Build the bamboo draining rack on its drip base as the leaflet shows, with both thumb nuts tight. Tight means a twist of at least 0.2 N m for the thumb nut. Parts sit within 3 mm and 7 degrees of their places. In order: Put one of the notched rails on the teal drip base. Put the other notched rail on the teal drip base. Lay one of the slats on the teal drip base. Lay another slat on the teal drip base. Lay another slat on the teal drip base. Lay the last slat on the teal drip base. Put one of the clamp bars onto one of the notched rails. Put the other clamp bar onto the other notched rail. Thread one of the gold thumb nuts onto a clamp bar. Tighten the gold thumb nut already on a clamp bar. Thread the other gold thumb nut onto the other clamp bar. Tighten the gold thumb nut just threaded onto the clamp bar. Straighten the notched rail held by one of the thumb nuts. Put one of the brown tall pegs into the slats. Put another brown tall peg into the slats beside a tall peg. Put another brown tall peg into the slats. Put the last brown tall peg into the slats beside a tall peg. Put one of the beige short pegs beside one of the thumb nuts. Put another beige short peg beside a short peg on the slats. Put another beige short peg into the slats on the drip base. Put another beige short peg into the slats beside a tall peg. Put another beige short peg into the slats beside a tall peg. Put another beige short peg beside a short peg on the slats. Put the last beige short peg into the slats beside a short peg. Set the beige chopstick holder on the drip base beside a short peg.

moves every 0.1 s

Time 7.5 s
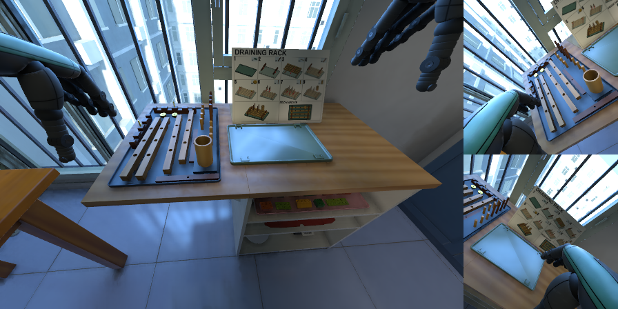C544 R560512315500600500490500599096t515488623i521606624m504606625r487607622l472604602e619492233 L446535303500600500510500401096t515512623i521394624m504394625r487393622l472396602e387540253 E494525

hold
R500496499 L500496499
R500488498501500500500e499487495 L500488498501500500500e501491497
R500480497e499475491 L500480498e503482494
R501473496e498467490 L500473497e505477493
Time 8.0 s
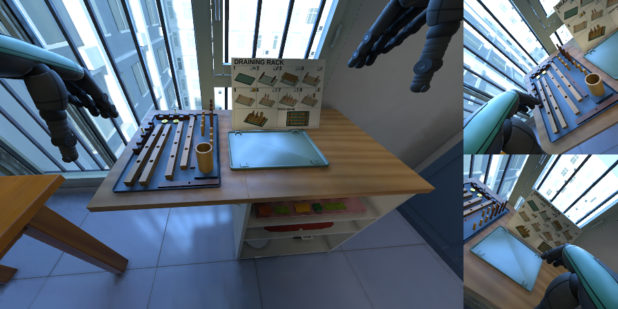C542 R560512318500600501490499599096t515488623i521606624m504606625r487607622l472604602e618493234 L446535305500600501510501401096t515512623i521394624m504394625r487393622l472396602e388542255 E494525

R501472497e496466492 L501472497e506477496
R500476500e497469493 L500476500e505479495
R499480502e498471494 L500480502e504481494
R499481501e498472494 L500480501e503480493
R500480500e498473495 L500480500e503481493
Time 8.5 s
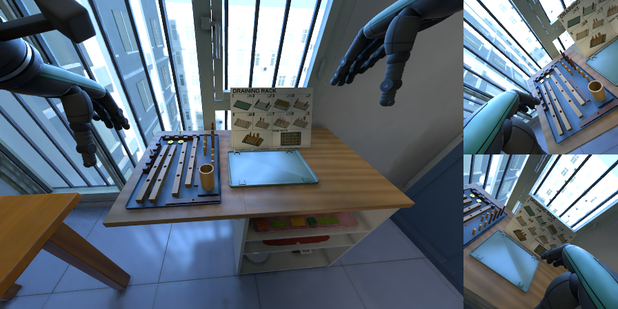C538 R559515324500600501490499599096t515488623i521606624m504606625r487607622l472604602e616491238 L445538312500600501510501401096t515512623i521394624m504394625r487393622l472396602e390545259 E494525

R500481500e498474496 L500482500e504483494
R500483502e498474497 L500483501e504484494
R500489503e499476498 L500489502e503486492
R500497502499500500500e500486500 L500497502499500500500e503495495
R500501501 Le502501499
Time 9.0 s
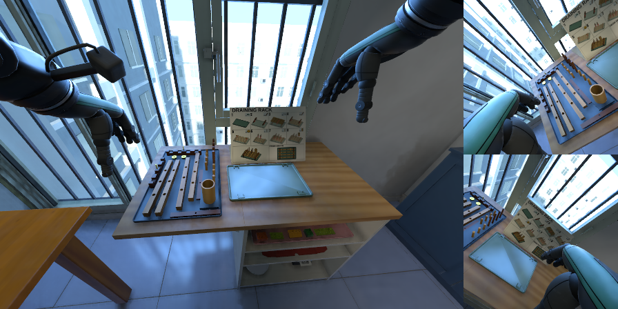C535 R558522331500600500490501599096t515488623i521606624m504606625r487607622l472604602e614492243 L444545319500600500510500401096t515512623i521394624m504394625r487393622l472396602e391551263 E494525

hold
hold
hold
hold
B503499497
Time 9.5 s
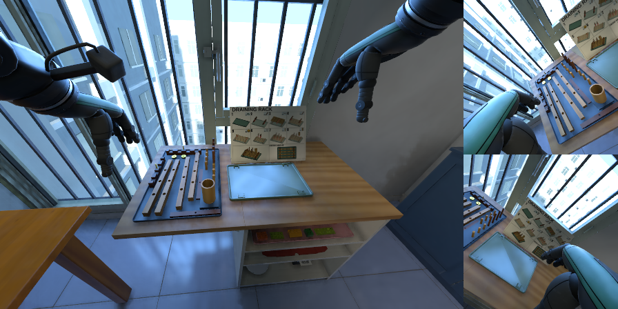C535 R558521331500600500490500599096t515488623i521606624m504606625r487607622l472604602e614492243 L444544319500600500510500401096t515512623i521394624m504394625r487393622l472396602e391551262 E494525

B508496493
B515493487
B521490482
B526487477
B531484474
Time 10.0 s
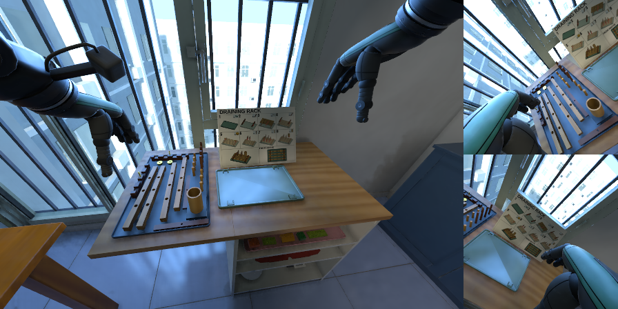C535 R558521331500600500490500599096t515488623i521606624m504606625r487607622l472604602e613492242 L444544319500600500510500401096t515512623i521394624m504394625r487393622l472396602e390551259 E494525

B535483470
B537482468
B538480466
B539480466
B538481467
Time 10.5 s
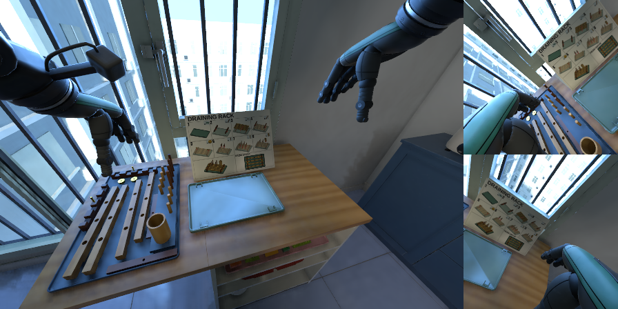C535 R558521331500600500490500599096t515488623i521606624m504606625r487607622l472604602e613492242 L444544319500600500510500401096t515512623i521394624m504394625r487393622l472396602e390551259 E494525

B536482468
B533483471
B529486475
B524488479
B518491484
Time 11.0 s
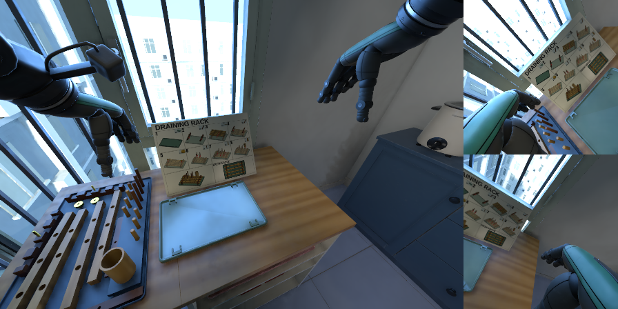C535 R558521331500600500490500599096t515488623i521606624m504606625r487607622l472604602e613491242 L444544319500600500510500401096t515512623i521394624m504394625r487393622l472396602e390551260 E494525

B512494489
B506497495
hold
hold
hold
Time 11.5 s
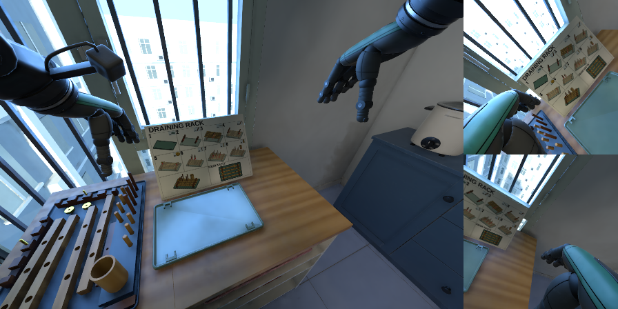C535 R558521331500600500490500599096t515488623i521606624m504606625r487607622l472604602e614492243 L444544319500600500510500401096t515512623i521394624m504394625r487393622l472396602e391551263 E494525

hold
hold
E506503
E527513
E559528
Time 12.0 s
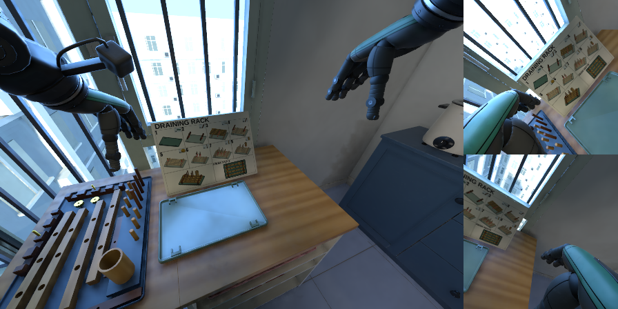C537 R564521328500600500495500600096t515488623i521606624m504606625r487607622l472604602e615491237 L450543322500600500505500400096t515512623i521394624m504394625r487393622l472396602e393551269 E497526

E590542
E607551
E604549
E582539
hold
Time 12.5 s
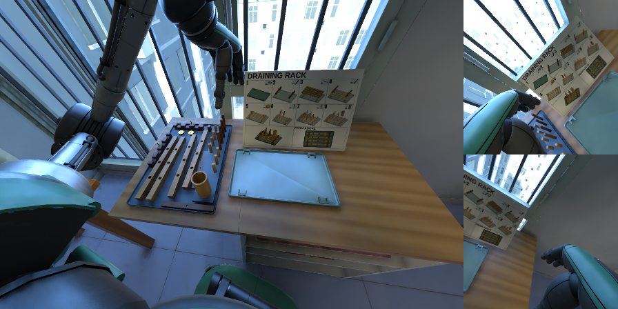C549 R605516290500600500543500590096t515488623i521606624m504606625r487607622l472604602e606487185 L501539338500600500457500410096t515512623i521394624m504394625r487393622l472396602e426547318 E526540

hold
hold
hold
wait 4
Li501500500r500505501
Lm501500500r500528499l501515506
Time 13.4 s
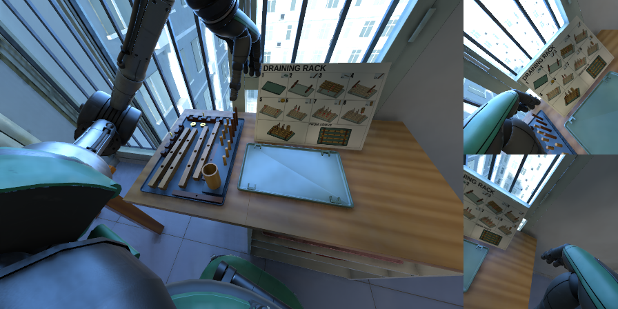C550 R607516285500600500547500588096t515488623i521606624m504606625r487607622l472604602e604487181 L506539339500600500453500412096t515512623i521394624m504394625r487393622l472396602e430546322 E529541

Li502500500m502500500r501560478l505546502
Lr502560452l507564478
Lr504536447l506549454
Ll503521458
Ll500500478
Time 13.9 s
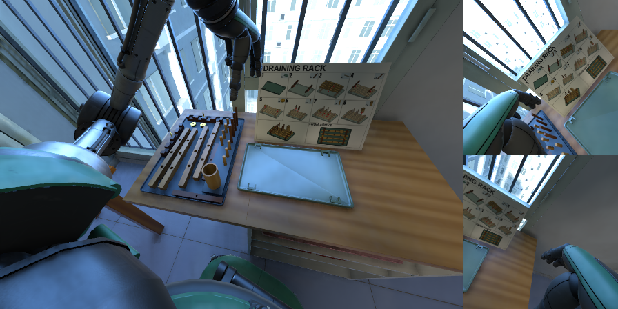C550 R607516285500600500547500588096t515488623i521606624m504606625r487607622l472604602e604487181 L506539339500600500453500412096t515512623i523394624m506394625r490460573l478463574e430546322 E529541

Ll500499493
L497501501500501500500t500496501i501507501m500504500r500500499l501499496
L489504505500504500500t500490501i501513501m500510500e479496493
L481507509500508500500t500489501i500514501m500512500e461491487
L474510513500511500500t500488500i500512500m500512500e451488480
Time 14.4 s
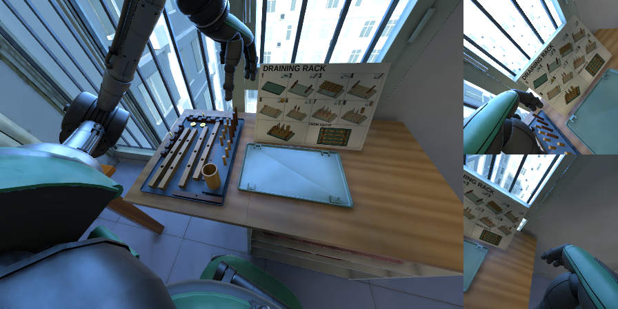C550 R607516285500600500547500588096t515488623i521606624m504606625r487607622l472604602e604487181 L502541341500600500448500415084t515504624i524407625m506402625r490460566l479461559e421545319 E529541

L470512515500513500500t500488500i500512500m500512500e451491474
L467513517500514499500t500487500i500511500m500512500e452491468
L465514518500515499500t500486500i500511500m500512500e454486465
L463515519500516500500t500488500i500512500m500512500e458477463
L463515519500516500500t500490500i500512500m500512500
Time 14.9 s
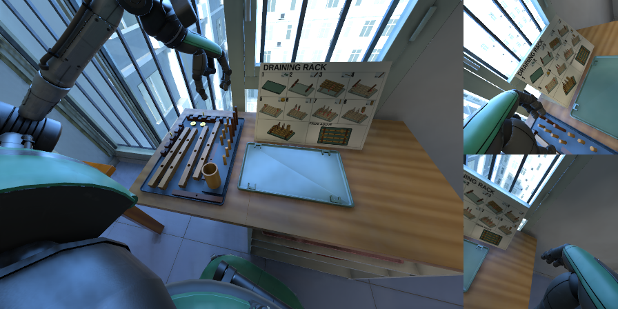C550 R607516285500600500547500588096t515488623i521606624m504606625r487607622l472604602e604486181 L484548350500600500427500432048t515485624i524424626m506421625r490460566l479461559e397537302 E529541

L464514519500516500500t500491500i500506500m500511500
L464514518500515500500t500493500i500504500m500505500
L463513518500515499500t500497500m500504500
L462514518500516499500t500501500m500501500
L461515518500516500500t500494499i499504499m500505499r500500499l500500499
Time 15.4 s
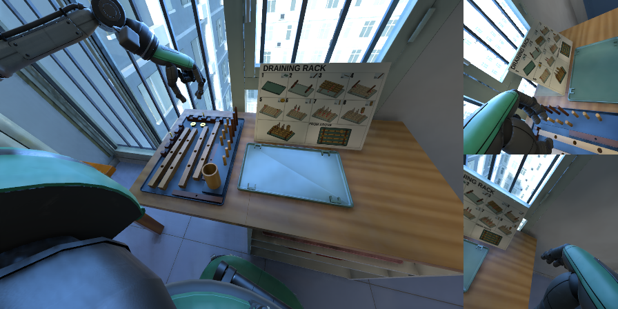C550 R607516285500600500547500588096t515488623i521606624m504606625r487607622l472604602e604487181 L464556360500600500410500456030t515477624i524432626m506431625r490460566l479461559e388520288 E529541

L462516518500516500500t499500500i500500499m501500500r499500500l500501500
L463517517500516500500t500498500i500499500r499500500
L465518517500516501500m500498500r500500501l500500501
L466520517500515501500
L468525517500515501500
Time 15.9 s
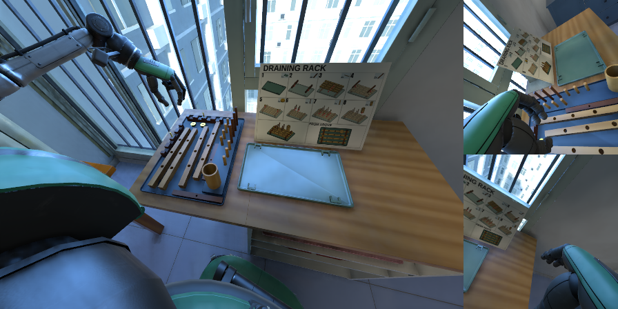C550 R607516285500600500547500588096t515488623i521606624m504606625r487607622l472604602e604487181 L446564368501600500402500481028t515475624i524431625m506431625r490460566l479461560e389526292 E529541

L470528516500514501500
L473531514500513501500r500500499
L477532512501512501500
L481532510501510501500
L484530508500509501500
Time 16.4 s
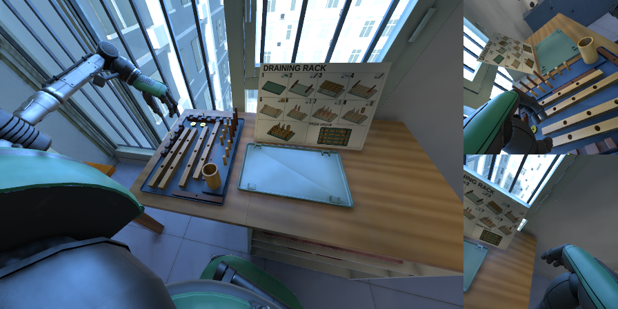C550 R607516285500600500547500588096t515488623i521606624m504606625r487607622l472604602e604487180 L430582376501600500400501507028t515474624i524431625m506431625r490460566l479461560e396539300 E529541

L487527507500508501500
L489524507500507501500
L490522506500506501500
L492518504500505501500
L495513503500503501500
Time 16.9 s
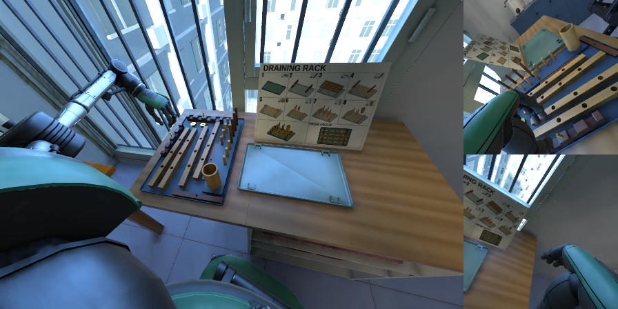C550 R607516285500600500547500588096t515488623i521606624m504606625r487607622l472604602e604486180 L424595380500600500402500519028t515474624i524431625m506431625r490460566l479461560e403546306 E529541

L498506501
L499501500
hold
hold
L500507500i500501500
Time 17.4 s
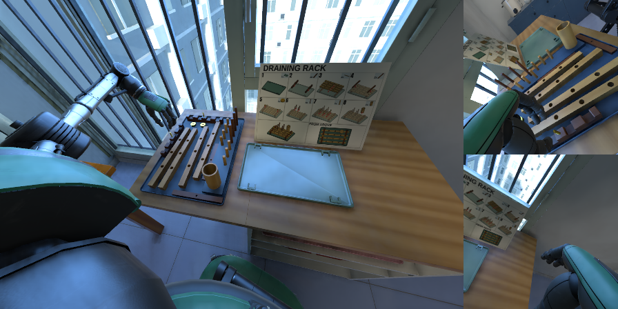C550 R607516285500600500547500588096t515488623i521606624m504606625r487607622l472604602e604486181 L423597380500600500402500520028t515474624i524431625m506431625r490460566l479461560e404547307 E529541

L500515500t500494499i500503499m500502499l500500499
L501520500500501499500t500499500i500502500m500501500
L501521499t500495499i500502500m500502500
L500521499t501490498i499505499m500504499r500500498l501500498
L500519500t500500501i500501500m500499500r500500501l501500500
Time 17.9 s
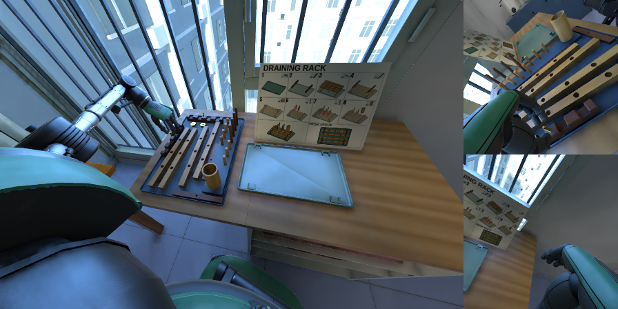C550 R607516285500600500547500588096t515488623i521606624m504606625r487607622l472604602e604486181 L423608380501600500402501521016t516467623i523436625m506435624r490460565l479461558e406551308 E529541

L500516500t500504501i500499500m500500501r500500501
L500513500
L500511500l500500501
L500509500
hold
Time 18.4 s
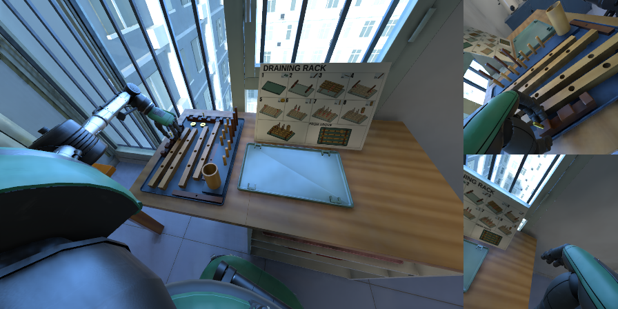C550 R607516285500600500547500588096t515488623i521606624m504606625r487607622l472604602e604487181 L423614380501600500402501521024t515473624i523434625m506435625r490460566l479461560e409553308 E529541

L500501500
Lm500499500
Lm500498500
Lt500497500i500502500m500502500
Lt500495500i500504500m500504500
hold
Lt500495500i500504500m500505500
Lt500498500i500504500m500502500
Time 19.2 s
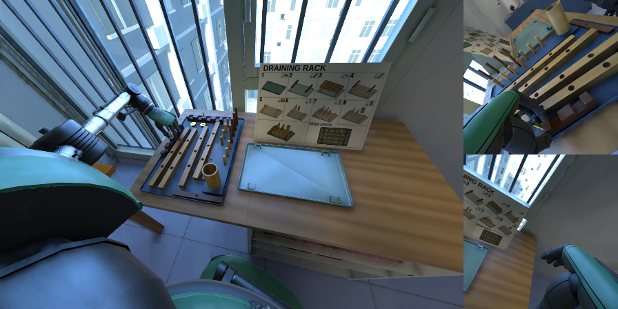C550 R607516285500600500547500588096t515488623i521606624m504606625r487607622l472604602e604487181 L424614380500600500402501521016t515469625i524438625m506438626r490460566l479461560e409553309 E529541

Lt500499500i501500500m501500500
Lt501485495i499506498m500506497r500500498l500500499
Lt503470487i498513495m499513493r500500497l500500497
Lt505461480i497519492m499519490l501500497
Lt505464481i497519492r500500497
Li496520492r500500497l501499497
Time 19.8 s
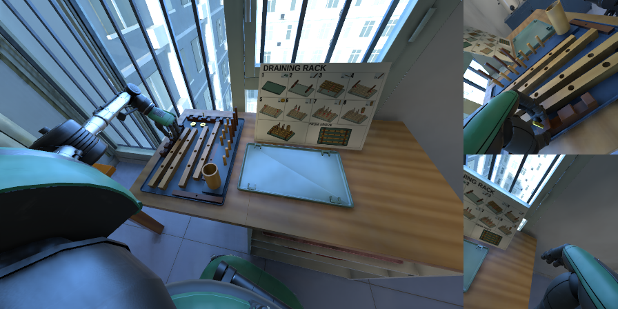C550 R607516285500600500547500588096t515488623i521606624m504606625r487607622l472604602e604486181 L423615380500600500402500521012t516466624i525439625m510439625r490460563l479461557e409553308 E529541

Lt504464481i495519492m495519490
Lr500500497
L500499500t505464481r500500497l500500498
L500493500
L500486499
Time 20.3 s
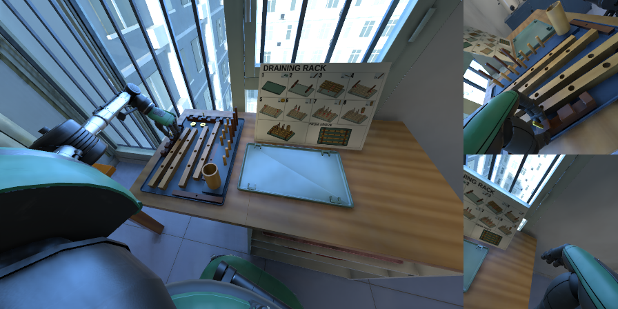C550 R607516285500600500547500588096t515488623i521606624m504606625r487607622l472604602e604486180 L424614380500600500402501521012t515466624i522439625m508439624r490460559l479460553e409553308 E529541

L500478499r500499498l500499498e490489496
L501472498e488486495
L504466496
L509462492500500500500r499499499l500499499
L516463487
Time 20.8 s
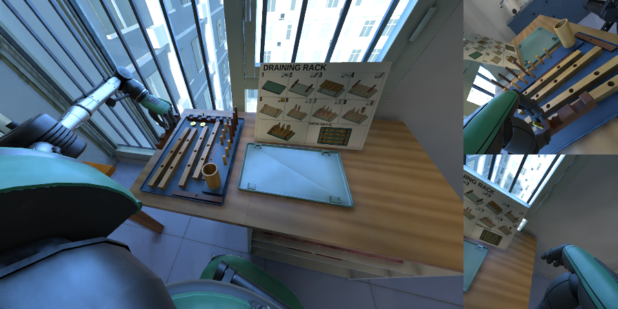C550 R607516285500600500547500588096t515488623i521606624m504606625r487607622l472604602e604486180 L425598378500600500402500521012t515466624i522439625m508439624r490459557l479459551e402546305 E529541

L523466484
L527470482r500498499
L529473481
L529474480
L529475479
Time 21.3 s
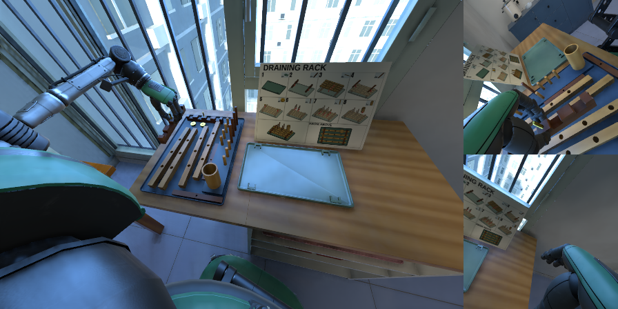C550 R607516285500600500547500588096t515488623i521606624m504606625r487607622l472604602e604486181 L440582368499600500402499521011t515466624i522439625m508439624r490457556l478458551e394537298 E529541

L532478480
L536482480
L539489482
L541495483
L542499484500499499500
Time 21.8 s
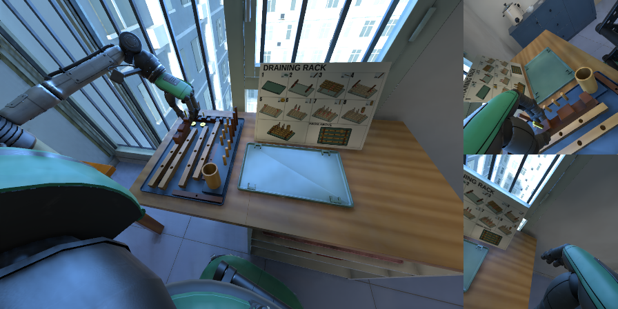C550 R607516285500600500547500588096t515488623i521606624m504606625r487607622l472604602e604486181 L459574358500600500402500521011t515466624i522439625m508439624r490457556l478458551e393535297 E529541

L542500484
L542500484
L541500485e513515512
L541500485500499500500e515514513
L541500484
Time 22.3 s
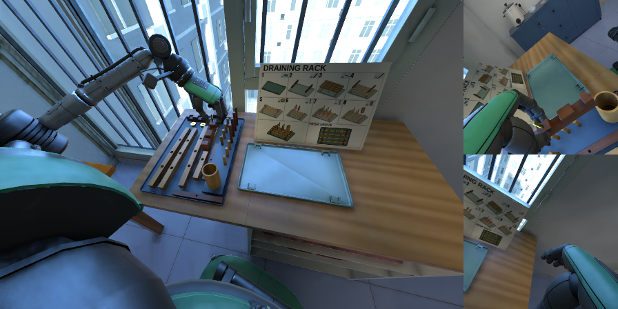C550 R607516285500600500547500588096t515488623i521606624m504606625r487607622l472604602e604486181 L482575350500600500402500519011t516466624i522439625m508439624r490457556l478458551e399543303 E529541

L541499484
L542499485
L542501486m497520490
L542502487
L542503489500499499500
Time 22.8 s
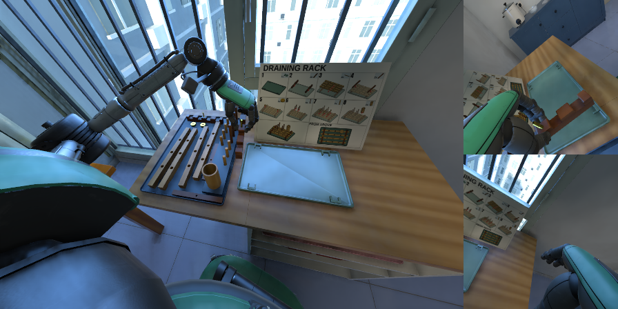C550 R607516285500600500547500588096t515488623i521606624m504606625r487607622l472604602e604486181 L505575342499600500402499519011t516466624i521439625m505440624r490457556l478458551e413552312 E529541

L542504489i499519492m500516492
L542505489500500498500
L542504490
L542504491
L542505491t502464481m501515493e532504508
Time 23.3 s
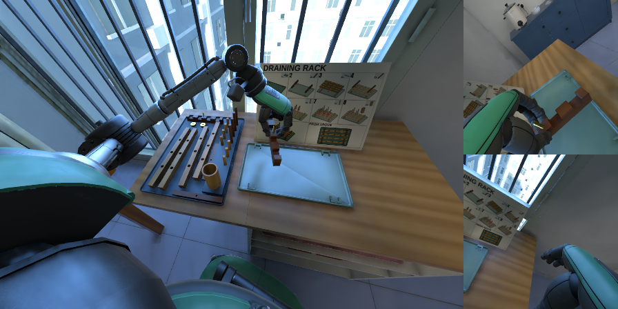C550 R607516285500600500547500588096t515488623i521606624m504606625r487607622l472604602e604486181 L528578337501600499402501519011t518466624i523438625m504441624r490457556l478458551e431558318 E529541

L542506490501499499500
L542505490
L543505490500500498500
L543505491t501464482
L542509491
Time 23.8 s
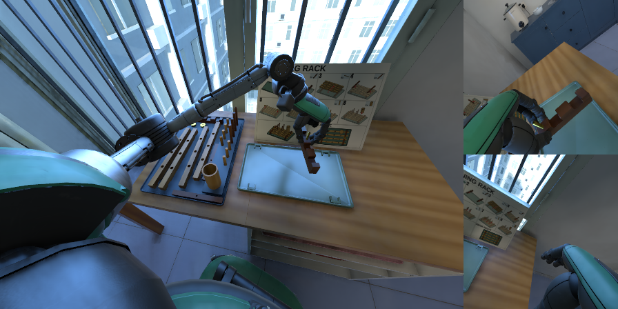C550 R607516285500600500547500588096t515488623i521606624m504606625r487607622l472604602e604487181 L549581332502600499402502518011t517466624i523438625m503441625r490457556l478458551e450560320 E529541

L540514491
L535521492
L530525493501499499500
L524527495t501464482m502516492
L518527496
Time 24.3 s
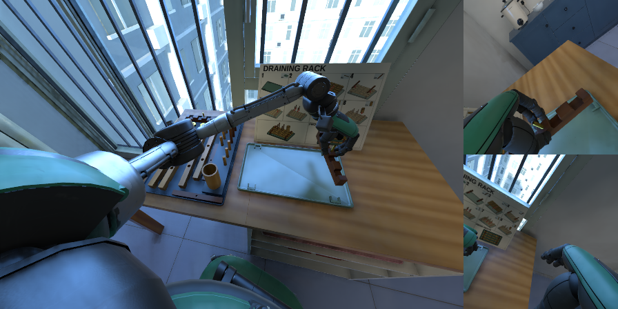C550 R607516285500600500547500588096t515488623i521606624m504606625r487607622l472604602e604486181 L568591328502600500402502518011t516466624i523438625m503440625r490457556l478458551e465563317 E529541

L515525496500500499500
L514522496
L512518498t501465482m500518491
L509515498
L505508498
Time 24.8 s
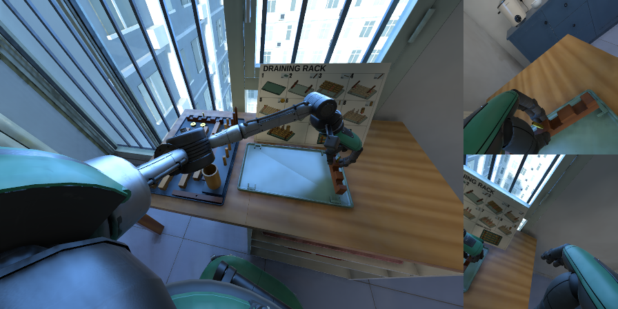C550 R607516285500600500547500588096t515488623i521606624m504606625r487607622l472604602e604487181 L577604326503600499402503518011t514466624i523440625m509439625r490457556l478458551e471567314 E529541

Li498516493m496520489
L500499500t506465483i498515494m494522488
Lt509466483m493524487
L500500500t512466483i497512495
L500502499500496499500
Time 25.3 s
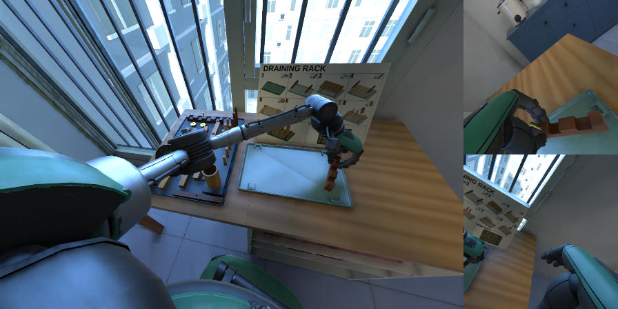C550 R607516285500600500547500588096t515488623i521606624m504606625r487607622l472604602e604487181 L577605326503600500402503518010t509465623i524442624m510437626r490457556l478458551e472567314 E529541

L499504498501492498500
L499505498501490498500t512465482i498514494e490504501
L499505499501490498500
L500505499501490498500
L499505499501490498500
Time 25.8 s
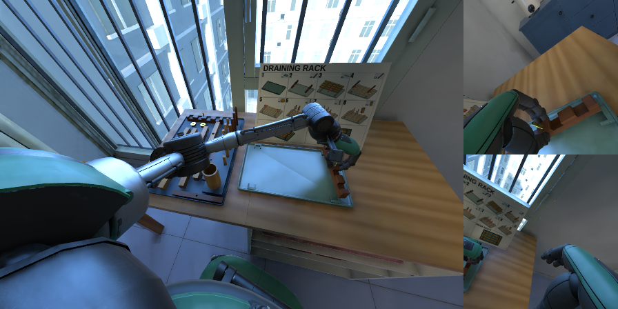C550 R607516285500600500547500588096t515488623i521606624m504606625r487607622l472604602e604487181 L577608326506600502400506501011t514466624i525440625m509439625r490457556l478458551e468569313 E529541

L499505499501491498500
L500505499501492499500
L500504499501494499500
L500502499501496499500
hold
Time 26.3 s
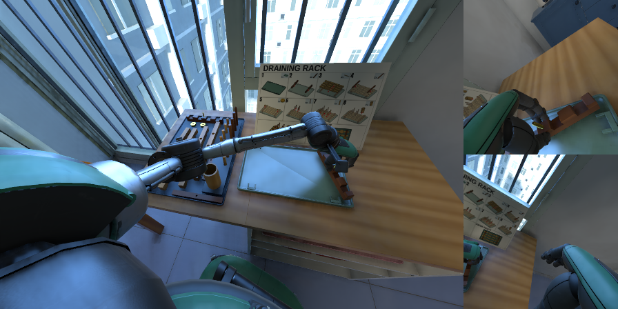C550 R607516285500600500547500588096t515488623i521606624m504606625r487607622l472604602e604487181 L577610325508600505401509488011t515466624i525440625m509439625r490457556l478458551e466572312 E529541

L500500500500499500500t508464482
hold
hold
L499499500500502500500t506466484i496514495m496520488
L499499500500504500500t505471487i497512496m496517490
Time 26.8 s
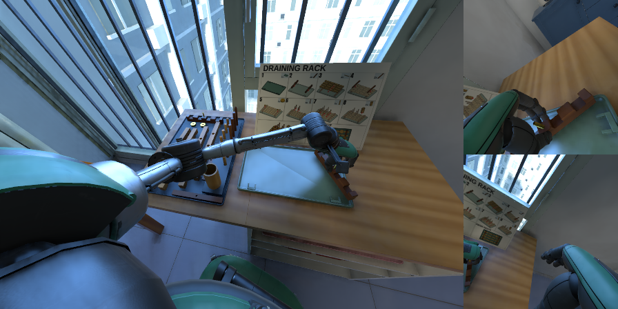C550 R607516285500600500547500588096t515488623i521606624m504606625r487607622l472604602e604487181 L577610325508600505401509488012t518466624i525439625m508440625r490457556l478458551e466572312 E529541

L500500500500505501500t504475490i498510497m497514493
L500500500500506501500t502477492m499510496
L500499500500507501500t499479493i498510497m501505498
L500499500500508501500t498481493i498509497
L500499500500508501500t497482493
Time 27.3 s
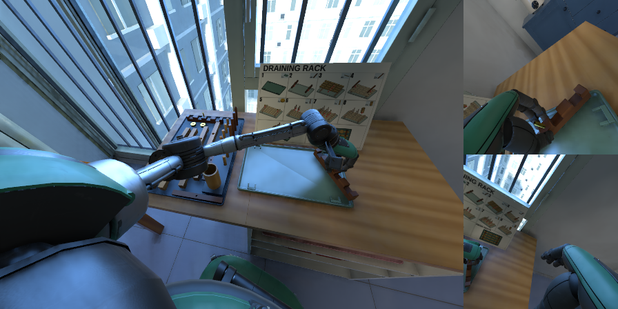C550 R607516285500600500547500588096t515488623i521606624m504606625r487607622l472604602e604487181 L577610325507600504400507500012t520467624i525438625m506441624r490457556l478458551e467571313 E529541

L500499500499508501500t498483494
L500499500499508501500i498509497
L500499500500508501500t499484495
L500499500500506501500i499508498
L500499500500505501500t498484494
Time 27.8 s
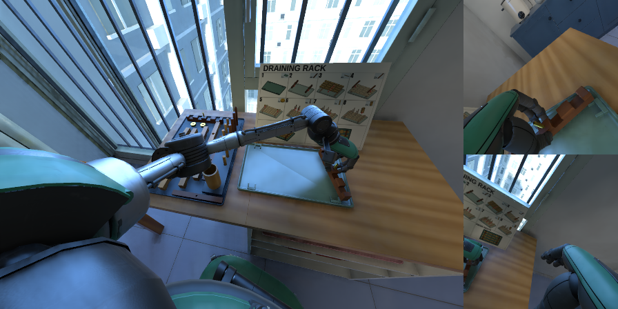C550 R607516285500600500547500588096t515488623i521606624m504606625r487607622l472604602e604487181 L577610325506600502401505513013t518467624i524438625m506440625r490457556l478458551e469569313 E529541

L500499501500504501500m500507497
L500499500500503501500
hold
hold
hold
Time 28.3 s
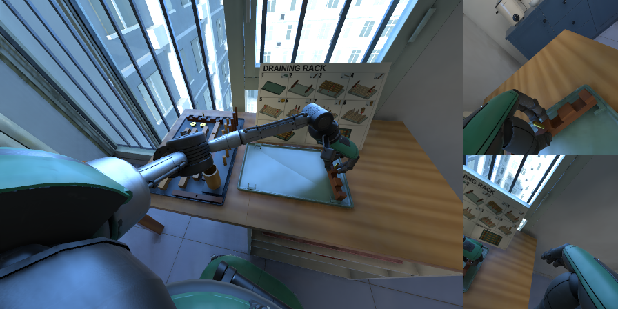C550 R607516285500600500547500588096t515488623i521606624m504606625r487607622l472604602e604487181 L577610326504600502402504518013t517467624i525439625m506440625r490457556l478458551e470568313 E529541

L500499500500502499500
L500499501500503498500
L500500501501504498500
L500500501501504498500t499485495i498506498
L500499500501503499500
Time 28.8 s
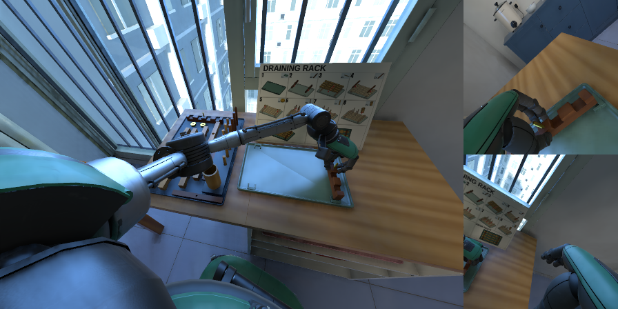C550 R607516285500600500547500588096t515488623i521606624m504606625r487607622l472604602e604487181 L577610326508600503403507524013t517467624i525439625m506440625r490457556l478458551e470569313 E529541

L500499500501502499500
L500499500501502499500
hold
hold
L500500500
L500502499
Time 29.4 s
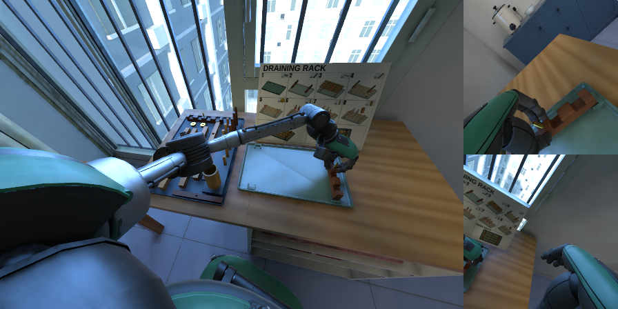C550 R607516285500600500547500588096t515488623i521606624m504606625r487607622l472604602e604487181 L577610326508600504404507526013t517467624i524439625m506440625r490457556l478458551e470569313 E529541

L500503499
L500503500
L500502500
L499503499
L499503500t498485495i499507497m499507497
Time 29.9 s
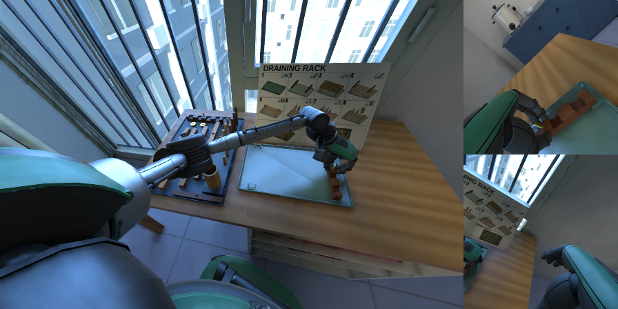C550 R607516285500600500547500588096t515488623i521606624m504606625r487607622l472604602e604487181 L577612326508600504404507526013t517467624i524439625m506440625r490457556l478458551e470569313 E529541

L500503500
hold
L500501500
hold
hold
L500501500
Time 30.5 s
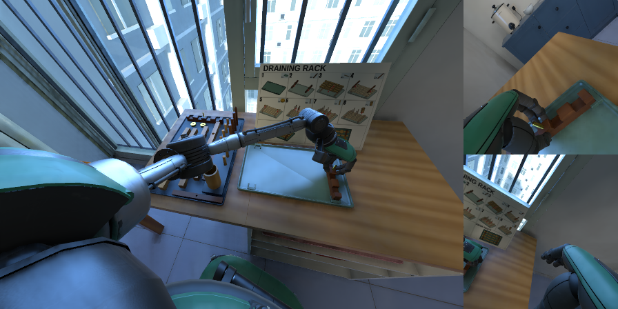C550 R607516285500600500547500588096t515488623i521606624m504606625r487607622l472604602e604487181 L577613326508600504404507526013t516467624i524439625m505440625r490457556l478458551e470570312 E529541

L500502500
hold
L499502501
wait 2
L499501500
L499499500
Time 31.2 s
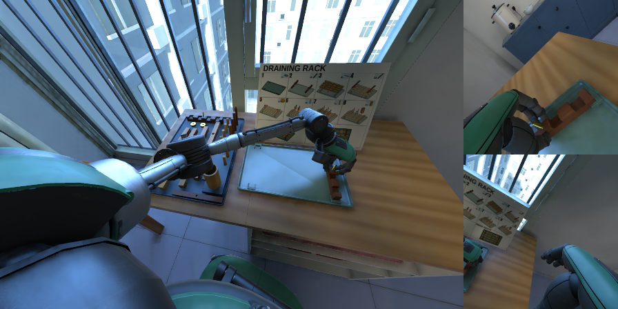C550 R607516285500600500547500588096t515488623i521606624m504606625r487607622l472604602e604487181 L577613326509600504404507526013t516467624i524439625m505439625r490457556l478458551e470570313 E529541

L500497500
L500496500
hold
L500498500
hold
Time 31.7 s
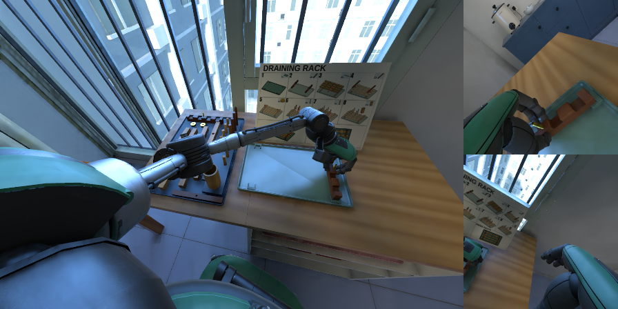C550 R607516285500600500547500588096t515488623i521606624m504606625r487607622l472604602e604487181 L577612326508600504404507526013t516467624i524439625m505439625r490457556l478458551e470570313 E529541

hold
L500501500t498485495m501507497
L500502500
L500503500
L500503500
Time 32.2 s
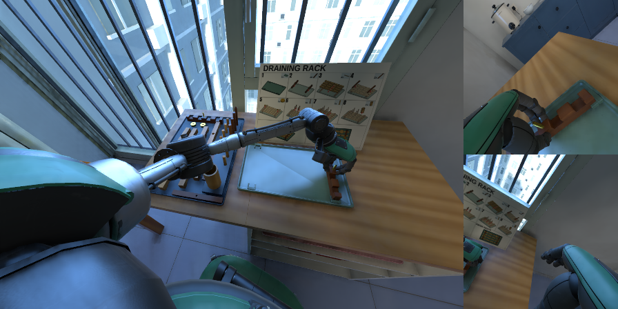C550 R607516285500600500547500588096t515488623i521606624m504606625r487607622l472604602e604487181 L577613326508600504404507526013t516467624i524439625m506439625r490457556l478458551e470570312 E529541

L499503500
hold
L499501500
L500500501
hold
hold
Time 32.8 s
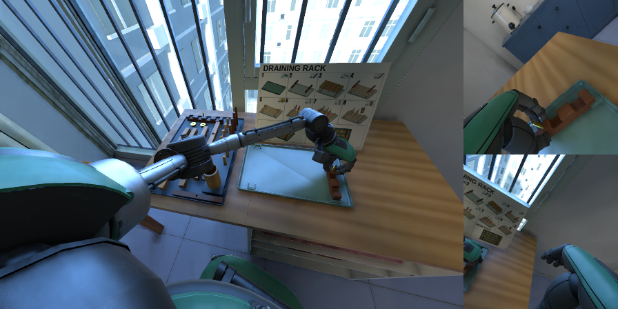C550 R607516285500600500547500588096t515488623i521606624m504606625r487607622l472604602e604487181 L577613326508600504404507526013t516467624i524438625m507439625r490457556l478458551e470570312 E529541

Lt498489497i499506499m499506498
Lt499496499i500502499m500502499
Lt500501500i500499500m500499500
Lt500501500
L499500500t500502500i500498500m500498500
Lt500502500i500498500m500498500
Lt500506500i500494500m500494500r500501501l500501501
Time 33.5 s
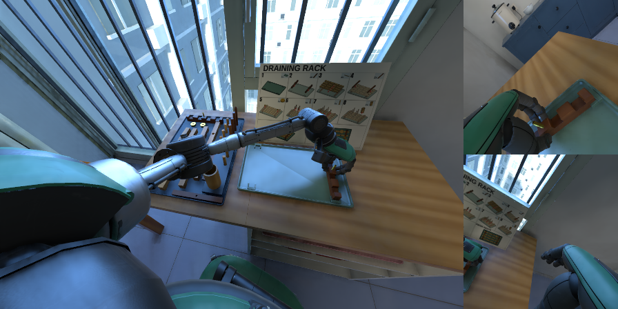C550 R607516285500600500547500588096t515488623i521606624m504606625r487607622l472604602e604486181 L577613326508600504404507526018t516470624i525436625m506437625r490457556l478458551e470570312 E529541

Lt500506500i499494500m500494500r500501502
Lr500502506l501502505
Li499499500r500501504l500501504
Lr500503504l501502504
Lr500502503l501502503
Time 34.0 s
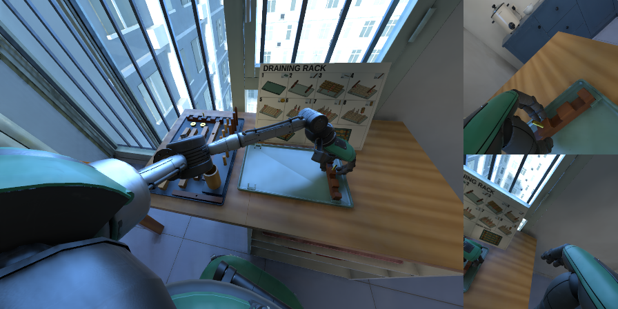C550 R607516285500600500547500588096t515488623i521606624m504606625r487607622l472604602e604487181 L577613326508600504404507526030t515475624i524431625m506431625r490460561l478460555e470570312 E529541

Lr500501503l501501503
Lr500500502
Lr500500502
L500498500t500498500i500501500m500502500r500499502l500499502
L500492500t500497499l500499501
L501485500t500491498i500503500m500504499r500499499l500499499
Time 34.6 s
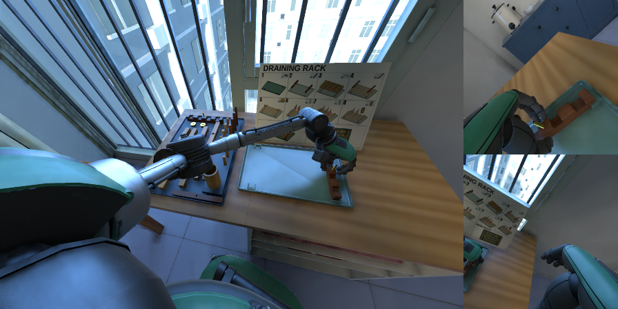C550 R607516285500600500547500588096t515488623i521606624m504606625r487607622l472604602e604486181 L577612326508600504404507526027t516474624i524431625m506432625r490460566l479461559e470569313 E529541

L501477500t499500500i500499500m499500500r500500501l500500501e501489507
L500471500t500495499i500502499m500502499r500500499l500500499
L495465501499498501500t500504501i500500501m500499500r500500501l500500501
L489462502499496501500i500501501m500499501
L480465506499493501500m500499501
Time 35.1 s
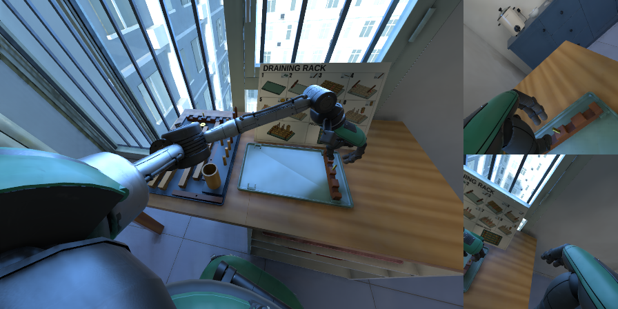C550 R607516285500600500547500588096t515488623i521606624m504606625r487607622l472604602e604486181 L576598326508600503403507524023t515471624i524433625m506434624r490460565l479461559e468563317 E529541

L472470509499490502500
L466475512498488503500
L464478513498488502500
L463480512498487502500
L462480512498487503500
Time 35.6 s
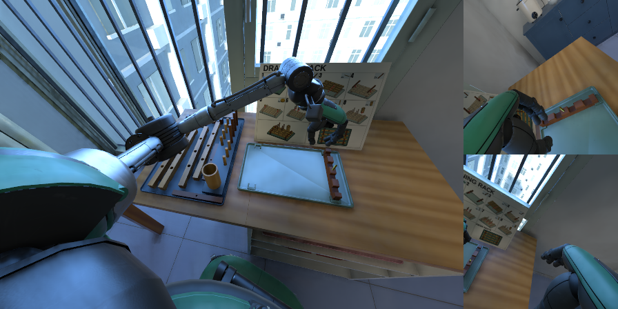C550 R607516285500600500547500588096t515488623i521606624m504606625r487607622l472604602e604487181 L557582332504600502400504502026t515473624i524433626m506433625r490460566l479460560e453560320 E529541

L462481513498487503500
L462483515498486503500e469488502
L462488517499486502500
L462492520499486501500
L462495522499486501500
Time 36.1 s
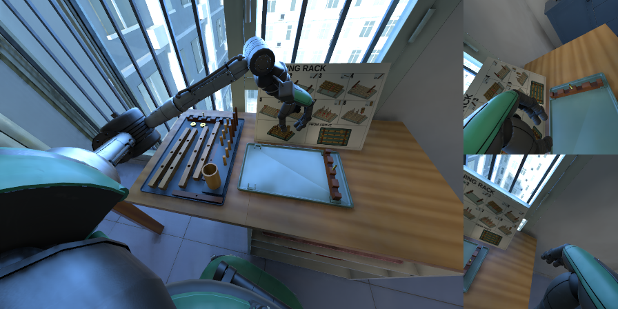C550 R607516285500600500547500588096t515488623i521606624m504606625r487607622l472604602e604487181 L537574341501600500403501476026t515473624i524433626m506433625r490460566l479460560e435556320 E529541

L462496522500486501500
L462497523500486501500
L462497524500485500500
L462498525500485500500
L462498525500486501500
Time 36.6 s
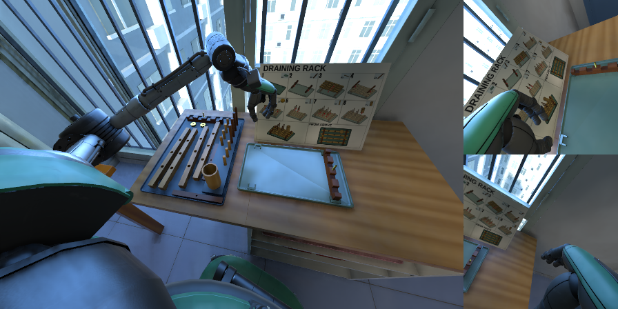C550 R607516285500600500547500588096t515488623i521606624m504606625r487607622l472604602e604487181 L518573352501600500412501453026t515473624i524433626m506433625r490460566l479460560e419552316 E529541

L462499524500486501500
L461500522500486500500
L462499522500486500500
L462498523500486500500
L463498524500486500500e482486490
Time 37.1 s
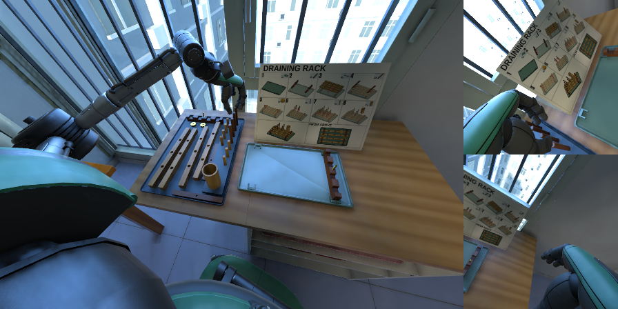C550 R607516285500600500547500588096t515488623i521606624m504606625r487607622l472604602e604487181 L495572366501600500429500429026t515473624i524433626m506433625r490460566l479460560e406547309 E529541

L464500525500486501500e485487491
L467503527500486501500
L469506530500487500500
L472510532500488500500
L474511534500489500500
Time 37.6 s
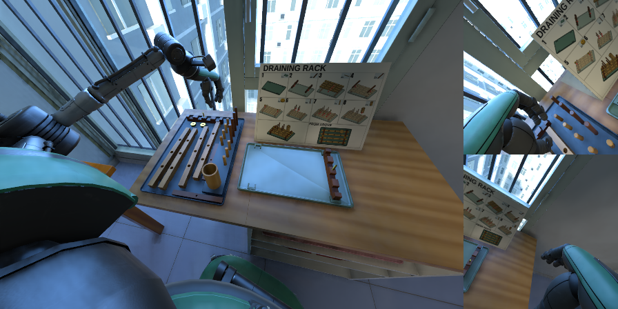C550 R607516285500600500547500588096t515488623i521606624m504606625r487607622l472604602e604487181 L478575382500600500449500414026t515473624i524433626m506433625r490460566l479460560e402543306 E529541

L475511535501490500500
L475510535501490501500
L475510535501490501500
L476512535501490500500
L478515533500490500500
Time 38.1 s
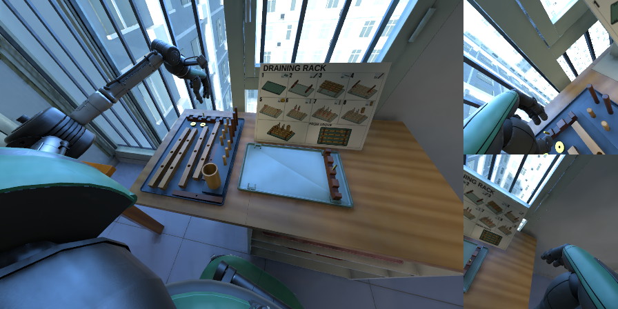C550 R607516285500600500547500588096t515488623i521606624m504606625r487607622l472604602e604487181 L465580399500600500464500407026t515473624i524433626m506433625r490460566l479460560e407546310 E529541

L480517529500491500500
L485521523501494501500
L490525516501496501500
L495526510
L498525506
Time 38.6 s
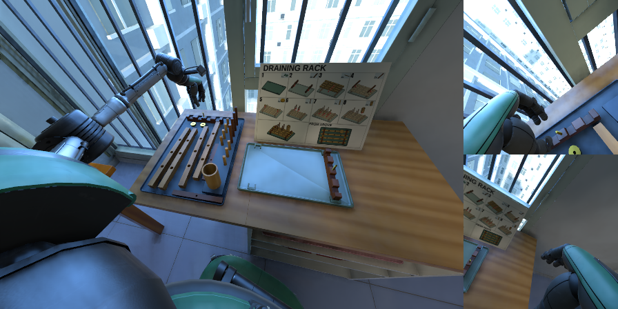C550 R607516285500600500547500588096t515488623i521606624m504606625r487607622l472604602e604487181 L456593412500600499476499403026t515473624i524433626m506433625r490460566l479460560e413551313 E529541

L500521504501500500500
L500516503
L501510501
hold
hold
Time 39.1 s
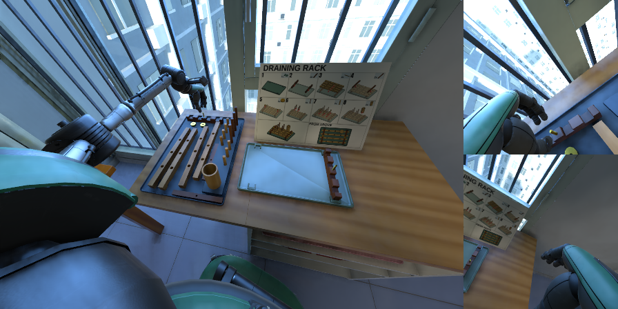C550 R607516285500600500547500588096t515488623i521606624m504606625r487607622l472604602e604486181 L456600413500600500476500403026t515473624i524433626m506433625r490460566l479460560e415553313 E529541

hold
hold
hold
L500507500
L499514500
L499520499
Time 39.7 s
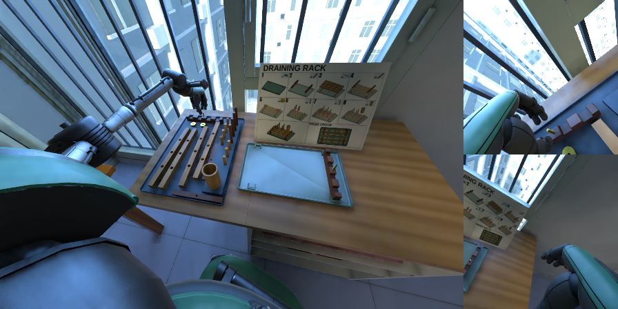C550 R607516285500600500547500588096t515488623i521606624m504606625r487607622l472604602e604487181 L456603413500600500476500403026t515473624i524433626m506433625r490460566l479460560e415554313 E529541

L499522499e501503499
L500521499
L500517500
L500514500
L499510500
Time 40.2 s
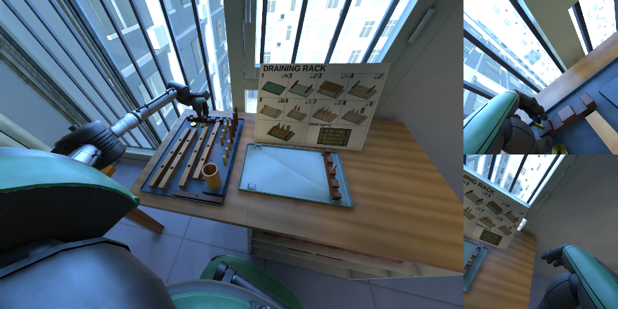C550 R607516285500600500547500588096t515488623i521606624m504606625r487607622l472604602e604487181 L456614413500600500476500403026t515473624i524433626m506433625r490460566l479460560e417557312 E529541

L500505500
hold
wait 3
Lt500498500i500504500m500503500
Lt500496500i500506500m500505500
Li500506500m500505500
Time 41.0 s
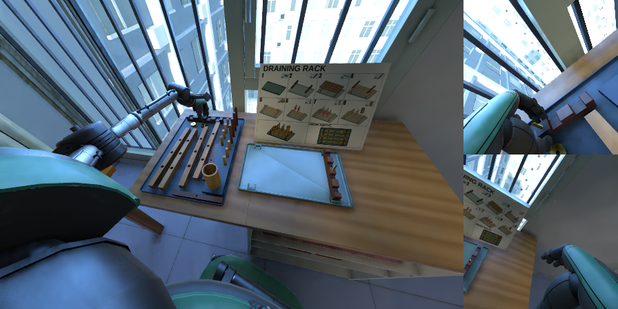C550 R607516285500600500547500588096t515488623i521606624m504606625r487607622l472604602e604487181 L456615413500600500476500403023t515473624i524435626m506434625r490460566l479460560e417557312 E529541

Lt500496501i500507500m500505500
Lt500497500i500507499m500505500
Lt500501500i500502499m500505500
hold
Lt500490498i499505499m500502499l500500499
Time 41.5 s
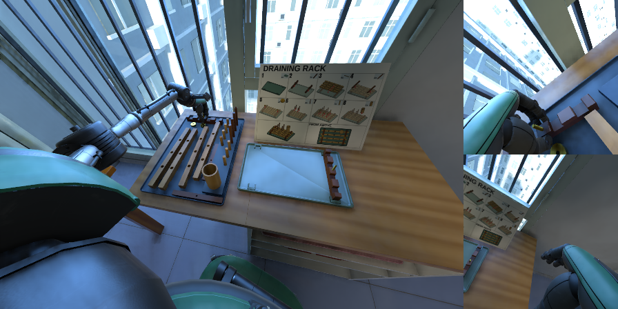C550 R607516285500600500547500588096t515488623i521606624m504606625r487607622l472604602e604487181 L456615413500600500476500403016t515472625i524441625m506441626r490460566l479460560e417557312 E529541

Lt501482495i499509498m500504497r500500497l500500497
Lt502478493i498510497m500506496
Lt502480494i498511496m499507496r500500497
L500499499m499508496r500500497l501499498
L500494499t502482494r500500497l501499498
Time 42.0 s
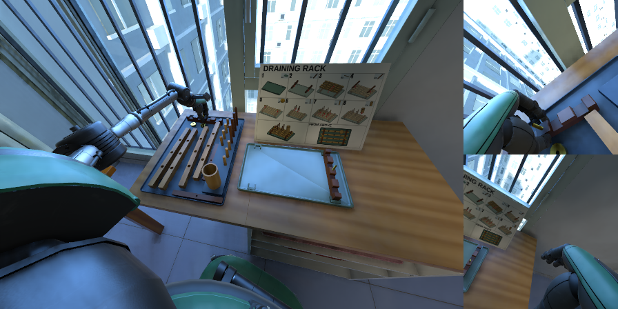C550 R607516285500600500547500588096t515488623i521606624m504606625r487607622l472604602e604487181 L456615413500600500476500403013t515469624i524442626m506440625r490460562l479460556e417557312 E529541

L500488500l501499498
L500480501r500500497l500500498
L500474500
L500468497500501500500r500499497l500500498
L500462494500503500500
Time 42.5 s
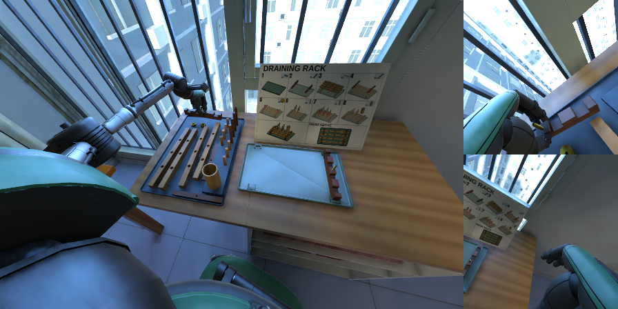C550 R607516285500600500547500588096t515488623i521606624m504606625r487607622l472604602e604487181 L456604413500600500475500403013t515469624i524442626m506441625r490460558l479460553e414554312 E529541

L498459489500507500500
L497459484499510500500t503481494i498511496m500508497r499499499l500499499
L497460480499513500500
L498461477500515500500
L502467474500516500500r500499499l500499499
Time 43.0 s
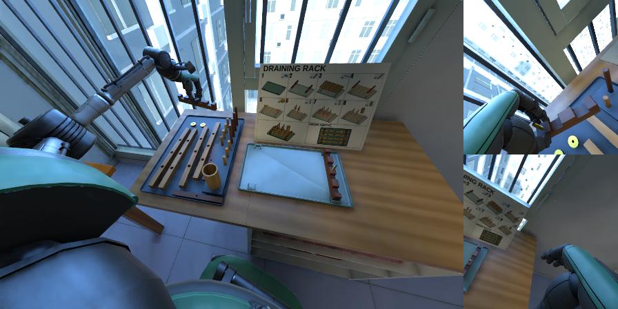C550 R607516285500600500547500588096t515488623i521606624m504606625r487607622l472604602e604487181 L455585405500600500460500408013t515469624i524442626m507440625r490459557l479459552e405546308 E529541

L506474473499517500500
L512484474499518500500
L516492476499517499500
L518498475499517499500
L518499474499517500500
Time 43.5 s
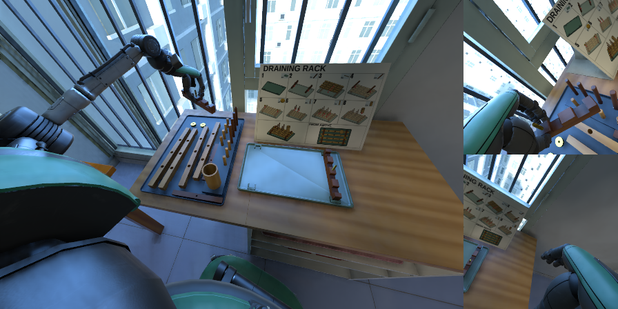C550 R607516285500600500547500588096t515488623i521606624m504606625r487607622l472604602e604487181 L462575390500600500431500427013t515469624i524442626m507440625r490458556l478458551e400542304 E529541

L518498474500517500500
L519498475500517500500e497495498
L519497475499517500500
L520497475499517499500t504482494i497512495r500499500
L520499475499517499500
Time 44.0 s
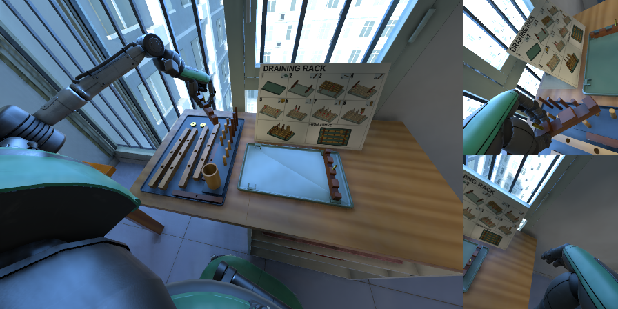C550 R607516285500600500547500588096t515488623i521606624m504606625r487607622l472604602e604487181 L471574378499600500414500450013t515469624i524442626m507440625r490458556l478458551e398540303 E529541

L519499476499517500500
L519499475500517500500
L519498475500517500500
L520499474499516500500
L523501473499516499500
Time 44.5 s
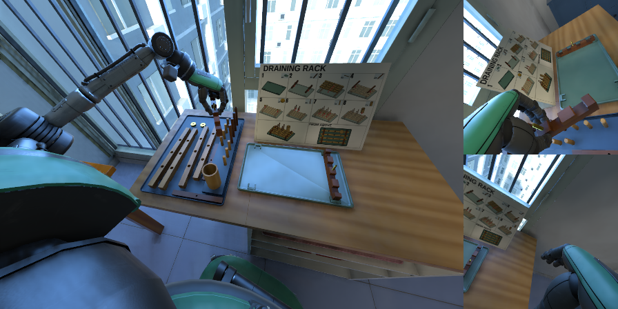C550 R607516285500600500547500588096t515488623i521606624m504606625r487607622l472604602e604487181 L481573364500600500402500479013t516469624i524442626m507441625r490457556l478458551e400543304 E529541

L527504473500515499500
L532507474500514499500
L535509475499512499500
L535511476499510499500
L535512476500510498500
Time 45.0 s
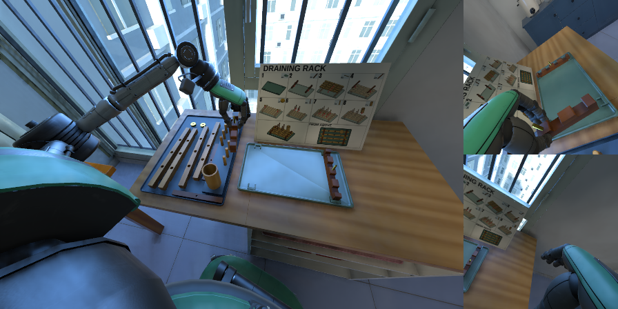C550 R607516285500600500547500588096t515488623i521606624m504606625r487607622l472604602e604487181 L498577350501600499400501505013t516469624i524442626m507441625r490457556l478458551e408550309 E529541

L533514476500510498500e517512508
L527522480500507499500
L519531486500505499500
L511534493
L506533498
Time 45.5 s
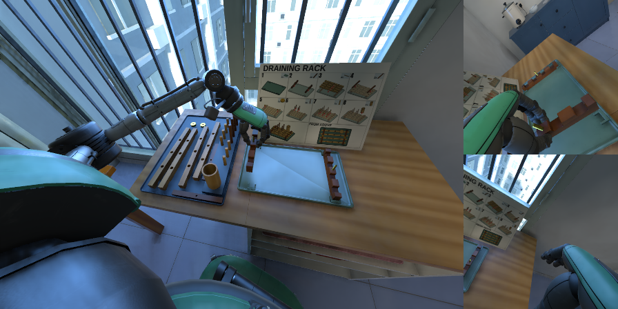C550 R607516285500600500547500588096t515488623i521606624m504606625r487607622l472604602e604486181 L513591340503600499402503519013t516469624i524442626m507441625r490457556l478458551e415557311 E529541

L503530499
L502526498
L501522498
L501519498
L501515499m499506497
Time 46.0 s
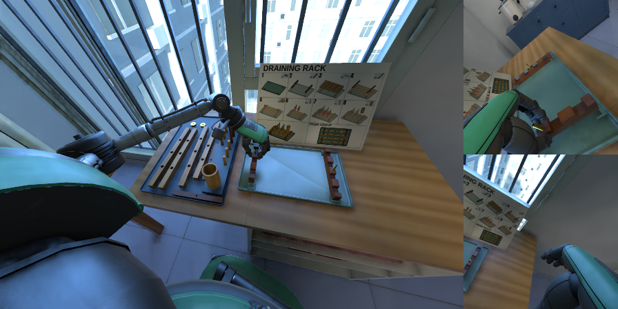C550 R607516285500600500547500588096t515488623i521606624m504606625r487607622l472604602e604487181 L514605339503600499402503519013t516469624i524442626m507441625r490457556l478458551e415562309 E529541

L501511499
L500505499
hold
hold
hold
L501502500500500501500
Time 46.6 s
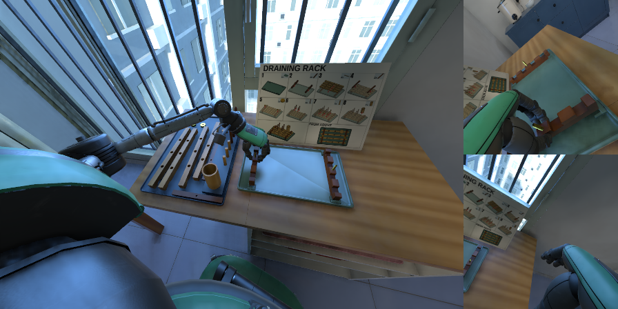C550 R607516285500600500547500588096t515488623i521606624m504606625r487607622l472604602e604487181 L514608339503600499402503519013t516469624i524442626m506441625r490457556l478458551e415563308 E529541

L501505501499501502500
L502505501
L502504500499501501500t502482495
hold
L500500500
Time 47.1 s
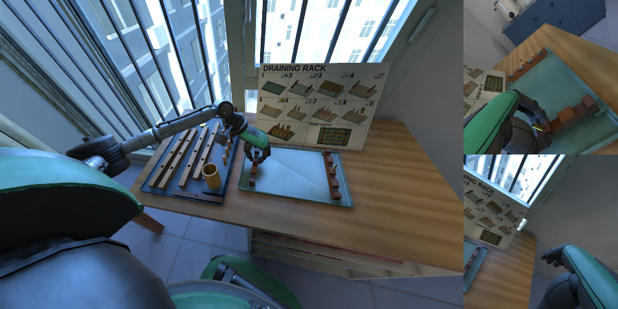C550 R607516285500600500547500588096t515488623i521606624m504606625r487607622l472604602e604487181 L515611339501600497402501520013t515470625i524442625m506441625r490457556l478458551e418564309 E529541

hold
hold
L500500500501499501500
L500501500
L499501499500499501500
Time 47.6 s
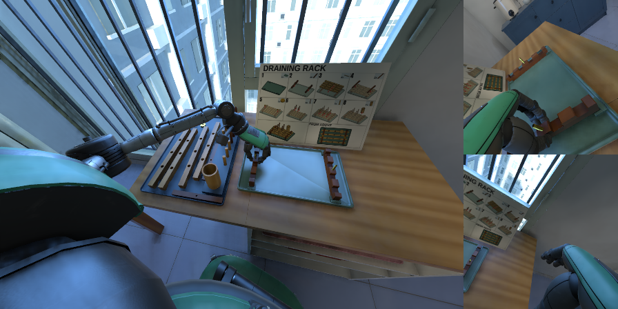C550 R607516285500600500547500588096t515488623i521606624m504606625r487607622l472604602e604487181 L515611339500600498402500519013t515470625i524442625m506441625r490457556l478458551e418564309 E529541

L499501499
L500502500
L500502500
L499503499
L499503500
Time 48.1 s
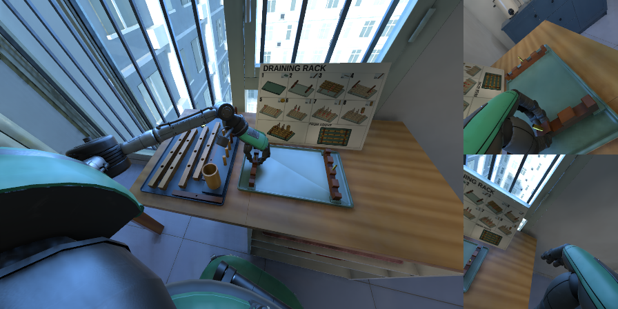C550 R607516285500600500547500588096t515488623i521606624m504606625r487607622l472604602e604487181 L514612339499600498402500519013t515470625i524442625m506441625r490457556l478458551e418564309 E529541

L500503500
L500503500t502481494m500505498
L500502500
L500501500
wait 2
L499503500
L499504500
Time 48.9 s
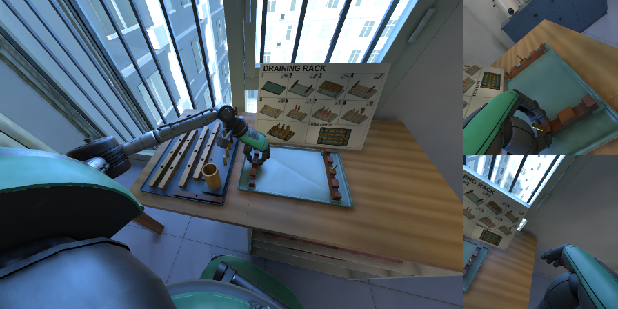C550 R607516285500600500547500588096t515488623i521606624m504606625r487607622l472604602e604487181 L514614339500600498402500519013t515469625i524442625m507441625r490457556l478458551e418565309 E529541

hold
hold
L500502500
L499501500
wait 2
Lt502486496i498510497m499504499
Lt501495499i499503499m500501500
Lt500501500i500499500m500499500
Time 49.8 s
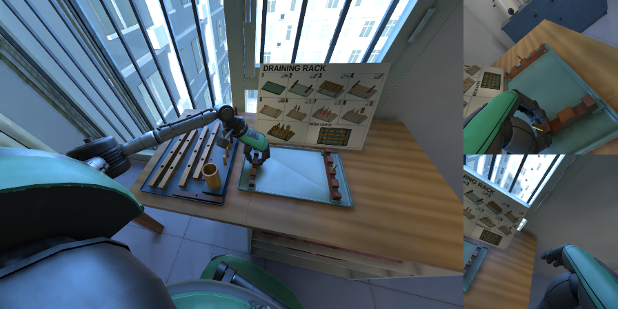C550 R607516285500600500547500588096t515488623i521606624m504606625r487607622l472604602e604487181 L514614339500600498402500519014t515470625i523441626m506440626r490457556l478458551e418565309 E529541

Lt500501500i500499500
Lt500502500i500498500m500498500
Lt500502500i500498500m500498500
Lt500505500i500493500m500494500r500501501l500501501
Lt500506500i500491500m500492500r500500503l500500503
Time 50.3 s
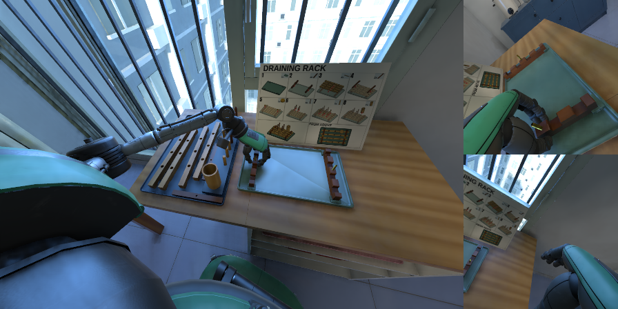C550 R607516285500600500547500588096t515488623i521606624m504606625r487607622l472604602e604487181 L514614339499600498402500519023t515474625i524436626m507436625r490458557l478458551e418565309 E529541

Lt500504500r500501504l500501504
Lr500503504l501502506
Lr500502506l500502503
Ll500501502
Ll500500502
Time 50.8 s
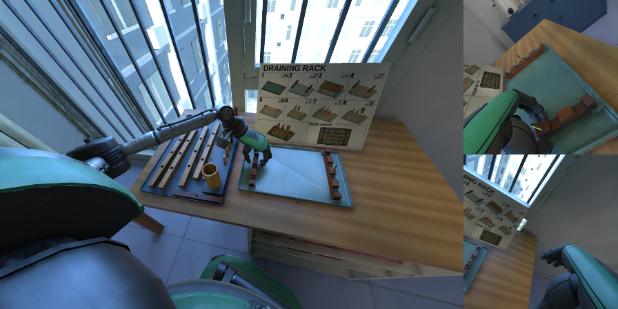C550 R607516285500600500547500588096t515488623i521606624m504606625r487607622l472604602e604487181 L514614339499600498402500519032t515477625i524430626m507430626r490460564l478460557e418565309 E529541

Lr500500502
hold
hold
L501493500t500498500i500502500m500501500r500500501l501501501
L501485499
L500477499
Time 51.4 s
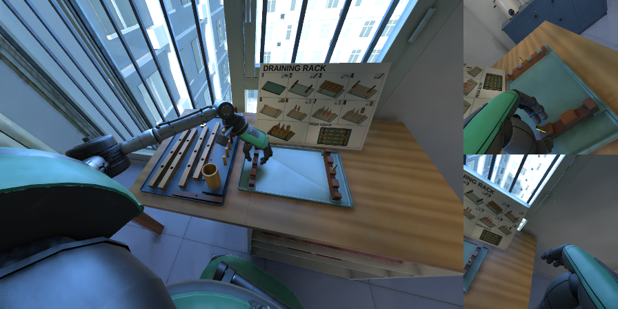C550 R607516285500600500547500588096t515488623i521606624m504606625r487607622l472604602e604487181 L514610339499600498402500519029t515475625i524432626m507431626r490460566l479461560e417564309 E529541

L499472500
L496467501
L492463502e493484504
L484464504500500500500
L476467507501500500500
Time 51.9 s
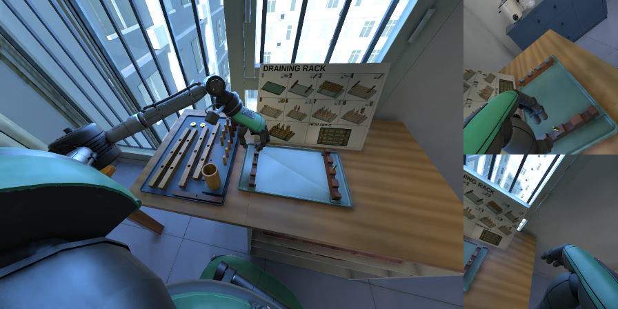C550 R607516285500600500547500588096t515488623i521606624m504606625r487607622l472604602e604487181 L511594340500600499402500519028t515475625i524432626m507431626r490460566l479461560e414557311 E529541

L470470508
L467473509
L465480511500500500500
L462487512
L459493512
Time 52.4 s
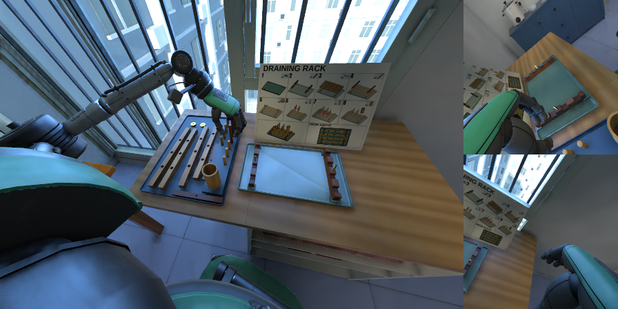C550 R607516285500600500547500588096t515488623i521606624m504606625r487607622l472604602e604487181 L490581346500600500402500519028t515475625i524432626m507431626r490460566l479461560e403547306 E529541

L458497513
L458500514
L459501513
L459504512
L460509512
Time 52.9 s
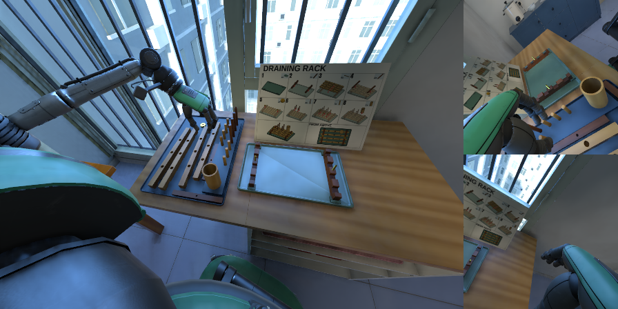C550 R607516285500600500547500588096t515488623i521606624m504606625r487607622l472604602e604487181 L468582353500600500402500519028t515475625i524432626m507431626r490460566l479461560e393536297 E529541

L466518510
L472526508
L478528506500499500500
L484527505
L488525503
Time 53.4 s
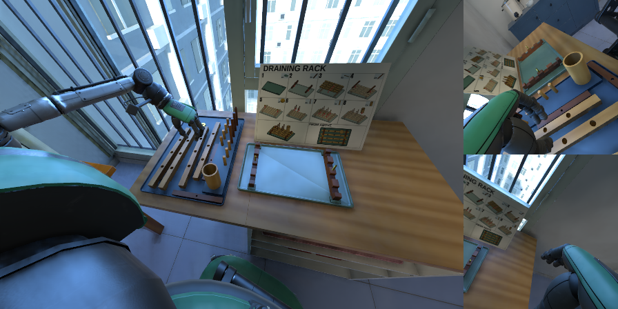C550 R607516285500600500547500588096t515488623i521606624m504606625r487607622l472604602e604487181 L455595357501600500402501518028t515475625i524432626m507431626r490460566l479461560e391532294 E529541

L491523501
L494520501
L497518501
L500514500
L500511499
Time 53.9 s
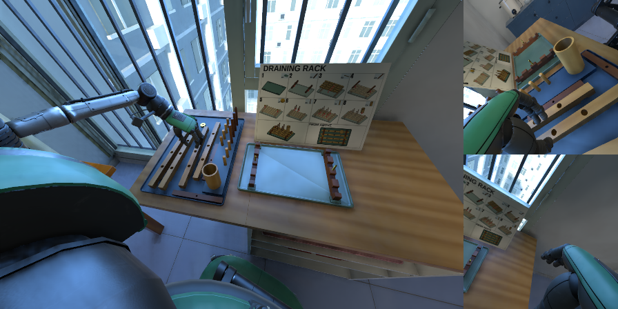C550 R607516285500600500547500588096t515488623i521606624m504606625r487607622l472604602e604487181 L453605357500600500402501518028t515475625i524432626m507431626r490460566l479461560e391535295 E529541

L500506499
hold
hold
hold
L500504501
L501509501
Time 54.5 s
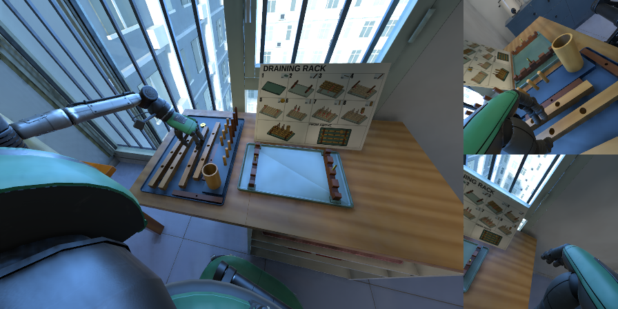C550 R607516285500600500547500588096t515488623i521606624m504606625r487607622l472604602e604487181 L453607357500600500402500518028t515475625i524432626m507431626r490460566l479461560e391536295 E529541

L502514501500500501500
L502516501
L501515501
L501512501
L501509501
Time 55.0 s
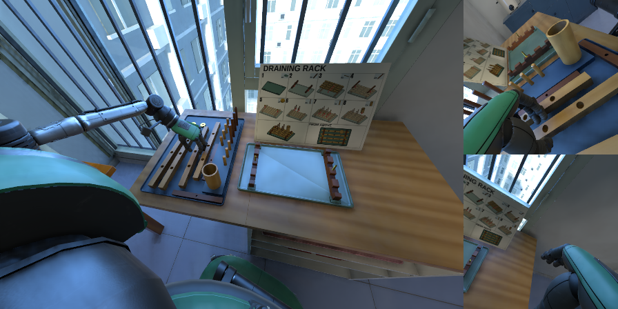C550 R607516285500600500547500588096t515488623i521606624m504606625r487607622l472604602e604487181 L454615358499600500402500518028t515475625i524432626m507432625r490460566l479461560e393541296 E529541

L500507501
L500506500
hold
Lm499497501
hold
Lt500496499i500505499m500500501
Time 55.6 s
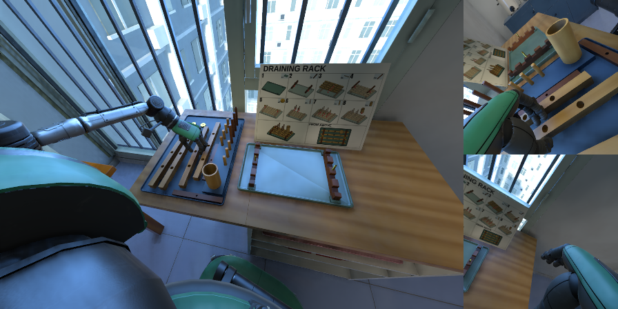C550 R607516285500600500547500588096t515488623i521606624m504606625r487607622l472604602e604487181 L454615358501600500402501518027t515475625i524432626m506434624r490460566l479461560e393542297 E529541

Lt500493499i500507499m500502501
Lt500494500i500506500
Lt500499500i500504500m500503501
Lt500502500i500499500m500503501
Lm500500501
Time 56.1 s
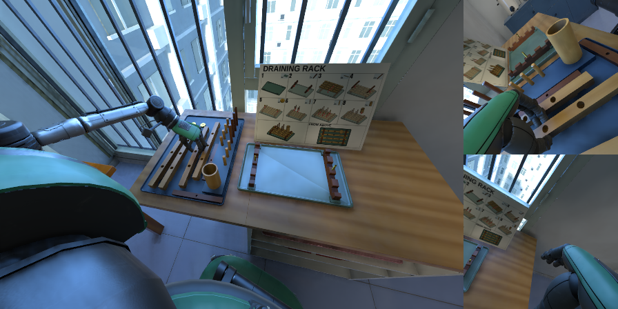C550 R607516285500600500547500588096t515488623i521606624m504606625r487607622l472604602e604487181 L454615358501600500402501518019t515472625i524438625m507439625r490460566l479461560e393542297 E529541

Lt501491498i499504499m500499500r500500499l500500499
Lt501483496i499508498m500500499r500500497l500500498
Lt502479494i499510497m499503498l500500497
Lt501482494m499505498r500500497
Lt501483495r500500497l501499497
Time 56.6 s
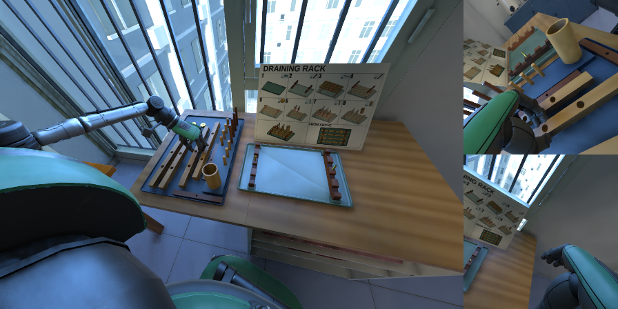C550 R607516285500600500547500588096t515488623i521606624m504606625r487607622l472604602e604487181 L454615358501600500402501518015t515469624i524439625m506438624r490460563l479461557e393542297 E529541

Lr500500497
Lt502484495r500500497l501499498
Lr500500497l500500498
L499503500
L499501501r500499497l500500498
L498500501
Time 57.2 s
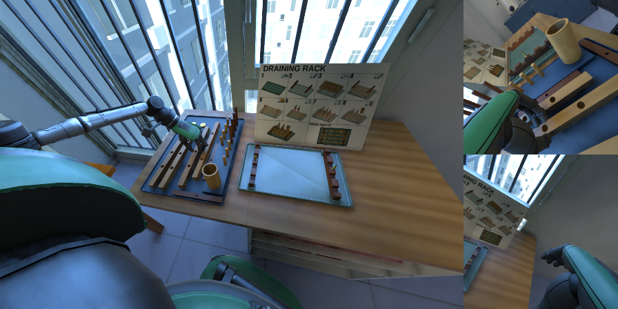C550 R607516285500600500547500588096t515488623i521606624m504606625r487607622l472604602e604487181 L454615358500600500402500518015t515469624i524439625m506438624r491460559l479460553e393541297 E529541

L497499501
L496499501500499501500r499499499l500499499
L496499501
L496499500
L496499500i498509497r500499499l500499499
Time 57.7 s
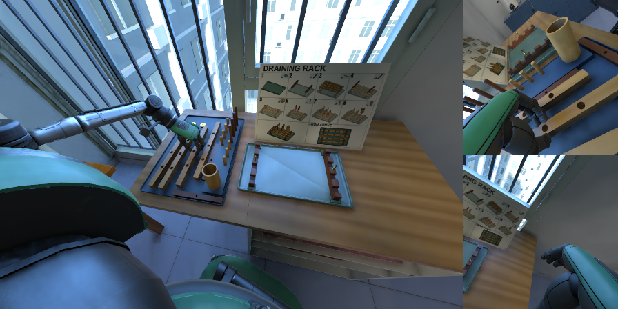C550 R607516285500600500547500588096t515488623i521606624m504606625r487607622l472604602e604487181 L452615358499600500401499517015t515469624i524439625m506438624r490459557l478459552e393541296 E529541

hold
hold
hold
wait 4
L501499500t501492498i499505499m500503499
Lt499500500i500501500m500501500
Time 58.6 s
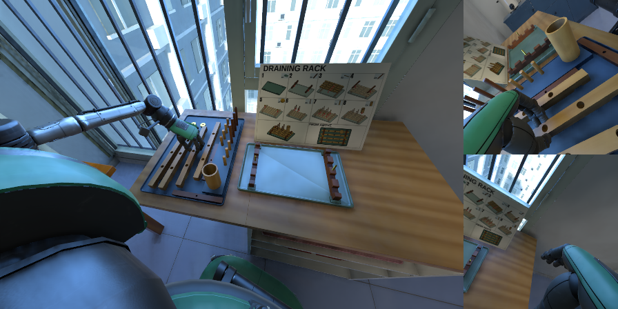C550 R607516285500600500547500588096t515488623i521606624m504606625r487607622l472604602e604487181 L452615358499600500401499517015t515469624i523439625m506438624r490458556l478458551e393540296 E529541

Lt500501500i500499500m500499500
Lt500501500i500498500m500498500
Lt500501500i500497500m500497500
Lt500502500i500497500m500497500
Lm500498500
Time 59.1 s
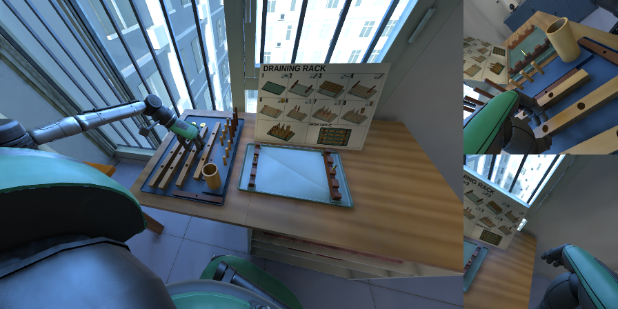C550 R607516285500600500547500588096t515488623i521606624m504606625r487607622l472604602e604487181 L452615358499600500401499517022t514472624i523435625m506435624r490458556l478458551e393540296 E529541

Lt500502500i500498500r500501502l500501501
Lt501501500r500501504l500502504
Lm500499501l501503504
Li500499500r500501506l501501505
hold
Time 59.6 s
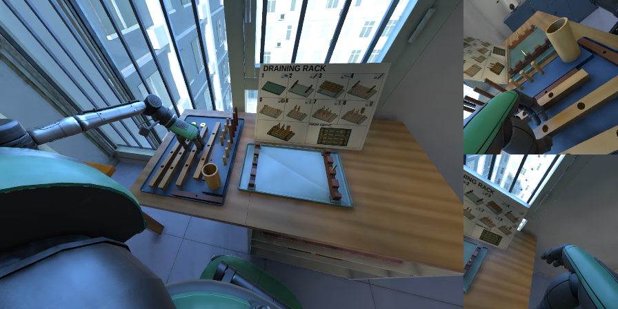C550 R607516285500600500547500588096t515488623i521606624m504606625r487607622l472604602e604487181 L452615358499600500401499517025t515473624i523433625m506433625r490460562l479461556e393540296 E529541

Lr500500504l500500503
Lr500500502l500501502
Lr500500502l500500502
L500501499r500500502l500500502
L500502499
L500503499
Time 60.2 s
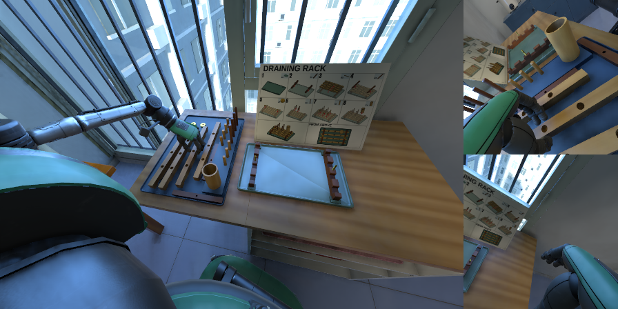C550 R607516285500600500547500588096t515488623i521606624m504606625r487607622l472604602e604487181 L452615358499600500401499517025t515473624i523433625m506433625r490460566l479461560e393540296 E529541

L500503499
hold
hold
L500500500
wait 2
Lt500495500i500505500m500505500
hold
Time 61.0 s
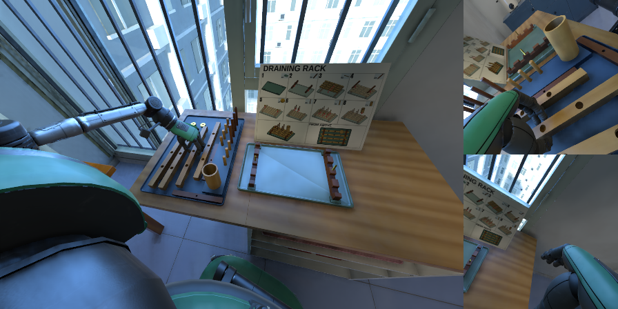C550 R607516285500600500547500588096t515488623i521606624m504606625r487607622l472604602e604487181 L452616358499600500401499517024t515473624i523434626m506434625r490460566l478461560e393541296 E529541

Lt500495500i500506500m500505500
Lt500499500i500506500
Lt500497499i500502499m500502499
Lt501490497i499504498m500504498r500500498l500500498
Lt501483494i499506497m500507497r500500497l501500497
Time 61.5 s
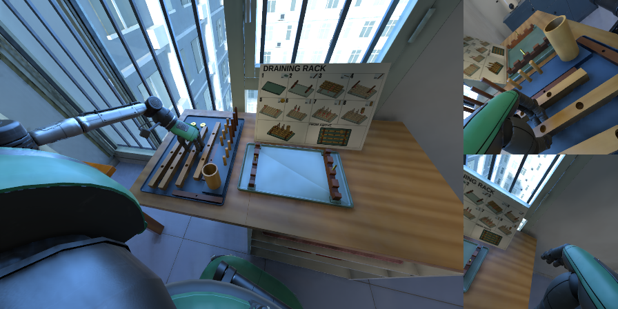C550 R607516285500600500547500588096t515488623i521606624m504606625r487607622l472604602e604487181 L452616358499600500401499517017t515470625i524438625m506438625r490460566l478461560e393541296 E529541

Lt502481494i499508498m500508497
Lt501483495i499508498r500500497l501499497
Lr500500497
Ll500500498
Lr500500497l500500498
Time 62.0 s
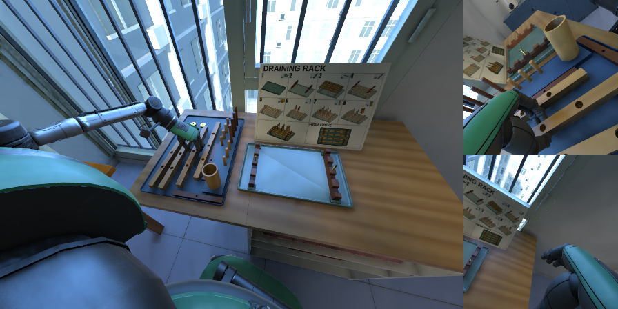C550 R607516285500600500547500588096t515488623i521606624m504606625r487607622l472604602e604487181 L452616358499600500401499517015t515468624i524438626m507438625r490460561l479460555e393541296 E529541

hold
L500497500r500499497l500499498
L500491500
L500483500
L500476500t502484495r500499498l500499498
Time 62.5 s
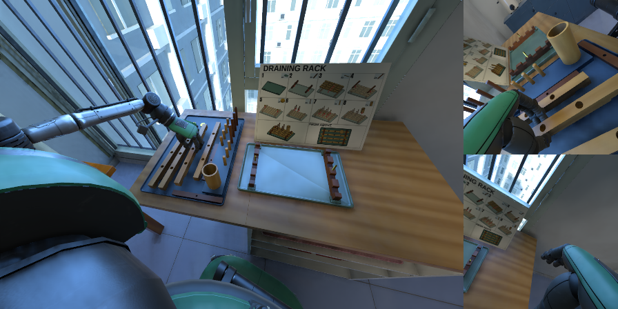C550 R607516285500600500547500588096t515488623i521606624m504606625r487607622l472604602e604487181 L452612358499600500401499517015t515468624i524438626m507438625r490459558l479459553e392539296 E529541

L501469500
L501463499
L502459499500499500500r499499499
L504457498499497500500
L509456497500494499500
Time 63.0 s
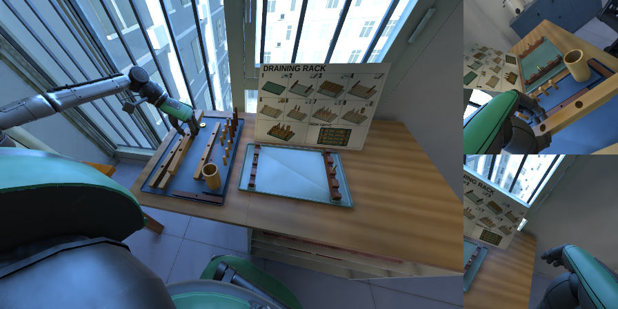C550 R607516285500600500547500588096t515488623i521606624m504606625r487607622l472604602e604487181 L453593358499600500401499515015t516468624i524438626m507438625r490458556l478458551e390530294 E529541

L514457496500491499500
L521465493500488500500e497489494
L528476489500486500500
L532487485500485499500
L533495483500484499500
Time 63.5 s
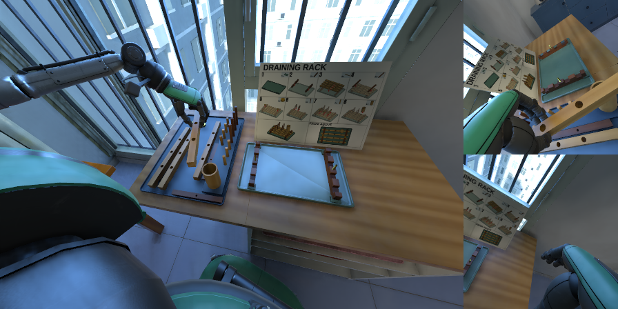C550 R607516285500600500547500588096t515488623i521606624m504606625r487607622l472604602e604486180 L467576352500600500401500490015t516468624i524438626m507438625r490458556l478458551e388523290 E529541

L533499482500484500500
L534500484500484500500
L534500485500484499500
L534499485500484499500
L534498485500484500500
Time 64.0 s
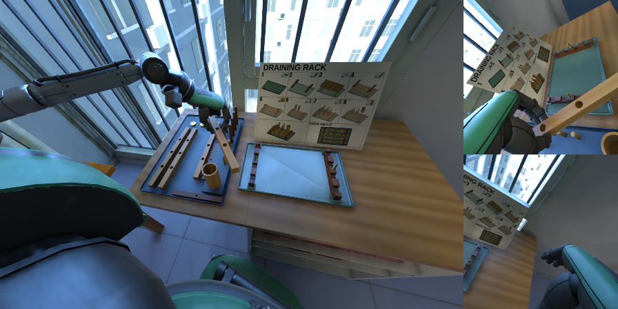C550 R607516285500600500547500588096t515488623i521606624m504606625r487607622l472604602e604486181 L483577344500600500407500464015t516468624i524438626m507438625r490458556l478458551e389526292 E529541

L534498484500484500500
L534498484500484499500
L533498483500484499500e526540522
L532499483500484500500e531537522
L531501484500484500500e536534521
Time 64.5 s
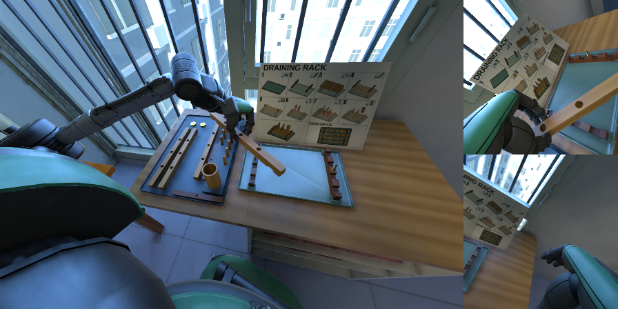C550 R607516285500600500547500588096t515488623i521606624m504606625r487607622l472604602e604486180 L501576336500600500422500438015t516468624i524438626m507438625r490458556l478458551e401548304 E529541

L529503484500484500500e538530519
L527505483501484500500
L527504483501484500500
L527503484500484500500
L527504484500484500500
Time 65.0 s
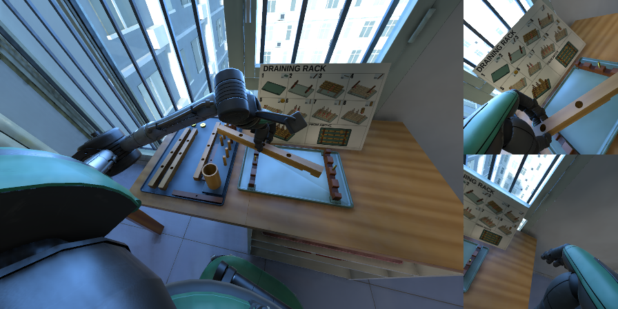C550 R607516285500600500547500588096t515488623i521606624m504606625r487607622l472604602e604487181 L517579327500600500444500417015t516468624i524438626m507438625r490458556l478458551e423563313 E529541

L527504484501484500500
L527504484501484500500
L528505484500484500500
L527509484500485500500e544503504
L527515484500487500500e535489509
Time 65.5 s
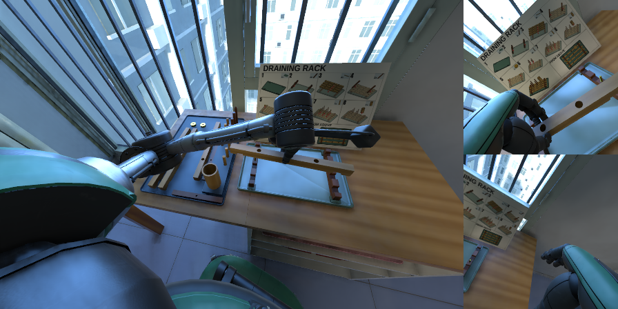C550 R607516285500600500547500588096t515488623i521606624m504606625r487607622l472604602e604486181 L532582319501600501471501404015t516468624i524438626m507438625r490458556l478458551e449569316 E529541

L522522488500490500500e524487508
L515527494500494500500e512497500
L509530497e503507495
L506528498e499509495
L504524499
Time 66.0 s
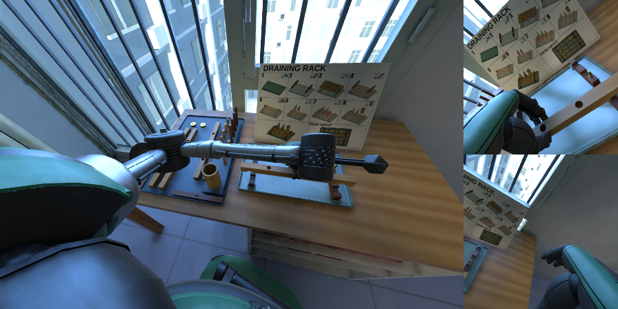C550 R607516285500600500547500588096t515488623i521606624m504606625r487607622l472604602e604486181 L540598315500600501481501402015t516468624i524438626m507438625r490458556l478458551e455568316 E529541

L504519500
L504515499
L502512498
L501507498
hold
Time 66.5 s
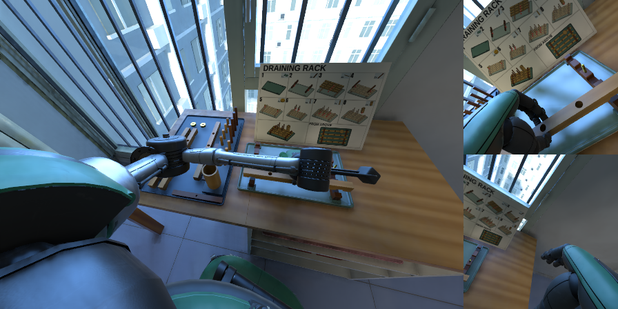C550 R607516285500600500547500588096t515488623i521606624m504606625r487607622l472604602e604486181 L541604315500600501481501402015t516468624i524438626m507438625r490458556l478458551e455571315 E529541

L500500500
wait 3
L500501500
L500503500
L500505500500500499500i499509497r500499500
L499505500
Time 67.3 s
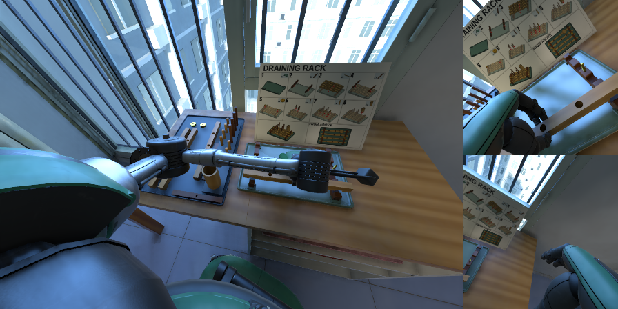C550 R607516285500600500547500588096t515488623i521606624m504606625r487607622l472604602e604486181 L541606315501600501481501402015t516468624i524438626m507438625r490457556l478458551e455571314 E529541

L499504500
L500503500
hold
L500500500
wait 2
L500501500
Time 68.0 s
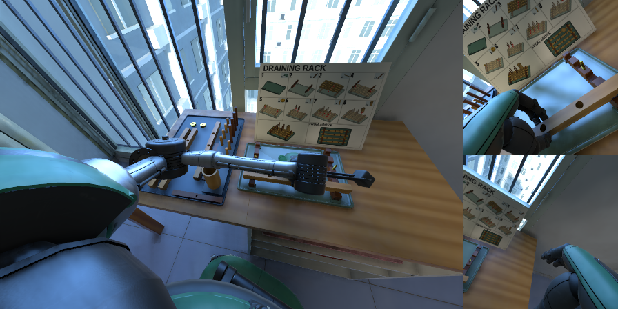C550 R607516285500600500547500588096t515488623i521606624m504606625r487607622l472604602e604486181 L541607315501600501481501402015t516468624i524439625m507438625r490457556l478458551e454572314 E529541

L501502500501500500500
L501502499
L500502499
L500503500
L500503500
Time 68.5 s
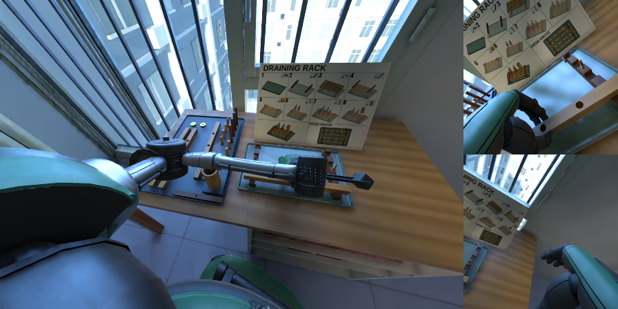C550 R607516285500600500547500588096t515488623i521606624m504606625r487607622l472604602e604486181 L541609315501600502481502402015t516468624i524439625m507438625r490457556l478458551e454572313 E529541

L500503500
L500503500
L500503500
L500502500
L500502500
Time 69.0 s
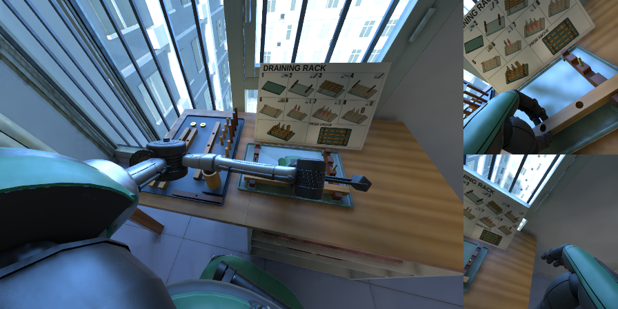C550 R607516285500600500547500588096t515488623i521606624m504606625r487607622l472604602e604486181 L542611315501600502481502402015t516468624i524439625m507438625r490457556l478458551e454573313 E529541

L500503500
hold
hold
L500503500
L500504500
hold
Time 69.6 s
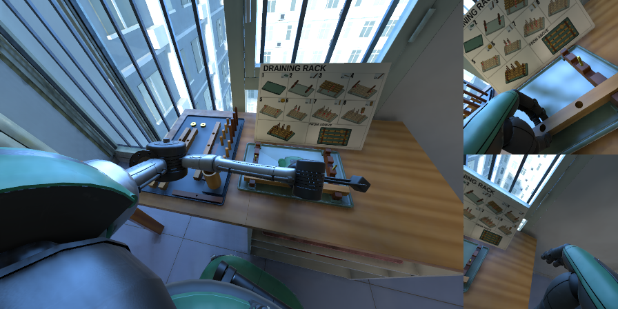C550 R607516285500600500547500588096t515488623i521606624m504606625r487607622l472604602e604487181 L542612315502600502481502402015t516468624i524439625m507438625r490457556l478458551e454573313 E529541

hold
L500502501
L500501500
L500501500
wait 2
Lt501492498i499504499m500504499
Lt500501500i500501500m500501500
Li500499500m500499500
Lt500501500i500498500m500498500
Lt500501500i500497500m500497500
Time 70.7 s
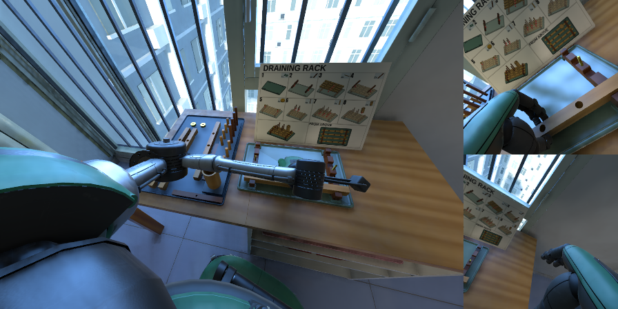C550 R607516285500600500547500588096t515488623i521606624m504606625r487607622l472604602e604486181 L542612315501600502481502402018t515471624i524438625m507437625r490457556l478458551e454573313 E529541

L500500500t500502500i500497500m500497500
Lt500505500i500495500m500496500r500502503l500500502
Lt500504500r500503504l500501503
Lt500502500r500502507l501502506
Ll501502505
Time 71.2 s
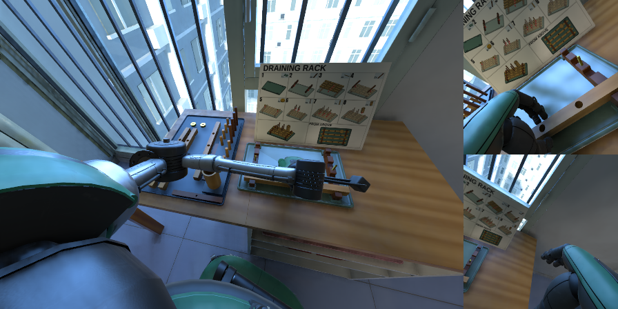C550 R607516285500600500547500588096t515488623i521606624m504606625r487607622l472604602e604486181 L542612315501600502481502402028t515475624i524432625m507432625r490460560l478460554e454573313 E529541

Lr500500504l500500503
Lr500500502l500500502
Li499500500r500500502l500500502
Lr500500502
hold
L500496500
L500489499e501494504
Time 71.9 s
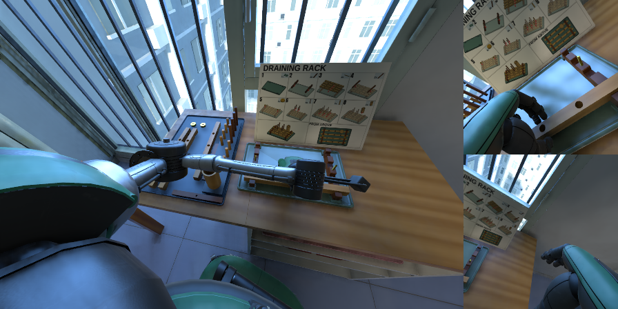C550 R607516285500600500547500588096t515488623i521606624m504606625r487607622l472604602e604486181 L542612315501600502481502402028t515475624i523432625m507432625r490460566l479461559e454573313 E529541

L500480499
L499473499
L496468500500502500500
L491465505500506500500
L484469511499510501500
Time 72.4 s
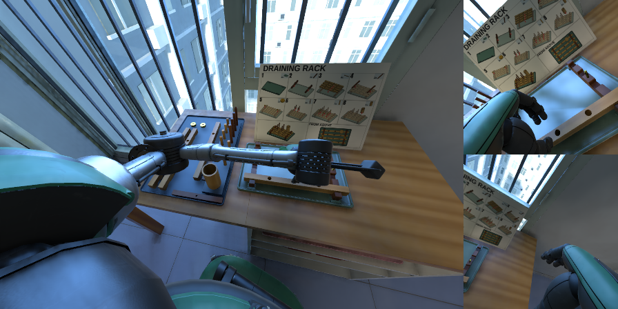C550 R607516285500600500547500588096t515488623i521606624m504606625r487607622l472604602e604487181 L540597316502600502477502403028t515475624i523432625m507432625r490460566l479460559e453568316 E529541

L477477516499513501500e465482509
L473483518500516500500
L471486519500517500500
L471487518499517501500
L472487518499516501500
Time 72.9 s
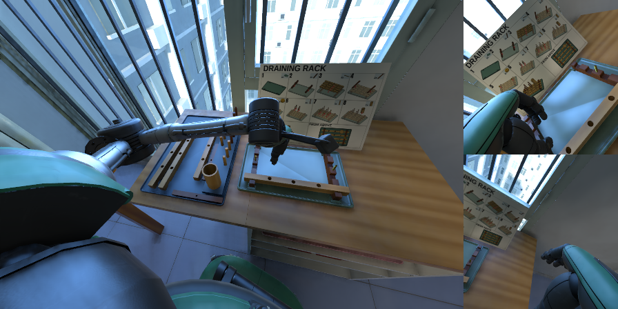C550 R607516285500600500547500588096t515488623i521606624m504606625r487607622l472604602e604487181 L526587325501600501450501413028t515475624i523432625m507432625r490460566l479460559e431559318 E529541

L472487518500516500500
L471488519500517500500
L471489519499517500500
L472492518499516500500
L473494517500516500500
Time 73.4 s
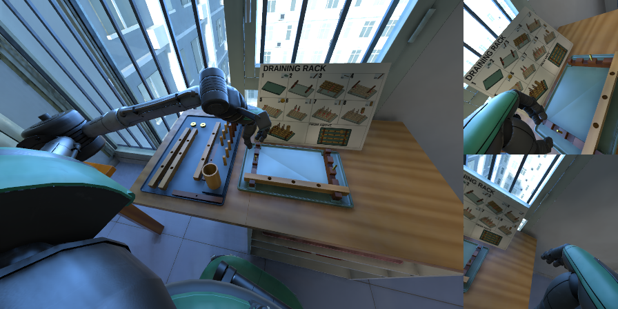C550 R607516285500600500547500588096t515488623i521606624m504606625r487607622l472604602e604487181 L512582334500600500428500431028t515475624i523432625m507432625r490460566l479460559e408547310 E529541

L473497517500516500500
L474499517500517500500
L475500517500517500500
L475499517500516500500
L474499516500516500500
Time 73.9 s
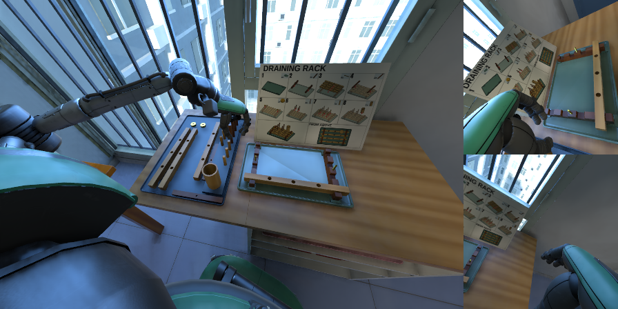C550 R607516285500600500547500588096t515488623i521606624m504606625r487607622l472604602e604487181 L497581344500600500409500459028t515475624i523432625m507432625r490460566l479460559e397538302 E529541

L474499516500517500500
L475499516500517500500
L475500516500517500500
L475500517500517500500
L474501517500517501500
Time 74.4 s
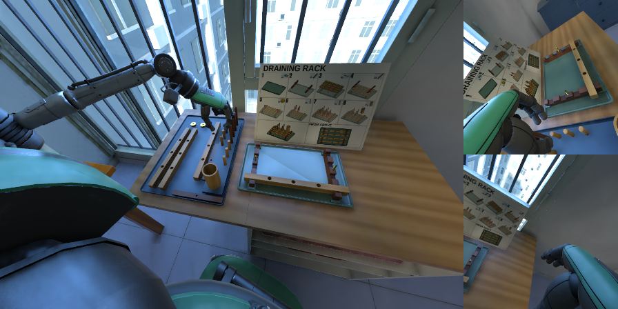C550 R607516285500600500547500588096t515488623i521606624m504606625r487607622l472604602e604487181 L483580352501600500401501489028t515475624i523432625m507432625r490460566l479460559e394535299 E529541

L474504516500517501500
L475511515500516500500
L477522513500513500500
L481529511500510501500
L486531508500507501500
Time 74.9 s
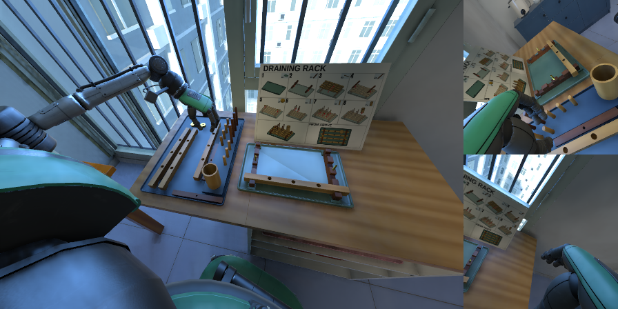C550 R607516285500600500547500588096t515488623i521606624m504606625r487607622l472604602e604487181 L470589360500600500401500515028t515475624i523432625m507432625r490460566l479460559e396539301 E529541

L490529505500505501500e503505503
L493527503500503500500
L495523503
L498521502500501500500
L499517501
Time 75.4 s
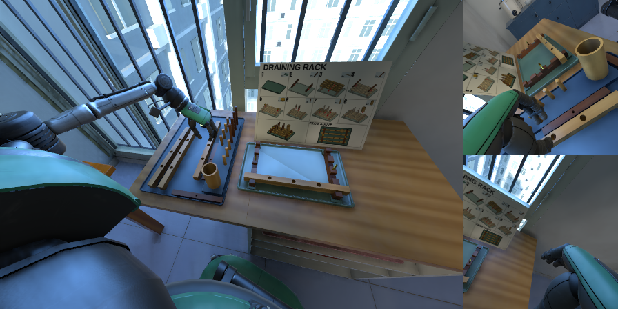C550 R607516285500600500547500588096t515488623i521606624m504606625r487607622l472604602e604486180 L466601362500600500402500520028t515475624i523432625m507432625r490460566l479460559e398542302 E529541

L499514500
L500509500
hold
L500500500
hold
hold
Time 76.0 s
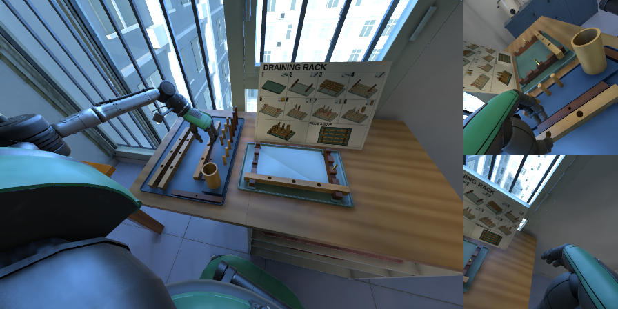C550 R607516285500600500547500588096t515488623i521606624m504606625r487607622l472604602e604486181 L466606362500600500402500521028t515475624i523432625m507432625r490460566l479460559e399543302 E529541

L500506500
L500512500
L500516501
L500515501
L501513501
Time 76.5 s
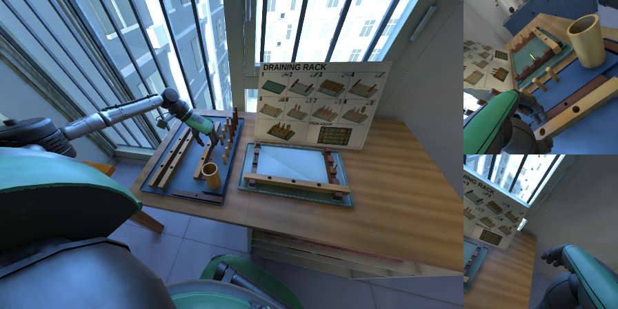C550 R607516285500600500547500588096t515488623i521606624m504606625r487607622l472604602e604486180 L466612362500600499402500521028t515475624i523432625m507432625r490460566l479460559e400546303 E529541

L500510500
hold
L500501500
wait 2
Lt500497500i500503500m500503500
Lt500494500i500505500m500505500
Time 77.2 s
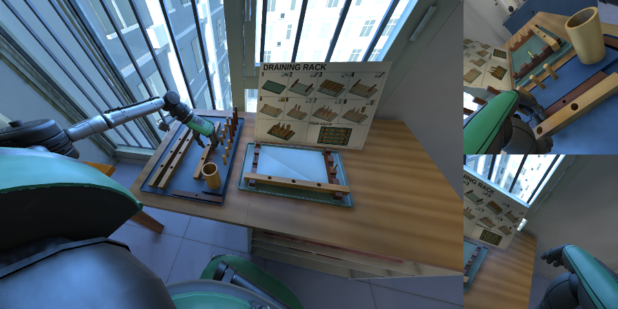C550 R607516285500600500547500588096t515488623i521606624m504606625r487607622l472604602e604486180 L466615363500600500402500521025t515474625i523433626m507434625r490460566l479460559e400547303 E529541

Li500505500m500505500
Lt500495500i500505500m500505500
Lt500495500i500505500m500506500
Lt500499500i500501500m499501500
Lt500493498i500503499m499503498r500500499
Lt501486495i499506497m499506496r500500497l500500498
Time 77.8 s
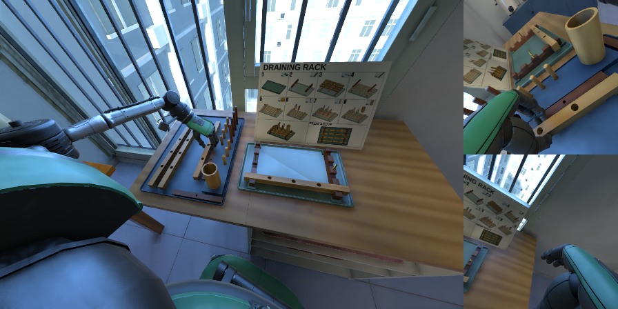C550 R607516285500600500547500588096t515488623i521606624m504606625r487607622l472604602e604486181 L466615363500600500402500521017t515469625i524438626m506438626r490460565l479460559e400547303 E529541

Lt502481494i499508497m500508496l501500497
Lr500500497
Li499509498m500509497r500500497l501499498
Ll500500498
Lt501483494r500500497l500500498
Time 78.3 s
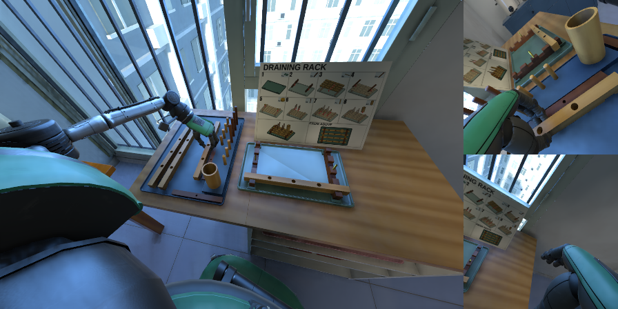C550 R607516285500600500547500588096t515488623i521606624m504606625r487607622l472604602e604486181 L466615363500600500402500521015t516468624i524438626m507438625r490460561l479460555e400547303 E529541

L500499500
L500494500r500499497l500499498
L500488500
L500480500
L500473500r500499498l500499498
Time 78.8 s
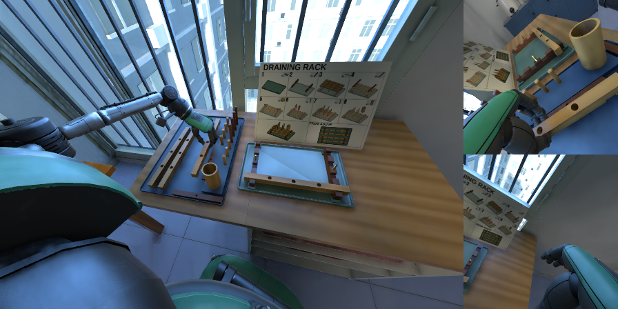C550 R607516285500600500547500588096t515488623i521606624m504606625r487607622l472604602e604486180 L466611362500600500402500521015t515468624i524438626m507438626r490459558l479459553e399545303 E529541

L500465500
L499461499500499500500
L500457498500498500500
L502456495500496500500m499509496r500499499
L505456491500491500500
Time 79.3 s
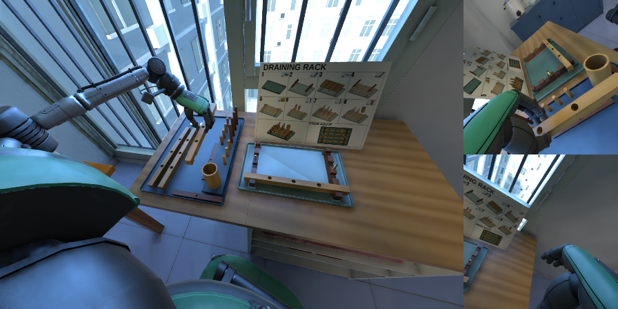C550 R607516285500600500547500588096t515488623i521606624m504606625r487607622l472604602e604486180 L467587361500600500401500516015t515468624i524439626m507438626r490458556l478458551e396539301 E529541

L508460488500487500500
L512469487499486500500
L516479487499485500500
L521490487500484500500
L524497487500484500500
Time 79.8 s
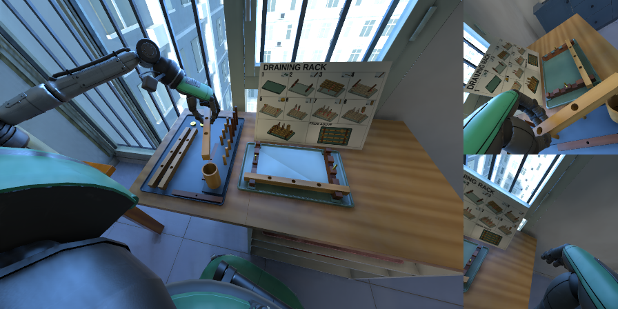C550 R607516285500600500547500588096t515488623i521606624m504606625r487607622l472604602e604486181 L474575355499600500400499491015t515468624i524439626m507438626r490457556l478458551e392532296 E529541

L525500487500484500500
L525500487500484499500
L526501486500484499500
L526501486500484500500
L526500487500485500500
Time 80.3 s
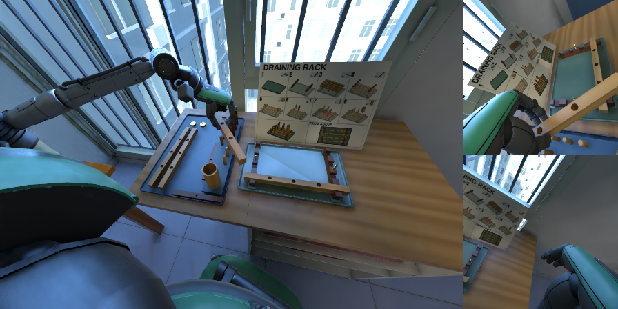C550 R607516285500600500547500588096t515488623i521606624m504606625r487607622l472604602e604486181 L488576348499600500408499462015t515468624i524439626m507438626r490457556l478458551e393534298 E529541

L526500487500485500500e510508511
L526500487500484500500
L527499487501484499500t503483495i498509497
L527502487500484499500
L528502489500484500500
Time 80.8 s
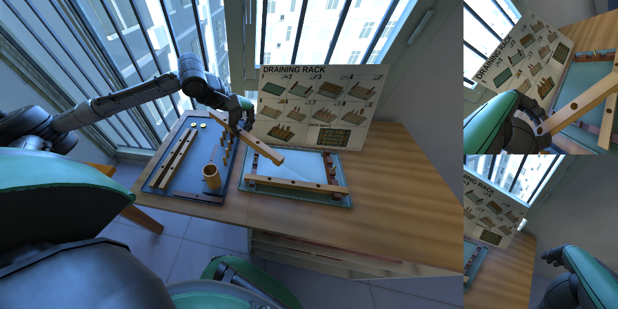C550 R607517286500600500547500588096t515488623i521606624m504606625r487607622l472604602e604487181 L504578341500600500425500434015t516468624i523438626m507439625r490457556l478458551e402542306 E529541

L531503489500484500500
L533502487500484500500
L533503487500484500500e543518522
L534504488501484500500e546515520
L534505487501484500500
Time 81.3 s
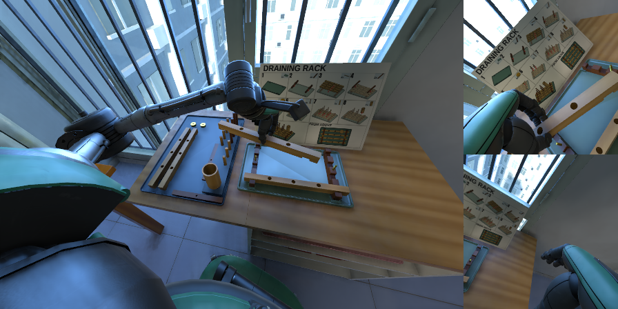C550 R607516285500600500547500588096t515488623i521606624m504606625r487607622l472604602e604487181 L522579335500600500448500415015t516468624i523438626m507439625r490457556l478458551e423552317 E529541

L534505487500484500500
L533506487500485500500
L533506487500485500500t501483495m499508497
L532512488500486500500
L528520489500488500500
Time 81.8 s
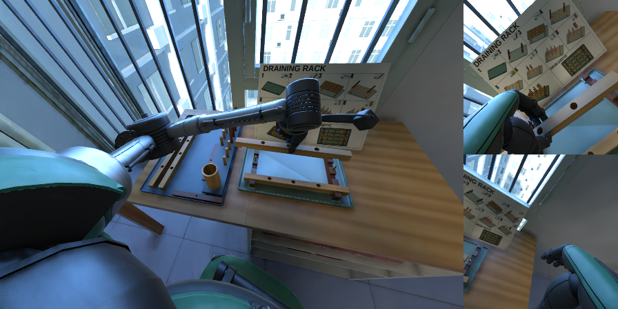C550 R607516285500600500547500588096t515488623i521606624m504606625r487607622l472604602e604486181 L538583329501600500471500404015t516469625i523438626m506439625r490457556l478458551e449559321 E529541

L520526492500493500500
L511529496500497500500e509509496
L506528498e502507497
L505525498
L504521498
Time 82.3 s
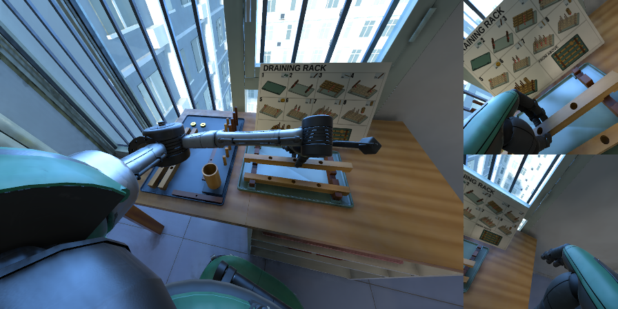C550 R607516285500600500547500588096t515488623i521606624m504606625r487607622l472604602e604486180 L545599326500600499478500403015t516469625i523438626m506439626r490457556l478458551e456564318 E529541

L503518499
L503513499
L502510499
L501505500
Lt500483494
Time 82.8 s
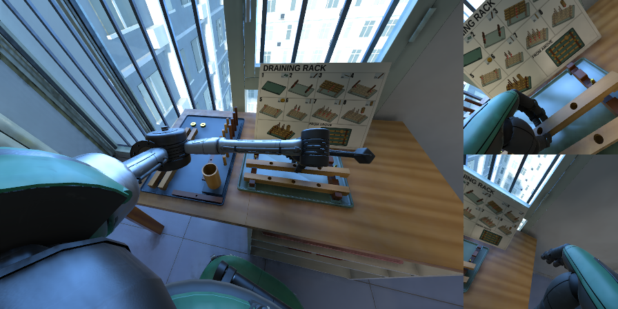C550 R607516285500600500547500588096t515488623i521606624m504606625r487607622l472604602e604486181 L546605326500600500478500403015t516469625i523438626m506439626r490457556l478458551e456567317 E529541

hold
hold
L499501500501500500500
L499503500502500501500
L500503500
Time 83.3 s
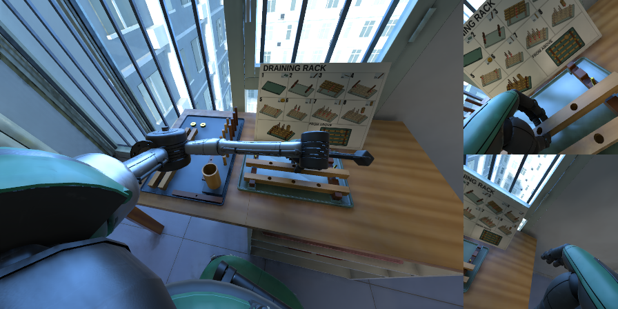C550 R607516285500600500547500588096t515488623i521606624m504606625r487607622l472604602e604486181 L546606326500600501478501403015t515468624i523439626m506439626r490457556l478458551e456567317 E529541

L500502500501500501500
L500501499
L500500499501500500500
hold
hold
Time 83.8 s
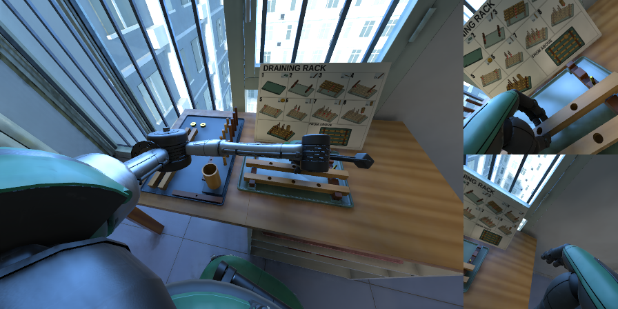C550 R607516285500600500547500588096t515488623i521606624m504606625r487607622l472604602e604486181 L546606326499600503478502403015t515468624i523439626m506439626r490457556l478458551e457567317 E529541

L500502500
L500504500501499501500
L500504499
L500503499
L500503500
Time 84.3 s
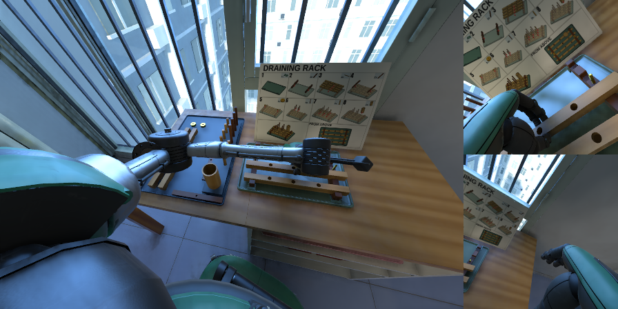C550 R607516285500600500547500588096t515488623i521606624m504606625r487607622l472604602e604486181 L546608326498600503478503402015t515468624i523439626m506439626r490457556l478458551e457568316 E529541

L500502501
L500503500
L500503500
L500503500
L500503500
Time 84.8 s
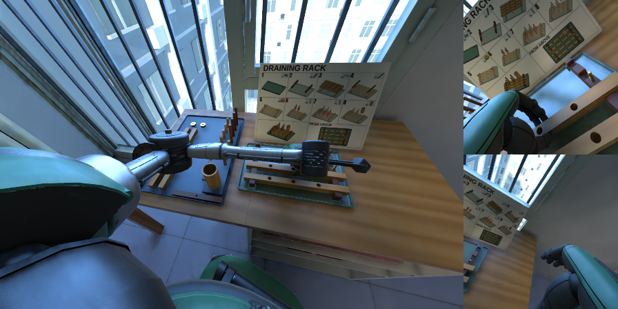C550 R607516285500600500547500588096t515488623i521606624m504606625r487607622l472604602e604486181 L546610326498600503478503402015t515469624i523439626m506439626r490457556l478458551e457569316 E529541

L500503500
L500502500
L500501500
hold
hold
L500502500
L500503500
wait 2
L500502500
L499501499
hold
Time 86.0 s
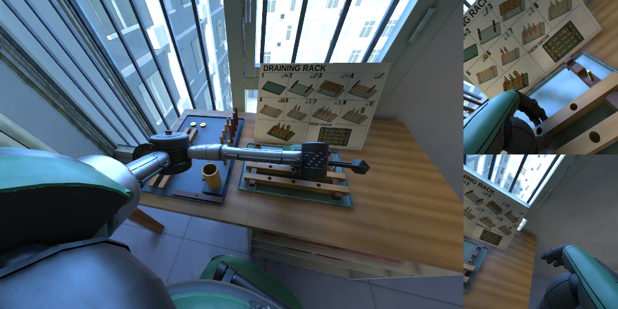C550 R607516285500600500547500588096t515488623i521606624m504606625r487607622l472604602e604487181 L546611326498600504478503402015t515469624i523439625m506439626r490457556l478458551e457569316 E529541

L500501500
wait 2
Lt501492498i499505498m500504498
Lt499500500i500501500m500501500
Lt500501500i500499500m500499500
Lt500501500i500498500m500498500
Lt500502500i500498500m500498500
Lt500502500i500497500m500497500
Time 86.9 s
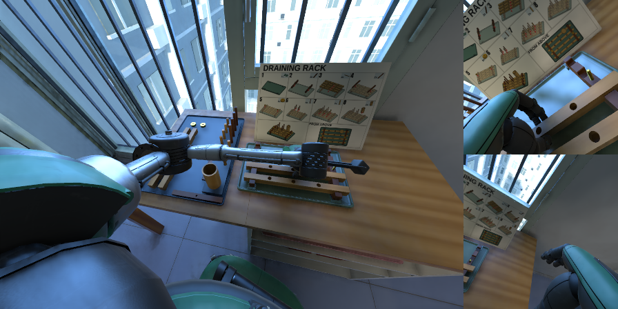C550 R607516285500600500547500588096t515488623i521606624m504606625r487607622l472604602e604486181 L546611326498600503478503402020t514471624i523436626m506436626r490457556l478458551e457569315 E529541

Lt500504500i500496500m500496500
Lt501502500r500502502l500501502
Lr500502506l500501503
Lr500500505l501503504
Lr500501503l501501505
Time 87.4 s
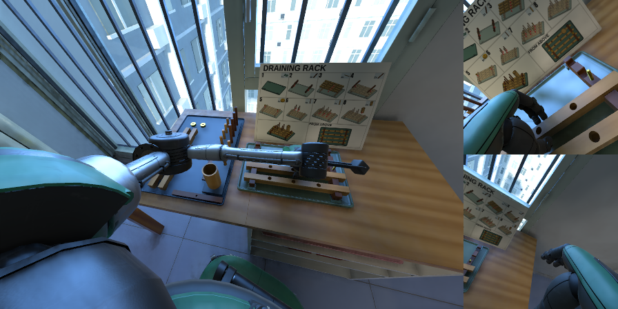C550 R607516285500600500547500588096t515488623i521606624m504606625r487607622l472604602e604486181 L546611326498600503478503402026t515474624i523433626m506433626r490459561l479461555e457569315 E529541

Lr500500502l500500503
Lr500500502l500500503
Lr500500502
Lr500500502l500500502
L500495499r500500502l500500502
L500488499r500500502e501494503
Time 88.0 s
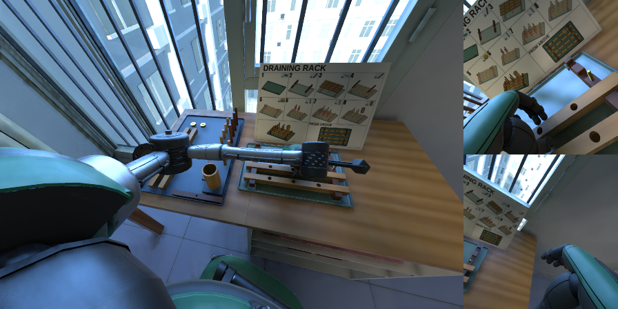C550 R607516285500600500547500588096t515488623i521606624m504606625r487607622l472604602e604486181 L546610326498600503479503402026t515474624i523433626m506433626r490459564l478461559e457569315 E529541

L500480499e502491505
L500474499r500501501e503490505
L495469501499502500500e498489507
L489464503499506500500e488486508
L480467506499510500500e475486508
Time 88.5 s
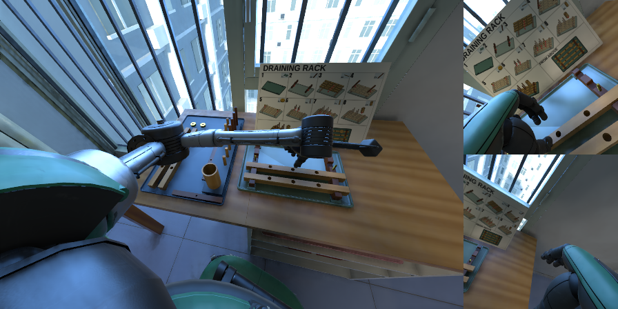C550 R607516285500600500547500588096t515488623i521606624m504606625r487607622l472604602e604487181 L543594327499600503473502404026t515474624i523433626m506433626r490460566l479461560e455563319 E529541

L472475509499513500500e461486506
L467483511499516500500e452487503
L467486512499517500500e450486499
L467487511499517500500e450484495
L466485510499516500500
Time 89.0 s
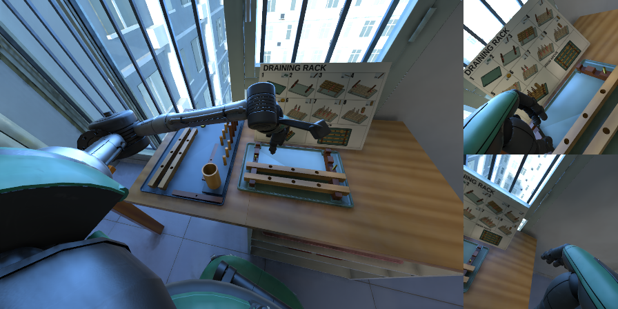C550 R607516285500600500547500588096t515488623i521606624m504606625r487607622l472604602e604487180 L526585332499600502445501416026t515474624i523433626m506432626r490460566l479461560e431555319 E529541

L465486510499516500500
L464489511498517500500
L463492512498517501500
L461494512498516501500
L458497511499516502500
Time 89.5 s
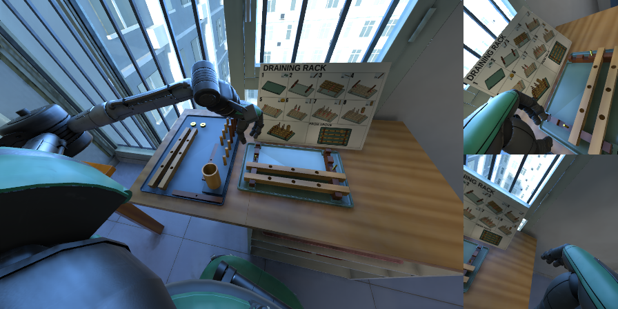C550 R607516285500600500547500588096t515488623i521606624m504606625r487607622l472604602e604487180 L505580338498600500422498437026t515474624i523433626m506432626r490460566l479461560e406544309 E529541

L457499510499516502500
L456500509499516502500
L456499510499516503500
L456499510498517503500
L457499511498517503500
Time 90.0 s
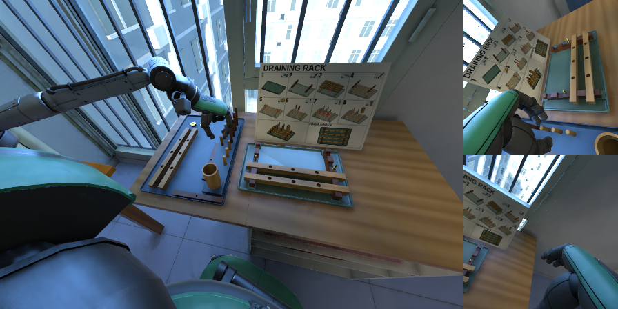C550 R607516285500600500547500588096t515488623i521606624m504606625r487607622l472604602e604487181 L482580343494600499407494463026t515474624i523433626m506432626r490460566l479461560e390530294 E529541

L457500512499516503500
L457500512499516503500
L457500511499517503500
L456501510499517503500
L457502510499517503500
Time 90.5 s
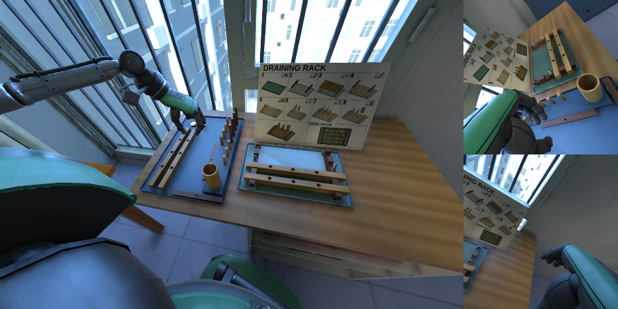C550 R607516285500600500547500588096t515488623i521606624m504606625r487607622l472604602e604487181 L460580349489599500401489490026t515474624i523433626m506432626r490460566l479461560e386523287 E529541

L458504511499516504500
L462511511499515504500
L469521509499514504500
L477529508500512504500
L484531507501509504500
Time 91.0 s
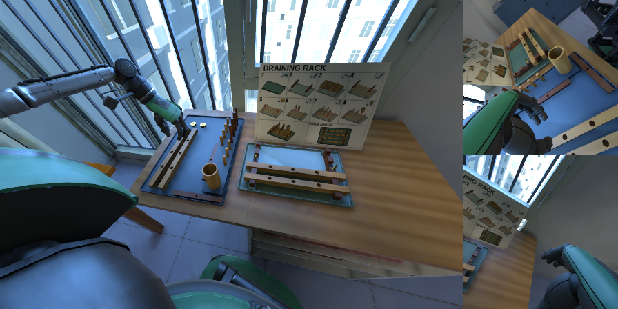C550 R607516285500600500547500588096t515488623i521606624m504606625r487607622l472604602e604487181 L441590354483598503403483518026t515474624i523433626m506432626r490460566l479461560e387525288 E529541

L489530505501506504500
L494527503500504503500
L496524502
L498521501501501501500
L499516501
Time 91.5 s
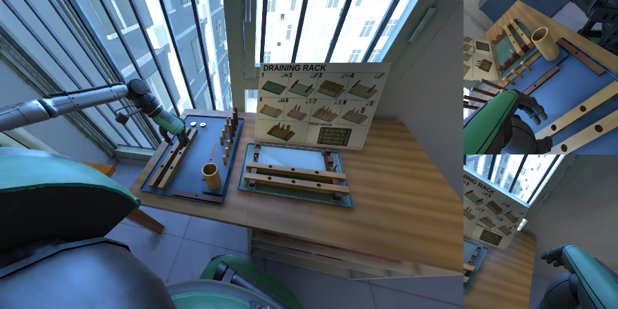C550 R607516285500600500547500588096t515488623i521606624m504606625r487607622l472604602e604486180 L438604356480598505405479523026t515474624i523433626m506432626r490460566l479461560e389529291 E529541

L500513500
L500509499500500500500
hold
L500500500
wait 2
L501504500
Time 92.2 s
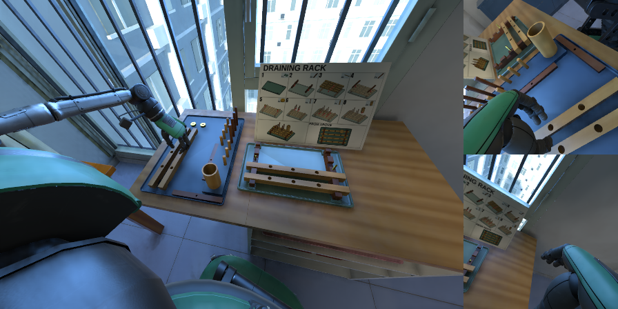C550 R607516285500600500547500588096t515488623i521606624m504606625r487607622l472604602e604486181 L438607356480598505405479523026t515474624i523433626m506432626r490460566l479461560e389530292 E529541

L501510499
L501513499
L501513499
L501513499
L501512499
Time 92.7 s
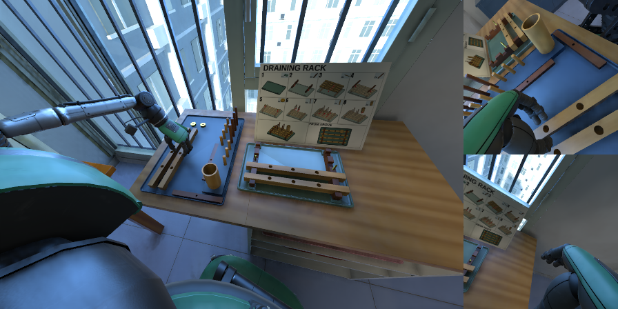C550 R607516285500600500547500588096t515488623i521606624m504606625r487607622l472604602e604486181 L438613355480598505405479523026t515474624i523433626m506432626r490460566l479461560e390532293 E529541

L502510499
L502507499
hold
hold
hold
Lt500495500i501505500m500506500
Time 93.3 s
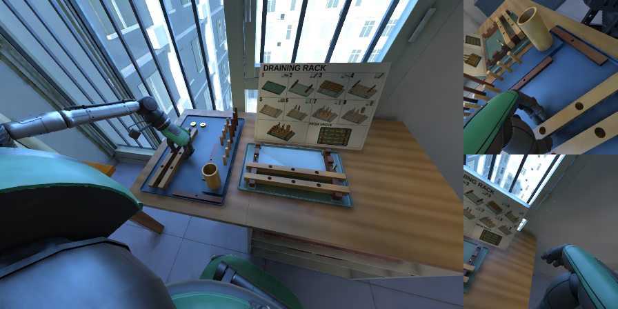C550 R607516285500600500547500588096t515488623i521606624m504606625r487607622l472604602e604486181 L439616355480598505405479523026t515474624i523433626m506433626r490460566l479461560e390533294 E529541

L500500500
Lt500495500i500506500m500506500
Li500506500m500501499
Lt500496499i499502499m500503499
Lt501489497i499504498m500505497r500499498l500500498
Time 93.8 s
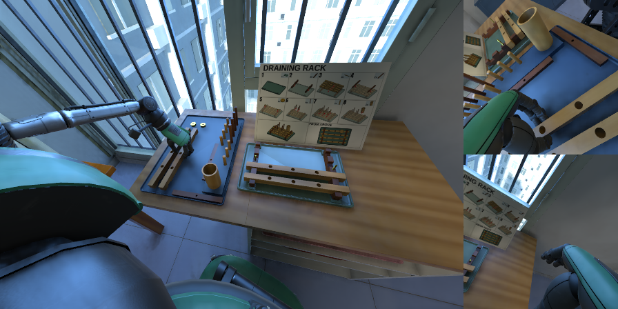C550 R607516285500600500547500588096t515488623i521606624m504606625r487607622l472604602e604486181 L439616355480598505405479523018t515471625i524438626m506437626r490460566l479461560e390533294 E529541

Lt501483494i499506497m500508497r500500497l501500497
Lt502482494i499508497m499509496
Lr500500497l501499497
L500497500r500500497
L499491500t501484495l500500498
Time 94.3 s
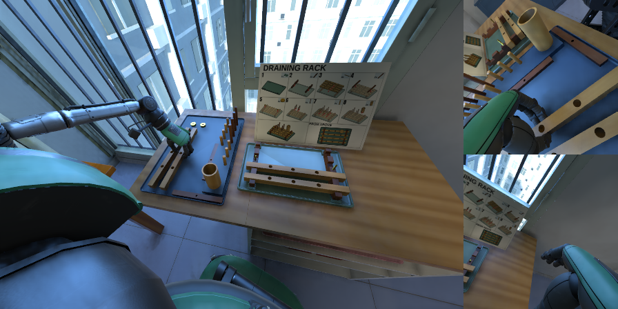C550 R607516285500600500547500588096t515488623i521606624m504606625r487607622l472604602e604486181 L439616355480598505405479523015t515468624i524438625m506438625r490460561l479460556e390533294 E529541

L499484500i499509498r500500497l500500498
L501478499
L501472499m500509497r500499497l500499498
L500465500
L501461500l500499498
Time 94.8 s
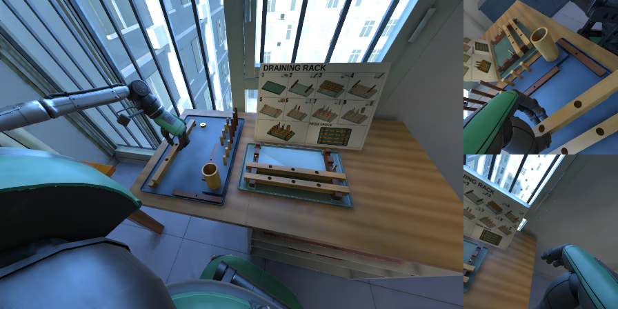C550 R607516285500600500547500588096t515488623i521606624m504606625r487607622l472604602e604486181 L439601355480598505405479523015t515469624i524438626m506438626r491459558l479459553e389529291 E529541

L504459500500497499500r499499498
L511460500499493499500
L517464499499489499500
L522469499500486499500
L524473499500485498500r500498499l500499499
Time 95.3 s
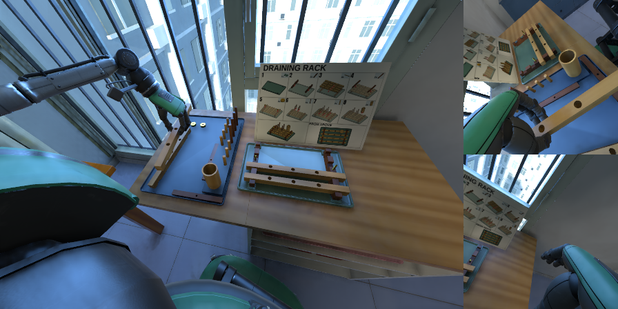C550 R607516285500600500547500588096t515488623i521606624m504606625r487607622l472604602e604486181 L446584355481598502402480508015t515469624i524438626m506438626r490458556l478459552e388525289 E529541

L527478499500485498500
L530484498500485499500
L534491496500484499500
L537496495500484499500
L539500494500485500500
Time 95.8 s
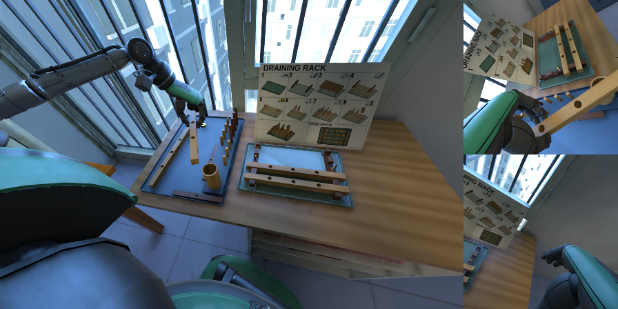C550 R607516285500600500547500588096t515488623i521606624m504606625r487607622l472604602e604486181 L463577353483598496404482480015t515469624i524438626m506438626r490457555l478458551e390528293 E529541

L539500494500485500500
L539499494500485499500e513512517
L538498494500485499500e515511518
L538498493501485500500
L538501492500485500500
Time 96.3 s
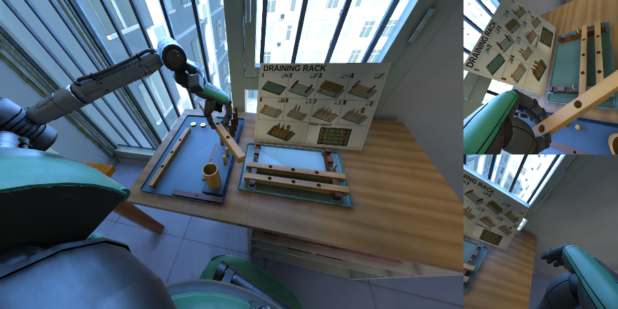C550 R607516285500600500547500588096t515488623i521606624m504606625r487607622l472604602e604486181 L486577350484598492414482452015t515469624i524438626m506438626r490457555l478458551e398536303 E529541

L538500494500484500500
L538500494500484500500
L538500494501485500500
L537500495501485500500
L536501495500485500500
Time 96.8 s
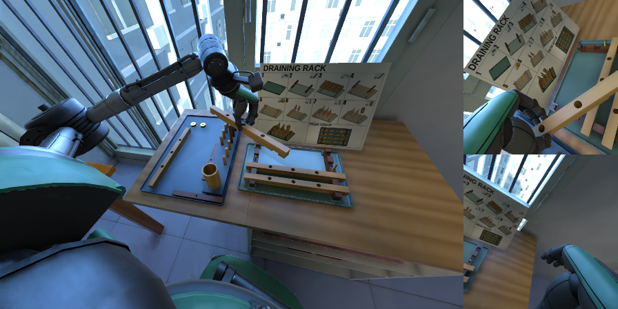C550 R607516285500600500547500588096t515488623i521606624m504606625r487607622l472604602e604486181 L506577347488598488432482429015t515469624i524438626m506438626r490457555l478458551e413544314 E529541

L536504494500485500500e534508517
L535505493500485500500
L533505492500485500500
L533505492500485500500
L534506493500485500500
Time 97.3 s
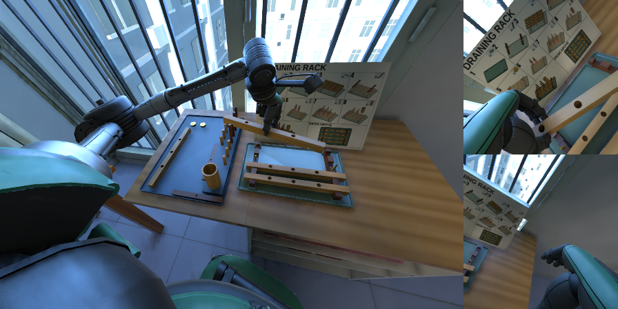C550 R607516285500600500547500588096t515488623i521606624m504606625r487607622l472604602e604486180 L523580343491598484452482414015t515469624i524438626m506438626r490457555l478458551e433549322 E529541

L535506494500485500500
L534507494501485500500
L532512493501486500500
L528519494500488500500
L522525495500492500500
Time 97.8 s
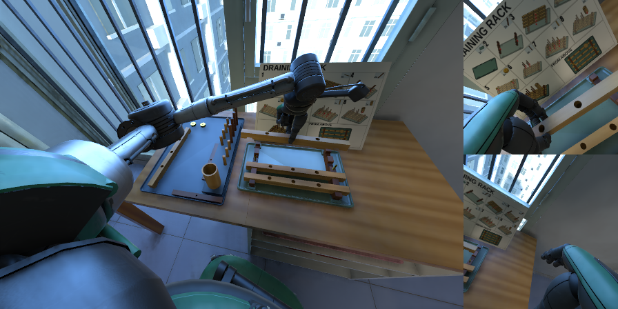C550 R607516285500600500547500588096t515488623i521606624m504606625r487607622l472604602e604486181 L541586340495598482476482405015t515469624i524438626m506438626r490457555l478458551e453553323 E529541

L514528497e512508496
L508528498e505507496
L505525498e502508496
L504521498t502484495i498509496
L504518499
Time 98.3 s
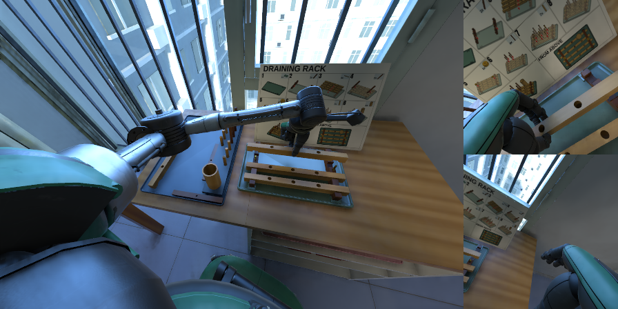C550 R607516285500600500547500588096t515488623i521606624m504606625r487607622l472604602e604487181 L546600339496598482479482404015t515469624i524439626m506438626r490457555l478458551e458558321 E529541

L503515499
L502512499
L501507499
hold
hold
hold
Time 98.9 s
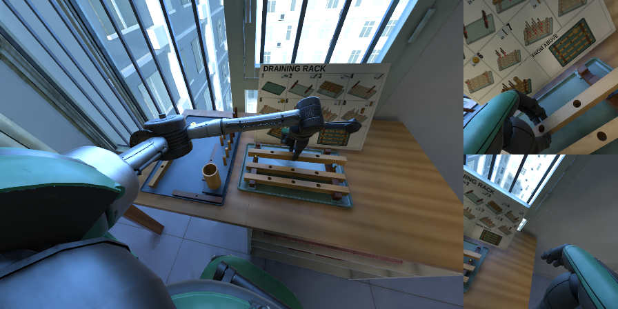C550 R607516285500600500547500588096t515488623i521606624m504606625r487607622l472604602e604487181 L547606339496598482479482404015t515469624i524439625m506438626r490457555l478458551e458560320 E529541

L499501500502500500500
L499502499504500500500
L500503498505500500500
L500502499505499501500
L499503499505500501500
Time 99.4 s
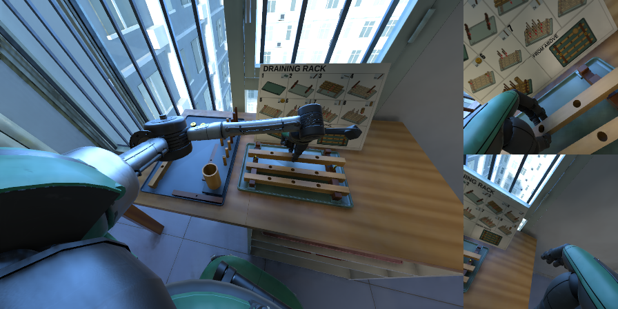C550 R607516285500600500547500588096t515488623i521606624m504606625r487607622l472604602e604487181 L547607339495599489480488403015t515469624i524439625m506438626r490457555l478458551e458561320 E529541

L499502498504500500500
L499501499502500500500
L500500500
hold
hold
L500500499
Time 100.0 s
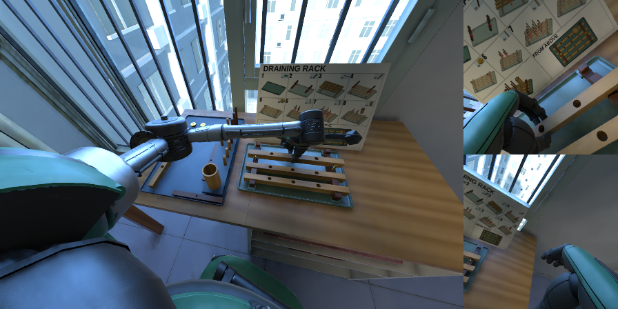C550 R607516285500600500547500588096t515488623i521606624m504606625r487607622l472604602e604487181 L547608338495600493479492403015t515469624i524439625m506438626r490457555l478458551e458561320 E529541

L500502499
L500503499
L500502500
L500502500
L500503500
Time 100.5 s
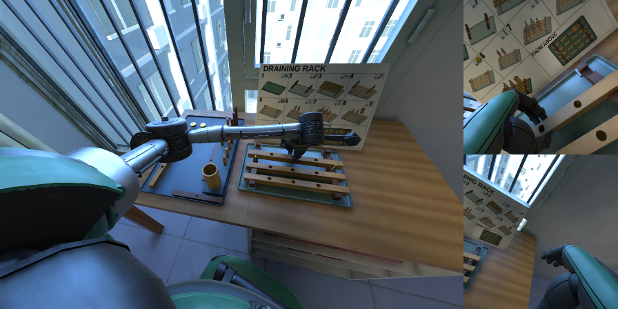C550 R607516285500600500547500588096t515488623i521606624m504606625r487607622l472604602e604487181 L547610338495600493479492403015t515469624i524439625m506438626r490457555l478458551e458562319 E529541

L500503499
L499503499
L500503500
L500503500
L500504500
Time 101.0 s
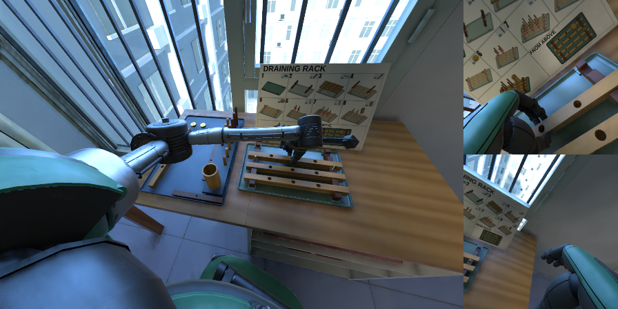C550 R607516285500600500547500588096t515488623i521606624m504606625r487607622l472604602e604487181 L547612338495600493479492403015t515469624i524439625m506438626r490457555l478458551e458562319 E529541

L499503500
hold
hold
L500502500
L500503500
Li499508498m500509496
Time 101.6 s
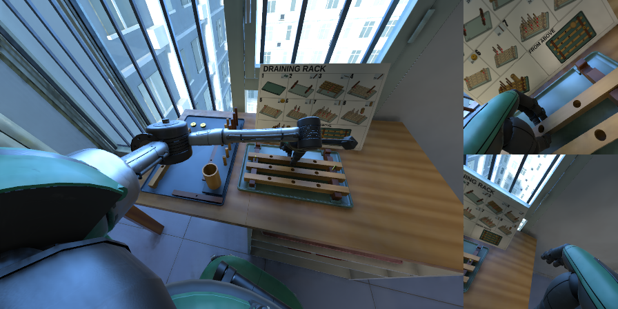C550 R607516285500600500547500588096t515488623i521606624m504606625r487607622l472604602e604487181 L547613339495600493479492403015t515469624i524439625m506439626r490457555l478458551e458563319 E529541

hold
L500501500
L500500500
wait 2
Lt501492498i499504499m500504498
Lt500499500i500501500m500501500
Lt500501500i500499500m500499500
Lt500501500i500498500m500498500
Lt500502500i500497500m500498500
Lt500502500i500497500m500497500
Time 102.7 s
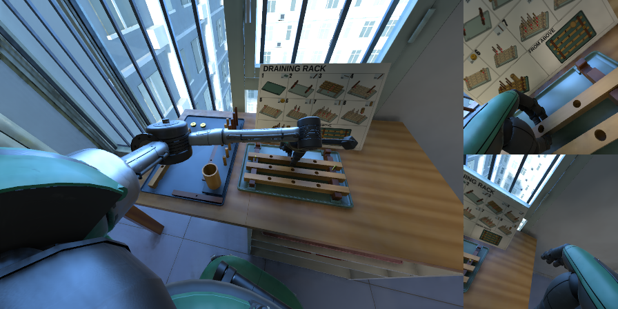C550 R607516285500600500547500588096t515488623i521606624m504606625r487607622l472604602e604487181 L547613338495600493479492403020t515471624i524437625m507437626r490457555l478458551e458563319 E529541

Lt500503500i500497500m500497500
Lt500502500m500496500r500501502l500501501
Lt500501500m500498500r500502506l501503503
Li500499500r500502504l501502506
Lr500502507l500501504
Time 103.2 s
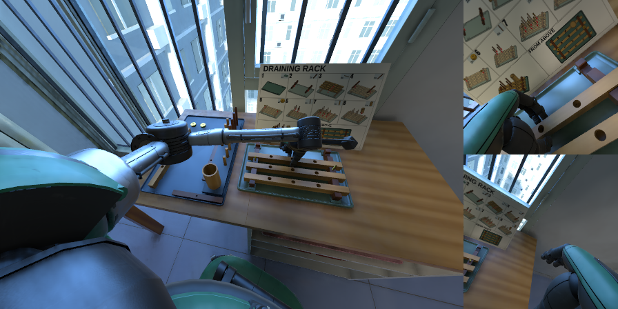C550 R607516285500600500547500588096t515488623i521606624m504606625r487607622l472604602e604487181 L547613338495600493479492403026t515474624i524434625m507433626r490459560l479460554e458563319 E529541

Ll500500502
Lr500501505l500500502
Lr500500502
Lr500500502
L499496499l500500502
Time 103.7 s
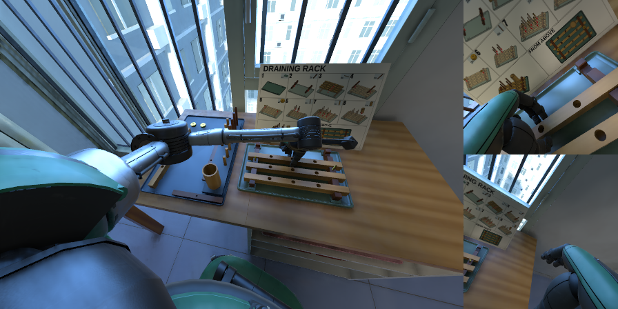C550 R607516285500600500547500588096t515488623i521606624m504606625r487607622l472604602e604487181 L547613338495600493479492403026t515474624i524433625m507433626r490460565l478460557e458563319 E529541

L499489499
L499480500e500490505
L499474500l501501501
L495469501500502500500
L489465502500506500500
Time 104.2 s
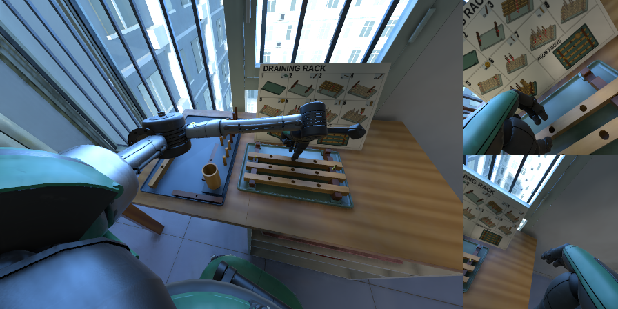C550 R607516285500600500547500588096t515488623i521606624m504606625r487607622l472604602e604487181 L546602338495600493478492403026t515474624i524433625m507433626r490460566l479461560e457558321 E529541

L480467503501510499500
L473475504501513498500
L468482505501516498500
L467486505501517498500e453487498
L468487505501517498500
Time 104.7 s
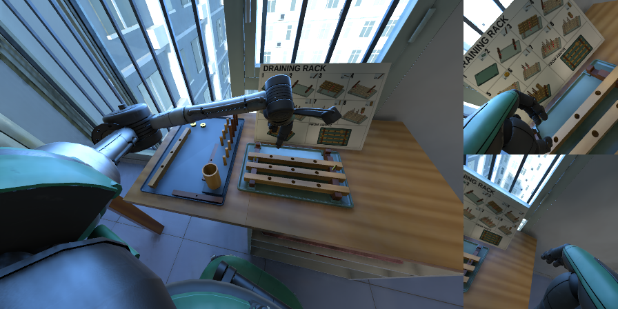C550 R607516285500600500547500588096t515488623i521606624m504606625r487607622l472604602e604487181 L532589341497600497454495411026t515474624i524433625m507433626r490460566l479461560e437552322 E529541

L468486504501516498500
L466485504501516498500
L465486505501516498500
L462489505501516498500
L459493506501516499500
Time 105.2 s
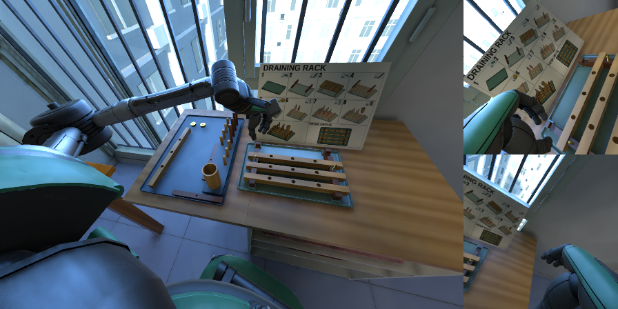C550 R607516285500600500547500588096t515488623i521606624m504606625r487607622l472604602e604487181 L513582343500600500429500429026t515474624i524433625m507433626r490460566l479461560e412544314 E529541

L457496506500516500500
L456498506499515500500
L456499507499514500500
L456500507500514500500
L456500506500514500500
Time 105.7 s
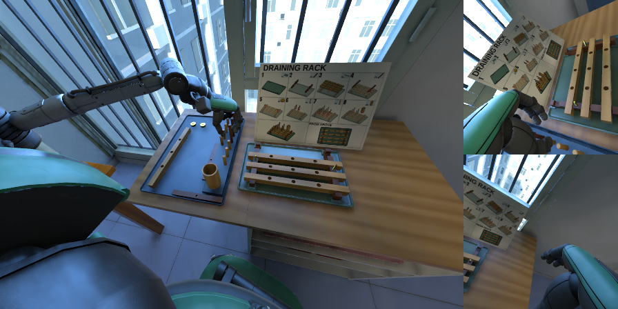C550 R607516285500600500547500588096t515488623i521606624m504606625r487607622l472604602e604487181 L490580346500600501413500451026t515474624i524433625m507433626r490460566l479461560e393533297 E529541

L456499507499514500500
L457499507499515500500
L456499507500515500500
L456500506500515500500
L456500506500515501500
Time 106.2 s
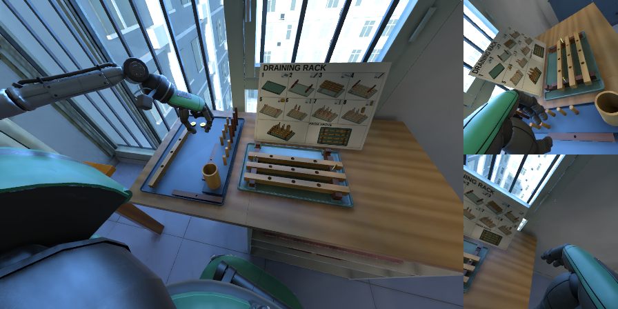C550 R607516285500600500547500588096t515488623i521606624m504606625r487607622l472604602e604486181 L468580349500600501404501474026t515474624i524433625m507433626r490460566l479461560e386524285 E529541

L457500506500514501500
L456500506499514500500
L456502507499515500500e499504498
L456504508500515501500
L460512509500515501500
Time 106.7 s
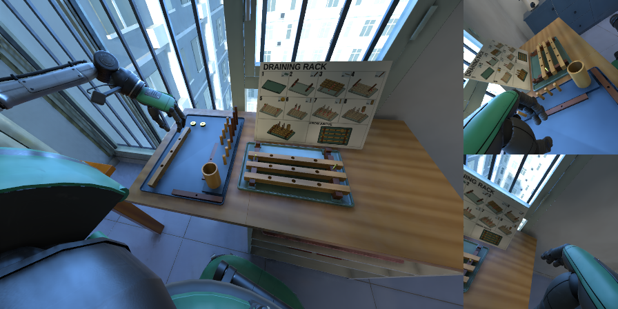C550 R607515285500600500547500588096t515488623i521606624m504606625r487607622l472604602e604486180 L442580353501600501400501503026t515474624i524433625m507433626r490460566l479461560e384523282 E529541

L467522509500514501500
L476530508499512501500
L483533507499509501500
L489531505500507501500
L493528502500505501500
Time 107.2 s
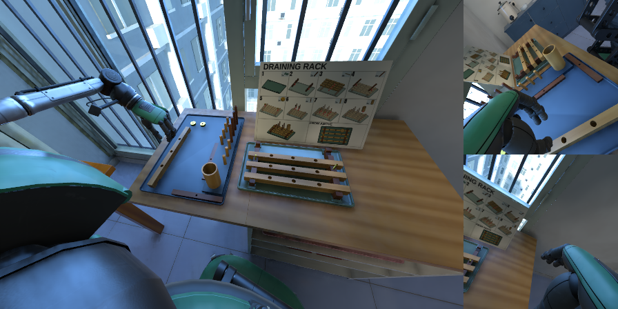C550 R607515285500600500547500588096t515488623i521606624m504606625r487607622l472604602e604486180 L429595357500600500403500523026t515474624i524433625m507433626r490460566l479461560e387528288 E529541

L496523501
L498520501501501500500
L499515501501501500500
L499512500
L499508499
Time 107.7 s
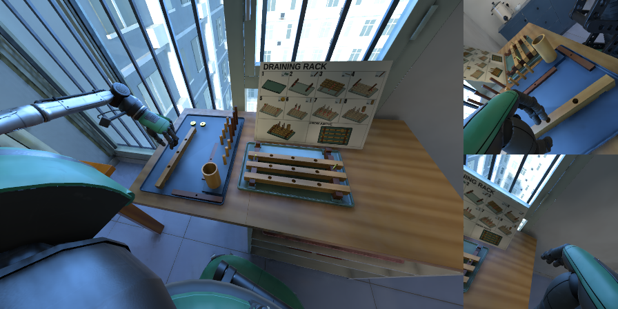C550 R607515285500600500547500588096t515488623i521606624m504606625r487607622l472604602e604486180 L428604357500600500403500526026t515474624i524433625m507433626r490460566l479461560e389530291 E529541

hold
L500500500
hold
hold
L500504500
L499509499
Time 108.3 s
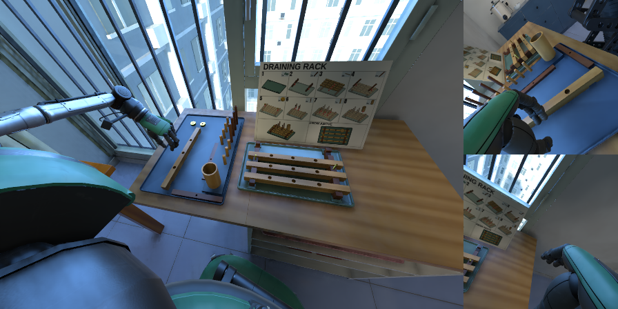C550 R607515285500600500547500588096t515488623i521606624m504606625r487607622l472604602e604486180 L428607357500600500403500526026t515474624i524433625m507433626r490460566l479461560e389531291 E529541

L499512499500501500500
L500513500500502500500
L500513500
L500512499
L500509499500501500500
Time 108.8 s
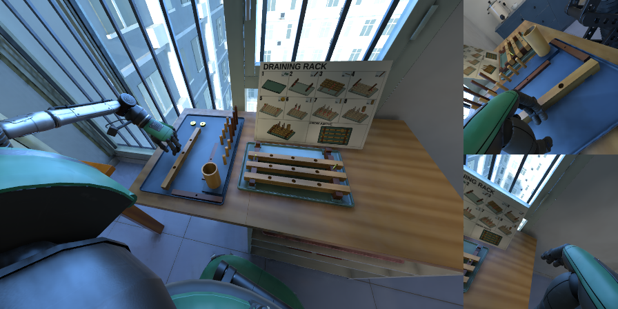C550 R607515285500600500547500588096t515488623i521606624m504606625r487607622l472604602e604486180 L428614357500600500404500528026t515474624i524433625m507433626r490460566l479461560e390533293 E529541

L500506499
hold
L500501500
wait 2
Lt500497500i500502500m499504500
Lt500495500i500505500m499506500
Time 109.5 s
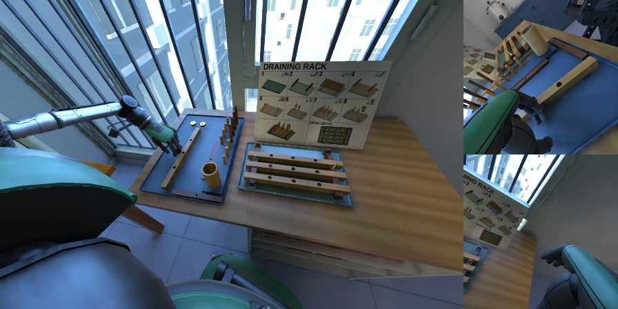C550 R607515285500600500547500588096t515488623i521606624m504606625r487607622l472604602e604486180 L428615357500600500404500528026t515474624i524433625m507433626r490460566l479461560e390534294 E529541

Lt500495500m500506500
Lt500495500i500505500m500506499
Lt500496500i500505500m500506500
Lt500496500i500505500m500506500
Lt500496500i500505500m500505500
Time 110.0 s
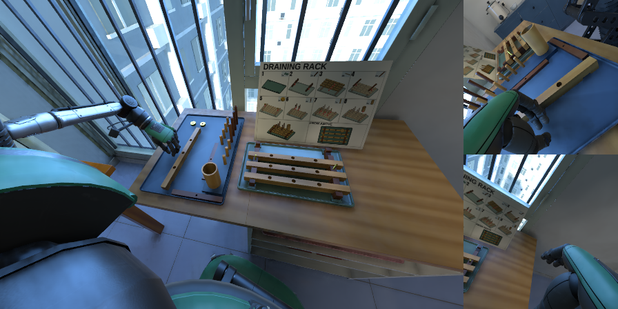C550 R607515285500600500547500588096t515488623i521606624m504606625r487607622l472604602e604486180 L428615357500600500404500528009t515466624i524441625m506443626r490460566l479461560e390534294 E529541

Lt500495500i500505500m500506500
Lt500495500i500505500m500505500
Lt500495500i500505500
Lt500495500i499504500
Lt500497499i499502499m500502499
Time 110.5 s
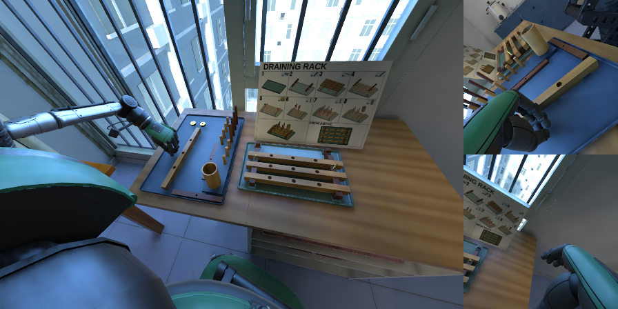C550 R607515285500600500547500588096t515488623i521606624m504606625r487607622l472604602e604486180 L428615357500600500404500528000t515460625i524448626m506449626r490460566l479461560e390533294 E529541

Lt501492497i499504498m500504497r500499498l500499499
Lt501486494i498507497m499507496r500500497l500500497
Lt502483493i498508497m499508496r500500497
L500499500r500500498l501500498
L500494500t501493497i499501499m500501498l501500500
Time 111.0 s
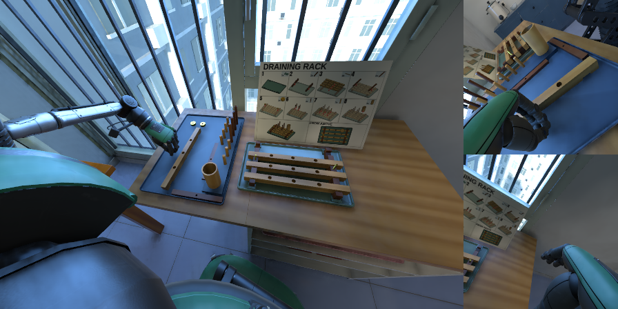C550 R607515285500600500547500588096t515488623i521606624m504606625r487607622l472604602e604486180 L428615357500600500404500528000t515457623i523450625m506451625r490460563l479461557e390533294 E529541

L500487500t500507500i501491500m500489500r500500502l500500502
L501483499t500517501i501486501m500486501
L504481499t500518502i501485501m500485501
L509483499t500513501i500489501m500489501r500500501l500500501
L514487498500499500500l500500501
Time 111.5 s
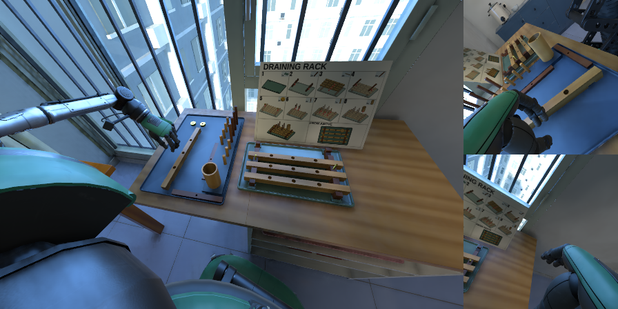C550 R607515285500600500547500588096t515488623i521606624m504606625r487607622l472604602e604486181 L430607357500600500404500528024t515473625i524434626m506434625r490460565l479461559e389531292 E529541

L518493497
L519497497500499500500
L517502497500499500500
L515505496500499500500
L512506497
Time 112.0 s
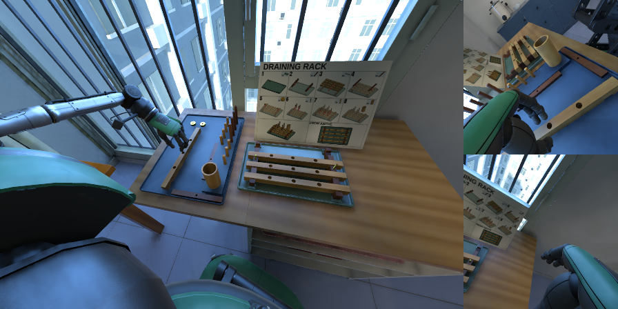C550 R607515285500600500547500588096t515488623i521606624m504606625r487607622l472604602e604486180 L439606355500600500403500526028t515475624i524432626m506432626r490460566l479461559e389531292 E529541

L509505498500499500500
L504503499
L501501499
hold
hold
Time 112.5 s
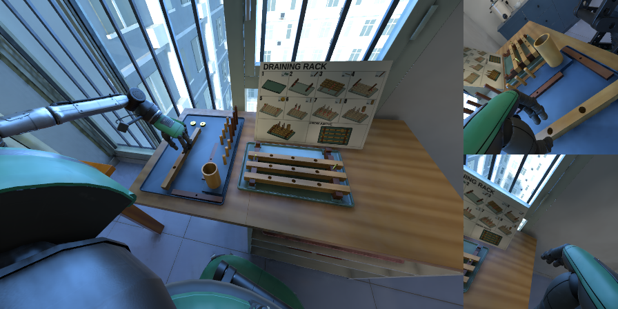C550 R607515285500600500547500588096t515488623i521606624m504606625r487607622l472604602e604486180 L441608355500600500403499525028t515475624i524432626m506432626r490460566l479461559e389531292 E529541

L500505500
L500511500
L500514500500500499500
L501513500
L501511500
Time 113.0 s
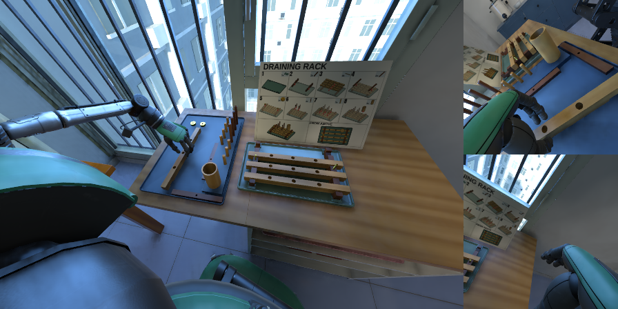C550 R607515285500600500547500588096t515488623i521606624m504606625r487607622l472604602e604486180 L441613355500600500403500525028t515475624i524432626m506432626r490460566l479461559e390533293 E529541

L501508500
L500504501
hold
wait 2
Lt500495500i500507500m500505500
hold
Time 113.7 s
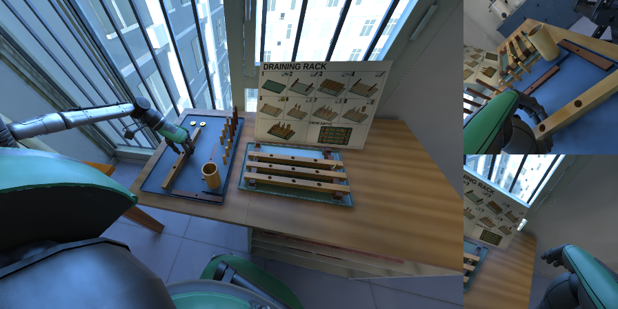C550 R607515285500600500547500588096t515488623i521606624m504606625r487607622l472604602e604486180 L441615355500600500403500525026t515474624i524433626m506432626r490460566l479461559e391534294 E529541

Lt500495500i500507499m500506500
Lt500496500i500508499m500506500
Lt500501500i500502499m500506500
Lt500499500i499502500m500501500
Lt500492498i499503499m500502499l500500499
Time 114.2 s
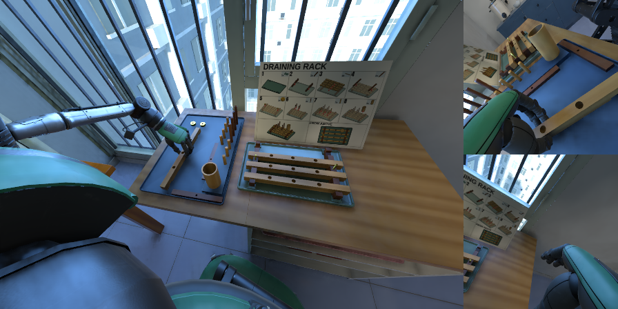C550 R607515285500600500547500588096t515488623i521606624m504606625r487607622l472604602e604486180 L441615355500600500403500525018t515472625i524439626m506439626r490460566l479461559e391534294 E529541

Lt501484496i499506498m500504497r500500497l501500497
Lt502480494i499509497m500507496
Lt502482494i498509497r500500497
Li498510497m499509497r500500497l501500497
hold
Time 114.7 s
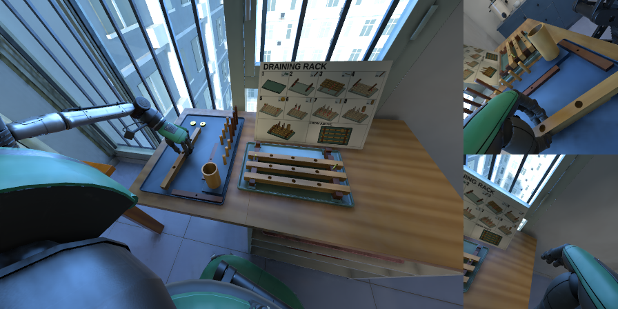C550 R607515285500600500547500588096t515488623i521606624m504606625r487607622l472604602e604486180 L441615355500600500403500525015t515469624i524440626m506439625r490460562l479461555e391534294 E529541

Lr500500497
Lm500509496r500500497l500500498
hold
L500497500
L500492499t502482495r499499498l500499499
L500485499
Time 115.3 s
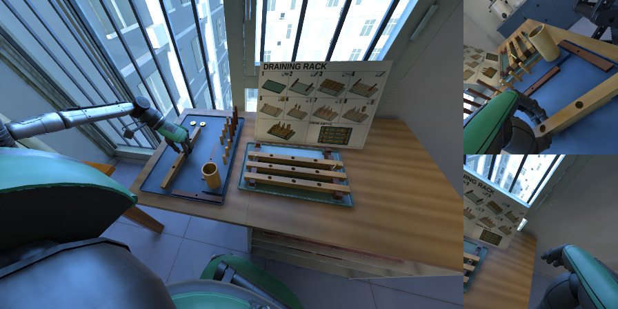C550 R607515285500600500547500588096t515488623i521606624m504606625r487607622l472604602e604486180 L441614355500600500403500525015t515470624i524440626m507440625r491460558l479461553e390533294 E529541

L500479499
L500471500r500499499l500499499
L499464501
L501460501499499500500
L504458500499497500500r500498499l500499499
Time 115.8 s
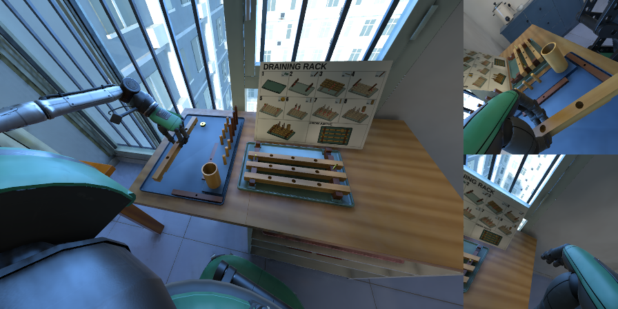C550 R607515285500600500547500588096t515488623i521606624m504606625r487607622l472604602e604486180 L441598355500600500403500525015t515470624i524440626m507440625r490459557l478459551e388529290 E529541

L509460500500493500500
L514465499500488500500
L518471499500485500500
L519475499500484500500
L522480499500485500500
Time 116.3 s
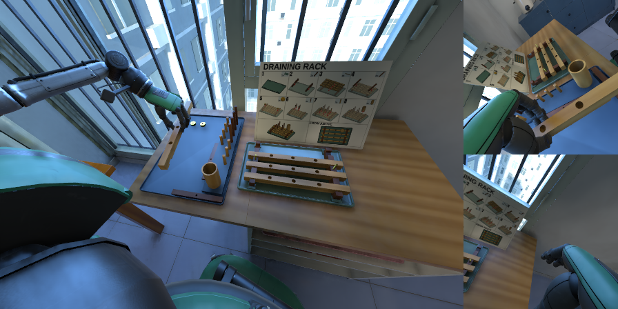C550 R607515285500600500547500588096t515488623i521606624m504606625r487607622l472604602e604486180 L448581355500600500400500506015t515470624i524440626m507440625r490457556l478458551e386524286 E529541

L526485499500485500500
L532491498500485500500
L537495498500485499500
L540498498500484499500
L540499498500484500500
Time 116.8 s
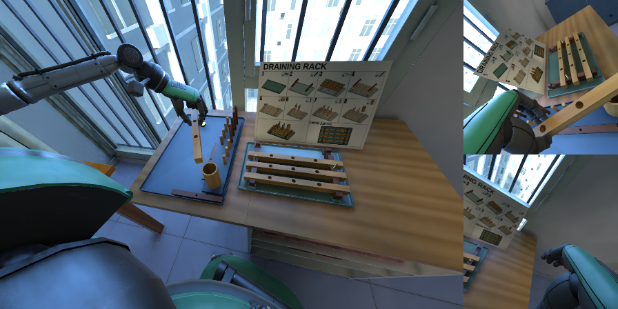C550 R607515285500600500547500588096t515488623i521606624m504606625r487607622l472604602e604486180 L467576354500600500403500475015t515470624i524440626m507440625r490457556l478458551e387526289 E529541

L540499498501485500500
L541500498501485499500
L540499498500484499500e515512521
L539499497500484500500e518511523
L539498497501485500500e522511525
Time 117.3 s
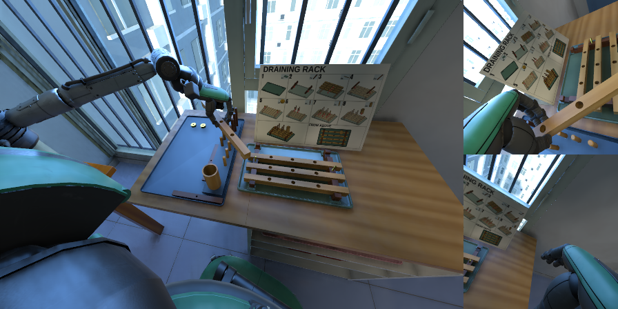C550 R607516286500600500547500588096t515488623i521606624m504606625r487607622l472604602e604487181 L489577354500600500415500448015t515470624i524440626m507440625r490457556l478458551e395534300 E529541

L540500497500485500500
L540499499500484500500
L539500498500484500500
L537502497501484500500
L536504498501485500500
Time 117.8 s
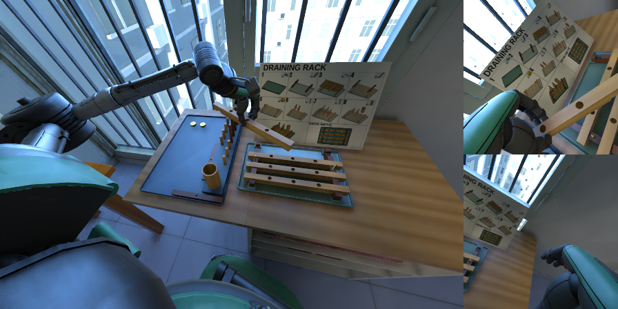C550 R607516285500600500547500588096t515488623i521606624m504606625r487607622l472604602e604486180 L510577352500600500433500426015t515470624i524440626m507440625r490457556l478458551e411541314 E529541

L535506499501485499500
L535506499501485499500
L535506499501484500500
L535505498501484500500
L534505497501485500500
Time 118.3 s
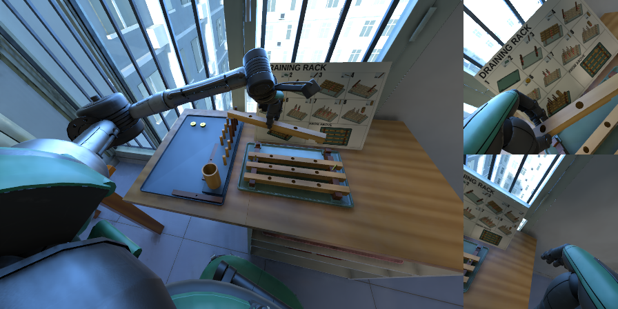C550 R607516285500600500547500588096t515488623i521606624m504606625r487607622l472604602e604486180 L529580352501600501457501410015t515470624i524440626m507440625r490457556l478458551e433547322 E529541

L534505497501485500500e544503507
L532510498501486500500
L529518498501488500500
L523527498500492500500
L515529498
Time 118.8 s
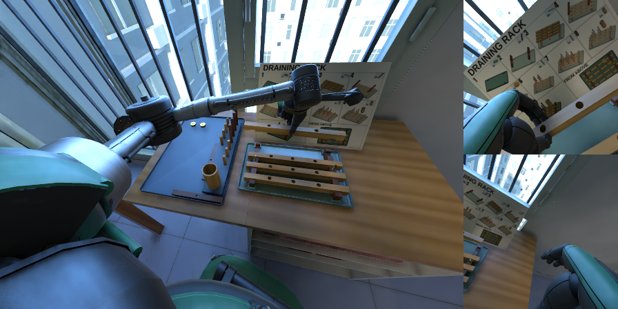C550 R607516285500600500547500588096t515488623i521606624m504606625r487607622l472604602e604486181 L545588351500600502479502402015t515470624i524440626m507440625r490457556l478458551e454551324 E529541

L509528498
L506526498501500499500
L505522498
L503518499e503504498
L503515499500500500500
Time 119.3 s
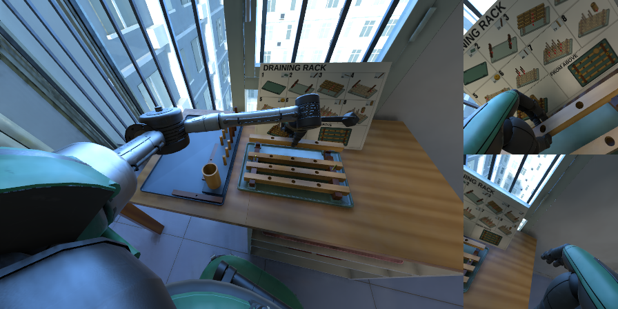C550 R607516285500600500547500588096t515488623i521606624m504606625r487607622l472604602e604486181 L549602351500600502480503402015t515470624i524440626m507440625r490457556l478458551e457556322 E529541

L502511499
L501508499
hold
hold
hold
hold
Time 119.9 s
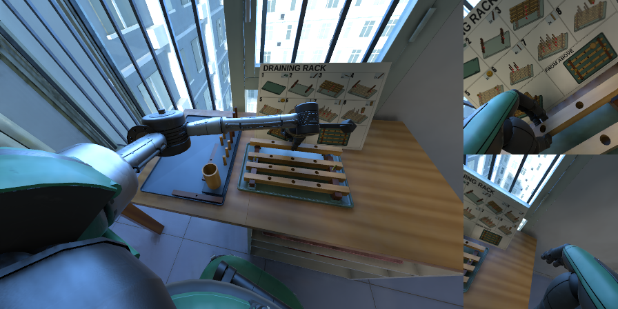C550 R607516285500600500547500588096t515488623i521606624m504606625r487607622l472604602e604486181 L549605350500600502480502402015t515470624i524440626m507440625r490457556l478458551e458558321 E529541

L500501500
L500503500500500499500
L499504499
L498503499499499499500
L499502499
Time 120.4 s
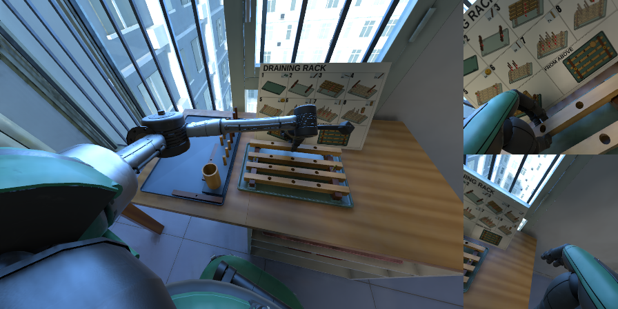C550 R607516285500600500547500588096t515488623i521606624m504606625r487607622l472604602e604486181 L549607350502600502480502402015t515470624i524440626m507440625r490457556l478458551e457558321 E529541

L500500500500500500500t503481494i499509497
hold
hold
L500501499
L500503499
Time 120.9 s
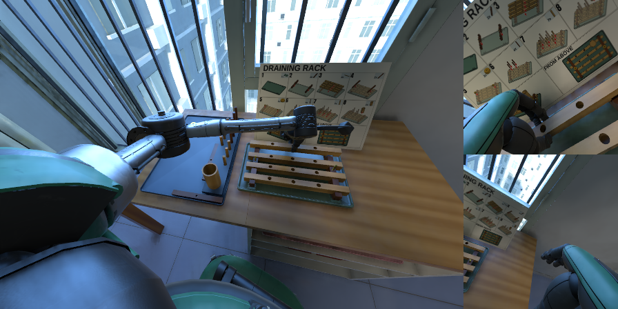C550 R607516285500600500547500588096t515488623i521606624m504606625r487607622l472604602e604486181 L549608350502600502480502402015t516470625i525440626m507440625r490457556l478458551e457559321 E529541

L500504499
L501503499
L501502499
L500503499
L500503499
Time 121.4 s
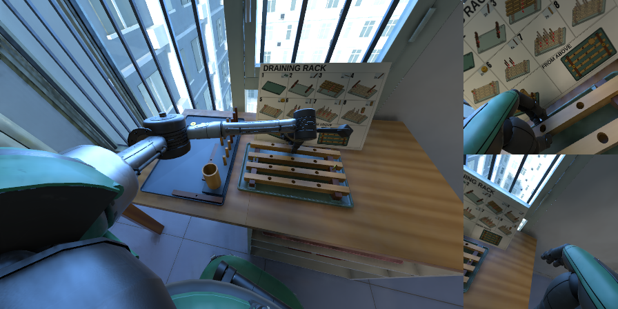C550 R607516285500600500547500588096t515488623i521606624m504606625r487607622l472604602e604487181 L550609350502600502480502402015t516470624i525440626m507440625r490457556l478458551e458559320 E529541

L499504499
L500504500
L500504500
L500503499
L500505499
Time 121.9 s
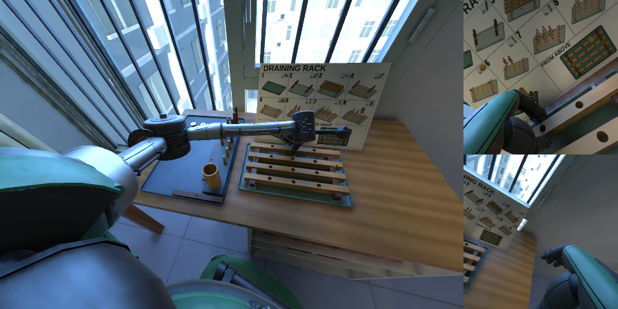C550 R607516285500600500547500588096t515488623i521606624m504606625r487607622l472604602e604487181 L550611350502600502480502402015t516470624i525440626m507440625r490457556l478458551e458560320 E529541

hold
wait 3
L500502500
L500503500
hold
hold
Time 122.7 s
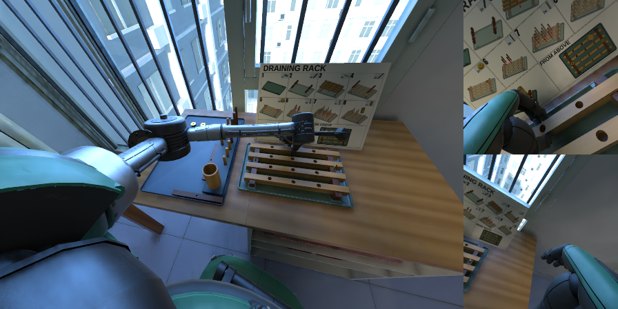C550 R607516285500600500547500588096t515488623i521606624m504606625r487607622l472604602e604487181 L549612350502600502480502402015t516470624i525440626m507440625r490457556l478458551e458561320 E529541

L501501500
L501500500
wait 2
Lt502491498i499504499m499504499
Lt501500500i500501500m500501500
Lt500501500i500499500m500499500
Lt500501500i500498500m500498500
Lt500502500i500498500m500498500
Lt500502500i500497500m500497500
Lt500505500i500493500m500494500r500500503l500501503
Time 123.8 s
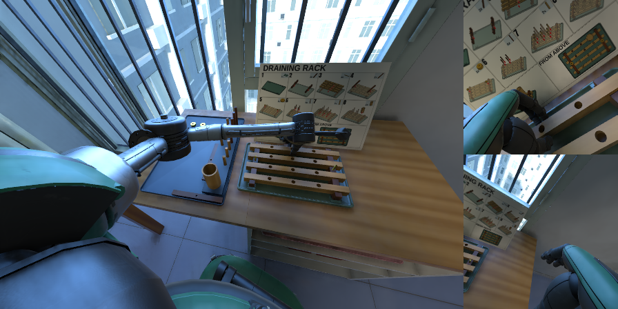C550 R607516285500600500547500588096t515488623i521606624m504606625r487607622l472604602e604486181 L550612350502600502480502402021t515473625i525437626m507437626r490457556l478458551e458561320 E529541

Lt500503500i499494500r500501504
Lt500501500r500502507l501502506
Lt500499500i499500500m500499500l500501503
Lr500500504
Li500501499r500500502l500500502
Lr500500502
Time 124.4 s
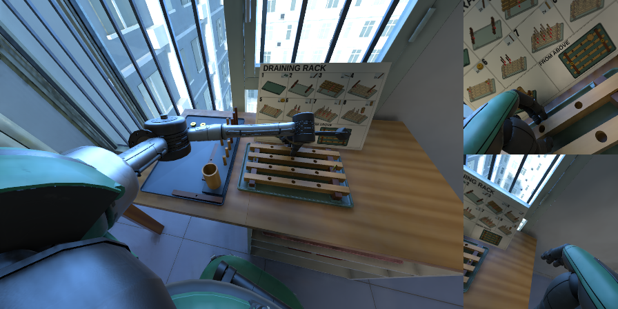C550 R607516285500600500547500588096t515488623i521606624m504606625r487607622l472604602e604486181 L550612350502600502480502402028t515475625i524433625m507432626r490459564l478460557e458561320 E529541

hold
Lr500500502l500500502
L500496500r500501501l501501502
L500488500
L499480500
L499473499e499487505
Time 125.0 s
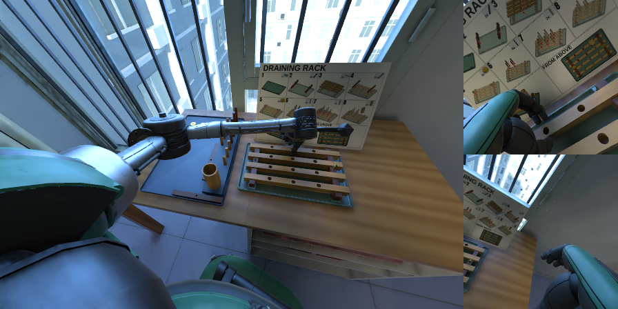C550 R607516285500600500547500588096t515488623i521606624m504606625r487607622l472604602e604486181 L549607350502600502480502402028t515475625i524433625m507432626r490460566l479461560e457559321 E529541

L495468499500502500500
L488464500500506501500
L478468499500510501500
L471476498499514500500
L466484497499516500500
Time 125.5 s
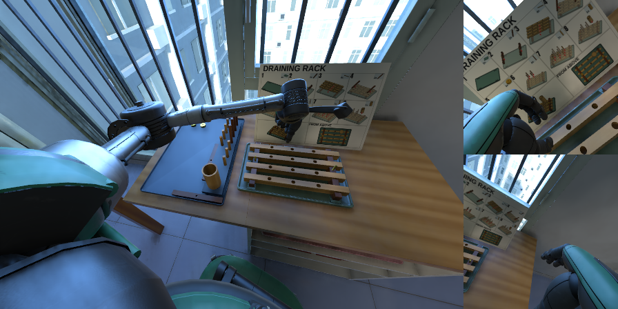C550 R607516285500600500547500588096t515488623i521606624m504606625r487607622l472604602e604487181 L541591350501600502467502406028t515475625i524433625m507432626r490460566l479461560e446552323 E529541

L464486498499517501500
L465486498499517501500
L466486498499517501500e455484491
L466487497499517501500
L466488498499517500500
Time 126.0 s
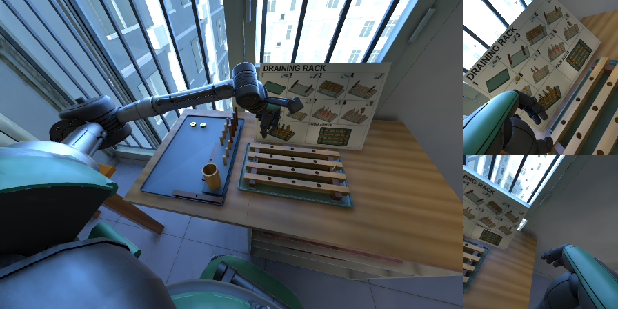C550 R607516285500600500547500588096t515488623i521606624m504606625r487607622l472604602e604487181 L522584348500600501439501421028t515475625i524433625m507432626r490460566l479461560e422545319 E529541

L466490499499517500500
L468492499499517500500
L470495500499517501500
L470497501500517500500
L470499501500517500500
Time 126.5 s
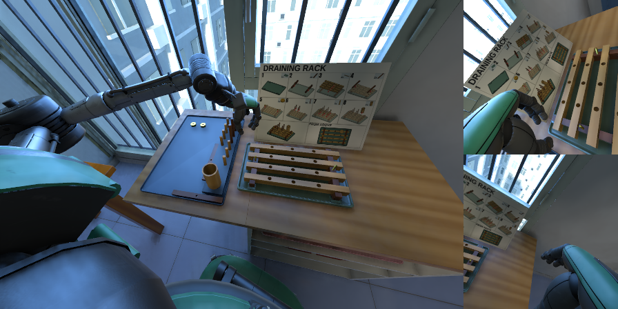C550 R607516285500600500547500588096t515488623i521606624m504606625r487607622l472604602e604487181 L505580347500600501417500444028t515475625i524433625m507432626r490460566l479461560e404539308 E529541

L471499501500517500500
L471499502499517500500
L470500502499517500500
L470500502500517500500
L470500501500517501500
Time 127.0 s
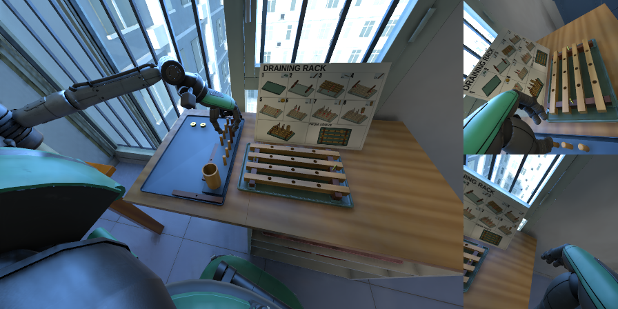C550 R607516285500600500547500588096t515488623i521606624m504606625r487607622l472604602e604487181 L489580348501600501404501473028t515475625i524433625m507432626r490460566l479461560e394533299 E529541

L470501501500517501500
L470501501499517500500
L470504500499517500500
L470509501500517500500
L474518502500516501500
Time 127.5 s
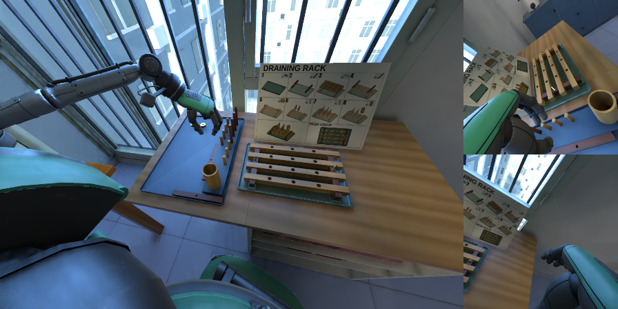C550 R607516285500600500547500588096t515488623i521606624m504606625r487607622l472604602e604487181 L473582348501600500400501504028t515475625i524433625m507432626r490460566l479461560e390530293 E529541

L480528502500512501500
L486535502500509500500
L491536501500506500500
L495532500500503500500
L497528500500502501500
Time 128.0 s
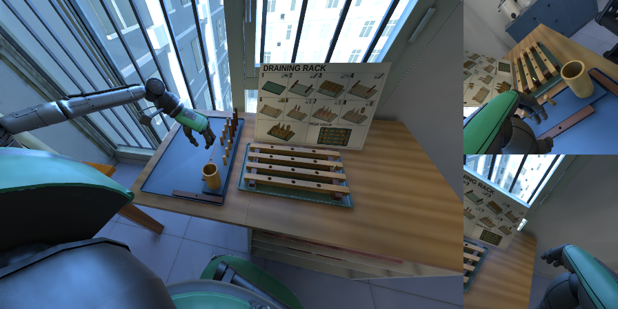C550 R607516285500600500547500588096t515488623i521606624m504606625r487607622l472604602e604486180 L466599349500600500402500519028t515475625i524433625m507432626r490460566l479461560e391532295 E529541

L499524500
L499520499
L499516499
L499511500
L500507500
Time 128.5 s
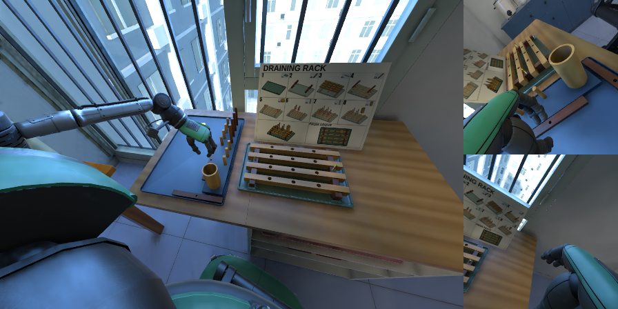C550 R607516285500600500547500588096t515488623i521606624m504606625r487607622l472604602e604487181 L465609349500600500402500520028t515475625i524433625m507432626r490460566l479461560e392535296 E529541

hold
hold
L500500500
hold
L500502499
L500507499
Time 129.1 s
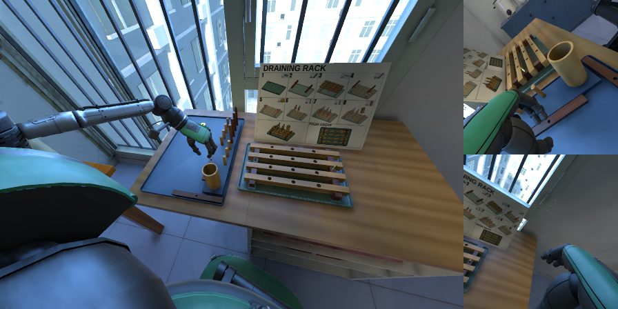C550 R607516285500600500547500588096t515488623i521606624m504606625r487607622l472604602e604486181 L465611349500600500402500520028t515475625i524433625m507432626r490460566l479461560e392535296 E529541

L500511499
L500512499499500499500
L500511500
L500509500
L500506499
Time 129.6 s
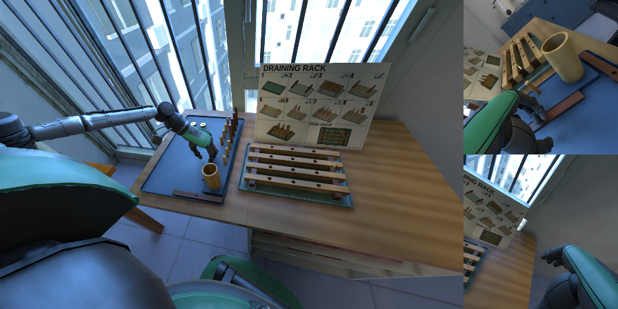C550 R607516285500600500547500588096t515488623i521606624m504606625r487607622l472604602e604486181 L465616349501600499402501520027t515475625i524433625m507433625r490460566l479461560e393537298 E529541

L498504499
L496504500i500499501m499499501
L493504501
L491504501
L490504501
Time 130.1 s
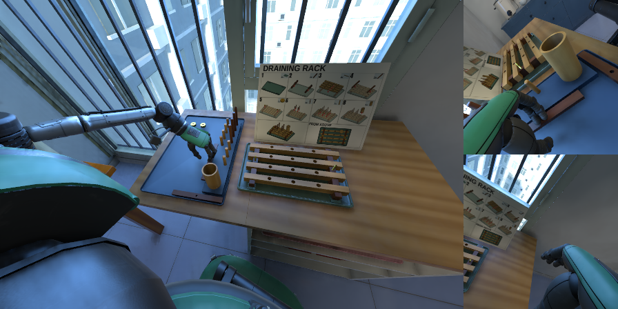C550 R607516285500600500547500588096t515488623i521606624m504606625r487607622l472604602e604487181 L464616349501600499402502520028t515475625i524432626m506432625r490460566l479461560e393537297 E529541

L489504502m500499500
L488505502
L489505502i499502500m501499500
L489505502m501500500
L491505502
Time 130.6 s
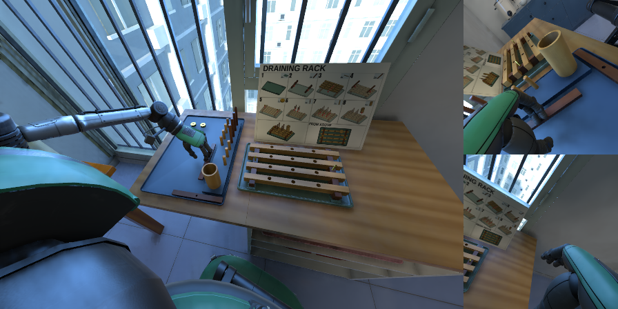C550 R607516285500600500547500588096t515488623i521606624m504606625r487607622l472604602e604487181 L459616350502600499402502520029t515475625i524430626m506431625r490460566l479461560e392536296 E529541

L492505501i500504499
hold
Li500505499
hold
L497504500
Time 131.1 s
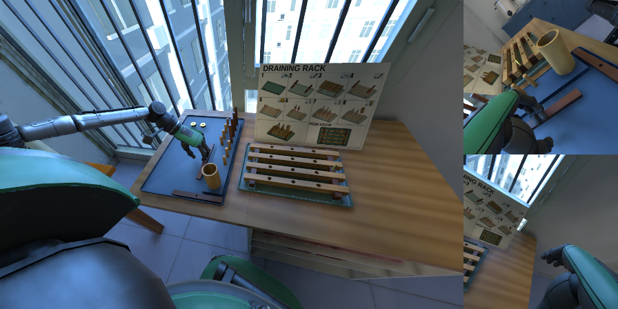C550 R607516285500600500547500588096t515488623i521606624m504606625r487607622l472604602e604487181 L458616350502600499402502520028t515475625i524431625m507432625r490460566l479461560e392535296 E529541

Li500504499m499500500
L496504500
L495504501
L495503501
L496501501
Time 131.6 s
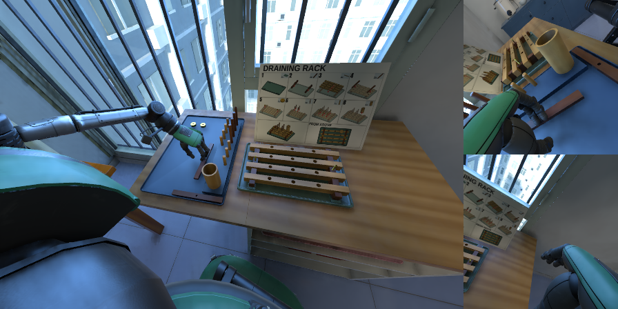C550 R607516285500600500547500588096t515488623i521606624m504606625r487607622l472604602e604487181 L456616351501600499402501520027t515475625i524433625m506433625r490460566l479461560e391535296 E529541

L498500500i499503501m500498501
L500497500m501498501
L502495499i499501501
L505495499i500499500
L509497498i501497500m500501500
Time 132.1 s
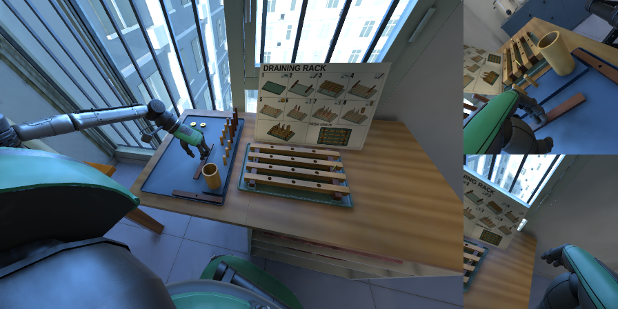C550 R607516285500600500547500588096t515488623i521606624m504606625r487607622l472604602e604487181 L458614350500600499402501520027t515475625i523435626m507431626r490460566l479461560e391535295 E529541

L512498497
L511499497
L510500498
L508501499
L505502499
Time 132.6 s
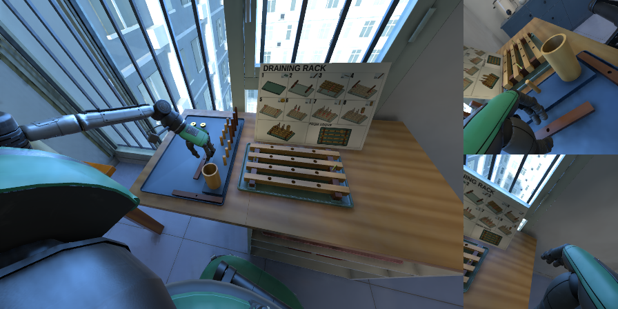C550 R607516285500600500547500588096t515488623i521606624m504606625r487607622l472604602e604486181 L463615349500600499402500520027t515475625i524432626m506432626r490460566l479461560e392536297 E529541

hold
hold
hold
L500502500500501499500
L500505500500502499500
L500506500500502499500
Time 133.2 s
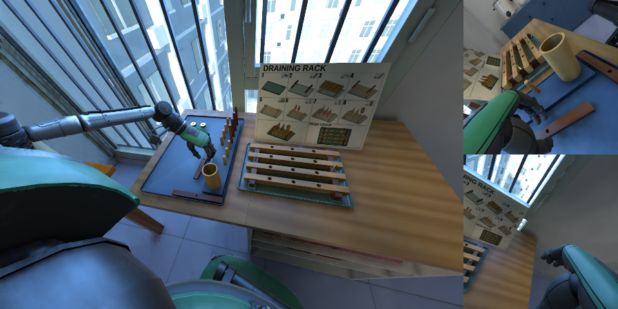C550 R607516285500600500547500588096t515488623i521606624m504606625r487607622l472604602e604487181 L463616349501600499402501522027t515475625i524432626m506432626r490460566l479461560e393537297 E529541

L499505500500502499500
L499505500500502499500
L500505500500502499500
L500503500500502499500
hold
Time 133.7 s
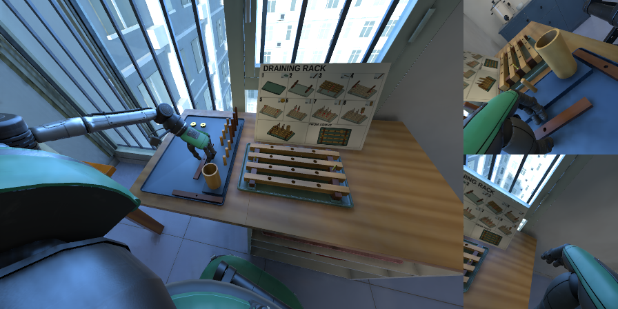C550 R607516285500600500547500588096t515488623i521606624m504606625r487607622l472604602e604487181 L463618349503600499403503525028t516475625i524432626m506432626r490460566l479461560e394538298 E529541

Lt499499500
hold
Lt499496500i500504500m500504500
Lt499494500i500506500m500506500
Lt499493500i500506500
Lt499493499i500507499m500506499
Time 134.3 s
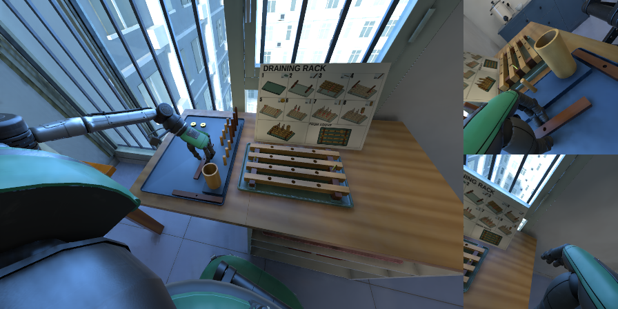C550 R607516285500600500547500588096t515488623i521606624m504606625r487607622l472604602e604487181 L463618349503600499403503526020t516473625i524437626m506437626r490460566l479461560e394538298 E529541

Lt499492499i500507499m500506499
Lt499493499i500506500m500505500
Lt500496499i499501500m499500500
Lt500492498i499502499m500501499r500499499l500499499
Lt501487496i498504498m500503498r500500497l500500497
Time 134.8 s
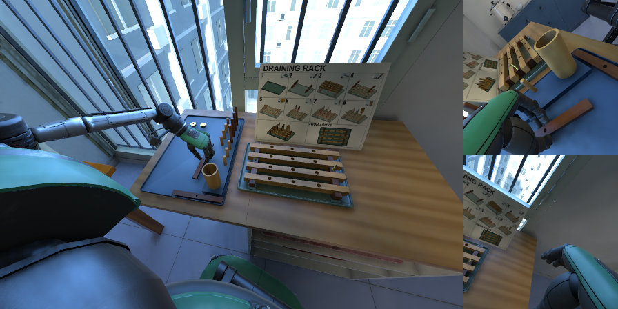C550 R607516285500600500547500588096t515488623i521606624m504606625r487607622l472604602e604487181 L463618349503600499403503526015t515471625i524441626m506440625r490460565l479461559e394538298 E529541

Lt501486496i499505498m500505498
Lt501486496i499506498m499506498r500500497l501500497
Li499507498r500500497l501499497
L500501500r500500497
L500500500r500500497l500500498
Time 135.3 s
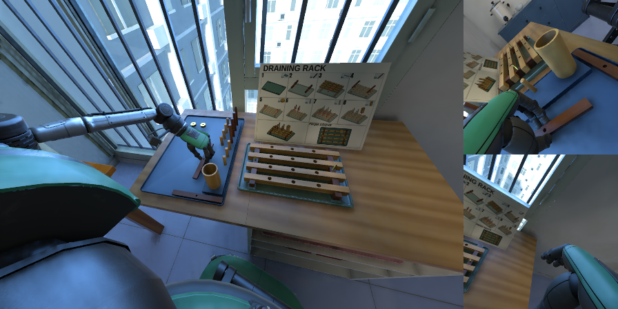C550 R607516285500600500547500588096t515488623i521606624m504606625r487607622l472604602e604486181 L463618349503600499403503526013t515469625i524441626m506441625r491460561l480460555e394538298 E529541

L500498500r500500497l500500498
L500496500
L500494500
L500493500m500506497r499499498l500499499
L500494500
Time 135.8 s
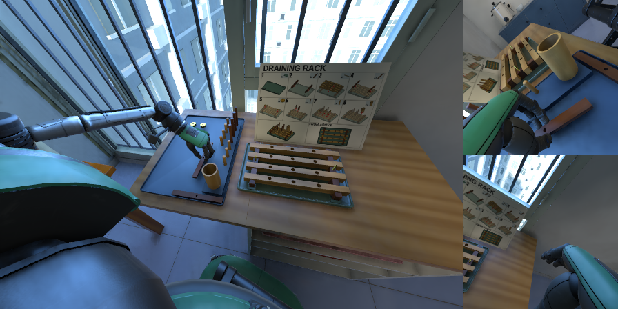C550 R607516285500600500547500588096t515488623i521606624m504606625r487607622l472604602e604486181 L463615349503600499403503526013t515469625i524441626m506441625r490460558l479460552e393537297 E529541

L501495500
Lr500499499l500499499
L500499500
hold
Lt500487497r500498499
L500499500
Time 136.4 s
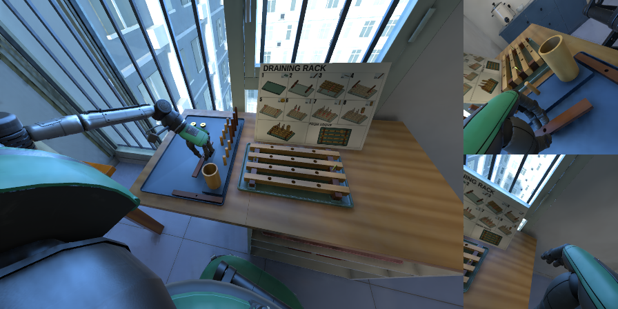C550 R607516285500600500547500588096t515488623i521606624m504606625r487607622l472604602e604486181 L463615349503600499403503526013t515469625i524441626m506441625r490458556l478458551e393537297 E529541

L500493500
L500486500
L499479500
L499474500
L501467500
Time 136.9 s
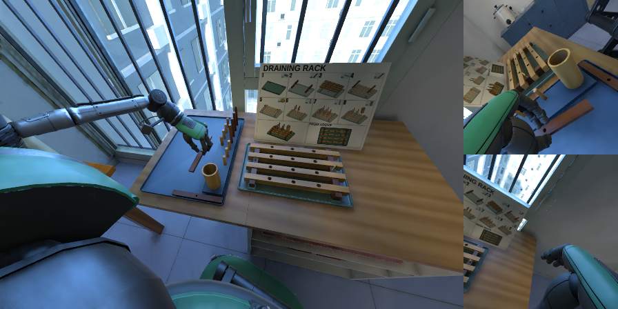C550 R607516285500600500547500588096t515488623i521606624m504606625r487607622l472604602e604486181 L463606349503600499403503526013t515469625i524441626m506441625r490457556l478458551e392534296 E529541

L503463499
L509463498499499500500
L516466496
L524472494500499500500
L530476493500498500500
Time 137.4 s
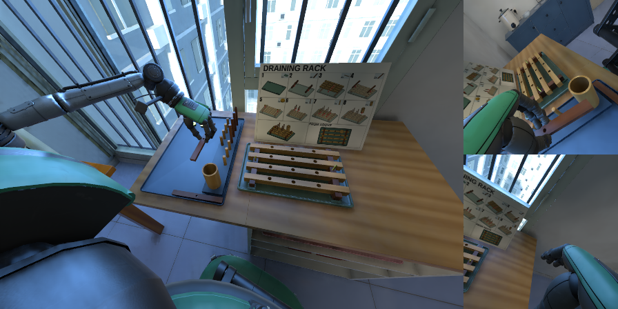C550 R607516285500600500547500588096t515488623i521606624m504606625r487607622l472604602e604486181 L471587347503600499403503524013t515469625i524441626m506441625r490457556l478458551e391532295 E529541

L535481493
L537485492500499499500e512506515
L538491492500499499500e514505516
L539497491
L539502490
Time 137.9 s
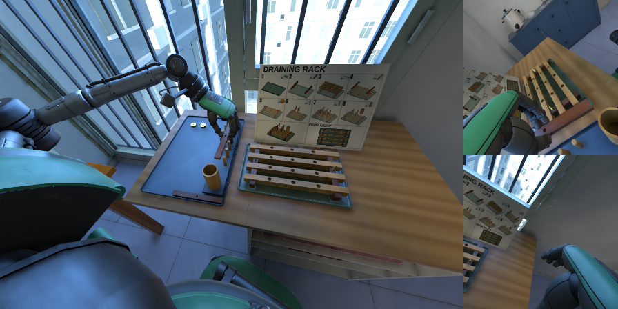C550 R607517285500600500547500588096t515488623i521606624m504606625r487607622l472604602e604487181 L492582343503600499403504522013t515469625i524441626m506441625r490457556l478458551e398536304 E529541

L540502491500499499500
L540501492
L540501491
L539501492
L539501492t502487496e526506517
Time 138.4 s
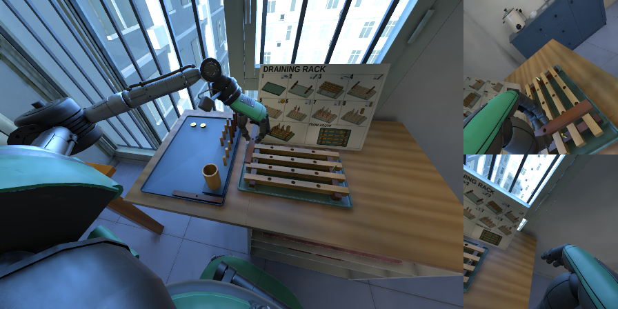C550 R607517285500600500547500588096t515488623i521606624m504606625r487607622l472604602e604487181 L513583339504600499402504522013t515469625i524441626m506441625r490457556l478458551e411543313 E529541

L539503491500499499500e526505515
L539503491e527506514
L539503491
L539503492500500499500
L539502492
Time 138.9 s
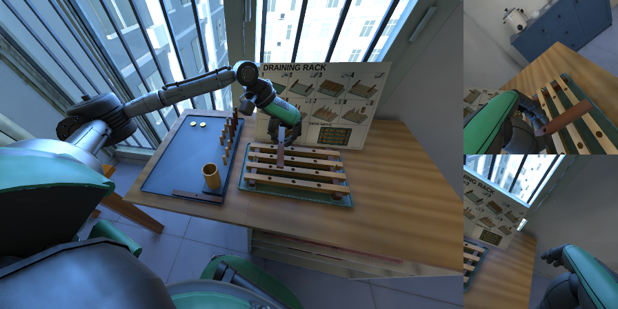C550 R607516285500600500547500588096t515488623i521606624m504606625r487607622l472604602e604486180 L535584334505600498402505521013t515469625i524441626m506441625r490457556l478458551e427545321 E529541

L538502491
L538503491
L539503492
L538503492500500498500e533500503
L537502492
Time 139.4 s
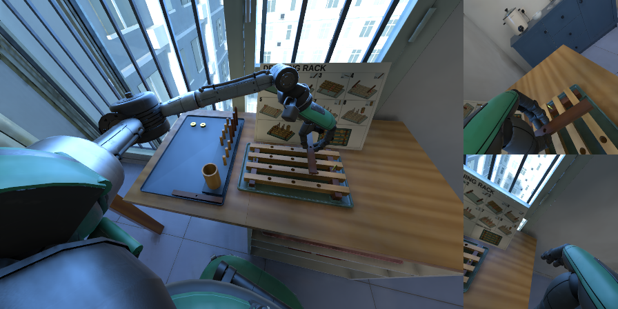C550 R607516285500600500547500588096t515488623i521606624m504606625r487607622l472604602e604487181 L556587330506600498402506521013t515469625i524441626m506441625r490457556l478458551e446548324 E529541

L537502492
L536504492
L531509493
L525514494
L519517496
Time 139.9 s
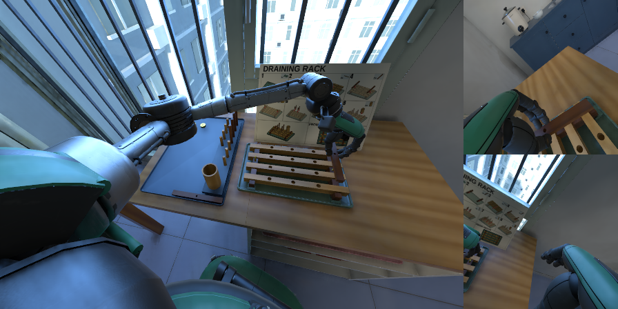C550 R607517285500600500547500588096t515488623i521606624m504606625r487607622l472604602e604487181 L573592326506600498402506521013t515469625i524441626m506441625r490457556l478458551e463550323 E529541

L513518497
L509518498
L508515498
L506511498
L504508498
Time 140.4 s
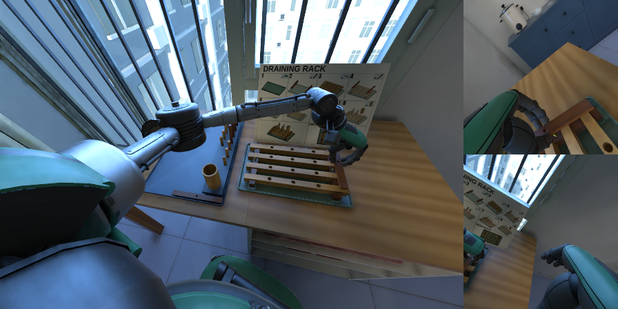C550 R607516285500600500547500588096t515488623i521606624m504606625r487607622l472604602e604487181 L577600325506600498402507521013t515469625i524441626m506441625r490457556l478458551e468553321 E529541

L502504500
L500501500i499508497m500505498
hold
hold
L500501500
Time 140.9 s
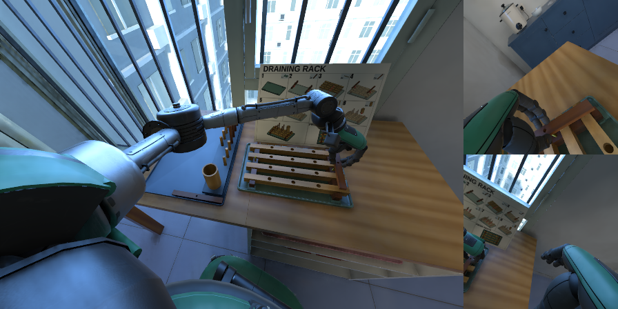C550 R607516285500600500547500588096t515488623i521606624m504606625r487607622l472604602e604487181 L578600325507600498402507521013t515470625i524442625m506441625r490457556l478458551e469554321 E529541

L500502500500499499500
L501503500
L501503500500499500500
L500502500500499500500
hold
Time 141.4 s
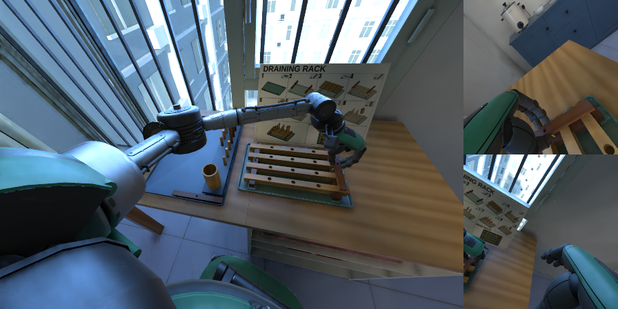C550 R607516285500600500547500588096t515488623i521606624m504606625r487607622l472604602e604487181 L578602325507600498402508519013t515470625i524442625m506441625r490457556l478458551e469555320 E529541

hold
hold
L500500499500499500500
L501501499
L500501499500499500500
L500501500
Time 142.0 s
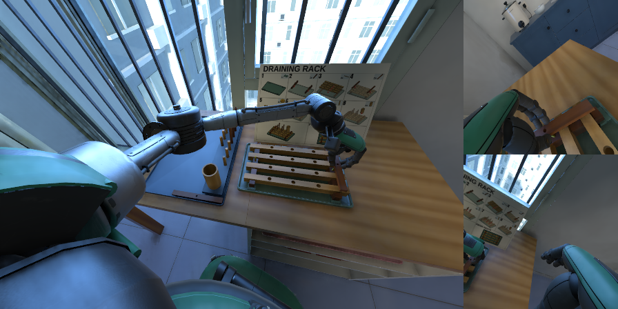C550 R607516285500600500547500588096t515488623i521606624m504606625r487607622l472604602e604487181 L578602325507600498402508518013t515470625i524442625m506441625r490457556l478458551e468555320 E529541

L500501500
L500502500e500498502
L500503499
L500503500
L500501500
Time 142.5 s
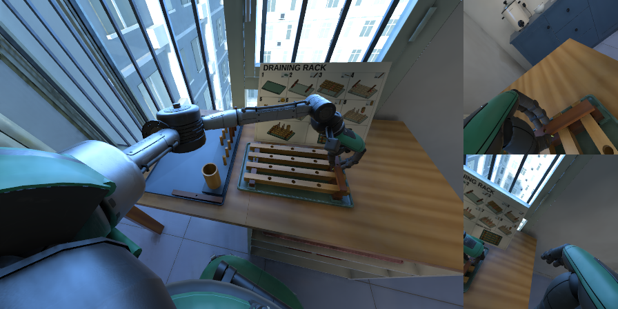C550 R607516285500600500547500588096t515488623i521606624m504606625r487607622l472604602e604486180 L578603325507600498402508518013t515470625i524442625m506441625r490457556l478458551e468554321 E529541

L500502499
hold
hold
hold
L500501500
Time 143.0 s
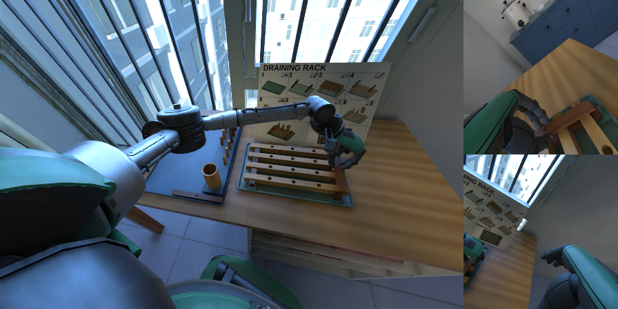C550 R607516285500600500547500588096t515488623i521606624m504606625r487607622l472604602e604486181 L578604325507600498402508518013t515470625i524442625m506441625r490457556l478458551e468555320 E529541

L500503501
L500504501
L500503500
L500503500
L500504500
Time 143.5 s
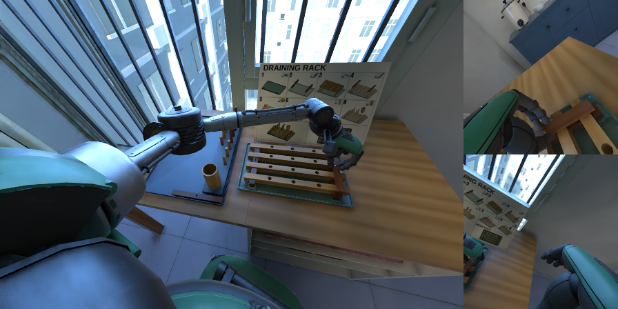C550 R607516285500600500547500588096t515488623i521606624m504606625r487607622l472604602e604486181 L578606325507600498402508518013t515470625i524442625m506441625r490457556l478458551e468555320 E529541

L500504500
L500503499
L500503499
hold
L499502500
hold
Lt503487497i498507497
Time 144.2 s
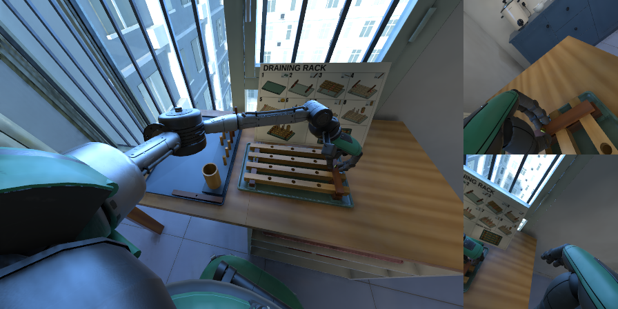C550 R607516285500600500547500588096t515488623i521606624m504606625r487607622l472604602e604486181 L578607325508600498402508518013t515470625i524442625m506441625r490457556l478458551e468556320 E529541

hold
L500502500
hold
L500503500
hold
L499504500
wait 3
Lt501493498i499503499m500503499
Lt499500500i500501500m500501500
Lt500501500i500499500m500499500
Lt500502500i500498500m500498500
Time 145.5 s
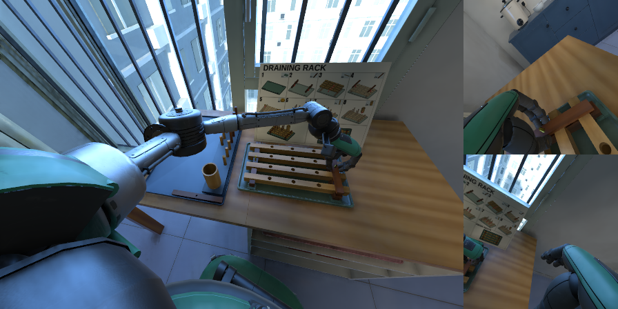C550 R607516285500600500547500588096t515488623i521606624m504606625r487607622l472604602e604486181 L578608325507600498402508518016t515471625i524441625m506440625r490457556l478458551e468557320 E529541

Lt501502500i500498500m500497500
Lt500502500i500497500m500497500
Lt500504500i500493500m500492500r500501504l500501501
Lt500502499m500492500l500502505
Lm500495500r500502507l500501504
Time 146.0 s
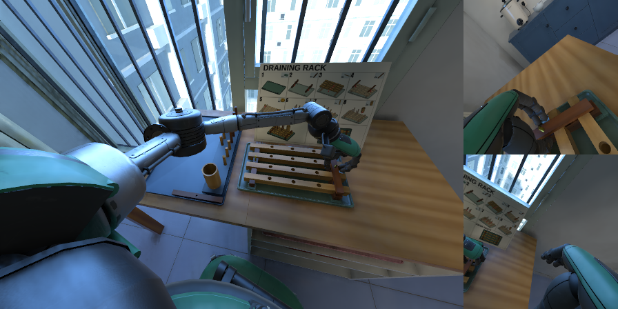C550 R607516285500600500547500588096t515488623i521606624m504606625r487607622l472604602e604486181 L578608325507600498402508518027t515475625i524434625m506432625r490458559l478460554e468557320 E529541

Li500498500m500499500l500501503
Lt500499500r500500503l500500502
Lr500500502
Lr500500502l501500502
hold
Lr500500502l500500502
L500496500r500501501l500500502
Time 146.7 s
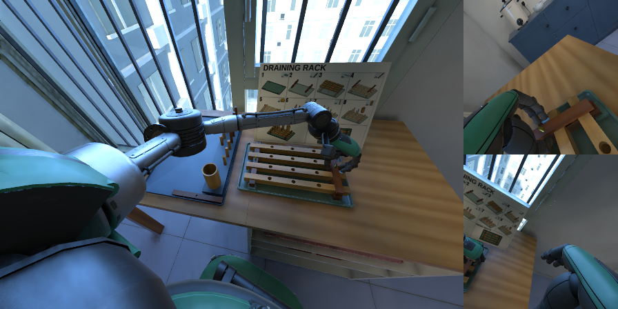C550 R607516285500600500547500588096t515488623i521606624m504606625r487607622l472604602e604486181 L578608325507600498402508518027t515474624i524433625m506432625r490459565l479460558e468557320 E529541

L501490500
L500482499
L499476499
L494472500
L485471502501502501500
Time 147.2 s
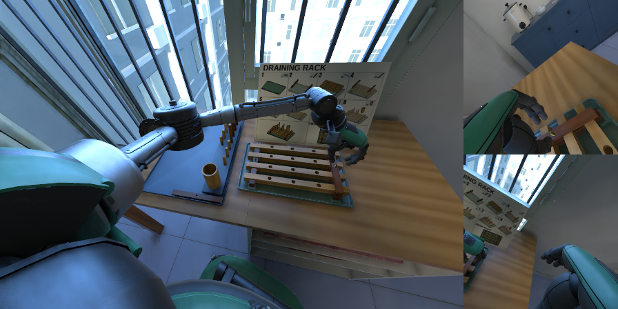C550 R607516285500600500547500588096t515488623i521606624m504606625r487607622l472604602e604486181 L576597325507600498402508518027t515474624i524433625m506432625r490460566l479460559e467553321 E529541

L474474503501504501500e478486508
L464480505500505502500
L458487506500505503500
L457490506500506503500
L458490506500506503500
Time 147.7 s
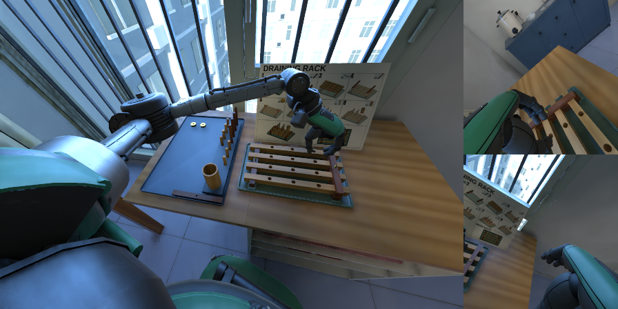C550 R607516285500600500547500588096t515488623i521606624m504606625r487607622l472604602e604487181 L556588328504600500404504527027t515474624i524433625m506432625r490460566l479460559e451549324 E529541

L458490506500506503500
L457491506500506502500
L456492505500507502500e466492496
L455493505500509502500
L455495504500511502500
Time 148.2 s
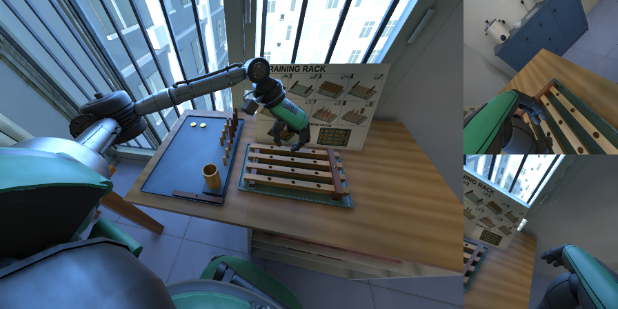C550 R607516285500600500547500588096t515488623i521606624m504606625r487607622l472604602e604487181 L533584331501600501408501540027t515474624i524433625m506432625r490460566l479460559e433546323 E529541

L454497503499513502500
L454497502499514501500
L454498502499514501500
L454498502499514501500
L455498502499514500500
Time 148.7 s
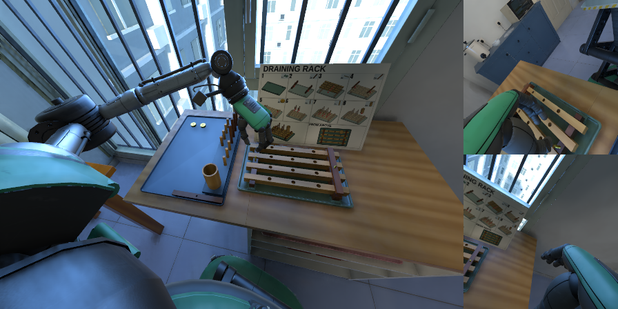C550 R607516285500600500547500588096t515488623i521606624m504606625r487607622l472604602e604487181 L510582332500600500420500559027t515474624i524433625m506432625r490460566l479460559e417544317 E529541

L456498501500514500500
L456498501500514501500
L455498502499514501500
L454498503499514501500
L454498503499514501500
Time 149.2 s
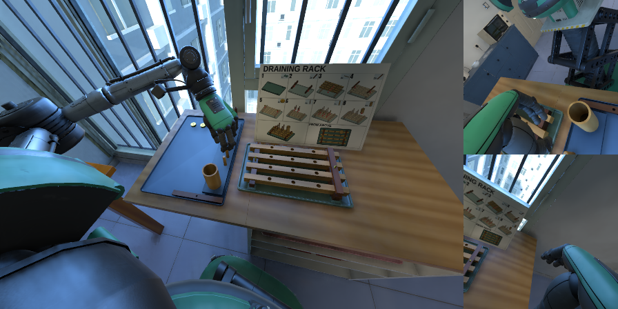C550 R607516285500600500547500588096t515488623i521606624m504606625r487607622l472604602e604487181 L486581333500600501437500578027t515474624i524433625m506432625r490460566l479460559e405540309 E529541

L456499502499514501500
L458501499500516501500
L464503495500517500500
L472505491499517500500
L477506489499517501500
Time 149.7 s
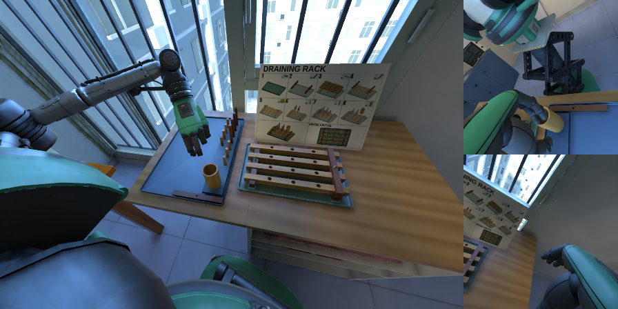C550 R607516285500600500547500588096t515488623i521606624m504606625r487607622l472604602e604487181 L465582330501600500465500594027t515474624i524433625m506432625r490460566l479460559e397536303 E529541

L479507489500517501500
L480507488500517501500
L480506488499516501500
L480506488499516500500
L480507489500517500500
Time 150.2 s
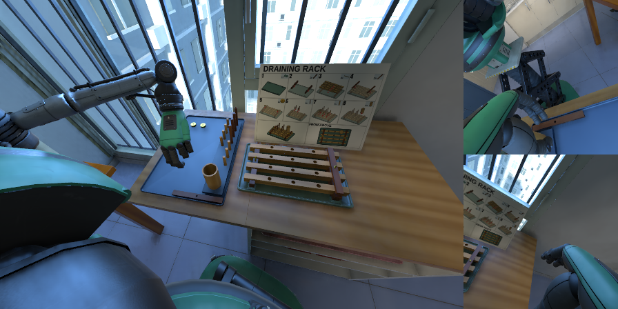C550 R607516285500600500547500588096t515488623i521606624m504606625r487607622l472604602e604487181 L454586324500600500496500600027t515474624i524433625m506432625r490460566l479460559e393534298 E529541

L484513488500516501500
L489522487500515501500
L495529488500512500500
L499531491500508500500
L502530494500505500500
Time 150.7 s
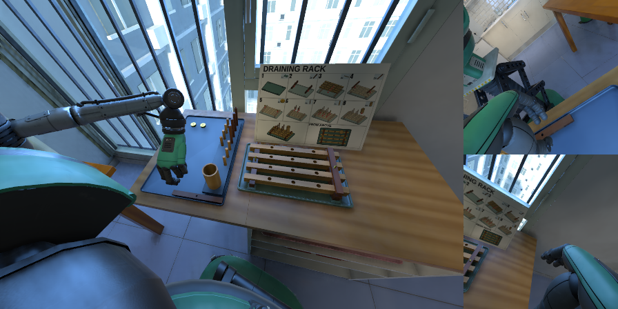C550 R607516285500600500547500588096t515488623i521606624m504606625r487607622l472604602e604487181 L450599318500600500518500598027t515474624i524433625m506432625r490460566l479460559e392534297 E529541

L502527495500503500500
L501523496
L500519497
L500515499
L500512499
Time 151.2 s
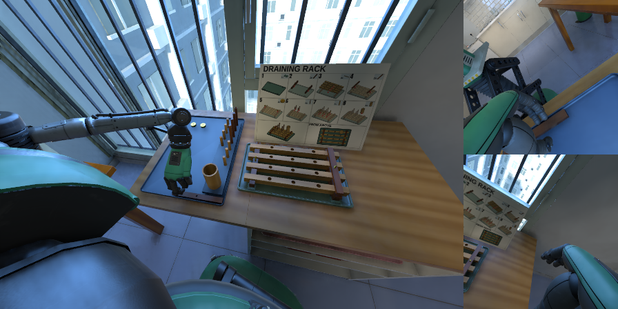C550 R607516285500600500547500588096t515488623i521606624m504606625r487607622l472604602e604487181 L450610317500600500520500598027t515474624i524433625m506432625r490460566l479460559e394538298 E529541

L500508500
hold
hold
hold
L500503499
L500507498
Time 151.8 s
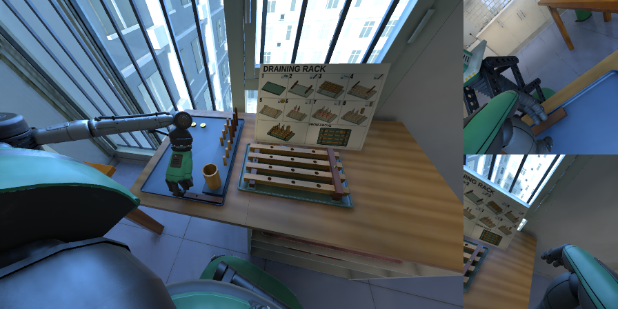C550 R607516285500600500547500588096t515488623i521606624m504606625r487607622l472604602e604487181 L451612317500600500520500598027t515474624i524433625m506432625r490460566l479460559e394538298 E529541

L500509498
L501509499
L501507500
L500505500
L496502501
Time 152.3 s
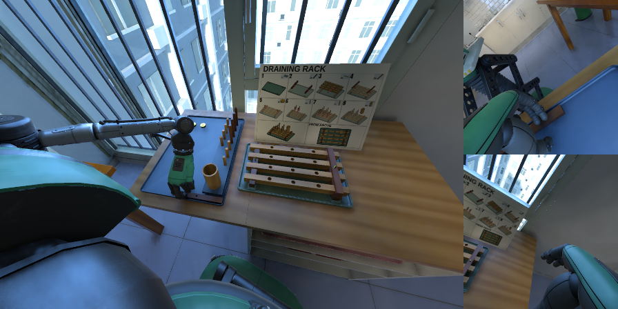C550 R607516285500600500547500588096t515488623i521606624m504606625r487607622l472604602e604487181 L451616316500600500520500598026t515474624i524433625m506432625r490460566l479460559e395540299 E529541

L492501502
L488501503i500499501
L485501504m500500501
L484502504
L484502504
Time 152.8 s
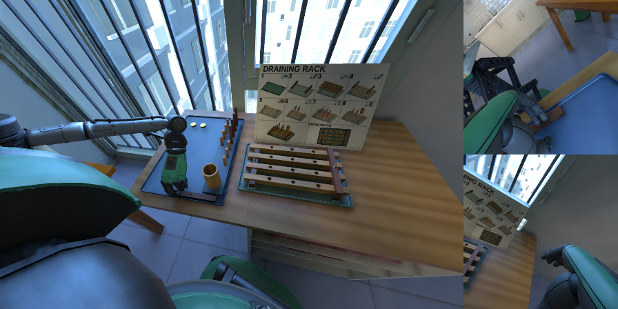C550 R607517285500600500547500588096t515488623i521606624m504606625r487607622l472604602e604487181 L444616318500600500520500598026t515474624i523434625m506433625r490460566l479460559e392537297 E529541

L483502505i501497501
L484502504m500499500
L485502504
L487503503
L491503502i501497500
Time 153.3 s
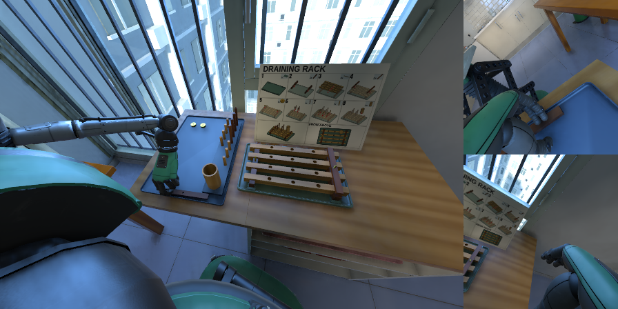C550 R607517285500600500547500588096t515488623i521606624m504606625r487607622l472604602e604487181 L437616320500600500520500598027t515474624i523433626m506432625r490460566l479460559e390534294 E529541

hold
hold
hold
L494502501
L489502502
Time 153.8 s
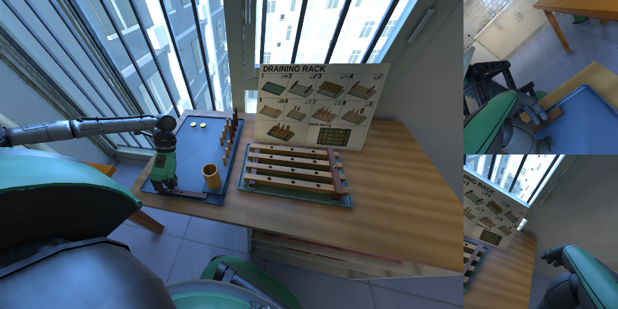C550 R607517285500600500547500588096t515488623i521606624m504606625r487607622l472604602e604487181 L435616320500600500520500598027t515474624i524432625m506432625r490460566l479460559e390533294 E529541

L487502503500500500500
L486502503
L487502504i501498501
L489502506
L493502510
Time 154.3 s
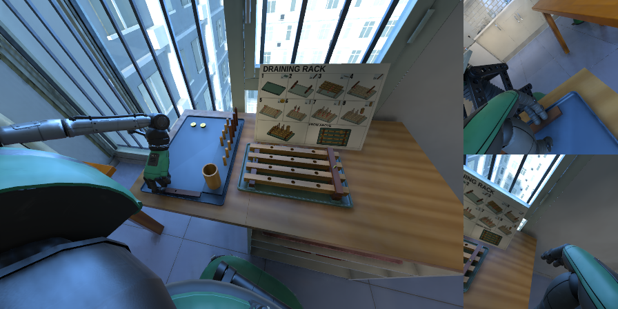C550 R607516285500600500547500588096t515488623i521606624m504606625r487607622l472604602e604487181 L429616322500600499520501598028t515474624i524431625m506432625r490460566l479460559e389531292 E529541

L496502512i500499501
L498502512
L499502510i500502500
L500501506i500504499
L500500503i499505499
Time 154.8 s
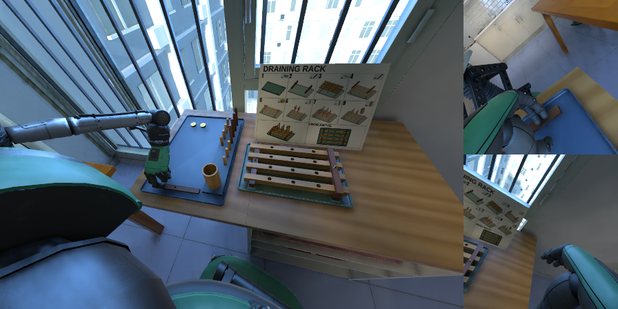C550 R607516285500600500547500588096t515488623i521606624m504606625r487607622l472604602e604487181 L428616327499600499520501598028t515474624i525430626m506432625r490460566l479460559e390533294 E529541

L500498501i499504499
L501495500i499503499
L506494497i500501500
L511495494i500499500
L515497491
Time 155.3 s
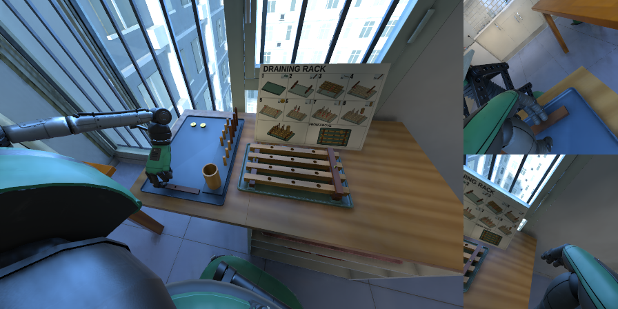C550 R607516285500600500547500588096t515488623i521606624m504606625r487607622l472604602e604487181 L432614325500600500520500598027t515474624i524433625m506432625r490460566l479460559e390533294 E529541

L517498489
L516500489
L513502490
L510502492
L508501494
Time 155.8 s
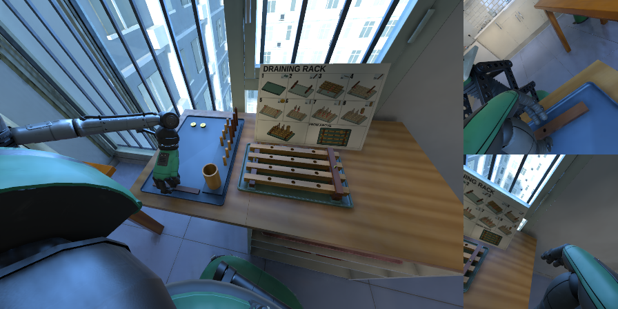C550 R607516285500600500547500588096t515488623i521606624m504606625r487607622l472604602e604487181 L439614320500600500520500598027t515474624i524432625m506432625r490460566l479460559e391534295 E529541

hold
L502500500
hold
L500500500
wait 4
L499500500
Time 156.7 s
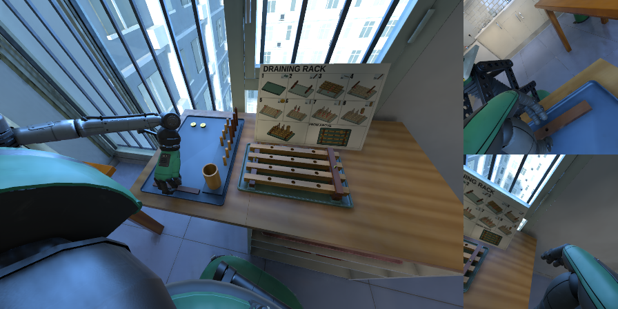C550 R607516285500600500547500588096t515488623i521606624m504606625r487607622l472604602e604487181 L440615320500600500520500598027t515474624i524432625m506432625r490460566l479460559e391535295 E529541

hold
L500500500
hold
L500501500
L501504500499501500500
L501506499
L501506499498501501500
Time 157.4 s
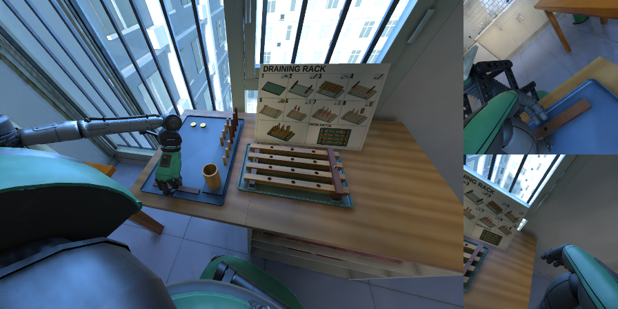C550 R607516285500600500547500588096t515488623i521606624m504606625r487607622l472604602e604487181 L440616320500600499521501598027t515474624i524432625m506432625r490460566l479460559e392536295 E529541

L501506499498501501500
L501506498499502500500
L501504499
hold
hold
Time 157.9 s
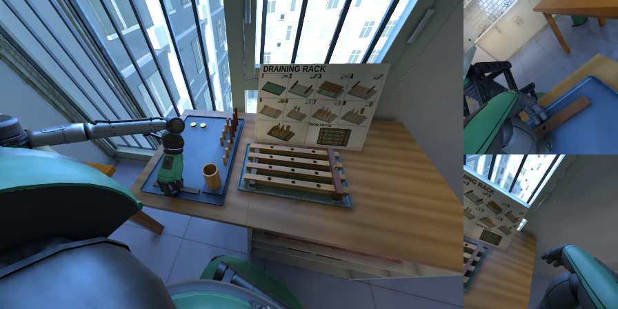C550 R607516285500600500547500588096t515488623i521606624m504606625r487607622l472604602e604487181 L440618319499600497523503597027t516474624i524432625m506432625r490460566l479460559e392538297 E529541

L500502499499500500500
hold
Lt499496500i500505500m500505500
hold
Lt499495500m500505500
Lt499495500i500505500m500505500
Lt499495500i500505500m500505500
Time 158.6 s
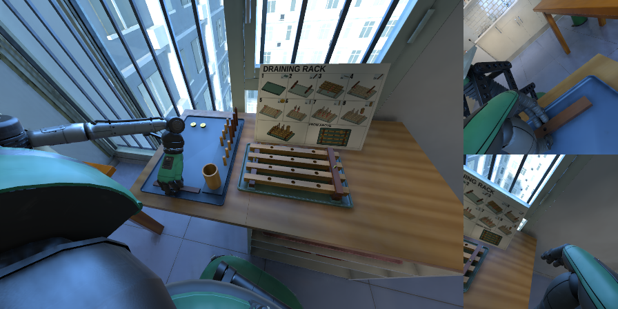C550 R607517285500600500547500588096t515488623i521606624m504606625r487607622l472604602e604487181 L440618319499600497523503597019t516472625i524438625m506438625r490460566l479460559e392538297 E529541

L499502499t499494500i500505500m500505500
Lt499493500i500505500m500505500
Lt499496499i500501500m500501500
Lt500491497i499503499m500502498r500500499l500500499
Lt500487496i499504498m500504497r500500497l500500497
Lt501485495i499505497m500505497l501500497
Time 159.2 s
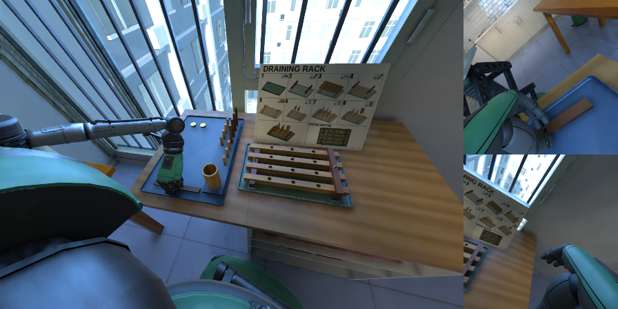C550 R607516285500600500547500588096t515488623i521606624m504606625r487607622l472604602e604487181 L440618319499600497523503597014t515470625i524441626m506441625r490460565l478460558e392538297 E529541

Lt501486496i499506498m499506498r500500497
Lr500500497l501499498
Ll500500498
Lr500500497l500500498
L500501499r500500497l500500498
L500500499
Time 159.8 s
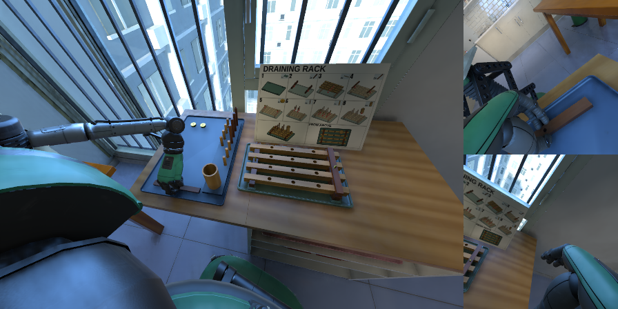C550 R607516285500600500547500588096t515488623i521606624m504606625r487607622l472604602e604487181 L440618319499600497523503597013t515470624i524441625m506441625r490460560l479460554e392538297 E529541

L500498500r500499498l500499498
L500496500
L500495500
L500494500r499499499l500499499
L500494500
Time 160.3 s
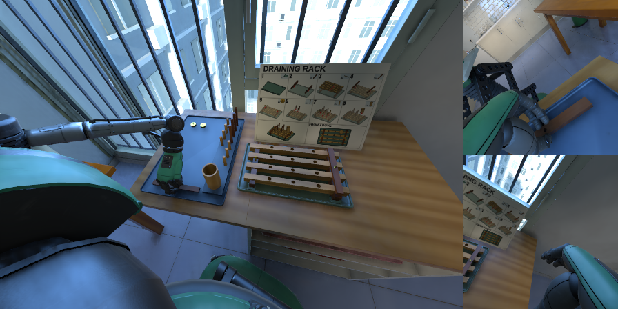C550 R607516285500600500547500588096t515488623i521606624m504606625r487607622l472604602e604487181 L440616319499600497523504597013t515469624i524441626m506441625r490459558l479459552e392537296 E529541

L500495500
L500497500i499507498r500499499l500500499
hold
L501499500
hold
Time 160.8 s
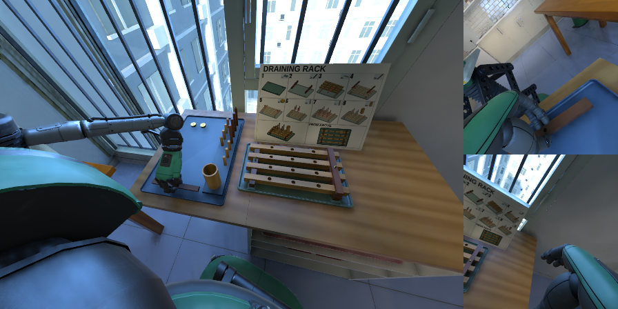C550 R607516285500600500547500588096t515488623i521606624m504606625r487607622l472604602e604487181 L441615319499600497523504597013t515469624i524441626m506441625r490458556l478458551e392536296 E529541

hold
hold
L499493500
L499486500
L499480500
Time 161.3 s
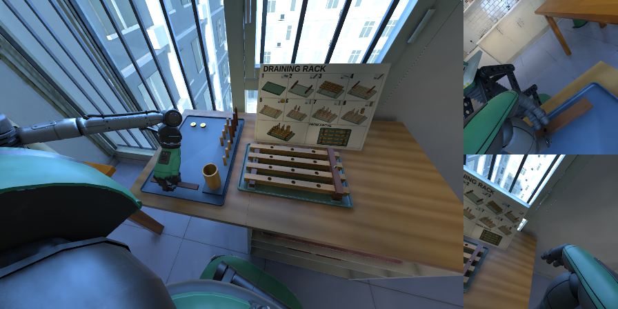C550 R607516285500600500547500588096t515488623i521606624m504606625r487607622l472604602e604487181 L440611319499600497523503597013t515469624i524441626m506441626r490458556l478458551e392535295 E529541

L500475500
L500468500
L500463501500498500500
L502463505500494500500
L504466508500490500500
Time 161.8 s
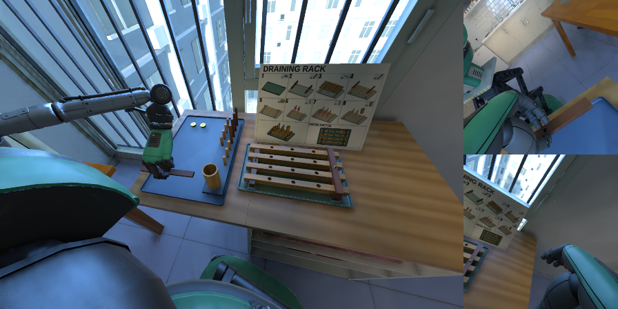C550 R607516285500600500547500588096t515488623i521606624m504606625r487607622l472604602e604487181 L441593321500600497517503598013t515469624i524441626m506441626r490458556l478458551e389530293 E529541

L506474510499487500500
L508481512499484500500
L510484513500483500500
L512485512500484500500
L515489511500484500500
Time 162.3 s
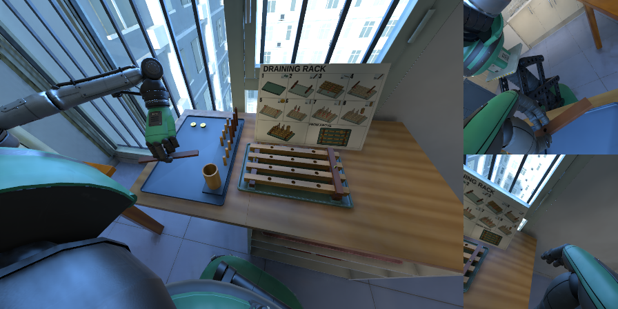C550 R607516285500600500547500588096t515488623i521606624m504606625r487607622l472604602e604487181 L446583327500600496488504599013t515469624i524441626m506441625r490458556l478458551e391531294 E529541

L518493510500483500500
L522496509500483500500
L525498507500484500500
L526499507500484500500
L526500506500483499500
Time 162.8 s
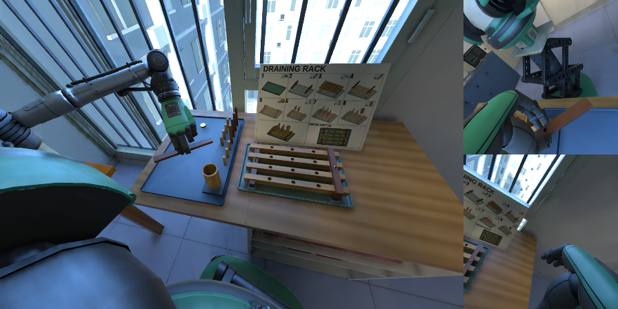C550 R607516285500600500547500588096t515488623i521606624m504606625r487607622l472604602e604487181 L458581331501600496461504592013t515469624i524441626m506441625r490458556l478458551e394534299 E529541

L525501506501483499500t502488497m500507497r500499499
L524500506501484500500
L525499506500484500500
L525499506500483499500
L525500507501483499500e504500504
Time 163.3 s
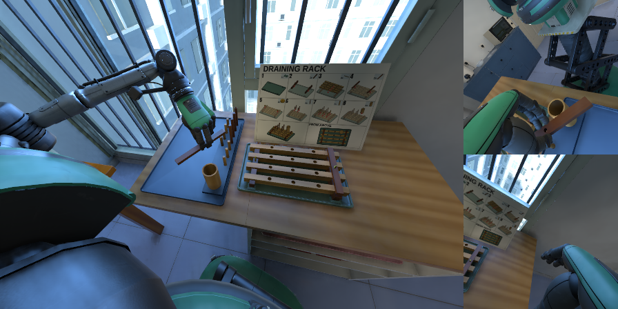C550 R607516285500600500547500588096t515488623i521606624m504606625r487607622l472604602e604487181 L471582334502600497434504575013t516470625i524441626m506442625r490457556l478458551e396537302 E529541

L526500506501484500500e505500505
L526499507501484500500
L527500507500484499500
L529502507500483499500
L533503506501484500500
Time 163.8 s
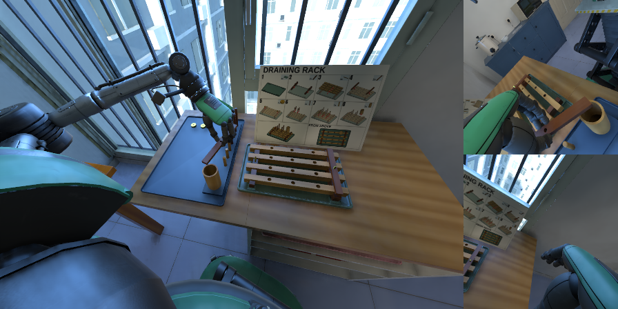C550 R607517286500600500547500588096t515488623i521606624m504606625r487607622l472604602e604487181 L488583339503600498413504549013t516470625i524441626m506442625r490457556l478458551e400540305 E529541

L536505503501485500500
L538507500500486499500
L538508500500487499500
L535509501500488500500
L530515500501491500500
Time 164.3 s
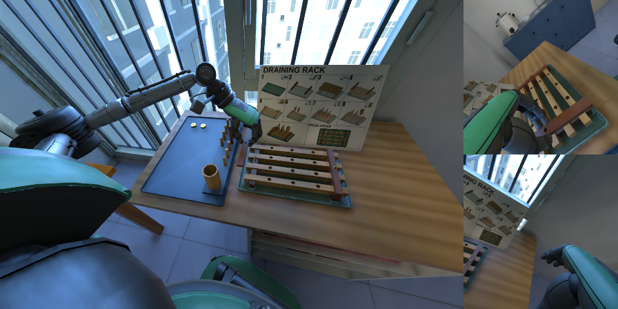C550 R607517286500600500547500588096t515488623i521606624m504606625r487607622l472604602e604487181 L506586340503600497404504528013t516470625i524441626m506442625r490457556l478458551e409546312 E529541

L524520499501493500500e512507507
L515523499
L508522500
L504519499
L502516499
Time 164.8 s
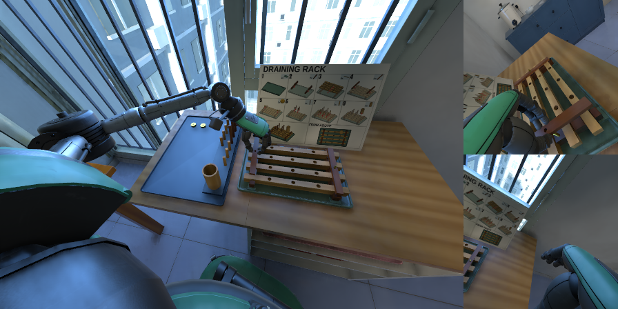C550 R607517285500600500547500588096t515488623i521606624m504606625r487607622l472604602e604487181 L514598339503600498403503522013t516470625i524441626m506442625r490457556l478458551e414550313 E529541

L502512499t500487497i498507497m500505497
L502508499
L501504500
hold
Lt500491497i500502499m500503499
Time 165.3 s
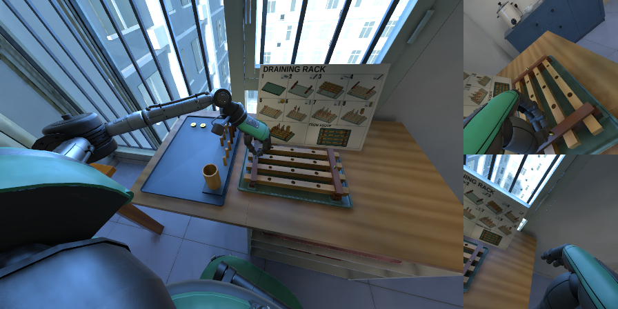C550 R607517285500600500547500588096t515488623i521606624m504606625r487607622l472604602e604487181 L515601339503600498403503522000t516459622i522447623m506446623r490457556l478458551e415551313 E529541

Li501500500m500501500
Lt499505502i502496502m500498503r500503511l501503509
Lt499503503i501499502m500500503
Li501500502m500501502
Lt500498501i500503501m500504500
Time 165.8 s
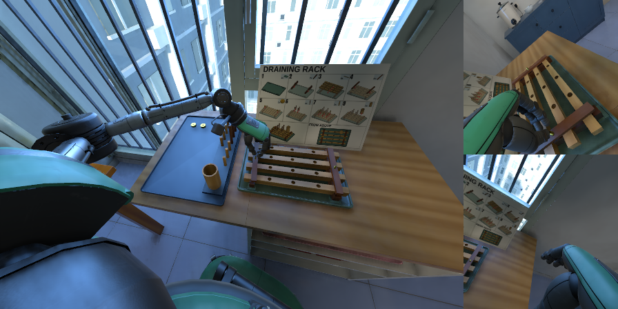C550 R607517285500600500547500588096t515488623i521606624m504606625r487607622l472604602e604487181 L515601339503600498403503522000t515461625i524445626m506447625r490460566l479461559e415551313 E529541

Lt500506500i500495500m500493500
L500501500t500512500i500488500m500487500
L500502500500499500500t500514500i500485500m500485500
L500504499i500490500
L500506499
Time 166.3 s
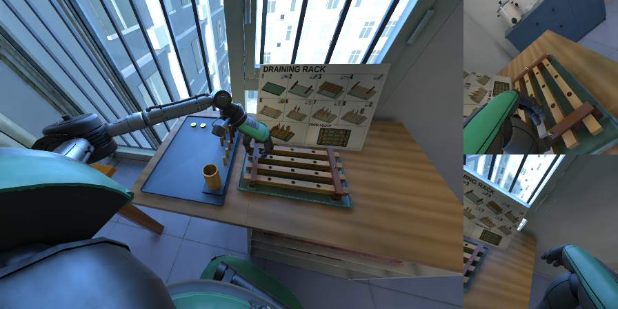C550 R607517285500600500547500588096t515488623i521606624m504606625r487607622l472604602e604487181 L515602339503600498402503521027t515474625i524432626m506433625r490460566l479461560e415552313 E529541

L500508500500499500500
L500509501m500499500
L500510500501499500500
L500509499501499500500
L500506499
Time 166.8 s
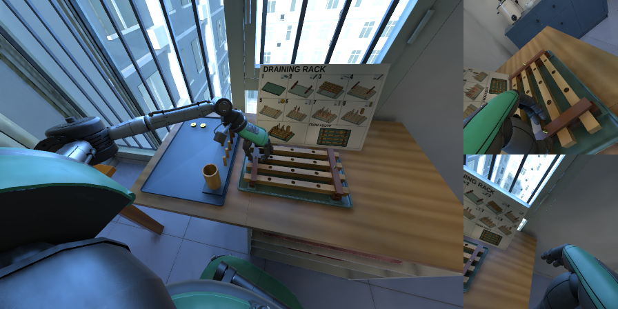C550 R607517285500600500547500588096t515488623i521606624m504606625r487607622l472604602e604487181 L515607339503600499402503520028t515475625i524431626m506432625r490460566l479461560e415553313 E529541

L500504500
hold
hold
hold
Lt500495500i500505500m500504500
Lt500494500m500505500
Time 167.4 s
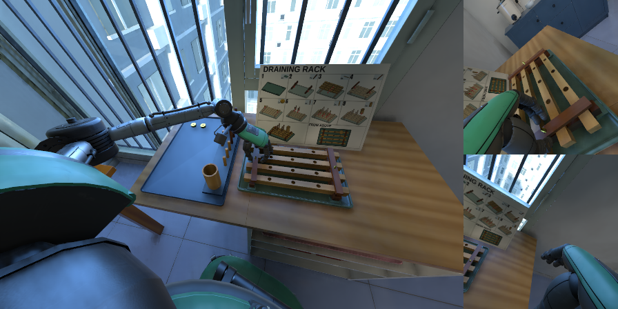C550 R607517285500600500547500588096t515488623i521606624m504606625r487607622l472604602e604487181 L515608339503600499402503520025t515473625i524434626m506433625r490460566l479461560e415553313 E529541

Lt500494500i500506500m500505500
Lt500499500i500506500m500505500
Li500506500m500505500
Li500506500m500505500
Li500501500m500505500
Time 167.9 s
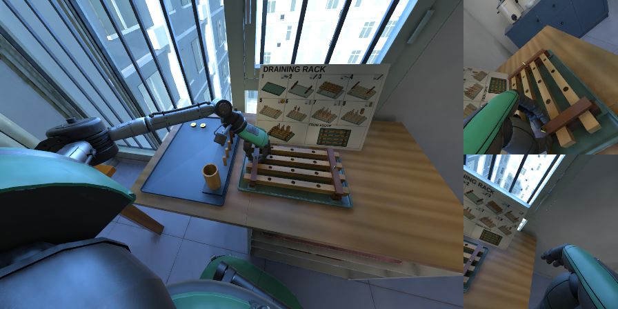C550 R607517285500600500547500588096t515488623i521606624m504606625r487607622l472604602e604487181 L515608339503600499402503520016t515472625i524441626m506441625r490460566l479461560e415553313 E529541

Lm500505500
Lt500496499i500503499m500501499
Lt501491498i499505499m500502499r500499498l500499499
Lt501489497i499506498m500502498r500500497l501500497
hold
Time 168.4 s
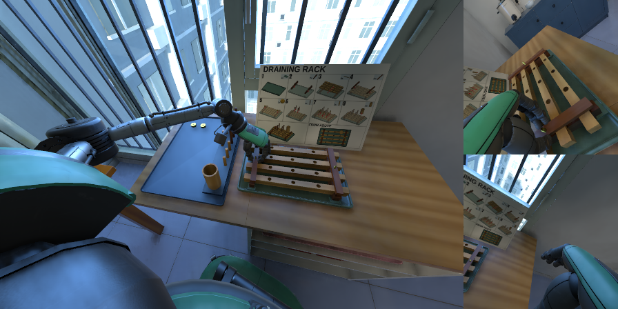C550 R607517285500600500547500588096t515488623i521606624m504606625r487607622l472604602e604487181 L515608339503600499402503520014t515471625i524442626m506442625r490460565l479461558e415553313 E529541

Lt501491498m500504498r500500497l501500497
Lr500500497l500500497
L499500500500501500500r500500497
L499499500500502500500
Li499505499r500499497l500499498
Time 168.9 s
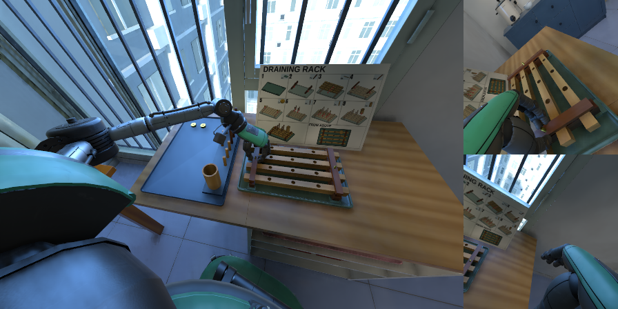C550 R607517285500600500547500588096t515488623i521606624m504606625r487607622l472604602e604487181 L515608339503600499402503521014t515471625i524442625m507442625r490460561l479461554e415553313 E529541

hold
hold
Lt501495499i499503499m499502499
Lt500499500i500501500m500501500r500500501l500501501
Lt500501500i500499500m500499500r500501501
Lt500501500i500498500m501498500
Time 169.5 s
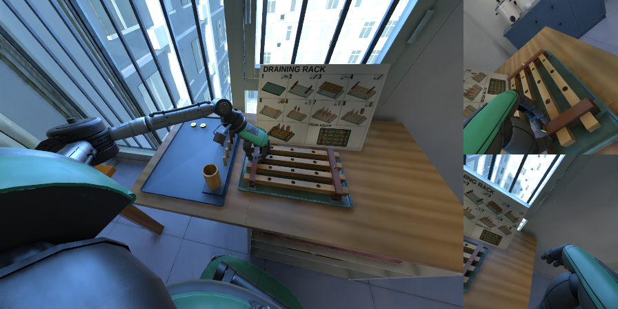C550 R607517285500600500547500588096t515488623i521606624m504606625r487607622l472604602e604487181 L515608339503600499402503521016t514472625i524441626m507441626r490460559l479461554e415553313 E529541

L500500499t500502500i500497500m500497500
Lt500503500i500497500m500497500
Lt500506500i500490500m500491500r500500502l500500501
Lt501507500i500489500m500489500l500500502
Lt501504500
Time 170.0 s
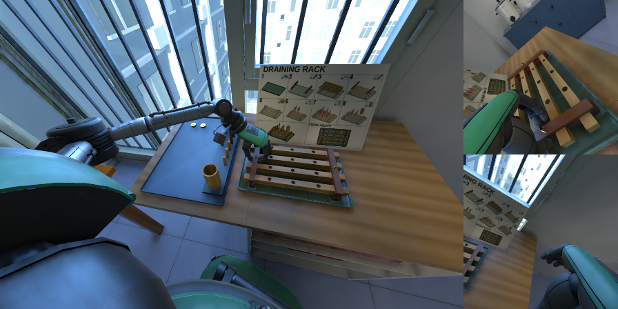C550 R607517285500600500547500588096t515488623i521606624m504606625r487607622l472604602e604487181 L515608339503600499402503521027t514477625i524435626m507434625r490460560l479461554e415553313 E529541

Lr500500502l500500502
Lr500500502
Lr500500502l500500502
Lt500499500r500500502
Lr500500502l501500502
Lr500500502l501500502
hold
Ll500500501
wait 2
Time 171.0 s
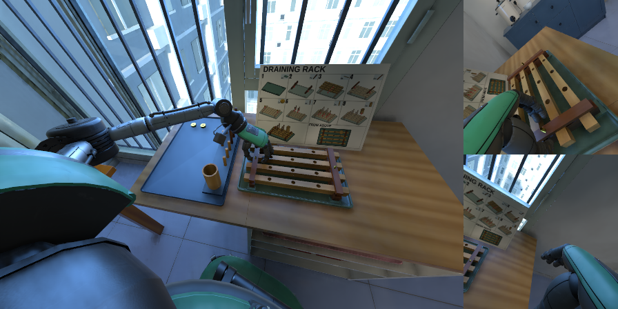C550 R607517285500600500547500588096t515488623i521606624m504606625r487607622l472604602e604487181 L515608339503600499402503521036t515479625i524428626m507428625r490460566l479461559e415553313 E529541

L500493500t500501500i500499500m499499500
L500485500
L499478501
L498474502
L493469505500498500500
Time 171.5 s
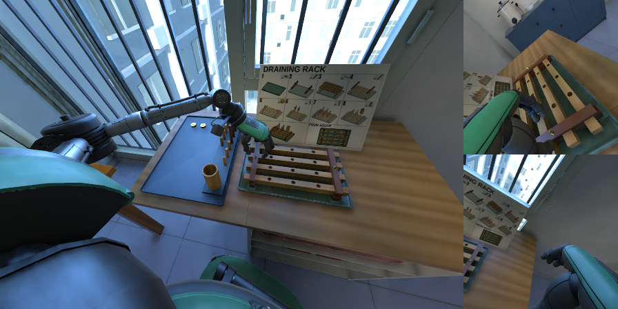C550 R607517285500600500547500588096t515488623i521606624m504606625r487607622l472604602e604487181 L514600340503600499402503521037t515479625i524427626m506427626r490460566l479461559e414551313 E529541

L485468509500495501500
L475472515500493501500
L469477519500491501500e481482491
L466480522500490502500e481482490
L466483524500489502500
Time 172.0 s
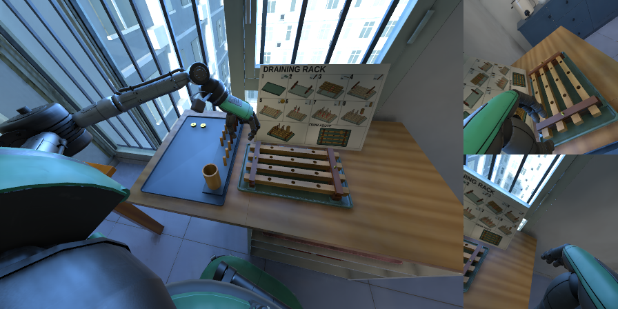C550 R607517285500600500547500588096t515488623i521606624m504606625r487607622l472604602e604487181 L501586348501600500400501508038t515479625i524427626m506427626r490460566l479461559e405542309 E529541

L467488527500487501500
L468494529500485501500
L469498530500484501500
L471500532500484500500
L472502532500483500500
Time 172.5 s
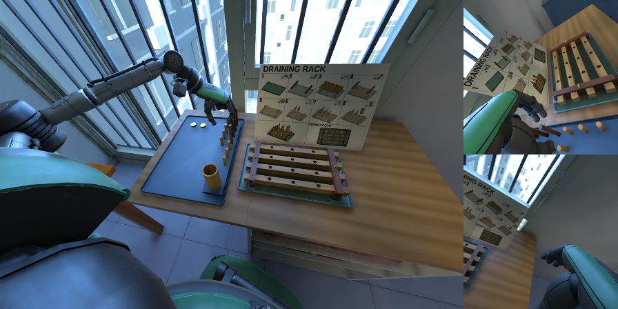C550 R607517285500600500547500588096t515488623i521606624m504606625r487607622l472604602e604487181 L484582364500600500402500480038t515479625i524427626m506427626r490460566l479461559e399538304 E529541

L473503531500483500500
L473502531500483500500
L473502531501483501500
L472501531501483501500
L472501531500484500500
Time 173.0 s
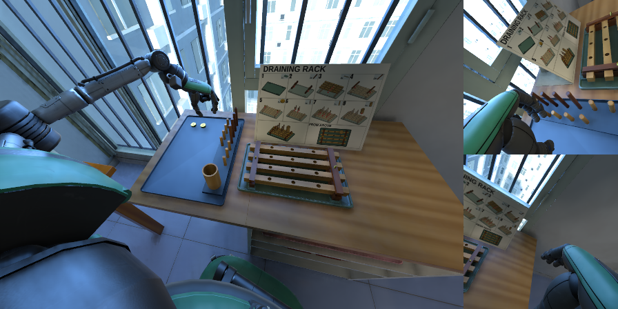C550 R607517285500600500547500588096t515488623i521606624m504606625r487607622l472604602e604487181 L469583381500600500413500450038t515479625i524427626m506427626r490460566l479461559e398537303 E529541

L473505533500484500500
L475511534501484500500
L481520530501487500500
L488527526501490501500e511507509
L492529522501492501500
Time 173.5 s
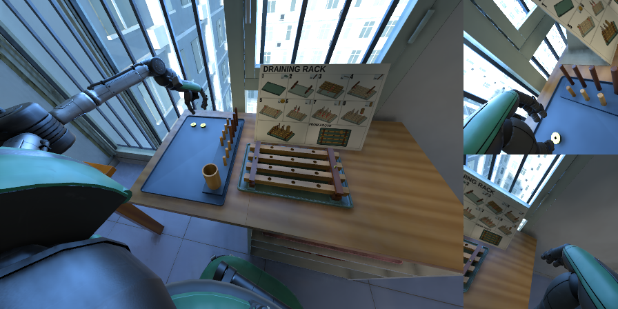C550 R607517285500600500547500588096t515488623i521606624m504606625r487607622l472604602e604487181 L457592397500600499429500430038t515479625i524427626m506427626r490460566l479461559e402541307 E529541

L494527518501494500500
L497527512500496500500
L499525507
L499522503501499501500
L499518501
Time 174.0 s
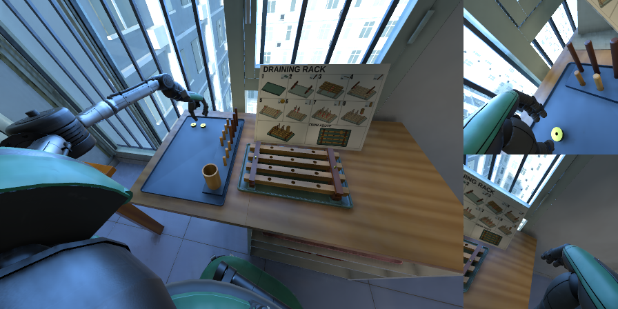C550 R607517285500600500547500588096t515488623i521606624m504606625r487607622l472604602e604487181 L455604403500600499434500425038t515479625i524427626m506427626r490460566l479461559e407546310 E529541

L500514500
L501510500
L500505500
hold
hold
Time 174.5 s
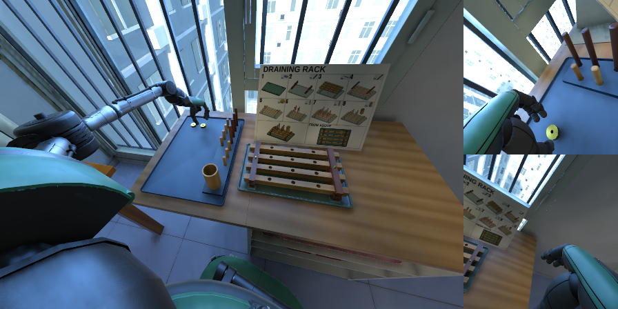C550 R607517285500600500547500588096t515488623i521606624m504606625r487607622l472604602e604487181 L455610404500600500434500425038t515479625i524427626m506427626r490460566l479461559e408547310 E529541

hold
L500500500
L500501500
L500506500500500499500
L499511500501500499500
L499513500501500499500
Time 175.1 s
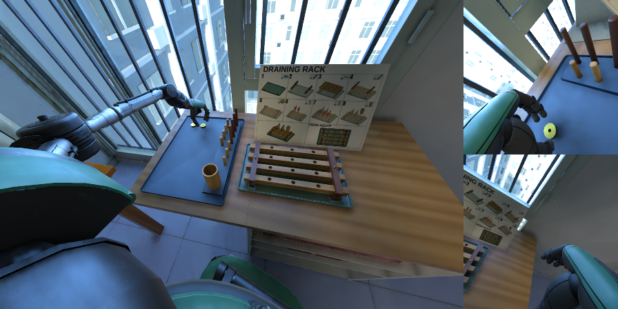C550 R607517285500600500547500588096t515488623i521606624m504606625r487607622l472604602e604487181 L455613404500600501434501425038t515479625i524427626m506427626r490460566l479461559e408548310 E529541

L500513500501500499500
L501512499501500499500
L501509499
L500505499
hold
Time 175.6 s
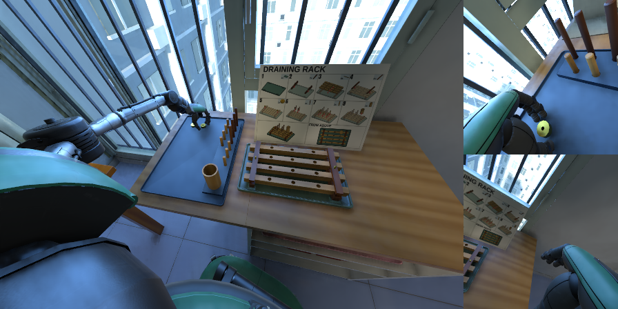C550 R607517285500600500547500588096t515488623i521606624m504606625r487607622l472604602e604487181 L455618403502600502434502425038t515479625i524427626m506427626r490460566l479461559e409551310 E529541

hold
Lt500494500i500508500m500505500
Li500508500
Lt500494500i500508499m500505500
Lt500494500i500509499m500506500
Lt500494500m500505500
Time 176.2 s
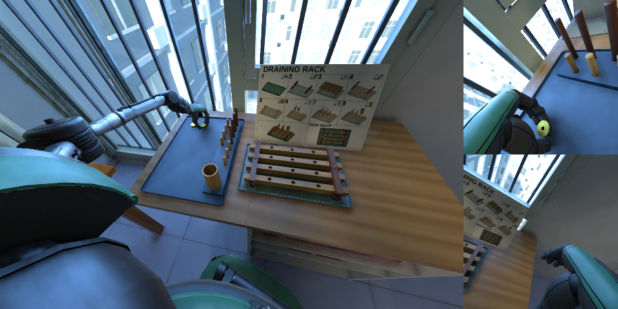C550 R607517285500600500547500588096t515488623i521606624m504606625r487607622l472604602e604487181 L455618403502600502434502425023t515473625i524437626m506434626r490460566l479461559e409551310 E529541

Lt500499500i500501500m500506500
Lm500506499
Lt500497499i499502499m500501499
Lt500490498i499506499m500502499
Lt501485496i499508498m500503498r500500497l500500497
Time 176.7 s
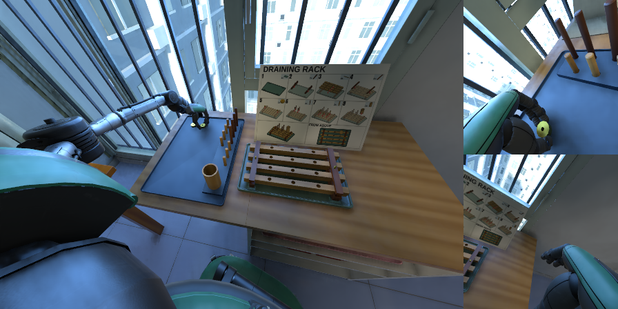C550 R607517285500600500547500588096t515488623i521606624m504606625r487607622l472604602e604487181 L455618403502600502434502425020t515472625i524438626m506437625r490460566l479461559e409551310 E529541

Lm500505498l501500497
L500497500
L501490500m500506498r500500497l501499497
L501482501i498507498
L500476500t502487497r500500497
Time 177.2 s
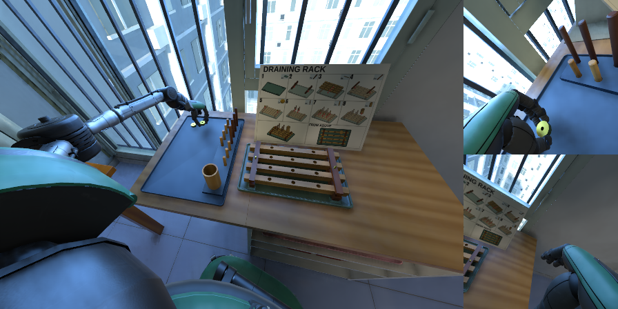C550 R607517285500600500547500588096t515488623i521606624m504606625r487607622l472604602e604487181 L455613404502600502434502425018t515471625i524439626m506437625r491460561l480460555e408549309 E529541

L500470497t502486497i498508498r500500497l500500498
L502463494l500500498
L506461487r500499497l500500498
L510463479t502485495m500507497l500499498
L512467473t502484495i498509497
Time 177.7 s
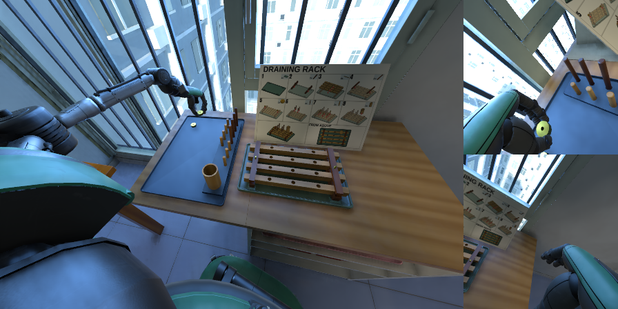C550 R607517285500600500547500588096t515488623i521606624m504606625r487607622l472604602e604487181 L458596398502600502434503425018t515471625i524439626m506437625r491460557l479460552e401542306 E529541

L513470470r499499499
L516474468l500499499
L521480467r499498499
L526487467
L529494468
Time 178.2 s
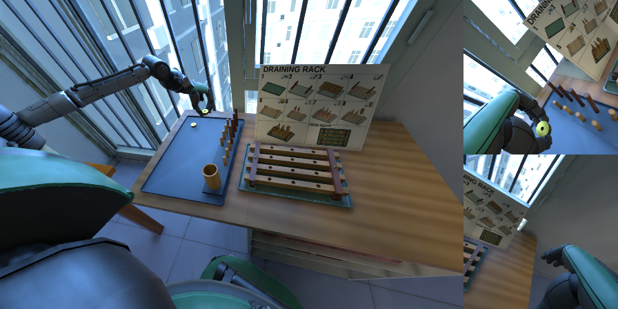C550 R607517285500600500547500588096t515488623i521606624m504606625r487607622l472604602e604487181 L470584380502600502434503425018t515471625i524439626m506437625r490458556l479458551e395535300 E529541

L531499469
L531500469
L532500469
L533499468
L533499468e507503508
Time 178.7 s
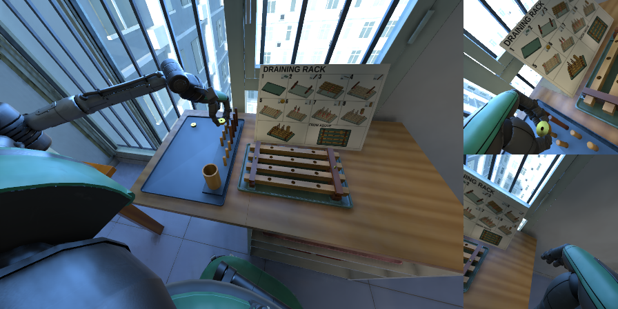C550 R607517285500600500547500588096t515488623i521606624m504606625r487607622l472604602e604487181 L487584363502600502434503425018t515471625i524439626m506437625r490458556l479458551e396536301 E529541

L532500468
L532500469
L532502469
L531504472
L530508475
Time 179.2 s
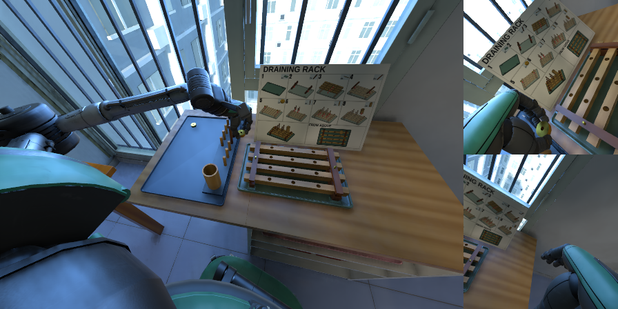C550 R607517285500600500547500588096t515488623i521606624m504606625r487607622l472604602e604487181 L504585347502600502434503425018t515471625i524439626m506437625r490458556l479458551e402541307 E529541

L528511479
L525514483501500501500
L520518488
L513520492
L506520495e505506502
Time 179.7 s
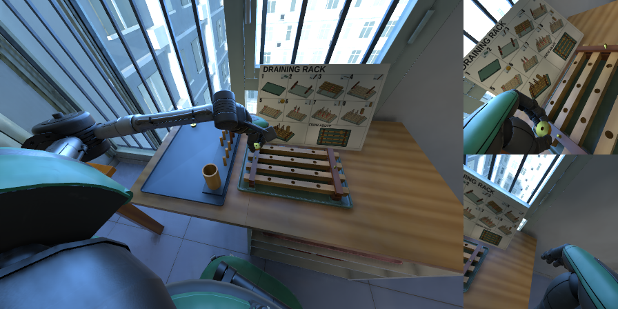C550 R607517285500600500547500588096t515488623i521606624m504606625r487607622l472604602e604487181 L515594340501600503434502425018t515471625i524439626m506437625r490458556l479458551e412550312 E529541

L501518498
L499515500
L499511499
L500507499
hold
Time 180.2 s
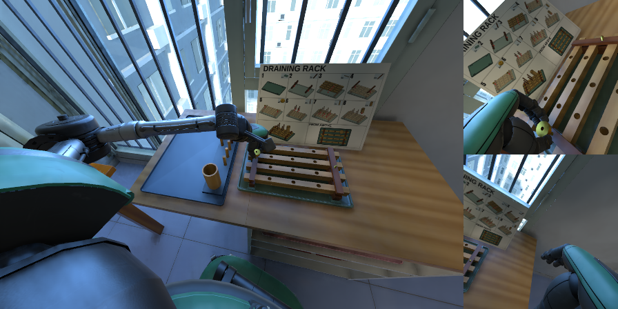C550 R607516285500600500547500588096t515488623i521606624m504606625r487607622l472604602e604487181 L515600339501600503434503425018t515471625i524439626m506437625r490458556l479458551e412551312 E529541

hold
hold
L499501501
L498502501
L498503500500500499500
L499503500
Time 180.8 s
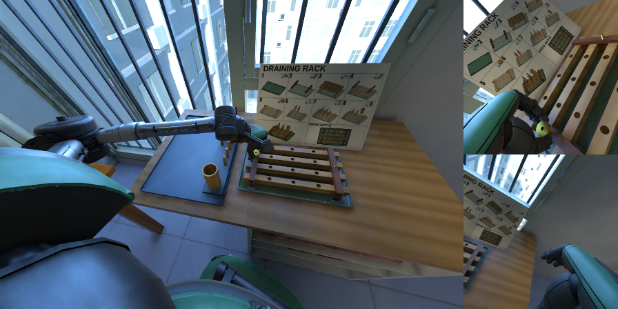C550 R607516285500600500547500588096t515488623i521606624m504606625r487607622l472604602e604487181 L514601339502600503434503425018t515471625i524439626m506437625r490458556l479458551e412551311 E529541

hold
hold
L500499499
hold
hold
L500499499
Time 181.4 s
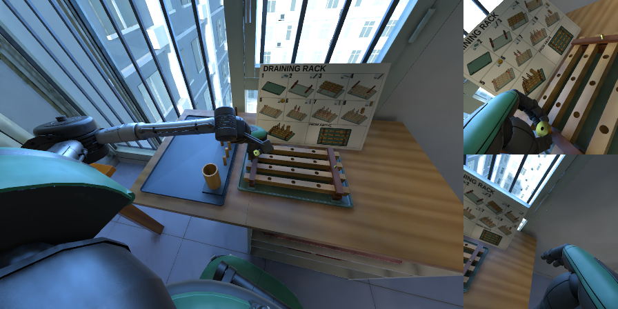C550 R607516285500600500547500588096t515488623i521606624m504606625r487607622l472604602e604487181 L514602339502600503434503425018t515471625i524439626m506437625r490458556l479458551e411551311 E529541

L500499498t501485496i499510497m499506498r500499500
hold
hold
hold
hold
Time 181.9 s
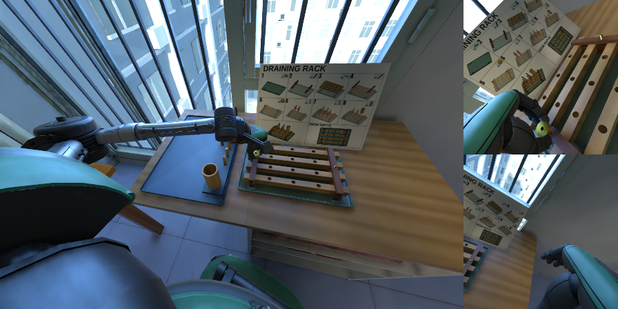C550 R607516285500600500547500588096t515488623i521606624m504606625r487607622l472604602e604487181 L514602339502600503434503425018t514471625i525439626m505437625r490457556l479458551e411551311 E529541

L500501499
L500502499
hold
L500501500
L500501500
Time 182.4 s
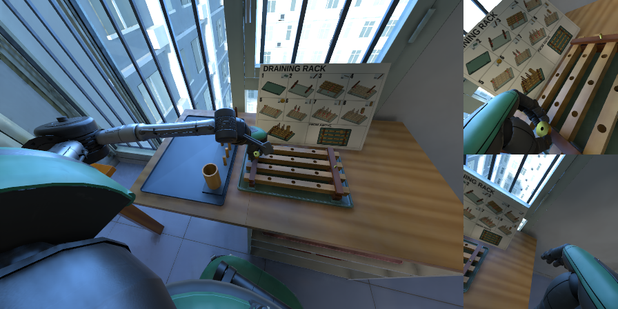C550 R607516285500600500547500588096t515488623i521606624m504606625r487607622l472604602e604487181 L514602339502600503434503425018t514471625i525439626m505437625r490457556l479458551e411551311 E529541

L499502500
hold
hold
hold
L500501500
L500502500
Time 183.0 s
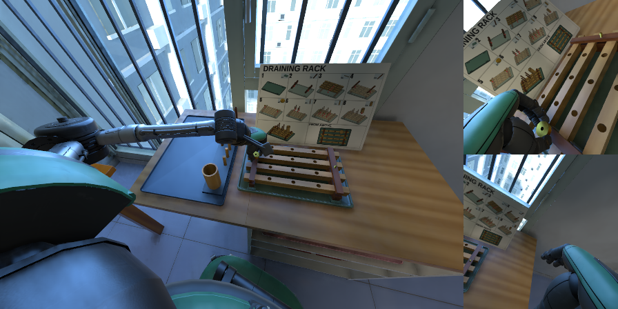C550 R607516285500600500547500588096t515488623i521606624m504606625r487607622l472604602e604487181 L514603339502600503434503425018t514471625i525439626m505437625r490457556l479458551e411552311 E529541

L500502499
L500502499
hold
hold
Lt503485496i498510496
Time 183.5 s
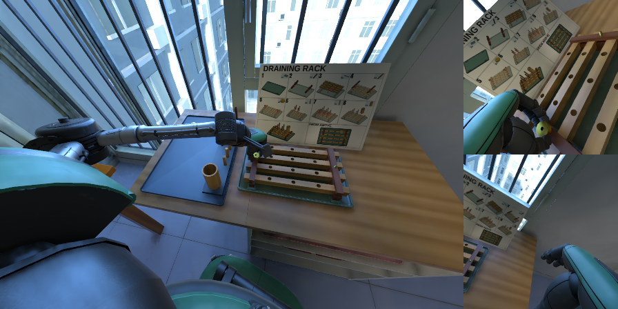C550 R607516285500600500547500588096t515488623i521606624m504606625r487607622l472604602e604487180 L514604339502600503434503425018t514471625i525439626m505436626r490457556l479458551e411552311 E529541

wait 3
L499500499
L499501499
L499502499
hold
hold
L500501499499503500500
L500501499499507500500
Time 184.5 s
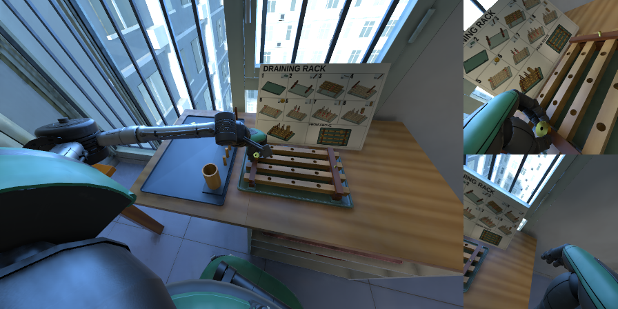C550 R607516285500600500547500588096t515488623i521606624m504606625r487607622l472604602e604487181 L514604339502600503434503425017t514470625i525440625m505436625r490457556l479458551e411552311 E529541

L500501499500512501500
L500501500500516501500
L500501500500518500500
L500501500500518500500
L500501500500518500500
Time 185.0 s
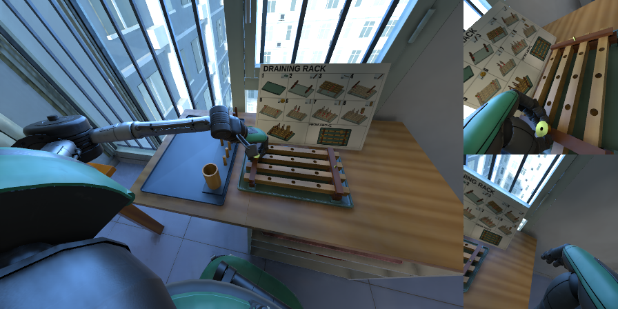C550 R607516285500600500547500588096t515488623i521606624m504606625r487607622l472604602e604487181 L514604339502600502417503445017t515471625i525440625m505437625r490457556l479458551e409549310 E529541

L500501501499519500500
L500501501499519500500
L500501501500518499500
L500501501500518499500
L500501501500518500500
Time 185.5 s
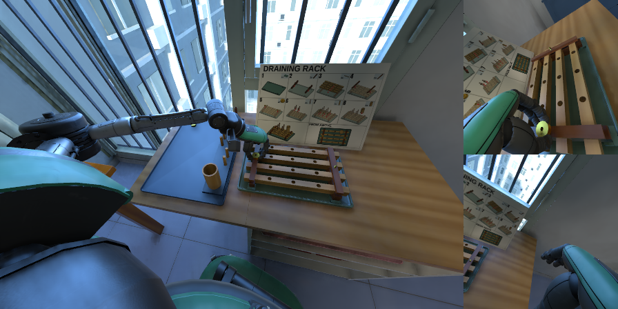C550 R607516285500600500547500588096t515488623i521606624m504606625r487607622l472604602e604487181 L514605339502600501403503475017t516471625i525440625m505437625r490457556l479458551e409548311 E529541

L500501500500519500500e505498504
L500501500500519500500
L499501501500518500500
L499501501500518500500
L499501501500519500500
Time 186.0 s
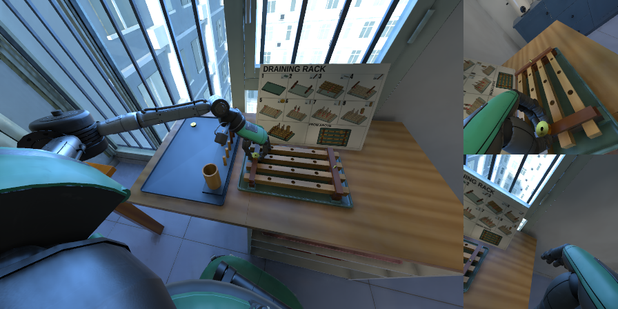C550 R607517285500600500547500588096t515488623i521606624m504606625r487607622l472604602e604487181 L514605339503600500401503513017t516471625i525440625m505437625r490457556l479458551e412549313 E529541

L499501501500519500500
L500501501500518500500
L500501501500518500500
L499501501500519500500
L499501501500519500500
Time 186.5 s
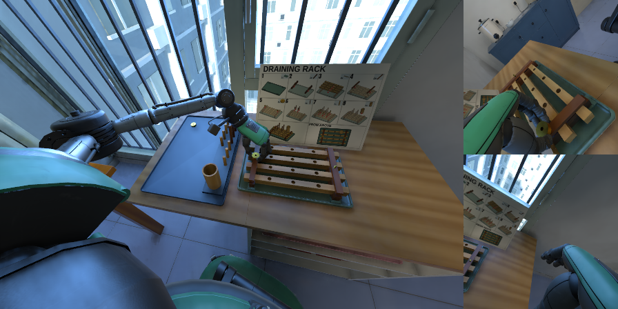C550 R607516285500600500547500588096t515488623i521606624m504606625r487607622l472604602e604487181 L514605339503600499411503546017t516471625i525440625m505437625r490457556l479458551e418551316 E529541

L499501501500518500500
L500501501500518501500
L500501501500518501500
L500501501500519500500t500485496i497510497m501505498e517499507
L499501501500519500500
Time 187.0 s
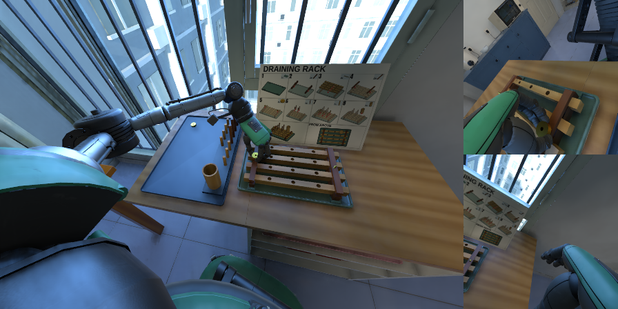C550 R607516285500600500547500588096t515488623i521606624m504606625r487607622l472604602e604487181 L514605339503600498431503573017t516471625i525440625m505437625r490457556l479458551e427553319 E529541

L499501501500518501500
L500501501500518501500
L500501501500519500500
L500501501500519500500
L500501501500518501500
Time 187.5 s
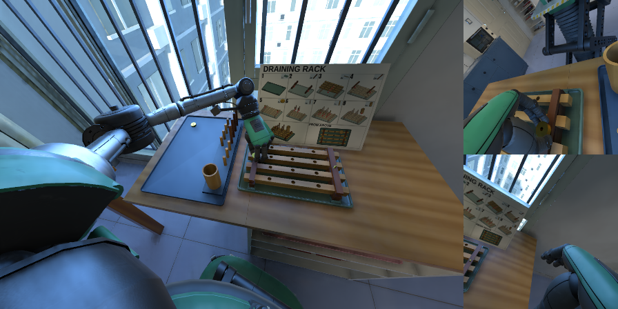C550 R607516285500600500547500588096t515488623i521606624m504606625r487607622l472604602e604487181 L514605339502600497460503592018t516471625i524440626m506437625r490457556l479458551e436553322 E529541

L500501501501518501500
L500501501501518500500
L500501501500518500500
L500501501500519501500
L500501501500519501500
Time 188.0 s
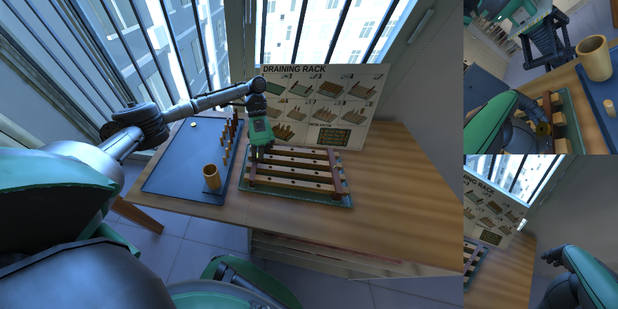C550 R607516285500600500547500588096t515488623i521606624m504606625r487607622l472604602e604487181 L513605339501600497493503600018t515471625i524440626m506437625r490457556l479458551e445553323 E529541

L500500501501518500500e515495503
L500501501501518500500e514493503
L500501501500519500500e515492503
L500500501500519501500e515490503
L501500501500518501500e514488503
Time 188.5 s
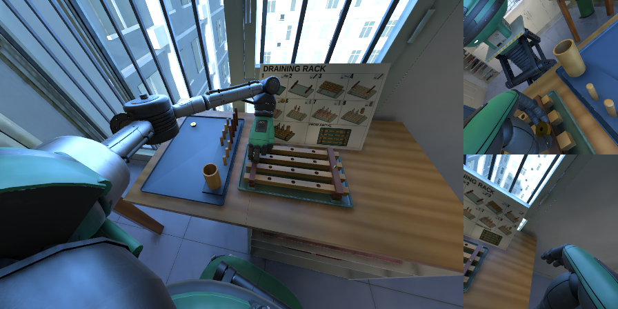C550 R607516285500600500547500588096t515488623i521606624m504606625r487607622l472604602e604487181 L513605339500600497527503596018t515471625i524440626m506437625r490457556l479458551e453549325 E529541

L501501501500518500500e513487502
L500501501500518500500t500486496m500506498e512487502
L500500501501518500500e511487501
L501501501501518500500e511487501
L501501501500519500500e510487501
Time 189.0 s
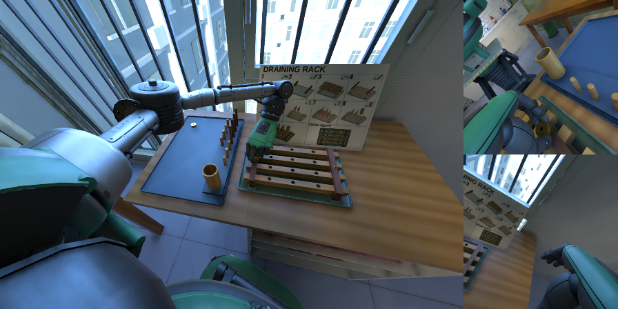C550 R607517285500600500547500588096t515488623i521606624m504606625r487607622l472604602e604487181 L514605340499600498557503582018t515471625i524440626m506436625r490457556l479458551e459542326 E529541

L500500501500517500500e509488501
L500500500500511500500e505492500
hold
hold
hold
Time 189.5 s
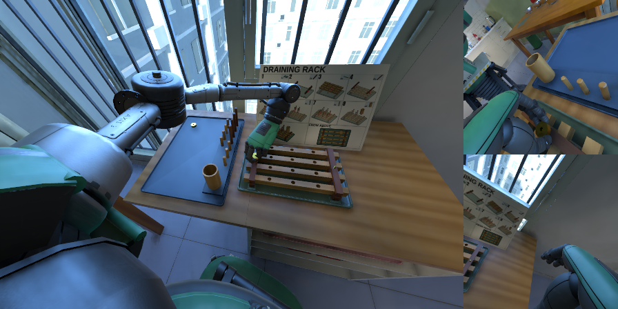C550 R607517285500600500547500588096t515488623i521606624m504606625r487607622l472604602e604487181 L513605340499600498570503571018t515471625i524440626m506437625r490457556l479458551e461539326 E529541

L500501500500507500500e504495501
L500501500500514500500e507490500
L500500500500514500500e506492500
L500500500500511500500e504496500
L500501500500506500500
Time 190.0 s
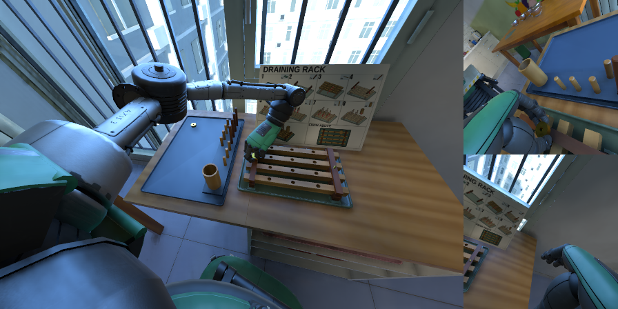C550 R607517285500600500547500588096t515488623i521606624m504606625r487607622l472604602e604487181 L513605340498600498581503559018t514471625i524440626m506437625r490457556l479458551e463535326 E529541

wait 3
Lt501492498i499505498m500503499
Lt500499500i500501500m500501500
Lt500501500i500499500m500499500
Lt500502500i500498500m500498500
Lt500502500i500498500m500497500
Lt500502500i500497500m500497500
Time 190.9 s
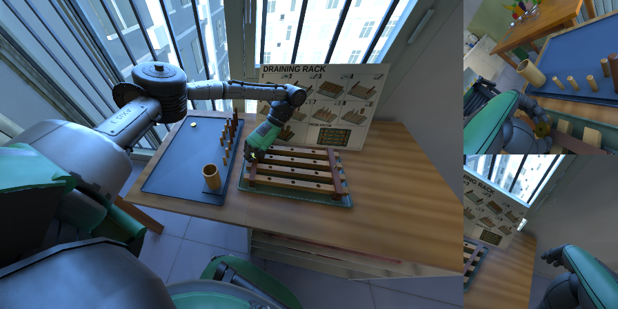C550 R607517285500600500547500588096t515488623i521606624m504606625r487607622l472604602e604487181 L513605340498600498583503556022t514474625i524438626m506434625r490457556l479458551e463535326 E529541

Lt500507500i500490500m500492500r500502503l500500502
Li500489500r500503504l500501503
Li500492500r500502506l501502506
Lt501501500l500501504
Lr500500503
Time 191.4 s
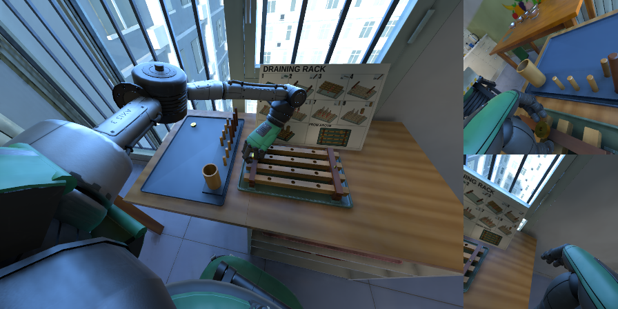C550 R607517285500600500547500588096t515488623i521606624m504606625r487607622l472604602e604487181 L513605340498600498583503556038t514480625i524427626m507427626r490460561l479460555e463535326 E529541

Lr500500502l500500502
L500499499501500500500r500500502
L500497498502500498500r500500502
L501497498502497498500r500500502l500500502
L501499499501492499500r500500502
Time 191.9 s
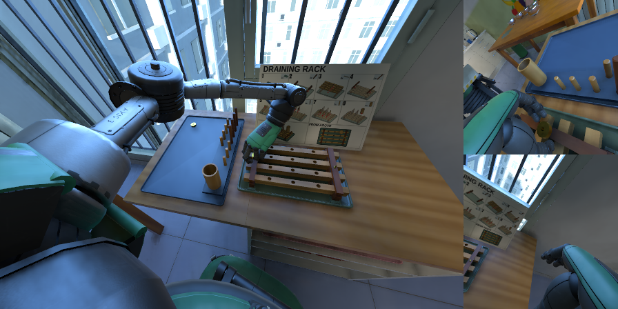C550 R607517285500600500547500588096t515488623i521606624m504606625r487607622l472604602e604487181 L514604339500600500581500559038t515480625i524427626m507427626r490460565l479460559e462535326 E529541

L500500500500484500500
L500500501500477500500l500501501
L500500501500470500500e489503501
L499500500500465499500e484502502
L499499500500463499500e479503501
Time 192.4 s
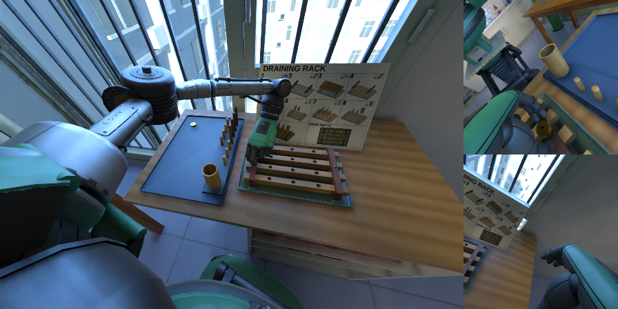C550 R607516285500600500547500588096t515488623i521606624m504606625r487607622l472604602e604487181 L514604339500600501541499591038t515480625i524427626m507427626r490460566l478461560e457536326 E529541

L500499500500462500500e476503500
L500500500499461500500e473503500
L500500500499461499500e468502499
L500499500500462499500e466501497
L500499500500462499500e465499495
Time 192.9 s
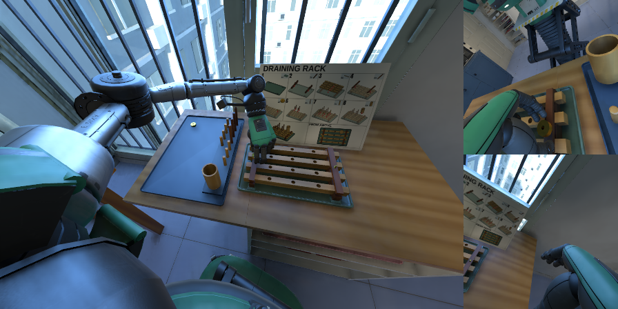C550 R607516285500600500547500588096t515488623i521606624m504606625r487607622l472604602e604487180 L514604339499600500478500597038t515480625i524427626m507427626r490460566l478461560e442537326 E529541

L499500499500462499500
L499500499500462499500
L500500499500461499500
L500500499500461500500e467494489
L499499500500462500500e470491489
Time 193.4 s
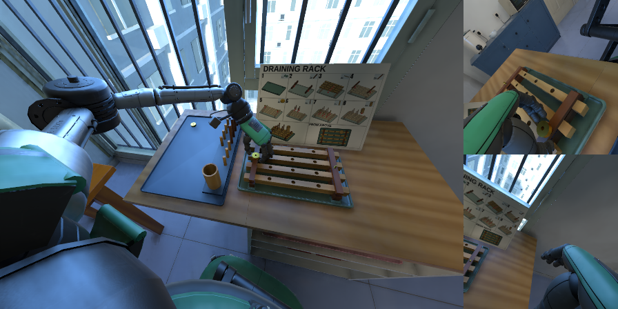C550 R607516285500600500547500588096t515488623i521606624m504606625r487607622l472604602e604487181 L514604339499600500415500552038t515480625i524427626m507427626r490460566l478461560e424536321 E529541

L500499500501462499500e473491488
L500500499501462499500
L500499499500462499500
L499499499500462500500
L500499499500463500500
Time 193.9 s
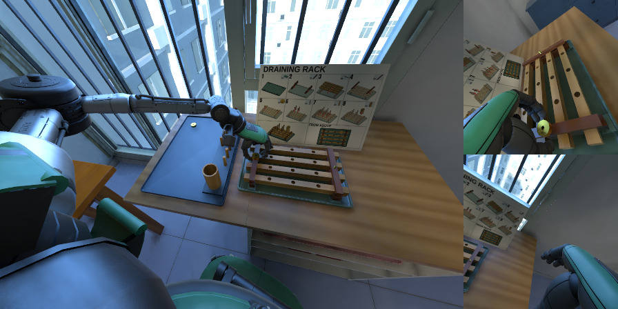C550 R607517285500600500547500588096t515488623i521606624m504606625r487607622l472604602e604487181 L514605339500600500401500484038t515480625i524427626m507427626r490460566l478461560e413532316 E529541

L500500499500464500500e494504496
L500500500500463500500
L500500501501461500500
L501499500501461500500
L501499500500461500500
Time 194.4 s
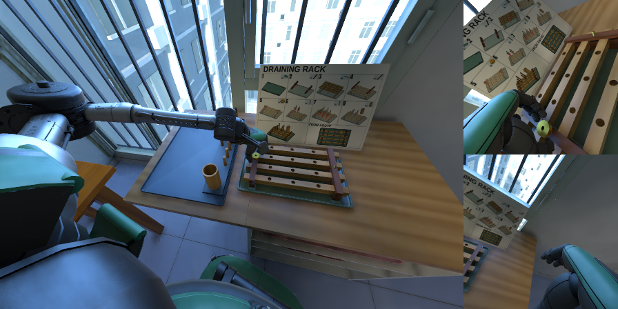C550 R607517285500600500547500588096t515488623i521606624m504606625r487607622l472604602e604487181 L514604339501600500435500424038t515480625i524427626m507427626r490460566l478461560e413535316 E529541

L501500500500461500500
L500500500500461501500e530506514
L500500500500461501500e534505515
L500500500500461501500e536506513
L499501500500461502500e538505512
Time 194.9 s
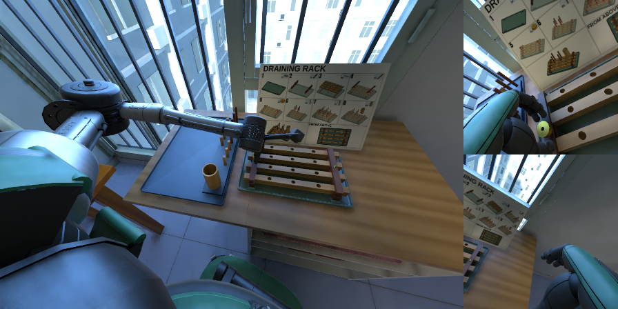C550 R607516285500600500547500588096t515488623i521606624m504606625r487607622l472604602e604487181 L514604339502600500501500400038t515480625i524427626m507427626r490460566l478461560e428539322 E529541

L499500500500461502500e539504510
L499500499500461501500e537508507
L500500499499461501500e534509504
L500500499499461501500e534499503
L500500499499463501500e533488503
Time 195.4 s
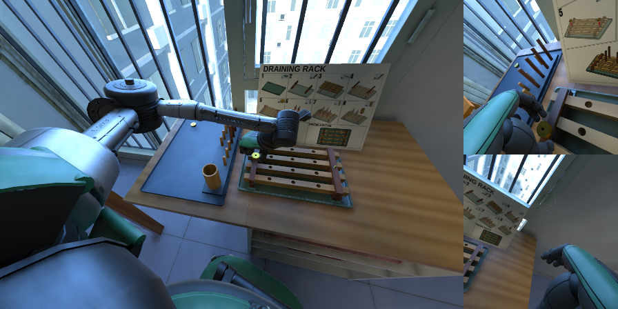C550 R607516285500600500547500588096t515488623i521606624m504606625r487607622l472604602e604487181 L514604339501600500562499421038t515480625i524427626m507427626r490460566l478461560e446541326 E529541

L500499500499467501500e528484503
L500500500499473501500e521487502
L500499500500481501500e515489501
L500499500500489501500e509490500
L499499500500495500500e504495500
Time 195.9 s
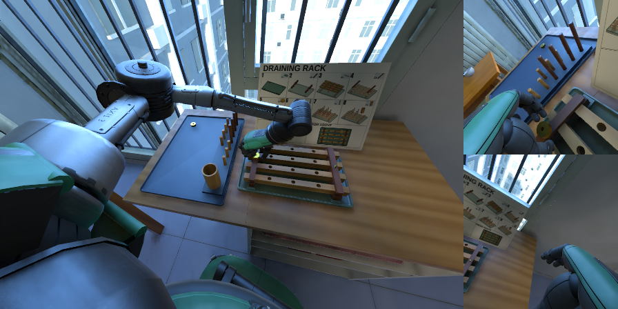C550 R607516285500600500547500588096t515488623i521606624m504606625r487607622l472604602e604487181 L514604339500600501590500456038t515480625i524427626m507427626r490460566l478461560e456534327 E529541

Le501498500
hold
L500500500
Lt500494500i500506500m500505500
L500501500
Lt500494500i500506500m500506500e502495500
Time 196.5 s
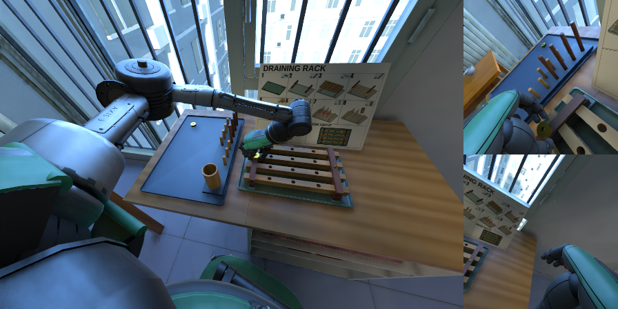C550 R607516285500600500547500588096t515488623i521606624m504606625r487607622l472604602e604487181 L514604339500600501590500456030t515476625i524431626m506430626r490460566l478461560e456534327 E529541

Lt500494500i500507500m500506500
Lt500497500i500506500m500506500
Lt500500499i500507500m500506500
L499500500500502500500i500502499m500506499
L500500500500506500500t500494499i499503499m500501499e499493500
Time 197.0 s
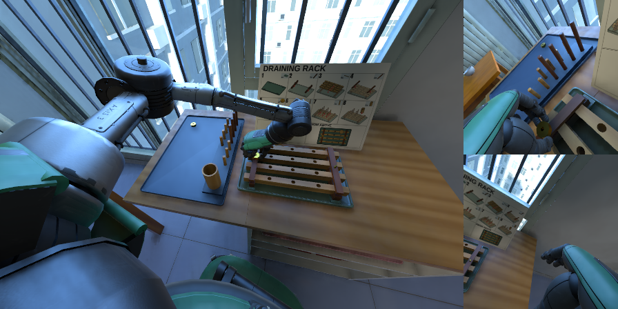C550 R607516285500600500547500588096t515488623i521606624m504606625r487607622l472604602e604487181 L514604339500600501589500455022t515475625i524438626m507438626r490460566l478461560e456532327 E529541

L500500499500512500500t501487498i499504499m500502499r500500498l501499498e497491500
L501499499500520500500t501482496i499506498m500503498r500500497e492491500
L500500500500526500500t500487497l501499497e487492501
L500500500500530500500r500500497l501500497e483491500
L500500500500533500500t500489497r500500497e480491500
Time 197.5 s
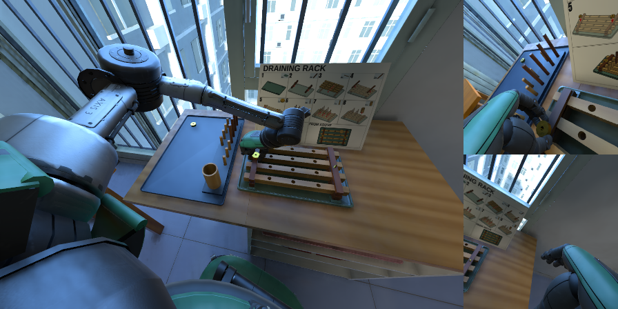C550 R607517285500600500547500588096t515488623i521606624m504606625r487607622l472604602e604487181 L514605339500600500565500424019t515471625i524437626m507437625r490460563l479460557e451528327 E529541

L500500500500534500500l500500498e475494499
L499500500500534500500t501488497r500500497l500500498e471499498
L499500500500534500500t501487496i499508498m499505498l500500498e469496496
L499500500500535500500t501485496i498509498m499506498r500499497l500500498e469495494
L500500500500535500500r500499497l500499498e468495493
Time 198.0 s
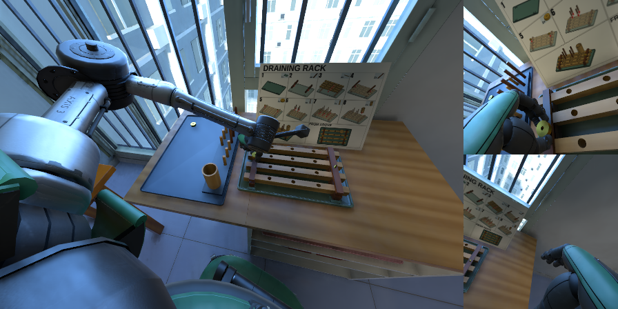C550 R607516285500600500547500588096t515488623i521606624m504606625r487607622l472604602e604486181 L514604339500600500513500401019t516471624i524437626m506437625r490460559l479460554e436525325 E529541

L500500500500534499500i498510497l500499498e468497491
L499500500500534499500t500485496r500499498e468498489
L499500500500534500500l500499499
L499500500500534500500
L499500500499534499500r499499499
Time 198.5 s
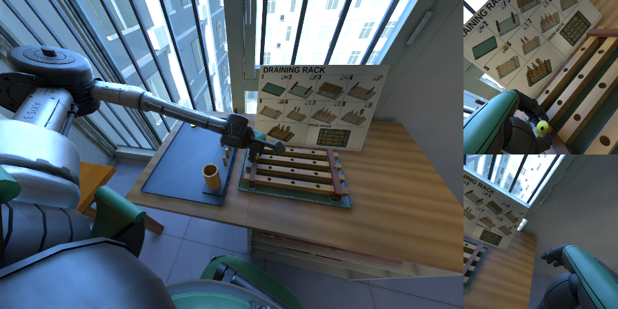C550 R607517286500600500547500588096t515488623i521606624m504606625r487607622l472604602e604487181 L514605339499600501445500417019t515471624i524437626m506438625r490458556l478459551e421524320 E529541

L499500500499534499500e477507489
L499500500499534500500e484506492
L499500500499535500500e489504494
L499500500500534500500e495501497
L499500500500533499500e502500501
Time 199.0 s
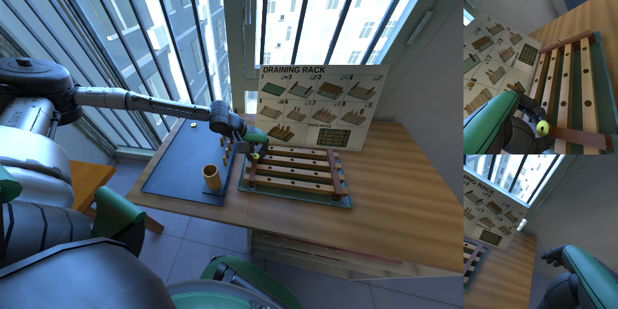C550 R607517286500600500547500588096t515488623i521606624m504606625r487607622l472604602e604487181 L514605339499600500408499461018t515471624i524437626m506438625r490458556l478458551e414526316 E529541

L500500501499533500500e503508503
L500500501499533500500e506514504
L499500501499534500500
L500499500499535500500
L500499500499535500500
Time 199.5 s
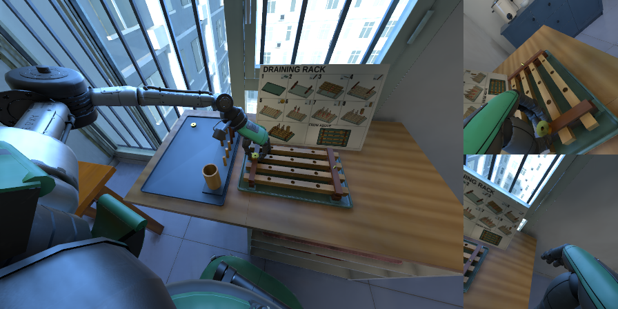C550 R607517285500600500547500588096t515488623i521606624m504606625r487607622l472604602e604487181 L514605339500600501404499529018t515471624i524437626m506438625r490458556l478458551e418531319 E529541

L501499500499535500500
L501499500499535500500e526505511
L500499500499534500500e529502511
L500499500500534500500e531503509
L501499500500535500500e532503508
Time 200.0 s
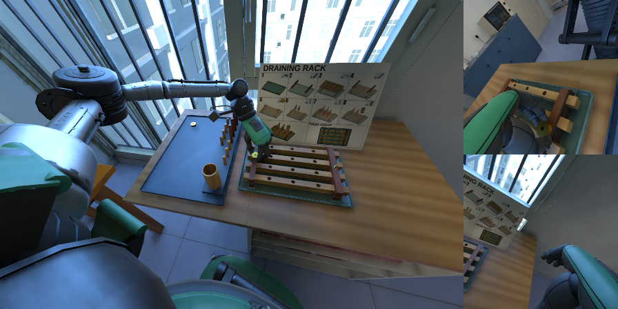C550 R607517285500600500547500588096t515488623i521606624m504606625r487607622l472604602e604487180 L514605339500600500441500581018t515471624i524437626m506438625r490458556l478458551e431534324 E529541

L501499500500535500500t501487496m500504498r500499500e533502507
L501500499500534501500t501486496m500505498e533502506
L501499499500534501500t501485496e532500504
L501499500500535501500e531500502
L501500500501535501500e531496501
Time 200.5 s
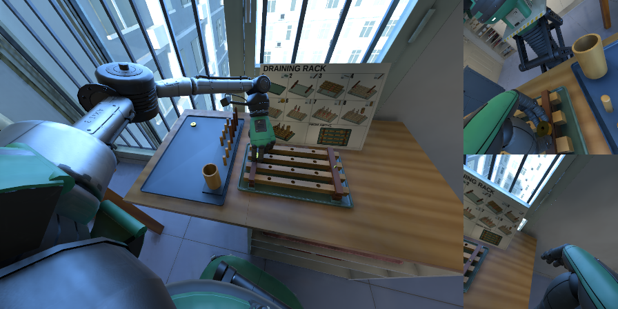C550 R607516285500600500547500588096t515488623i521606624m504606625r487607622l472604602e604487181 L514605339501600499501501600018t515471624i524437626m506438625r490457556l478458551e448534327 E529541

L500500500501535500500e528494500
L500499500501535500500e524495499
L500500500500534501500e521496499
L500500500500533501500e518496499
L500499500501530501500e513496498
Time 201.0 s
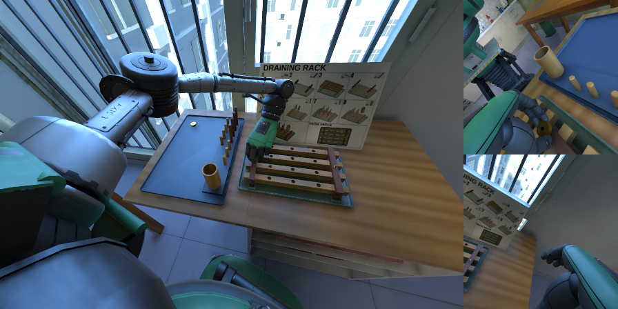C550 R607516285500600500547500588096t515488623i521606624m504606625r487607622l472604602e604486181 L514604339500600499561500579018t515471624i524437626m506438625r490457556l478458551e460531326 E529541

L500499500501523500500e509496498
L500500500501512500500
Lt500489497i498509497m500504499
Lt500490497m500503499
Li499508497
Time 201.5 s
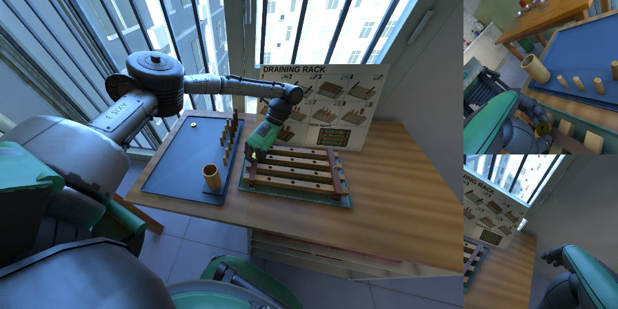C550 R607517285500600500547500588096t515488623i521606624m504606625r487607622l472604602e604487181 L514605340500600500576500565018t515471624i524437626m506438625r490457556l478458551e463531326 E529541

L500499500500501500500
L500499500500505500500
L500500500500508500500
hold
hold
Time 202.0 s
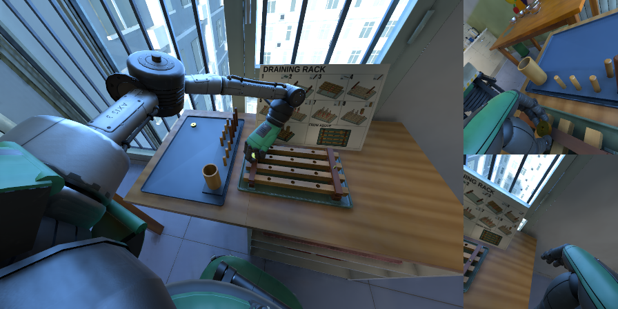C550 R607517285500600500547500588096t515488623i521606624m504606625r487607622l472604602e604487181 L514605339500600500581500559019t514471624i524437625m506438625r490457556l478458551e463531326 E529541

Lt501491498i498507498
L500499500t500496499i499503499m500501499
Lt500501500i500499500m500499500
Lm500499500
Lt500502500i500499500m500498500
Lt500502500i500498500m500498500
Lt500504500i500496500m500496500
Lt500507500i500491500m500492500r500502503l500501501
Lt501505500i500493500r500503504l501502505
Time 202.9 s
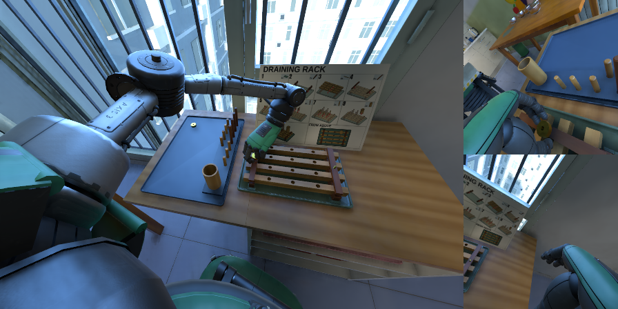C550 R607517285500600500547500588096t515488623i521606624m504606625r487607622l472604602e604487181 L514605339500600500581500559030t514476624i524431626m506432625r490457557l478459551e463531326 E529541

Lm500495500r500502505l500501504
Ll500501503
Lr500499504l500500502
hold
L500500500500496500500r500499503l501500502
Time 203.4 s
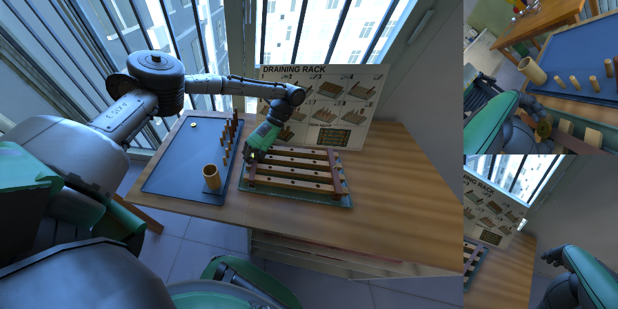C550 R607517285500600500547500588096t515488623i521606624m504606625r487607622l472604602e604487181 L514605339500600500581500559037t515479624i524427626m506427625r490459563l478460556e463531326 E529541

L500500500500491500500r500500502
L500500500500483500500l500500502
L499499500500476500500r500501501
L499499500500469500500r500501501e487501502
L500499500500465500500e483501502
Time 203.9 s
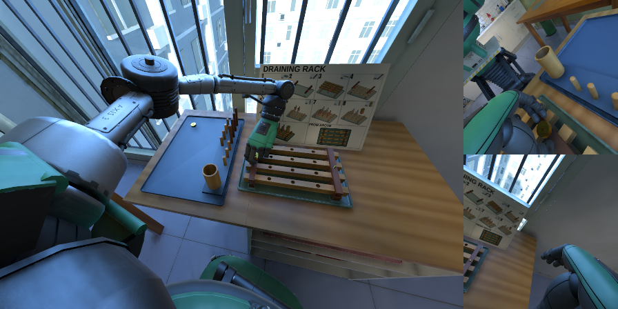C550 R607517285500600500547500588096t515488623i521606624m504606625r487607622l472604602e604486181 L514605339499600500549500587037t515479624i524427626m506427625r490460566l478460559e459532326 E529541

L500499500500463499500l501501501e478502502
L500500500500462499500e473502501
L499500499500461500500e471501500
L500500499500462500500e468501498
L500499500500462499500e466499497
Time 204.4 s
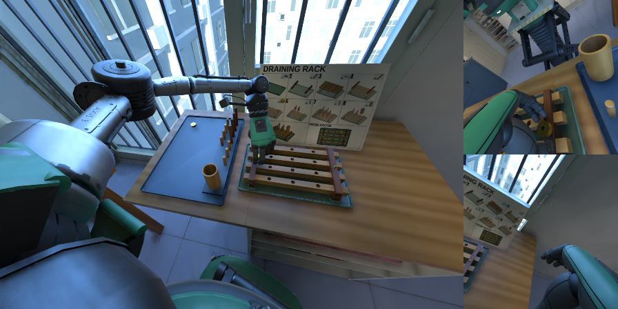C550 R607516285500600500547500588096t515488623i521606624m504606625r487607622l472604602e604487181 L514605339499600500480499598037t515479624i524427626m506427625r490460566l479461560e446533327 E529541

L499500499500462499500e464499495
L500500499500462499500e464498493
L500500499500462499500e465497491
L499500500500462499500e466496490
L499499500500462499500e468494489
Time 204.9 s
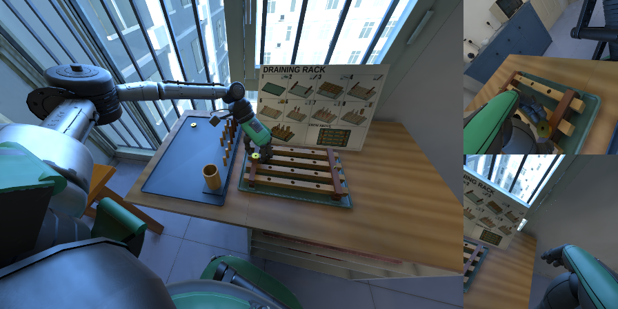C550 R607517286500600500547500588096t515488623i521606624m504606625r487607622l472604602e604487181 L514605339499600500420500560037t515479624i524427626m506427625r490460566l479461560e428532323 E529541

L500499499500462499500e471493489
L500499499501462499500e475491489
L500500500500463500500e480490490
L500499500500464500500
L500500499500465500500e487496493
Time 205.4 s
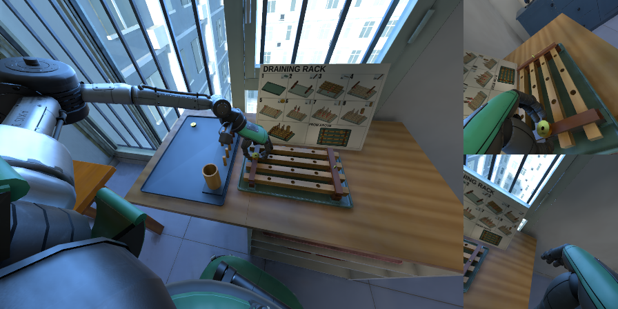C550 R607516285500600500547500588096t515488623i521606624m504606625r487607622l472604602e604487181 L514605339499600500400499496037t515479624i524427626m506427625r490460566l479461560e416526317 E529541

L500500498500467499500e488508493
L499500500500467500500e490515494
L499499501500465500500
L499501501500462500500
L501499501501461500500
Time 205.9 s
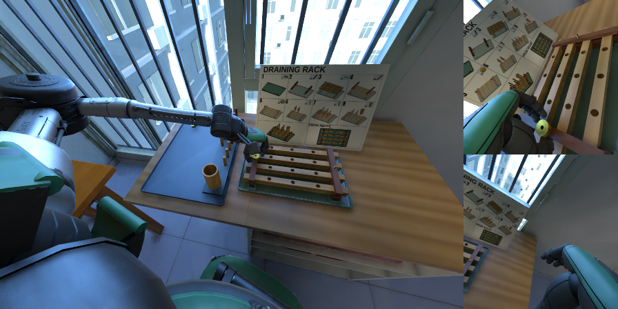C550 R607517286500600500547500588096t515488623i521606624m504606625r487607622l472604602e604487181 L514605339500600499423500436037t515479624i524427626m506427625r490460566l479461560e413532316 E529541

L501499501501461500500
L500500501501461501500
L500501500500461501500e529504515
L500501499500461501500e534503515
L500500500500461501500e536505513
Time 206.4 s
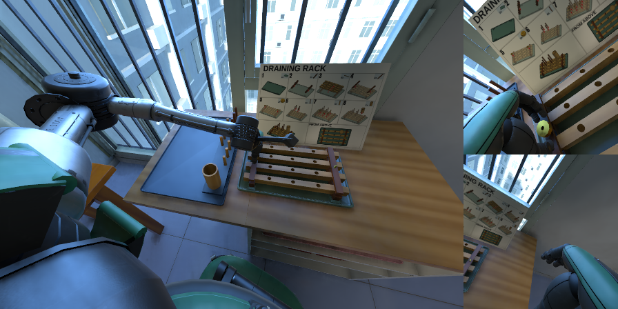C550 R607516285500600500547500588096t515488623i521606624m504606625r487607622l472604602e604487181 L514605339501600500478500403037t515479624i524427626m506427625r490460566l479461560e424535322 E529541

L500500500500461501500e537505511
L500501500500462501500e538503510
L500501500499462502500e537504508
L500500500499461502500e535508505
L500499499499461501500e532509502
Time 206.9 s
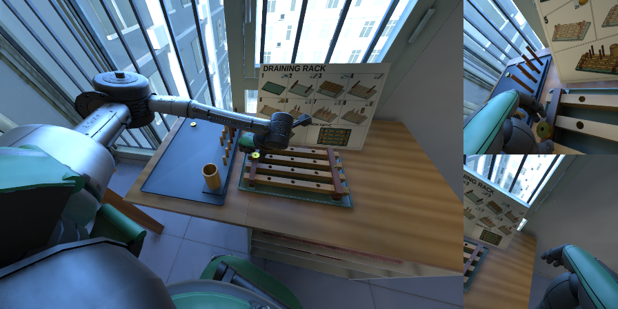C550 R607516285500600500547500588096t515488623i521606624m504606625r487607622l472604602e604487181 L514605340501600500554500416037t515479624i524427626m506427625r490460566l479461560e443538326 E529541

L500499499499462501500e531499502
L500500499499467501500e528490502
L500499500500473501500e522487501
L500499500500480501500e516488500
L500499500500487501500e511490500
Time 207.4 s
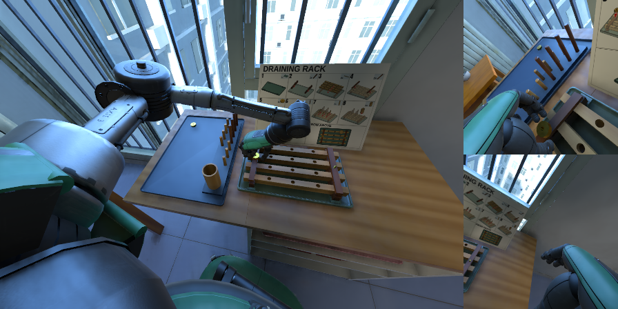C550 R607516285500600500547500588096t515488623i521606624m504606625r487607622l472604602e604487181 L514605339500600501588500453037t515479624i524427626m506427625r490460566l479461560e455534327 E529541

L499499500500493500500e505494500
hold
hold
hold
L500501499t500497500i500504500m500503500
L500502499t500495500i500506500m500505500e502496500
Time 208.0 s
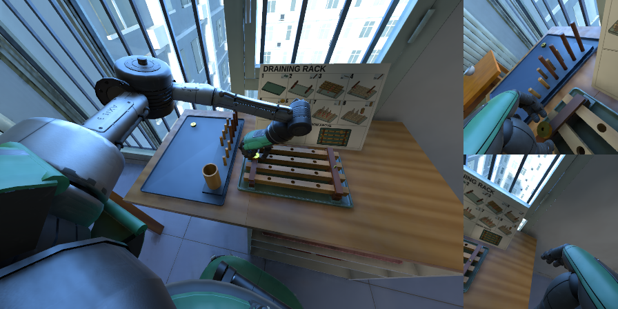C550 R607516285500600500547500588096t515488623i521606624m504606625r487607622l472604602e604487181 L514604339500600501590500456036t515479624i524428626m506428625r490460566l479461560e456533327 E529541

Lt500495500i500506500e502495500
L500499500500501500500t500496500i500506500m500505500
L500499500500505500500t500496500i500506500m500505500e500493500
L500500500500511500500t500496500i500506500m500505500e498491500
L501500499500518500500t500496500i500506500m500505500e494492500
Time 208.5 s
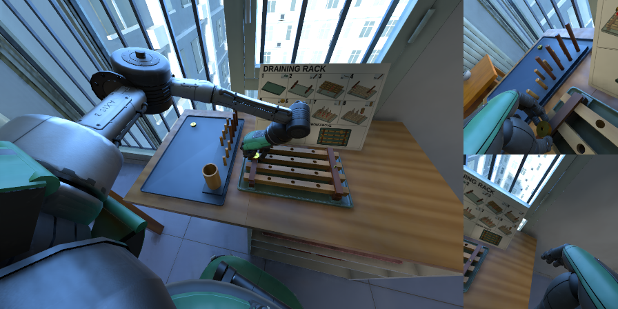C550 R607516285500600500547500588096t515488623i521606624m504606625r487607622l472604602e604487181 L514605339500600501586500449022t515473624i524437626m506435625r490460566l479461560e457529327 E529541

L500500499500524500500t500499500i499502500m501500500e489493500
L500500500500529500500t500494498i499504498m500502498r500500499l500500499e484492500
L500500500500532500500t500489497i498506498m500504498r500500497l500500497e481491500
L500500499500534500500t500485496i499508497m500506498e476495500
L499499499500535500500t500487496m500506498r500500497l501500497
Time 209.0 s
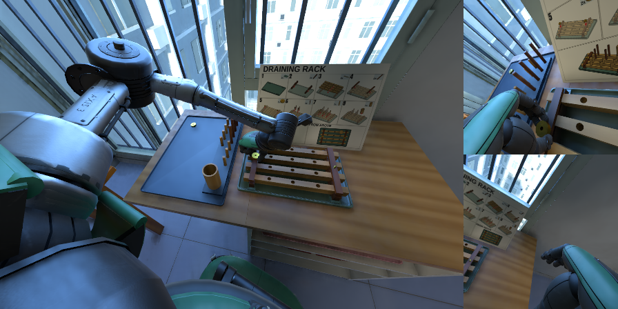C550 R607516285500600500547500588096t515488623i521606624m504606625r487607622l472604602e604487181 L514605339500600500547500412019t516471624i524438626m506436625r490460564l479461557e448525327 E529541

L499499500500534500500t499487496i499509497m500507498r500500497l501499497
L499499500500534500500
L499499500500534500500r500500497l500500498e468494493
L499499500500535499500r500499497l500500498e468494491
L500499500500535499500
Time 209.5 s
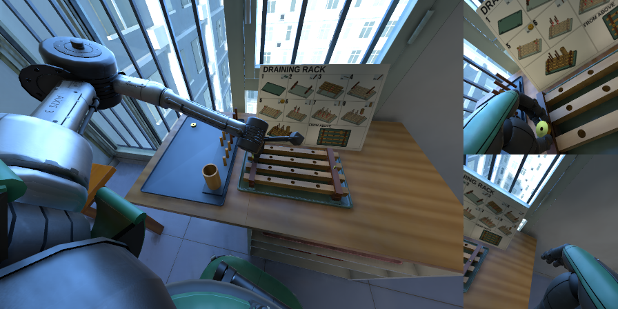C550 R607517285500600500547500588096t515488623i521606624m504606625r487607622l472604602e604487181 L514605339500600500484500401018t516471624i524439625m506437625r490460560l479461554e432523324 E529541

L500499500500534500500
L500499500500534500500t500486496r500499498l500499498
L499499500500535499500e469510487
L499499501499535499500
L499499501499534499500i498507498r500499499l500499499e482505490
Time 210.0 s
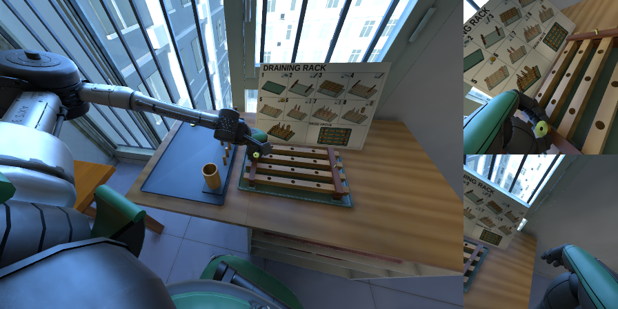C550 R607516285500600500547500588096t515488623i521606624m504606625r487607622l472604602e604487181 L514605339499600500432500426018t516471624i524439625m506437625r490459557l479460551e417524318 E529541

L499499501500534499500e488502493
L499500501500534499500e495497497
L500500501500533500500e501498501
L500499502500532500500e503505502
L499500502499532500500e504512503
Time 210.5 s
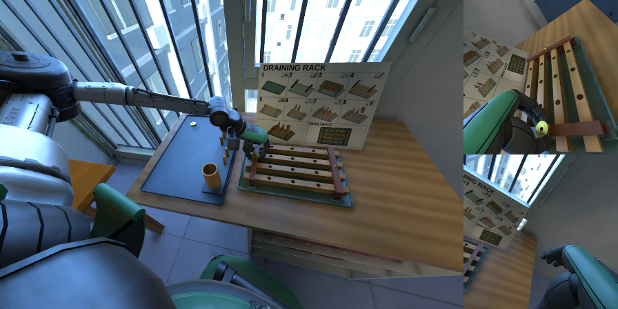C550 R607516285500600500547500588096t515488623i521606624m504606625r487607622l472604602e604486181 L514605339499600501401499487018t516471624i524439625m506437625r490458556l478459551e414525317 E529541

L499499502499533500500
L500499501499534500500
L501499501499535499500
L501499501499535499500
L501499500499535500500e526505511
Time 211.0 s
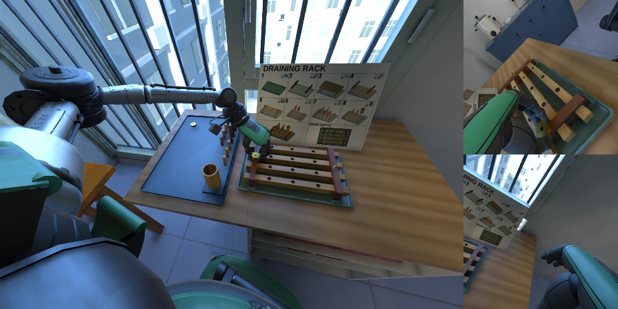C550 R607516285500600500547500588096t515488623i521606624m504606625r487607622l472604602e604487181 L514605339500600501412500548018t516471624i524438626m506437625r490458556l478459551e422532320 E529541

L501499501499535500500e529503511
L501499501500535500500e531503510
L501499501500534501500e532503509
L501499501500534501500e533503507
L501499501499535501500t498487496r499499499e533503506
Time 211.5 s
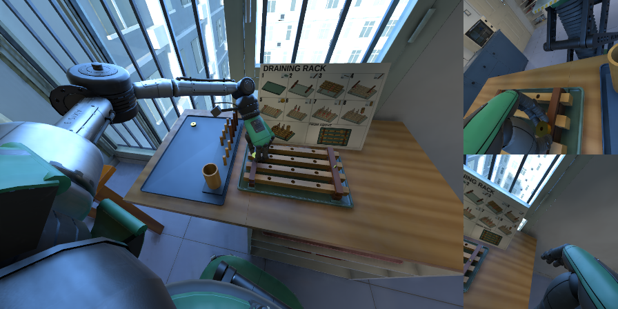C550 R607516285500600500547500588096t515488623i521606624m504606625r487607622l472604602e604487181 L514605339500600501459500591018t516471624i524438626m506437625r490458556l478459551e437533325 E529541

L501499501499535501500e533501504
L501500500500534501500e532501503
L501499500500534500500e530496501
L501499499500535500500e530495500
L501500499500535501500e527496499
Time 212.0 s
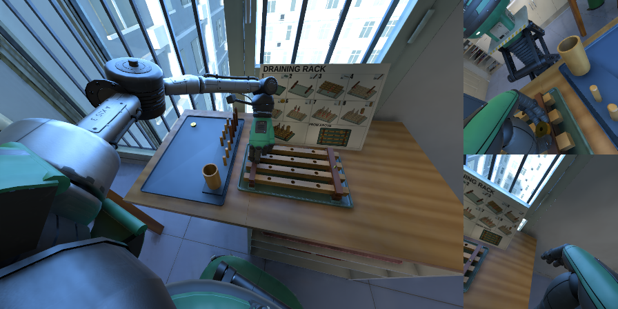C550 R607517285500600500547500588096t515488623i521606624m504606625r487607622l472604602e604487181 L514605339501600500522500598018t515471624i524439625m506437625r490457556l478459551e453533327 E529541

L501500499500535501500e524497499
L501499499500535501500e520497499
L501499499500531501500e516496498
L500499500500526501500e512496498
L500499499500520500500
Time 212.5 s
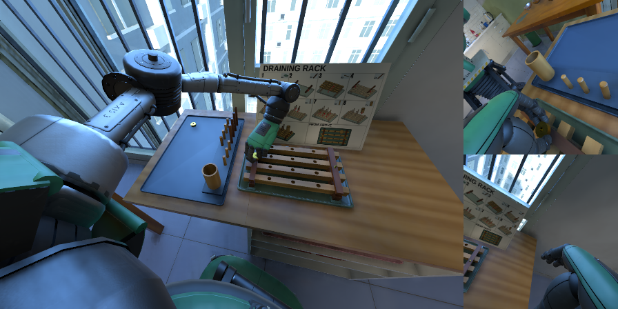C550 R607516285500600500547500588096t515488623i521606624m504606625r487607622l472604602e604486180 L514605339500600500569500572018t515471624i524439625m506437625r490457556l478459551e462530326 E529541

L501499499501514500500
L501499499501508500500
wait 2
Lt500492498i500504499m500504498
Lt500499500i500501500m500501500
Lt500501500i500499500m500499500
L500499500t500501500i499498500m500498500
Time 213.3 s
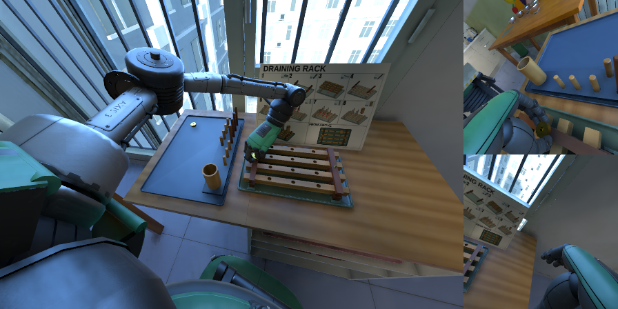C550 R607516285500600500547500588096t515488623i521606624m504606625r487607622l472604602e604487181 L514605339500600501581499558021t515473624i524438626m506436625r490457556l478459551e463530326 E529541

Lt500502500i499498500m500498500
Lt500502500i500497500m500497500
Lt500507500i500490500m500493500r500502502l500501501
Li500488499m500493500r500501504l500501503
Li500492500r501503505l501502507
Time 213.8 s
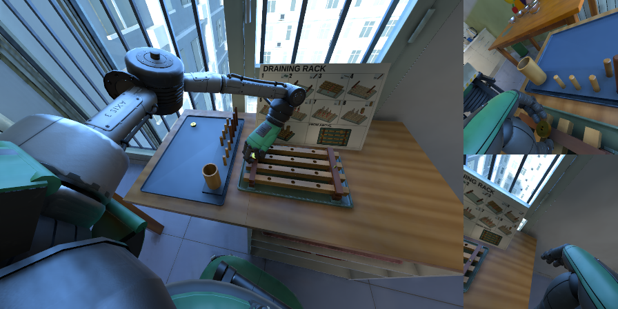C550 R607516285500600500547500588096t515488623i521606624m504606625r487607622l472604602e604487181 L514605339500600501581499558036t515479624i523427625m506428625r490459558l478460553e463530326 E529541

Li500498500r500501506
Lm500499500r500500504l500500503
Lr500500504l500500502
L500499500500498500500r500500502l500500502
L500499500500493500500r500500502
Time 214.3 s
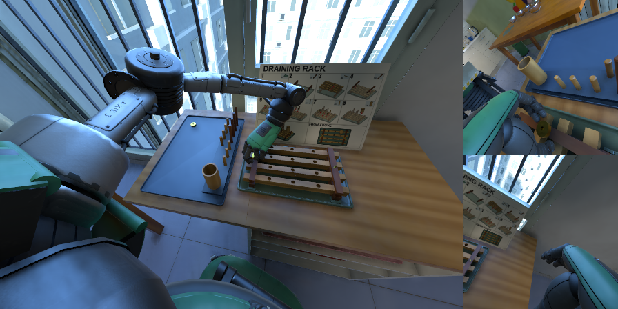C550 R607516285500600500547500588096t515488623i521606624m504606625r487607622l472604602e604487181 L514605339500600501580499560038t515480624i523427626m507427625r490460565l478461559e463530326 E529541

L500500500499486500500
L500500499499478500500r500500501
L500500500500472500500e491502501
L500500500500467500500e486501501
L500499500500463500500e480502502
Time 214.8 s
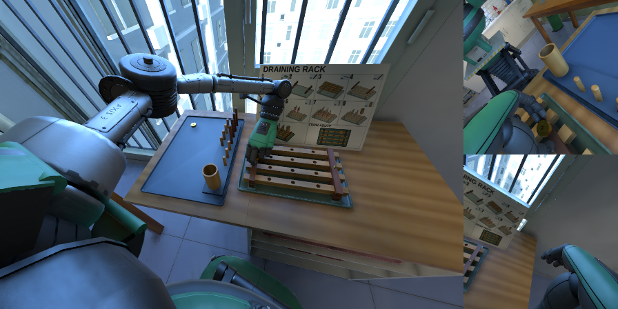C550 R607517285500600500547500588096t515488623i521606624m504606625r487607622l472604602e604487181 L514605339500600500548500588038t515480624i523427626m506427625r490460566l479461559e459532326 E529541

L499500500500462500500e475503502
L499499500500462499500e471502501
L500499500500462499500e468500499
L499500499500462499500e467500498
L499500499500462499500e465499496
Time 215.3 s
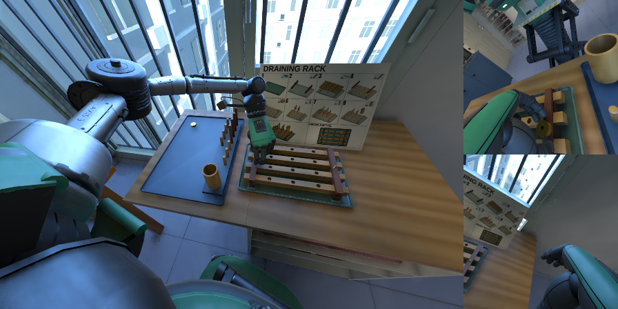C550 R607516285500600500547500588096t515488623i521606624m504606625r487607622l472604602e604487181 L514605339500600500472500596038t515480624i523427626m506427625r490460566l479461559e444532326 E529541

L500499500500462499500e464498494
L499500500500462499500e465497492
L499500500500462500500e465496491
L499499500500462499500e467494489
L499501499500462499500
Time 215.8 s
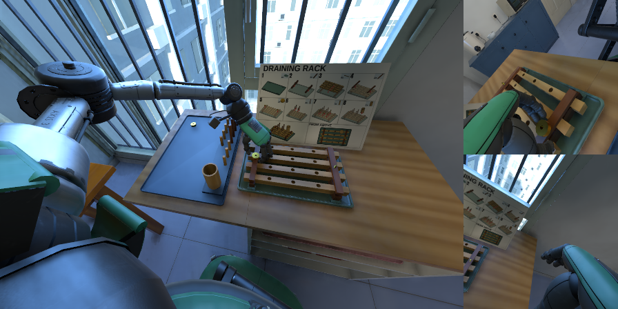C550 R607517285500600499547501588096t515488623i521606624m504606625r487607622l472604602e604487181 L514605339499600500420500560038t515480624i523427626m506427625r490460566l479461559e426530322 E529541

L500498500501462499500
L500501498500462500500
L501499499500464500500e485487492
L500500500500466500500
L500500499500468500500e491496495
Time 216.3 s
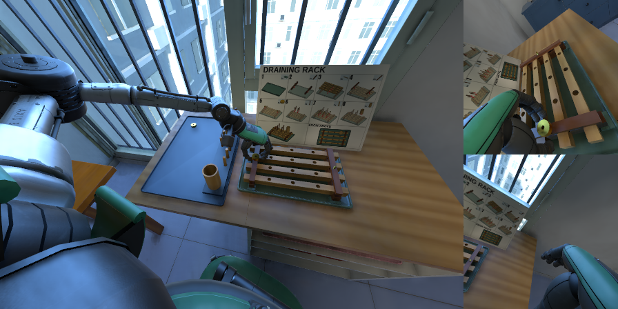C550 R607517286500600500547500588096t515488623i521606624m504606625r487607622l472604602e604487181 L514606340499600500400499495038t515480624i523427626m506427625r490460566l479461559e416525317 E529541

L500500499500468500500e490510495
L500500500500466500500e492517496
L500499501501463499500
L500500500501462500500
L501499501500461500500
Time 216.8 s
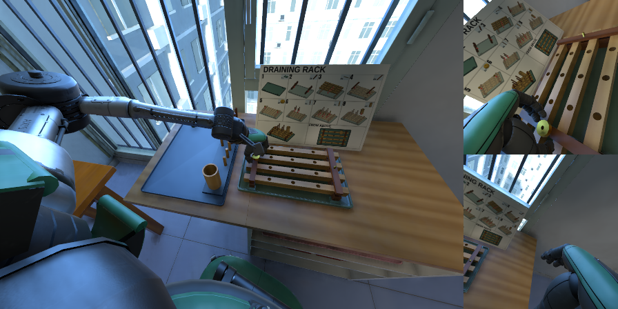C550 R607517286500600500547500588096t515488623i521606624m504606625r487607622l472604602e604487181 L514605339500600500423500436038t515480624i523427626m506427625r490460566l479461559e414531316 E529541

L501499501500461500500
L500500500501461501500e526504514
L500500500500461501500e532503515
L500500500500461501500e535504514
L500500500500461501500e537505512
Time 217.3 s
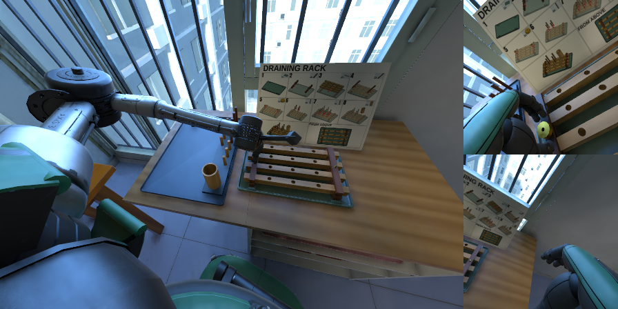C550 R607516285500600500547500588096t515488623i521606624m504606625r487607622l472604602e604486180 L514604339502600500484500401038t515480624i523427626m506427625r490460566l479461559e427533322 E529541

L500501500500461501500e539503510
L500501500500461501500e538503508
L499500500499461502500e536507506
L499501499499462502500e533511504
L500500499499462501500e530509502
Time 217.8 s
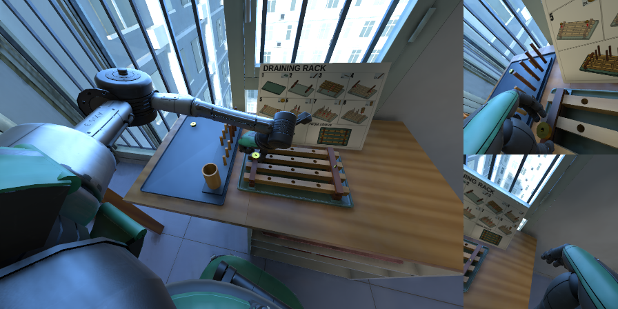C550 R607516285500600500547500588096t515488623i521606624m504606625r487607622l472604602e604486181 L514605339501600501559500419038t515480624i523427626m506427625r490460566l479461559e445536326 E529541

L500500499499464501500e528500501
L500499499499469501500e525491500
L500499499500476501500e519488500
L499500500500484501500e513489500
L499500500500491500500e507493500
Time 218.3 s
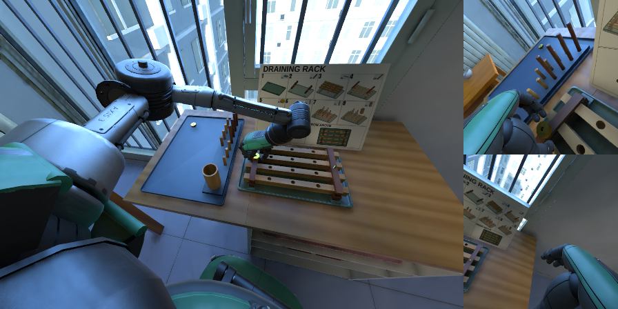C550 R607517285500600500547500588096t515488623i521606624m504606625r487607622l472604602e604487181 L514605339500600501589500454038t515480624i523427626m506427625r490460566l479461559e456534327 E529541

Le503496500
L500500500499499500500
hold
Li500501500m500501500
Lt500495500i500505500m500505500
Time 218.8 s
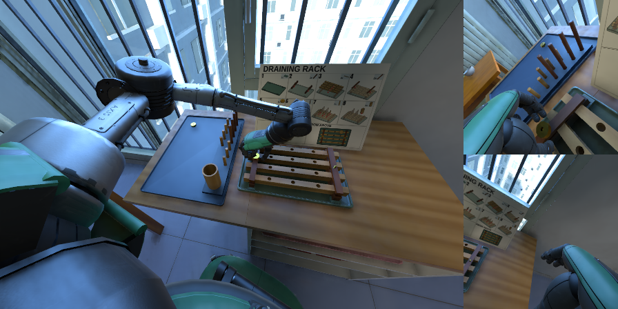C550 R607517285500600500547500588096t515488623i521606624m504606625r487607622l472604602e604487181 L514605339500600500590500456038t515480624i523427626m506427625r490460566l479461559e457533327 E529541

L500500499e502496500
L500501499i500506500m500505500e502495500
Lt500496500i500506500m500505500
L500499500500503500500t500496500i500506500m500505500e500494500
L500499500500508500500i500506500m500505500e499491500
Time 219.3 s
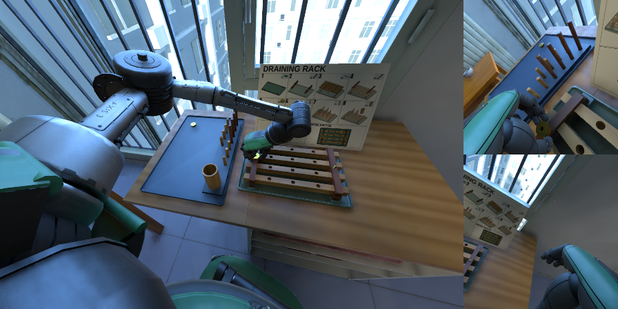C550 R607517285500600500547500588096t515488623i521606624m504606625r487607622l472604602e604487181 L514605339500600500588500453023t515473624i524436626m506435626r490460566l479461559e457531327 E529541

L500500499500515500500t500496500i500506500m500506500e495492500
L500500499500521500500t500499500i500502499m500501499e490493501
L500500499500527500500t500494498i499504498m500502498r500500499e486492501
L500500500500532500500t500488497i499506498m500504498r500500497l501500497e482491500
L500499500500534500500t501486496i499508497m500505498e477492499
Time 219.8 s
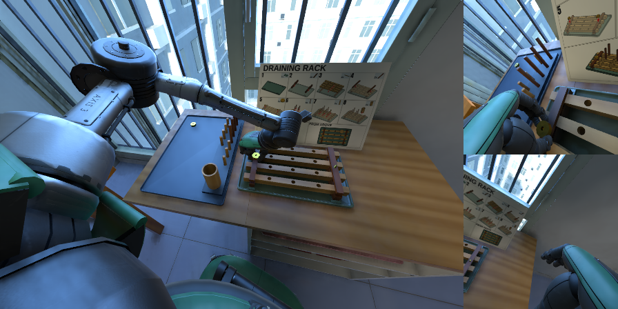C550 R607516285500600500547500588096t515488623i521606624m504606625r487607622l472604602e604487180 L514605339500600500556500417020t515472624i524437626m506438625r490460564l479461558e451526327 E529541

L500499500500534499500t501488497i499508498r500500497e474496498
L500499499500534499500t501488497r500500497l501500498
L500499499501534500500l500500498
L500499500501534500500i498508497r500500497l500500498
L500499500500535500500r500499497l500500498e468494493
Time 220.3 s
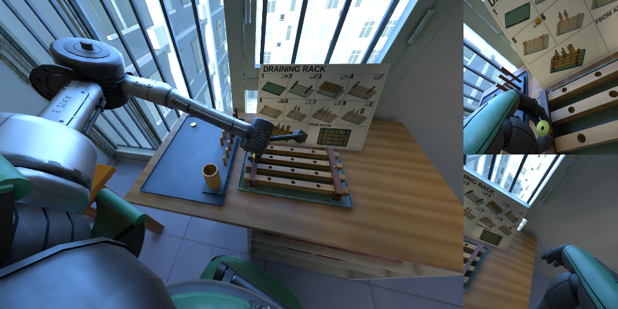C550 R607517285500600500547500588096t515488623i521606624m504606625r487607622l472604602e604487181 L514605339500600500502500400019t516471624i524437626m506438625r490460560l479461555e436524325 E529541

L500499500500535499500e468494491
L499498499500534499500t500490497i499507498m500504499r500499497l500499498
L499498499500534500500t500488497i499508498
L500499499500534500500m500505498r500499498e470509488
L500499499500534500500l500499499e473510488
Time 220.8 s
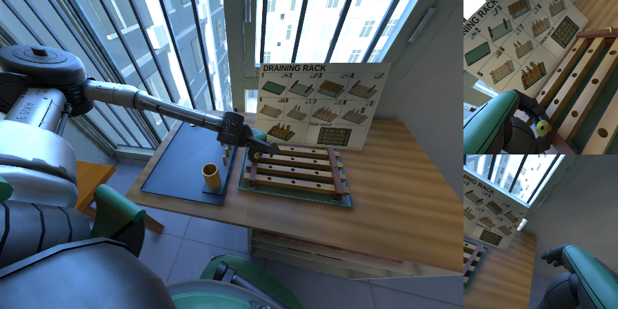C550 R607516285500600500547500588096t515488623i521606624m504606625r487607622l472604602e604487180 L514605339500600500436500423019t515470624i524437626m506437625r490458557l479460552e420524319 E529541

L500500499499534500500r500499499e479508490
L500500499499535500500e486503493
L499500499499535499500
L499499499499533499500
L500499499500532500500
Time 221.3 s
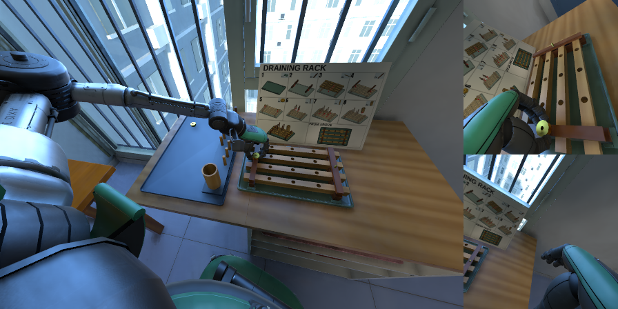C550 R607516285500600500547500588096t515488623i521606624m504606625r487607622l472604602e604486180 L514605339500600500403500476018t514470624i524437626m506437625r490458556l478459551e414524316 E529541

L500499499500532500500e504508503
L500499500500534500500
L500499500500535500500t503488497r499499500l500499499
L500499499500535499500
L500499499499535499500
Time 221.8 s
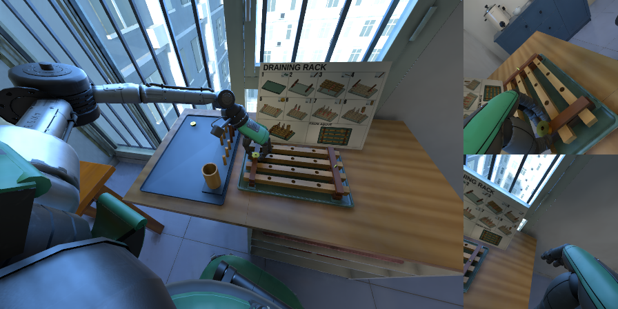C550 R607516285500600500547500588096t515488623i521606624m504606625r487607622l472604602e604486180 L514605339500600500407500537018t516471624i524437626m506437625r490457556l478458551e419529319 E529541

L500499499500535500500
L500499499500535500500e528503510
L500499499500535500500e530501510
L500498499500535500500e531502509
L500499499500534501500e531504508
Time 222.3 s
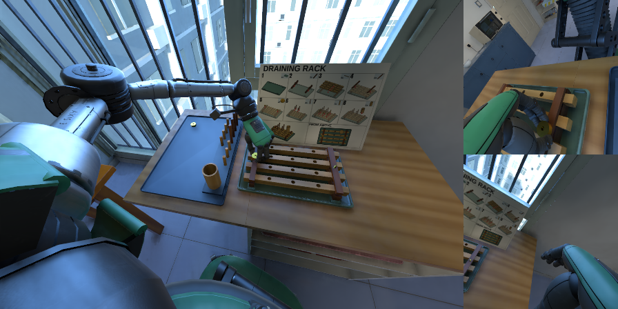C550 R607516285500600500547500588096t515488623i521606624m504606625r487607622l472604602e604487181 L514605339501600500449501586018t516471624i524438625m506438625r490457556l478458551e433533324 E529541

L500499500501534501500e531502506
L500499500501534500500t500487496e531501504
L500499500500535500500e531500503
L500499500500535501500e531498502
L500499500501534501500e529495501
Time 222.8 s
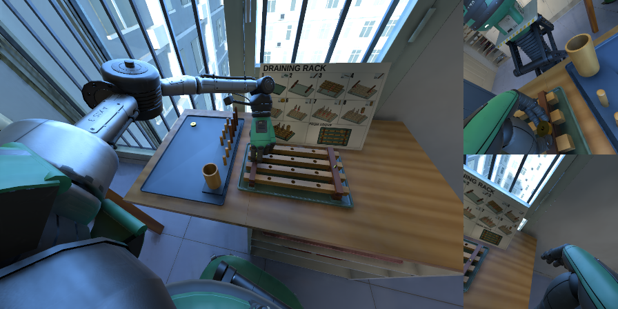C550 R607516285500600500547500588096t515488623i521606624m504606625r487607622l472604602e604487181 L514605339500600499505501600018t516471624i524438625m506438625r490457556l478458551e450533327 E529541

L500499500501534500500e525494499
L499499500501534500500e523496499
L499499499500535501500e520496498
L500499500500533501500t499490497m500503499e517496498
L500499500501528500500t499488497m500504499e512496499
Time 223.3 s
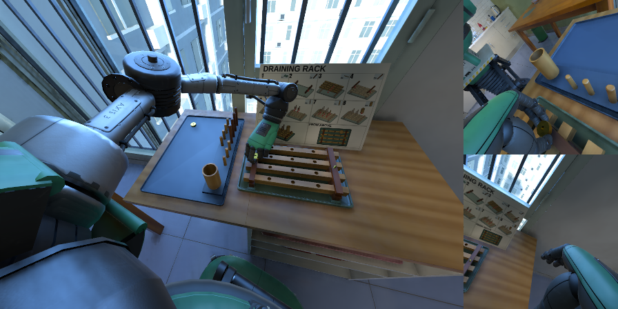C550 R607517285500600500547500588096t515488623i521606624m504606625r487607622l472604602e604487181 L514605339500600500567500574018t516471624i524438626m506438625r490457556l478458551e461531326 E529541

L500499500501522500500t499492498i498506498m500502499e507496499
L500499499500516500500m500503499e506497499
L500499500500510500500
L500499500i499506498
hold
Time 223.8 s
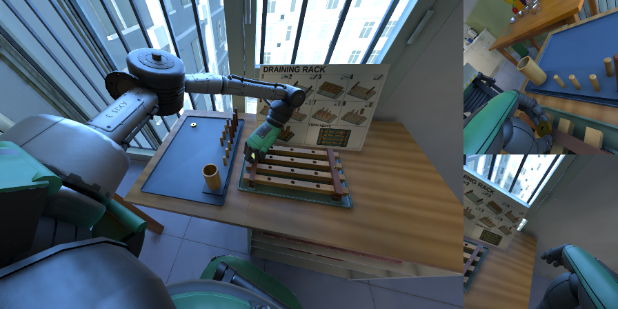C550 R607517285500600500547500588096t515488623i521606624m504606625r487607622l472604602e604487181 L514606339500600500581500558019t516471624i524437625m506437625r490457556l478458551e463530326 E529541

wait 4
L500498499
hold
hold
hold
Lt499495499i499503499m500501500
L500498500t500499500i500501500m500501500
Lt500501500i500499500m500499500
L501498499t500502500i500499500m500498500
Lt500502500i500498500m500498500
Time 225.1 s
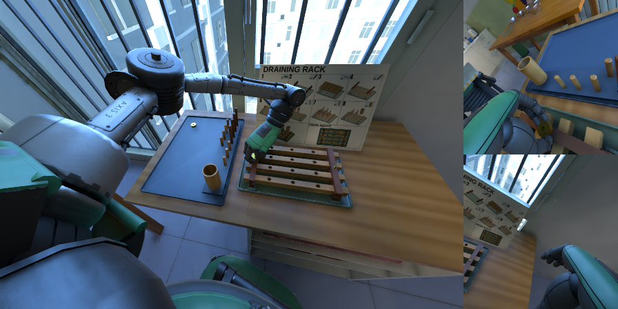C550 R607517285500600500547500588096t515488623i521606624m504606625r487607622l472604602e604487181 L514605339500600500581500558023t516473624i524435626m506436626r490457556l478458551e463530326 E529541

L500499500t500503500i500498500m500497500
Lt500507500i500491500m500492500r500501502l500501501
Lt500506500r500500504l501502505
Li500494500r500501505l500502504
Lr500501503l501502506
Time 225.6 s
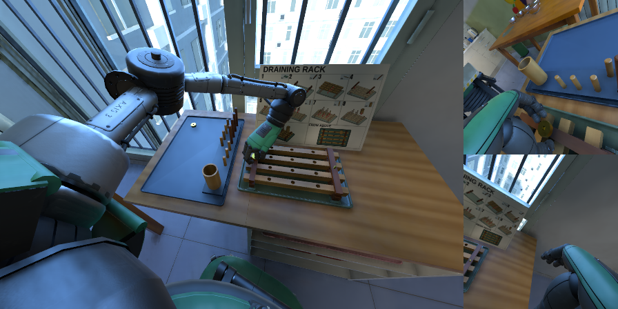C550 R607517285500600500547500588096t515488623i521606624m504606625r487607622l472604602e604487181 L514605339500600500581500558038t515480624i524426626m506428626r490458560l478460554e463530326 E529541

Lr501503504
Ll501501504
L500500500500498500500r500501503
L500500500500493500500r500500502
L500500500500485500500
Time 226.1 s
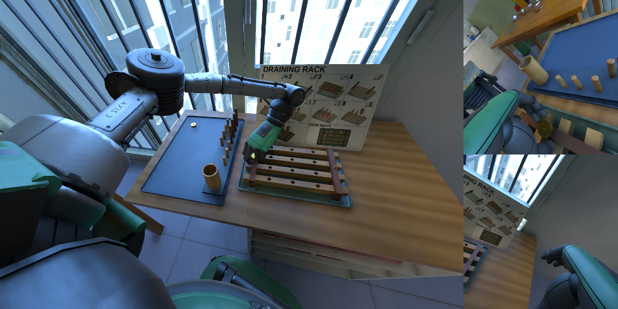C550 R607517285500600500547500588096t515488623i521606624m504606625r487607622l472604602e604487181 L514605339500600500578500562038t515480624i524426626m506427626r490460564l479461559e463530326 E529541

L500500500500478500500r500500502
L500500500500471500500e489503502
L499500499500466500500e484502502
L499500500500463500500e478502502
L499499500500462499500e474502501
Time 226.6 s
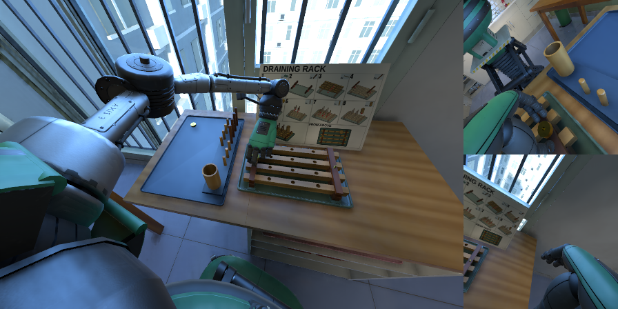C550 R607516285500600500547500588096t515488623i521606624m504606625r487607622l472604602e604487181 L514605339500600500534500594038t515480624i524426626m506427626r490460566l479461559e456532327 E529541

L499500500500462499500e471502500
L500499500500462499500e469500499
L499501499499462500500e467500498
L500500500500462499500e465499496
L500499500500462499500e464498494
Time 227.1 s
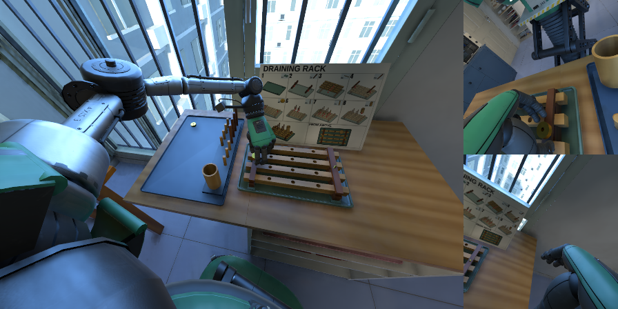C550 R607517285500600500547500588096t515488623i521606624m504606625r487607622l472604602e604487181 L514605339499600500464500593038t515480624i524426626m506427626r490460566l479461559e440532326 E529541

L500498500500462499500e465496492
L499499500500461499500e466496491
L500499500500461499500e467494489
L500500499500462500500
L500499499501462500500
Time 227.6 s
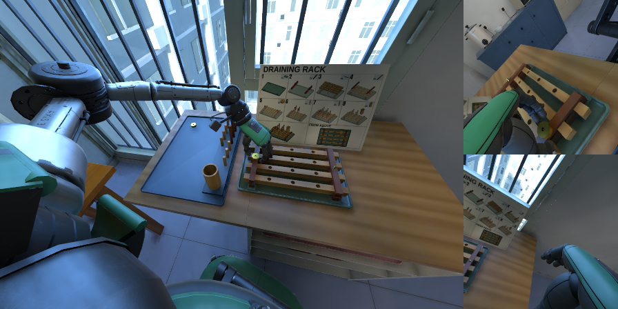C550 R607517285500600500547500588096t515488623i521606624m504606625r487607622l472604602e604487181 L514605339500600500415500552038t515480624i524426626m506427626r490460566l479461559e423530321 E529541

L500500499501463499500
L500500499500465499500e485487492
L499500499500467500500e491486494
L500500499500468500500e491496495
L501499499500468500500e490510495
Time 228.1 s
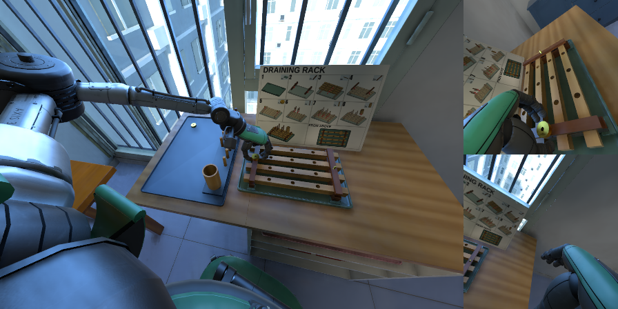C550 R607517286500600500547500588096t515488623i521606624m504606625r487607622l472604602e604487181 L514605339500600500401500483038t515480624i524426626m506427626r490460566l479461559e415525317 E529541

L500501500500466500500e492518497
L500498502500462500500e498513500
L500500501500461500500e507510504
L501498501501461500500e514506508
L500500500501461500500e521505511
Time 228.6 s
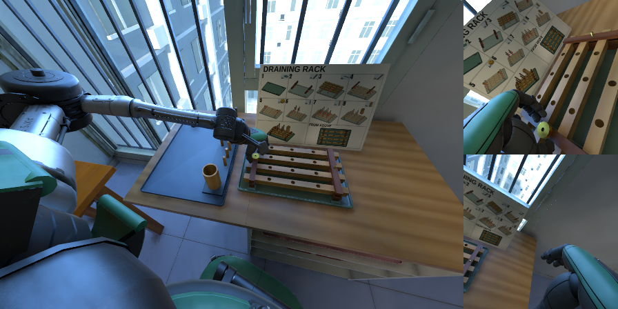C550 R607516285500600500547500588096t515488623i521606624m504606625r487607622l472604602e604486181 L514604339501600500434500425038t515480624i524426626m506427626r490460566l479461559e416531317 E529541

L500501500500461501500e527506513
L500499501500461501500e532504514
L499501500500461501500e535505513
L500501500500461501500e536507512
L500499500500461501500e539502510
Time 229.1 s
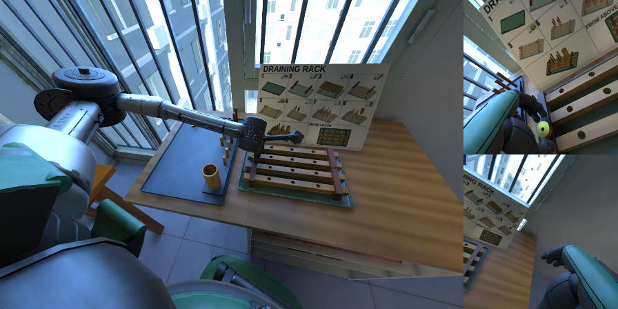C550 R607516285500600500547500588096t515488623i521606624m504606625r487607622l472604602e604487181 L514605339502600500500500400038t515480624i524426626m506427626r490460566l479461559e431534324 E529541

L499501500500461502500e538503508
L500499501500461502500e535506505
L500500499499462501500e532510503
L500501499499462501500e529508502
L500501499499465501500e527499501
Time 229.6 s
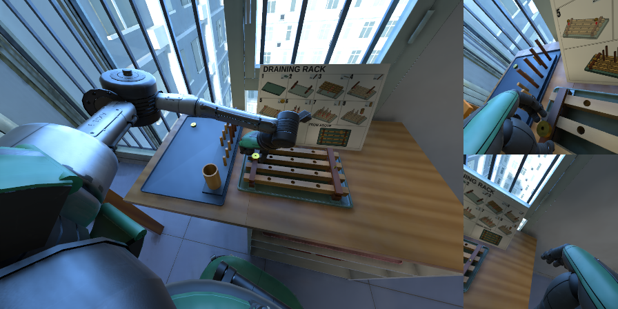C550 R607517285500600500547500588096t515488623i521606624m504606625r487607622l472604602e604487181 L514605339501600500566500425038t515480624i524426626m506427626r490460566l479461559e448537327 E529541

L500499500500470501500e524491501
L500498500500477501500e518488501
L499500499500484500500e512489500
L499499499500491500500e506492499
Le503497500
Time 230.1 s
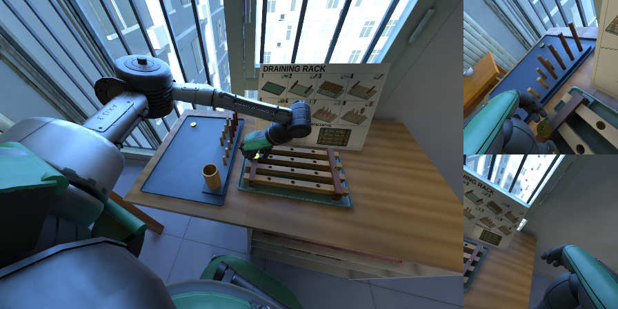C550 R607517285500600500547500588096t515488623i521606624m504606625r487607622l472604602e604487181 L514605339500600501589500455038t515480624i524426626m506427626r490460566l479461559e456532327 E529541

hold
hold
L501499501
hold
Lt500496500i500506500m500505500
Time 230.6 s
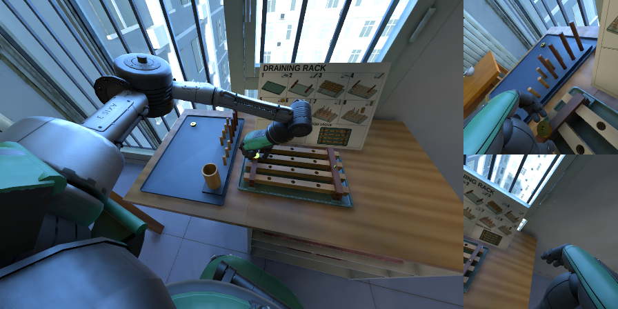C550 R607516285500600500547500588096t515488623i521606624m504606625r487607622l472604602e604486181 L514604339500600501589500455038t515480624i524426626m506427626r490460566l479461559e457532327 E529541

Lt500495500i500507500m500506500e501496500
L500501500t499495500i500507500m500506500
Lt499496500i500507500m500506500
Lt500496500i500507500m500506500
Lt500496500i500507500m500506500
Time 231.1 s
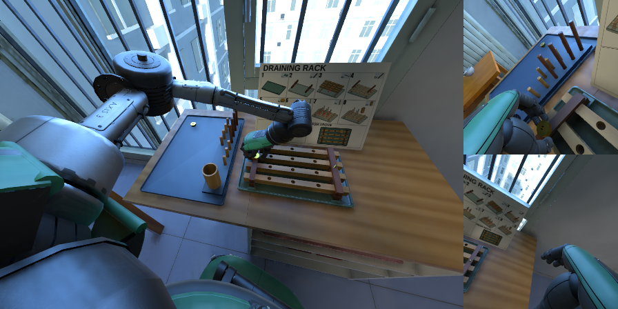C550 R607516285500600500547500588096t515488623i521606624m504606625r487607622l472604602e604486181 L514605339500600501589500455023t515474624i524436626m506436626r490460566l479461559e457531327 E529541

L500499500500501500500t500495500i499502499m500501499e501495500
L500500500500506500500t500496499i499504498m500503498e500491500
L501500499500512500500t501489497i499507497m500505497r500499498l500499499e497491500
L500499499500519500500t501484495i499511497m499509497r500500497l501500497e492492500
L500499500500525500500t501484495e488492500
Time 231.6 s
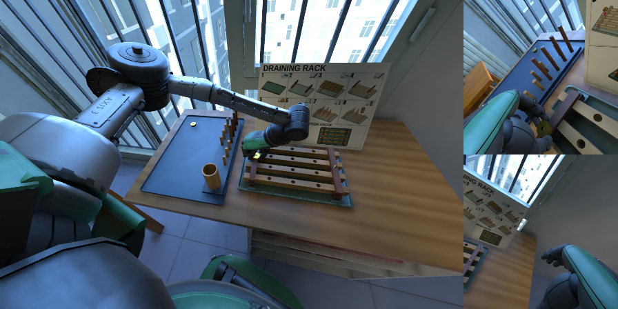C550 R607516285500600500547500588096t515488623i521606624m504606625r487607622l472604602e604486181 L514605339500600500580500441019t515472624i525438626m506438625r490460565l479461558e456527327 E529541

L500499500500530500500t500489497i498508498m500505498r500500497l501500497e483491500
L500499500500533500500r500500497e479493500
L501499500500534500500t501488497r500500497l500500498e474496499
L501499500500535500500r500500497l500500498e472496498
L500499499500535500500i499509498l500500498e471493496
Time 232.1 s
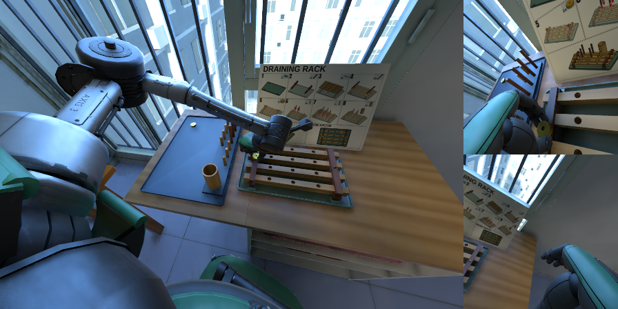C550 R607516285500600500547500588096t515488623i521606624m504606625r487607622l472604602e604487180 L514605339500600500532500405019t515472624i524438626m506439625r490460560l479461554e444524326 E529541

L499500499500534500500t500488497i499508498m500504499r500499497l500499498e469494495
L499499499500534499500t500487496i499509497l500499498e468495493
L499499499500535499500t500485496i498510497m499506498e467497491
L500499499500535500500t501484495i498511496m499507497r499499498l500499499
L500499499500534500500
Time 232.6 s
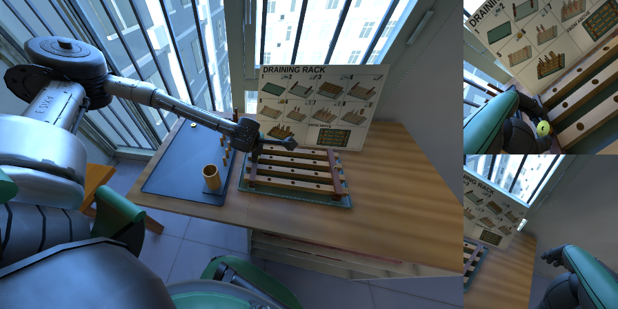C550 R607517286500600500547500588096t515488623i521606624m504606625r487607622l472604602e604487180 L514606339500600500468500405018t515471624i524438626m506438625r490459557l479460552e428523322 E529541

L499500499499534499500l500499499e467510488
L499499499499535499500r500498499e469511487
L499500499499535500500e477506489
L499499499500534500500e485503492
L499500499499534500500e489505495
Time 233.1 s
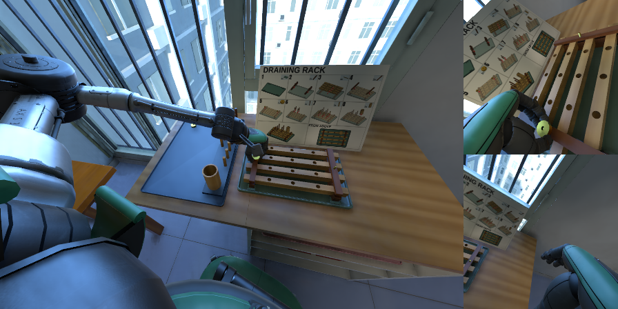C550 R607517286500600500547500588096t515488623i521606624m504606625r487607622l472604602e604487181 L514605339499600501417500444018t515471624i524438626m506438625r490457556l478459551e415525317 E529541

L499500499499534500500e494504497
L500499499499533499500
L500499499499532499500
L500499499500533500500e506513504
L500499499500535500500e509515506
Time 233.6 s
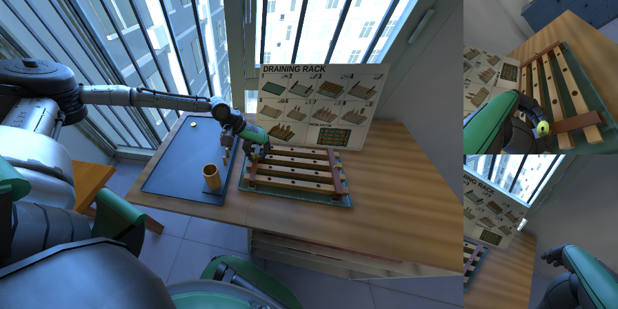C550 R607517285500600500547500588096t515488623i521606624m504606625r487607622l472604602e604487181 L514605339500600500400500503018t514471624i524438626m506438625r490457556l478459551e415528317 E529541

L500499499499535500500
L500498499500535500500
L500498499500535500500
L500499499500535500500t502487496i498510497m500505498
L500499500500535500500t502489498i498508498m501504499e529503510
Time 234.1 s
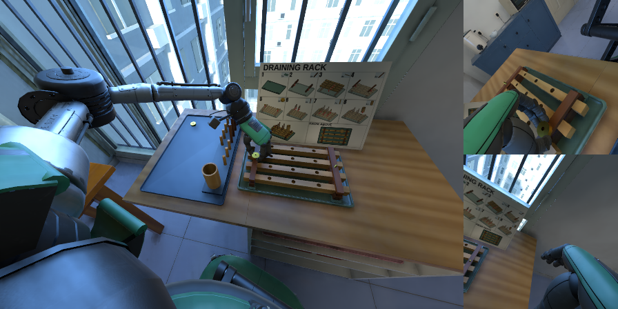C550 R607516285500600500547500588096t515488623i521606624m504606625r487607622l472604602e604486180 L514604338500600500418500558018t514471624i524438626m506439625r490457556l478459551e425533322 E529541

L500499500500535500500e531501509
L500499500500535500500t502489497e532501508
L500499499500535500500t501489497i499509497e532502507
L500500500501535501500t500488496e532502505
L500500500501534501500t501485496i499509497m499504498e531501503
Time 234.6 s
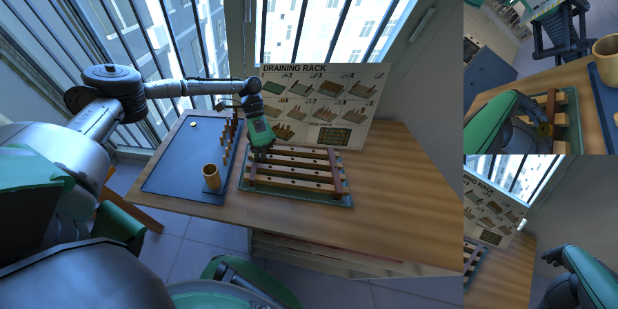C550 R607516285500600500547500588096t515488623i521606624m504606625r487607622l472604602e604486180 L514605339500600500477500597018t515472624i524438626m507439625r490457556l478459551e442534326 E529541

L500499500500534500500t501484496i498510497m499505498e531498502
L500499500500535500500t501483495i498511496e530495501
L500500500501535501500m500505498e527495500
L500500500501534501500e524496499
L500499500501530500500e519496499
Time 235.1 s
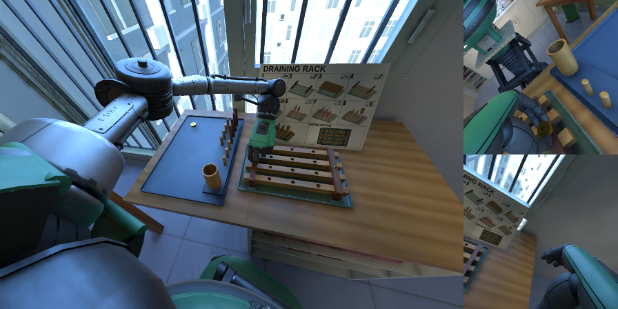C550 R607517285500600500547500588096t515488623i521606624m504606625r487607622l472604602e604487181 L514605339500600500534500594018t515471624i524438626m506439625r490457556l478459551e457533327 E529541

L500499501501525500500
L500499500500519500500
L500499500500513501500t500487496i498510497m500504498
Lt500489497i498509497m500503499
L500499500501502500500
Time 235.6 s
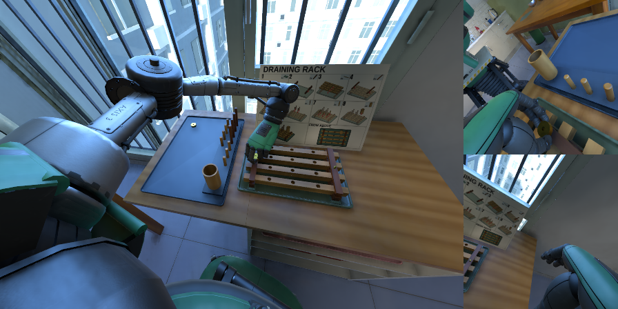C550 R607517285500600500547500588096t515488623i521606624m504606625r487607622l472604602e604487181 L514605339500600500566501575018t515471624i524438626m506439625r490457556l478459551e461533326 E529541

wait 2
Lt500492498i499507498m500503499
Lt500497500i500502500m500501500
Lt500501500i500499500m500499500
Lt500501500i500499500
Lt500502500i500498500m500498500
Lt500502500i500498500m500497500
Lt500505500i499493500m500492500r500501501l500501501
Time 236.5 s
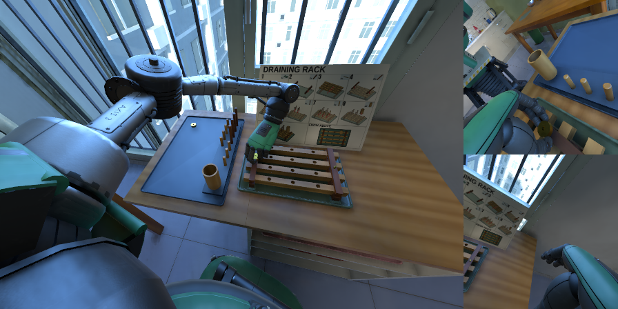C550 R607517285500600500547500588096t515488623i521606624m504606625r487607622l472604602e604487181 L514605339500600500567500575023t515474624i524435626m506436626r490457556l478459551e461533326 E529541

Lt500507500i499491500m500490500r500501502l501502503
Lt500505500i499493499r500502506l500502505
Lr500501504
hold
Lr500502503l500499503
L500500500500499500500r500502503
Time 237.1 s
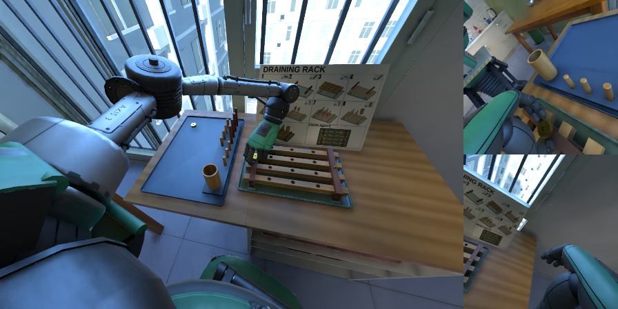C550 R607517285500600500547500588096t515488623i521606624m504606625r487607622l472604602e604487181 L514605339500600500567500575039t514480624i523427625m506426626r490460561l478461556e461533326 E529541

L500499500500494500500r500501503
L500499500500488500500r500500502l500500501
L500500500500480500500r500499502l501501502
L500500500500473500500e486501502
L500499499500468499500e480500502
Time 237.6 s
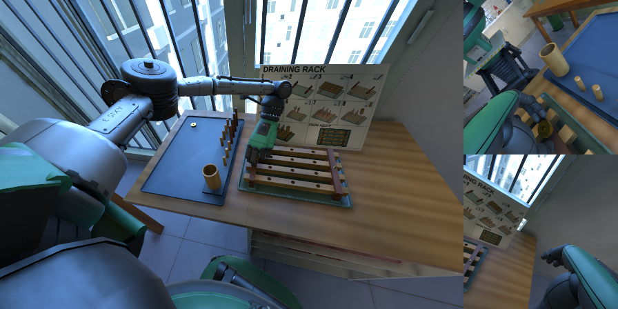C550 R607517285500600500547500588096t515488623i521606624m504606625r487607622l472604602e604487181 L514605339500600500548500588039t514480624i523427625m506426626r490460565l479461559e458533327 E529541

L499499500500464499500e474501501
L499499500499461499500e471501500
L499501499499461500500e468501499
L499500500500461500500e466500497
L500499500500461499500e464498495
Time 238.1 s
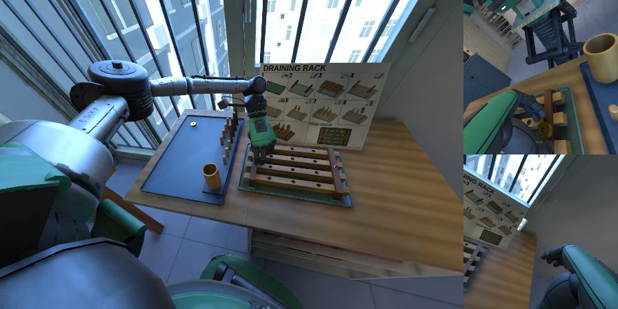C550 R607516285500600500547500588096t515488623i521606624m504606625r487607622l472604602e604486181 L514605339499600500481500598039t514480624i523427625m506426626r490460566l479461560e442533326 E529541

L500498500500461499500e464496493
L499500499500462499500e464497492
L499499500500462499500e465496490
L499500500500461499500e467495489
L500499500500461500500e471492488
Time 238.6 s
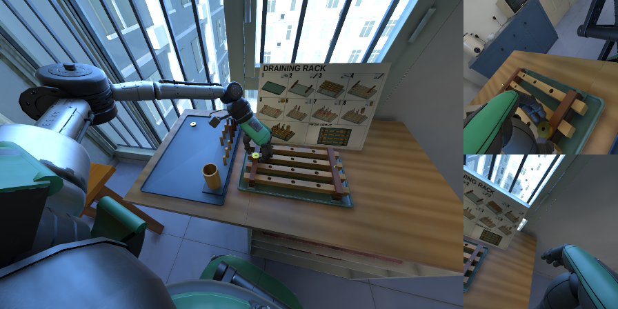C550 R607516285500600500547500588096t515488623i521606624m504606625r487607622l472604602e604486180 L514604339500600500416500555039t514480624i523427625m506426626r490460566l479461560e424530321 E529541

L500500499500462500500e476492489
L500498500501463499500e481489490
L499501499500464500500
L500500499500466500500
L500500498500467500500e490503494
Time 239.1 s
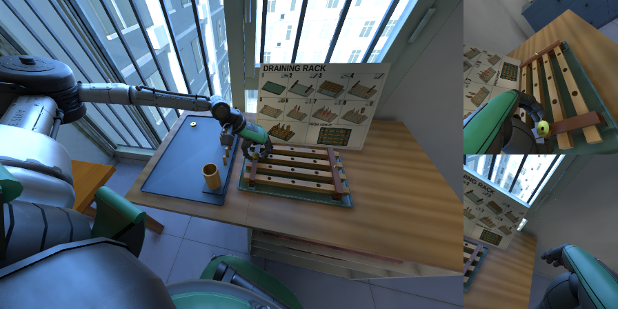C550 R607516285500600500547500588096t515488623i521606624m504606625r487607622l472604602e604486181 L514605339499600500400499496039t515480624i523427625m506426626r490460566l479461560e415525317 E529541

L500500499500466500500e490517494
L499500500500463500500e495518497
L500500501501461500500
L501499501501460500500
L501499501501461500500
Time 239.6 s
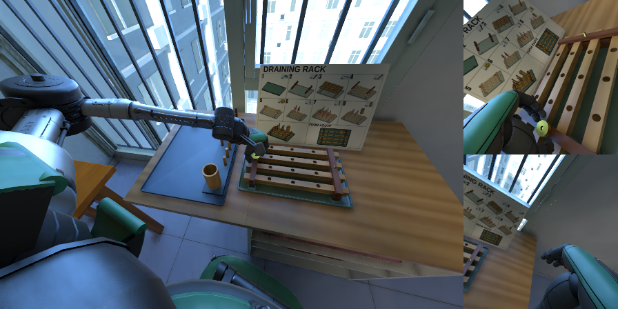C550 R607517285500600500547500588096t515488623i521606624m504606625r487607622l472604602e604487181 L514605339500600500424500435039t515480624i523427625m506426626r490460566l479461560e414533317 E529541

L500500500500461500500
L500500500500461500500e530504514
L500500500500461501500e535503515
L500500501500460502500e538506514
L500501500500460502500e539505512
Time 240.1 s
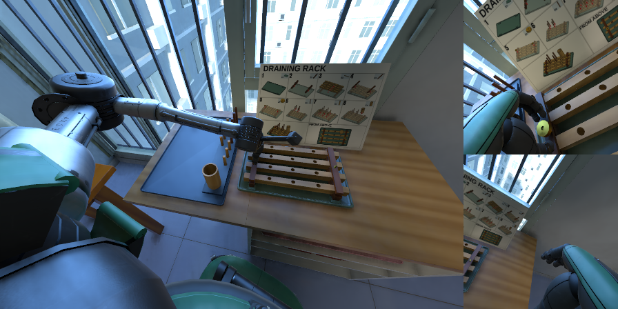C550 R607516285500600500547500588096t515488623i521606624m504606625r487607622l472604602e604487181 L514605339502600500494500400039t515480624i523427625m506426626r490460566l479461560e429536323 E529541

L500500499500461501500e539503509
L500500499500461501500e537506506
L499500500499461502500e534509504
L499500500499461502500e533502503
L500501499499463501500e531491503
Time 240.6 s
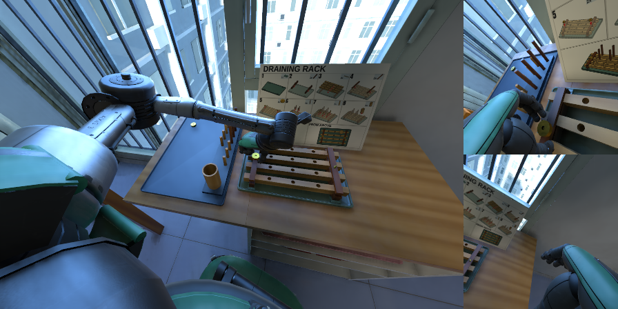C550 R607517285500600500547500588096t515488623i521606624m504606625r487607622l472604602e604487181 L514605339501600500556500417039t515480624i523427625m506426626r490460566l479461560e447538326 E529541

L501499499500468501500e527486502
L500499500500474501500e521487500
L500499500499481501500e514488499
L499499500499489500500e509491500
L499500500500495500500e504496500
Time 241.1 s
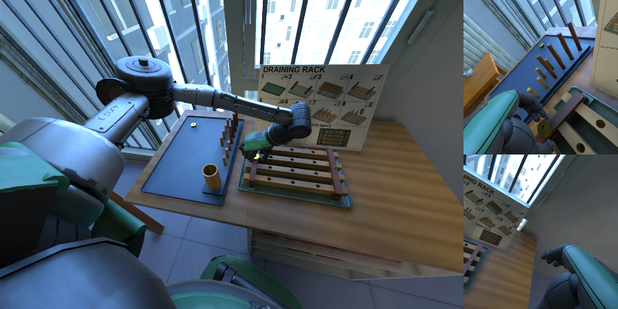C550 R607517285500600500547500588096t515488623i521606624m504606625r487607622l472604602e604487181 L514605339500600500589500454039t515480624i523427625m506426626r490460566l479461560e457532327 E529541

L500500500500499500500
hold
hold
hold
L500500500t500498500i500501500m500503499
L500501500t500495500i500504500m500506499e502495500
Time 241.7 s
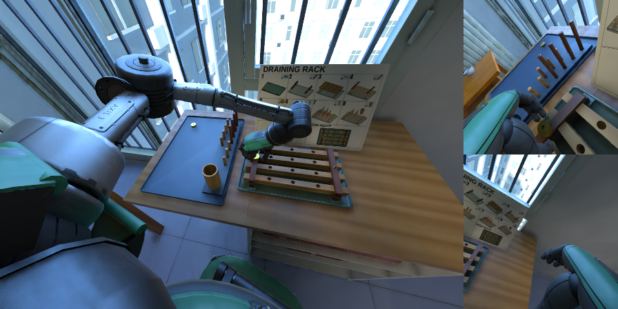C550 R607517285500600500547500588096t515488623i521606624m504606625r487607622l472604602e604487181 L514605339500600500589500455038t515480624i523427625m506427626r490460566l479461560e457532327 E529541

hold
Lt500495500i500504500m500505500
Lt500496500i500504500m500504500
Lt500496500i500504500m500504500
L500500500500504500500t500496500i500504500m500504500e501494500
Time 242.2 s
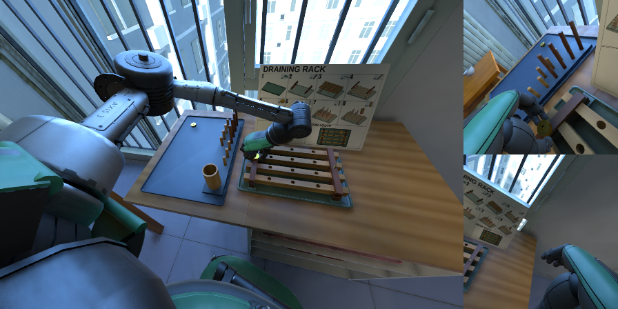C550 R607517285500600500547500588096t515488623i521606624m504606625r487607622l472604602e604487181 L514605339500600500589500455024t515473624i523433625m506434625r490460566l479461560e458531327 E529541

L500500500500508500500t500496500i500504500m500504500e499491500
L500499500500514500500t500501500i500505500m500499500
L500499500500519500500t500496499i500502499m500502499
L500500500500522500500t501487496i499505498m500506497r500499498l500500498
L500500500500525500500t502479493i499508497m500509496r500500497
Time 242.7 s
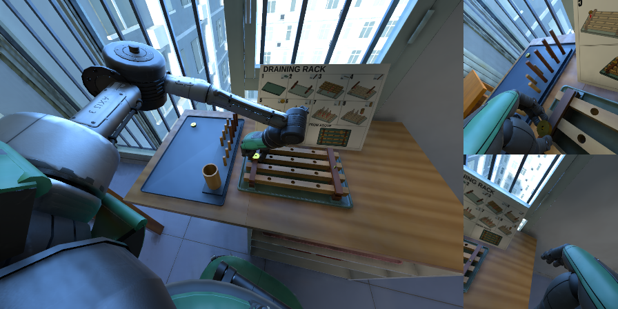C550 R607517285500600500547500588096t515488623i521606624m504606625r487607622l472604602e604487181 L514605339500600500573500432020t515471624i524435625m506436625r490460565l479461559e454527327 E529541

L500499500500527500500t501484495i499507498m500506498l501500497
L500499500500527500500t501486496r500500497
L500499500500526500500r500500497l501499497
L500499500500526499500m499506498
L500500500500527499500r500500497l500500498
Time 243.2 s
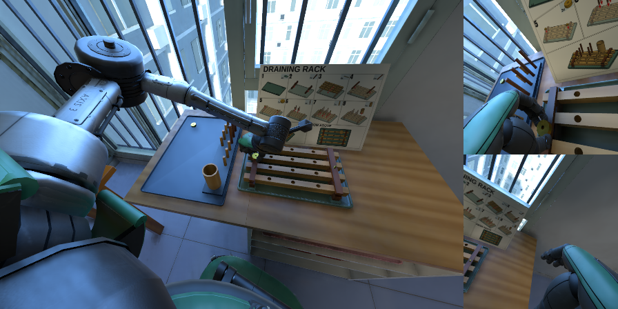C550 R607517285500600500547500588096t515488623i521606624m504606625r487607622l472604602e604487181 L514605339500600500536500407019t515470624i523435625m506437625r490460561l479460556e444524326 E529541

L500500500500527500500m500506498l500500498
L500499500500527500500e478494495
L501500500500526499500i499508498r500499498l500499498e477494495
L501500500500526499500e476497494
L501500499500527500500t501485496m500506498r499499498l500499498
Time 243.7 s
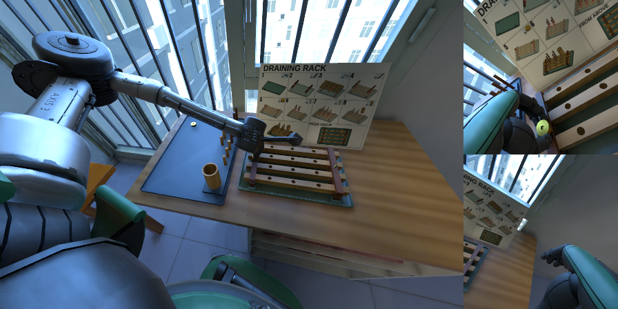C550 R607516285500600499547500588096t515488623i521606624m504606625r487607622l472604602e604487181 L514605339500600500482500402018t515470624i523436625m506437625r491459558l479459553e432522324 E529541

L500499499500527500500t501482494i499509497m500507497r499499499
L500499499500526499500t501484496i499508498r499499499l500499499
L501499499500523499500t501486496i499507498m500506498e477510491
L501499499500520500500r500498499e481511493
L501500499500515500500t501483494i499508497m500507497e489505495
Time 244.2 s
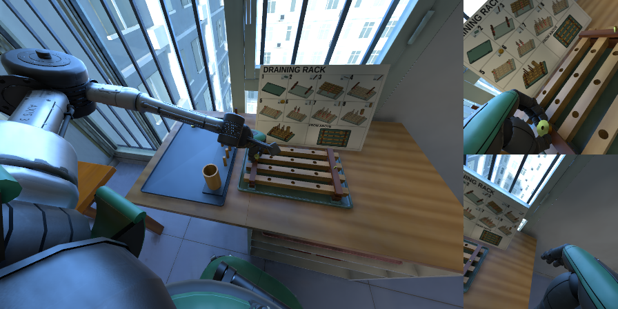C550 R607516285500600500547500588096t515488623i521606624m504606625r487607622l472604602e604487181 L514605339500600500441500419018t515470624i523436625m506437625r490458556l478458551e420525319 E529541

L501500499500509499500t502481494i499510497m500508497
L501499499500504499500t502479493i499511497m500509496
hold
L502499499499500500500
hold
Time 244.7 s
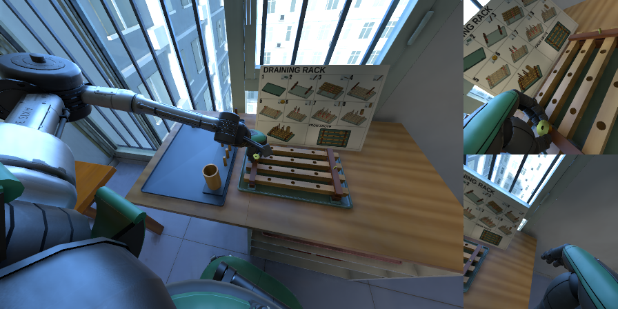C550 R607517286500600500547500588096t515488623i521606624m504606625r487607622l472604602e604487181 L514606339500600500434501425018t515470624i524436625m507437625r490457556l478458551e418526318 E529541

hold
L501499499500502500500
L501500499500505500500
L501499499500509500500
L501499499499512500500
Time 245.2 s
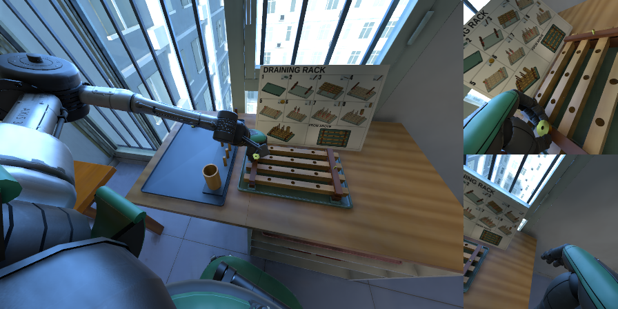C550 R607517286500600500547500588096t515488623i521606624m504606625r487607622l472604602e604487181 L514606339500600501428501431018t515470624i524436625m507438624r490457556l478458551e417525318 E529541

L501500499499514500500e494504497
L501500499500516500500
L501500498500517500500
L501500498499517500500e496500498
L501500499499517500500e497503499
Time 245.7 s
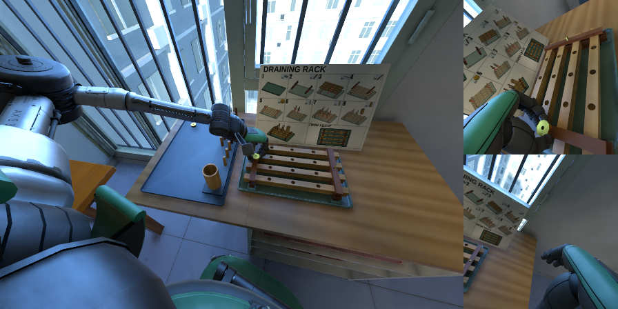C550 R607517285500600500547500588096t515488623i521606624m504606625r487607622l472604602e604487181 L514606339500600500411500455018t515470624i524436625m507438624r490457556l478458551e414526316 E529541

L500500498500517500500
L500500499500517500500
L501500499499517500500
L501499499499515500500
L501499498500513500500t499479492m499507497
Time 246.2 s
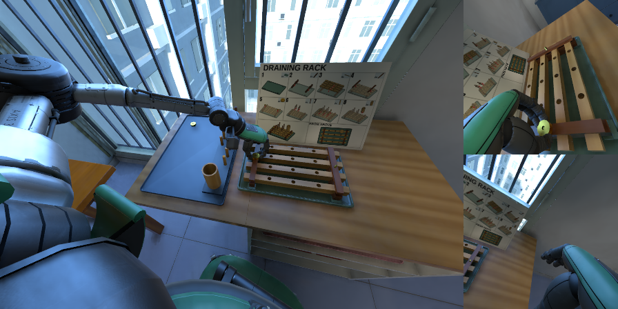C550 R607516285500600500547500588096t515488623i521606624m504606625r487607622l472604602e604486180 L514605339500600500402501481018t517470624i524436625m506439624r490457556l478458551e414525316 E529541

L501500498500510500500
L500500498499507500500
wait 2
Lt497479493m501506498
hold
Lt498476491i498513496m501508497
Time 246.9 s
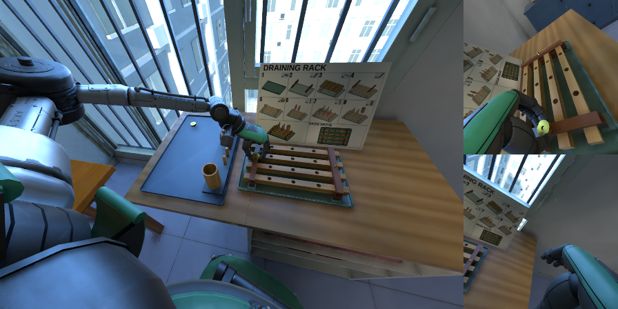C550 R607516285500600500547500588096t515488623i521606624m504606625r487607622l472604602e604486180 L514605339501600500400501494017t517469624i523436625m506439624r490457556l478458551e414526316 E529541

Lt499469487i497516494m500512495
Lt499468486
Li497517493
hold
L501499499500502501500
L501499499500504501500
L501500499500506500500
L501500499500508500500t498468486
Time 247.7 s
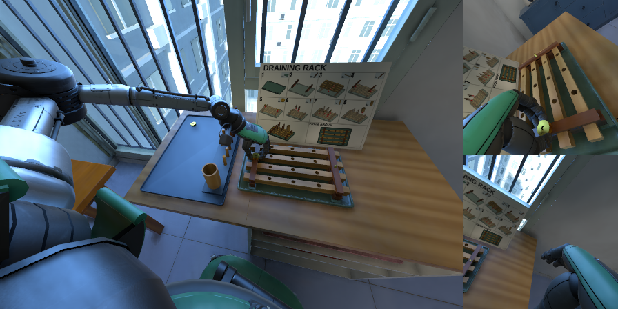C550 R607516285500600500547500588096t515488623i521606624m504606625r487607622l472604602e604486181 L514605339501600500400501500016t517469624i523436625m505439624r490457556l478458551e415527317 E529541

L501499499500510500500
L501500499499511501500
L501500499499512501500
L501499499500512500500t497468486i498516494
L501499498500512500500e506500503
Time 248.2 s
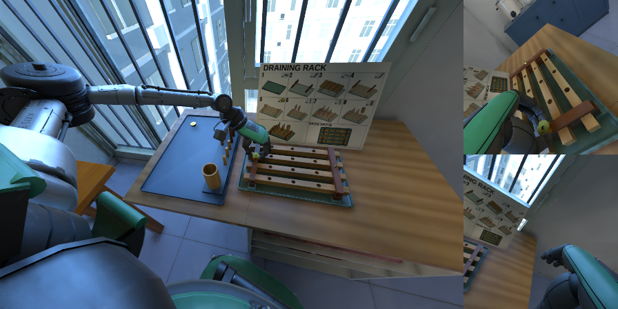C550 R607516285500600500547500588096t515488623i521606624m504606625r487607622l472604602e604486180 L514605339500600500402500518016t517469624i523436625m505440624r490457556l478458551e417529318 E529541

L501499498499512500500
L501499498499512500500
L501499498500512501500t496468486
L501499498500511501500
L501499498499509500500
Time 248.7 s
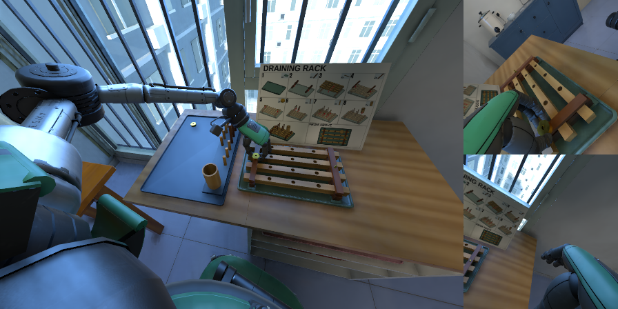C550 R607516285500600500547500588096t515488623i521606624m504606625r487607622l472604602e604486180 L514605339500600500408500539016t517469624i524436625m505440624r490457556l478458551e420530320 E529541

L500499498499507500500
L500499497500505501500
Lt495468486
hold
L500500497499501500500
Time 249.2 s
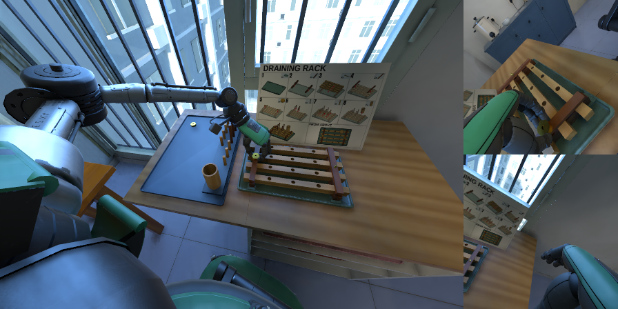C550 R607516285500600500547500588096t515488623i521606624m504606625r487607622l472604602e604486180 L514605339500600501410500544016t517469624i524436625m505440624r490457556l478458551e421530320 E529541

hold
hold
L500499498499502501500
L500499498500504501500
L500499498500506501500t494469486
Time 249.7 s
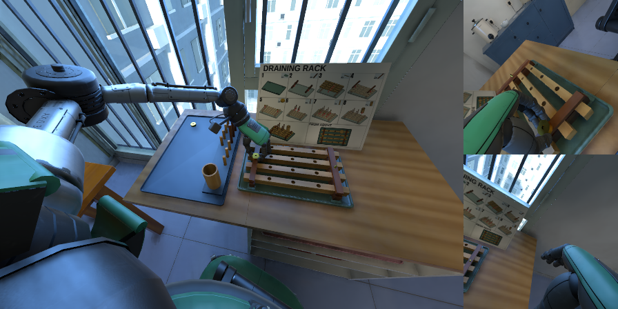C550 R607516285500600500547500588096t515488623i521606624m504606625r487607622l472604602e604486180 L514605339500600501412500547016t516469624i524436625m505440624r490457556l478458551e421531320 E529541

L500499498499507500500
L500500498499508500500
L500500498500509501500
L500499497500509501500
L500500497499509501500
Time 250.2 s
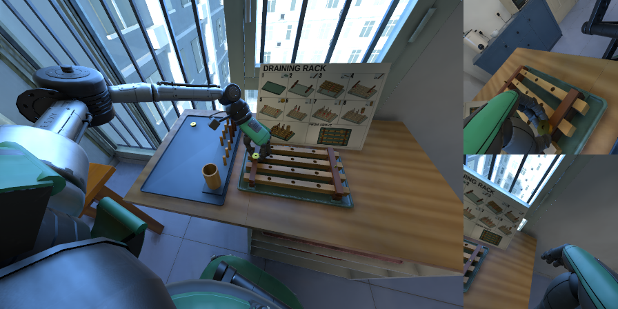C550 R607516285500600500547500588096t515488623i521606624m504606625r487607622l472604602e604486180 L514605339501600500419500558016t515469624i524436625m505440624r490457556l478458551e424532321 E529541

L500500498499509500500
L500500498500508500500e507498503
L500500498500506501500
hold
hold
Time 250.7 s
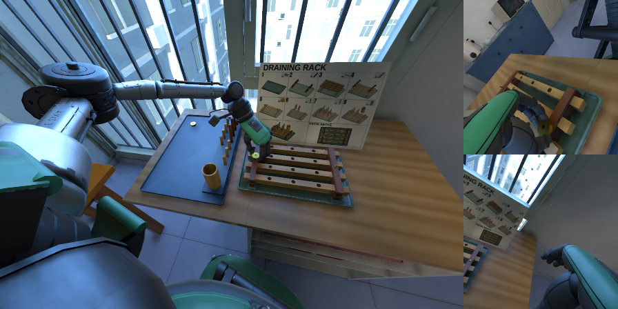C550 R607516285500600500547500588096t515488623i521606624m504606625r487607622l472604602e604486180 L514605339501600500424500565016t515469624i524436625m505440624r490457556l478458551e427531322 E529541

L500500498500502501500
hold
hold
L500500498499503500500
L500500498499505500500
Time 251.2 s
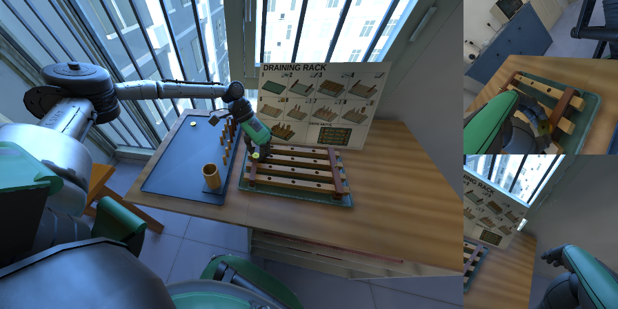C550 R607516285500600500547500588096t515488623i521606624m504606625r487607622l472604602e604486180 L514605339501600500426501567016t515469624i524436625m505440624r490457556l478458551e427531323 E529541

L500500498500507501500
L500500497500509501500
L500500497499511501500i497518493m501510495
L498499498500511501500t515477491i497517495m500511495
L496499500500512501500t515486495m499512495
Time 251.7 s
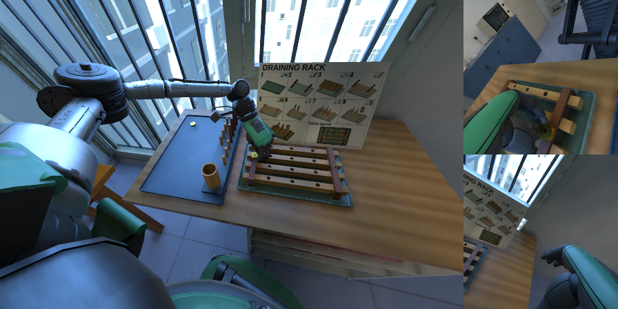C550 R607516285500600500547500588096t515488623i521606624m504606625r487607622l472604602e604486181 L515605338501600500438500579000t505447615i523442624m507443623r490457556l478458551e431532324 E529541

L496499502500512501500
L496500502500511501500t512488495i498515495m498514494
L495501502500511501500t512486494i498516494m499515493
L495501502500512501500
L495501502500511501500t512485493i497517493m499516492e511498502
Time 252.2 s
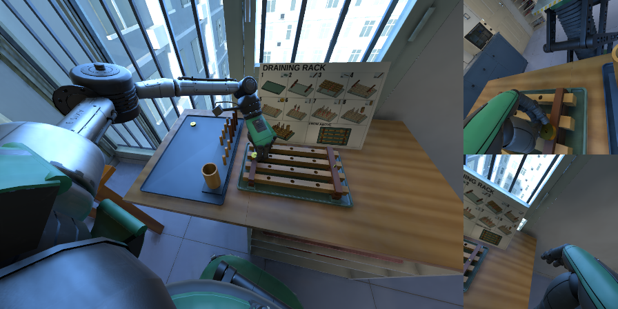C550 R607516285500600500547500588096t515488623i521606624m504606625r487607622l472604602e604486181 L515604338501600500455500589000t507447617i524443625m508444624r490457556l478458551e436533325 E529541

L495501503500510502500t511484492
L494502503500509502500t511484492i496517493
L494502503500506501500m495516492
L495502503500504501500i497517493
L495502503t511483491
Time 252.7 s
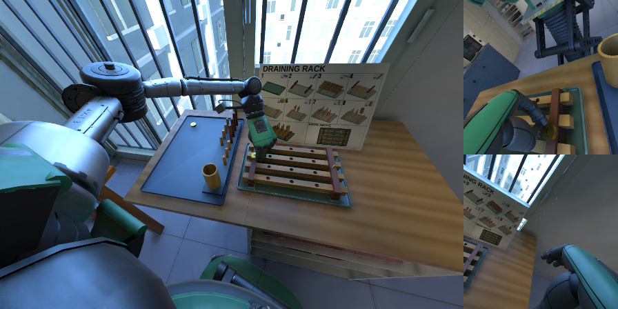C550 R607517285500600500547500588096t515488623i521606624m504606625r487607622l472604602e604487181 L515605339501600500468501595000t507447618i522444625m510445625r490457556l478458551e440533326 E529541

Li498518493
Lm495516492
Lt511482491
Lm495518491
Lt510482490
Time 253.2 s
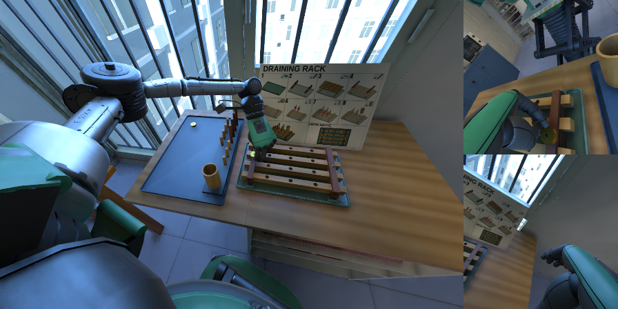C550 R607516285500600500547500588096t515488623i521606624m504606625r487607622l472604602e604487181 L515605338501600500469501595000t509447618i523450624m509444626r490457556l478458551e440533326 E529541

Lm495519490
L497500503t510484492i498511495m497518491
L498499501t509488495i498509496m498516492
L499498500t509491496i498507497m499514493
L499497499t509492497i498505498
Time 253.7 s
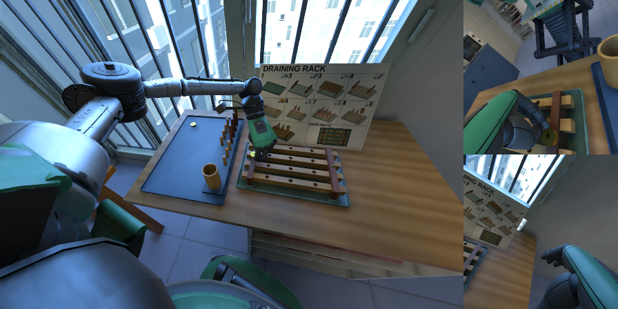C550 R607516285500600500547500588096t515488623i521606624m504606625r487607622l472604602e604487181 L515605338501600500468500595000t508448619i522451623m507444626r490457556l478458551e440533326 E529541

L500497499t509494498m499512494
L500496500t508495499i500504499
L499495500t508495499i500503499m498511495
L499494500t508496499
L500494499t507497499i499501499m499510495
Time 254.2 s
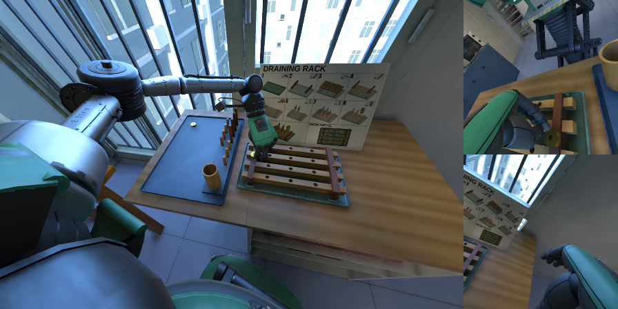C550 R607516285500600500547500588096t515488623i521606624m504606625r487607622l472604602e604487181 L515603337501600500468500595000t509449620i522454623m506445627r490457556l478458551e440533326 E529541

L500493499t507499500i500499500m499509495
L500492500t507497499i500499500m499510495r500500501
Lt507496499i500501500
L500498500t506495499r499500500
Lr500500499
hold
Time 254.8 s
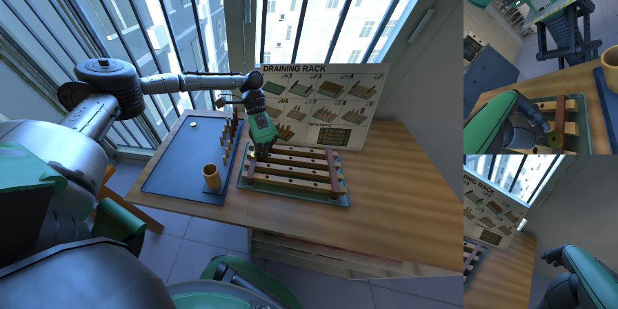C550 R607516285500600500547500588096t515488623i521606624m504606625r487607622l472604602e604487181 L515600337500600500468500595000t510450621i522453623m506445627r490457556l478458551e440532326 E529541

L500500500500498500500t506496498i499500500
L499500501500492500500t505505501i501493502m500502497r500501502l500501501
L499500502500486500500t505520503i502486502m500489499r500502506l501502505
L498500502500483500500t505528504i503477502m500482499r500501506l500501505e485496497
L498499502500481500500t503527504i501482502m500485500r500501504l500501504
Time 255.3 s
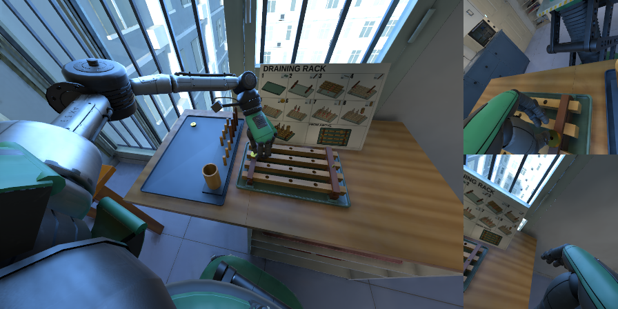C550 R607516285500600500547500588096t515488623i521606624m504606625r487607622l472604602e604487181 L515600338500600500452500588011t515464623i524441625m506437625r490459561l479460555e435531325 E529541

L498499502500481500500i500486501m500490500r500500502
L497500502500482500500t500506500r500500502l500500502
L497500502500482500500i500496500r500500502
L497499503500481499500r500500502
L498499503500481499500r500501502l501501502e484496494
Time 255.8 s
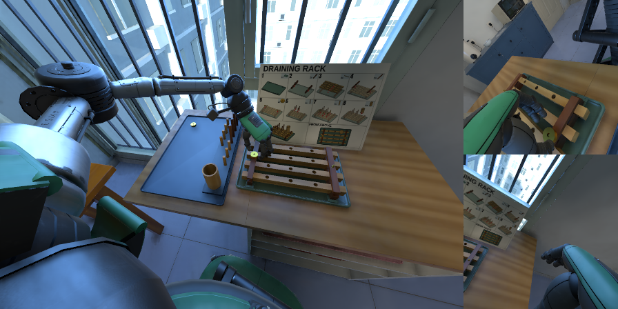C550 R607516285500600500547500588096t515488623i521606624m504606625r487607622l472604602e604487181 L513600340500600500422500563037t515479624i524427626m506427626r490459564l478460558e426531322 E529541

L498499502500482500500r500501502e486494494
L498499502500482500500
L498500502500482500500
L499501502500482500500
L500501501500481500500
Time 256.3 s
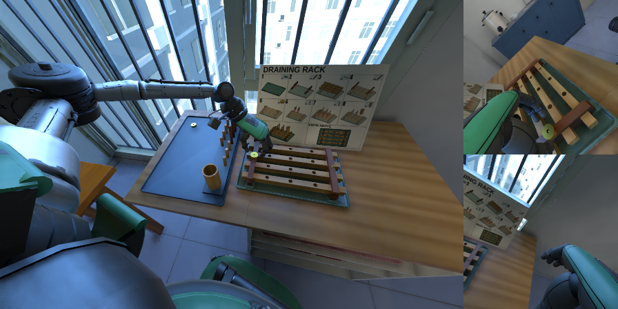C550 R607517286500600500547500588096t515488623i521606624m504606625r487607622l472604602e604487181 L513601341500600500407500536038t515479624i524427626m506427626r490460566l479461559e419529319 E529541

L499502500501481500500
L499502500501482500500
L500502499500482500500e493493496
L500502499500481500500e494492496
L500501500500481500500e493493496
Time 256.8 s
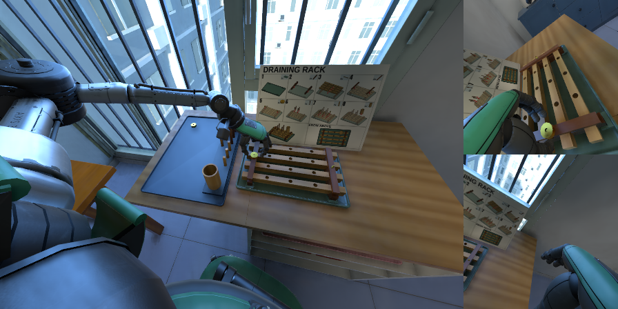C550 R607517286500600500547500588096t515488623i521606624m504606625r487607622l472604602e604487181 L513602341500600500400500498038t515479624i524427626m506427626r490460566l479461559e414527317 E529541

L499502499500482500500e496494497
L499503499500483500500
L501500500500485499500
L500502499500488500500e497505499
L500501500500491500500e497506499
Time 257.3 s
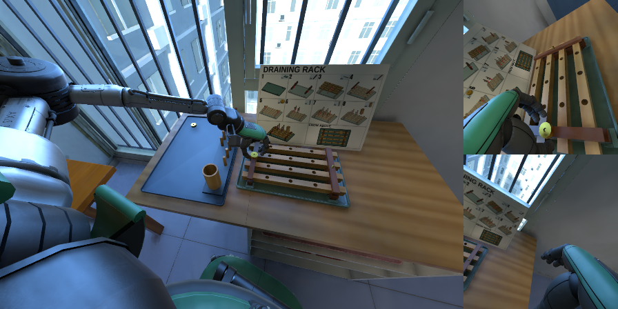C550 R607517286500600500547500588096t515488623i521606624m504606625r487607622l472604602e604487181 L513603341500600500404500473038t515479624i524427626m506427626r490460566l479461559e413525316 E529541

L500500500500495500500
hold
hold
L500500500
hold
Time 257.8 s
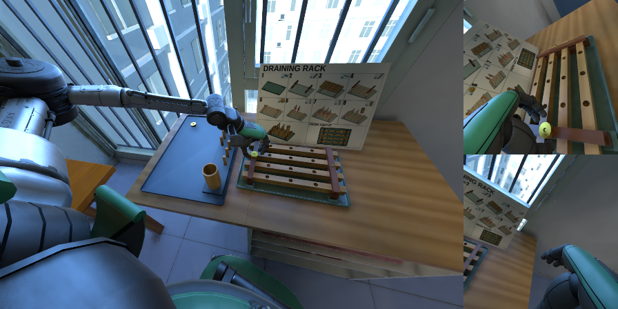C550 R607516285500600500547500588096t515488623i521606624m504606625r487607622l472604602e604487181 L513602340500600500405500468038t515479624i524427626m506427626r490460566l479461559e412526315 E529541

hold
L500500501
hold
L500500500
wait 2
L500501500500501500500
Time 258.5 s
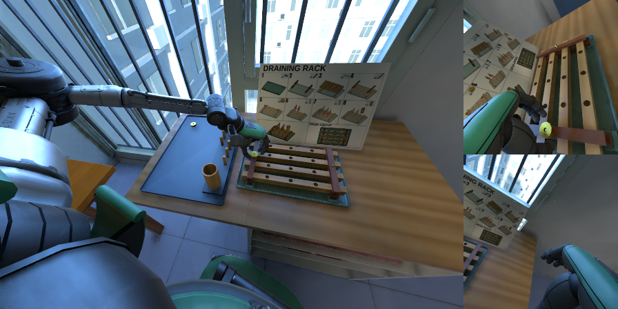C550 R607516285500600500547500588096t515488623i521606624m504606625r487607622l472604602e604486181 L513603341500600500405500469038t515479624i524427626m506427626r490460566l479461559e412526315 E529541

L500503500500505500500
L500505500500510500500
L500506501500512500500
L501505501500510500500
L500503500500506500500
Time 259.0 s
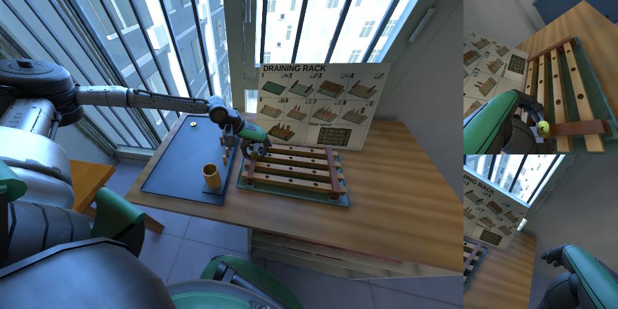C550 R607516285500600500547500588096t515488623i521606624m504606625r487607622l472604602e604486181 L513605341500600500401500485038t515479624i524427626m506427626r490460566l479461559e414527316 E529541

hold
hold
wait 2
Lt500497500i500504500m500503500
Lt500495500i500507500m500505500
Lt500495500m500505500
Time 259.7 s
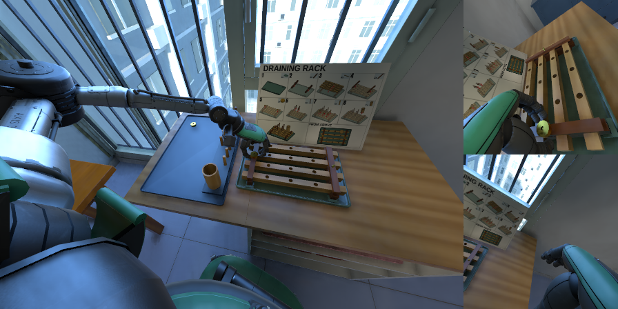C550 R607516285500600500547500588096t515488623i521606624m504606625r487607622l472604602e604486181 L513605341500600500401500486035t515478624i524429626m506428626r490460566l479461559e414527316 E529541

Lt500496500i500507500m500505500
Lt500496500i500507500m500505500
Lt500496500i500507500m500505500
Lt500496500i500502499m500506500
Lt499500500i499501499m500506500
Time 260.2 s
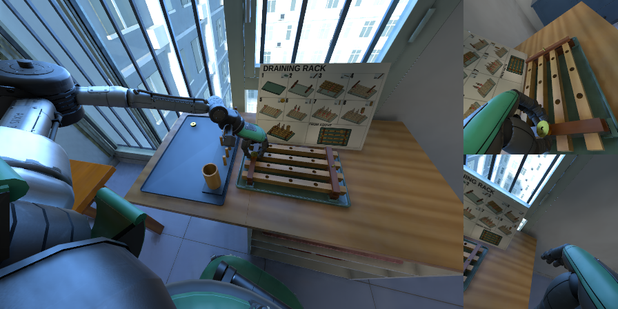C550 R607516285500600500547500588096t515488623i521606624m504606625r487607622l472604602e604486181 L513605341500600500401500485021t515473625i525437626m506436626r490460566l479461559e414527316 E529541

L500500500t500494498i499506498m500503498
Lt501484495i498511497m500507496r500500497l500499498
Lt502477492i498514496m499510494l500500497
Lr500500497l501500497
Lt502478493r500500497l501500498
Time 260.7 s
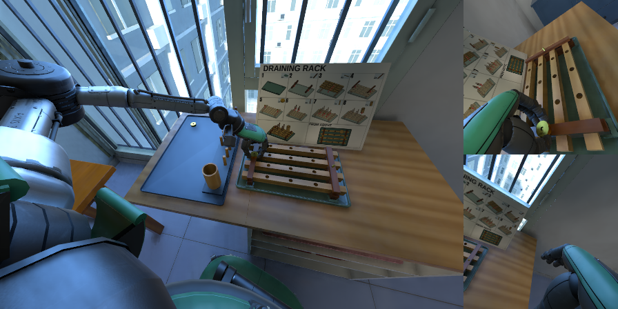C550 R607516285500600500547500588096t515488623i521606624m504606625r487607622l472604602e604486181 L513606341500600500401500485017t515471624i525439626m505438625r490460563l479461557e414527316 E529541

Lt502482494i498511496m500508497r500500497l501499498
Lt501483495i498511497m500507498l500500498
Lr500500497l500500498
Ll500500498
L500499500500502500500
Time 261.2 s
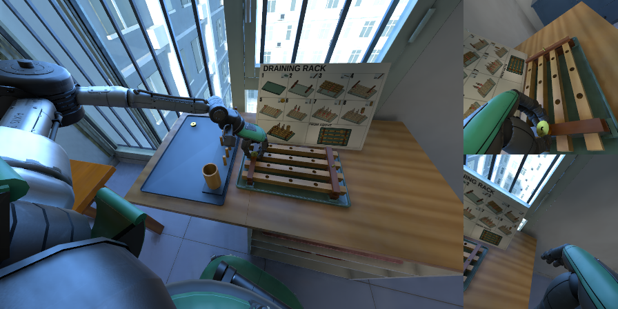C550 R607516285500600500547500588096t515488623i521606624m504606625r487607622l472604602e604486181 L513605341500600500401500486017t515471624i525439626m505438625r490460559l479460553e414527316 E529541

L500500501500504500500r500499498l500499498
L500500501500506500500
L499499500500507500500t501481494i497511496
L500500500500509500500t501479493i497513495m500508496r499499499l500499499
L500500500500511500500t501476492i496514495m500509496
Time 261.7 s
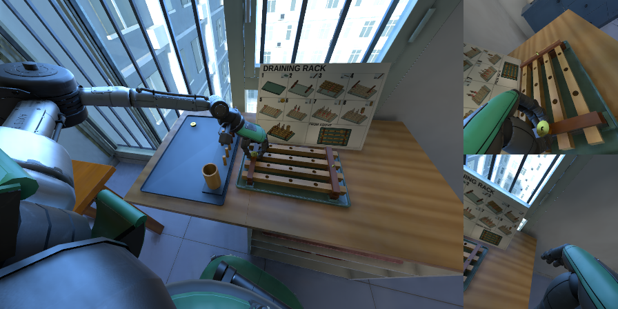C550 R607516285500600500547500588096t515488623i521606624m504606625r487607622l472604602e604486181 L513605341500600500400500499017t517471624i525439626m505439625r490459557l479459552e414528317 E529541

L500500500500512500500t500475491i497515494m500510495
L500500500500512500500t499475491m501509496r500499499
L500500500500512500500t498476491
L500499500500512500500
L499500500500512500500t495476491r500499499
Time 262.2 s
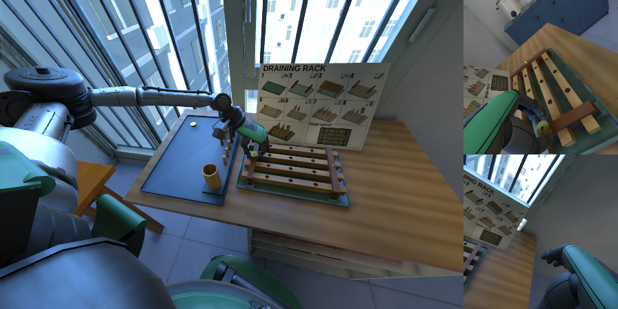C550 R607516285500600500547500588096t515488623i521606624m504606625r487607622l472604602e604486181 L513605341500600500402500519016t520470624i525439626m506439624r490458556l478459551e417530318 E529541

L499500500500512500500e507500503
L499500500500512500500
L500500500500511500500
L500500500500510500500t492476491
L499499500500509500500
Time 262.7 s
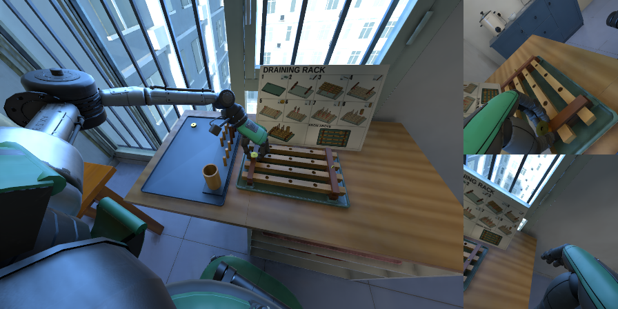C550 R607517286500600500547500588096t515488623i521606624m504606625r487607622l472604602e604487181 L513606341501600500408501539016t521470624i525439626m506439624r490457556l478459551e420532320 E529541

L499499501500507500500t490477491m500508497
L500499502500505501500
hold
L500499502501501500500
Lt488478491i496513495
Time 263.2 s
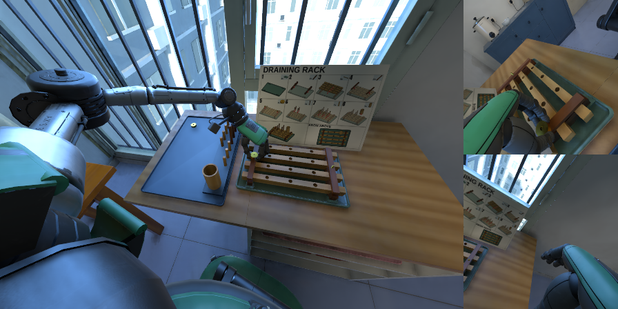C550 R607517286500600500547500588096t515488623i521606624m504606625r487607622l472604602e604487181 L513606341500600500410500544015t521469624i525440625m506438625r490457556l478459551e421532321 E529541

hold
Lt495484495i497510497m500508497
Lt497494499i500504499m500503499
Lt500501500i501500500m500499500
Lt500501500i501499500
Lt499502500i500499500m500498500
Lt499502500i499499500m500498500
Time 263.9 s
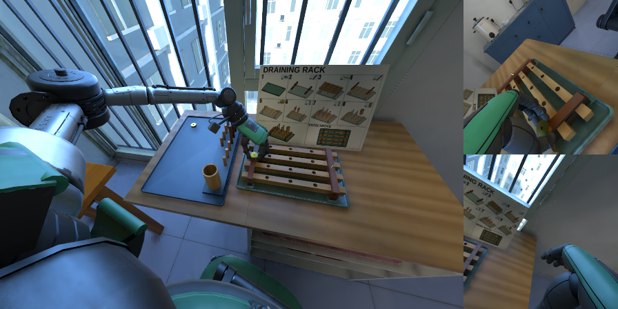C550 R607517286500600500547500588096t515488623i521606624m504606625r487607622l472604602e604487181 L513606341500600500411500545020t522471624i526437626m506436625r490457556l478459551e421532320 E529541

Lt498506500i499494499m500494500r500501501l500501501
Lt495510500i500488499m500490500r500503503l501502503
Lt495507500i499488498m500493500r500502506l500502505
L500500499t495503500i498494499
Li498500500r500500503
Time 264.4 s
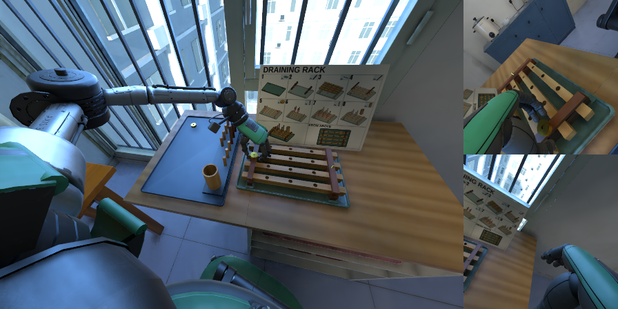C550 R607517286500600500547500588096t515488623i521606624m504606625r487607622l472604602e604487181 L513606342500600500411500545039t518480624i525425625m506427625r490460560l478461555e421532320 E529541

Lr500500502l500500502
Lt499500500r500500502
Lr500500502l501500502
Lr500500502
Lr500500502l501500502
Lr500500502
L500495500
L499485501500499500500
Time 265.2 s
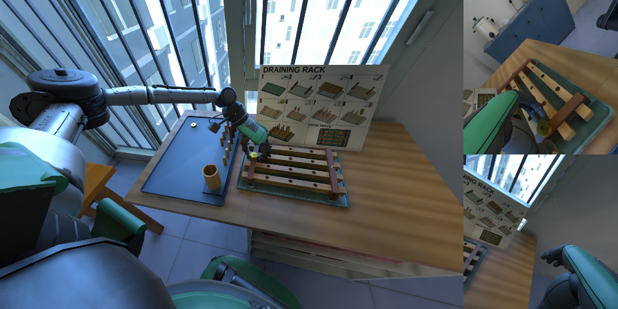C550 R607517286500600500547500588096t515488623i521606624m504606625r487607622l472604602e604487181 L513606341500600500411500545038t515479624i524426625m506427625r490460566l479461559e421532320 E529541

L496475503500497500500
L492469506500494500500
L487469509500490500500e484488492
L483472513500487500500e481489489
L480474515499484500500
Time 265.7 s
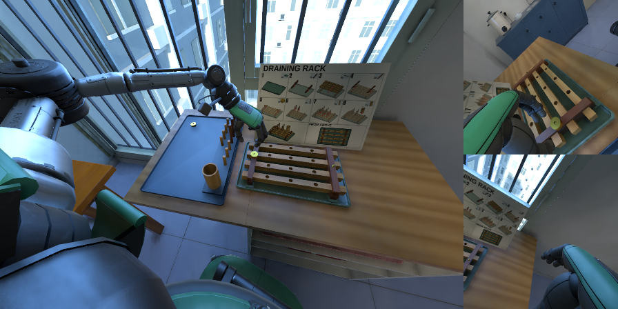C550 R607517285500600500547500588096t515488623i521606624m504606625r487607622l472604602e604487181 L507590345500600500405500532038t515479624i524426625m506427625r490460566l479461559e414527316 E529541

L477474517499483500500
L474479519500483500500
L471485524500484500500
L467493529500484501500
L465498533500483501500
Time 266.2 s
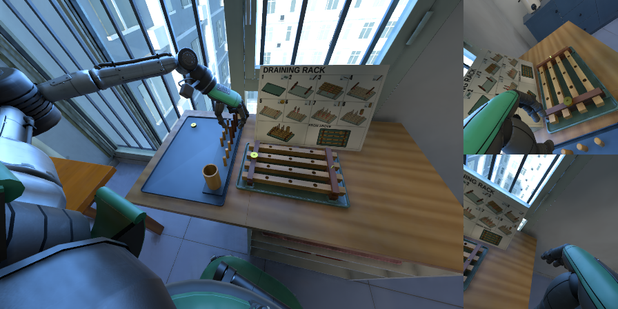C550 R607517286500600500547500588096t515488623i521606624m504606625r487607622l472604602e604487181 L495582356501600500400501504038t515479624i524426625m506427625r490460566l479461559e403527309 E529541

L464499534500483500500
L463499534500483500500
L463500535500483500500
L463500535500484500500
L464502536501484501500
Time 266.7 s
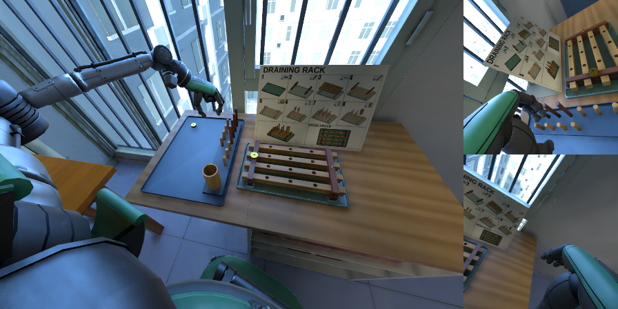C550 R607517286500600500547500588096t515488623i521606624m504606625r487607622l472604602e604487181 L473581376501600499405501469038t515479624i524426625m506427625r490460566l479461559e399528305 E529541

L465505535501483501500e499498500
L466510535500483500500e503498503
L468515534500484500500
L471520532501485501500
L473522530501486501500
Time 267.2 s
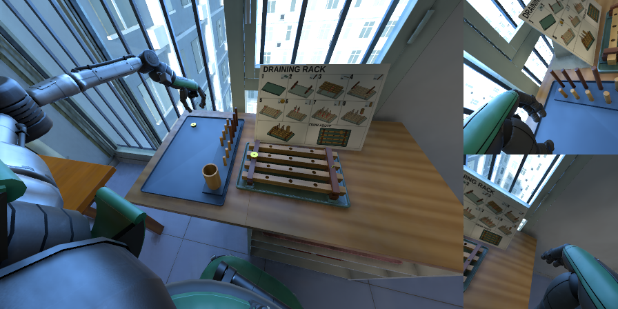C550 R607517285500600500547500588096t515488623i521606624m504606625r487607622l472604602e604487181 L455588395501600499419500442038t515479624i524426625m506427625r490460566l479461559e401528307 E529541

L476523526501488500500
L479523523501489500500
L484524518501491500500
L490526513501493500500
L493526507502495500500
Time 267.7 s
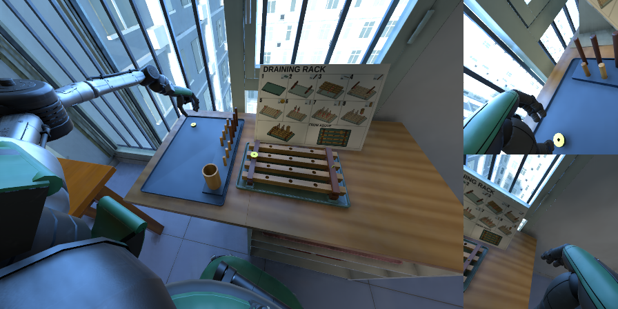C550 R607517285500600500547500588096t515488623i521606624m504606625r487607622l472604602e604487181 L445601406501600500431501428038t515479624i524426625m506427625r490460566l479461559e407532311 E529541

L496523503502497500500e504504503
L498518501501498499500
L500514501501499499500
L499511500
hold
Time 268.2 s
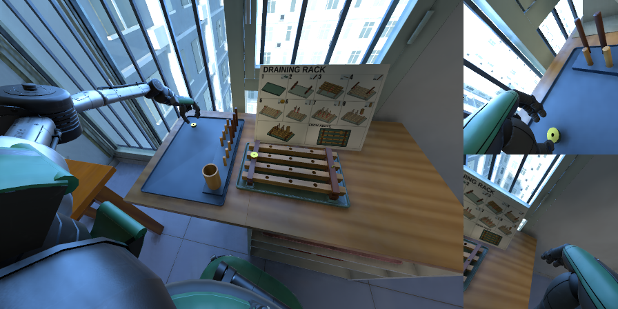C550 R607517286500600500547500588096t515488623i521606624m504606625r487607622l472604602e604487181 L443610407502600502433503425038t515479624i524426625m506427625r490460566l479461559e408535313 E529541

hold
hold
hold
L500505499500499500500
L499511498
L499515498
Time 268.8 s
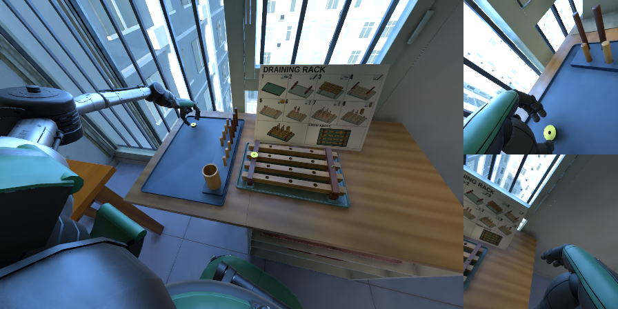C550 R607517285500600500547500588096t515488623i521606624m504606625r487607622l472604602e604487181 L443614407502600502434503425038t515479624i524426625m506427625r490460566l479461559e409536313 E529541

L499514499500499500500
L499512499
L500509499
L500505499
hold
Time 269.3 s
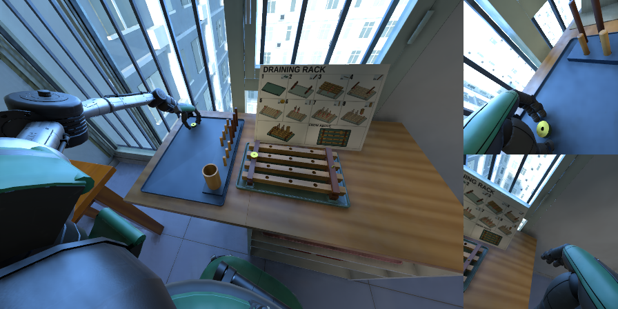C550 R607517285500600500547500588096t515488623i521606624m504606625r487607622l472604602e604487181 L443619406502600502435503424038t515479624i524426625m506427625r490460566l479461559e410538313 E529541

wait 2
Lt500496500i500504500m500505500
hold
Lt500496500i500504500m500505500
Lt500497500i500504500m500505500
Lt500497500i500504500m500505500
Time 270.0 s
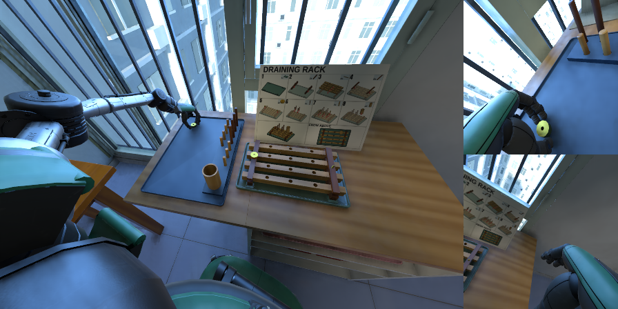C550 R607517285500600500547500588096t515488623i521606624m504606625r487607622l472604602e604487181 L443619406502600502435503424028t515475624i524431625m506433625r490460566l479461559e410538313 E529541

Lt500497500i500504500m500505500
Lt500497500i500504500m500505500
Lt500496500i500504500m500502500
Lt500501500i500504500m500500499
Li500504500
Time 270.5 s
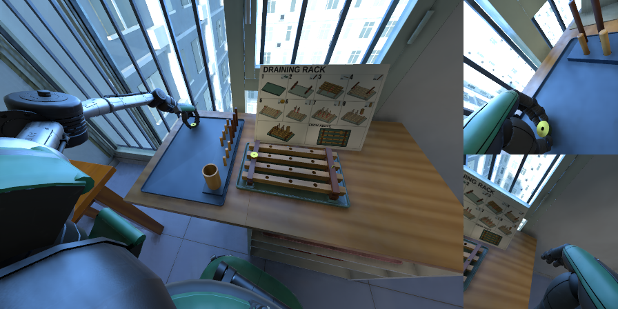C550 R607517286500600500547500588096t515488623i521606624m504606625r487607622l472604602e604487181 L443618406502600502435503424021t516473624i524437625m506436626r490460566l479461559e410538313 E529541

Lt500497499i500501500m500503499
Lt500490498i499502499m500505499r500500499l500500499
Lt501487498i499502499m500506499r500500497l500500497
Lt500491498m500504499
Lt500491498m500505498r500500497
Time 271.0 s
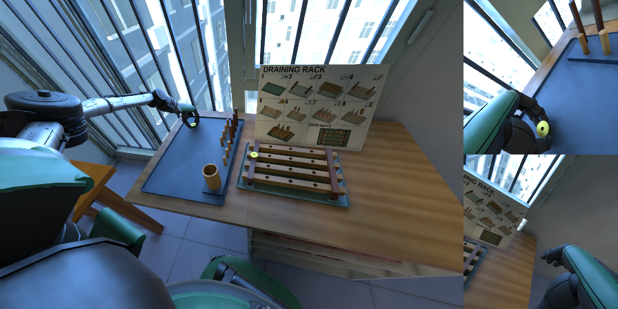C550 R607517286500600500547500588096t515488623i521606624m504606625r487607622l472604602e604487181 L443618406502600502435503424019t516472624i523437625m506437626r490460563l479461557e410538313 E529541

L500496500t500490498i500504499m500506498r500500497l501499498
L500491500l501499498
L501483499r500500497l501499498
L502477499t500490497m500507497r500500497l500500498
L504471496500499500500t500489497l500500498
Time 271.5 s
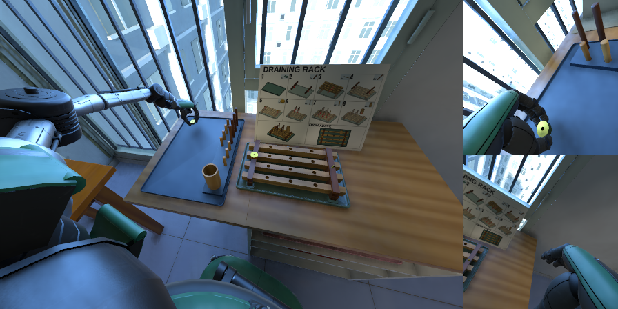C550 R607517285500600500547500588096t515488623i521606624m504606625r487607622l472604602e604487181 L443612406502600502435503424019t516472625i524438625m506437626r490460560l479460554e407535312 E529541

L509466491500498500500r500499497l500500498
L514464485500496500500t501488497i499505499
L520464479500495500500t501487496i499505498m499508497l500499499
L525463476500495500500t501486496r499499499l500499499
L528463474499494500500i499505498
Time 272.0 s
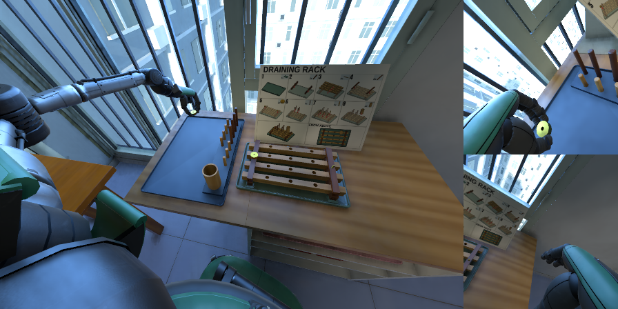C550 R607517286500600500547500588096t515488623i521606624m504606625r487607622l472604602e604487181 L452593397501600503440503420019t516471624i524438625m506437625r490459557l479459552e398530304 E529541

L531468473499493500500r500499499l500499499
L534474472499492500500
L537482470499491500500
L541490470500490499500e503494505
L543496471500489499500e509491510
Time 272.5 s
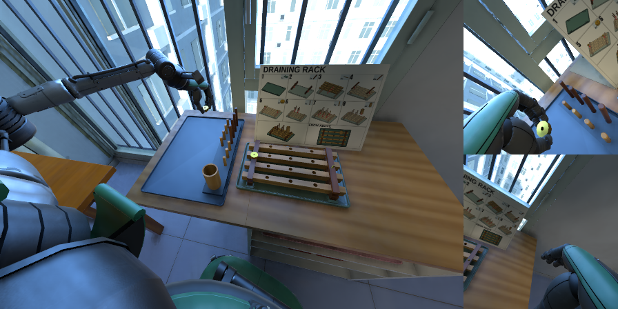C550 R607517286500600500547500588096t515488623i521606624m504606625r487607622l472604602e604487181 L468582383501600503452503412019t516471624i524438625m506437625r490458556l478458551e396528302 E529541

L543497471499488500500
L542500470499488500500
L542500470499489500500
L542500470500489500500e527488522
L542499470500488500500e533485523
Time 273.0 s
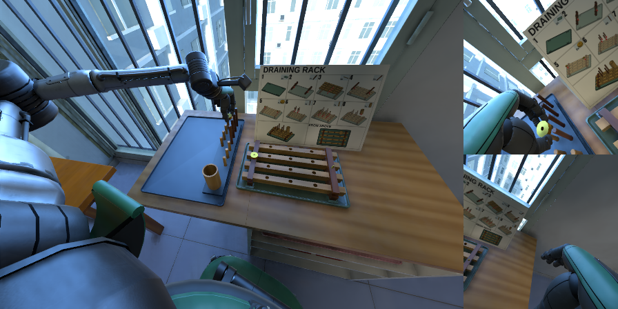C550 R607517286500600500547500588096t515488623i521606624m504606625r487607622l472604602e604487181 L494581366501600503474503404019t516471624i524438625m506437625r490458556l478458551e407523311 E529541

L543499470500488500500e539485524
L544499471499488500500e546486523
L544501473499486500500t500487496m500509496r499499500e552489522
L546502476500485499500e558491519
L546505477500485500500e563495515
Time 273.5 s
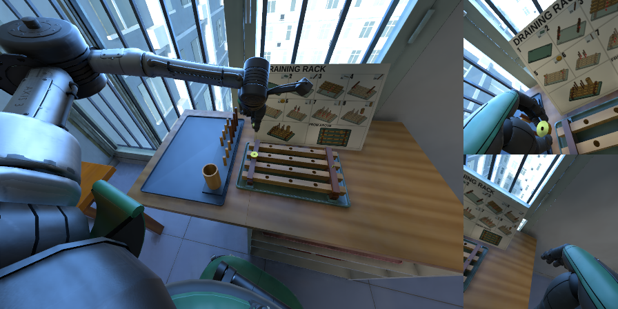C550 R607516285500600500547500588096t515488623i521606624m504606625r487607622l472604602e604486181 L517581351500600503498503400019t516471624i524438625m506438625r490457556l478458551e432516323 E529541

L548503479500485500500e565497509
L548504480500484500500e566502504
L548505480500484500500e565504498
L547508480500485500500e564509493
L548506481500485499500e562509486
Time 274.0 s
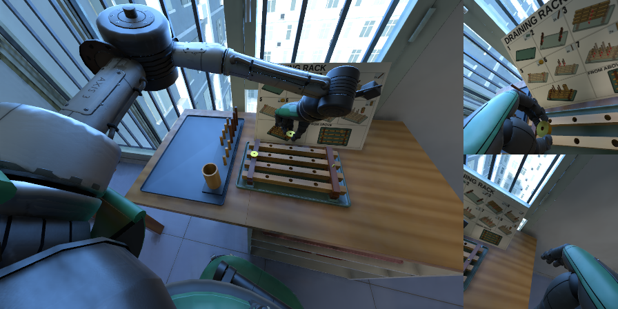C550 R607516285500600500547500588096t515488623i521606624m504606625r487607622l472604602e604486180 L543583340499600503528503404018t516471624i524438625m506438625r490457556l478458551e467516324 E529541

L546507481500485500500
L543504481500486500500
L537506482500487499500
L534507485501488499500
L529510488501489499500e535524476
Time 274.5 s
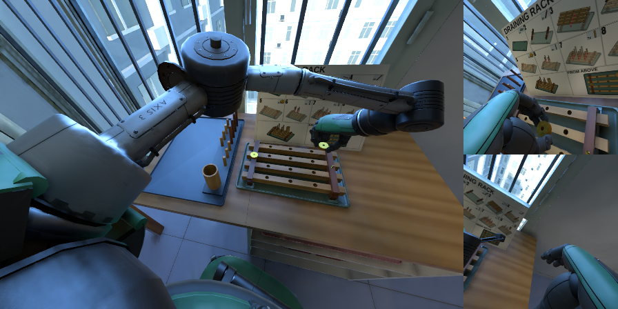C550 R607517286500600500547500588096t515488623i521606624m504606625r487607622l472604602e604487181 L565588331498600502552503414018t516471624i524438625m506438625r490457556l478458551e495525312 E529541

L524513490500490499500e529527476
L518515492500492500500e524522477
L515514494501494500500e520517478
L511513496501495499500e515515482
L507510498500496499500e510511486
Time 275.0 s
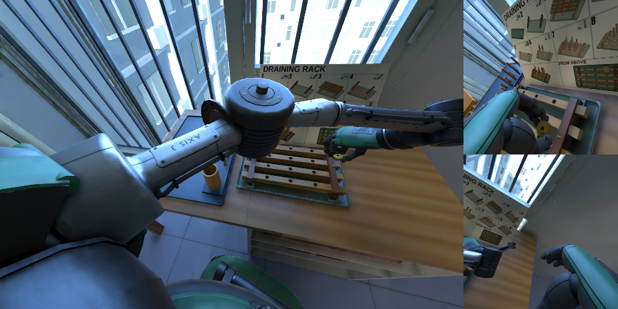C550 R607517285500600500547500588096t515488623i521606624m504606625r487607622l472604602e604486181 L575595327498600502563503422018t516471624i524438625m506438625r490457556l478458551e508536300 E529541

L503507498500497499500e506507491
L501504499e503504497
Le501501500
hold
hold
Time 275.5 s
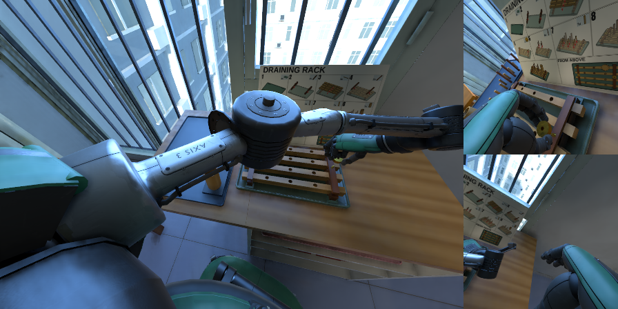C550 R607517286500600500547500588096t515488623i521606624m504606625r487607622l472604602e604487181 L576598327499600502566502425018t516471624i524438625m506438625r490457556l478458551e510539297 E529541

L500503499
L500506498
L500508498
L500508499
L500506499
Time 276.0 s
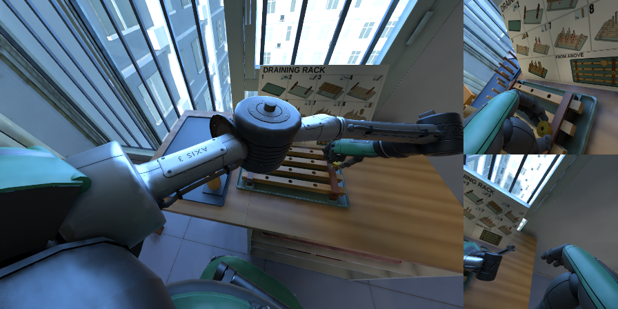C550 R607517286500600500547500588096t515488623i521606624m504606625r487607622l472604602e604487181 L576601326499600502566502425018t516471624i524438625m506438625r490457556l478458551e510540297 E529541

L500504499
L500502499
L500501500
hold
hold
Lt499487496i499504499m500510495
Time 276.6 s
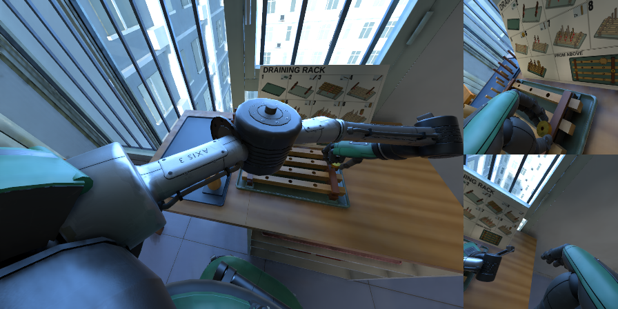C550 R607517286500600500547500588096t515488623i521606624m504606625r487607622l472604602e604487181 L576603326499600502566502425018t516471624i524438625m506438625r490457556l478458551e510541296 E529541

hold
hold
L499499499
hold
L500499500
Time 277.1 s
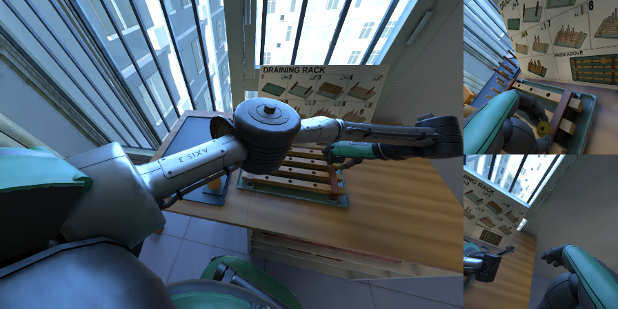C550 R607517286500600500547500588096t515488623i521606624m504606625r487607622l472604602e604487181 L576603326499600502566502425018t515472624i523438625m507438624r490457556l478458551e510541297 E529541

hold
hold
hold
L499500500
hold
hold
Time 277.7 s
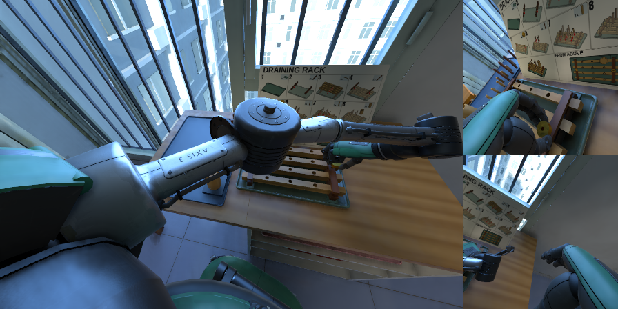C550 R607517286500600500547500588096t515488623i521606624m504606625r487607622l472604602e604487181 L576603326499600502566502425018t515472624i523438625m507438624r490457556l478458551e510541297 E529541

L500501500
L500502500
hold
L499501500
L499501500
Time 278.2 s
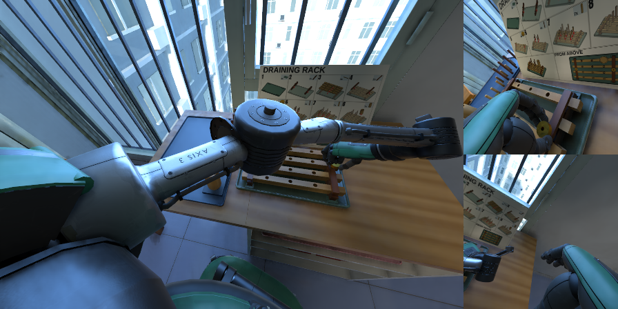C550 R607517286500600500547500588096t515488623i521606624m504606625r487607622l472604602e604487181 L576604326499600502566502425018t515472624i523438625m507438624r490457556l478458551e510542297 E529541

L500501500
hold
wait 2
L499501499
L499502500
L500503500
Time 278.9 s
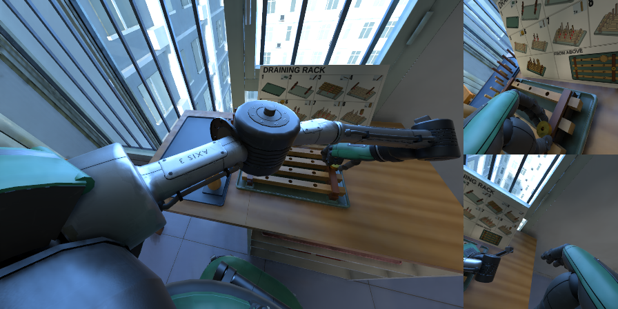C550 R607517286500600500547500588096t515488623i521606624m504606625r487607622l472604602e604487181 L576604326499600502566502425018t515472624i523438625m507438624r490457556l478458551e510542296 E529541

L500503500
L500502500
L500501500
Lt501486496i500503499m499509496
L500501500
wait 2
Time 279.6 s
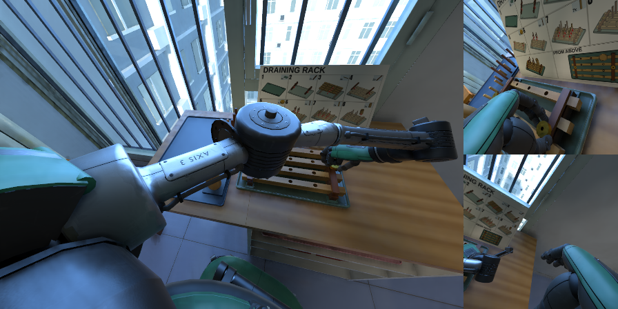C550 R607517286500600500547500588096t515488623i521606624m504606625r487607622l472604602e604487181 L576605326499600502566502425018t515472624i524438625m506438624r490457556l478458551e510543296 E529541

L500501500500503501500
L500502500500507501500
L500501500500512500500e489504515
L500501501500516500500
L500501501500518500500
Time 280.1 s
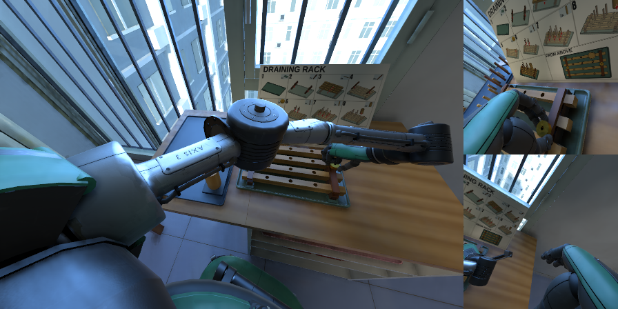C550 R607517285500600500547500588096t515488623i521606624m504606625r487607622l472604602e604487181 L576605326498600502555503417018t517471624i524438625m506438624r490457556l478458551e506543301 E529541

L500500501500518500500
L500500501500518500500t498487497e483505517
L499500501500518500500e482506516
L500501501500519500500e482506514
L500500501500519500500e482506512
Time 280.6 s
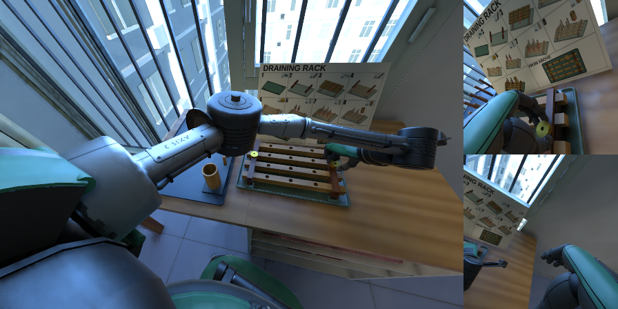C550 R607516285500600500547500588096t515488623i521606624m504606625r487607622l472604602e604486180 L576604326499600503521503402018t516472624i524438625m506439624r490457556l478458551e497544309 E529541

L500500501500518499500
L500500501500518500500
L500500501500518500500
L500500501500518500500
L499500501500518500500
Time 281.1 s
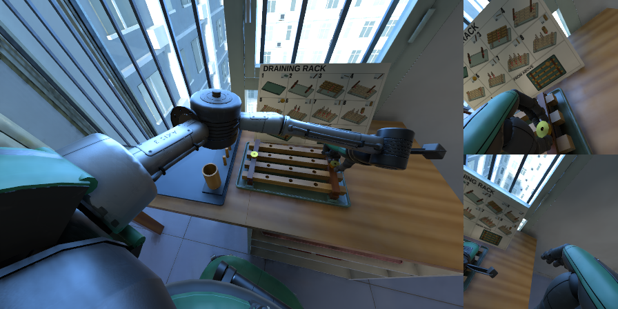C550 R607516285500600500547500588096t515488623i521606624m504606625r487607622l472604602e604487181 L576604326500600503487503401018t516472624i524438625m506439624r490457556l478458551e489545315 E529541

L499501500500518500500
L499501500500518500500e484495509
L499500500500519500500e484494509
L499500501500519499500e484496508
L499500501500518499500
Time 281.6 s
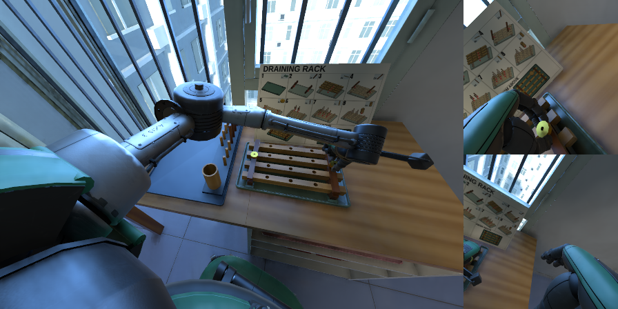C550 R607517285500600500547500588096t515488623i521606624m504606625r487607622l472604602e604487181 L576605326501600503454503411018t516472624i524438625m506438624r490457556l478458551e480543320 E529541

L499500500500518500500
L500500500500518500500
L500500500500518500500
L500500500500518500500
L500500500499518500500
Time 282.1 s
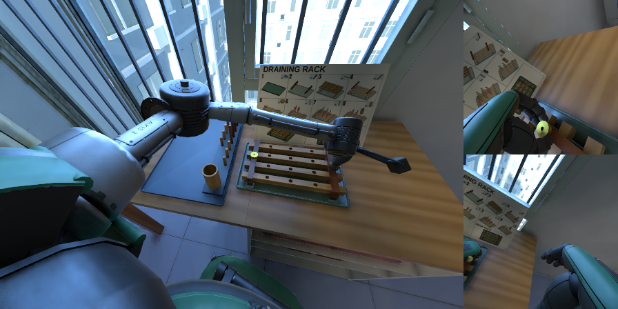C550 R607517285500600500547500588096t515488623i521606624m504606625r487607622l472604602e604487181 L576605326502600502427503432018t516472624i524438625m506438624r490457556l478458551e473542323 E529541

L499500501499518500500e489496504
L499500500500518499500e490495504
L500501500500519500500
L500501500500519500500
L499501500500518500500
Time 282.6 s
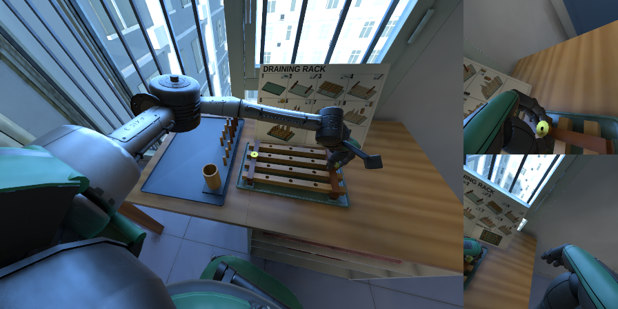C550 R607517285500600500547500588096t515488623i521606624m504606625r487607622l472604602e604487181 L576605326502600501408503461018t516472624i524438625m506438624r490457556l478458551e469540324 E529541

L499501500500518500500
L499500500499518500500
L499500500499518500500
L500501499500518500500
L500500499500518500500e502502499
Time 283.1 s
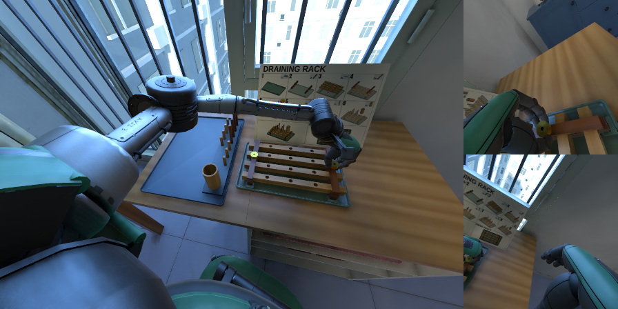C550 R607517285500600500547500588096t515488623i521606624m504606625r487607622l472604602e604487181 L576605326502600500400502493018t516471624i524438625m506438624r490457556l478458551e468541324 E529541

L499500499500519500500e503504499
L499500500500519500500e504507498
L500500500500518500500
L500500500500518500500
L499500500500519500500
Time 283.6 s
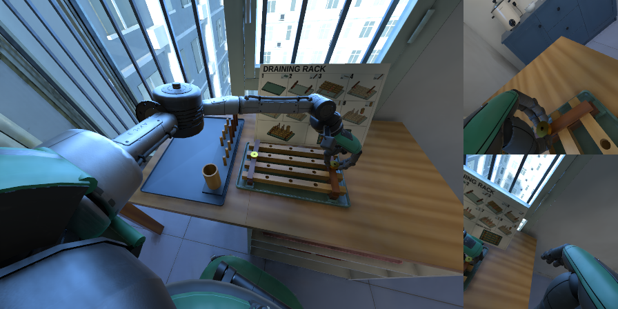C550 R607516285500600500547500588096t515488623i521606624m504606625r487607622l472604602e604487181 L576605326502600499403502524018t516471624i524438625m506438624r490457556l478458551e470544323 E529541

L499500500500519500500
L500500500500518500500
L500500500500518500500
L499500500500518500500
L499500500500518500500
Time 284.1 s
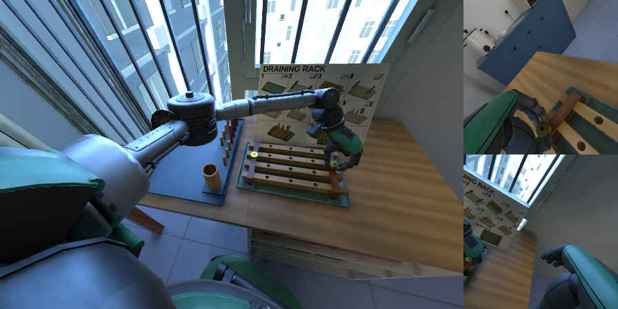C550 R607517285500600500547500588096t515488623i521606624m504606625r487607622l472604602e604487181 L576605326502600498419503558018t516472624i524438625m506438624r490457556l478458551e478548320 E529541

L500500500500519500500
L500500500500519500500
L500500500501517500500
L500500500501510500500
hold
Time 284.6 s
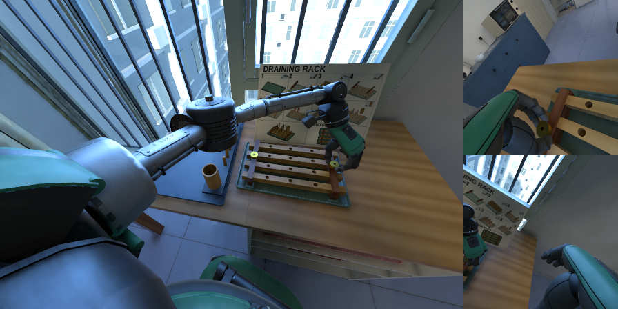C550 R607517285500600500547500588096t515488623i521606624m504606625r487607622l472604602e604487181 L576605326502600498439503579018t516472624i524438625m506438624r490457556l478458551e488548315 E529541

hold
L499500500500500500500
hold
L500500501500504500500t498486496i499503500m500508497
L500500501500512500500
L500500500500515500500
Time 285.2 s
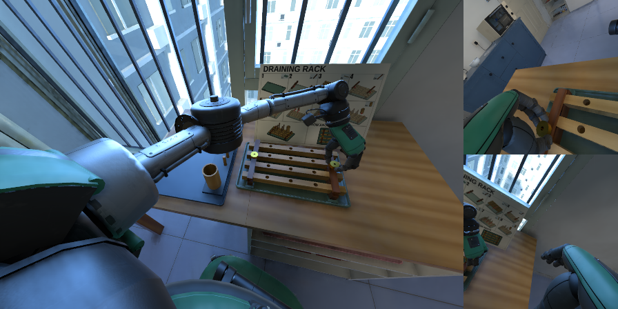C550 R607516285500600500547500588096t515488623i521606624m504606625r487607622l472604602e604487181 L576605326502600498446503584019t516471624i524437625m506437625r490457556l478458551e492547312 E529541

L500501500500512500500
L500500500500508501500
hold
hold
hold
Lt499493498i500502499m500505498
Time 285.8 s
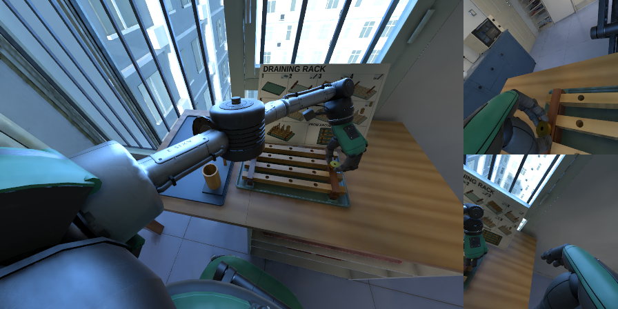C550 R607517285500600500547500588096t515488623i521606624m504606625r487607622l472604602e604487181 L576605326501600497457503590019t515472624i524437625m506437625r490457556l478458551e501545306 E529541

Lt501500500i500501500m500501500
Lt500501500i500499500m500499500
Lt500502500i500498500m500498500
L499501500t499502500i500497500m500498500
Lt500503500i500497500m500497500
Lt500506500i500492500m500492500r500501502l500501503
Lt500505500r500502506
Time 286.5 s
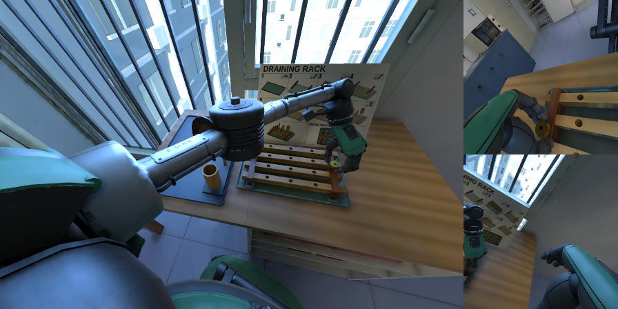C550 R607517285500600500547500588096t515488623i521606624m504606625r487607622l472604602e604487181 L576605326501600497457503590031t515477624i524431626m506430625r490458557l478459552e500545306 E529541

Lm500495500r500501505l501502506
Lr500501503l500501503
L501499500501499500500r500500502l500500503
L501499500502497501500r500500502l500500502
L500499500502494501500r500499503
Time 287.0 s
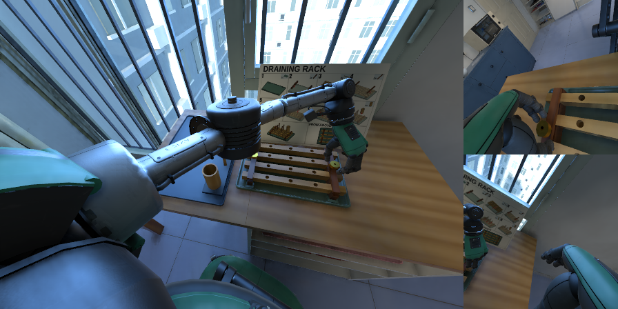C550 R607517285500600500547500588096t515488623i521606624m504606625r487607622l472604602e604487181 L576605326500600499455500589037t515479624i524428625m506427625r490459563l478460557e499545307 E529541

L500499500501491500500r500500502
L500499501500486500500r500500502l500500501e475502519
L500500501500479500500e469501521
L499500500500473500500r500501501
L499499500500469499500r500501501l501501501
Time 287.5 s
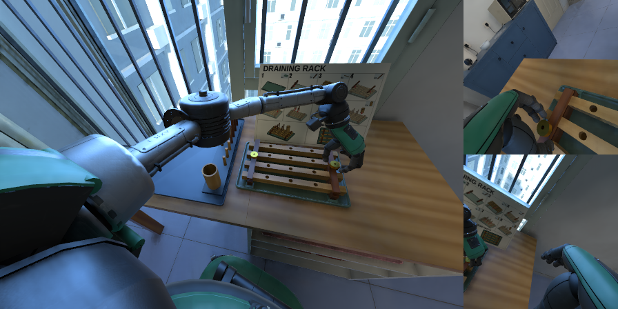C550 R607516285500600500547500588096t515488623i521606624m504606625r487607622l472604602e604487180 L576605326499600500425499567037t515479624i524428625m506427625r490459565l478460559e485546317 E529541

L499500499500467499500
L500499499500466499500e470492513
L500500499500465499500e477485511
L500500500499465499500
L500499499499465500500
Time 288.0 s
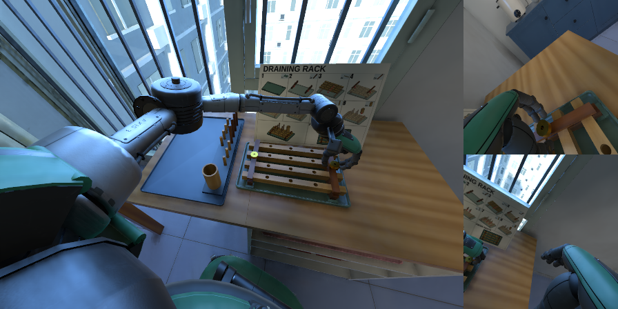C550 R607516285500600500547500588096t515488623i521606624m504606625r487607622l472604602e604487181 L576605326500600500400500509037t515479624i524428625m506427625r490460566l479461559e470541324 E529541

L500499499500465500500
L499499500500466500500
L500499500500466500500
L501499500500465500500
L501499500500464500500e515499496
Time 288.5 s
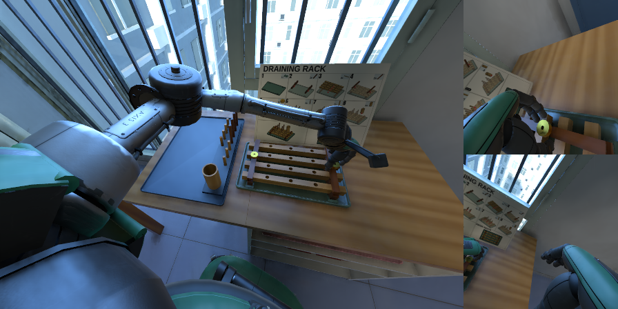C550 R607516285500600500547500588096t515488623i521606624m504606625r487607622l472604602e604486181 L576605326500600500415500448037t515479624i524428625m506427625r490460566l479461559e471536324 E529541

L501500500500465500500e519500494
L500500500500465500500e521502492
L500499500500465500500e524503490
L499500500500465501500e526504488
L499501500500465501500e528506486
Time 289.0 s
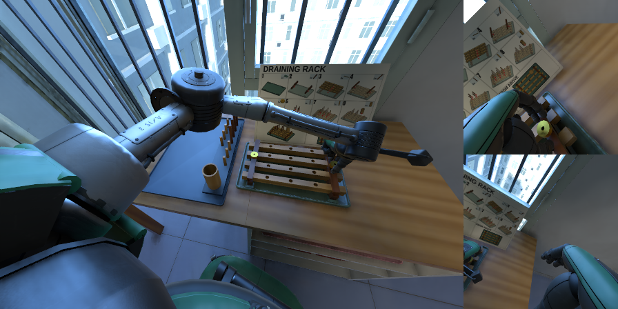C550 R607517285500600500547500588096t515488623i521606624m504606625r487607622l472604602e604487181 L576605326501600500458500409037t515479624i524428625m506427625r490460566l479461559e482537320 E529541

L500500500500465501500e529507484
L501500499500465501500
L500500499500465501500e528516479
L499500499500465501500e527516476
L499501499499465501500
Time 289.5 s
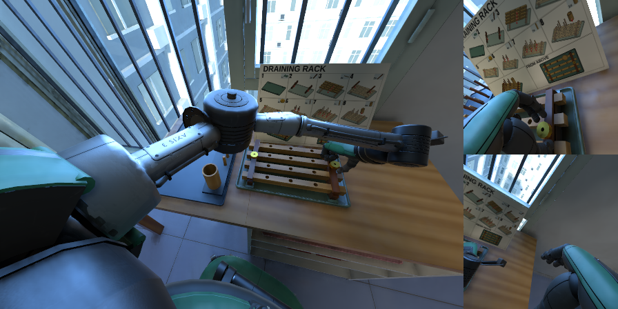C550 R607516285500600500547500588096t515488623i521606624m504606625r487607622l472604602e604487181 L576605326501600501521500402037t515479624i524428625m506427625r490460566l479461559e497543310 E529541

L500500498499467501500
L500501498500472501500
L500500499500479500500
L499500500500485500500e513496486
L499500500500491500500
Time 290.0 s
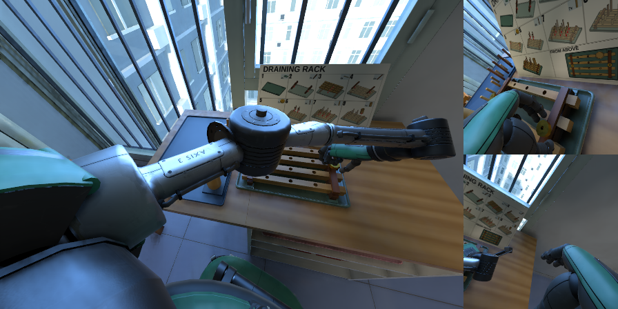C550 R607517285500600500547500588096t515488623i521606624m504606625r487607622l472604602e604487181 L576605326500600500564500424037t515479624i524428625m506427625r490460566l479461559e508545298 E529541

L500499500501496500500
hold
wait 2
L500499501t500495500i500505500m500505500
hold
Lt500495500i500506500
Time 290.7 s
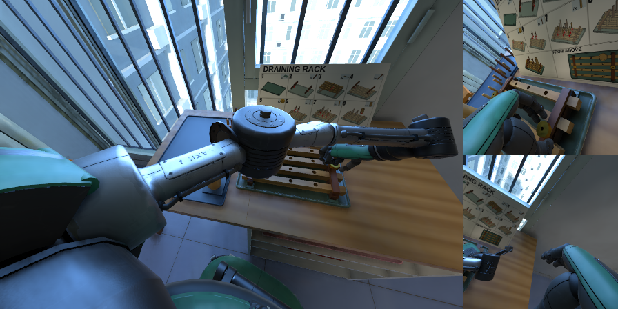C550 R607517285500600500547500588096t515488623i521606624m504606625r487607622l472604602e604487181 L576605326500600500566500425030t515476624i524431626m506431625r490460566l479461559e509544297 E529541

Lt500496500i500506500m500505500
Lt500496500i500506500
L499499500500501500500t500496500i500506500m500505500
L499499500500505500500t500501500i500501500m500505500
L500499500500510500500m500505500
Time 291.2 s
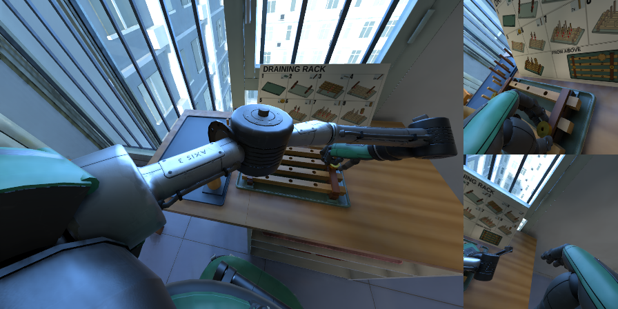C550 R607517285500600500547500588096t515488623i521606624m504606625r487607622l472604602e604487181 L576605326500600500563500423021t516473625i524437626m506436625r490460566l479461559e508544298 E529541

L500500500500516500500t500495499i499504499m500501499
L500500500500521500500t500489497i499507498m500502498r500500498l500500498
L500500499500527500500t500489498i499506499r500500497
L500500499499531500500t500489498m500503499l501500497
L499499500499532500500m500504499r500500497e473502522
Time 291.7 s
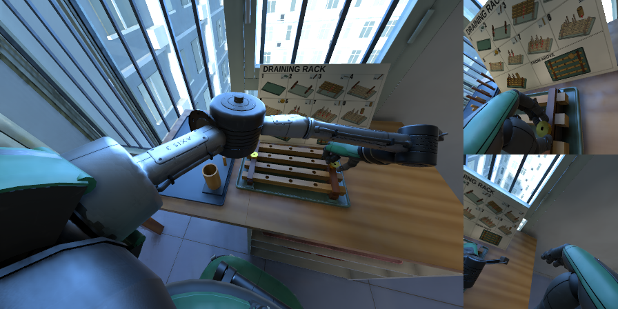C550 R607517285500600500547500588096t515488623i521606624m504606625r487607622l472604602e604487181 L576605326500600500525500403019t516471624i524438626m506436625r490460563l479461557e498543309 E529541

L499499500500531500500i499507498r500500497l501499497e473501520
L500500500500531500500t499489497m500505498e474497519
L500500500500532500500t499488496i499508497m500506497r500500497l500500498e474496518
L499500500500532500500t499486496i498509497m500507497r500499497l500500498e473496516
L499500501500532499500i498508497l500500498e473495514
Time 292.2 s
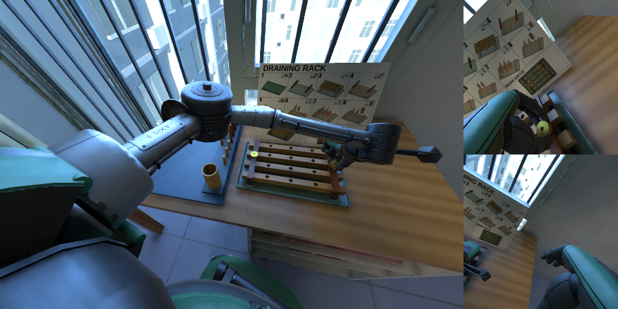C550 R607516285500600500547500588096t515488623i521606624m504606625r487607622l472604602e604487180 L576604326500600500467500406018t516471624i524439626m506437625r490460559l479460554e484542318 E529541

L499499501499532499500r500499498l500499498
L499499501499532500500t500486496r500499498
L500499501500532500500
L500499501500532500500e482495507
L500499501500532499500m499506498r500499499l500499499e485495505
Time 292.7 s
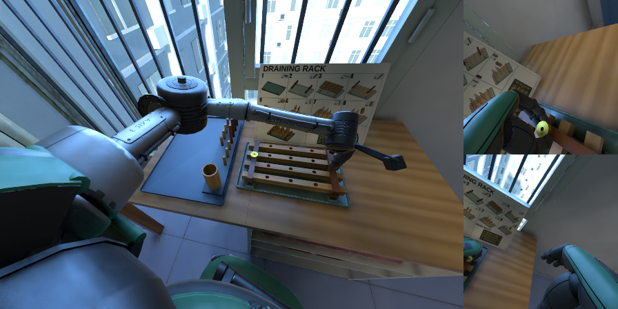C550 R607516285500600500547500588096t515488623i521606624m504606625r487607622l472604602e604487181 L576604326500600500419500441018t516471624i524439625m506437625r490459557l479459552e472540323 E529541

L500499501499531499500e488497504
L500499501499531500500
L500500501500532500500
L500500501500532499500
L500499501499532500500
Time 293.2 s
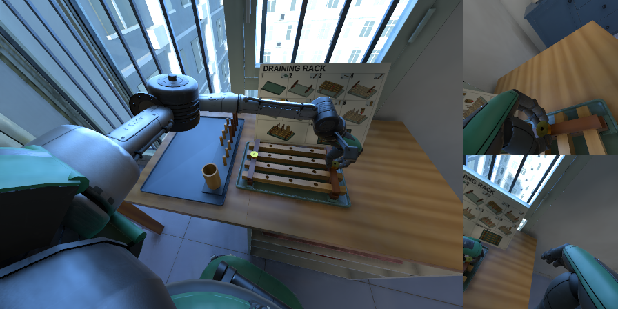C550 R607516285500600500547500588096t515488623i521606624m504606625r487607622l472604602e604487181 L576604326500600501400500491018t516471624i524439625m506437625r490458556l478458551e469541324 E529541

L500499501499532500500
L500499501499532500500
L500499501499532500500
L500499501500532500500
L500499501500532500500
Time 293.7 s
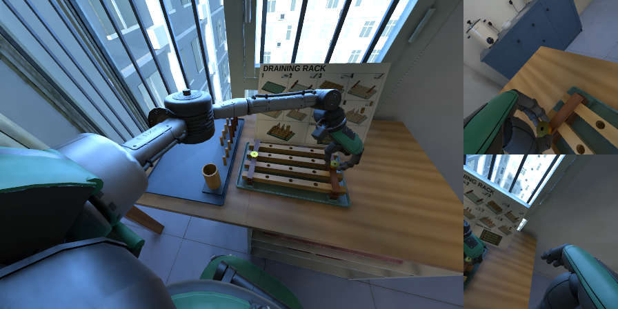C550 R607516285500600500547500588096t515488623i521606624m504606625r487607622l472604602e604486181 L576604326500600501416500554018t516471624i524438625m506437625r490458556l478458551e477547320 E529541

L500499501499531500500
L500499501499528500500t498487496r499499499
L500499500500524501500
L500499500500517501500e530489483
L500499500500511501500e522490486
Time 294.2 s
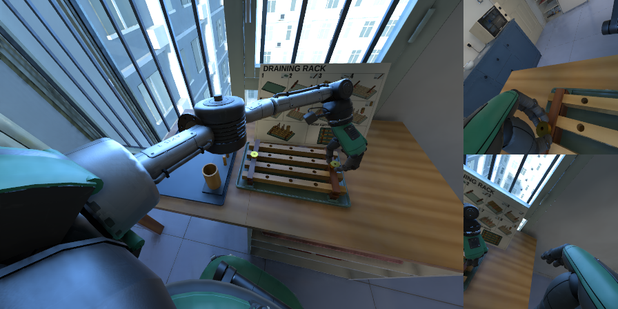C550 R607516285500600500547500588096t515488623i521606624m504606625r487607622l472604602e604486181 L576604326500600500450500586018t515470624i524438625m506437625r489457556l478458551e494546311 E529541

L500499500500506500500
hold
Lt499489497i499507498m501505498
hold
Lt499492498i499505499m500504499
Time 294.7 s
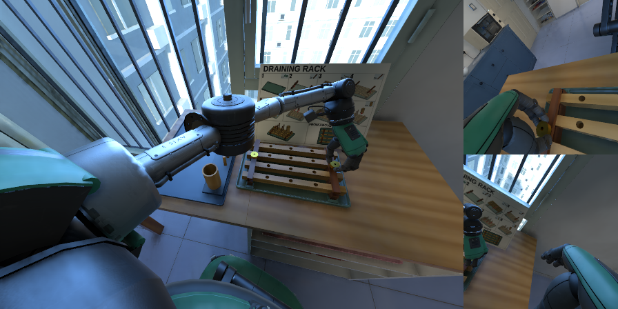C550 R607516285500600500547500588096t515488623i521606624m504606625r487607622l472604602e604487181 L576605326500600500454500589018t515470624i524438625m506436625r489457556l478458551e497545309 E529541

Lt500497499i500502499m499502499
Lt500501500i500499500m499500500
Lt500501500i500499500m500499500
Lt500502500i499498500m500498500
Lt500502500i500498500m500497500
Lt500506500i500492500m500494500r500501501l500501501
Lt500506500i500491500m500494500r500501502
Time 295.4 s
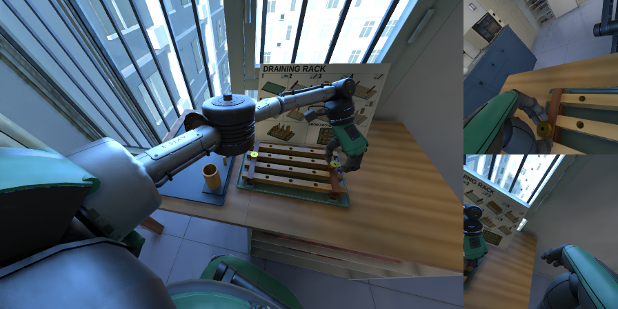C550 R607516285500600500547500588096t515488623i521606624m504606625r487607622l472604602e604487181 L576604326500600500454500589029t515476624i524432626m506431625r490458556l478459551e497545309 E529541

Lt500504500i500493500r500502506l501502505
Lr500501504l501501504
hold
Lm501499500r501502503l501501503
L500500500500499500500r501502503
L500500500500495500500r500501503
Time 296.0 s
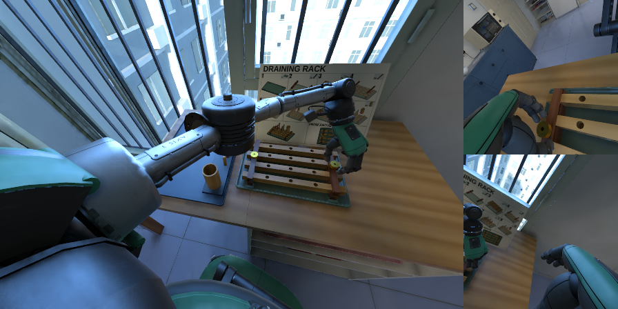C550 R607516285500600500547500588096t515488623i521606624m504606625r487607622l472604602e604487181 L576604326500600500454500589036t515479624i524427626m506428625r490461563l479461557e497545310 E529541

L500500500500490500500r500500502l500500502
L500500501500483500500
L499500501500476500500r500499501
L499499500500471500500r500499501e463500520
L500499499500467500500r500499501l500500501e464495518
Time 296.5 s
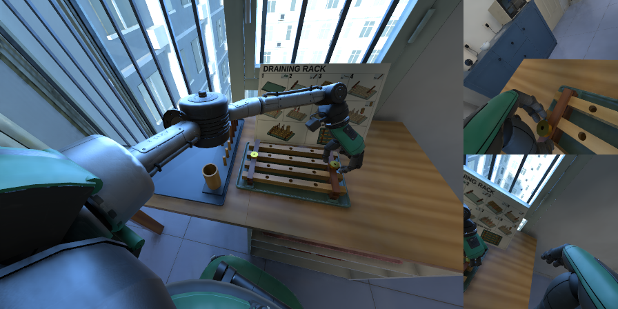C550 R607516285500600500547500588096t515488623i521606624m504606625r487607622l472604602e604487181 L576605326500600500426499567036t515479624i524427626m507427625r490460565l479461559e482546318 E529541

L500499499500466499500e468492515
L500500500500466499500e473489512
L500499500499465499500e481484509
L500500499499465500500
L500499499500466500500
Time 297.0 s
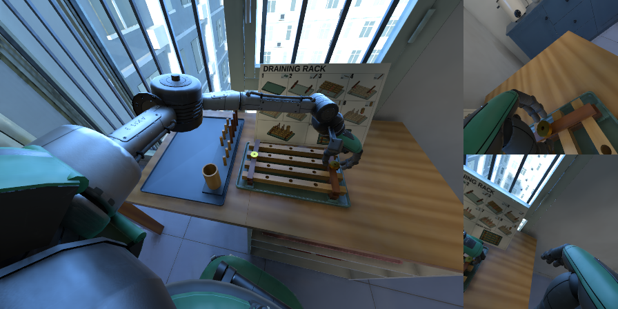C550 R607516285500600500547500588096t515488623i521606624m504606625r487607622l472604602e604487181 L576605326500600500400500509036t515479624i524427626m507427625r490460566l479461560e470539324 E529541

L499500499500466500500
L499500500500465500500
L500499500500465500500
L501499500500465500500
L502499500500465500500e517500495
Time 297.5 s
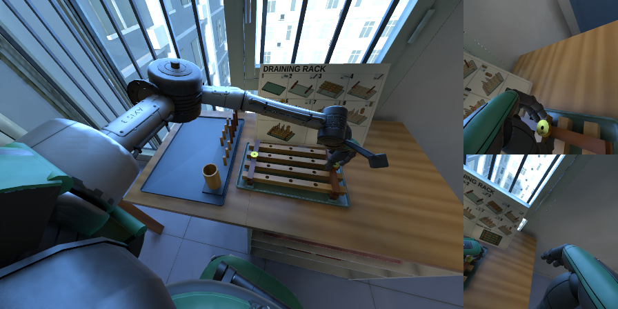C550 R607517285500600500547500588096t515488623i521606624m504606625r487607622l472604602e604487181 L576605326500600500415500448036t515479624i524427626m507427625r490460566l479461560e473534324 E529541

L501500500500464500500e521500493
L500499500500464500500e523502491
L500499500500465501500e525504489
L500500500500465501500e527505487
L500500500500465501500e528506485
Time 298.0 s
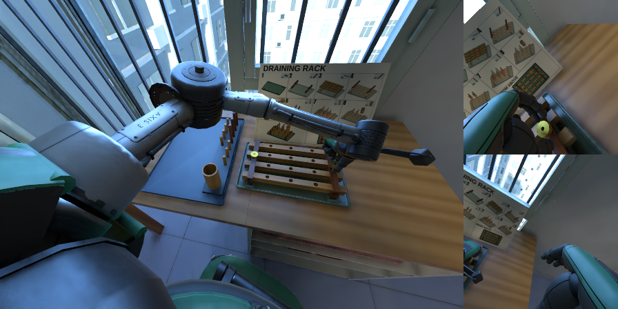C550 R607516285500600500547500588096t515488623i521606624m504606625r487607622l472604602e604486181 L576604326501600500464500407036t515479624i524427626m507427625r490460566l479461560e484535319 E529541

L500500500500465501500e529507482
L500500499500465501500e527514480
L499500499500465501500e526522478
L499500499500465501500e526519476
L499501499500466501500
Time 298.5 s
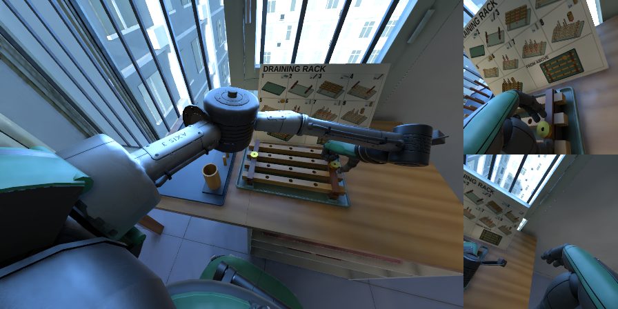C550 R607516285500600500547500588096t515488623i521606624m504606625r487607622l472604602e604487181 L576604326501600500528500404036t515479624i524427626m507427625r490460566l479461560e498543309 E529541

L499500499500470500500
L500499499500475500500
L500500499500481501500
L500500500500487500500
L499500500500494500500
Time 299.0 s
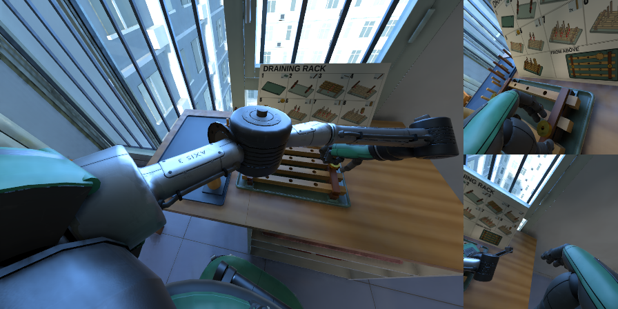C550 R607516285500600500547500588096t515488623i521606624m504606625r487607622l472604602e604486181 L576604326500600500565500424036t515479624i524427626m507427625r490460566l479461560e508545297 E529541

hold
hold
hold
Lt500497500i500504500m500503500
Lt500495500i500506500m500505500
Li500506500m500505500
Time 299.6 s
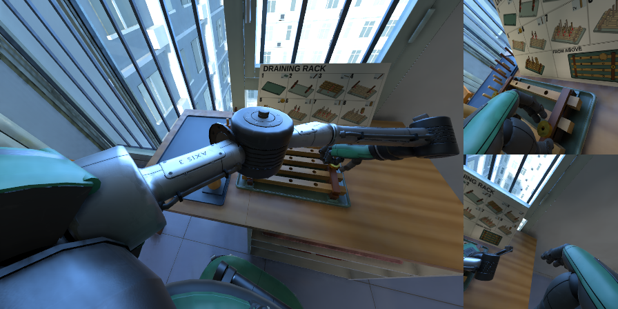C550 R607516285500600500547500588096t515488623i521606624m504606625r487607622l472604602e604487181 L576604326500600500566500425031t515476624i524430626m507430625r490460566l479461560e509545297 E529541

Lt500496500i500506500m500505500
Lt500496500i500506500m500505500
Lt500496500i500506500m500505500
Lt499499500i500502500m500506500
Lt500501500m500506500
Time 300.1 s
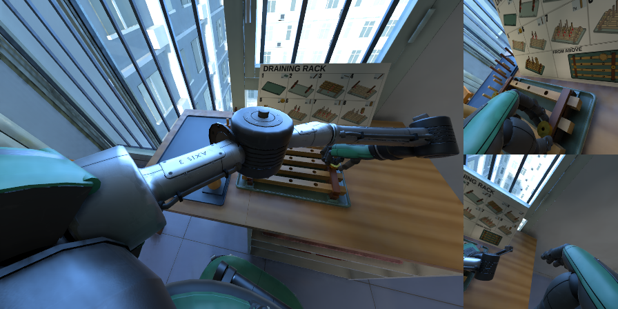C550 R607516285500600500547500588096t515488623i521606624m504606625r487607622l472604602e604487181 L576604326500600500566500425021t515473625i524436626m507437626r490460566l479461560e509545297 E529541

Lt500495499i499505499m500502499
Lt501489498i499507498m499503498r500500498l500499498
Lt501487497i499508498r500500497l501500497
Li499508498m500505498
Lm500505498r500500497l501500497
Lt501489497r500500497
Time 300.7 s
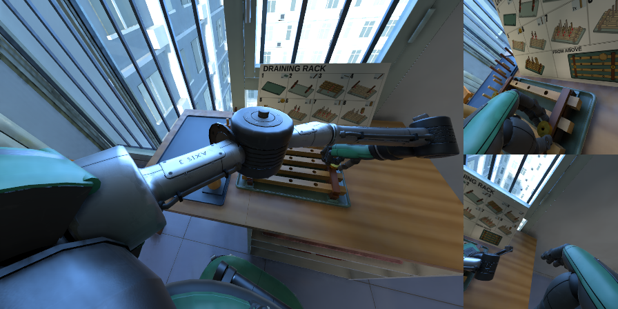C550 R607516285500600500547500588096t515488623i521606624m504606625r487607622l472604602e604487181 L576604326500600500566500425019t515471624i525438626m506438625r490460563l480461557e509545297 E529541

Li498509497l500500497
L500500500500504500500t501488497r500500497l500500498
L500500500500510500500l500500498
L500500500500517500500m500505498r500499497l500499498
L499500500500522500500t501487497e481496521
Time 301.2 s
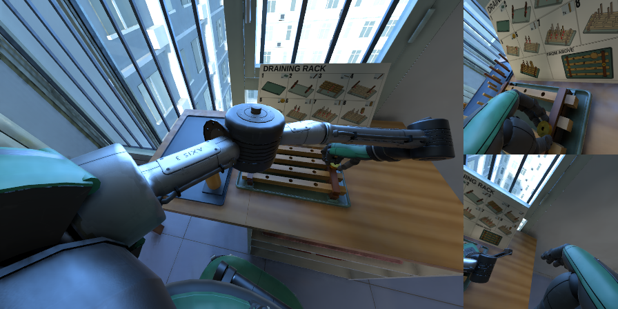C550 R607516285500600500547500588096t515488623i521606624m504606625r487607622l472604602e604487181 L576604326500600500554500416018t515471624i525438626m506438625r491460559l479461553e505545301 E529541

L500499500500527500500e478494524
L500500500500530500500t501486496r499499499l500499499e475496524
L499500500499531500500m500506498r499499499e473504522
L500500500500532500500t501485496i498509497e472504520
L500500500500532500500i498510497r500499499l500499499e473500518
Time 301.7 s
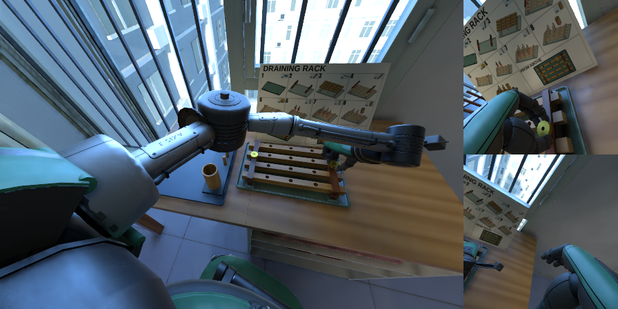C550 R607516285500600500547500588096t515488623i521606624m504606625r487607622l472604602e604487181 L576604326500600500502500400018t516471624i525438626m506438625r490458557l479459552e492544313 E529541

L500500500500532500500e473496517
L500500500500532499500r500499499e473495515
L500499500499532499500e474496514
L500499500499531500500e475496512
L500500500500531500500e477497510
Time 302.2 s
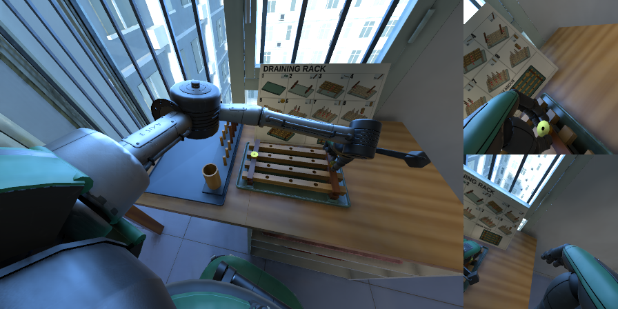C550 R607517285500600500547500588096t515488623i521606624m504606625r487607622l472604602e604487181 L576604326500600500445500416018t516471624i525438626m506438625r490457556l478458551e479542321 E529541

L500500500500532500500e478496508
L499500500500532500500e481497507
L499500500500532499500e484497505
L500500500499532499500
L500500500499532500500
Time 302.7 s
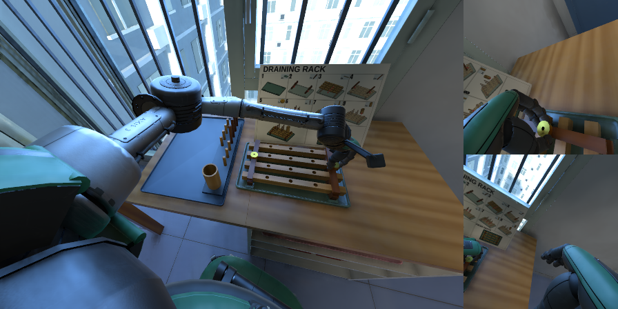C550 R607517285500600500547500588096t515488623i521606624m504606625r487607622l472604602e604487181 L576605326500600500407500462018t516471625i525438626m506438625r490457556l478458551e470541324 E529541

L499500500500532500500
L499499500500532500500
L499499500500532500500
L500500500500532500500
L500500500500532500500
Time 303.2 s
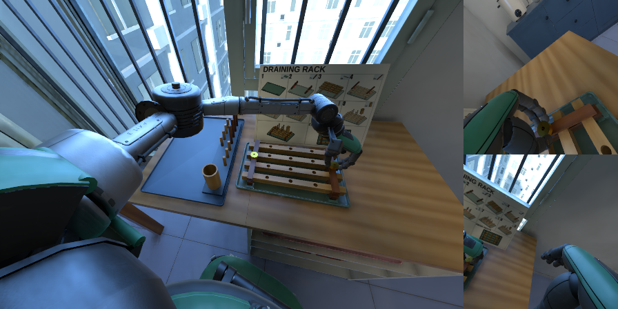C550 R607517285500600500547500588096t515488623i521606624m504606625r487607622l472604602e604487181 L576605326500600500401500514018t516471624i525438626m506438625r490457556l478458551e471545323 E529541

L499499500500533500500
L499499500500533500500
L500500500500532500500
L500500500500531500500
L499500500501528500500
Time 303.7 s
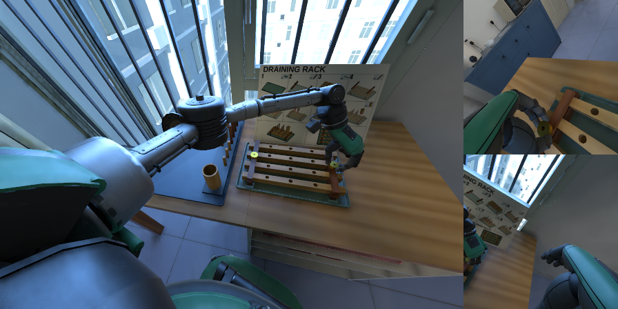C550 R607517285500600500547500588096t515488623i521606624m504606625r487607622l472604602e604487181 L576605326500600499430501572018t516471624i525438626m506438625r490457556l478458551e485548316 E529541

L499500500501524500500e533490483
L499500500501518500500e528490485
L499500500501512500500e520494487
L499500500500506500500e511497492
Le505499497
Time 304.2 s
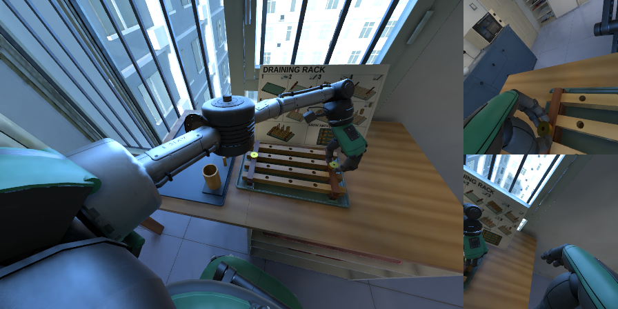C550 R607517286500600500547500588096t515488623i521606624m504606625r487607622l472604602e604487181 L576605326501600500454501589017t516471625i525438626m506438625r490457556l478458551e497545309 E529541

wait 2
Lt500492498i498505499m500503499
Lt501500500i500501500m500501500
Lt500501500i500499500m500499500
Lt500502500i500499500m500498500
Lt500502500i500498500m500497500
Lt500502500i500497500m500497500
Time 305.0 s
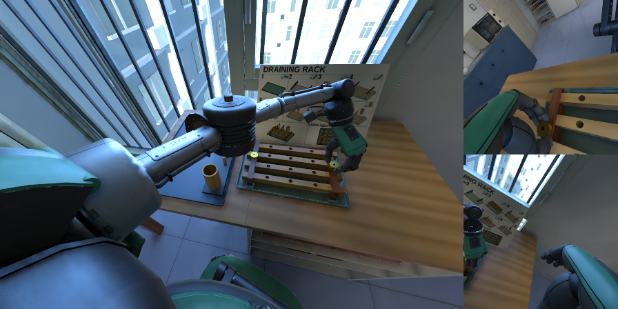C550 R607517285500600500547500588096t515488623i521606624m504606625r487607622l472604602e604487181 L576605326500600500454501589023t515474625i525436626m506435626r490457556l478458551e497545309 E529541

Lt500507500i500489499m500491500r500500503l500501503
Lt500505500i499491499m500490499r500501504
Li499494499m500493499r500502507l501502506
Li499499500m500499500
Lr500500504l500500503
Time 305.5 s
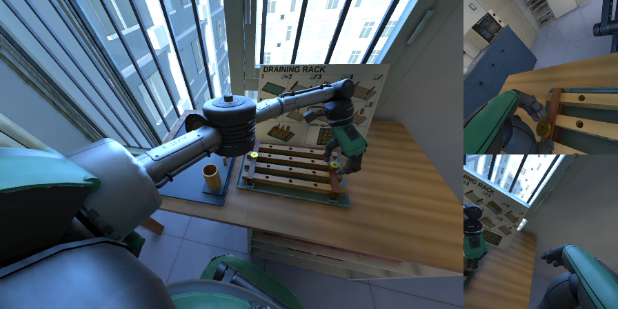C550 R607517285500600500547500588096t515488623i521606624m504606625r487607622l472604602e604487181 L576605326500600500454501589037t515479625i524427625m506426625r490459563l479460557e497545309 E529541

Lr500500502l500500502
Li500501500r500500502l500500502
hold
L500499500500497500500r500500502
L500499500500493500500l500501501
L500500500500486500500
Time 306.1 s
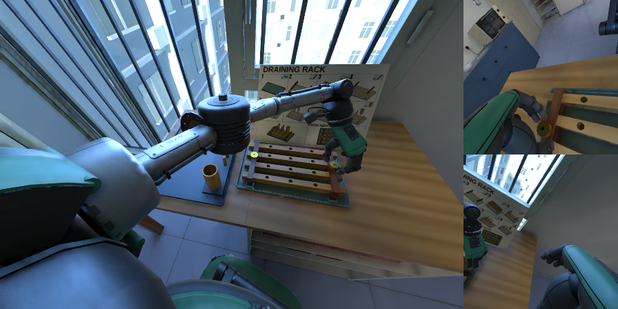C550 R607517285500600500547500588096t515488623i521606624m504606625r487607622l472604602e604487181 L576605326500600500448500585036t515479625i524428626m506427625r490459566l479461559e494545311 E529541

L500500500500479500500
L499500500500473500500
L499499500500469500500e463499520
L500499500500467500500e466494517
L500499499500466499500e471491513
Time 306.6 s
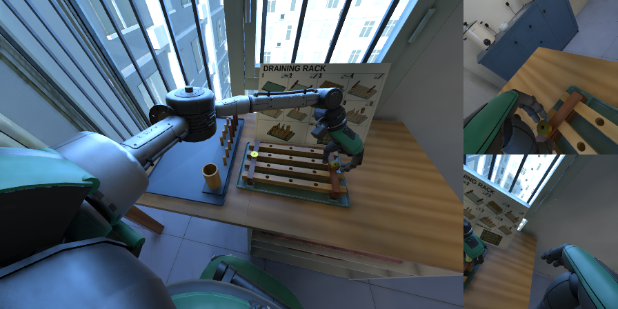C550 R607516285500600500547500588096t515488623i521606624m504606625r487607622l472604602e604487181 L576604326499600500414499552036t515479625i524428626m506427625r490459566l479461560e477545321 E529541

L500499499500465499500e477487510
L500499500499465499500e484482508
L500501500499466500500
L500500500500466500500
L500499500500465500500
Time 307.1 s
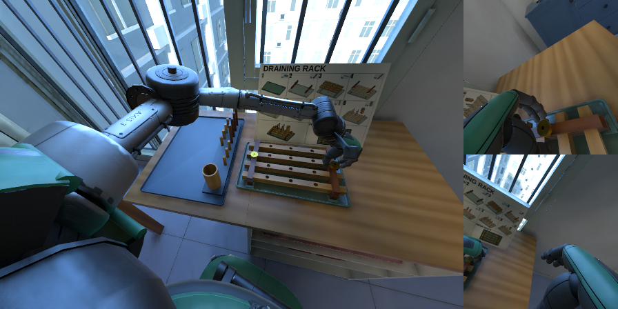C550 R607516285500600500547500588096t515488623i521606624m504606625r487607622l472604602e604487181 L576605326500600500401500484036t515479625i524428626m506427625r490459566l479461560e470536324 E529541

L500499499500465500500
L500499499500465500500
L500500500500465500500
L501500500500465500500e518502494
L501500500500465500500e522501492
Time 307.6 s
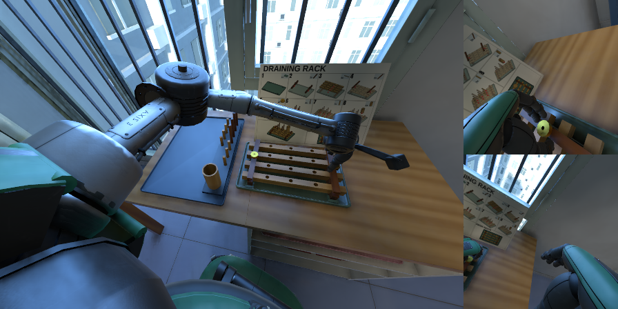C550 R607516285500600500547500588096t515488623i521606624m504606625r487607622l472604602e604487181 L576605326501600500426500432036t515479625i524428626m506427625r490459566l479461560e475535323 E529541

L500499500500464500500e525502490
L500500500500464501500e527505488
L500500499500465501500e529506485
L500500499500465501500e529507483
L500500499500465501500
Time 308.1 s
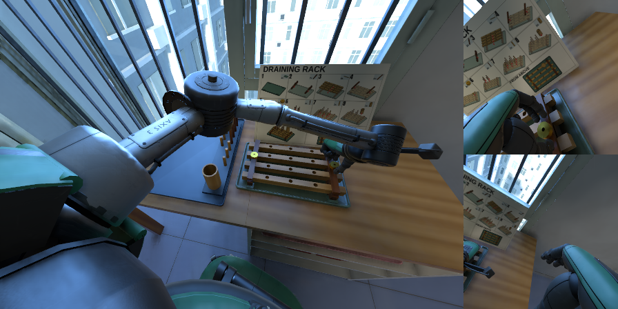C550 R607517285500600500547500588096t515488623i521606624m504606625r487607622l472604602e604487181 L576605326501600500482500402036t515479625i524428626m506427625r490459566l479461560e488538316 E529541

L500500499500465501500e527519479
L500500499500465501500e526521477
L499501499499465501500e527514475
L499500499499468501500e526507474
L499499500500472500500e523502475
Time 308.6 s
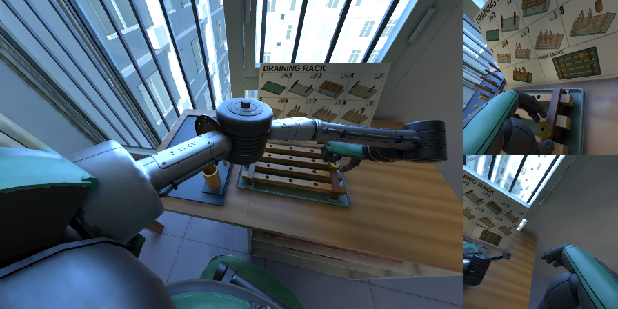C550 R607516285500600500547500588096t515488623i521606624m504606625r487607622l472604602e604487181 L576604326500600500549499413036t515479625i524428626m506427625r490459566l479461560e502545304 E529541

L499500500500478500500e518501479
L499500500500485500500
L500501499500491500500
L500500500
hold
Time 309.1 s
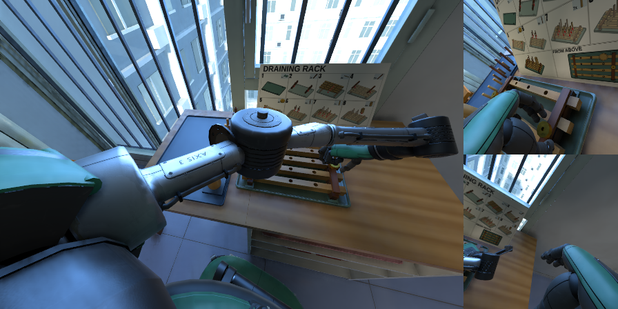C550 R607516285500600500547500588096t515488623i521606624m504606625r487607622l472604602e604487181 L576605326501600500566499425036t515479625i524428626m506427625r490459566l479461560e508545297 E529541

hold
Lt500494500i500506500m500505500
hold
Lt500494500i500506500m500505500
Lt500495500i500506500m500505500
L500499500t500500499i500506500m500505500
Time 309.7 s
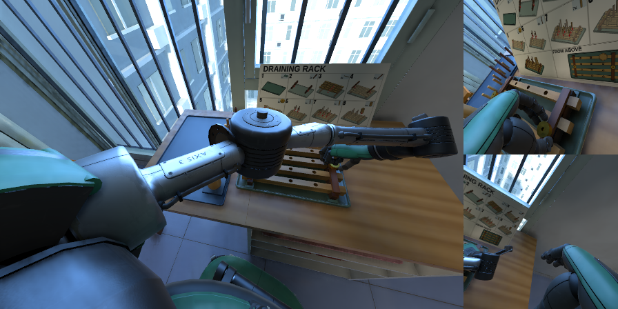C550 R607516285500600500547500588096t515488623i521606624m504606625r487607622l472604602e604487181 L576605326501600500566499425024t515474625i524435626m506433626r490459566l479461560e508545297 E529541

Li500506500m500505500
Li500501500m500506500
Lm500506500
Li499502499m500501499
Lt500494499i499506498m500502498r500500499l500500499
Lt501489498i499508498m500504497r500500497l501500497
hold
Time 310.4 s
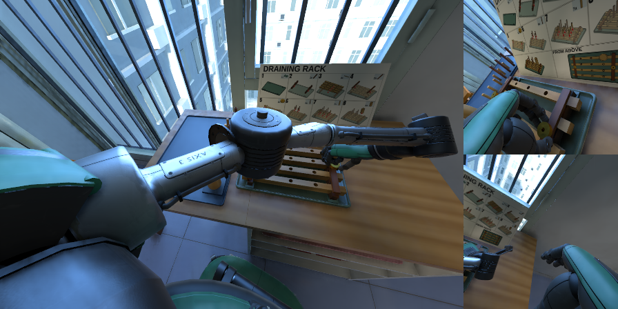C550 R607516285500600500547500588096t515488623i521606624m504606625r487607622l472604602e604487181 L576605326501600500566500425020t515474624i524439625m506439625r490459565l479461559e508545297 E529541

L500499499500503500500r500500497l501499497
L500500499500507500500r500500497l501499497
L500500500500513500500
L500500500500519500500t500490498i498508498r500500497l500500498
L500500500500524500500m500505498r500500497l500500498
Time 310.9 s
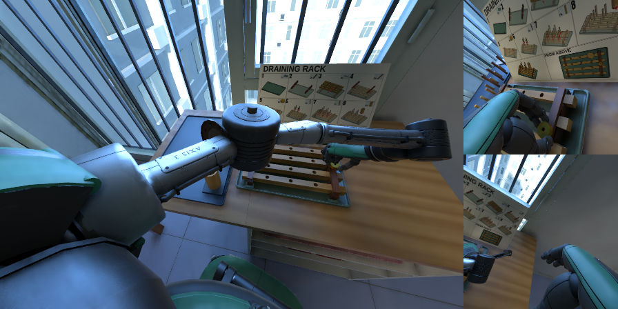C550 R607516285500600500547500588096t515488623i521606624m504606625r487607622l472604602e604487181 L576605326500600500554500416019t516473624i524439626m506439625r490459561l480460555e504546302 E529541

L500499500500529500500t500489497l500500498e478495523
L500499499500531500500r500499497l500499498e476493523
L500500499500532500500i499509497e475494522
L500500499500532500500t500489497l500499499e474495520
L499499500500532500500e474494518
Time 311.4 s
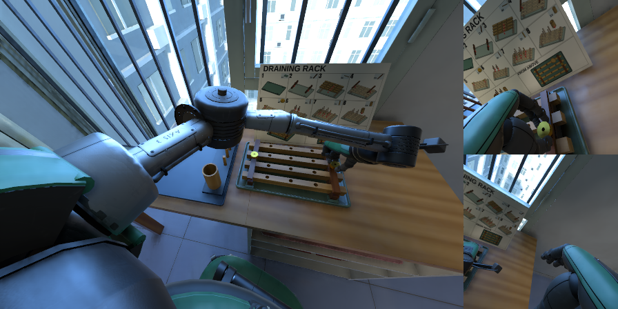C550 R607516285500600500547500588096t515488623i521606624m504606625r487607622l472604602e604487181 L576604326500600500496500400019t515473624i524439626m506439625r490459557l479459552e491543314 E529541

L500499499500532500500t501487497m500506498r499499499l500499499e474494516
L500499499500532500500i498509497e474495515
L500500500499532500500e475496513
L500500500499531500500r500499499e476497511
L499500500499531499500e477497509
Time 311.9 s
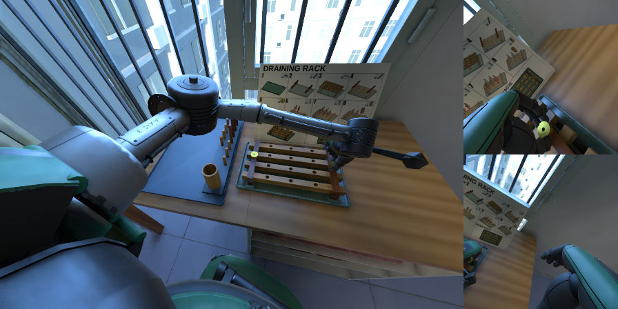C550 R607516285500600500547500588096t515488623i521606624m504606625r487607622l472604602e604487180 L576604326500600500445500417018t515472624i524439626m506439625r490458556l478458551e478540321 E529541

L499500500500532499500e479497508
L499500500500532500500
L499500500499532500500
L499500500499532500500
L499500500500532500500
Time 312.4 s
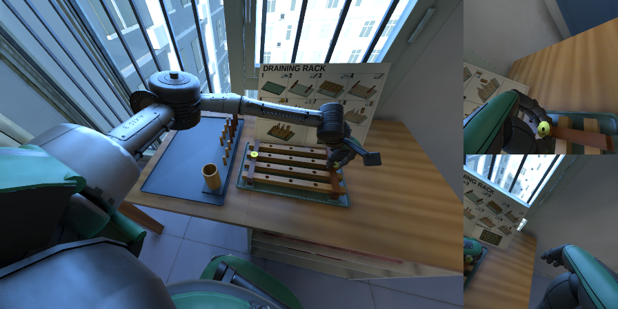C550 R607516285500600500547500588096t515488623i521606624m504606625r487607622l472604602e604487180 L576604326500600500405500468018t515472624i524438626m506439625r490457556l478458551e469539324 E529541

L499500500500531500500
L499500500499531500500
L499500501499532500500
L499500501499532500500
L499500500499532500500
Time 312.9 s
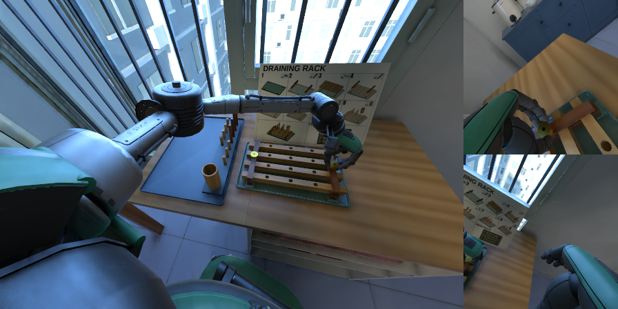C550 R607516285500600500547500588096t515488623i521606624m504606625r487607622l472604602e604486181 L576604326501600501404500527018t516472624i524438626m506440625r490457556l478458551e471544323 E529541

L500500500499532501500
L500500501500532501500e529503488
L500500501500532500500e533499485
L499500501500530500500
L499500501500526500500
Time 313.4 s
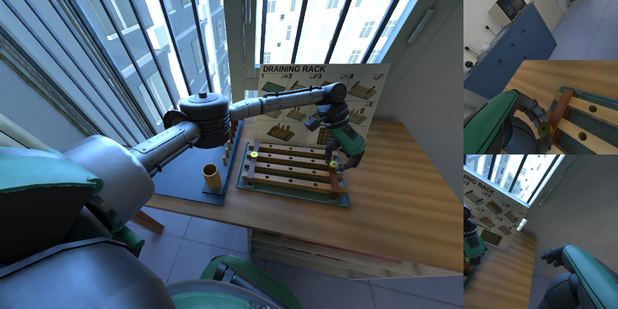C550 R607516285500600500547500588096t515488623i521606624m504606625r487607622l472604602e604486181 L576605326501600500431501572018t516472624i524438626m506440625r490457556l478458551e486547316 E529541

L499500501500521500500
L500500500501515501500
L500500500501508501500
Li498510497m499504499
L499500501500501500500
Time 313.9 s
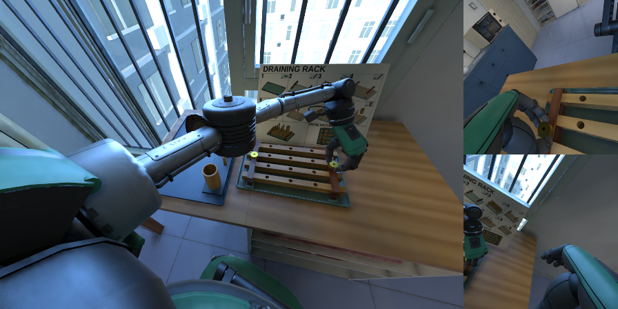C550 R607517285500600500547500588096t515488623i521606624m504606625r487607622l472604602e604487181 L576605326500600500454500589018t516472624i524438626m506440625r490457556l478458551e497545309 E529541

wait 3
Lt500494498i499505498m500502499
Lt500499500i500500501m500500501
Lt500501500i500499500m500499500
Lt500502500i500499500m500498500
Lt500502500i500498499m500498499
Lt500503500m500497500
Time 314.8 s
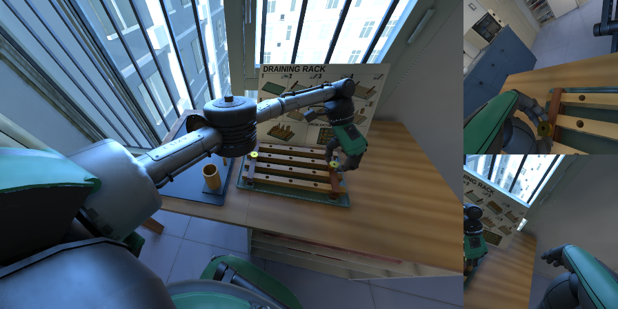C550 R607517285500600500547500588096t515488623i521606624m504606625r487607622l472604602e604487181 L576605326500600500454500589024t516474624i524435626m505437625r490457556l478458551e497545309 E529541

Lt500507500i500490499m500489500r500501504l500501503
Lt500505500i499491499m500491500
Lt500502500i500494499r500502507l501502506
Li500499500m501499500
Li500501500r500499503l500500503
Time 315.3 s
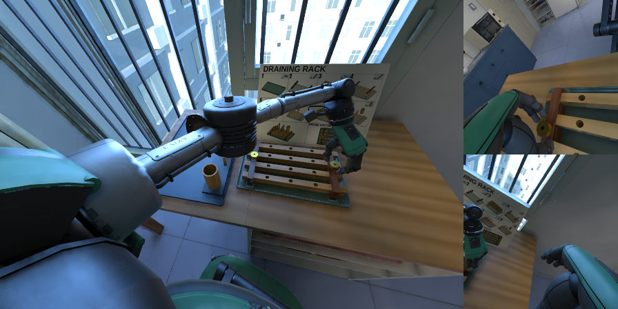C550 R607517285500600500547500588096t515488623i521606624m504606625r487607622l472604602e604487181 L576605326500600500454500589037t515479624i524427625m506427626r490459563l479460556e497545309 E529541

Lr500500502l500500502
L500499500500497500500r500500502l500500502
L500499500500493500500r500501503
L499500500500486500500r500501501
L499500500500479500500r500501501
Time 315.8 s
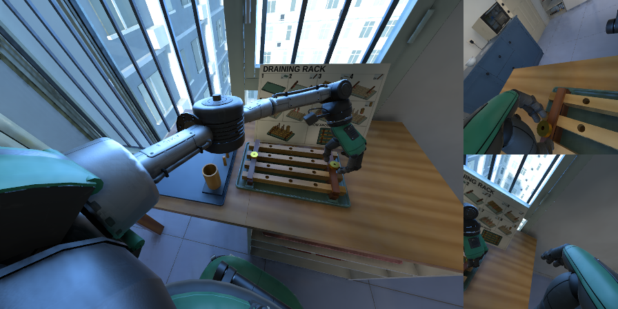C550 R607517285500600500547500588096t515488623i521606624m504606625r487607622l472604602e604487181 L576605326500600500445500583036t516478624i524427625m506428626r490459566l479460559e492546313 E529541

L499499500500473500500e464502521
L500499499500469500500e464498519
L500499499500467499500e466496516
L500500499500466499500e470493513
L499500500500465499500e476487511
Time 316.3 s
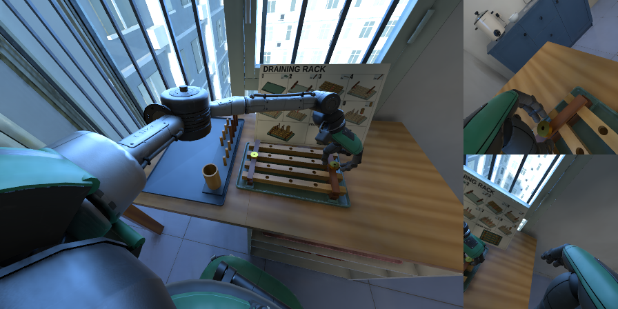C550 R607517285500600500547500588096t515488623i521606624m504606625r487607622l472604602e604487181 L576605326500600501406500534036t516478624i524427625m506428626r490460566l479460559e474545322 E529541

L499500499499465500500
L500499499499466500500
L501499500500466500500
L500500500500465500500
L500500499500465500500
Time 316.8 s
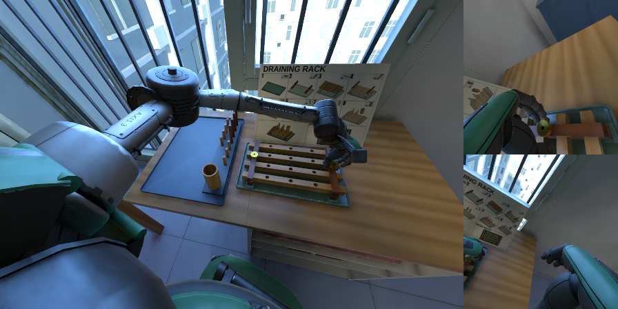C550 R607517285500600500547500588096t515488623i521606624m504606625r487607622l472604602e604487181 L576605326500600500404500471036t516478624i524427625m506428626r490460566l479460559e469537324 E529541

L501500500500465500500
L501499501500465499500e514500496
L501500500500465500500e518500494
L500500500500465501500e522502492
L500500500500465501500e525504490
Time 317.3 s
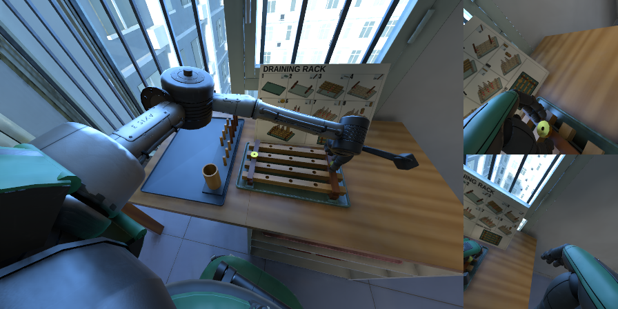C550 R607517285500600500547500588096t515488623i521606624m504606625r487607622l472604602e604487181 L576605326501600500441500420036t516478624i524427625m506428626r490460566l479460559e477537322 E529541

L500500500500464500500e526505488
L500500500500464501500e528505486
L500499500500465501500e529506484
L500500499500465501500
L499500499500465501500e527516479
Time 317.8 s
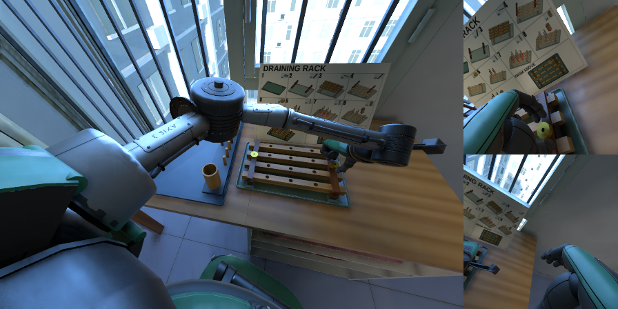C550 R607516285500600500547500588096t515488623i521606624m504606625r487607622l472604602e604486181 L576604326501600500502500400036t516478624i524427625m506428626r490460566l479460559e491540314 E529541

L499500499500465501500
L499501499499465501500
L499500498500468501500
L499500498500472501500e524499476
L500500499500478500500e519497479
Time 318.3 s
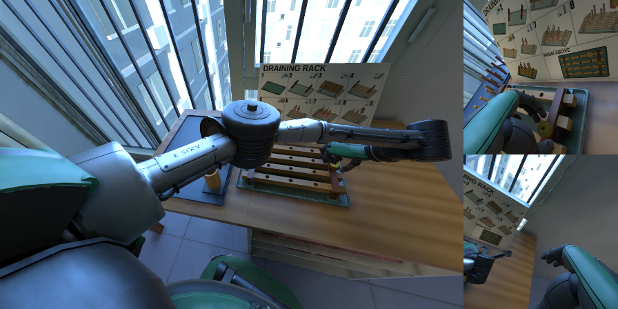C550 R607516285500600500547500588096t515488623i521606624m504606625r487607622l472604602e604486181 L576604326500600500557500418036t516478624i524427625m506428626r490460566l479460559e505544302 E529541

L500499500500485500500
L500500500500491500500
hold
hold
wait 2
Lt499498500i500502500m500504499
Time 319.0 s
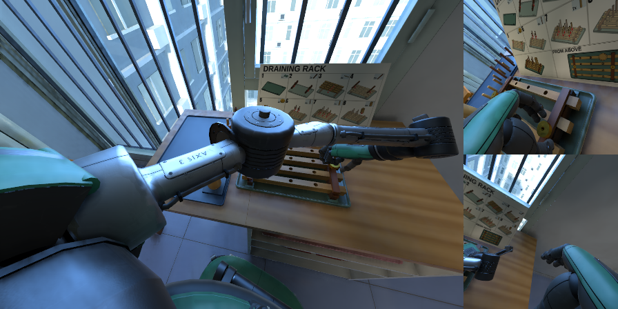C550 R607516285500600500547500588096t515488623i521606624m504606625r487607622l472604602e604487181 L576605326500600500566500425036t516478624i524427625m506428626r490460566l479460559e509544297 E529541

Lt499496500i500505500m500506499
Lm500505500
Lt500496500i500505500m500504500
Lt500497500i500505500m500504500
Lt500497500m500505500
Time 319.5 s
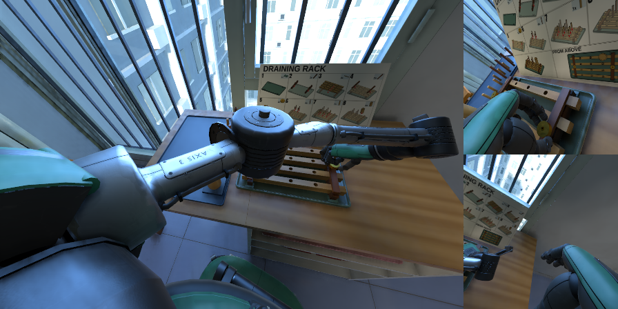C550 R607516285500600500547500588096t515488623i521606624m504606625r487607622l472604602e604487181 L576605326500600500566500425025t515474624i524434625m506435625r490460566l479460559e509544297 E529541

Lt500496500i500505500m500505500
Lt500501500i500505500m500499500
Li500505500m500499500
Lt500495499i500501499m500503499
Lt501489498i499503499m500506499r500499498l500500499
Lt501490498r500500497l500500497
L500500499500501500500t501491498i499505499m499505498l501500497
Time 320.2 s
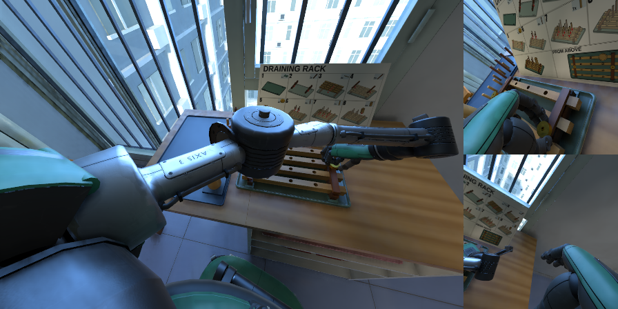C550 R607516285500600500547500588096t515488623i521606624m504606625r487607622l472604602e604487181 L576605326500600500566500425020t515472624i524437626m507437626r490460564l479460558e509544297 E529541

L500500500500505500500t501490498i499505498m499506498r500500497
L500500500500510500500r500500497l501499498
L500500500500516500500i499505498l500500498
L500500500500521500500t500490497r500500497l500500498
L500500500500527500500l500500498
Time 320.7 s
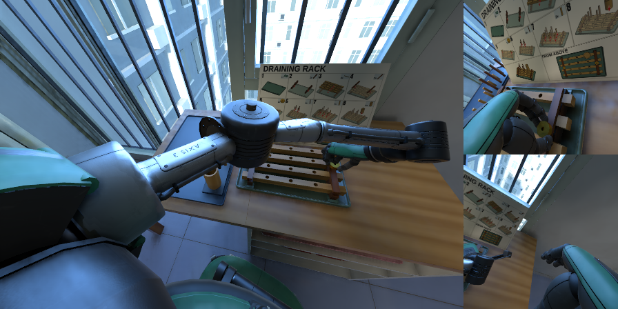C550 R607516285500600500547500588096t515488623i521606624m504606625r487607622l472604602e604487181 L576605326500600500547500412019t516472624i523437625m506438625r490460561l479460554e503545303 E529541

L500500500500531500500t499489497r500499497l500499498
L499500500500532500500i499506498m500505497l500499498e473502522
L500500500500531500500r500499498e473501520
L500499501499531500500t499488497m500506497r500499498l500499499e473497519
L499499501499532500500t499487497l500499499e473495518
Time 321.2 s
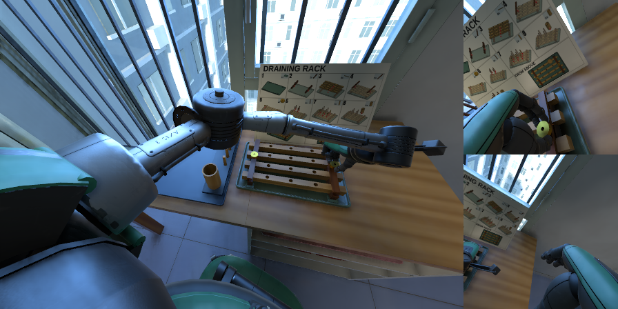C550 R607516285500600500547500588096t515488623i521606624m504606625r487607622l472604602e604487181 L576605326500600500496500400019t515472624i523438625m506438625r490459557l479459552e490544315 E529541

L499499500500532500500t499486496i499507498r500499499e473495516
L499499500500532499500r499499499e474496514
L500499500500532499500r499498499e475496512
L500499500500532500500e477496510
L499499500500532500500e479496508
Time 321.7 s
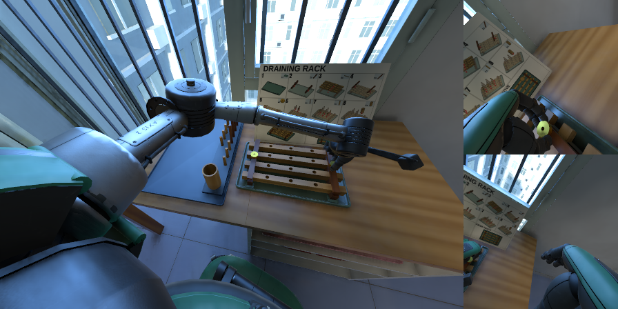C550 R607516285500600500547500588096t515488623i521606624m504606625r487607622l472604602e604487181 L576605326500600500435500424019t515472624i523437625m506438625r490457556l478458551e476542322 E529541

L499499500499531499500e481497507
L500500500499531499500e484497505
L500500500500532500500
L500499501500532500500
L500499501499532500500
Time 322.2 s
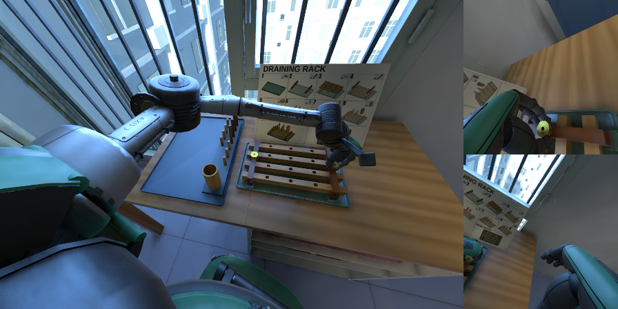C550 R607517285500600500547500588096t515488623i521606624m504606625r487607622l472604602e604487181 L576605326500600501404500474019t514471624i523437625m506438625r490457556l478458551e469540324 E529541

L500500501499532500500
L499500501499532500500
L499500500499532500500
L500500500499532500500
L500500500499532500500
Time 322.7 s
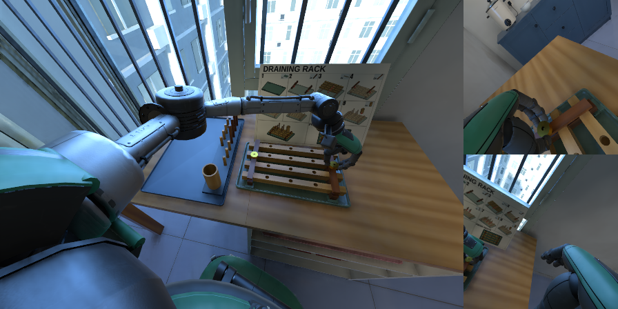C550 R607517285500600500547500588096t515488623i521606624m504606625r487607622l472604602e604487181 L576605326500600500405500532018t514471624i523437625m506438625r490457556l478458551e472546322 E529541

L500500500500532500500
L500500500500532500500
L500499500500531500500
L500499500500528500500t500489497i500507498
L500499500501524500500t499492498i500505498m500505498e534489482
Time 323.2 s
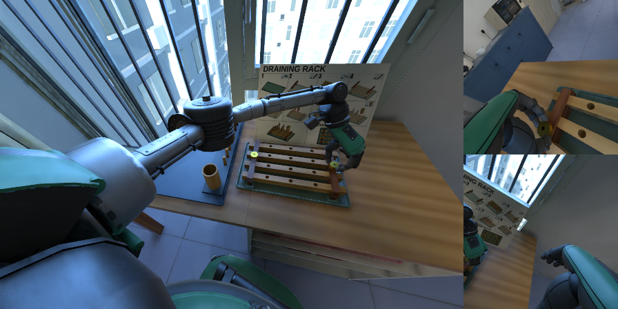C550 R607517285500600500547500588096t515488623i521606624m504606625r487607622l472604602e604487181 L576605326500600499434501575018t514471624i523437625m506438625r490457556l478458551e488548314 E529541

L500499500501518500500e528489484
L499499500500512500500i499505499
L499499500500506500500t500492498
L500499500
hold
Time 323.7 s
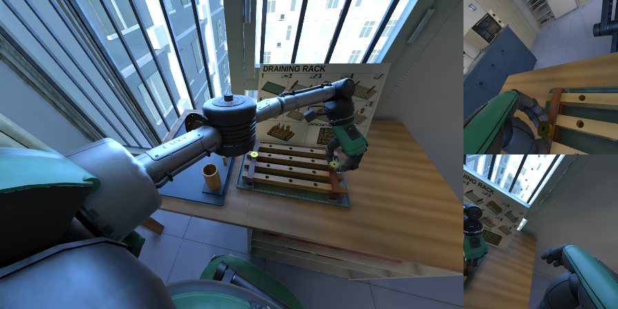C550 R607516285500600500547500588096t515488623i521606624m504606625r487607622l472604602e604487181 L576605326501600500455501589019t513471624i524437625m506438625r490457556l478458551e497545309 E529541

hold
Lt501494499i499504499m500503499
Lt500498500i500501500m500501500
Lt500501500i500499500m500499500
Lt500501500i500499500m500499500
Lt500502500i500498500m500498500
Lt500502500i500497500m500497500
Lt500505500i500493500m500493500r500501501l500501501
Lt501505500i500493500m500492500r500501502l500500503
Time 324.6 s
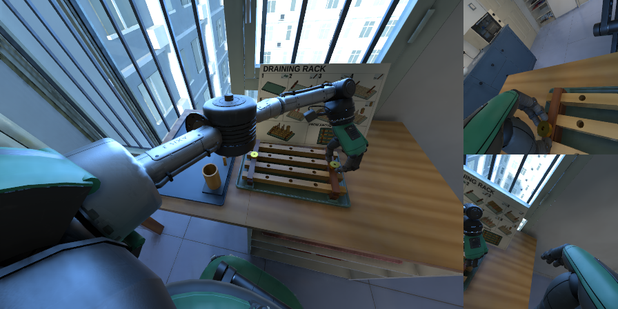C550 R607516285500600500547500588096t515488623i521606624m504606625r487607622l472604602e604487181 L576605326500600500454500589027t513475624i524433626m506434625r490457556l478458551e497545309 E529541

Lr500502506l500501503
Lt502502500r500501504l501502506
Lr500501507
Lt501500500r500501505l500500503
L500500500500499500500l500500502
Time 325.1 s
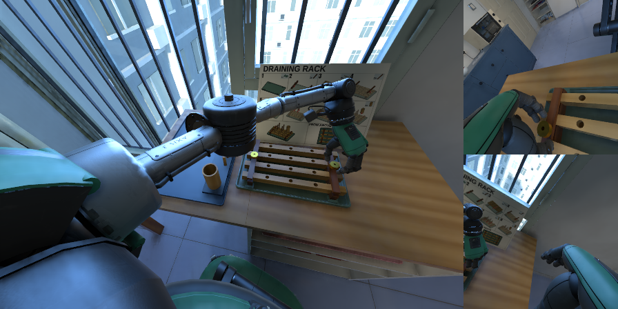C550 R607516285500600500547500588096t515488623i521606624m504606625r487607622l472604602e604487181 L576605326500600500454500589036t515479624i524428626m506428625r490459564l479460558e497545309 E529541

L500500500500495500500
L500500500500490500500r500500501
L499499501500482500500l501500501
L499499500500476500500
L499500500500471500500e463500520
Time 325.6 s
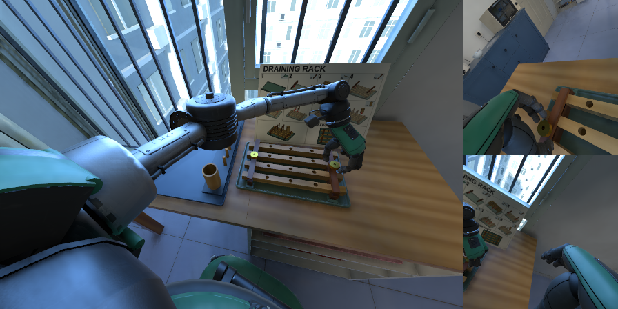C550 R607516285500600500547500588096t515488623i521606624m504606625r487607622l472604602e604487181 L576605326500600500434500575036t515479624i524428626m506428625r490460566l479460559e486547316 E529541

L500500500500468499500e464496518
L500499500500466499500e468493515
L500499499499465499500l500501500e474489511
L500499499499465500500
L500500499500466500500
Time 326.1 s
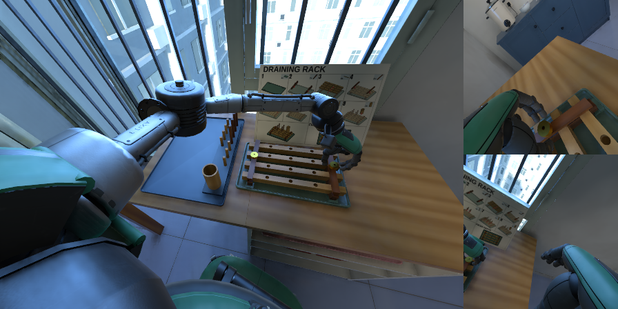C550 R607517285500600500547500588096t515488623i521606624m504606625r487607622l472604602e604487181 L576605326500600500404500528036t515479624i524428626m506428625r490460566l479461559e471542323 E529541

L500500500500466500500
L500499500499465499500
L500500500499465500500
L500500500500465500500
L501498500501465500500e513496497
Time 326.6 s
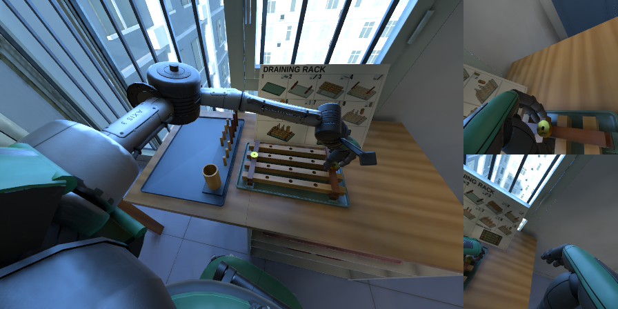C550 R607517285500600500547500588096t515488623i521606624m504606625r487607622l472604602e604487181 L576605326500600499409500459036t515479624i524428626m506428625r490460566l479461559e471535324 E529541

L501498500500465500500e517498495
L500500500500465500500e520502493
L500500500500465501500e523503491
L499500499500465501500e526504489
L500500499500465501500e527505487
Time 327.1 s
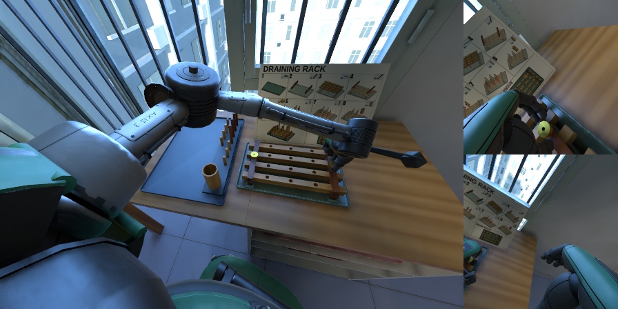C550 R607517285500600500547500588096t515488623i521606624m504606625r487607622l472604602e604487181 L576605326501600500452500413036t515479624i524428626m506428625r490460566l479461559e481536320 E529541

L500500500500464501500e529506485
L500500500500464501500e529507483
L500500499500465501500e527514481
L500500499500465501500e526522478
L499501499500465501500e526519475
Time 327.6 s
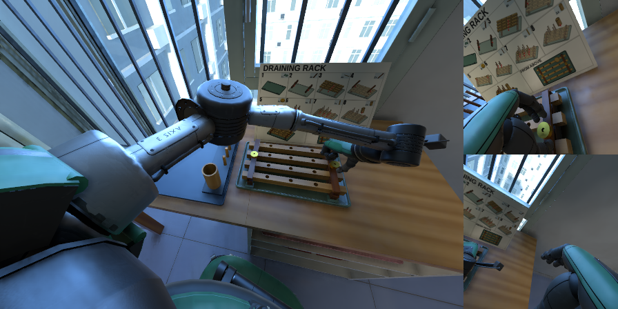C550 R607516285500600500547500588096t515488623i521606624m504606625r487607622l472604602e604486181 L576604326501600500515500401036t515479624i524428626m506428625r490460566l479461559e495541311 E529541

L499501499500466501500
L499500499500470501500
L499500499500475500500
L500500499500482500500
L500500500500488500500
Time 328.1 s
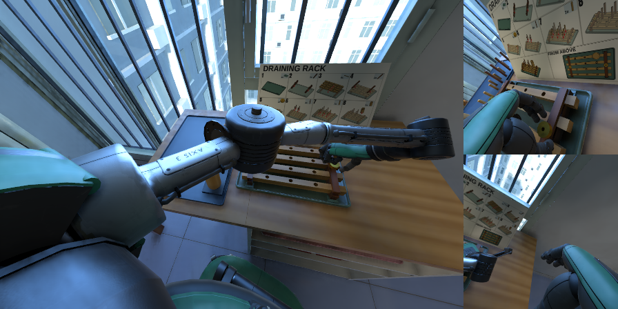C550 R607516285500600500547500588096t515488623i521606624m504606625r487607622l472604602e604486181 L576604326500600500560500420036t515479624i524428626m506428625r490460566l479461559e507545299 E529541

L500500500500494500500
hold
hold
hold
Lt500496500i500506500m500505500
hold
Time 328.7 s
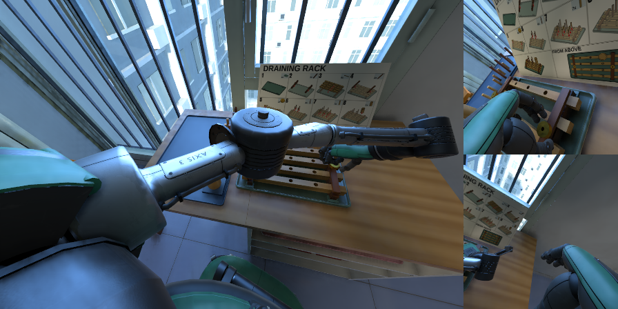C550 R607516285500600500547500588096t515488623i521606624m504606625r487607622l472604602e604486181 L576605326500600500566500425032t515477624i524430626m506430625r490460566l479461559e509545297 E529541

L499500500t500496500i500506500m500505500
Lt500496500i500506500m500505500
L500500500i500506500m500505500
Lt500501500i500507500m500505500
Lt500502500i500507500m500505500
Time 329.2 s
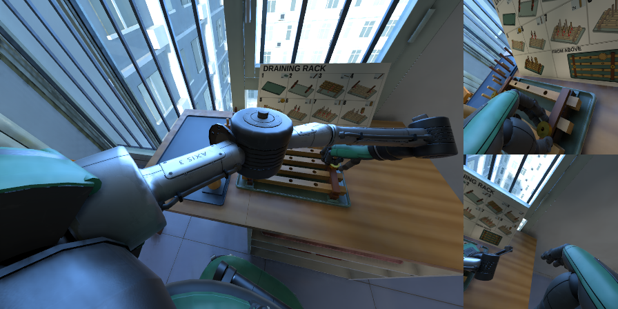C550 R607516285500600500547500588096t515488623i521606624m504606625r487607622l472604602e604486181 L576605326500600500566500424022t515474624i524438626m506437625r490460566l479461559e509545297 E529541

Lt500499500i499503499m500501500
Lt500493499i499504498m500502499r500500499
Lt501487497i498506497m500504497r500500497l500500498
Lt501485496i498508497m500506497l501500497
Lr500500497
Li499509497m500507498r500500497l501499497
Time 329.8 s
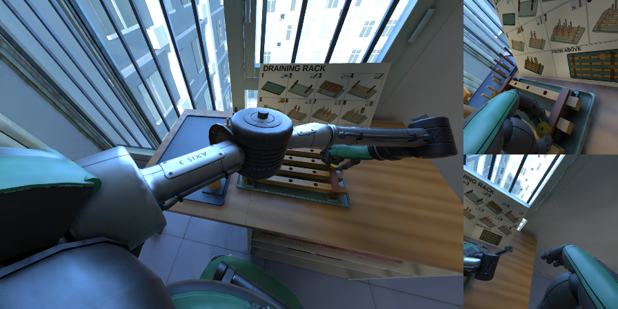C550 R607516285500600500547500588096t515488623i521606624m504606625r487607622l472604602e604486181 L576605326500600500566500424019t515472624i524439626m506438625r490460563l479461557e509545297 E529541

hold
Lr500500497l500500498
Lr500499497l500500498
L500499500500502500500
L500499499500507500500r500499497l500499498
L500499499500513500500
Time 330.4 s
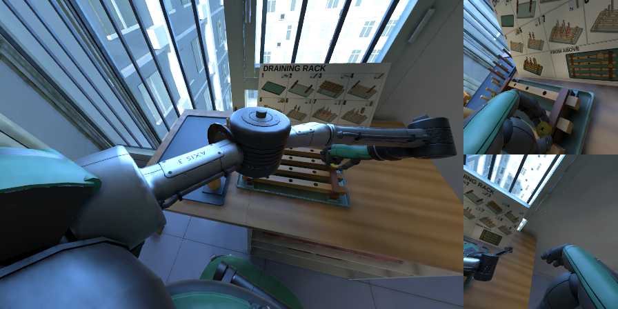C550 R607516285500600500547500588096t515488623i521606624m504606625r487607622l472604602e604486181 L576605326500600500564500423018t515472624i525440625m506438625r490459559l479460553e507545298 E529541

L500499500500519500500
L500499500500525500500r500499499l500499499e480496522
L500499500500529500500e476494524
L499499500500531500500
L499499500500532500500t500486497r500499499l500499499e472503521
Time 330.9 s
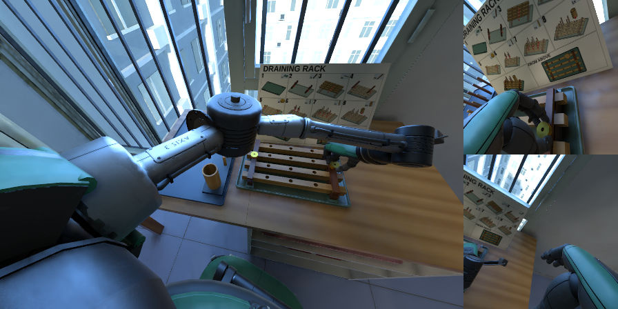C550 R607516285500600500547500588096t515488623i521606624m504606625r487607622l472604602e604487181 L576605326500600500525500403018t516473624i525440625m506438625r490458557l478459551e497544310 E529541

L499499500500532500500
L499499499499531499500
L499499499500531499500
L500499500500532500500
L500499500500532500500
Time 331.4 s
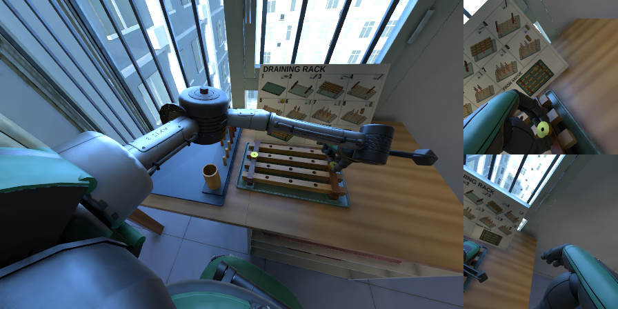C550 R607517285500600500547500588096t515488623i521606624m504606625r487607622l472604602e604487181 L576605326500600501467501406018t516472624i525440625m506438625r490457556l478458551e482544318 E529541

L500499500499532500500e476494512
L500500500499532500500e478494510
L500500501500532499500e479496508
L499499501500532499500e482496506
L499499501500532500500
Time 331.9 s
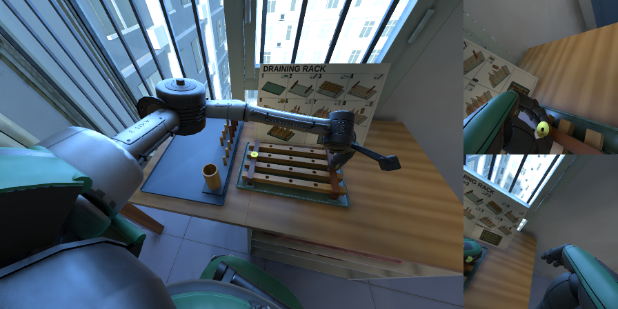C550 R607516285500600500547500588096t515488623i521606624m504606625r487607622l472604602e604487181 L576605326500600501416500446018t515472624i525440625m506438625r490457556l478458551e471542323 E529541

L499500501499532500500
L500499501499532500500
L500499501499531500500i498507498m499507497
L500500501499531499500
L500500501500532499500
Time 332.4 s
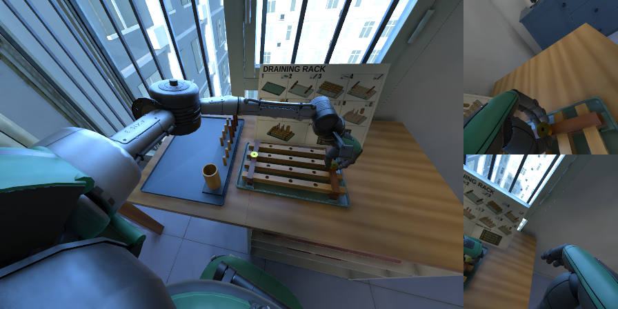C550 R607517285500600500547500588096t515488623i521606624m504606625r487607622l472604602e604487181 L576605326500600500400500503018t516472624i524440626m506438625r490457556l478458551e469543324 E529541

L499499502500532500500
L500499502499532500500
L500499501499532500500
L500499501500532500500
L500500501500532501500t498487496
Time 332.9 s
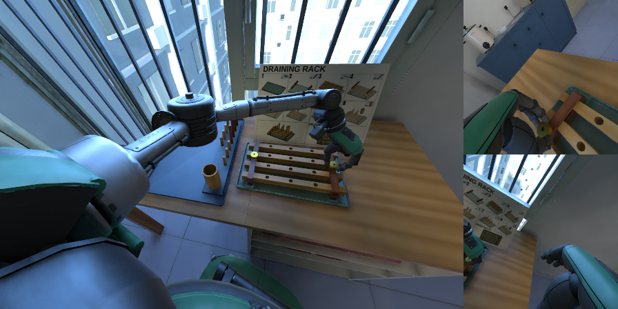C550 R607517285500600500547500588096t515488623i521606624m504606625r487607622l472604602e604487181 L576605326501600501419500559018t516472624i524439626m505438625r490457556l478458551e478549319 E529541

L500499501499530501500
L500500501499526501500e537491481
L500500501500521500500e532489482
L500499501500515500500e525492484
L500499501500508501500e517495488
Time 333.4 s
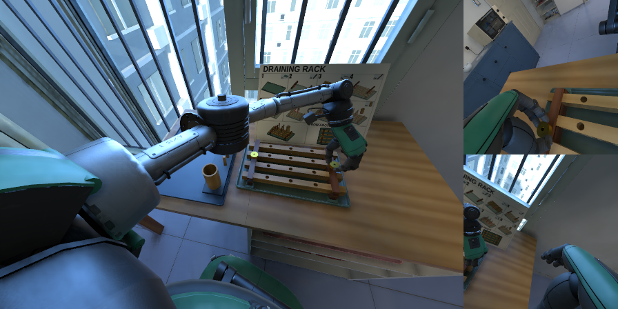C550 R607516285500600500547500588096t515488623i521606624m504606625r487607622l472604602e604487181 L576605326501600500452501588018t516471624i524439626m505438625r490457556l478458551e495545311 E529541

L500499501500503501500e509498494
L500499501e503499497
Le501499498
hold
Lt499494499i499504499m500504499
Lt501500500i500499500m500501500
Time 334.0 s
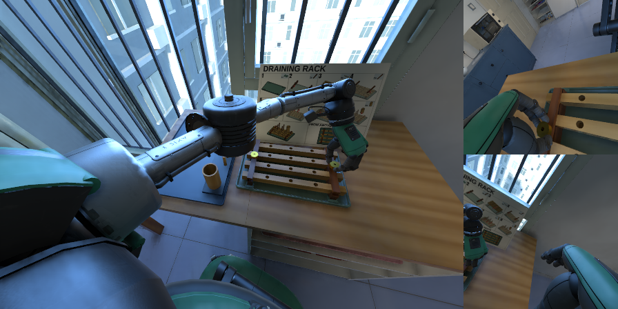C550 R607516285500600500547500588096t515488623i521606624m504606625r487607622l472604602e604487181 L576605326500600500455500589019t516472624i524438626m505437626r490457556l478458551e497545309 E529541

Lt500501500m500499500
Lt500501500i500498500m500498500
Lt499502500i500498500m500498500
Lt499503500i500498500m500498500
Lt499508500i500489499m500492499r500500503l500501503
Lt499505500i499491499r500501504
Li499494500r500503504l501502506
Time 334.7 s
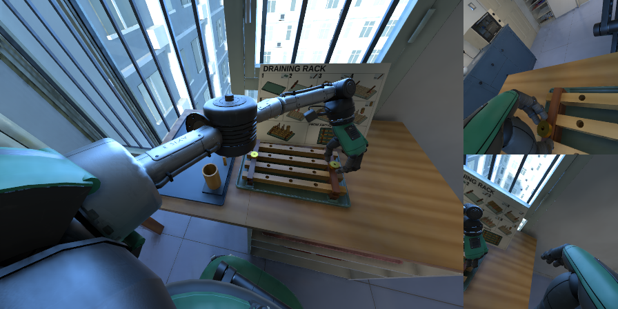C550 R607516285500600500547500588096t515488623i521606624m504606625r487607622l472604602e604487181 L576605326500600500454500589035t515479624i524429625m506429625r490458558l478459553e497545309 E529541

Li499499500m501498500r500502505l500501504
Lr500500504l500500503
Lr500500504l500500502
L500500500500498500500
L500500500500493500500r500500502l501501502
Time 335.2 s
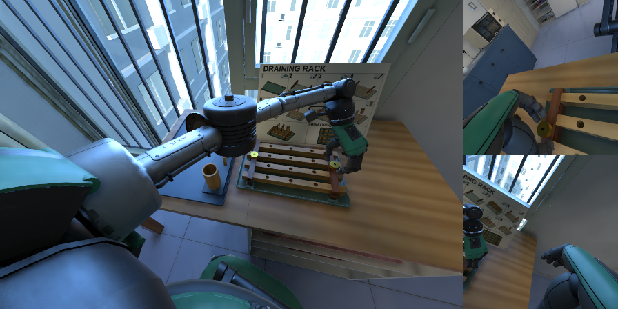C550 R607516285500600500547500588096t515488623i521606624m504606625r487607622l472604602e604487181 L576605326500600500453500588037t515479624i523428626m507427625r490460564l478460558e497545309 E529541

L500500500500486500500l501501502
L499500500500479500500
L499500500500473500500r500500501
L499499500500469499500e462499519
L500499499500467499500e465494517
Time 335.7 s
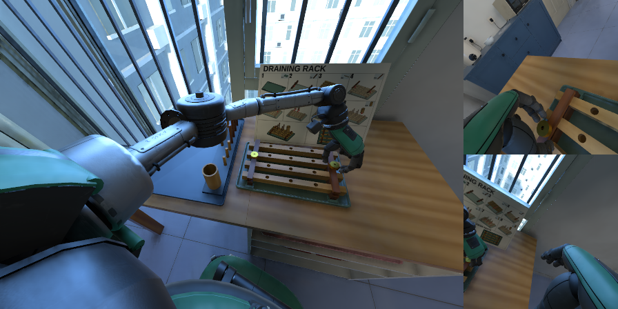C550 R607517285500600500547500588096t515488623i521606624m504606625r487607622l472604602e604487180 L576605326500600500422499562037t515479624i523428626m507427625r490460566l479461560e481547319 E529541

L500499499500466499500
L500500500499465500500
L500498501499465499500
L499500499500465499500
L499500499500465500500
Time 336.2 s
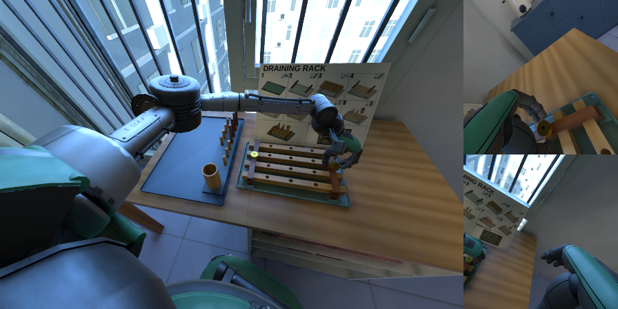C550 R607516285500600500547500588096t515488623i521606624m504606625r487607622l472604602e604487181 L576605326500600500400500503037t515479624i523428626m507427625r490460566l479461560e469539324 E529541

L500500499499465500500e503483501
L501500499499465500500
L501499500500465500500
L500499501500465500500
L500499500500465500500
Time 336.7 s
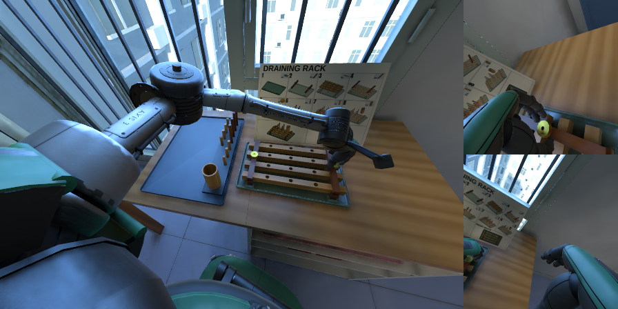C550 R607516285500600500547500588096t515488623i521606624m504606625r487607622l472604602e604486181 L576605326501600500415500447037t515479624i523428626m507427625r490460566l479461560e473536323 E529541

L500499500500465501500e522502492
L500500500500465501500e526501490
L500500500501465501500e527503488
L500500500500465501500e528505485
L500500500500465501500e529506483
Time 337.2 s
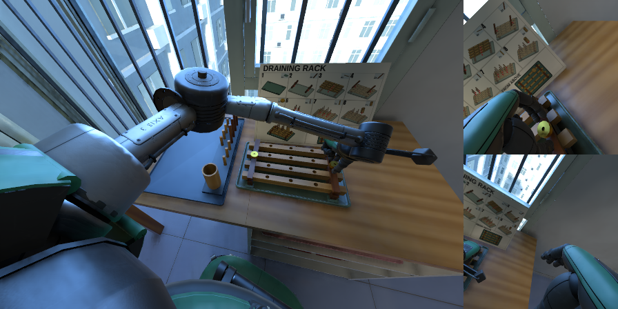C550 R607516285500600500547500588096t515488623i521606624m504606625r487607622l472604602e604486181 L576605326501600500463501407037t515479624i523428626m507427625r490460566l479461560e485537318 E529541

L500500499500465501500e529509481
L500500499500465501500e527517479
L500500499500465500500
L499501499499465501500
L499500499499468501500
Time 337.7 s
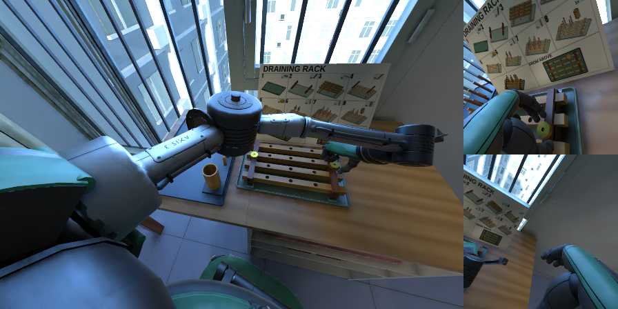C550 R607517285500600500547500588096t515488623i521606624m504606625r487607622l472604602e604487181 L576605326501600500534500406037t515479624i523428626m507427625r490460566l479461560e500544307 E529541

L499500499500472500500
L500501499500478500500
L500500500500485501500
L500500500500491501500
hold
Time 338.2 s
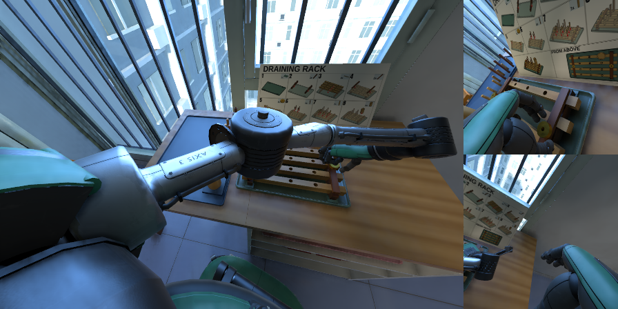C550 R607517285500600500547500588096t515488623i521606624m504606625r487607622l472604602e604487181 L576605326500600500565500424037t515479624i523428626m507427625r490460566l479461560e509545297 E529541

hold
hold
Lt500495500i500505500m500505500
hold
L499500500t500495500i500505500m500505500
Lt500495500i500506500m500505500
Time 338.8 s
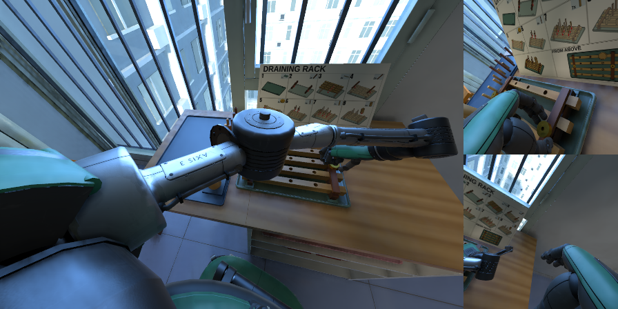C550 R607517285500600500547500588096t515488623i521606624m504606625r487607622l472604602e604487181 L576605326500600500566500425028t515475624i523432626m507432625r490460566l479461560e509545296 E529541

Lt500496500i500505500m500505500
Lt500496500i500506500m500505500
Lt500501500i500501500m500505500
Lt500497499i500502499m500501499
Lt501491497i499504498m500503498r500500498l500500499
Lt501485496i499507498m499504498r500500497l500500497
Lt501489498i499505499l501500497
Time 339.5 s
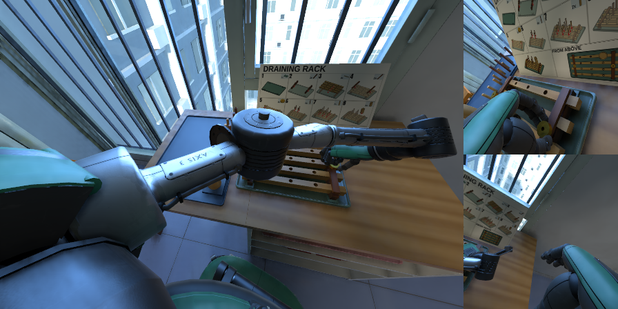C550 R607517285500600500547500588096t515488623i521606624m504606625r487607622l472604602e604487181 L576605326500600500566500425020t515472624i523437625m506437625r490460565l479461559e509545297 E529541

Lt501490498r500500497
Li499506499r500500497l501499497
Lt501490497i499506498
L500500500500502500500t501489497r500500497
L500500500500507500500r500500497l500500498
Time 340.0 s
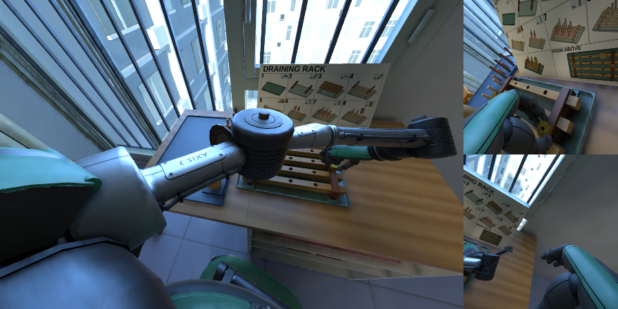C550 R607517285500600500547500588096t515488623i521606624m504606625r487607622l472604602e604487181 L576605326500600500565500424019t515471624i523437625m506437625r491460561l480460555e509545297 E529541

L500499500500513499500l500500498
L500499500500519499500i499506498r499499497l500500498
L500499500500525500500t500488497l500499498e480495522
L500499500500529500500m501505498e478493524
L500499500500531500500r500499499l500499499e475499523
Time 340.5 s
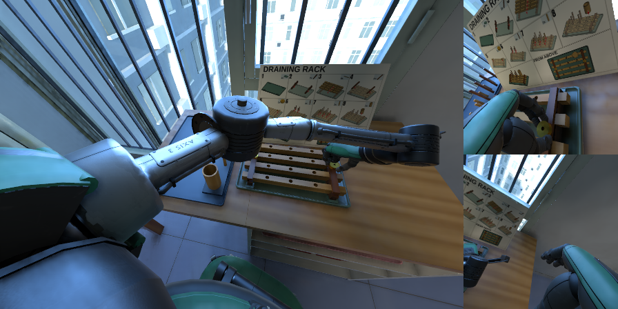C550 R607517285500600500547500588096t515488623i521606624m504606625r487607622l472604602e604487181 L576605326500600500537500407019t515471624i523437625m505437625r490459557l479459552e499544307 E529541

L500499500500532500500t500487496i499507498r500498499e473505521
L500499500500532500500
L500499500500532499500l500499500
L500499500500532499500
L500499500500531500500
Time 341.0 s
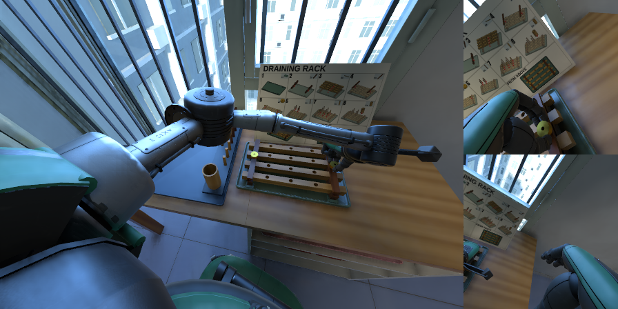C550 R607516285500600500547500588096t515488623i521606624m504606625r487607622l472604602e604487181 L576605326500600500472500404019t515471624i524437625m506437625r490457556l478458551e485544317 E529541

L500499500500531500500e476493513
L500499500499532500500e476492512
L500499500499532500500e477495509
L500499500500532499500e479497507
L499499500500532499500e482497506
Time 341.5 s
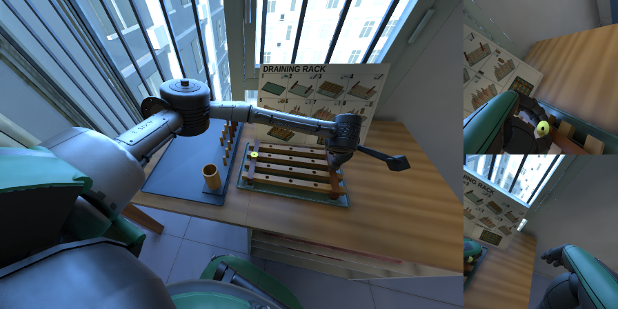C550 R607517285500600500547500588096t515488623i521606624m504606625r487607622l472604602e604487181 L576605326500600500423500437019t515471624i524437625m506437625r490457556l478458551e473542322 E529541

L499499500499532500500e486497505
L500499500499532500500e490497503
L500499500500532500500
L499499500500531499500
L500499500500531500500
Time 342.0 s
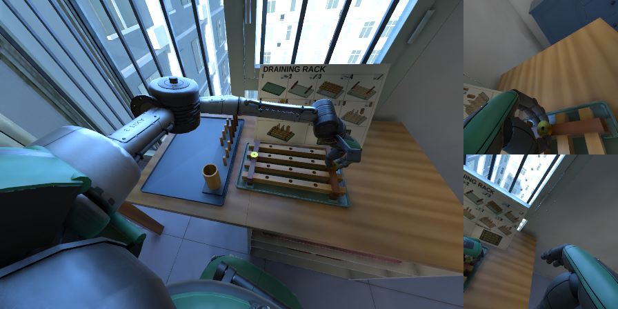C550 R607517285500600500547500588096t515488623i521606624m504606625r487607622l472604602e604487181 L576605326500600500400500491019t515471624i524437625m507437625r490457556l478458551e469542324 E529541

L500499500500532500500
L500499500499533500500
L499499500499533500500
L500499500500532500500
L500499500500532500500m499507497
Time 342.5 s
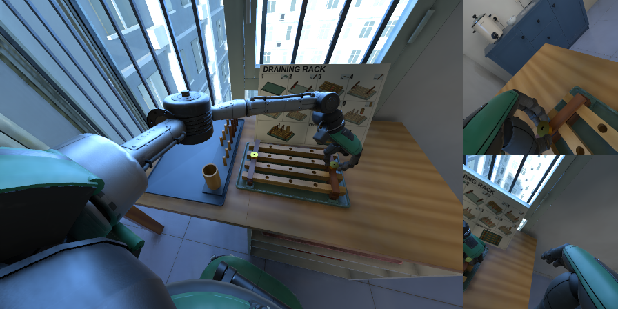C550 R607517285500600500547500588096t515488623i521606624m504606625r487607622l472604602e604487181 L576605326500600500412500548019t515471624i524437625m507437625r490457556l478458551e476548320 E529541

L499499500500533500500
L499499500501531500500
L500500500501526500500
L500499500501520500500e531489483
L500499500500515500500e525490485
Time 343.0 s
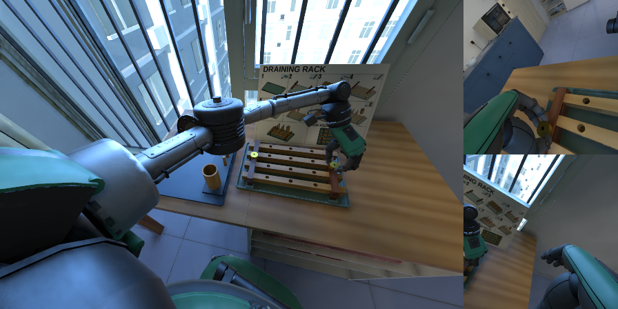C550 R607517285500600500547500588096t515488623i521606624m504606625r487607622l472604602e604487181 L576605326501600500447501585018t515471624i524437625m506437625r490457556l478458551e493546312 E529541

L500499500500509500500e517495489
hold
hold
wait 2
Lt499494499i499504499m500503499
Lt500499500i500500501m500501500
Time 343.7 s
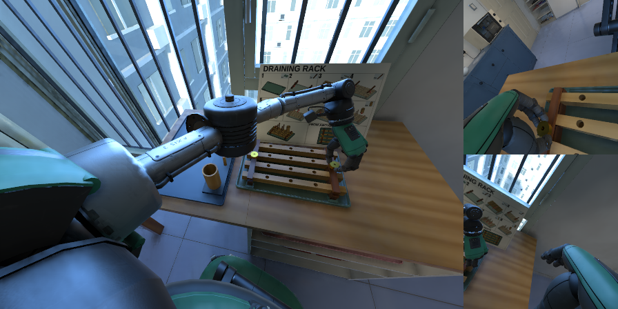C550 R607516285500600500547500588096t515488623i521606624m504606625r487607622l472604602e604487181 L576605326500600499454501589020t515472624i524437626m505437625r490457556l478458551e497545309 E529541

Lt500501500i500499500m500499500
Lt500501500i500498500m500498500
Lt500502499i500498499m500498499
Lt500503500i500497500m500497500
Lt500506500i500493500m500493500r500501502l501502502
Lr500502506l500501503
Lm501495500r500501505l501502505
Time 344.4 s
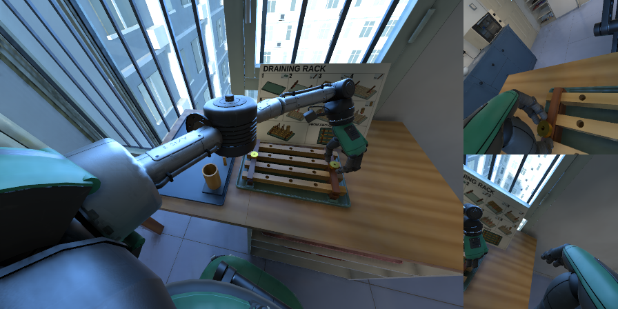C550 R607516285500600500547500588096t515488623i521606624m504606625r487607622l472604602e604487181 L576605326501600500454501589033t515477624i524429626m505430625r490458558l479459553e497545309 E529541

Lr500501503l500501503
Lr500500502
Lr500500502l500500502
L500500500500498500500r500500503
L500500500500493500500
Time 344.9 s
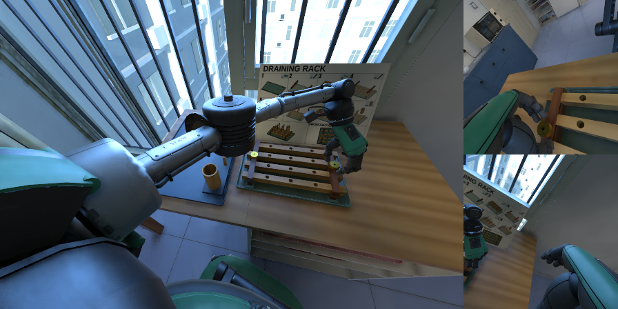C550 R607516285500600500547500588096t515488623i521606624m504606625r487607622l472604602e604487181 L576605326500600500452501588036t515479624i524428626m506428625r490459564l478460557e497545309 E529541

L499499501501486500500r500500502l500500502
L499499501500479500500
L499500500500473500500r500501501
L500500499500469500500r500501501l501501501e464499519
L500499499500467499500e466494516
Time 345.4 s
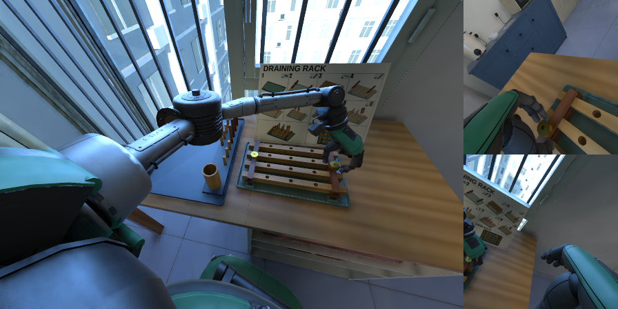C550 R607516285500600500547500588096t515488623i521606624m504606625r487607622l472604602e604487181 L576605326500600501418499557036t515479624i524428626m506428625r490460566l479461559e481546319 E529541

L499499499499466499500e470491513
L499499499499465499500
L500500499500465500500
L500499500500466500500
L500500500499466500500
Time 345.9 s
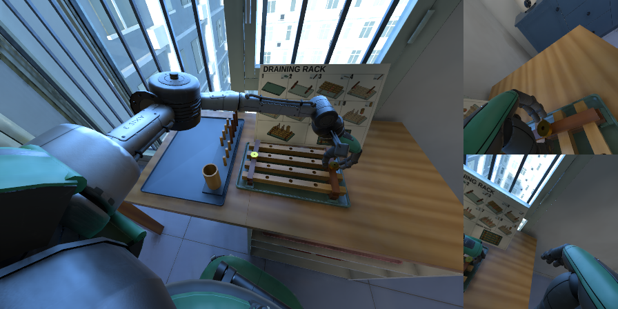C550 R607517285500600500547500588096t515488623i521606624m504606625r487607622l472604602e604487181 L576605326500600500400500503036t515479624i524428626m506428625r490460566l479461560e470539324 E529541

L500500500499465500500
L500500499500465500500
L500499500500465500500e510495498
L500499500500465500500e515498496
L501499500501465500500e519501494
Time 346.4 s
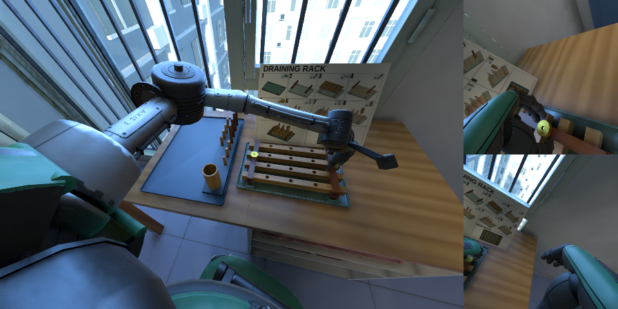C550 R607516285500600500547500588096t515488623i521606624m504606625r487607622l472604602e604487181 L576605326501600500422500437036t515479624i524428625m506428625r490460566l479461560e473535323 E529541

L501499500501464500500e522503492
L500500500500464500500e525504490
L500500500500465501500e526505488
L500500500500465501500e528506486
L500500499500465501500e528506484
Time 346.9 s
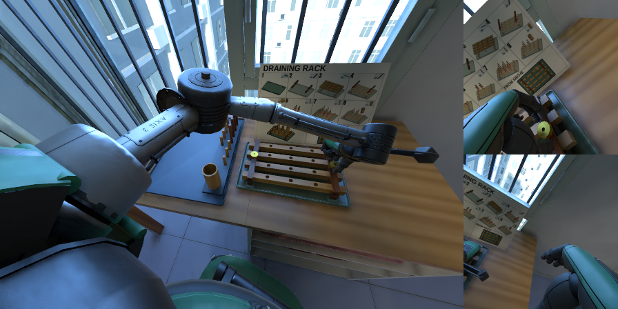C550 R607516285500600500547500588096t515488623i521606624m504606625r487607622l472604602e604486181 L576605326501600500476501403036t515479624i524428626m506428625r490460566l479461560e485537318 E529541

L500500499499465501500e528509481
L500499499499465501500e527518478
L499500499500465501500e526521476
L499502499500465501500
L500501499500468501500
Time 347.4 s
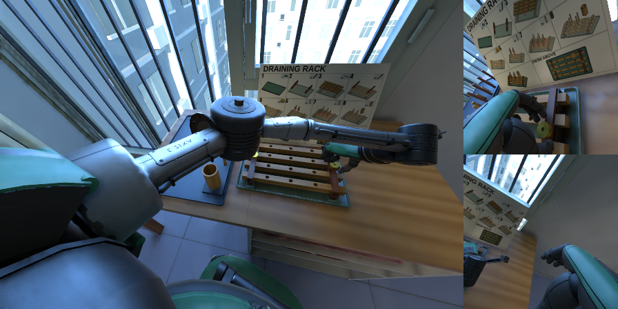C550 R607517285500600500547500588096t515488623i521606624m504606625r487607622l472604602e604487181 L576605326501600500540500408036t515479624i524428626m506428625r490460566l479461560e500545307 E529541

L500501499500472501500
L499500499500478500500
L499500499500485500500
L499500500500491500500
hold
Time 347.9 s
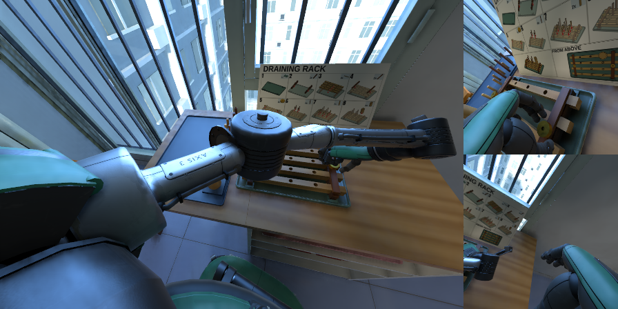C550 R607516285500600500547500588096t515488623i521606624m504606625r487607622l472604602e604487181 L576605326500600500566500424036t515479624i524428626m506428625r490460566l479461560e509546297 E529541

L500499500
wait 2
Lt500496500i500505500m500504500
hold
Lt500496500i500505500m500504500
Lt499496500i500506500m500504500
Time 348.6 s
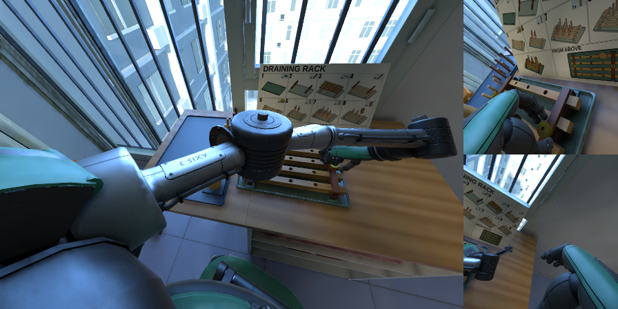C550 R607516285500600500547500588096t515488623i521606624m504606625r487607622l472604602e604487181 L576605326500600500566500425028t516475624i524433626m506431625r490460566l479461560e509546297 E529541

Li500505500m500504500
Lt500497500i500506500m500504500
Lt500496500i500501499m500504500
Lt500501500m500504500
Li500500499m500504500
Lt500496500i499502500m500501500
Lt501488497i499506499m500504498r500499498l500499498
Lt501487497r500500497l500500497
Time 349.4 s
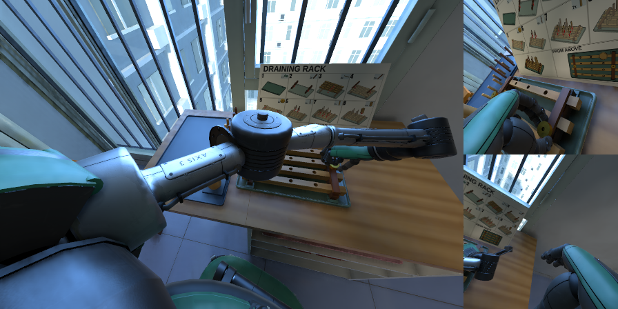C550 R607516285500600500547500588096t515488623i521606624m504606625r487607622l472604602e604487181 L576605326500600500566500425020t515472625i524436625m506437625r490460566l479461559e509546297 E529541

L500500499500502500500t501490497
L500500500500507500500t501489497i499507498m499505498r500500497l501500497
L500499500500513500500t501487497i499508498m499506498r500500497
L500499500500518500500l501499498
L500500500500523500500t501486496i499509497m500507497r500500497l500500498e481496521
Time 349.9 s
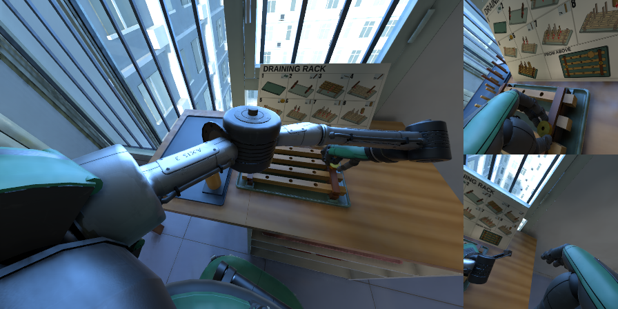C550 R607516285500600500547500588096t515488623i521606624m504606625r487607622l472604602e604487181 L576605326500600500551500414019t515471624i524437626m506438625r490460561l480460555e504546302 E529541

L500500500500527500500t501485496l500500498
L500499500500529500500i498509497r500499497l500500498
L500499500500530500500l500499498
L500499500500530500500t501484495i498509497r500499498
L500499500500530500500e475493518
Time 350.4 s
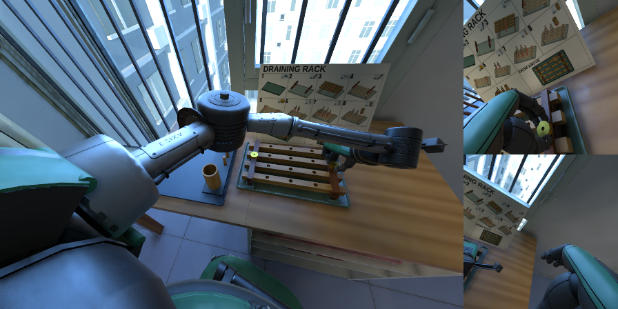C550 R607517285500600500547500588096t515488623i521606624m504606625r487607622l472604602e604487181 L576605326500600500506500400018t515471624i524437625m506438625r490459558l479460552e492544313 E529541

L500499500499530499500t501483495i498510497r499499499l500499499e475492517
L500499500499530499500e475494515
L500499500500530500500t501481494i498511497m500508497e476495513
L499499500500530500500r500499499e477496512
L499499500500530500500e477496510
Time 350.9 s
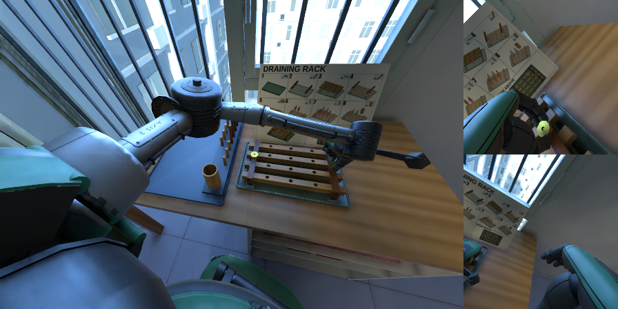C550 R607517285500600500547500588096t515488623i521606624m504606625r487607622l472604602e604487181 L576605326500600500451500413018t515471624i524437625m506438625r490458557l478459551e479541321 E529541

L499499500500530500500i498512496r500499499e479497508
L500499500500527499500e482497506
L500499500499524499500e486498505
L499499500499519500500
L499499500500513500500
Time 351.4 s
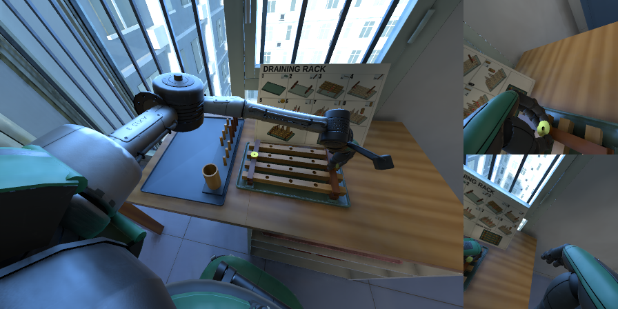C550 R607517285500600500547500588096t515488623i521606624m504606625r487607622l472604602e604487181 L576605326500600500415500447018t516471624i524437626m506439625r490457556l478459551e471540324 E529541

L500498500500508500500
hold
Lt498481494m500507497
hold
hold
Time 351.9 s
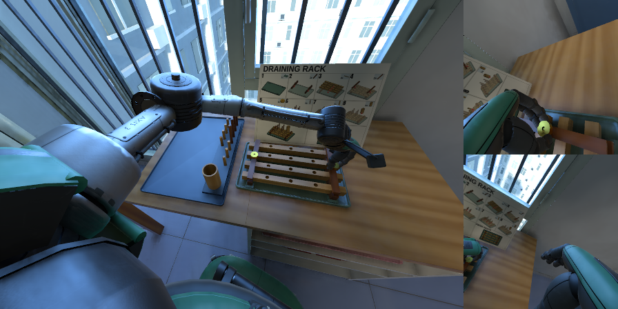C550 R607517285500600500547500588096t515488623i521606624m504606625r487607622l472604602e604487181 L576605326500600500410500456018t516471624i524437626m506439625r490457556l478459551e470540324 E529541

hold
hold
L499498500
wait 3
L499499500500505500500
L499499500500510500500
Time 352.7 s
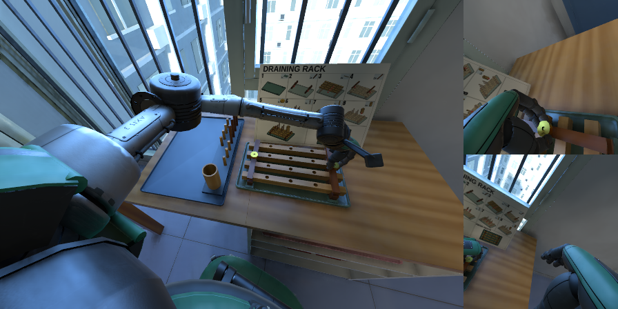C550 R607517285500600500547500588096t515488623i521606624m504606625r487607622l472604602e604487181 L576605326500600500408500460018t516470624i524437626m506439625r490457556l478459551e470540324 E529541

L499499500500512500500
L499500500500512500500t497481494
L499500500500512500500
L499500500500511500500
L499500500500507500500
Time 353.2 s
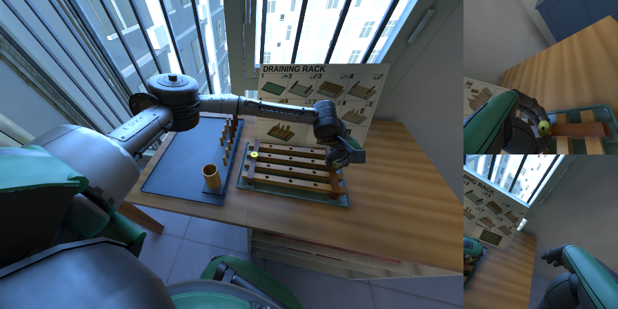C550 R607517285500600500547500588096t515488623i521606624m504606625r487607622l472604602e604487181 L576605326500600500402500480017t516470624i524437626m506439625r490457556l478459551e469540324 E529541

hold
hold
L500500500500505500500
L500500500500510500500e501499500
L499500500500512500500e501499500
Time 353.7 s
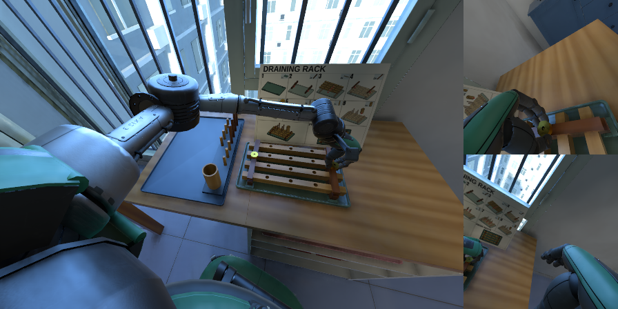C550 R607517285500600500547500588096t515488623i521606624m504606625r487607622l472604602e604487181 L576605326500600500401500489017t516470624i524437626m506439625r490457556l478459551e469540324 E529541

L499500500500512500500t496482494m500506498
L499500500500512500500
L499500500500512500500
hold
hold
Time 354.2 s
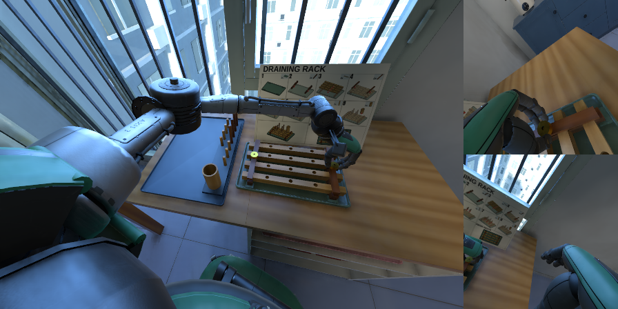C550 R607517285500600500547500588096t515488623i521606624m504606625r487607622l472604602e604487181 L576605326501600500400501506017t515470624i524437626m506438625r490457556l478459551e469542324 E529541

L499500500500501500500
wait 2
L500500500500505500500
L500500500500510500500
L500500499500512500500
L500500499500512500500t495482494i498513496
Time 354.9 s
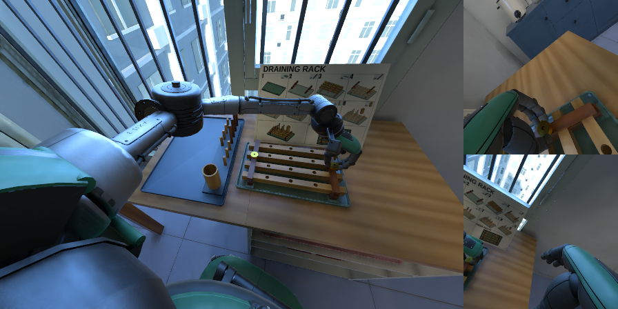C550 R607517285500600500547500588096t515488623i521606624m504606625r487607622l472604602e604487181 L576605326501600500401501515017t515470624i524437626m506439625r490457556l478459551e470544323 E529541

L500500500500512500500
L500500499500512500500
hold
L500500500500503500500
hold
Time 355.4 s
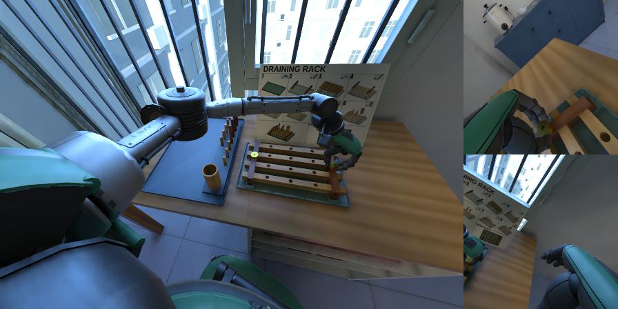C550 R607517285500600500547500588096t515488623i521606624m504606625r487607622l472604602e604487181 L576605326501600500405501532017t515470624i524437626m505439625r490457556l478459551e472546322 E529541

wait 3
L500501500
hold
hold
L500501500500505501500
L500501499500510501500
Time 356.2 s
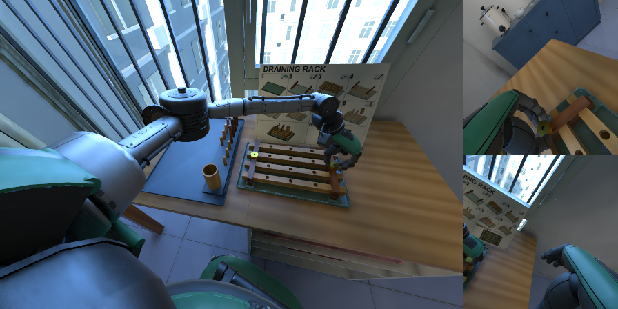C550 R607517285500600500547500588096t515488623i521606624m504606625r487607622l472604602e604487181 L576605326500600500407500536017t515470624i524437626m505439625r490457556l478459551e473546322 E529541

L500501499500512500500t494482494i498513495
L500501500500513500500
L500501500500513500500
L500501499500512500500
hold
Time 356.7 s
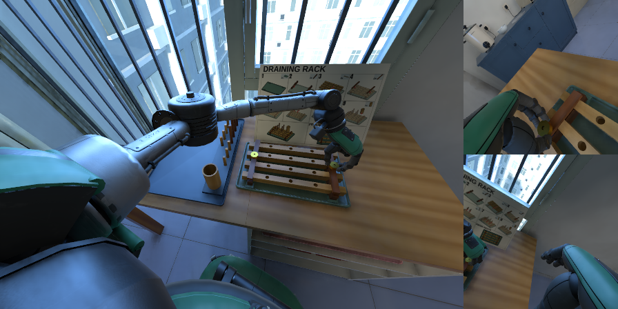C550 R607517285500600500547500588096t515488623i521606624m504606625r487607622l472604602e604487181 L576605326501600500416500554017t515471624i525438625m505439625r490457556l478459551e477548320 E529541

L499501499499503500500
hold
L499501499500501501500
hold
hold
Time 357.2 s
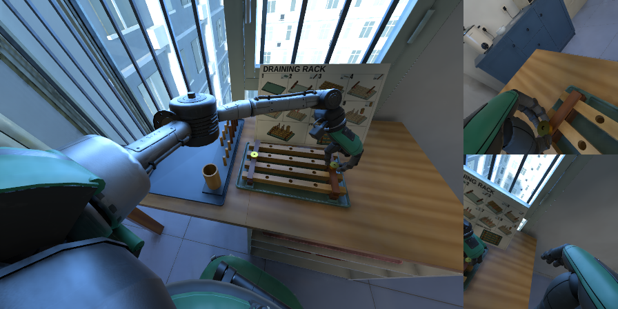C550 R607517285500600500547500588096t515488623i521606624m504606625r487607622l472604602e604487181 L576605326500600500416500555017t515471624i525438625m505439625r490457556l478459551e478548320 E529541

L499501500500506500500
L499501500500511500500
L499501500500512500500
L499501499500512500500e513497495
L498501499500513501500t504485496i497516495m501505499e514496494
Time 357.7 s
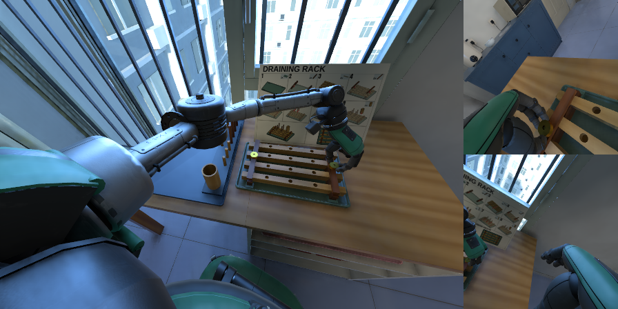C550 R607517285500600500547500588096t515488623i521606624m504606625r487607622l472604602e604487181 L576606326501600500426501567013t507467623i525437625m505441624r490457556l478459551e482548317 E529541

L498500499500512501500t505484496
L497500499500508501500t506484495
L497501499
hold
Lt505482495i496517494m500503499
Lt504487496i497513496m500502499
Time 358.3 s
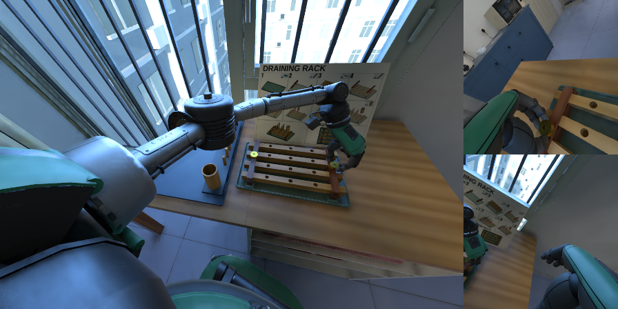C550 R607516285500600500547500588096t515488623i521606624m504606625r487607622l472604602e604486181 L576605326500600500434500575014t509468624i524437626m506441625r490457556l478459551e487547315 E529541

Lt501495499i499504499m500501500
Lt500501500i501500500m500499500
Lt500501500i501499500
L497501499500500500500t500502500i500498500m500498500
Lt501502500i500498500m500499499
Lt502505500i500494500m500494499r500501501l500501501
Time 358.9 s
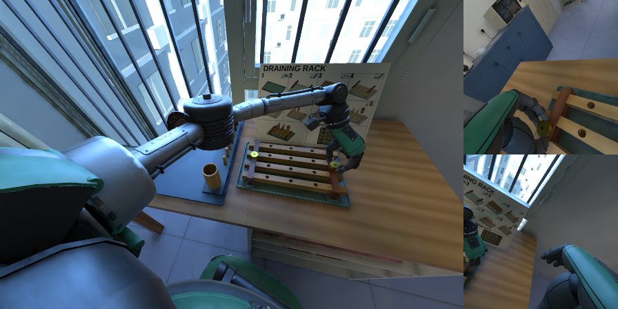C550 R607516285500600500547500588096t515488623i521606624m504606625r487607622l472604602e604486181 L576605326500600500434500575020t509471624i525435626m506437626r490457556l478459551e486547316 E529541

Lt504511500i500488499m501487499r500503503l501502503
Lt504509500i499487499m501486499r500502506l500502505
Lt504506500m500492500r500501504
Li499499500m500499500r500500503
Li500503501m500502501r500500502l500500502
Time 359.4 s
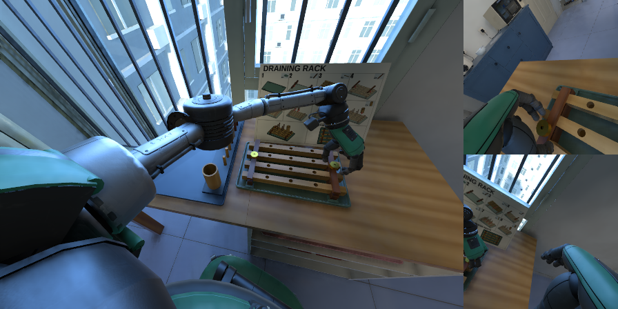C550 R607516285500600500547500588096t515488623i521606624m504606625r487607622l472604602e604486181 L576606326500600500434500575042t514481624i524423625m506424625r490460562l478461556e486547316 E529541

Lr500500502
Lr500500502l501500502
Lr500500502
Lr500500502l500500502
Lr500500502l500500502
L500499500
L499494500
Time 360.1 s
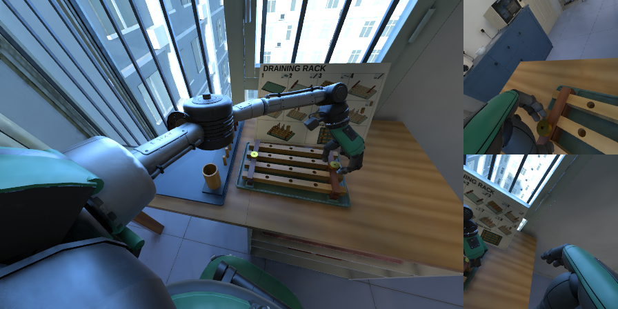C550 R607516285500600500547500588096t515488623i521606624m504606625r487607622l472604602e604486181 L576605326500600500434500575041t514481624i524426626m507426625r490460566l479461560e486547316 E529541

L499489500501499500500
L499487500503495499500
L500488499506491499500
L499492498508488499500
L500496498509487498500
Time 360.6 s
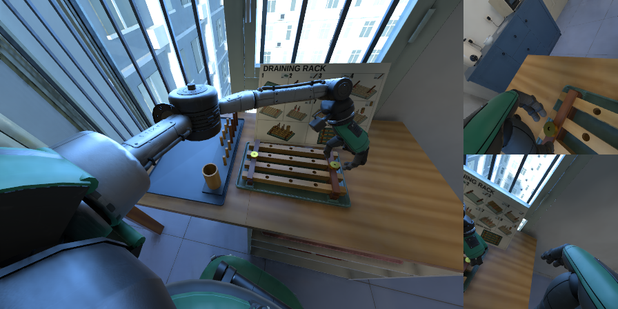C550 R607516285500600500547500588096t515488623i521606624m504606625r487607622l472604602e604486181 L576600326501600508426495567041t514481624i524426626m507426625r490460566l479461560e479544320 E529541

L500499498510486497500
L500499498510486498500e485486507
L500499498509486498500
L500499498509486498500
L500499497510486497500
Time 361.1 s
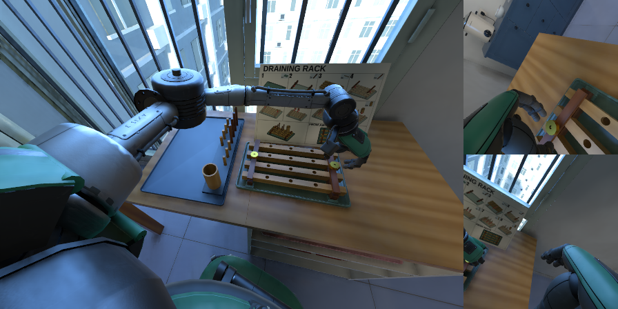C550 R607516285500600500547500588096t515488623i521606624m504606625r487607622l472604602e604487181 L576599326500596528409488541041t514481624i524426626m507426625r490460566l479461560e473538323 E529541

L500499498510486497500
L500500498509486498500
L501500498509486498500
L501500498510486498500e508491498
L501499498510485498500
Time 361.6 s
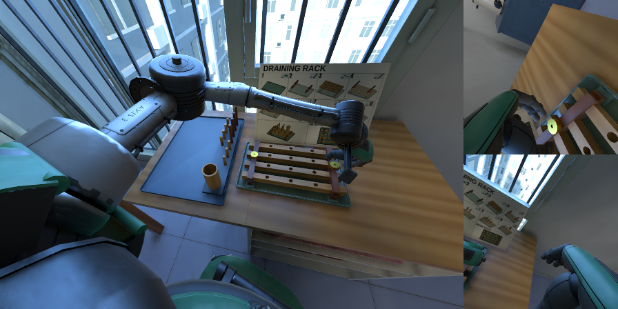C550 R607516285500600500547500588096t515488623i521606624m504606625r487607622l472604602e604486181 L576599326494589544402487514041t514481624i524426626m507426625r490460566l479461560e474532323 E529541

L501499498510485498500
L501499498510486498500
L501499498510486498500
L501500499510486498500
L501500499510486498500
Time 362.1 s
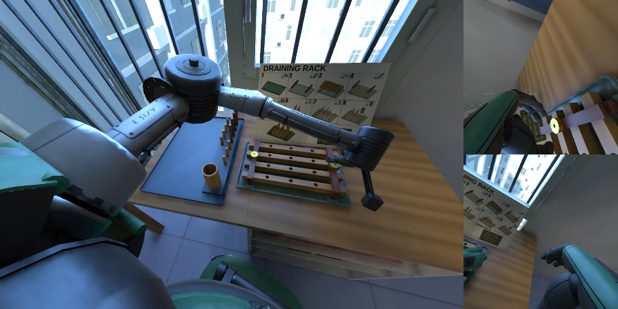C550 R607516285500600500547500588096t515488623i521606624m504606625r487607622l472604602e604486181 L576599325484581557402491485041t514481624i524426626m507426625r490460566l479461560e481532320 E529541

L501500499510486498500
L501500498509486498500
L501500498509487498500
L501499499508489498500
L501499499506492499500e514500491
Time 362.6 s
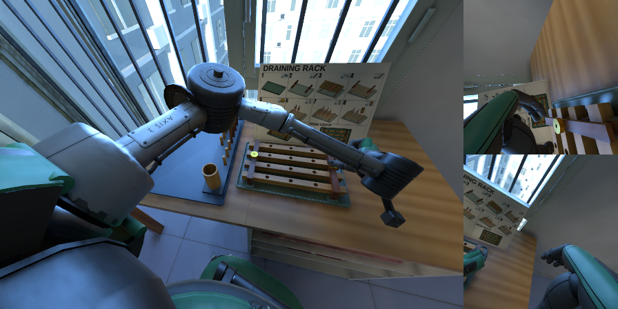C550 R607516285500600500547500588096t515488623i521606624m504606625r487607622l472604602e604486181 L576598325473572564408500461041t514481624i524426626m507426625r490460566l479461560e490535315 E529541

hold
L500500500501499500500
hold
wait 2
Lt501503501i499495501m499504498
Lt501512502i497485501m498517487
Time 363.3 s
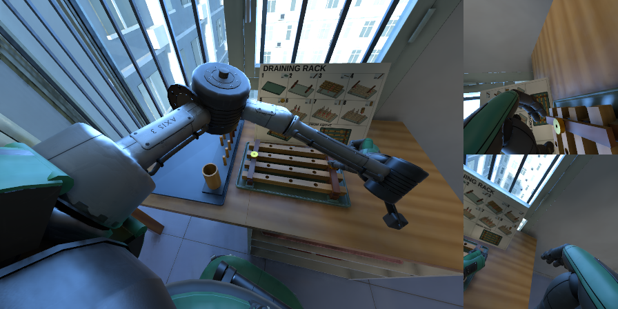C550 R607516285500600500547500588096t515488623i521606624m504606625r487607622l472604602e604486181 L576598325472571564409500460041t514481624i524426626m507426625r490460566l479461560e493535314 E529541

Lt500523501i495477500m499530467
Lt500526498i495475497m500525458
Lt500520497i494483497m501513464
Lm501502484
Lm501501494
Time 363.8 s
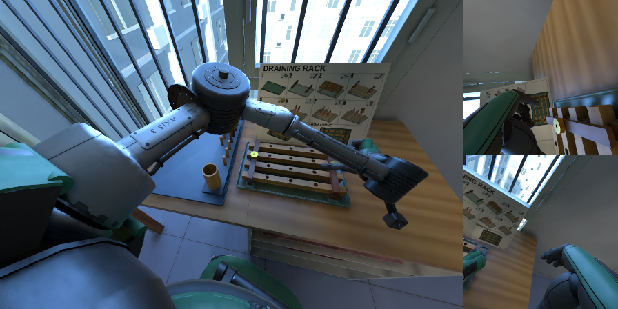C550 R607516285500600500547500588096t515488623i521606624m504606625r487607622l472604602e604486181 L576598325472571564409500460071t515511623i516395624m506456578r490460566l479461560e492535314 E529541

Lm500500497
L500500499t500492502i499502501
L500503499t500486502i499508502
L499506499t500484501i499511501m500500499
L499508499t500488500i500513501
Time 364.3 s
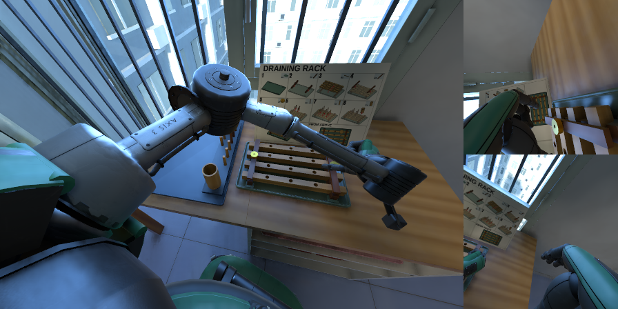C550 R607516285500600500547500588096t515488623i521606624m504606625r487607622l472604602e604487181 L576599325472571564409500460060t515503625i515400625m506456575r490460566l479461560e493535314 E529541

L500509499501499500500t500490500i500511500
L500509500t500489500i500511500
L500508499500500500500t500487500i500511500e500509499
L500507499t500495500i500511500e498512499
L499506499t500497500i500504500e498511499
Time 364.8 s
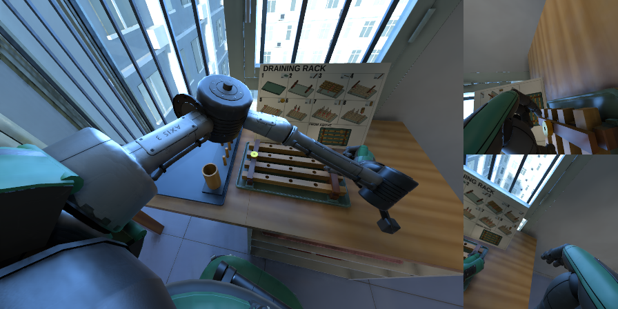C550 R607516285500600500547500588096t515488623i521606624m504606625r487607622l472604602e604487181 L576604325471571564409500459031t515484625i515420626m506456574r490460566l479461560e493540313 E529541

L499503500t500498500i500505500e499506500
hold
L500500500t500500499
Lt501493499i501509499m500500498r500500499l500500499
Lt500498500i500504500m501500500r500500501l501500500
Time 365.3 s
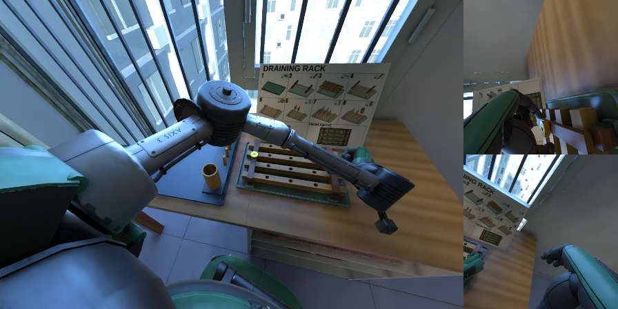C550 R607516285500600500547500588096t515488623i521606624m504606625r487607622l472604602e604487181 L576605325471571565409500459026t515482624i515426626m506456574r490460566l479461560e493541313 E529541

L500500500t500496501i500506500m500500501l501500500
Lt500497500i500504500m500500501r500500501
Lt500496500i500505500
L500500500t500495500i500505500l499500500
Lt500496500i500505500
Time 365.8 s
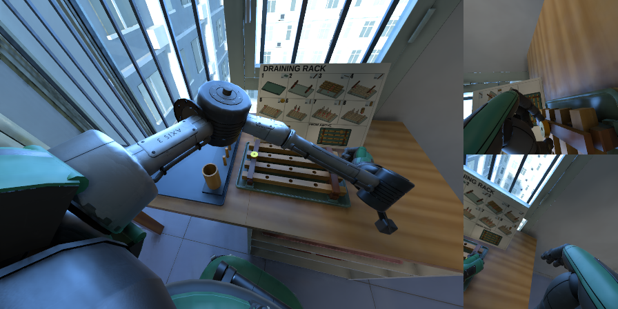C550 R607516285500600500547500588096t515488623i521606624m504606625r487607622l472604602e604487181 L576605325471571565409500459016t515476624i515433626m506457574r490460566l479461560e493542313 E529541

Lt500496500i500506500
Lt500495500i500501500
hold
Lt499500500i500504499
L499500500t501486496i503519494m500500499r500500498l501500499
Lt503472489i506533486m500500497r500500497l501500497
Lt505462482i508541478
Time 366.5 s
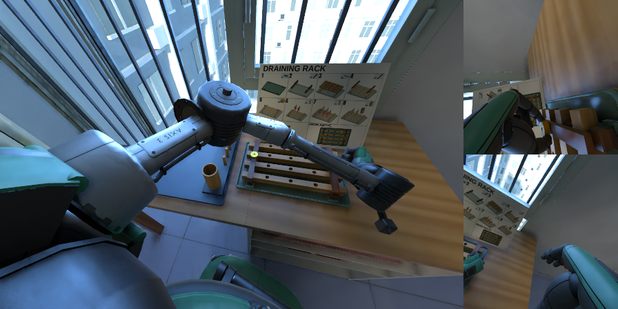C550 R607516285500600500547500588096t515488623i521606624m504606625r487607622l472604602e604487181 L576605325471571565409500459010t515471624i516436626m506457574r490460566l479461559e493542313 E529541

Lm500500497r500500497
Lm500500497r500500497l501500497
Lm500500497
Lm500500497r500500497
Lm500500497r500500497l500500498
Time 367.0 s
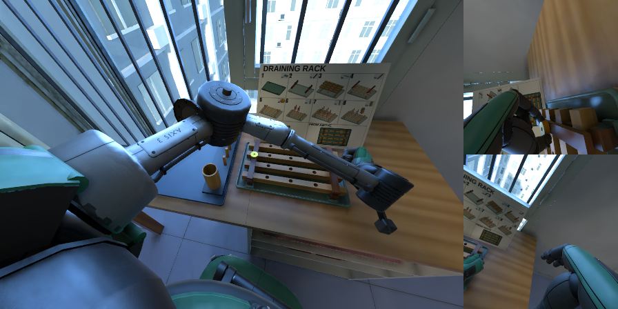C550 R607516285500600500547500588096t515488623i521606624m504606625r487607622l472604602e604487181 L576606325471571565409500459008t515469624i515436626m506456569r490460561l480461555e493542313 E529541

hold
Lm500500497r500499497l500499498
hold
Lm500500497l500499499
hold
Lm500499498r499499499l500499499
L499500499500505500500
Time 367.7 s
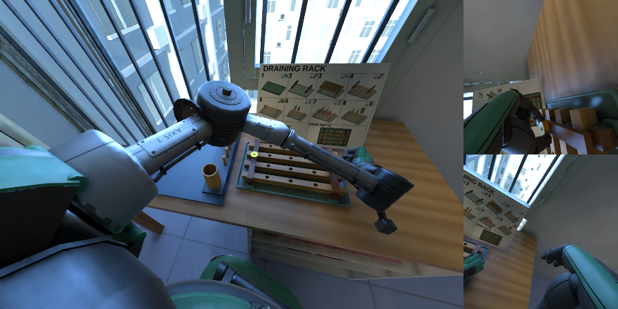C550 R607516285500600500547500588096t515488623i521606624m504606625r487607622l472604602e604487181 L576606325471571565409500459008t515469624i515436626m507456563r490459557l479460552e493542313 E529541

L498500499500510500500
L498500499500513500500r500498499l500499499
L498500499500516500500
L498500499500518500500
L498500499500517500500
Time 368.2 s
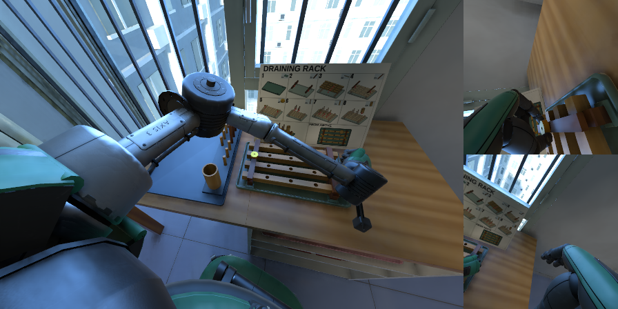C550 R607516285500600500547500588096t515488623i521606624m504606625r487607622l472604602e604487181 L576605325488570570401500483008t518468624i515436626m507455563r490457556l478458550e485539318 E529541

L499500499500511500500
Lt500467484
hold
hold
L500500498500507500500e494495503
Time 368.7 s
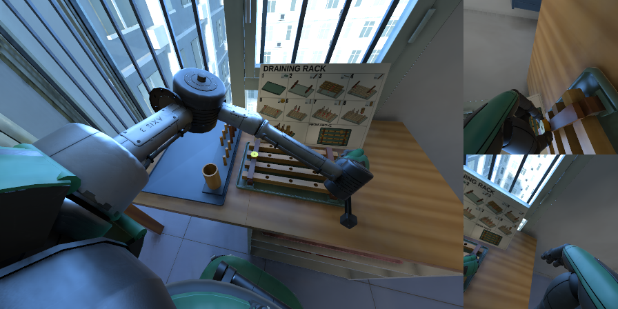C550 R607516285500600500547500588096t515488623i521606624m504606625r487607622l472604602e604487181 L576605325494570571400500492007t519467623i515435626m507455563r490457556l478458550e481538320 E529541

L499500498500512500500t498468485e488492506
L499500499500515499500e485493507
L499500499499514499500
L499499498499509500500
L500500498500504500500
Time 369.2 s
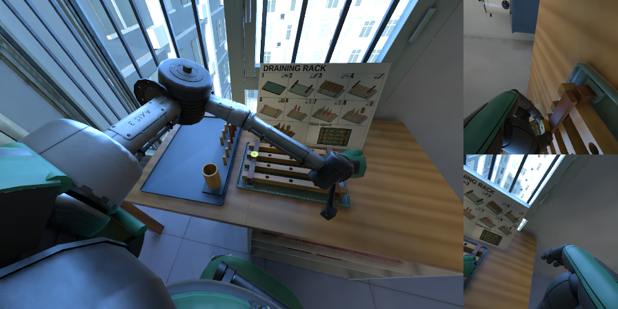C550 R607516285500600500547500588096t515488623i521606624m504606625r487607622l472604602e604486180 L575605325508571570401500512007t519467623i515434626m507455563r490457556l478458550e475535323 E529541

L501500498t497468485i509543477
hold
Lt497475490i506534485
Lt499491498i502512497
Lt500501500i500499500
Lt500501500i500499500
Lt500501500i500498500
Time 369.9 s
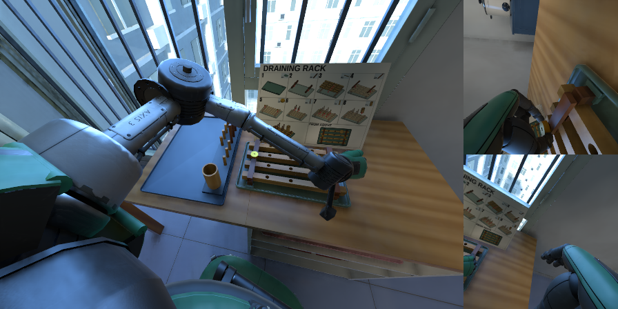C550 R607516285500600500547500588096t515488623i521606624m504606625r487607622l472604602e604486181 L576605324509570570401500513011t519470624i515432627m507455563r490457556l478458550e475535323 E529541

Lt500501499i500498499
Lt500505500i500495499m500500502r500501501l500501501
Lt498512500i500492499m500501506r500501502l501503503
Lt497512501m500502507r500502506l500501504
Lt497507501i500497500m500501507r500501504l501502504
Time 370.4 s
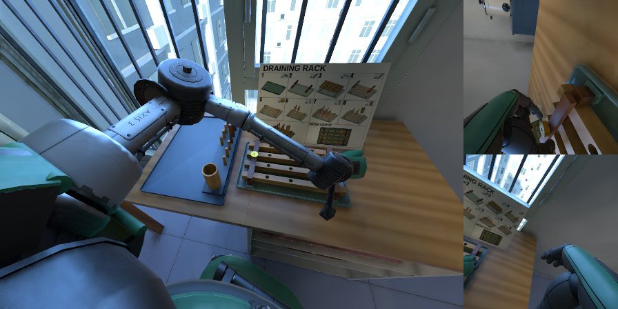C550 R607516285500600500547500588096t515488623i521606624m504606625r487607622l472604602e604486181 L576605324509570570401500513026t517481624i515424625m507457569r490459560l478460554e475535323 E529541

Lm500500506l500501505
Lr500502503
Lr500502503l500500503
Lm500500501r500501503
Lr500500502l501500502
hold
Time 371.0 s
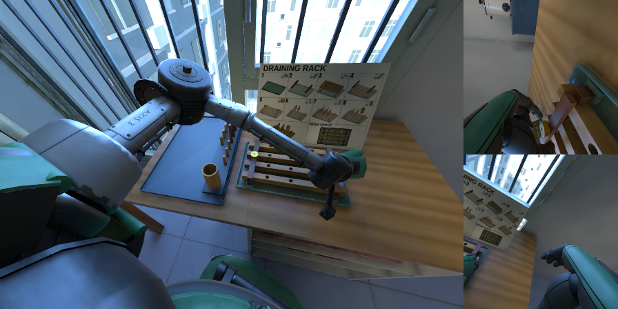C550 R607516285500600500547500588096t515488623i521606624m504606625r487607622l472604602e604486181 L576605324509570570401500513026t516482624i515424626m507457574r490461565l479461560e475535323 E529541

Lr500499502
hold
L500500500500496500500
L501500500500490500500
L502500499500486500500
L503500499500483500500
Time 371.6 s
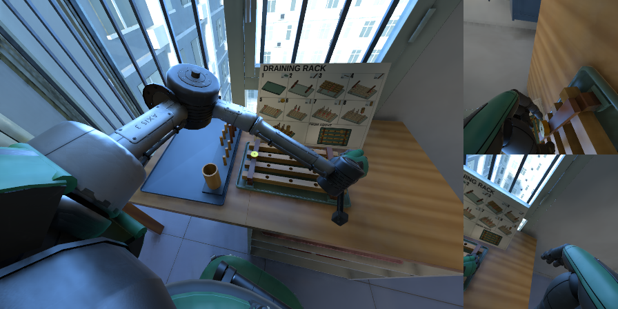C550 R607516285500600500547500588096t515488623i521606624m504606625r487607622l472604602e604486181 L576605324498571571400500498026t516482624i515424626m507457574r490460566l479461560e479537321 E529541

L503499500500482500500
L503499500500481500500e522505488
L502500500500482500500
L502500500501483500500
L501500500501486500500
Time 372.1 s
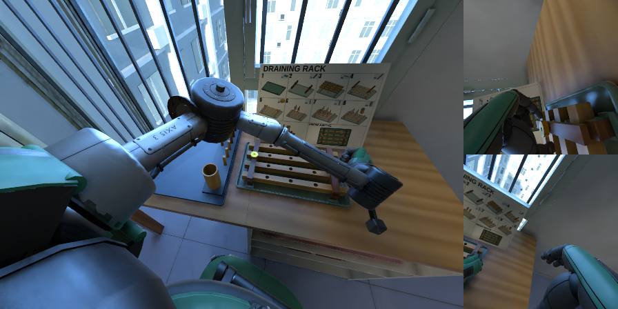C550 R607516285500600500547500588096t515488623i521606624m504606625r487607622l472604602e604486181 L576606325475571566406500465026t516482624i515424626m507457574r490460566l479461560e490541315 E529541

L501499500500490500500
L501500500500495500500
L500500499
hold
hold
Lt499497500i500503500
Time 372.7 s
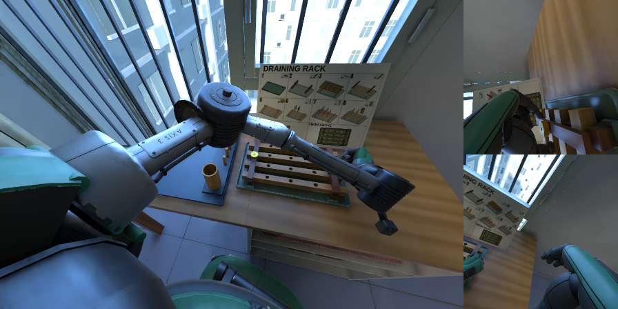C550 R607516285500600500547500588096t515488623i521606624m504606625r487607622l472604602e604487181 L576606324471571565409500459026t516482624i515424626m507457574r490460566l479461560e493542313 E529541

Lt499495500i500506500
hold
Lt500495500i500506500
Lt500496500i500506500
Lt500496500i500506500
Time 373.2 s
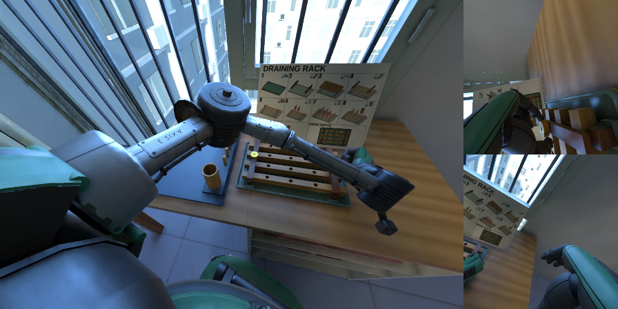C550 R607516285500600500547500588096t515488623i521606624m504606625r487607622l472604602e604487181 L576606324471571565409500459016t515475625i515432626m507457574r490460566l479461560e493542313 E529541

Lt500495500i500506500
Lt500495500i500501500
Lt500495500
Lt501494498i502510497
Lt502480493i504526491m500500498r500500498l500500498
Lt504467485i507538482m500500497r500500497l500500497
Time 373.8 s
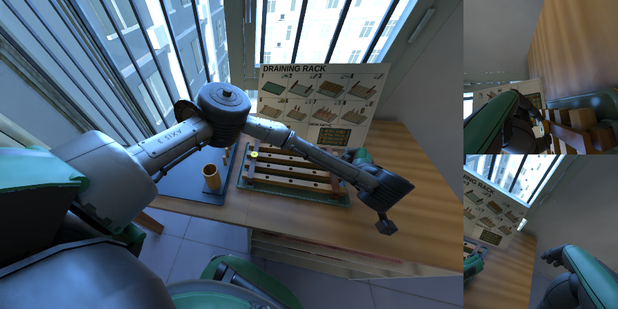C550 R607516285500600500547500588096t515488623i521606624m504606625r487607622l472604602e604487181 L576606324471571565409500459010t515470624i515434626m507457574r490460566l479461560e493542313 E529541

Lt505463482i509541479m500500497l501500497
Lt505463482i508540479m500500497r500500497l501499497
Lm500500497r500500497
Lm500500497l500500498
Lm500500497r500500497l500500498
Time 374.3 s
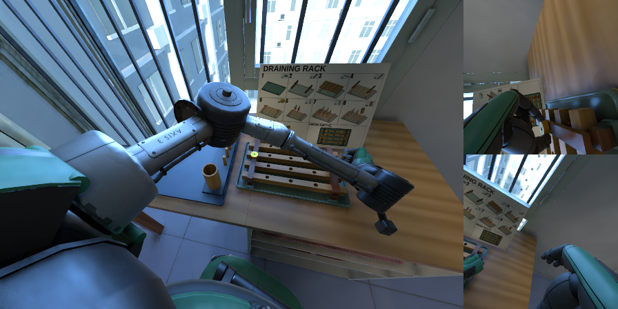C550 R607516285500600500547500588096t515488623i521606624m504606625r487607622l472604602e604487181 L576606324471571565409501459008t515469624i515435626m507456569r490460561l479460555e493542313 E529541

hold
Lm500500497r500499497l500499498
L499500499500505501500
L498500499500511501500t506464482m500500497r500499498l500499498
L497499500500516500500
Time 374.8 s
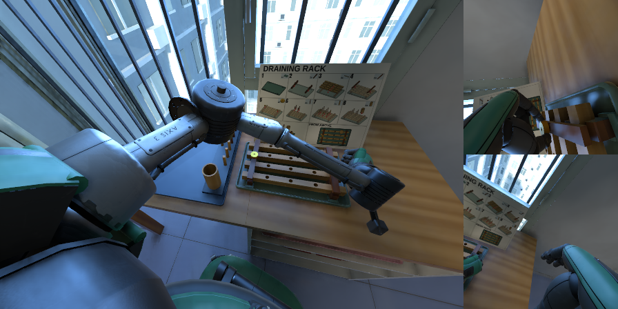C550 R607516285500600500547500588096t515488623i521606624m504606625r487607622l472604602e604487181 L576606324478570568405500470008t516469624i515435626m507456564r490459558l479459552e490541315 E529541

L497499500500518500500e480490513
L498499500500518500500t503465483m500499499r499499499l500499499e480489512
L498499500500518500500e480491511
L498500499499518500500e480492510
L498500500499517500500t501466484r500499499
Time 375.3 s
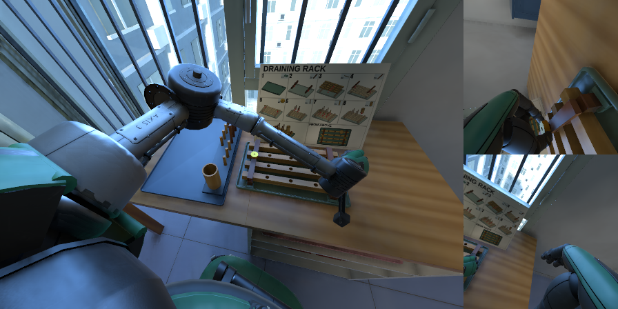C550 R607516285500600500547500588096t515488623i521606624m504606625r487607622l472604602e604487181 L576605324501570571400500502007t519467623i515435626m507455563r490458557l478458551e480537321 E529541

L498500500500515500500
L499500500500512499500
L499500500500507499500t498468484
hold
L501500500500502500500
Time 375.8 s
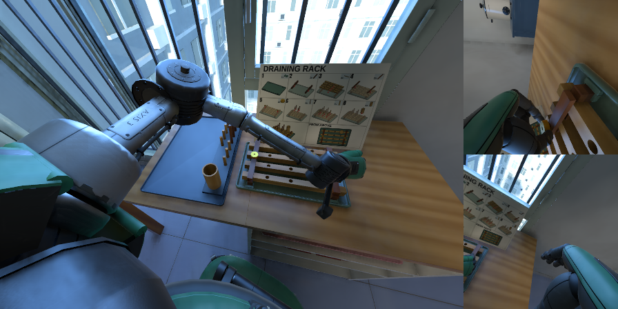C550 R607516285500600500547500588096t515488623i521606624m504606625r487607622l472604602e604487181 L575605324511570570401500516007t521466623i515434626m507455563r490458556l478458551e474535323 E529541

L501500499t496469486r500499500
hold
Lt497476490i506533485
Lt499491497i502512497r500501500
Lt504499499i498494501r500501500
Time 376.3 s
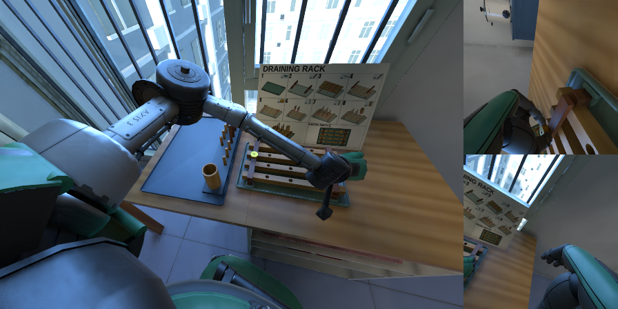C550 R607516285500600500547500588096t515488623i521606624m504606625r487607622l472604602e604487181 L576605323512570570402500518005t517468623i517440625m507455563r490457556l478458551e474535323 E529541

Lt504500499i498493501
L499500505500499500500t503501500i499493501
L500500503t501502500i499495500
Lt499506501i500494500m500500502r500500501l500501501
Lt496512501i500491500m500501506r500500503
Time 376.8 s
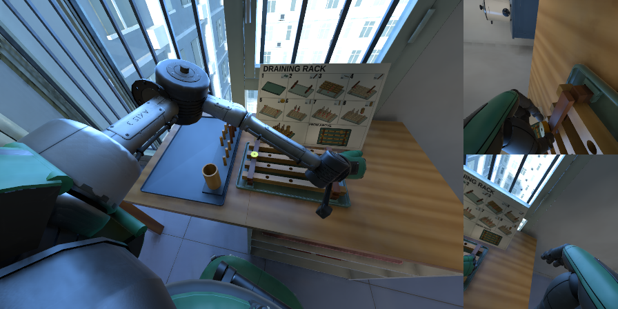C550 R607516285500600500547500588096t515488623i521606624m504606625r487607622l472604602e604487181 L576605324512570570401500517013t521471623i514430626m507455563r490458556l478459551e474535323 E529541

Lt496511501i501494500r500501504l500502505
Lt496507501m499500506r500502507l500501504
Li500500499m499500506l501502504
Lt498501500r500500504l501501504
Li500501500r500500502l501500504
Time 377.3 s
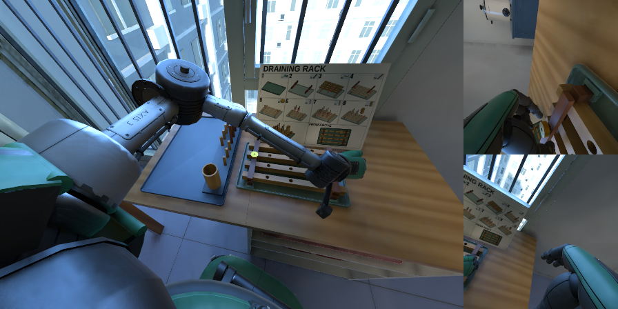C550 R607516285500600500547500588096t515488623i521606624m504606625r487607622l472604602e604487181 L576605324512570570401500517026t516481624i515424625m506457573r490460564l479462558e474535323 E529541

Lr500500502
Lm500500501
hold
hold
L500493500
L499487500
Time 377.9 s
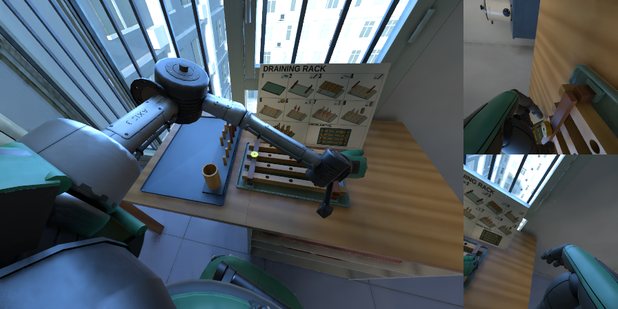C550 R607516285500600500547500588096t515488623i521606624m504606625r487607622l472604602e604487181 L576603324512570570401500517026t515482624i515425626m506457574r490460566l479461560e474534323 E529541

L495482501500498500500
L489481503500496500500e492486503
L479486506500493500500e486489504
L468494508500489500500e481496505
L461497511500486500500e477498505
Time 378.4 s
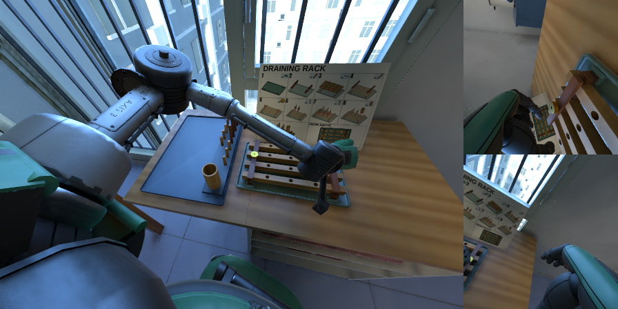C550 R607516285500600500547500588096t515488623i521606624m504606625r487607622l472604602e604486181 L564597327503571571400501504026t515482624i515425626m506457574r490460566l479461560e467529325 E529541

L459498513500486500500e475498504
L459496513500486500500e475498503
L458497511500485501500e476499503
L458499511500486501500e475499502
L459500511500488501500e474499500
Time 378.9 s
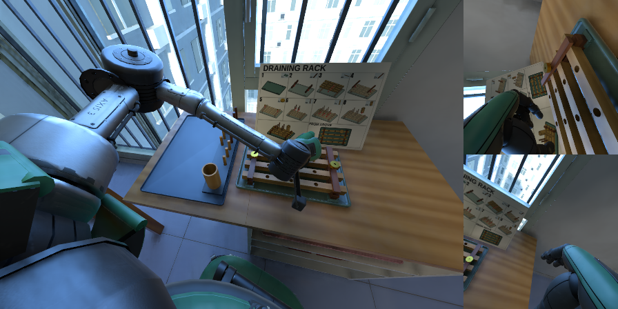C550 R607516285500600500547500588096t515488623i521606624m504606625r487607622l472604602e604487181 L541596334486571569402501479026t515482624i515425626m506457574r490460566l479461560e453529327 E529541

L461500510500489500500e474499499
L463502508500489500500e476501499
L466502508500490501500e478501498
L470502508500491501500e479500497
L473501508500492500500e481500497
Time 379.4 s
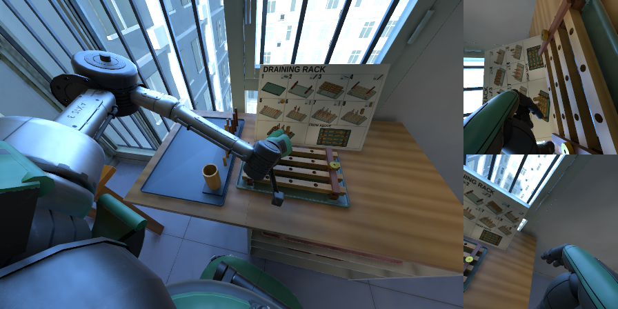C550 R607517286500600500547500588096t515488623i521606624m504606625r487607622l472604602e604487181 L522597338474571565408501462026t515482624i515425626m506457574r490460566l479461560e440529326 E529541

L475502507500493500500
L479503506500495501500
L484503505500496501500
L491507502
L496508500500498500500
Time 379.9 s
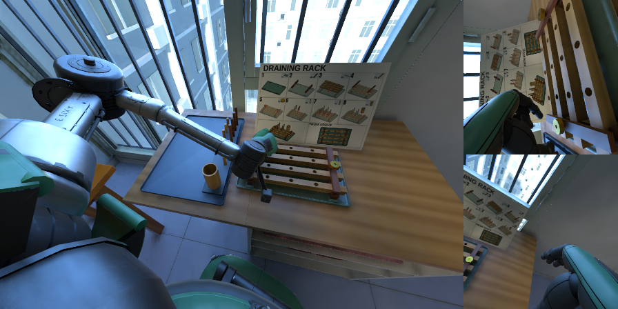C550 R607516285500600500547500588096t515488623i521606624m504606625r487607622l472604602e604486181 L513599340468571563411500455026t515482624i515425626m506457574r490460566l479461560e432530324 E529541

L499505500
L500502500
hold
hold
L500502500
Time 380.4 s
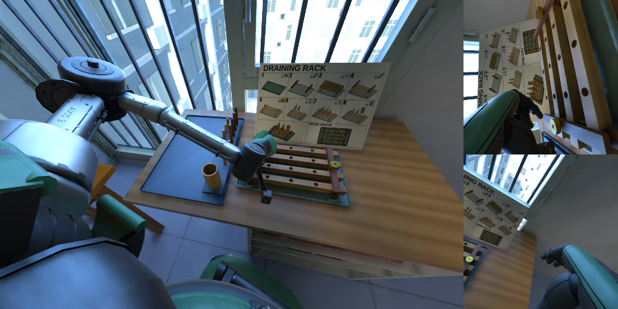C550 R607516285500600500547500588096t515488623i521606624m504606625r487607622l472604602e604486181 L513600340468571563411500454026t515482624i515425626m506457574r490460566l479461560e433531324 E529541

L500505500
L500507500
L499507500
L500506500
L500506500500501500500
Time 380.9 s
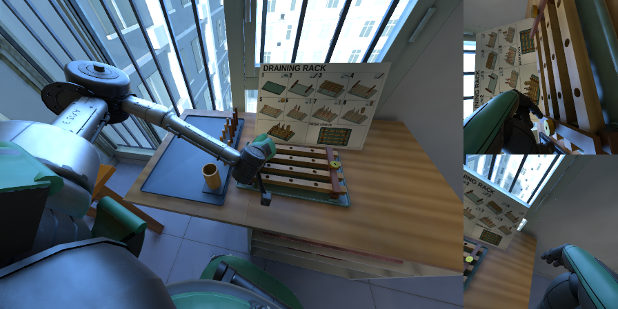C550 R607516285500600500547500588096t515488623i521606624m504606625r487607622l472604602e604486181 L513603340468571563411500454026t515482624i515425626m506457574r490460566l479461560e433532324 E529541

L500506500
L500505500
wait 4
Lt500498500i500503500
Lt500496500i500505500
L499500500t500496500i500505500
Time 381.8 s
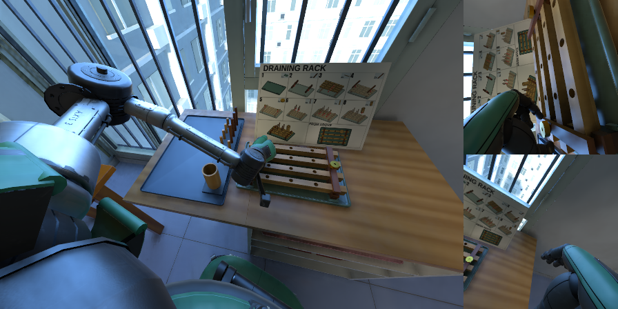C550 R607516285500600500547500588096t515488623i521606624m504606625r487607622l472604602e604486181 L513605340468571563411500455025t515481624i515426626m506457574r490460566l479461560e434533325 E529541

Lt500496500i500506500
Lt500496500i500506500
Li500506500
Lt500497500i500506500
Lt500496500i500501499
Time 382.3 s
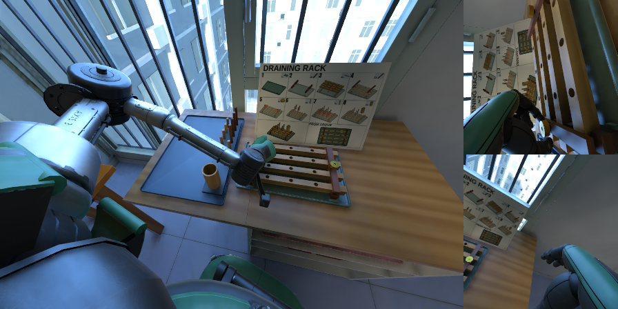C550 R607516285500600500547500588096t515488623i521606624m504606625r487607622l472604602e604486181 L513605340468571563411500455015t515475624i516433626m506457574r490460566l479461560e433533324 E529541

hold
Lt500496500
Lt499499500
Lt501487496i502514496m500500499r500500499l500500499
Lt502473490i504528489m500500497r500500497l500500497
Lt505463483i507538482
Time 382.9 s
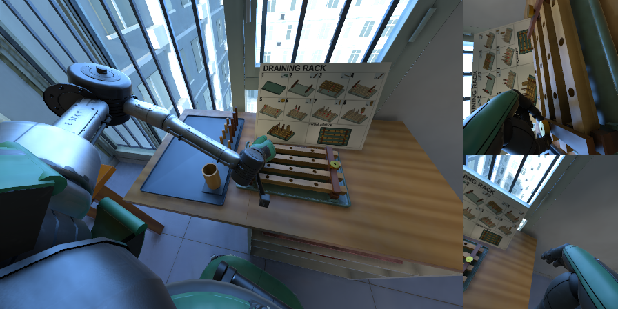C550 R607516285500600500547500588096t515488623i521606624m504606625r487607622l472604602e604486181 L513605340468571563411500455010t515470624i515435625m506456573r490460565l479461559e433533324 E529541

Li507536482m500500497r500500497
Lt504467485i506533484m500500497r500500497l501499498
Lt503473489i505527488m500500497l501499498
Lt504470487i506530486m500500497r500500497l501499498
Lt504467485i506534483m500500497r500500497l500500498
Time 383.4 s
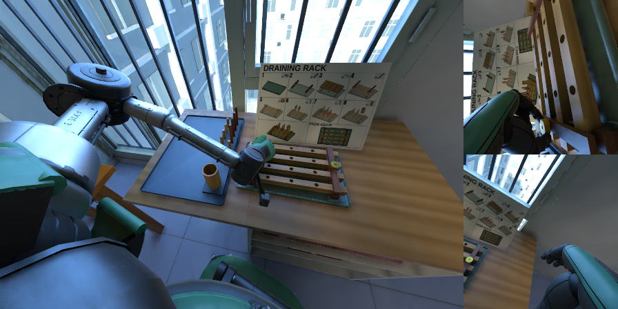C550 R607516285500600500547500588096t515488623i521606624m504606625r487607622l472604602e604486180 L513605341468571563411500454007t516469623i515437624m506456568r490460560l479460555e433533324 E529541

Lt504465484i507535482m500500497l500500498
Li507535482m500500497r500499497l500500498
Lt504465483m500500497l500500498
L502499497500501500500l500499498e503496500
L501499496500505500500
L501499496500510500500m500499499r499499499l500499499
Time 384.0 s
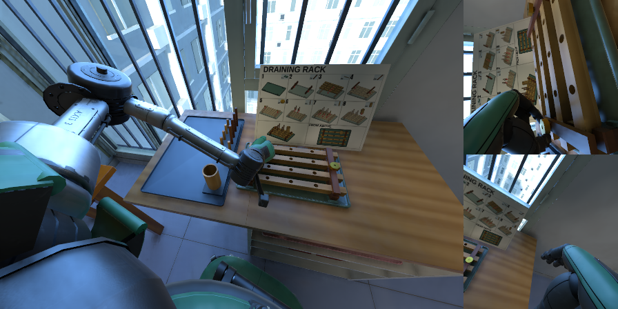C550 R607517286500600500547500588096t515488623i521606624m504606625r487607622l472604602e604487180 L513606341469571564410500456007t516468623i515437624m506456564r491459557l479459551e433533324 E529541

L500499496500514500500
L500499496499517500500e474500492
L500499495499519500500e469503488
L500499495500520500500e469502486
L500499494500521499500t502467484r500499500e471501485
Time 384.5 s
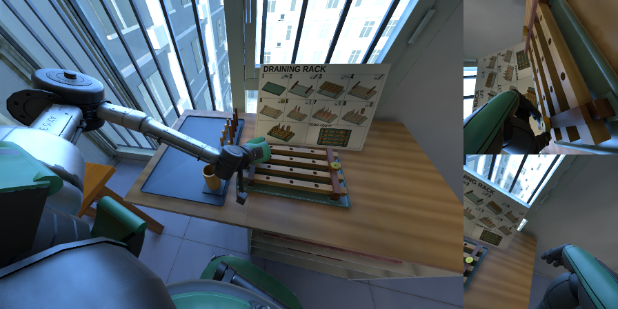C550 R607517286500600500547500588096t515488623i521606624m504606625r487607622l472604602e604487180 L513606342488570570401499484000t514459620i517445622m507456562r490458556l477458551e419533319 E529541

L500499493499520499500t505475488i505528485m499499501l501500500e472503485
L498499497499517500500t506477488e475502485
L497499498500515500500e482498488
L497499498500509500500t507476487i506527484
Lt503509505i498490503m500501512r500502510l501502509
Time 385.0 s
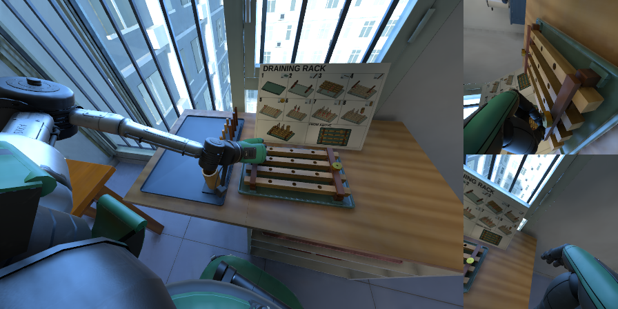C550 R607516285500600500547500588096t515488623i521606624m504606625r487607622l472604602e604486181 L513605341508570571401500511000t512454619i517447622m506455563r490457556l478458551e409532313 E529541

L499500498499501500500t503506505
Lt503504505l501502507
Lt501499502
Lt501497500i500501500
Lt502484493i503517494m500500498r500500498l500500499
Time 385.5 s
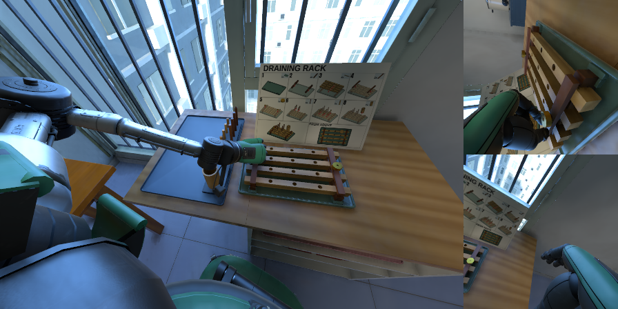C550 R607516285500600500547500588096t515488623i521606624m504606625r487607622l472604602e604486181 L512605340508571570401500512000t515459624i515438625m506456574r490459566l479461559e409532313 E529541

Lt504472484i506530486m500500497r500500497l500500497
Lt504473485i506529486r500500498l501500498
Lt503491494i503514494m500500499
Lt501516502i500494500m500500502r500500502l500500502
Lt501529504i499482502
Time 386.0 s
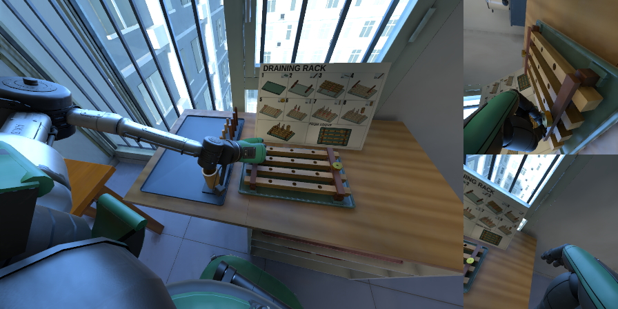C550 R607516285500600500547500588096t515488623i521606624m504606625r487607622l472604602e604486181 L513605341508571570401500512000t515454621i517443623m506456572r490459564l479461558e408532313 E529541

Lt500528503r500500502
Li499484502l500500501
Lt500507500i499495500
hold
hold
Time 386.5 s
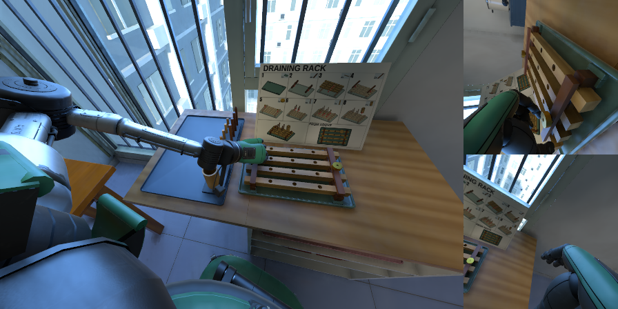C550 R607516285500600500547500588096t515488623i521606624m504606625r487607622l472604602e604486181 L512605340508571570401500512026t515482624i515424625m506456574r490459566l479461560e408532313 E529541

hold
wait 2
L501500500500499500500
L501500498500495500500
L501500497500491500500
L503500496500487500500
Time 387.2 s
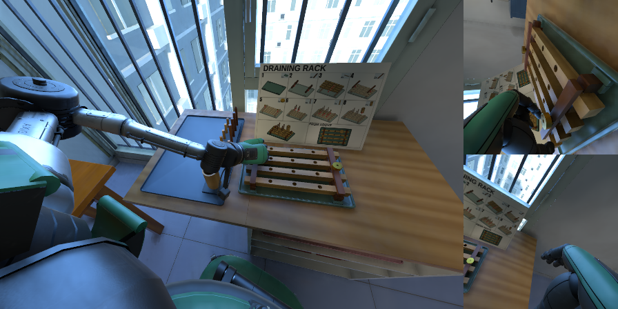C550 R607516285500600500547500588096t515488623i521606624m504606625r487607622l472604602e604486181 L513605340502571571400500503026t515482624i515424625m506456574r490459566l479461560e411533314 E529541

L503500495500484500500
L503500495500483500500
L503500495500483500500
L503500495500483500500
L503500495500484500500
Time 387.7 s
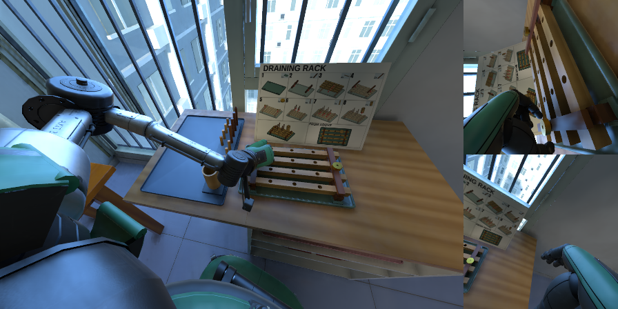C550 R607516285500600500547500588096t515488623i521606624m504606625r487607622l472604602e604486181 L513605337480571567404500472026t515482624i515424625m506456574r490459566l479461560e423537321 E529541

L502500496501485500500
L502500496501487500500e523504507
L502499497500491500500
L501500498500494500500
hold
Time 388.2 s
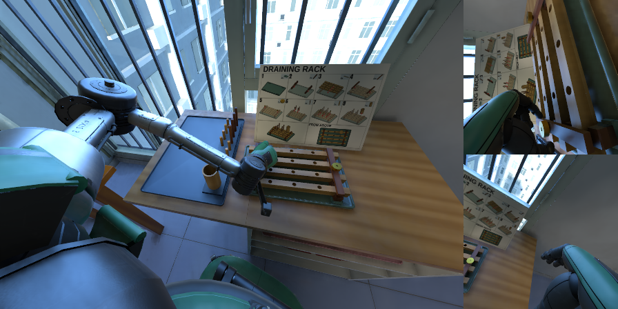C550 R607517285500600500547500588096t515488623i521606624m504606625r487607622l472604602e604487181 L514606335469571563411501455026t515482624i515424625m506456574r490459566l479461560e433540324 E529541

L500499500500499500500
L500499500
hold
Lt500495500i500504500
L501500500t500494500i500505500
Li500505500
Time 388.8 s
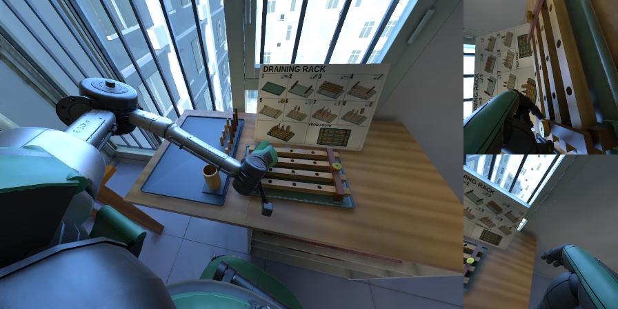C550 R607517285500600500547500588096t515488623i521606624m504606625r487607622l472604602e604487181 L514606335468571563411501455022t515478625i515427625m506456574r490459566l479461560e433540324 E529541

Lt500495500i500505500
Lt500496500i500505500
Lt500496500i500505500
Lt500496500i500505500
Lt500495500i500505500
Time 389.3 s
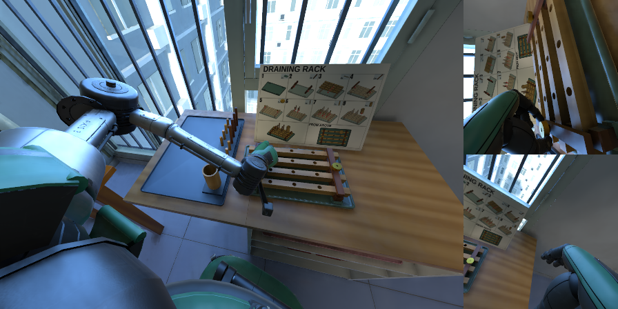C550 R607517285500600500547500588096t515488623i521606624m504606625r487607622l472604602e604487181 L514606335468571563411501455013t515473625i515434626m506456574r490459566l479461560e433540324 E529541

L500499499500501500500t500500499i500503500
L499499499500506500500t501489497i502511497r500500499l500500499
L499499499500511500500t503474491i505525490m500500497r500500497l500500498
L498499499500514500500t504461482i507537481l501500497
L498500498500516500500t504461482i506536481m500500497r500500497
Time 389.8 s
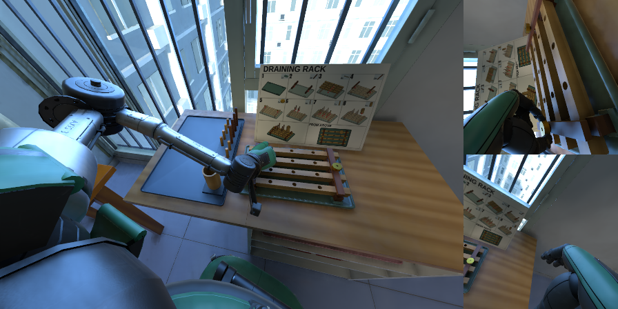C550 R607517285500600500547500588096t515488623i521606624m504606625r487607622l472604602e604487181 L514606335479571567405500470008t516470624i517436625m506456571r490459563l479461557e428538322 E529541

L498500498500518500500i505537481m500500497r500500497l501499497
L498499498500516500500m500500497
L499499499500509500500i507537480m500500497r500500497l500500498
Lt502465483m500500497r500499497l500500498
hold
Li508539479m500500497r500499497l500499498
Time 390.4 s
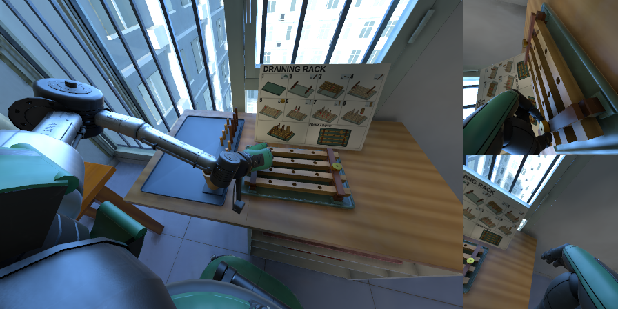C550 R607517285500600500547500588096t515488623i521606624m504606625r487607622l472604602e604487181 L514606335491571570401500487008t518468623i515435626m507456567r490459559l479460554e418536319 E529541

L501500499500502500500
L500499500500508500500t501465483m500500497r500499498l500499498e491494496
L499499500500512499500
L499499501500514499500
L499499501500513500500
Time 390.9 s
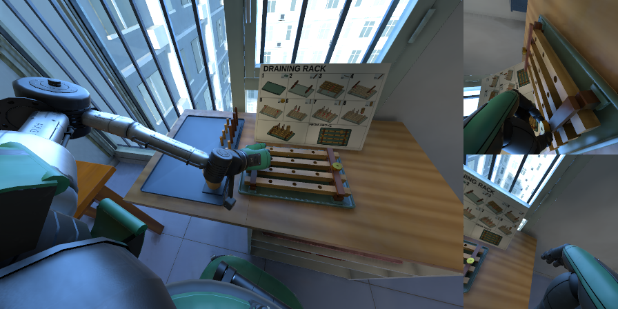C550 R607516285500600500547500588096t515488623i521606624m504606625r487607622l472604602e604487181 L513605335501571571400500501007t519468623i515435626m507456563r490458556l479459551e413534316 E529541

L500500501500508500500t498466484m500499499r499499499l500499500
L500500501
hold
L501500501
L501500501500501499500t497477492i505527489
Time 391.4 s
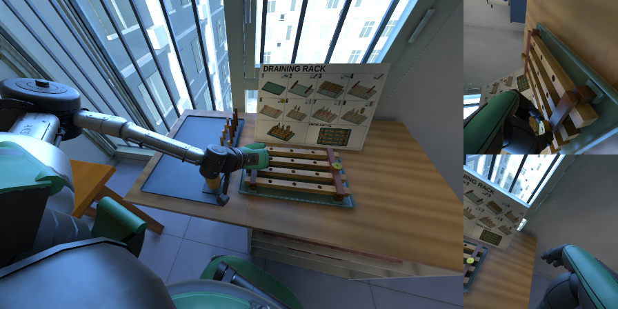C550 R607516285500600500547500588096t515488623i521606624m504606625r487607622l472604602e604487181 L513605335505571570400500508008t520468623i515435626m507455562r490457556l478458551e411534314 E529541

Lt499494498i501507498
Lt500501500i500499500
Lt500501500i500498500
Lt499501500i500498500
Lt499501500i500498500
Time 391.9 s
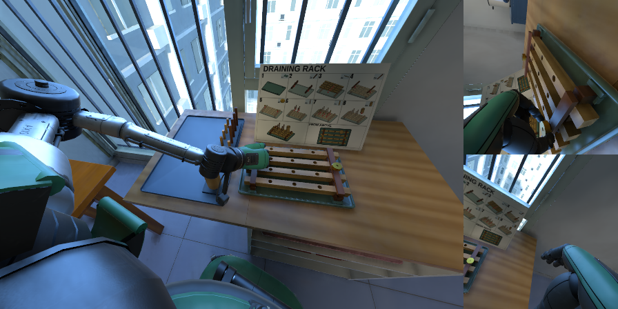C550 R607516285500600500547500588096t515488623i521606624m504606625r487607622l472604602e604487181 L514605335506571570400500509013t521471624i515432626m507455562r490457556l478458551e410534314 E529541

Lt498506500i500494500m500501503r500501502l500501501
Lt496512500i500492499m500501506r501503503l500500503
Lt494513500r500502506l500501503
Lt496507501i500497500m500500506r500501504l501502506
Lt498501500m499500506r500500503
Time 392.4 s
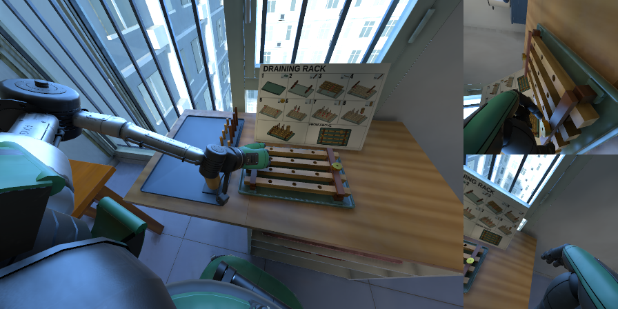C550 R607516285500600500547500588096t515488623i521606624m504606625r487607622l472604602e604487181 L514605336506571570400500509028t516484624i515424625m507456568r490460561l478460555e410534314 E529541

Lm499500505r500500502l500500503
Lt500498500m500500504r500500502l500500502
Lm500500502r500500502
Lr500500502
Lr500500502l501500501
Lr500500502
L500498500
L500492500
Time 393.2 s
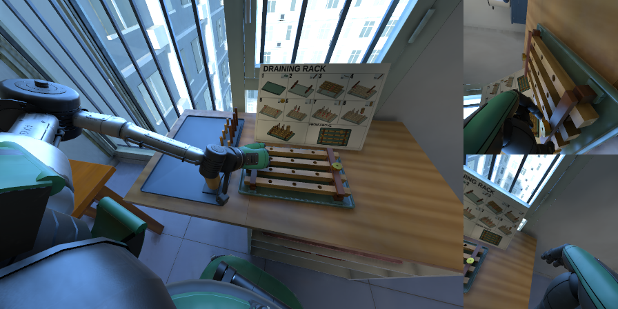C550 R607516285500600500547500588096t515488623i521606624m504606625r487607622l472604602e604487181 L514605336506571570400500509026t515482624i515424626m506456574r490460566l479461560e410534314 E529541

L500485500
L499478502499500501500
L496475506496500501500
L491476514490501502500
L487479521485502502500
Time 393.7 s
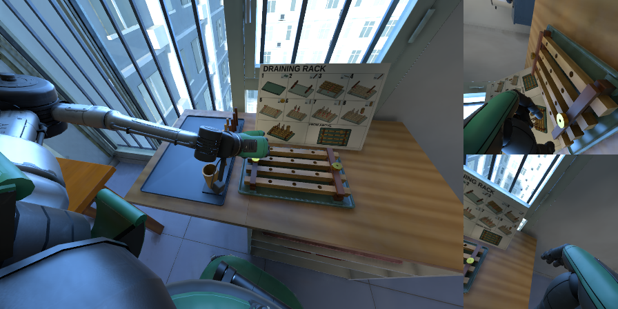C550 R607516285500600500547500588096t515488623i521606624m504606625r487607622l472604602e604487181 L511595338505576565400499509026t515482624i515424626m506456574r490460566l479461560e405528310 E529541

L486479524483502502500
L486480525483502502500e492494492
L486480525482502502500e497498497
L486483525482502503500
L485489528482502503500
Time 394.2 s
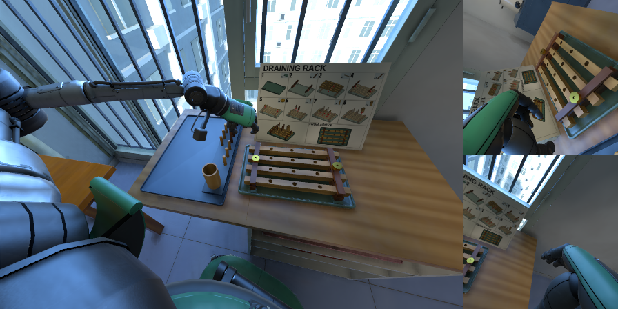C550 R607516285500600500547500588096t515488623i521606624m504606625r487607622l472604602e604486181 L503585351504592538401499513026t515482624i515424626m506456574r490460566l479461560e402524307 E529541

L483496529483503502500
L483500528484502502500
L484500526486502502500
L487501523488502502500
L489502520489501501500
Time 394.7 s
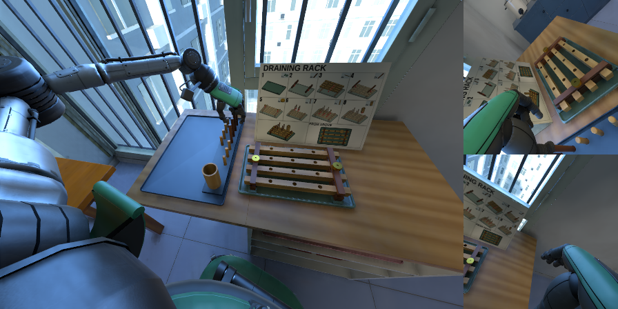C550 R607516285500600500547500588096t515488623i521606624m504606625r487607622l472604602e604486180 L495584364502599511402500518026t515482624i515424626m506456574r490460566l479461560e408524312 E529541

L491502517491501501500
L492504514493501501500
L495507508496500501500
L497509503
hold
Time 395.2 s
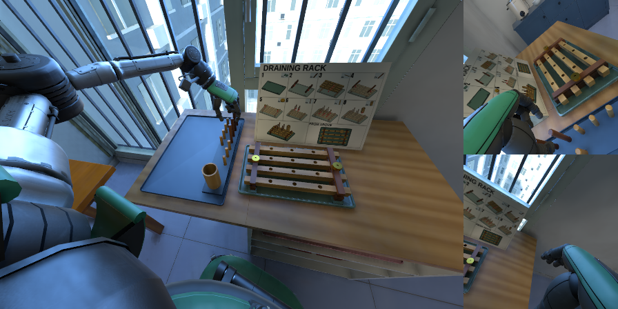C550 R607516285500600500547500588096t515488623i521606624m504606625r487607622l472604602e604486180 L491587370501600500402501519026t515482624i515424626m506456574r490460566l479461560e414525316 E529541

L499501500
hold
hold
L500504500t500497500i500504500
L501509501t500495500i500506500
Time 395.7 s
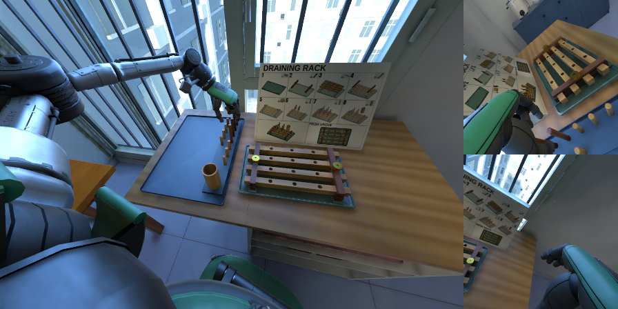C550 R607516285500600500547500588096t515488623i521606624m504606625r487607622l472604602e604486181 L491589370500600500402500518024t515480624i515426626m506456574r490460566l479461560e414525316 E529541

L501513500
L501513500t500499500e504500502
L500513500500501501500t500493499i501509498m500500499r500500499l500500499
L500510500t500499500i500501500m500500501r500500501l500501500
L500510499t500496499i500505499m500500499r500500499
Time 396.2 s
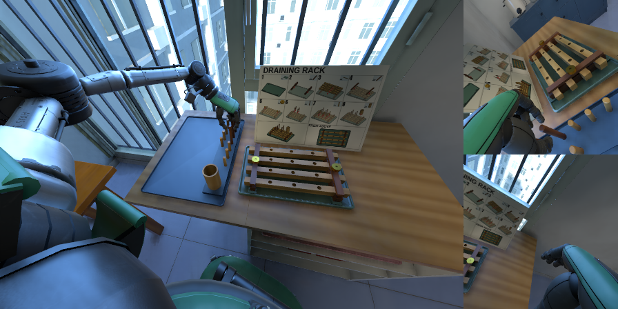C550 R607517286500600500547500588096t515488623i521606624m504606625r487607622l472604602e604487181 L492597371500600500402500519015t516474624i516433625m506456574r490460566l479461559e416527318 E529541

L500506501t499502501i499497501m500500501r500500501
L500503501
hold
Li500499500
hold
Lt500495500i500505500
Lt500493500i500506500
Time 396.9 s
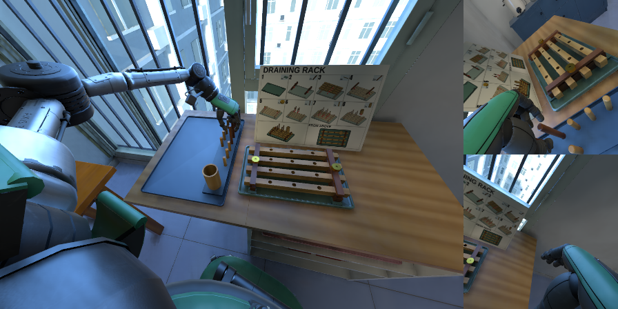C550 R607517286500600500547500588096t515488623i521606624m504606625r487607622l472604602e604487181 L492598371500600500402500519016t515476625i515432626m506456575r490460566l479461560e416528318 E529541

Lt500493500i500506500
Lt500494500i500507500
Lt500494500i500506500
Lt500494500i501507500
Lt500494499i501507499
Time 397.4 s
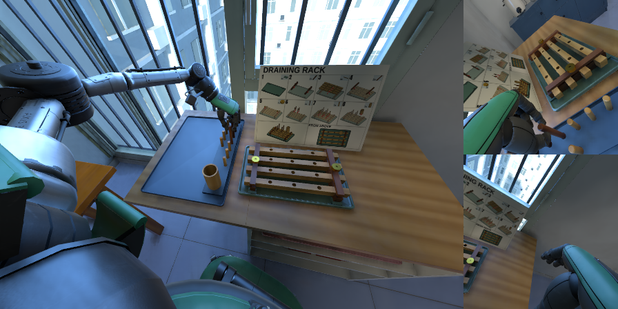C550 R607517286500600500547500588096t515488623i521606624m504606625r487607622l472604602e604487181 L492598371500600500402500519002t515466625i516441626m506456575r490460566l479462560e416528318 E529541

Lt500497499i500504499
Lt501493497i501508497m500500498r500500498l500499499
Lt501488496i502511496m500500497r500500497l501500497
Lt501487496i502512496
Lt501487496i502512496m500500497r500500497l501500497
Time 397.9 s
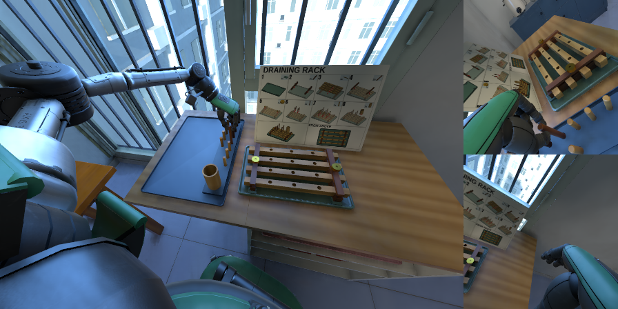C550 R607517286500600500547500588096t515488623i521606624m504606625r487607622l472604602e604487181 L492598371500600500402500519000t515465624i516443626m506456572r490460564l479461557e416528318 E529541

Lm500500497r500500497l501500497
Li502513495m500500497
Lt502486495m500500497r500500497l500500498
L500499500m500500497l500500498
L500494499m500500497r500499497
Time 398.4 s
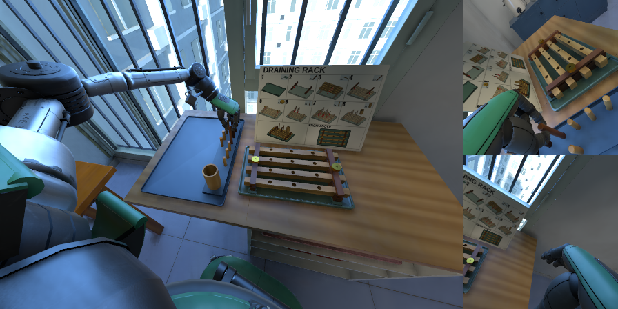C550 R607517286500600500547500588096t515488623i521606624m504606625r487607622l472604602e604487181 L492598371500600500402500519000t515464624i516443626m506456567r490460559l479461554e416528318 E529541

L500488499m500500497r500499497l500499498
L501481499
L504475498m500500497r500499498
L510471496499500500500
L517469493m500499498r499499499l500499499
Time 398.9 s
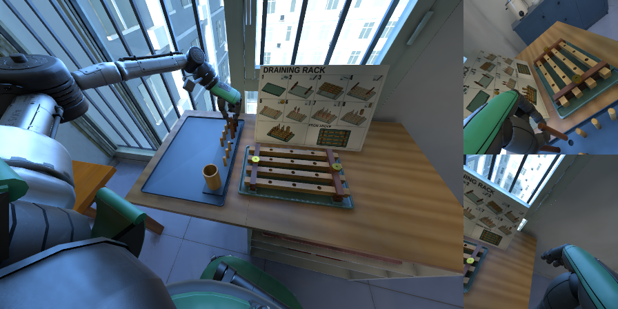C550 R607517286500600500547500588096t515488623i521606624m504606625r487607622l472604602e604487181 L495585369500600500402500519000t515464624i516443626m506456564r490459557l479460552e416525317 E529541

L524471490e508486503
L530476489
L536486488r500499499l500499500
L540495486
L541499484e522493508
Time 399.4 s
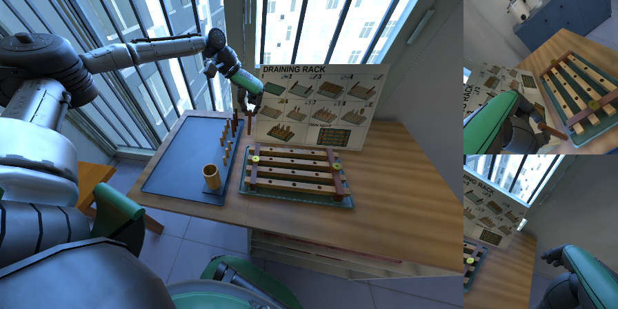C550 R607517285500600500547500588096t515488623i521606624m504606625r487607622l472604602e604487181 L513577363499600499402499519000t515464624i516443626m506455563r490457556l478458551e423520320 E529541

L541500484e523492507
L540500483
L539500483
L538500485
L535501487e524496504
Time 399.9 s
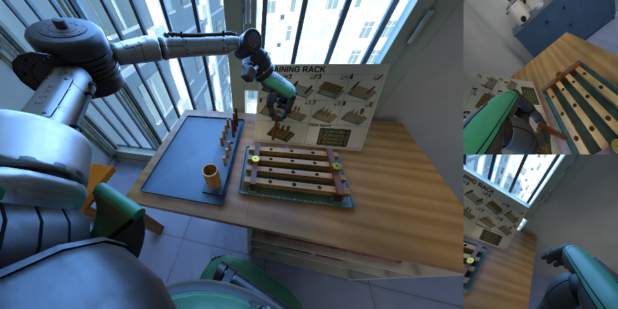C550 R607517285500600500547500588096t515488623i521606624m504606625r487607622l472604602e604487181 L534577354499600499402499519000t515464624i516443626m506455563r490457556l478458551e437517324 E529541

L531503487e523496503
L527505489e520498502
L522507491
L517512493
L513512495
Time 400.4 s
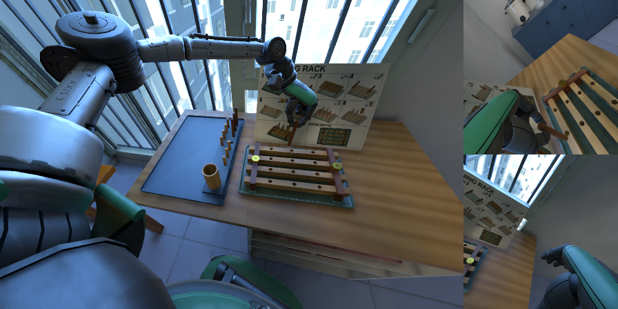C550 R607516285500600500547500588096t515488623i521606624m504606625r487607622l472604602e604487181 L546580350499600499402499519000t515464624i516443626m506455563r490457556l478458551e447517326 E529541

L509512497
L504510499
L502508500500500499500
hold
L500501499
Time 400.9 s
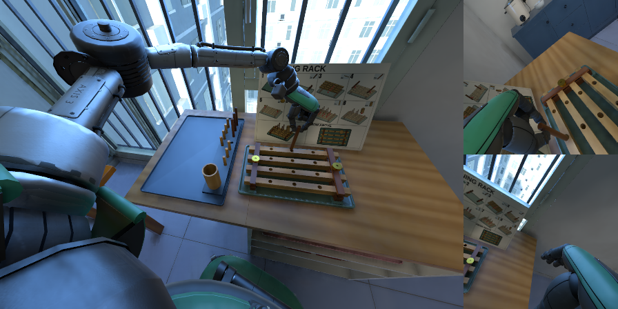C550 R607516285500600500547500588096t515488623i521606624m504606625r487607622l472604602e604487181 L549585349500600499402500519000t515464624i516443626m506455563r490457556l478458551e450519326 E529541

hold
hold
L500501500500499499500
L500502500500499498500
L499501499500500498500
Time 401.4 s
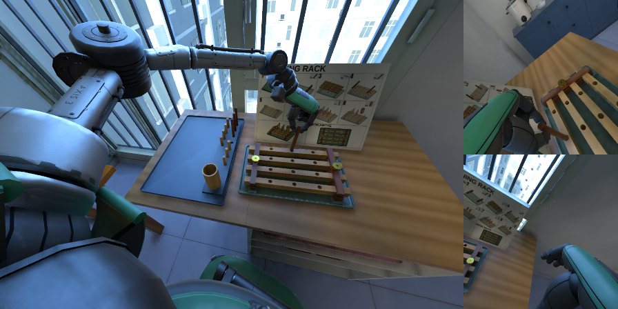C550 R607516285500600500547500588096t515488623i521606624m504606625r487607622l472604602e604487181 L549586349502600499402502518000t515464624i516443626m506455563r490457556l478458551e449520326 E529541

hold
hold
L500500500
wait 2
L501500501
hold
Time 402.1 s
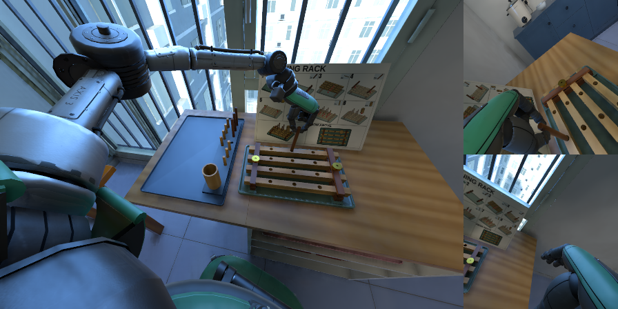C550 R607516285500600500547500588096t515488623i521606624m504606625r487607622l472604602e604487181 L549586349503600499402503519000t515464624i516443626m506455563r490457556l478458551e449520326 E529541

L501501500
L500501499
L500501499
L500501500
L500502500
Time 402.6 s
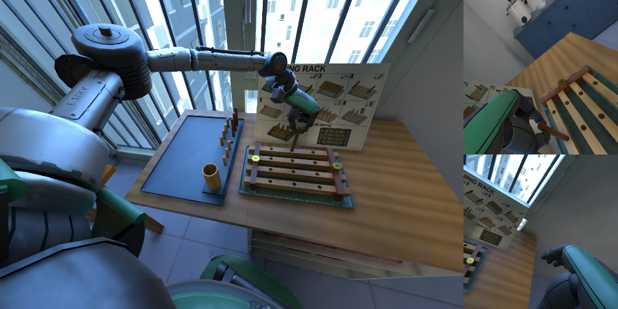C550 R607516285500600500547500588096t515488623i521606624m504606625r487607622l472604602e604487181 L549587349503600499402503519000t515464624i516443626m506455563r490457556l478458551e449521326 E529541

L500502500
Lt502487496i502514495
L500501500
hold
hold
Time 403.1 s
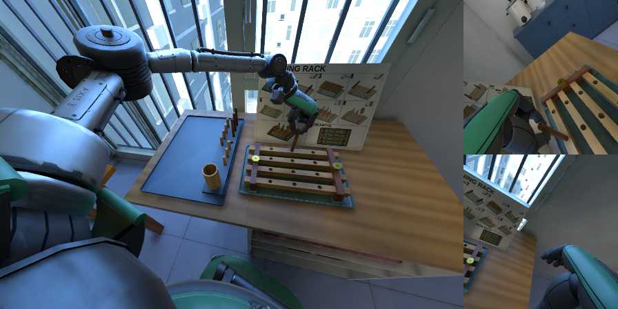C550 R607516285500600500547500588096t515488623i521606624m504606625r487607622l472604602e604487181 L549588349503600499402503519000t515464624i516443626m506455563r490457556l478458551e449521326 E529541

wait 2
L499501499
L499502499
L499503500
L499503500
L500503500
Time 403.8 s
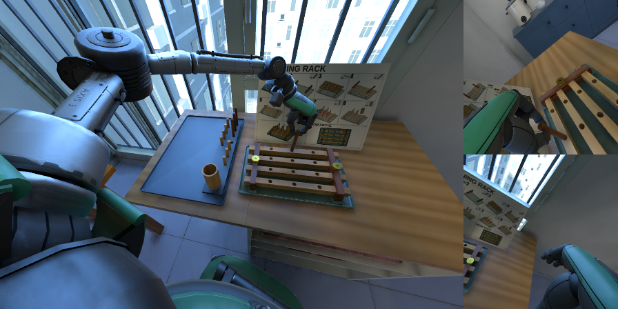C550 R607516285500600500547500588096t515488623i521606624m504606625r487607622l472604602e604487181 L549589349503600499402503519000t515464624i516443626m506455563r490457556l478458551e449522326 E529541

L500502500
L500501500
hold
L499500500
hold
L500500500
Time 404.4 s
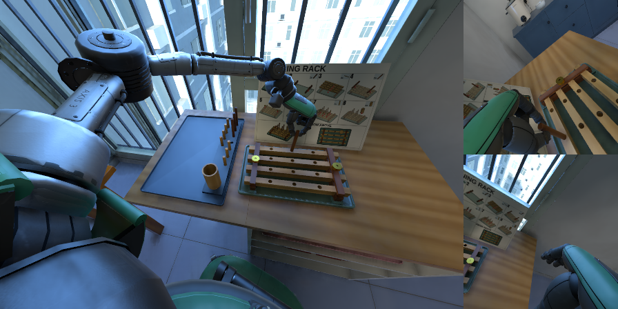C550 R607516285500600500547500588096t515488623i521606624m504606625r487607622l472604602e604487181 L549590349503600499402503519000t515464624i516443626m506455563r490457556l478458551e449522326 E529541

Le501496499
L500500500
L500501500
L500503499
L500503499
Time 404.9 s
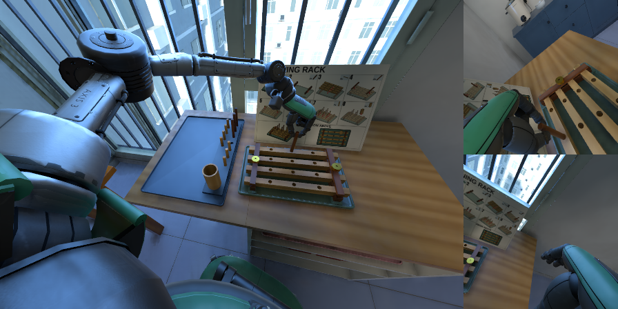C550 R607517286500600500547500588096t515488623i521606624m504606625r487607622l472604602e604487181 L549591349503600499402503519000t515464624i516443626m506455563r490457556l478458551e450522326 E529541

L500503499
L500503499
L500504500
hold
hold
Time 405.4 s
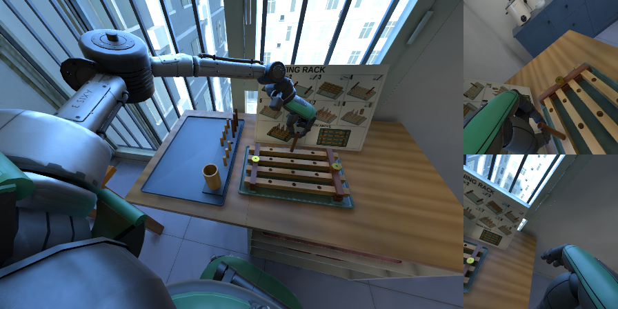C550 R607517286500600500547500588096t515488623i521606624m504606625r487607622l472604602e604487181 L549591349503600499402503519000t515464624i516444626m506455563r490457556l478458551e450523327 E529541

hold
Lt502484494i503516493
Lt503475490i505525488m500500501r500500501
Lt504470487i506529485
Li506529485m500501500r500499500
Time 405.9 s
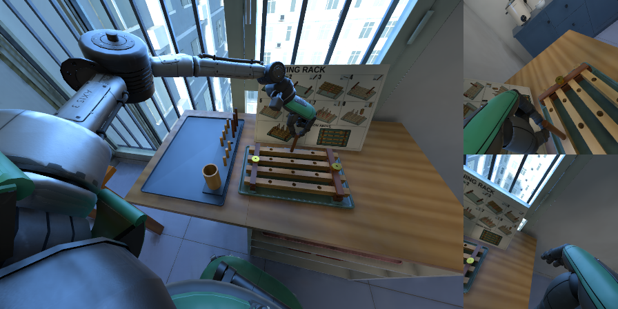C550 R607517286500600500547500588096t515488623i521606624m504606625r487607622l472604602e604487181 L549592349503600500402503518000t515458623i517450623m506455564r490458557l478458551e450523327 E529541

Lt503473487m500500499
L500502498
L499502498t501503502i499496502m500501511r500503510l501503509
L499502499t501500502
Li499495502
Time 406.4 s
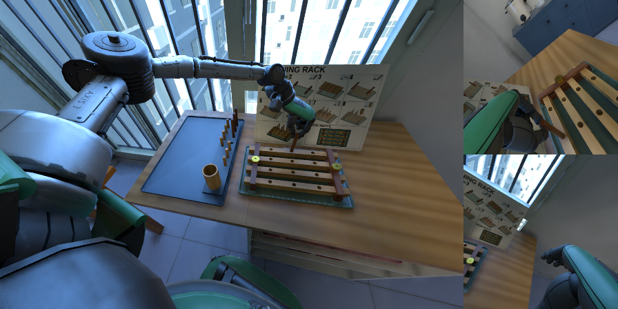C550 R607517286500600500547500588096t515488623i521606624m504606625r487607622l472604602e604487181 L549593349503600499402503519000t513459624i516446625m507457573r490460565l479461559e450523327 E529541

L500501499t502494498i501505498m500500502r500500502l500500501
Lt503487494i503514494m500500497r500500497l500500498
Lt503489495l501500497
L500500499t503489496i502513495m500500497r500500497
Lt503488495i502515493m500500497r500500497l501499497
Lt503487494i502516493m500500497l500500498
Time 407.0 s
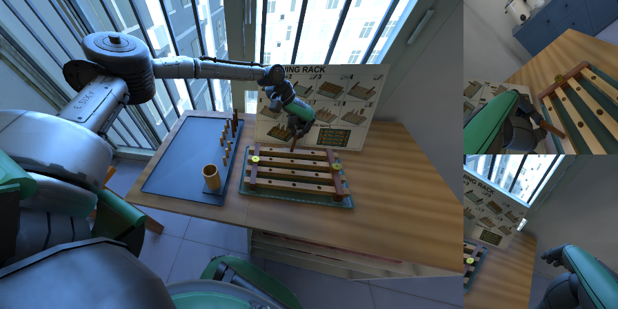C550 R607517286500600500547500588096t515488623i521606624m504606625r487607622l472604602e604487181 L549593349503600499402503519000t513455622i517449624m507457570r490460562l479461556e450523326 E529541

Lt503494497i501508496m500500499r500500499l500500499
Lt503510501i499493500m500500503r500500502l500500502
Lt502520502i498483501m500500506r500500504l500500503
Lt502519502i498482501r500500504
Lt501516501i498487501r500500502l500500502
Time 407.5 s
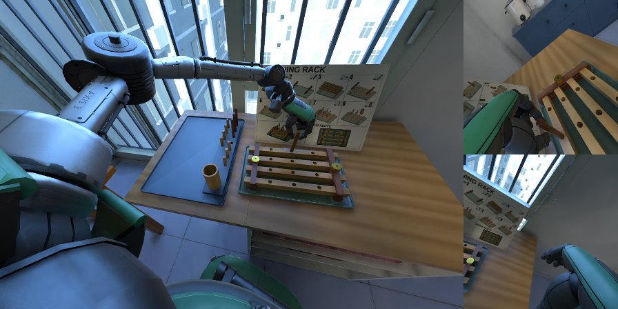C550 R607517286500600500547500588096t515488623i521606624m504606625r487607622l472604602e604487181 L549593349503600499402503519004t515467623i516439625m507457573r490460564l479461558e450523326 E529541

Lt500506501r500500502
Ll500500501
Ll500500501
Lt500499500
hold
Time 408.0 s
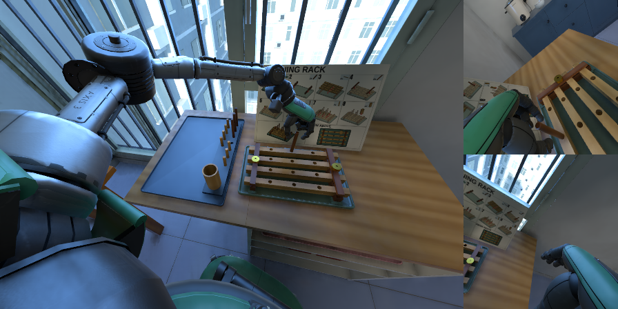C550 R607517286500600500547500588096t515488623i521606624m504606625r487607622l472604602e604487181 L549593349503600499402503519017t515476625i515431625m507457574r490460566l479461560e450523327 E529541

hold
hold
hold
hold
hold
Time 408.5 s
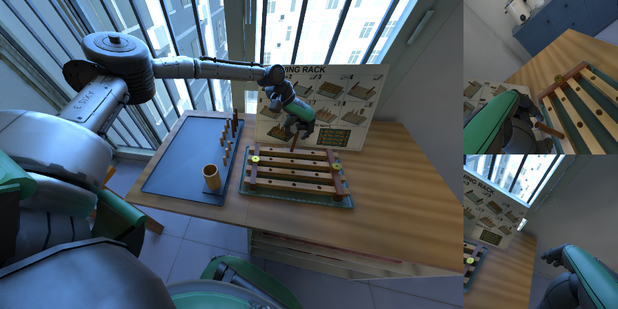C550 R607517286500600500547500588096t515488623i521606624m504606625r487607622l472604602e604487181 L549593349503600499402503519017t515476625i515431625m507457574r490460566l479461560e450523327 E529541

hold
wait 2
Lt500494500i500504500
L499500499
Li500504500
Lt500495500i500504500
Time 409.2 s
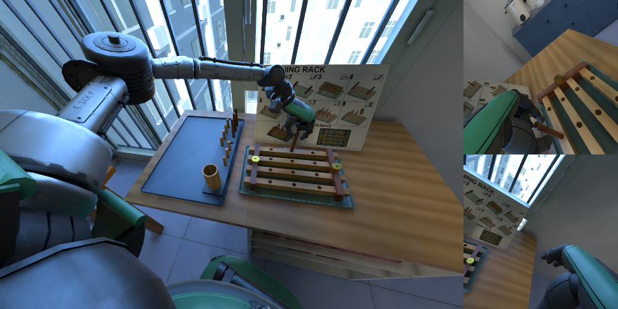C550 R607517286500600500547500588096t515488623i521606624m504606625r487607622l472604602e604487181 L549593349503600499402503519010t515470625i515434625m507457574r490460566l479461560e450523327 E529541

Lt500496500i500504500
Lt500495500i500504500
Lt500495500i500505500
Lt500495500i501505500
Lt500495500i501505500
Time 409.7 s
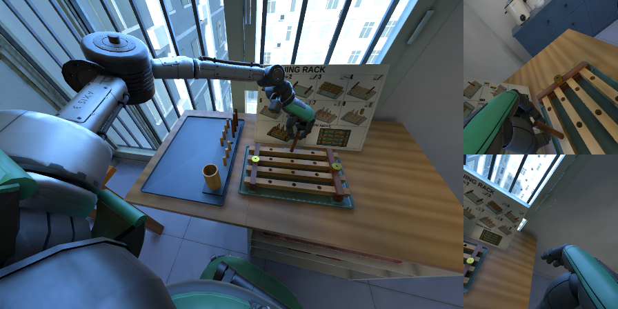C550 R607517286500600500547500588096t515488623i521606624m504606625r487607622l472604602e604487181 L549593349503600499402503519001t515464625i515440626m507457574r490460566l479461560e450523327 E529541

Lt500497499i500502499
Lt501494498i501505498m500500497r500500498l500499498
Lr500500497
Lt500493498i501507498m500500497l501500497
Lt500493498m500500497r500500497l500500498
Lm500500497r500500497l500500498
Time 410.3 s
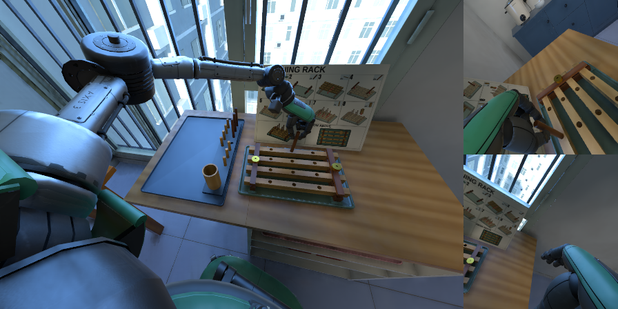C550 R607517286500600500547500588096t515488623i521606624m504606625r487607622l472604602e604487181 L549593349503600499402503519000t515463625i516441625m507456570r490460563l479460556e450523327 E529541

hold
Lt501493498m500500497r500499498l500499498
L500499500
L500498500
L500497500r500499498l500500499
L500497499
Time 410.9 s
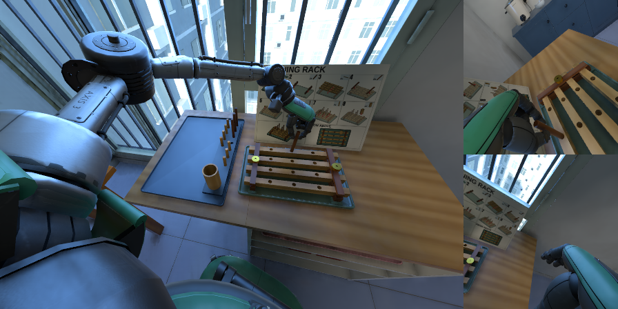C550 R607517286500600500547500588096t515488623i521606624m504606625r487607622l472604602e604487181 L549593349503600499402503519000t515463625i516441625m507456567r490459560l479459554e450523327 E529541

L500497499
L499497500
L499497500
L500498500
hold
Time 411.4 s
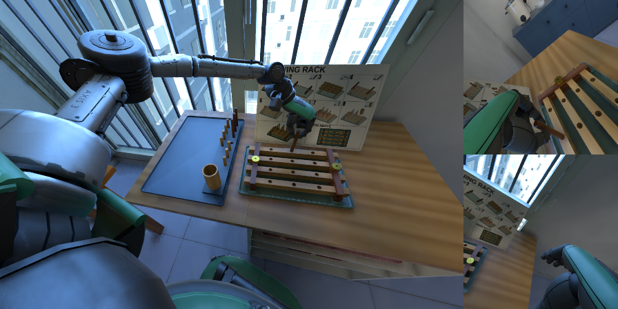C550 R607517286500600500547500588096t515488623i521606624m504606625r487607622l472604602e604487181 L549592348503600499402503519000t515463625i516441625m507456567r490458559l478460554e449523326 E529541

L500499501
hold
hold
hold
L500498499t501489497i501511497m500500499
L500496499t502485495i503515495m500499498r499499499l500499499
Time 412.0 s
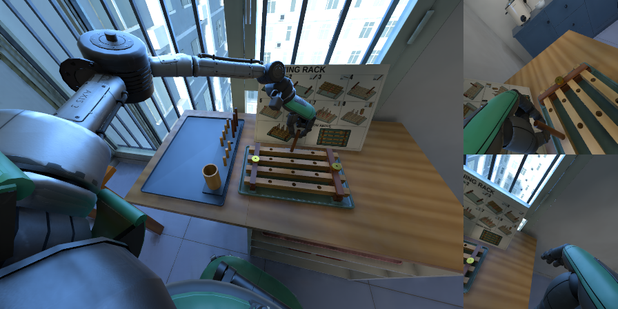C550 R607517286500600500547500588096t515488623i521606624m504606625r487607622l472604602e604487181 L549591348503600499402503519000t515463625i516441626m507456566r490458559l478460554e449522326 E529541

L499495500t502484495r499499498l500499498
L499495500m500499498
L499495500m500500498r500499498
L499495500
hold
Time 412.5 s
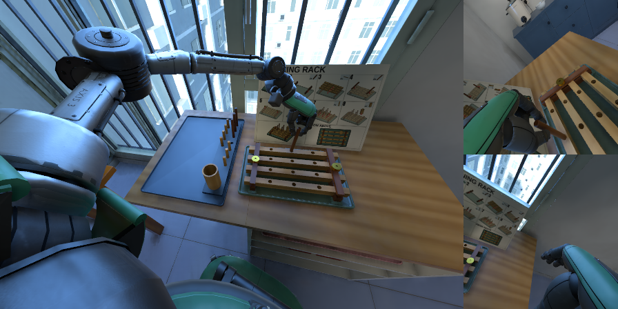C550 R607517286500600500547500588096t515488623i521606624m504606625r487607622l472604602e604487181 L549589349503600499402503519000t515462625i517441626m507455564r490457556l478459552e449521326 E529541

hold
hold
L501500501
hold
L501501500
L501502500
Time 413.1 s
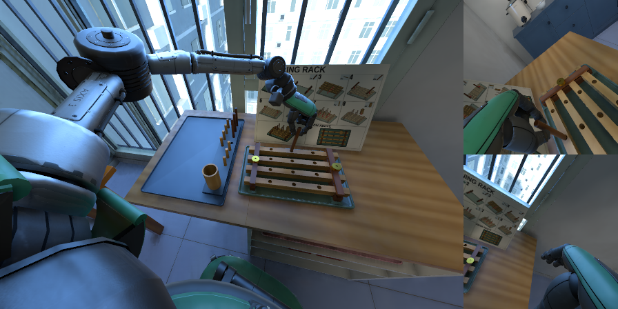C550 R607517286500600500547500588096t515488623i521606624m504606625r487607622l472604602e604487181 L549589349503600499402503519000t515462625i517441626m507455563r490457556l478459552e449522326 E529541

L500503500
L499503500
L499503500
L500503500
L500503499
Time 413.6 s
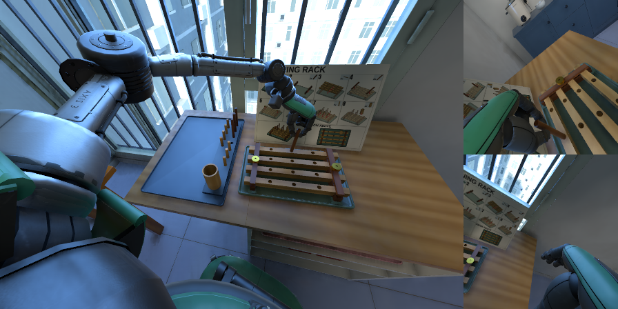C550 R607517286500600500547500588096t515488623i521606624m504606625r487607622l472604602e604487181 L549591349503600499402503519000t515462625i517441626m507455563r490457556l478459552e449523326 E529541

L500503499t503485495l500500499
L500504499
L500505499
L500505499
L500504500
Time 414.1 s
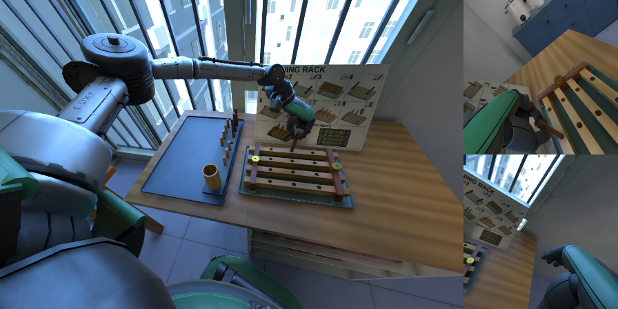C550 R607517286500600500547500588096t515488623i521606624m504606625r487607622l472604602e604487181 L549593348503600499402503519000t516462625i517441626m507455563r490457556l478459551e449524327 E529541

L500504500
L499505500e501499500
hold
hold
Lt502490496i501510496
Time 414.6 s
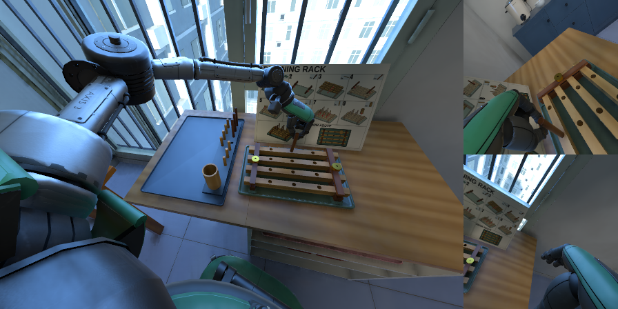C550 R607517285500600500547500588096t515488623i521606624m504606625r487607622l472604602e604487180 L549594349503600499402503518000t515455622i518447624m507455563r490457556l478459551e450524326 E529541

hold
Lt502493497
Lt502500499i500503499m500500502r500501502l501500501
Lt502512502i499492501m500503504r500501504l501502505
Lt501520502i498484502m499501509r500503507l501502508
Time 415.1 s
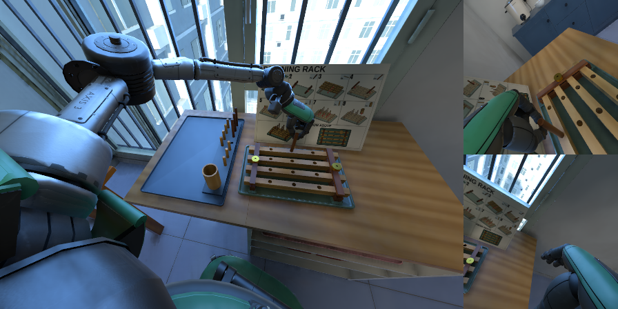C550 R607517285500600500547500588096t515488623i521606624m504606625r487607622l472604602e604487180 L549594349503600499402503518000t513457622i517446624m507456565r490458558l478459552e450524326 E529541

Lt502521502i498484501m499500508r500502508
Li499489501
Lt500505500m500500502r500500502l500500502
Li500499500m500500502r500500501
Lt500499500r500500501
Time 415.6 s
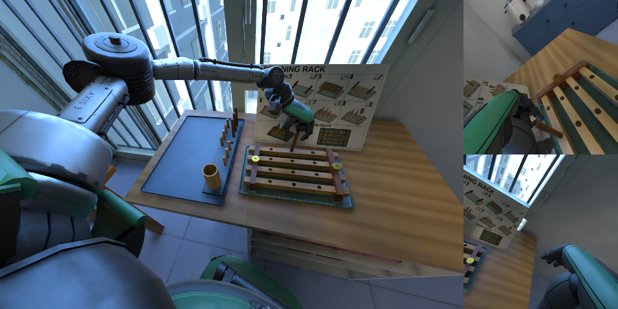C550 R607517285500600500547500588096t515488623i521606624m504606625r487607622l472604602e604487181 L549595349503600499402503519018t515477624i515430625m506457573r490460565l478461559e450524327 E529541

hold
L500499500
L500495500
L500490500
L499486500500500501500
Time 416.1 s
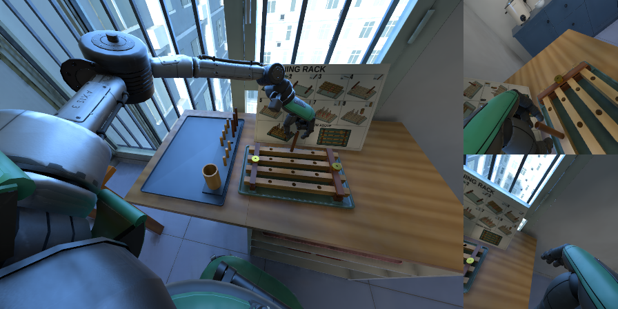C550 R607517285500600500547500588096t515488623i521606624m504606625r487607622l472604602e604487181 L549592349502600499402503519017t515476624i515430625m506456574r490460566l478461560e449523326 E529541

L499484499
L499484500501500501500
L499486500
L499488500500500501500
L499490499
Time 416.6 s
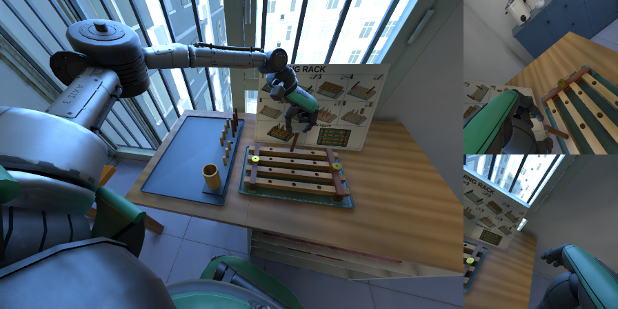C550 R607517285500600500547500588096t515488623i521606624m504606625r487607622l472604602e604487181 L548584349501600500402501519017t515476624i515430625m506456574r490460566l478461560e449519326 E529541

L500494499
hold
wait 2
Lt500496500i500504500
hold
Lt500496500i500504500
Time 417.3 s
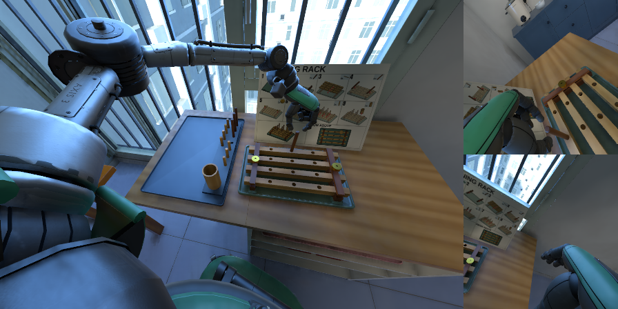C550 R607517285500600500547500588096t515488623i521606624m504606625r487607622l472604602e604487181 L548584348501600500402501519015t515474624i515432625m506456574r490460566l478461560e448519326 E529541

Lt500496500i500504500
Li500504500
Lt500497500i500504500
Lt500497500i500504500
Lt500497500i500505500
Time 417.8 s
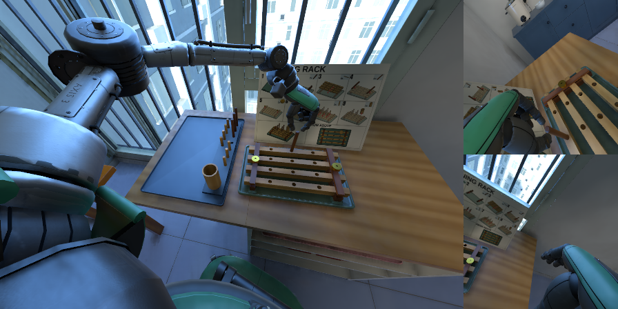C550 R607517285500600500547500588096t515488623i521606624m504606625r487607622l472604602e604487181 L548584348501600500402501519007t515469624i516438625m506456574r490460566l478461560e449519326 E529541

Lt499496500i500505500
Lt500496500i501505500
Lt500496500i501505500
Lt500496500i501505500
Lt500496500i500505500
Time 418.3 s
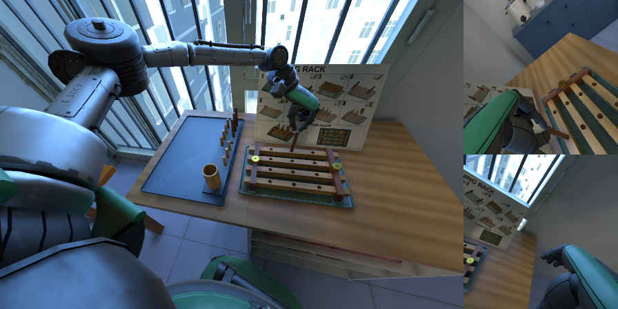C550 R607517285500600500547500588096t515488623i521606624m504606625r487607622l472604602e604487181 L548584348501600500402501519000t515463624i517446626m506456574r490460566l478461560e449519326 E529541

Lt500496500
Lt500496500
Lt500496500
Lt500495499i501507498m500500499
Lt501489496i502513495m500500497r500500497l501500498
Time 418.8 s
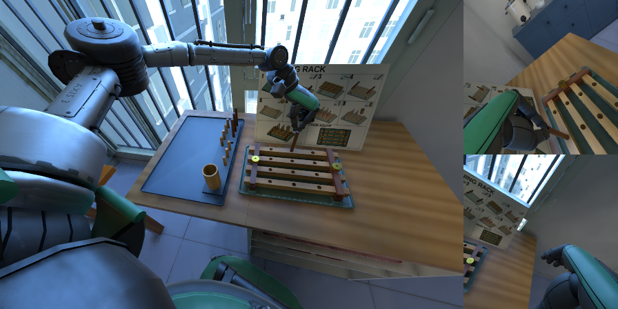C550 R607517285500600500547500588096t515488623i521606624m504606625r487607622l472604602e604487181 L548584348501600500402501519000t515460625i516447626m506456574r490460566l478461560e449519326 E529541

Lt501484493i503518492l501500497
Lt502483493i504518492m500500497r500500497
L500500500m500500497r500500497l501500497
L501501500i502517493m500500497r500500497
L502501500m500500497l500500498
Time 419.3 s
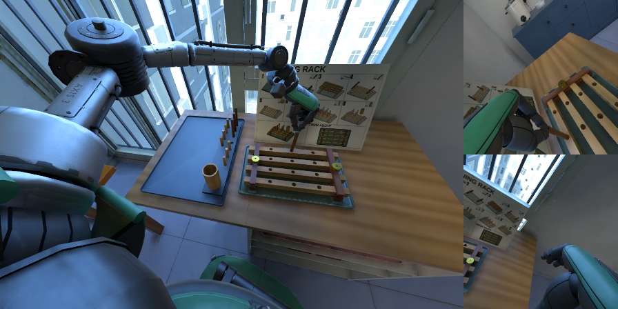C550 R607517285500600500547500588096t515488623i521606624m504606625r487607622l472604602e604487181 L548584348501600500402501519000t514459624i517450625m506456569r490460561l479461556e449519326 E529541

L502501500m500500497r500500497l500500498
L501501499t502489496i502510496m500500497l500500498
L500502499t501492498i501506498r500499498l500499499
L500503500t501494499i500504499m500500501r500498500l500499500
L500503500i500503499m500500503r500499502l500500502e502498500
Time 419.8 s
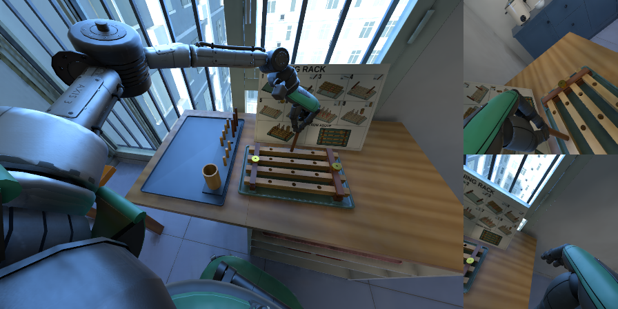C550 R607517285500600500547500588096t515488623i521606624m504606625r487607622l472604602e604487181 L549585348501600500402501519000t514461625i517451625m506456566r490459559l479460553e449519326 E529541

L500503500t502482494i503517493m500500502
L500504500t502488496i502511496r500500501l500500501
L500505500t502490497i502509497
L500506500
L499508500
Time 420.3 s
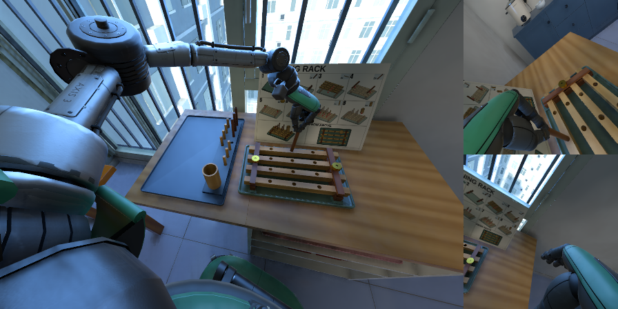C550 R607516285500600500547500588096t515488623i521606624m504606625r487607622l472604602e604487181 L549585349501600500402501518000t514461625i518451625m506456568r490459560l478460555e450518326 E529541

hold
L499509500
Lr500500501
Lm500500501
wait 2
L498506500
L498504500
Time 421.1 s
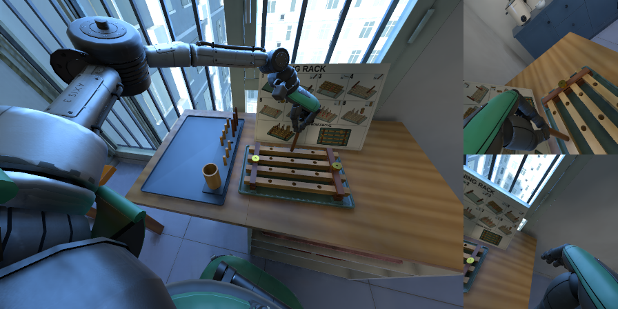C550 R607516285500600500547500588096t515488623i521606624m504606625r487607622l472604602e604487181 L549585348501600500402501518000t514461625i518451625m506456569r490459561l478460555e450519326 E529541

L499502501
L499500501
L499498500
L499497500
hold
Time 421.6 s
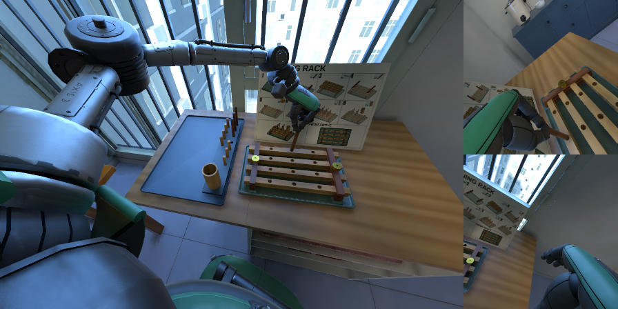C550 R607516285500600500547500588096t515488623i521606624m504606625r487607622l472604602e604486181 L549584348501600500402501519000t514461625i518451625m506456569r490459561l478460555e449518326 E529541

Lt501497499i499498500m500500502r500500502l501501502
Lm500500503r500501503l501501503
Lm500500504r500501503l500501503
Li499499500r500501503l500500502
Lm500500502l500500502
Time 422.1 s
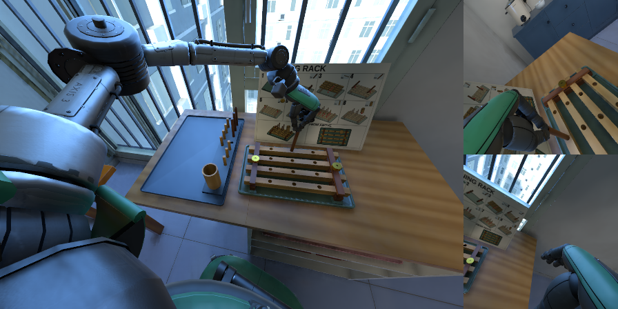C550 R607516285500600500547500588096t515488623i521606624m504606625r487607622l472604602e604486181 L549584348501600500402501519000t514462625i517450625m506456573r490460565l479461558e449518326 E529541

Lt501497499i499498500
Lt501502500i499493502
Lt501509499i498483502
Lt501513499i499485500
Li499487499
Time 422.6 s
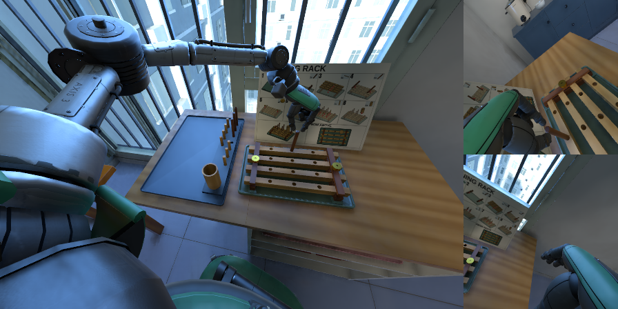C550 R607516285500600500547500588096t515488623i521606624m504606625r487607622l472604602e604487181 L549584348501600500402501519008t515471624i516438627m506456574r490460566l479461559e449518326 E529541

hold
hold
hold
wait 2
L500501500
L500504499
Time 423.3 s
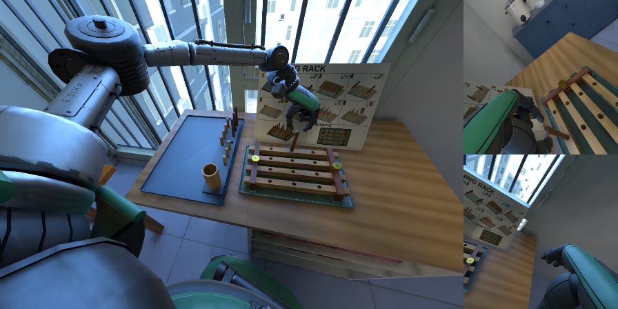C550 R607516285500600500547500588096t515488623i521606624m504606625r487607622l472604602e604487181 L549584348501600500402501519016t515475624i515432626m506456574r490460566l479461559e449518326 E529541

L500507499
L500510499
L500510499
L500508499
L499505499
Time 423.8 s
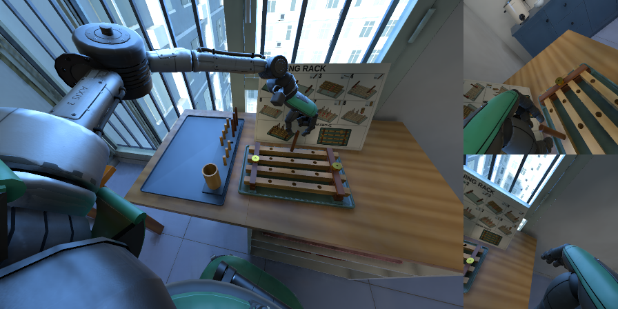C550 R607516285500600500547500588096t515488623i521606624m504606625r487607622l472604602e604486181 L549589348501600500402501519016t515475624i515432626m506456574r490460566l479461559e449520326 E529541

hold
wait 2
Lt500496500i500505500
hold
Lt500496500i500506500
Lt499496500i500506500
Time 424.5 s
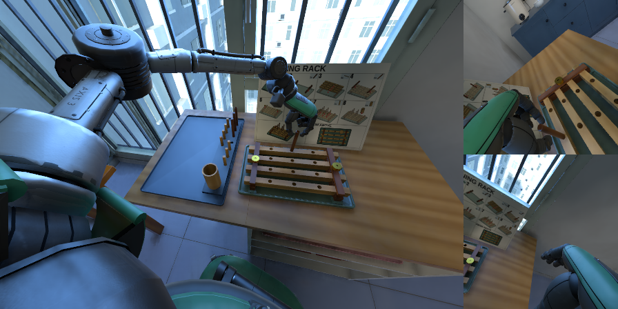C550 R607516285500600500547500588096t515488623i521606624m504606625r487607622l472604602e604487181 L548589348501600500402501519010t515471624i515437626m506456574r490460566l479461559e449521326 E529541

Lt500497500i501506500
Lt500497500i501506500
Lt500497500i501506500
Lt500496500i500506500
Lt500499500i500503499
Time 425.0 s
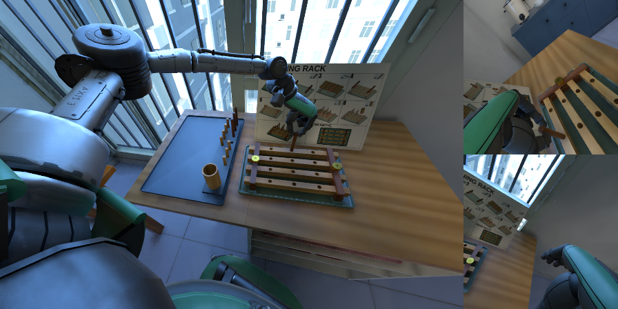C550 R607516285500600500547500588096t515488623i521606624m504606625r487607622l472604602e604487181 L548589348501600500402501519003t515468624i516444627m506456574r490460566l479461559e449521326 E529541

Lt501497499i501505498m500500499r500499499l500500499
Li501505498m500500497r500500497l500500498
Lt501491498i501505498l500500497
Lt500491499m500500497r500500497
hold
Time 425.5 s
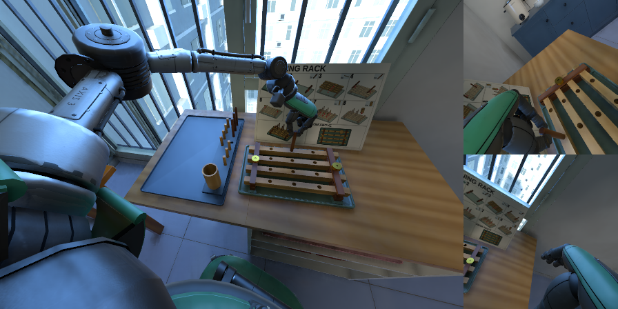C550 R607516285500600500547500588096t515488623i521606624m504606625r487607622l472604602e604487181 L548589348501600500402501519002t515470625i517448626m506456571r490460563l479461557e449521326 E529541

L500499500m500500498r500499498l500499498
hold
L500498500
L500497500
hold
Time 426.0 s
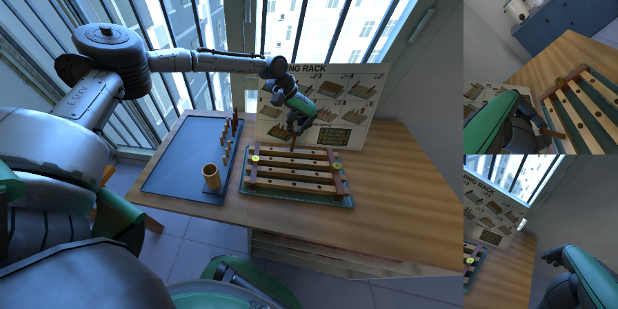C550 R607516285500600500547500588096t515488623i521606624m504606625r487607622l472604602e604486181 L548589348501600500402501519002t514470625i517448626m506456569r490459561l479460555e449520326 E529541

L500498500
hold
Lt502491498i500503499m500500499
hold
hold
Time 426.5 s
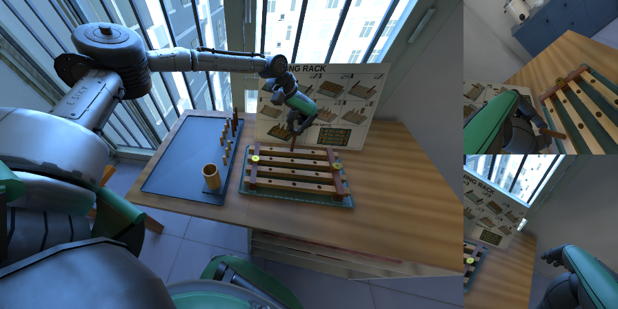C550 R607516285500600500547500588096t515488623i521606624m504606625r487607622l472604602e604486181 L549588348501600500402501519002t515470625i517448626m506456568r490459561l479460555e449520326 E529541

L501501499
L502502499
L502502499
L502502499
L502502499
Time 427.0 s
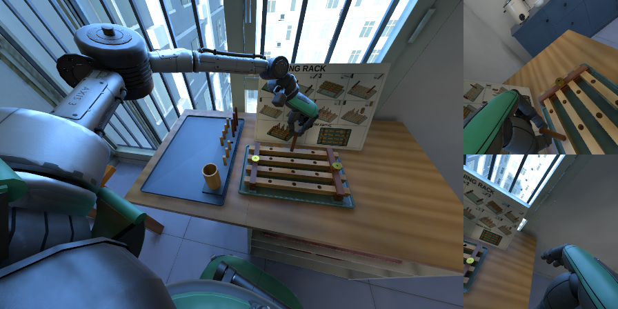C550 R607516285500600500547500588096t515488623i521606624m504606625r487607622l472604602e604487181 L549589348500600500402500519002t515469625i517448626m506456568r490459561l479460555e450521326 E529541

L502501500e504497500
L502501500
hold
hold
hold
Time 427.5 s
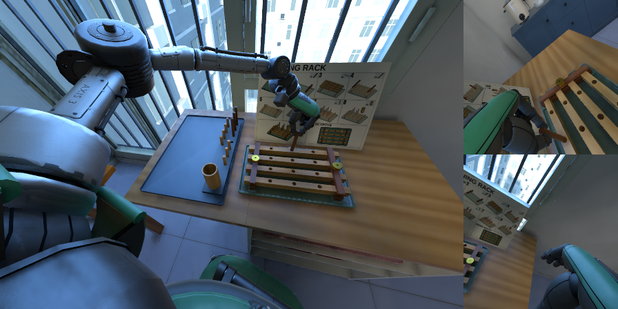C550 R607516285500600500547500588096t515488623i521606624m504606625r487607622l472604602e604486181 L550589347501600500402501519001t515468625i517449625m506456568r490459561l479460555e451520326 E529541

Lt500496499i500501500
Lt500501500i500499500
Lt500502500
Lt500502500i500498501
Lt500502500i499496501
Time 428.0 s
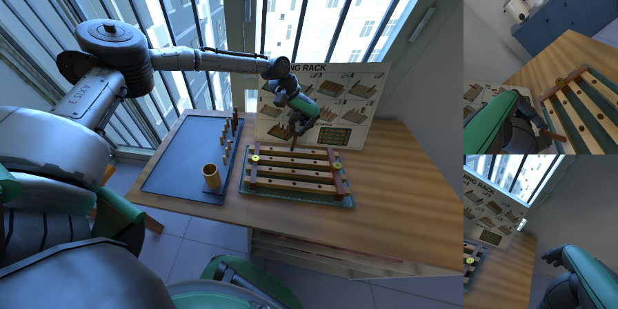C550 R607516285500600500547500588096t515488623i521606624m504606625r487607622l472604602e604486181 L550589347501600500402501519003t515471625i517450625m506456568r490459561l479460555e451520326 E529541

Lt500502500i499494502
Lt500506499i498488500m500500502r500500502l500500502
Lt500510499i498484499m500500504
Li499485499m500500505r500501503
Lt500504500m500500502r500500502l500500502
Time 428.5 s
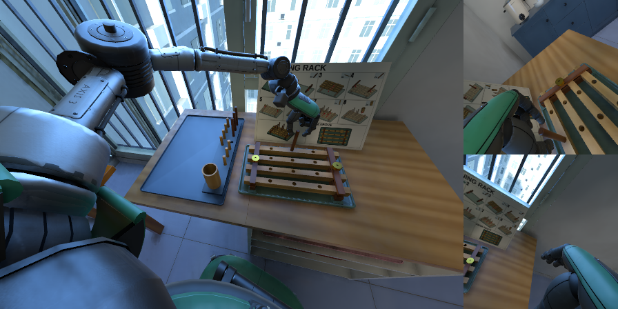C550 R607516285500600500547500588096t515488623i521606624m504606625r487607622l472604602e604486181 L550589347501600500402501519020t515479625i515433626m506456572r491459563l478460557e451520326 E529541

Lt500499500i500496500m500500502r500500502
Lt500496500r500500502l500501502
Lm500500502
hold
hold
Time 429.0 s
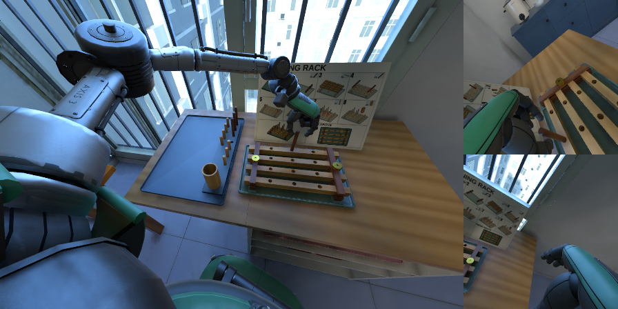C550 R607516285500600500547500588096t515488623i521606624m504606625r487607622l472604602e604486181 L550589347501600500402501519019t515477624i515429626m506456574r491460566l478461559e451520326 E529541

L499492500
L499485500i500501500
L496481502
L490481505
L479485512
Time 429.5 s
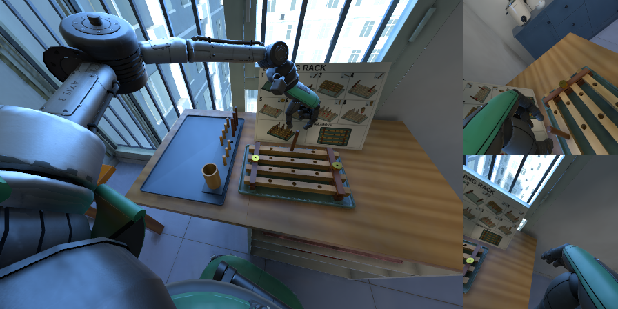C550 R607516285500600500547500588096t515488623i521606624m504606625r487607622l472604602e604486181 L547581349501600500402501519019t515477624i515430626m506456574r491460566l478461559e448517326 E529541

L468491518e478498498
L462495522
L460497523
L459500523
L460501524e479504496
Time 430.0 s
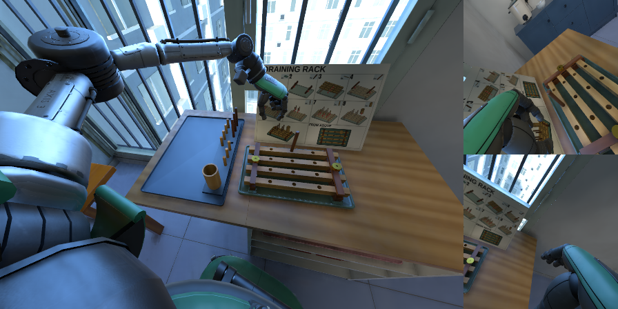C550 R607517285500600500547500588096t515488623i521606624m504606625r487607622l472604602e604487181 L526580361501600500402501519019t515477624i515430626m506456574r491460566l478461559e435520324 E529541

L460500524e482503496
L461499524e484504496
L463499521e486504496
L465501519e489504497
L469501518
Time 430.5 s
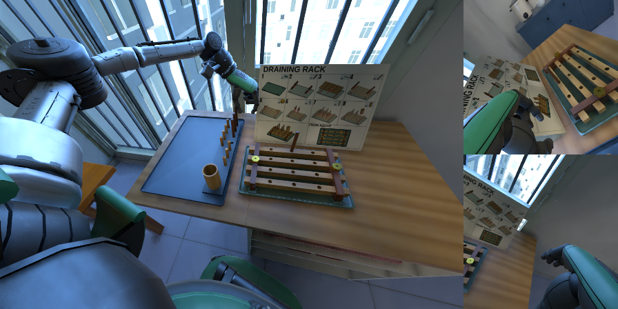C550 R607517285500600500547500588096t515488623i521606624m504606625r487607622l472604602e604487181 L506580373501600500402501519019t515477624i515430626m506456574r491460566l478461559e426522322 E529541

L472504516
L477508513
L481512511
L485512509
L488511507
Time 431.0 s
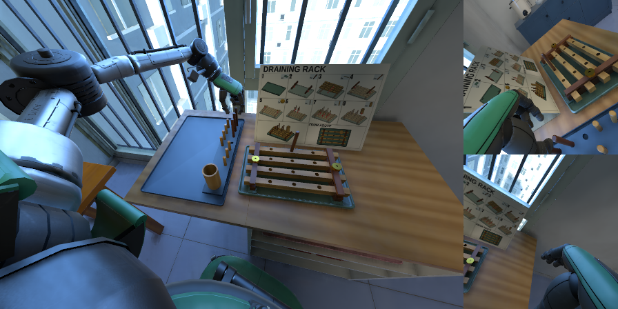C550 R607517285500600500547500588096t515488623i521606624m504606625r487607622l472604602e604487181 L495585379501600500402501519019t515477624i515430626m506456574r491460566l478461559e423525321 E529541

L492510505
L496510502
L499506501
hold
hold
hold
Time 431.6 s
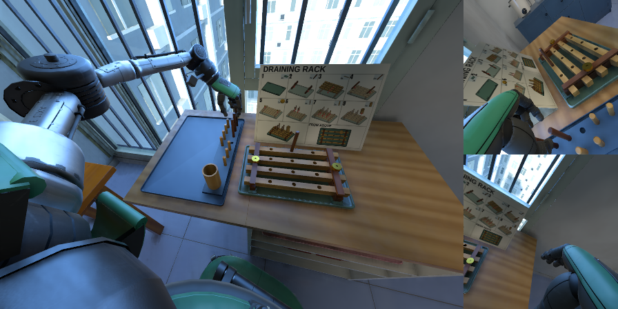C550 R607517285500600500547500588096t515488623i521606624m504606625r487607622l472604602e604487181 L494589381501600500402501519019t515477624i515430626m506456574r491460566l478461559e424527321 E529541

L500505499
L499511499
L499515499500500501500e501502501
L500514499e502501501
L501511499
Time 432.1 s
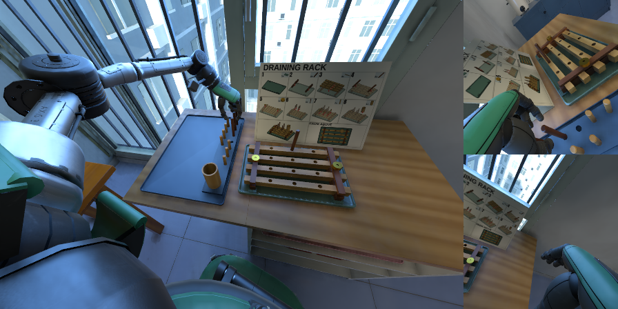C550 R607516285500600499547500588096t515488623i521606624m504606625r487607622l472604602e604486181 L493594380499600500402500519019t515477624i515430626m506456574r491460566l478461559e424527321 E529541

L500507500
L499505499
hold
L500500500
hold
Lt500497500i500504500
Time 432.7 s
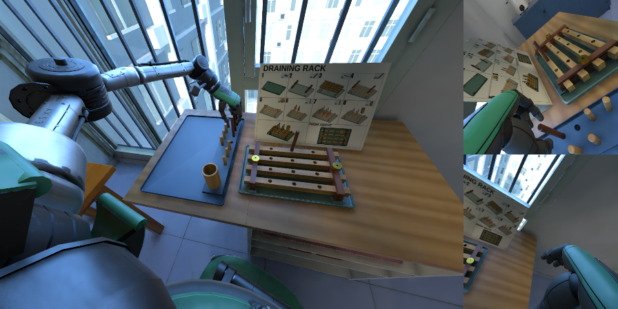C550 R607516285500600500547500588096t515488623i521606624m504606625r487607622l472604602e604486181 L493596380500600500402500519019t515477624i515430626m506456574r491460566l478461559e424529322 E529541

Lt500495500i500506500
Lt500495500i500506500
Lt500495500i500506500
Lt500495500i500506500
Lt500496500i501506500
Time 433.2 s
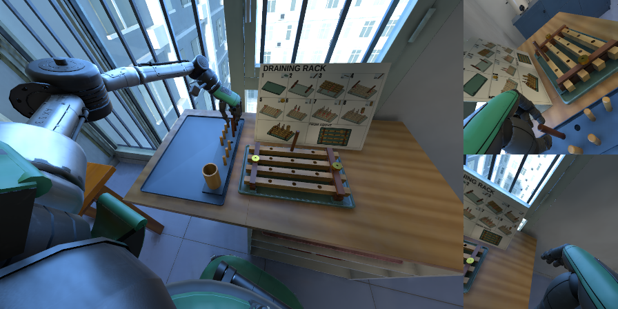C550 R607516285500600500547500588096t515488623i521606624m504606625r487607622l472604602e604486181 L493596380500600500402500519008t515470625i515438626m506456574r491460566l478461559e424529322 E529541

Lt500495500i501507500
Lt500495500i501506500
Lt500495500i501507500
Lt500497499i500505498
Lt501493497i501509496m500500498r499500499l501500499
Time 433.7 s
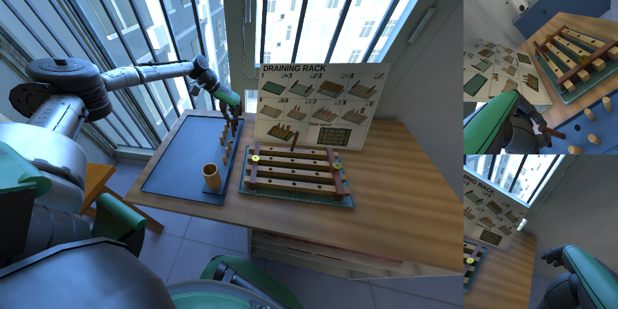C550 R607516285500600500547500588096t515488623i521606624m504606625r487607622l472604602e604486181 L493596380500600500402500519002t515467625i516443627m506456574r491460566l478461559e424529322 E529541

Lt501488496i502512495m500500497r500500497l501500497
Lt501487496
Lm500500497r500500497
Li502512496m500500497r500500497l501499498
Lm500500497l501499498
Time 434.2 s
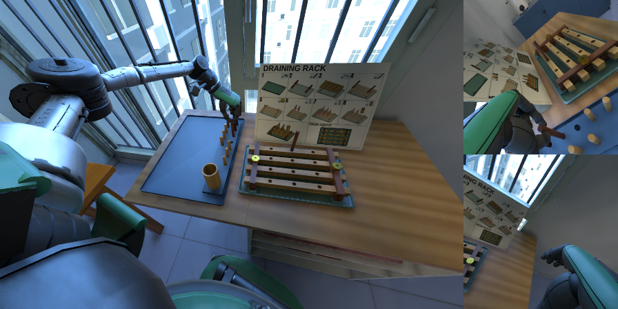C550 R607516285500600500547500588096t515488623i521606624m504606625r487607622l472604602e604486181 L493596380500600500402500519001t515466624i516444626m506456570r490460562l479461556e424529322 E529541

Lm500500497r500500497l500499498
L500499500
L500494499t502488496m500500497r500500497l500500498
L500488499
L501481499m500500497r500499498l500499498
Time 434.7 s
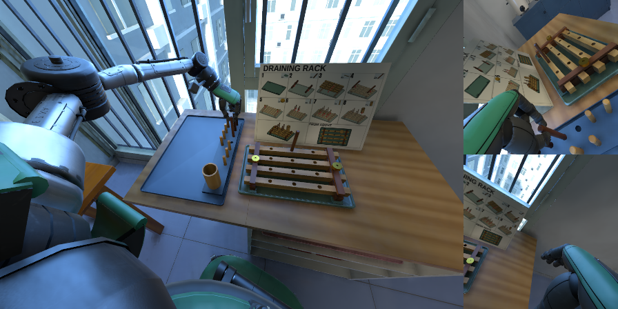C550 R607516285500600500547500588096t515488623i521606624m504606625r487607622l472604602e604486181 L493594380500600500402500519001t515466624i516444626m506456566r491460558l479460553e424528321 E529541

L503476497
L509473492m500499497
L515471488r499499499l500499499e498486498
L520471484e499486498
L523474480e500487498
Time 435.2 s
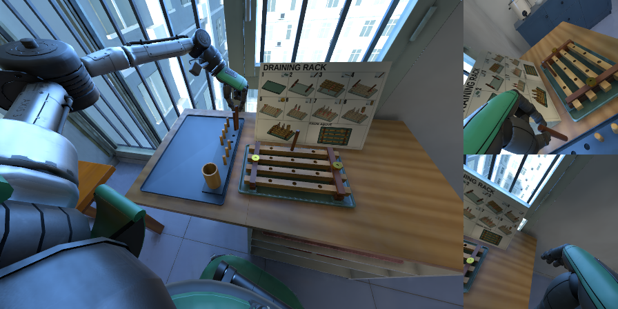C550 R607516285500600500547500588096t515488623i521606624m504606625r487607622l472604602e604486181 L499579375500600500402500519001t515466624i516444626m506455563r490459557l478458551e422522320 E529541

L527483477r500498499
L531493474
L533500473
L533500474500500500500e510494503
L532500473e511492503
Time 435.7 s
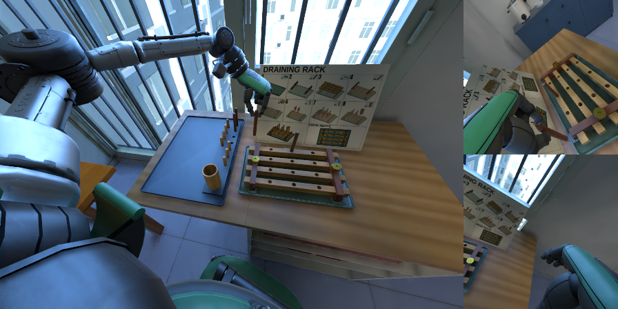C550 R607517286500600500547500588096t515488623i521606624m504606625r487607622l472604602e604487181 L518576360499600500402499519001t515466624i516444626m506455563r490457556l478458551e426519321 E529541

L533499471500500500500e513492503
L533500471e515494504
L533498473e517491503
L530501475
L529499477500500500500
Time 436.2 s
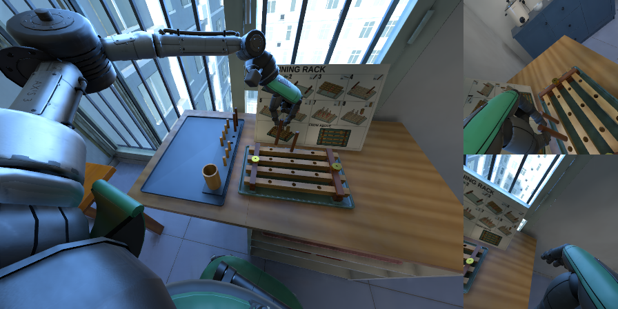C550 R607517286500600500547500588096t515488623i521606624m504606625r487607622l472604602e604487181 L535576346499600500402499519001t515466624i516444626m506455563r490457556l478458551e434515323 E529541

L524505478
L522506481
L518510485
L514512488e513499502
Re500501500 L510512491
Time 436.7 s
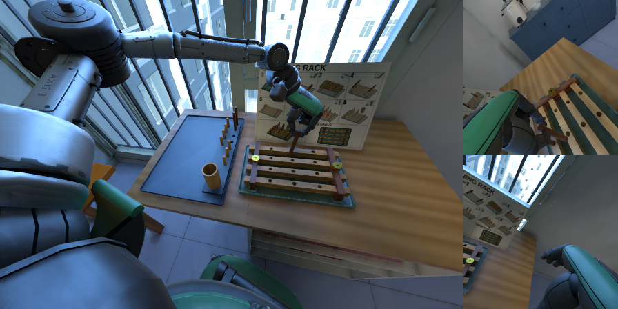C550 R607516285500600500547500588096t515488623i521606624m504606625r487607622l472604602e604486180 L545580337498600500402498519001t515466624i516444626m506455563r490457556l478458551e443512324 E529541

L507511494
L505507497
L501510498
L500504500
hold
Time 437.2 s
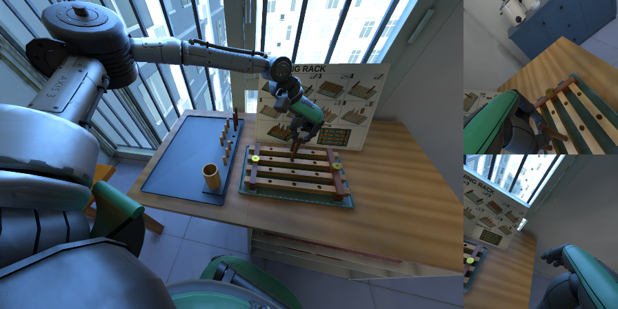C550 R607517285500600500547500588096t515488623i521606624m504606625r487607622l472604602e604487181 L547585336499600500402499519001t515466624i516444626m506455563r490457556l478458551e446514325 E529541

hold
hold
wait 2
L501500501
L502501501
L503501501
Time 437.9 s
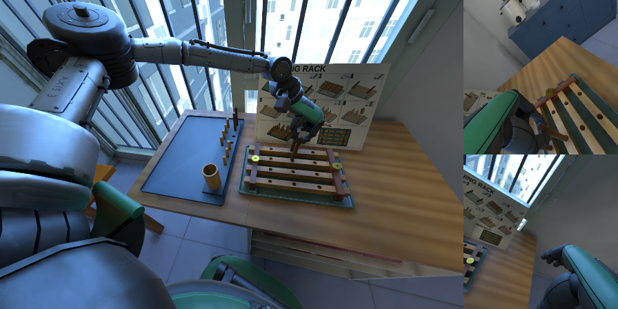C550 R607516285500600500547500588096t515488623i521606624m504606625r487607622l472604602e604487181 L547585336499600500402499519001t515466624i516444626m506455563r490457556l478458551e446514325 E529541

hold
L501500500
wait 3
L500500499
L500501499
L500502499
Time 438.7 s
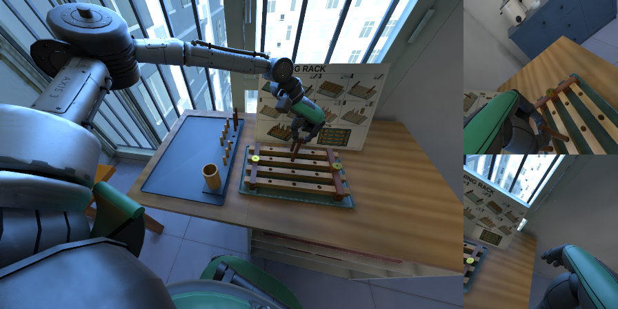C550 R607516285500600500547500588096t515488623i521606624m504606625r487607622l472604602e604487181 L548585336499600500402499519001t515466624i516444626m506455563r490457556l478458551e447515325 E529541

L500502500
L500502500
L500502500
L500502500
hold
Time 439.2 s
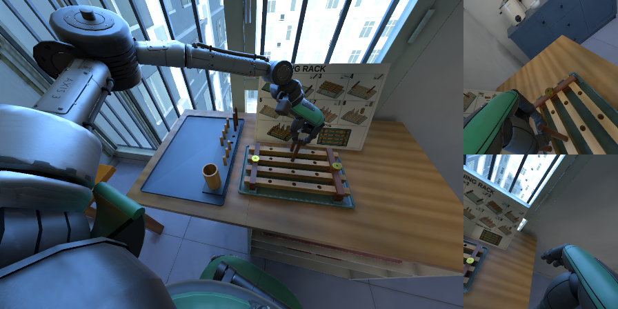C550 R607516285500600500547500588096t515488623i521606624m504606625r487607622l472604602e604487181 L548587336499600500402499519001t515466624i516444626m506455563r490457556l478458551e447515325 E529541

hold
hold
L499502499
L498503499t502489497
L498504499
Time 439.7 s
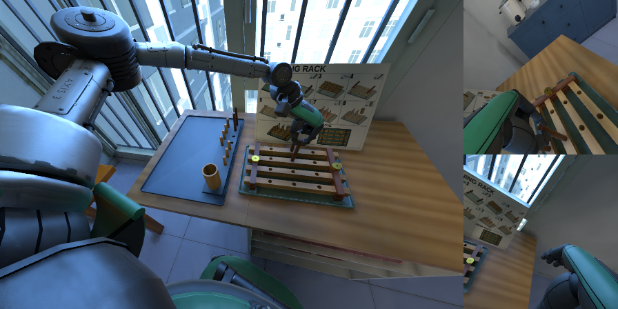C550 R607516285500600500547500588096t515488623i521606624m504606625r487607622l472604602e604487181 L548588336499600500402499519001t515466624i516444626m506455563r490457556l478458551e447516325 E529541

L498504499
L499504499
L499503499
L499502499
hold
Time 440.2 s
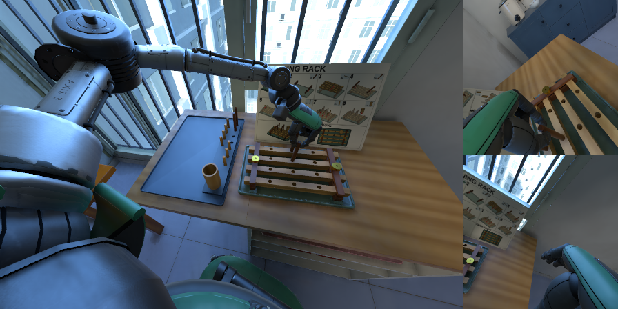C550 R607516285500600500547500588096t515488623i521606624m504606625r487607622l472604602e604487181 L547590336499600500402499519001t516466624i516444626m506455563r490457556l478458551e446516325 E529541

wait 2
Lt501494499i501506498
Lt500499500i500501500
Lt500501500i500499500
Lt500501500i500498500
Lt500502500i500498500
Lt500503500i499497500
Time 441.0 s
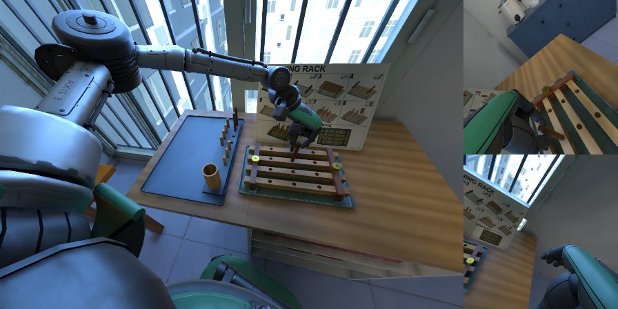C550 R607516285500600500547500588096t515488623i521606624m504606625r487607622l472604602e604487181 L547590336499600500402499519005t515468625i516442626m506455563r490457556l478458551e446516325 E529541

Lt500508499i499490499m500501504r500502504l500501503
Lt500510499i499488499r500501504
Lt500506500m500501508r500502507l501502506
Lm500500505l500501503
Li500499500m500500504r500500504l500500503
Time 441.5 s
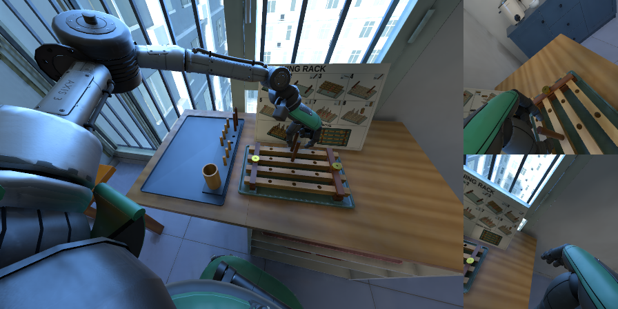C550 R607516285500600500547500588096t515488623i521606624m504606625r487607622l472604602e604487181 L547590336499600500402499519019t515477624i515429625m506456570r490459563l478460556e446517325 E529541

Lm500500502r500500502l500500502
Lm500500502r500500502
Lm500500502r500501502l501501502
Lm500500502
Lm500500502
Ll500500501
L500496500
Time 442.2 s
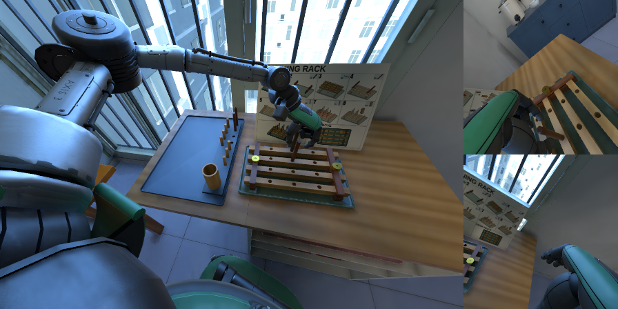C550 R607516285500600500547500588096t515488623i521606624m504606625r487607622l472604602e604487181 L547590336499600500402499519019t515477625i515429625m507456574r490460566l479461559e446516325 E529541

L499488500
L496482503
L491480508500499500500
L483483516500497500500
L475489525500495500500
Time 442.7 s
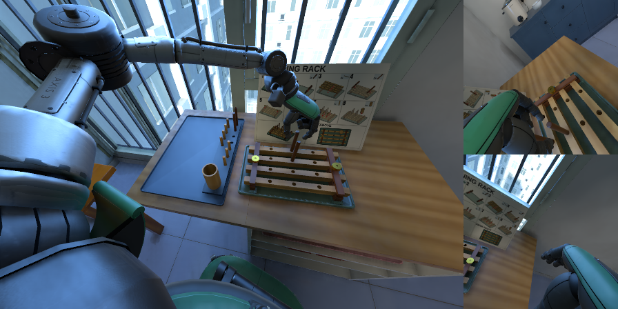C550 R607516285500600500547500588096t515488623i521606624m504606625r487607622l472604602e604487181 L543582339499600500401499517019t515477625i515429625m507456574r490460566l479461560e441515325 E529541

L470495533500494500500e479501497
L468499537500493500500e480502496
L467501539500493500500e481507497
L467498538500493499500e482506496
L465501536500493500500e483508496
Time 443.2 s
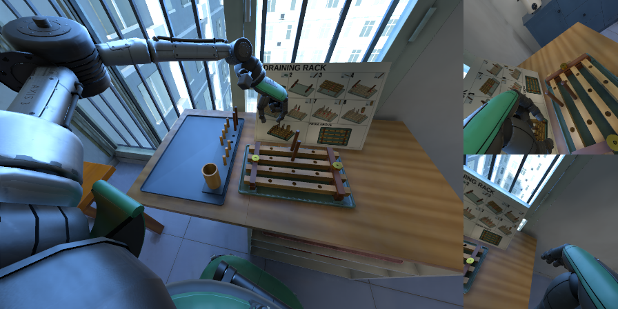C550 R607516285500600500547500588096t515488623i521606624m504606625r487607622l472604602e604487181 L526581358499600500400499504019t515477625i515429625m507456574r490460566l479461560e430517322 E529541

L465497537501493500500e486504496
L465501535500494500500e489505497
L468499534500494500500
L471500531500494500500
L473501528500495500500
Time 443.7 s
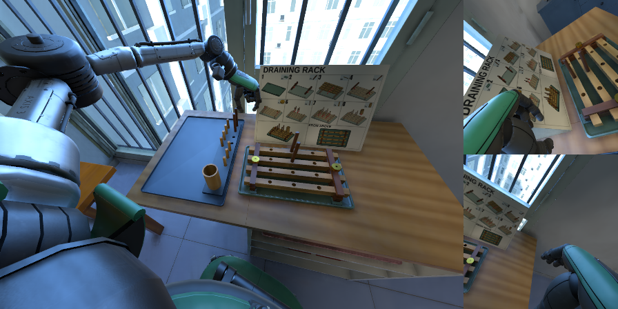C550 R607517286500600500547500588096t515488623i521606624m504606625r487607622l472604602e604487181 L508581377500600500400500492019t515477625i515429625m507456574r490460566l479461560e424521321 E529541

L475504524500495500500
L479509520500496500500
L483512516500497500500
L486512514500497500500
L490510511
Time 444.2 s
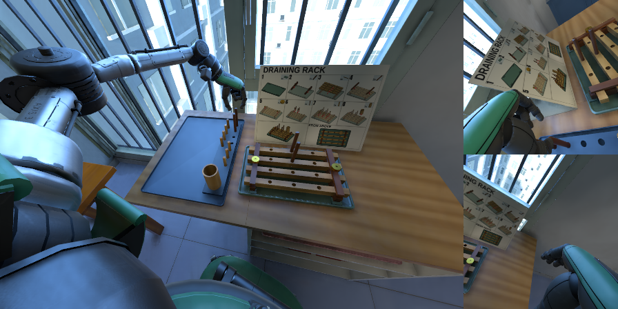C550 R607517286500600500547500588096t515488623i521606624m504606625r487607622l472604602e604487181 L497586388501600499401501485019t515477625i515429625m507456574r490460566l479461560e424525321 E529541

L494510506501499501500e502501501
L497508503e502499501
L500504501
hold
hold
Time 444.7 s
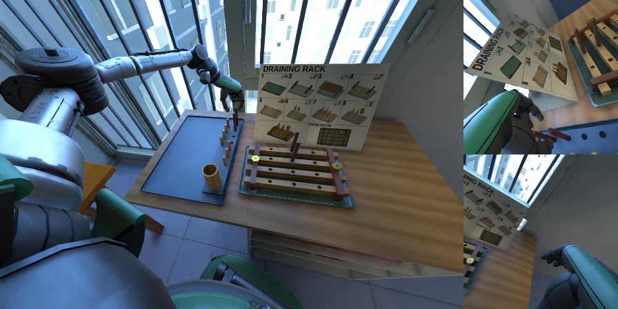C550 R607517285500600500547500588096t515488623i521606624m504606625r487607622l472604602e604487181 L496589390500600500401500484019t515477625i515429625m507456574r490460566l479461560e425525322 E529541

hold
L500505500
L500510500
L500513500
L499514500
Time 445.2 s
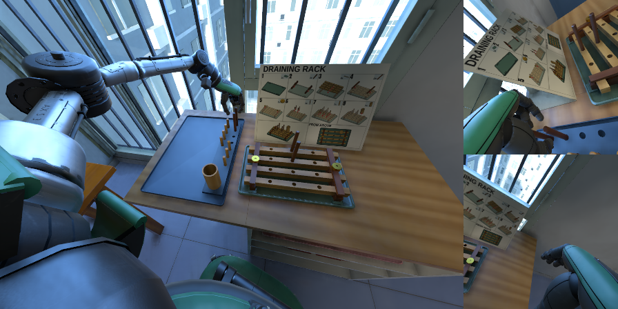C550 R607517285500600500547500588096t515488623i521606624m504606625r487607622l472604602e604487181 L496593390500600500401500484019t515477625i515429625m507456574r490460566l479461560e425527322 E529541

L499512500
L500509501
L500505501
hold
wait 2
Lt500494500i500504500
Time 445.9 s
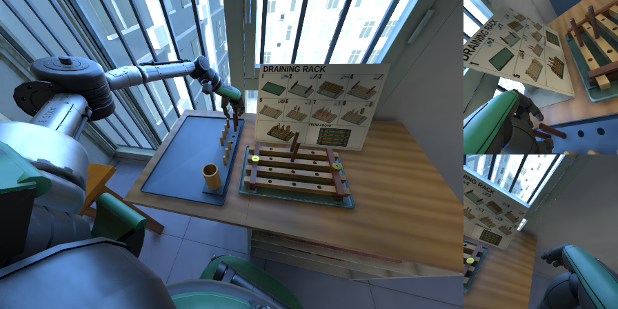C550 R607517285500600500547500588096t515488623i521606624m504606625r487607622l472604602e604487181 L495597390500600500401500484019t515477625i515429625m507456574r490460566l479461560e426529322 E529541

hold
Li500504500
Lt500495500i500504500
Lt500496500i500504500
Lt500496500i500504500
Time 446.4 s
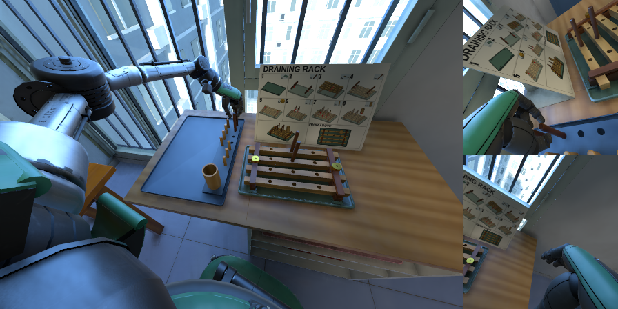C550 R607517285500600500547500588096t515488623i521606624m504606625r487607622l472604602e604487181 L495597390500600500401500484007t515468625i516436625m507456574r490460566l479461560e426529322 E529541

Lt500495500i500505500
Lt499495500i500505500
Lt499495500i500505500
Lt500495500i501505500
Lt501497499i501503499
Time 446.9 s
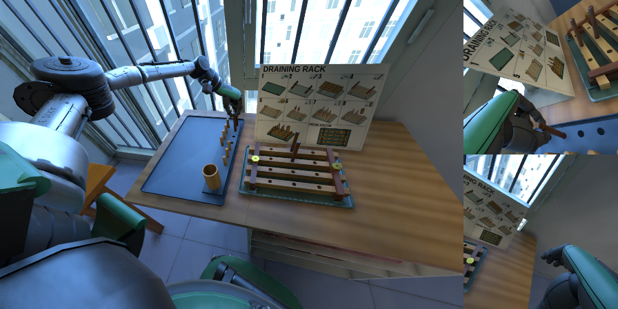C550 R607517285500600500547500588096t515488623i521606624m504606625r487607622l472604602e604487181 L495597390500600500401500484001t515464625i516440626m507456574r490460566l479461560e426528322 E529541

Lt501493497i501507497m500500498r500500498l500500498
Lt501489495i501511495m500500497r500500497
Lt501488496l501500497
Li502510497m500500497r500500497
Lm500500497r500500497l501499498
Lm500500497l500500498
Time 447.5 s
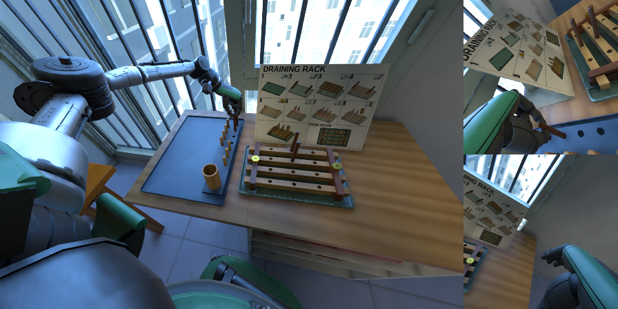C550 R607517285500600500547500588096t515488623i521606624m504606625r487607622l472604602e604487181 L495597390500600500401500484000t515463624i516441625m507456569r490460561l479460556e426529322 E529541

Lm500500497r500500497l500500498
hold
L500497499m500500497r500499497l500499498
L500491499
L500484499m500500497l500499498
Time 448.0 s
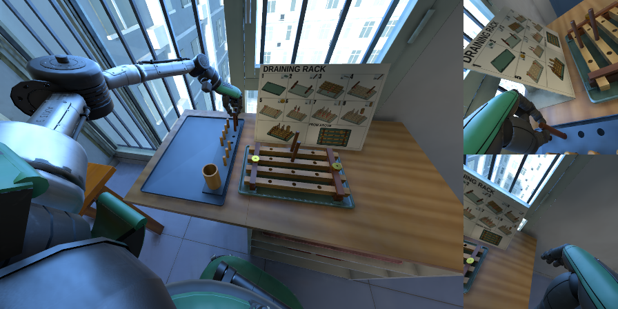C550 R607517285500600500547500588096t515488623i521606624m504606625r487607622l472604602e604487181 L495594390500600500401500484000t515463624i516441625m507456566r490459558l479459553e425528322 E529541

L501478498m500500497r499499498l500499498
L505473494500501500500e496487497
L509469489500503500500e496485497
L514469484500504499500t502490496i501511496m500499499r500498499e496486497
L519475479500505499500
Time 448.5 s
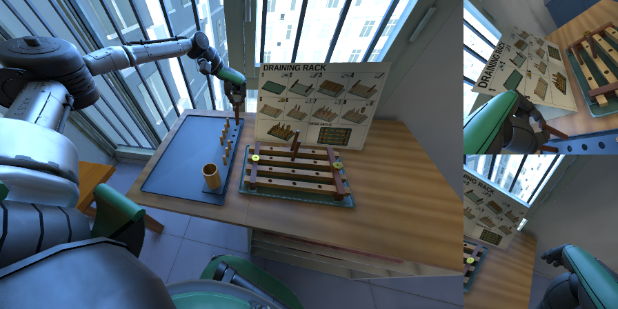C550 R607516285500600500547500588096t515488623i521606624m504606625r487607622l472604602e604486181 L500579384501600501401501489000t515463624i516441625m507455563r490458556l478458551e423521320 E529541

L524482474500507500500
L527492470499508500500
L528498468499509499500
L529499468500509499500e505495501
L528498469500508499500e508493502
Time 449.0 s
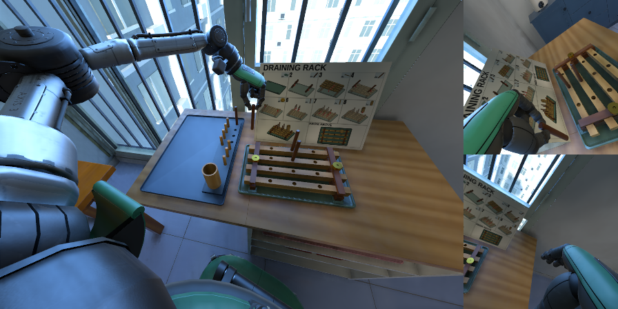C550 R607516285500600500547500588096t515488623i521606624m504606625r487607622l472604602e604486180 L515575368501600501400501504000t516463624i516442625m507455562r490457556l478458551e424518320 E529541

L527498470500507499500
L525499472500507499500
L523502475500507500500
L520506479500506500500
L516512483499504499500
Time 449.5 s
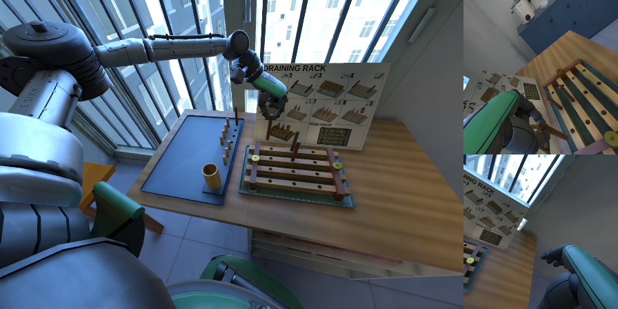C550 R607516285500600500547500588096t515488623i521606624m504606625r487607622l472604602e604486181 L527577355502600500401502516000t516463624i516442625m507455562r490457556l478458551e430518322 E529541

L511514487499503499500e506502502
L507514491
L504512494500501500500
L502510497500501500500
L501506499
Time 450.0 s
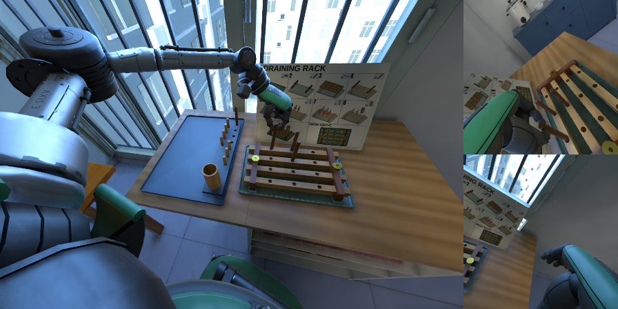C550 R607516285500600500547500588096t515488623i521606624m504606625r487607622l472604602e604486181 L531584351502600500402502519000t516463624i516442625m507455562r490457556l478458551e432519323 E529541

hold
hold
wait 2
L500501501
L499501502
L499501503
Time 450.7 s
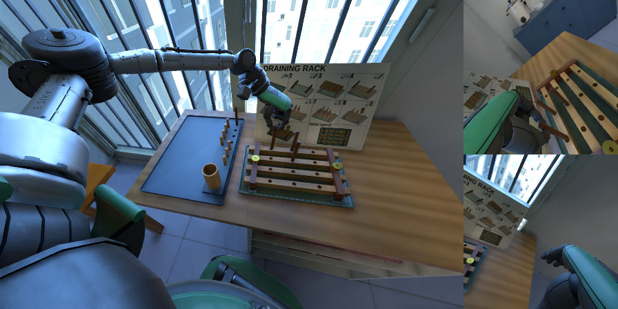C550 R607516285500600500547500588096t515488623i521606624m504606625r487607622l472604602e604486181 L531585351503600500402503519000t516463624i516442625m507455562r490457556l478458551e433520324 E529541

L499501502
L500501501
hold
hold
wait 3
L500500500
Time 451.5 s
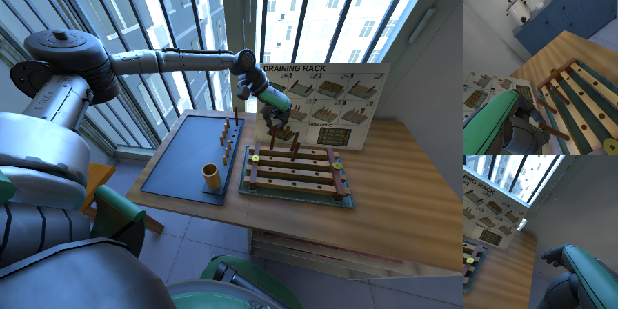C550 R607516285500600500547500588096t515488623i521606624m504606625r487607622l472604602e604486181 L530585352503600500402503519000t516463624i516442625m507455562r490457556l478458551e433520324 E529541

L500502500
hold
L500502500
L500502500
L500502500
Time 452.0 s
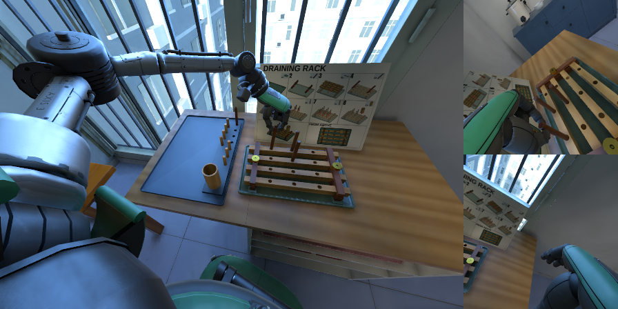C550 R607516285500600500547500588096t515488623i521606624m504606625r487607622l472604602e604486181 L530587352503600500402503519000t516463624i516442625m507455562r490457556l478458551e433521324 E529541

hold
hold
hold
hold
L499502499
L499504499
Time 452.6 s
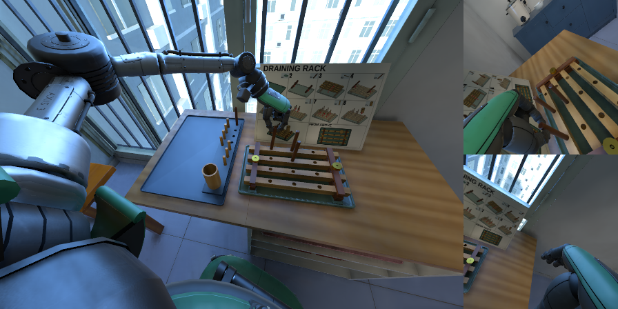C550 R607516285500600500547500588096t515488623i521606624m504606625r487607622l472604602e604486181 L530587352503600500402503519000t516463624i516442625m507455562r490457556l478458551e433521324 E529541

L499505500
L499505500
L499505500
L500504500
L500502500
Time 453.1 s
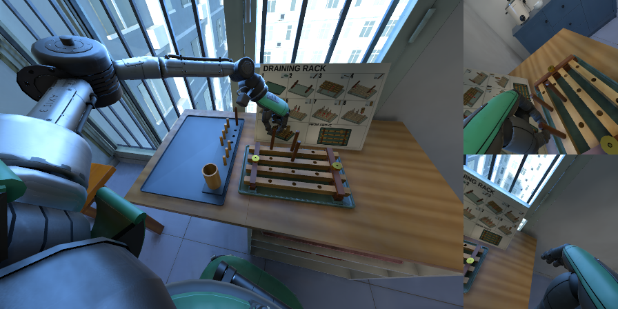C550 R607516285500600500547500588096t515488623i521606624m504606625r487607622l472604602e604486181 L530590352503600500402503519000t516463624i516442625m507455562r490457556l478458551e433522324 E529541

hold
hold
Lt500495499i501505499
Lt500500501i500500501
Lt500501500i500499500
Lt500502499i500499499
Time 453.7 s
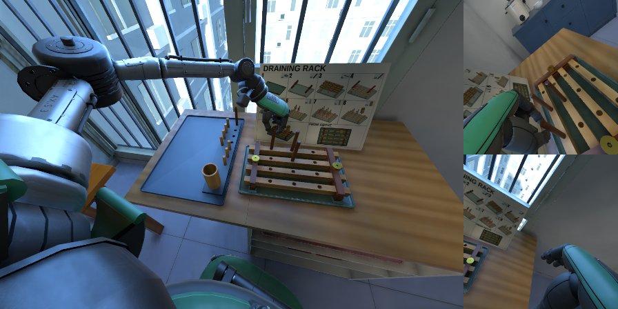C550 R607516285500600500547500588096t515488623i521606624m504606625r487607622l472604602e604486181 L530590352502600500402503519000t515463624i516441625m507455562r490457556l478458551e433523324 E529541

Lt500504499i499497499m500500501
Lt500506500i499494500m500500502r500501502l500501502
Lt500511501i499490501m500501505r500502504
Lm500503506r500503505l500502505
Lm499501507r500501506l500501503
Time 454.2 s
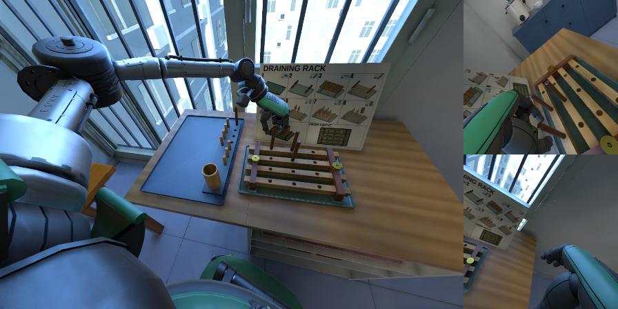C550 R607516285500600500547500588096t515488623i521606624m504606625r487607622l472604602e604486181 L530590352503600500402503519015t515474624i515431626m507457568r490460560l478460555e433523324 E529541

Lt500503500i500498500
Lm500499504r500500504l501500502
Lt500501500m500500502
Lm500500502r500500502
Lm500500502l500500502
Lr500500501
hold
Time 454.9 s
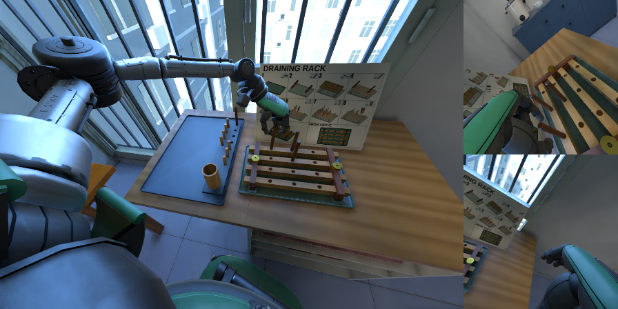C550 R607516285500600500547500588096t515488623i521606624m504606625r487607622l472604602e604486181 L530590352503600500402503519018t515476624i515430626m507457574r490460566l479461559e433523324 E529541

Ll500500501
L500496500
L500488500
L497482502500498500500e497490498
L494480507500496500500
L488483516500492500500
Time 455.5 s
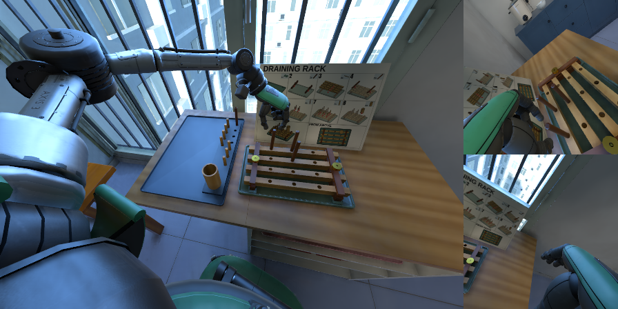C550 R607516285500600500547500588096t515488623i521606624m504606625r487607622l472604602e604486181 L529584354503600500401503516018t515476624i515430626m507457574r490460566l478461559e431520323 E529541

L481489525500488501500
L477495533500485501500
L475499537500483501500e491496496
L474499538500482500500
L475498538500482500500
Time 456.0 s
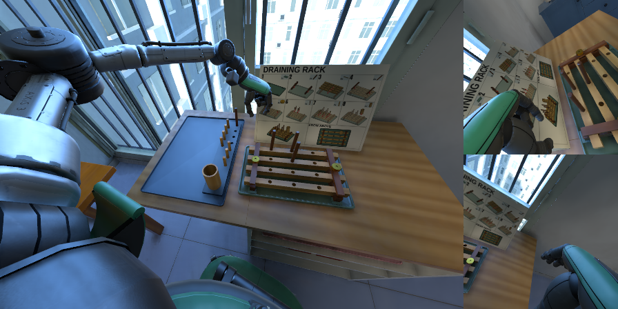C550 R607517286500600500547500588096t515488623i521606624m504606625r487607622l472604602e604486181 L518581369502600500400502491018t515476624i515430626m507457574r490460566l478461559e426519321 E529541

L476500536500482501500
L477499534500483501500
L478500532500485501500e500498500
L480501529500486500500e502496500
L482503526501488500500e502500501
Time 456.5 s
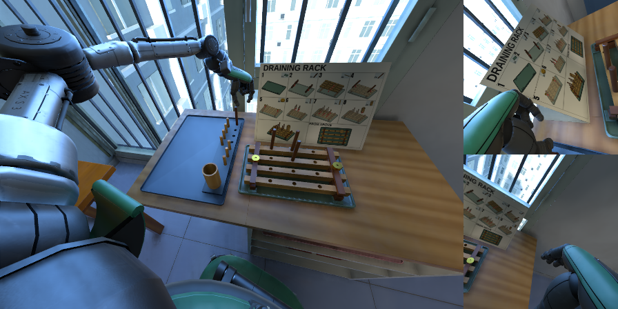C550 R607516285500600499547500588096t515488623i521606624m504606625r487607622l472604602e604486181 L505581389501600499409501459018t515476624i515430626m507457574r490460566l478461559e425518321 E529541

L484506524501490501500
L486513519500491501500
L490512516500492500500
L493511512501494500500
L495510507
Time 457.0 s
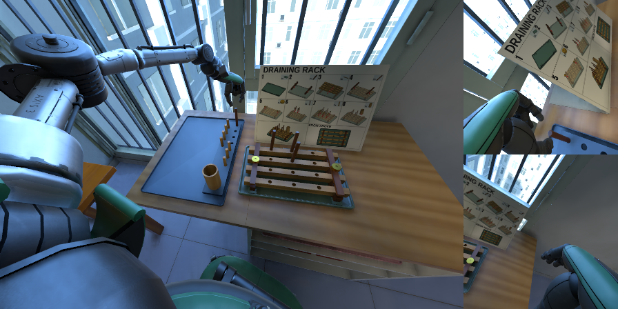C550 R607517286500600500547500588096t515488623i521606624m504606625r487607622l472604602e604487181 L498586399501600499416500445018t515476624i515430626m507457574r490460566l478461559e427521322 E529541

L497507503500499500500
L499503501500499500500
hold
hold
hold
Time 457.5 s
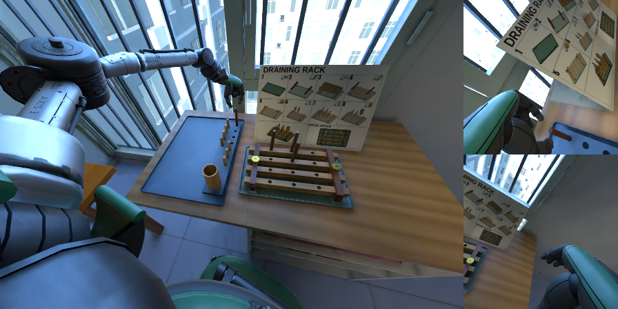C550 R607517286500600500547500588096t515488623i521606624m504606625r487607622l472604602e604487181 L497589400501600500417500444018t515476624i515430626m507457574r490460566l478461559e428522323 E529541

L500506499
L500512499
L500515499500501501500
L501514500
L501512500
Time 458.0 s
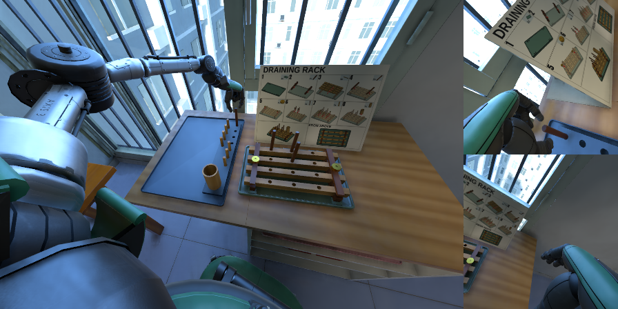C550 R607517286500600500547500588096t515488623i521606624m504606625r487607622l472604602e604487181 L498595400500600500417500444018t515476624i515430626m507457574r490460566l478461559e429525323 E529541

L501509499
hold
L500501500
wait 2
Lt500497500i500503500
Lt500495500i500506500
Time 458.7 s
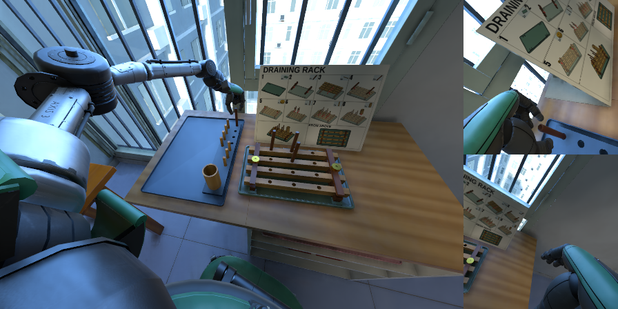C550 R607517286500600500547500588096t515488623i521606624m504606625r487607622l472604602e604487181 L498597400500600500417500444018t515476624i515430626m507457574r490460566l478461559e429526323 E529541

hold
Lt500496500i500506500
Lt500496500i501506500
Lt500496500i501506500
Lt500496500i501506500
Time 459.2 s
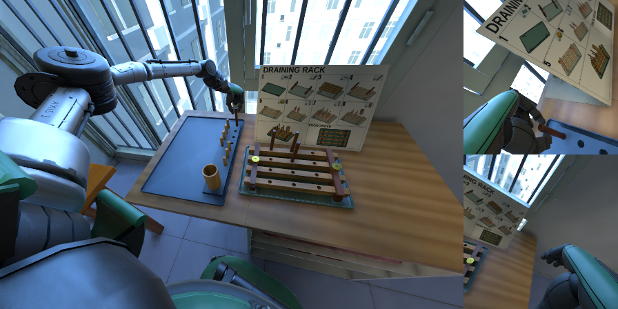C550 R607517286500600500547500588096t515488623i521606624m504606625r487607622l472604602e604487181 L498597400500600500417500444007t515470624i516438626m507457574r490460566l478461559e429526323 E529541

Lt499496500i500506500
Lt499496500i500506500
Lt500499500i500503499
Lt501495498i501506497m500500499r500500499l500500499
Lt502490497i502510496m500500497r500500497l500500497
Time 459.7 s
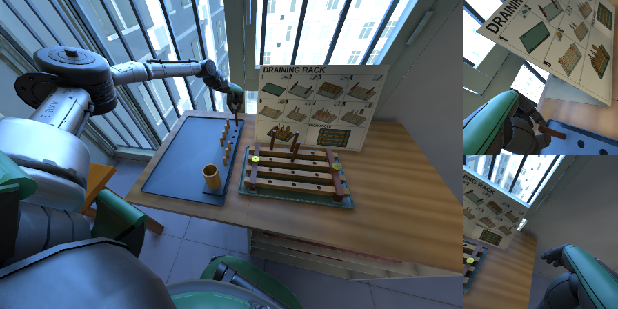C550 R607517286500600500547500588096t515488623i521606624m504606625r487607622l472604602e604487181 L498597400500600500417500444002t515468625i516444626m507457574r490460566l478461559e429526323 E529541

Lt502488496i502511496l501500497
Lm500500497r500500497
Lt501488496m500500497r500500497l501499498
Lm500500497l501499498
Lt501489497i502511496m500500497r500500497l500500498
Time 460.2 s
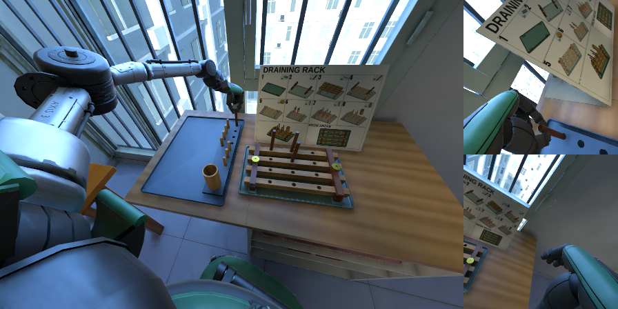C550 R607517286500600500547500588096t515488623i521606624m504606625r487607622l472604602e604487181 L498597400500600500417500444001t515466624i516444625m507456569r490460561l479460555e429526323 E529541

L500499499m500500497r500500497l500500498
L500494499
L500488500m500500497r500499497l500499498e499492499
L501480498500501500500e498489499
L503476495500502500500e496489498
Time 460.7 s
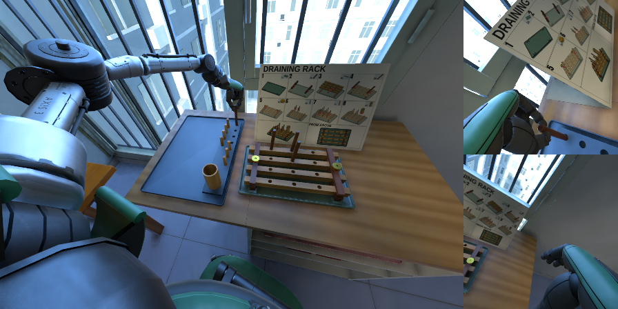C550 R607516285500600500547500588096t515488623i521606624m504606625r487607622l472604602e604486181 L498592399500600500417500445001t515466624i517444625m507456565r490459557l479459552e428522323 E529541

L506472490500504500500m500499498r499499499l500499499e494488496
L509471483500507500500e493487495
L512472475500509500500
L512477469499512500500r500499499
L510486463499514500500
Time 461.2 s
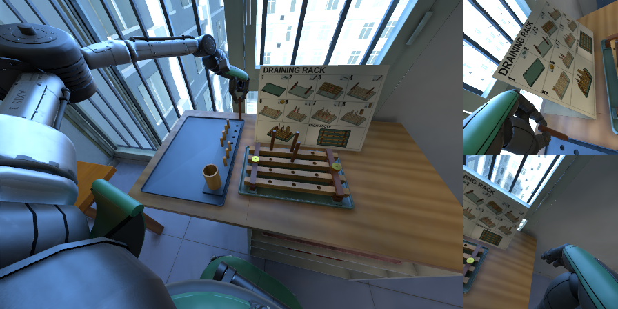C550 R607517286500600500547500588096t515488623i521606624m504606625r487607622l472604602e604487181 L503579389500600500410500457001t515466624i517444625m507455563r490458556l478458551e424517320 E529541

L508494459499516500500
L507498456500516500500
Re499500500 L507498456500516499500e486500493
L507499456499517499500e489500494
L508500457499517500500t502489496i501511496r500499500
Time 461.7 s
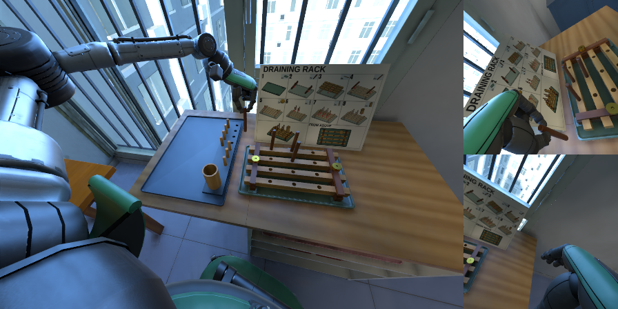C550 R607517285500600500547500588096t515488623i521606624m504606625r487607622l472604602e604486181 L507576366501600501401501485001t515466624i517444625m507455563r490458556l478458551e416517316 E529541

L513501459499515500500
L517502462499514500500
L523501468499512499500
L526500475500509499500e515496507
Re501502501 L526502480500507499500e518494508
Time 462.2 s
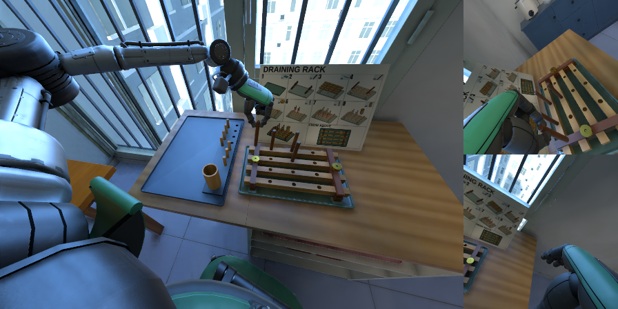C550 R607517286500600500547500588096t515488623i521606624m504606625r487607622l472604602e604486181 L518577347501600500400501509001t516466624i516444625m507455563r490457556l478458551e418517317 E529541

L525503484500506499500e518496508
L520509486499505499500e515501507
L516511489499504499500
L510513492500503499500
L506512495
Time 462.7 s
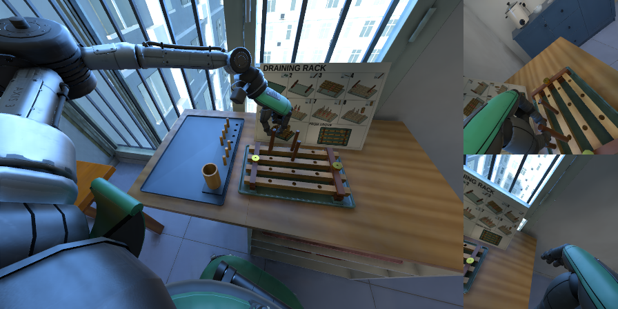C550 R607516285500600500547500588096t515488623i521606624m504606625r487607622l472604602e604486180 L527581340502600500402502518001t516466624i516444625m507455563r490457556l478458551e426516321 E529541

L503511497
L502508498
L500505499
hold
hold
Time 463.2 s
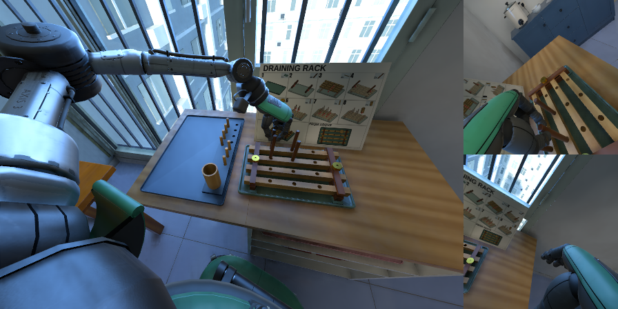C550 R607516285500600500547500588096t515488623i521606624m504606625r487607622l472604602e604486181 L528585339503600500402503518001t516466624i516444625m507455563r490457556l478458551e426517321 E529541

L500499500
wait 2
L501500500
L501501501
L501501501
L501501500
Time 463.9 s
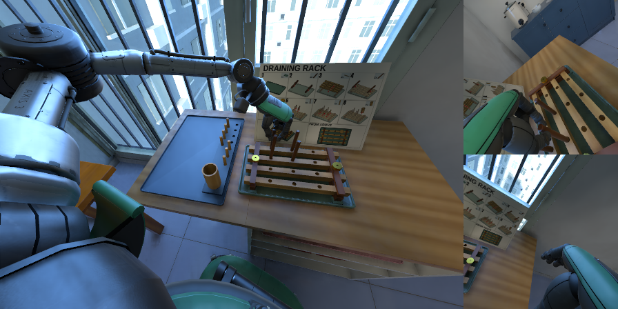C550 R607516285500600500547500588096t515488623i521606624m504606625r487607622l472604602e604486181 L529585340503600500402503518001t516466624i516444625m507455563r490457556l478458551e427518321 E529541

hold
L500500500
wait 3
L500501499
Lt500489497
L500502500
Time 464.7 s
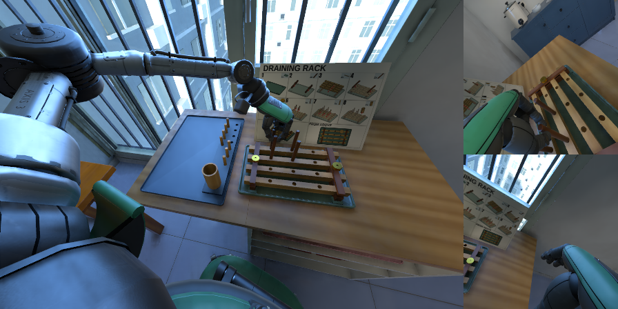C550 R607516285500600500547500588096t515488623i521606624m504606625r487607622l472604602e604486181 L529586340503600500402503518001t516466624i516444625m507455563r490457556l478458551e427518322 E529541

L500502500
L500502500
L500502500
L500502500
hold
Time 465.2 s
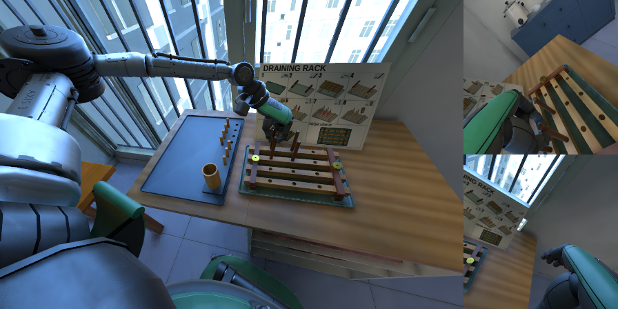C550 R607516285500600500547500588096t515488623i521606624m504606625r487607622l472604602e604486181 L529587340503600500402503518001t516466624i516444625m507455563r490457556l478458551e427518322 E529541

hold
hold
L500502499
L500504500
L499505500
L499504500
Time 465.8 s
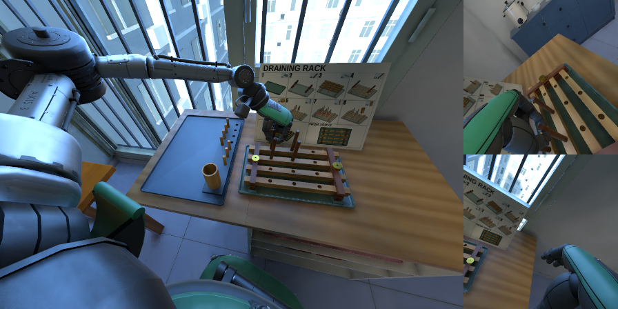C550 R607516285500600500547500588096t515488623i521606624m504606625r487607622l472604602e604486181 L529589340503600500402503518001t515466624i516444625m507455563r490457556l478458551e428519322 E529541

L499504499
L499504499
L500503500
hold
hold
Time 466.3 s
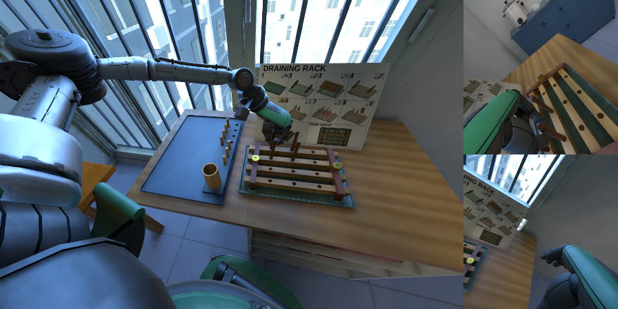C550 R607516285500600500547500588096t515488623i521606624m504606625r487607622l472604602e604487181 L529590340503600500402503518001t515466624i516444625m507455563r490457556l478458551e428520322 E529541

hold
Lt500495498i501506498
Lt501500500i500501500
Lt500501500i500499500
Lt500501500i500498500
Lt500502500i500498500
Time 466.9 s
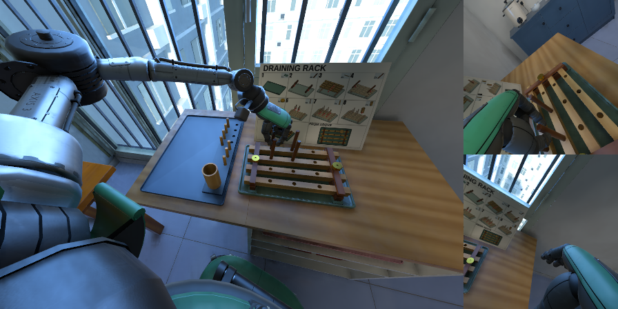C550 R607516285500600500547500588096t515488623i521606624m504606625r487607622l472604602e604486181 L529590340503600500402503518004t515468624i516443626m507455563r490457556l478458551e428520322 E529541

Lt500503500i499497500
Lt500508500i499490500m500500502r500502503l500502502
Lt500509500i499488500m500501507r500503504l501502503
Lt500506500m500500505r500502507l501502506
Lm500500503
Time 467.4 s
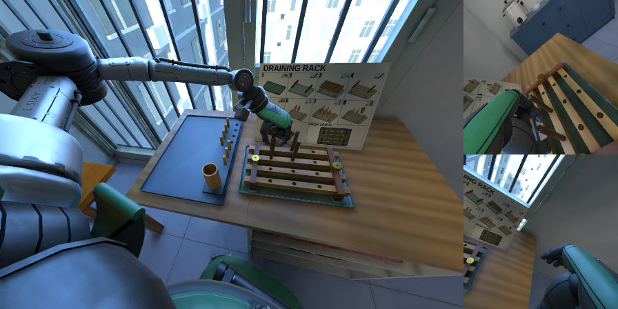C550 R607516285500600500547500588096t515488623i521606624m504606625r487607622l472604602e604486181 L529590340503600500402503518018t515476624i515431626m507456568r490460560l479460555e428520322 E529541

Lm500501504r500500504
Lr500500502l500500502
Lm499500505r500500502l500500502
Lm499500502r500500502
Lm500499502
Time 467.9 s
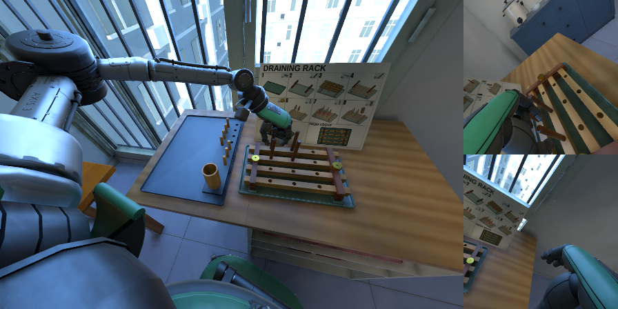C550 R607516285500600500547500588096t515488623i521606624m504606625r487607622l472604602e604486181 L529590340503600500402503518019t515477624i515429626m506457573r490460565l479461559e428520322 E529541

hold
hold
hold
L499492500e500494499
L498485500
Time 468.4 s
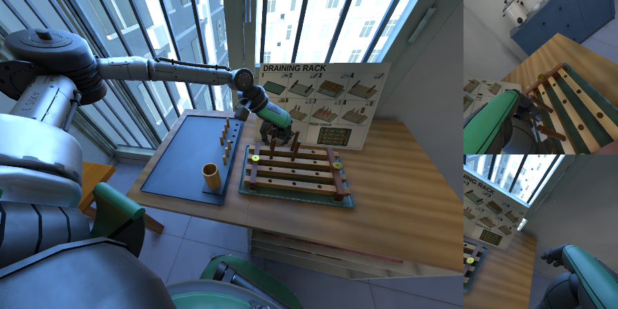C550 R607516285500600500547500588096t515488623i521606624m504606625r487607622l472604602e604486181 L529590340503600500402503518019t515477624i515429626m507456574r490460566l479461559e428519322 E529541

L496480504500499500500
L492480510500497500500
L485484520500493500500
L478491528499490501500
L474496534499488501500e486499494
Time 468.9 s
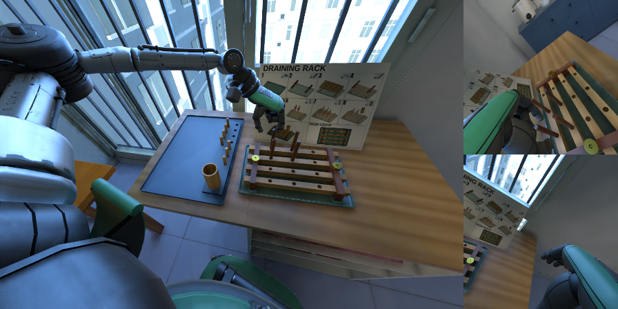C550 R607516285500600500547500588096t515488623i521606624m504606625r487607622l472604602e604487181 L522581347502600500400502509019t515477624i515429626m507456574r490460566l479461559e422517320 E529541

L472499538500486501500e488499494
L472500540500486501500e489501495
L471500541500486501500e492503496
L472500541500486500500e493503497
L472500540500486500500e496502498
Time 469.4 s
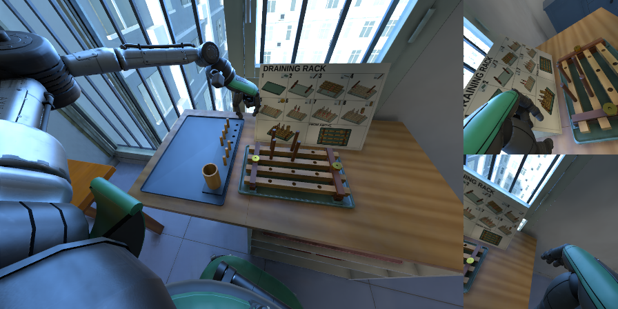C550 R607516285500600500547500588096t515488623i521606624m504606625r487607622l472604602e604487181 L507581369502600500401502483019t515477624i515429626m507456574r490460566l479461559e417518317 E529541

L472501539500487501500e498502499
L472500538501487501500e500501500
L475506533501488501500
L479510529500489501500
L485519522500492501500
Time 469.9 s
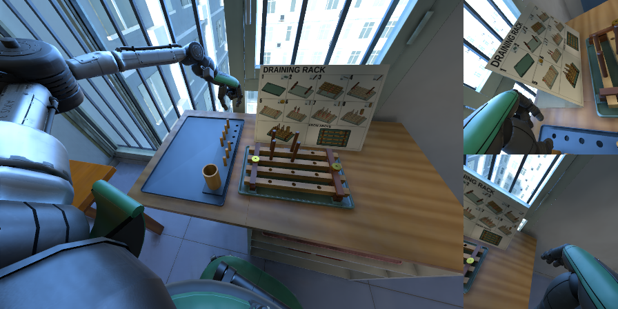C550 R607517286500600500547500588096t515488623i521606624m504606625r487607622l472604602e604487181 L494583387501600500407501462019t515477624i515429626m507456574r490460566l479461559e418521318 E529541

L490524516501494500500
L491526513501495500500
L492523511500496500500
L493519510500497500500
L494517508501498500500
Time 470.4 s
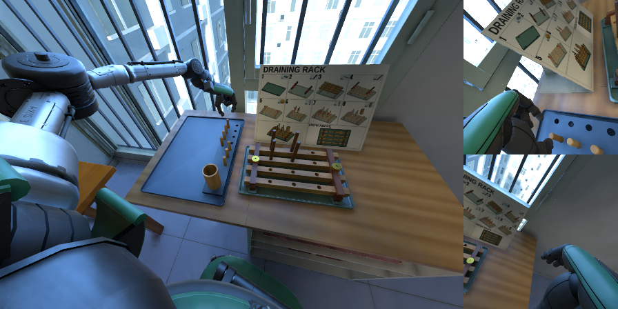C550 R607517286500600500547500588096t515488623i521606624m504606625r487607622l472604602e604487181 L488596396501600499412500453019t515477624i515429626m507456574r490460566l479461559e420526320 E529541

L497514505501498500500e504502502
L499511502
L500506501
hold
hold
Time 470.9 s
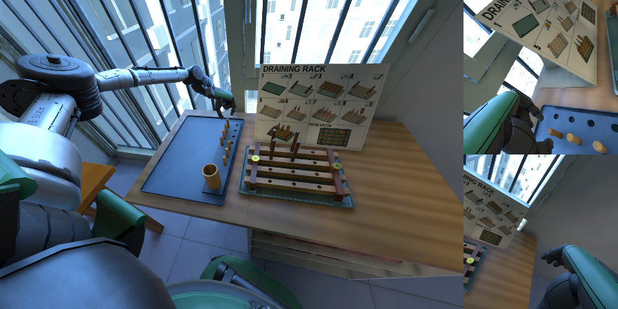C550 R607517285500600500547500588096t515488623i521606624m504606625r487607622l472604602e604487181 L487601397501600500413501451019t515477624i515429626m507456574r490460566l479461559e422527320 E529541

hold
L500505500
L499510499500500501500
L500513499
L500513500
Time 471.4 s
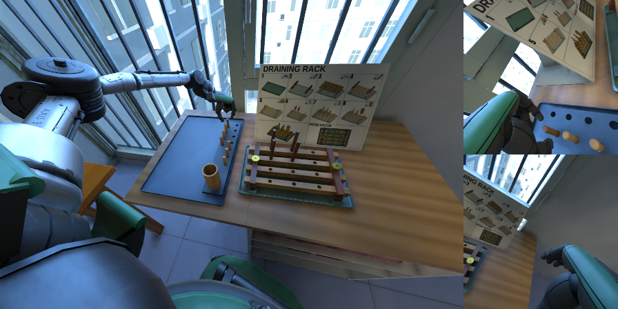C550 R607517285500600500547500588096t515488623i521606624m504606625r487607622l472604602e604487181 L487606397500600500413500451019t515477624i515429626m507456574r490460566l479461559e422528321 E529541

L500511500
L500508500
hold
L500501500
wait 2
Lt500498500i500504499
Lt500496500i500506499
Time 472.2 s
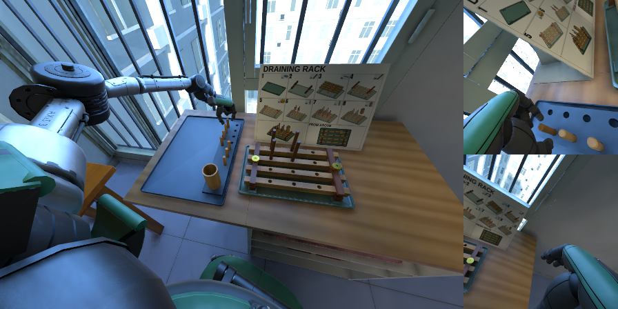C550 R607517285500600500547500588096t515488623i521606624m504606625r487607622l472604602e604487181 L487609397500600500413500451019t515477624i515430626m507456574r490460566l479461559e423530321 E529541

Li500506500
Lt500496500
Lt500497500i500504500
Lt500497500i501505500
Lt500497500i501505500
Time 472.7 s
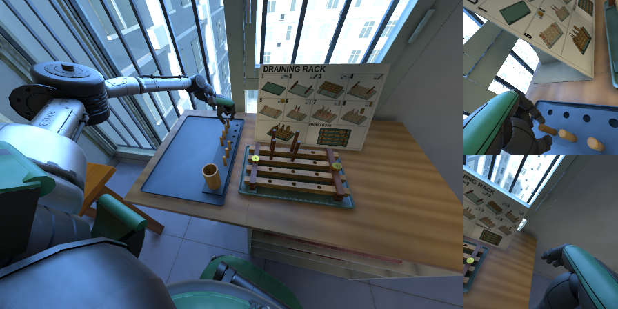C550 R607517285500600500547500588096t515488623i521606624m504606625r487607622l472604602e604487181 L487609397500600500413500451010t515472624i515436625m507456574r490460566l479461559e423530321 E529541

Lt500496500i501505500
Li500505500
Lt500496500i500505500
Lt499496500i500505500
Lt500499500i500502499
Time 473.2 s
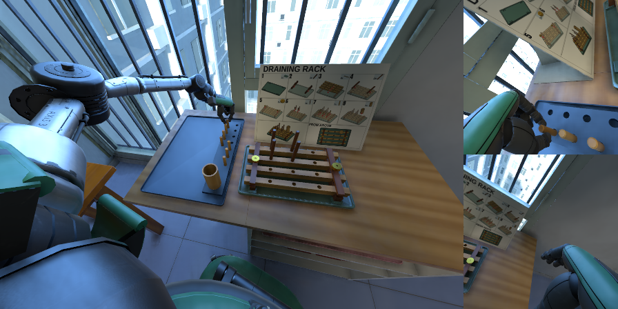C550 R607517285500600500547500588096t515488623i521606624m504606625r487607622l472604602e604487181 L487609397500600500413500451003t515467624i516443626m507456574r490460566l479461559e423530321 E529541

Lt500495498i501506497m500500499r500500499l500500499
Lt501491497i502510496m500500497r500500497l500500497
Lt502489496i502511496
Lt501489497m500500497r500500497
Lm500500497r500500497l501499498
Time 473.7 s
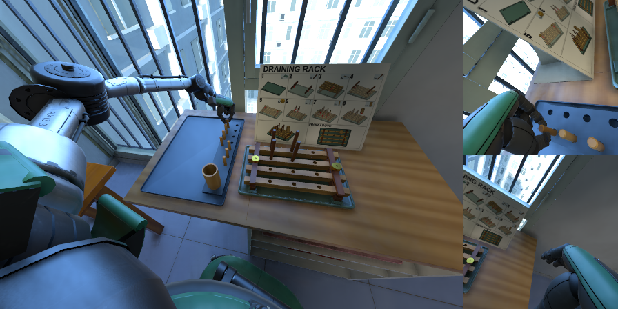C550 R607517285500600500547500588096t515488623i521606624m504606625r487607622l472604602e604487181 L487609397500600500413500451001t515466624i516445625m507456571r490460563l479461557e423530321 E529541

Lm500500497l501499498
Lm500500497r500500497l501499498
L500499499m500500497r500500497l500500498
L499493499
L499486500m500500497r500499497l500500498
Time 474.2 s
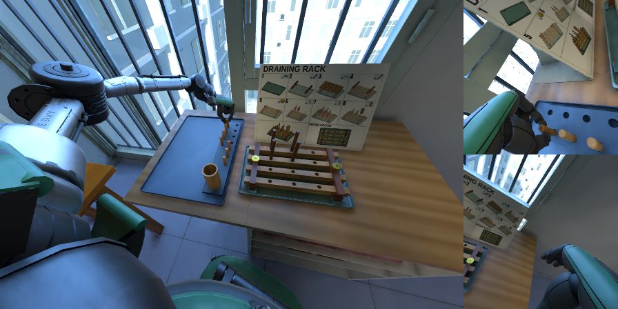C550 R607517285500600500547500588096t515488623i521606624m504606625r487607622l472604602e604487181 L487608397500600500413500451001t515466624i516445625m507456567r490460559l479460553e423530321 E529541

L500479499
L503473497t502490497m500500497l500499498
L509469493e497483498
L515467489m500499498r499499499e498479497
L519464486
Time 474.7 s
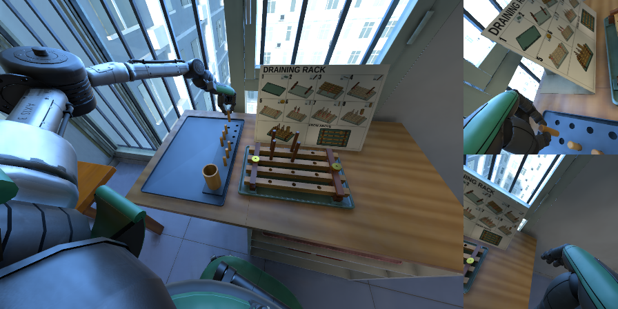C550 R607517286500600500547500588096t515488623i521606624m504606625r487607622l472604602e604487181 L491593394500600500413500451001t516466624i516445625m507456563r490459557l479459551e421523320 E529541

L520463484
L520461483499499500500e495489496
L520462482
L522468480500499500500
L526473479
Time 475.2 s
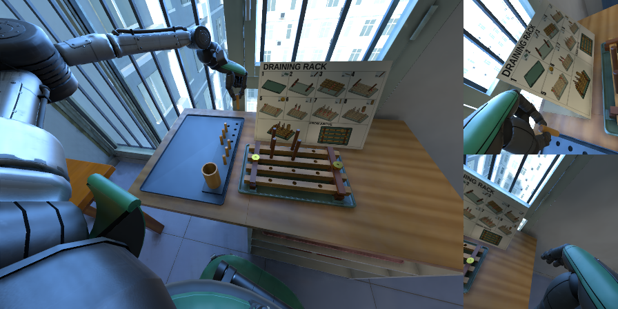C550 R607515285500600500547500588096t515488623i521606624m504606625r487607622l472604602e604486180 L500574385500600500413500450002t516466624i516445625m507455563r490458556l478459551e419514317 E529541

L531487475500499500500
L535496472e512487502
L536500471500499500500e514486502
L535499471500499499500e515487502
L535501470e516493504
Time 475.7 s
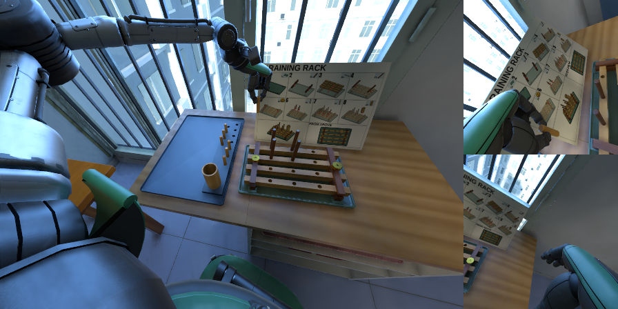C550 R607516285500600500547500588096t515488623i521606624m504606625r487607622l472604602e604487181 L518570372500600501414500448002t516466624i516445625m507455563r490458556l478459551e425508318 E529541

L536499470500499499500e517496505
L535499471
L534500471500499500500
L536499471501498500500
L536498471
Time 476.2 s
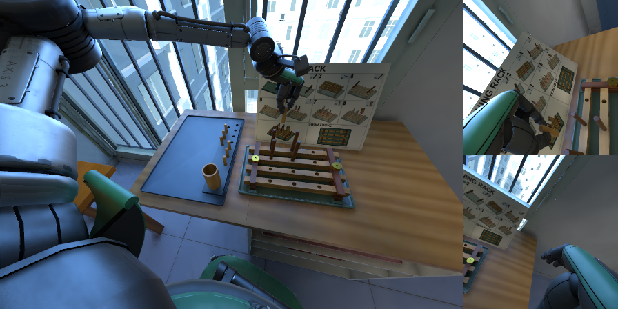C550 R607516285500600500547500588096t515488623i521606624m504606625r487607622l472604602e604487181 L539570354501600501416501446002t516466624i516445625m507455563r490458556l478459551e437505321 E529541

L536498471500499499500e531488500
L535500471500499499500e533488498
L535502472
L532508474500499500500
L524518481
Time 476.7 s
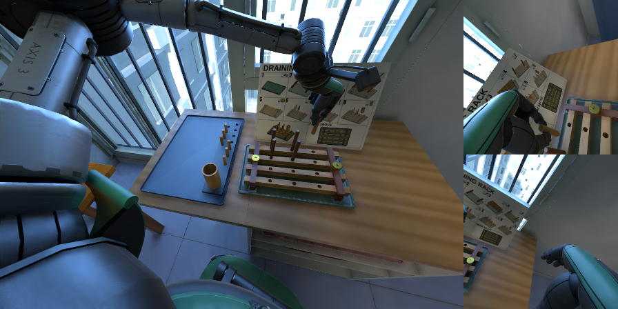C550 R607516285500600500547500588096t515488623i521606624m504606625r487607622l472604602e604486181 L557570341501600501416502445002t516466624i516445625m507455563r490458556l478459551e455500320 E529541

L514531487
L508535491e517510502
L506533494500499499500
L506528495
L505523496
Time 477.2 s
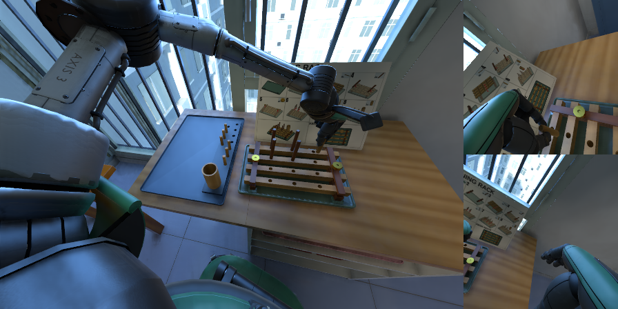C550 R607516285500600500547500588096t515488623i521606624m504606625r487607622l472604602e604486180 L564587334501600501417502444002t516466624i516445625m507455563r490458556l478459551e464506321 E529541

L504519497
L502516498
L501512499
L501510499501500500500
Le504500499
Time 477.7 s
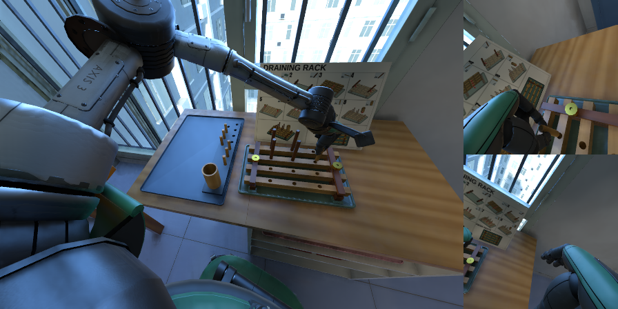C550 R607516285500600500547500588096t515488623i521606624m504606625r487607622l472604602e604486180 L565596333502600502417502444002t516466624i516445625m507455563r490458556l478459551e467510322 E529541

hold
hold
hold
L499501499
L498502499
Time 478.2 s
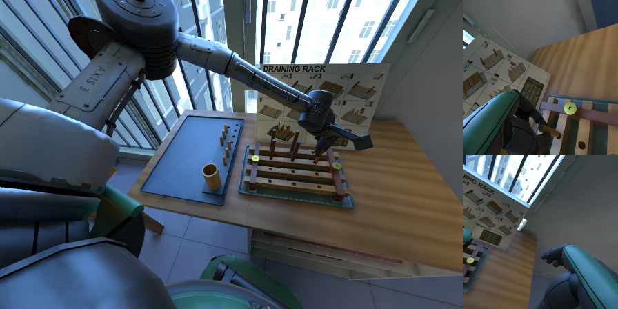C550 R607517285500600500547500588096t515488623i521606624m504606625r487607622l472604602e604487181 L565597333502600502417503444002t516466624i516445625m507455563r490458556l478459551e468511322 E529541

L498502499
L498501500
hold
Lt501489497i501509497r500499499l500499500
L500500500
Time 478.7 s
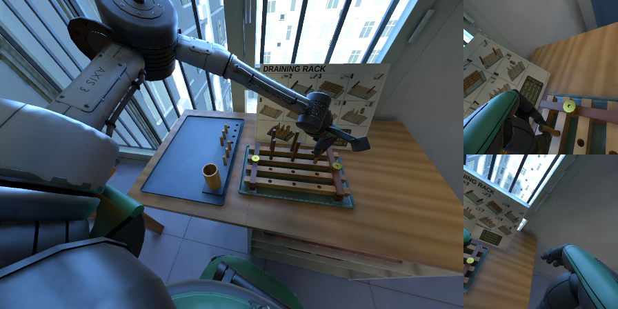C550 R607516285500600500547500588096t515488623i521606624m504606625r487607622l472604602e604487181 L565598333502600502417503444002t516466624i516445625m507455563r490458556l478459551e467511323 E529541

hold
hold
hold
L501500500
L501501500
L501502500
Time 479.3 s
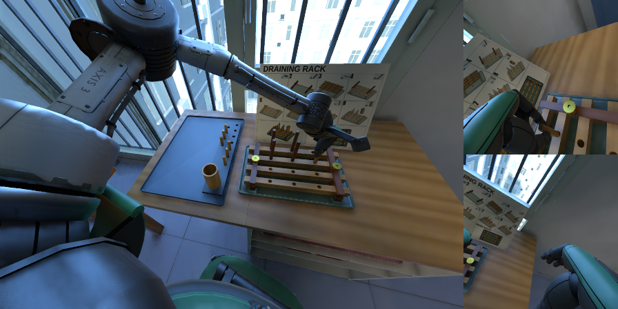C550 R607516285500600500547500588096t515488623i521606624m504606625r487607622l472604602e604487181 L565598333502600502417502444001t516465624i516444625m507455563r490457556l478458551e468511323 E529541

L500502500
L500502499
hold
L500501500
hold
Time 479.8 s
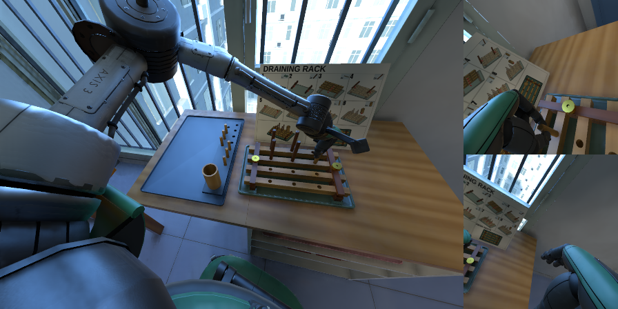C550 R607516285500600500547500588096t515488623i521606624m504606625r487607622l472604602e604487181 L565599333502600502417503444001t516465624i516444625m507455563r490457556l478458551e468512323 E529541

hold
hold
L500501500
L500502500
L500503500
L500503501
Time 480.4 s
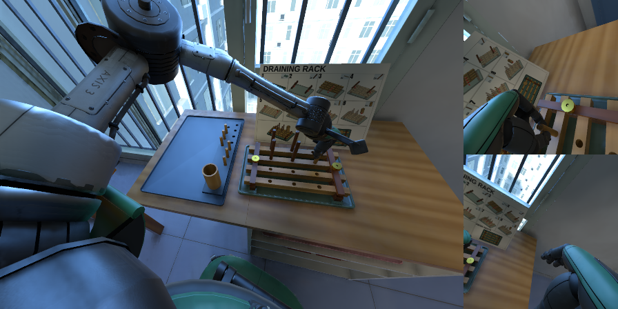C550 R607517285500600500547500588096t515488623i521606624m504606625r487607622l472604602e604487181 L565600333502600502417502444001t516465624i516444625m507455563r490457556l478458551e468513323 E529541

hold
L499501500
hold
hold
L500501500
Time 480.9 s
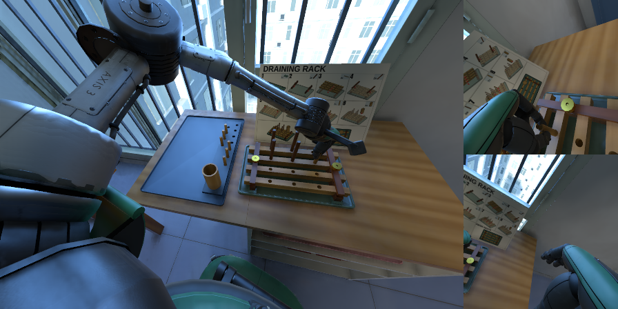C550 R607516285500600500547500588096t515488623i521606624m504606625r487607622l472604602e604487181 L565601334502600502417503444001t516465624i516444625m507455563r490457556l478458551e468513323 E529541

L500503500
L500503501
L500503501
hold
hold
hold
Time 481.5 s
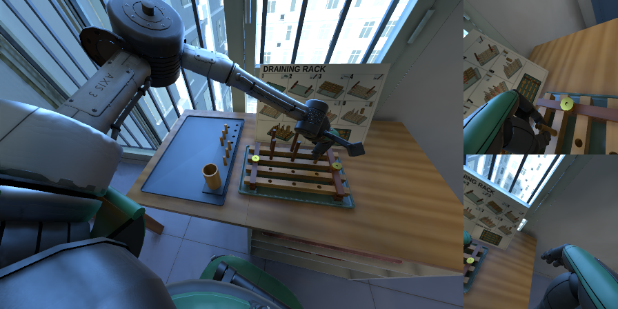C550 R607516285500600500547500588096t515488623i521606624m504606625r487607622l472604602e604487181 L565602334502600502417503444001t516465624i516444625m507455563r490457556l478458551e468514323 E529541

Lt500495498i501506498
Lt500501500i500501500
Li500499500
Lt500501500i500498500
Lt500502500i500497500
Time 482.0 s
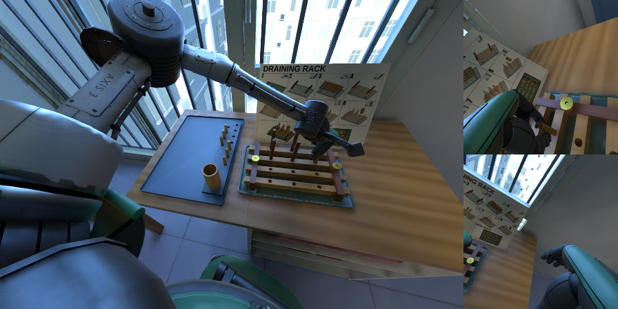C550 R607517285500600500547500588096t515488623i521606624m504606625r487607622l472604602e604487181 L565602334502600502417502444004t516467624i516442626m507455563r490457556l478458551e468514323 E529541

Lt500503500i499497500
Lt500508500i499490500m500502503r500501504l501502502
Lt500509500i499489500m500501503l500501503
Lt500506500m500501508r500502507l501502505
Lm499499505l500501503
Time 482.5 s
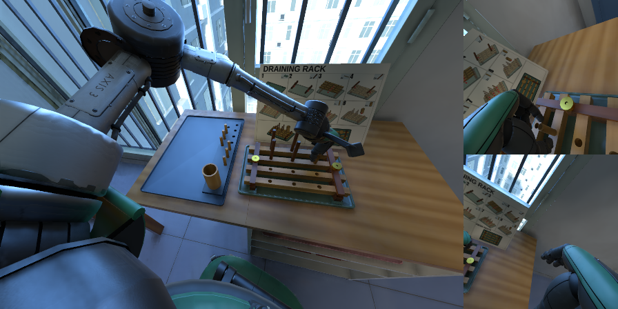C550 R607516285500600500547500588096t515488623i521606624m504606625r487607622l472604602e604487181 L565602334502600502417502444017t515476624i515431626m507456566r490459560l478459554e468514323 E529541

Lm500500503r500500504
Lm500500502r500500502l501501503
Lm500500502r500500502l501501503
Lr500500502
Lm500500502r500500502l500500502
Lm500500502
hold
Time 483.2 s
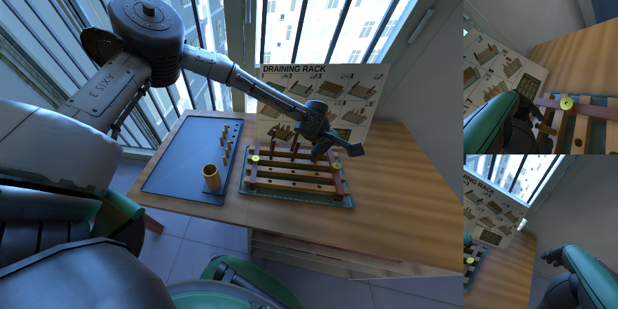C550 R607516285500600500547500588096t515488623i521606624m504606625r487607622l472604602e604487181 L565602334502600502417503444018t515476624i515430626m507456573r490459566l479461560e468514323 E529541

L500496500m500500502
L500488500
L500480500e498486497
L500474500
L496470503
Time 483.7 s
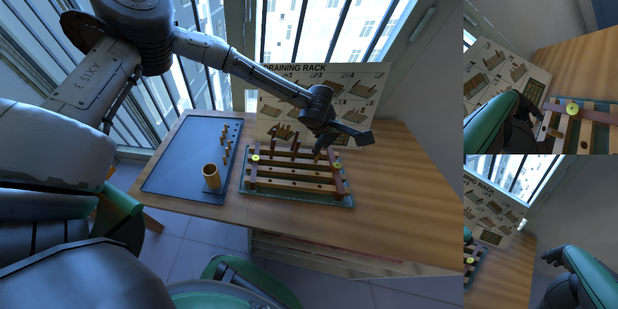C550 R607516285500600500547500588096t515488623i521606624m504606625r487607622l472604602e604486181 L565593334502600502417503444018t515476624i515430626m507456574r490459566l479461560e467509322 E529541

L488467509
L478469514499501500500
L471470517e466485498
L466475521500501501500
L462486525500501501500
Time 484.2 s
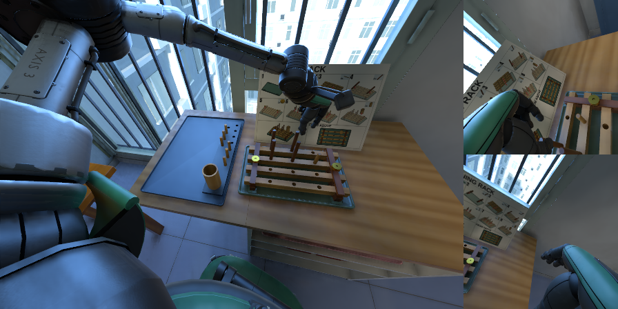C550 R607517285500600500547500588096t515488623i521606624m504606625r487607622l472604602e604487181 L551578343502600502416503445018t515476624i515430626m507456574r490459566l479461560e451502321 E529541

L459497527499501501500
L458499528499502500500e458516500
L458499528e460518498
L458500527499501501500e465515496
L459500528500501501500e469513494
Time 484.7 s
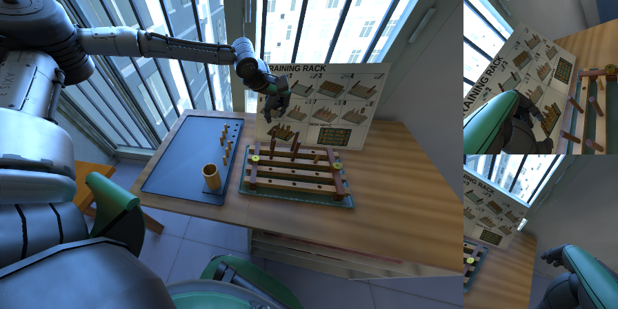C550 R607517285500600500547500588096t515488623i521606624m504606625r487607622l472604602e604487181 L528578358501600501415501447018t515476624i515430626m507456574r490459566l479461560e430510320 E529541

L460499528500501500500e471511492
L459503528499501501500e475514493
L459499531500502501500e477511492
L458501529e479511492
L459500527500501500500e482510493
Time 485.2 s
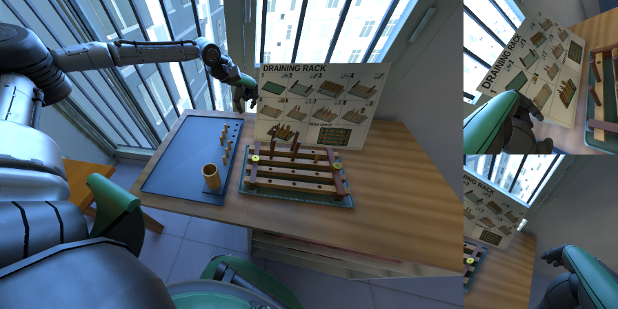C550 R607516285500600500547500588096t515488623i521606624m504606625r487607622l472604602e604487181 L506578373501600501414501449018t515476624i515430626m507456574r490459566l479461560e416516316 E529541

L462505524500501500500
L469515521500501500500
L475525517500501501500
L480527515
L482527512
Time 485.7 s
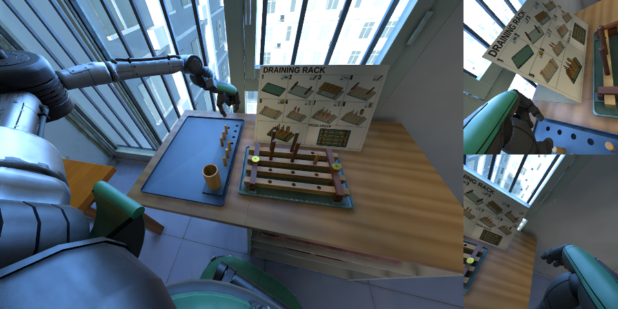C550 R607517286500600500547500588096t515488623i521606624m504606625r487607622l472604602e604487181 L491589384500600500413500451018t515476624i515430626m507456574r490459566l479461560e412523315 E529541

L485525510500500500500
L487521509
L490518507500501500500
L493515504
L496513502e502501502
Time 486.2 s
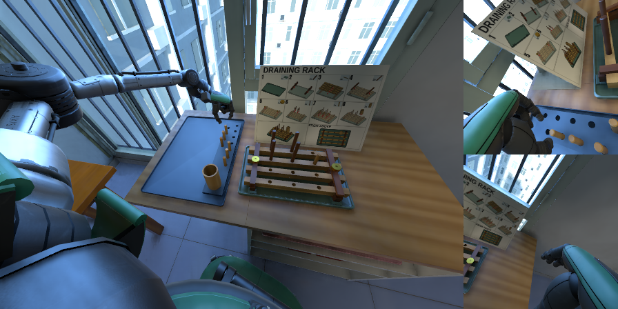C550 R607517286500600500547500588096t515488623i521606624m504606625r487607622l472604602e604487181 L485600387500600500413500452018t515476624i515430626m507456574r490459566l479461560e412527315 E529541

L498508500
L499503500
hold
hold
hold
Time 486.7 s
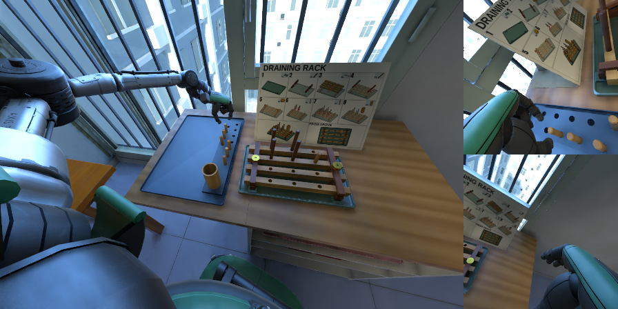C550 R607516285500600500547500588096t515488623i521606624m504606625r487607622l472604602e604486181 L485600387500600500413500451018t515476624i515430626m507456574r490459566l479461560e412526315 E529541

L501506500
L501512500
L501515500
L501514500
L501512499500499500500
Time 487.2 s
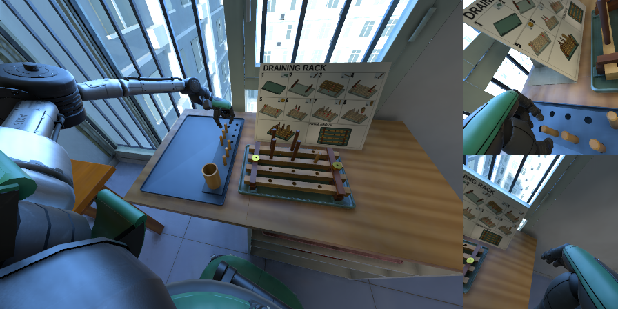C550 R607516285500600500547500588096t515488623i521606624m504606625r487607622l472604602e604486180 L485606387500600500413500452018t515476624i515430626m507456574r490459566l479461560e414528316 E529541

L500508500
hold
L500501500
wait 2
Lt500498501i500504500
Lt500496501i500506500
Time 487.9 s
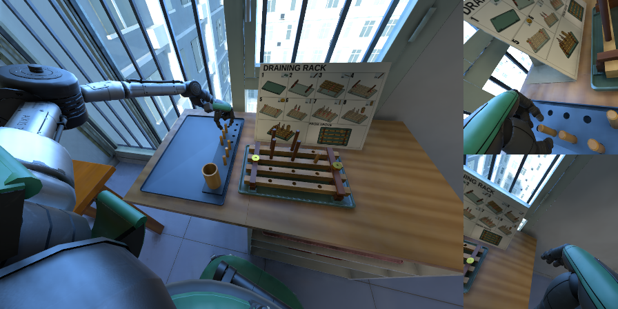C550 R607516285500600500547500588096t515488623i521606624m504606625r487607622l472604602e604486181 L485608387500600500413500451017t515476624i515431626m507456574r490459566l479461560e414529317 E529541

Lt500496500i500506500
Lt499494500i500506500
Lt500494500i501506500
Li501506500
Lt500495500i501506500
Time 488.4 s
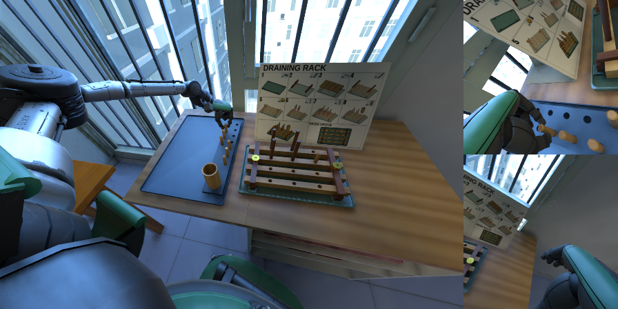C550 R607516285500600500547500588096t515488623i521606624m504606625r487607622l472604602e604486181 L485608387500600500413500451004t515468625i516441626m507456574r490459566l479461560e414529317 E529541

Lt500494500i501506500
Lt500494500i501506500
Lt500496498i500504498
Lt501493497i501509496m500500498r500500498l500500498
Lt501488495i502512494m500500497r500500497
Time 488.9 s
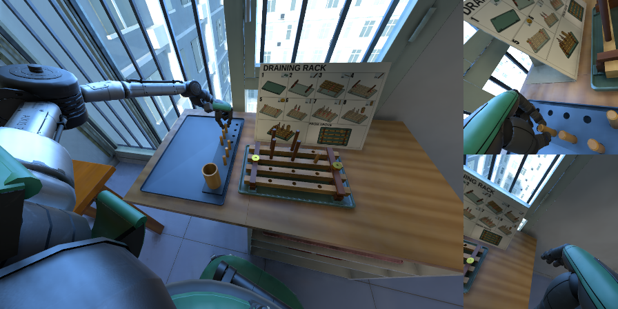C550 R607516285500600500547500588096t515488623i521606624m504606625r487607622l472604602e604486181 L485608387500600500413500451001t515466624i516444625m507456573r490459565l479461559e414529317 E529541

Li502512496l501500497
Lm500500497r500500497l501499497
Lm500500497r500500497
Lm500500497l500500498
Lm500500497r500500497l500500498
L500498500
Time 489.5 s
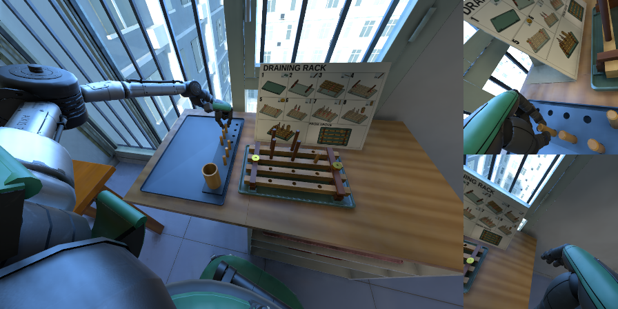C550 R607516285500600500547500588096t515488623i521606624m504606625r487607622l472604602e604486181 L485608387500600500413500451000t515465624i516443626m507456568r490459561l479461555e414529317 E529541

L500494500m500500497r500499497l500499498
L500488500
L501481499m500500497r500499497l500499498
L503475498
L508470493e497487497
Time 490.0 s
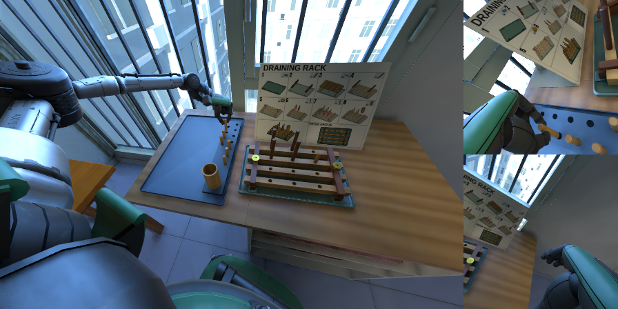C550 R607516285500600500547500588096t515488623i521606624m504606625r487607622l472604602e604486181 L486601387500600500413500451000t515465624i516443626m507456565r490458557l479459552e413527316 E529541

L514468488m500499498r500499499l500499499
L517466485
L518467483
L519463484
Re499500500 L519463483e501485498
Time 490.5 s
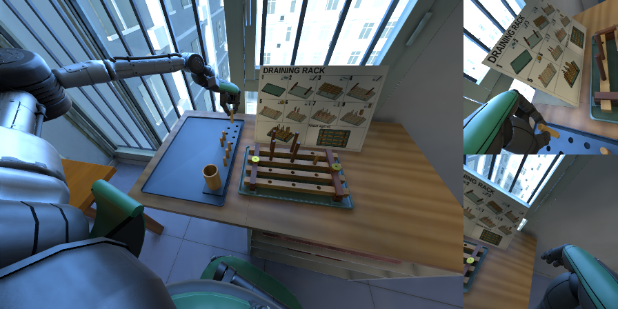C550 R607517286500600500547500588096t515488623i521606624m504606625r487607622l472604602e604487181 L495584380500600500413501451001t515465624i516443626m507455563r490458556l478458551e411521314 E529541

L520465482
L522469480
L526481477
L530494473
L533499471e514489505
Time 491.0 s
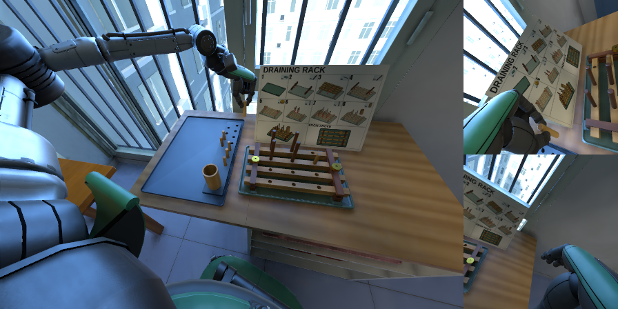C550 R607517286500600500547500588096t515488623i521606624m504606625r487607622l472604602e604486181 L508571368500600500413500451001t515465624i516443626m507455563r490458556l478458551e414515315 E529541

L534500470500501500500e517487506
L534500471e518488506
L534498471
L532500470
L532499471
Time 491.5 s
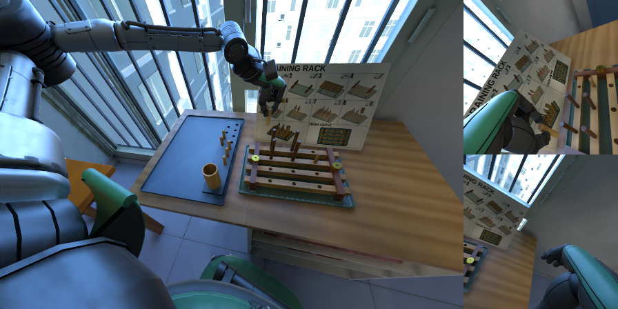C550 R607516285500600500547500588096t515488623i521606624m504606625r487607622l472604602e604486181 L526570352500600500413500451001t515465624i516443626m507455563r490458556l478458551e424508318 E529541

L532500472e526487505
L532500473
L532499472501500500500
L532500471
L533499472e532489500
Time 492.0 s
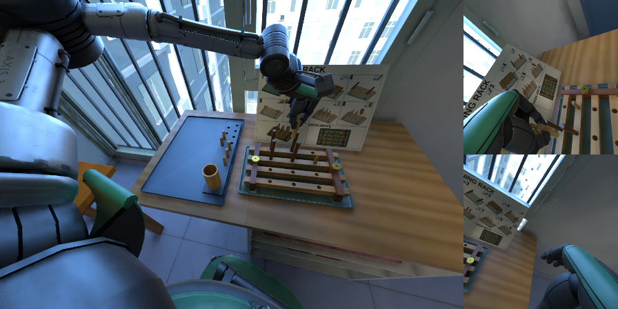C550 R607517286500600500547500588096t515488623i521606624m504606625r487607622l472604602e604486181 L544571337499600501413500451001t515465624i516443626m507455563r490458556l478458551e440503321 E529541

L533500472500500499500e534490499
L532503473e534494499
L530508475e534497499
L521521483
L512530491
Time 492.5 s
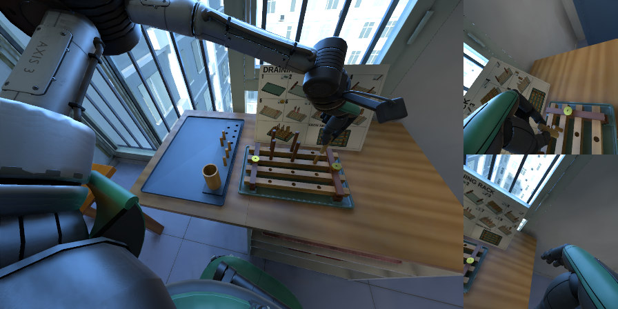C550 R607517286500600500547500588096t515488623i521606624m504606625r487607622l472604602e604486181 L559574324500600501413500451001t515465624i516443626m507455563r490458556l478458551e457500320 E529541

L506533496
L505531498
L504527498e512511502
L503524497
L502520498
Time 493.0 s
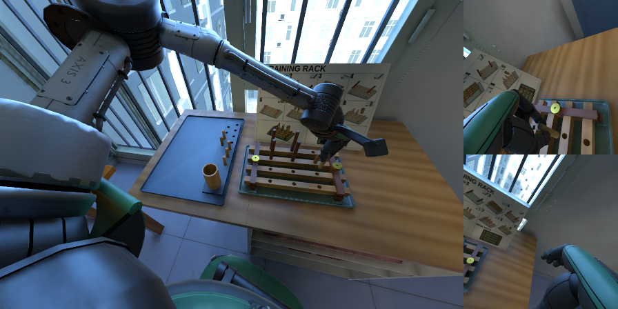C550 R607516285500600500547500588096t515488623i521606624m504606625r487607622l472604602e604486181 L563591322500600501413500451001t515465624i516443626m507455563r490458556l478458551e464507322 E529541

L501516498
L500512499
L499508500
L499504500
hold
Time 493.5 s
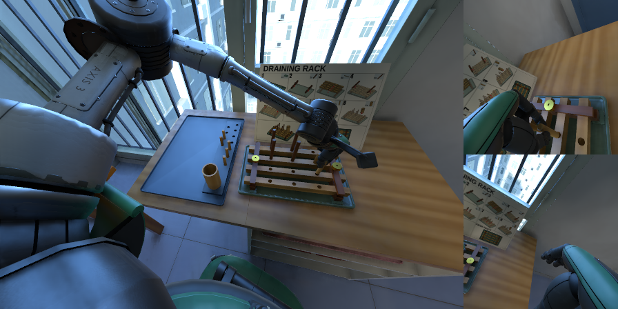C550 R607516285500600500547500588096t515488623i521606624m504606625r487607622l472604602e604486180 L563597321500600501413501451001t515465624i516443626m507455563r490458556l478458551e466511323 E529541

Lt501490497i502513495
hold
hold
L501500500
L501501501
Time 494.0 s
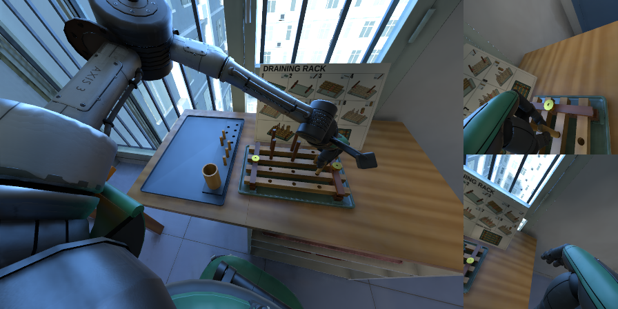C550 R607516285500600500547500588096t515488623i521606624m504606625r487607622l472604602e604486181 L563597321500600501413501451001t515466624i516444625m507455563r490458556l478458551e466511323 E529541

L501502501
L500503500
hold
L500502500
L500502500
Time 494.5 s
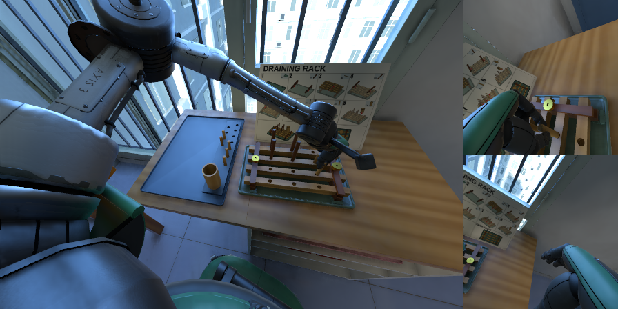C550 R607516285500600500547500588096t515488623i521606624m504606625r487607622l472604602e604486181 L563598322500600501413501451001t515466624i516444625m507455563r490458556l478458551e466512323 E529541

L500502500
L500502500
L500502500
hold
hold
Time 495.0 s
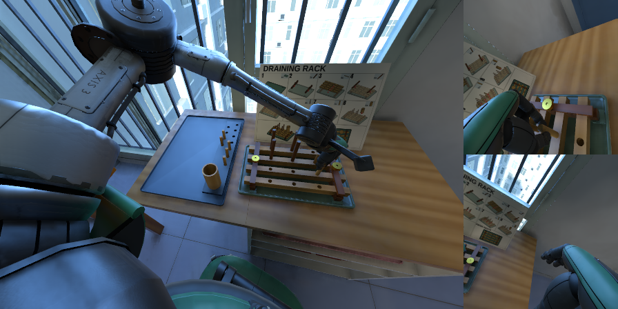C550 R607516285500600500547500588096t515488623i521606624m504606625r487607622l472604602e604486181 L563599322500600501413501451001t515466624i516444625m507455563r490458556l478458551e466513323 E529541

hold
L499502500
L498504500
L498504500
L499504500e503499499
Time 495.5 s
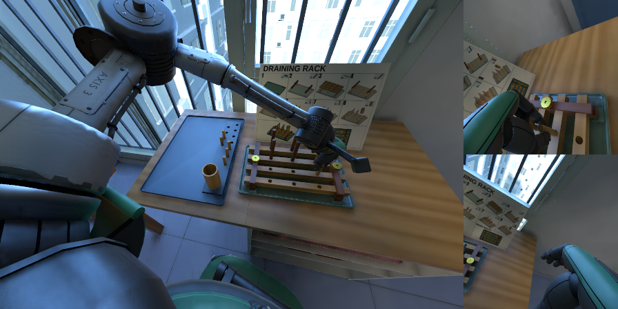C550 R607516285500600500547500588096t515488623i521606624m504606625r487607622l472604602e604486181 L563601322500600501413501451001t515466624i516444625m507455563r490458556l478458551e466513323 E529541

L499504499e503499499
L499503499
hold
hold
Lt501492498i501509497
Lt500497499i500503499
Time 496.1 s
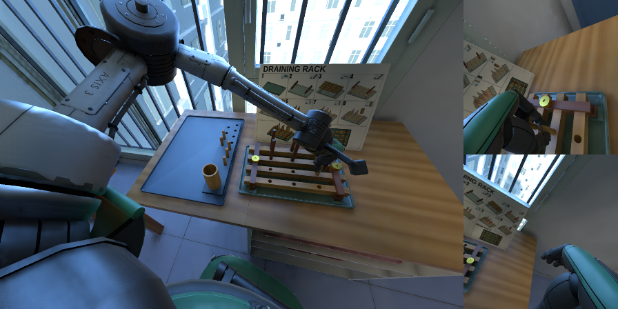C550 R607517285500600500547500588096t515488623i521606624m504606625r487607622l472604602e604486181 L563602322500600501413501451001t515466624i516444625m507455563r490458556l478458551e467513323 E529541

Lt500501500i500499500
Lt500501500i500499500
Lt500502500i500498500
Lt500502500i500498500
Lt500506500i499493500m500500502r500501501l500501501
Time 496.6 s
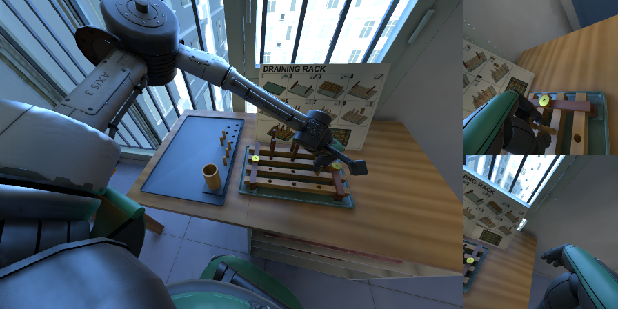C550 R607517285500600500547500588096t515488623i521606624m504606625r487607622l472604602e604486181 L562602322500600501413501451006t515469624i516441626m507455563r490458556l478458551e467513323 E529541

Lt500510500i499488500r500501504
Lt500507500m500501507l500502505
Lm500503506r500501507l500501504
Lm499501507l501502504
Lm499500505r500501505l501502503
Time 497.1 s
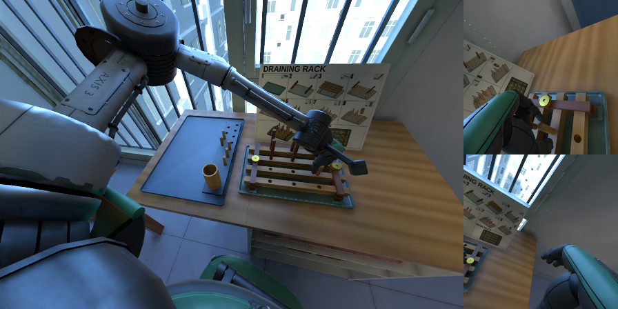C550 R607517285500600500547500588096t515488623i521606624m504606625r487607622l472604602e604486181 L563602322500600501413501451018t515477624i515430626m506457571r490460564l478461556e467513323 E529541

Ll501501503
hold
Lm500500501
Lm500500501l500499501
hold
L500499500
L500493500
L499486500
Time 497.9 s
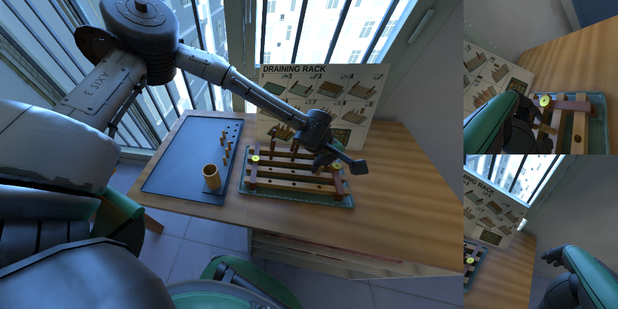C550 R607517285500600500547500588096t515488623i521606624m504606625r487607622l472604602e604486181 L563601322500600501413501451019t515477624i515429626m506457574r490460566l479461559e466513323 E529541

L496480500501501500500
L491478501500503500500
L479482505500507500500
L466487508500512501500e462489500
L459492507499515501500e455493499
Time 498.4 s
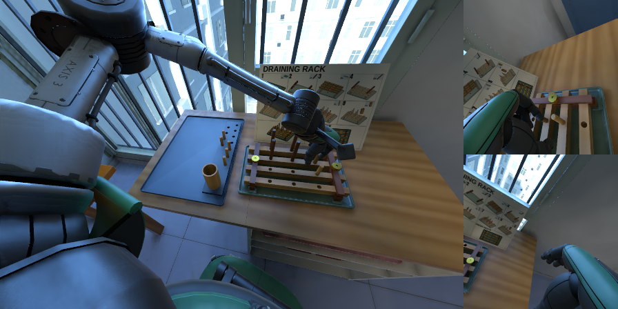C550 R607517285500600500547500588096t515488623i521606624m504606625r487607622l472604602e604486181 L556593323500600502409501458019t515477624i515429626m506457574r490460566l479461559e454507323 E529541

L458494505499516500500e450505499
L459498504499517500500e447519500
Re501497499 L460498505499518500500e451520496
L460498504499518500500
L459502503499517501500
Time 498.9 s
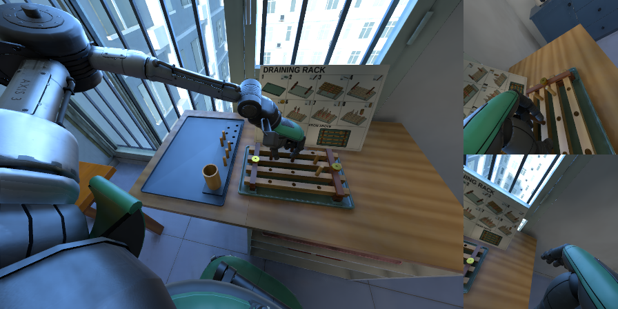C550 R607517286500600500547500588096t515488623i521606624m504606625r487607622l472604602e605487181 L532591326501600500400501491019t515477624i515429626m506457574r490460566l479461559e428514321 E529541

L459499510499516501500
L457501516499515501500
L456501519500514500500
L457500518500513500500
L460500515499512501500
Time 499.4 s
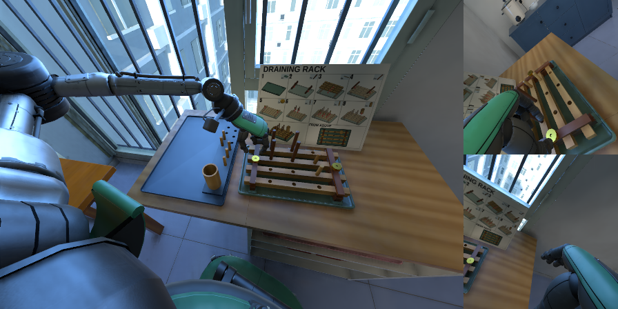C550 R607517285500600500547500588096t515488623i521606624m504606625r487607622l472604602e604487181 L509590333501600501402501518019t515477624i515429626m506457574r490460566l479461559e409523313 E529541

L463501514499511501500
L467506512500510501500e488504491
L470510510500510501500
L474512509500509501500
L478513507500507501500
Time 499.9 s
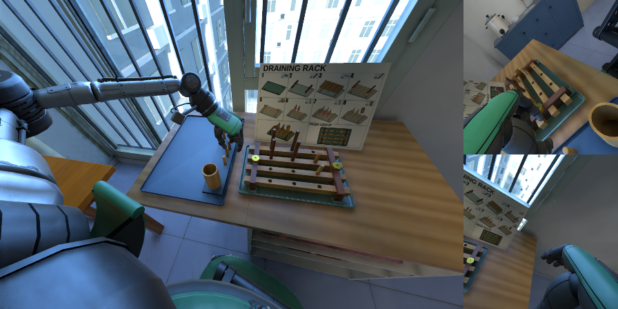C550 R607516285500600500547500588096t515488623i521606624m504606625r487607622l472604602e604487181 L492594339501600500407501536019t515477624i515429626m506457574r490460566l479461559e402526307 E529541

L482513505500506501500
L485511504499505501500
L490510502500504500500
L495510501500502500500
L498506500
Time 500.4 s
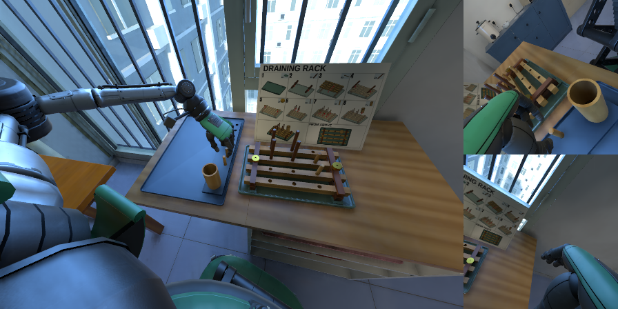C550 R607516285500600500547500588096t515488623i521606624m504606625r487607622l472604602e604487181 L485600341501600500410501544019t515477624i515429626m506457574r490460566l479461559e401528307 E529541

hold
hold
hold
hold
L501506500
L501511500
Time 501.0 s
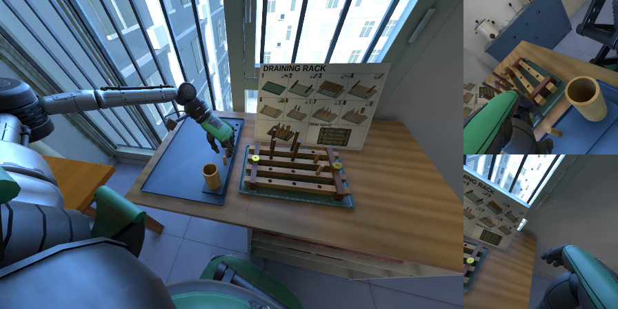C550 R607516285500600500547500588096t515488623i521606624m504606625r487607622l472604602e604487181 L485601341500600500410501544019t515477624i515429626m506457574r490460566l479461559e401529307 E529541

L501514500501500501500
L501514499
L501511499
L501508499
L500504499
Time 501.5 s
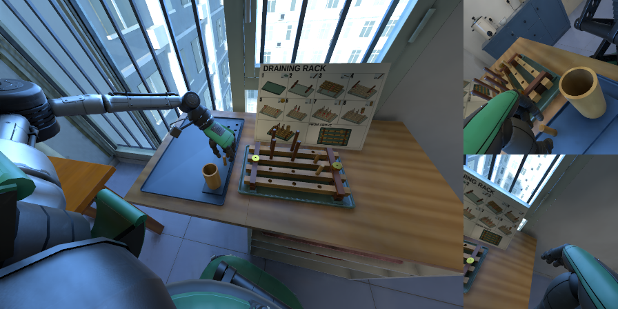C550 R607516285500600500547500588096t515488623i521606624m504606625r487607622l472604602e604487181 L486608341499600500410499544019t515477624i515429626m506457574r490460566l479461559e403530308 E529541

hold
L500500500
hold
Lt500497500i500504500
Lt500495500i500506500
Lt500495500i500506500
Lt500495500i500506500
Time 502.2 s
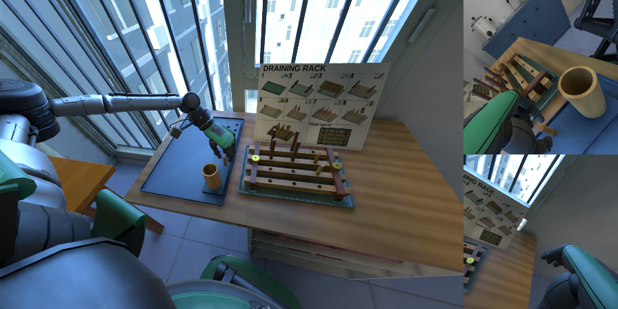C550 R607516285500600500547500588096t515488623i521606624m504606625r487607622l472604602e604487181 L485608341500600501410499544013t515473624i515433626m506457574r490460566l479461559e403530308 E529541

Lt500496500i500506500
Lt500496500i500506500
Lt500496500i501507500
Lt500495500i501507500
Lt500495500i501507500
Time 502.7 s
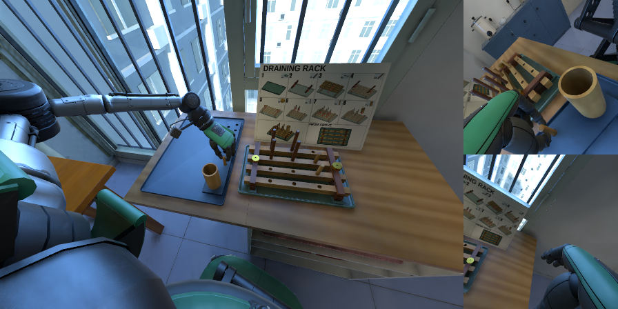C550 R607516285500600500547500588096t515488623i521606624m504606625r487607622l472604602e604487181 L486608341500600501410499544003t515467625i516442626m506457574r490460566l479461559e403530308 E529541

Lt500498499i500504498
Lt500494498i501508497m500500499r500500499l500500499
Lt501489496i502511495m500500497r500500497l500500497
Lt502487496i502511496
Lt502487496i502512496m500500497r500500497l501499497
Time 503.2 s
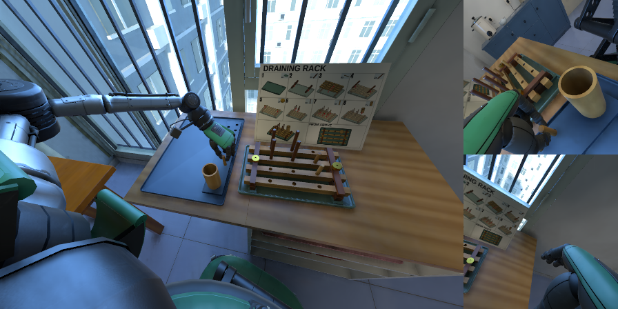C550 R607516285500600500547500588096t515488623i521606624m504606625r487607622l472604602e604487181 L485608341500600501410499544001t515467624i516444626m506457572r490460564l479461557e403530308 E529541

Lm500500497r500500497l501499498
Lm500500497l501499498
Lm500500497r500500497l500500498
L500499500
L500494500m500500497r500499497l500500498
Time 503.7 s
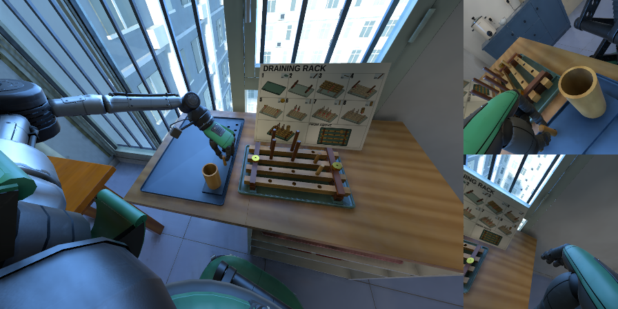C550 R607516285500600500547500588096t515488623i521606624m504606625r487607622l472604602e604487181 L486608341500600500410499544001t515466624i516444626m506456568r490460560l479460554e403530308 E529541

L500487499
L501480499e497493497
L503475499m500500497r499499498l500499499
L508469497500502500500
L515467495499505500500
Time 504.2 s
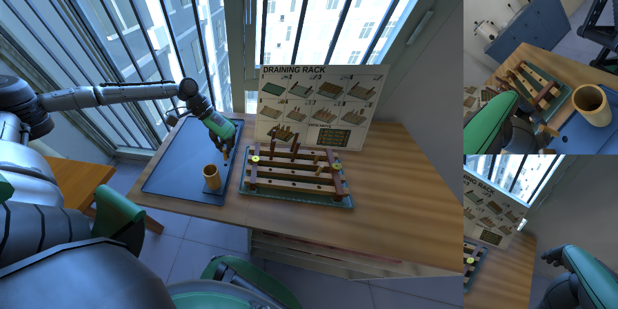C550 R607517286500600500547500588096t515488623i521606624m504606625r487607622l472604602e604487181 L488596340500600501411500545001t515466624i516444626m506456564r490458557l479459552e402528308 E529541

L524469493499507500500m500499499r500498499l500499499
L530475491500509500500
L536485487500512500500e527488519
L540495484500514500500e535488522
L542499481499514500500e538492521
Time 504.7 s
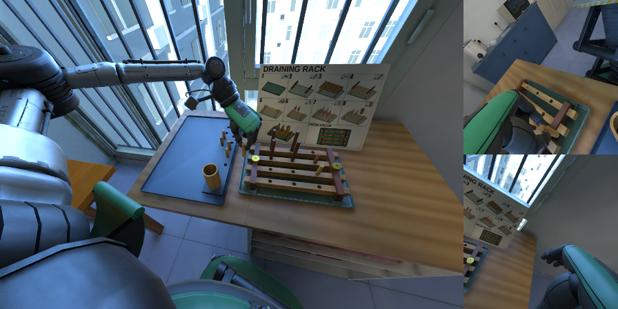C550 R607516285500600500547500588096t515488623i521606624m504606625r487607622l472604602e604486181 L506586333500600500422499563001t515466624i516444626m506455563r490457556l478458551e414522316 E529541

L542499481499513500500e538495518
L542499484500512499500e540496516
L542501488500511499500e542498514
L541502492500509499500e542502512
L540501494500507498500e539502508
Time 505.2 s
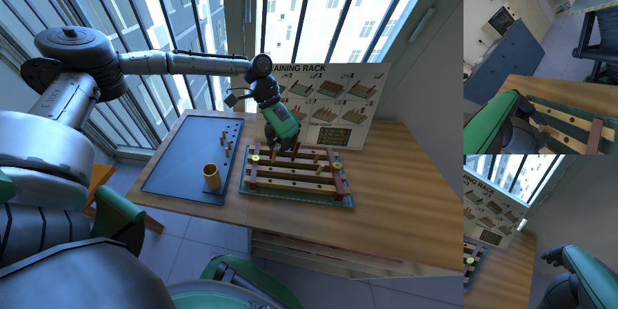C550 R607516285500600500547500588096t515488623i521606624m504606625r487607622l472604602e604486181 L529586327500600500437500578001t515466624i516444626m506455563r490457556l478458551e437520325 E529541

L534504495500506499500
L529506495501505499500
L522513496501504499500
L518516498501503499500
L513516498
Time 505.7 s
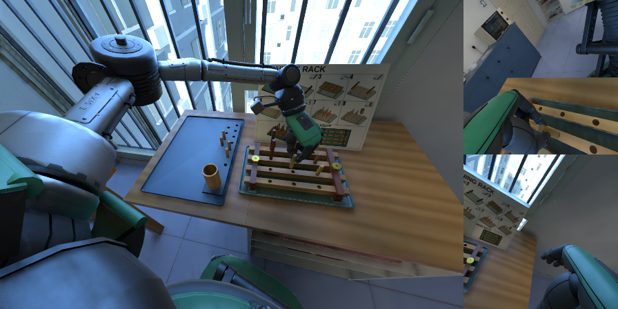C550 R607517285500600500547500588096t515488623i521606624m504606625r487607622l472604602e604487181 L542592325501600500443500582001t515466624i516444626m506455563r490457556l478458551e453524327 E529541

L508513498500501499500
L504510498e505503500
L501508499
L500504500
hold
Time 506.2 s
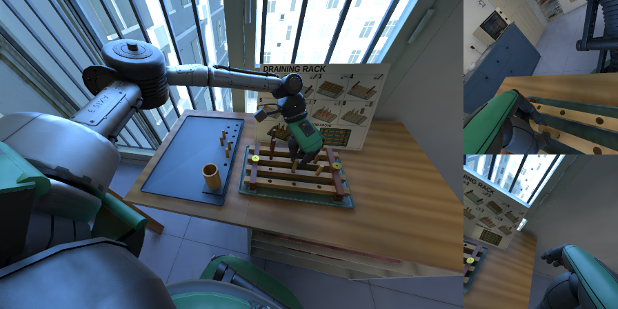C550 R607517285500600500547500588096t515488623i521606624m504606625r487607622l472604602e604487181 L544597324502600500444501583001t515466624i516444626m506455563r490457556l478458551e456526327 E529541

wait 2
L500501500
L501501501
L502501502
L502501502
hold
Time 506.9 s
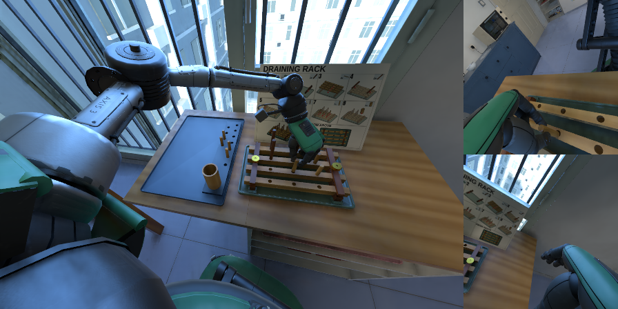C550 R607517285500600500547500588096t515488623i521606624m504606625r487607622l472604602e604487181 L545598325502600500444501583001t515466624i516444626m506455563r490457556l478458551e456527327 E529541

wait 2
L500500500
hold
L500501500
L500502500
L500502500
L500503499
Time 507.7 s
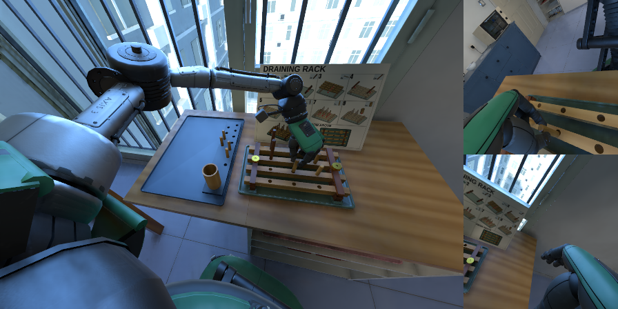C550 R607517285500600500547500588096t515488623i521606624m504606625r487607622l472604602e604487181 L545598325502600500444501583001t515466624i516444626m506455563r490457556l478458551e457528327 E529541

L500503500
L500504500
hold
hold
Li501507497
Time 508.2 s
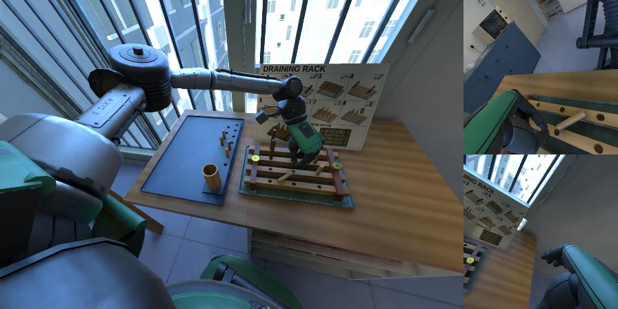C550 R607517285500600500547500588096t515488623i521606624m504606625r487607622l472604602e604487181 L545600325502600500444501583000t516461623i517450624m506455563r490457556l478458551e457528327 E529541

Lt499503502i499498502m500501511r500503510l501503509
Lt499500502i500499501
hold
Lt500495500r500500503
Lt500497499i500501500
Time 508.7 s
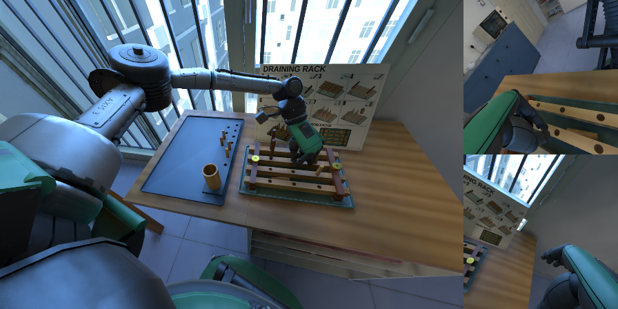C550 R607517285500600500547500588096t515488623i521606624m504606625r487607622l472604602e604487181 L545600325502600500444501583000t515463625i517451625m506456574r490460566l479461560e457528327 E529541

Lt500496499
Lt500495499
Lt501486495i502512495m500500497r500500497l500500497
L499500499500499500500t502487496i502511496r500500498l500500498
L498501496501496500500t501501499i500498500m500500498
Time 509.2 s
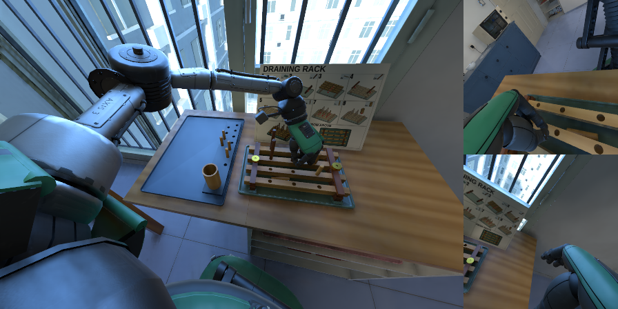C550 R607517285500600500547500588096t515488623i521606624m504606625r487607622l472604602e604487181 L545600325502600500443501582000t514459624i517450625m506456572r490460564l479461558e457528327 E529541

L496502493502492499500t500524501i498474502m500500502r500500501l500500501
L495502491502488498500t501533501i498463501m500500503r500500502l500500502
L494503490502486498500t500534500i499466500e482489500
L495504492503485498500i500479498
L496505496503485498500
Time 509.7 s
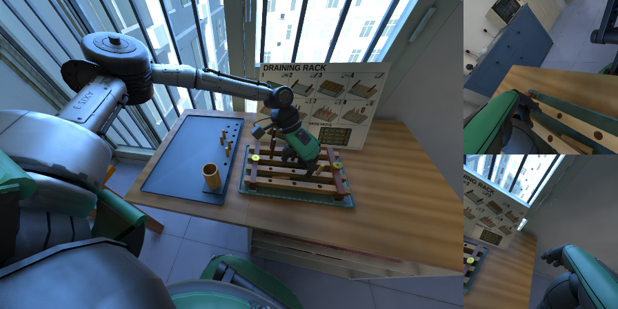C550 R607516285500600500547500588096t515488623i521606624m504606625r487607622l472604602e604487181 L543601321504600505427499568045t515494625i515412626m506456574r490460566l479461560e448523326 E529541

L497505498503486498500
L497506498502486499500
L496506499502485498500
L496506500503485498500
L497506499503486498500e499486497
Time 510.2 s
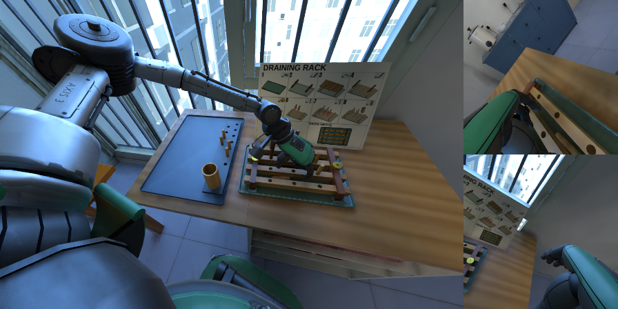C550 R607516285500600500547500588096t515488623i521606624m504606625r487607622l472604602e604486181 L541604320505599511411499545050t515498624i515409625m506456574r490460566l479461560e444517325 E529541

L498505499503487499500e501489498
L497505499502487499500e503489498
Re500500500 L497505499502489499500e502491498
L499501500502491498500e500493498
L498502499501493499500e499500500
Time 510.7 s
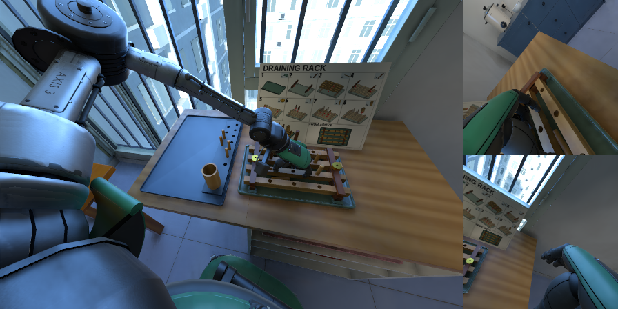C550 R607516285500600500547500588096t515488623i521606624m504606625r487607622l472604602e604486180 L540607321504599516403500525050t515498624i515409625m506456574r490460566l479461560e445513324 E529541

L498503498e499504501
Le499501500
hold
hold
L498506498
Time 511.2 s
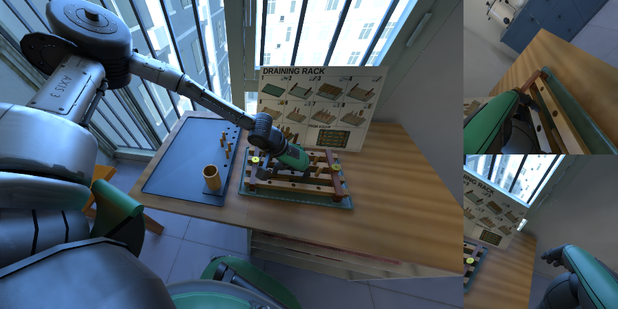C550 R608518286500600500547500588096t515488623i521606624m504606625r487607622l472604602e604487181 L540609321504599516403500522050t515498624i515409625m506456574r490460566l479461560e445514325 E529541

L499507499501500500500e497510502
L499509500e495514503
L499509500e496514502
L500508500e497513502
L500507500e499511501
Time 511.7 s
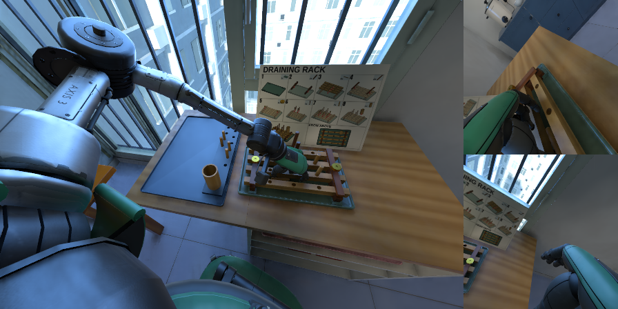C550 R607517285500600500547500588096t515488623i521606624m504606625r487607622l472604602e604487180 L539612320504598517403500522050t515498624i515409625m506456574r490460566l479461560e443519325 E529541

L498511499500500501500e498514502
L500505502e497510501
hold
hold
hold
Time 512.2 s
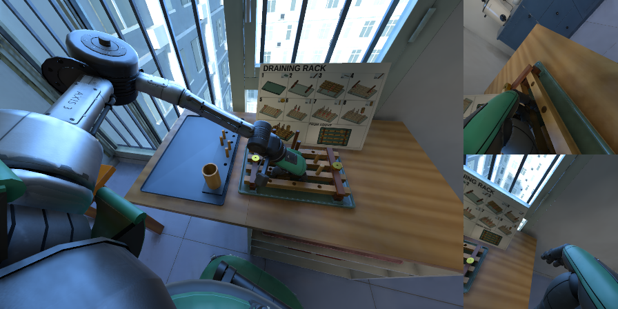C550 R607516285500600500547500588096t515488623i521606624m504606625r487607622l472604602e604487181 L539614320503598517403499522051t515498624i515409625m506456574r490460566l479461560e443523326 E529541

hold
L500501500
Lt501499500
hold
hold
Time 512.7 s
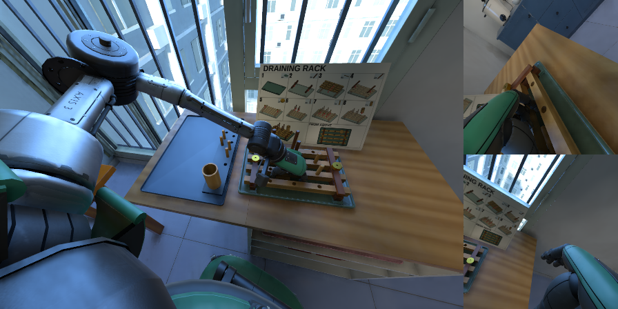C550 R607516285500600500547500588096t515488623i521606624m504606625r487607622l472604602e604487181 L539615320503598517403499522051t515498624i515409625m506456574r490460566l479461560e443523326 E529541

hold
hold
Lt501498500
hold
L500501501499500499500e496506500
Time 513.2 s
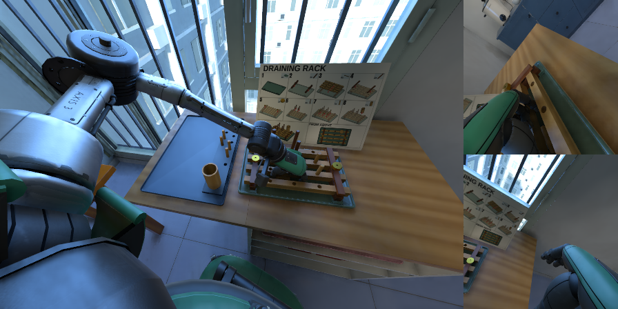C550 R607516285500600500547500588096t515488623i521606624m504606625r487607622l472604602e604487181 L539615320503598517403499522051t515498624i515409625m506456574r490460566l479461560e443523326 E529541

Le495507500
hold
L500501500499499499500
L501500500498498500500e498505500
L501500500497498500500e498505500
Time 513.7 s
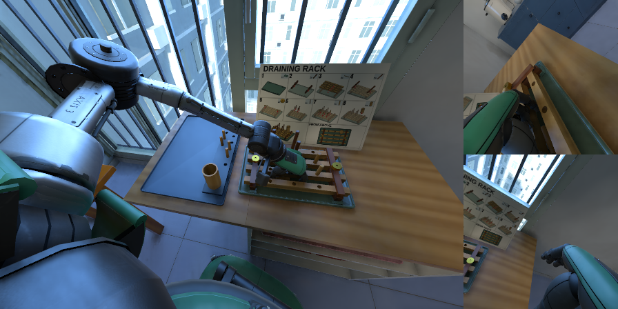C550 R607516285500600500547500588096t515488623i521606624m504606625r487607622l472604602e604487181 L539615320503599515402499520051t515498624i515409625m506456574r490460566l479461560e442525326 E529541

L501501500496498500500
L500501500496498500500
L500500500497498500500t501497501
L500501500497498500500
L501501500496497500500
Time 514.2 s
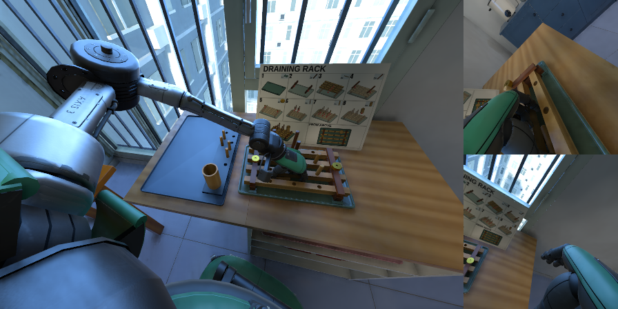C550 R607516285500600500547500588096t515488623i521606624m504606625r487607622l472604602e604487181 L539615320501600509401500517051t515498624i515409625m506456574r490460566l479461560e442526326 E529541

L501501500496497500500
L500501500497498500500
L500502500497498500500
L500502500496498500500
L501501499496498500500
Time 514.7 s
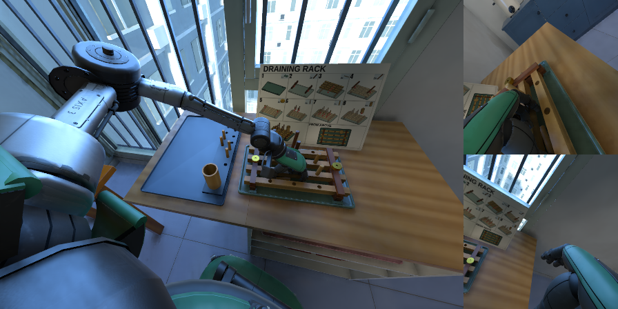C550 R607516285500600500547500588096t515488623i521606624m504606625r487607622l472604602e604487181 L540615320500600503401499512051t515498625i515409625m506456574r490460566l479461560e442526326 E529541

L501501500497498500500
L501501500497498499500
Lt500497500
hold
L499500499500500500500t499501500
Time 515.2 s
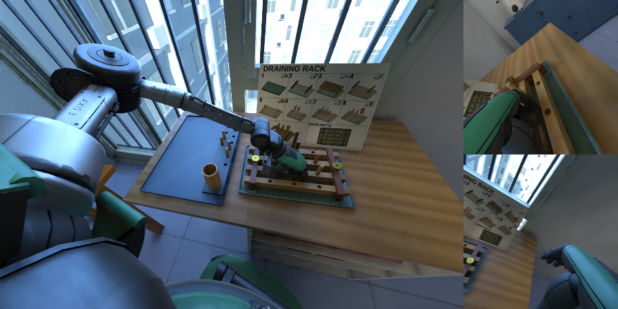C550 R607516285500600500547500588096t515488623i521606624m504606625r487607622l472604602e604487181 L540615320500600500401500510047t516495625i515409625m506456574r490460566l479461560e442527326 E529541

Lt499503500
L500500500
hold
hold
L500498500
L500496499
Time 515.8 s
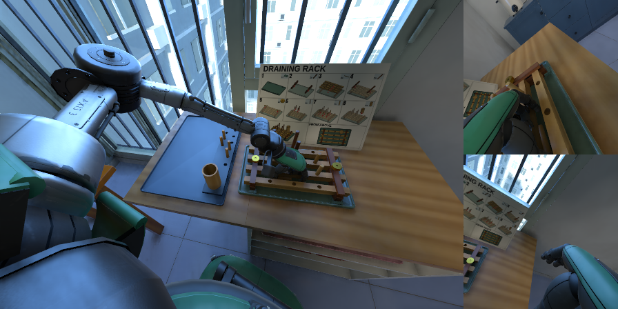C550 R607516285500600500547500588096t515488623i521606624m504606625r487607622l472604602e604487181 L540615320500600500401500510050t515498625i515409625m506456574r490460566l479461560e442527326 E529541

L500495499502500500500
L500496500504501499500
L500497501507503499500
L500498500509504499500
L500499499510504499500
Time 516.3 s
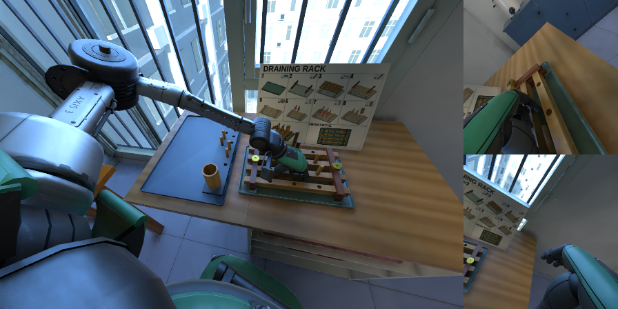C550 R607516285500600500547500588096t515488623i521606624m504606625r487607622l472604602e604487181 L540613320501600509401500514050t515498625i515409625m506456574r490460566l479461560e441525326 E529541

L500500500511504498500
L500500500511504498500
L499500500511503498500
L500501500508502499500
L500502500504502499500
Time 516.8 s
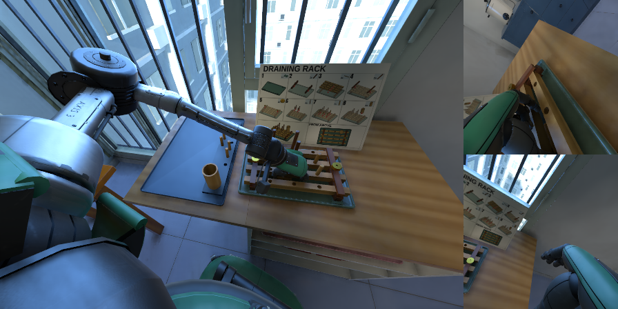C550 R607516285500600500547500588096t515488623i521606624m504606625r487607622l472604602e604487181 L540613321505596527402500520050t516498625i515409625m506456574r490460566l479461560e440528326 E529541

L500503501t499500499
L500502501
Lt498500499
Lt497499500
hold
L501500500t496499500
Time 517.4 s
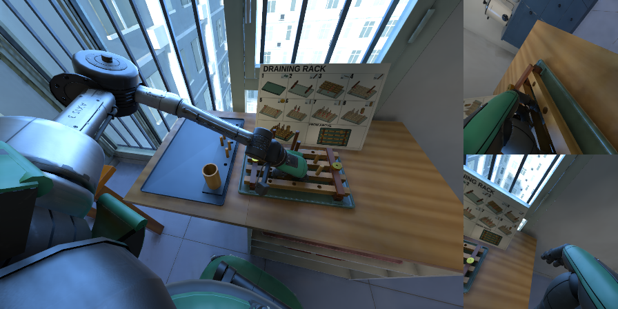C550 R607516285500600500547500588096t515488623i521606624m504606625r487607622l472604602e604487181 L540614321506596528402500521051t517498624i515409625m506456574r490460566l479461560e439529326 E529541

L502500499
L503499499t496499500
L504499500t496498500
L503500500t496498500
L502501500e504497501
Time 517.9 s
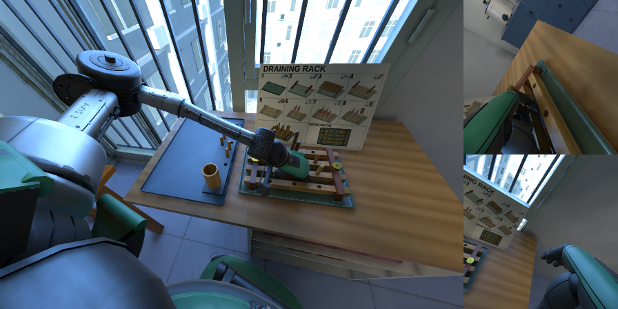C550 R607516285500600500547500588096t515488623i521606624m504606625r487607622l472604602e604487181 L541614320506596528402500520051t516499624i515409625m506456574r490460566l479461560e441529326 E529541

Lt495497500
L500501501
hold
L500501501
L500501501499500500500
L500501502498500501500t495497500
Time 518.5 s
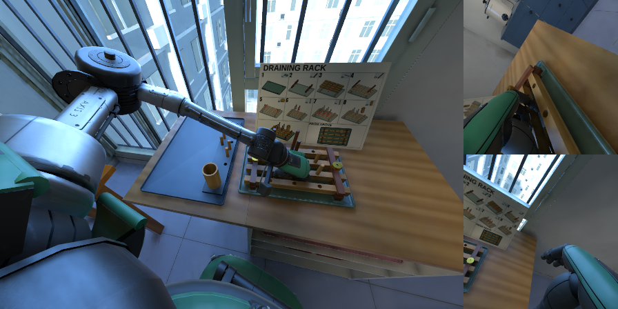C550 R607516285500600500547500588096t515488623i521606624m504606625r487607622l472604602e604486181 L541614320506596528402500520051t515498624i515409625m506456574r490460566l479461560e441528326 E529541

L500501502496500501500
L500501502495499500500
L500501501495499500500
L500501501495499501500
L501501501495500501500
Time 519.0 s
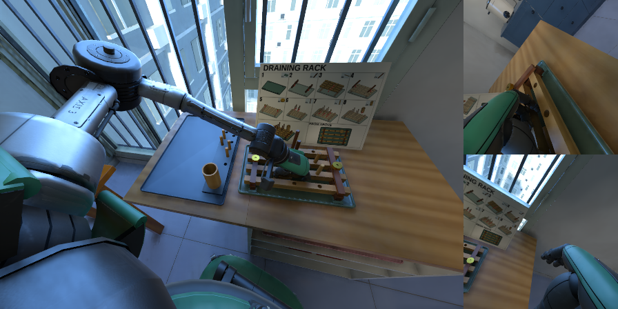C550 R607516285500600500547500588096t515488623i521606624m504606625r487607622l472604602e604486181 L541614320503598520402500518050t513498624i515409625m506456574r490460566l479461560e443526326 E529541

L501501502494500501500t498497501
L500501502494499501500
L500501501495499501500t499497501
L500501500496500500500e499503500
Lt500498500
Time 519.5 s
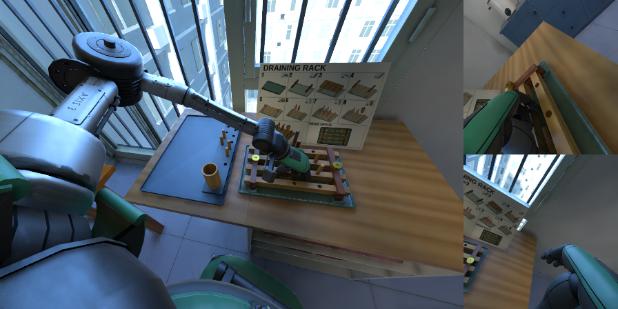C550 R607516285500600500547500588096t515488623i521606624m504606625r487607622l472604602e604486181 L541614320501599511401499516050t513497625i515409625m506456574r490460566l479461560e444524326 E529541

Lt501498500
Lt501498499
hold
L500501500t502498500
L500501500499499500500
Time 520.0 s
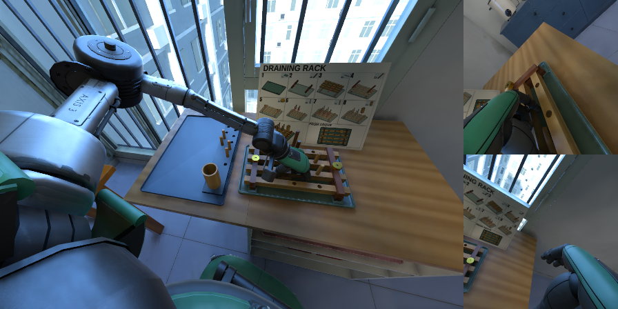C550 R607516285500600500547500588096t515488623i521606624m504606625r487607622l472604602e604487181 L541614320501599510401500517050t513497624i515409625m506456574r490460566l479461560e444525326 E529541

L500501500498499500500t502499500
L500501499498499500500
L500501499497499500500
L499501499497498500500
L499501499497498500500
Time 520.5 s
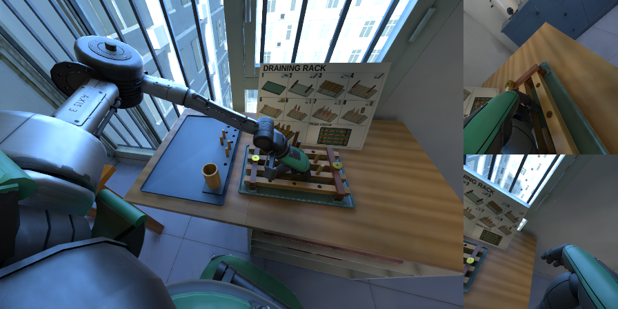C550 R607516285500600500547500588096t515488623i521606624m504606625r487607622l472604602e604486181 L541614320500600506401500514049t514497624i515409625m506456574r490460566l479461560e444525326 E529541

L500500499497498500500
L500500500496498500500t502500501
L499501500496499500500
L499501499497499500500
Lt502501500
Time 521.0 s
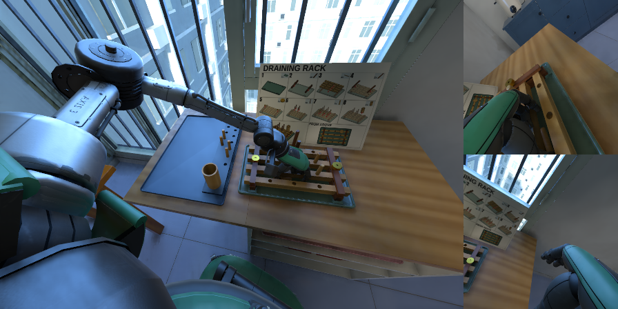C550 R607516285500600500547500588096t515488623i521606624m504606625r487607622l472604602e604487181 L541614320500600501401500512049t516496625i515409625m506456574r490460566l479461560e444526326 E529541

L500501500499499500500
Lt500502500
Lt499501500
Lt498500500
hold
L499499500
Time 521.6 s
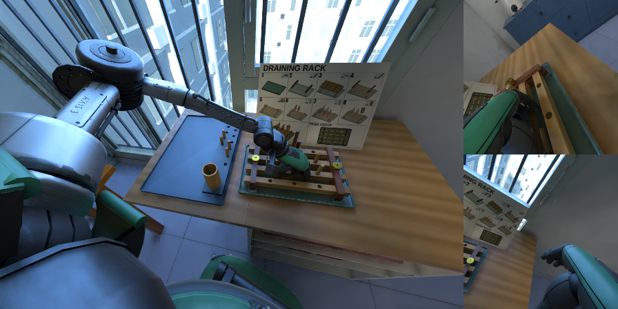C550 R607516285500600500547500588096t515488623i521606624m504606625r487607622l472604602e604487181 L541614319500600500401500511050t515498625i515409625m506456574r490460566l479461560e444526326 E529541

L496499501
L494498501
L493498501501501500500
L493499502502501500500
L494500502505501499500
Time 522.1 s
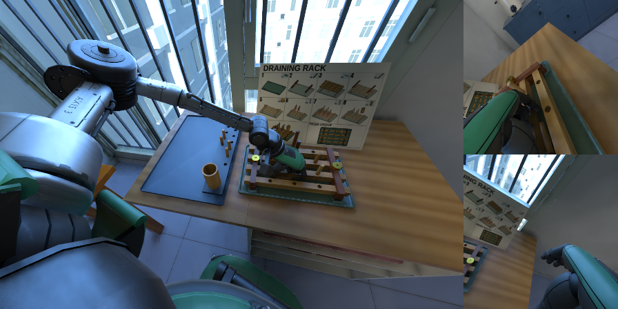C550 R607516285500600500547500588096t515488623i521606624m504606625r487607622l472604602e604487181 L538614321500600502401500511050t515498625i515409625m506456574r490460566l479461560e441526326 E529541

L495500500506502499500e493501499
L495500500507503499500e492505499
L495501501507503499500e493506499
L497503500505502499500
L499505500503501500500
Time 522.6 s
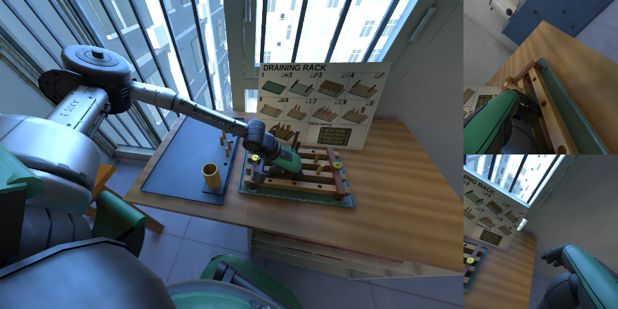C550 R607516285500600500547500588096t515488623i521606624m504606625r487607622l472604602e604486181 L536614321502599513401500515050t515498625i515409625m506456574r490460566l479461560e437527325 E529541

L499506501
L499505501
L500503500
L500501500
hold
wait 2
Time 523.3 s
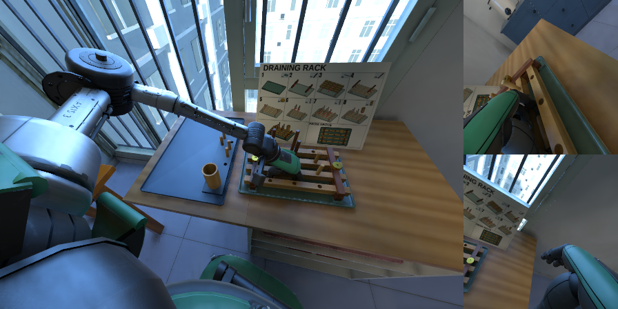C550 R607516285500600500547500588096t515488623i521606624m504606625r487607622l472604602e604486181 L536616321502599514401500516050t515498625i515409625m506456574r490460566l479461560e437528325 E529541

L500501500500501500500
L500501501m500501500
L500501501500501500500
hold
L500501501
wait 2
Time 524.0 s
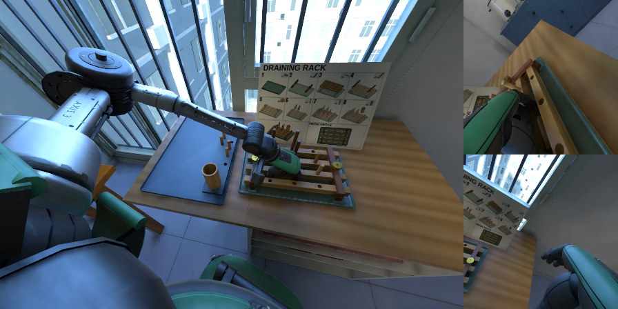C550 R607516285500600500547500588096t515488623i521606624m504606625r487607622l472604602e604486181 L536616322503599514402501517050t515498625i515409625m506457574r490460566l479461560e437528326 E529541

Lt500496500i500505500m500499500
hold
hold
Lt500496500i500505500
Li500505500
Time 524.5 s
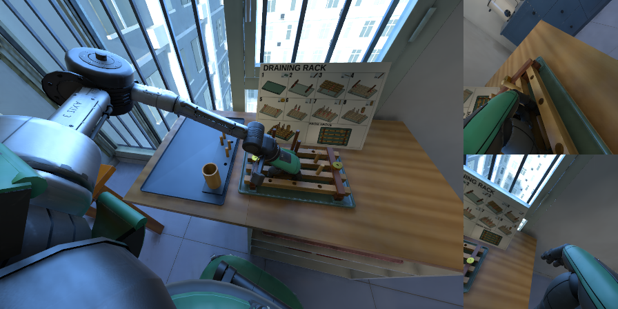C550 R607516285500600500547500588096t515488623i521606624m504606625r487607622l472604602e604486181 L536616322503599514402500517043t515494625i515415625m506456574r490460566l479461560e437528325 E529541

Lt500496500
Li500505500
Lt500496500i500499500
Li500499500
Lt500501500
Lt500497500i500505500
Lt500493500i500510500m500500497r500500497l500500497
Lt500492500l501500497
Lt500491499i500509499m500500497r500500497
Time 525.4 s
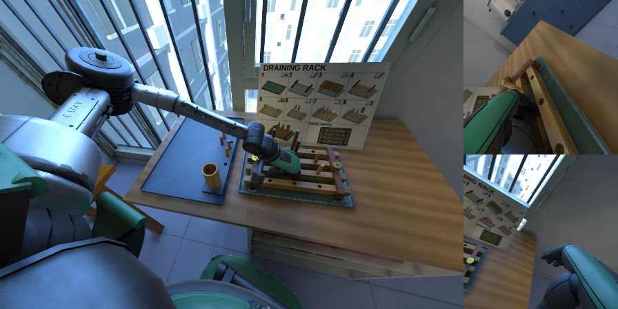C550 R607516285500600500547500588096t515488623i521606624m504606625r487607622l472604602e604486181 L536616322503599514402500517038t515491625i515419626m506456572r490460564l479461557e437528326 E529541

L500502500i501509499m500500497r500500497l501499497
Lt500491499m500500497
L499501499499501501500m500500497r500500497
L499501499t499491500i500510499m500500497r500500497l500500498
L499501499499500501500t500493500i500508499m500500497l500500498
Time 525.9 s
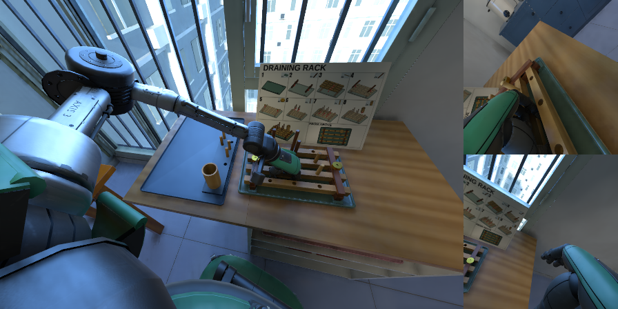C550 R607516285500600500547500588096t515488623i521606624m504606625r487607622l472604602e604486181 L536616321502599513402500518027t515483624i516426625m506456568r490460560l479460555e438528326 E529541

L499500499t500494500i500508499m500500497r500499497l500500498
L499500498499500500500t501494499i501506499m500500497l500499498
L500500498499500500500t501494499i501505499m500500497
L500499499499500500500t500495500i500505500m500499498r499499499l500499499
L500499499499500500500t500496500
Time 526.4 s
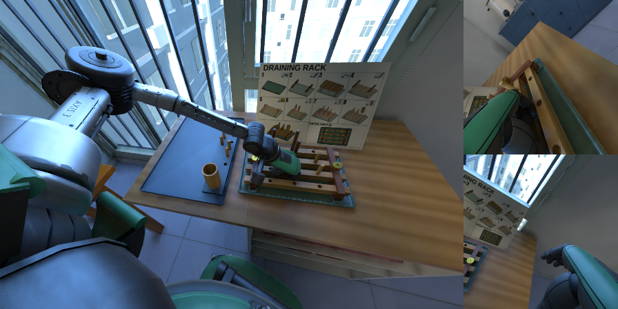C550 R607516285500600500547500588096t515488623i521606624m504606625r487607622l472604602e604486181 L536616320502599511402500518012t516474623i516437623m506456563r490459557l479459551e438528325 E529541

Lt500497500i500503500r500499499l500499499
Lt500496499i500504499r500498499
Lt499499501i499499501m500501511r500502510l500502508
Lt499499501r500502510
Li499499502m500501510
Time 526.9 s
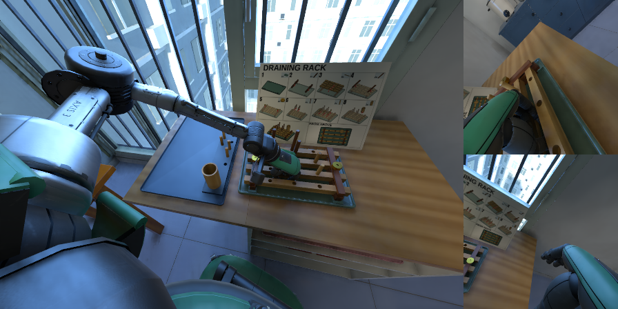C550 R607516285500600500547500588096t515488623i521606624m504606625r487607622l472604602e604486181 L536616320502599510402500518008t515470624i515438625m506456572r490460565l478461558e438528325 E529541

Lt500497501i500502501
L500499500t500501500i500498500
L500495500t500507500i500490500
L500488500
L500480500i500493500
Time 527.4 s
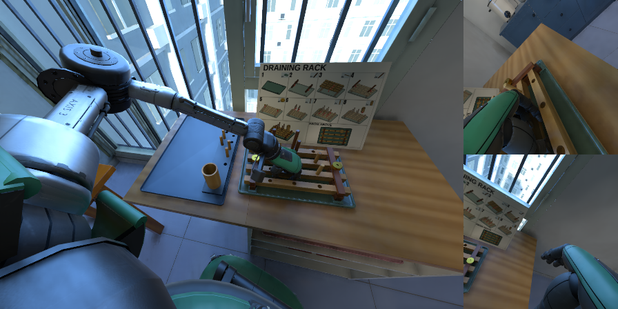C550 R607516285500600500547500588096t515488623i521606624m504606625r487607622l472604602e604486180 L536613320502599510402500518017t515475624i515430626m506457574r490460566l478460559e437527325 E529541

L500475500500499500500
L504469500500496500500e497484498
L509464501500491500500e502481498
L513465502499487501500
L515468503499485501500
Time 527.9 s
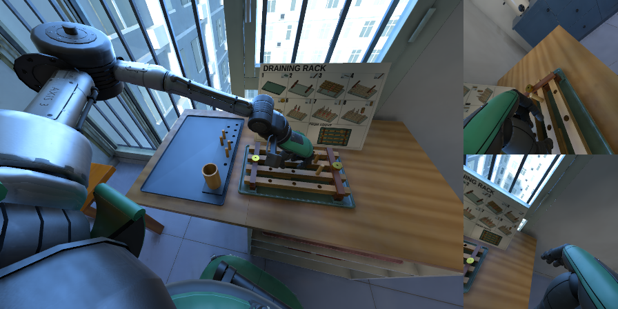C550 R607516285500600500547500588096t515488623i521606624m504606625r487607622l472604602e604486181 L540596321500600510400500503019t515477624i516429625m506457574r490460566l478460559e436519324 E529541

L516476504500484502500
L515484506500483503500
L515489507500482504500
L515490507499482504500
L514490506499482504500e526489499
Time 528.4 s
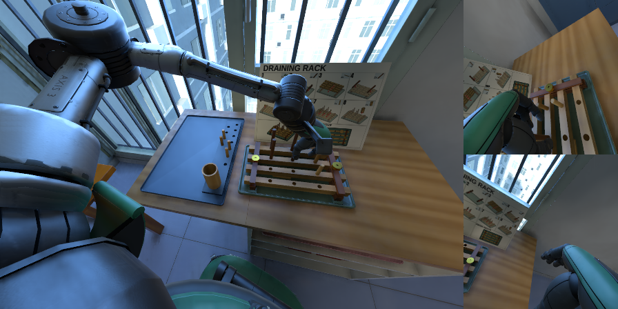C550 R607516285500600500547500588096t515488623i521606624m504606625r487607622l472604602e604486181 L547589324492599508404494474019t515477624i516429625m506457574r490460566l478460559e446514325 E529541

Re500499500 L514489506500482504500e526487497
L514490507500482505500
L515488508500483504500
L513493507499483504500
L514490509499482504500
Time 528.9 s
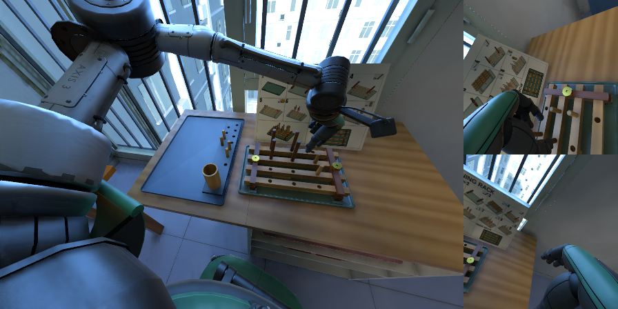C550 R607517285500600500547500588096t515488623i521606624m504606625r487607622l472604602e604487181 L555583328481598501421485441019t515477624i516429625m506457574r490460566l478460559e461510323 E529541

L513493511499482504500
L510497513498482504500
L507501515498482503500e520500495
L506504517497483502500e518501495
L505506518497483502500e517505496
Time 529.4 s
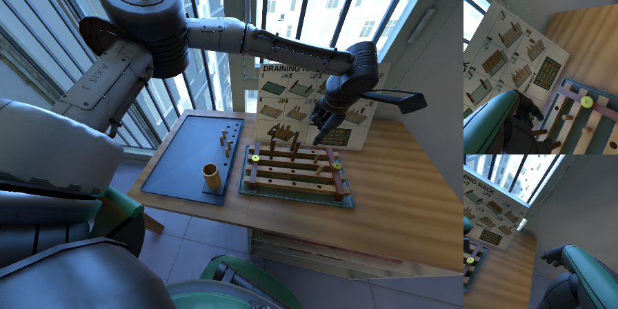C550 R607516285500600500547500588096t515488623i521606624m504606625r487607622l472604602e604487181 L559583335477597490443478421019t515477624i516429625m506457574r490460566l478460559e472510321 E529541

L504506518497482502500
L503508517496482503500
L503508518496483502500
L502516516497486502500
L500525514499490501500
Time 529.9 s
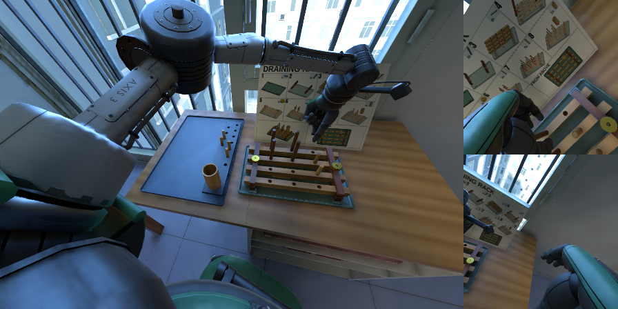C550 R607517285500600500547500588096t515488623i521606624m504606625r487607622l472604602e604487181 L561590344478594475473470409019t515477624i516429625m506457574r490460566l478460559e481516319 E529541

L499529510499493501500
L499527506499496500500
L500524502500498500500
L499521501e504508499
L499517500e503505499
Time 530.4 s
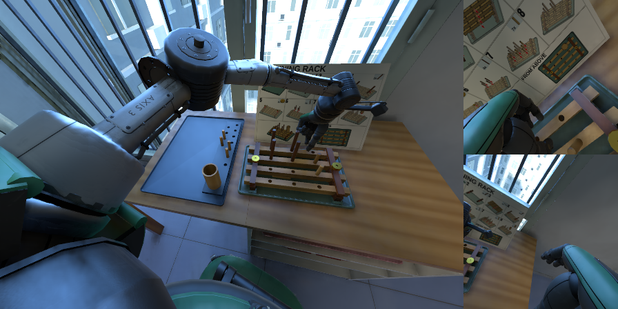C550 R607517285500600500547500588096t515488623i521606624m504606625r487607622l472604602e604487181 L561603347479594473478469408019t515477624i516429625m506457574r490460566l478460559e485524319 E529541

L500513500
L500509500
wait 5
L500499500
hold
hold
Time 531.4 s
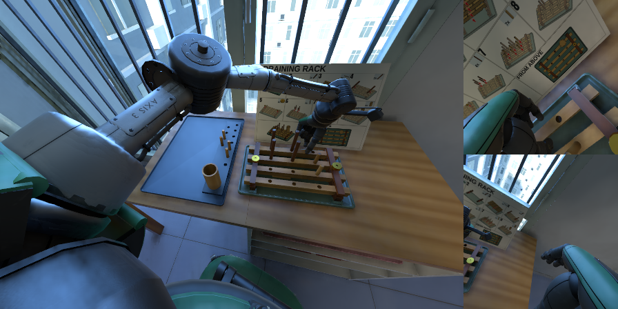C550 R607516285500600500547500588096t515488623i521606624m504606625r487607622l472604602e604487181 L561606347479594473478469407019t515477624i516429625m506457574r490460566l478460559e485526318 E529541

L500503500
L500507500
L500510499
L500511499
L500511500
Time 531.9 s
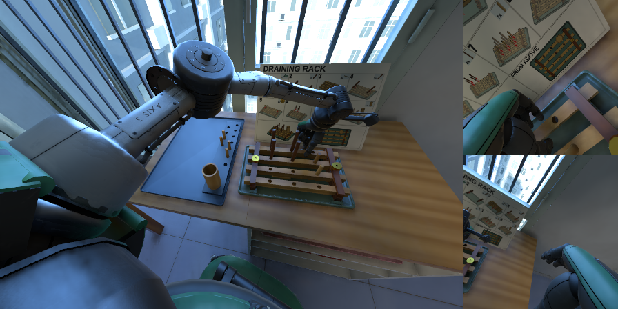C550 R607516285500600500547500588096t515488623i521606624m504606625r487607622l472604602e604487181 L561610347479594473478469408019t515477624i516429625m506457574r490460566l478460559e486528318 E529541

L500509500
L499507500
L499505500
hold
L500501500
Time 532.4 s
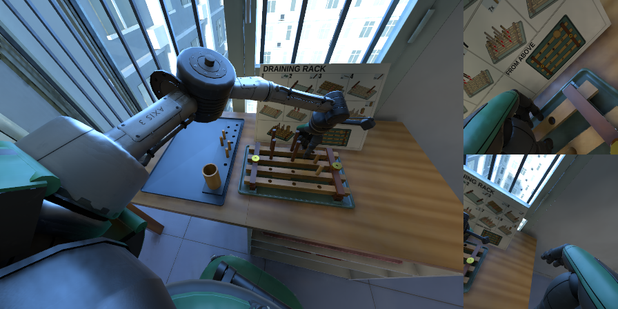C550 R607516285500600500547500588096t515488623i521606624m504606625r487607622l472604602e604487181 L561613347479594473478469407019t515477624i516429625m506457574r490460566l478460559e486530318 E529541

hold
hold
L500499500t500497500i499502500
Lt500495500i499504500
hold
Lt500496500i500505500
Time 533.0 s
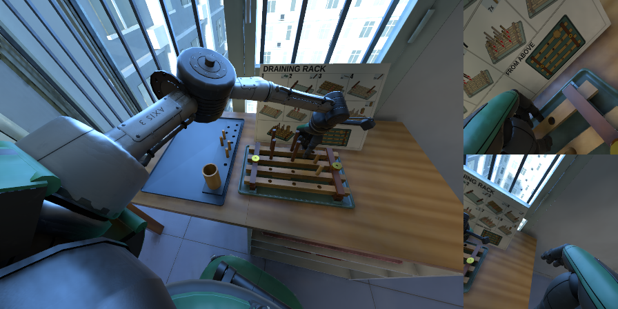C550 R607516285500600500547500588096t515488623i521606624m504606625r487607622l472604602e604487181 L561613347479594473478469407013t515472624i515432625m506457574r490460566l478460559e486530318 E529541

Lt500496500i500505500
Lt500496500i501505500
Lt500501500i501505500
Lt500499500i500501500
Lt501491498i501508498m500500499r500500499
Lt501482495i502515495m500500497r500500497l501500498
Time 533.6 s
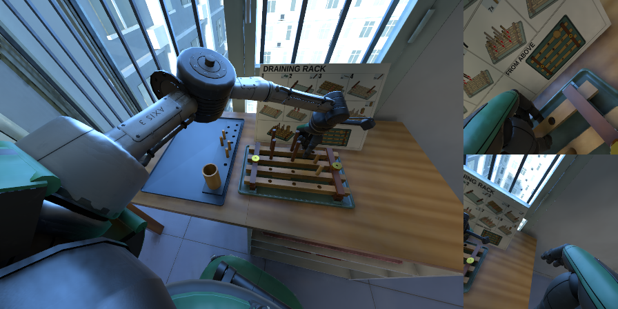C550 R607516285500600500547500588096t515488623i521606624m504606625r487607622l472604602e604487181 L561613347479594473478469407008t515471625i515438625m506457574r490460566l478460559e486530318 E529541

Lt502477492i503520492
Lm500500497r500500497l501500497
Lt502478492i504520492m500500497r500500497
Lm500500497l500500498
Lm500500497r500500497l500500498
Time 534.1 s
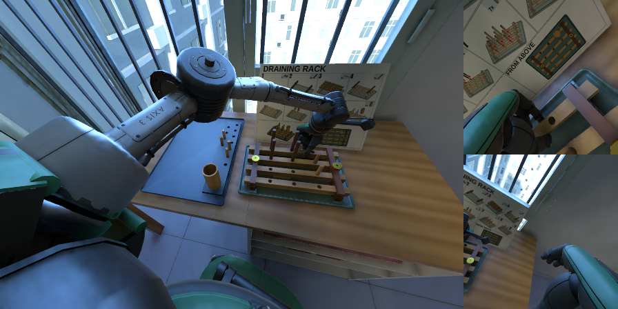C550 R607516285500600500547500588096t515488623i521606624m504606625r487607622l472604602e604487181 L561614347479594474478469407007t516469624i517439625m507456570r490460561l479460556e486530318 E529541

Lm500500497l500500498
L500498500m500500497r500499497l500499498
L500496500
L501495499m500500497r500499498l500499498
L501494499
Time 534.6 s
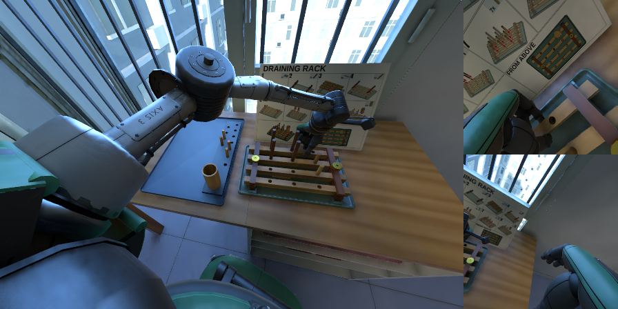C550 R607517285500600500547500588096t515488623i521606624m504606625r487607622l472604602e604487180 L560613347479594474478469407007t516469624i517438625m507456566r490459558l479459553e486530318 E529541

L501493499m500499498r500499498l500499498
L501493499
L501493499
L501494499m500499499r499499499
hold
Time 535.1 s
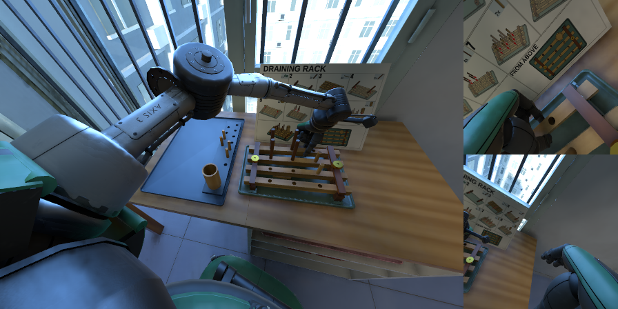C550 R607516285500600500547500588096t515488623i521606624m504606625r487607622l472604602e604487180 L560611347480594474478470407008t516469624i517438625m507455563r490458556l478458551e486529318 E529541

hold
L501497499500500500500
hold
L501497498501500500500
L501497498502500499500
L502497499502500499500
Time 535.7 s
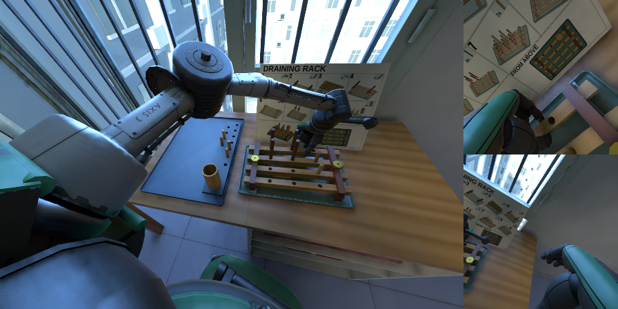C550 R607516285500600500547500588096t515488623i521606624m504606625r487607622l472604602e604487180 L560611346480595476478472407008t516469624i517438625m507455563r490458556l478458551e485528318 E529541

L502497499502500499500t503478492r500499500
hold
L501497499501500500500
L501497499501500500500
hold
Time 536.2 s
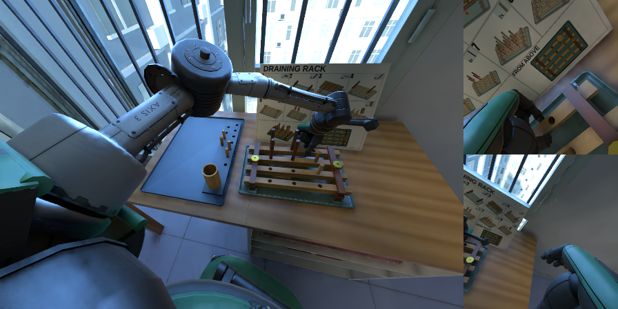C550 R607516285500600500547500588096t515488623i521606624m504606625r487607622l472604602e604487180 L561611346481596479478475406008t516469624i517439625m507455563r490457556l478458551e485528318 E529541

hold
hold
L502497500
hold
L501496500
hold
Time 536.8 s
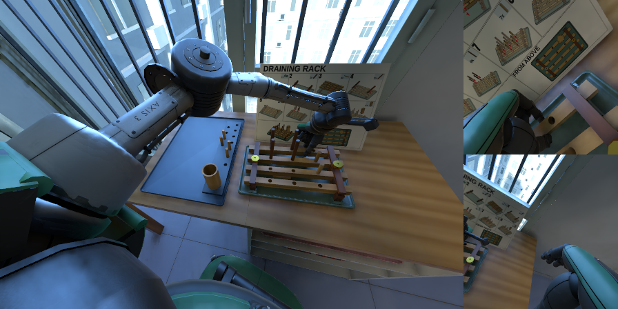C550 R607516285500600500547500588096t515488623i521606624m504606625r487607622l472604602e604487180 L561611347481596479478475406008t516469624i517439625m507455563r490457556l478458551e485528318 E529541

L501497500
hold
hold
Lt504478492i501519493
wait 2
L501497500500500501500
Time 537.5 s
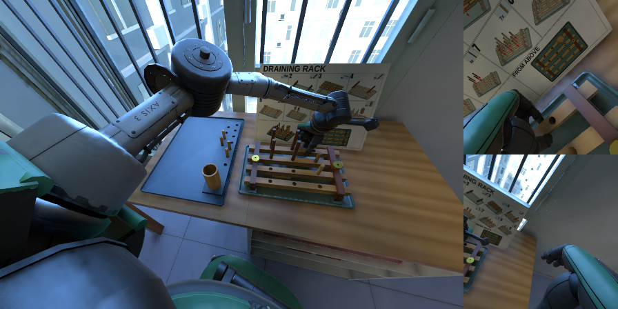C550 R607516285500600500547500588096t515488623i521606624m504606625r487607622l472604602e604487181 L561611347481596479478475406008t517469624i515439625m507455563r490457556l478458551e485528318 E529541

L501497500501500501500
L500497500501500502500
L500497500501500502500
L500498500502500502500
L499498500502500502500e502504499
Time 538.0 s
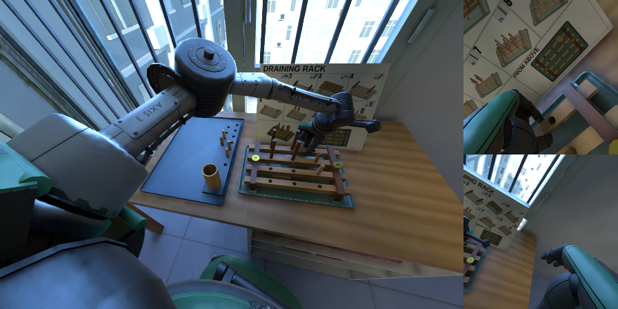C550 R607517285500600500547500588096t515488623i521606624m504606625r487607622l472604602e604487181 L561611347477596483478478405007t517469624i515439625m507455563r490457556l478458551e487527318 E529541

L499498499501499503500e502505499
L499498499501499502500
Lt501477492
L500497500500500501500
hold
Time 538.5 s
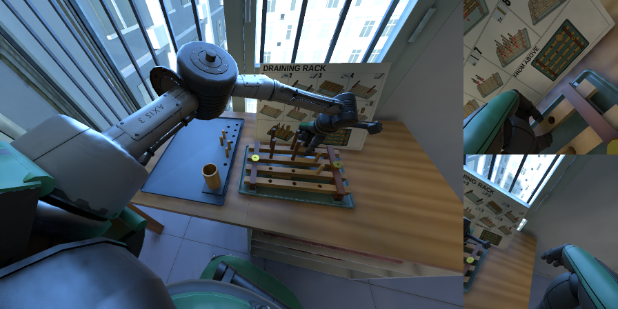C550 R607516285500600500547500588096t515488623i521606624m504606625r487607622l472604602e604487180 L560610347475595484480478405007t517469624i515439625m507455563r490457556l478458551e487528317 E529541

hold
hold
hold
L500497499
L500496499
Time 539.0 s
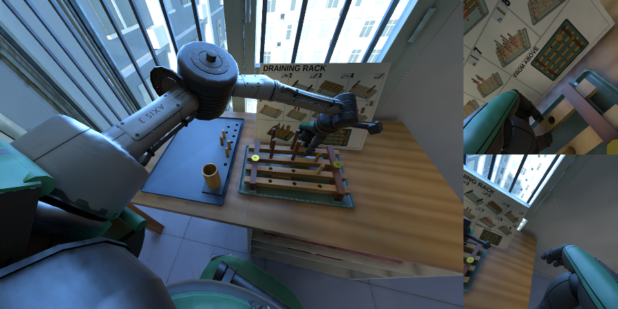C550 R607516285500600500547500588096t515488623i521606624m504606625r487607622l472604602e604486180 L560610347475595484480478405007t517469624i515439625m507455563r490457556l478458551e487528317 E529541

L500496500
L500497501
hold
L501498501
L502498501t500478492
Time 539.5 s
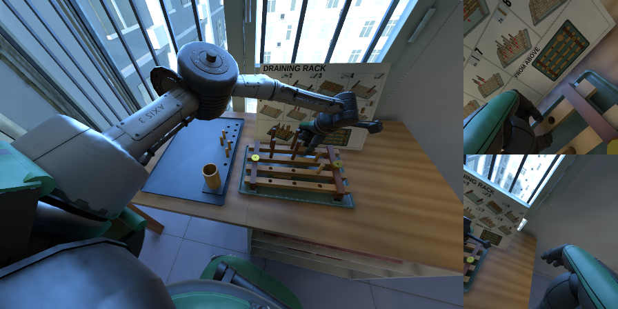C550 R607516285500600500547500588096t515488623i521606624m504606625r487607622l472604602e604487180 L560610347475595484480478405007t517469624i515439625m507455563r490457556l478458551e488528317 E529541

L502498502
hold
L501497502
hold
L501498501
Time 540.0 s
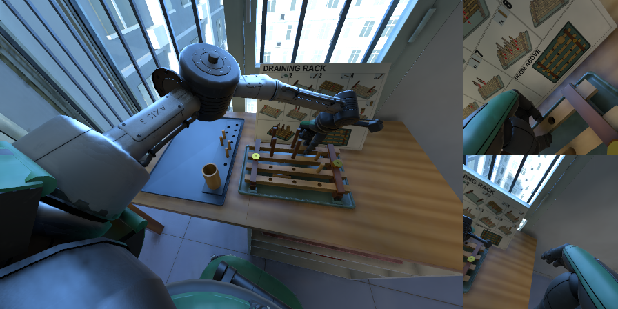C550 R607516285500600500547500588096t515488623i521606624m504606625r487607622l472604602e604487180 L561610348475595484480478405007t516469624i515439625m507455563r490457556l478458551e488529317 E529541

hold
hold
hold
hold
hold
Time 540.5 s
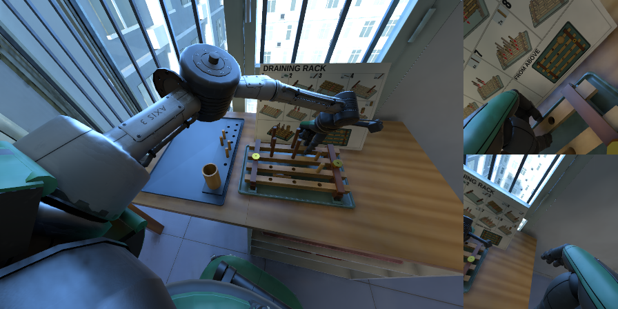C550 R607516285500600500547500588096t515488623i521606624m504606625r487607622l472604602e604487181 L561610348475595484480478405007t516469624i515439625m507455563r490457556l478458551e488529317 E529541

L501497501
L501497502
hold
L500498501
L500498501
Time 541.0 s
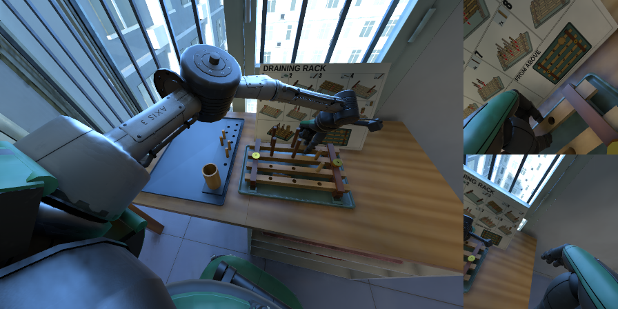C550 R607516285500600500547500588096t515488623i521606624m504606625r487607622l472604602e604487180 L561610349475595484480478405007t516469624i515439625m507455563r490457556l478458551e489529317 E529541

L500499501
L500500500
L500500500
L500500499
L500500499
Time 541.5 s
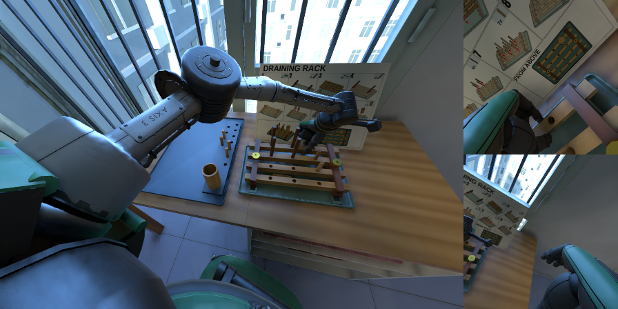C550 R607516285500600500547500588096t515488623i521606624m504606625r487607622l472604602e604487180 L561610349475595484480478405007t516469624i515439625m507455563r490457556l478458551e489530317 E529541

hold
L500500500
hold
L500500499t500478492
hold
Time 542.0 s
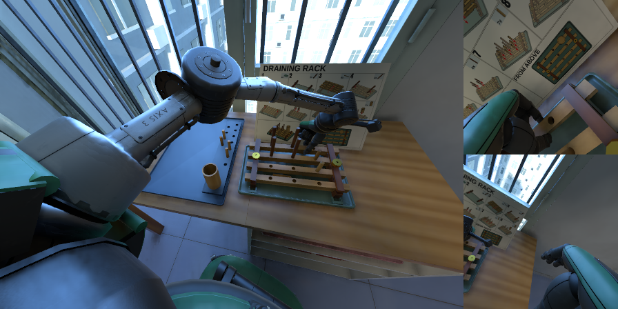C550 R607516285500600500547500588096t515488623i521606624m504606625r487607622l472604602e604487181 L561611349475595484480478405007t516469624i515439625m507455563r490457556l478458551e489530317 E529541

Lt500483494i503515495
Lt500494499i501505499
Lt500501500i500499500
Lt500501500
Lt500502500i499499500
Lt500502500i500498500
Lt500506500i500495500m500500502r500501501l500501501
Lt500505500i500494500r500500503
Li500496500m500501505r500501504l501502505
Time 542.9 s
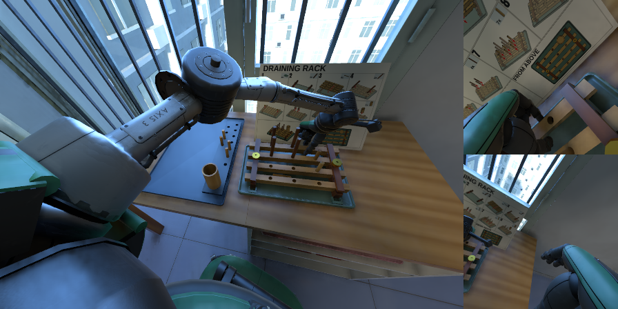C550 R607516285500600500547500588096t515488623i521606624m504606625r487607622l472604602e604487181 L561611349475595483480478405017t516475625i515432625m507455564r490458557l478459552e489530316 E529541

Li500499500m500500506r500503504l501501504
Lm500500506r500502506
Lm500500503l501501503
Lm500500502r500500504
Lt500499500m499500502l500501503
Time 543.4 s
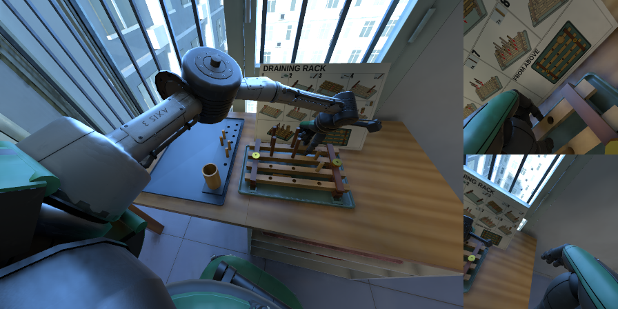C550 R607516285500600500547500588096t515488623i521606624m504606625r487607622l472604602e604487181 L561611349475595483480478405018t516476625i515431625m507455571r490460565l479461558e489530316 E529541

Lr500500502
L500499500m500500502
L500493500
L500486500
L500478500500501500500m500501501
L500472499499501500500
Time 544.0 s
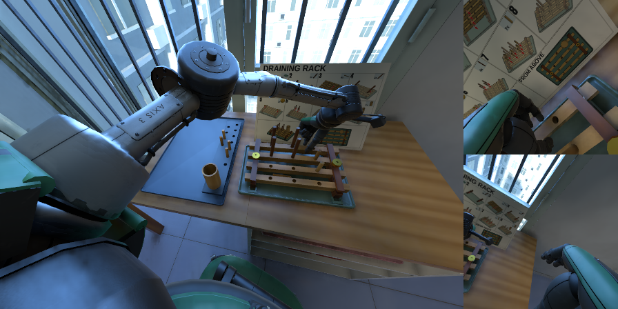C550 R607516285500600500547500588096t515488623i521606624m504606625r487607622l472604602e604487181 L561605349475595484479478405017t516475625i515431625m507456573r490460566l479461559e488527317 E529541

L500466497497502499500m500501501e493481502
L500463495496504499500e491479502
L501461495495505499500e492481502
L501464493495506499500e492485502
L499473490498510498500e487486504
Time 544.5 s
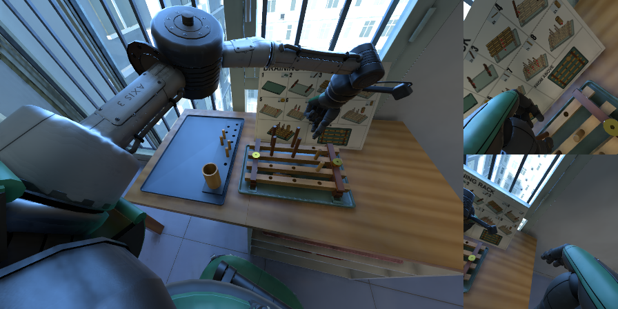C550 R607516285500600500547500588096t515488623i521606624m504606625r487607622l472604602e604487181 L562588347475595479473473408017t516475625i515431625m507457574r490460566l479461559e483518318 E529541

L497482485502515498500
L496491481503517498500
L496493482503516498500
L498496489502510499500
L499499497500504500500
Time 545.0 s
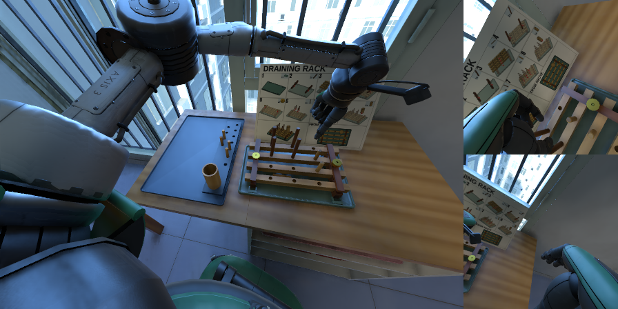C550 R607516285500600500547500588096t515488623i521606624m504606625r487607622l472604602e604487181 L560581339474596490449477417017t516475625i515431625m507457574r490460566l479461559e475513321 E529541

L500500500
hold
L499499498500501500500t500503500i500498500
L497497492502507499500t500508500i500492500
L496495486503514498500t500514500i500487500
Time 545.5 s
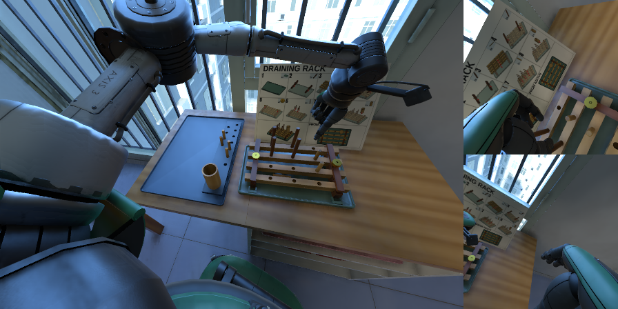C550 R607516285500600500547500588096t515488623i521606624m504606625r487607622l472604602e604487181 L560580338474596492444478420020t516478625i515428626m507457574r490460566l479461559e474512321 E529541

L494496483503517497500t500517500i500483500e482492503
L492498484503518497500t500516500i500485500
L490503487503518497500
L487510489503517497500
L486511491502517497500
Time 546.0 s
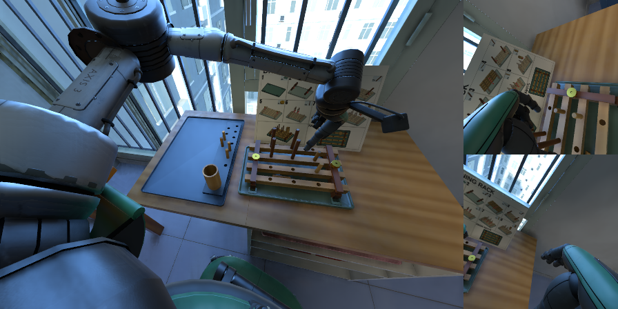C550 R607517286500600500547500588096t515488623i521606624m504606625r487607622l472604602e604487181 L556582331479598506420486442050t515498625i515409626m507457574r490460566l479461559e463512324 E529541

L486511491502518497500
L486511491502518497500
L486511491502517496500
L486512492502517496500e476506502
Re500503501 L485512492503517497500e477505500
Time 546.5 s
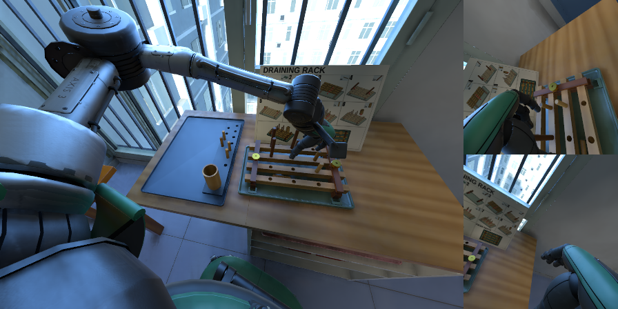C550 R607516285500600500547500588096t515488623i521606624m504606625r487607622l472604602e604487181 L548587326489598516405494471050t516498625i515409626m507457574r490460566l479461559e449515325 E529541

L485512492502518497500e476508500
L486509492502518496500e476505498
L484516491502516497500
L486515495503515498500
L487521498502514499500
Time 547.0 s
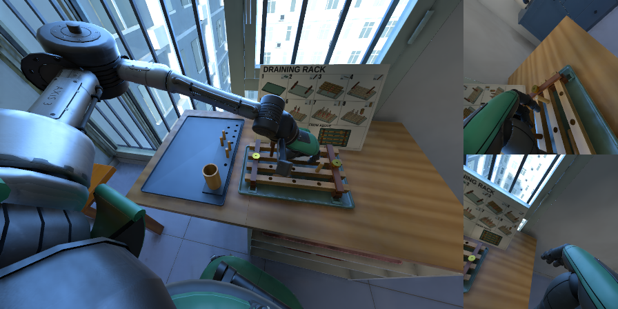C550 R607517285500600500547500588096t515488623i521606624m504606625r487607622l472604602e604487181 L541595322500597523400500502050t516498625i515409626m507457574r490460566l479461559e438519325 E529541

L490523500501511499500
L491522501501509500500
L493518501501508500500
L494514501501506500500
L495511500501504500500
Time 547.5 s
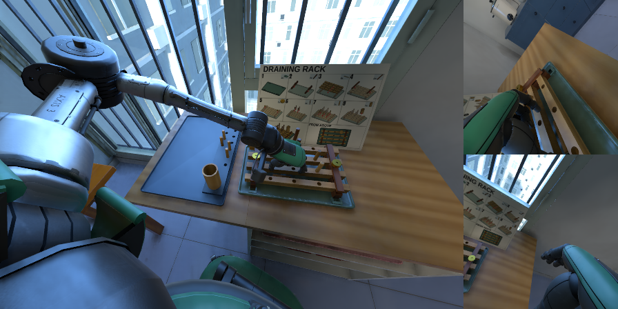C550 R607517285500600500547500588096t515488623i521606624m504606625r487607622l472604602e604487181 L537605323505597525402500519050t516498625i515409626m507457574r490460566l479461559e434523325 E529541

L497506500
L499502500500501500500
hold
hold
L500503500
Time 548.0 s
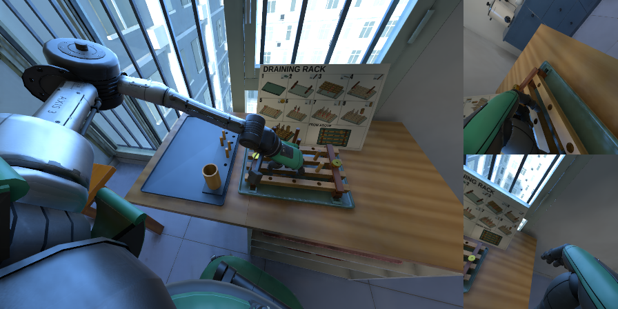C550 R607517285500600500547500588096t515488623i521606624m504606625r487607622l472604602e604487181 L536607323506597525402500521050t516498625i515409626m507457574r490460566l479461559e434524324 E529541

L500507501
L501510501
L501510501501500500500
L501509502e504503501
L500509502e504502501
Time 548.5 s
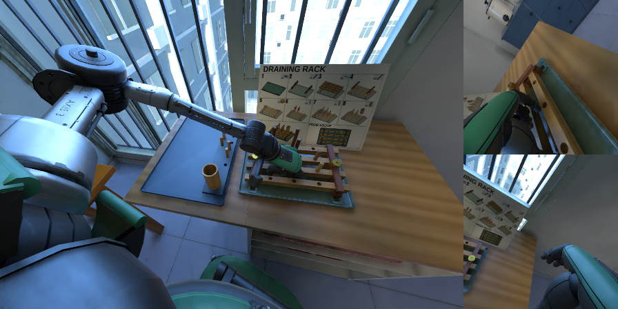C550 R607517285500600500547500588096t515488623i521606624m504606625r487607622l472604602e604487181 L536612323506596526402500521050t516498625i515409626m507457574r490460566l479461559e436527325 E529541

L500509502
L500510502
L500508502
L500506501t499499500
hold
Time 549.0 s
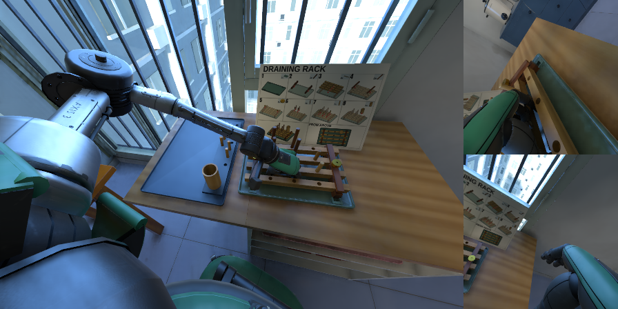C550 R607517285500600500547500588096t515488623i521606624m504606625r487607622l472604602e604487181 L536616324506596526402500521050t516498625i515409626m507457574r490460566l479461559e437529325 E529541

L500500500
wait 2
L500500500m499500501
L500501500t499500499
hold
L500501501m500499500
Lt499500500
hold
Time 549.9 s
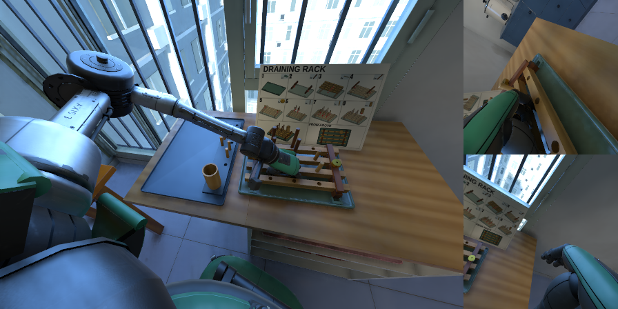C550 R607517285500600500547500588096t515488623i521606624m504606625r487607622l472604602e604487181 L536617324506596526402500521050t515498624i515409626m506456574r490460566l479461559e437529326 E529541

hold
L500501501t500493500i500504500
Lt500494500
Lt500494500i500504500
Lt500495500i500504500
Lt500495500i500504500
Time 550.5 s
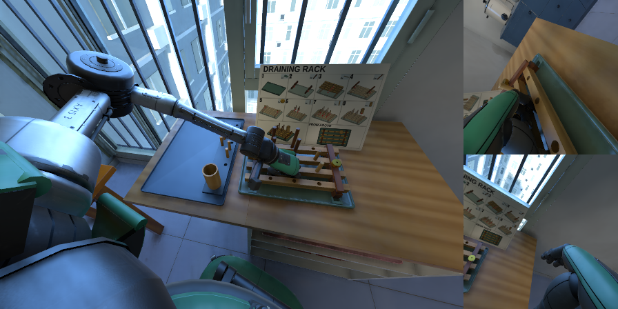C550 R607517285500600500547500588096t515488623i521606624m504606625r487607622l472604602e604487181 L536617324506596526402500521041t515491624i515414626m506456574r490460566l479461559e437529326 E529541

Lt500495500i500504500
Lt499500500i499500500
Lt500496500i500504500m500500499r500500499
Lt500491500i501509500m501500497r500500497l500499498
Lt500488499i501512499l501499497
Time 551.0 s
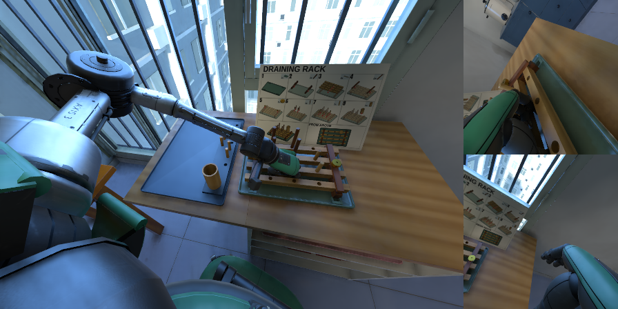C550 R607517285500600500547500588096t515488623i521606624m504606625r487607622l472604602e604487181 L536617324506596526402500521038t515489624i515416626m506456573r490460564l478461558e437529326 E529541

Lm500500497r500500497
Lt501487499i501512499m500500497r500500497l501499498
Lm500500497l500500498
Lt500488499m500500497r500500497l500500498
Lm500500497r500500497l500500498
L499500500
L498497499m500500497r500499497l500499498
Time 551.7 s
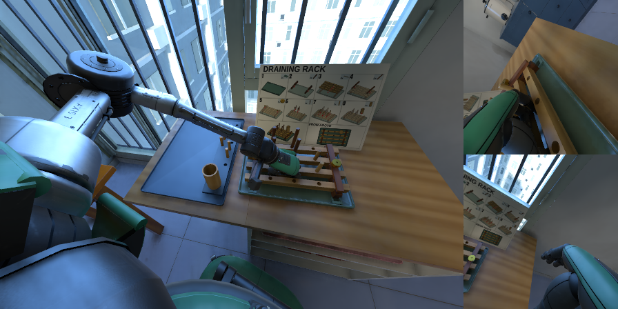C550 R607517285500600500547500588096t515488623i521606624m504606625r487607622l472604602e604487181 L536617324506596526402500521038t515489624i515417625m506455568r490460559l479460554e437529325 E529541

L499494498
L500491497m500500497l500499498
L500490497
L500491498498500501500t501488499m500500497r500499499l500499499
L500491500497500501500
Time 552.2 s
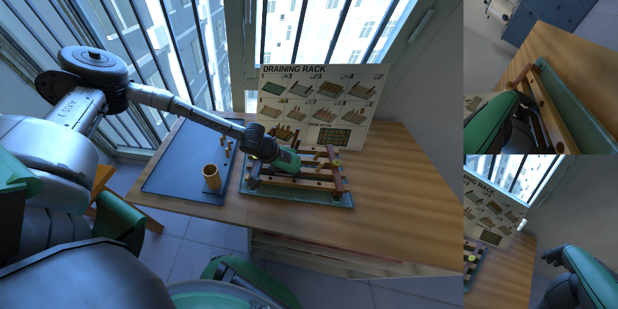C550 R607517285500600500547500588096t515488623i521606624m504606625r487607622l472604602e604487181 L536613323506596526402500521038t515489624i515417625m506455564r490459557l478459551e436527325 E529541

L500491501497500501500
L500491500497499501500r500499499
L500491499497500500500
L500491499497500500500
L500491499497500501500e502490499
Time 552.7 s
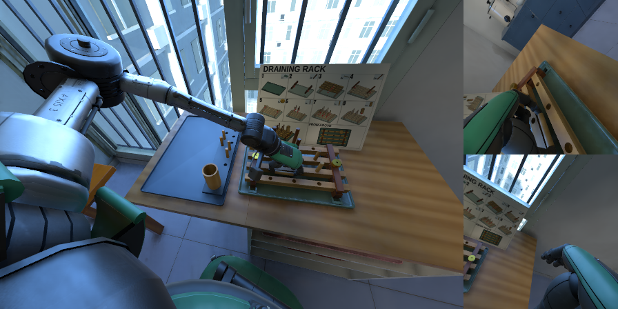C550 R607517285500600500547500588096t515488623i521606624m504606625r487607622l472604602e604487181 L536609323505598520402500521038t515489624i515417625m506455563r490458556l478458551e435523325 E529541

L501492499497500501500
L501492500497500501500
L500494500
hold
hold
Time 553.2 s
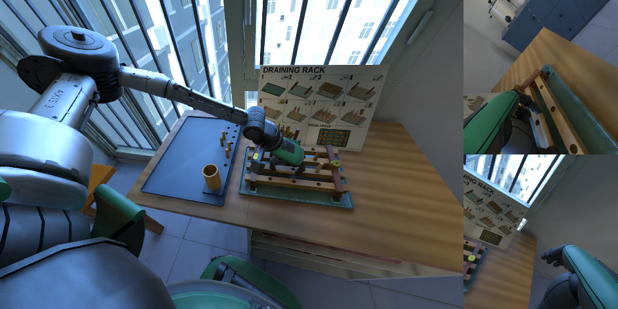C550 R607517286500600500547500588096t515488623i521606624m504606625r487607622l472604602e604487181 L536605323503599516402500521038t515489624i515417625m506455563r490458556l478458551e436520325 E529541

hold
hold
hold
L499500500
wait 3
L498495500
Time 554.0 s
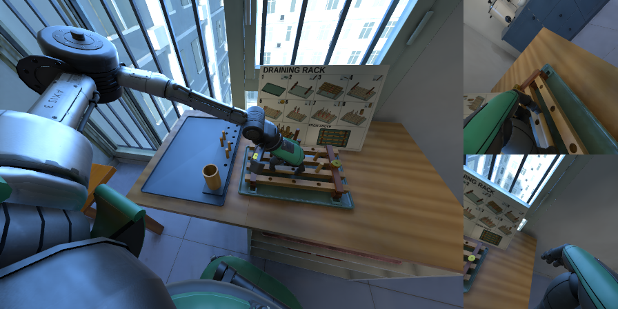C550 R607517286500600500547500588096t515488623i521606624m504606625r487607622l472604602e604487181 L536605323503599516402500521038t515489624i515417625m506455563r490458556l478458551e436520325 E529541

L495489500
L491485502
L485484504499500500500
L476487505498500500500
L469491508497500500500
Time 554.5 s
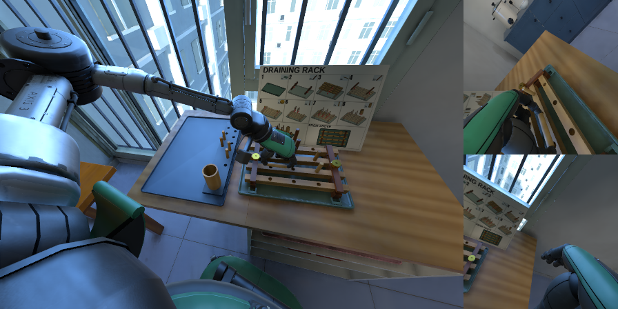C550 R607517286500600500547500588096t515488623i521606624m504606625r487607622l472604602e604487181 L527598325503599514402500521038t515489624i515417625m506455563r490458556l478458551e426519322 E529541

L466494510497500501500
L466495511497500501500
L466495510497500501500
L464496510497500501500
L463499511497500501500
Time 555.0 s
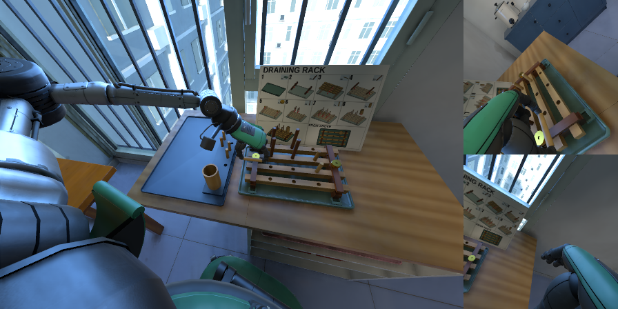C550 R607517286500600500547500588096t515488623i521606624m504606625r487607622l472604602e604487181 L508596330503600509402501521038t515489624i515417625m506455563r490458556l478458551e408524312 E529541

L464503512497500501500
L465506512
L466509512498500501500
L466510511498500501500
L466509511498500501500
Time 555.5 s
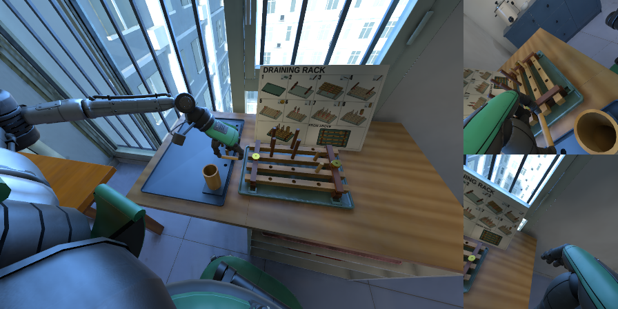C550 R607517286500600500547500588096t515488623i521606624m504606625r487607622l472604602e604487181 L489600336502600505402501521038t515489624i515417625m506455563r490458556l478458551e396530302 E529541

L467508511498500501500
L469510511
L474515508499500501500
L480519505
L487521503
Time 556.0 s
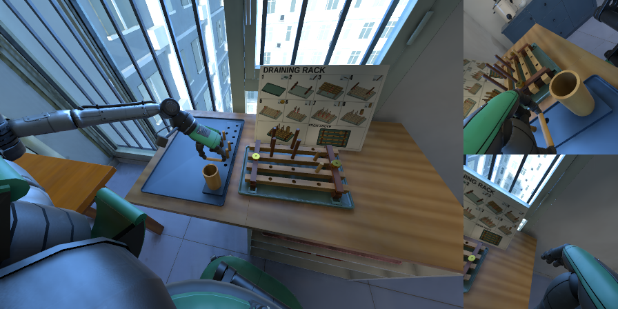C550 R607517286500600500547500588096t515488623i521606624m504606625r487607622l472604602e604487181 L476607340501600503402500521038t515489624i515417625m506455563r490458556l478458551e392532296 E529541

L492520502
L495517501
L497514500
L499511500
L500508500
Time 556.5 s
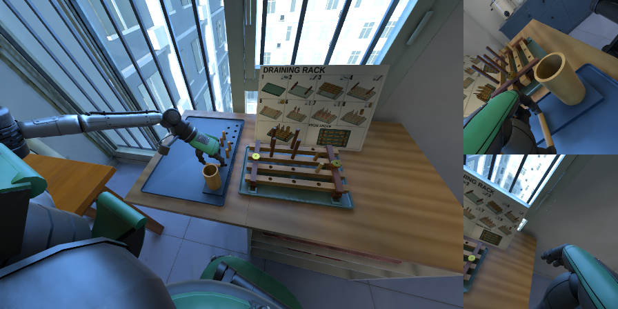C550 R607517286500600500547500588096t515488623i521606624m504606625r487607622l472604602e604487181 L473616341501600503402500521038t515489624i515417625m506455563r490458556l478458551e393533298 E529541

hold
hold
Lt502488499r499499500
hold
hold
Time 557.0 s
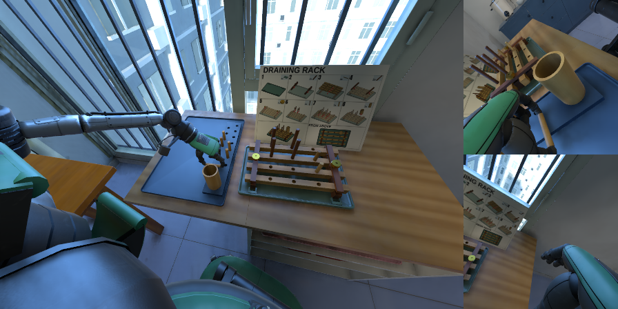C550 R607517286500600500547500588096t515488623i521606624m504606625r487607622l472604602e604487181 L474616341501600503402500521038t516489624i515417625m506455563r490457556l478458551e393533298 E529541

L500502500
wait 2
Lt500494500i500506500
Lt500499500i501500500
Lt500501500i500499500
Lt500501500i500498500
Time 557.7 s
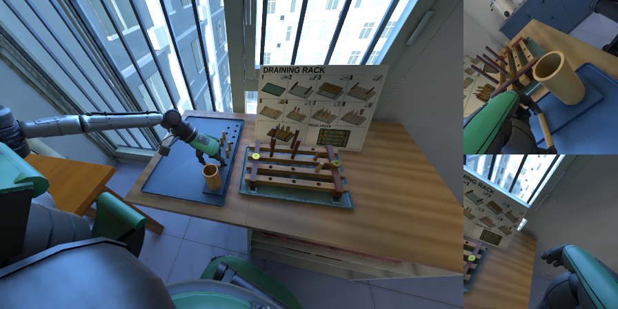C550 R607517286500600500547500588096t515488623i521606624m504606625r487607622l472604602e604487181 L474616341501600503402500521040t516490624i516416625m506455563r490457556l478458551e393533298 E529541

Lt500502500i500497500
Lt500502500i500496500
Lt500506500i500492500m500501504r500502503l501502502
Li500491500m500501506r500503504l501502503
Lt499504500i500491500r500502507l501502506
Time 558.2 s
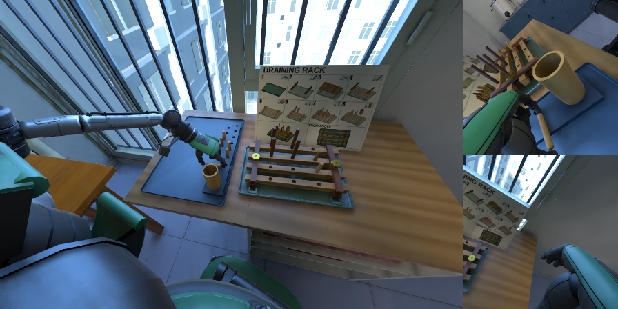C550 R607517286500600500547500588096t515488623i521606624m504606625r487607622l472604602e604487181 L474616341501600503402501521047t516496624i515411625m506456566r490459558l479460553e393533298 E529541

Lt499501500m500500506
Li500497500m500500506r500501503
Li500499500r500500502l500500502
Lm500500503r500500502l500500502
Li500501500
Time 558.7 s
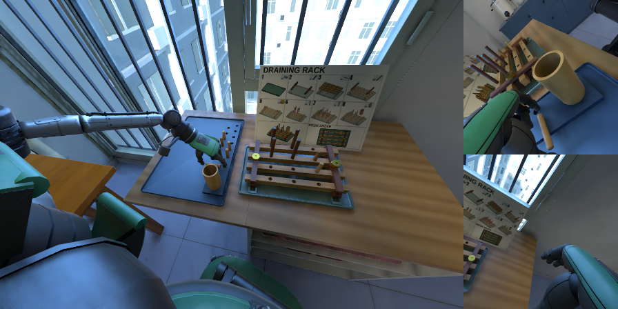C550 R607517286500600500547500588096t515488623i521606624m504606625r487607622l472604602e604487181 L474616341501600503402501521051t515497624i515406625m506456574r490460565l479461559e393533298 E529541

Li500502500r500500502
L500497500l500500501
L500491500i500503500
L501483501500499500500
L503477500500498500500i500502500
L510472499500494501500
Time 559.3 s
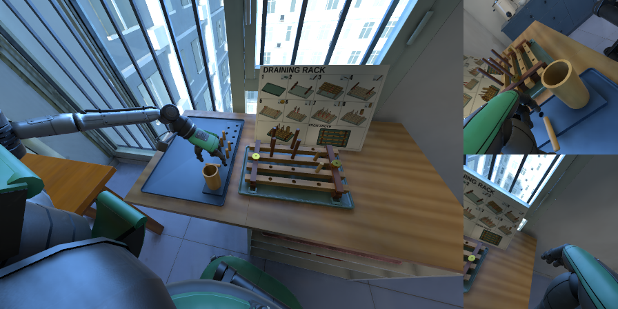C550 R607517286500600500547500588096t515488623i521606624m504606625r487607622l472604602e604487181 L474610341501600503402501519049t515497624i515409625m506456574r490460566l479461560e392533296 E529541

L520470499500489502500
L520476500500489502500
L511488500
hold
hold
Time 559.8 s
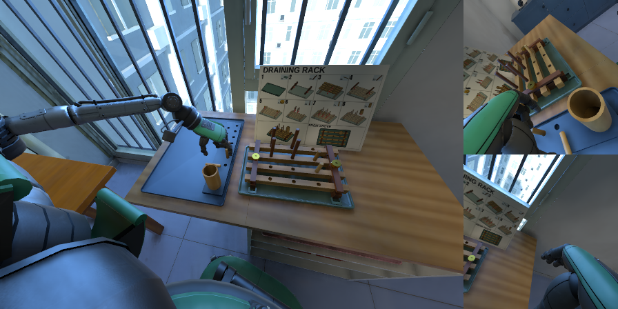C550 R607517286500600500547500588096t515488623i521606624m504606625r487607622l472604602e604487181 L481601341498600503400498507049t515497624i515410625m506456574r490460566l479461560e392532296 E529541

hold
L511488500501492501500t500494500i500507500
L524476500501485502500t500489500i500512500
L530469499501483503500t500488500i500513500
L531470498500482503500t500489500i500512500
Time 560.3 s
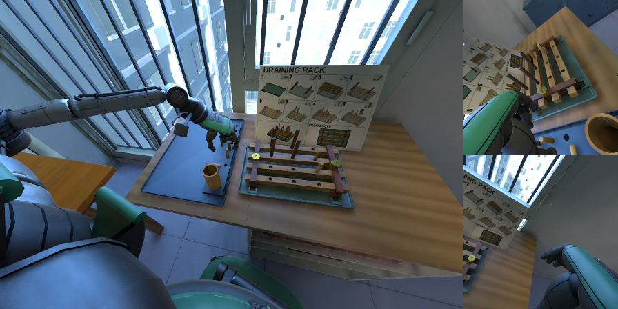C550 R607517286500600500547500588096t515488623i521606624m504606625r487607622l472604602e604487181 L487594341496600504400496493038t515490624i515418625m506456574r490460566l479461560e394530299 E529541

L534474499500482503500t500490500i500505500
L536479501500482503500t500492500i500505500
L538484504500482504500t500502500i500502500e533481529
L540487506500482504500t501498499i501508499m500500499r500500499l500500499e539478529
L540488505500483504500t500498500i500503500m500500501r501500500l500501500e543479526
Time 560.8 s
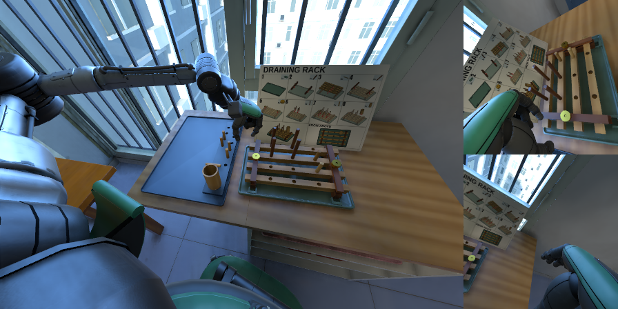C550 R607517286500600500547500588096t515488623i521606624m504606625r487607622l472604602e604487181 L508581342487599501410489458023t515481624i515428625m506457574r490460566l479461560e410521313 E529541

L540488503500483504500t500495500i500503500m500500499l500500499e546481523
L540487504501482503500t500499501i499499501m500500501l500500501e549481519
L540489504500482503500t500499500i500502500
L539493504499483503500i500499500r499500500
L537499504499483503500
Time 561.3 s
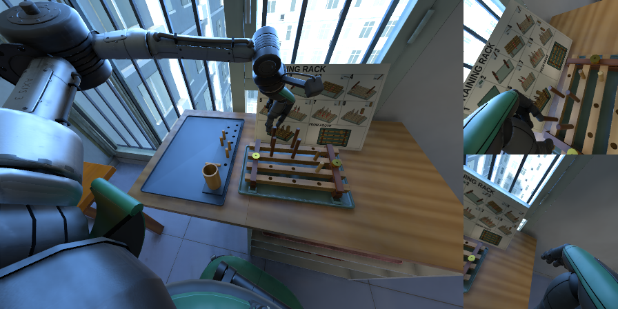C550 R607517285500600500547500588096t515488623i521606624m504606625r487607622l472604602e604487181 L529576344481598494429482431018t515477624i515431625m506457574r490460566l479461560e436512323 E529541

L535503505499482503500
L534505505499482503500
L534506505499483502500e548497498
L534504506499483502500
L534504506498483502500
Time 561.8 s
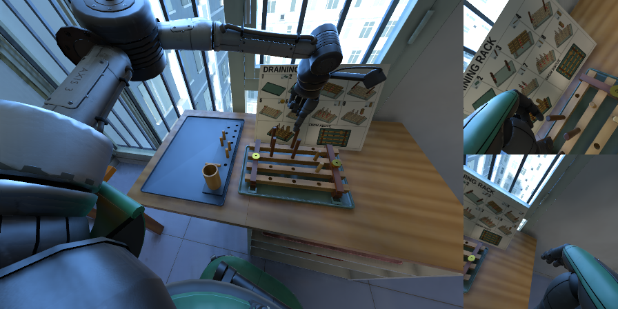C550 R607517285500600500547500588096t515488623i521606624m504606625r487607622l472604602e604487181 L546578346479597486454477414019t515477624i516429625m506457575r490460566l478461560e463511323 E529541

L533507505498483502500
L528514504499486502500
L521523504500489501500
L511529503500494500500
L504532503
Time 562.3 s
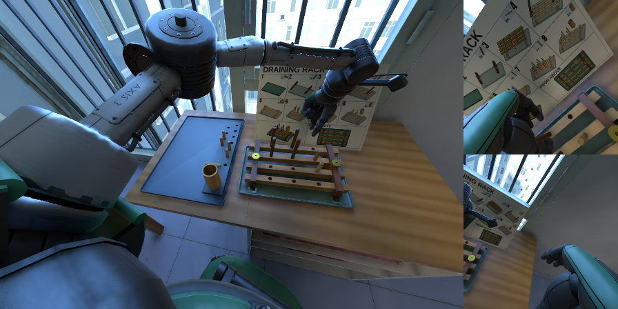C550 R607517285500600500547500588096t515488623i521606624m504606625r487607622l472604602e604487181 L561588349481595477479473406019t515477624i516429625m506457575r490460566l478461560e482519319 E529541

L500531502
L500527501e504510500
L500523500
L500519500
L499514500
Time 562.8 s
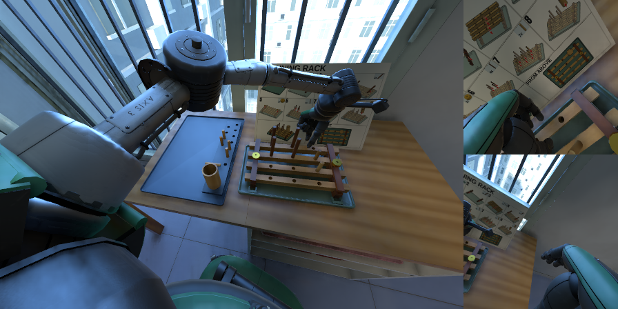C550 R607516285500600500547500588096t515488623i521606624m504606625r487607622l472604602e604487181 L561601349481595477478473406019t515477624i516429625m506457575r490460566l478461560e484525319 E529541

L499511500
L499506500
hold
hold
hold
L500504500
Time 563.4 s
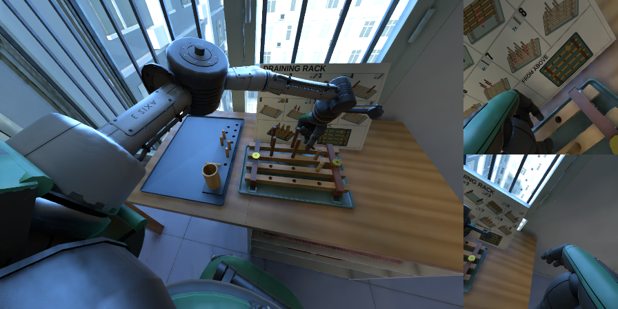C550 R607516285500600500547500588096t515488623i521606624m504606625r487607622l472604602e604487181 L561604349481596477478473406019t515477624i516429625m506457575r490460566l478461560e484527319 E529541

L500508500500500501500
L500512500
L500512500
L500510500
L500506500
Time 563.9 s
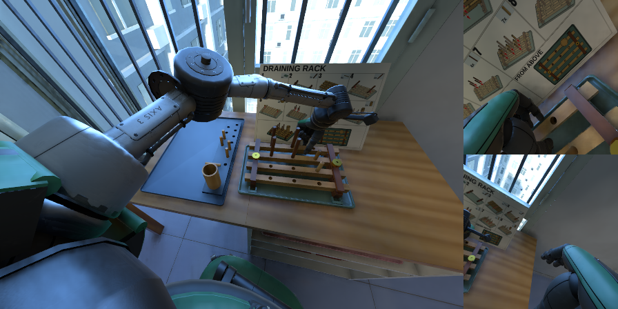C550 R607516285500600500547500588096t515488623i521606624m504606625r487607622l472604602e604487181 L561610349480595477479473406019t515477624i516429625m506457575r490460566l478461560e486530318 E529541

L500503500
hold
hold
hold
Lt500495500i500504500
hold
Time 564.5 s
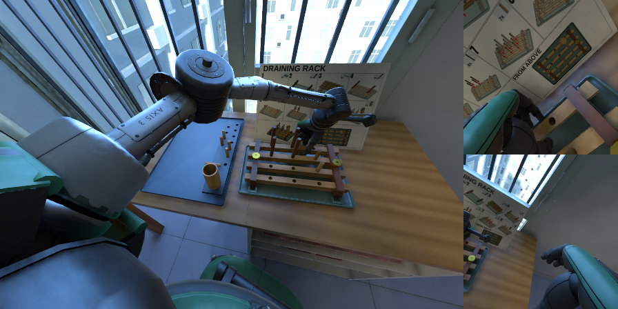C550 R607516285500600500547500588096t515488623i521606624m504606625r487607622l472604602e604487181 L561611349480595477478473406016t515475624i516431625m506457575r490460566l478461560e486531318 E529541

Li500505500
Lt500496500i500505500
Lt500496500i500505500
Lt500501500i500505500
Li500505500
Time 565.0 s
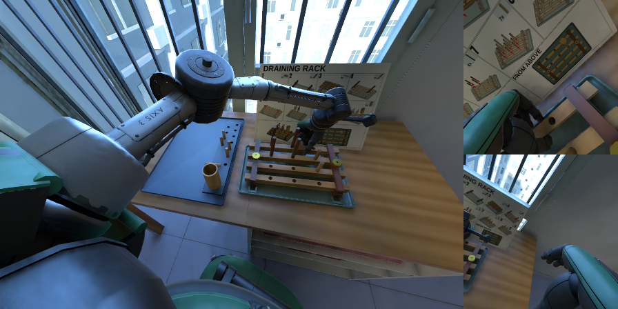C550 R607516285500600500547500588096t515488623i521606624m504606625r487607622l472604602e604487181 L561611349480595477478473406010t515472625i516437626m506457575r490460566l478461560e486531318 E529541

Lt500492498i500507498m500500499r500500499l501500499
Lt501483496i502514495m500500497r500500497l501500497
Lt502477493i504520492
Lm500500497r500500497
Lt502478493i503520492m500500497r500500497l501500497
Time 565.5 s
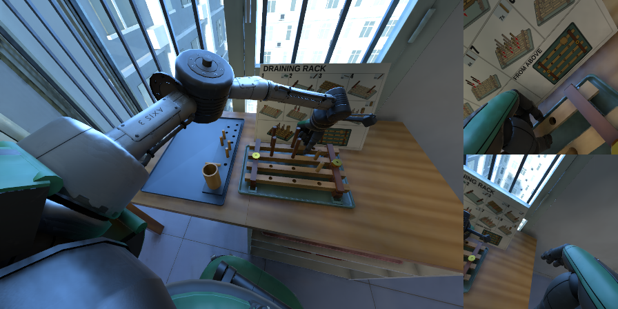C550 R607516285500600500547500588096t515488623i521606624m504606625r487607622l472604602e604487181 L561611350480595477479473406007t516470624i518439625m506456571r490460563l479461557e486531318 E529541

L500500499m500500497
Lm500500497r500500497
Lm500500497r500499497l500500498
L500499500
L500498500m500500497r500499497l500500498
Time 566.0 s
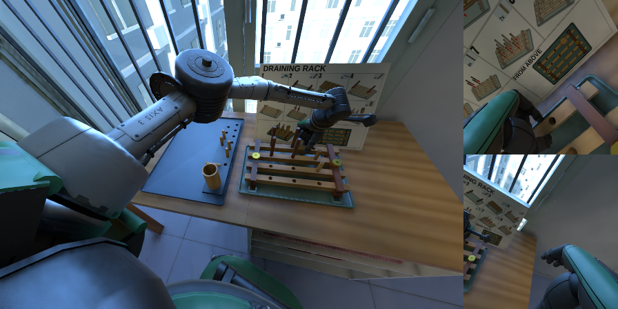C550 R607516285500600500547500588096t515488623i521606624m504606625r487607622l472604602e604487181 L561611349480595477478473406007t516470624i515439625m506456567r490459559l479461554e486531318 E529541

hold
L500498499m500500497r500499498l500499498
L500498498
hold
L499498498m500499499r500498499l500499499
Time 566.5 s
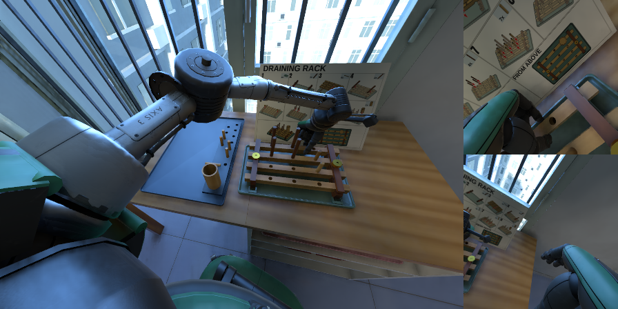C550 R607516285500600500547500588096t515488623i521606624m504606625r487607622l472604602e604487180 L561611349480595478478473406007t516470625i515439625m506456564r490459557l478460552e485531318 E529541

L499498497
hold
L500498497
L500498497
L499498497
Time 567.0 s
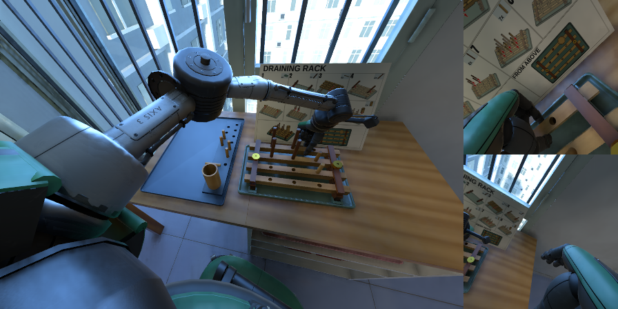C550 R607516285500600500547500588096t515488623i521606624m504606625r487607622l472604602e604487180 L561611348480595478478473406008t516470625i515439625m506455563r490457556l478459551e485530318 E529541

hold
hold
L500498499
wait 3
L499499499
hold
L499498498t501478492l500499500
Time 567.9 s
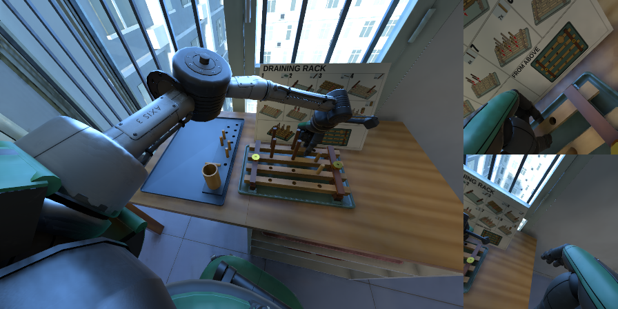C550 R607516285500600500547500588096t515488623i521606624m504606625r487607622l472604602e604487180 L561611347480595478478473406008t516470625i515439625m506455563r490457556l478459551e485530319 E529541

L498498498
L498498498
L498498498
L499498498
hold
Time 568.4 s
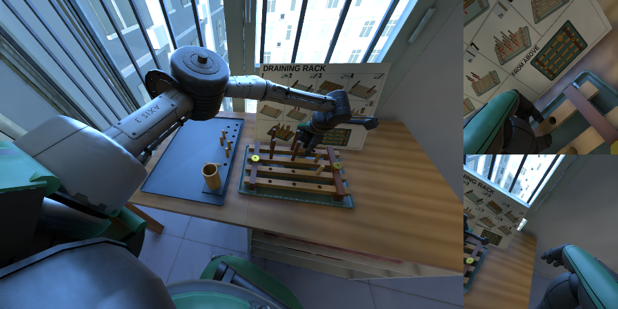C550 R607516285500600500547500588096t515488623i521606624m504606625r487607622l472604602e604487180 L560611346480595478478473406007t516470624i515439625m506455563r490457556l478458551e484530319 E529541

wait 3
L499499499499500501500
L499501499
L500501500498500500500
L500501500e502499499
L499500500
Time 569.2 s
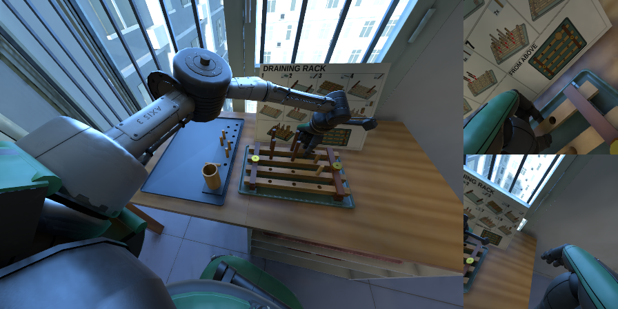C550 R607516285500600500547500588096t515488623i521606624m504606625r487607622l472604602e604487180 L560612346480595476479472407007t516469624i515439625m506455563r490457556l478458551e485530319 E529541

L499500500499500500500
L500501500
L500500500498500501500t499479493
L500500500
hold
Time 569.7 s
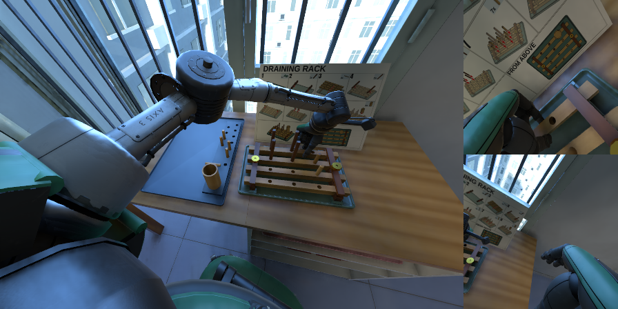C550 R607517285500600500547500588096t515488623i521606624m504606625r487607622l472604602e604487181 L561613347479594474479470407008t515470625i515439625m506455563r490457556l478458551e486531318 E529541

L499501500
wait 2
L499500500499500500500t500483495i503515495
Lt500494499i501505499
Lt500501500i500499500
Lt500501500i499499500
Lt499502500i499498500
L500500499t500502500i500498500
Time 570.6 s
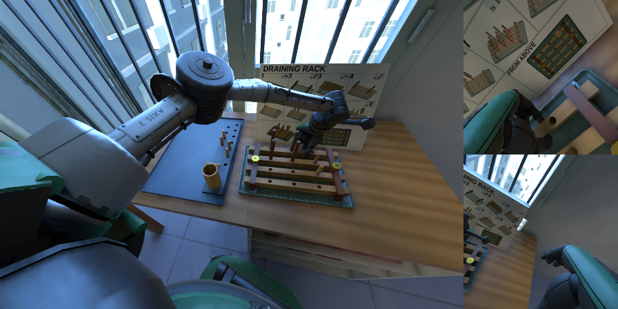C550 R607517285500600500547500588096t515488623i521606624m504606625r487607622l472604602e604487181 L560613347479594474479469407011t516472625i515437625m506455563r490457556l478458551e486532318 E529541

Lt500505500i500495500m500500502r500501501l500501501
Li500494500m500501505r500501502l500500503
Lt500502500i500496500m500501504r500502506l500501504
Lm500501507r500501504l501502506
Lm500500506r500503504
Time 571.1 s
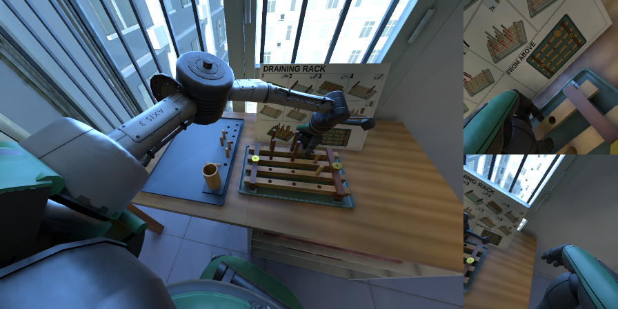C550 R607516285500600500547500588096t515488623i521606624m504606625r487607622l472604602e604487181 L560613347479594474479469407017t516476625i515431625m506456568r490459560l478459555e486532318 E529541

Lm500500506r500501505l501501502
Lm500500502l500500502
Lm500500502
hold
L500499500r500500501l501500501
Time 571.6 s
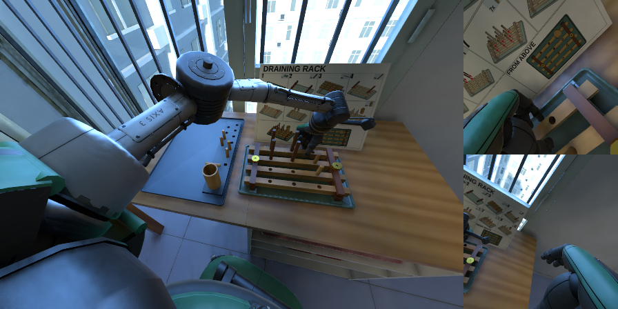C550 R607516285500600500547500588096t515488623i521606624m504606625r487607622l472604602e604487181 L560613347479594474479469407017t516476625i515431625m507457574r490460565l478460559e486532318 E529541

L499493500
L499486500l501501501
L499479500
L499474499
L499467498
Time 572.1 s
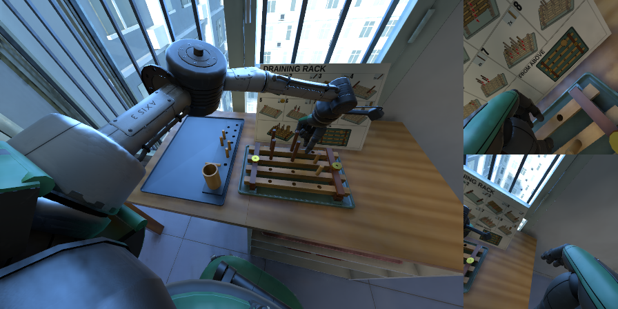C550 R607516285500600500547500588096t515488623i521606624m504606625r487607622l472604602e604487181 L560603346479594474479469407017t516476625i515431625m507457574r490460566l479461560e484527319 E529541

L499462498e495478501
L499458498
L498456499500500500500
L489459499500500498500
L478467498501499497500
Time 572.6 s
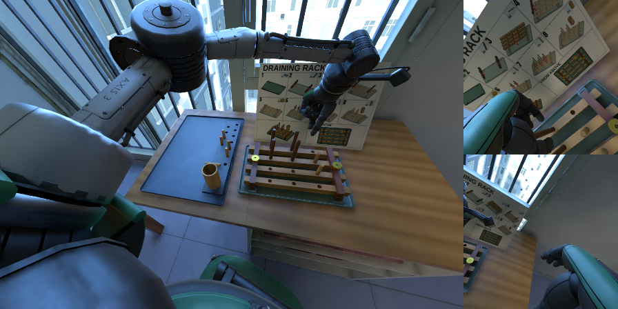C550 R607516285500600500547500588096t515488623i521606624m504606625r487607622l472604602e604487181 L557581345481595474478471407017t516476625i515431625m507457574r490460566l479461560e478516320 E529541

L467478497501499495500e456482509
L459487497502499493500e446486509
L455490499502499492500e441491507
L455492499501499492500e441496502
L455494500501498491500
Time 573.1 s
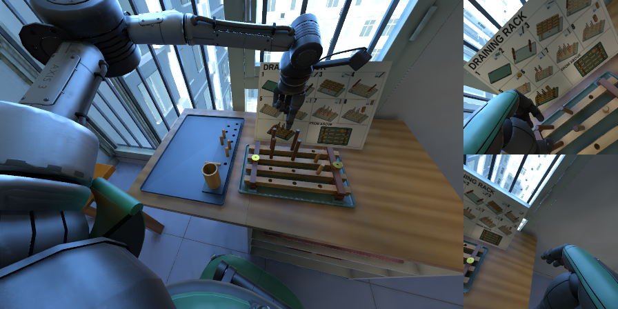C550 R607516285500600500547500588096t515488623i521606624m504606625r487607622l472604602e604486180 L535574344496597478477478405017t516476625i515431625m507457574r490460566l479461560e450509323 E529541

L454498499501498490500
L453504500501498489500
L453509500500498488500
L454511499500498487500e436521475
L454510498500498486500e438523467
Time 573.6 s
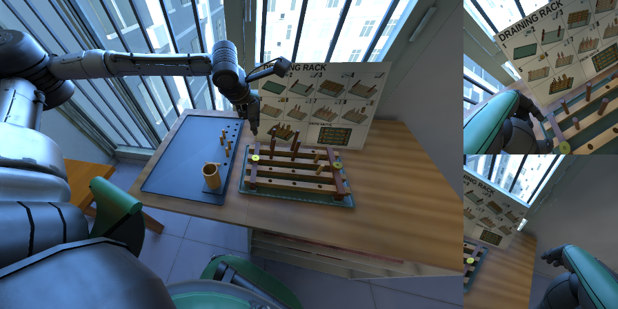C550 R607516285500600500547500588096t515488623i521606624m504606625r487607622l472604602e604487180 L511578344519596480476485404017t516476625i515431625m507457574r490460566l479461560e415518316 E529541

L455510497500498486500
L455512497500498486500
L454511499500498486500
L454511500500498486500
L454513499500497485500
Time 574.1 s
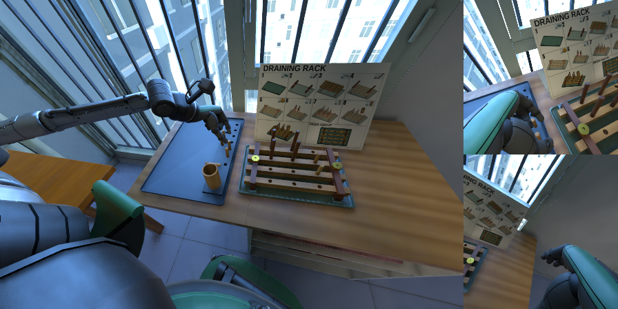C550 R607516285500600500547500588096t515488623i521606624m504606625r487607622l472604602e604487181 L488583343545588482477492403017t516476625i515431625m507457574r490460566l479461560e388533289 E529541

L456516498500497485500
L463523497500498485500e485516449
L470529497500499485500e492511462
L475531498500499486500e496508473
L478529499500498488500e498509480
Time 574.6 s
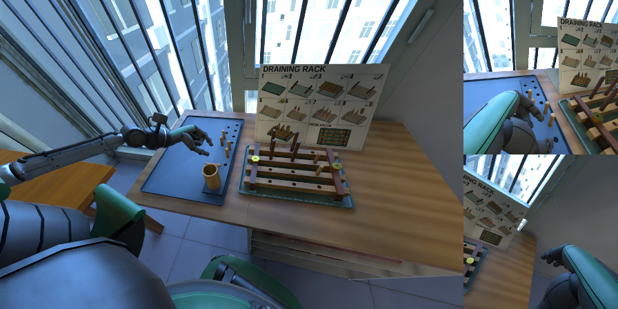C550 R607517285500600500547500588096t515488623i521606624m504606625r487607622l472604602e604487181 L471597342567572484479499402017t516476625i515431625m507457574r490460566l479461560e380541265 E529541

L485528499500499492500e500507492
L492526499500499496500e501505501
L497521500500500498500e501500507
L498520499e501500508
L500514501
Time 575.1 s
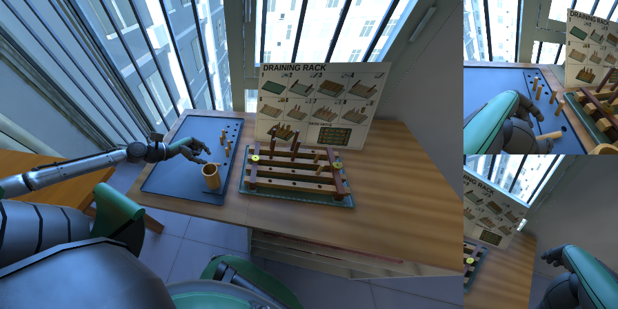C550 R607516285500600500547500588096t515488623i521606624m504606625r487607622l472604602e604486180 L468608342572568485480500402017t516476625i515431625m507457574r490460566l479461560e380542264 E529541

L499512500
L500505500
hold
L500500500
hold
L500501500
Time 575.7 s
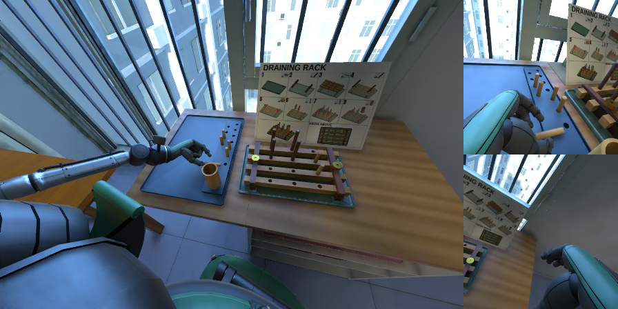C550 R607516285500600500547500588096t515488623i521606624m504606625r487607622l472604602e604486181 L468611342572568485480500402017t516476625i515431625m507457574r490460566l479461560e380544266 E529541

L500504500
L499507500
L499509500500500501500
L499510500
L499508500e501500504
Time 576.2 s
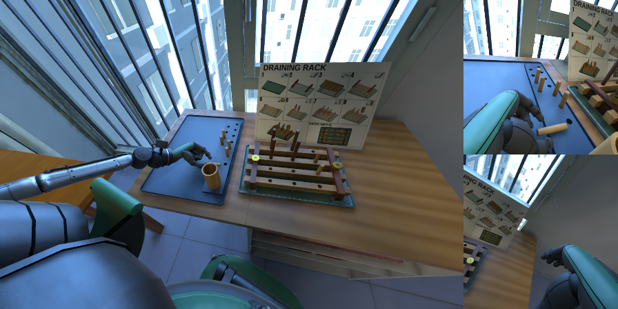C550 R607516285500600500547500588096t515488623i521606624m504606625r487607622l472604602e604486181 L468614342571568485480500402017t516476625i515431625m507457574r490460566l479461560e381545267 E529541

L499506500e501496506
hold
L500501500
hold
hold
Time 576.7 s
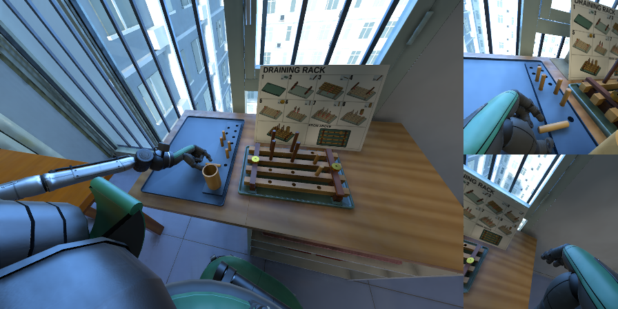C550 R607517286500600500547500588096t515488623i521606624m504606625r487607622l472604602e604487181 L468617342571568485480500402017t516476625i515431625m507457574r490460566l479461560e381545269 E529541

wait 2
Lt500493499i500505500
hold
Li500505500
Lt499496500i500505500
Li500505500
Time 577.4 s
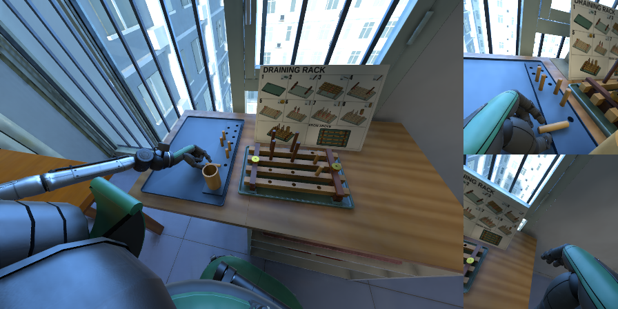C550 R607517286500600500547500588096t515488623i521606624m504606625r487607622l472604602e604487181 L468617342571568485480500402007t516469624i516436626m507457574r490460566l479461560e381545269 E529541

Lt499497500i500505500
Lt500496500i500505500
Lt500496500i500505500
Lt500496500i501506500
Lt501498499i501504498
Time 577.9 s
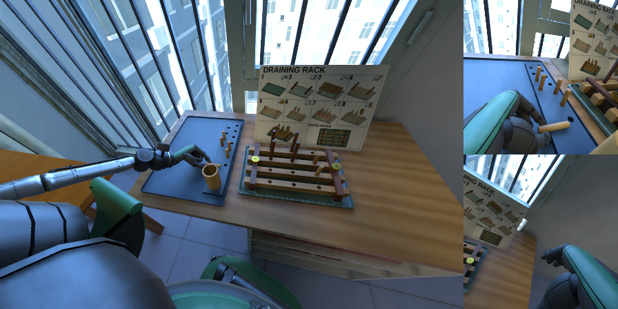C550 R607517286500600500547500588096t515488623i521606624m504606625r487607622l472604602e604487181 L468617342571568485480500402002t515466625i516442626m507457574r490460566l479461560e381545269 E529541

Lt501493498i501508497m500500498r500499498l500499498
Lt501488496i502511495m500500497r500500497l500500497
Ll501500497
Lt501488496i502511496m500500497r500500497l501500497
Lt502491497i501507498m500500497r500500497
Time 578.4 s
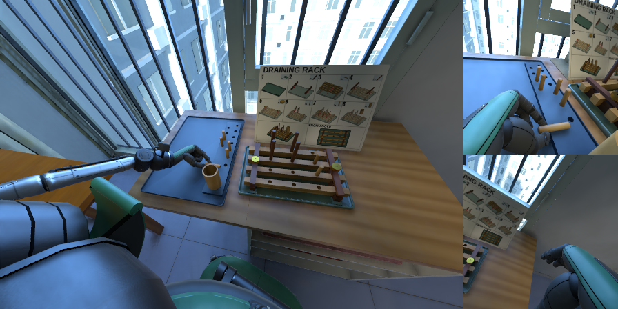C550 R607517286500600500547500588096t515488623i521606624m504606625r487607622l472604602e604487181 L468617342571568485480500402000t514465624i516444625m507456571r491460563l479461557e381545269 E529541

Lt501495498i500504499m500500497l500500498
Lt502495499m500500497r499500497l500500498
L500498500m500500497r499499498l500499499
L500495500t501495499l500499499
L500493500
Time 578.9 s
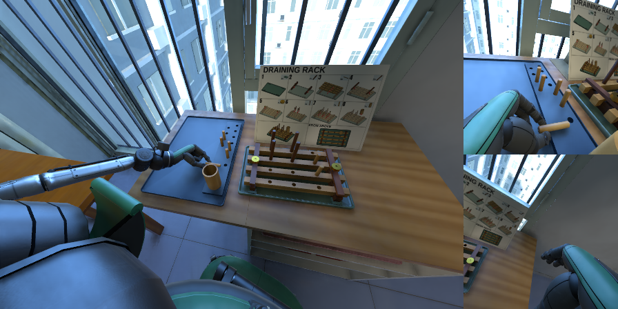C550 R607517286500600500547500588096t515488623i521606624m504606625r487607622l472604602e604487181 L468617342571568485480500402001t515465624i516443626m507456567r490460560l479460554e381544269 E529541

L500492500
L500492500
L500492499
L499493499
hold
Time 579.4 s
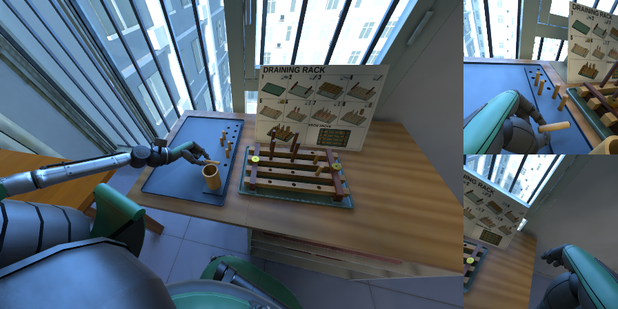C550 R607517286500600500547500588096t515488623i521606624m504606625r487607622l472604602e604487181 L468613342571569485480500402001t515465624i516443626m507456567r490459559l479460554e380542268 E529541

hold
hold
L500492501
L501484501501501501500
L504478500502503503500
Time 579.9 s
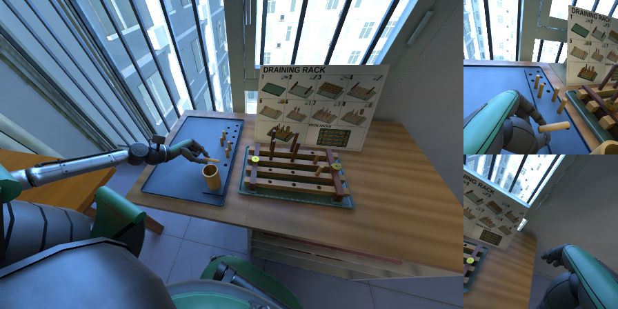C550 R607517286500600500547500588096t515488623i521606624m504606625r487607622l472604602e604487181 L468609343571569485479500402001t515465624i516443626m507456567r490459559l479460554e380540268 E529541

L507475501502507506500
L511474501503510509500t501493498i501506498r500499500
L512475502503512510500t501492498i501507498r500499499
L508484501502508507500t501493498i501506498m500499499l500499499
Lt501495499i501505499r500499499
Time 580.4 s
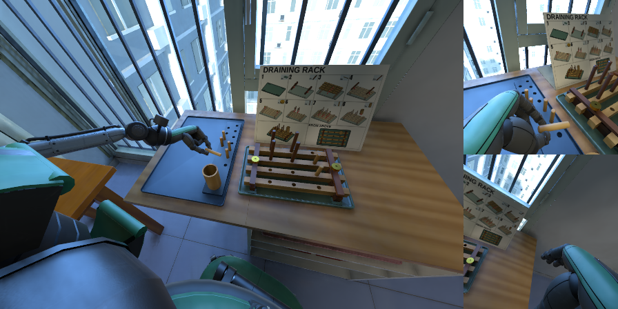C550 R607517286500600500547500588096t515488623i521606624m504606625r487607622l472604602e604487181 L471598343558578479465501406000t515465624i516443626m507456567r490459559l479460554e381532272 E529541

hold
Lm500500501l500501501
L501498500500501501500r500500501
L506490500502506505500
L511483499505512508500
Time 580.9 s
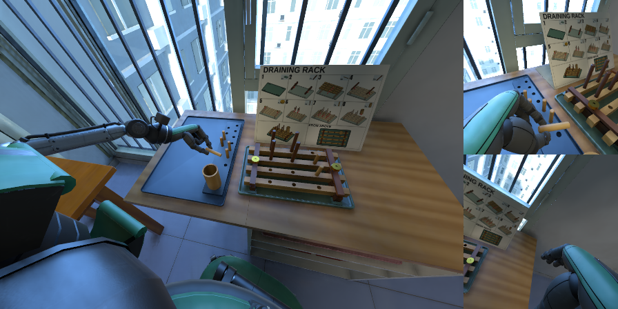C550 R607517286500600500547500588096t515488623i521606624m504606625r487607622l472604602e604487181 L473596343554581477461501408001t515465624i516443626m507455567r490458559l478460554e381532273 E529541

L513484498507516508500
L513489498507517507500
L513492497507517506500
L513492496507517505500
L513492496508517505500
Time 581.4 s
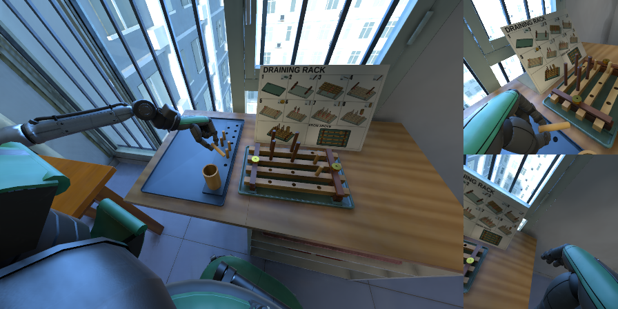C550 R607517286500600500547500588096t515488623i521606624m504606625r487607622l472604602e604487181 L479590341535590475434505425001t515465624i516443626m507455567r490458559l478460554e383532281 E529541

L513491496508517505500
L512491494507517506500
L512491494507517506500
L513492495507517505500
L513493495507517505500
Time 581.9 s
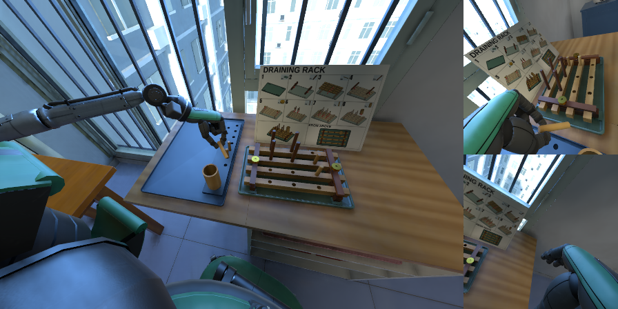C550 R607517286500600500547500588096t515488623i521606624m504606625r487607622l472604602e604487181 L484586339520596479415506448001t515465624i516443626m507455567r490458559l478460554e387532289 E529541

L512492495508517505500
L512492495508517505500
L512493494507517505500
L512494494507517505500
L512495494508518502500
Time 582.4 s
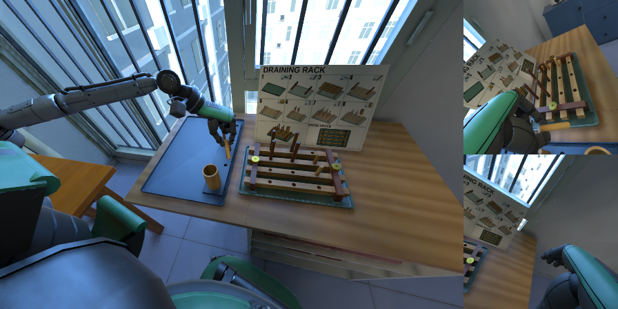C550 R607517286500600500547500588096t515488623i521606624m504606625r487607622l472604602e604487181 L490583336505599489402502478001t515465624i516443626m507455567r490458559l478460554e393531297 E529541

L512496493508518499500
L511498491508517498500
L511499491508517497500
L512499492508518497500
L511499492508518497500
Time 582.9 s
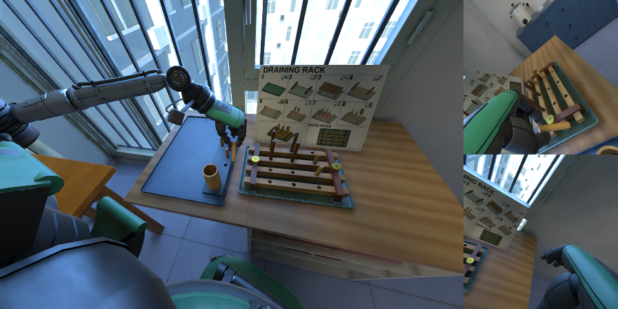C550 R607517286500600500547500588096t515488623i521606624m504606625r487607622l472604602e604487181 L497581333506600504401505515001t515465624i516443626m507455567r490458559l478460554e396530301 E529541

L511499492508517497500
L511499492508517497500
L511499493508517497500
L512499493507517497500
L511499493507518498500
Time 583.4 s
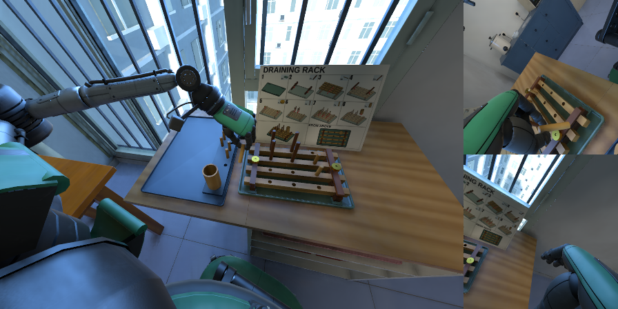C550 R607517286500600500547500588096t515488623i521606624m504606625r487607622l472604602e604487181 L504581329514598516412505547001t515465624i516443626m507455567r490458559l478460554e400531305 E529541

L510499493508518498500
L511499493508517497500e508497508
L511500493508517496500
L510502493506517495500
L509504493504517493500t501494498
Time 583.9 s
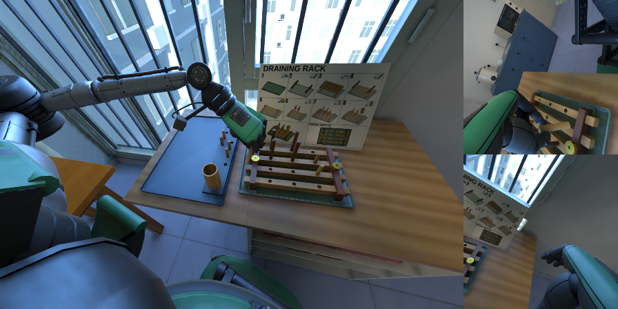C550 R607516285500600500547500588096t515488623i521606624m504606625r487607622l472604602e604487181 L509580326525594523430501571001t515465624i516443626m507455567r490458559l478460554e404530309 E529541

L508506494503518492500
L508506494503518491500
L508506493503517491500t501495499
L508505493503517491500i501506498
L508505494503517491500
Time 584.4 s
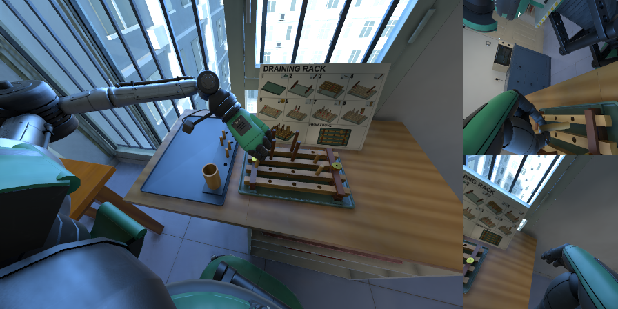C550 R607516285500600500547500588096t515488623i521606624m504606625r487607622l472604602e604487181 L515583321548586516460505591001t515465624i516443626m507455567r490458559l478460554e407533312 E529541

L508506495503517492500
L508506495503517492500i500505498
L508505495502516492500e511503507
L507507495501514493500
L506507495501512494500
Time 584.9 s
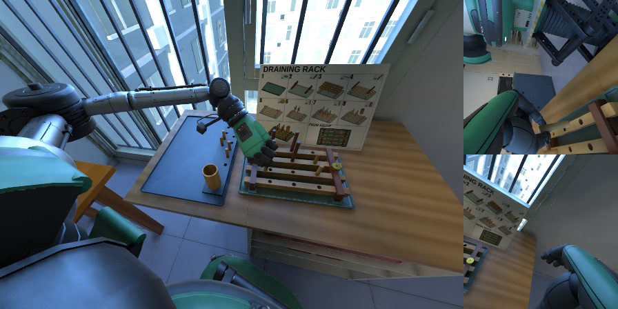C550 R607517285500600500547500588096t515488623i521606624m504606625r487607622l472604602e604487181 L520586319562578504487505599001t515465625i516443625m507455567r490458559l478460554e413536316 E529541

L506509496500511494500
L505511497499510495500
L504513497499507497500
L503514498499504498500
L501513499499503499500
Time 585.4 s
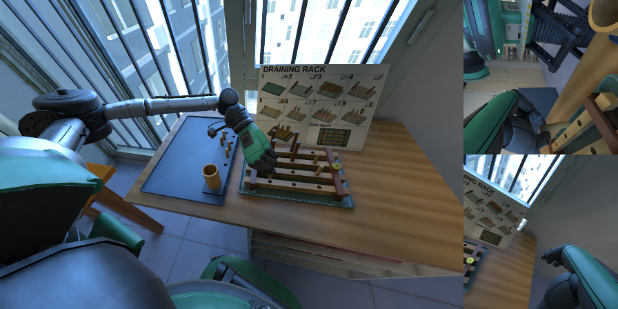C550 R607517285500600500547500588096t515488623i521606624m504606625r487607622l472604602e604487181 L523593316569572491506506600001t515465625i516443625m507455567r490458559l478460554e418541318 E529541

L499510500
hold
L500501499
hold
L500500500
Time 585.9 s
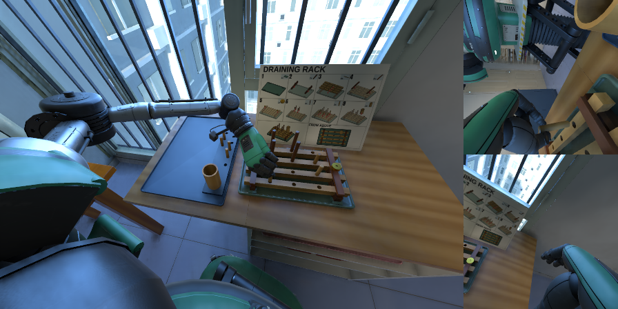C550 R607517285500600500547500588096t515488623i521606624m504606625r487607622l472604602e604487181 L523595316569572490507507600001t515465625i516443625m507455567r490458559l478460554e419542318 E529541

hold
L501501500502500500500
L502503500503500501500
L502504499503500501500
L502503499502500501500
L501502499
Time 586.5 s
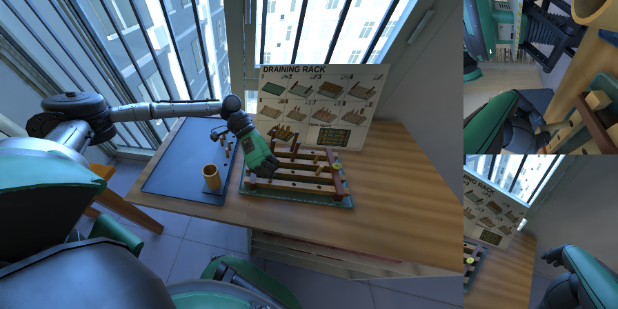C550 R607517285500600500547500588096t515488623i521606624m504606625r487607622l472604602e604487181 L524597316568573493507503600001t515465625i516443625m507455567r490458559l478460554e419542318 E529541

hold
hold
hold
L499500501
L499502501
L499503501
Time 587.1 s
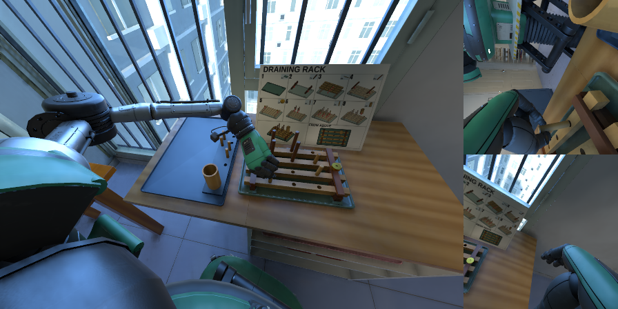C550 R607517285500600500547500588096t515488623i521606624m504606625r487607622l472604602e604487181 L524598316568573493507503600001t515465625i516443625m507455567r490458559l478460554e419542318 E529541

L499503500
L500503500
L500502500
L500501500
hold
hold
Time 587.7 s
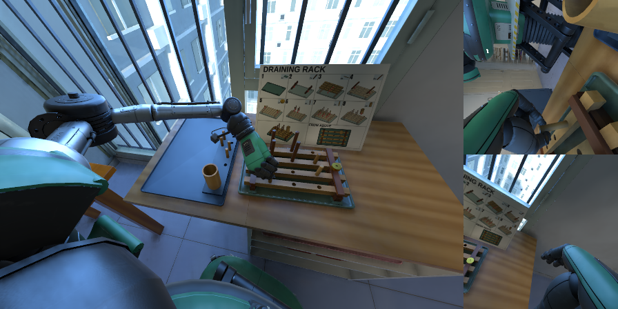C550 R607517285500600500547500588096t515488623i521606624m504606625r487607622l472604602e604487181 L523599317568573493507503600001t515465625i516443625m507455567r490458559l478460554e420543318 E529541

L500501499t500494498i501504499
L500503499
L500504499e501497501
L501503499e501497501
L501503499
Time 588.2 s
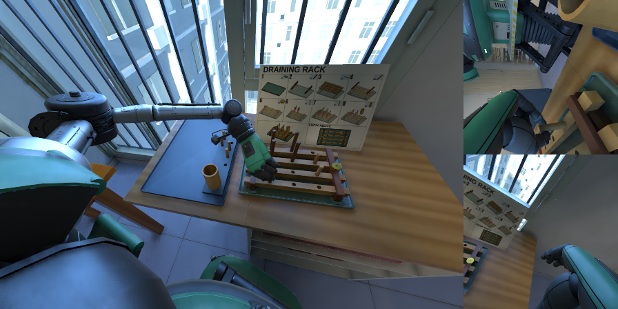C550 R607517285500600500547500588096t515488623i521606624m504606625r487607622l472604602e604487181 L524601316568573493507503600001t515465624i516442626m507455567r490458559l478460554e420542319 E529541

L500504500
L500503500
L501502500
hold
L500501500
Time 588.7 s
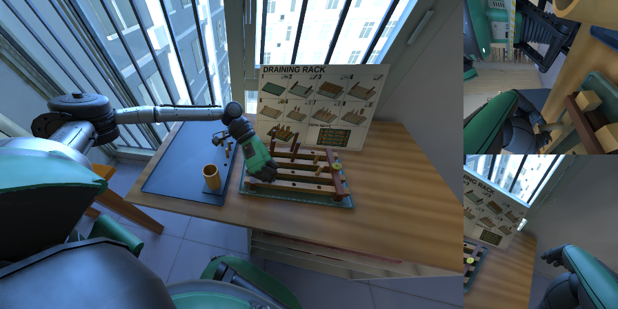C550 R607517286500600500547500588096t515488623i521606624m504606625r487607622l472604602e604487181 L524602316568573493507503600000t515464624i516442626m507455567r490458559l478460554e421543319 E529541

hold
Lt501497499i501505498
Li500503499
Lt500499500i500501500
Lt500501500i500499500
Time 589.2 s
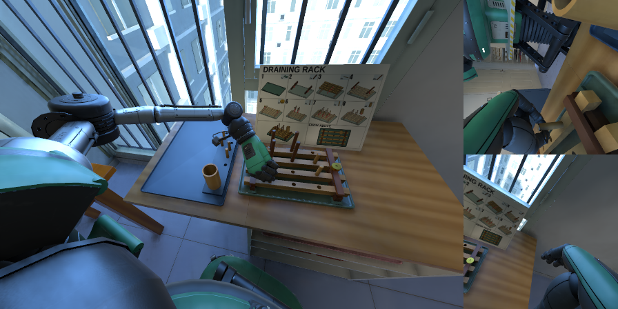C550 R607517285500600500547500588096t515488623i521606624m504606625r487607622l472604602e604487181 L524602316568573493507503600000t515463624i516445625m507455567r490458559l478460554e421543319 E529541

Lt500502500i500498500
Lt500502500i500497500
Lt500503500i499497500
Lt500506500i499493500m500500501r500500501l500500501
Lt500512500i499488500m500500502r500502503l500500502
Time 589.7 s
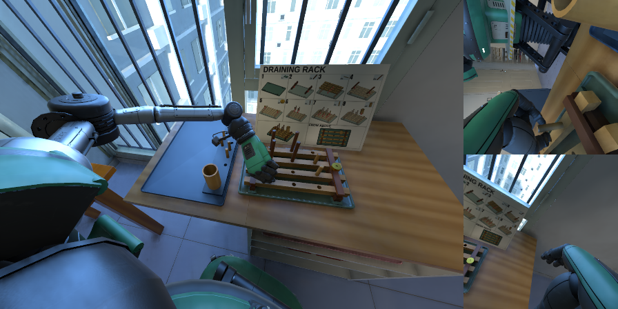C550 R607517285500600500547500588096t515488623i521606624m504606625r487607622l472604602e604487181 L524602316568573493507503600006t514468624i516439625m507455567r490458560l478460554e421543319 E529541

Lt500510501r500501505
Lm500500502r500501505
Lm500500502r500500502l500500502
Lt501501500r500500502
Lm499500502
Lm499500502l501500501
Ll501500501
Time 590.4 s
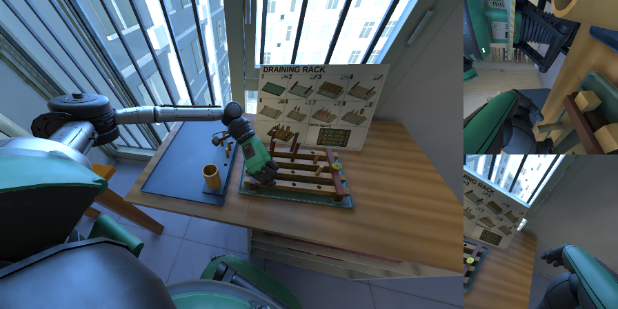C550 R607517285500600500547500588096t515488623i521606624m504606625r487607622l472604602e604487181 L524602316568573493507503600019t515477624i515430625m506456572r490460566l479460558e421543319 E529541

Lm500500502
hold
L500499500l500501501
L498493500m500500501
L496486501501499500500m500501501
L494483502500496502500
L493484502499493503500
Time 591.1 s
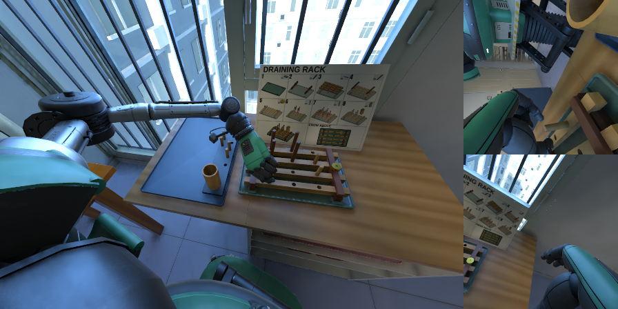C550 R607517285500600500547500588096t515488623i521606624m504606625r487607622l472604602e604487181 L522598317567574495504502600019t515477624i515430625m506457574r490460566l478461559e418541318 E529541

L492488504499488504500
L492491506500485506500
L492492506499484507500
L491492506499483506500
L491492506499483506500
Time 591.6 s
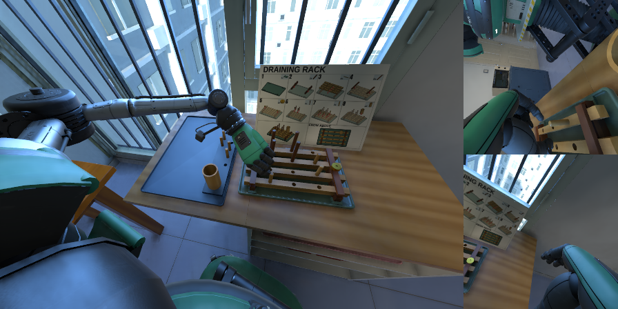C550 R607517285500600500547500588096t515488623i521606624m504606625r487607622l472604602e604487181 L518593320558581511477503597018t515477624i515430625m506457574r490460566l478461559e410537314 E529541

L491492506499484507500
L491493507499483507500
L490493509499483506500
L485497514499483504500
L480502520498482503500
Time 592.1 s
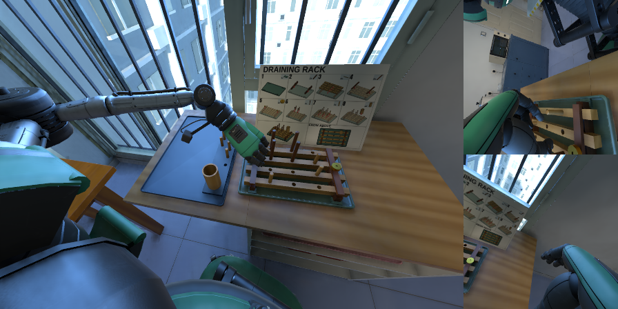C550 R607517285500600500547500588096t515488623i521606624m504606625r487607622l472604602e604487181 L511590326543587526448501585018t515477624i515430625m506457574r490460566l478461559e403534309 E529541

L478505523498482503500
L478505523498483503500
L478505523498483502500
L477506523498483502500
L478505522498484502500
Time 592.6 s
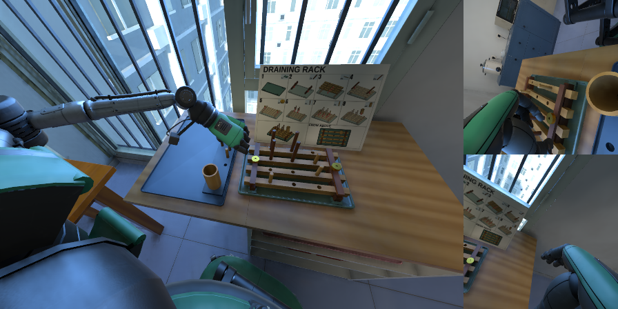C550 R607517285500600500547500588096t515488623i521606624m504606625r487607622l472604602e604487181 L499593339529590534423501563018t515477624i515430625m506457574r490460566l478461559e396533301 E529541

L481504520499485502500
L484507519500488501500
L485511517500491501500
L487512515500494500500
L489511512500495500500
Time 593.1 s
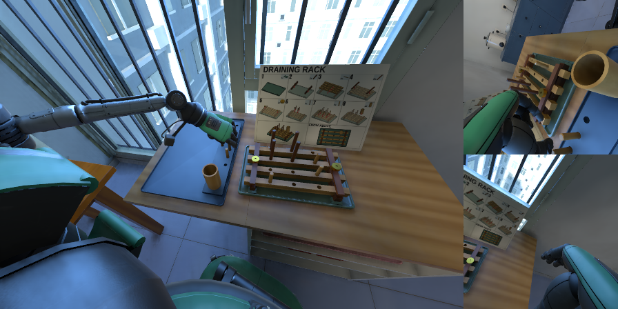C550 R607517285500600500547500588096t515488623i521606624m504606625r487607622l472604602e604487181 L489597349520591537412500547018t515477624i515430625m506457574r490460566l478461559e393533298 E529541

L493511508
L496510504
L498506501500499500500
L500502500
hold
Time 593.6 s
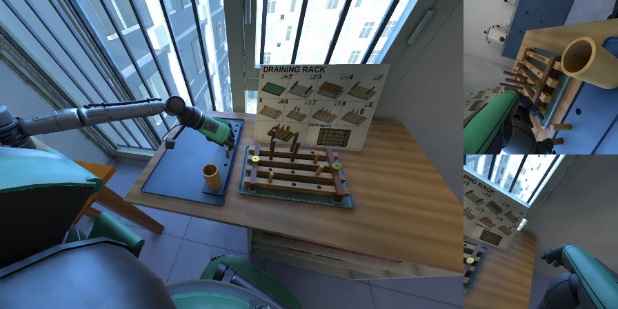C550 R607517285500600500547500588096t515488623i521606624m504606625r487607622l472604602e604487181 L487602351519591538410501543018t515477624i515430625m506457574r490460566l478461559e393534298 E529541

L500500500
L500501500
L500505499
L501510499
L501513499501500500500
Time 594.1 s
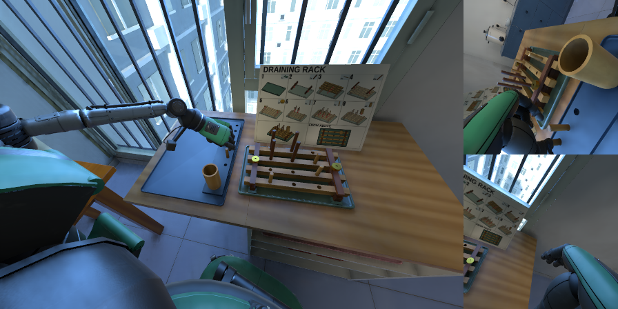C550 R607517285500600500547500588096t515488623i521606624m504606625r487607622l472604602e604487181 L487603351519591538410501543018t515477624i515430625m506457574r490460566l478461559e394534299 E529541

L501514499
L500511499
L500507499
L500504499
hold
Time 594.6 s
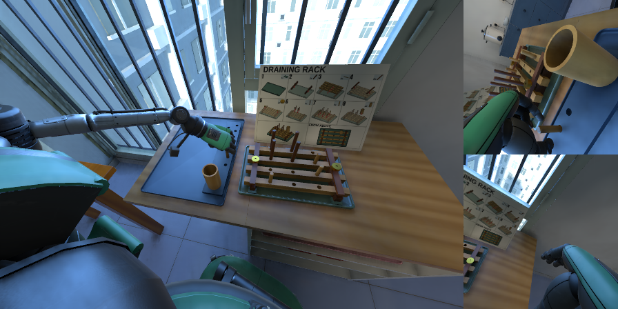C550 R607517285500600500547500588096t515488623i521606624m504606625r487607622l472604602e604487181 L488609350519590538410500543018t515477624i515430625m506457574r490460566l478461559e395535300 E529541

hold
hold
Lt500495500i500504500
hold
hold
Lt500496500i500504500
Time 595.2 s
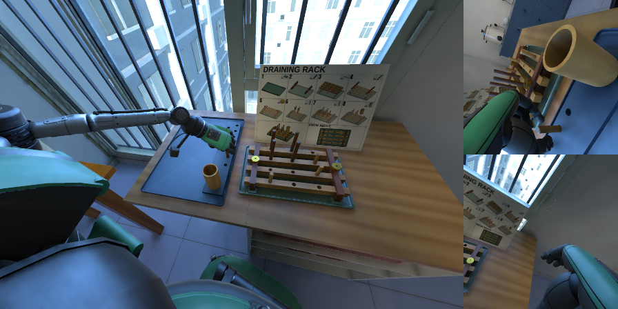C550 R607517285500600500547500588096t515488623i521606624m504606625r487607622l472604602e604487181 L488609350519590538410500543012t515472624i516433625m506457574r490460566l478461559e395535300 E529541

Lt500496500i500504500
Li500504500
Lt500496500i500504500
Lt500496500i500504500
Li500505500
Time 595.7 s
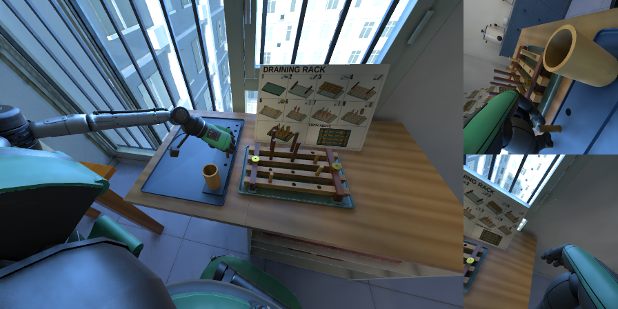C550 R607517285500600500547500588096t515488623i521606624m504606625r487607622l472604602e604487181 L488609350519590538410500543003t515466624i516439625m506457574r490460566l478461559e395535300 E529541

Lt499496500i500505500
Lt499496500i500505500
Lt500498499i500502499
Lt501494498i501506498m500500499r500500499l501500499
Lt502490496i502510496m500500497r500500497l501500497
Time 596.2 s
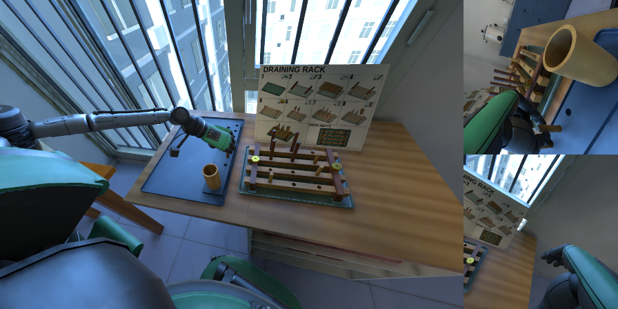C550 R607517285500600500547500588096t515488623i521606624m504606625r487607622l472604602e604487181 L488609350519590538410500543000t515464624i516442625m506457573r490460566l479461559e395535300 E529541

Lt502489496
Li502510497m500500497r500500497
Lt501490497m500500497r500500497l501500498
Lm500500497l501499498
Li501510496m500500497r500500497l500499498
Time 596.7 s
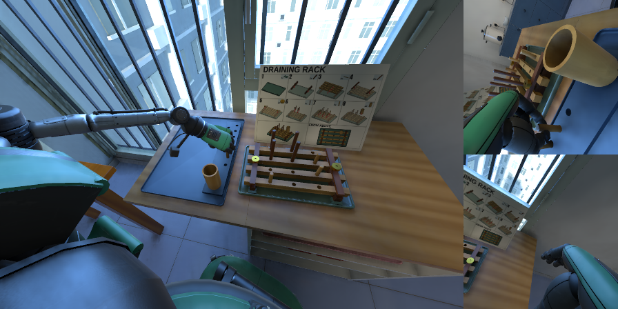C550 R607517285500600500547500588096t515488623i521606624m504606625r487607622l472604602e604487181 L488609350519590538410500543000t515463624i517443625m506456569r490460561l479461555e395535300 E529541

L499499501m500500497r500500497l500500498
L499498501
L499496501m500500497r500499497l500499498
L499495500
L499495500
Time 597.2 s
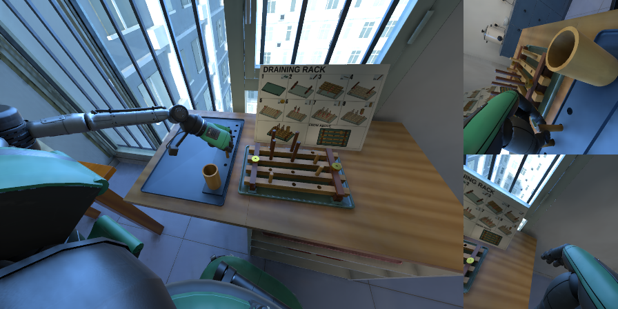C550 R607517285500600500547500588096t515488623i521606624m504606625r487607622l472604602e604487181 L487608351519590538410500543000t515464624i516443625m506456565r490459557l479459552e394535299 E529541

L500494500m500499498r499499499l500499499
L500495500
L500497500
Lr500499499
hold
hold
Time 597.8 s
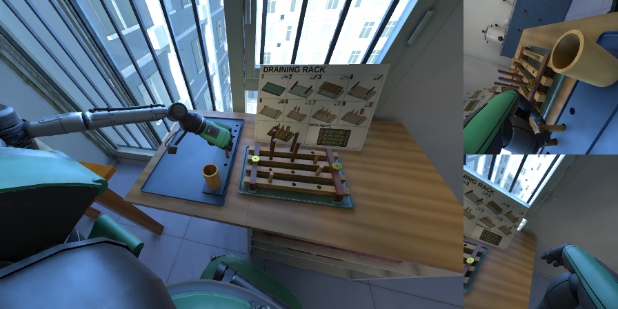C550 R607517285500600500547500588096t515488623i521606624m504606625r487607622l472604602e604487181 L487606351519590539410500543000t515464624i516443625m506455563r490458556l478458551e394534299 E529541

L500494500
L501487500
L502480499
L504475497
L512472493
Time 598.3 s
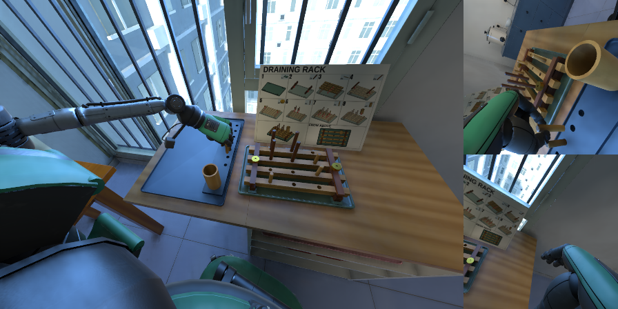C550 R607517285500600500547500588096t515488623i521606624m504606625r487607622l472604602e604487181 L488598350519590539410500543000t515464624i516444625m506455563r490458556l478458551e393533298 E529541

L521471489
L528475483
L531481479499500499500
L532488474
L533492472500500498500
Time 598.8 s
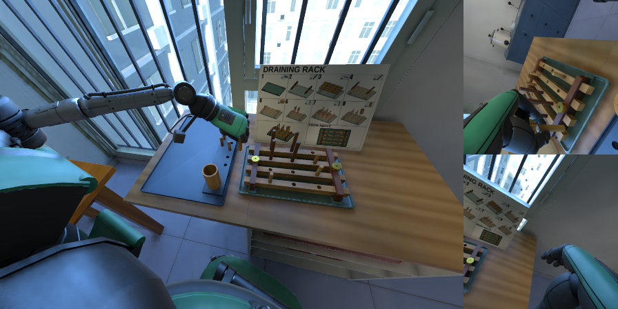C550 R607517285500600500547500588096t515488623i521606624m504606625r487607622l472604602e604487181 L503587341519591538410501543000t515464624i516444625m506455563r490458556l478458551e397533302 E529541

L534494472e516500516
L536496475e521500520
L540497482499500499500e528501524
L542500488499500498500
L542500492
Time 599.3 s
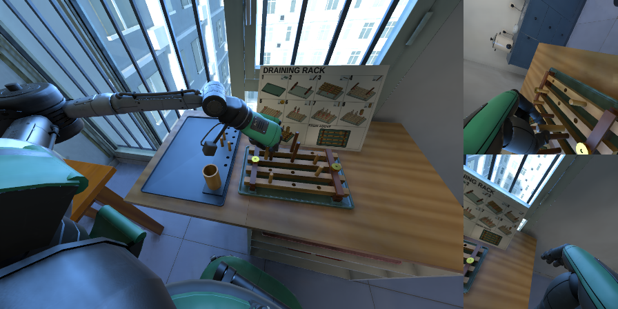C550 R607517286500600500547500588096t515488623i521606624m504606625r487607622l472604602e604487181 L523585330521590537410503543000t515464624i516444625m506455563r490458556l478458551e410534314 E529541

L540501492
L534506493500500499500
L527512493t502489497r500499500
L520516494500501499500
L515517496e515506506
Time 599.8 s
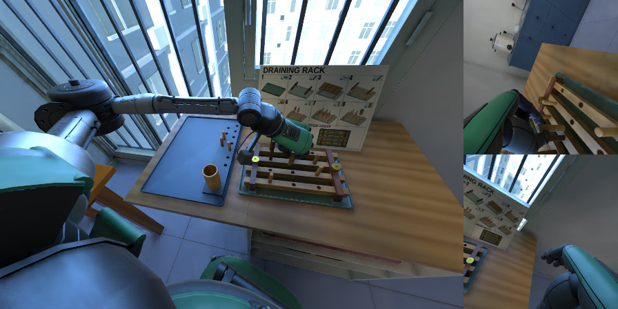C550 R607517286500600500547500588096t515488623i521606624m504606625r487607622l472604602e604487181 L541590326522590537410504544000t516463624i516443625m506455563r490457556l478458551e426538322 E529541

L510517498500500499500e510505504
L507515499
L503511499
L500509499
hold
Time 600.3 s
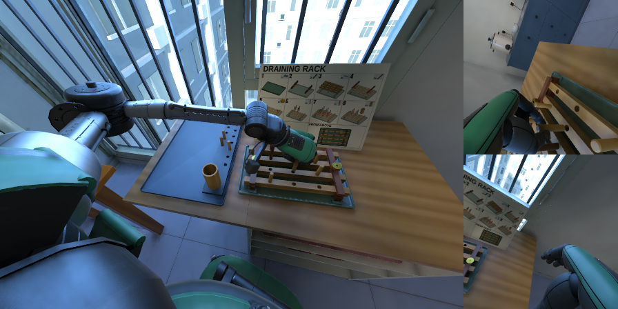C550 R607516285500600500547500588096t515488623i521606624m504606625r487607622l472604602e604487181 L544596325523590537410505544000t516463624i516443625m506455563r490457556l478458551e429540323 E529541

hold
L500500500
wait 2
L500501500
L500503501
L500503501
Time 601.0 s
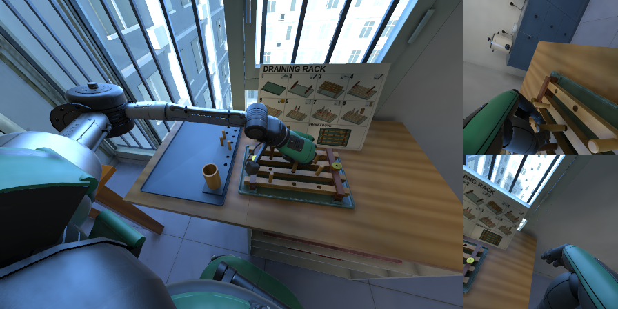C550 R607516285500600500547500588096t515488623i521606624m504606625r487607622l472604602e604487181 L544598325523590537410505544000t516463624i516443625m506455563r490457556l478458551e429541323 E529541

L500503500
L500503499
L500503499
L501502500
L501502500
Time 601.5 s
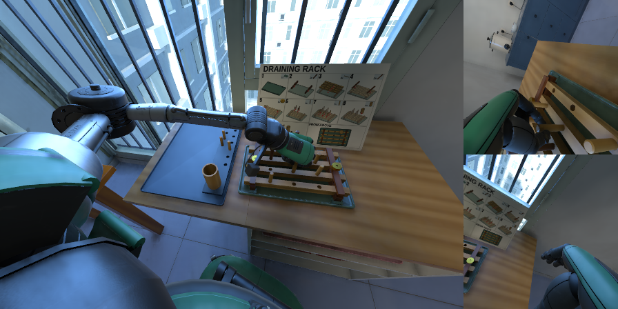C550 R607516285500600500547500588096t515488623i521606624m504606625r487607622l472604602e604487181 L544599325523590537410505544000t516463624i516443625m506455563r490457556l478458551e430542323 E529541

hold
hold
L500500500
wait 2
L500501499
L500503499
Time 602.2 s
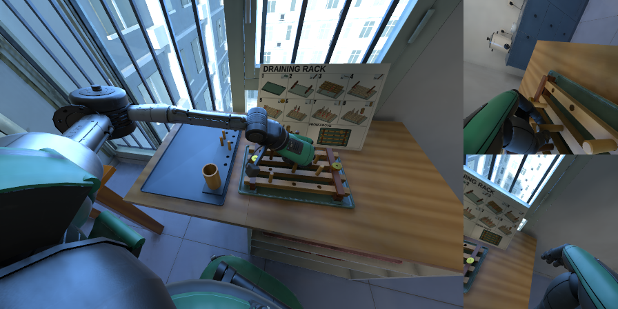C550 R607516285500600500547500588096t515488623i521606624m504606625r487607622l472604602e604487181 L544600325523590537410505544000t516463624i516443625m506455563r490457556l478458551e430542323 E529541

L500504499
L500504500
L500503500
L500503499
hold
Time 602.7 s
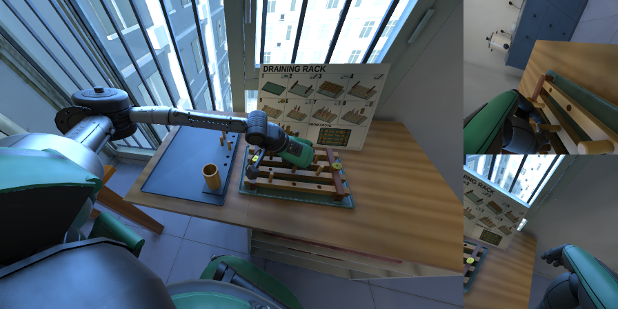C550 R607516285500600500547500588096t515488623i521606624m504606625r487607622l472604602e604487181 L544602324523590537410505544000t515463624i516443625m506455563r490457556l478458551e430543323 E529541

hold
hold
Lt501492498i501507498
Lt500497499i500502499
Lt500501500i500499500
Li500499500
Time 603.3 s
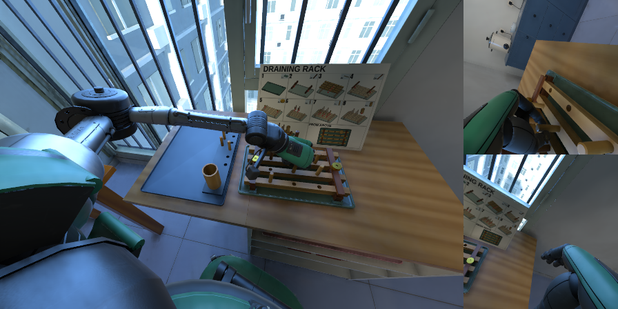C550 R607517285500600500547500588096t515488623i521606624m504606625r487607622l472604602e604487181 L544602324523590537410505544000t515464624i516442625m506455563r490457556l478458551e430543323 E529541

Lt501502500i500498500
Lt501502500i500498500
Lt500506500i499494500m500500502r500501501l500501501
Lt500511500i499490500m500501505r500500503l500502504
Li499491500m500501504r500502506l500501503
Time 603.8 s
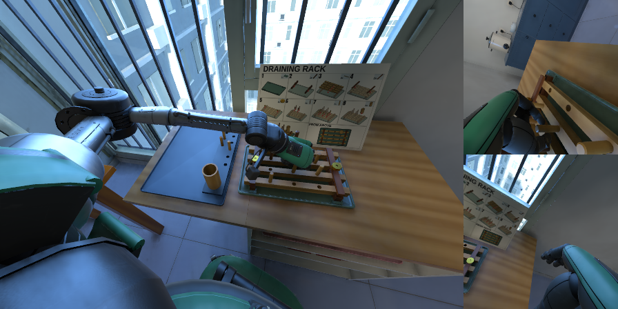C550 R607516285500600500547500588096t515488623i521606624m504606625r487607622l472604602e604487181 L544602324523590537410505544007t515468624i516438625m506455564r490458557l478459552e430543322 E529541

Lt500506500m500501507r500501504l501501506
Li500497500r500503504l501501504
Lm500500505r500502503l501501504
Lr500501503l500500502
Lm500500502
Lr500500502l500500501
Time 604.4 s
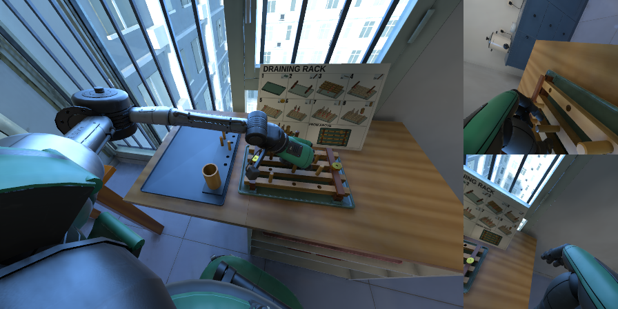C550 R607516285500600500547500588096t515488623i521606624m504606625r487607622l472604602e604487181 L544602324523590537410505544018t515476624i515429625m506457573r490460564l479461559e430543322 E529541

Lr500499502
hold
L500499500
L500493500
L498486501
L491482501500499500500
L483481500500498500500
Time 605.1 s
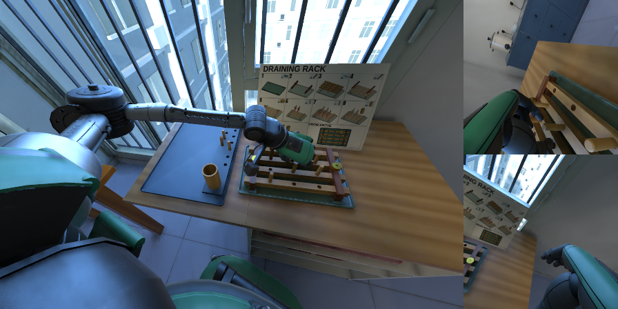C550 R607517285500600500547500588096t515488623i521606624m504606625r487607622l472604602e604487181 L543597325523590537410505543018t515476624i515429625m507457574r490459566l479461560e428541322 E529541

L472483501500496500500
L464487503500494501500
L459493507500492501500
L457497511500491501500
L455499514499491501500
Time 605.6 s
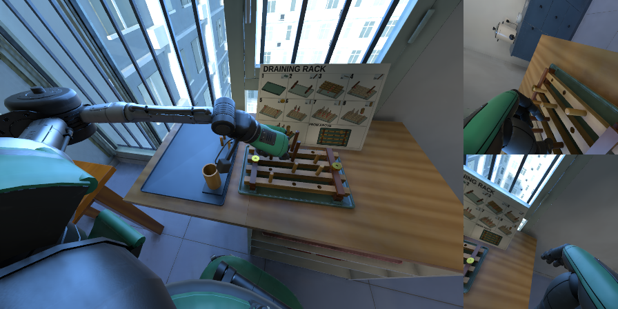C550 R607516285500600500547500588096t515488623i521606624m504606625r487607622l472604602e604487181 L523592328518590540405504532018t515476624i515429625m507457574r490459566l479461560e410537313 E529541

L455499516499491502500
L462501524500490502500
L469503531500488501500
L473505534500488501500
L474506532500488502500
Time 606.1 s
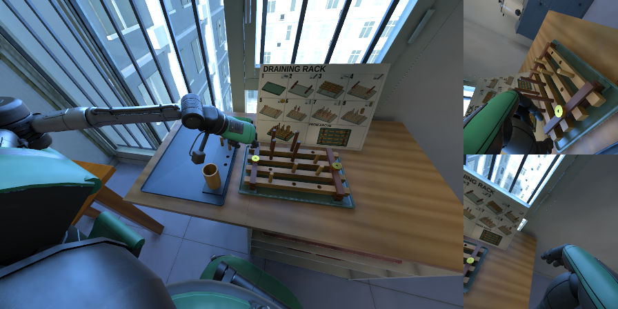C550 R607516285500600500547500588096t515488623i521606624m504606625r487607622l472604602e604487181 L505592339509591541401503515018t515476624i515429625m507457574r490459566l479461560e397534302 E529541

L476506529500489502500
L479505527500490501500
L482506525500492501500
L485508523500494501500
L489509519500496501500
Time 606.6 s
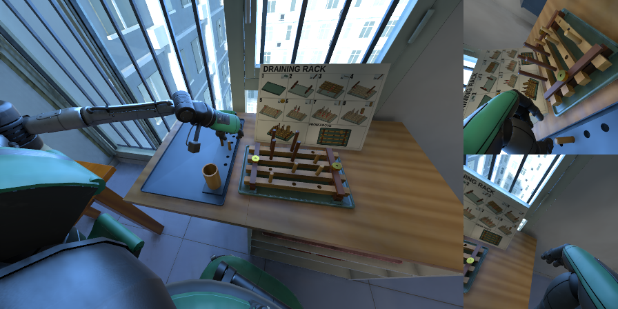C550 R607516285500600500547500588096t515488623i521606624m504606625r487607622l472604602e604487181 L492597356499591542400501496018t515476624i515429625m507457574r490459566l479461560e395534300 E529541

L492508515501497500500
L494509510501498500500
L496509506
L499506502e502498502
hold
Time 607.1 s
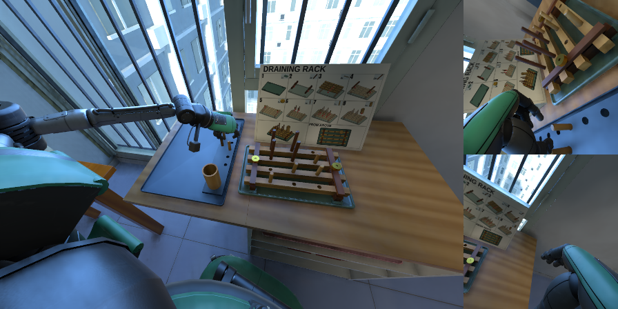C550 R607517285500600500547500588096t515488623i521606624m504606625r487607622l472604602e604487181 L489602361497591542400500493018t515476624i515429625m507457574r490459566l479461560e396535301 E529541

hold
hold
L500504500
L500510500
L501513499
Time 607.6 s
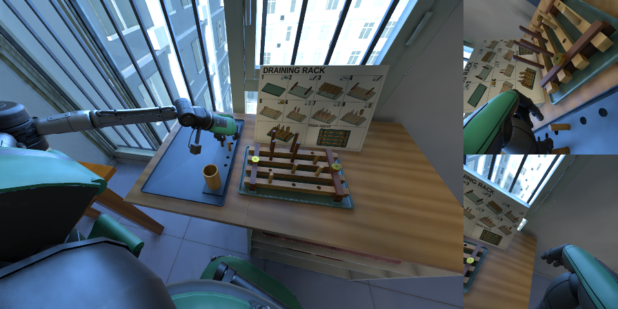C550 R607517286500600500547500588096t515488623i521606624m504606625r487607622l472604602e604487181 L489604361498591542400500493018t515476624i515429625m507457574r490459566l479461560e396535302 E529541

L501513500
L501511500
L500508500
L500504500
hold
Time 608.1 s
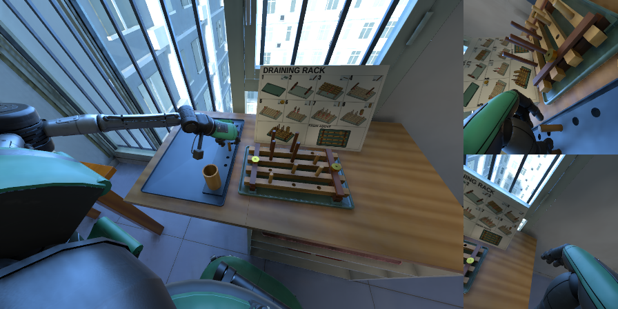C550 R607517286500600500547500588096t515488623i521606624m504606625r487607622l472604602e604487181 L490609361498591542400500493018t515476624i515429625m507457574r490459566l479461560e397537303 E529541

hold
Lt500497500i500502500
Lt500495500i500504500
hold
Lt500496500i500504500
Lt500496500i500504500
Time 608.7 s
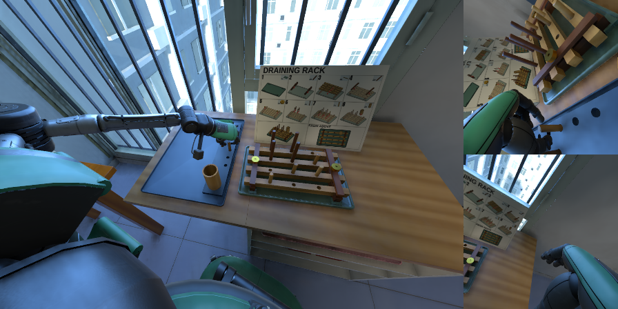C550 R607517286500600500547500588096t515488623i521606624m504606625r487607622l472604602e604487181 L490609361498591542400500493011t515471624i515433625m507457574r490459566l479461560e397537303 E529541

L500500500t500496500i500504500
Lt500496500i500504500
Lt499496500i500504500
Lt499496500i500505500
Lt499496500i500505500
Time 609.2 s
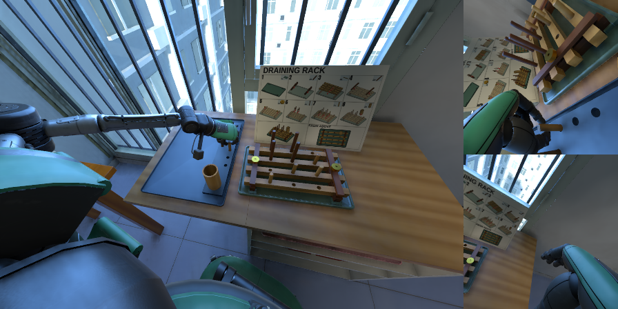C550 R607517286500600500547500588096t515488623i521606624m504606625r487607622l472604602e604487181 L490609361498591542400500493002t515465624i516440625m507457574r490459566l479461560e398537303 E529541

Lt500496500i500505500
Lt500496500i500505500
Lt500496500i500505500
Lt500496500i501505500
hold
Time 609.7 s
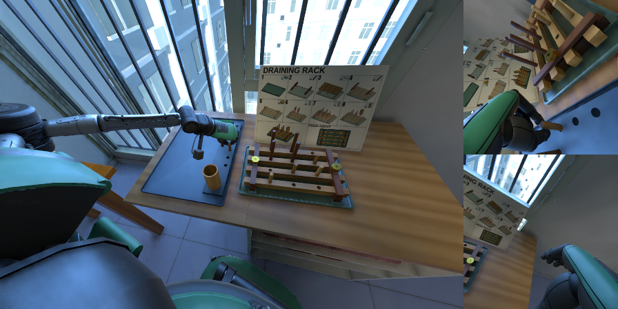C550 R607517286500600500547500588096t515488623i521606624m504606625r487607622l472604602e604487181 L490609361498591542400500493000t515460624i516446626m507457574r490459566l479461560e398537303 E529541

Lt501495498i501506498r500500499l500500499
Lt501491497i501510497m500500497r500500497l500500497
Lt501495498i501505498r500500498l500500498
Lt500499500i500501500m500500499r500500501l500500501
Lt500502501i500498500m500500502l500500502
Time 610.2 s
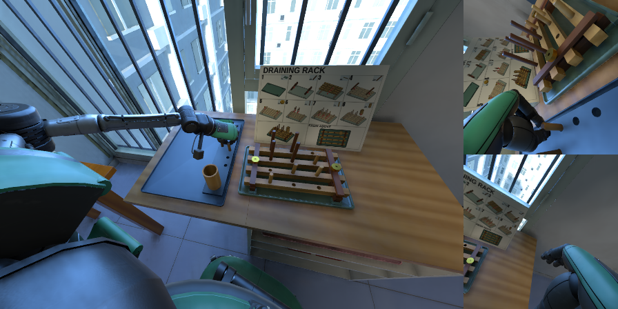C550 R607517286500600500547500588096t515488623i521606624m504606625r487607622l472604602e604487181 L490609361498591542400500493000t514460624i517448626m507457572r490460565l479461558e398537303 E529541

Lt501502501i500496501
Lt501503500i500496500
Lt501503500i500495500
Lt501506500i498488501
Lt501511499i497481499m500500501
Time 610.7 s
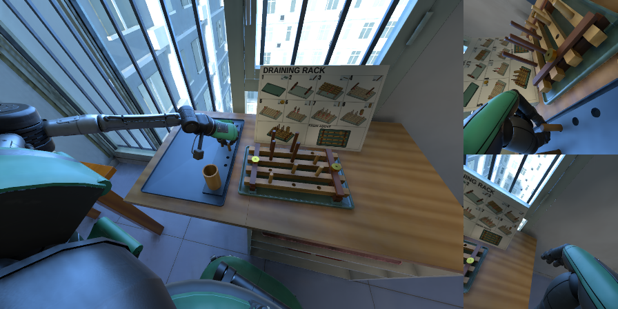C550 R607517286500600500547500588096t515488623i521606624m504606625r487607622l472604602e604487181 L490609361498591542400500493000t515465625i516444627m506457573r490459566l478461559e398537303 E529541

Lt501515499i498477498
Lt500510499i499486498
Lt500505500i500496499
Li500503500
hold
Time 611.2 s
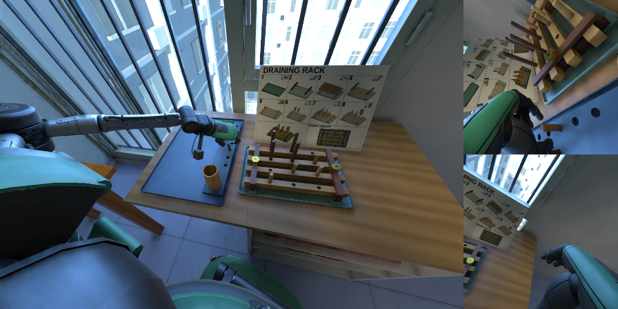C550 R607517286500600500547500588096t515488623i521606624m504606625r487607622l472604602e604487181 L490609361498591542400500493020t515477624i515428625m507457574r490459566l478461559e398537303 E529541

Li500502500
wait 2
L499499497
L499499495
L499500494
L499500495
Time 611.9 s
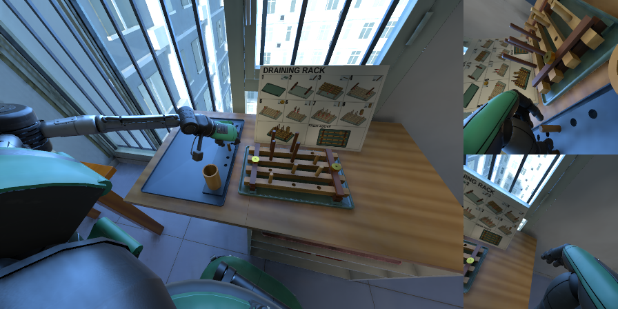C550 R607517286500600500547500588096t515488623i521606624m504606625r487607622l472604602e604487181 L490609360498591542400500493019t515477624i515429625m507457574r490459566l478461559e397536302 E529541

hold
L500500499
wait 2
Lt500498500i500502500
Lt500496500i500505500
Lt500496500
Lt500496500i500505500
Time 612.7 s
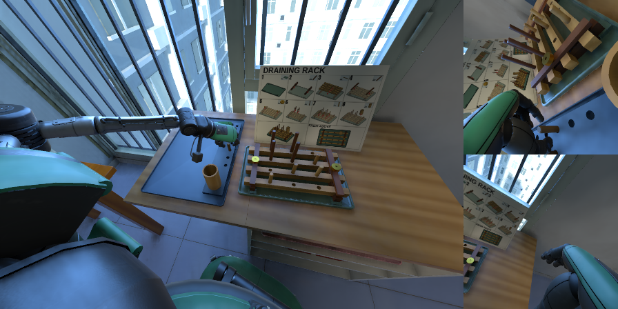C550 R607517286500600500547500588096t515488623i521606624m504606625r487607622l472604602e604487181 L489609359498591542400500493014t515474624i515433625m507457574r490459566l478461559e396536302 E529541

Lt500496500i500505500
Lt500496500i501505500
Lt500496500i501505500
Lt500496500i501505500
Lt500496500i500505500
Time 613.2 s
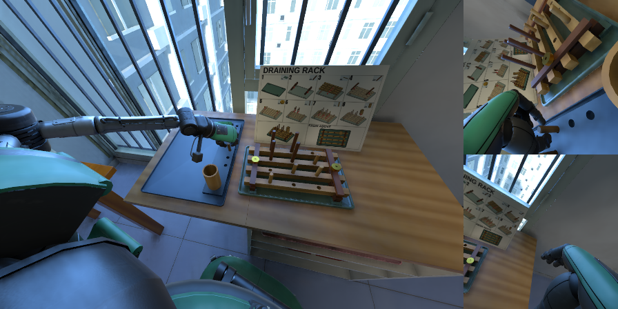C550 R607517286500600500547500588096t515488623i521606624m504606625r487607622l472604602e604487181 L489609359498591542400500493006t515469624i516439625m507457574r490459566l478461559e396536302 E529541

Lt500496500i500505500
Lt499496500i500505500
Lt500497499i501504499r500500499
Lt500493498i501507497m500500498r500500498l501500498
Lt501489496i502511495m500500497r500500497
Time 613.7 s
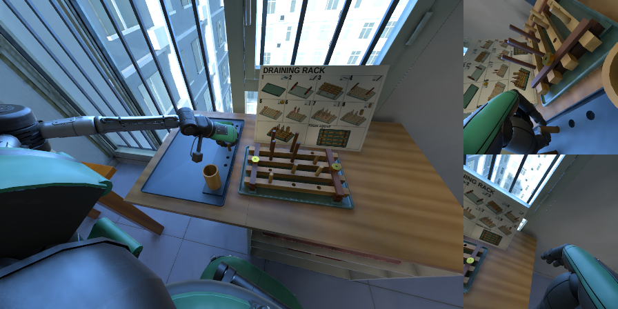C550 R607517286500600500547500588096t515488623i521606624m504606625r487607622l472604602e604487181 L489609359498591542400500493001t515466624i516443626m507457574r490459565l479461559e396536302 E529541

Lr500500497l501499497
Lt502488496i502511496m500500497r500500497
Lm500500497r500500497l501500498
Lm500500497r500500497l500500498
hold
L500498500t501489497m500500497r500500497l500500498
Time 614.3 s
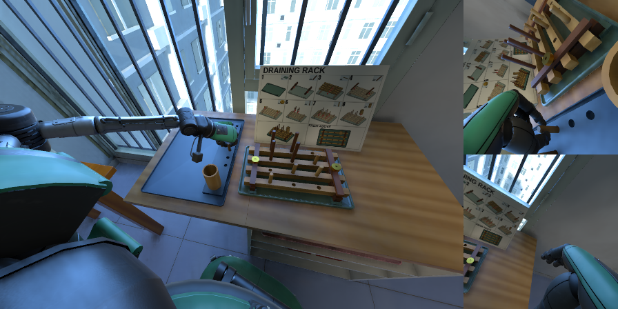C550 R607517286500600500547500588096t515488623i521606624m504606625r487607622l472604602e604487181 L489609359498591542400500493000t515465624i516443625m507456569r490460560l479460555e396536302 E529541

L500494500
L500488499m500500497r500499497l500499498
L501481498
L503475497499502500500m500500497l500499498
L507469493499505501500
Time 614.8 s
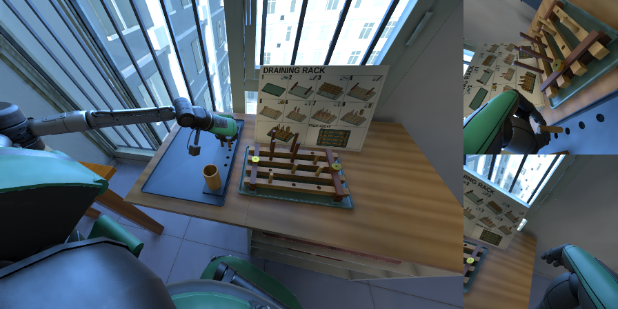C550 R607517286500600500547500588096t515488623i521606624m504606625r487607622l472604602e604487181 L490602358498591542400501494000t515465624i516443625m507456565r490459557l479459552e395535300 E529541

L511467489498508501500m500499498r499499499l500499499
L515470485498512501500
L518476482497514502500
L519484480497516502500
L519492477497517502500
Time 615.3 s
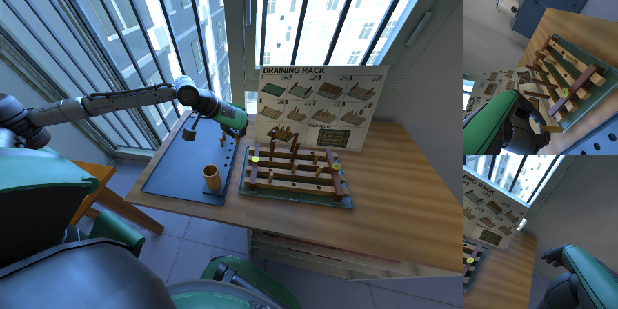C550 R607517286500600500547500588096t515488623i521606624m504606625r487607622l472604602e604487181 L498588349504592538401498517001t515465624i516443625m507455563r490458556l478458551e397533303 E529541

L518496476497517502500e510498511
L518496475497518502500
L519496476497518501500
L521497477496517501500
L526499480497515502500
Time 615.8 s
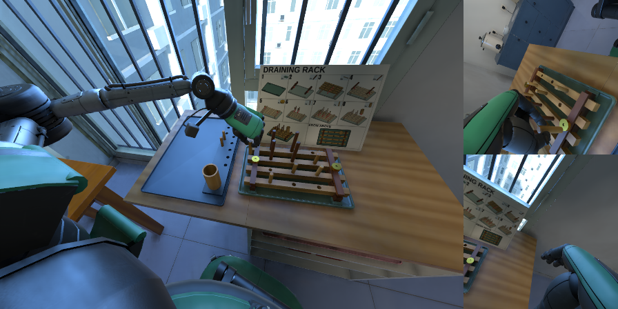C550 R607517286500600500547500588096t515488623i521606624m504606625r487607622l472604602e604487181 L510586335513595529414497550001t515465624i516443625m507455563r490458556l478458551e404533309 E529541

L530500483498513502500
L529504486498512501500
L525509489497511501500e526503516
L518514493498510501500
L512517496499509500500
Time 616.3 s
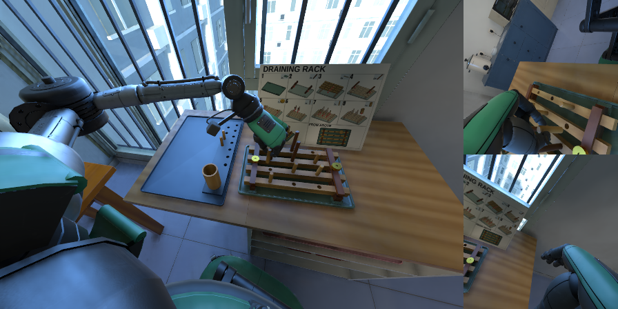C550 R607517285500600500547500588096t515488623i521606624m504606625r487607622l472604602e604487181 L523590328516596523427496568001t515465624i516443625m507455563r490458556l478458551e418535319 E529541

L508518497499506500500
L505516498499504500500
L502511500
L501508500500501500500
hold
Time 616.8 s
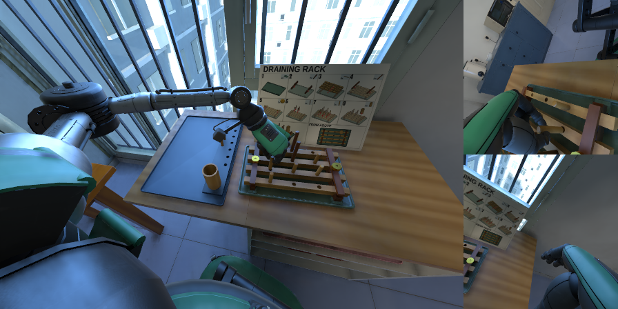C550 R607517285500600500547500588096t515488623i521606624m504606625r487607622l472604602e604487181 L526597328517596520430497572001t515465624i516443625m507455563r490458556l478458551e422538320 E529541

hold
L499500500t502489496r500499499
hold
hold
L501501500
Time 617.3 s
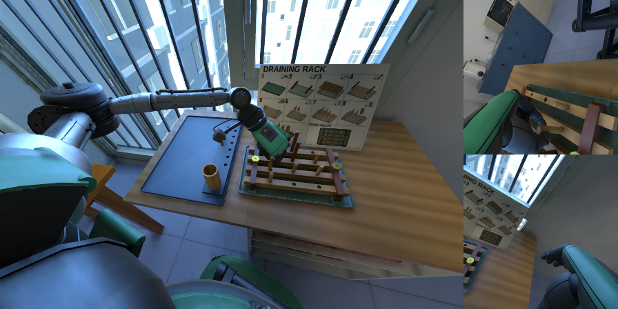C550 R607517285500600500547500588096t515488623i521606624m504606625r487607622l472604602e604487181 L525597328517596521430497572001t515465624i516443625m507455563r490457556l478458551e422538320 E529541

L502502500
L501503499
L500503499
L500503499
L500502500
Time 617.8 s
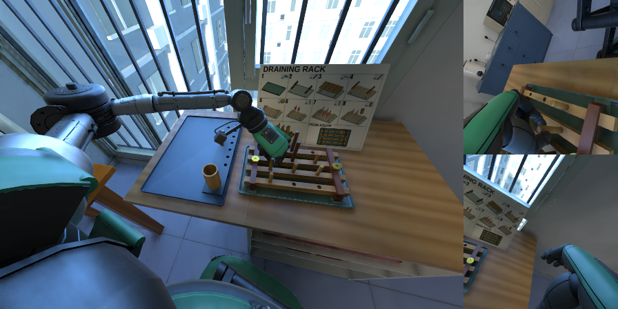C550 R607517285500600500547500588096t515488623i521606624m504606625r487607622l472604602e604487181 L526599328517596521430497572001t515465624i516443625m507455563r490457556l478458551e422539320 E529541

L500502500
L500503500
hold
hold
hold
L500502499
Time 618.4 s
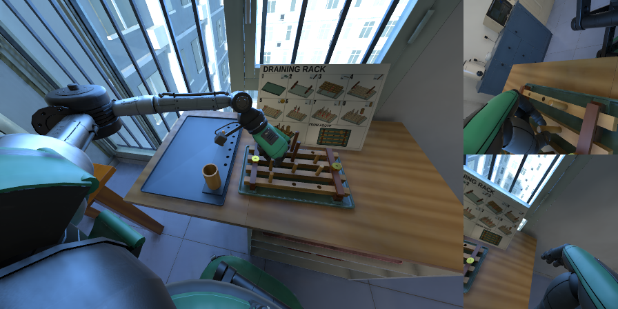C550 R607517285500600500547500588096t515488623i521606624m504606625r487607622l472604602e604487181 L526600328517596521430497572001t516465624i516443625m507455563r490457556l478458551e423540320 E529541

L500504499
L500505500
L500504501
L500503500
hold
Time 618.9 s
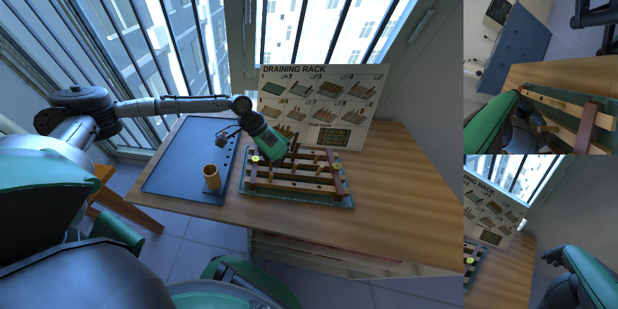C550 R607517285500600500547500588096t515488623i521606624m504606625r487607622l472604602e604487181 L526602328517596521430497572001t516465624i516443625m507455563r490457556l478458551e423540320 E529541

hold
L500500500
Lt501492498i501508498
Lt500497499i500503499
Lt500501500i500499500
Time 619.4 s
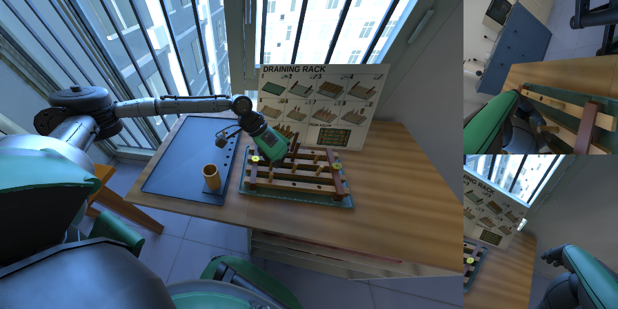C550 R607517285500600500547500588096t515488623i521606624m504606625r487607622l472604602e604487181 L526602328517596521430497572001t515465624i516443626m507455563r490457556l478458551e423540320 E529541

Lt500501500
Lt500502500i500498500
Lt501502500i500498500
Lt500506500i499493500m500500502r500501501l500501501
Lt500509500i499489500m500501505r500501502l500500503
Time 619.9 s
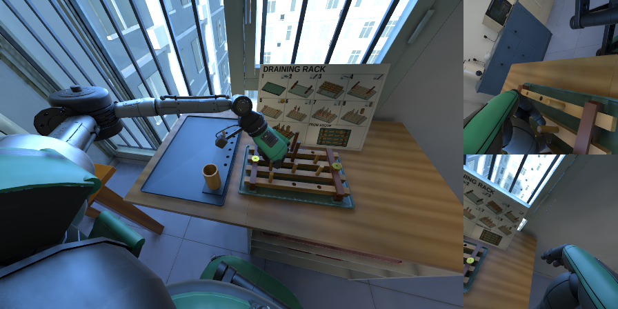C550 R607517285500600500547500588096t515488623i521606624m504606625r487607622l472604602e604487181 L526602328517596521430497572007t516469624i516439625m507455563r490457556l478458551e423540320 E529541

Lm500501504r500502506l500501504
Lm499501507r500501504l501503504
Lr500503504l501502505
Lm500500505r500502503l500500503
Lr500501503l500499503
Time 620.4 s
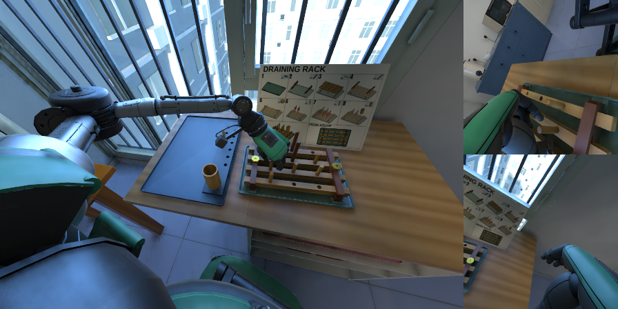C550 R607517285500600500547500588096t515488623i521606624m504606625r487607622l472604602e604487181 L526602328517596521430497572018t515477624i515429626m506457572r490461562l478461557e423540320 E529541

Lm500500502l500500502
Lm500500502r500499502
hold
hold
L500492500r500499501
L499484501
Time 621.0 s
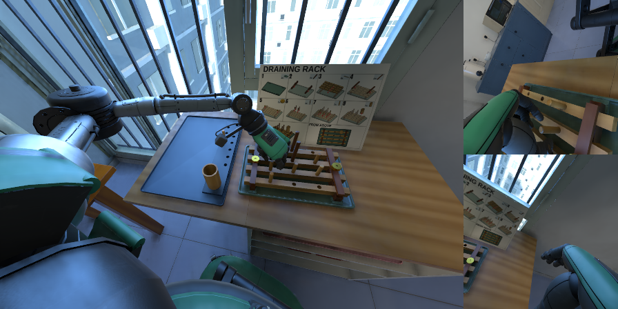C550 R607517285500600500547500588096t515488623i521606624m504606625r487607622l472604602e604487181 L526600328517596521430497572019t515477624i515429626m507457574r490460565l478461559e423540320 E529541

L494479503500498500500e493489498
L486479507498496501500
L475483513497493502500
L467489519496491502500
L464495526495488502500
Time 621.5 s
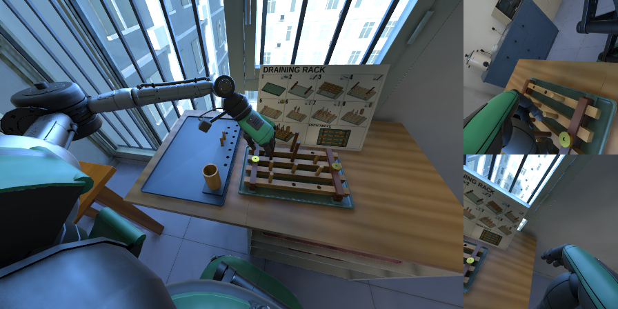C550 R607517286500600500547500588096t515488623i521606624m504606625r487607622l472604602e604487181 L514591335513597518423499563019t515477624i515429626m507457574r490460566l478461559e415536317 E529541

L464501531493486502500
L466504534493485503500
L468504534494485503500
L469503533494485503500e492496494
L469503531494486503500e493496495
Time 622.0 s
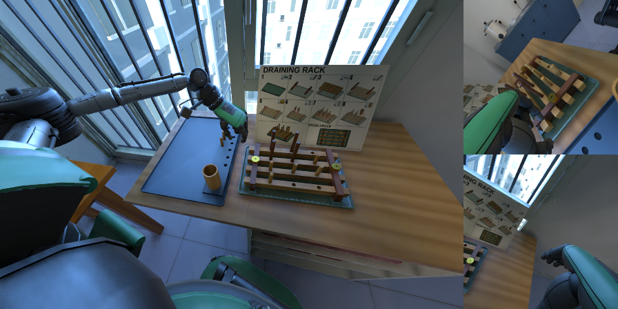C550 R607517286500600500547500588096t515488623i521606624m504606625r487607622l472604602e604487181 L498593350506599509409501542019t515477624i515429626m507457574r490460566l478461559e407536312 E529541

L471503528495487502500e495498497
L475504525495488502500
L480506523496491502500
L484509520498493502500
L487511517498495501500
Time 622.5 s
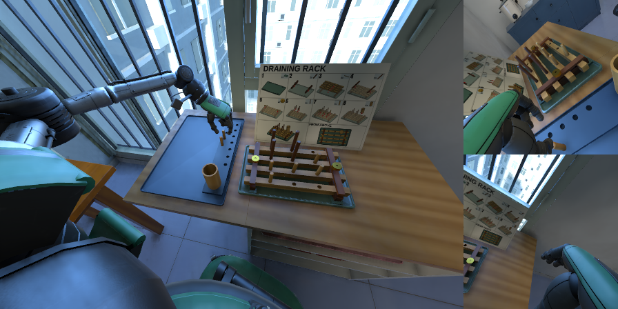C550 R607516285500600500547500588096t515488623i521606624m504606625r487607622l472604602e604487181 L484597364501600501402501522019t515477624i515429626m507457574r490460566l478461559e406535311 E529541

L490510514499496501500
L493510510
L496510505500499500500
L499506502
hold
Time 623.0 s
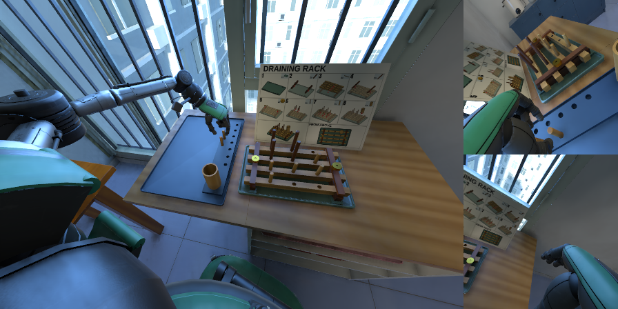C550 R607516285500600500547500588096t515488623i521606624m504606625r487607622l472604602e604487181 L481601368501600500402501519019t515477624i515429626m507457574r490460566l478461559e408537312 E529541

hold
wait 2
L499505500
L499511499
L499514499
L499514499
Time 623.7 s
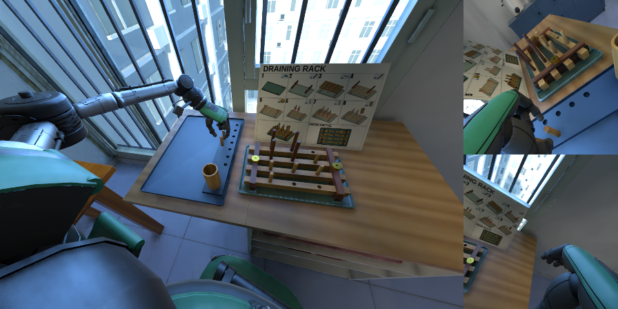C550 R607516285500600500547500588096t515488623i521606624m504606625r487607622l472604602e604487181 L481605368501600500402501519019t515477624i515429626m507457574r490460566l478461559e408538312 E529541

L499511499
L499508499
hold
L500501500
hold
hold
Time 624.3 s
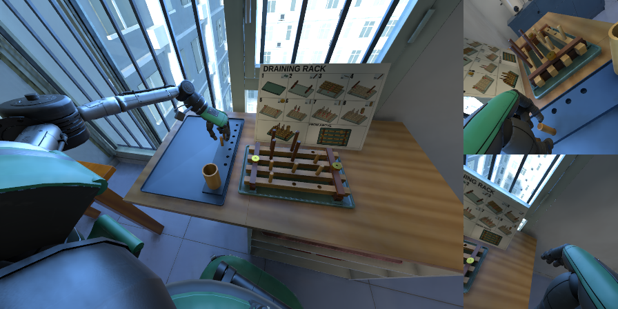C550 R607516285500600500547500588096t515488623i521606624m504606625r487607622l472604602e604487181 L481609367501600500402501519019t515477624i515429626m507457574r490460566l478461559e408539312 E529541

Lt500498501i500503500
Lt500496501i500506500
Lt500496500
Lt500494500i500506500
Lt500494500i500506500
Li501506500
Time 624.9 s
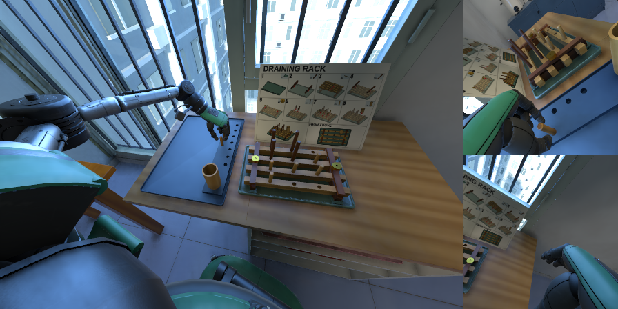C550 R607516285500600500547500588096t515488623i521606624m504606625r487607622l472604602e604487181 L481609367501600500402501519009t515471625i515437626m507457574r490460566l478461559e408539312 E529541

Lt500495500i501506500
Lt500495500i501506500
Lt500495500i501506500
Lt500498499i500503499
Lt500494497i501507497m500500498r500500499l501500499
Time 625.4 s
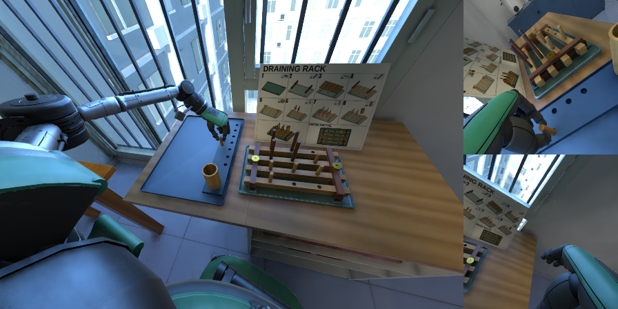C550 R607516285500600500547500588096t515488623i521606624m504606625r487607622l472604602e604487181 L481609367501600500402501519002t515466625i516443627m507457574r490460566l478461559e408539312 E529541

Lt501489496i502510496m500500497r500500497l501500497
hold
Lt501489497i501510497m500500497r500500497
Li501511496m500500497r500500497l501500498
Lm500500497l501499498
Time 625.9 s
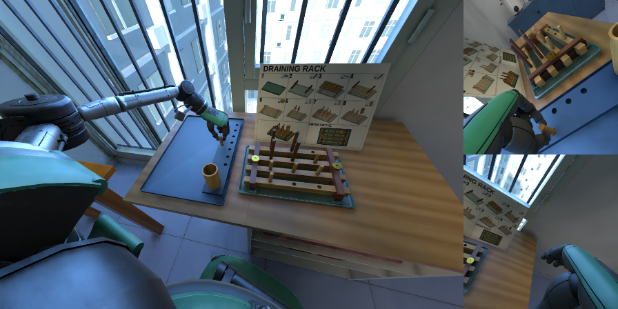C550 R607516285500600500547500588096t515488623i521606624m504606625r487607622l472604602e604487181 L481609367501600500402501519000t515465624i516443626m507457570r490460562l479461556e408539312 E529541

Lt501489497m500500497r500500497l501499498
L499499500m500500497r500500497l500500498
L499494500m500500497l500500498
L500487499m500500497r500499497l500500498
L502480498
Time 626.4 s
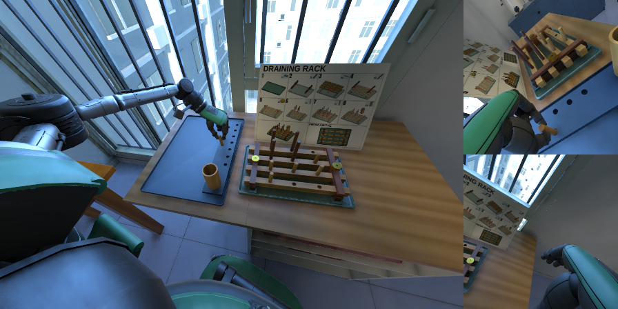C550 R607516285500600500547500588096t515488623i521606624m504606625r487607622l472604602e604487181 L481606367501600500402501519000t515465624i516444626m507457566r490460558l479460553e408538312 E529541

L505476496m500499498l500499498
L511473491e499490500
L517471487500501501500m500499498r499499499
L522469484500502501500
L524471481
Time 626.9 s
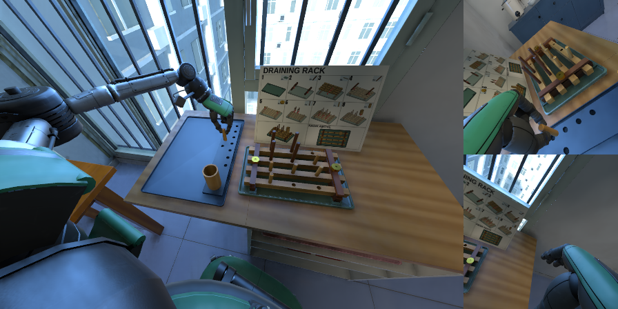C550 R607517286500600500547500588096t515488623i521606624m504606625r487607622l472604602e604487181 L488593363500600500402500520001t515465624i516444625m507455563r490458556l478459551e407535312 E529541

L524476475499502500500
L522485468499502500500
L520492464500502500500
L518495462500502500500
L518496460
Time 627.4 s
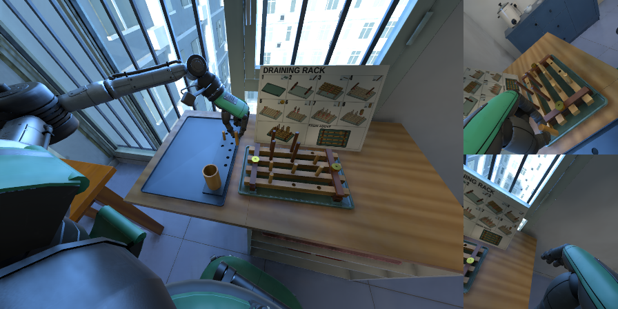C550 R607517286500600500547500588096t515488623i521606624m504606625r487607622l472604602e604487181 L500585346499600500403499524001t515465624i516444625m507455563r490458556l478459551e406533311 E529541

L519497460499502500500e499496500
L526498466
L533498472500502500500
L537498476500503500500
L537499478500503500500
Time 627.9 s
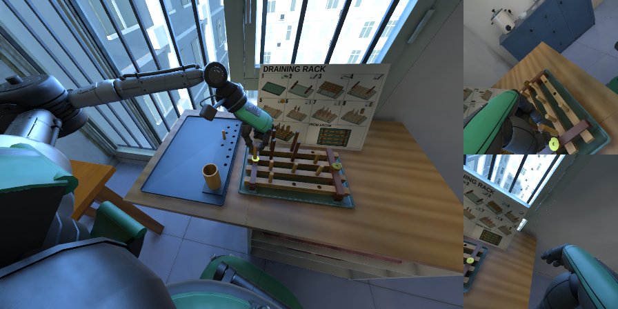C550 R607517285500600500547500588096t515488623i521606624m504606625r487607622l472604602e604487181 L514583328499600500404499527001t515465624i516444625m507455563r490458556l478459551e412532315 E529541

L537499479500502500500
L537499479500502500500e532497515
L538498481500502500500e534496514
L539498483500502499500e537497513
L541500485e539499512
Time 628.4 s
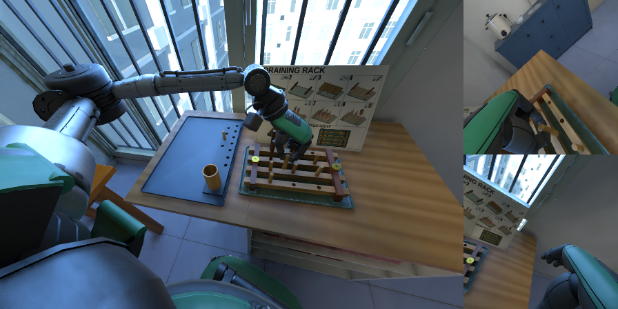C550 R607517286500600500547500588096t515488623i521606624m504606625r487607622l472604602e604487181 L533583319498600500405498531001t515465624i516444625m507455563r490458556l478459551e431532324 E529541

L542500488500501500500e541499509
L540500489500501500500t502489496r500499499l500499500
L536503490500501499500
L528511492500501499500
L520517495500502499500
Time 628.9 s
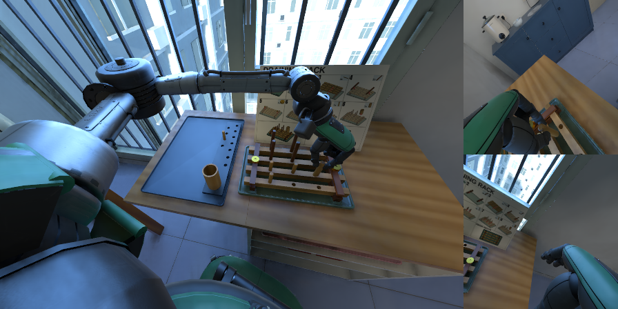C550 R607517286500600500547500588096t515488623i521606624m504606625r487607622l472604602e604487181 L554584312498600499406498533001t515465624i516444625m507455563r490457556l478458551e451533327 E529541

L514521496
L511520497501501500500
L508517498
L506515498e507503500
L503512499
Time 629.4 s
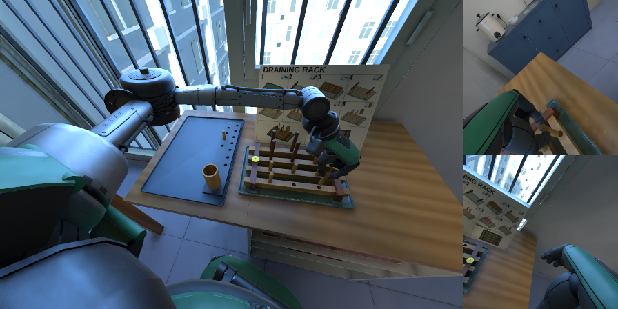C550 R607517286500600500547500588096t515488623i521606624m504606625r487607622l472604602e604487181 L561594310498600500406498535001t516465624i516444625m507455563r490457556l478458551e457537326 E529541

L501509499
hold
hold
hold
hold
L500501500
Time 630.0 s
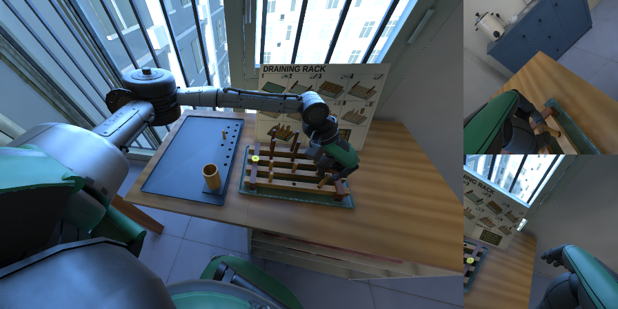C550 R607516285500600500547500588096t515488623i521606624m504606625r487607622l472604602e604487181 L561597310498600500406498535001t516465624i516444625m507455563r490457556l478458551e458537326 E529541

L500503499
L500503499
L500503499
L499503500
L499502500
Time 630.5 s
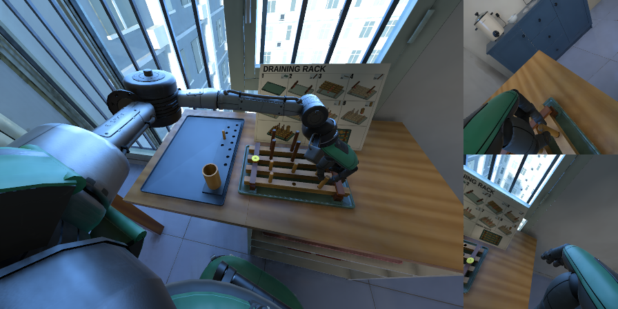C550 R607517285500600500547500588096t515488623i521606624m504606625r487607622l472604602e604487181 L561599310498600500406498535001t516465624i516444625m507455563r490457556l478458551e458538326 E529541

L500502500
L500503500
L500503500
L499502500
hold
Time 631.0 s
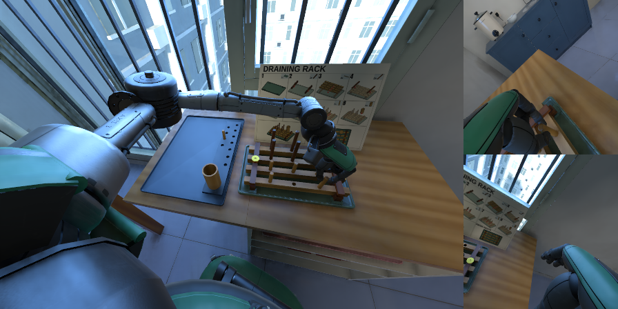C550 R607517285500600500547500588096t515488623i521606624m504606625r487607622l472604602e604487181 L561600310498600500406498535001t516465624i516444625m507455563r490457556l478458551e458539326 E529541

L500501500
L500500500
hold
hold
hold
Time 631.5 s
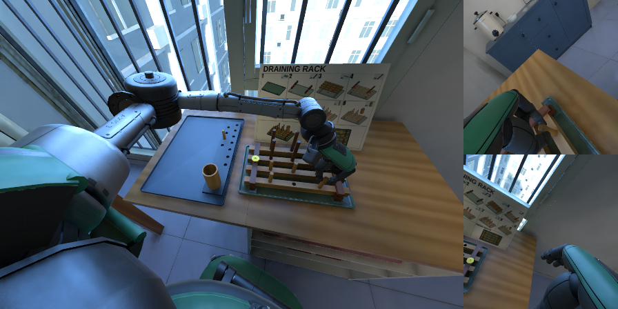C550 R607517285500600500547500588096t515488623i521606624m504606625r487607622l472604602e604487181 L561600310498600500406498535001t516465624i516444625m507455563r490457556l478458551e458539326 E529541

L500502500
L500504499
L499505499
L499504500
hold
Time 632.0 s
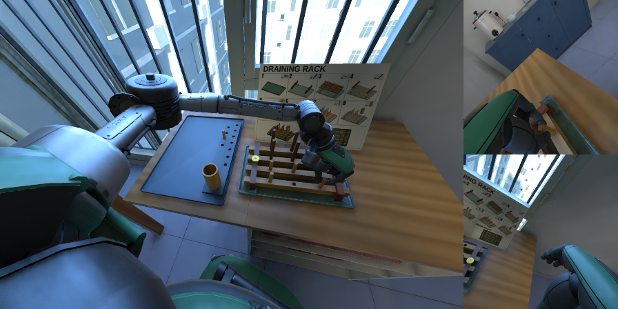C550 R607517285500600500547500588096t515488623i521606624m504606625r487607622l472604602e604487181 L561602310498600500406498535001t516465624i516444625m507455563r490457556l478458551e458540326 E529541

L500501500
hold
L500501500
Lt501492498i501508497
Lt500497499i500503499
Lt500501500i500499500
Lt500501500i500499500
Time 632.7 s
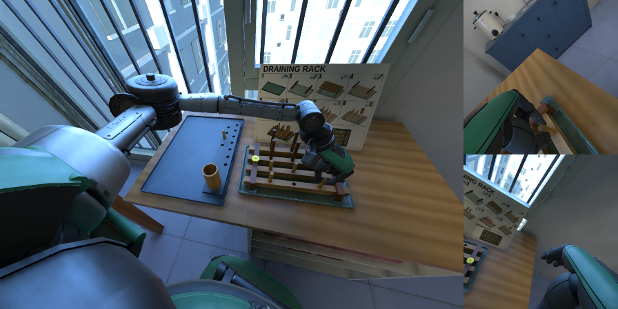C550 R607517285500600500547500588096t515488623i521606624m504606625r487607622l472604602e604487181 L561602310498600500406498535002t515466624i516444625m507455563r490457556l478458551e458540326 E529541

Lt500502500i500498500
Lt500502500i500498500
Lt500506500i499492500m500500502r500501501l500501501
Lt500510500i499488500r500503503l500500503
Lt500507500m500501507r500500505l500501504
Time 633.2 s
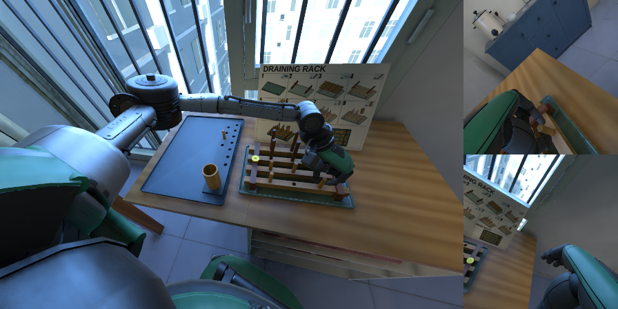C550 R607516285500600500547500588096t515488623i521606624m504606625r487607622l472604602e604487181 L561603310498600500406498535012t515472624i515436625m507455564r490459557l478459552e458540326 E529541

Lm500501504r500501504l501503504
Lt500501500m500501508r500500507l501502505
Lm500500502r500501505l500500503
Lm500500502r500500504l500499503
Lm499500502r500500502l500500502
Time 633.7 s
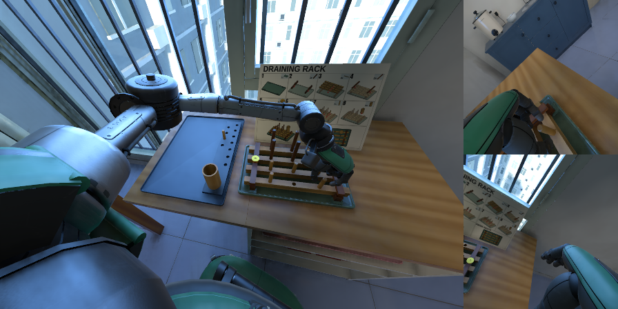C550 R607516285500600500547500588096t515488623i521606624m504606625r487607622l472604602e604487181 L561603310498600500406498535019t515477624i515430625m507457571r490460565l478460558e458540326 E529541

Ll501500501
Ll501501501
Lm500500502
L500499500
L500493500
L499485500
L495478502
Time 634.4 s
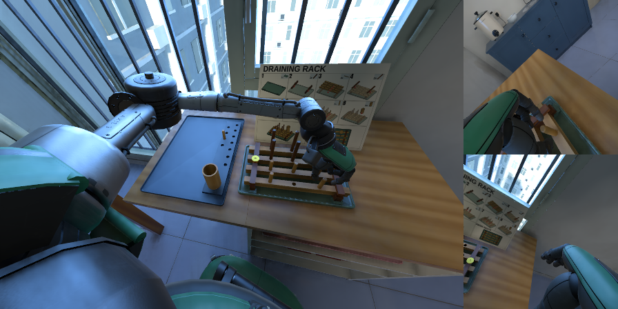C550 R607517285500600500547500588096t515488623i521606624m504606625r487607622l472604602e604487181 L561600310498600500406498535019t515477624i515429625m506457574r490460566l479461560e457539326 E529541

L490474503
L478475507e477486501
L465480510e464488500
L458487513500499500500e457493498
L455495514499498500500e455499495
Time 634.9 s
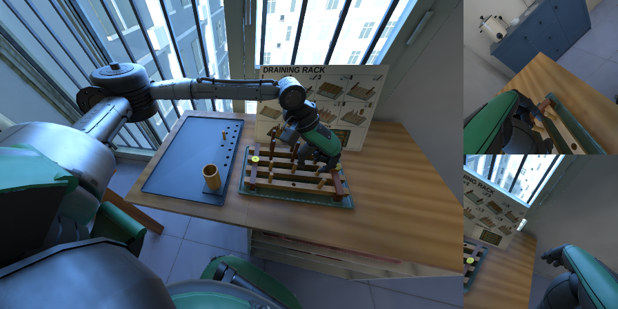C550 R607517286500600500547500588096t515488623i521606624m504606625r487607622l472604602e604487181 L547589314498600500406498535019t515477624i515429625m506457574r490460566l479461560e443534326 E529541

L454498515499498500500e454500491
L453499514e455499487
L453499513500499501500
L455499514500498501500
L458500518500498500500
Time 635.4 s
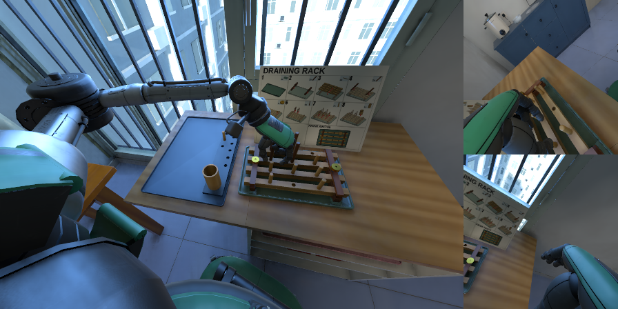C550 R608517286500600500547500588096t515488623i521606624m504606625r487607622l472604602e605487181 L523589322499600500405499531019t515477624i515429625m506457574r490460566l479461560e419534319 E529541

L461500524500498500500
L462502528499497500500
L464503531499497500500
L465503533500497500500
L467503534
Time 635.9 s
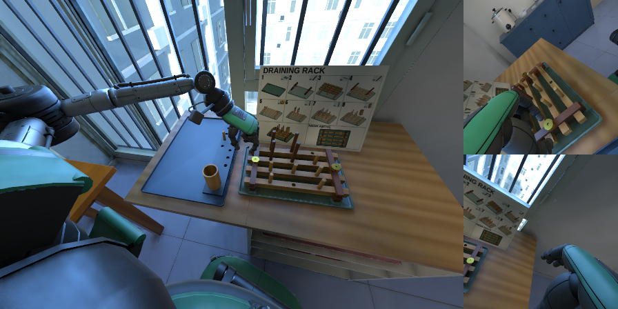C550 R607517286500600500547500588096t515488623i521606624m504606625r487607622l472604602e604487181 L503589337500600500404500527019t515477624i515429625m506457574r490460566l479461560e405534310 E529541

L473505539500498501500
L478507543500497501500
L481508544e508500507
L482508542500498500500e510500508
L484507539500498500500e511502508
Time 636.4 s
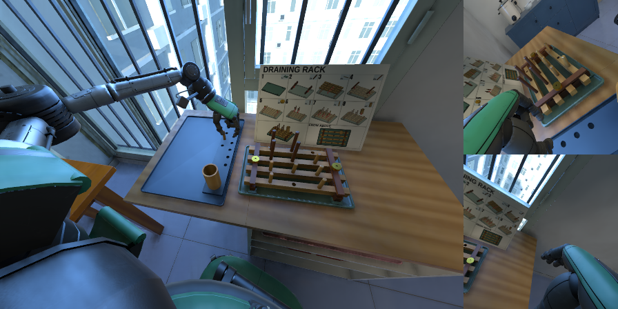C550 R607517285500600500547500588096t515488623i521606624m504606625r487607622l472604602e604487181 L490593359500600499403500523019t515477624i515429625m506457574r490460566l479461560e407535312 E529541

L486506534501498500500
L489508528501498500500
L491509525
L493511521500499500500
L496511517501499500500
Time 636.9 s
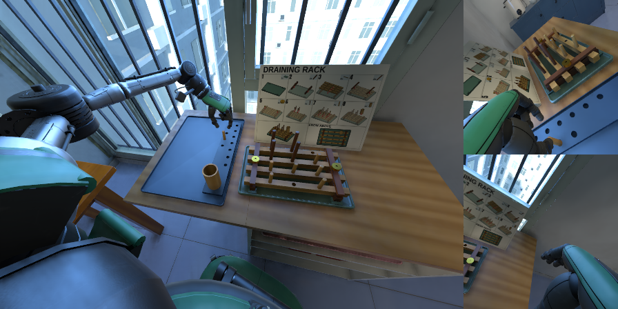C550 R607517286500600500547500588096t515488623i521606624m504606625r487607622l472604602e604487181 L484597374501600499402501520019t515477624i515429625m506457574r490460566l479461560e414537316 E529541

L498511511501499500500
L498510505
L499506502
hold
hold
hold
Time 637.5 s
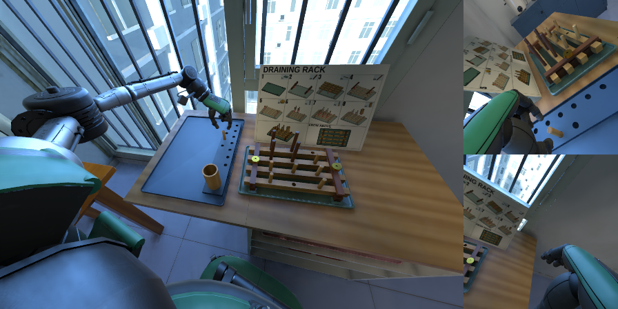C550 R607517286500600500547500588096t515488623i521606624m504606625r487607622l472604602e604487181 L483602378501600500402501519019t515477624i515429625m506457574r490460566l479461560e416539317 E529541

L500505499
L501511499
L501514498
L500513498
L500511499
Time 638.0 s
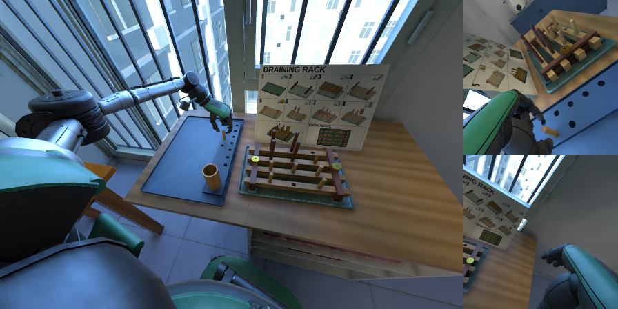C550 R607517286500600500547500588096t515488623i521606624m504606625r487607622l472604602e604487181 L483606377501600500402501519019t515477624i515429625m506457574r490460566l479461560e416541317 E529541

L500508500
L500504500
hold
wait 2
Lt500496500i500505500
hold
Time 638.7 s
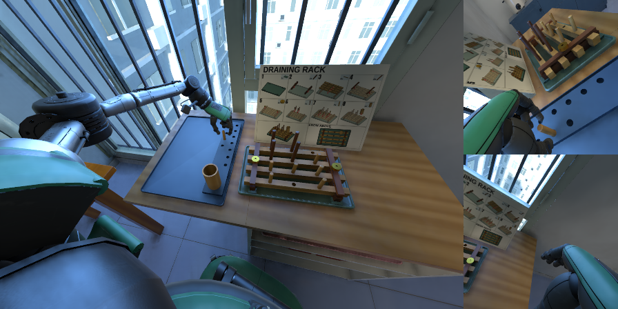C550 R607517286500600500547500588096t515488623i521606624m504606625r487607622l472604602e604487181 L483609377501600500402501519018t515476624i515430626m506457574r490460566l479461560e417541317 E529541

Lt500496500i500505500
Lt500496500i500506500
Li500506500
Lt500497500i500506500
Lt500497500i501506500
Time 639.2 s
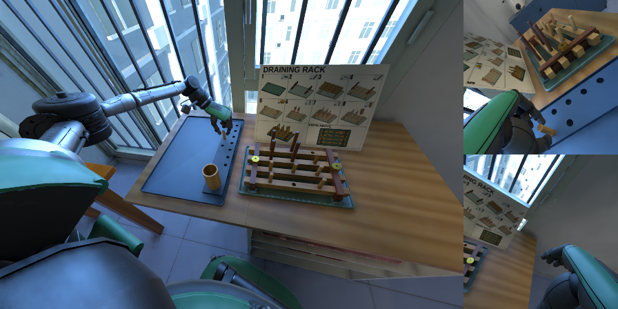C550 R607517286500600500547500588096t515488623i521606624m504606625r487607622l472604602e604487181 L483609377501600500402501519008t515470624i515439626m506457574r490460566l479461560e417541317 E529541

Lt500496500i501506500
Lt500496500i501506500
Lt500496500i501506500
Lt500498499i500504498
Lt500494498i501508497m500500498r500500498l500500498
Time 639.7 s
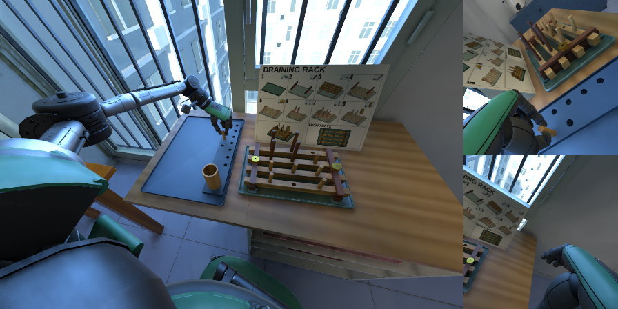C550 R607517286500600500547500588096t515488623i521606624m504606625r487607622l472604602e604487181 L483609377501600500402501519002t515468625i516444627m506457575r490460566l479461560e417541317 E529541

Lt501489496i502511495m500500497r500500497
Ll501500497
Lt502488497i502511496m500500497r500500497
Lm500500497r500500497l501499497
Lt501489497m500500497
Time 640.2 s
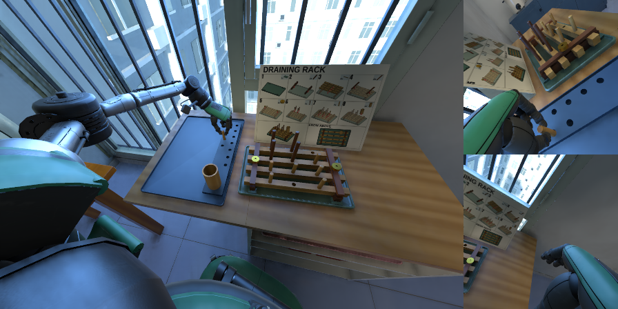C550 R607517286500600500547500588096t515488623i521606624m504606625r487607622l472604602e604487181 L483609377501600500402501519001t515467624i517445626m506457570r490460562l479461556e417541317 E529541

Li501512496m500500497r500500497l500500498
Lm500500497r500500497l500500498
L500496500
L500491500t502489497m500500497r500499497l500499498
L500484500e497491500
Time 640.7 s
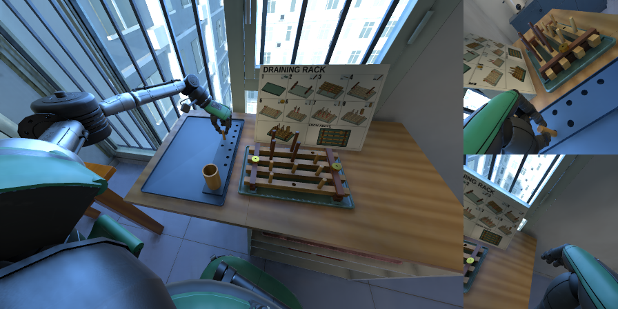C550 R607517286500600500547500588096t515488623i521606624m504606625r487607622l472604602e604487181 L483608377501600500402501519001t515467624i516445626m506457567r490460559l479460553e417541317 E529541

L501478498
L506473493m500499498r500499499l500499499
L512470487500501500500
L516468482
L518467480500501500500m500499499r499499499
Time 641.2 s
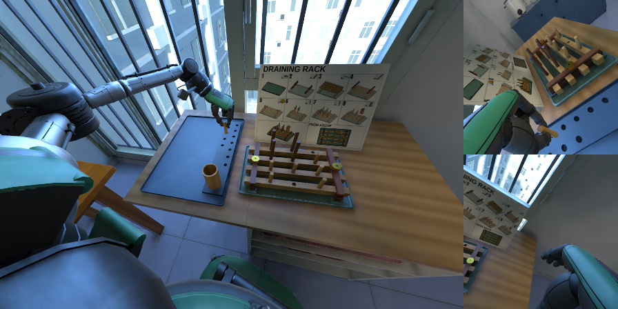C550 R607517285500600500547500588096t515488623i521606624m504606625r487607622l472604602e604487181 L488593372501600500402500520002t515467624i516445626m506456564r490459557l478459551e413535316 E529541

L518472474500502500500
L516481467
L514489462499502500500
L512495459499503500500e488495492
L512497458500503500500e489495492
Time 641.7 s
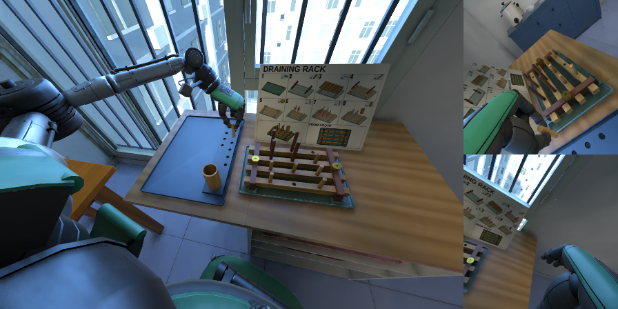C550 R607516285500600500547500588096t515488623i521606624m504606625r487607622l472604602e604487181 L496584354500600500403500524002t515467624i516445626m506455563r490458556l478458551e408532312 E529541

L513497458500503500500
L516497460
L520498463499502500500
L526498468500503500500
L532499473500503500500
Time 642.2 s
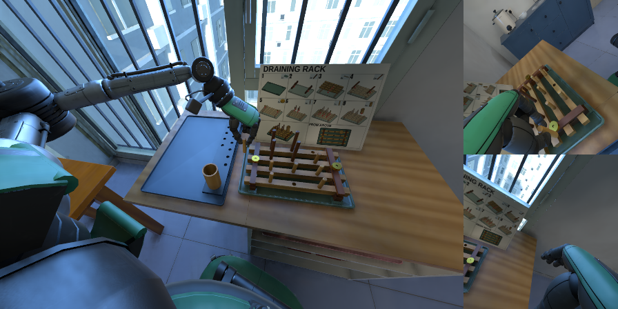C550 R607517285500600500547500588096t515488623i521606624m504606625r487607622l472604602e604487181 L506583334500600501404499528002t515467624i516445626m506455563r490458556l478458551e407532312 E529541

L535499476500502500500
L536500476500502499500e525497515
L536500476500502499500
L536499476500502500500
L536500477
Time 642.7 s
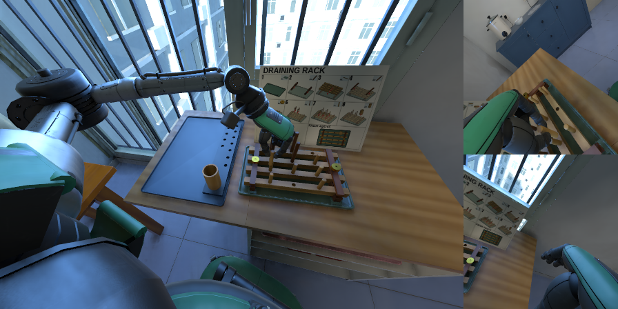C550 R607517286500600500547500588096t515488623i521606624m504606625r487607622l472604602e604487181 L526583321500600501405499532002t515467624i516445626m506455563r490458556l478458551e421532321 E529541

L536499482500501499500t501490497i502510496r500499500
L530504486t501492498i501509497e528499510
L522513489500501499500t501490497e522501507
L515520493501502500500t502489497i502511496
L511521496t501493498i501508497
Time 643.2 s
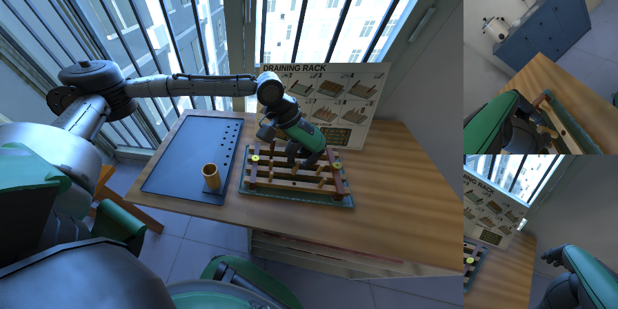C550 R607516285500600500547500588096t515488623i521606624m504606625r487607622l472604602e604487180 L540587313500600501406499534002t515467624i516445626m506455563r490457556l478458551e435532325 E529541

L507520497500501499500t501494499i501507498
L504517498500501499500t501495499i501505498m500501502r500500501l500500501
L502514499m500501503r500501502l501501502
L501511500
L500507500r500501502
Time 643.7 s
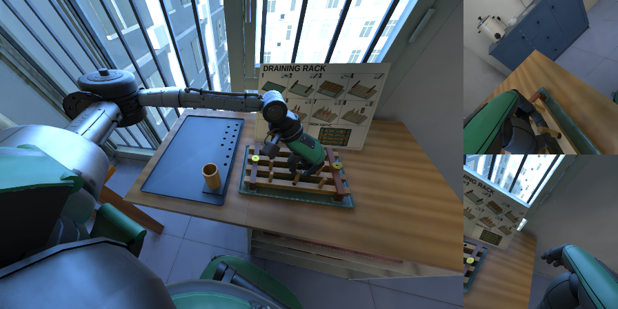C550 R607516285500600500547500588096t515488623i521606624m504606625r487607622l472604602e604487181 L543596313500600501407500536002t515467625i516445626m506456566r490458558l479459553e438536325 E529541

hold
hold
hold
L499501500
L498502500
L498503500
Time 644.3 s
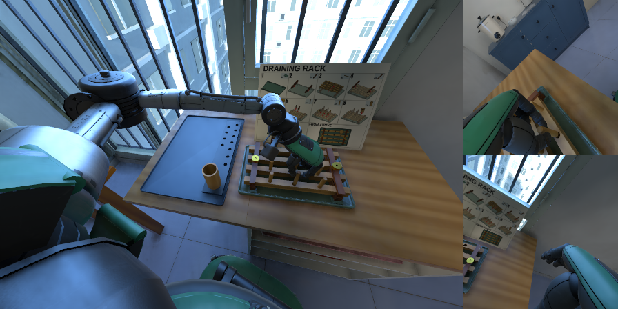C550 R607516285500600500547500588096t515488623i521606624m504606625r487607622l472604602e604487181 L542597313500600501407500536002t515467624i516445626m506456566r490459559l479460553e438537325 E529541

L499502500
L500502500
L500503500
L500503500
L501502500
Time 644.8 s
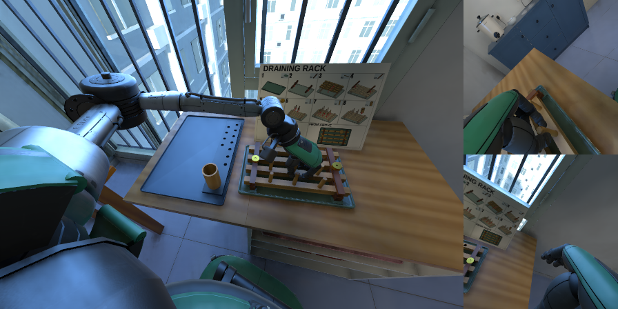C550 R607516285500600500547500588096t515488623i521606624m504606625r487607622l472604602e604487181 L542599313500600501407500536002t516467624i516445626m506456566r490459559l479460553e438537325 E529541

hold
L500500500
hold
hold
hold
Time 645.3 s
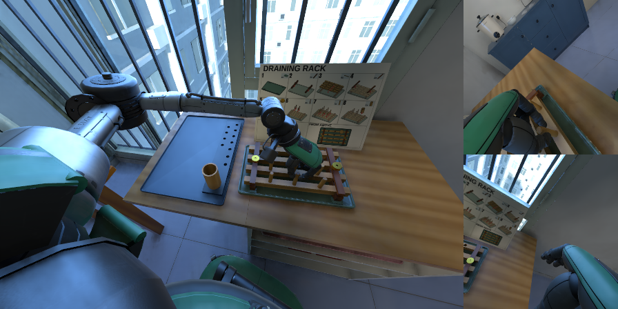C550 R607516285500600500547500588096t515488623i521606624m504606625r487607622l472604602e604487181 L542599313500600501407500536002t516467624i516445625m506456566r490459559l479460553e438538325 E529541

L500502500
L500503500
L500504499
L500504499
L500504499
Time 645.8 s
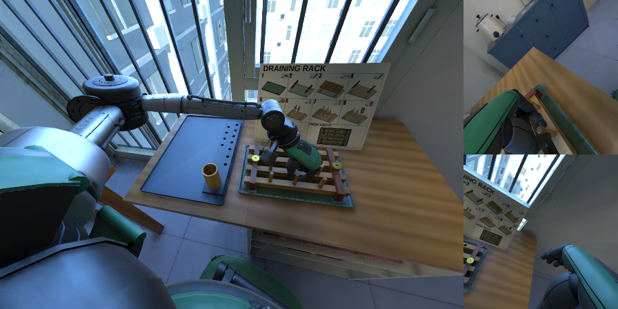C550 R607516285500600500547500588096t515488623i521606624m504606625r487607622l472604602e604487181 L542601313500600501407500536002t516467624i516445625m506456566r490459559l479460553e438538325 E529541

L500504499
hold
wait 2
Lt500497499i500502499
Lt501500500i500501500
Lt500501500i500499500
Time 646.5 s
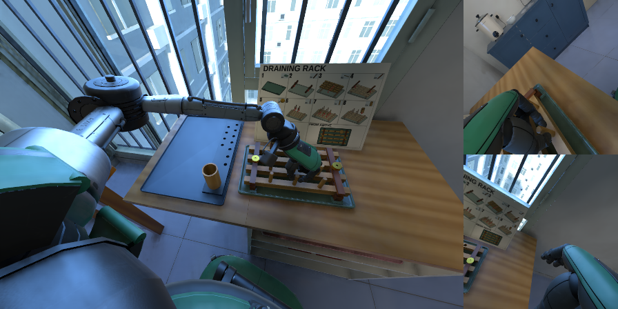C550 R607516285500600500547500588096t515488623i521606624m504606625r487607622l472604602e604487181 L543602312500600501407500536003t516468624i516444625m506456566r490459559l479460553e438539325 E529541

Lt500502500i500498500
Lt500503500i500498500
Lt500503500i500497500
Lt500508500i499489500m500500502r500500502l500500502
Lt500508500i499487500
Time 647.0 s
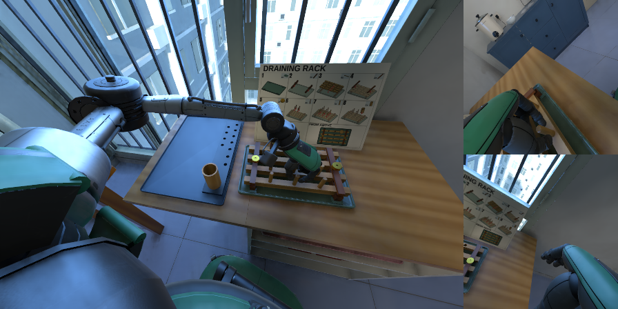C550 R607516285500600500547500588096t515488623i521606624m504606625r487607622l472604602e604487181 L542602312500600501407500536009t516472625i516440625m506456566r490459559l479460554e438539325 E529541

Lt500505500m500500502
Lt499501500m500500502r500500502l500500502
Lm500500502
Lm500500502r500500502
Lm500500502r500500502l500500502
Lm500500502r500500502
Lm500500502r500500502
Lm500500502l500501501
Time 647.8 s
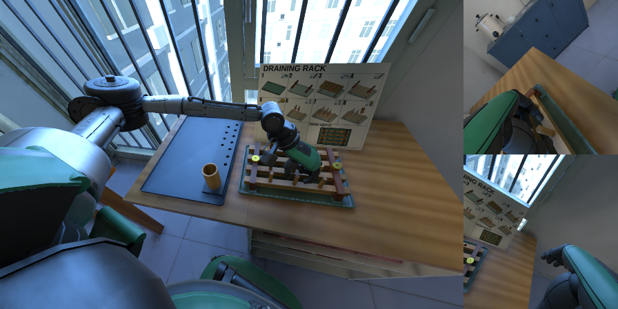C550 R607516285500600500547500588096t515488623i521606624m504606625r487607622l472604602e604487181 L542602312500600501407500536019t515477625i515429626m506456572r490459565l478460558e438539325 E529541

Lm500500502r500501502l501501502
L500496500m500500502
L499489500
L497481500e496489500
L493476501500499500500
L484476502499498500500
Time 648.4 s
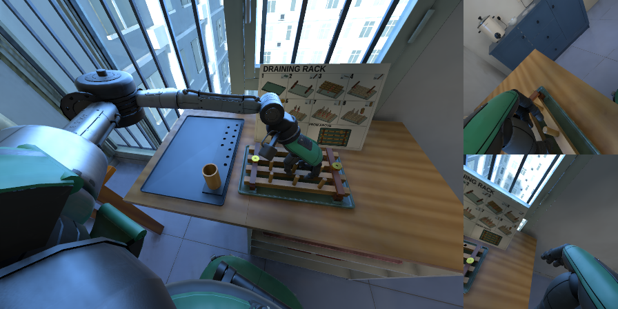C550 R607516285500600500547500588096t515488623i521606624m504606625r487607622l472604602e604487181 L541595313500600501406500535019t515477625i515429626m506456574r490460566l479461560e436535325 E529541

L473480503499497500500
L464485504499496500500
L459489504499495500500
L458493504499495501500
L458496505499495501500
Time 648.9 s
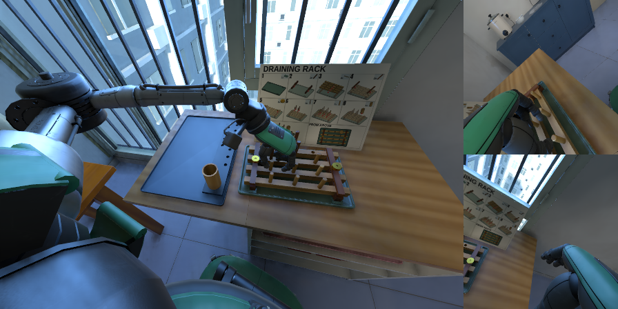C550 R607517285500600500547500588096t515488623i521606624m504606625r487607622l472604602e604487181 L522588315501600500404501528019t515477625i515429626m506456574r490460566l479461560e416533318 E529541

L459497505500495500500
L458498504500495500500
L458498503499495501500
L458497504499495501500
L460498504500496501500
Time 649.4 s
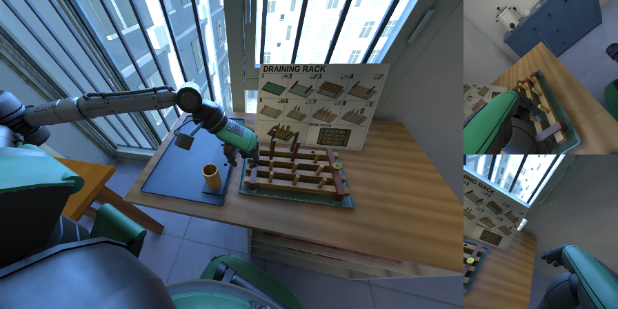C550 R607517285500600500547500588096t515488623i521606624m504606625r487607622l472604602e604487181 L500586317501600500402501518019t515477625i515429626m506456574r490460566l479461560e396532301 E529541

L464500504500496501500
L468501504500497501500
L471501505499497500500
L475502504499498500500
L478503503500498501500
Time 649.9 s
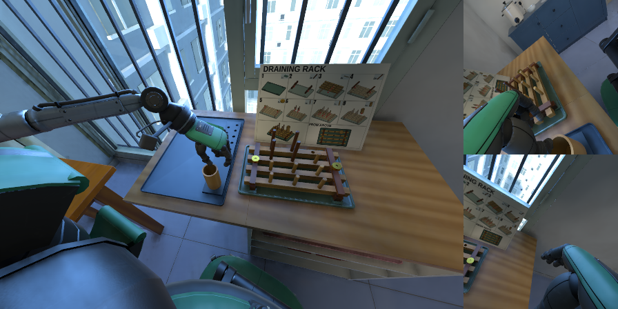C550 R607517285500600500547500588096t515488623i521606624m504606625r487607622l472604602e604487181 L484587319501600500401501512019t515477625i515429626m506456574r490460566l479461560e385530286 E529541

L481502502
L485501501500499500500e494502486
L490501501
hold
hold
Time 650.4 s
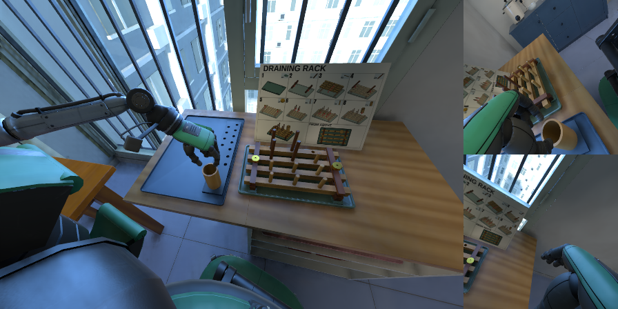C550 R607516285500600500547500588096t515488623i521606624m504606625r487607622l472604602e604487181 L476587319501600500401501510019t515477625i515429626m506456574r490460566l479461560e383530279 E529541

hold
hold
Lt500504501i500495501m500501505
Lt500514502i502486502m499497522
Lt500526501i505473501m497475543
Lt500530498i506472498m499445545
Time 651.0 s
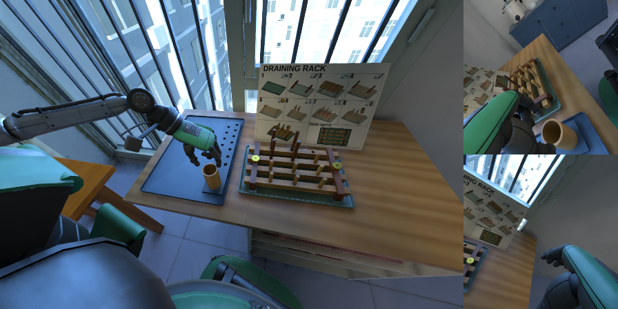C550 R607516285500600500547500588096t515488623i521606624m504606625r487607622l472604602e604487181 L476587319501600500401501510041t515490627i517415628m505453596r490460566l479461560e383530279 E529541

Lt500523496i506479496m499447529
Li504491497m503460509
Lm502482500
hold
hold
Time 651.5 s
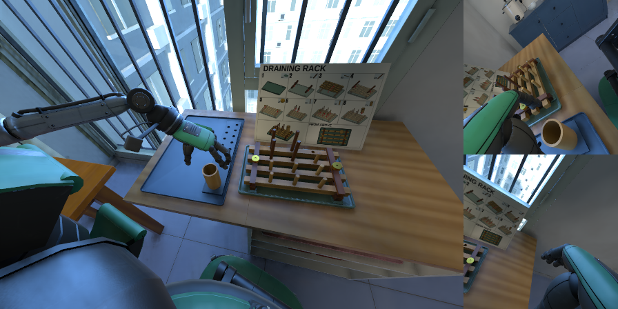C550 R607516285500600500547500588096t515488623i521606624m504606625r487607622l472604602e604487181 L476587319501600500401501510096t515512623i523399626m506395625r490460566l479461560e383530279 E529541

hold
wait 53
L500505500t500495501i501498499m500501500
L500511500t500488502i501504500m500507500
L501515501500500501500t500485501i501509499m500512500
L501517501t500493501i500506499m500512500
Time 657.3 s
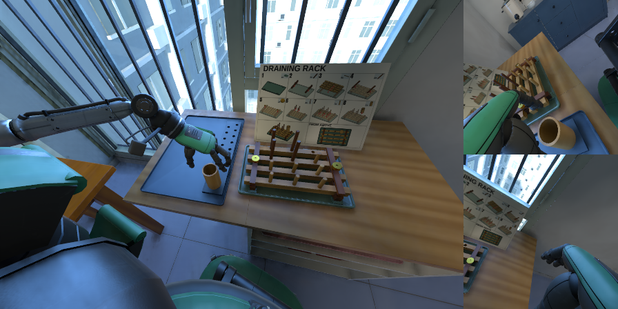C550 R607516285500600500547500588096t515488623i521606624m504606625r487607622l472604602e604487181 L476591320500600500401500511085t515502625i524405627m506400625r490460566l479461560e383530281 E529541

L501516500t500496500m500505500
L500514500500499500500t500498500m500505500
L500511500t500499500i500499500m500501500
L500508499t500494500i500502500m500504500r500500499l500500499
L501504499t500499500i500501500m500501500
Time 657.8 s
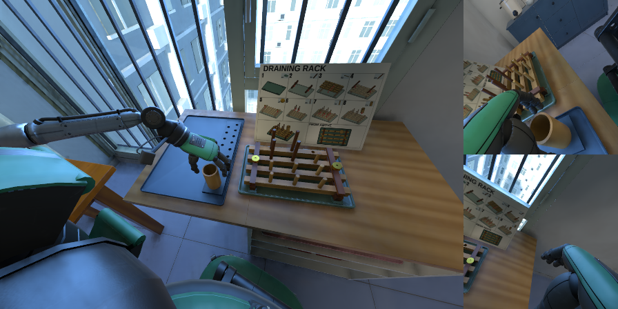C550 R607516285500600500547500588096t515488623i521606624m504606625r487607622l472604602e604487181 L476599320500600500400500510075t515497625i524407626m506408625r490460566l479461560e384530282 E529541

L501501500t500495500i500502500m500503500
L500500500t500501500m500501500r500500501
Lr500500501
Lt500499500i500502500m500503500
Lt500496500i500504500m500505500
Lt500497500i500504500
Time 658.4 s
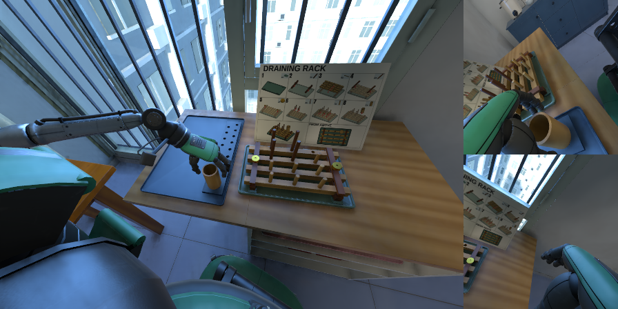C550 R607516285500600500547500588096t515488623i521606624m504606625r487607622l472604602e604487181 L476599320500600500400500510067t515494625i524411626m506413625r490460566l479461559e384530282 E529541

Lt500496500i500504500m500505500
Lt500497500i500504500m500505500
Lt500497500i500504500m500505500
Lt500496500i500504500m500505500
Li500504500m500505500
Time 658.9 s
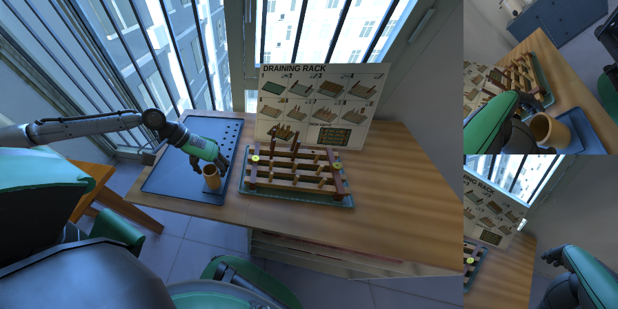C550 R607516285500600500547500588096t515488623i521606624m504606625r487607622l472604602e604487181 L476599320500600500400500510057t515490625i523417626m506419625r490460566l479461559e384530282 E529541

Lt500496500i500505500m500505500
Lt500496500i500505500m500505500
Lt500496500i500505500m500505500
Lt500496500i500505500m500505500
Lt500501500i500505500m501500500
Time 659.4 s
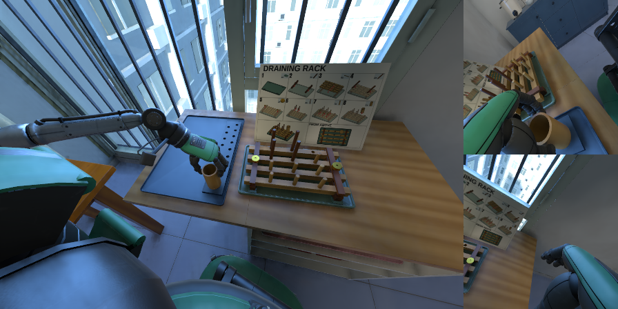C550 R607516285500600500547500588096t515488623i521606624m504606625r487607622l472604602e604487181 L476599320500600500400500510045t515485625i523424626m506426626r490460566l479461559e384530282 E529541

Li500506500m500499500
Lt500497499i500501499m500502499
Lt501489499i500502499m500505499r500500498l500500499
Lt501485498i500504499m500508498r500500497l500500497
L500499500t501485498i499507499m500509498
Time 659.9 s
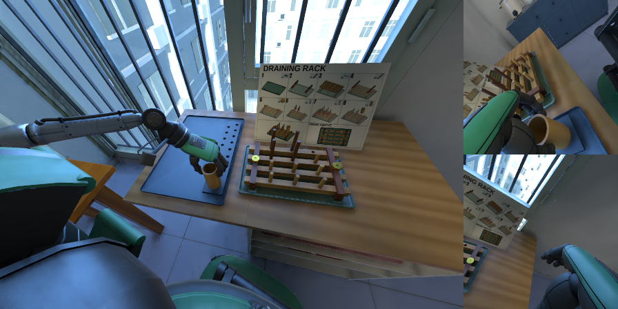C550 R607516285500600500547500588096t515488623i521606624m504606625r487607622l472604602e604487181 L476599320500600500400500510042t515484624i524427625m506426625r490460565l479461558e384530282 E529541

L500494500t500486498i499508499m500510498r500500497
L500488500r500500497l501499498
L501481500l501499498
L503476500t500485498r500500497l500499498
L510472502500499500500
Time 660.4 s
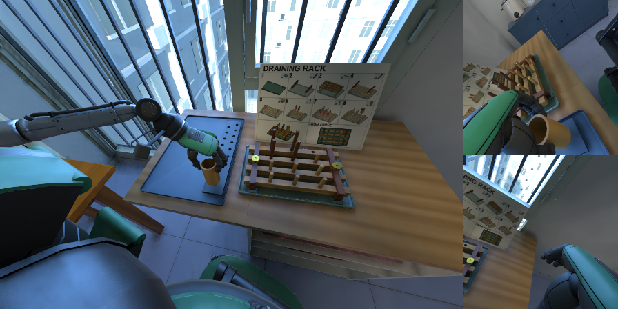C550 R607516285500600500547500588096t515488623i521606624m504606625r487607622l472604602e604487181 L477593320500600500400500510041t515484624i524429625m506427626r490460561l479460555e384530281 E529541

L517470505500498500500i499506499r500499497l500500498
L523469506500497501500
L526469506500496501500r500499497l500499498
L529473507501496500500
L532477509501496500500
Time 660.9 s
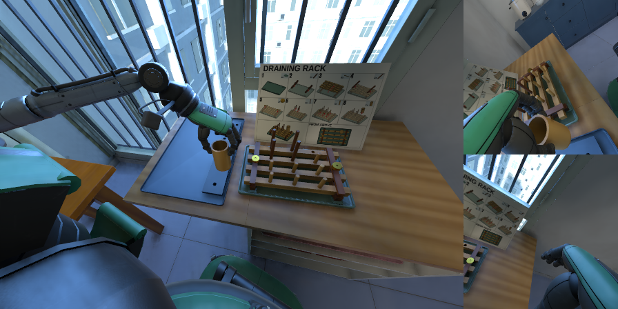C550 R607516285500600500547500588096t515488623i521606624m504606625r487607622l472604602e604487181 L489576323499600500400499504041t515484625i523429625m506427626r490459557l479459552e389530292 E529541

L534480510501495500500m499509497r500499499l500499499e523495532
L535481510501495500500e525493530
L534482509501495500500e526493528
L533484508500496500500e527495526
L533484508501496499500e528494523
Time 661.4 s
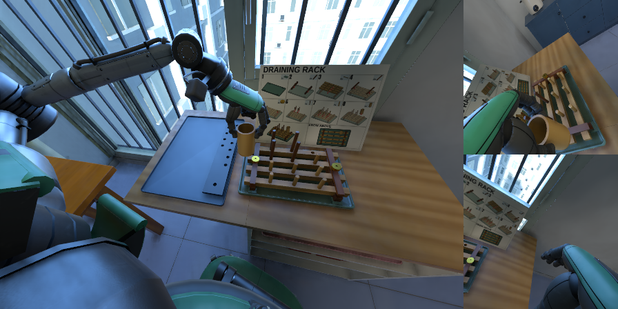C550 R607517286500600500547500588096t515488623i521606624m504606625r487607622l472604602e604487181 L506567328498600501400498496041t515484625i523429625m506427626r490458556l478458551e404528309 E529541

L535484509501495499500e530492522
L535489510501495500500
L536494510501495500500
L537497510501495500500
L538499510501495500500
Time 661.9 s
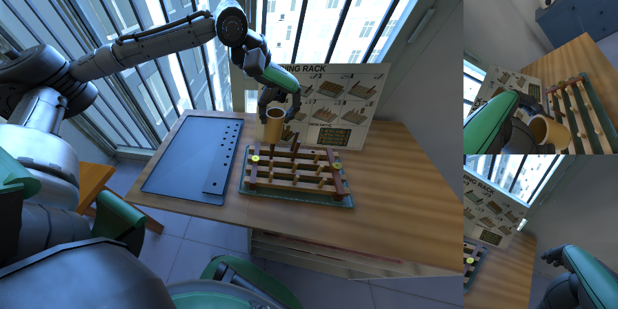C550 R607516285500600500547500588096t515488623i521606624m504606625r487607622l472604602e604487181 L527561334497600501401498486041t515484625i523429625m505427626r490458556l478458551e421524320 E529541

L538499510501495499500
L538499509501494499500
L538500509501494500500e537493508
L539501510501495500500e538493506
L537502510502495500500
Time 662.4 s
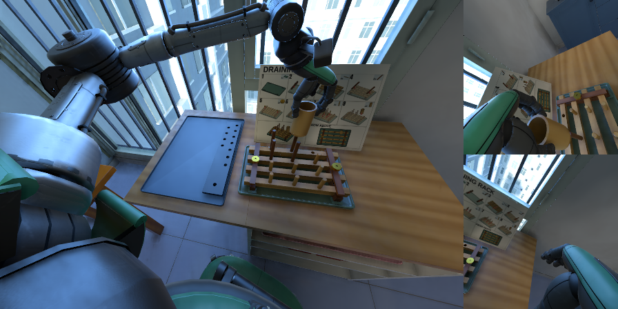C550 R607517285500600500547500588096t515488623i521606624m504606625r487607622l472604602e604487181 L548561339497600502403498476041t515484625i523429625m505427626r490458556l478458551e442521326 E529541

L534505509501495500500
L529506508501496499500
L525509507501497499500
L520510505501497500500
L517510504501498500500
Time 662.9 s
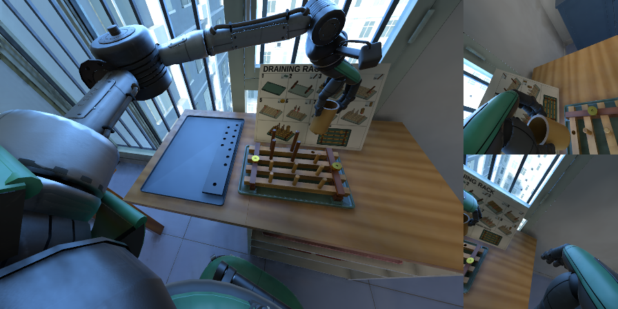C550 R607517285500600500547500588096t515488623i521606624m504606625r487607622l472604602e604487181 L562564343497600503405498470041t515484625i523429625m505427626r490458556l478458551e458521326 E529541

L513509503501498499500
L510507502
L506504501
Lt499485497i500505499m501509497r499499500
hold
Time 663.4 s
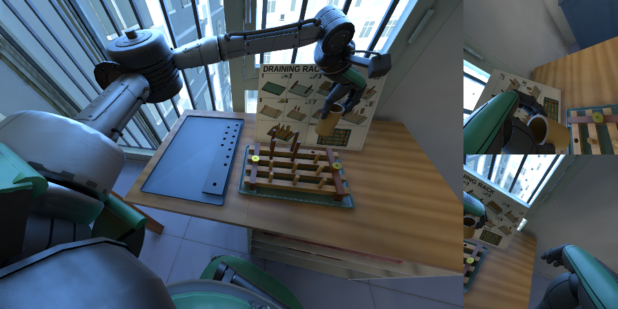C550 R607517285500600500547500588096t515488623i521606624m504606625r487607622l472604602e604487181 L568568344497600503405498468041t515484625i523429625m506427626r490458556l478458551e462523326 E529541

hold
hold
L500504500
L500510500
L500516500
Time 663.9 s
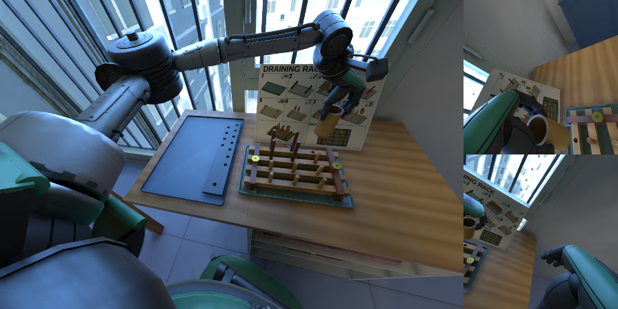C550 R607517285500600500547500588096t515488623i521606624m504606625r487607622l472604602e604487181 L568570344497600503405498468041t514484624i524429625m507427626r490457556l478458551e462524326 E529541

L500518499e501504500
L501520499t502485498
L501520500
L500521500
L500519499
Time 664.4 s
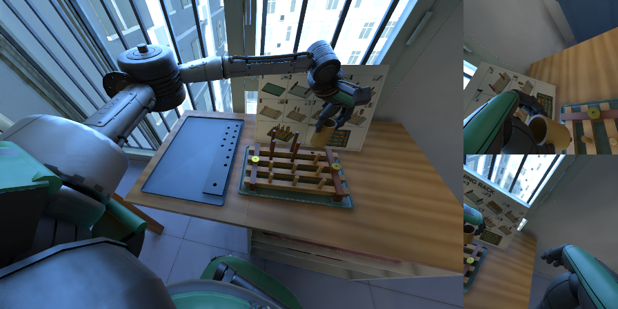C550 R607517286500600500547500588096t515488623i521606624m504606625r487607622l472604602e604487181 L569581345497600503405498468041t515484624i524429625m507427625r490457556l478458551e463528326 E529541

L500516499
L500513499
L500509500
L499507500
hold
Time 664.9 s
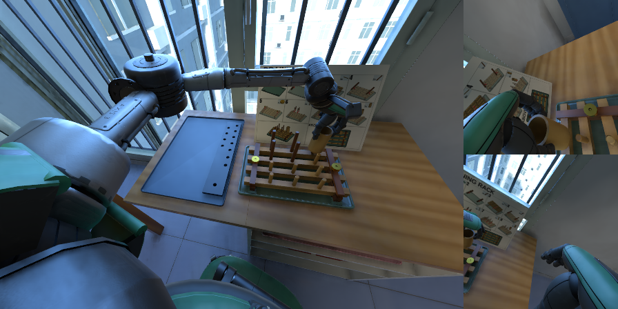C550 R607517286500600500547500588096t515488623i521606624m504606625r487607622l472604602e604487181 L569588344497600503405498468041t515484624i524429625m507427625r490457556l478458551e463532326 E529541

hold
hold
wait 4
L500500500
L499502500
L499503500
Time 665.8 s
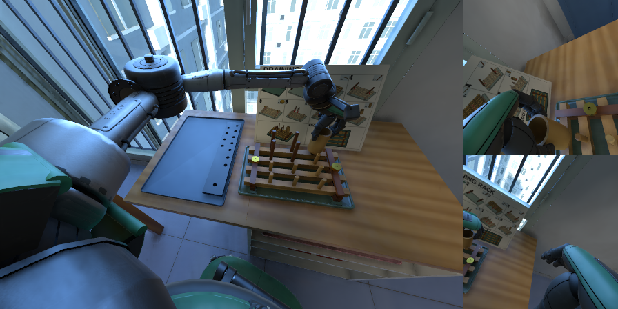C550 R607517286500600500547500588096t515488623i521606624m504606625r487607622l472604602e604487181 L568589344497600503405498468041t515484624i524429625m507427625r490457556l478458551e463532326 E529541

L500503500
L500503500
L500503500
L500502500
L499502500
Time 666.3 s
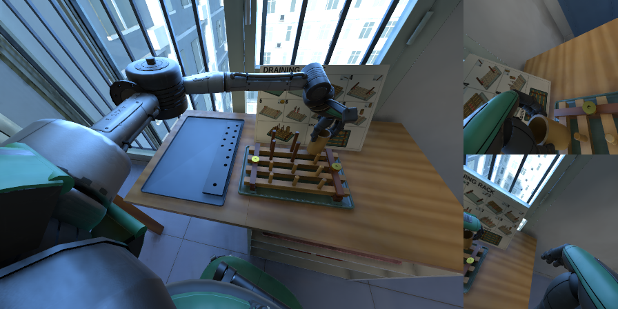C550 R607517286500600500547500588096t515488623i521606624m504606625r487607622l472604602e604487181 L568591344497600503405498468041t515484624i524429625m507427625r490457556l478458551e463533326 E529541

hold
hold
hold
L500501499
L500503499
L500504499
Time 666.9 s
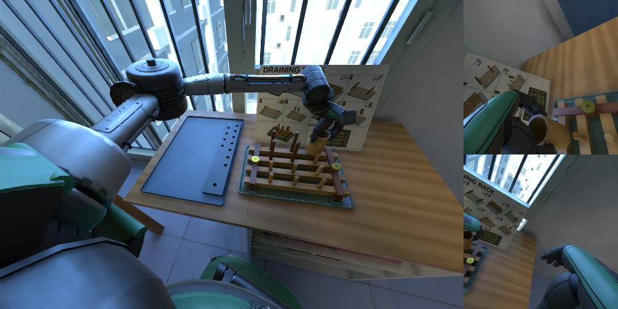C550 R607517286500600500547500588096t515488623i521606624m504606625r487607622l472604602e604487181 L568592344497600504405499468041t515484624i524429625m507427625r490457556l478458551e463533326 E529541

L500504500t502485498i499505499m499510497
L500503500
L500503499
L499502499
hold
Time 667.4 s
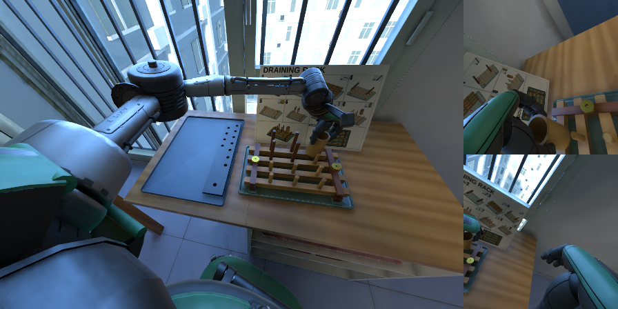C550 R607517286500600500547500588096t515488623i521606624m504606625r487607622l472604602e604487181 L568593344497600504405499468041t516484624i524429625m506427625r490457556l478458551e463534326 E529541

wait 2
L500502500
L500503500
Le502497500
L500504500
Lt500485498
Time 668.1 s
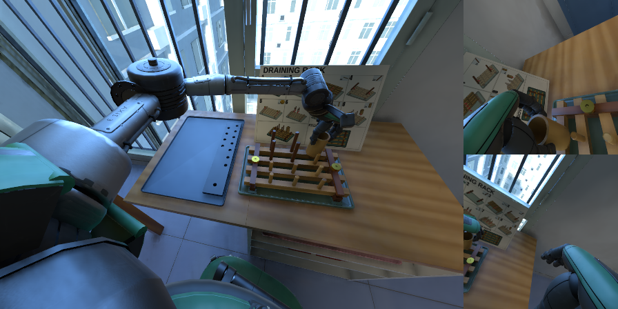C550 R607517286500600500547500588096t515488623i521606624m504606625r487607622l472604602e604487181 L569593344497600504405499468041t516484624i524429625m506428625r490457556l478458551e463533326 E529541

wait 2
Lt499488499i499503500m500507498
Lt500496500i500501500m500502500
Lt500501500i500499500m500499500
Li500498500
Lt500502500i500498500m500498500
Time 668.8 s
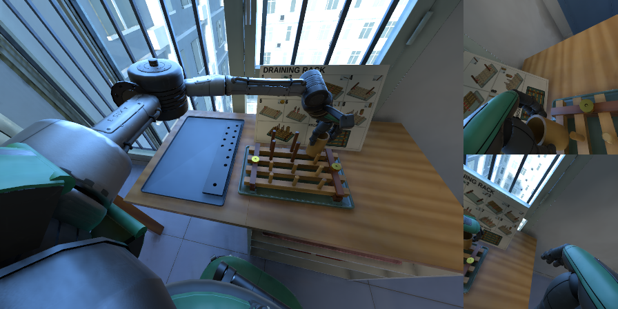C550 R607517286500600500547500588096t515488623i521606624m504606625r487607622l472604602e604487181 L568594344497600504405498468044t516486624i524429625m506426625r490457556l478458551e463534326 E529541

Lt500502500i500497500m500498500
Lt500505500i500493500m500493500r500501501l500501501
Lt500510500i500486500m500488500r500502504l500500503
Lt499511500i500485500m500486500r500501503l500501504
Lt499506500i500489500r500501507l501502506
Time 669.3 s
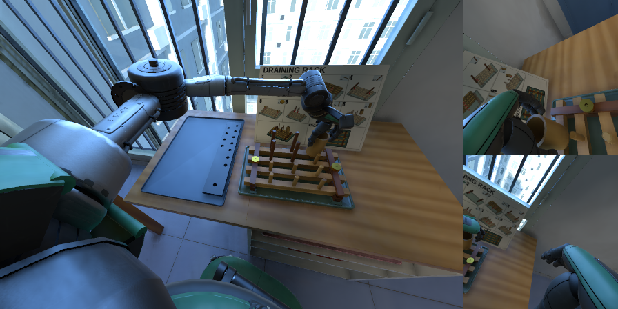C550 R607517286500600500547500588096t515488623i521606624m504606625r487607622l472604602e604487181 L568594344497600503405498468060t516493625i524418625m506417625r490459558l478458553e463534326 E529541

Ll501502503
Li500498500l500501502
Lm501500500r500500502l500500502
Lr500500502
hold
hold
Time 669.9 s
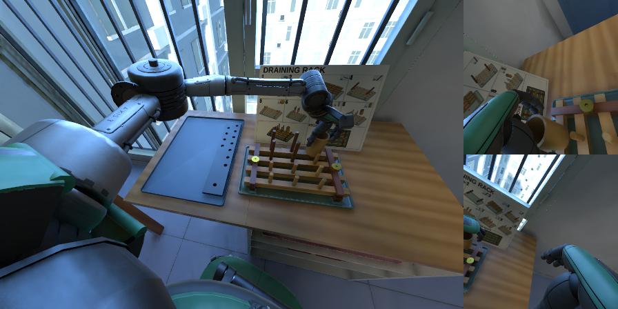C550 R607517286500600500547500588096t515488623i521606624m504606625r487607622l472604602e604487181 L568594344497600503405498468072t515497625i524410625m507410625r490459566l478460559e463534326 E529541

L499493500l501501501
L499486500
L500478500
L499472500
L496466499
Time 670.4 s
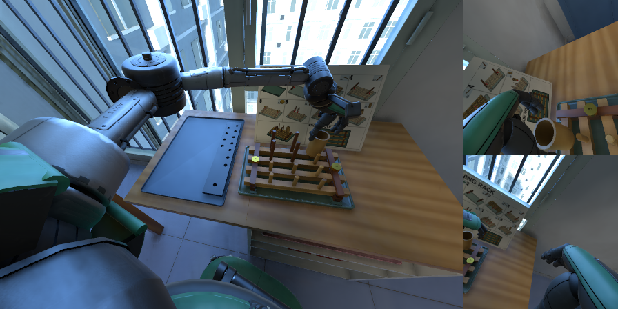C550 R607517286500600500547500588096t515488623i521606624m504606625r487607622l472604602e604487181 L568587344497600504405499468072t515497625i524410625m507410625r490459566l479461560e462530326 E529541

L491463498499501499500
L484461497497502498500e481485502
L477463496497503498500e475486501
L469472495498505499500e468492500
L463480494499507499500e463496499
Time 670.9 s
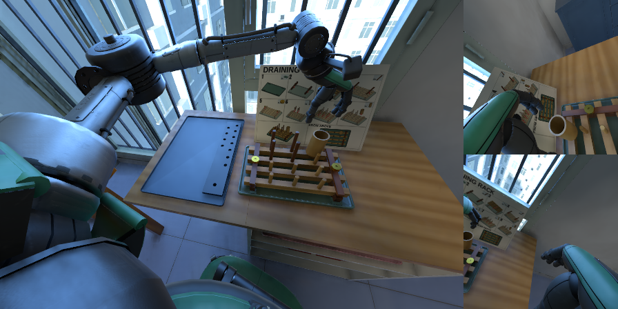C550 R607517286500600500547500588096t515488623i521606624m504606625r487607622l472604602e604487181 L558567342501600501404501472072t515497625i524410625m507410625r490459566l479461560e450524327 E529541

L458488492499508500500e460500497
L457489492499508500500
L456489491499508501500
L455491490499508501500
L458491491499508501500
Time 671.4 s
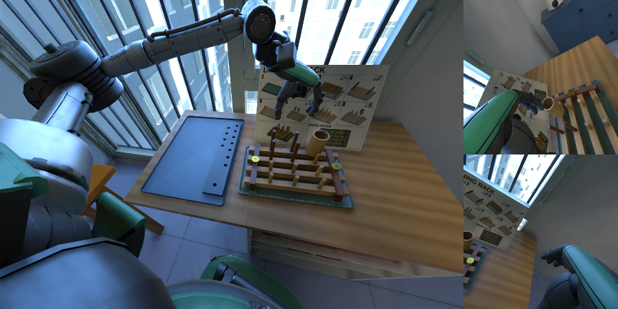C550 R607517286500600500547500588096t515488623i521606624m504606625r487607622l472604602e604487181 L535560338501600501401501486072t515497625i524410625m507410625r490459566l479461560e428524323 E529541

L462493493499507501500
L467494494499506501500
L470495495500506501500
L474495496500505500500
L477495497499504500500
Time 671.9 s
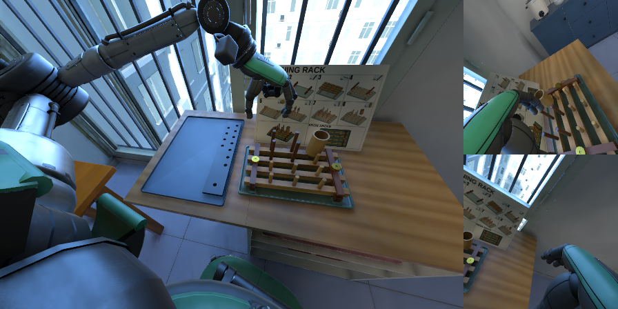C550 R607517286500600500547500588096t515488623i521606624m504606625r487607622l472604602e604487181 L518557334501600501400501497072t515497625i524410625m507410625r490459566l479461560e414526316 E529541

L481495497499504501500
L485496498
L491498499
L497499499500501500500
hold
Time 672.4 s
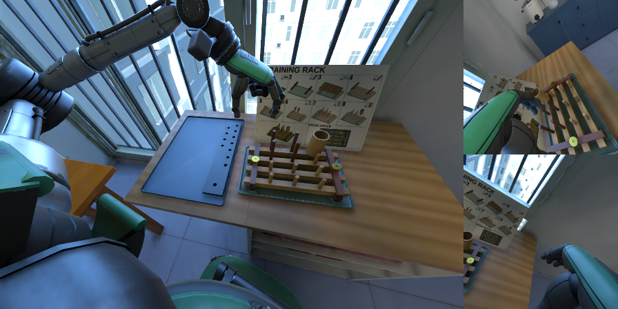C550 R607517286500600500547500588096t515488623i521606624m504606625r487607622l472604602e604487181 L511555333500600500400500501072t515497625i524410625m507410625r490459566l479461560e409526313 E529541

hold
hold
hold
hold
hold
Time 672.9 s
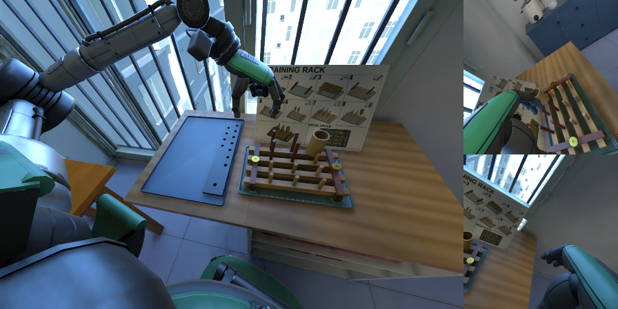C550 R607517286500600500547500588096t515488623i521606624m504606625r487607622l472604602e604487181 L511555333500600500400500502072t515497625i524410625m507410625r490459566l479461560e409526313 E529541

hold
hold
hold
hold
hold
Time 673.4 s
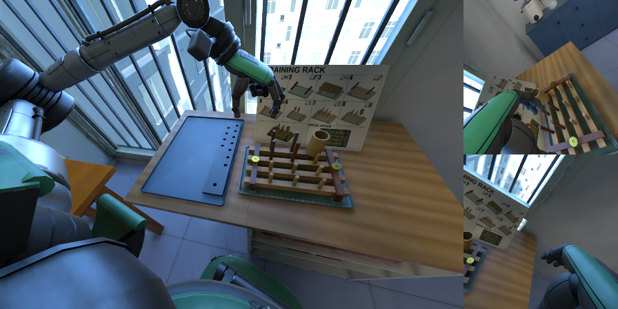C550 R607517286500600500547500588096t515488623i521606624m504606625r487607622l472604602e604487181 L511555333500600500400500502072t515497625i524410625m507410625r490459566l479461560e409526313 E529541

done
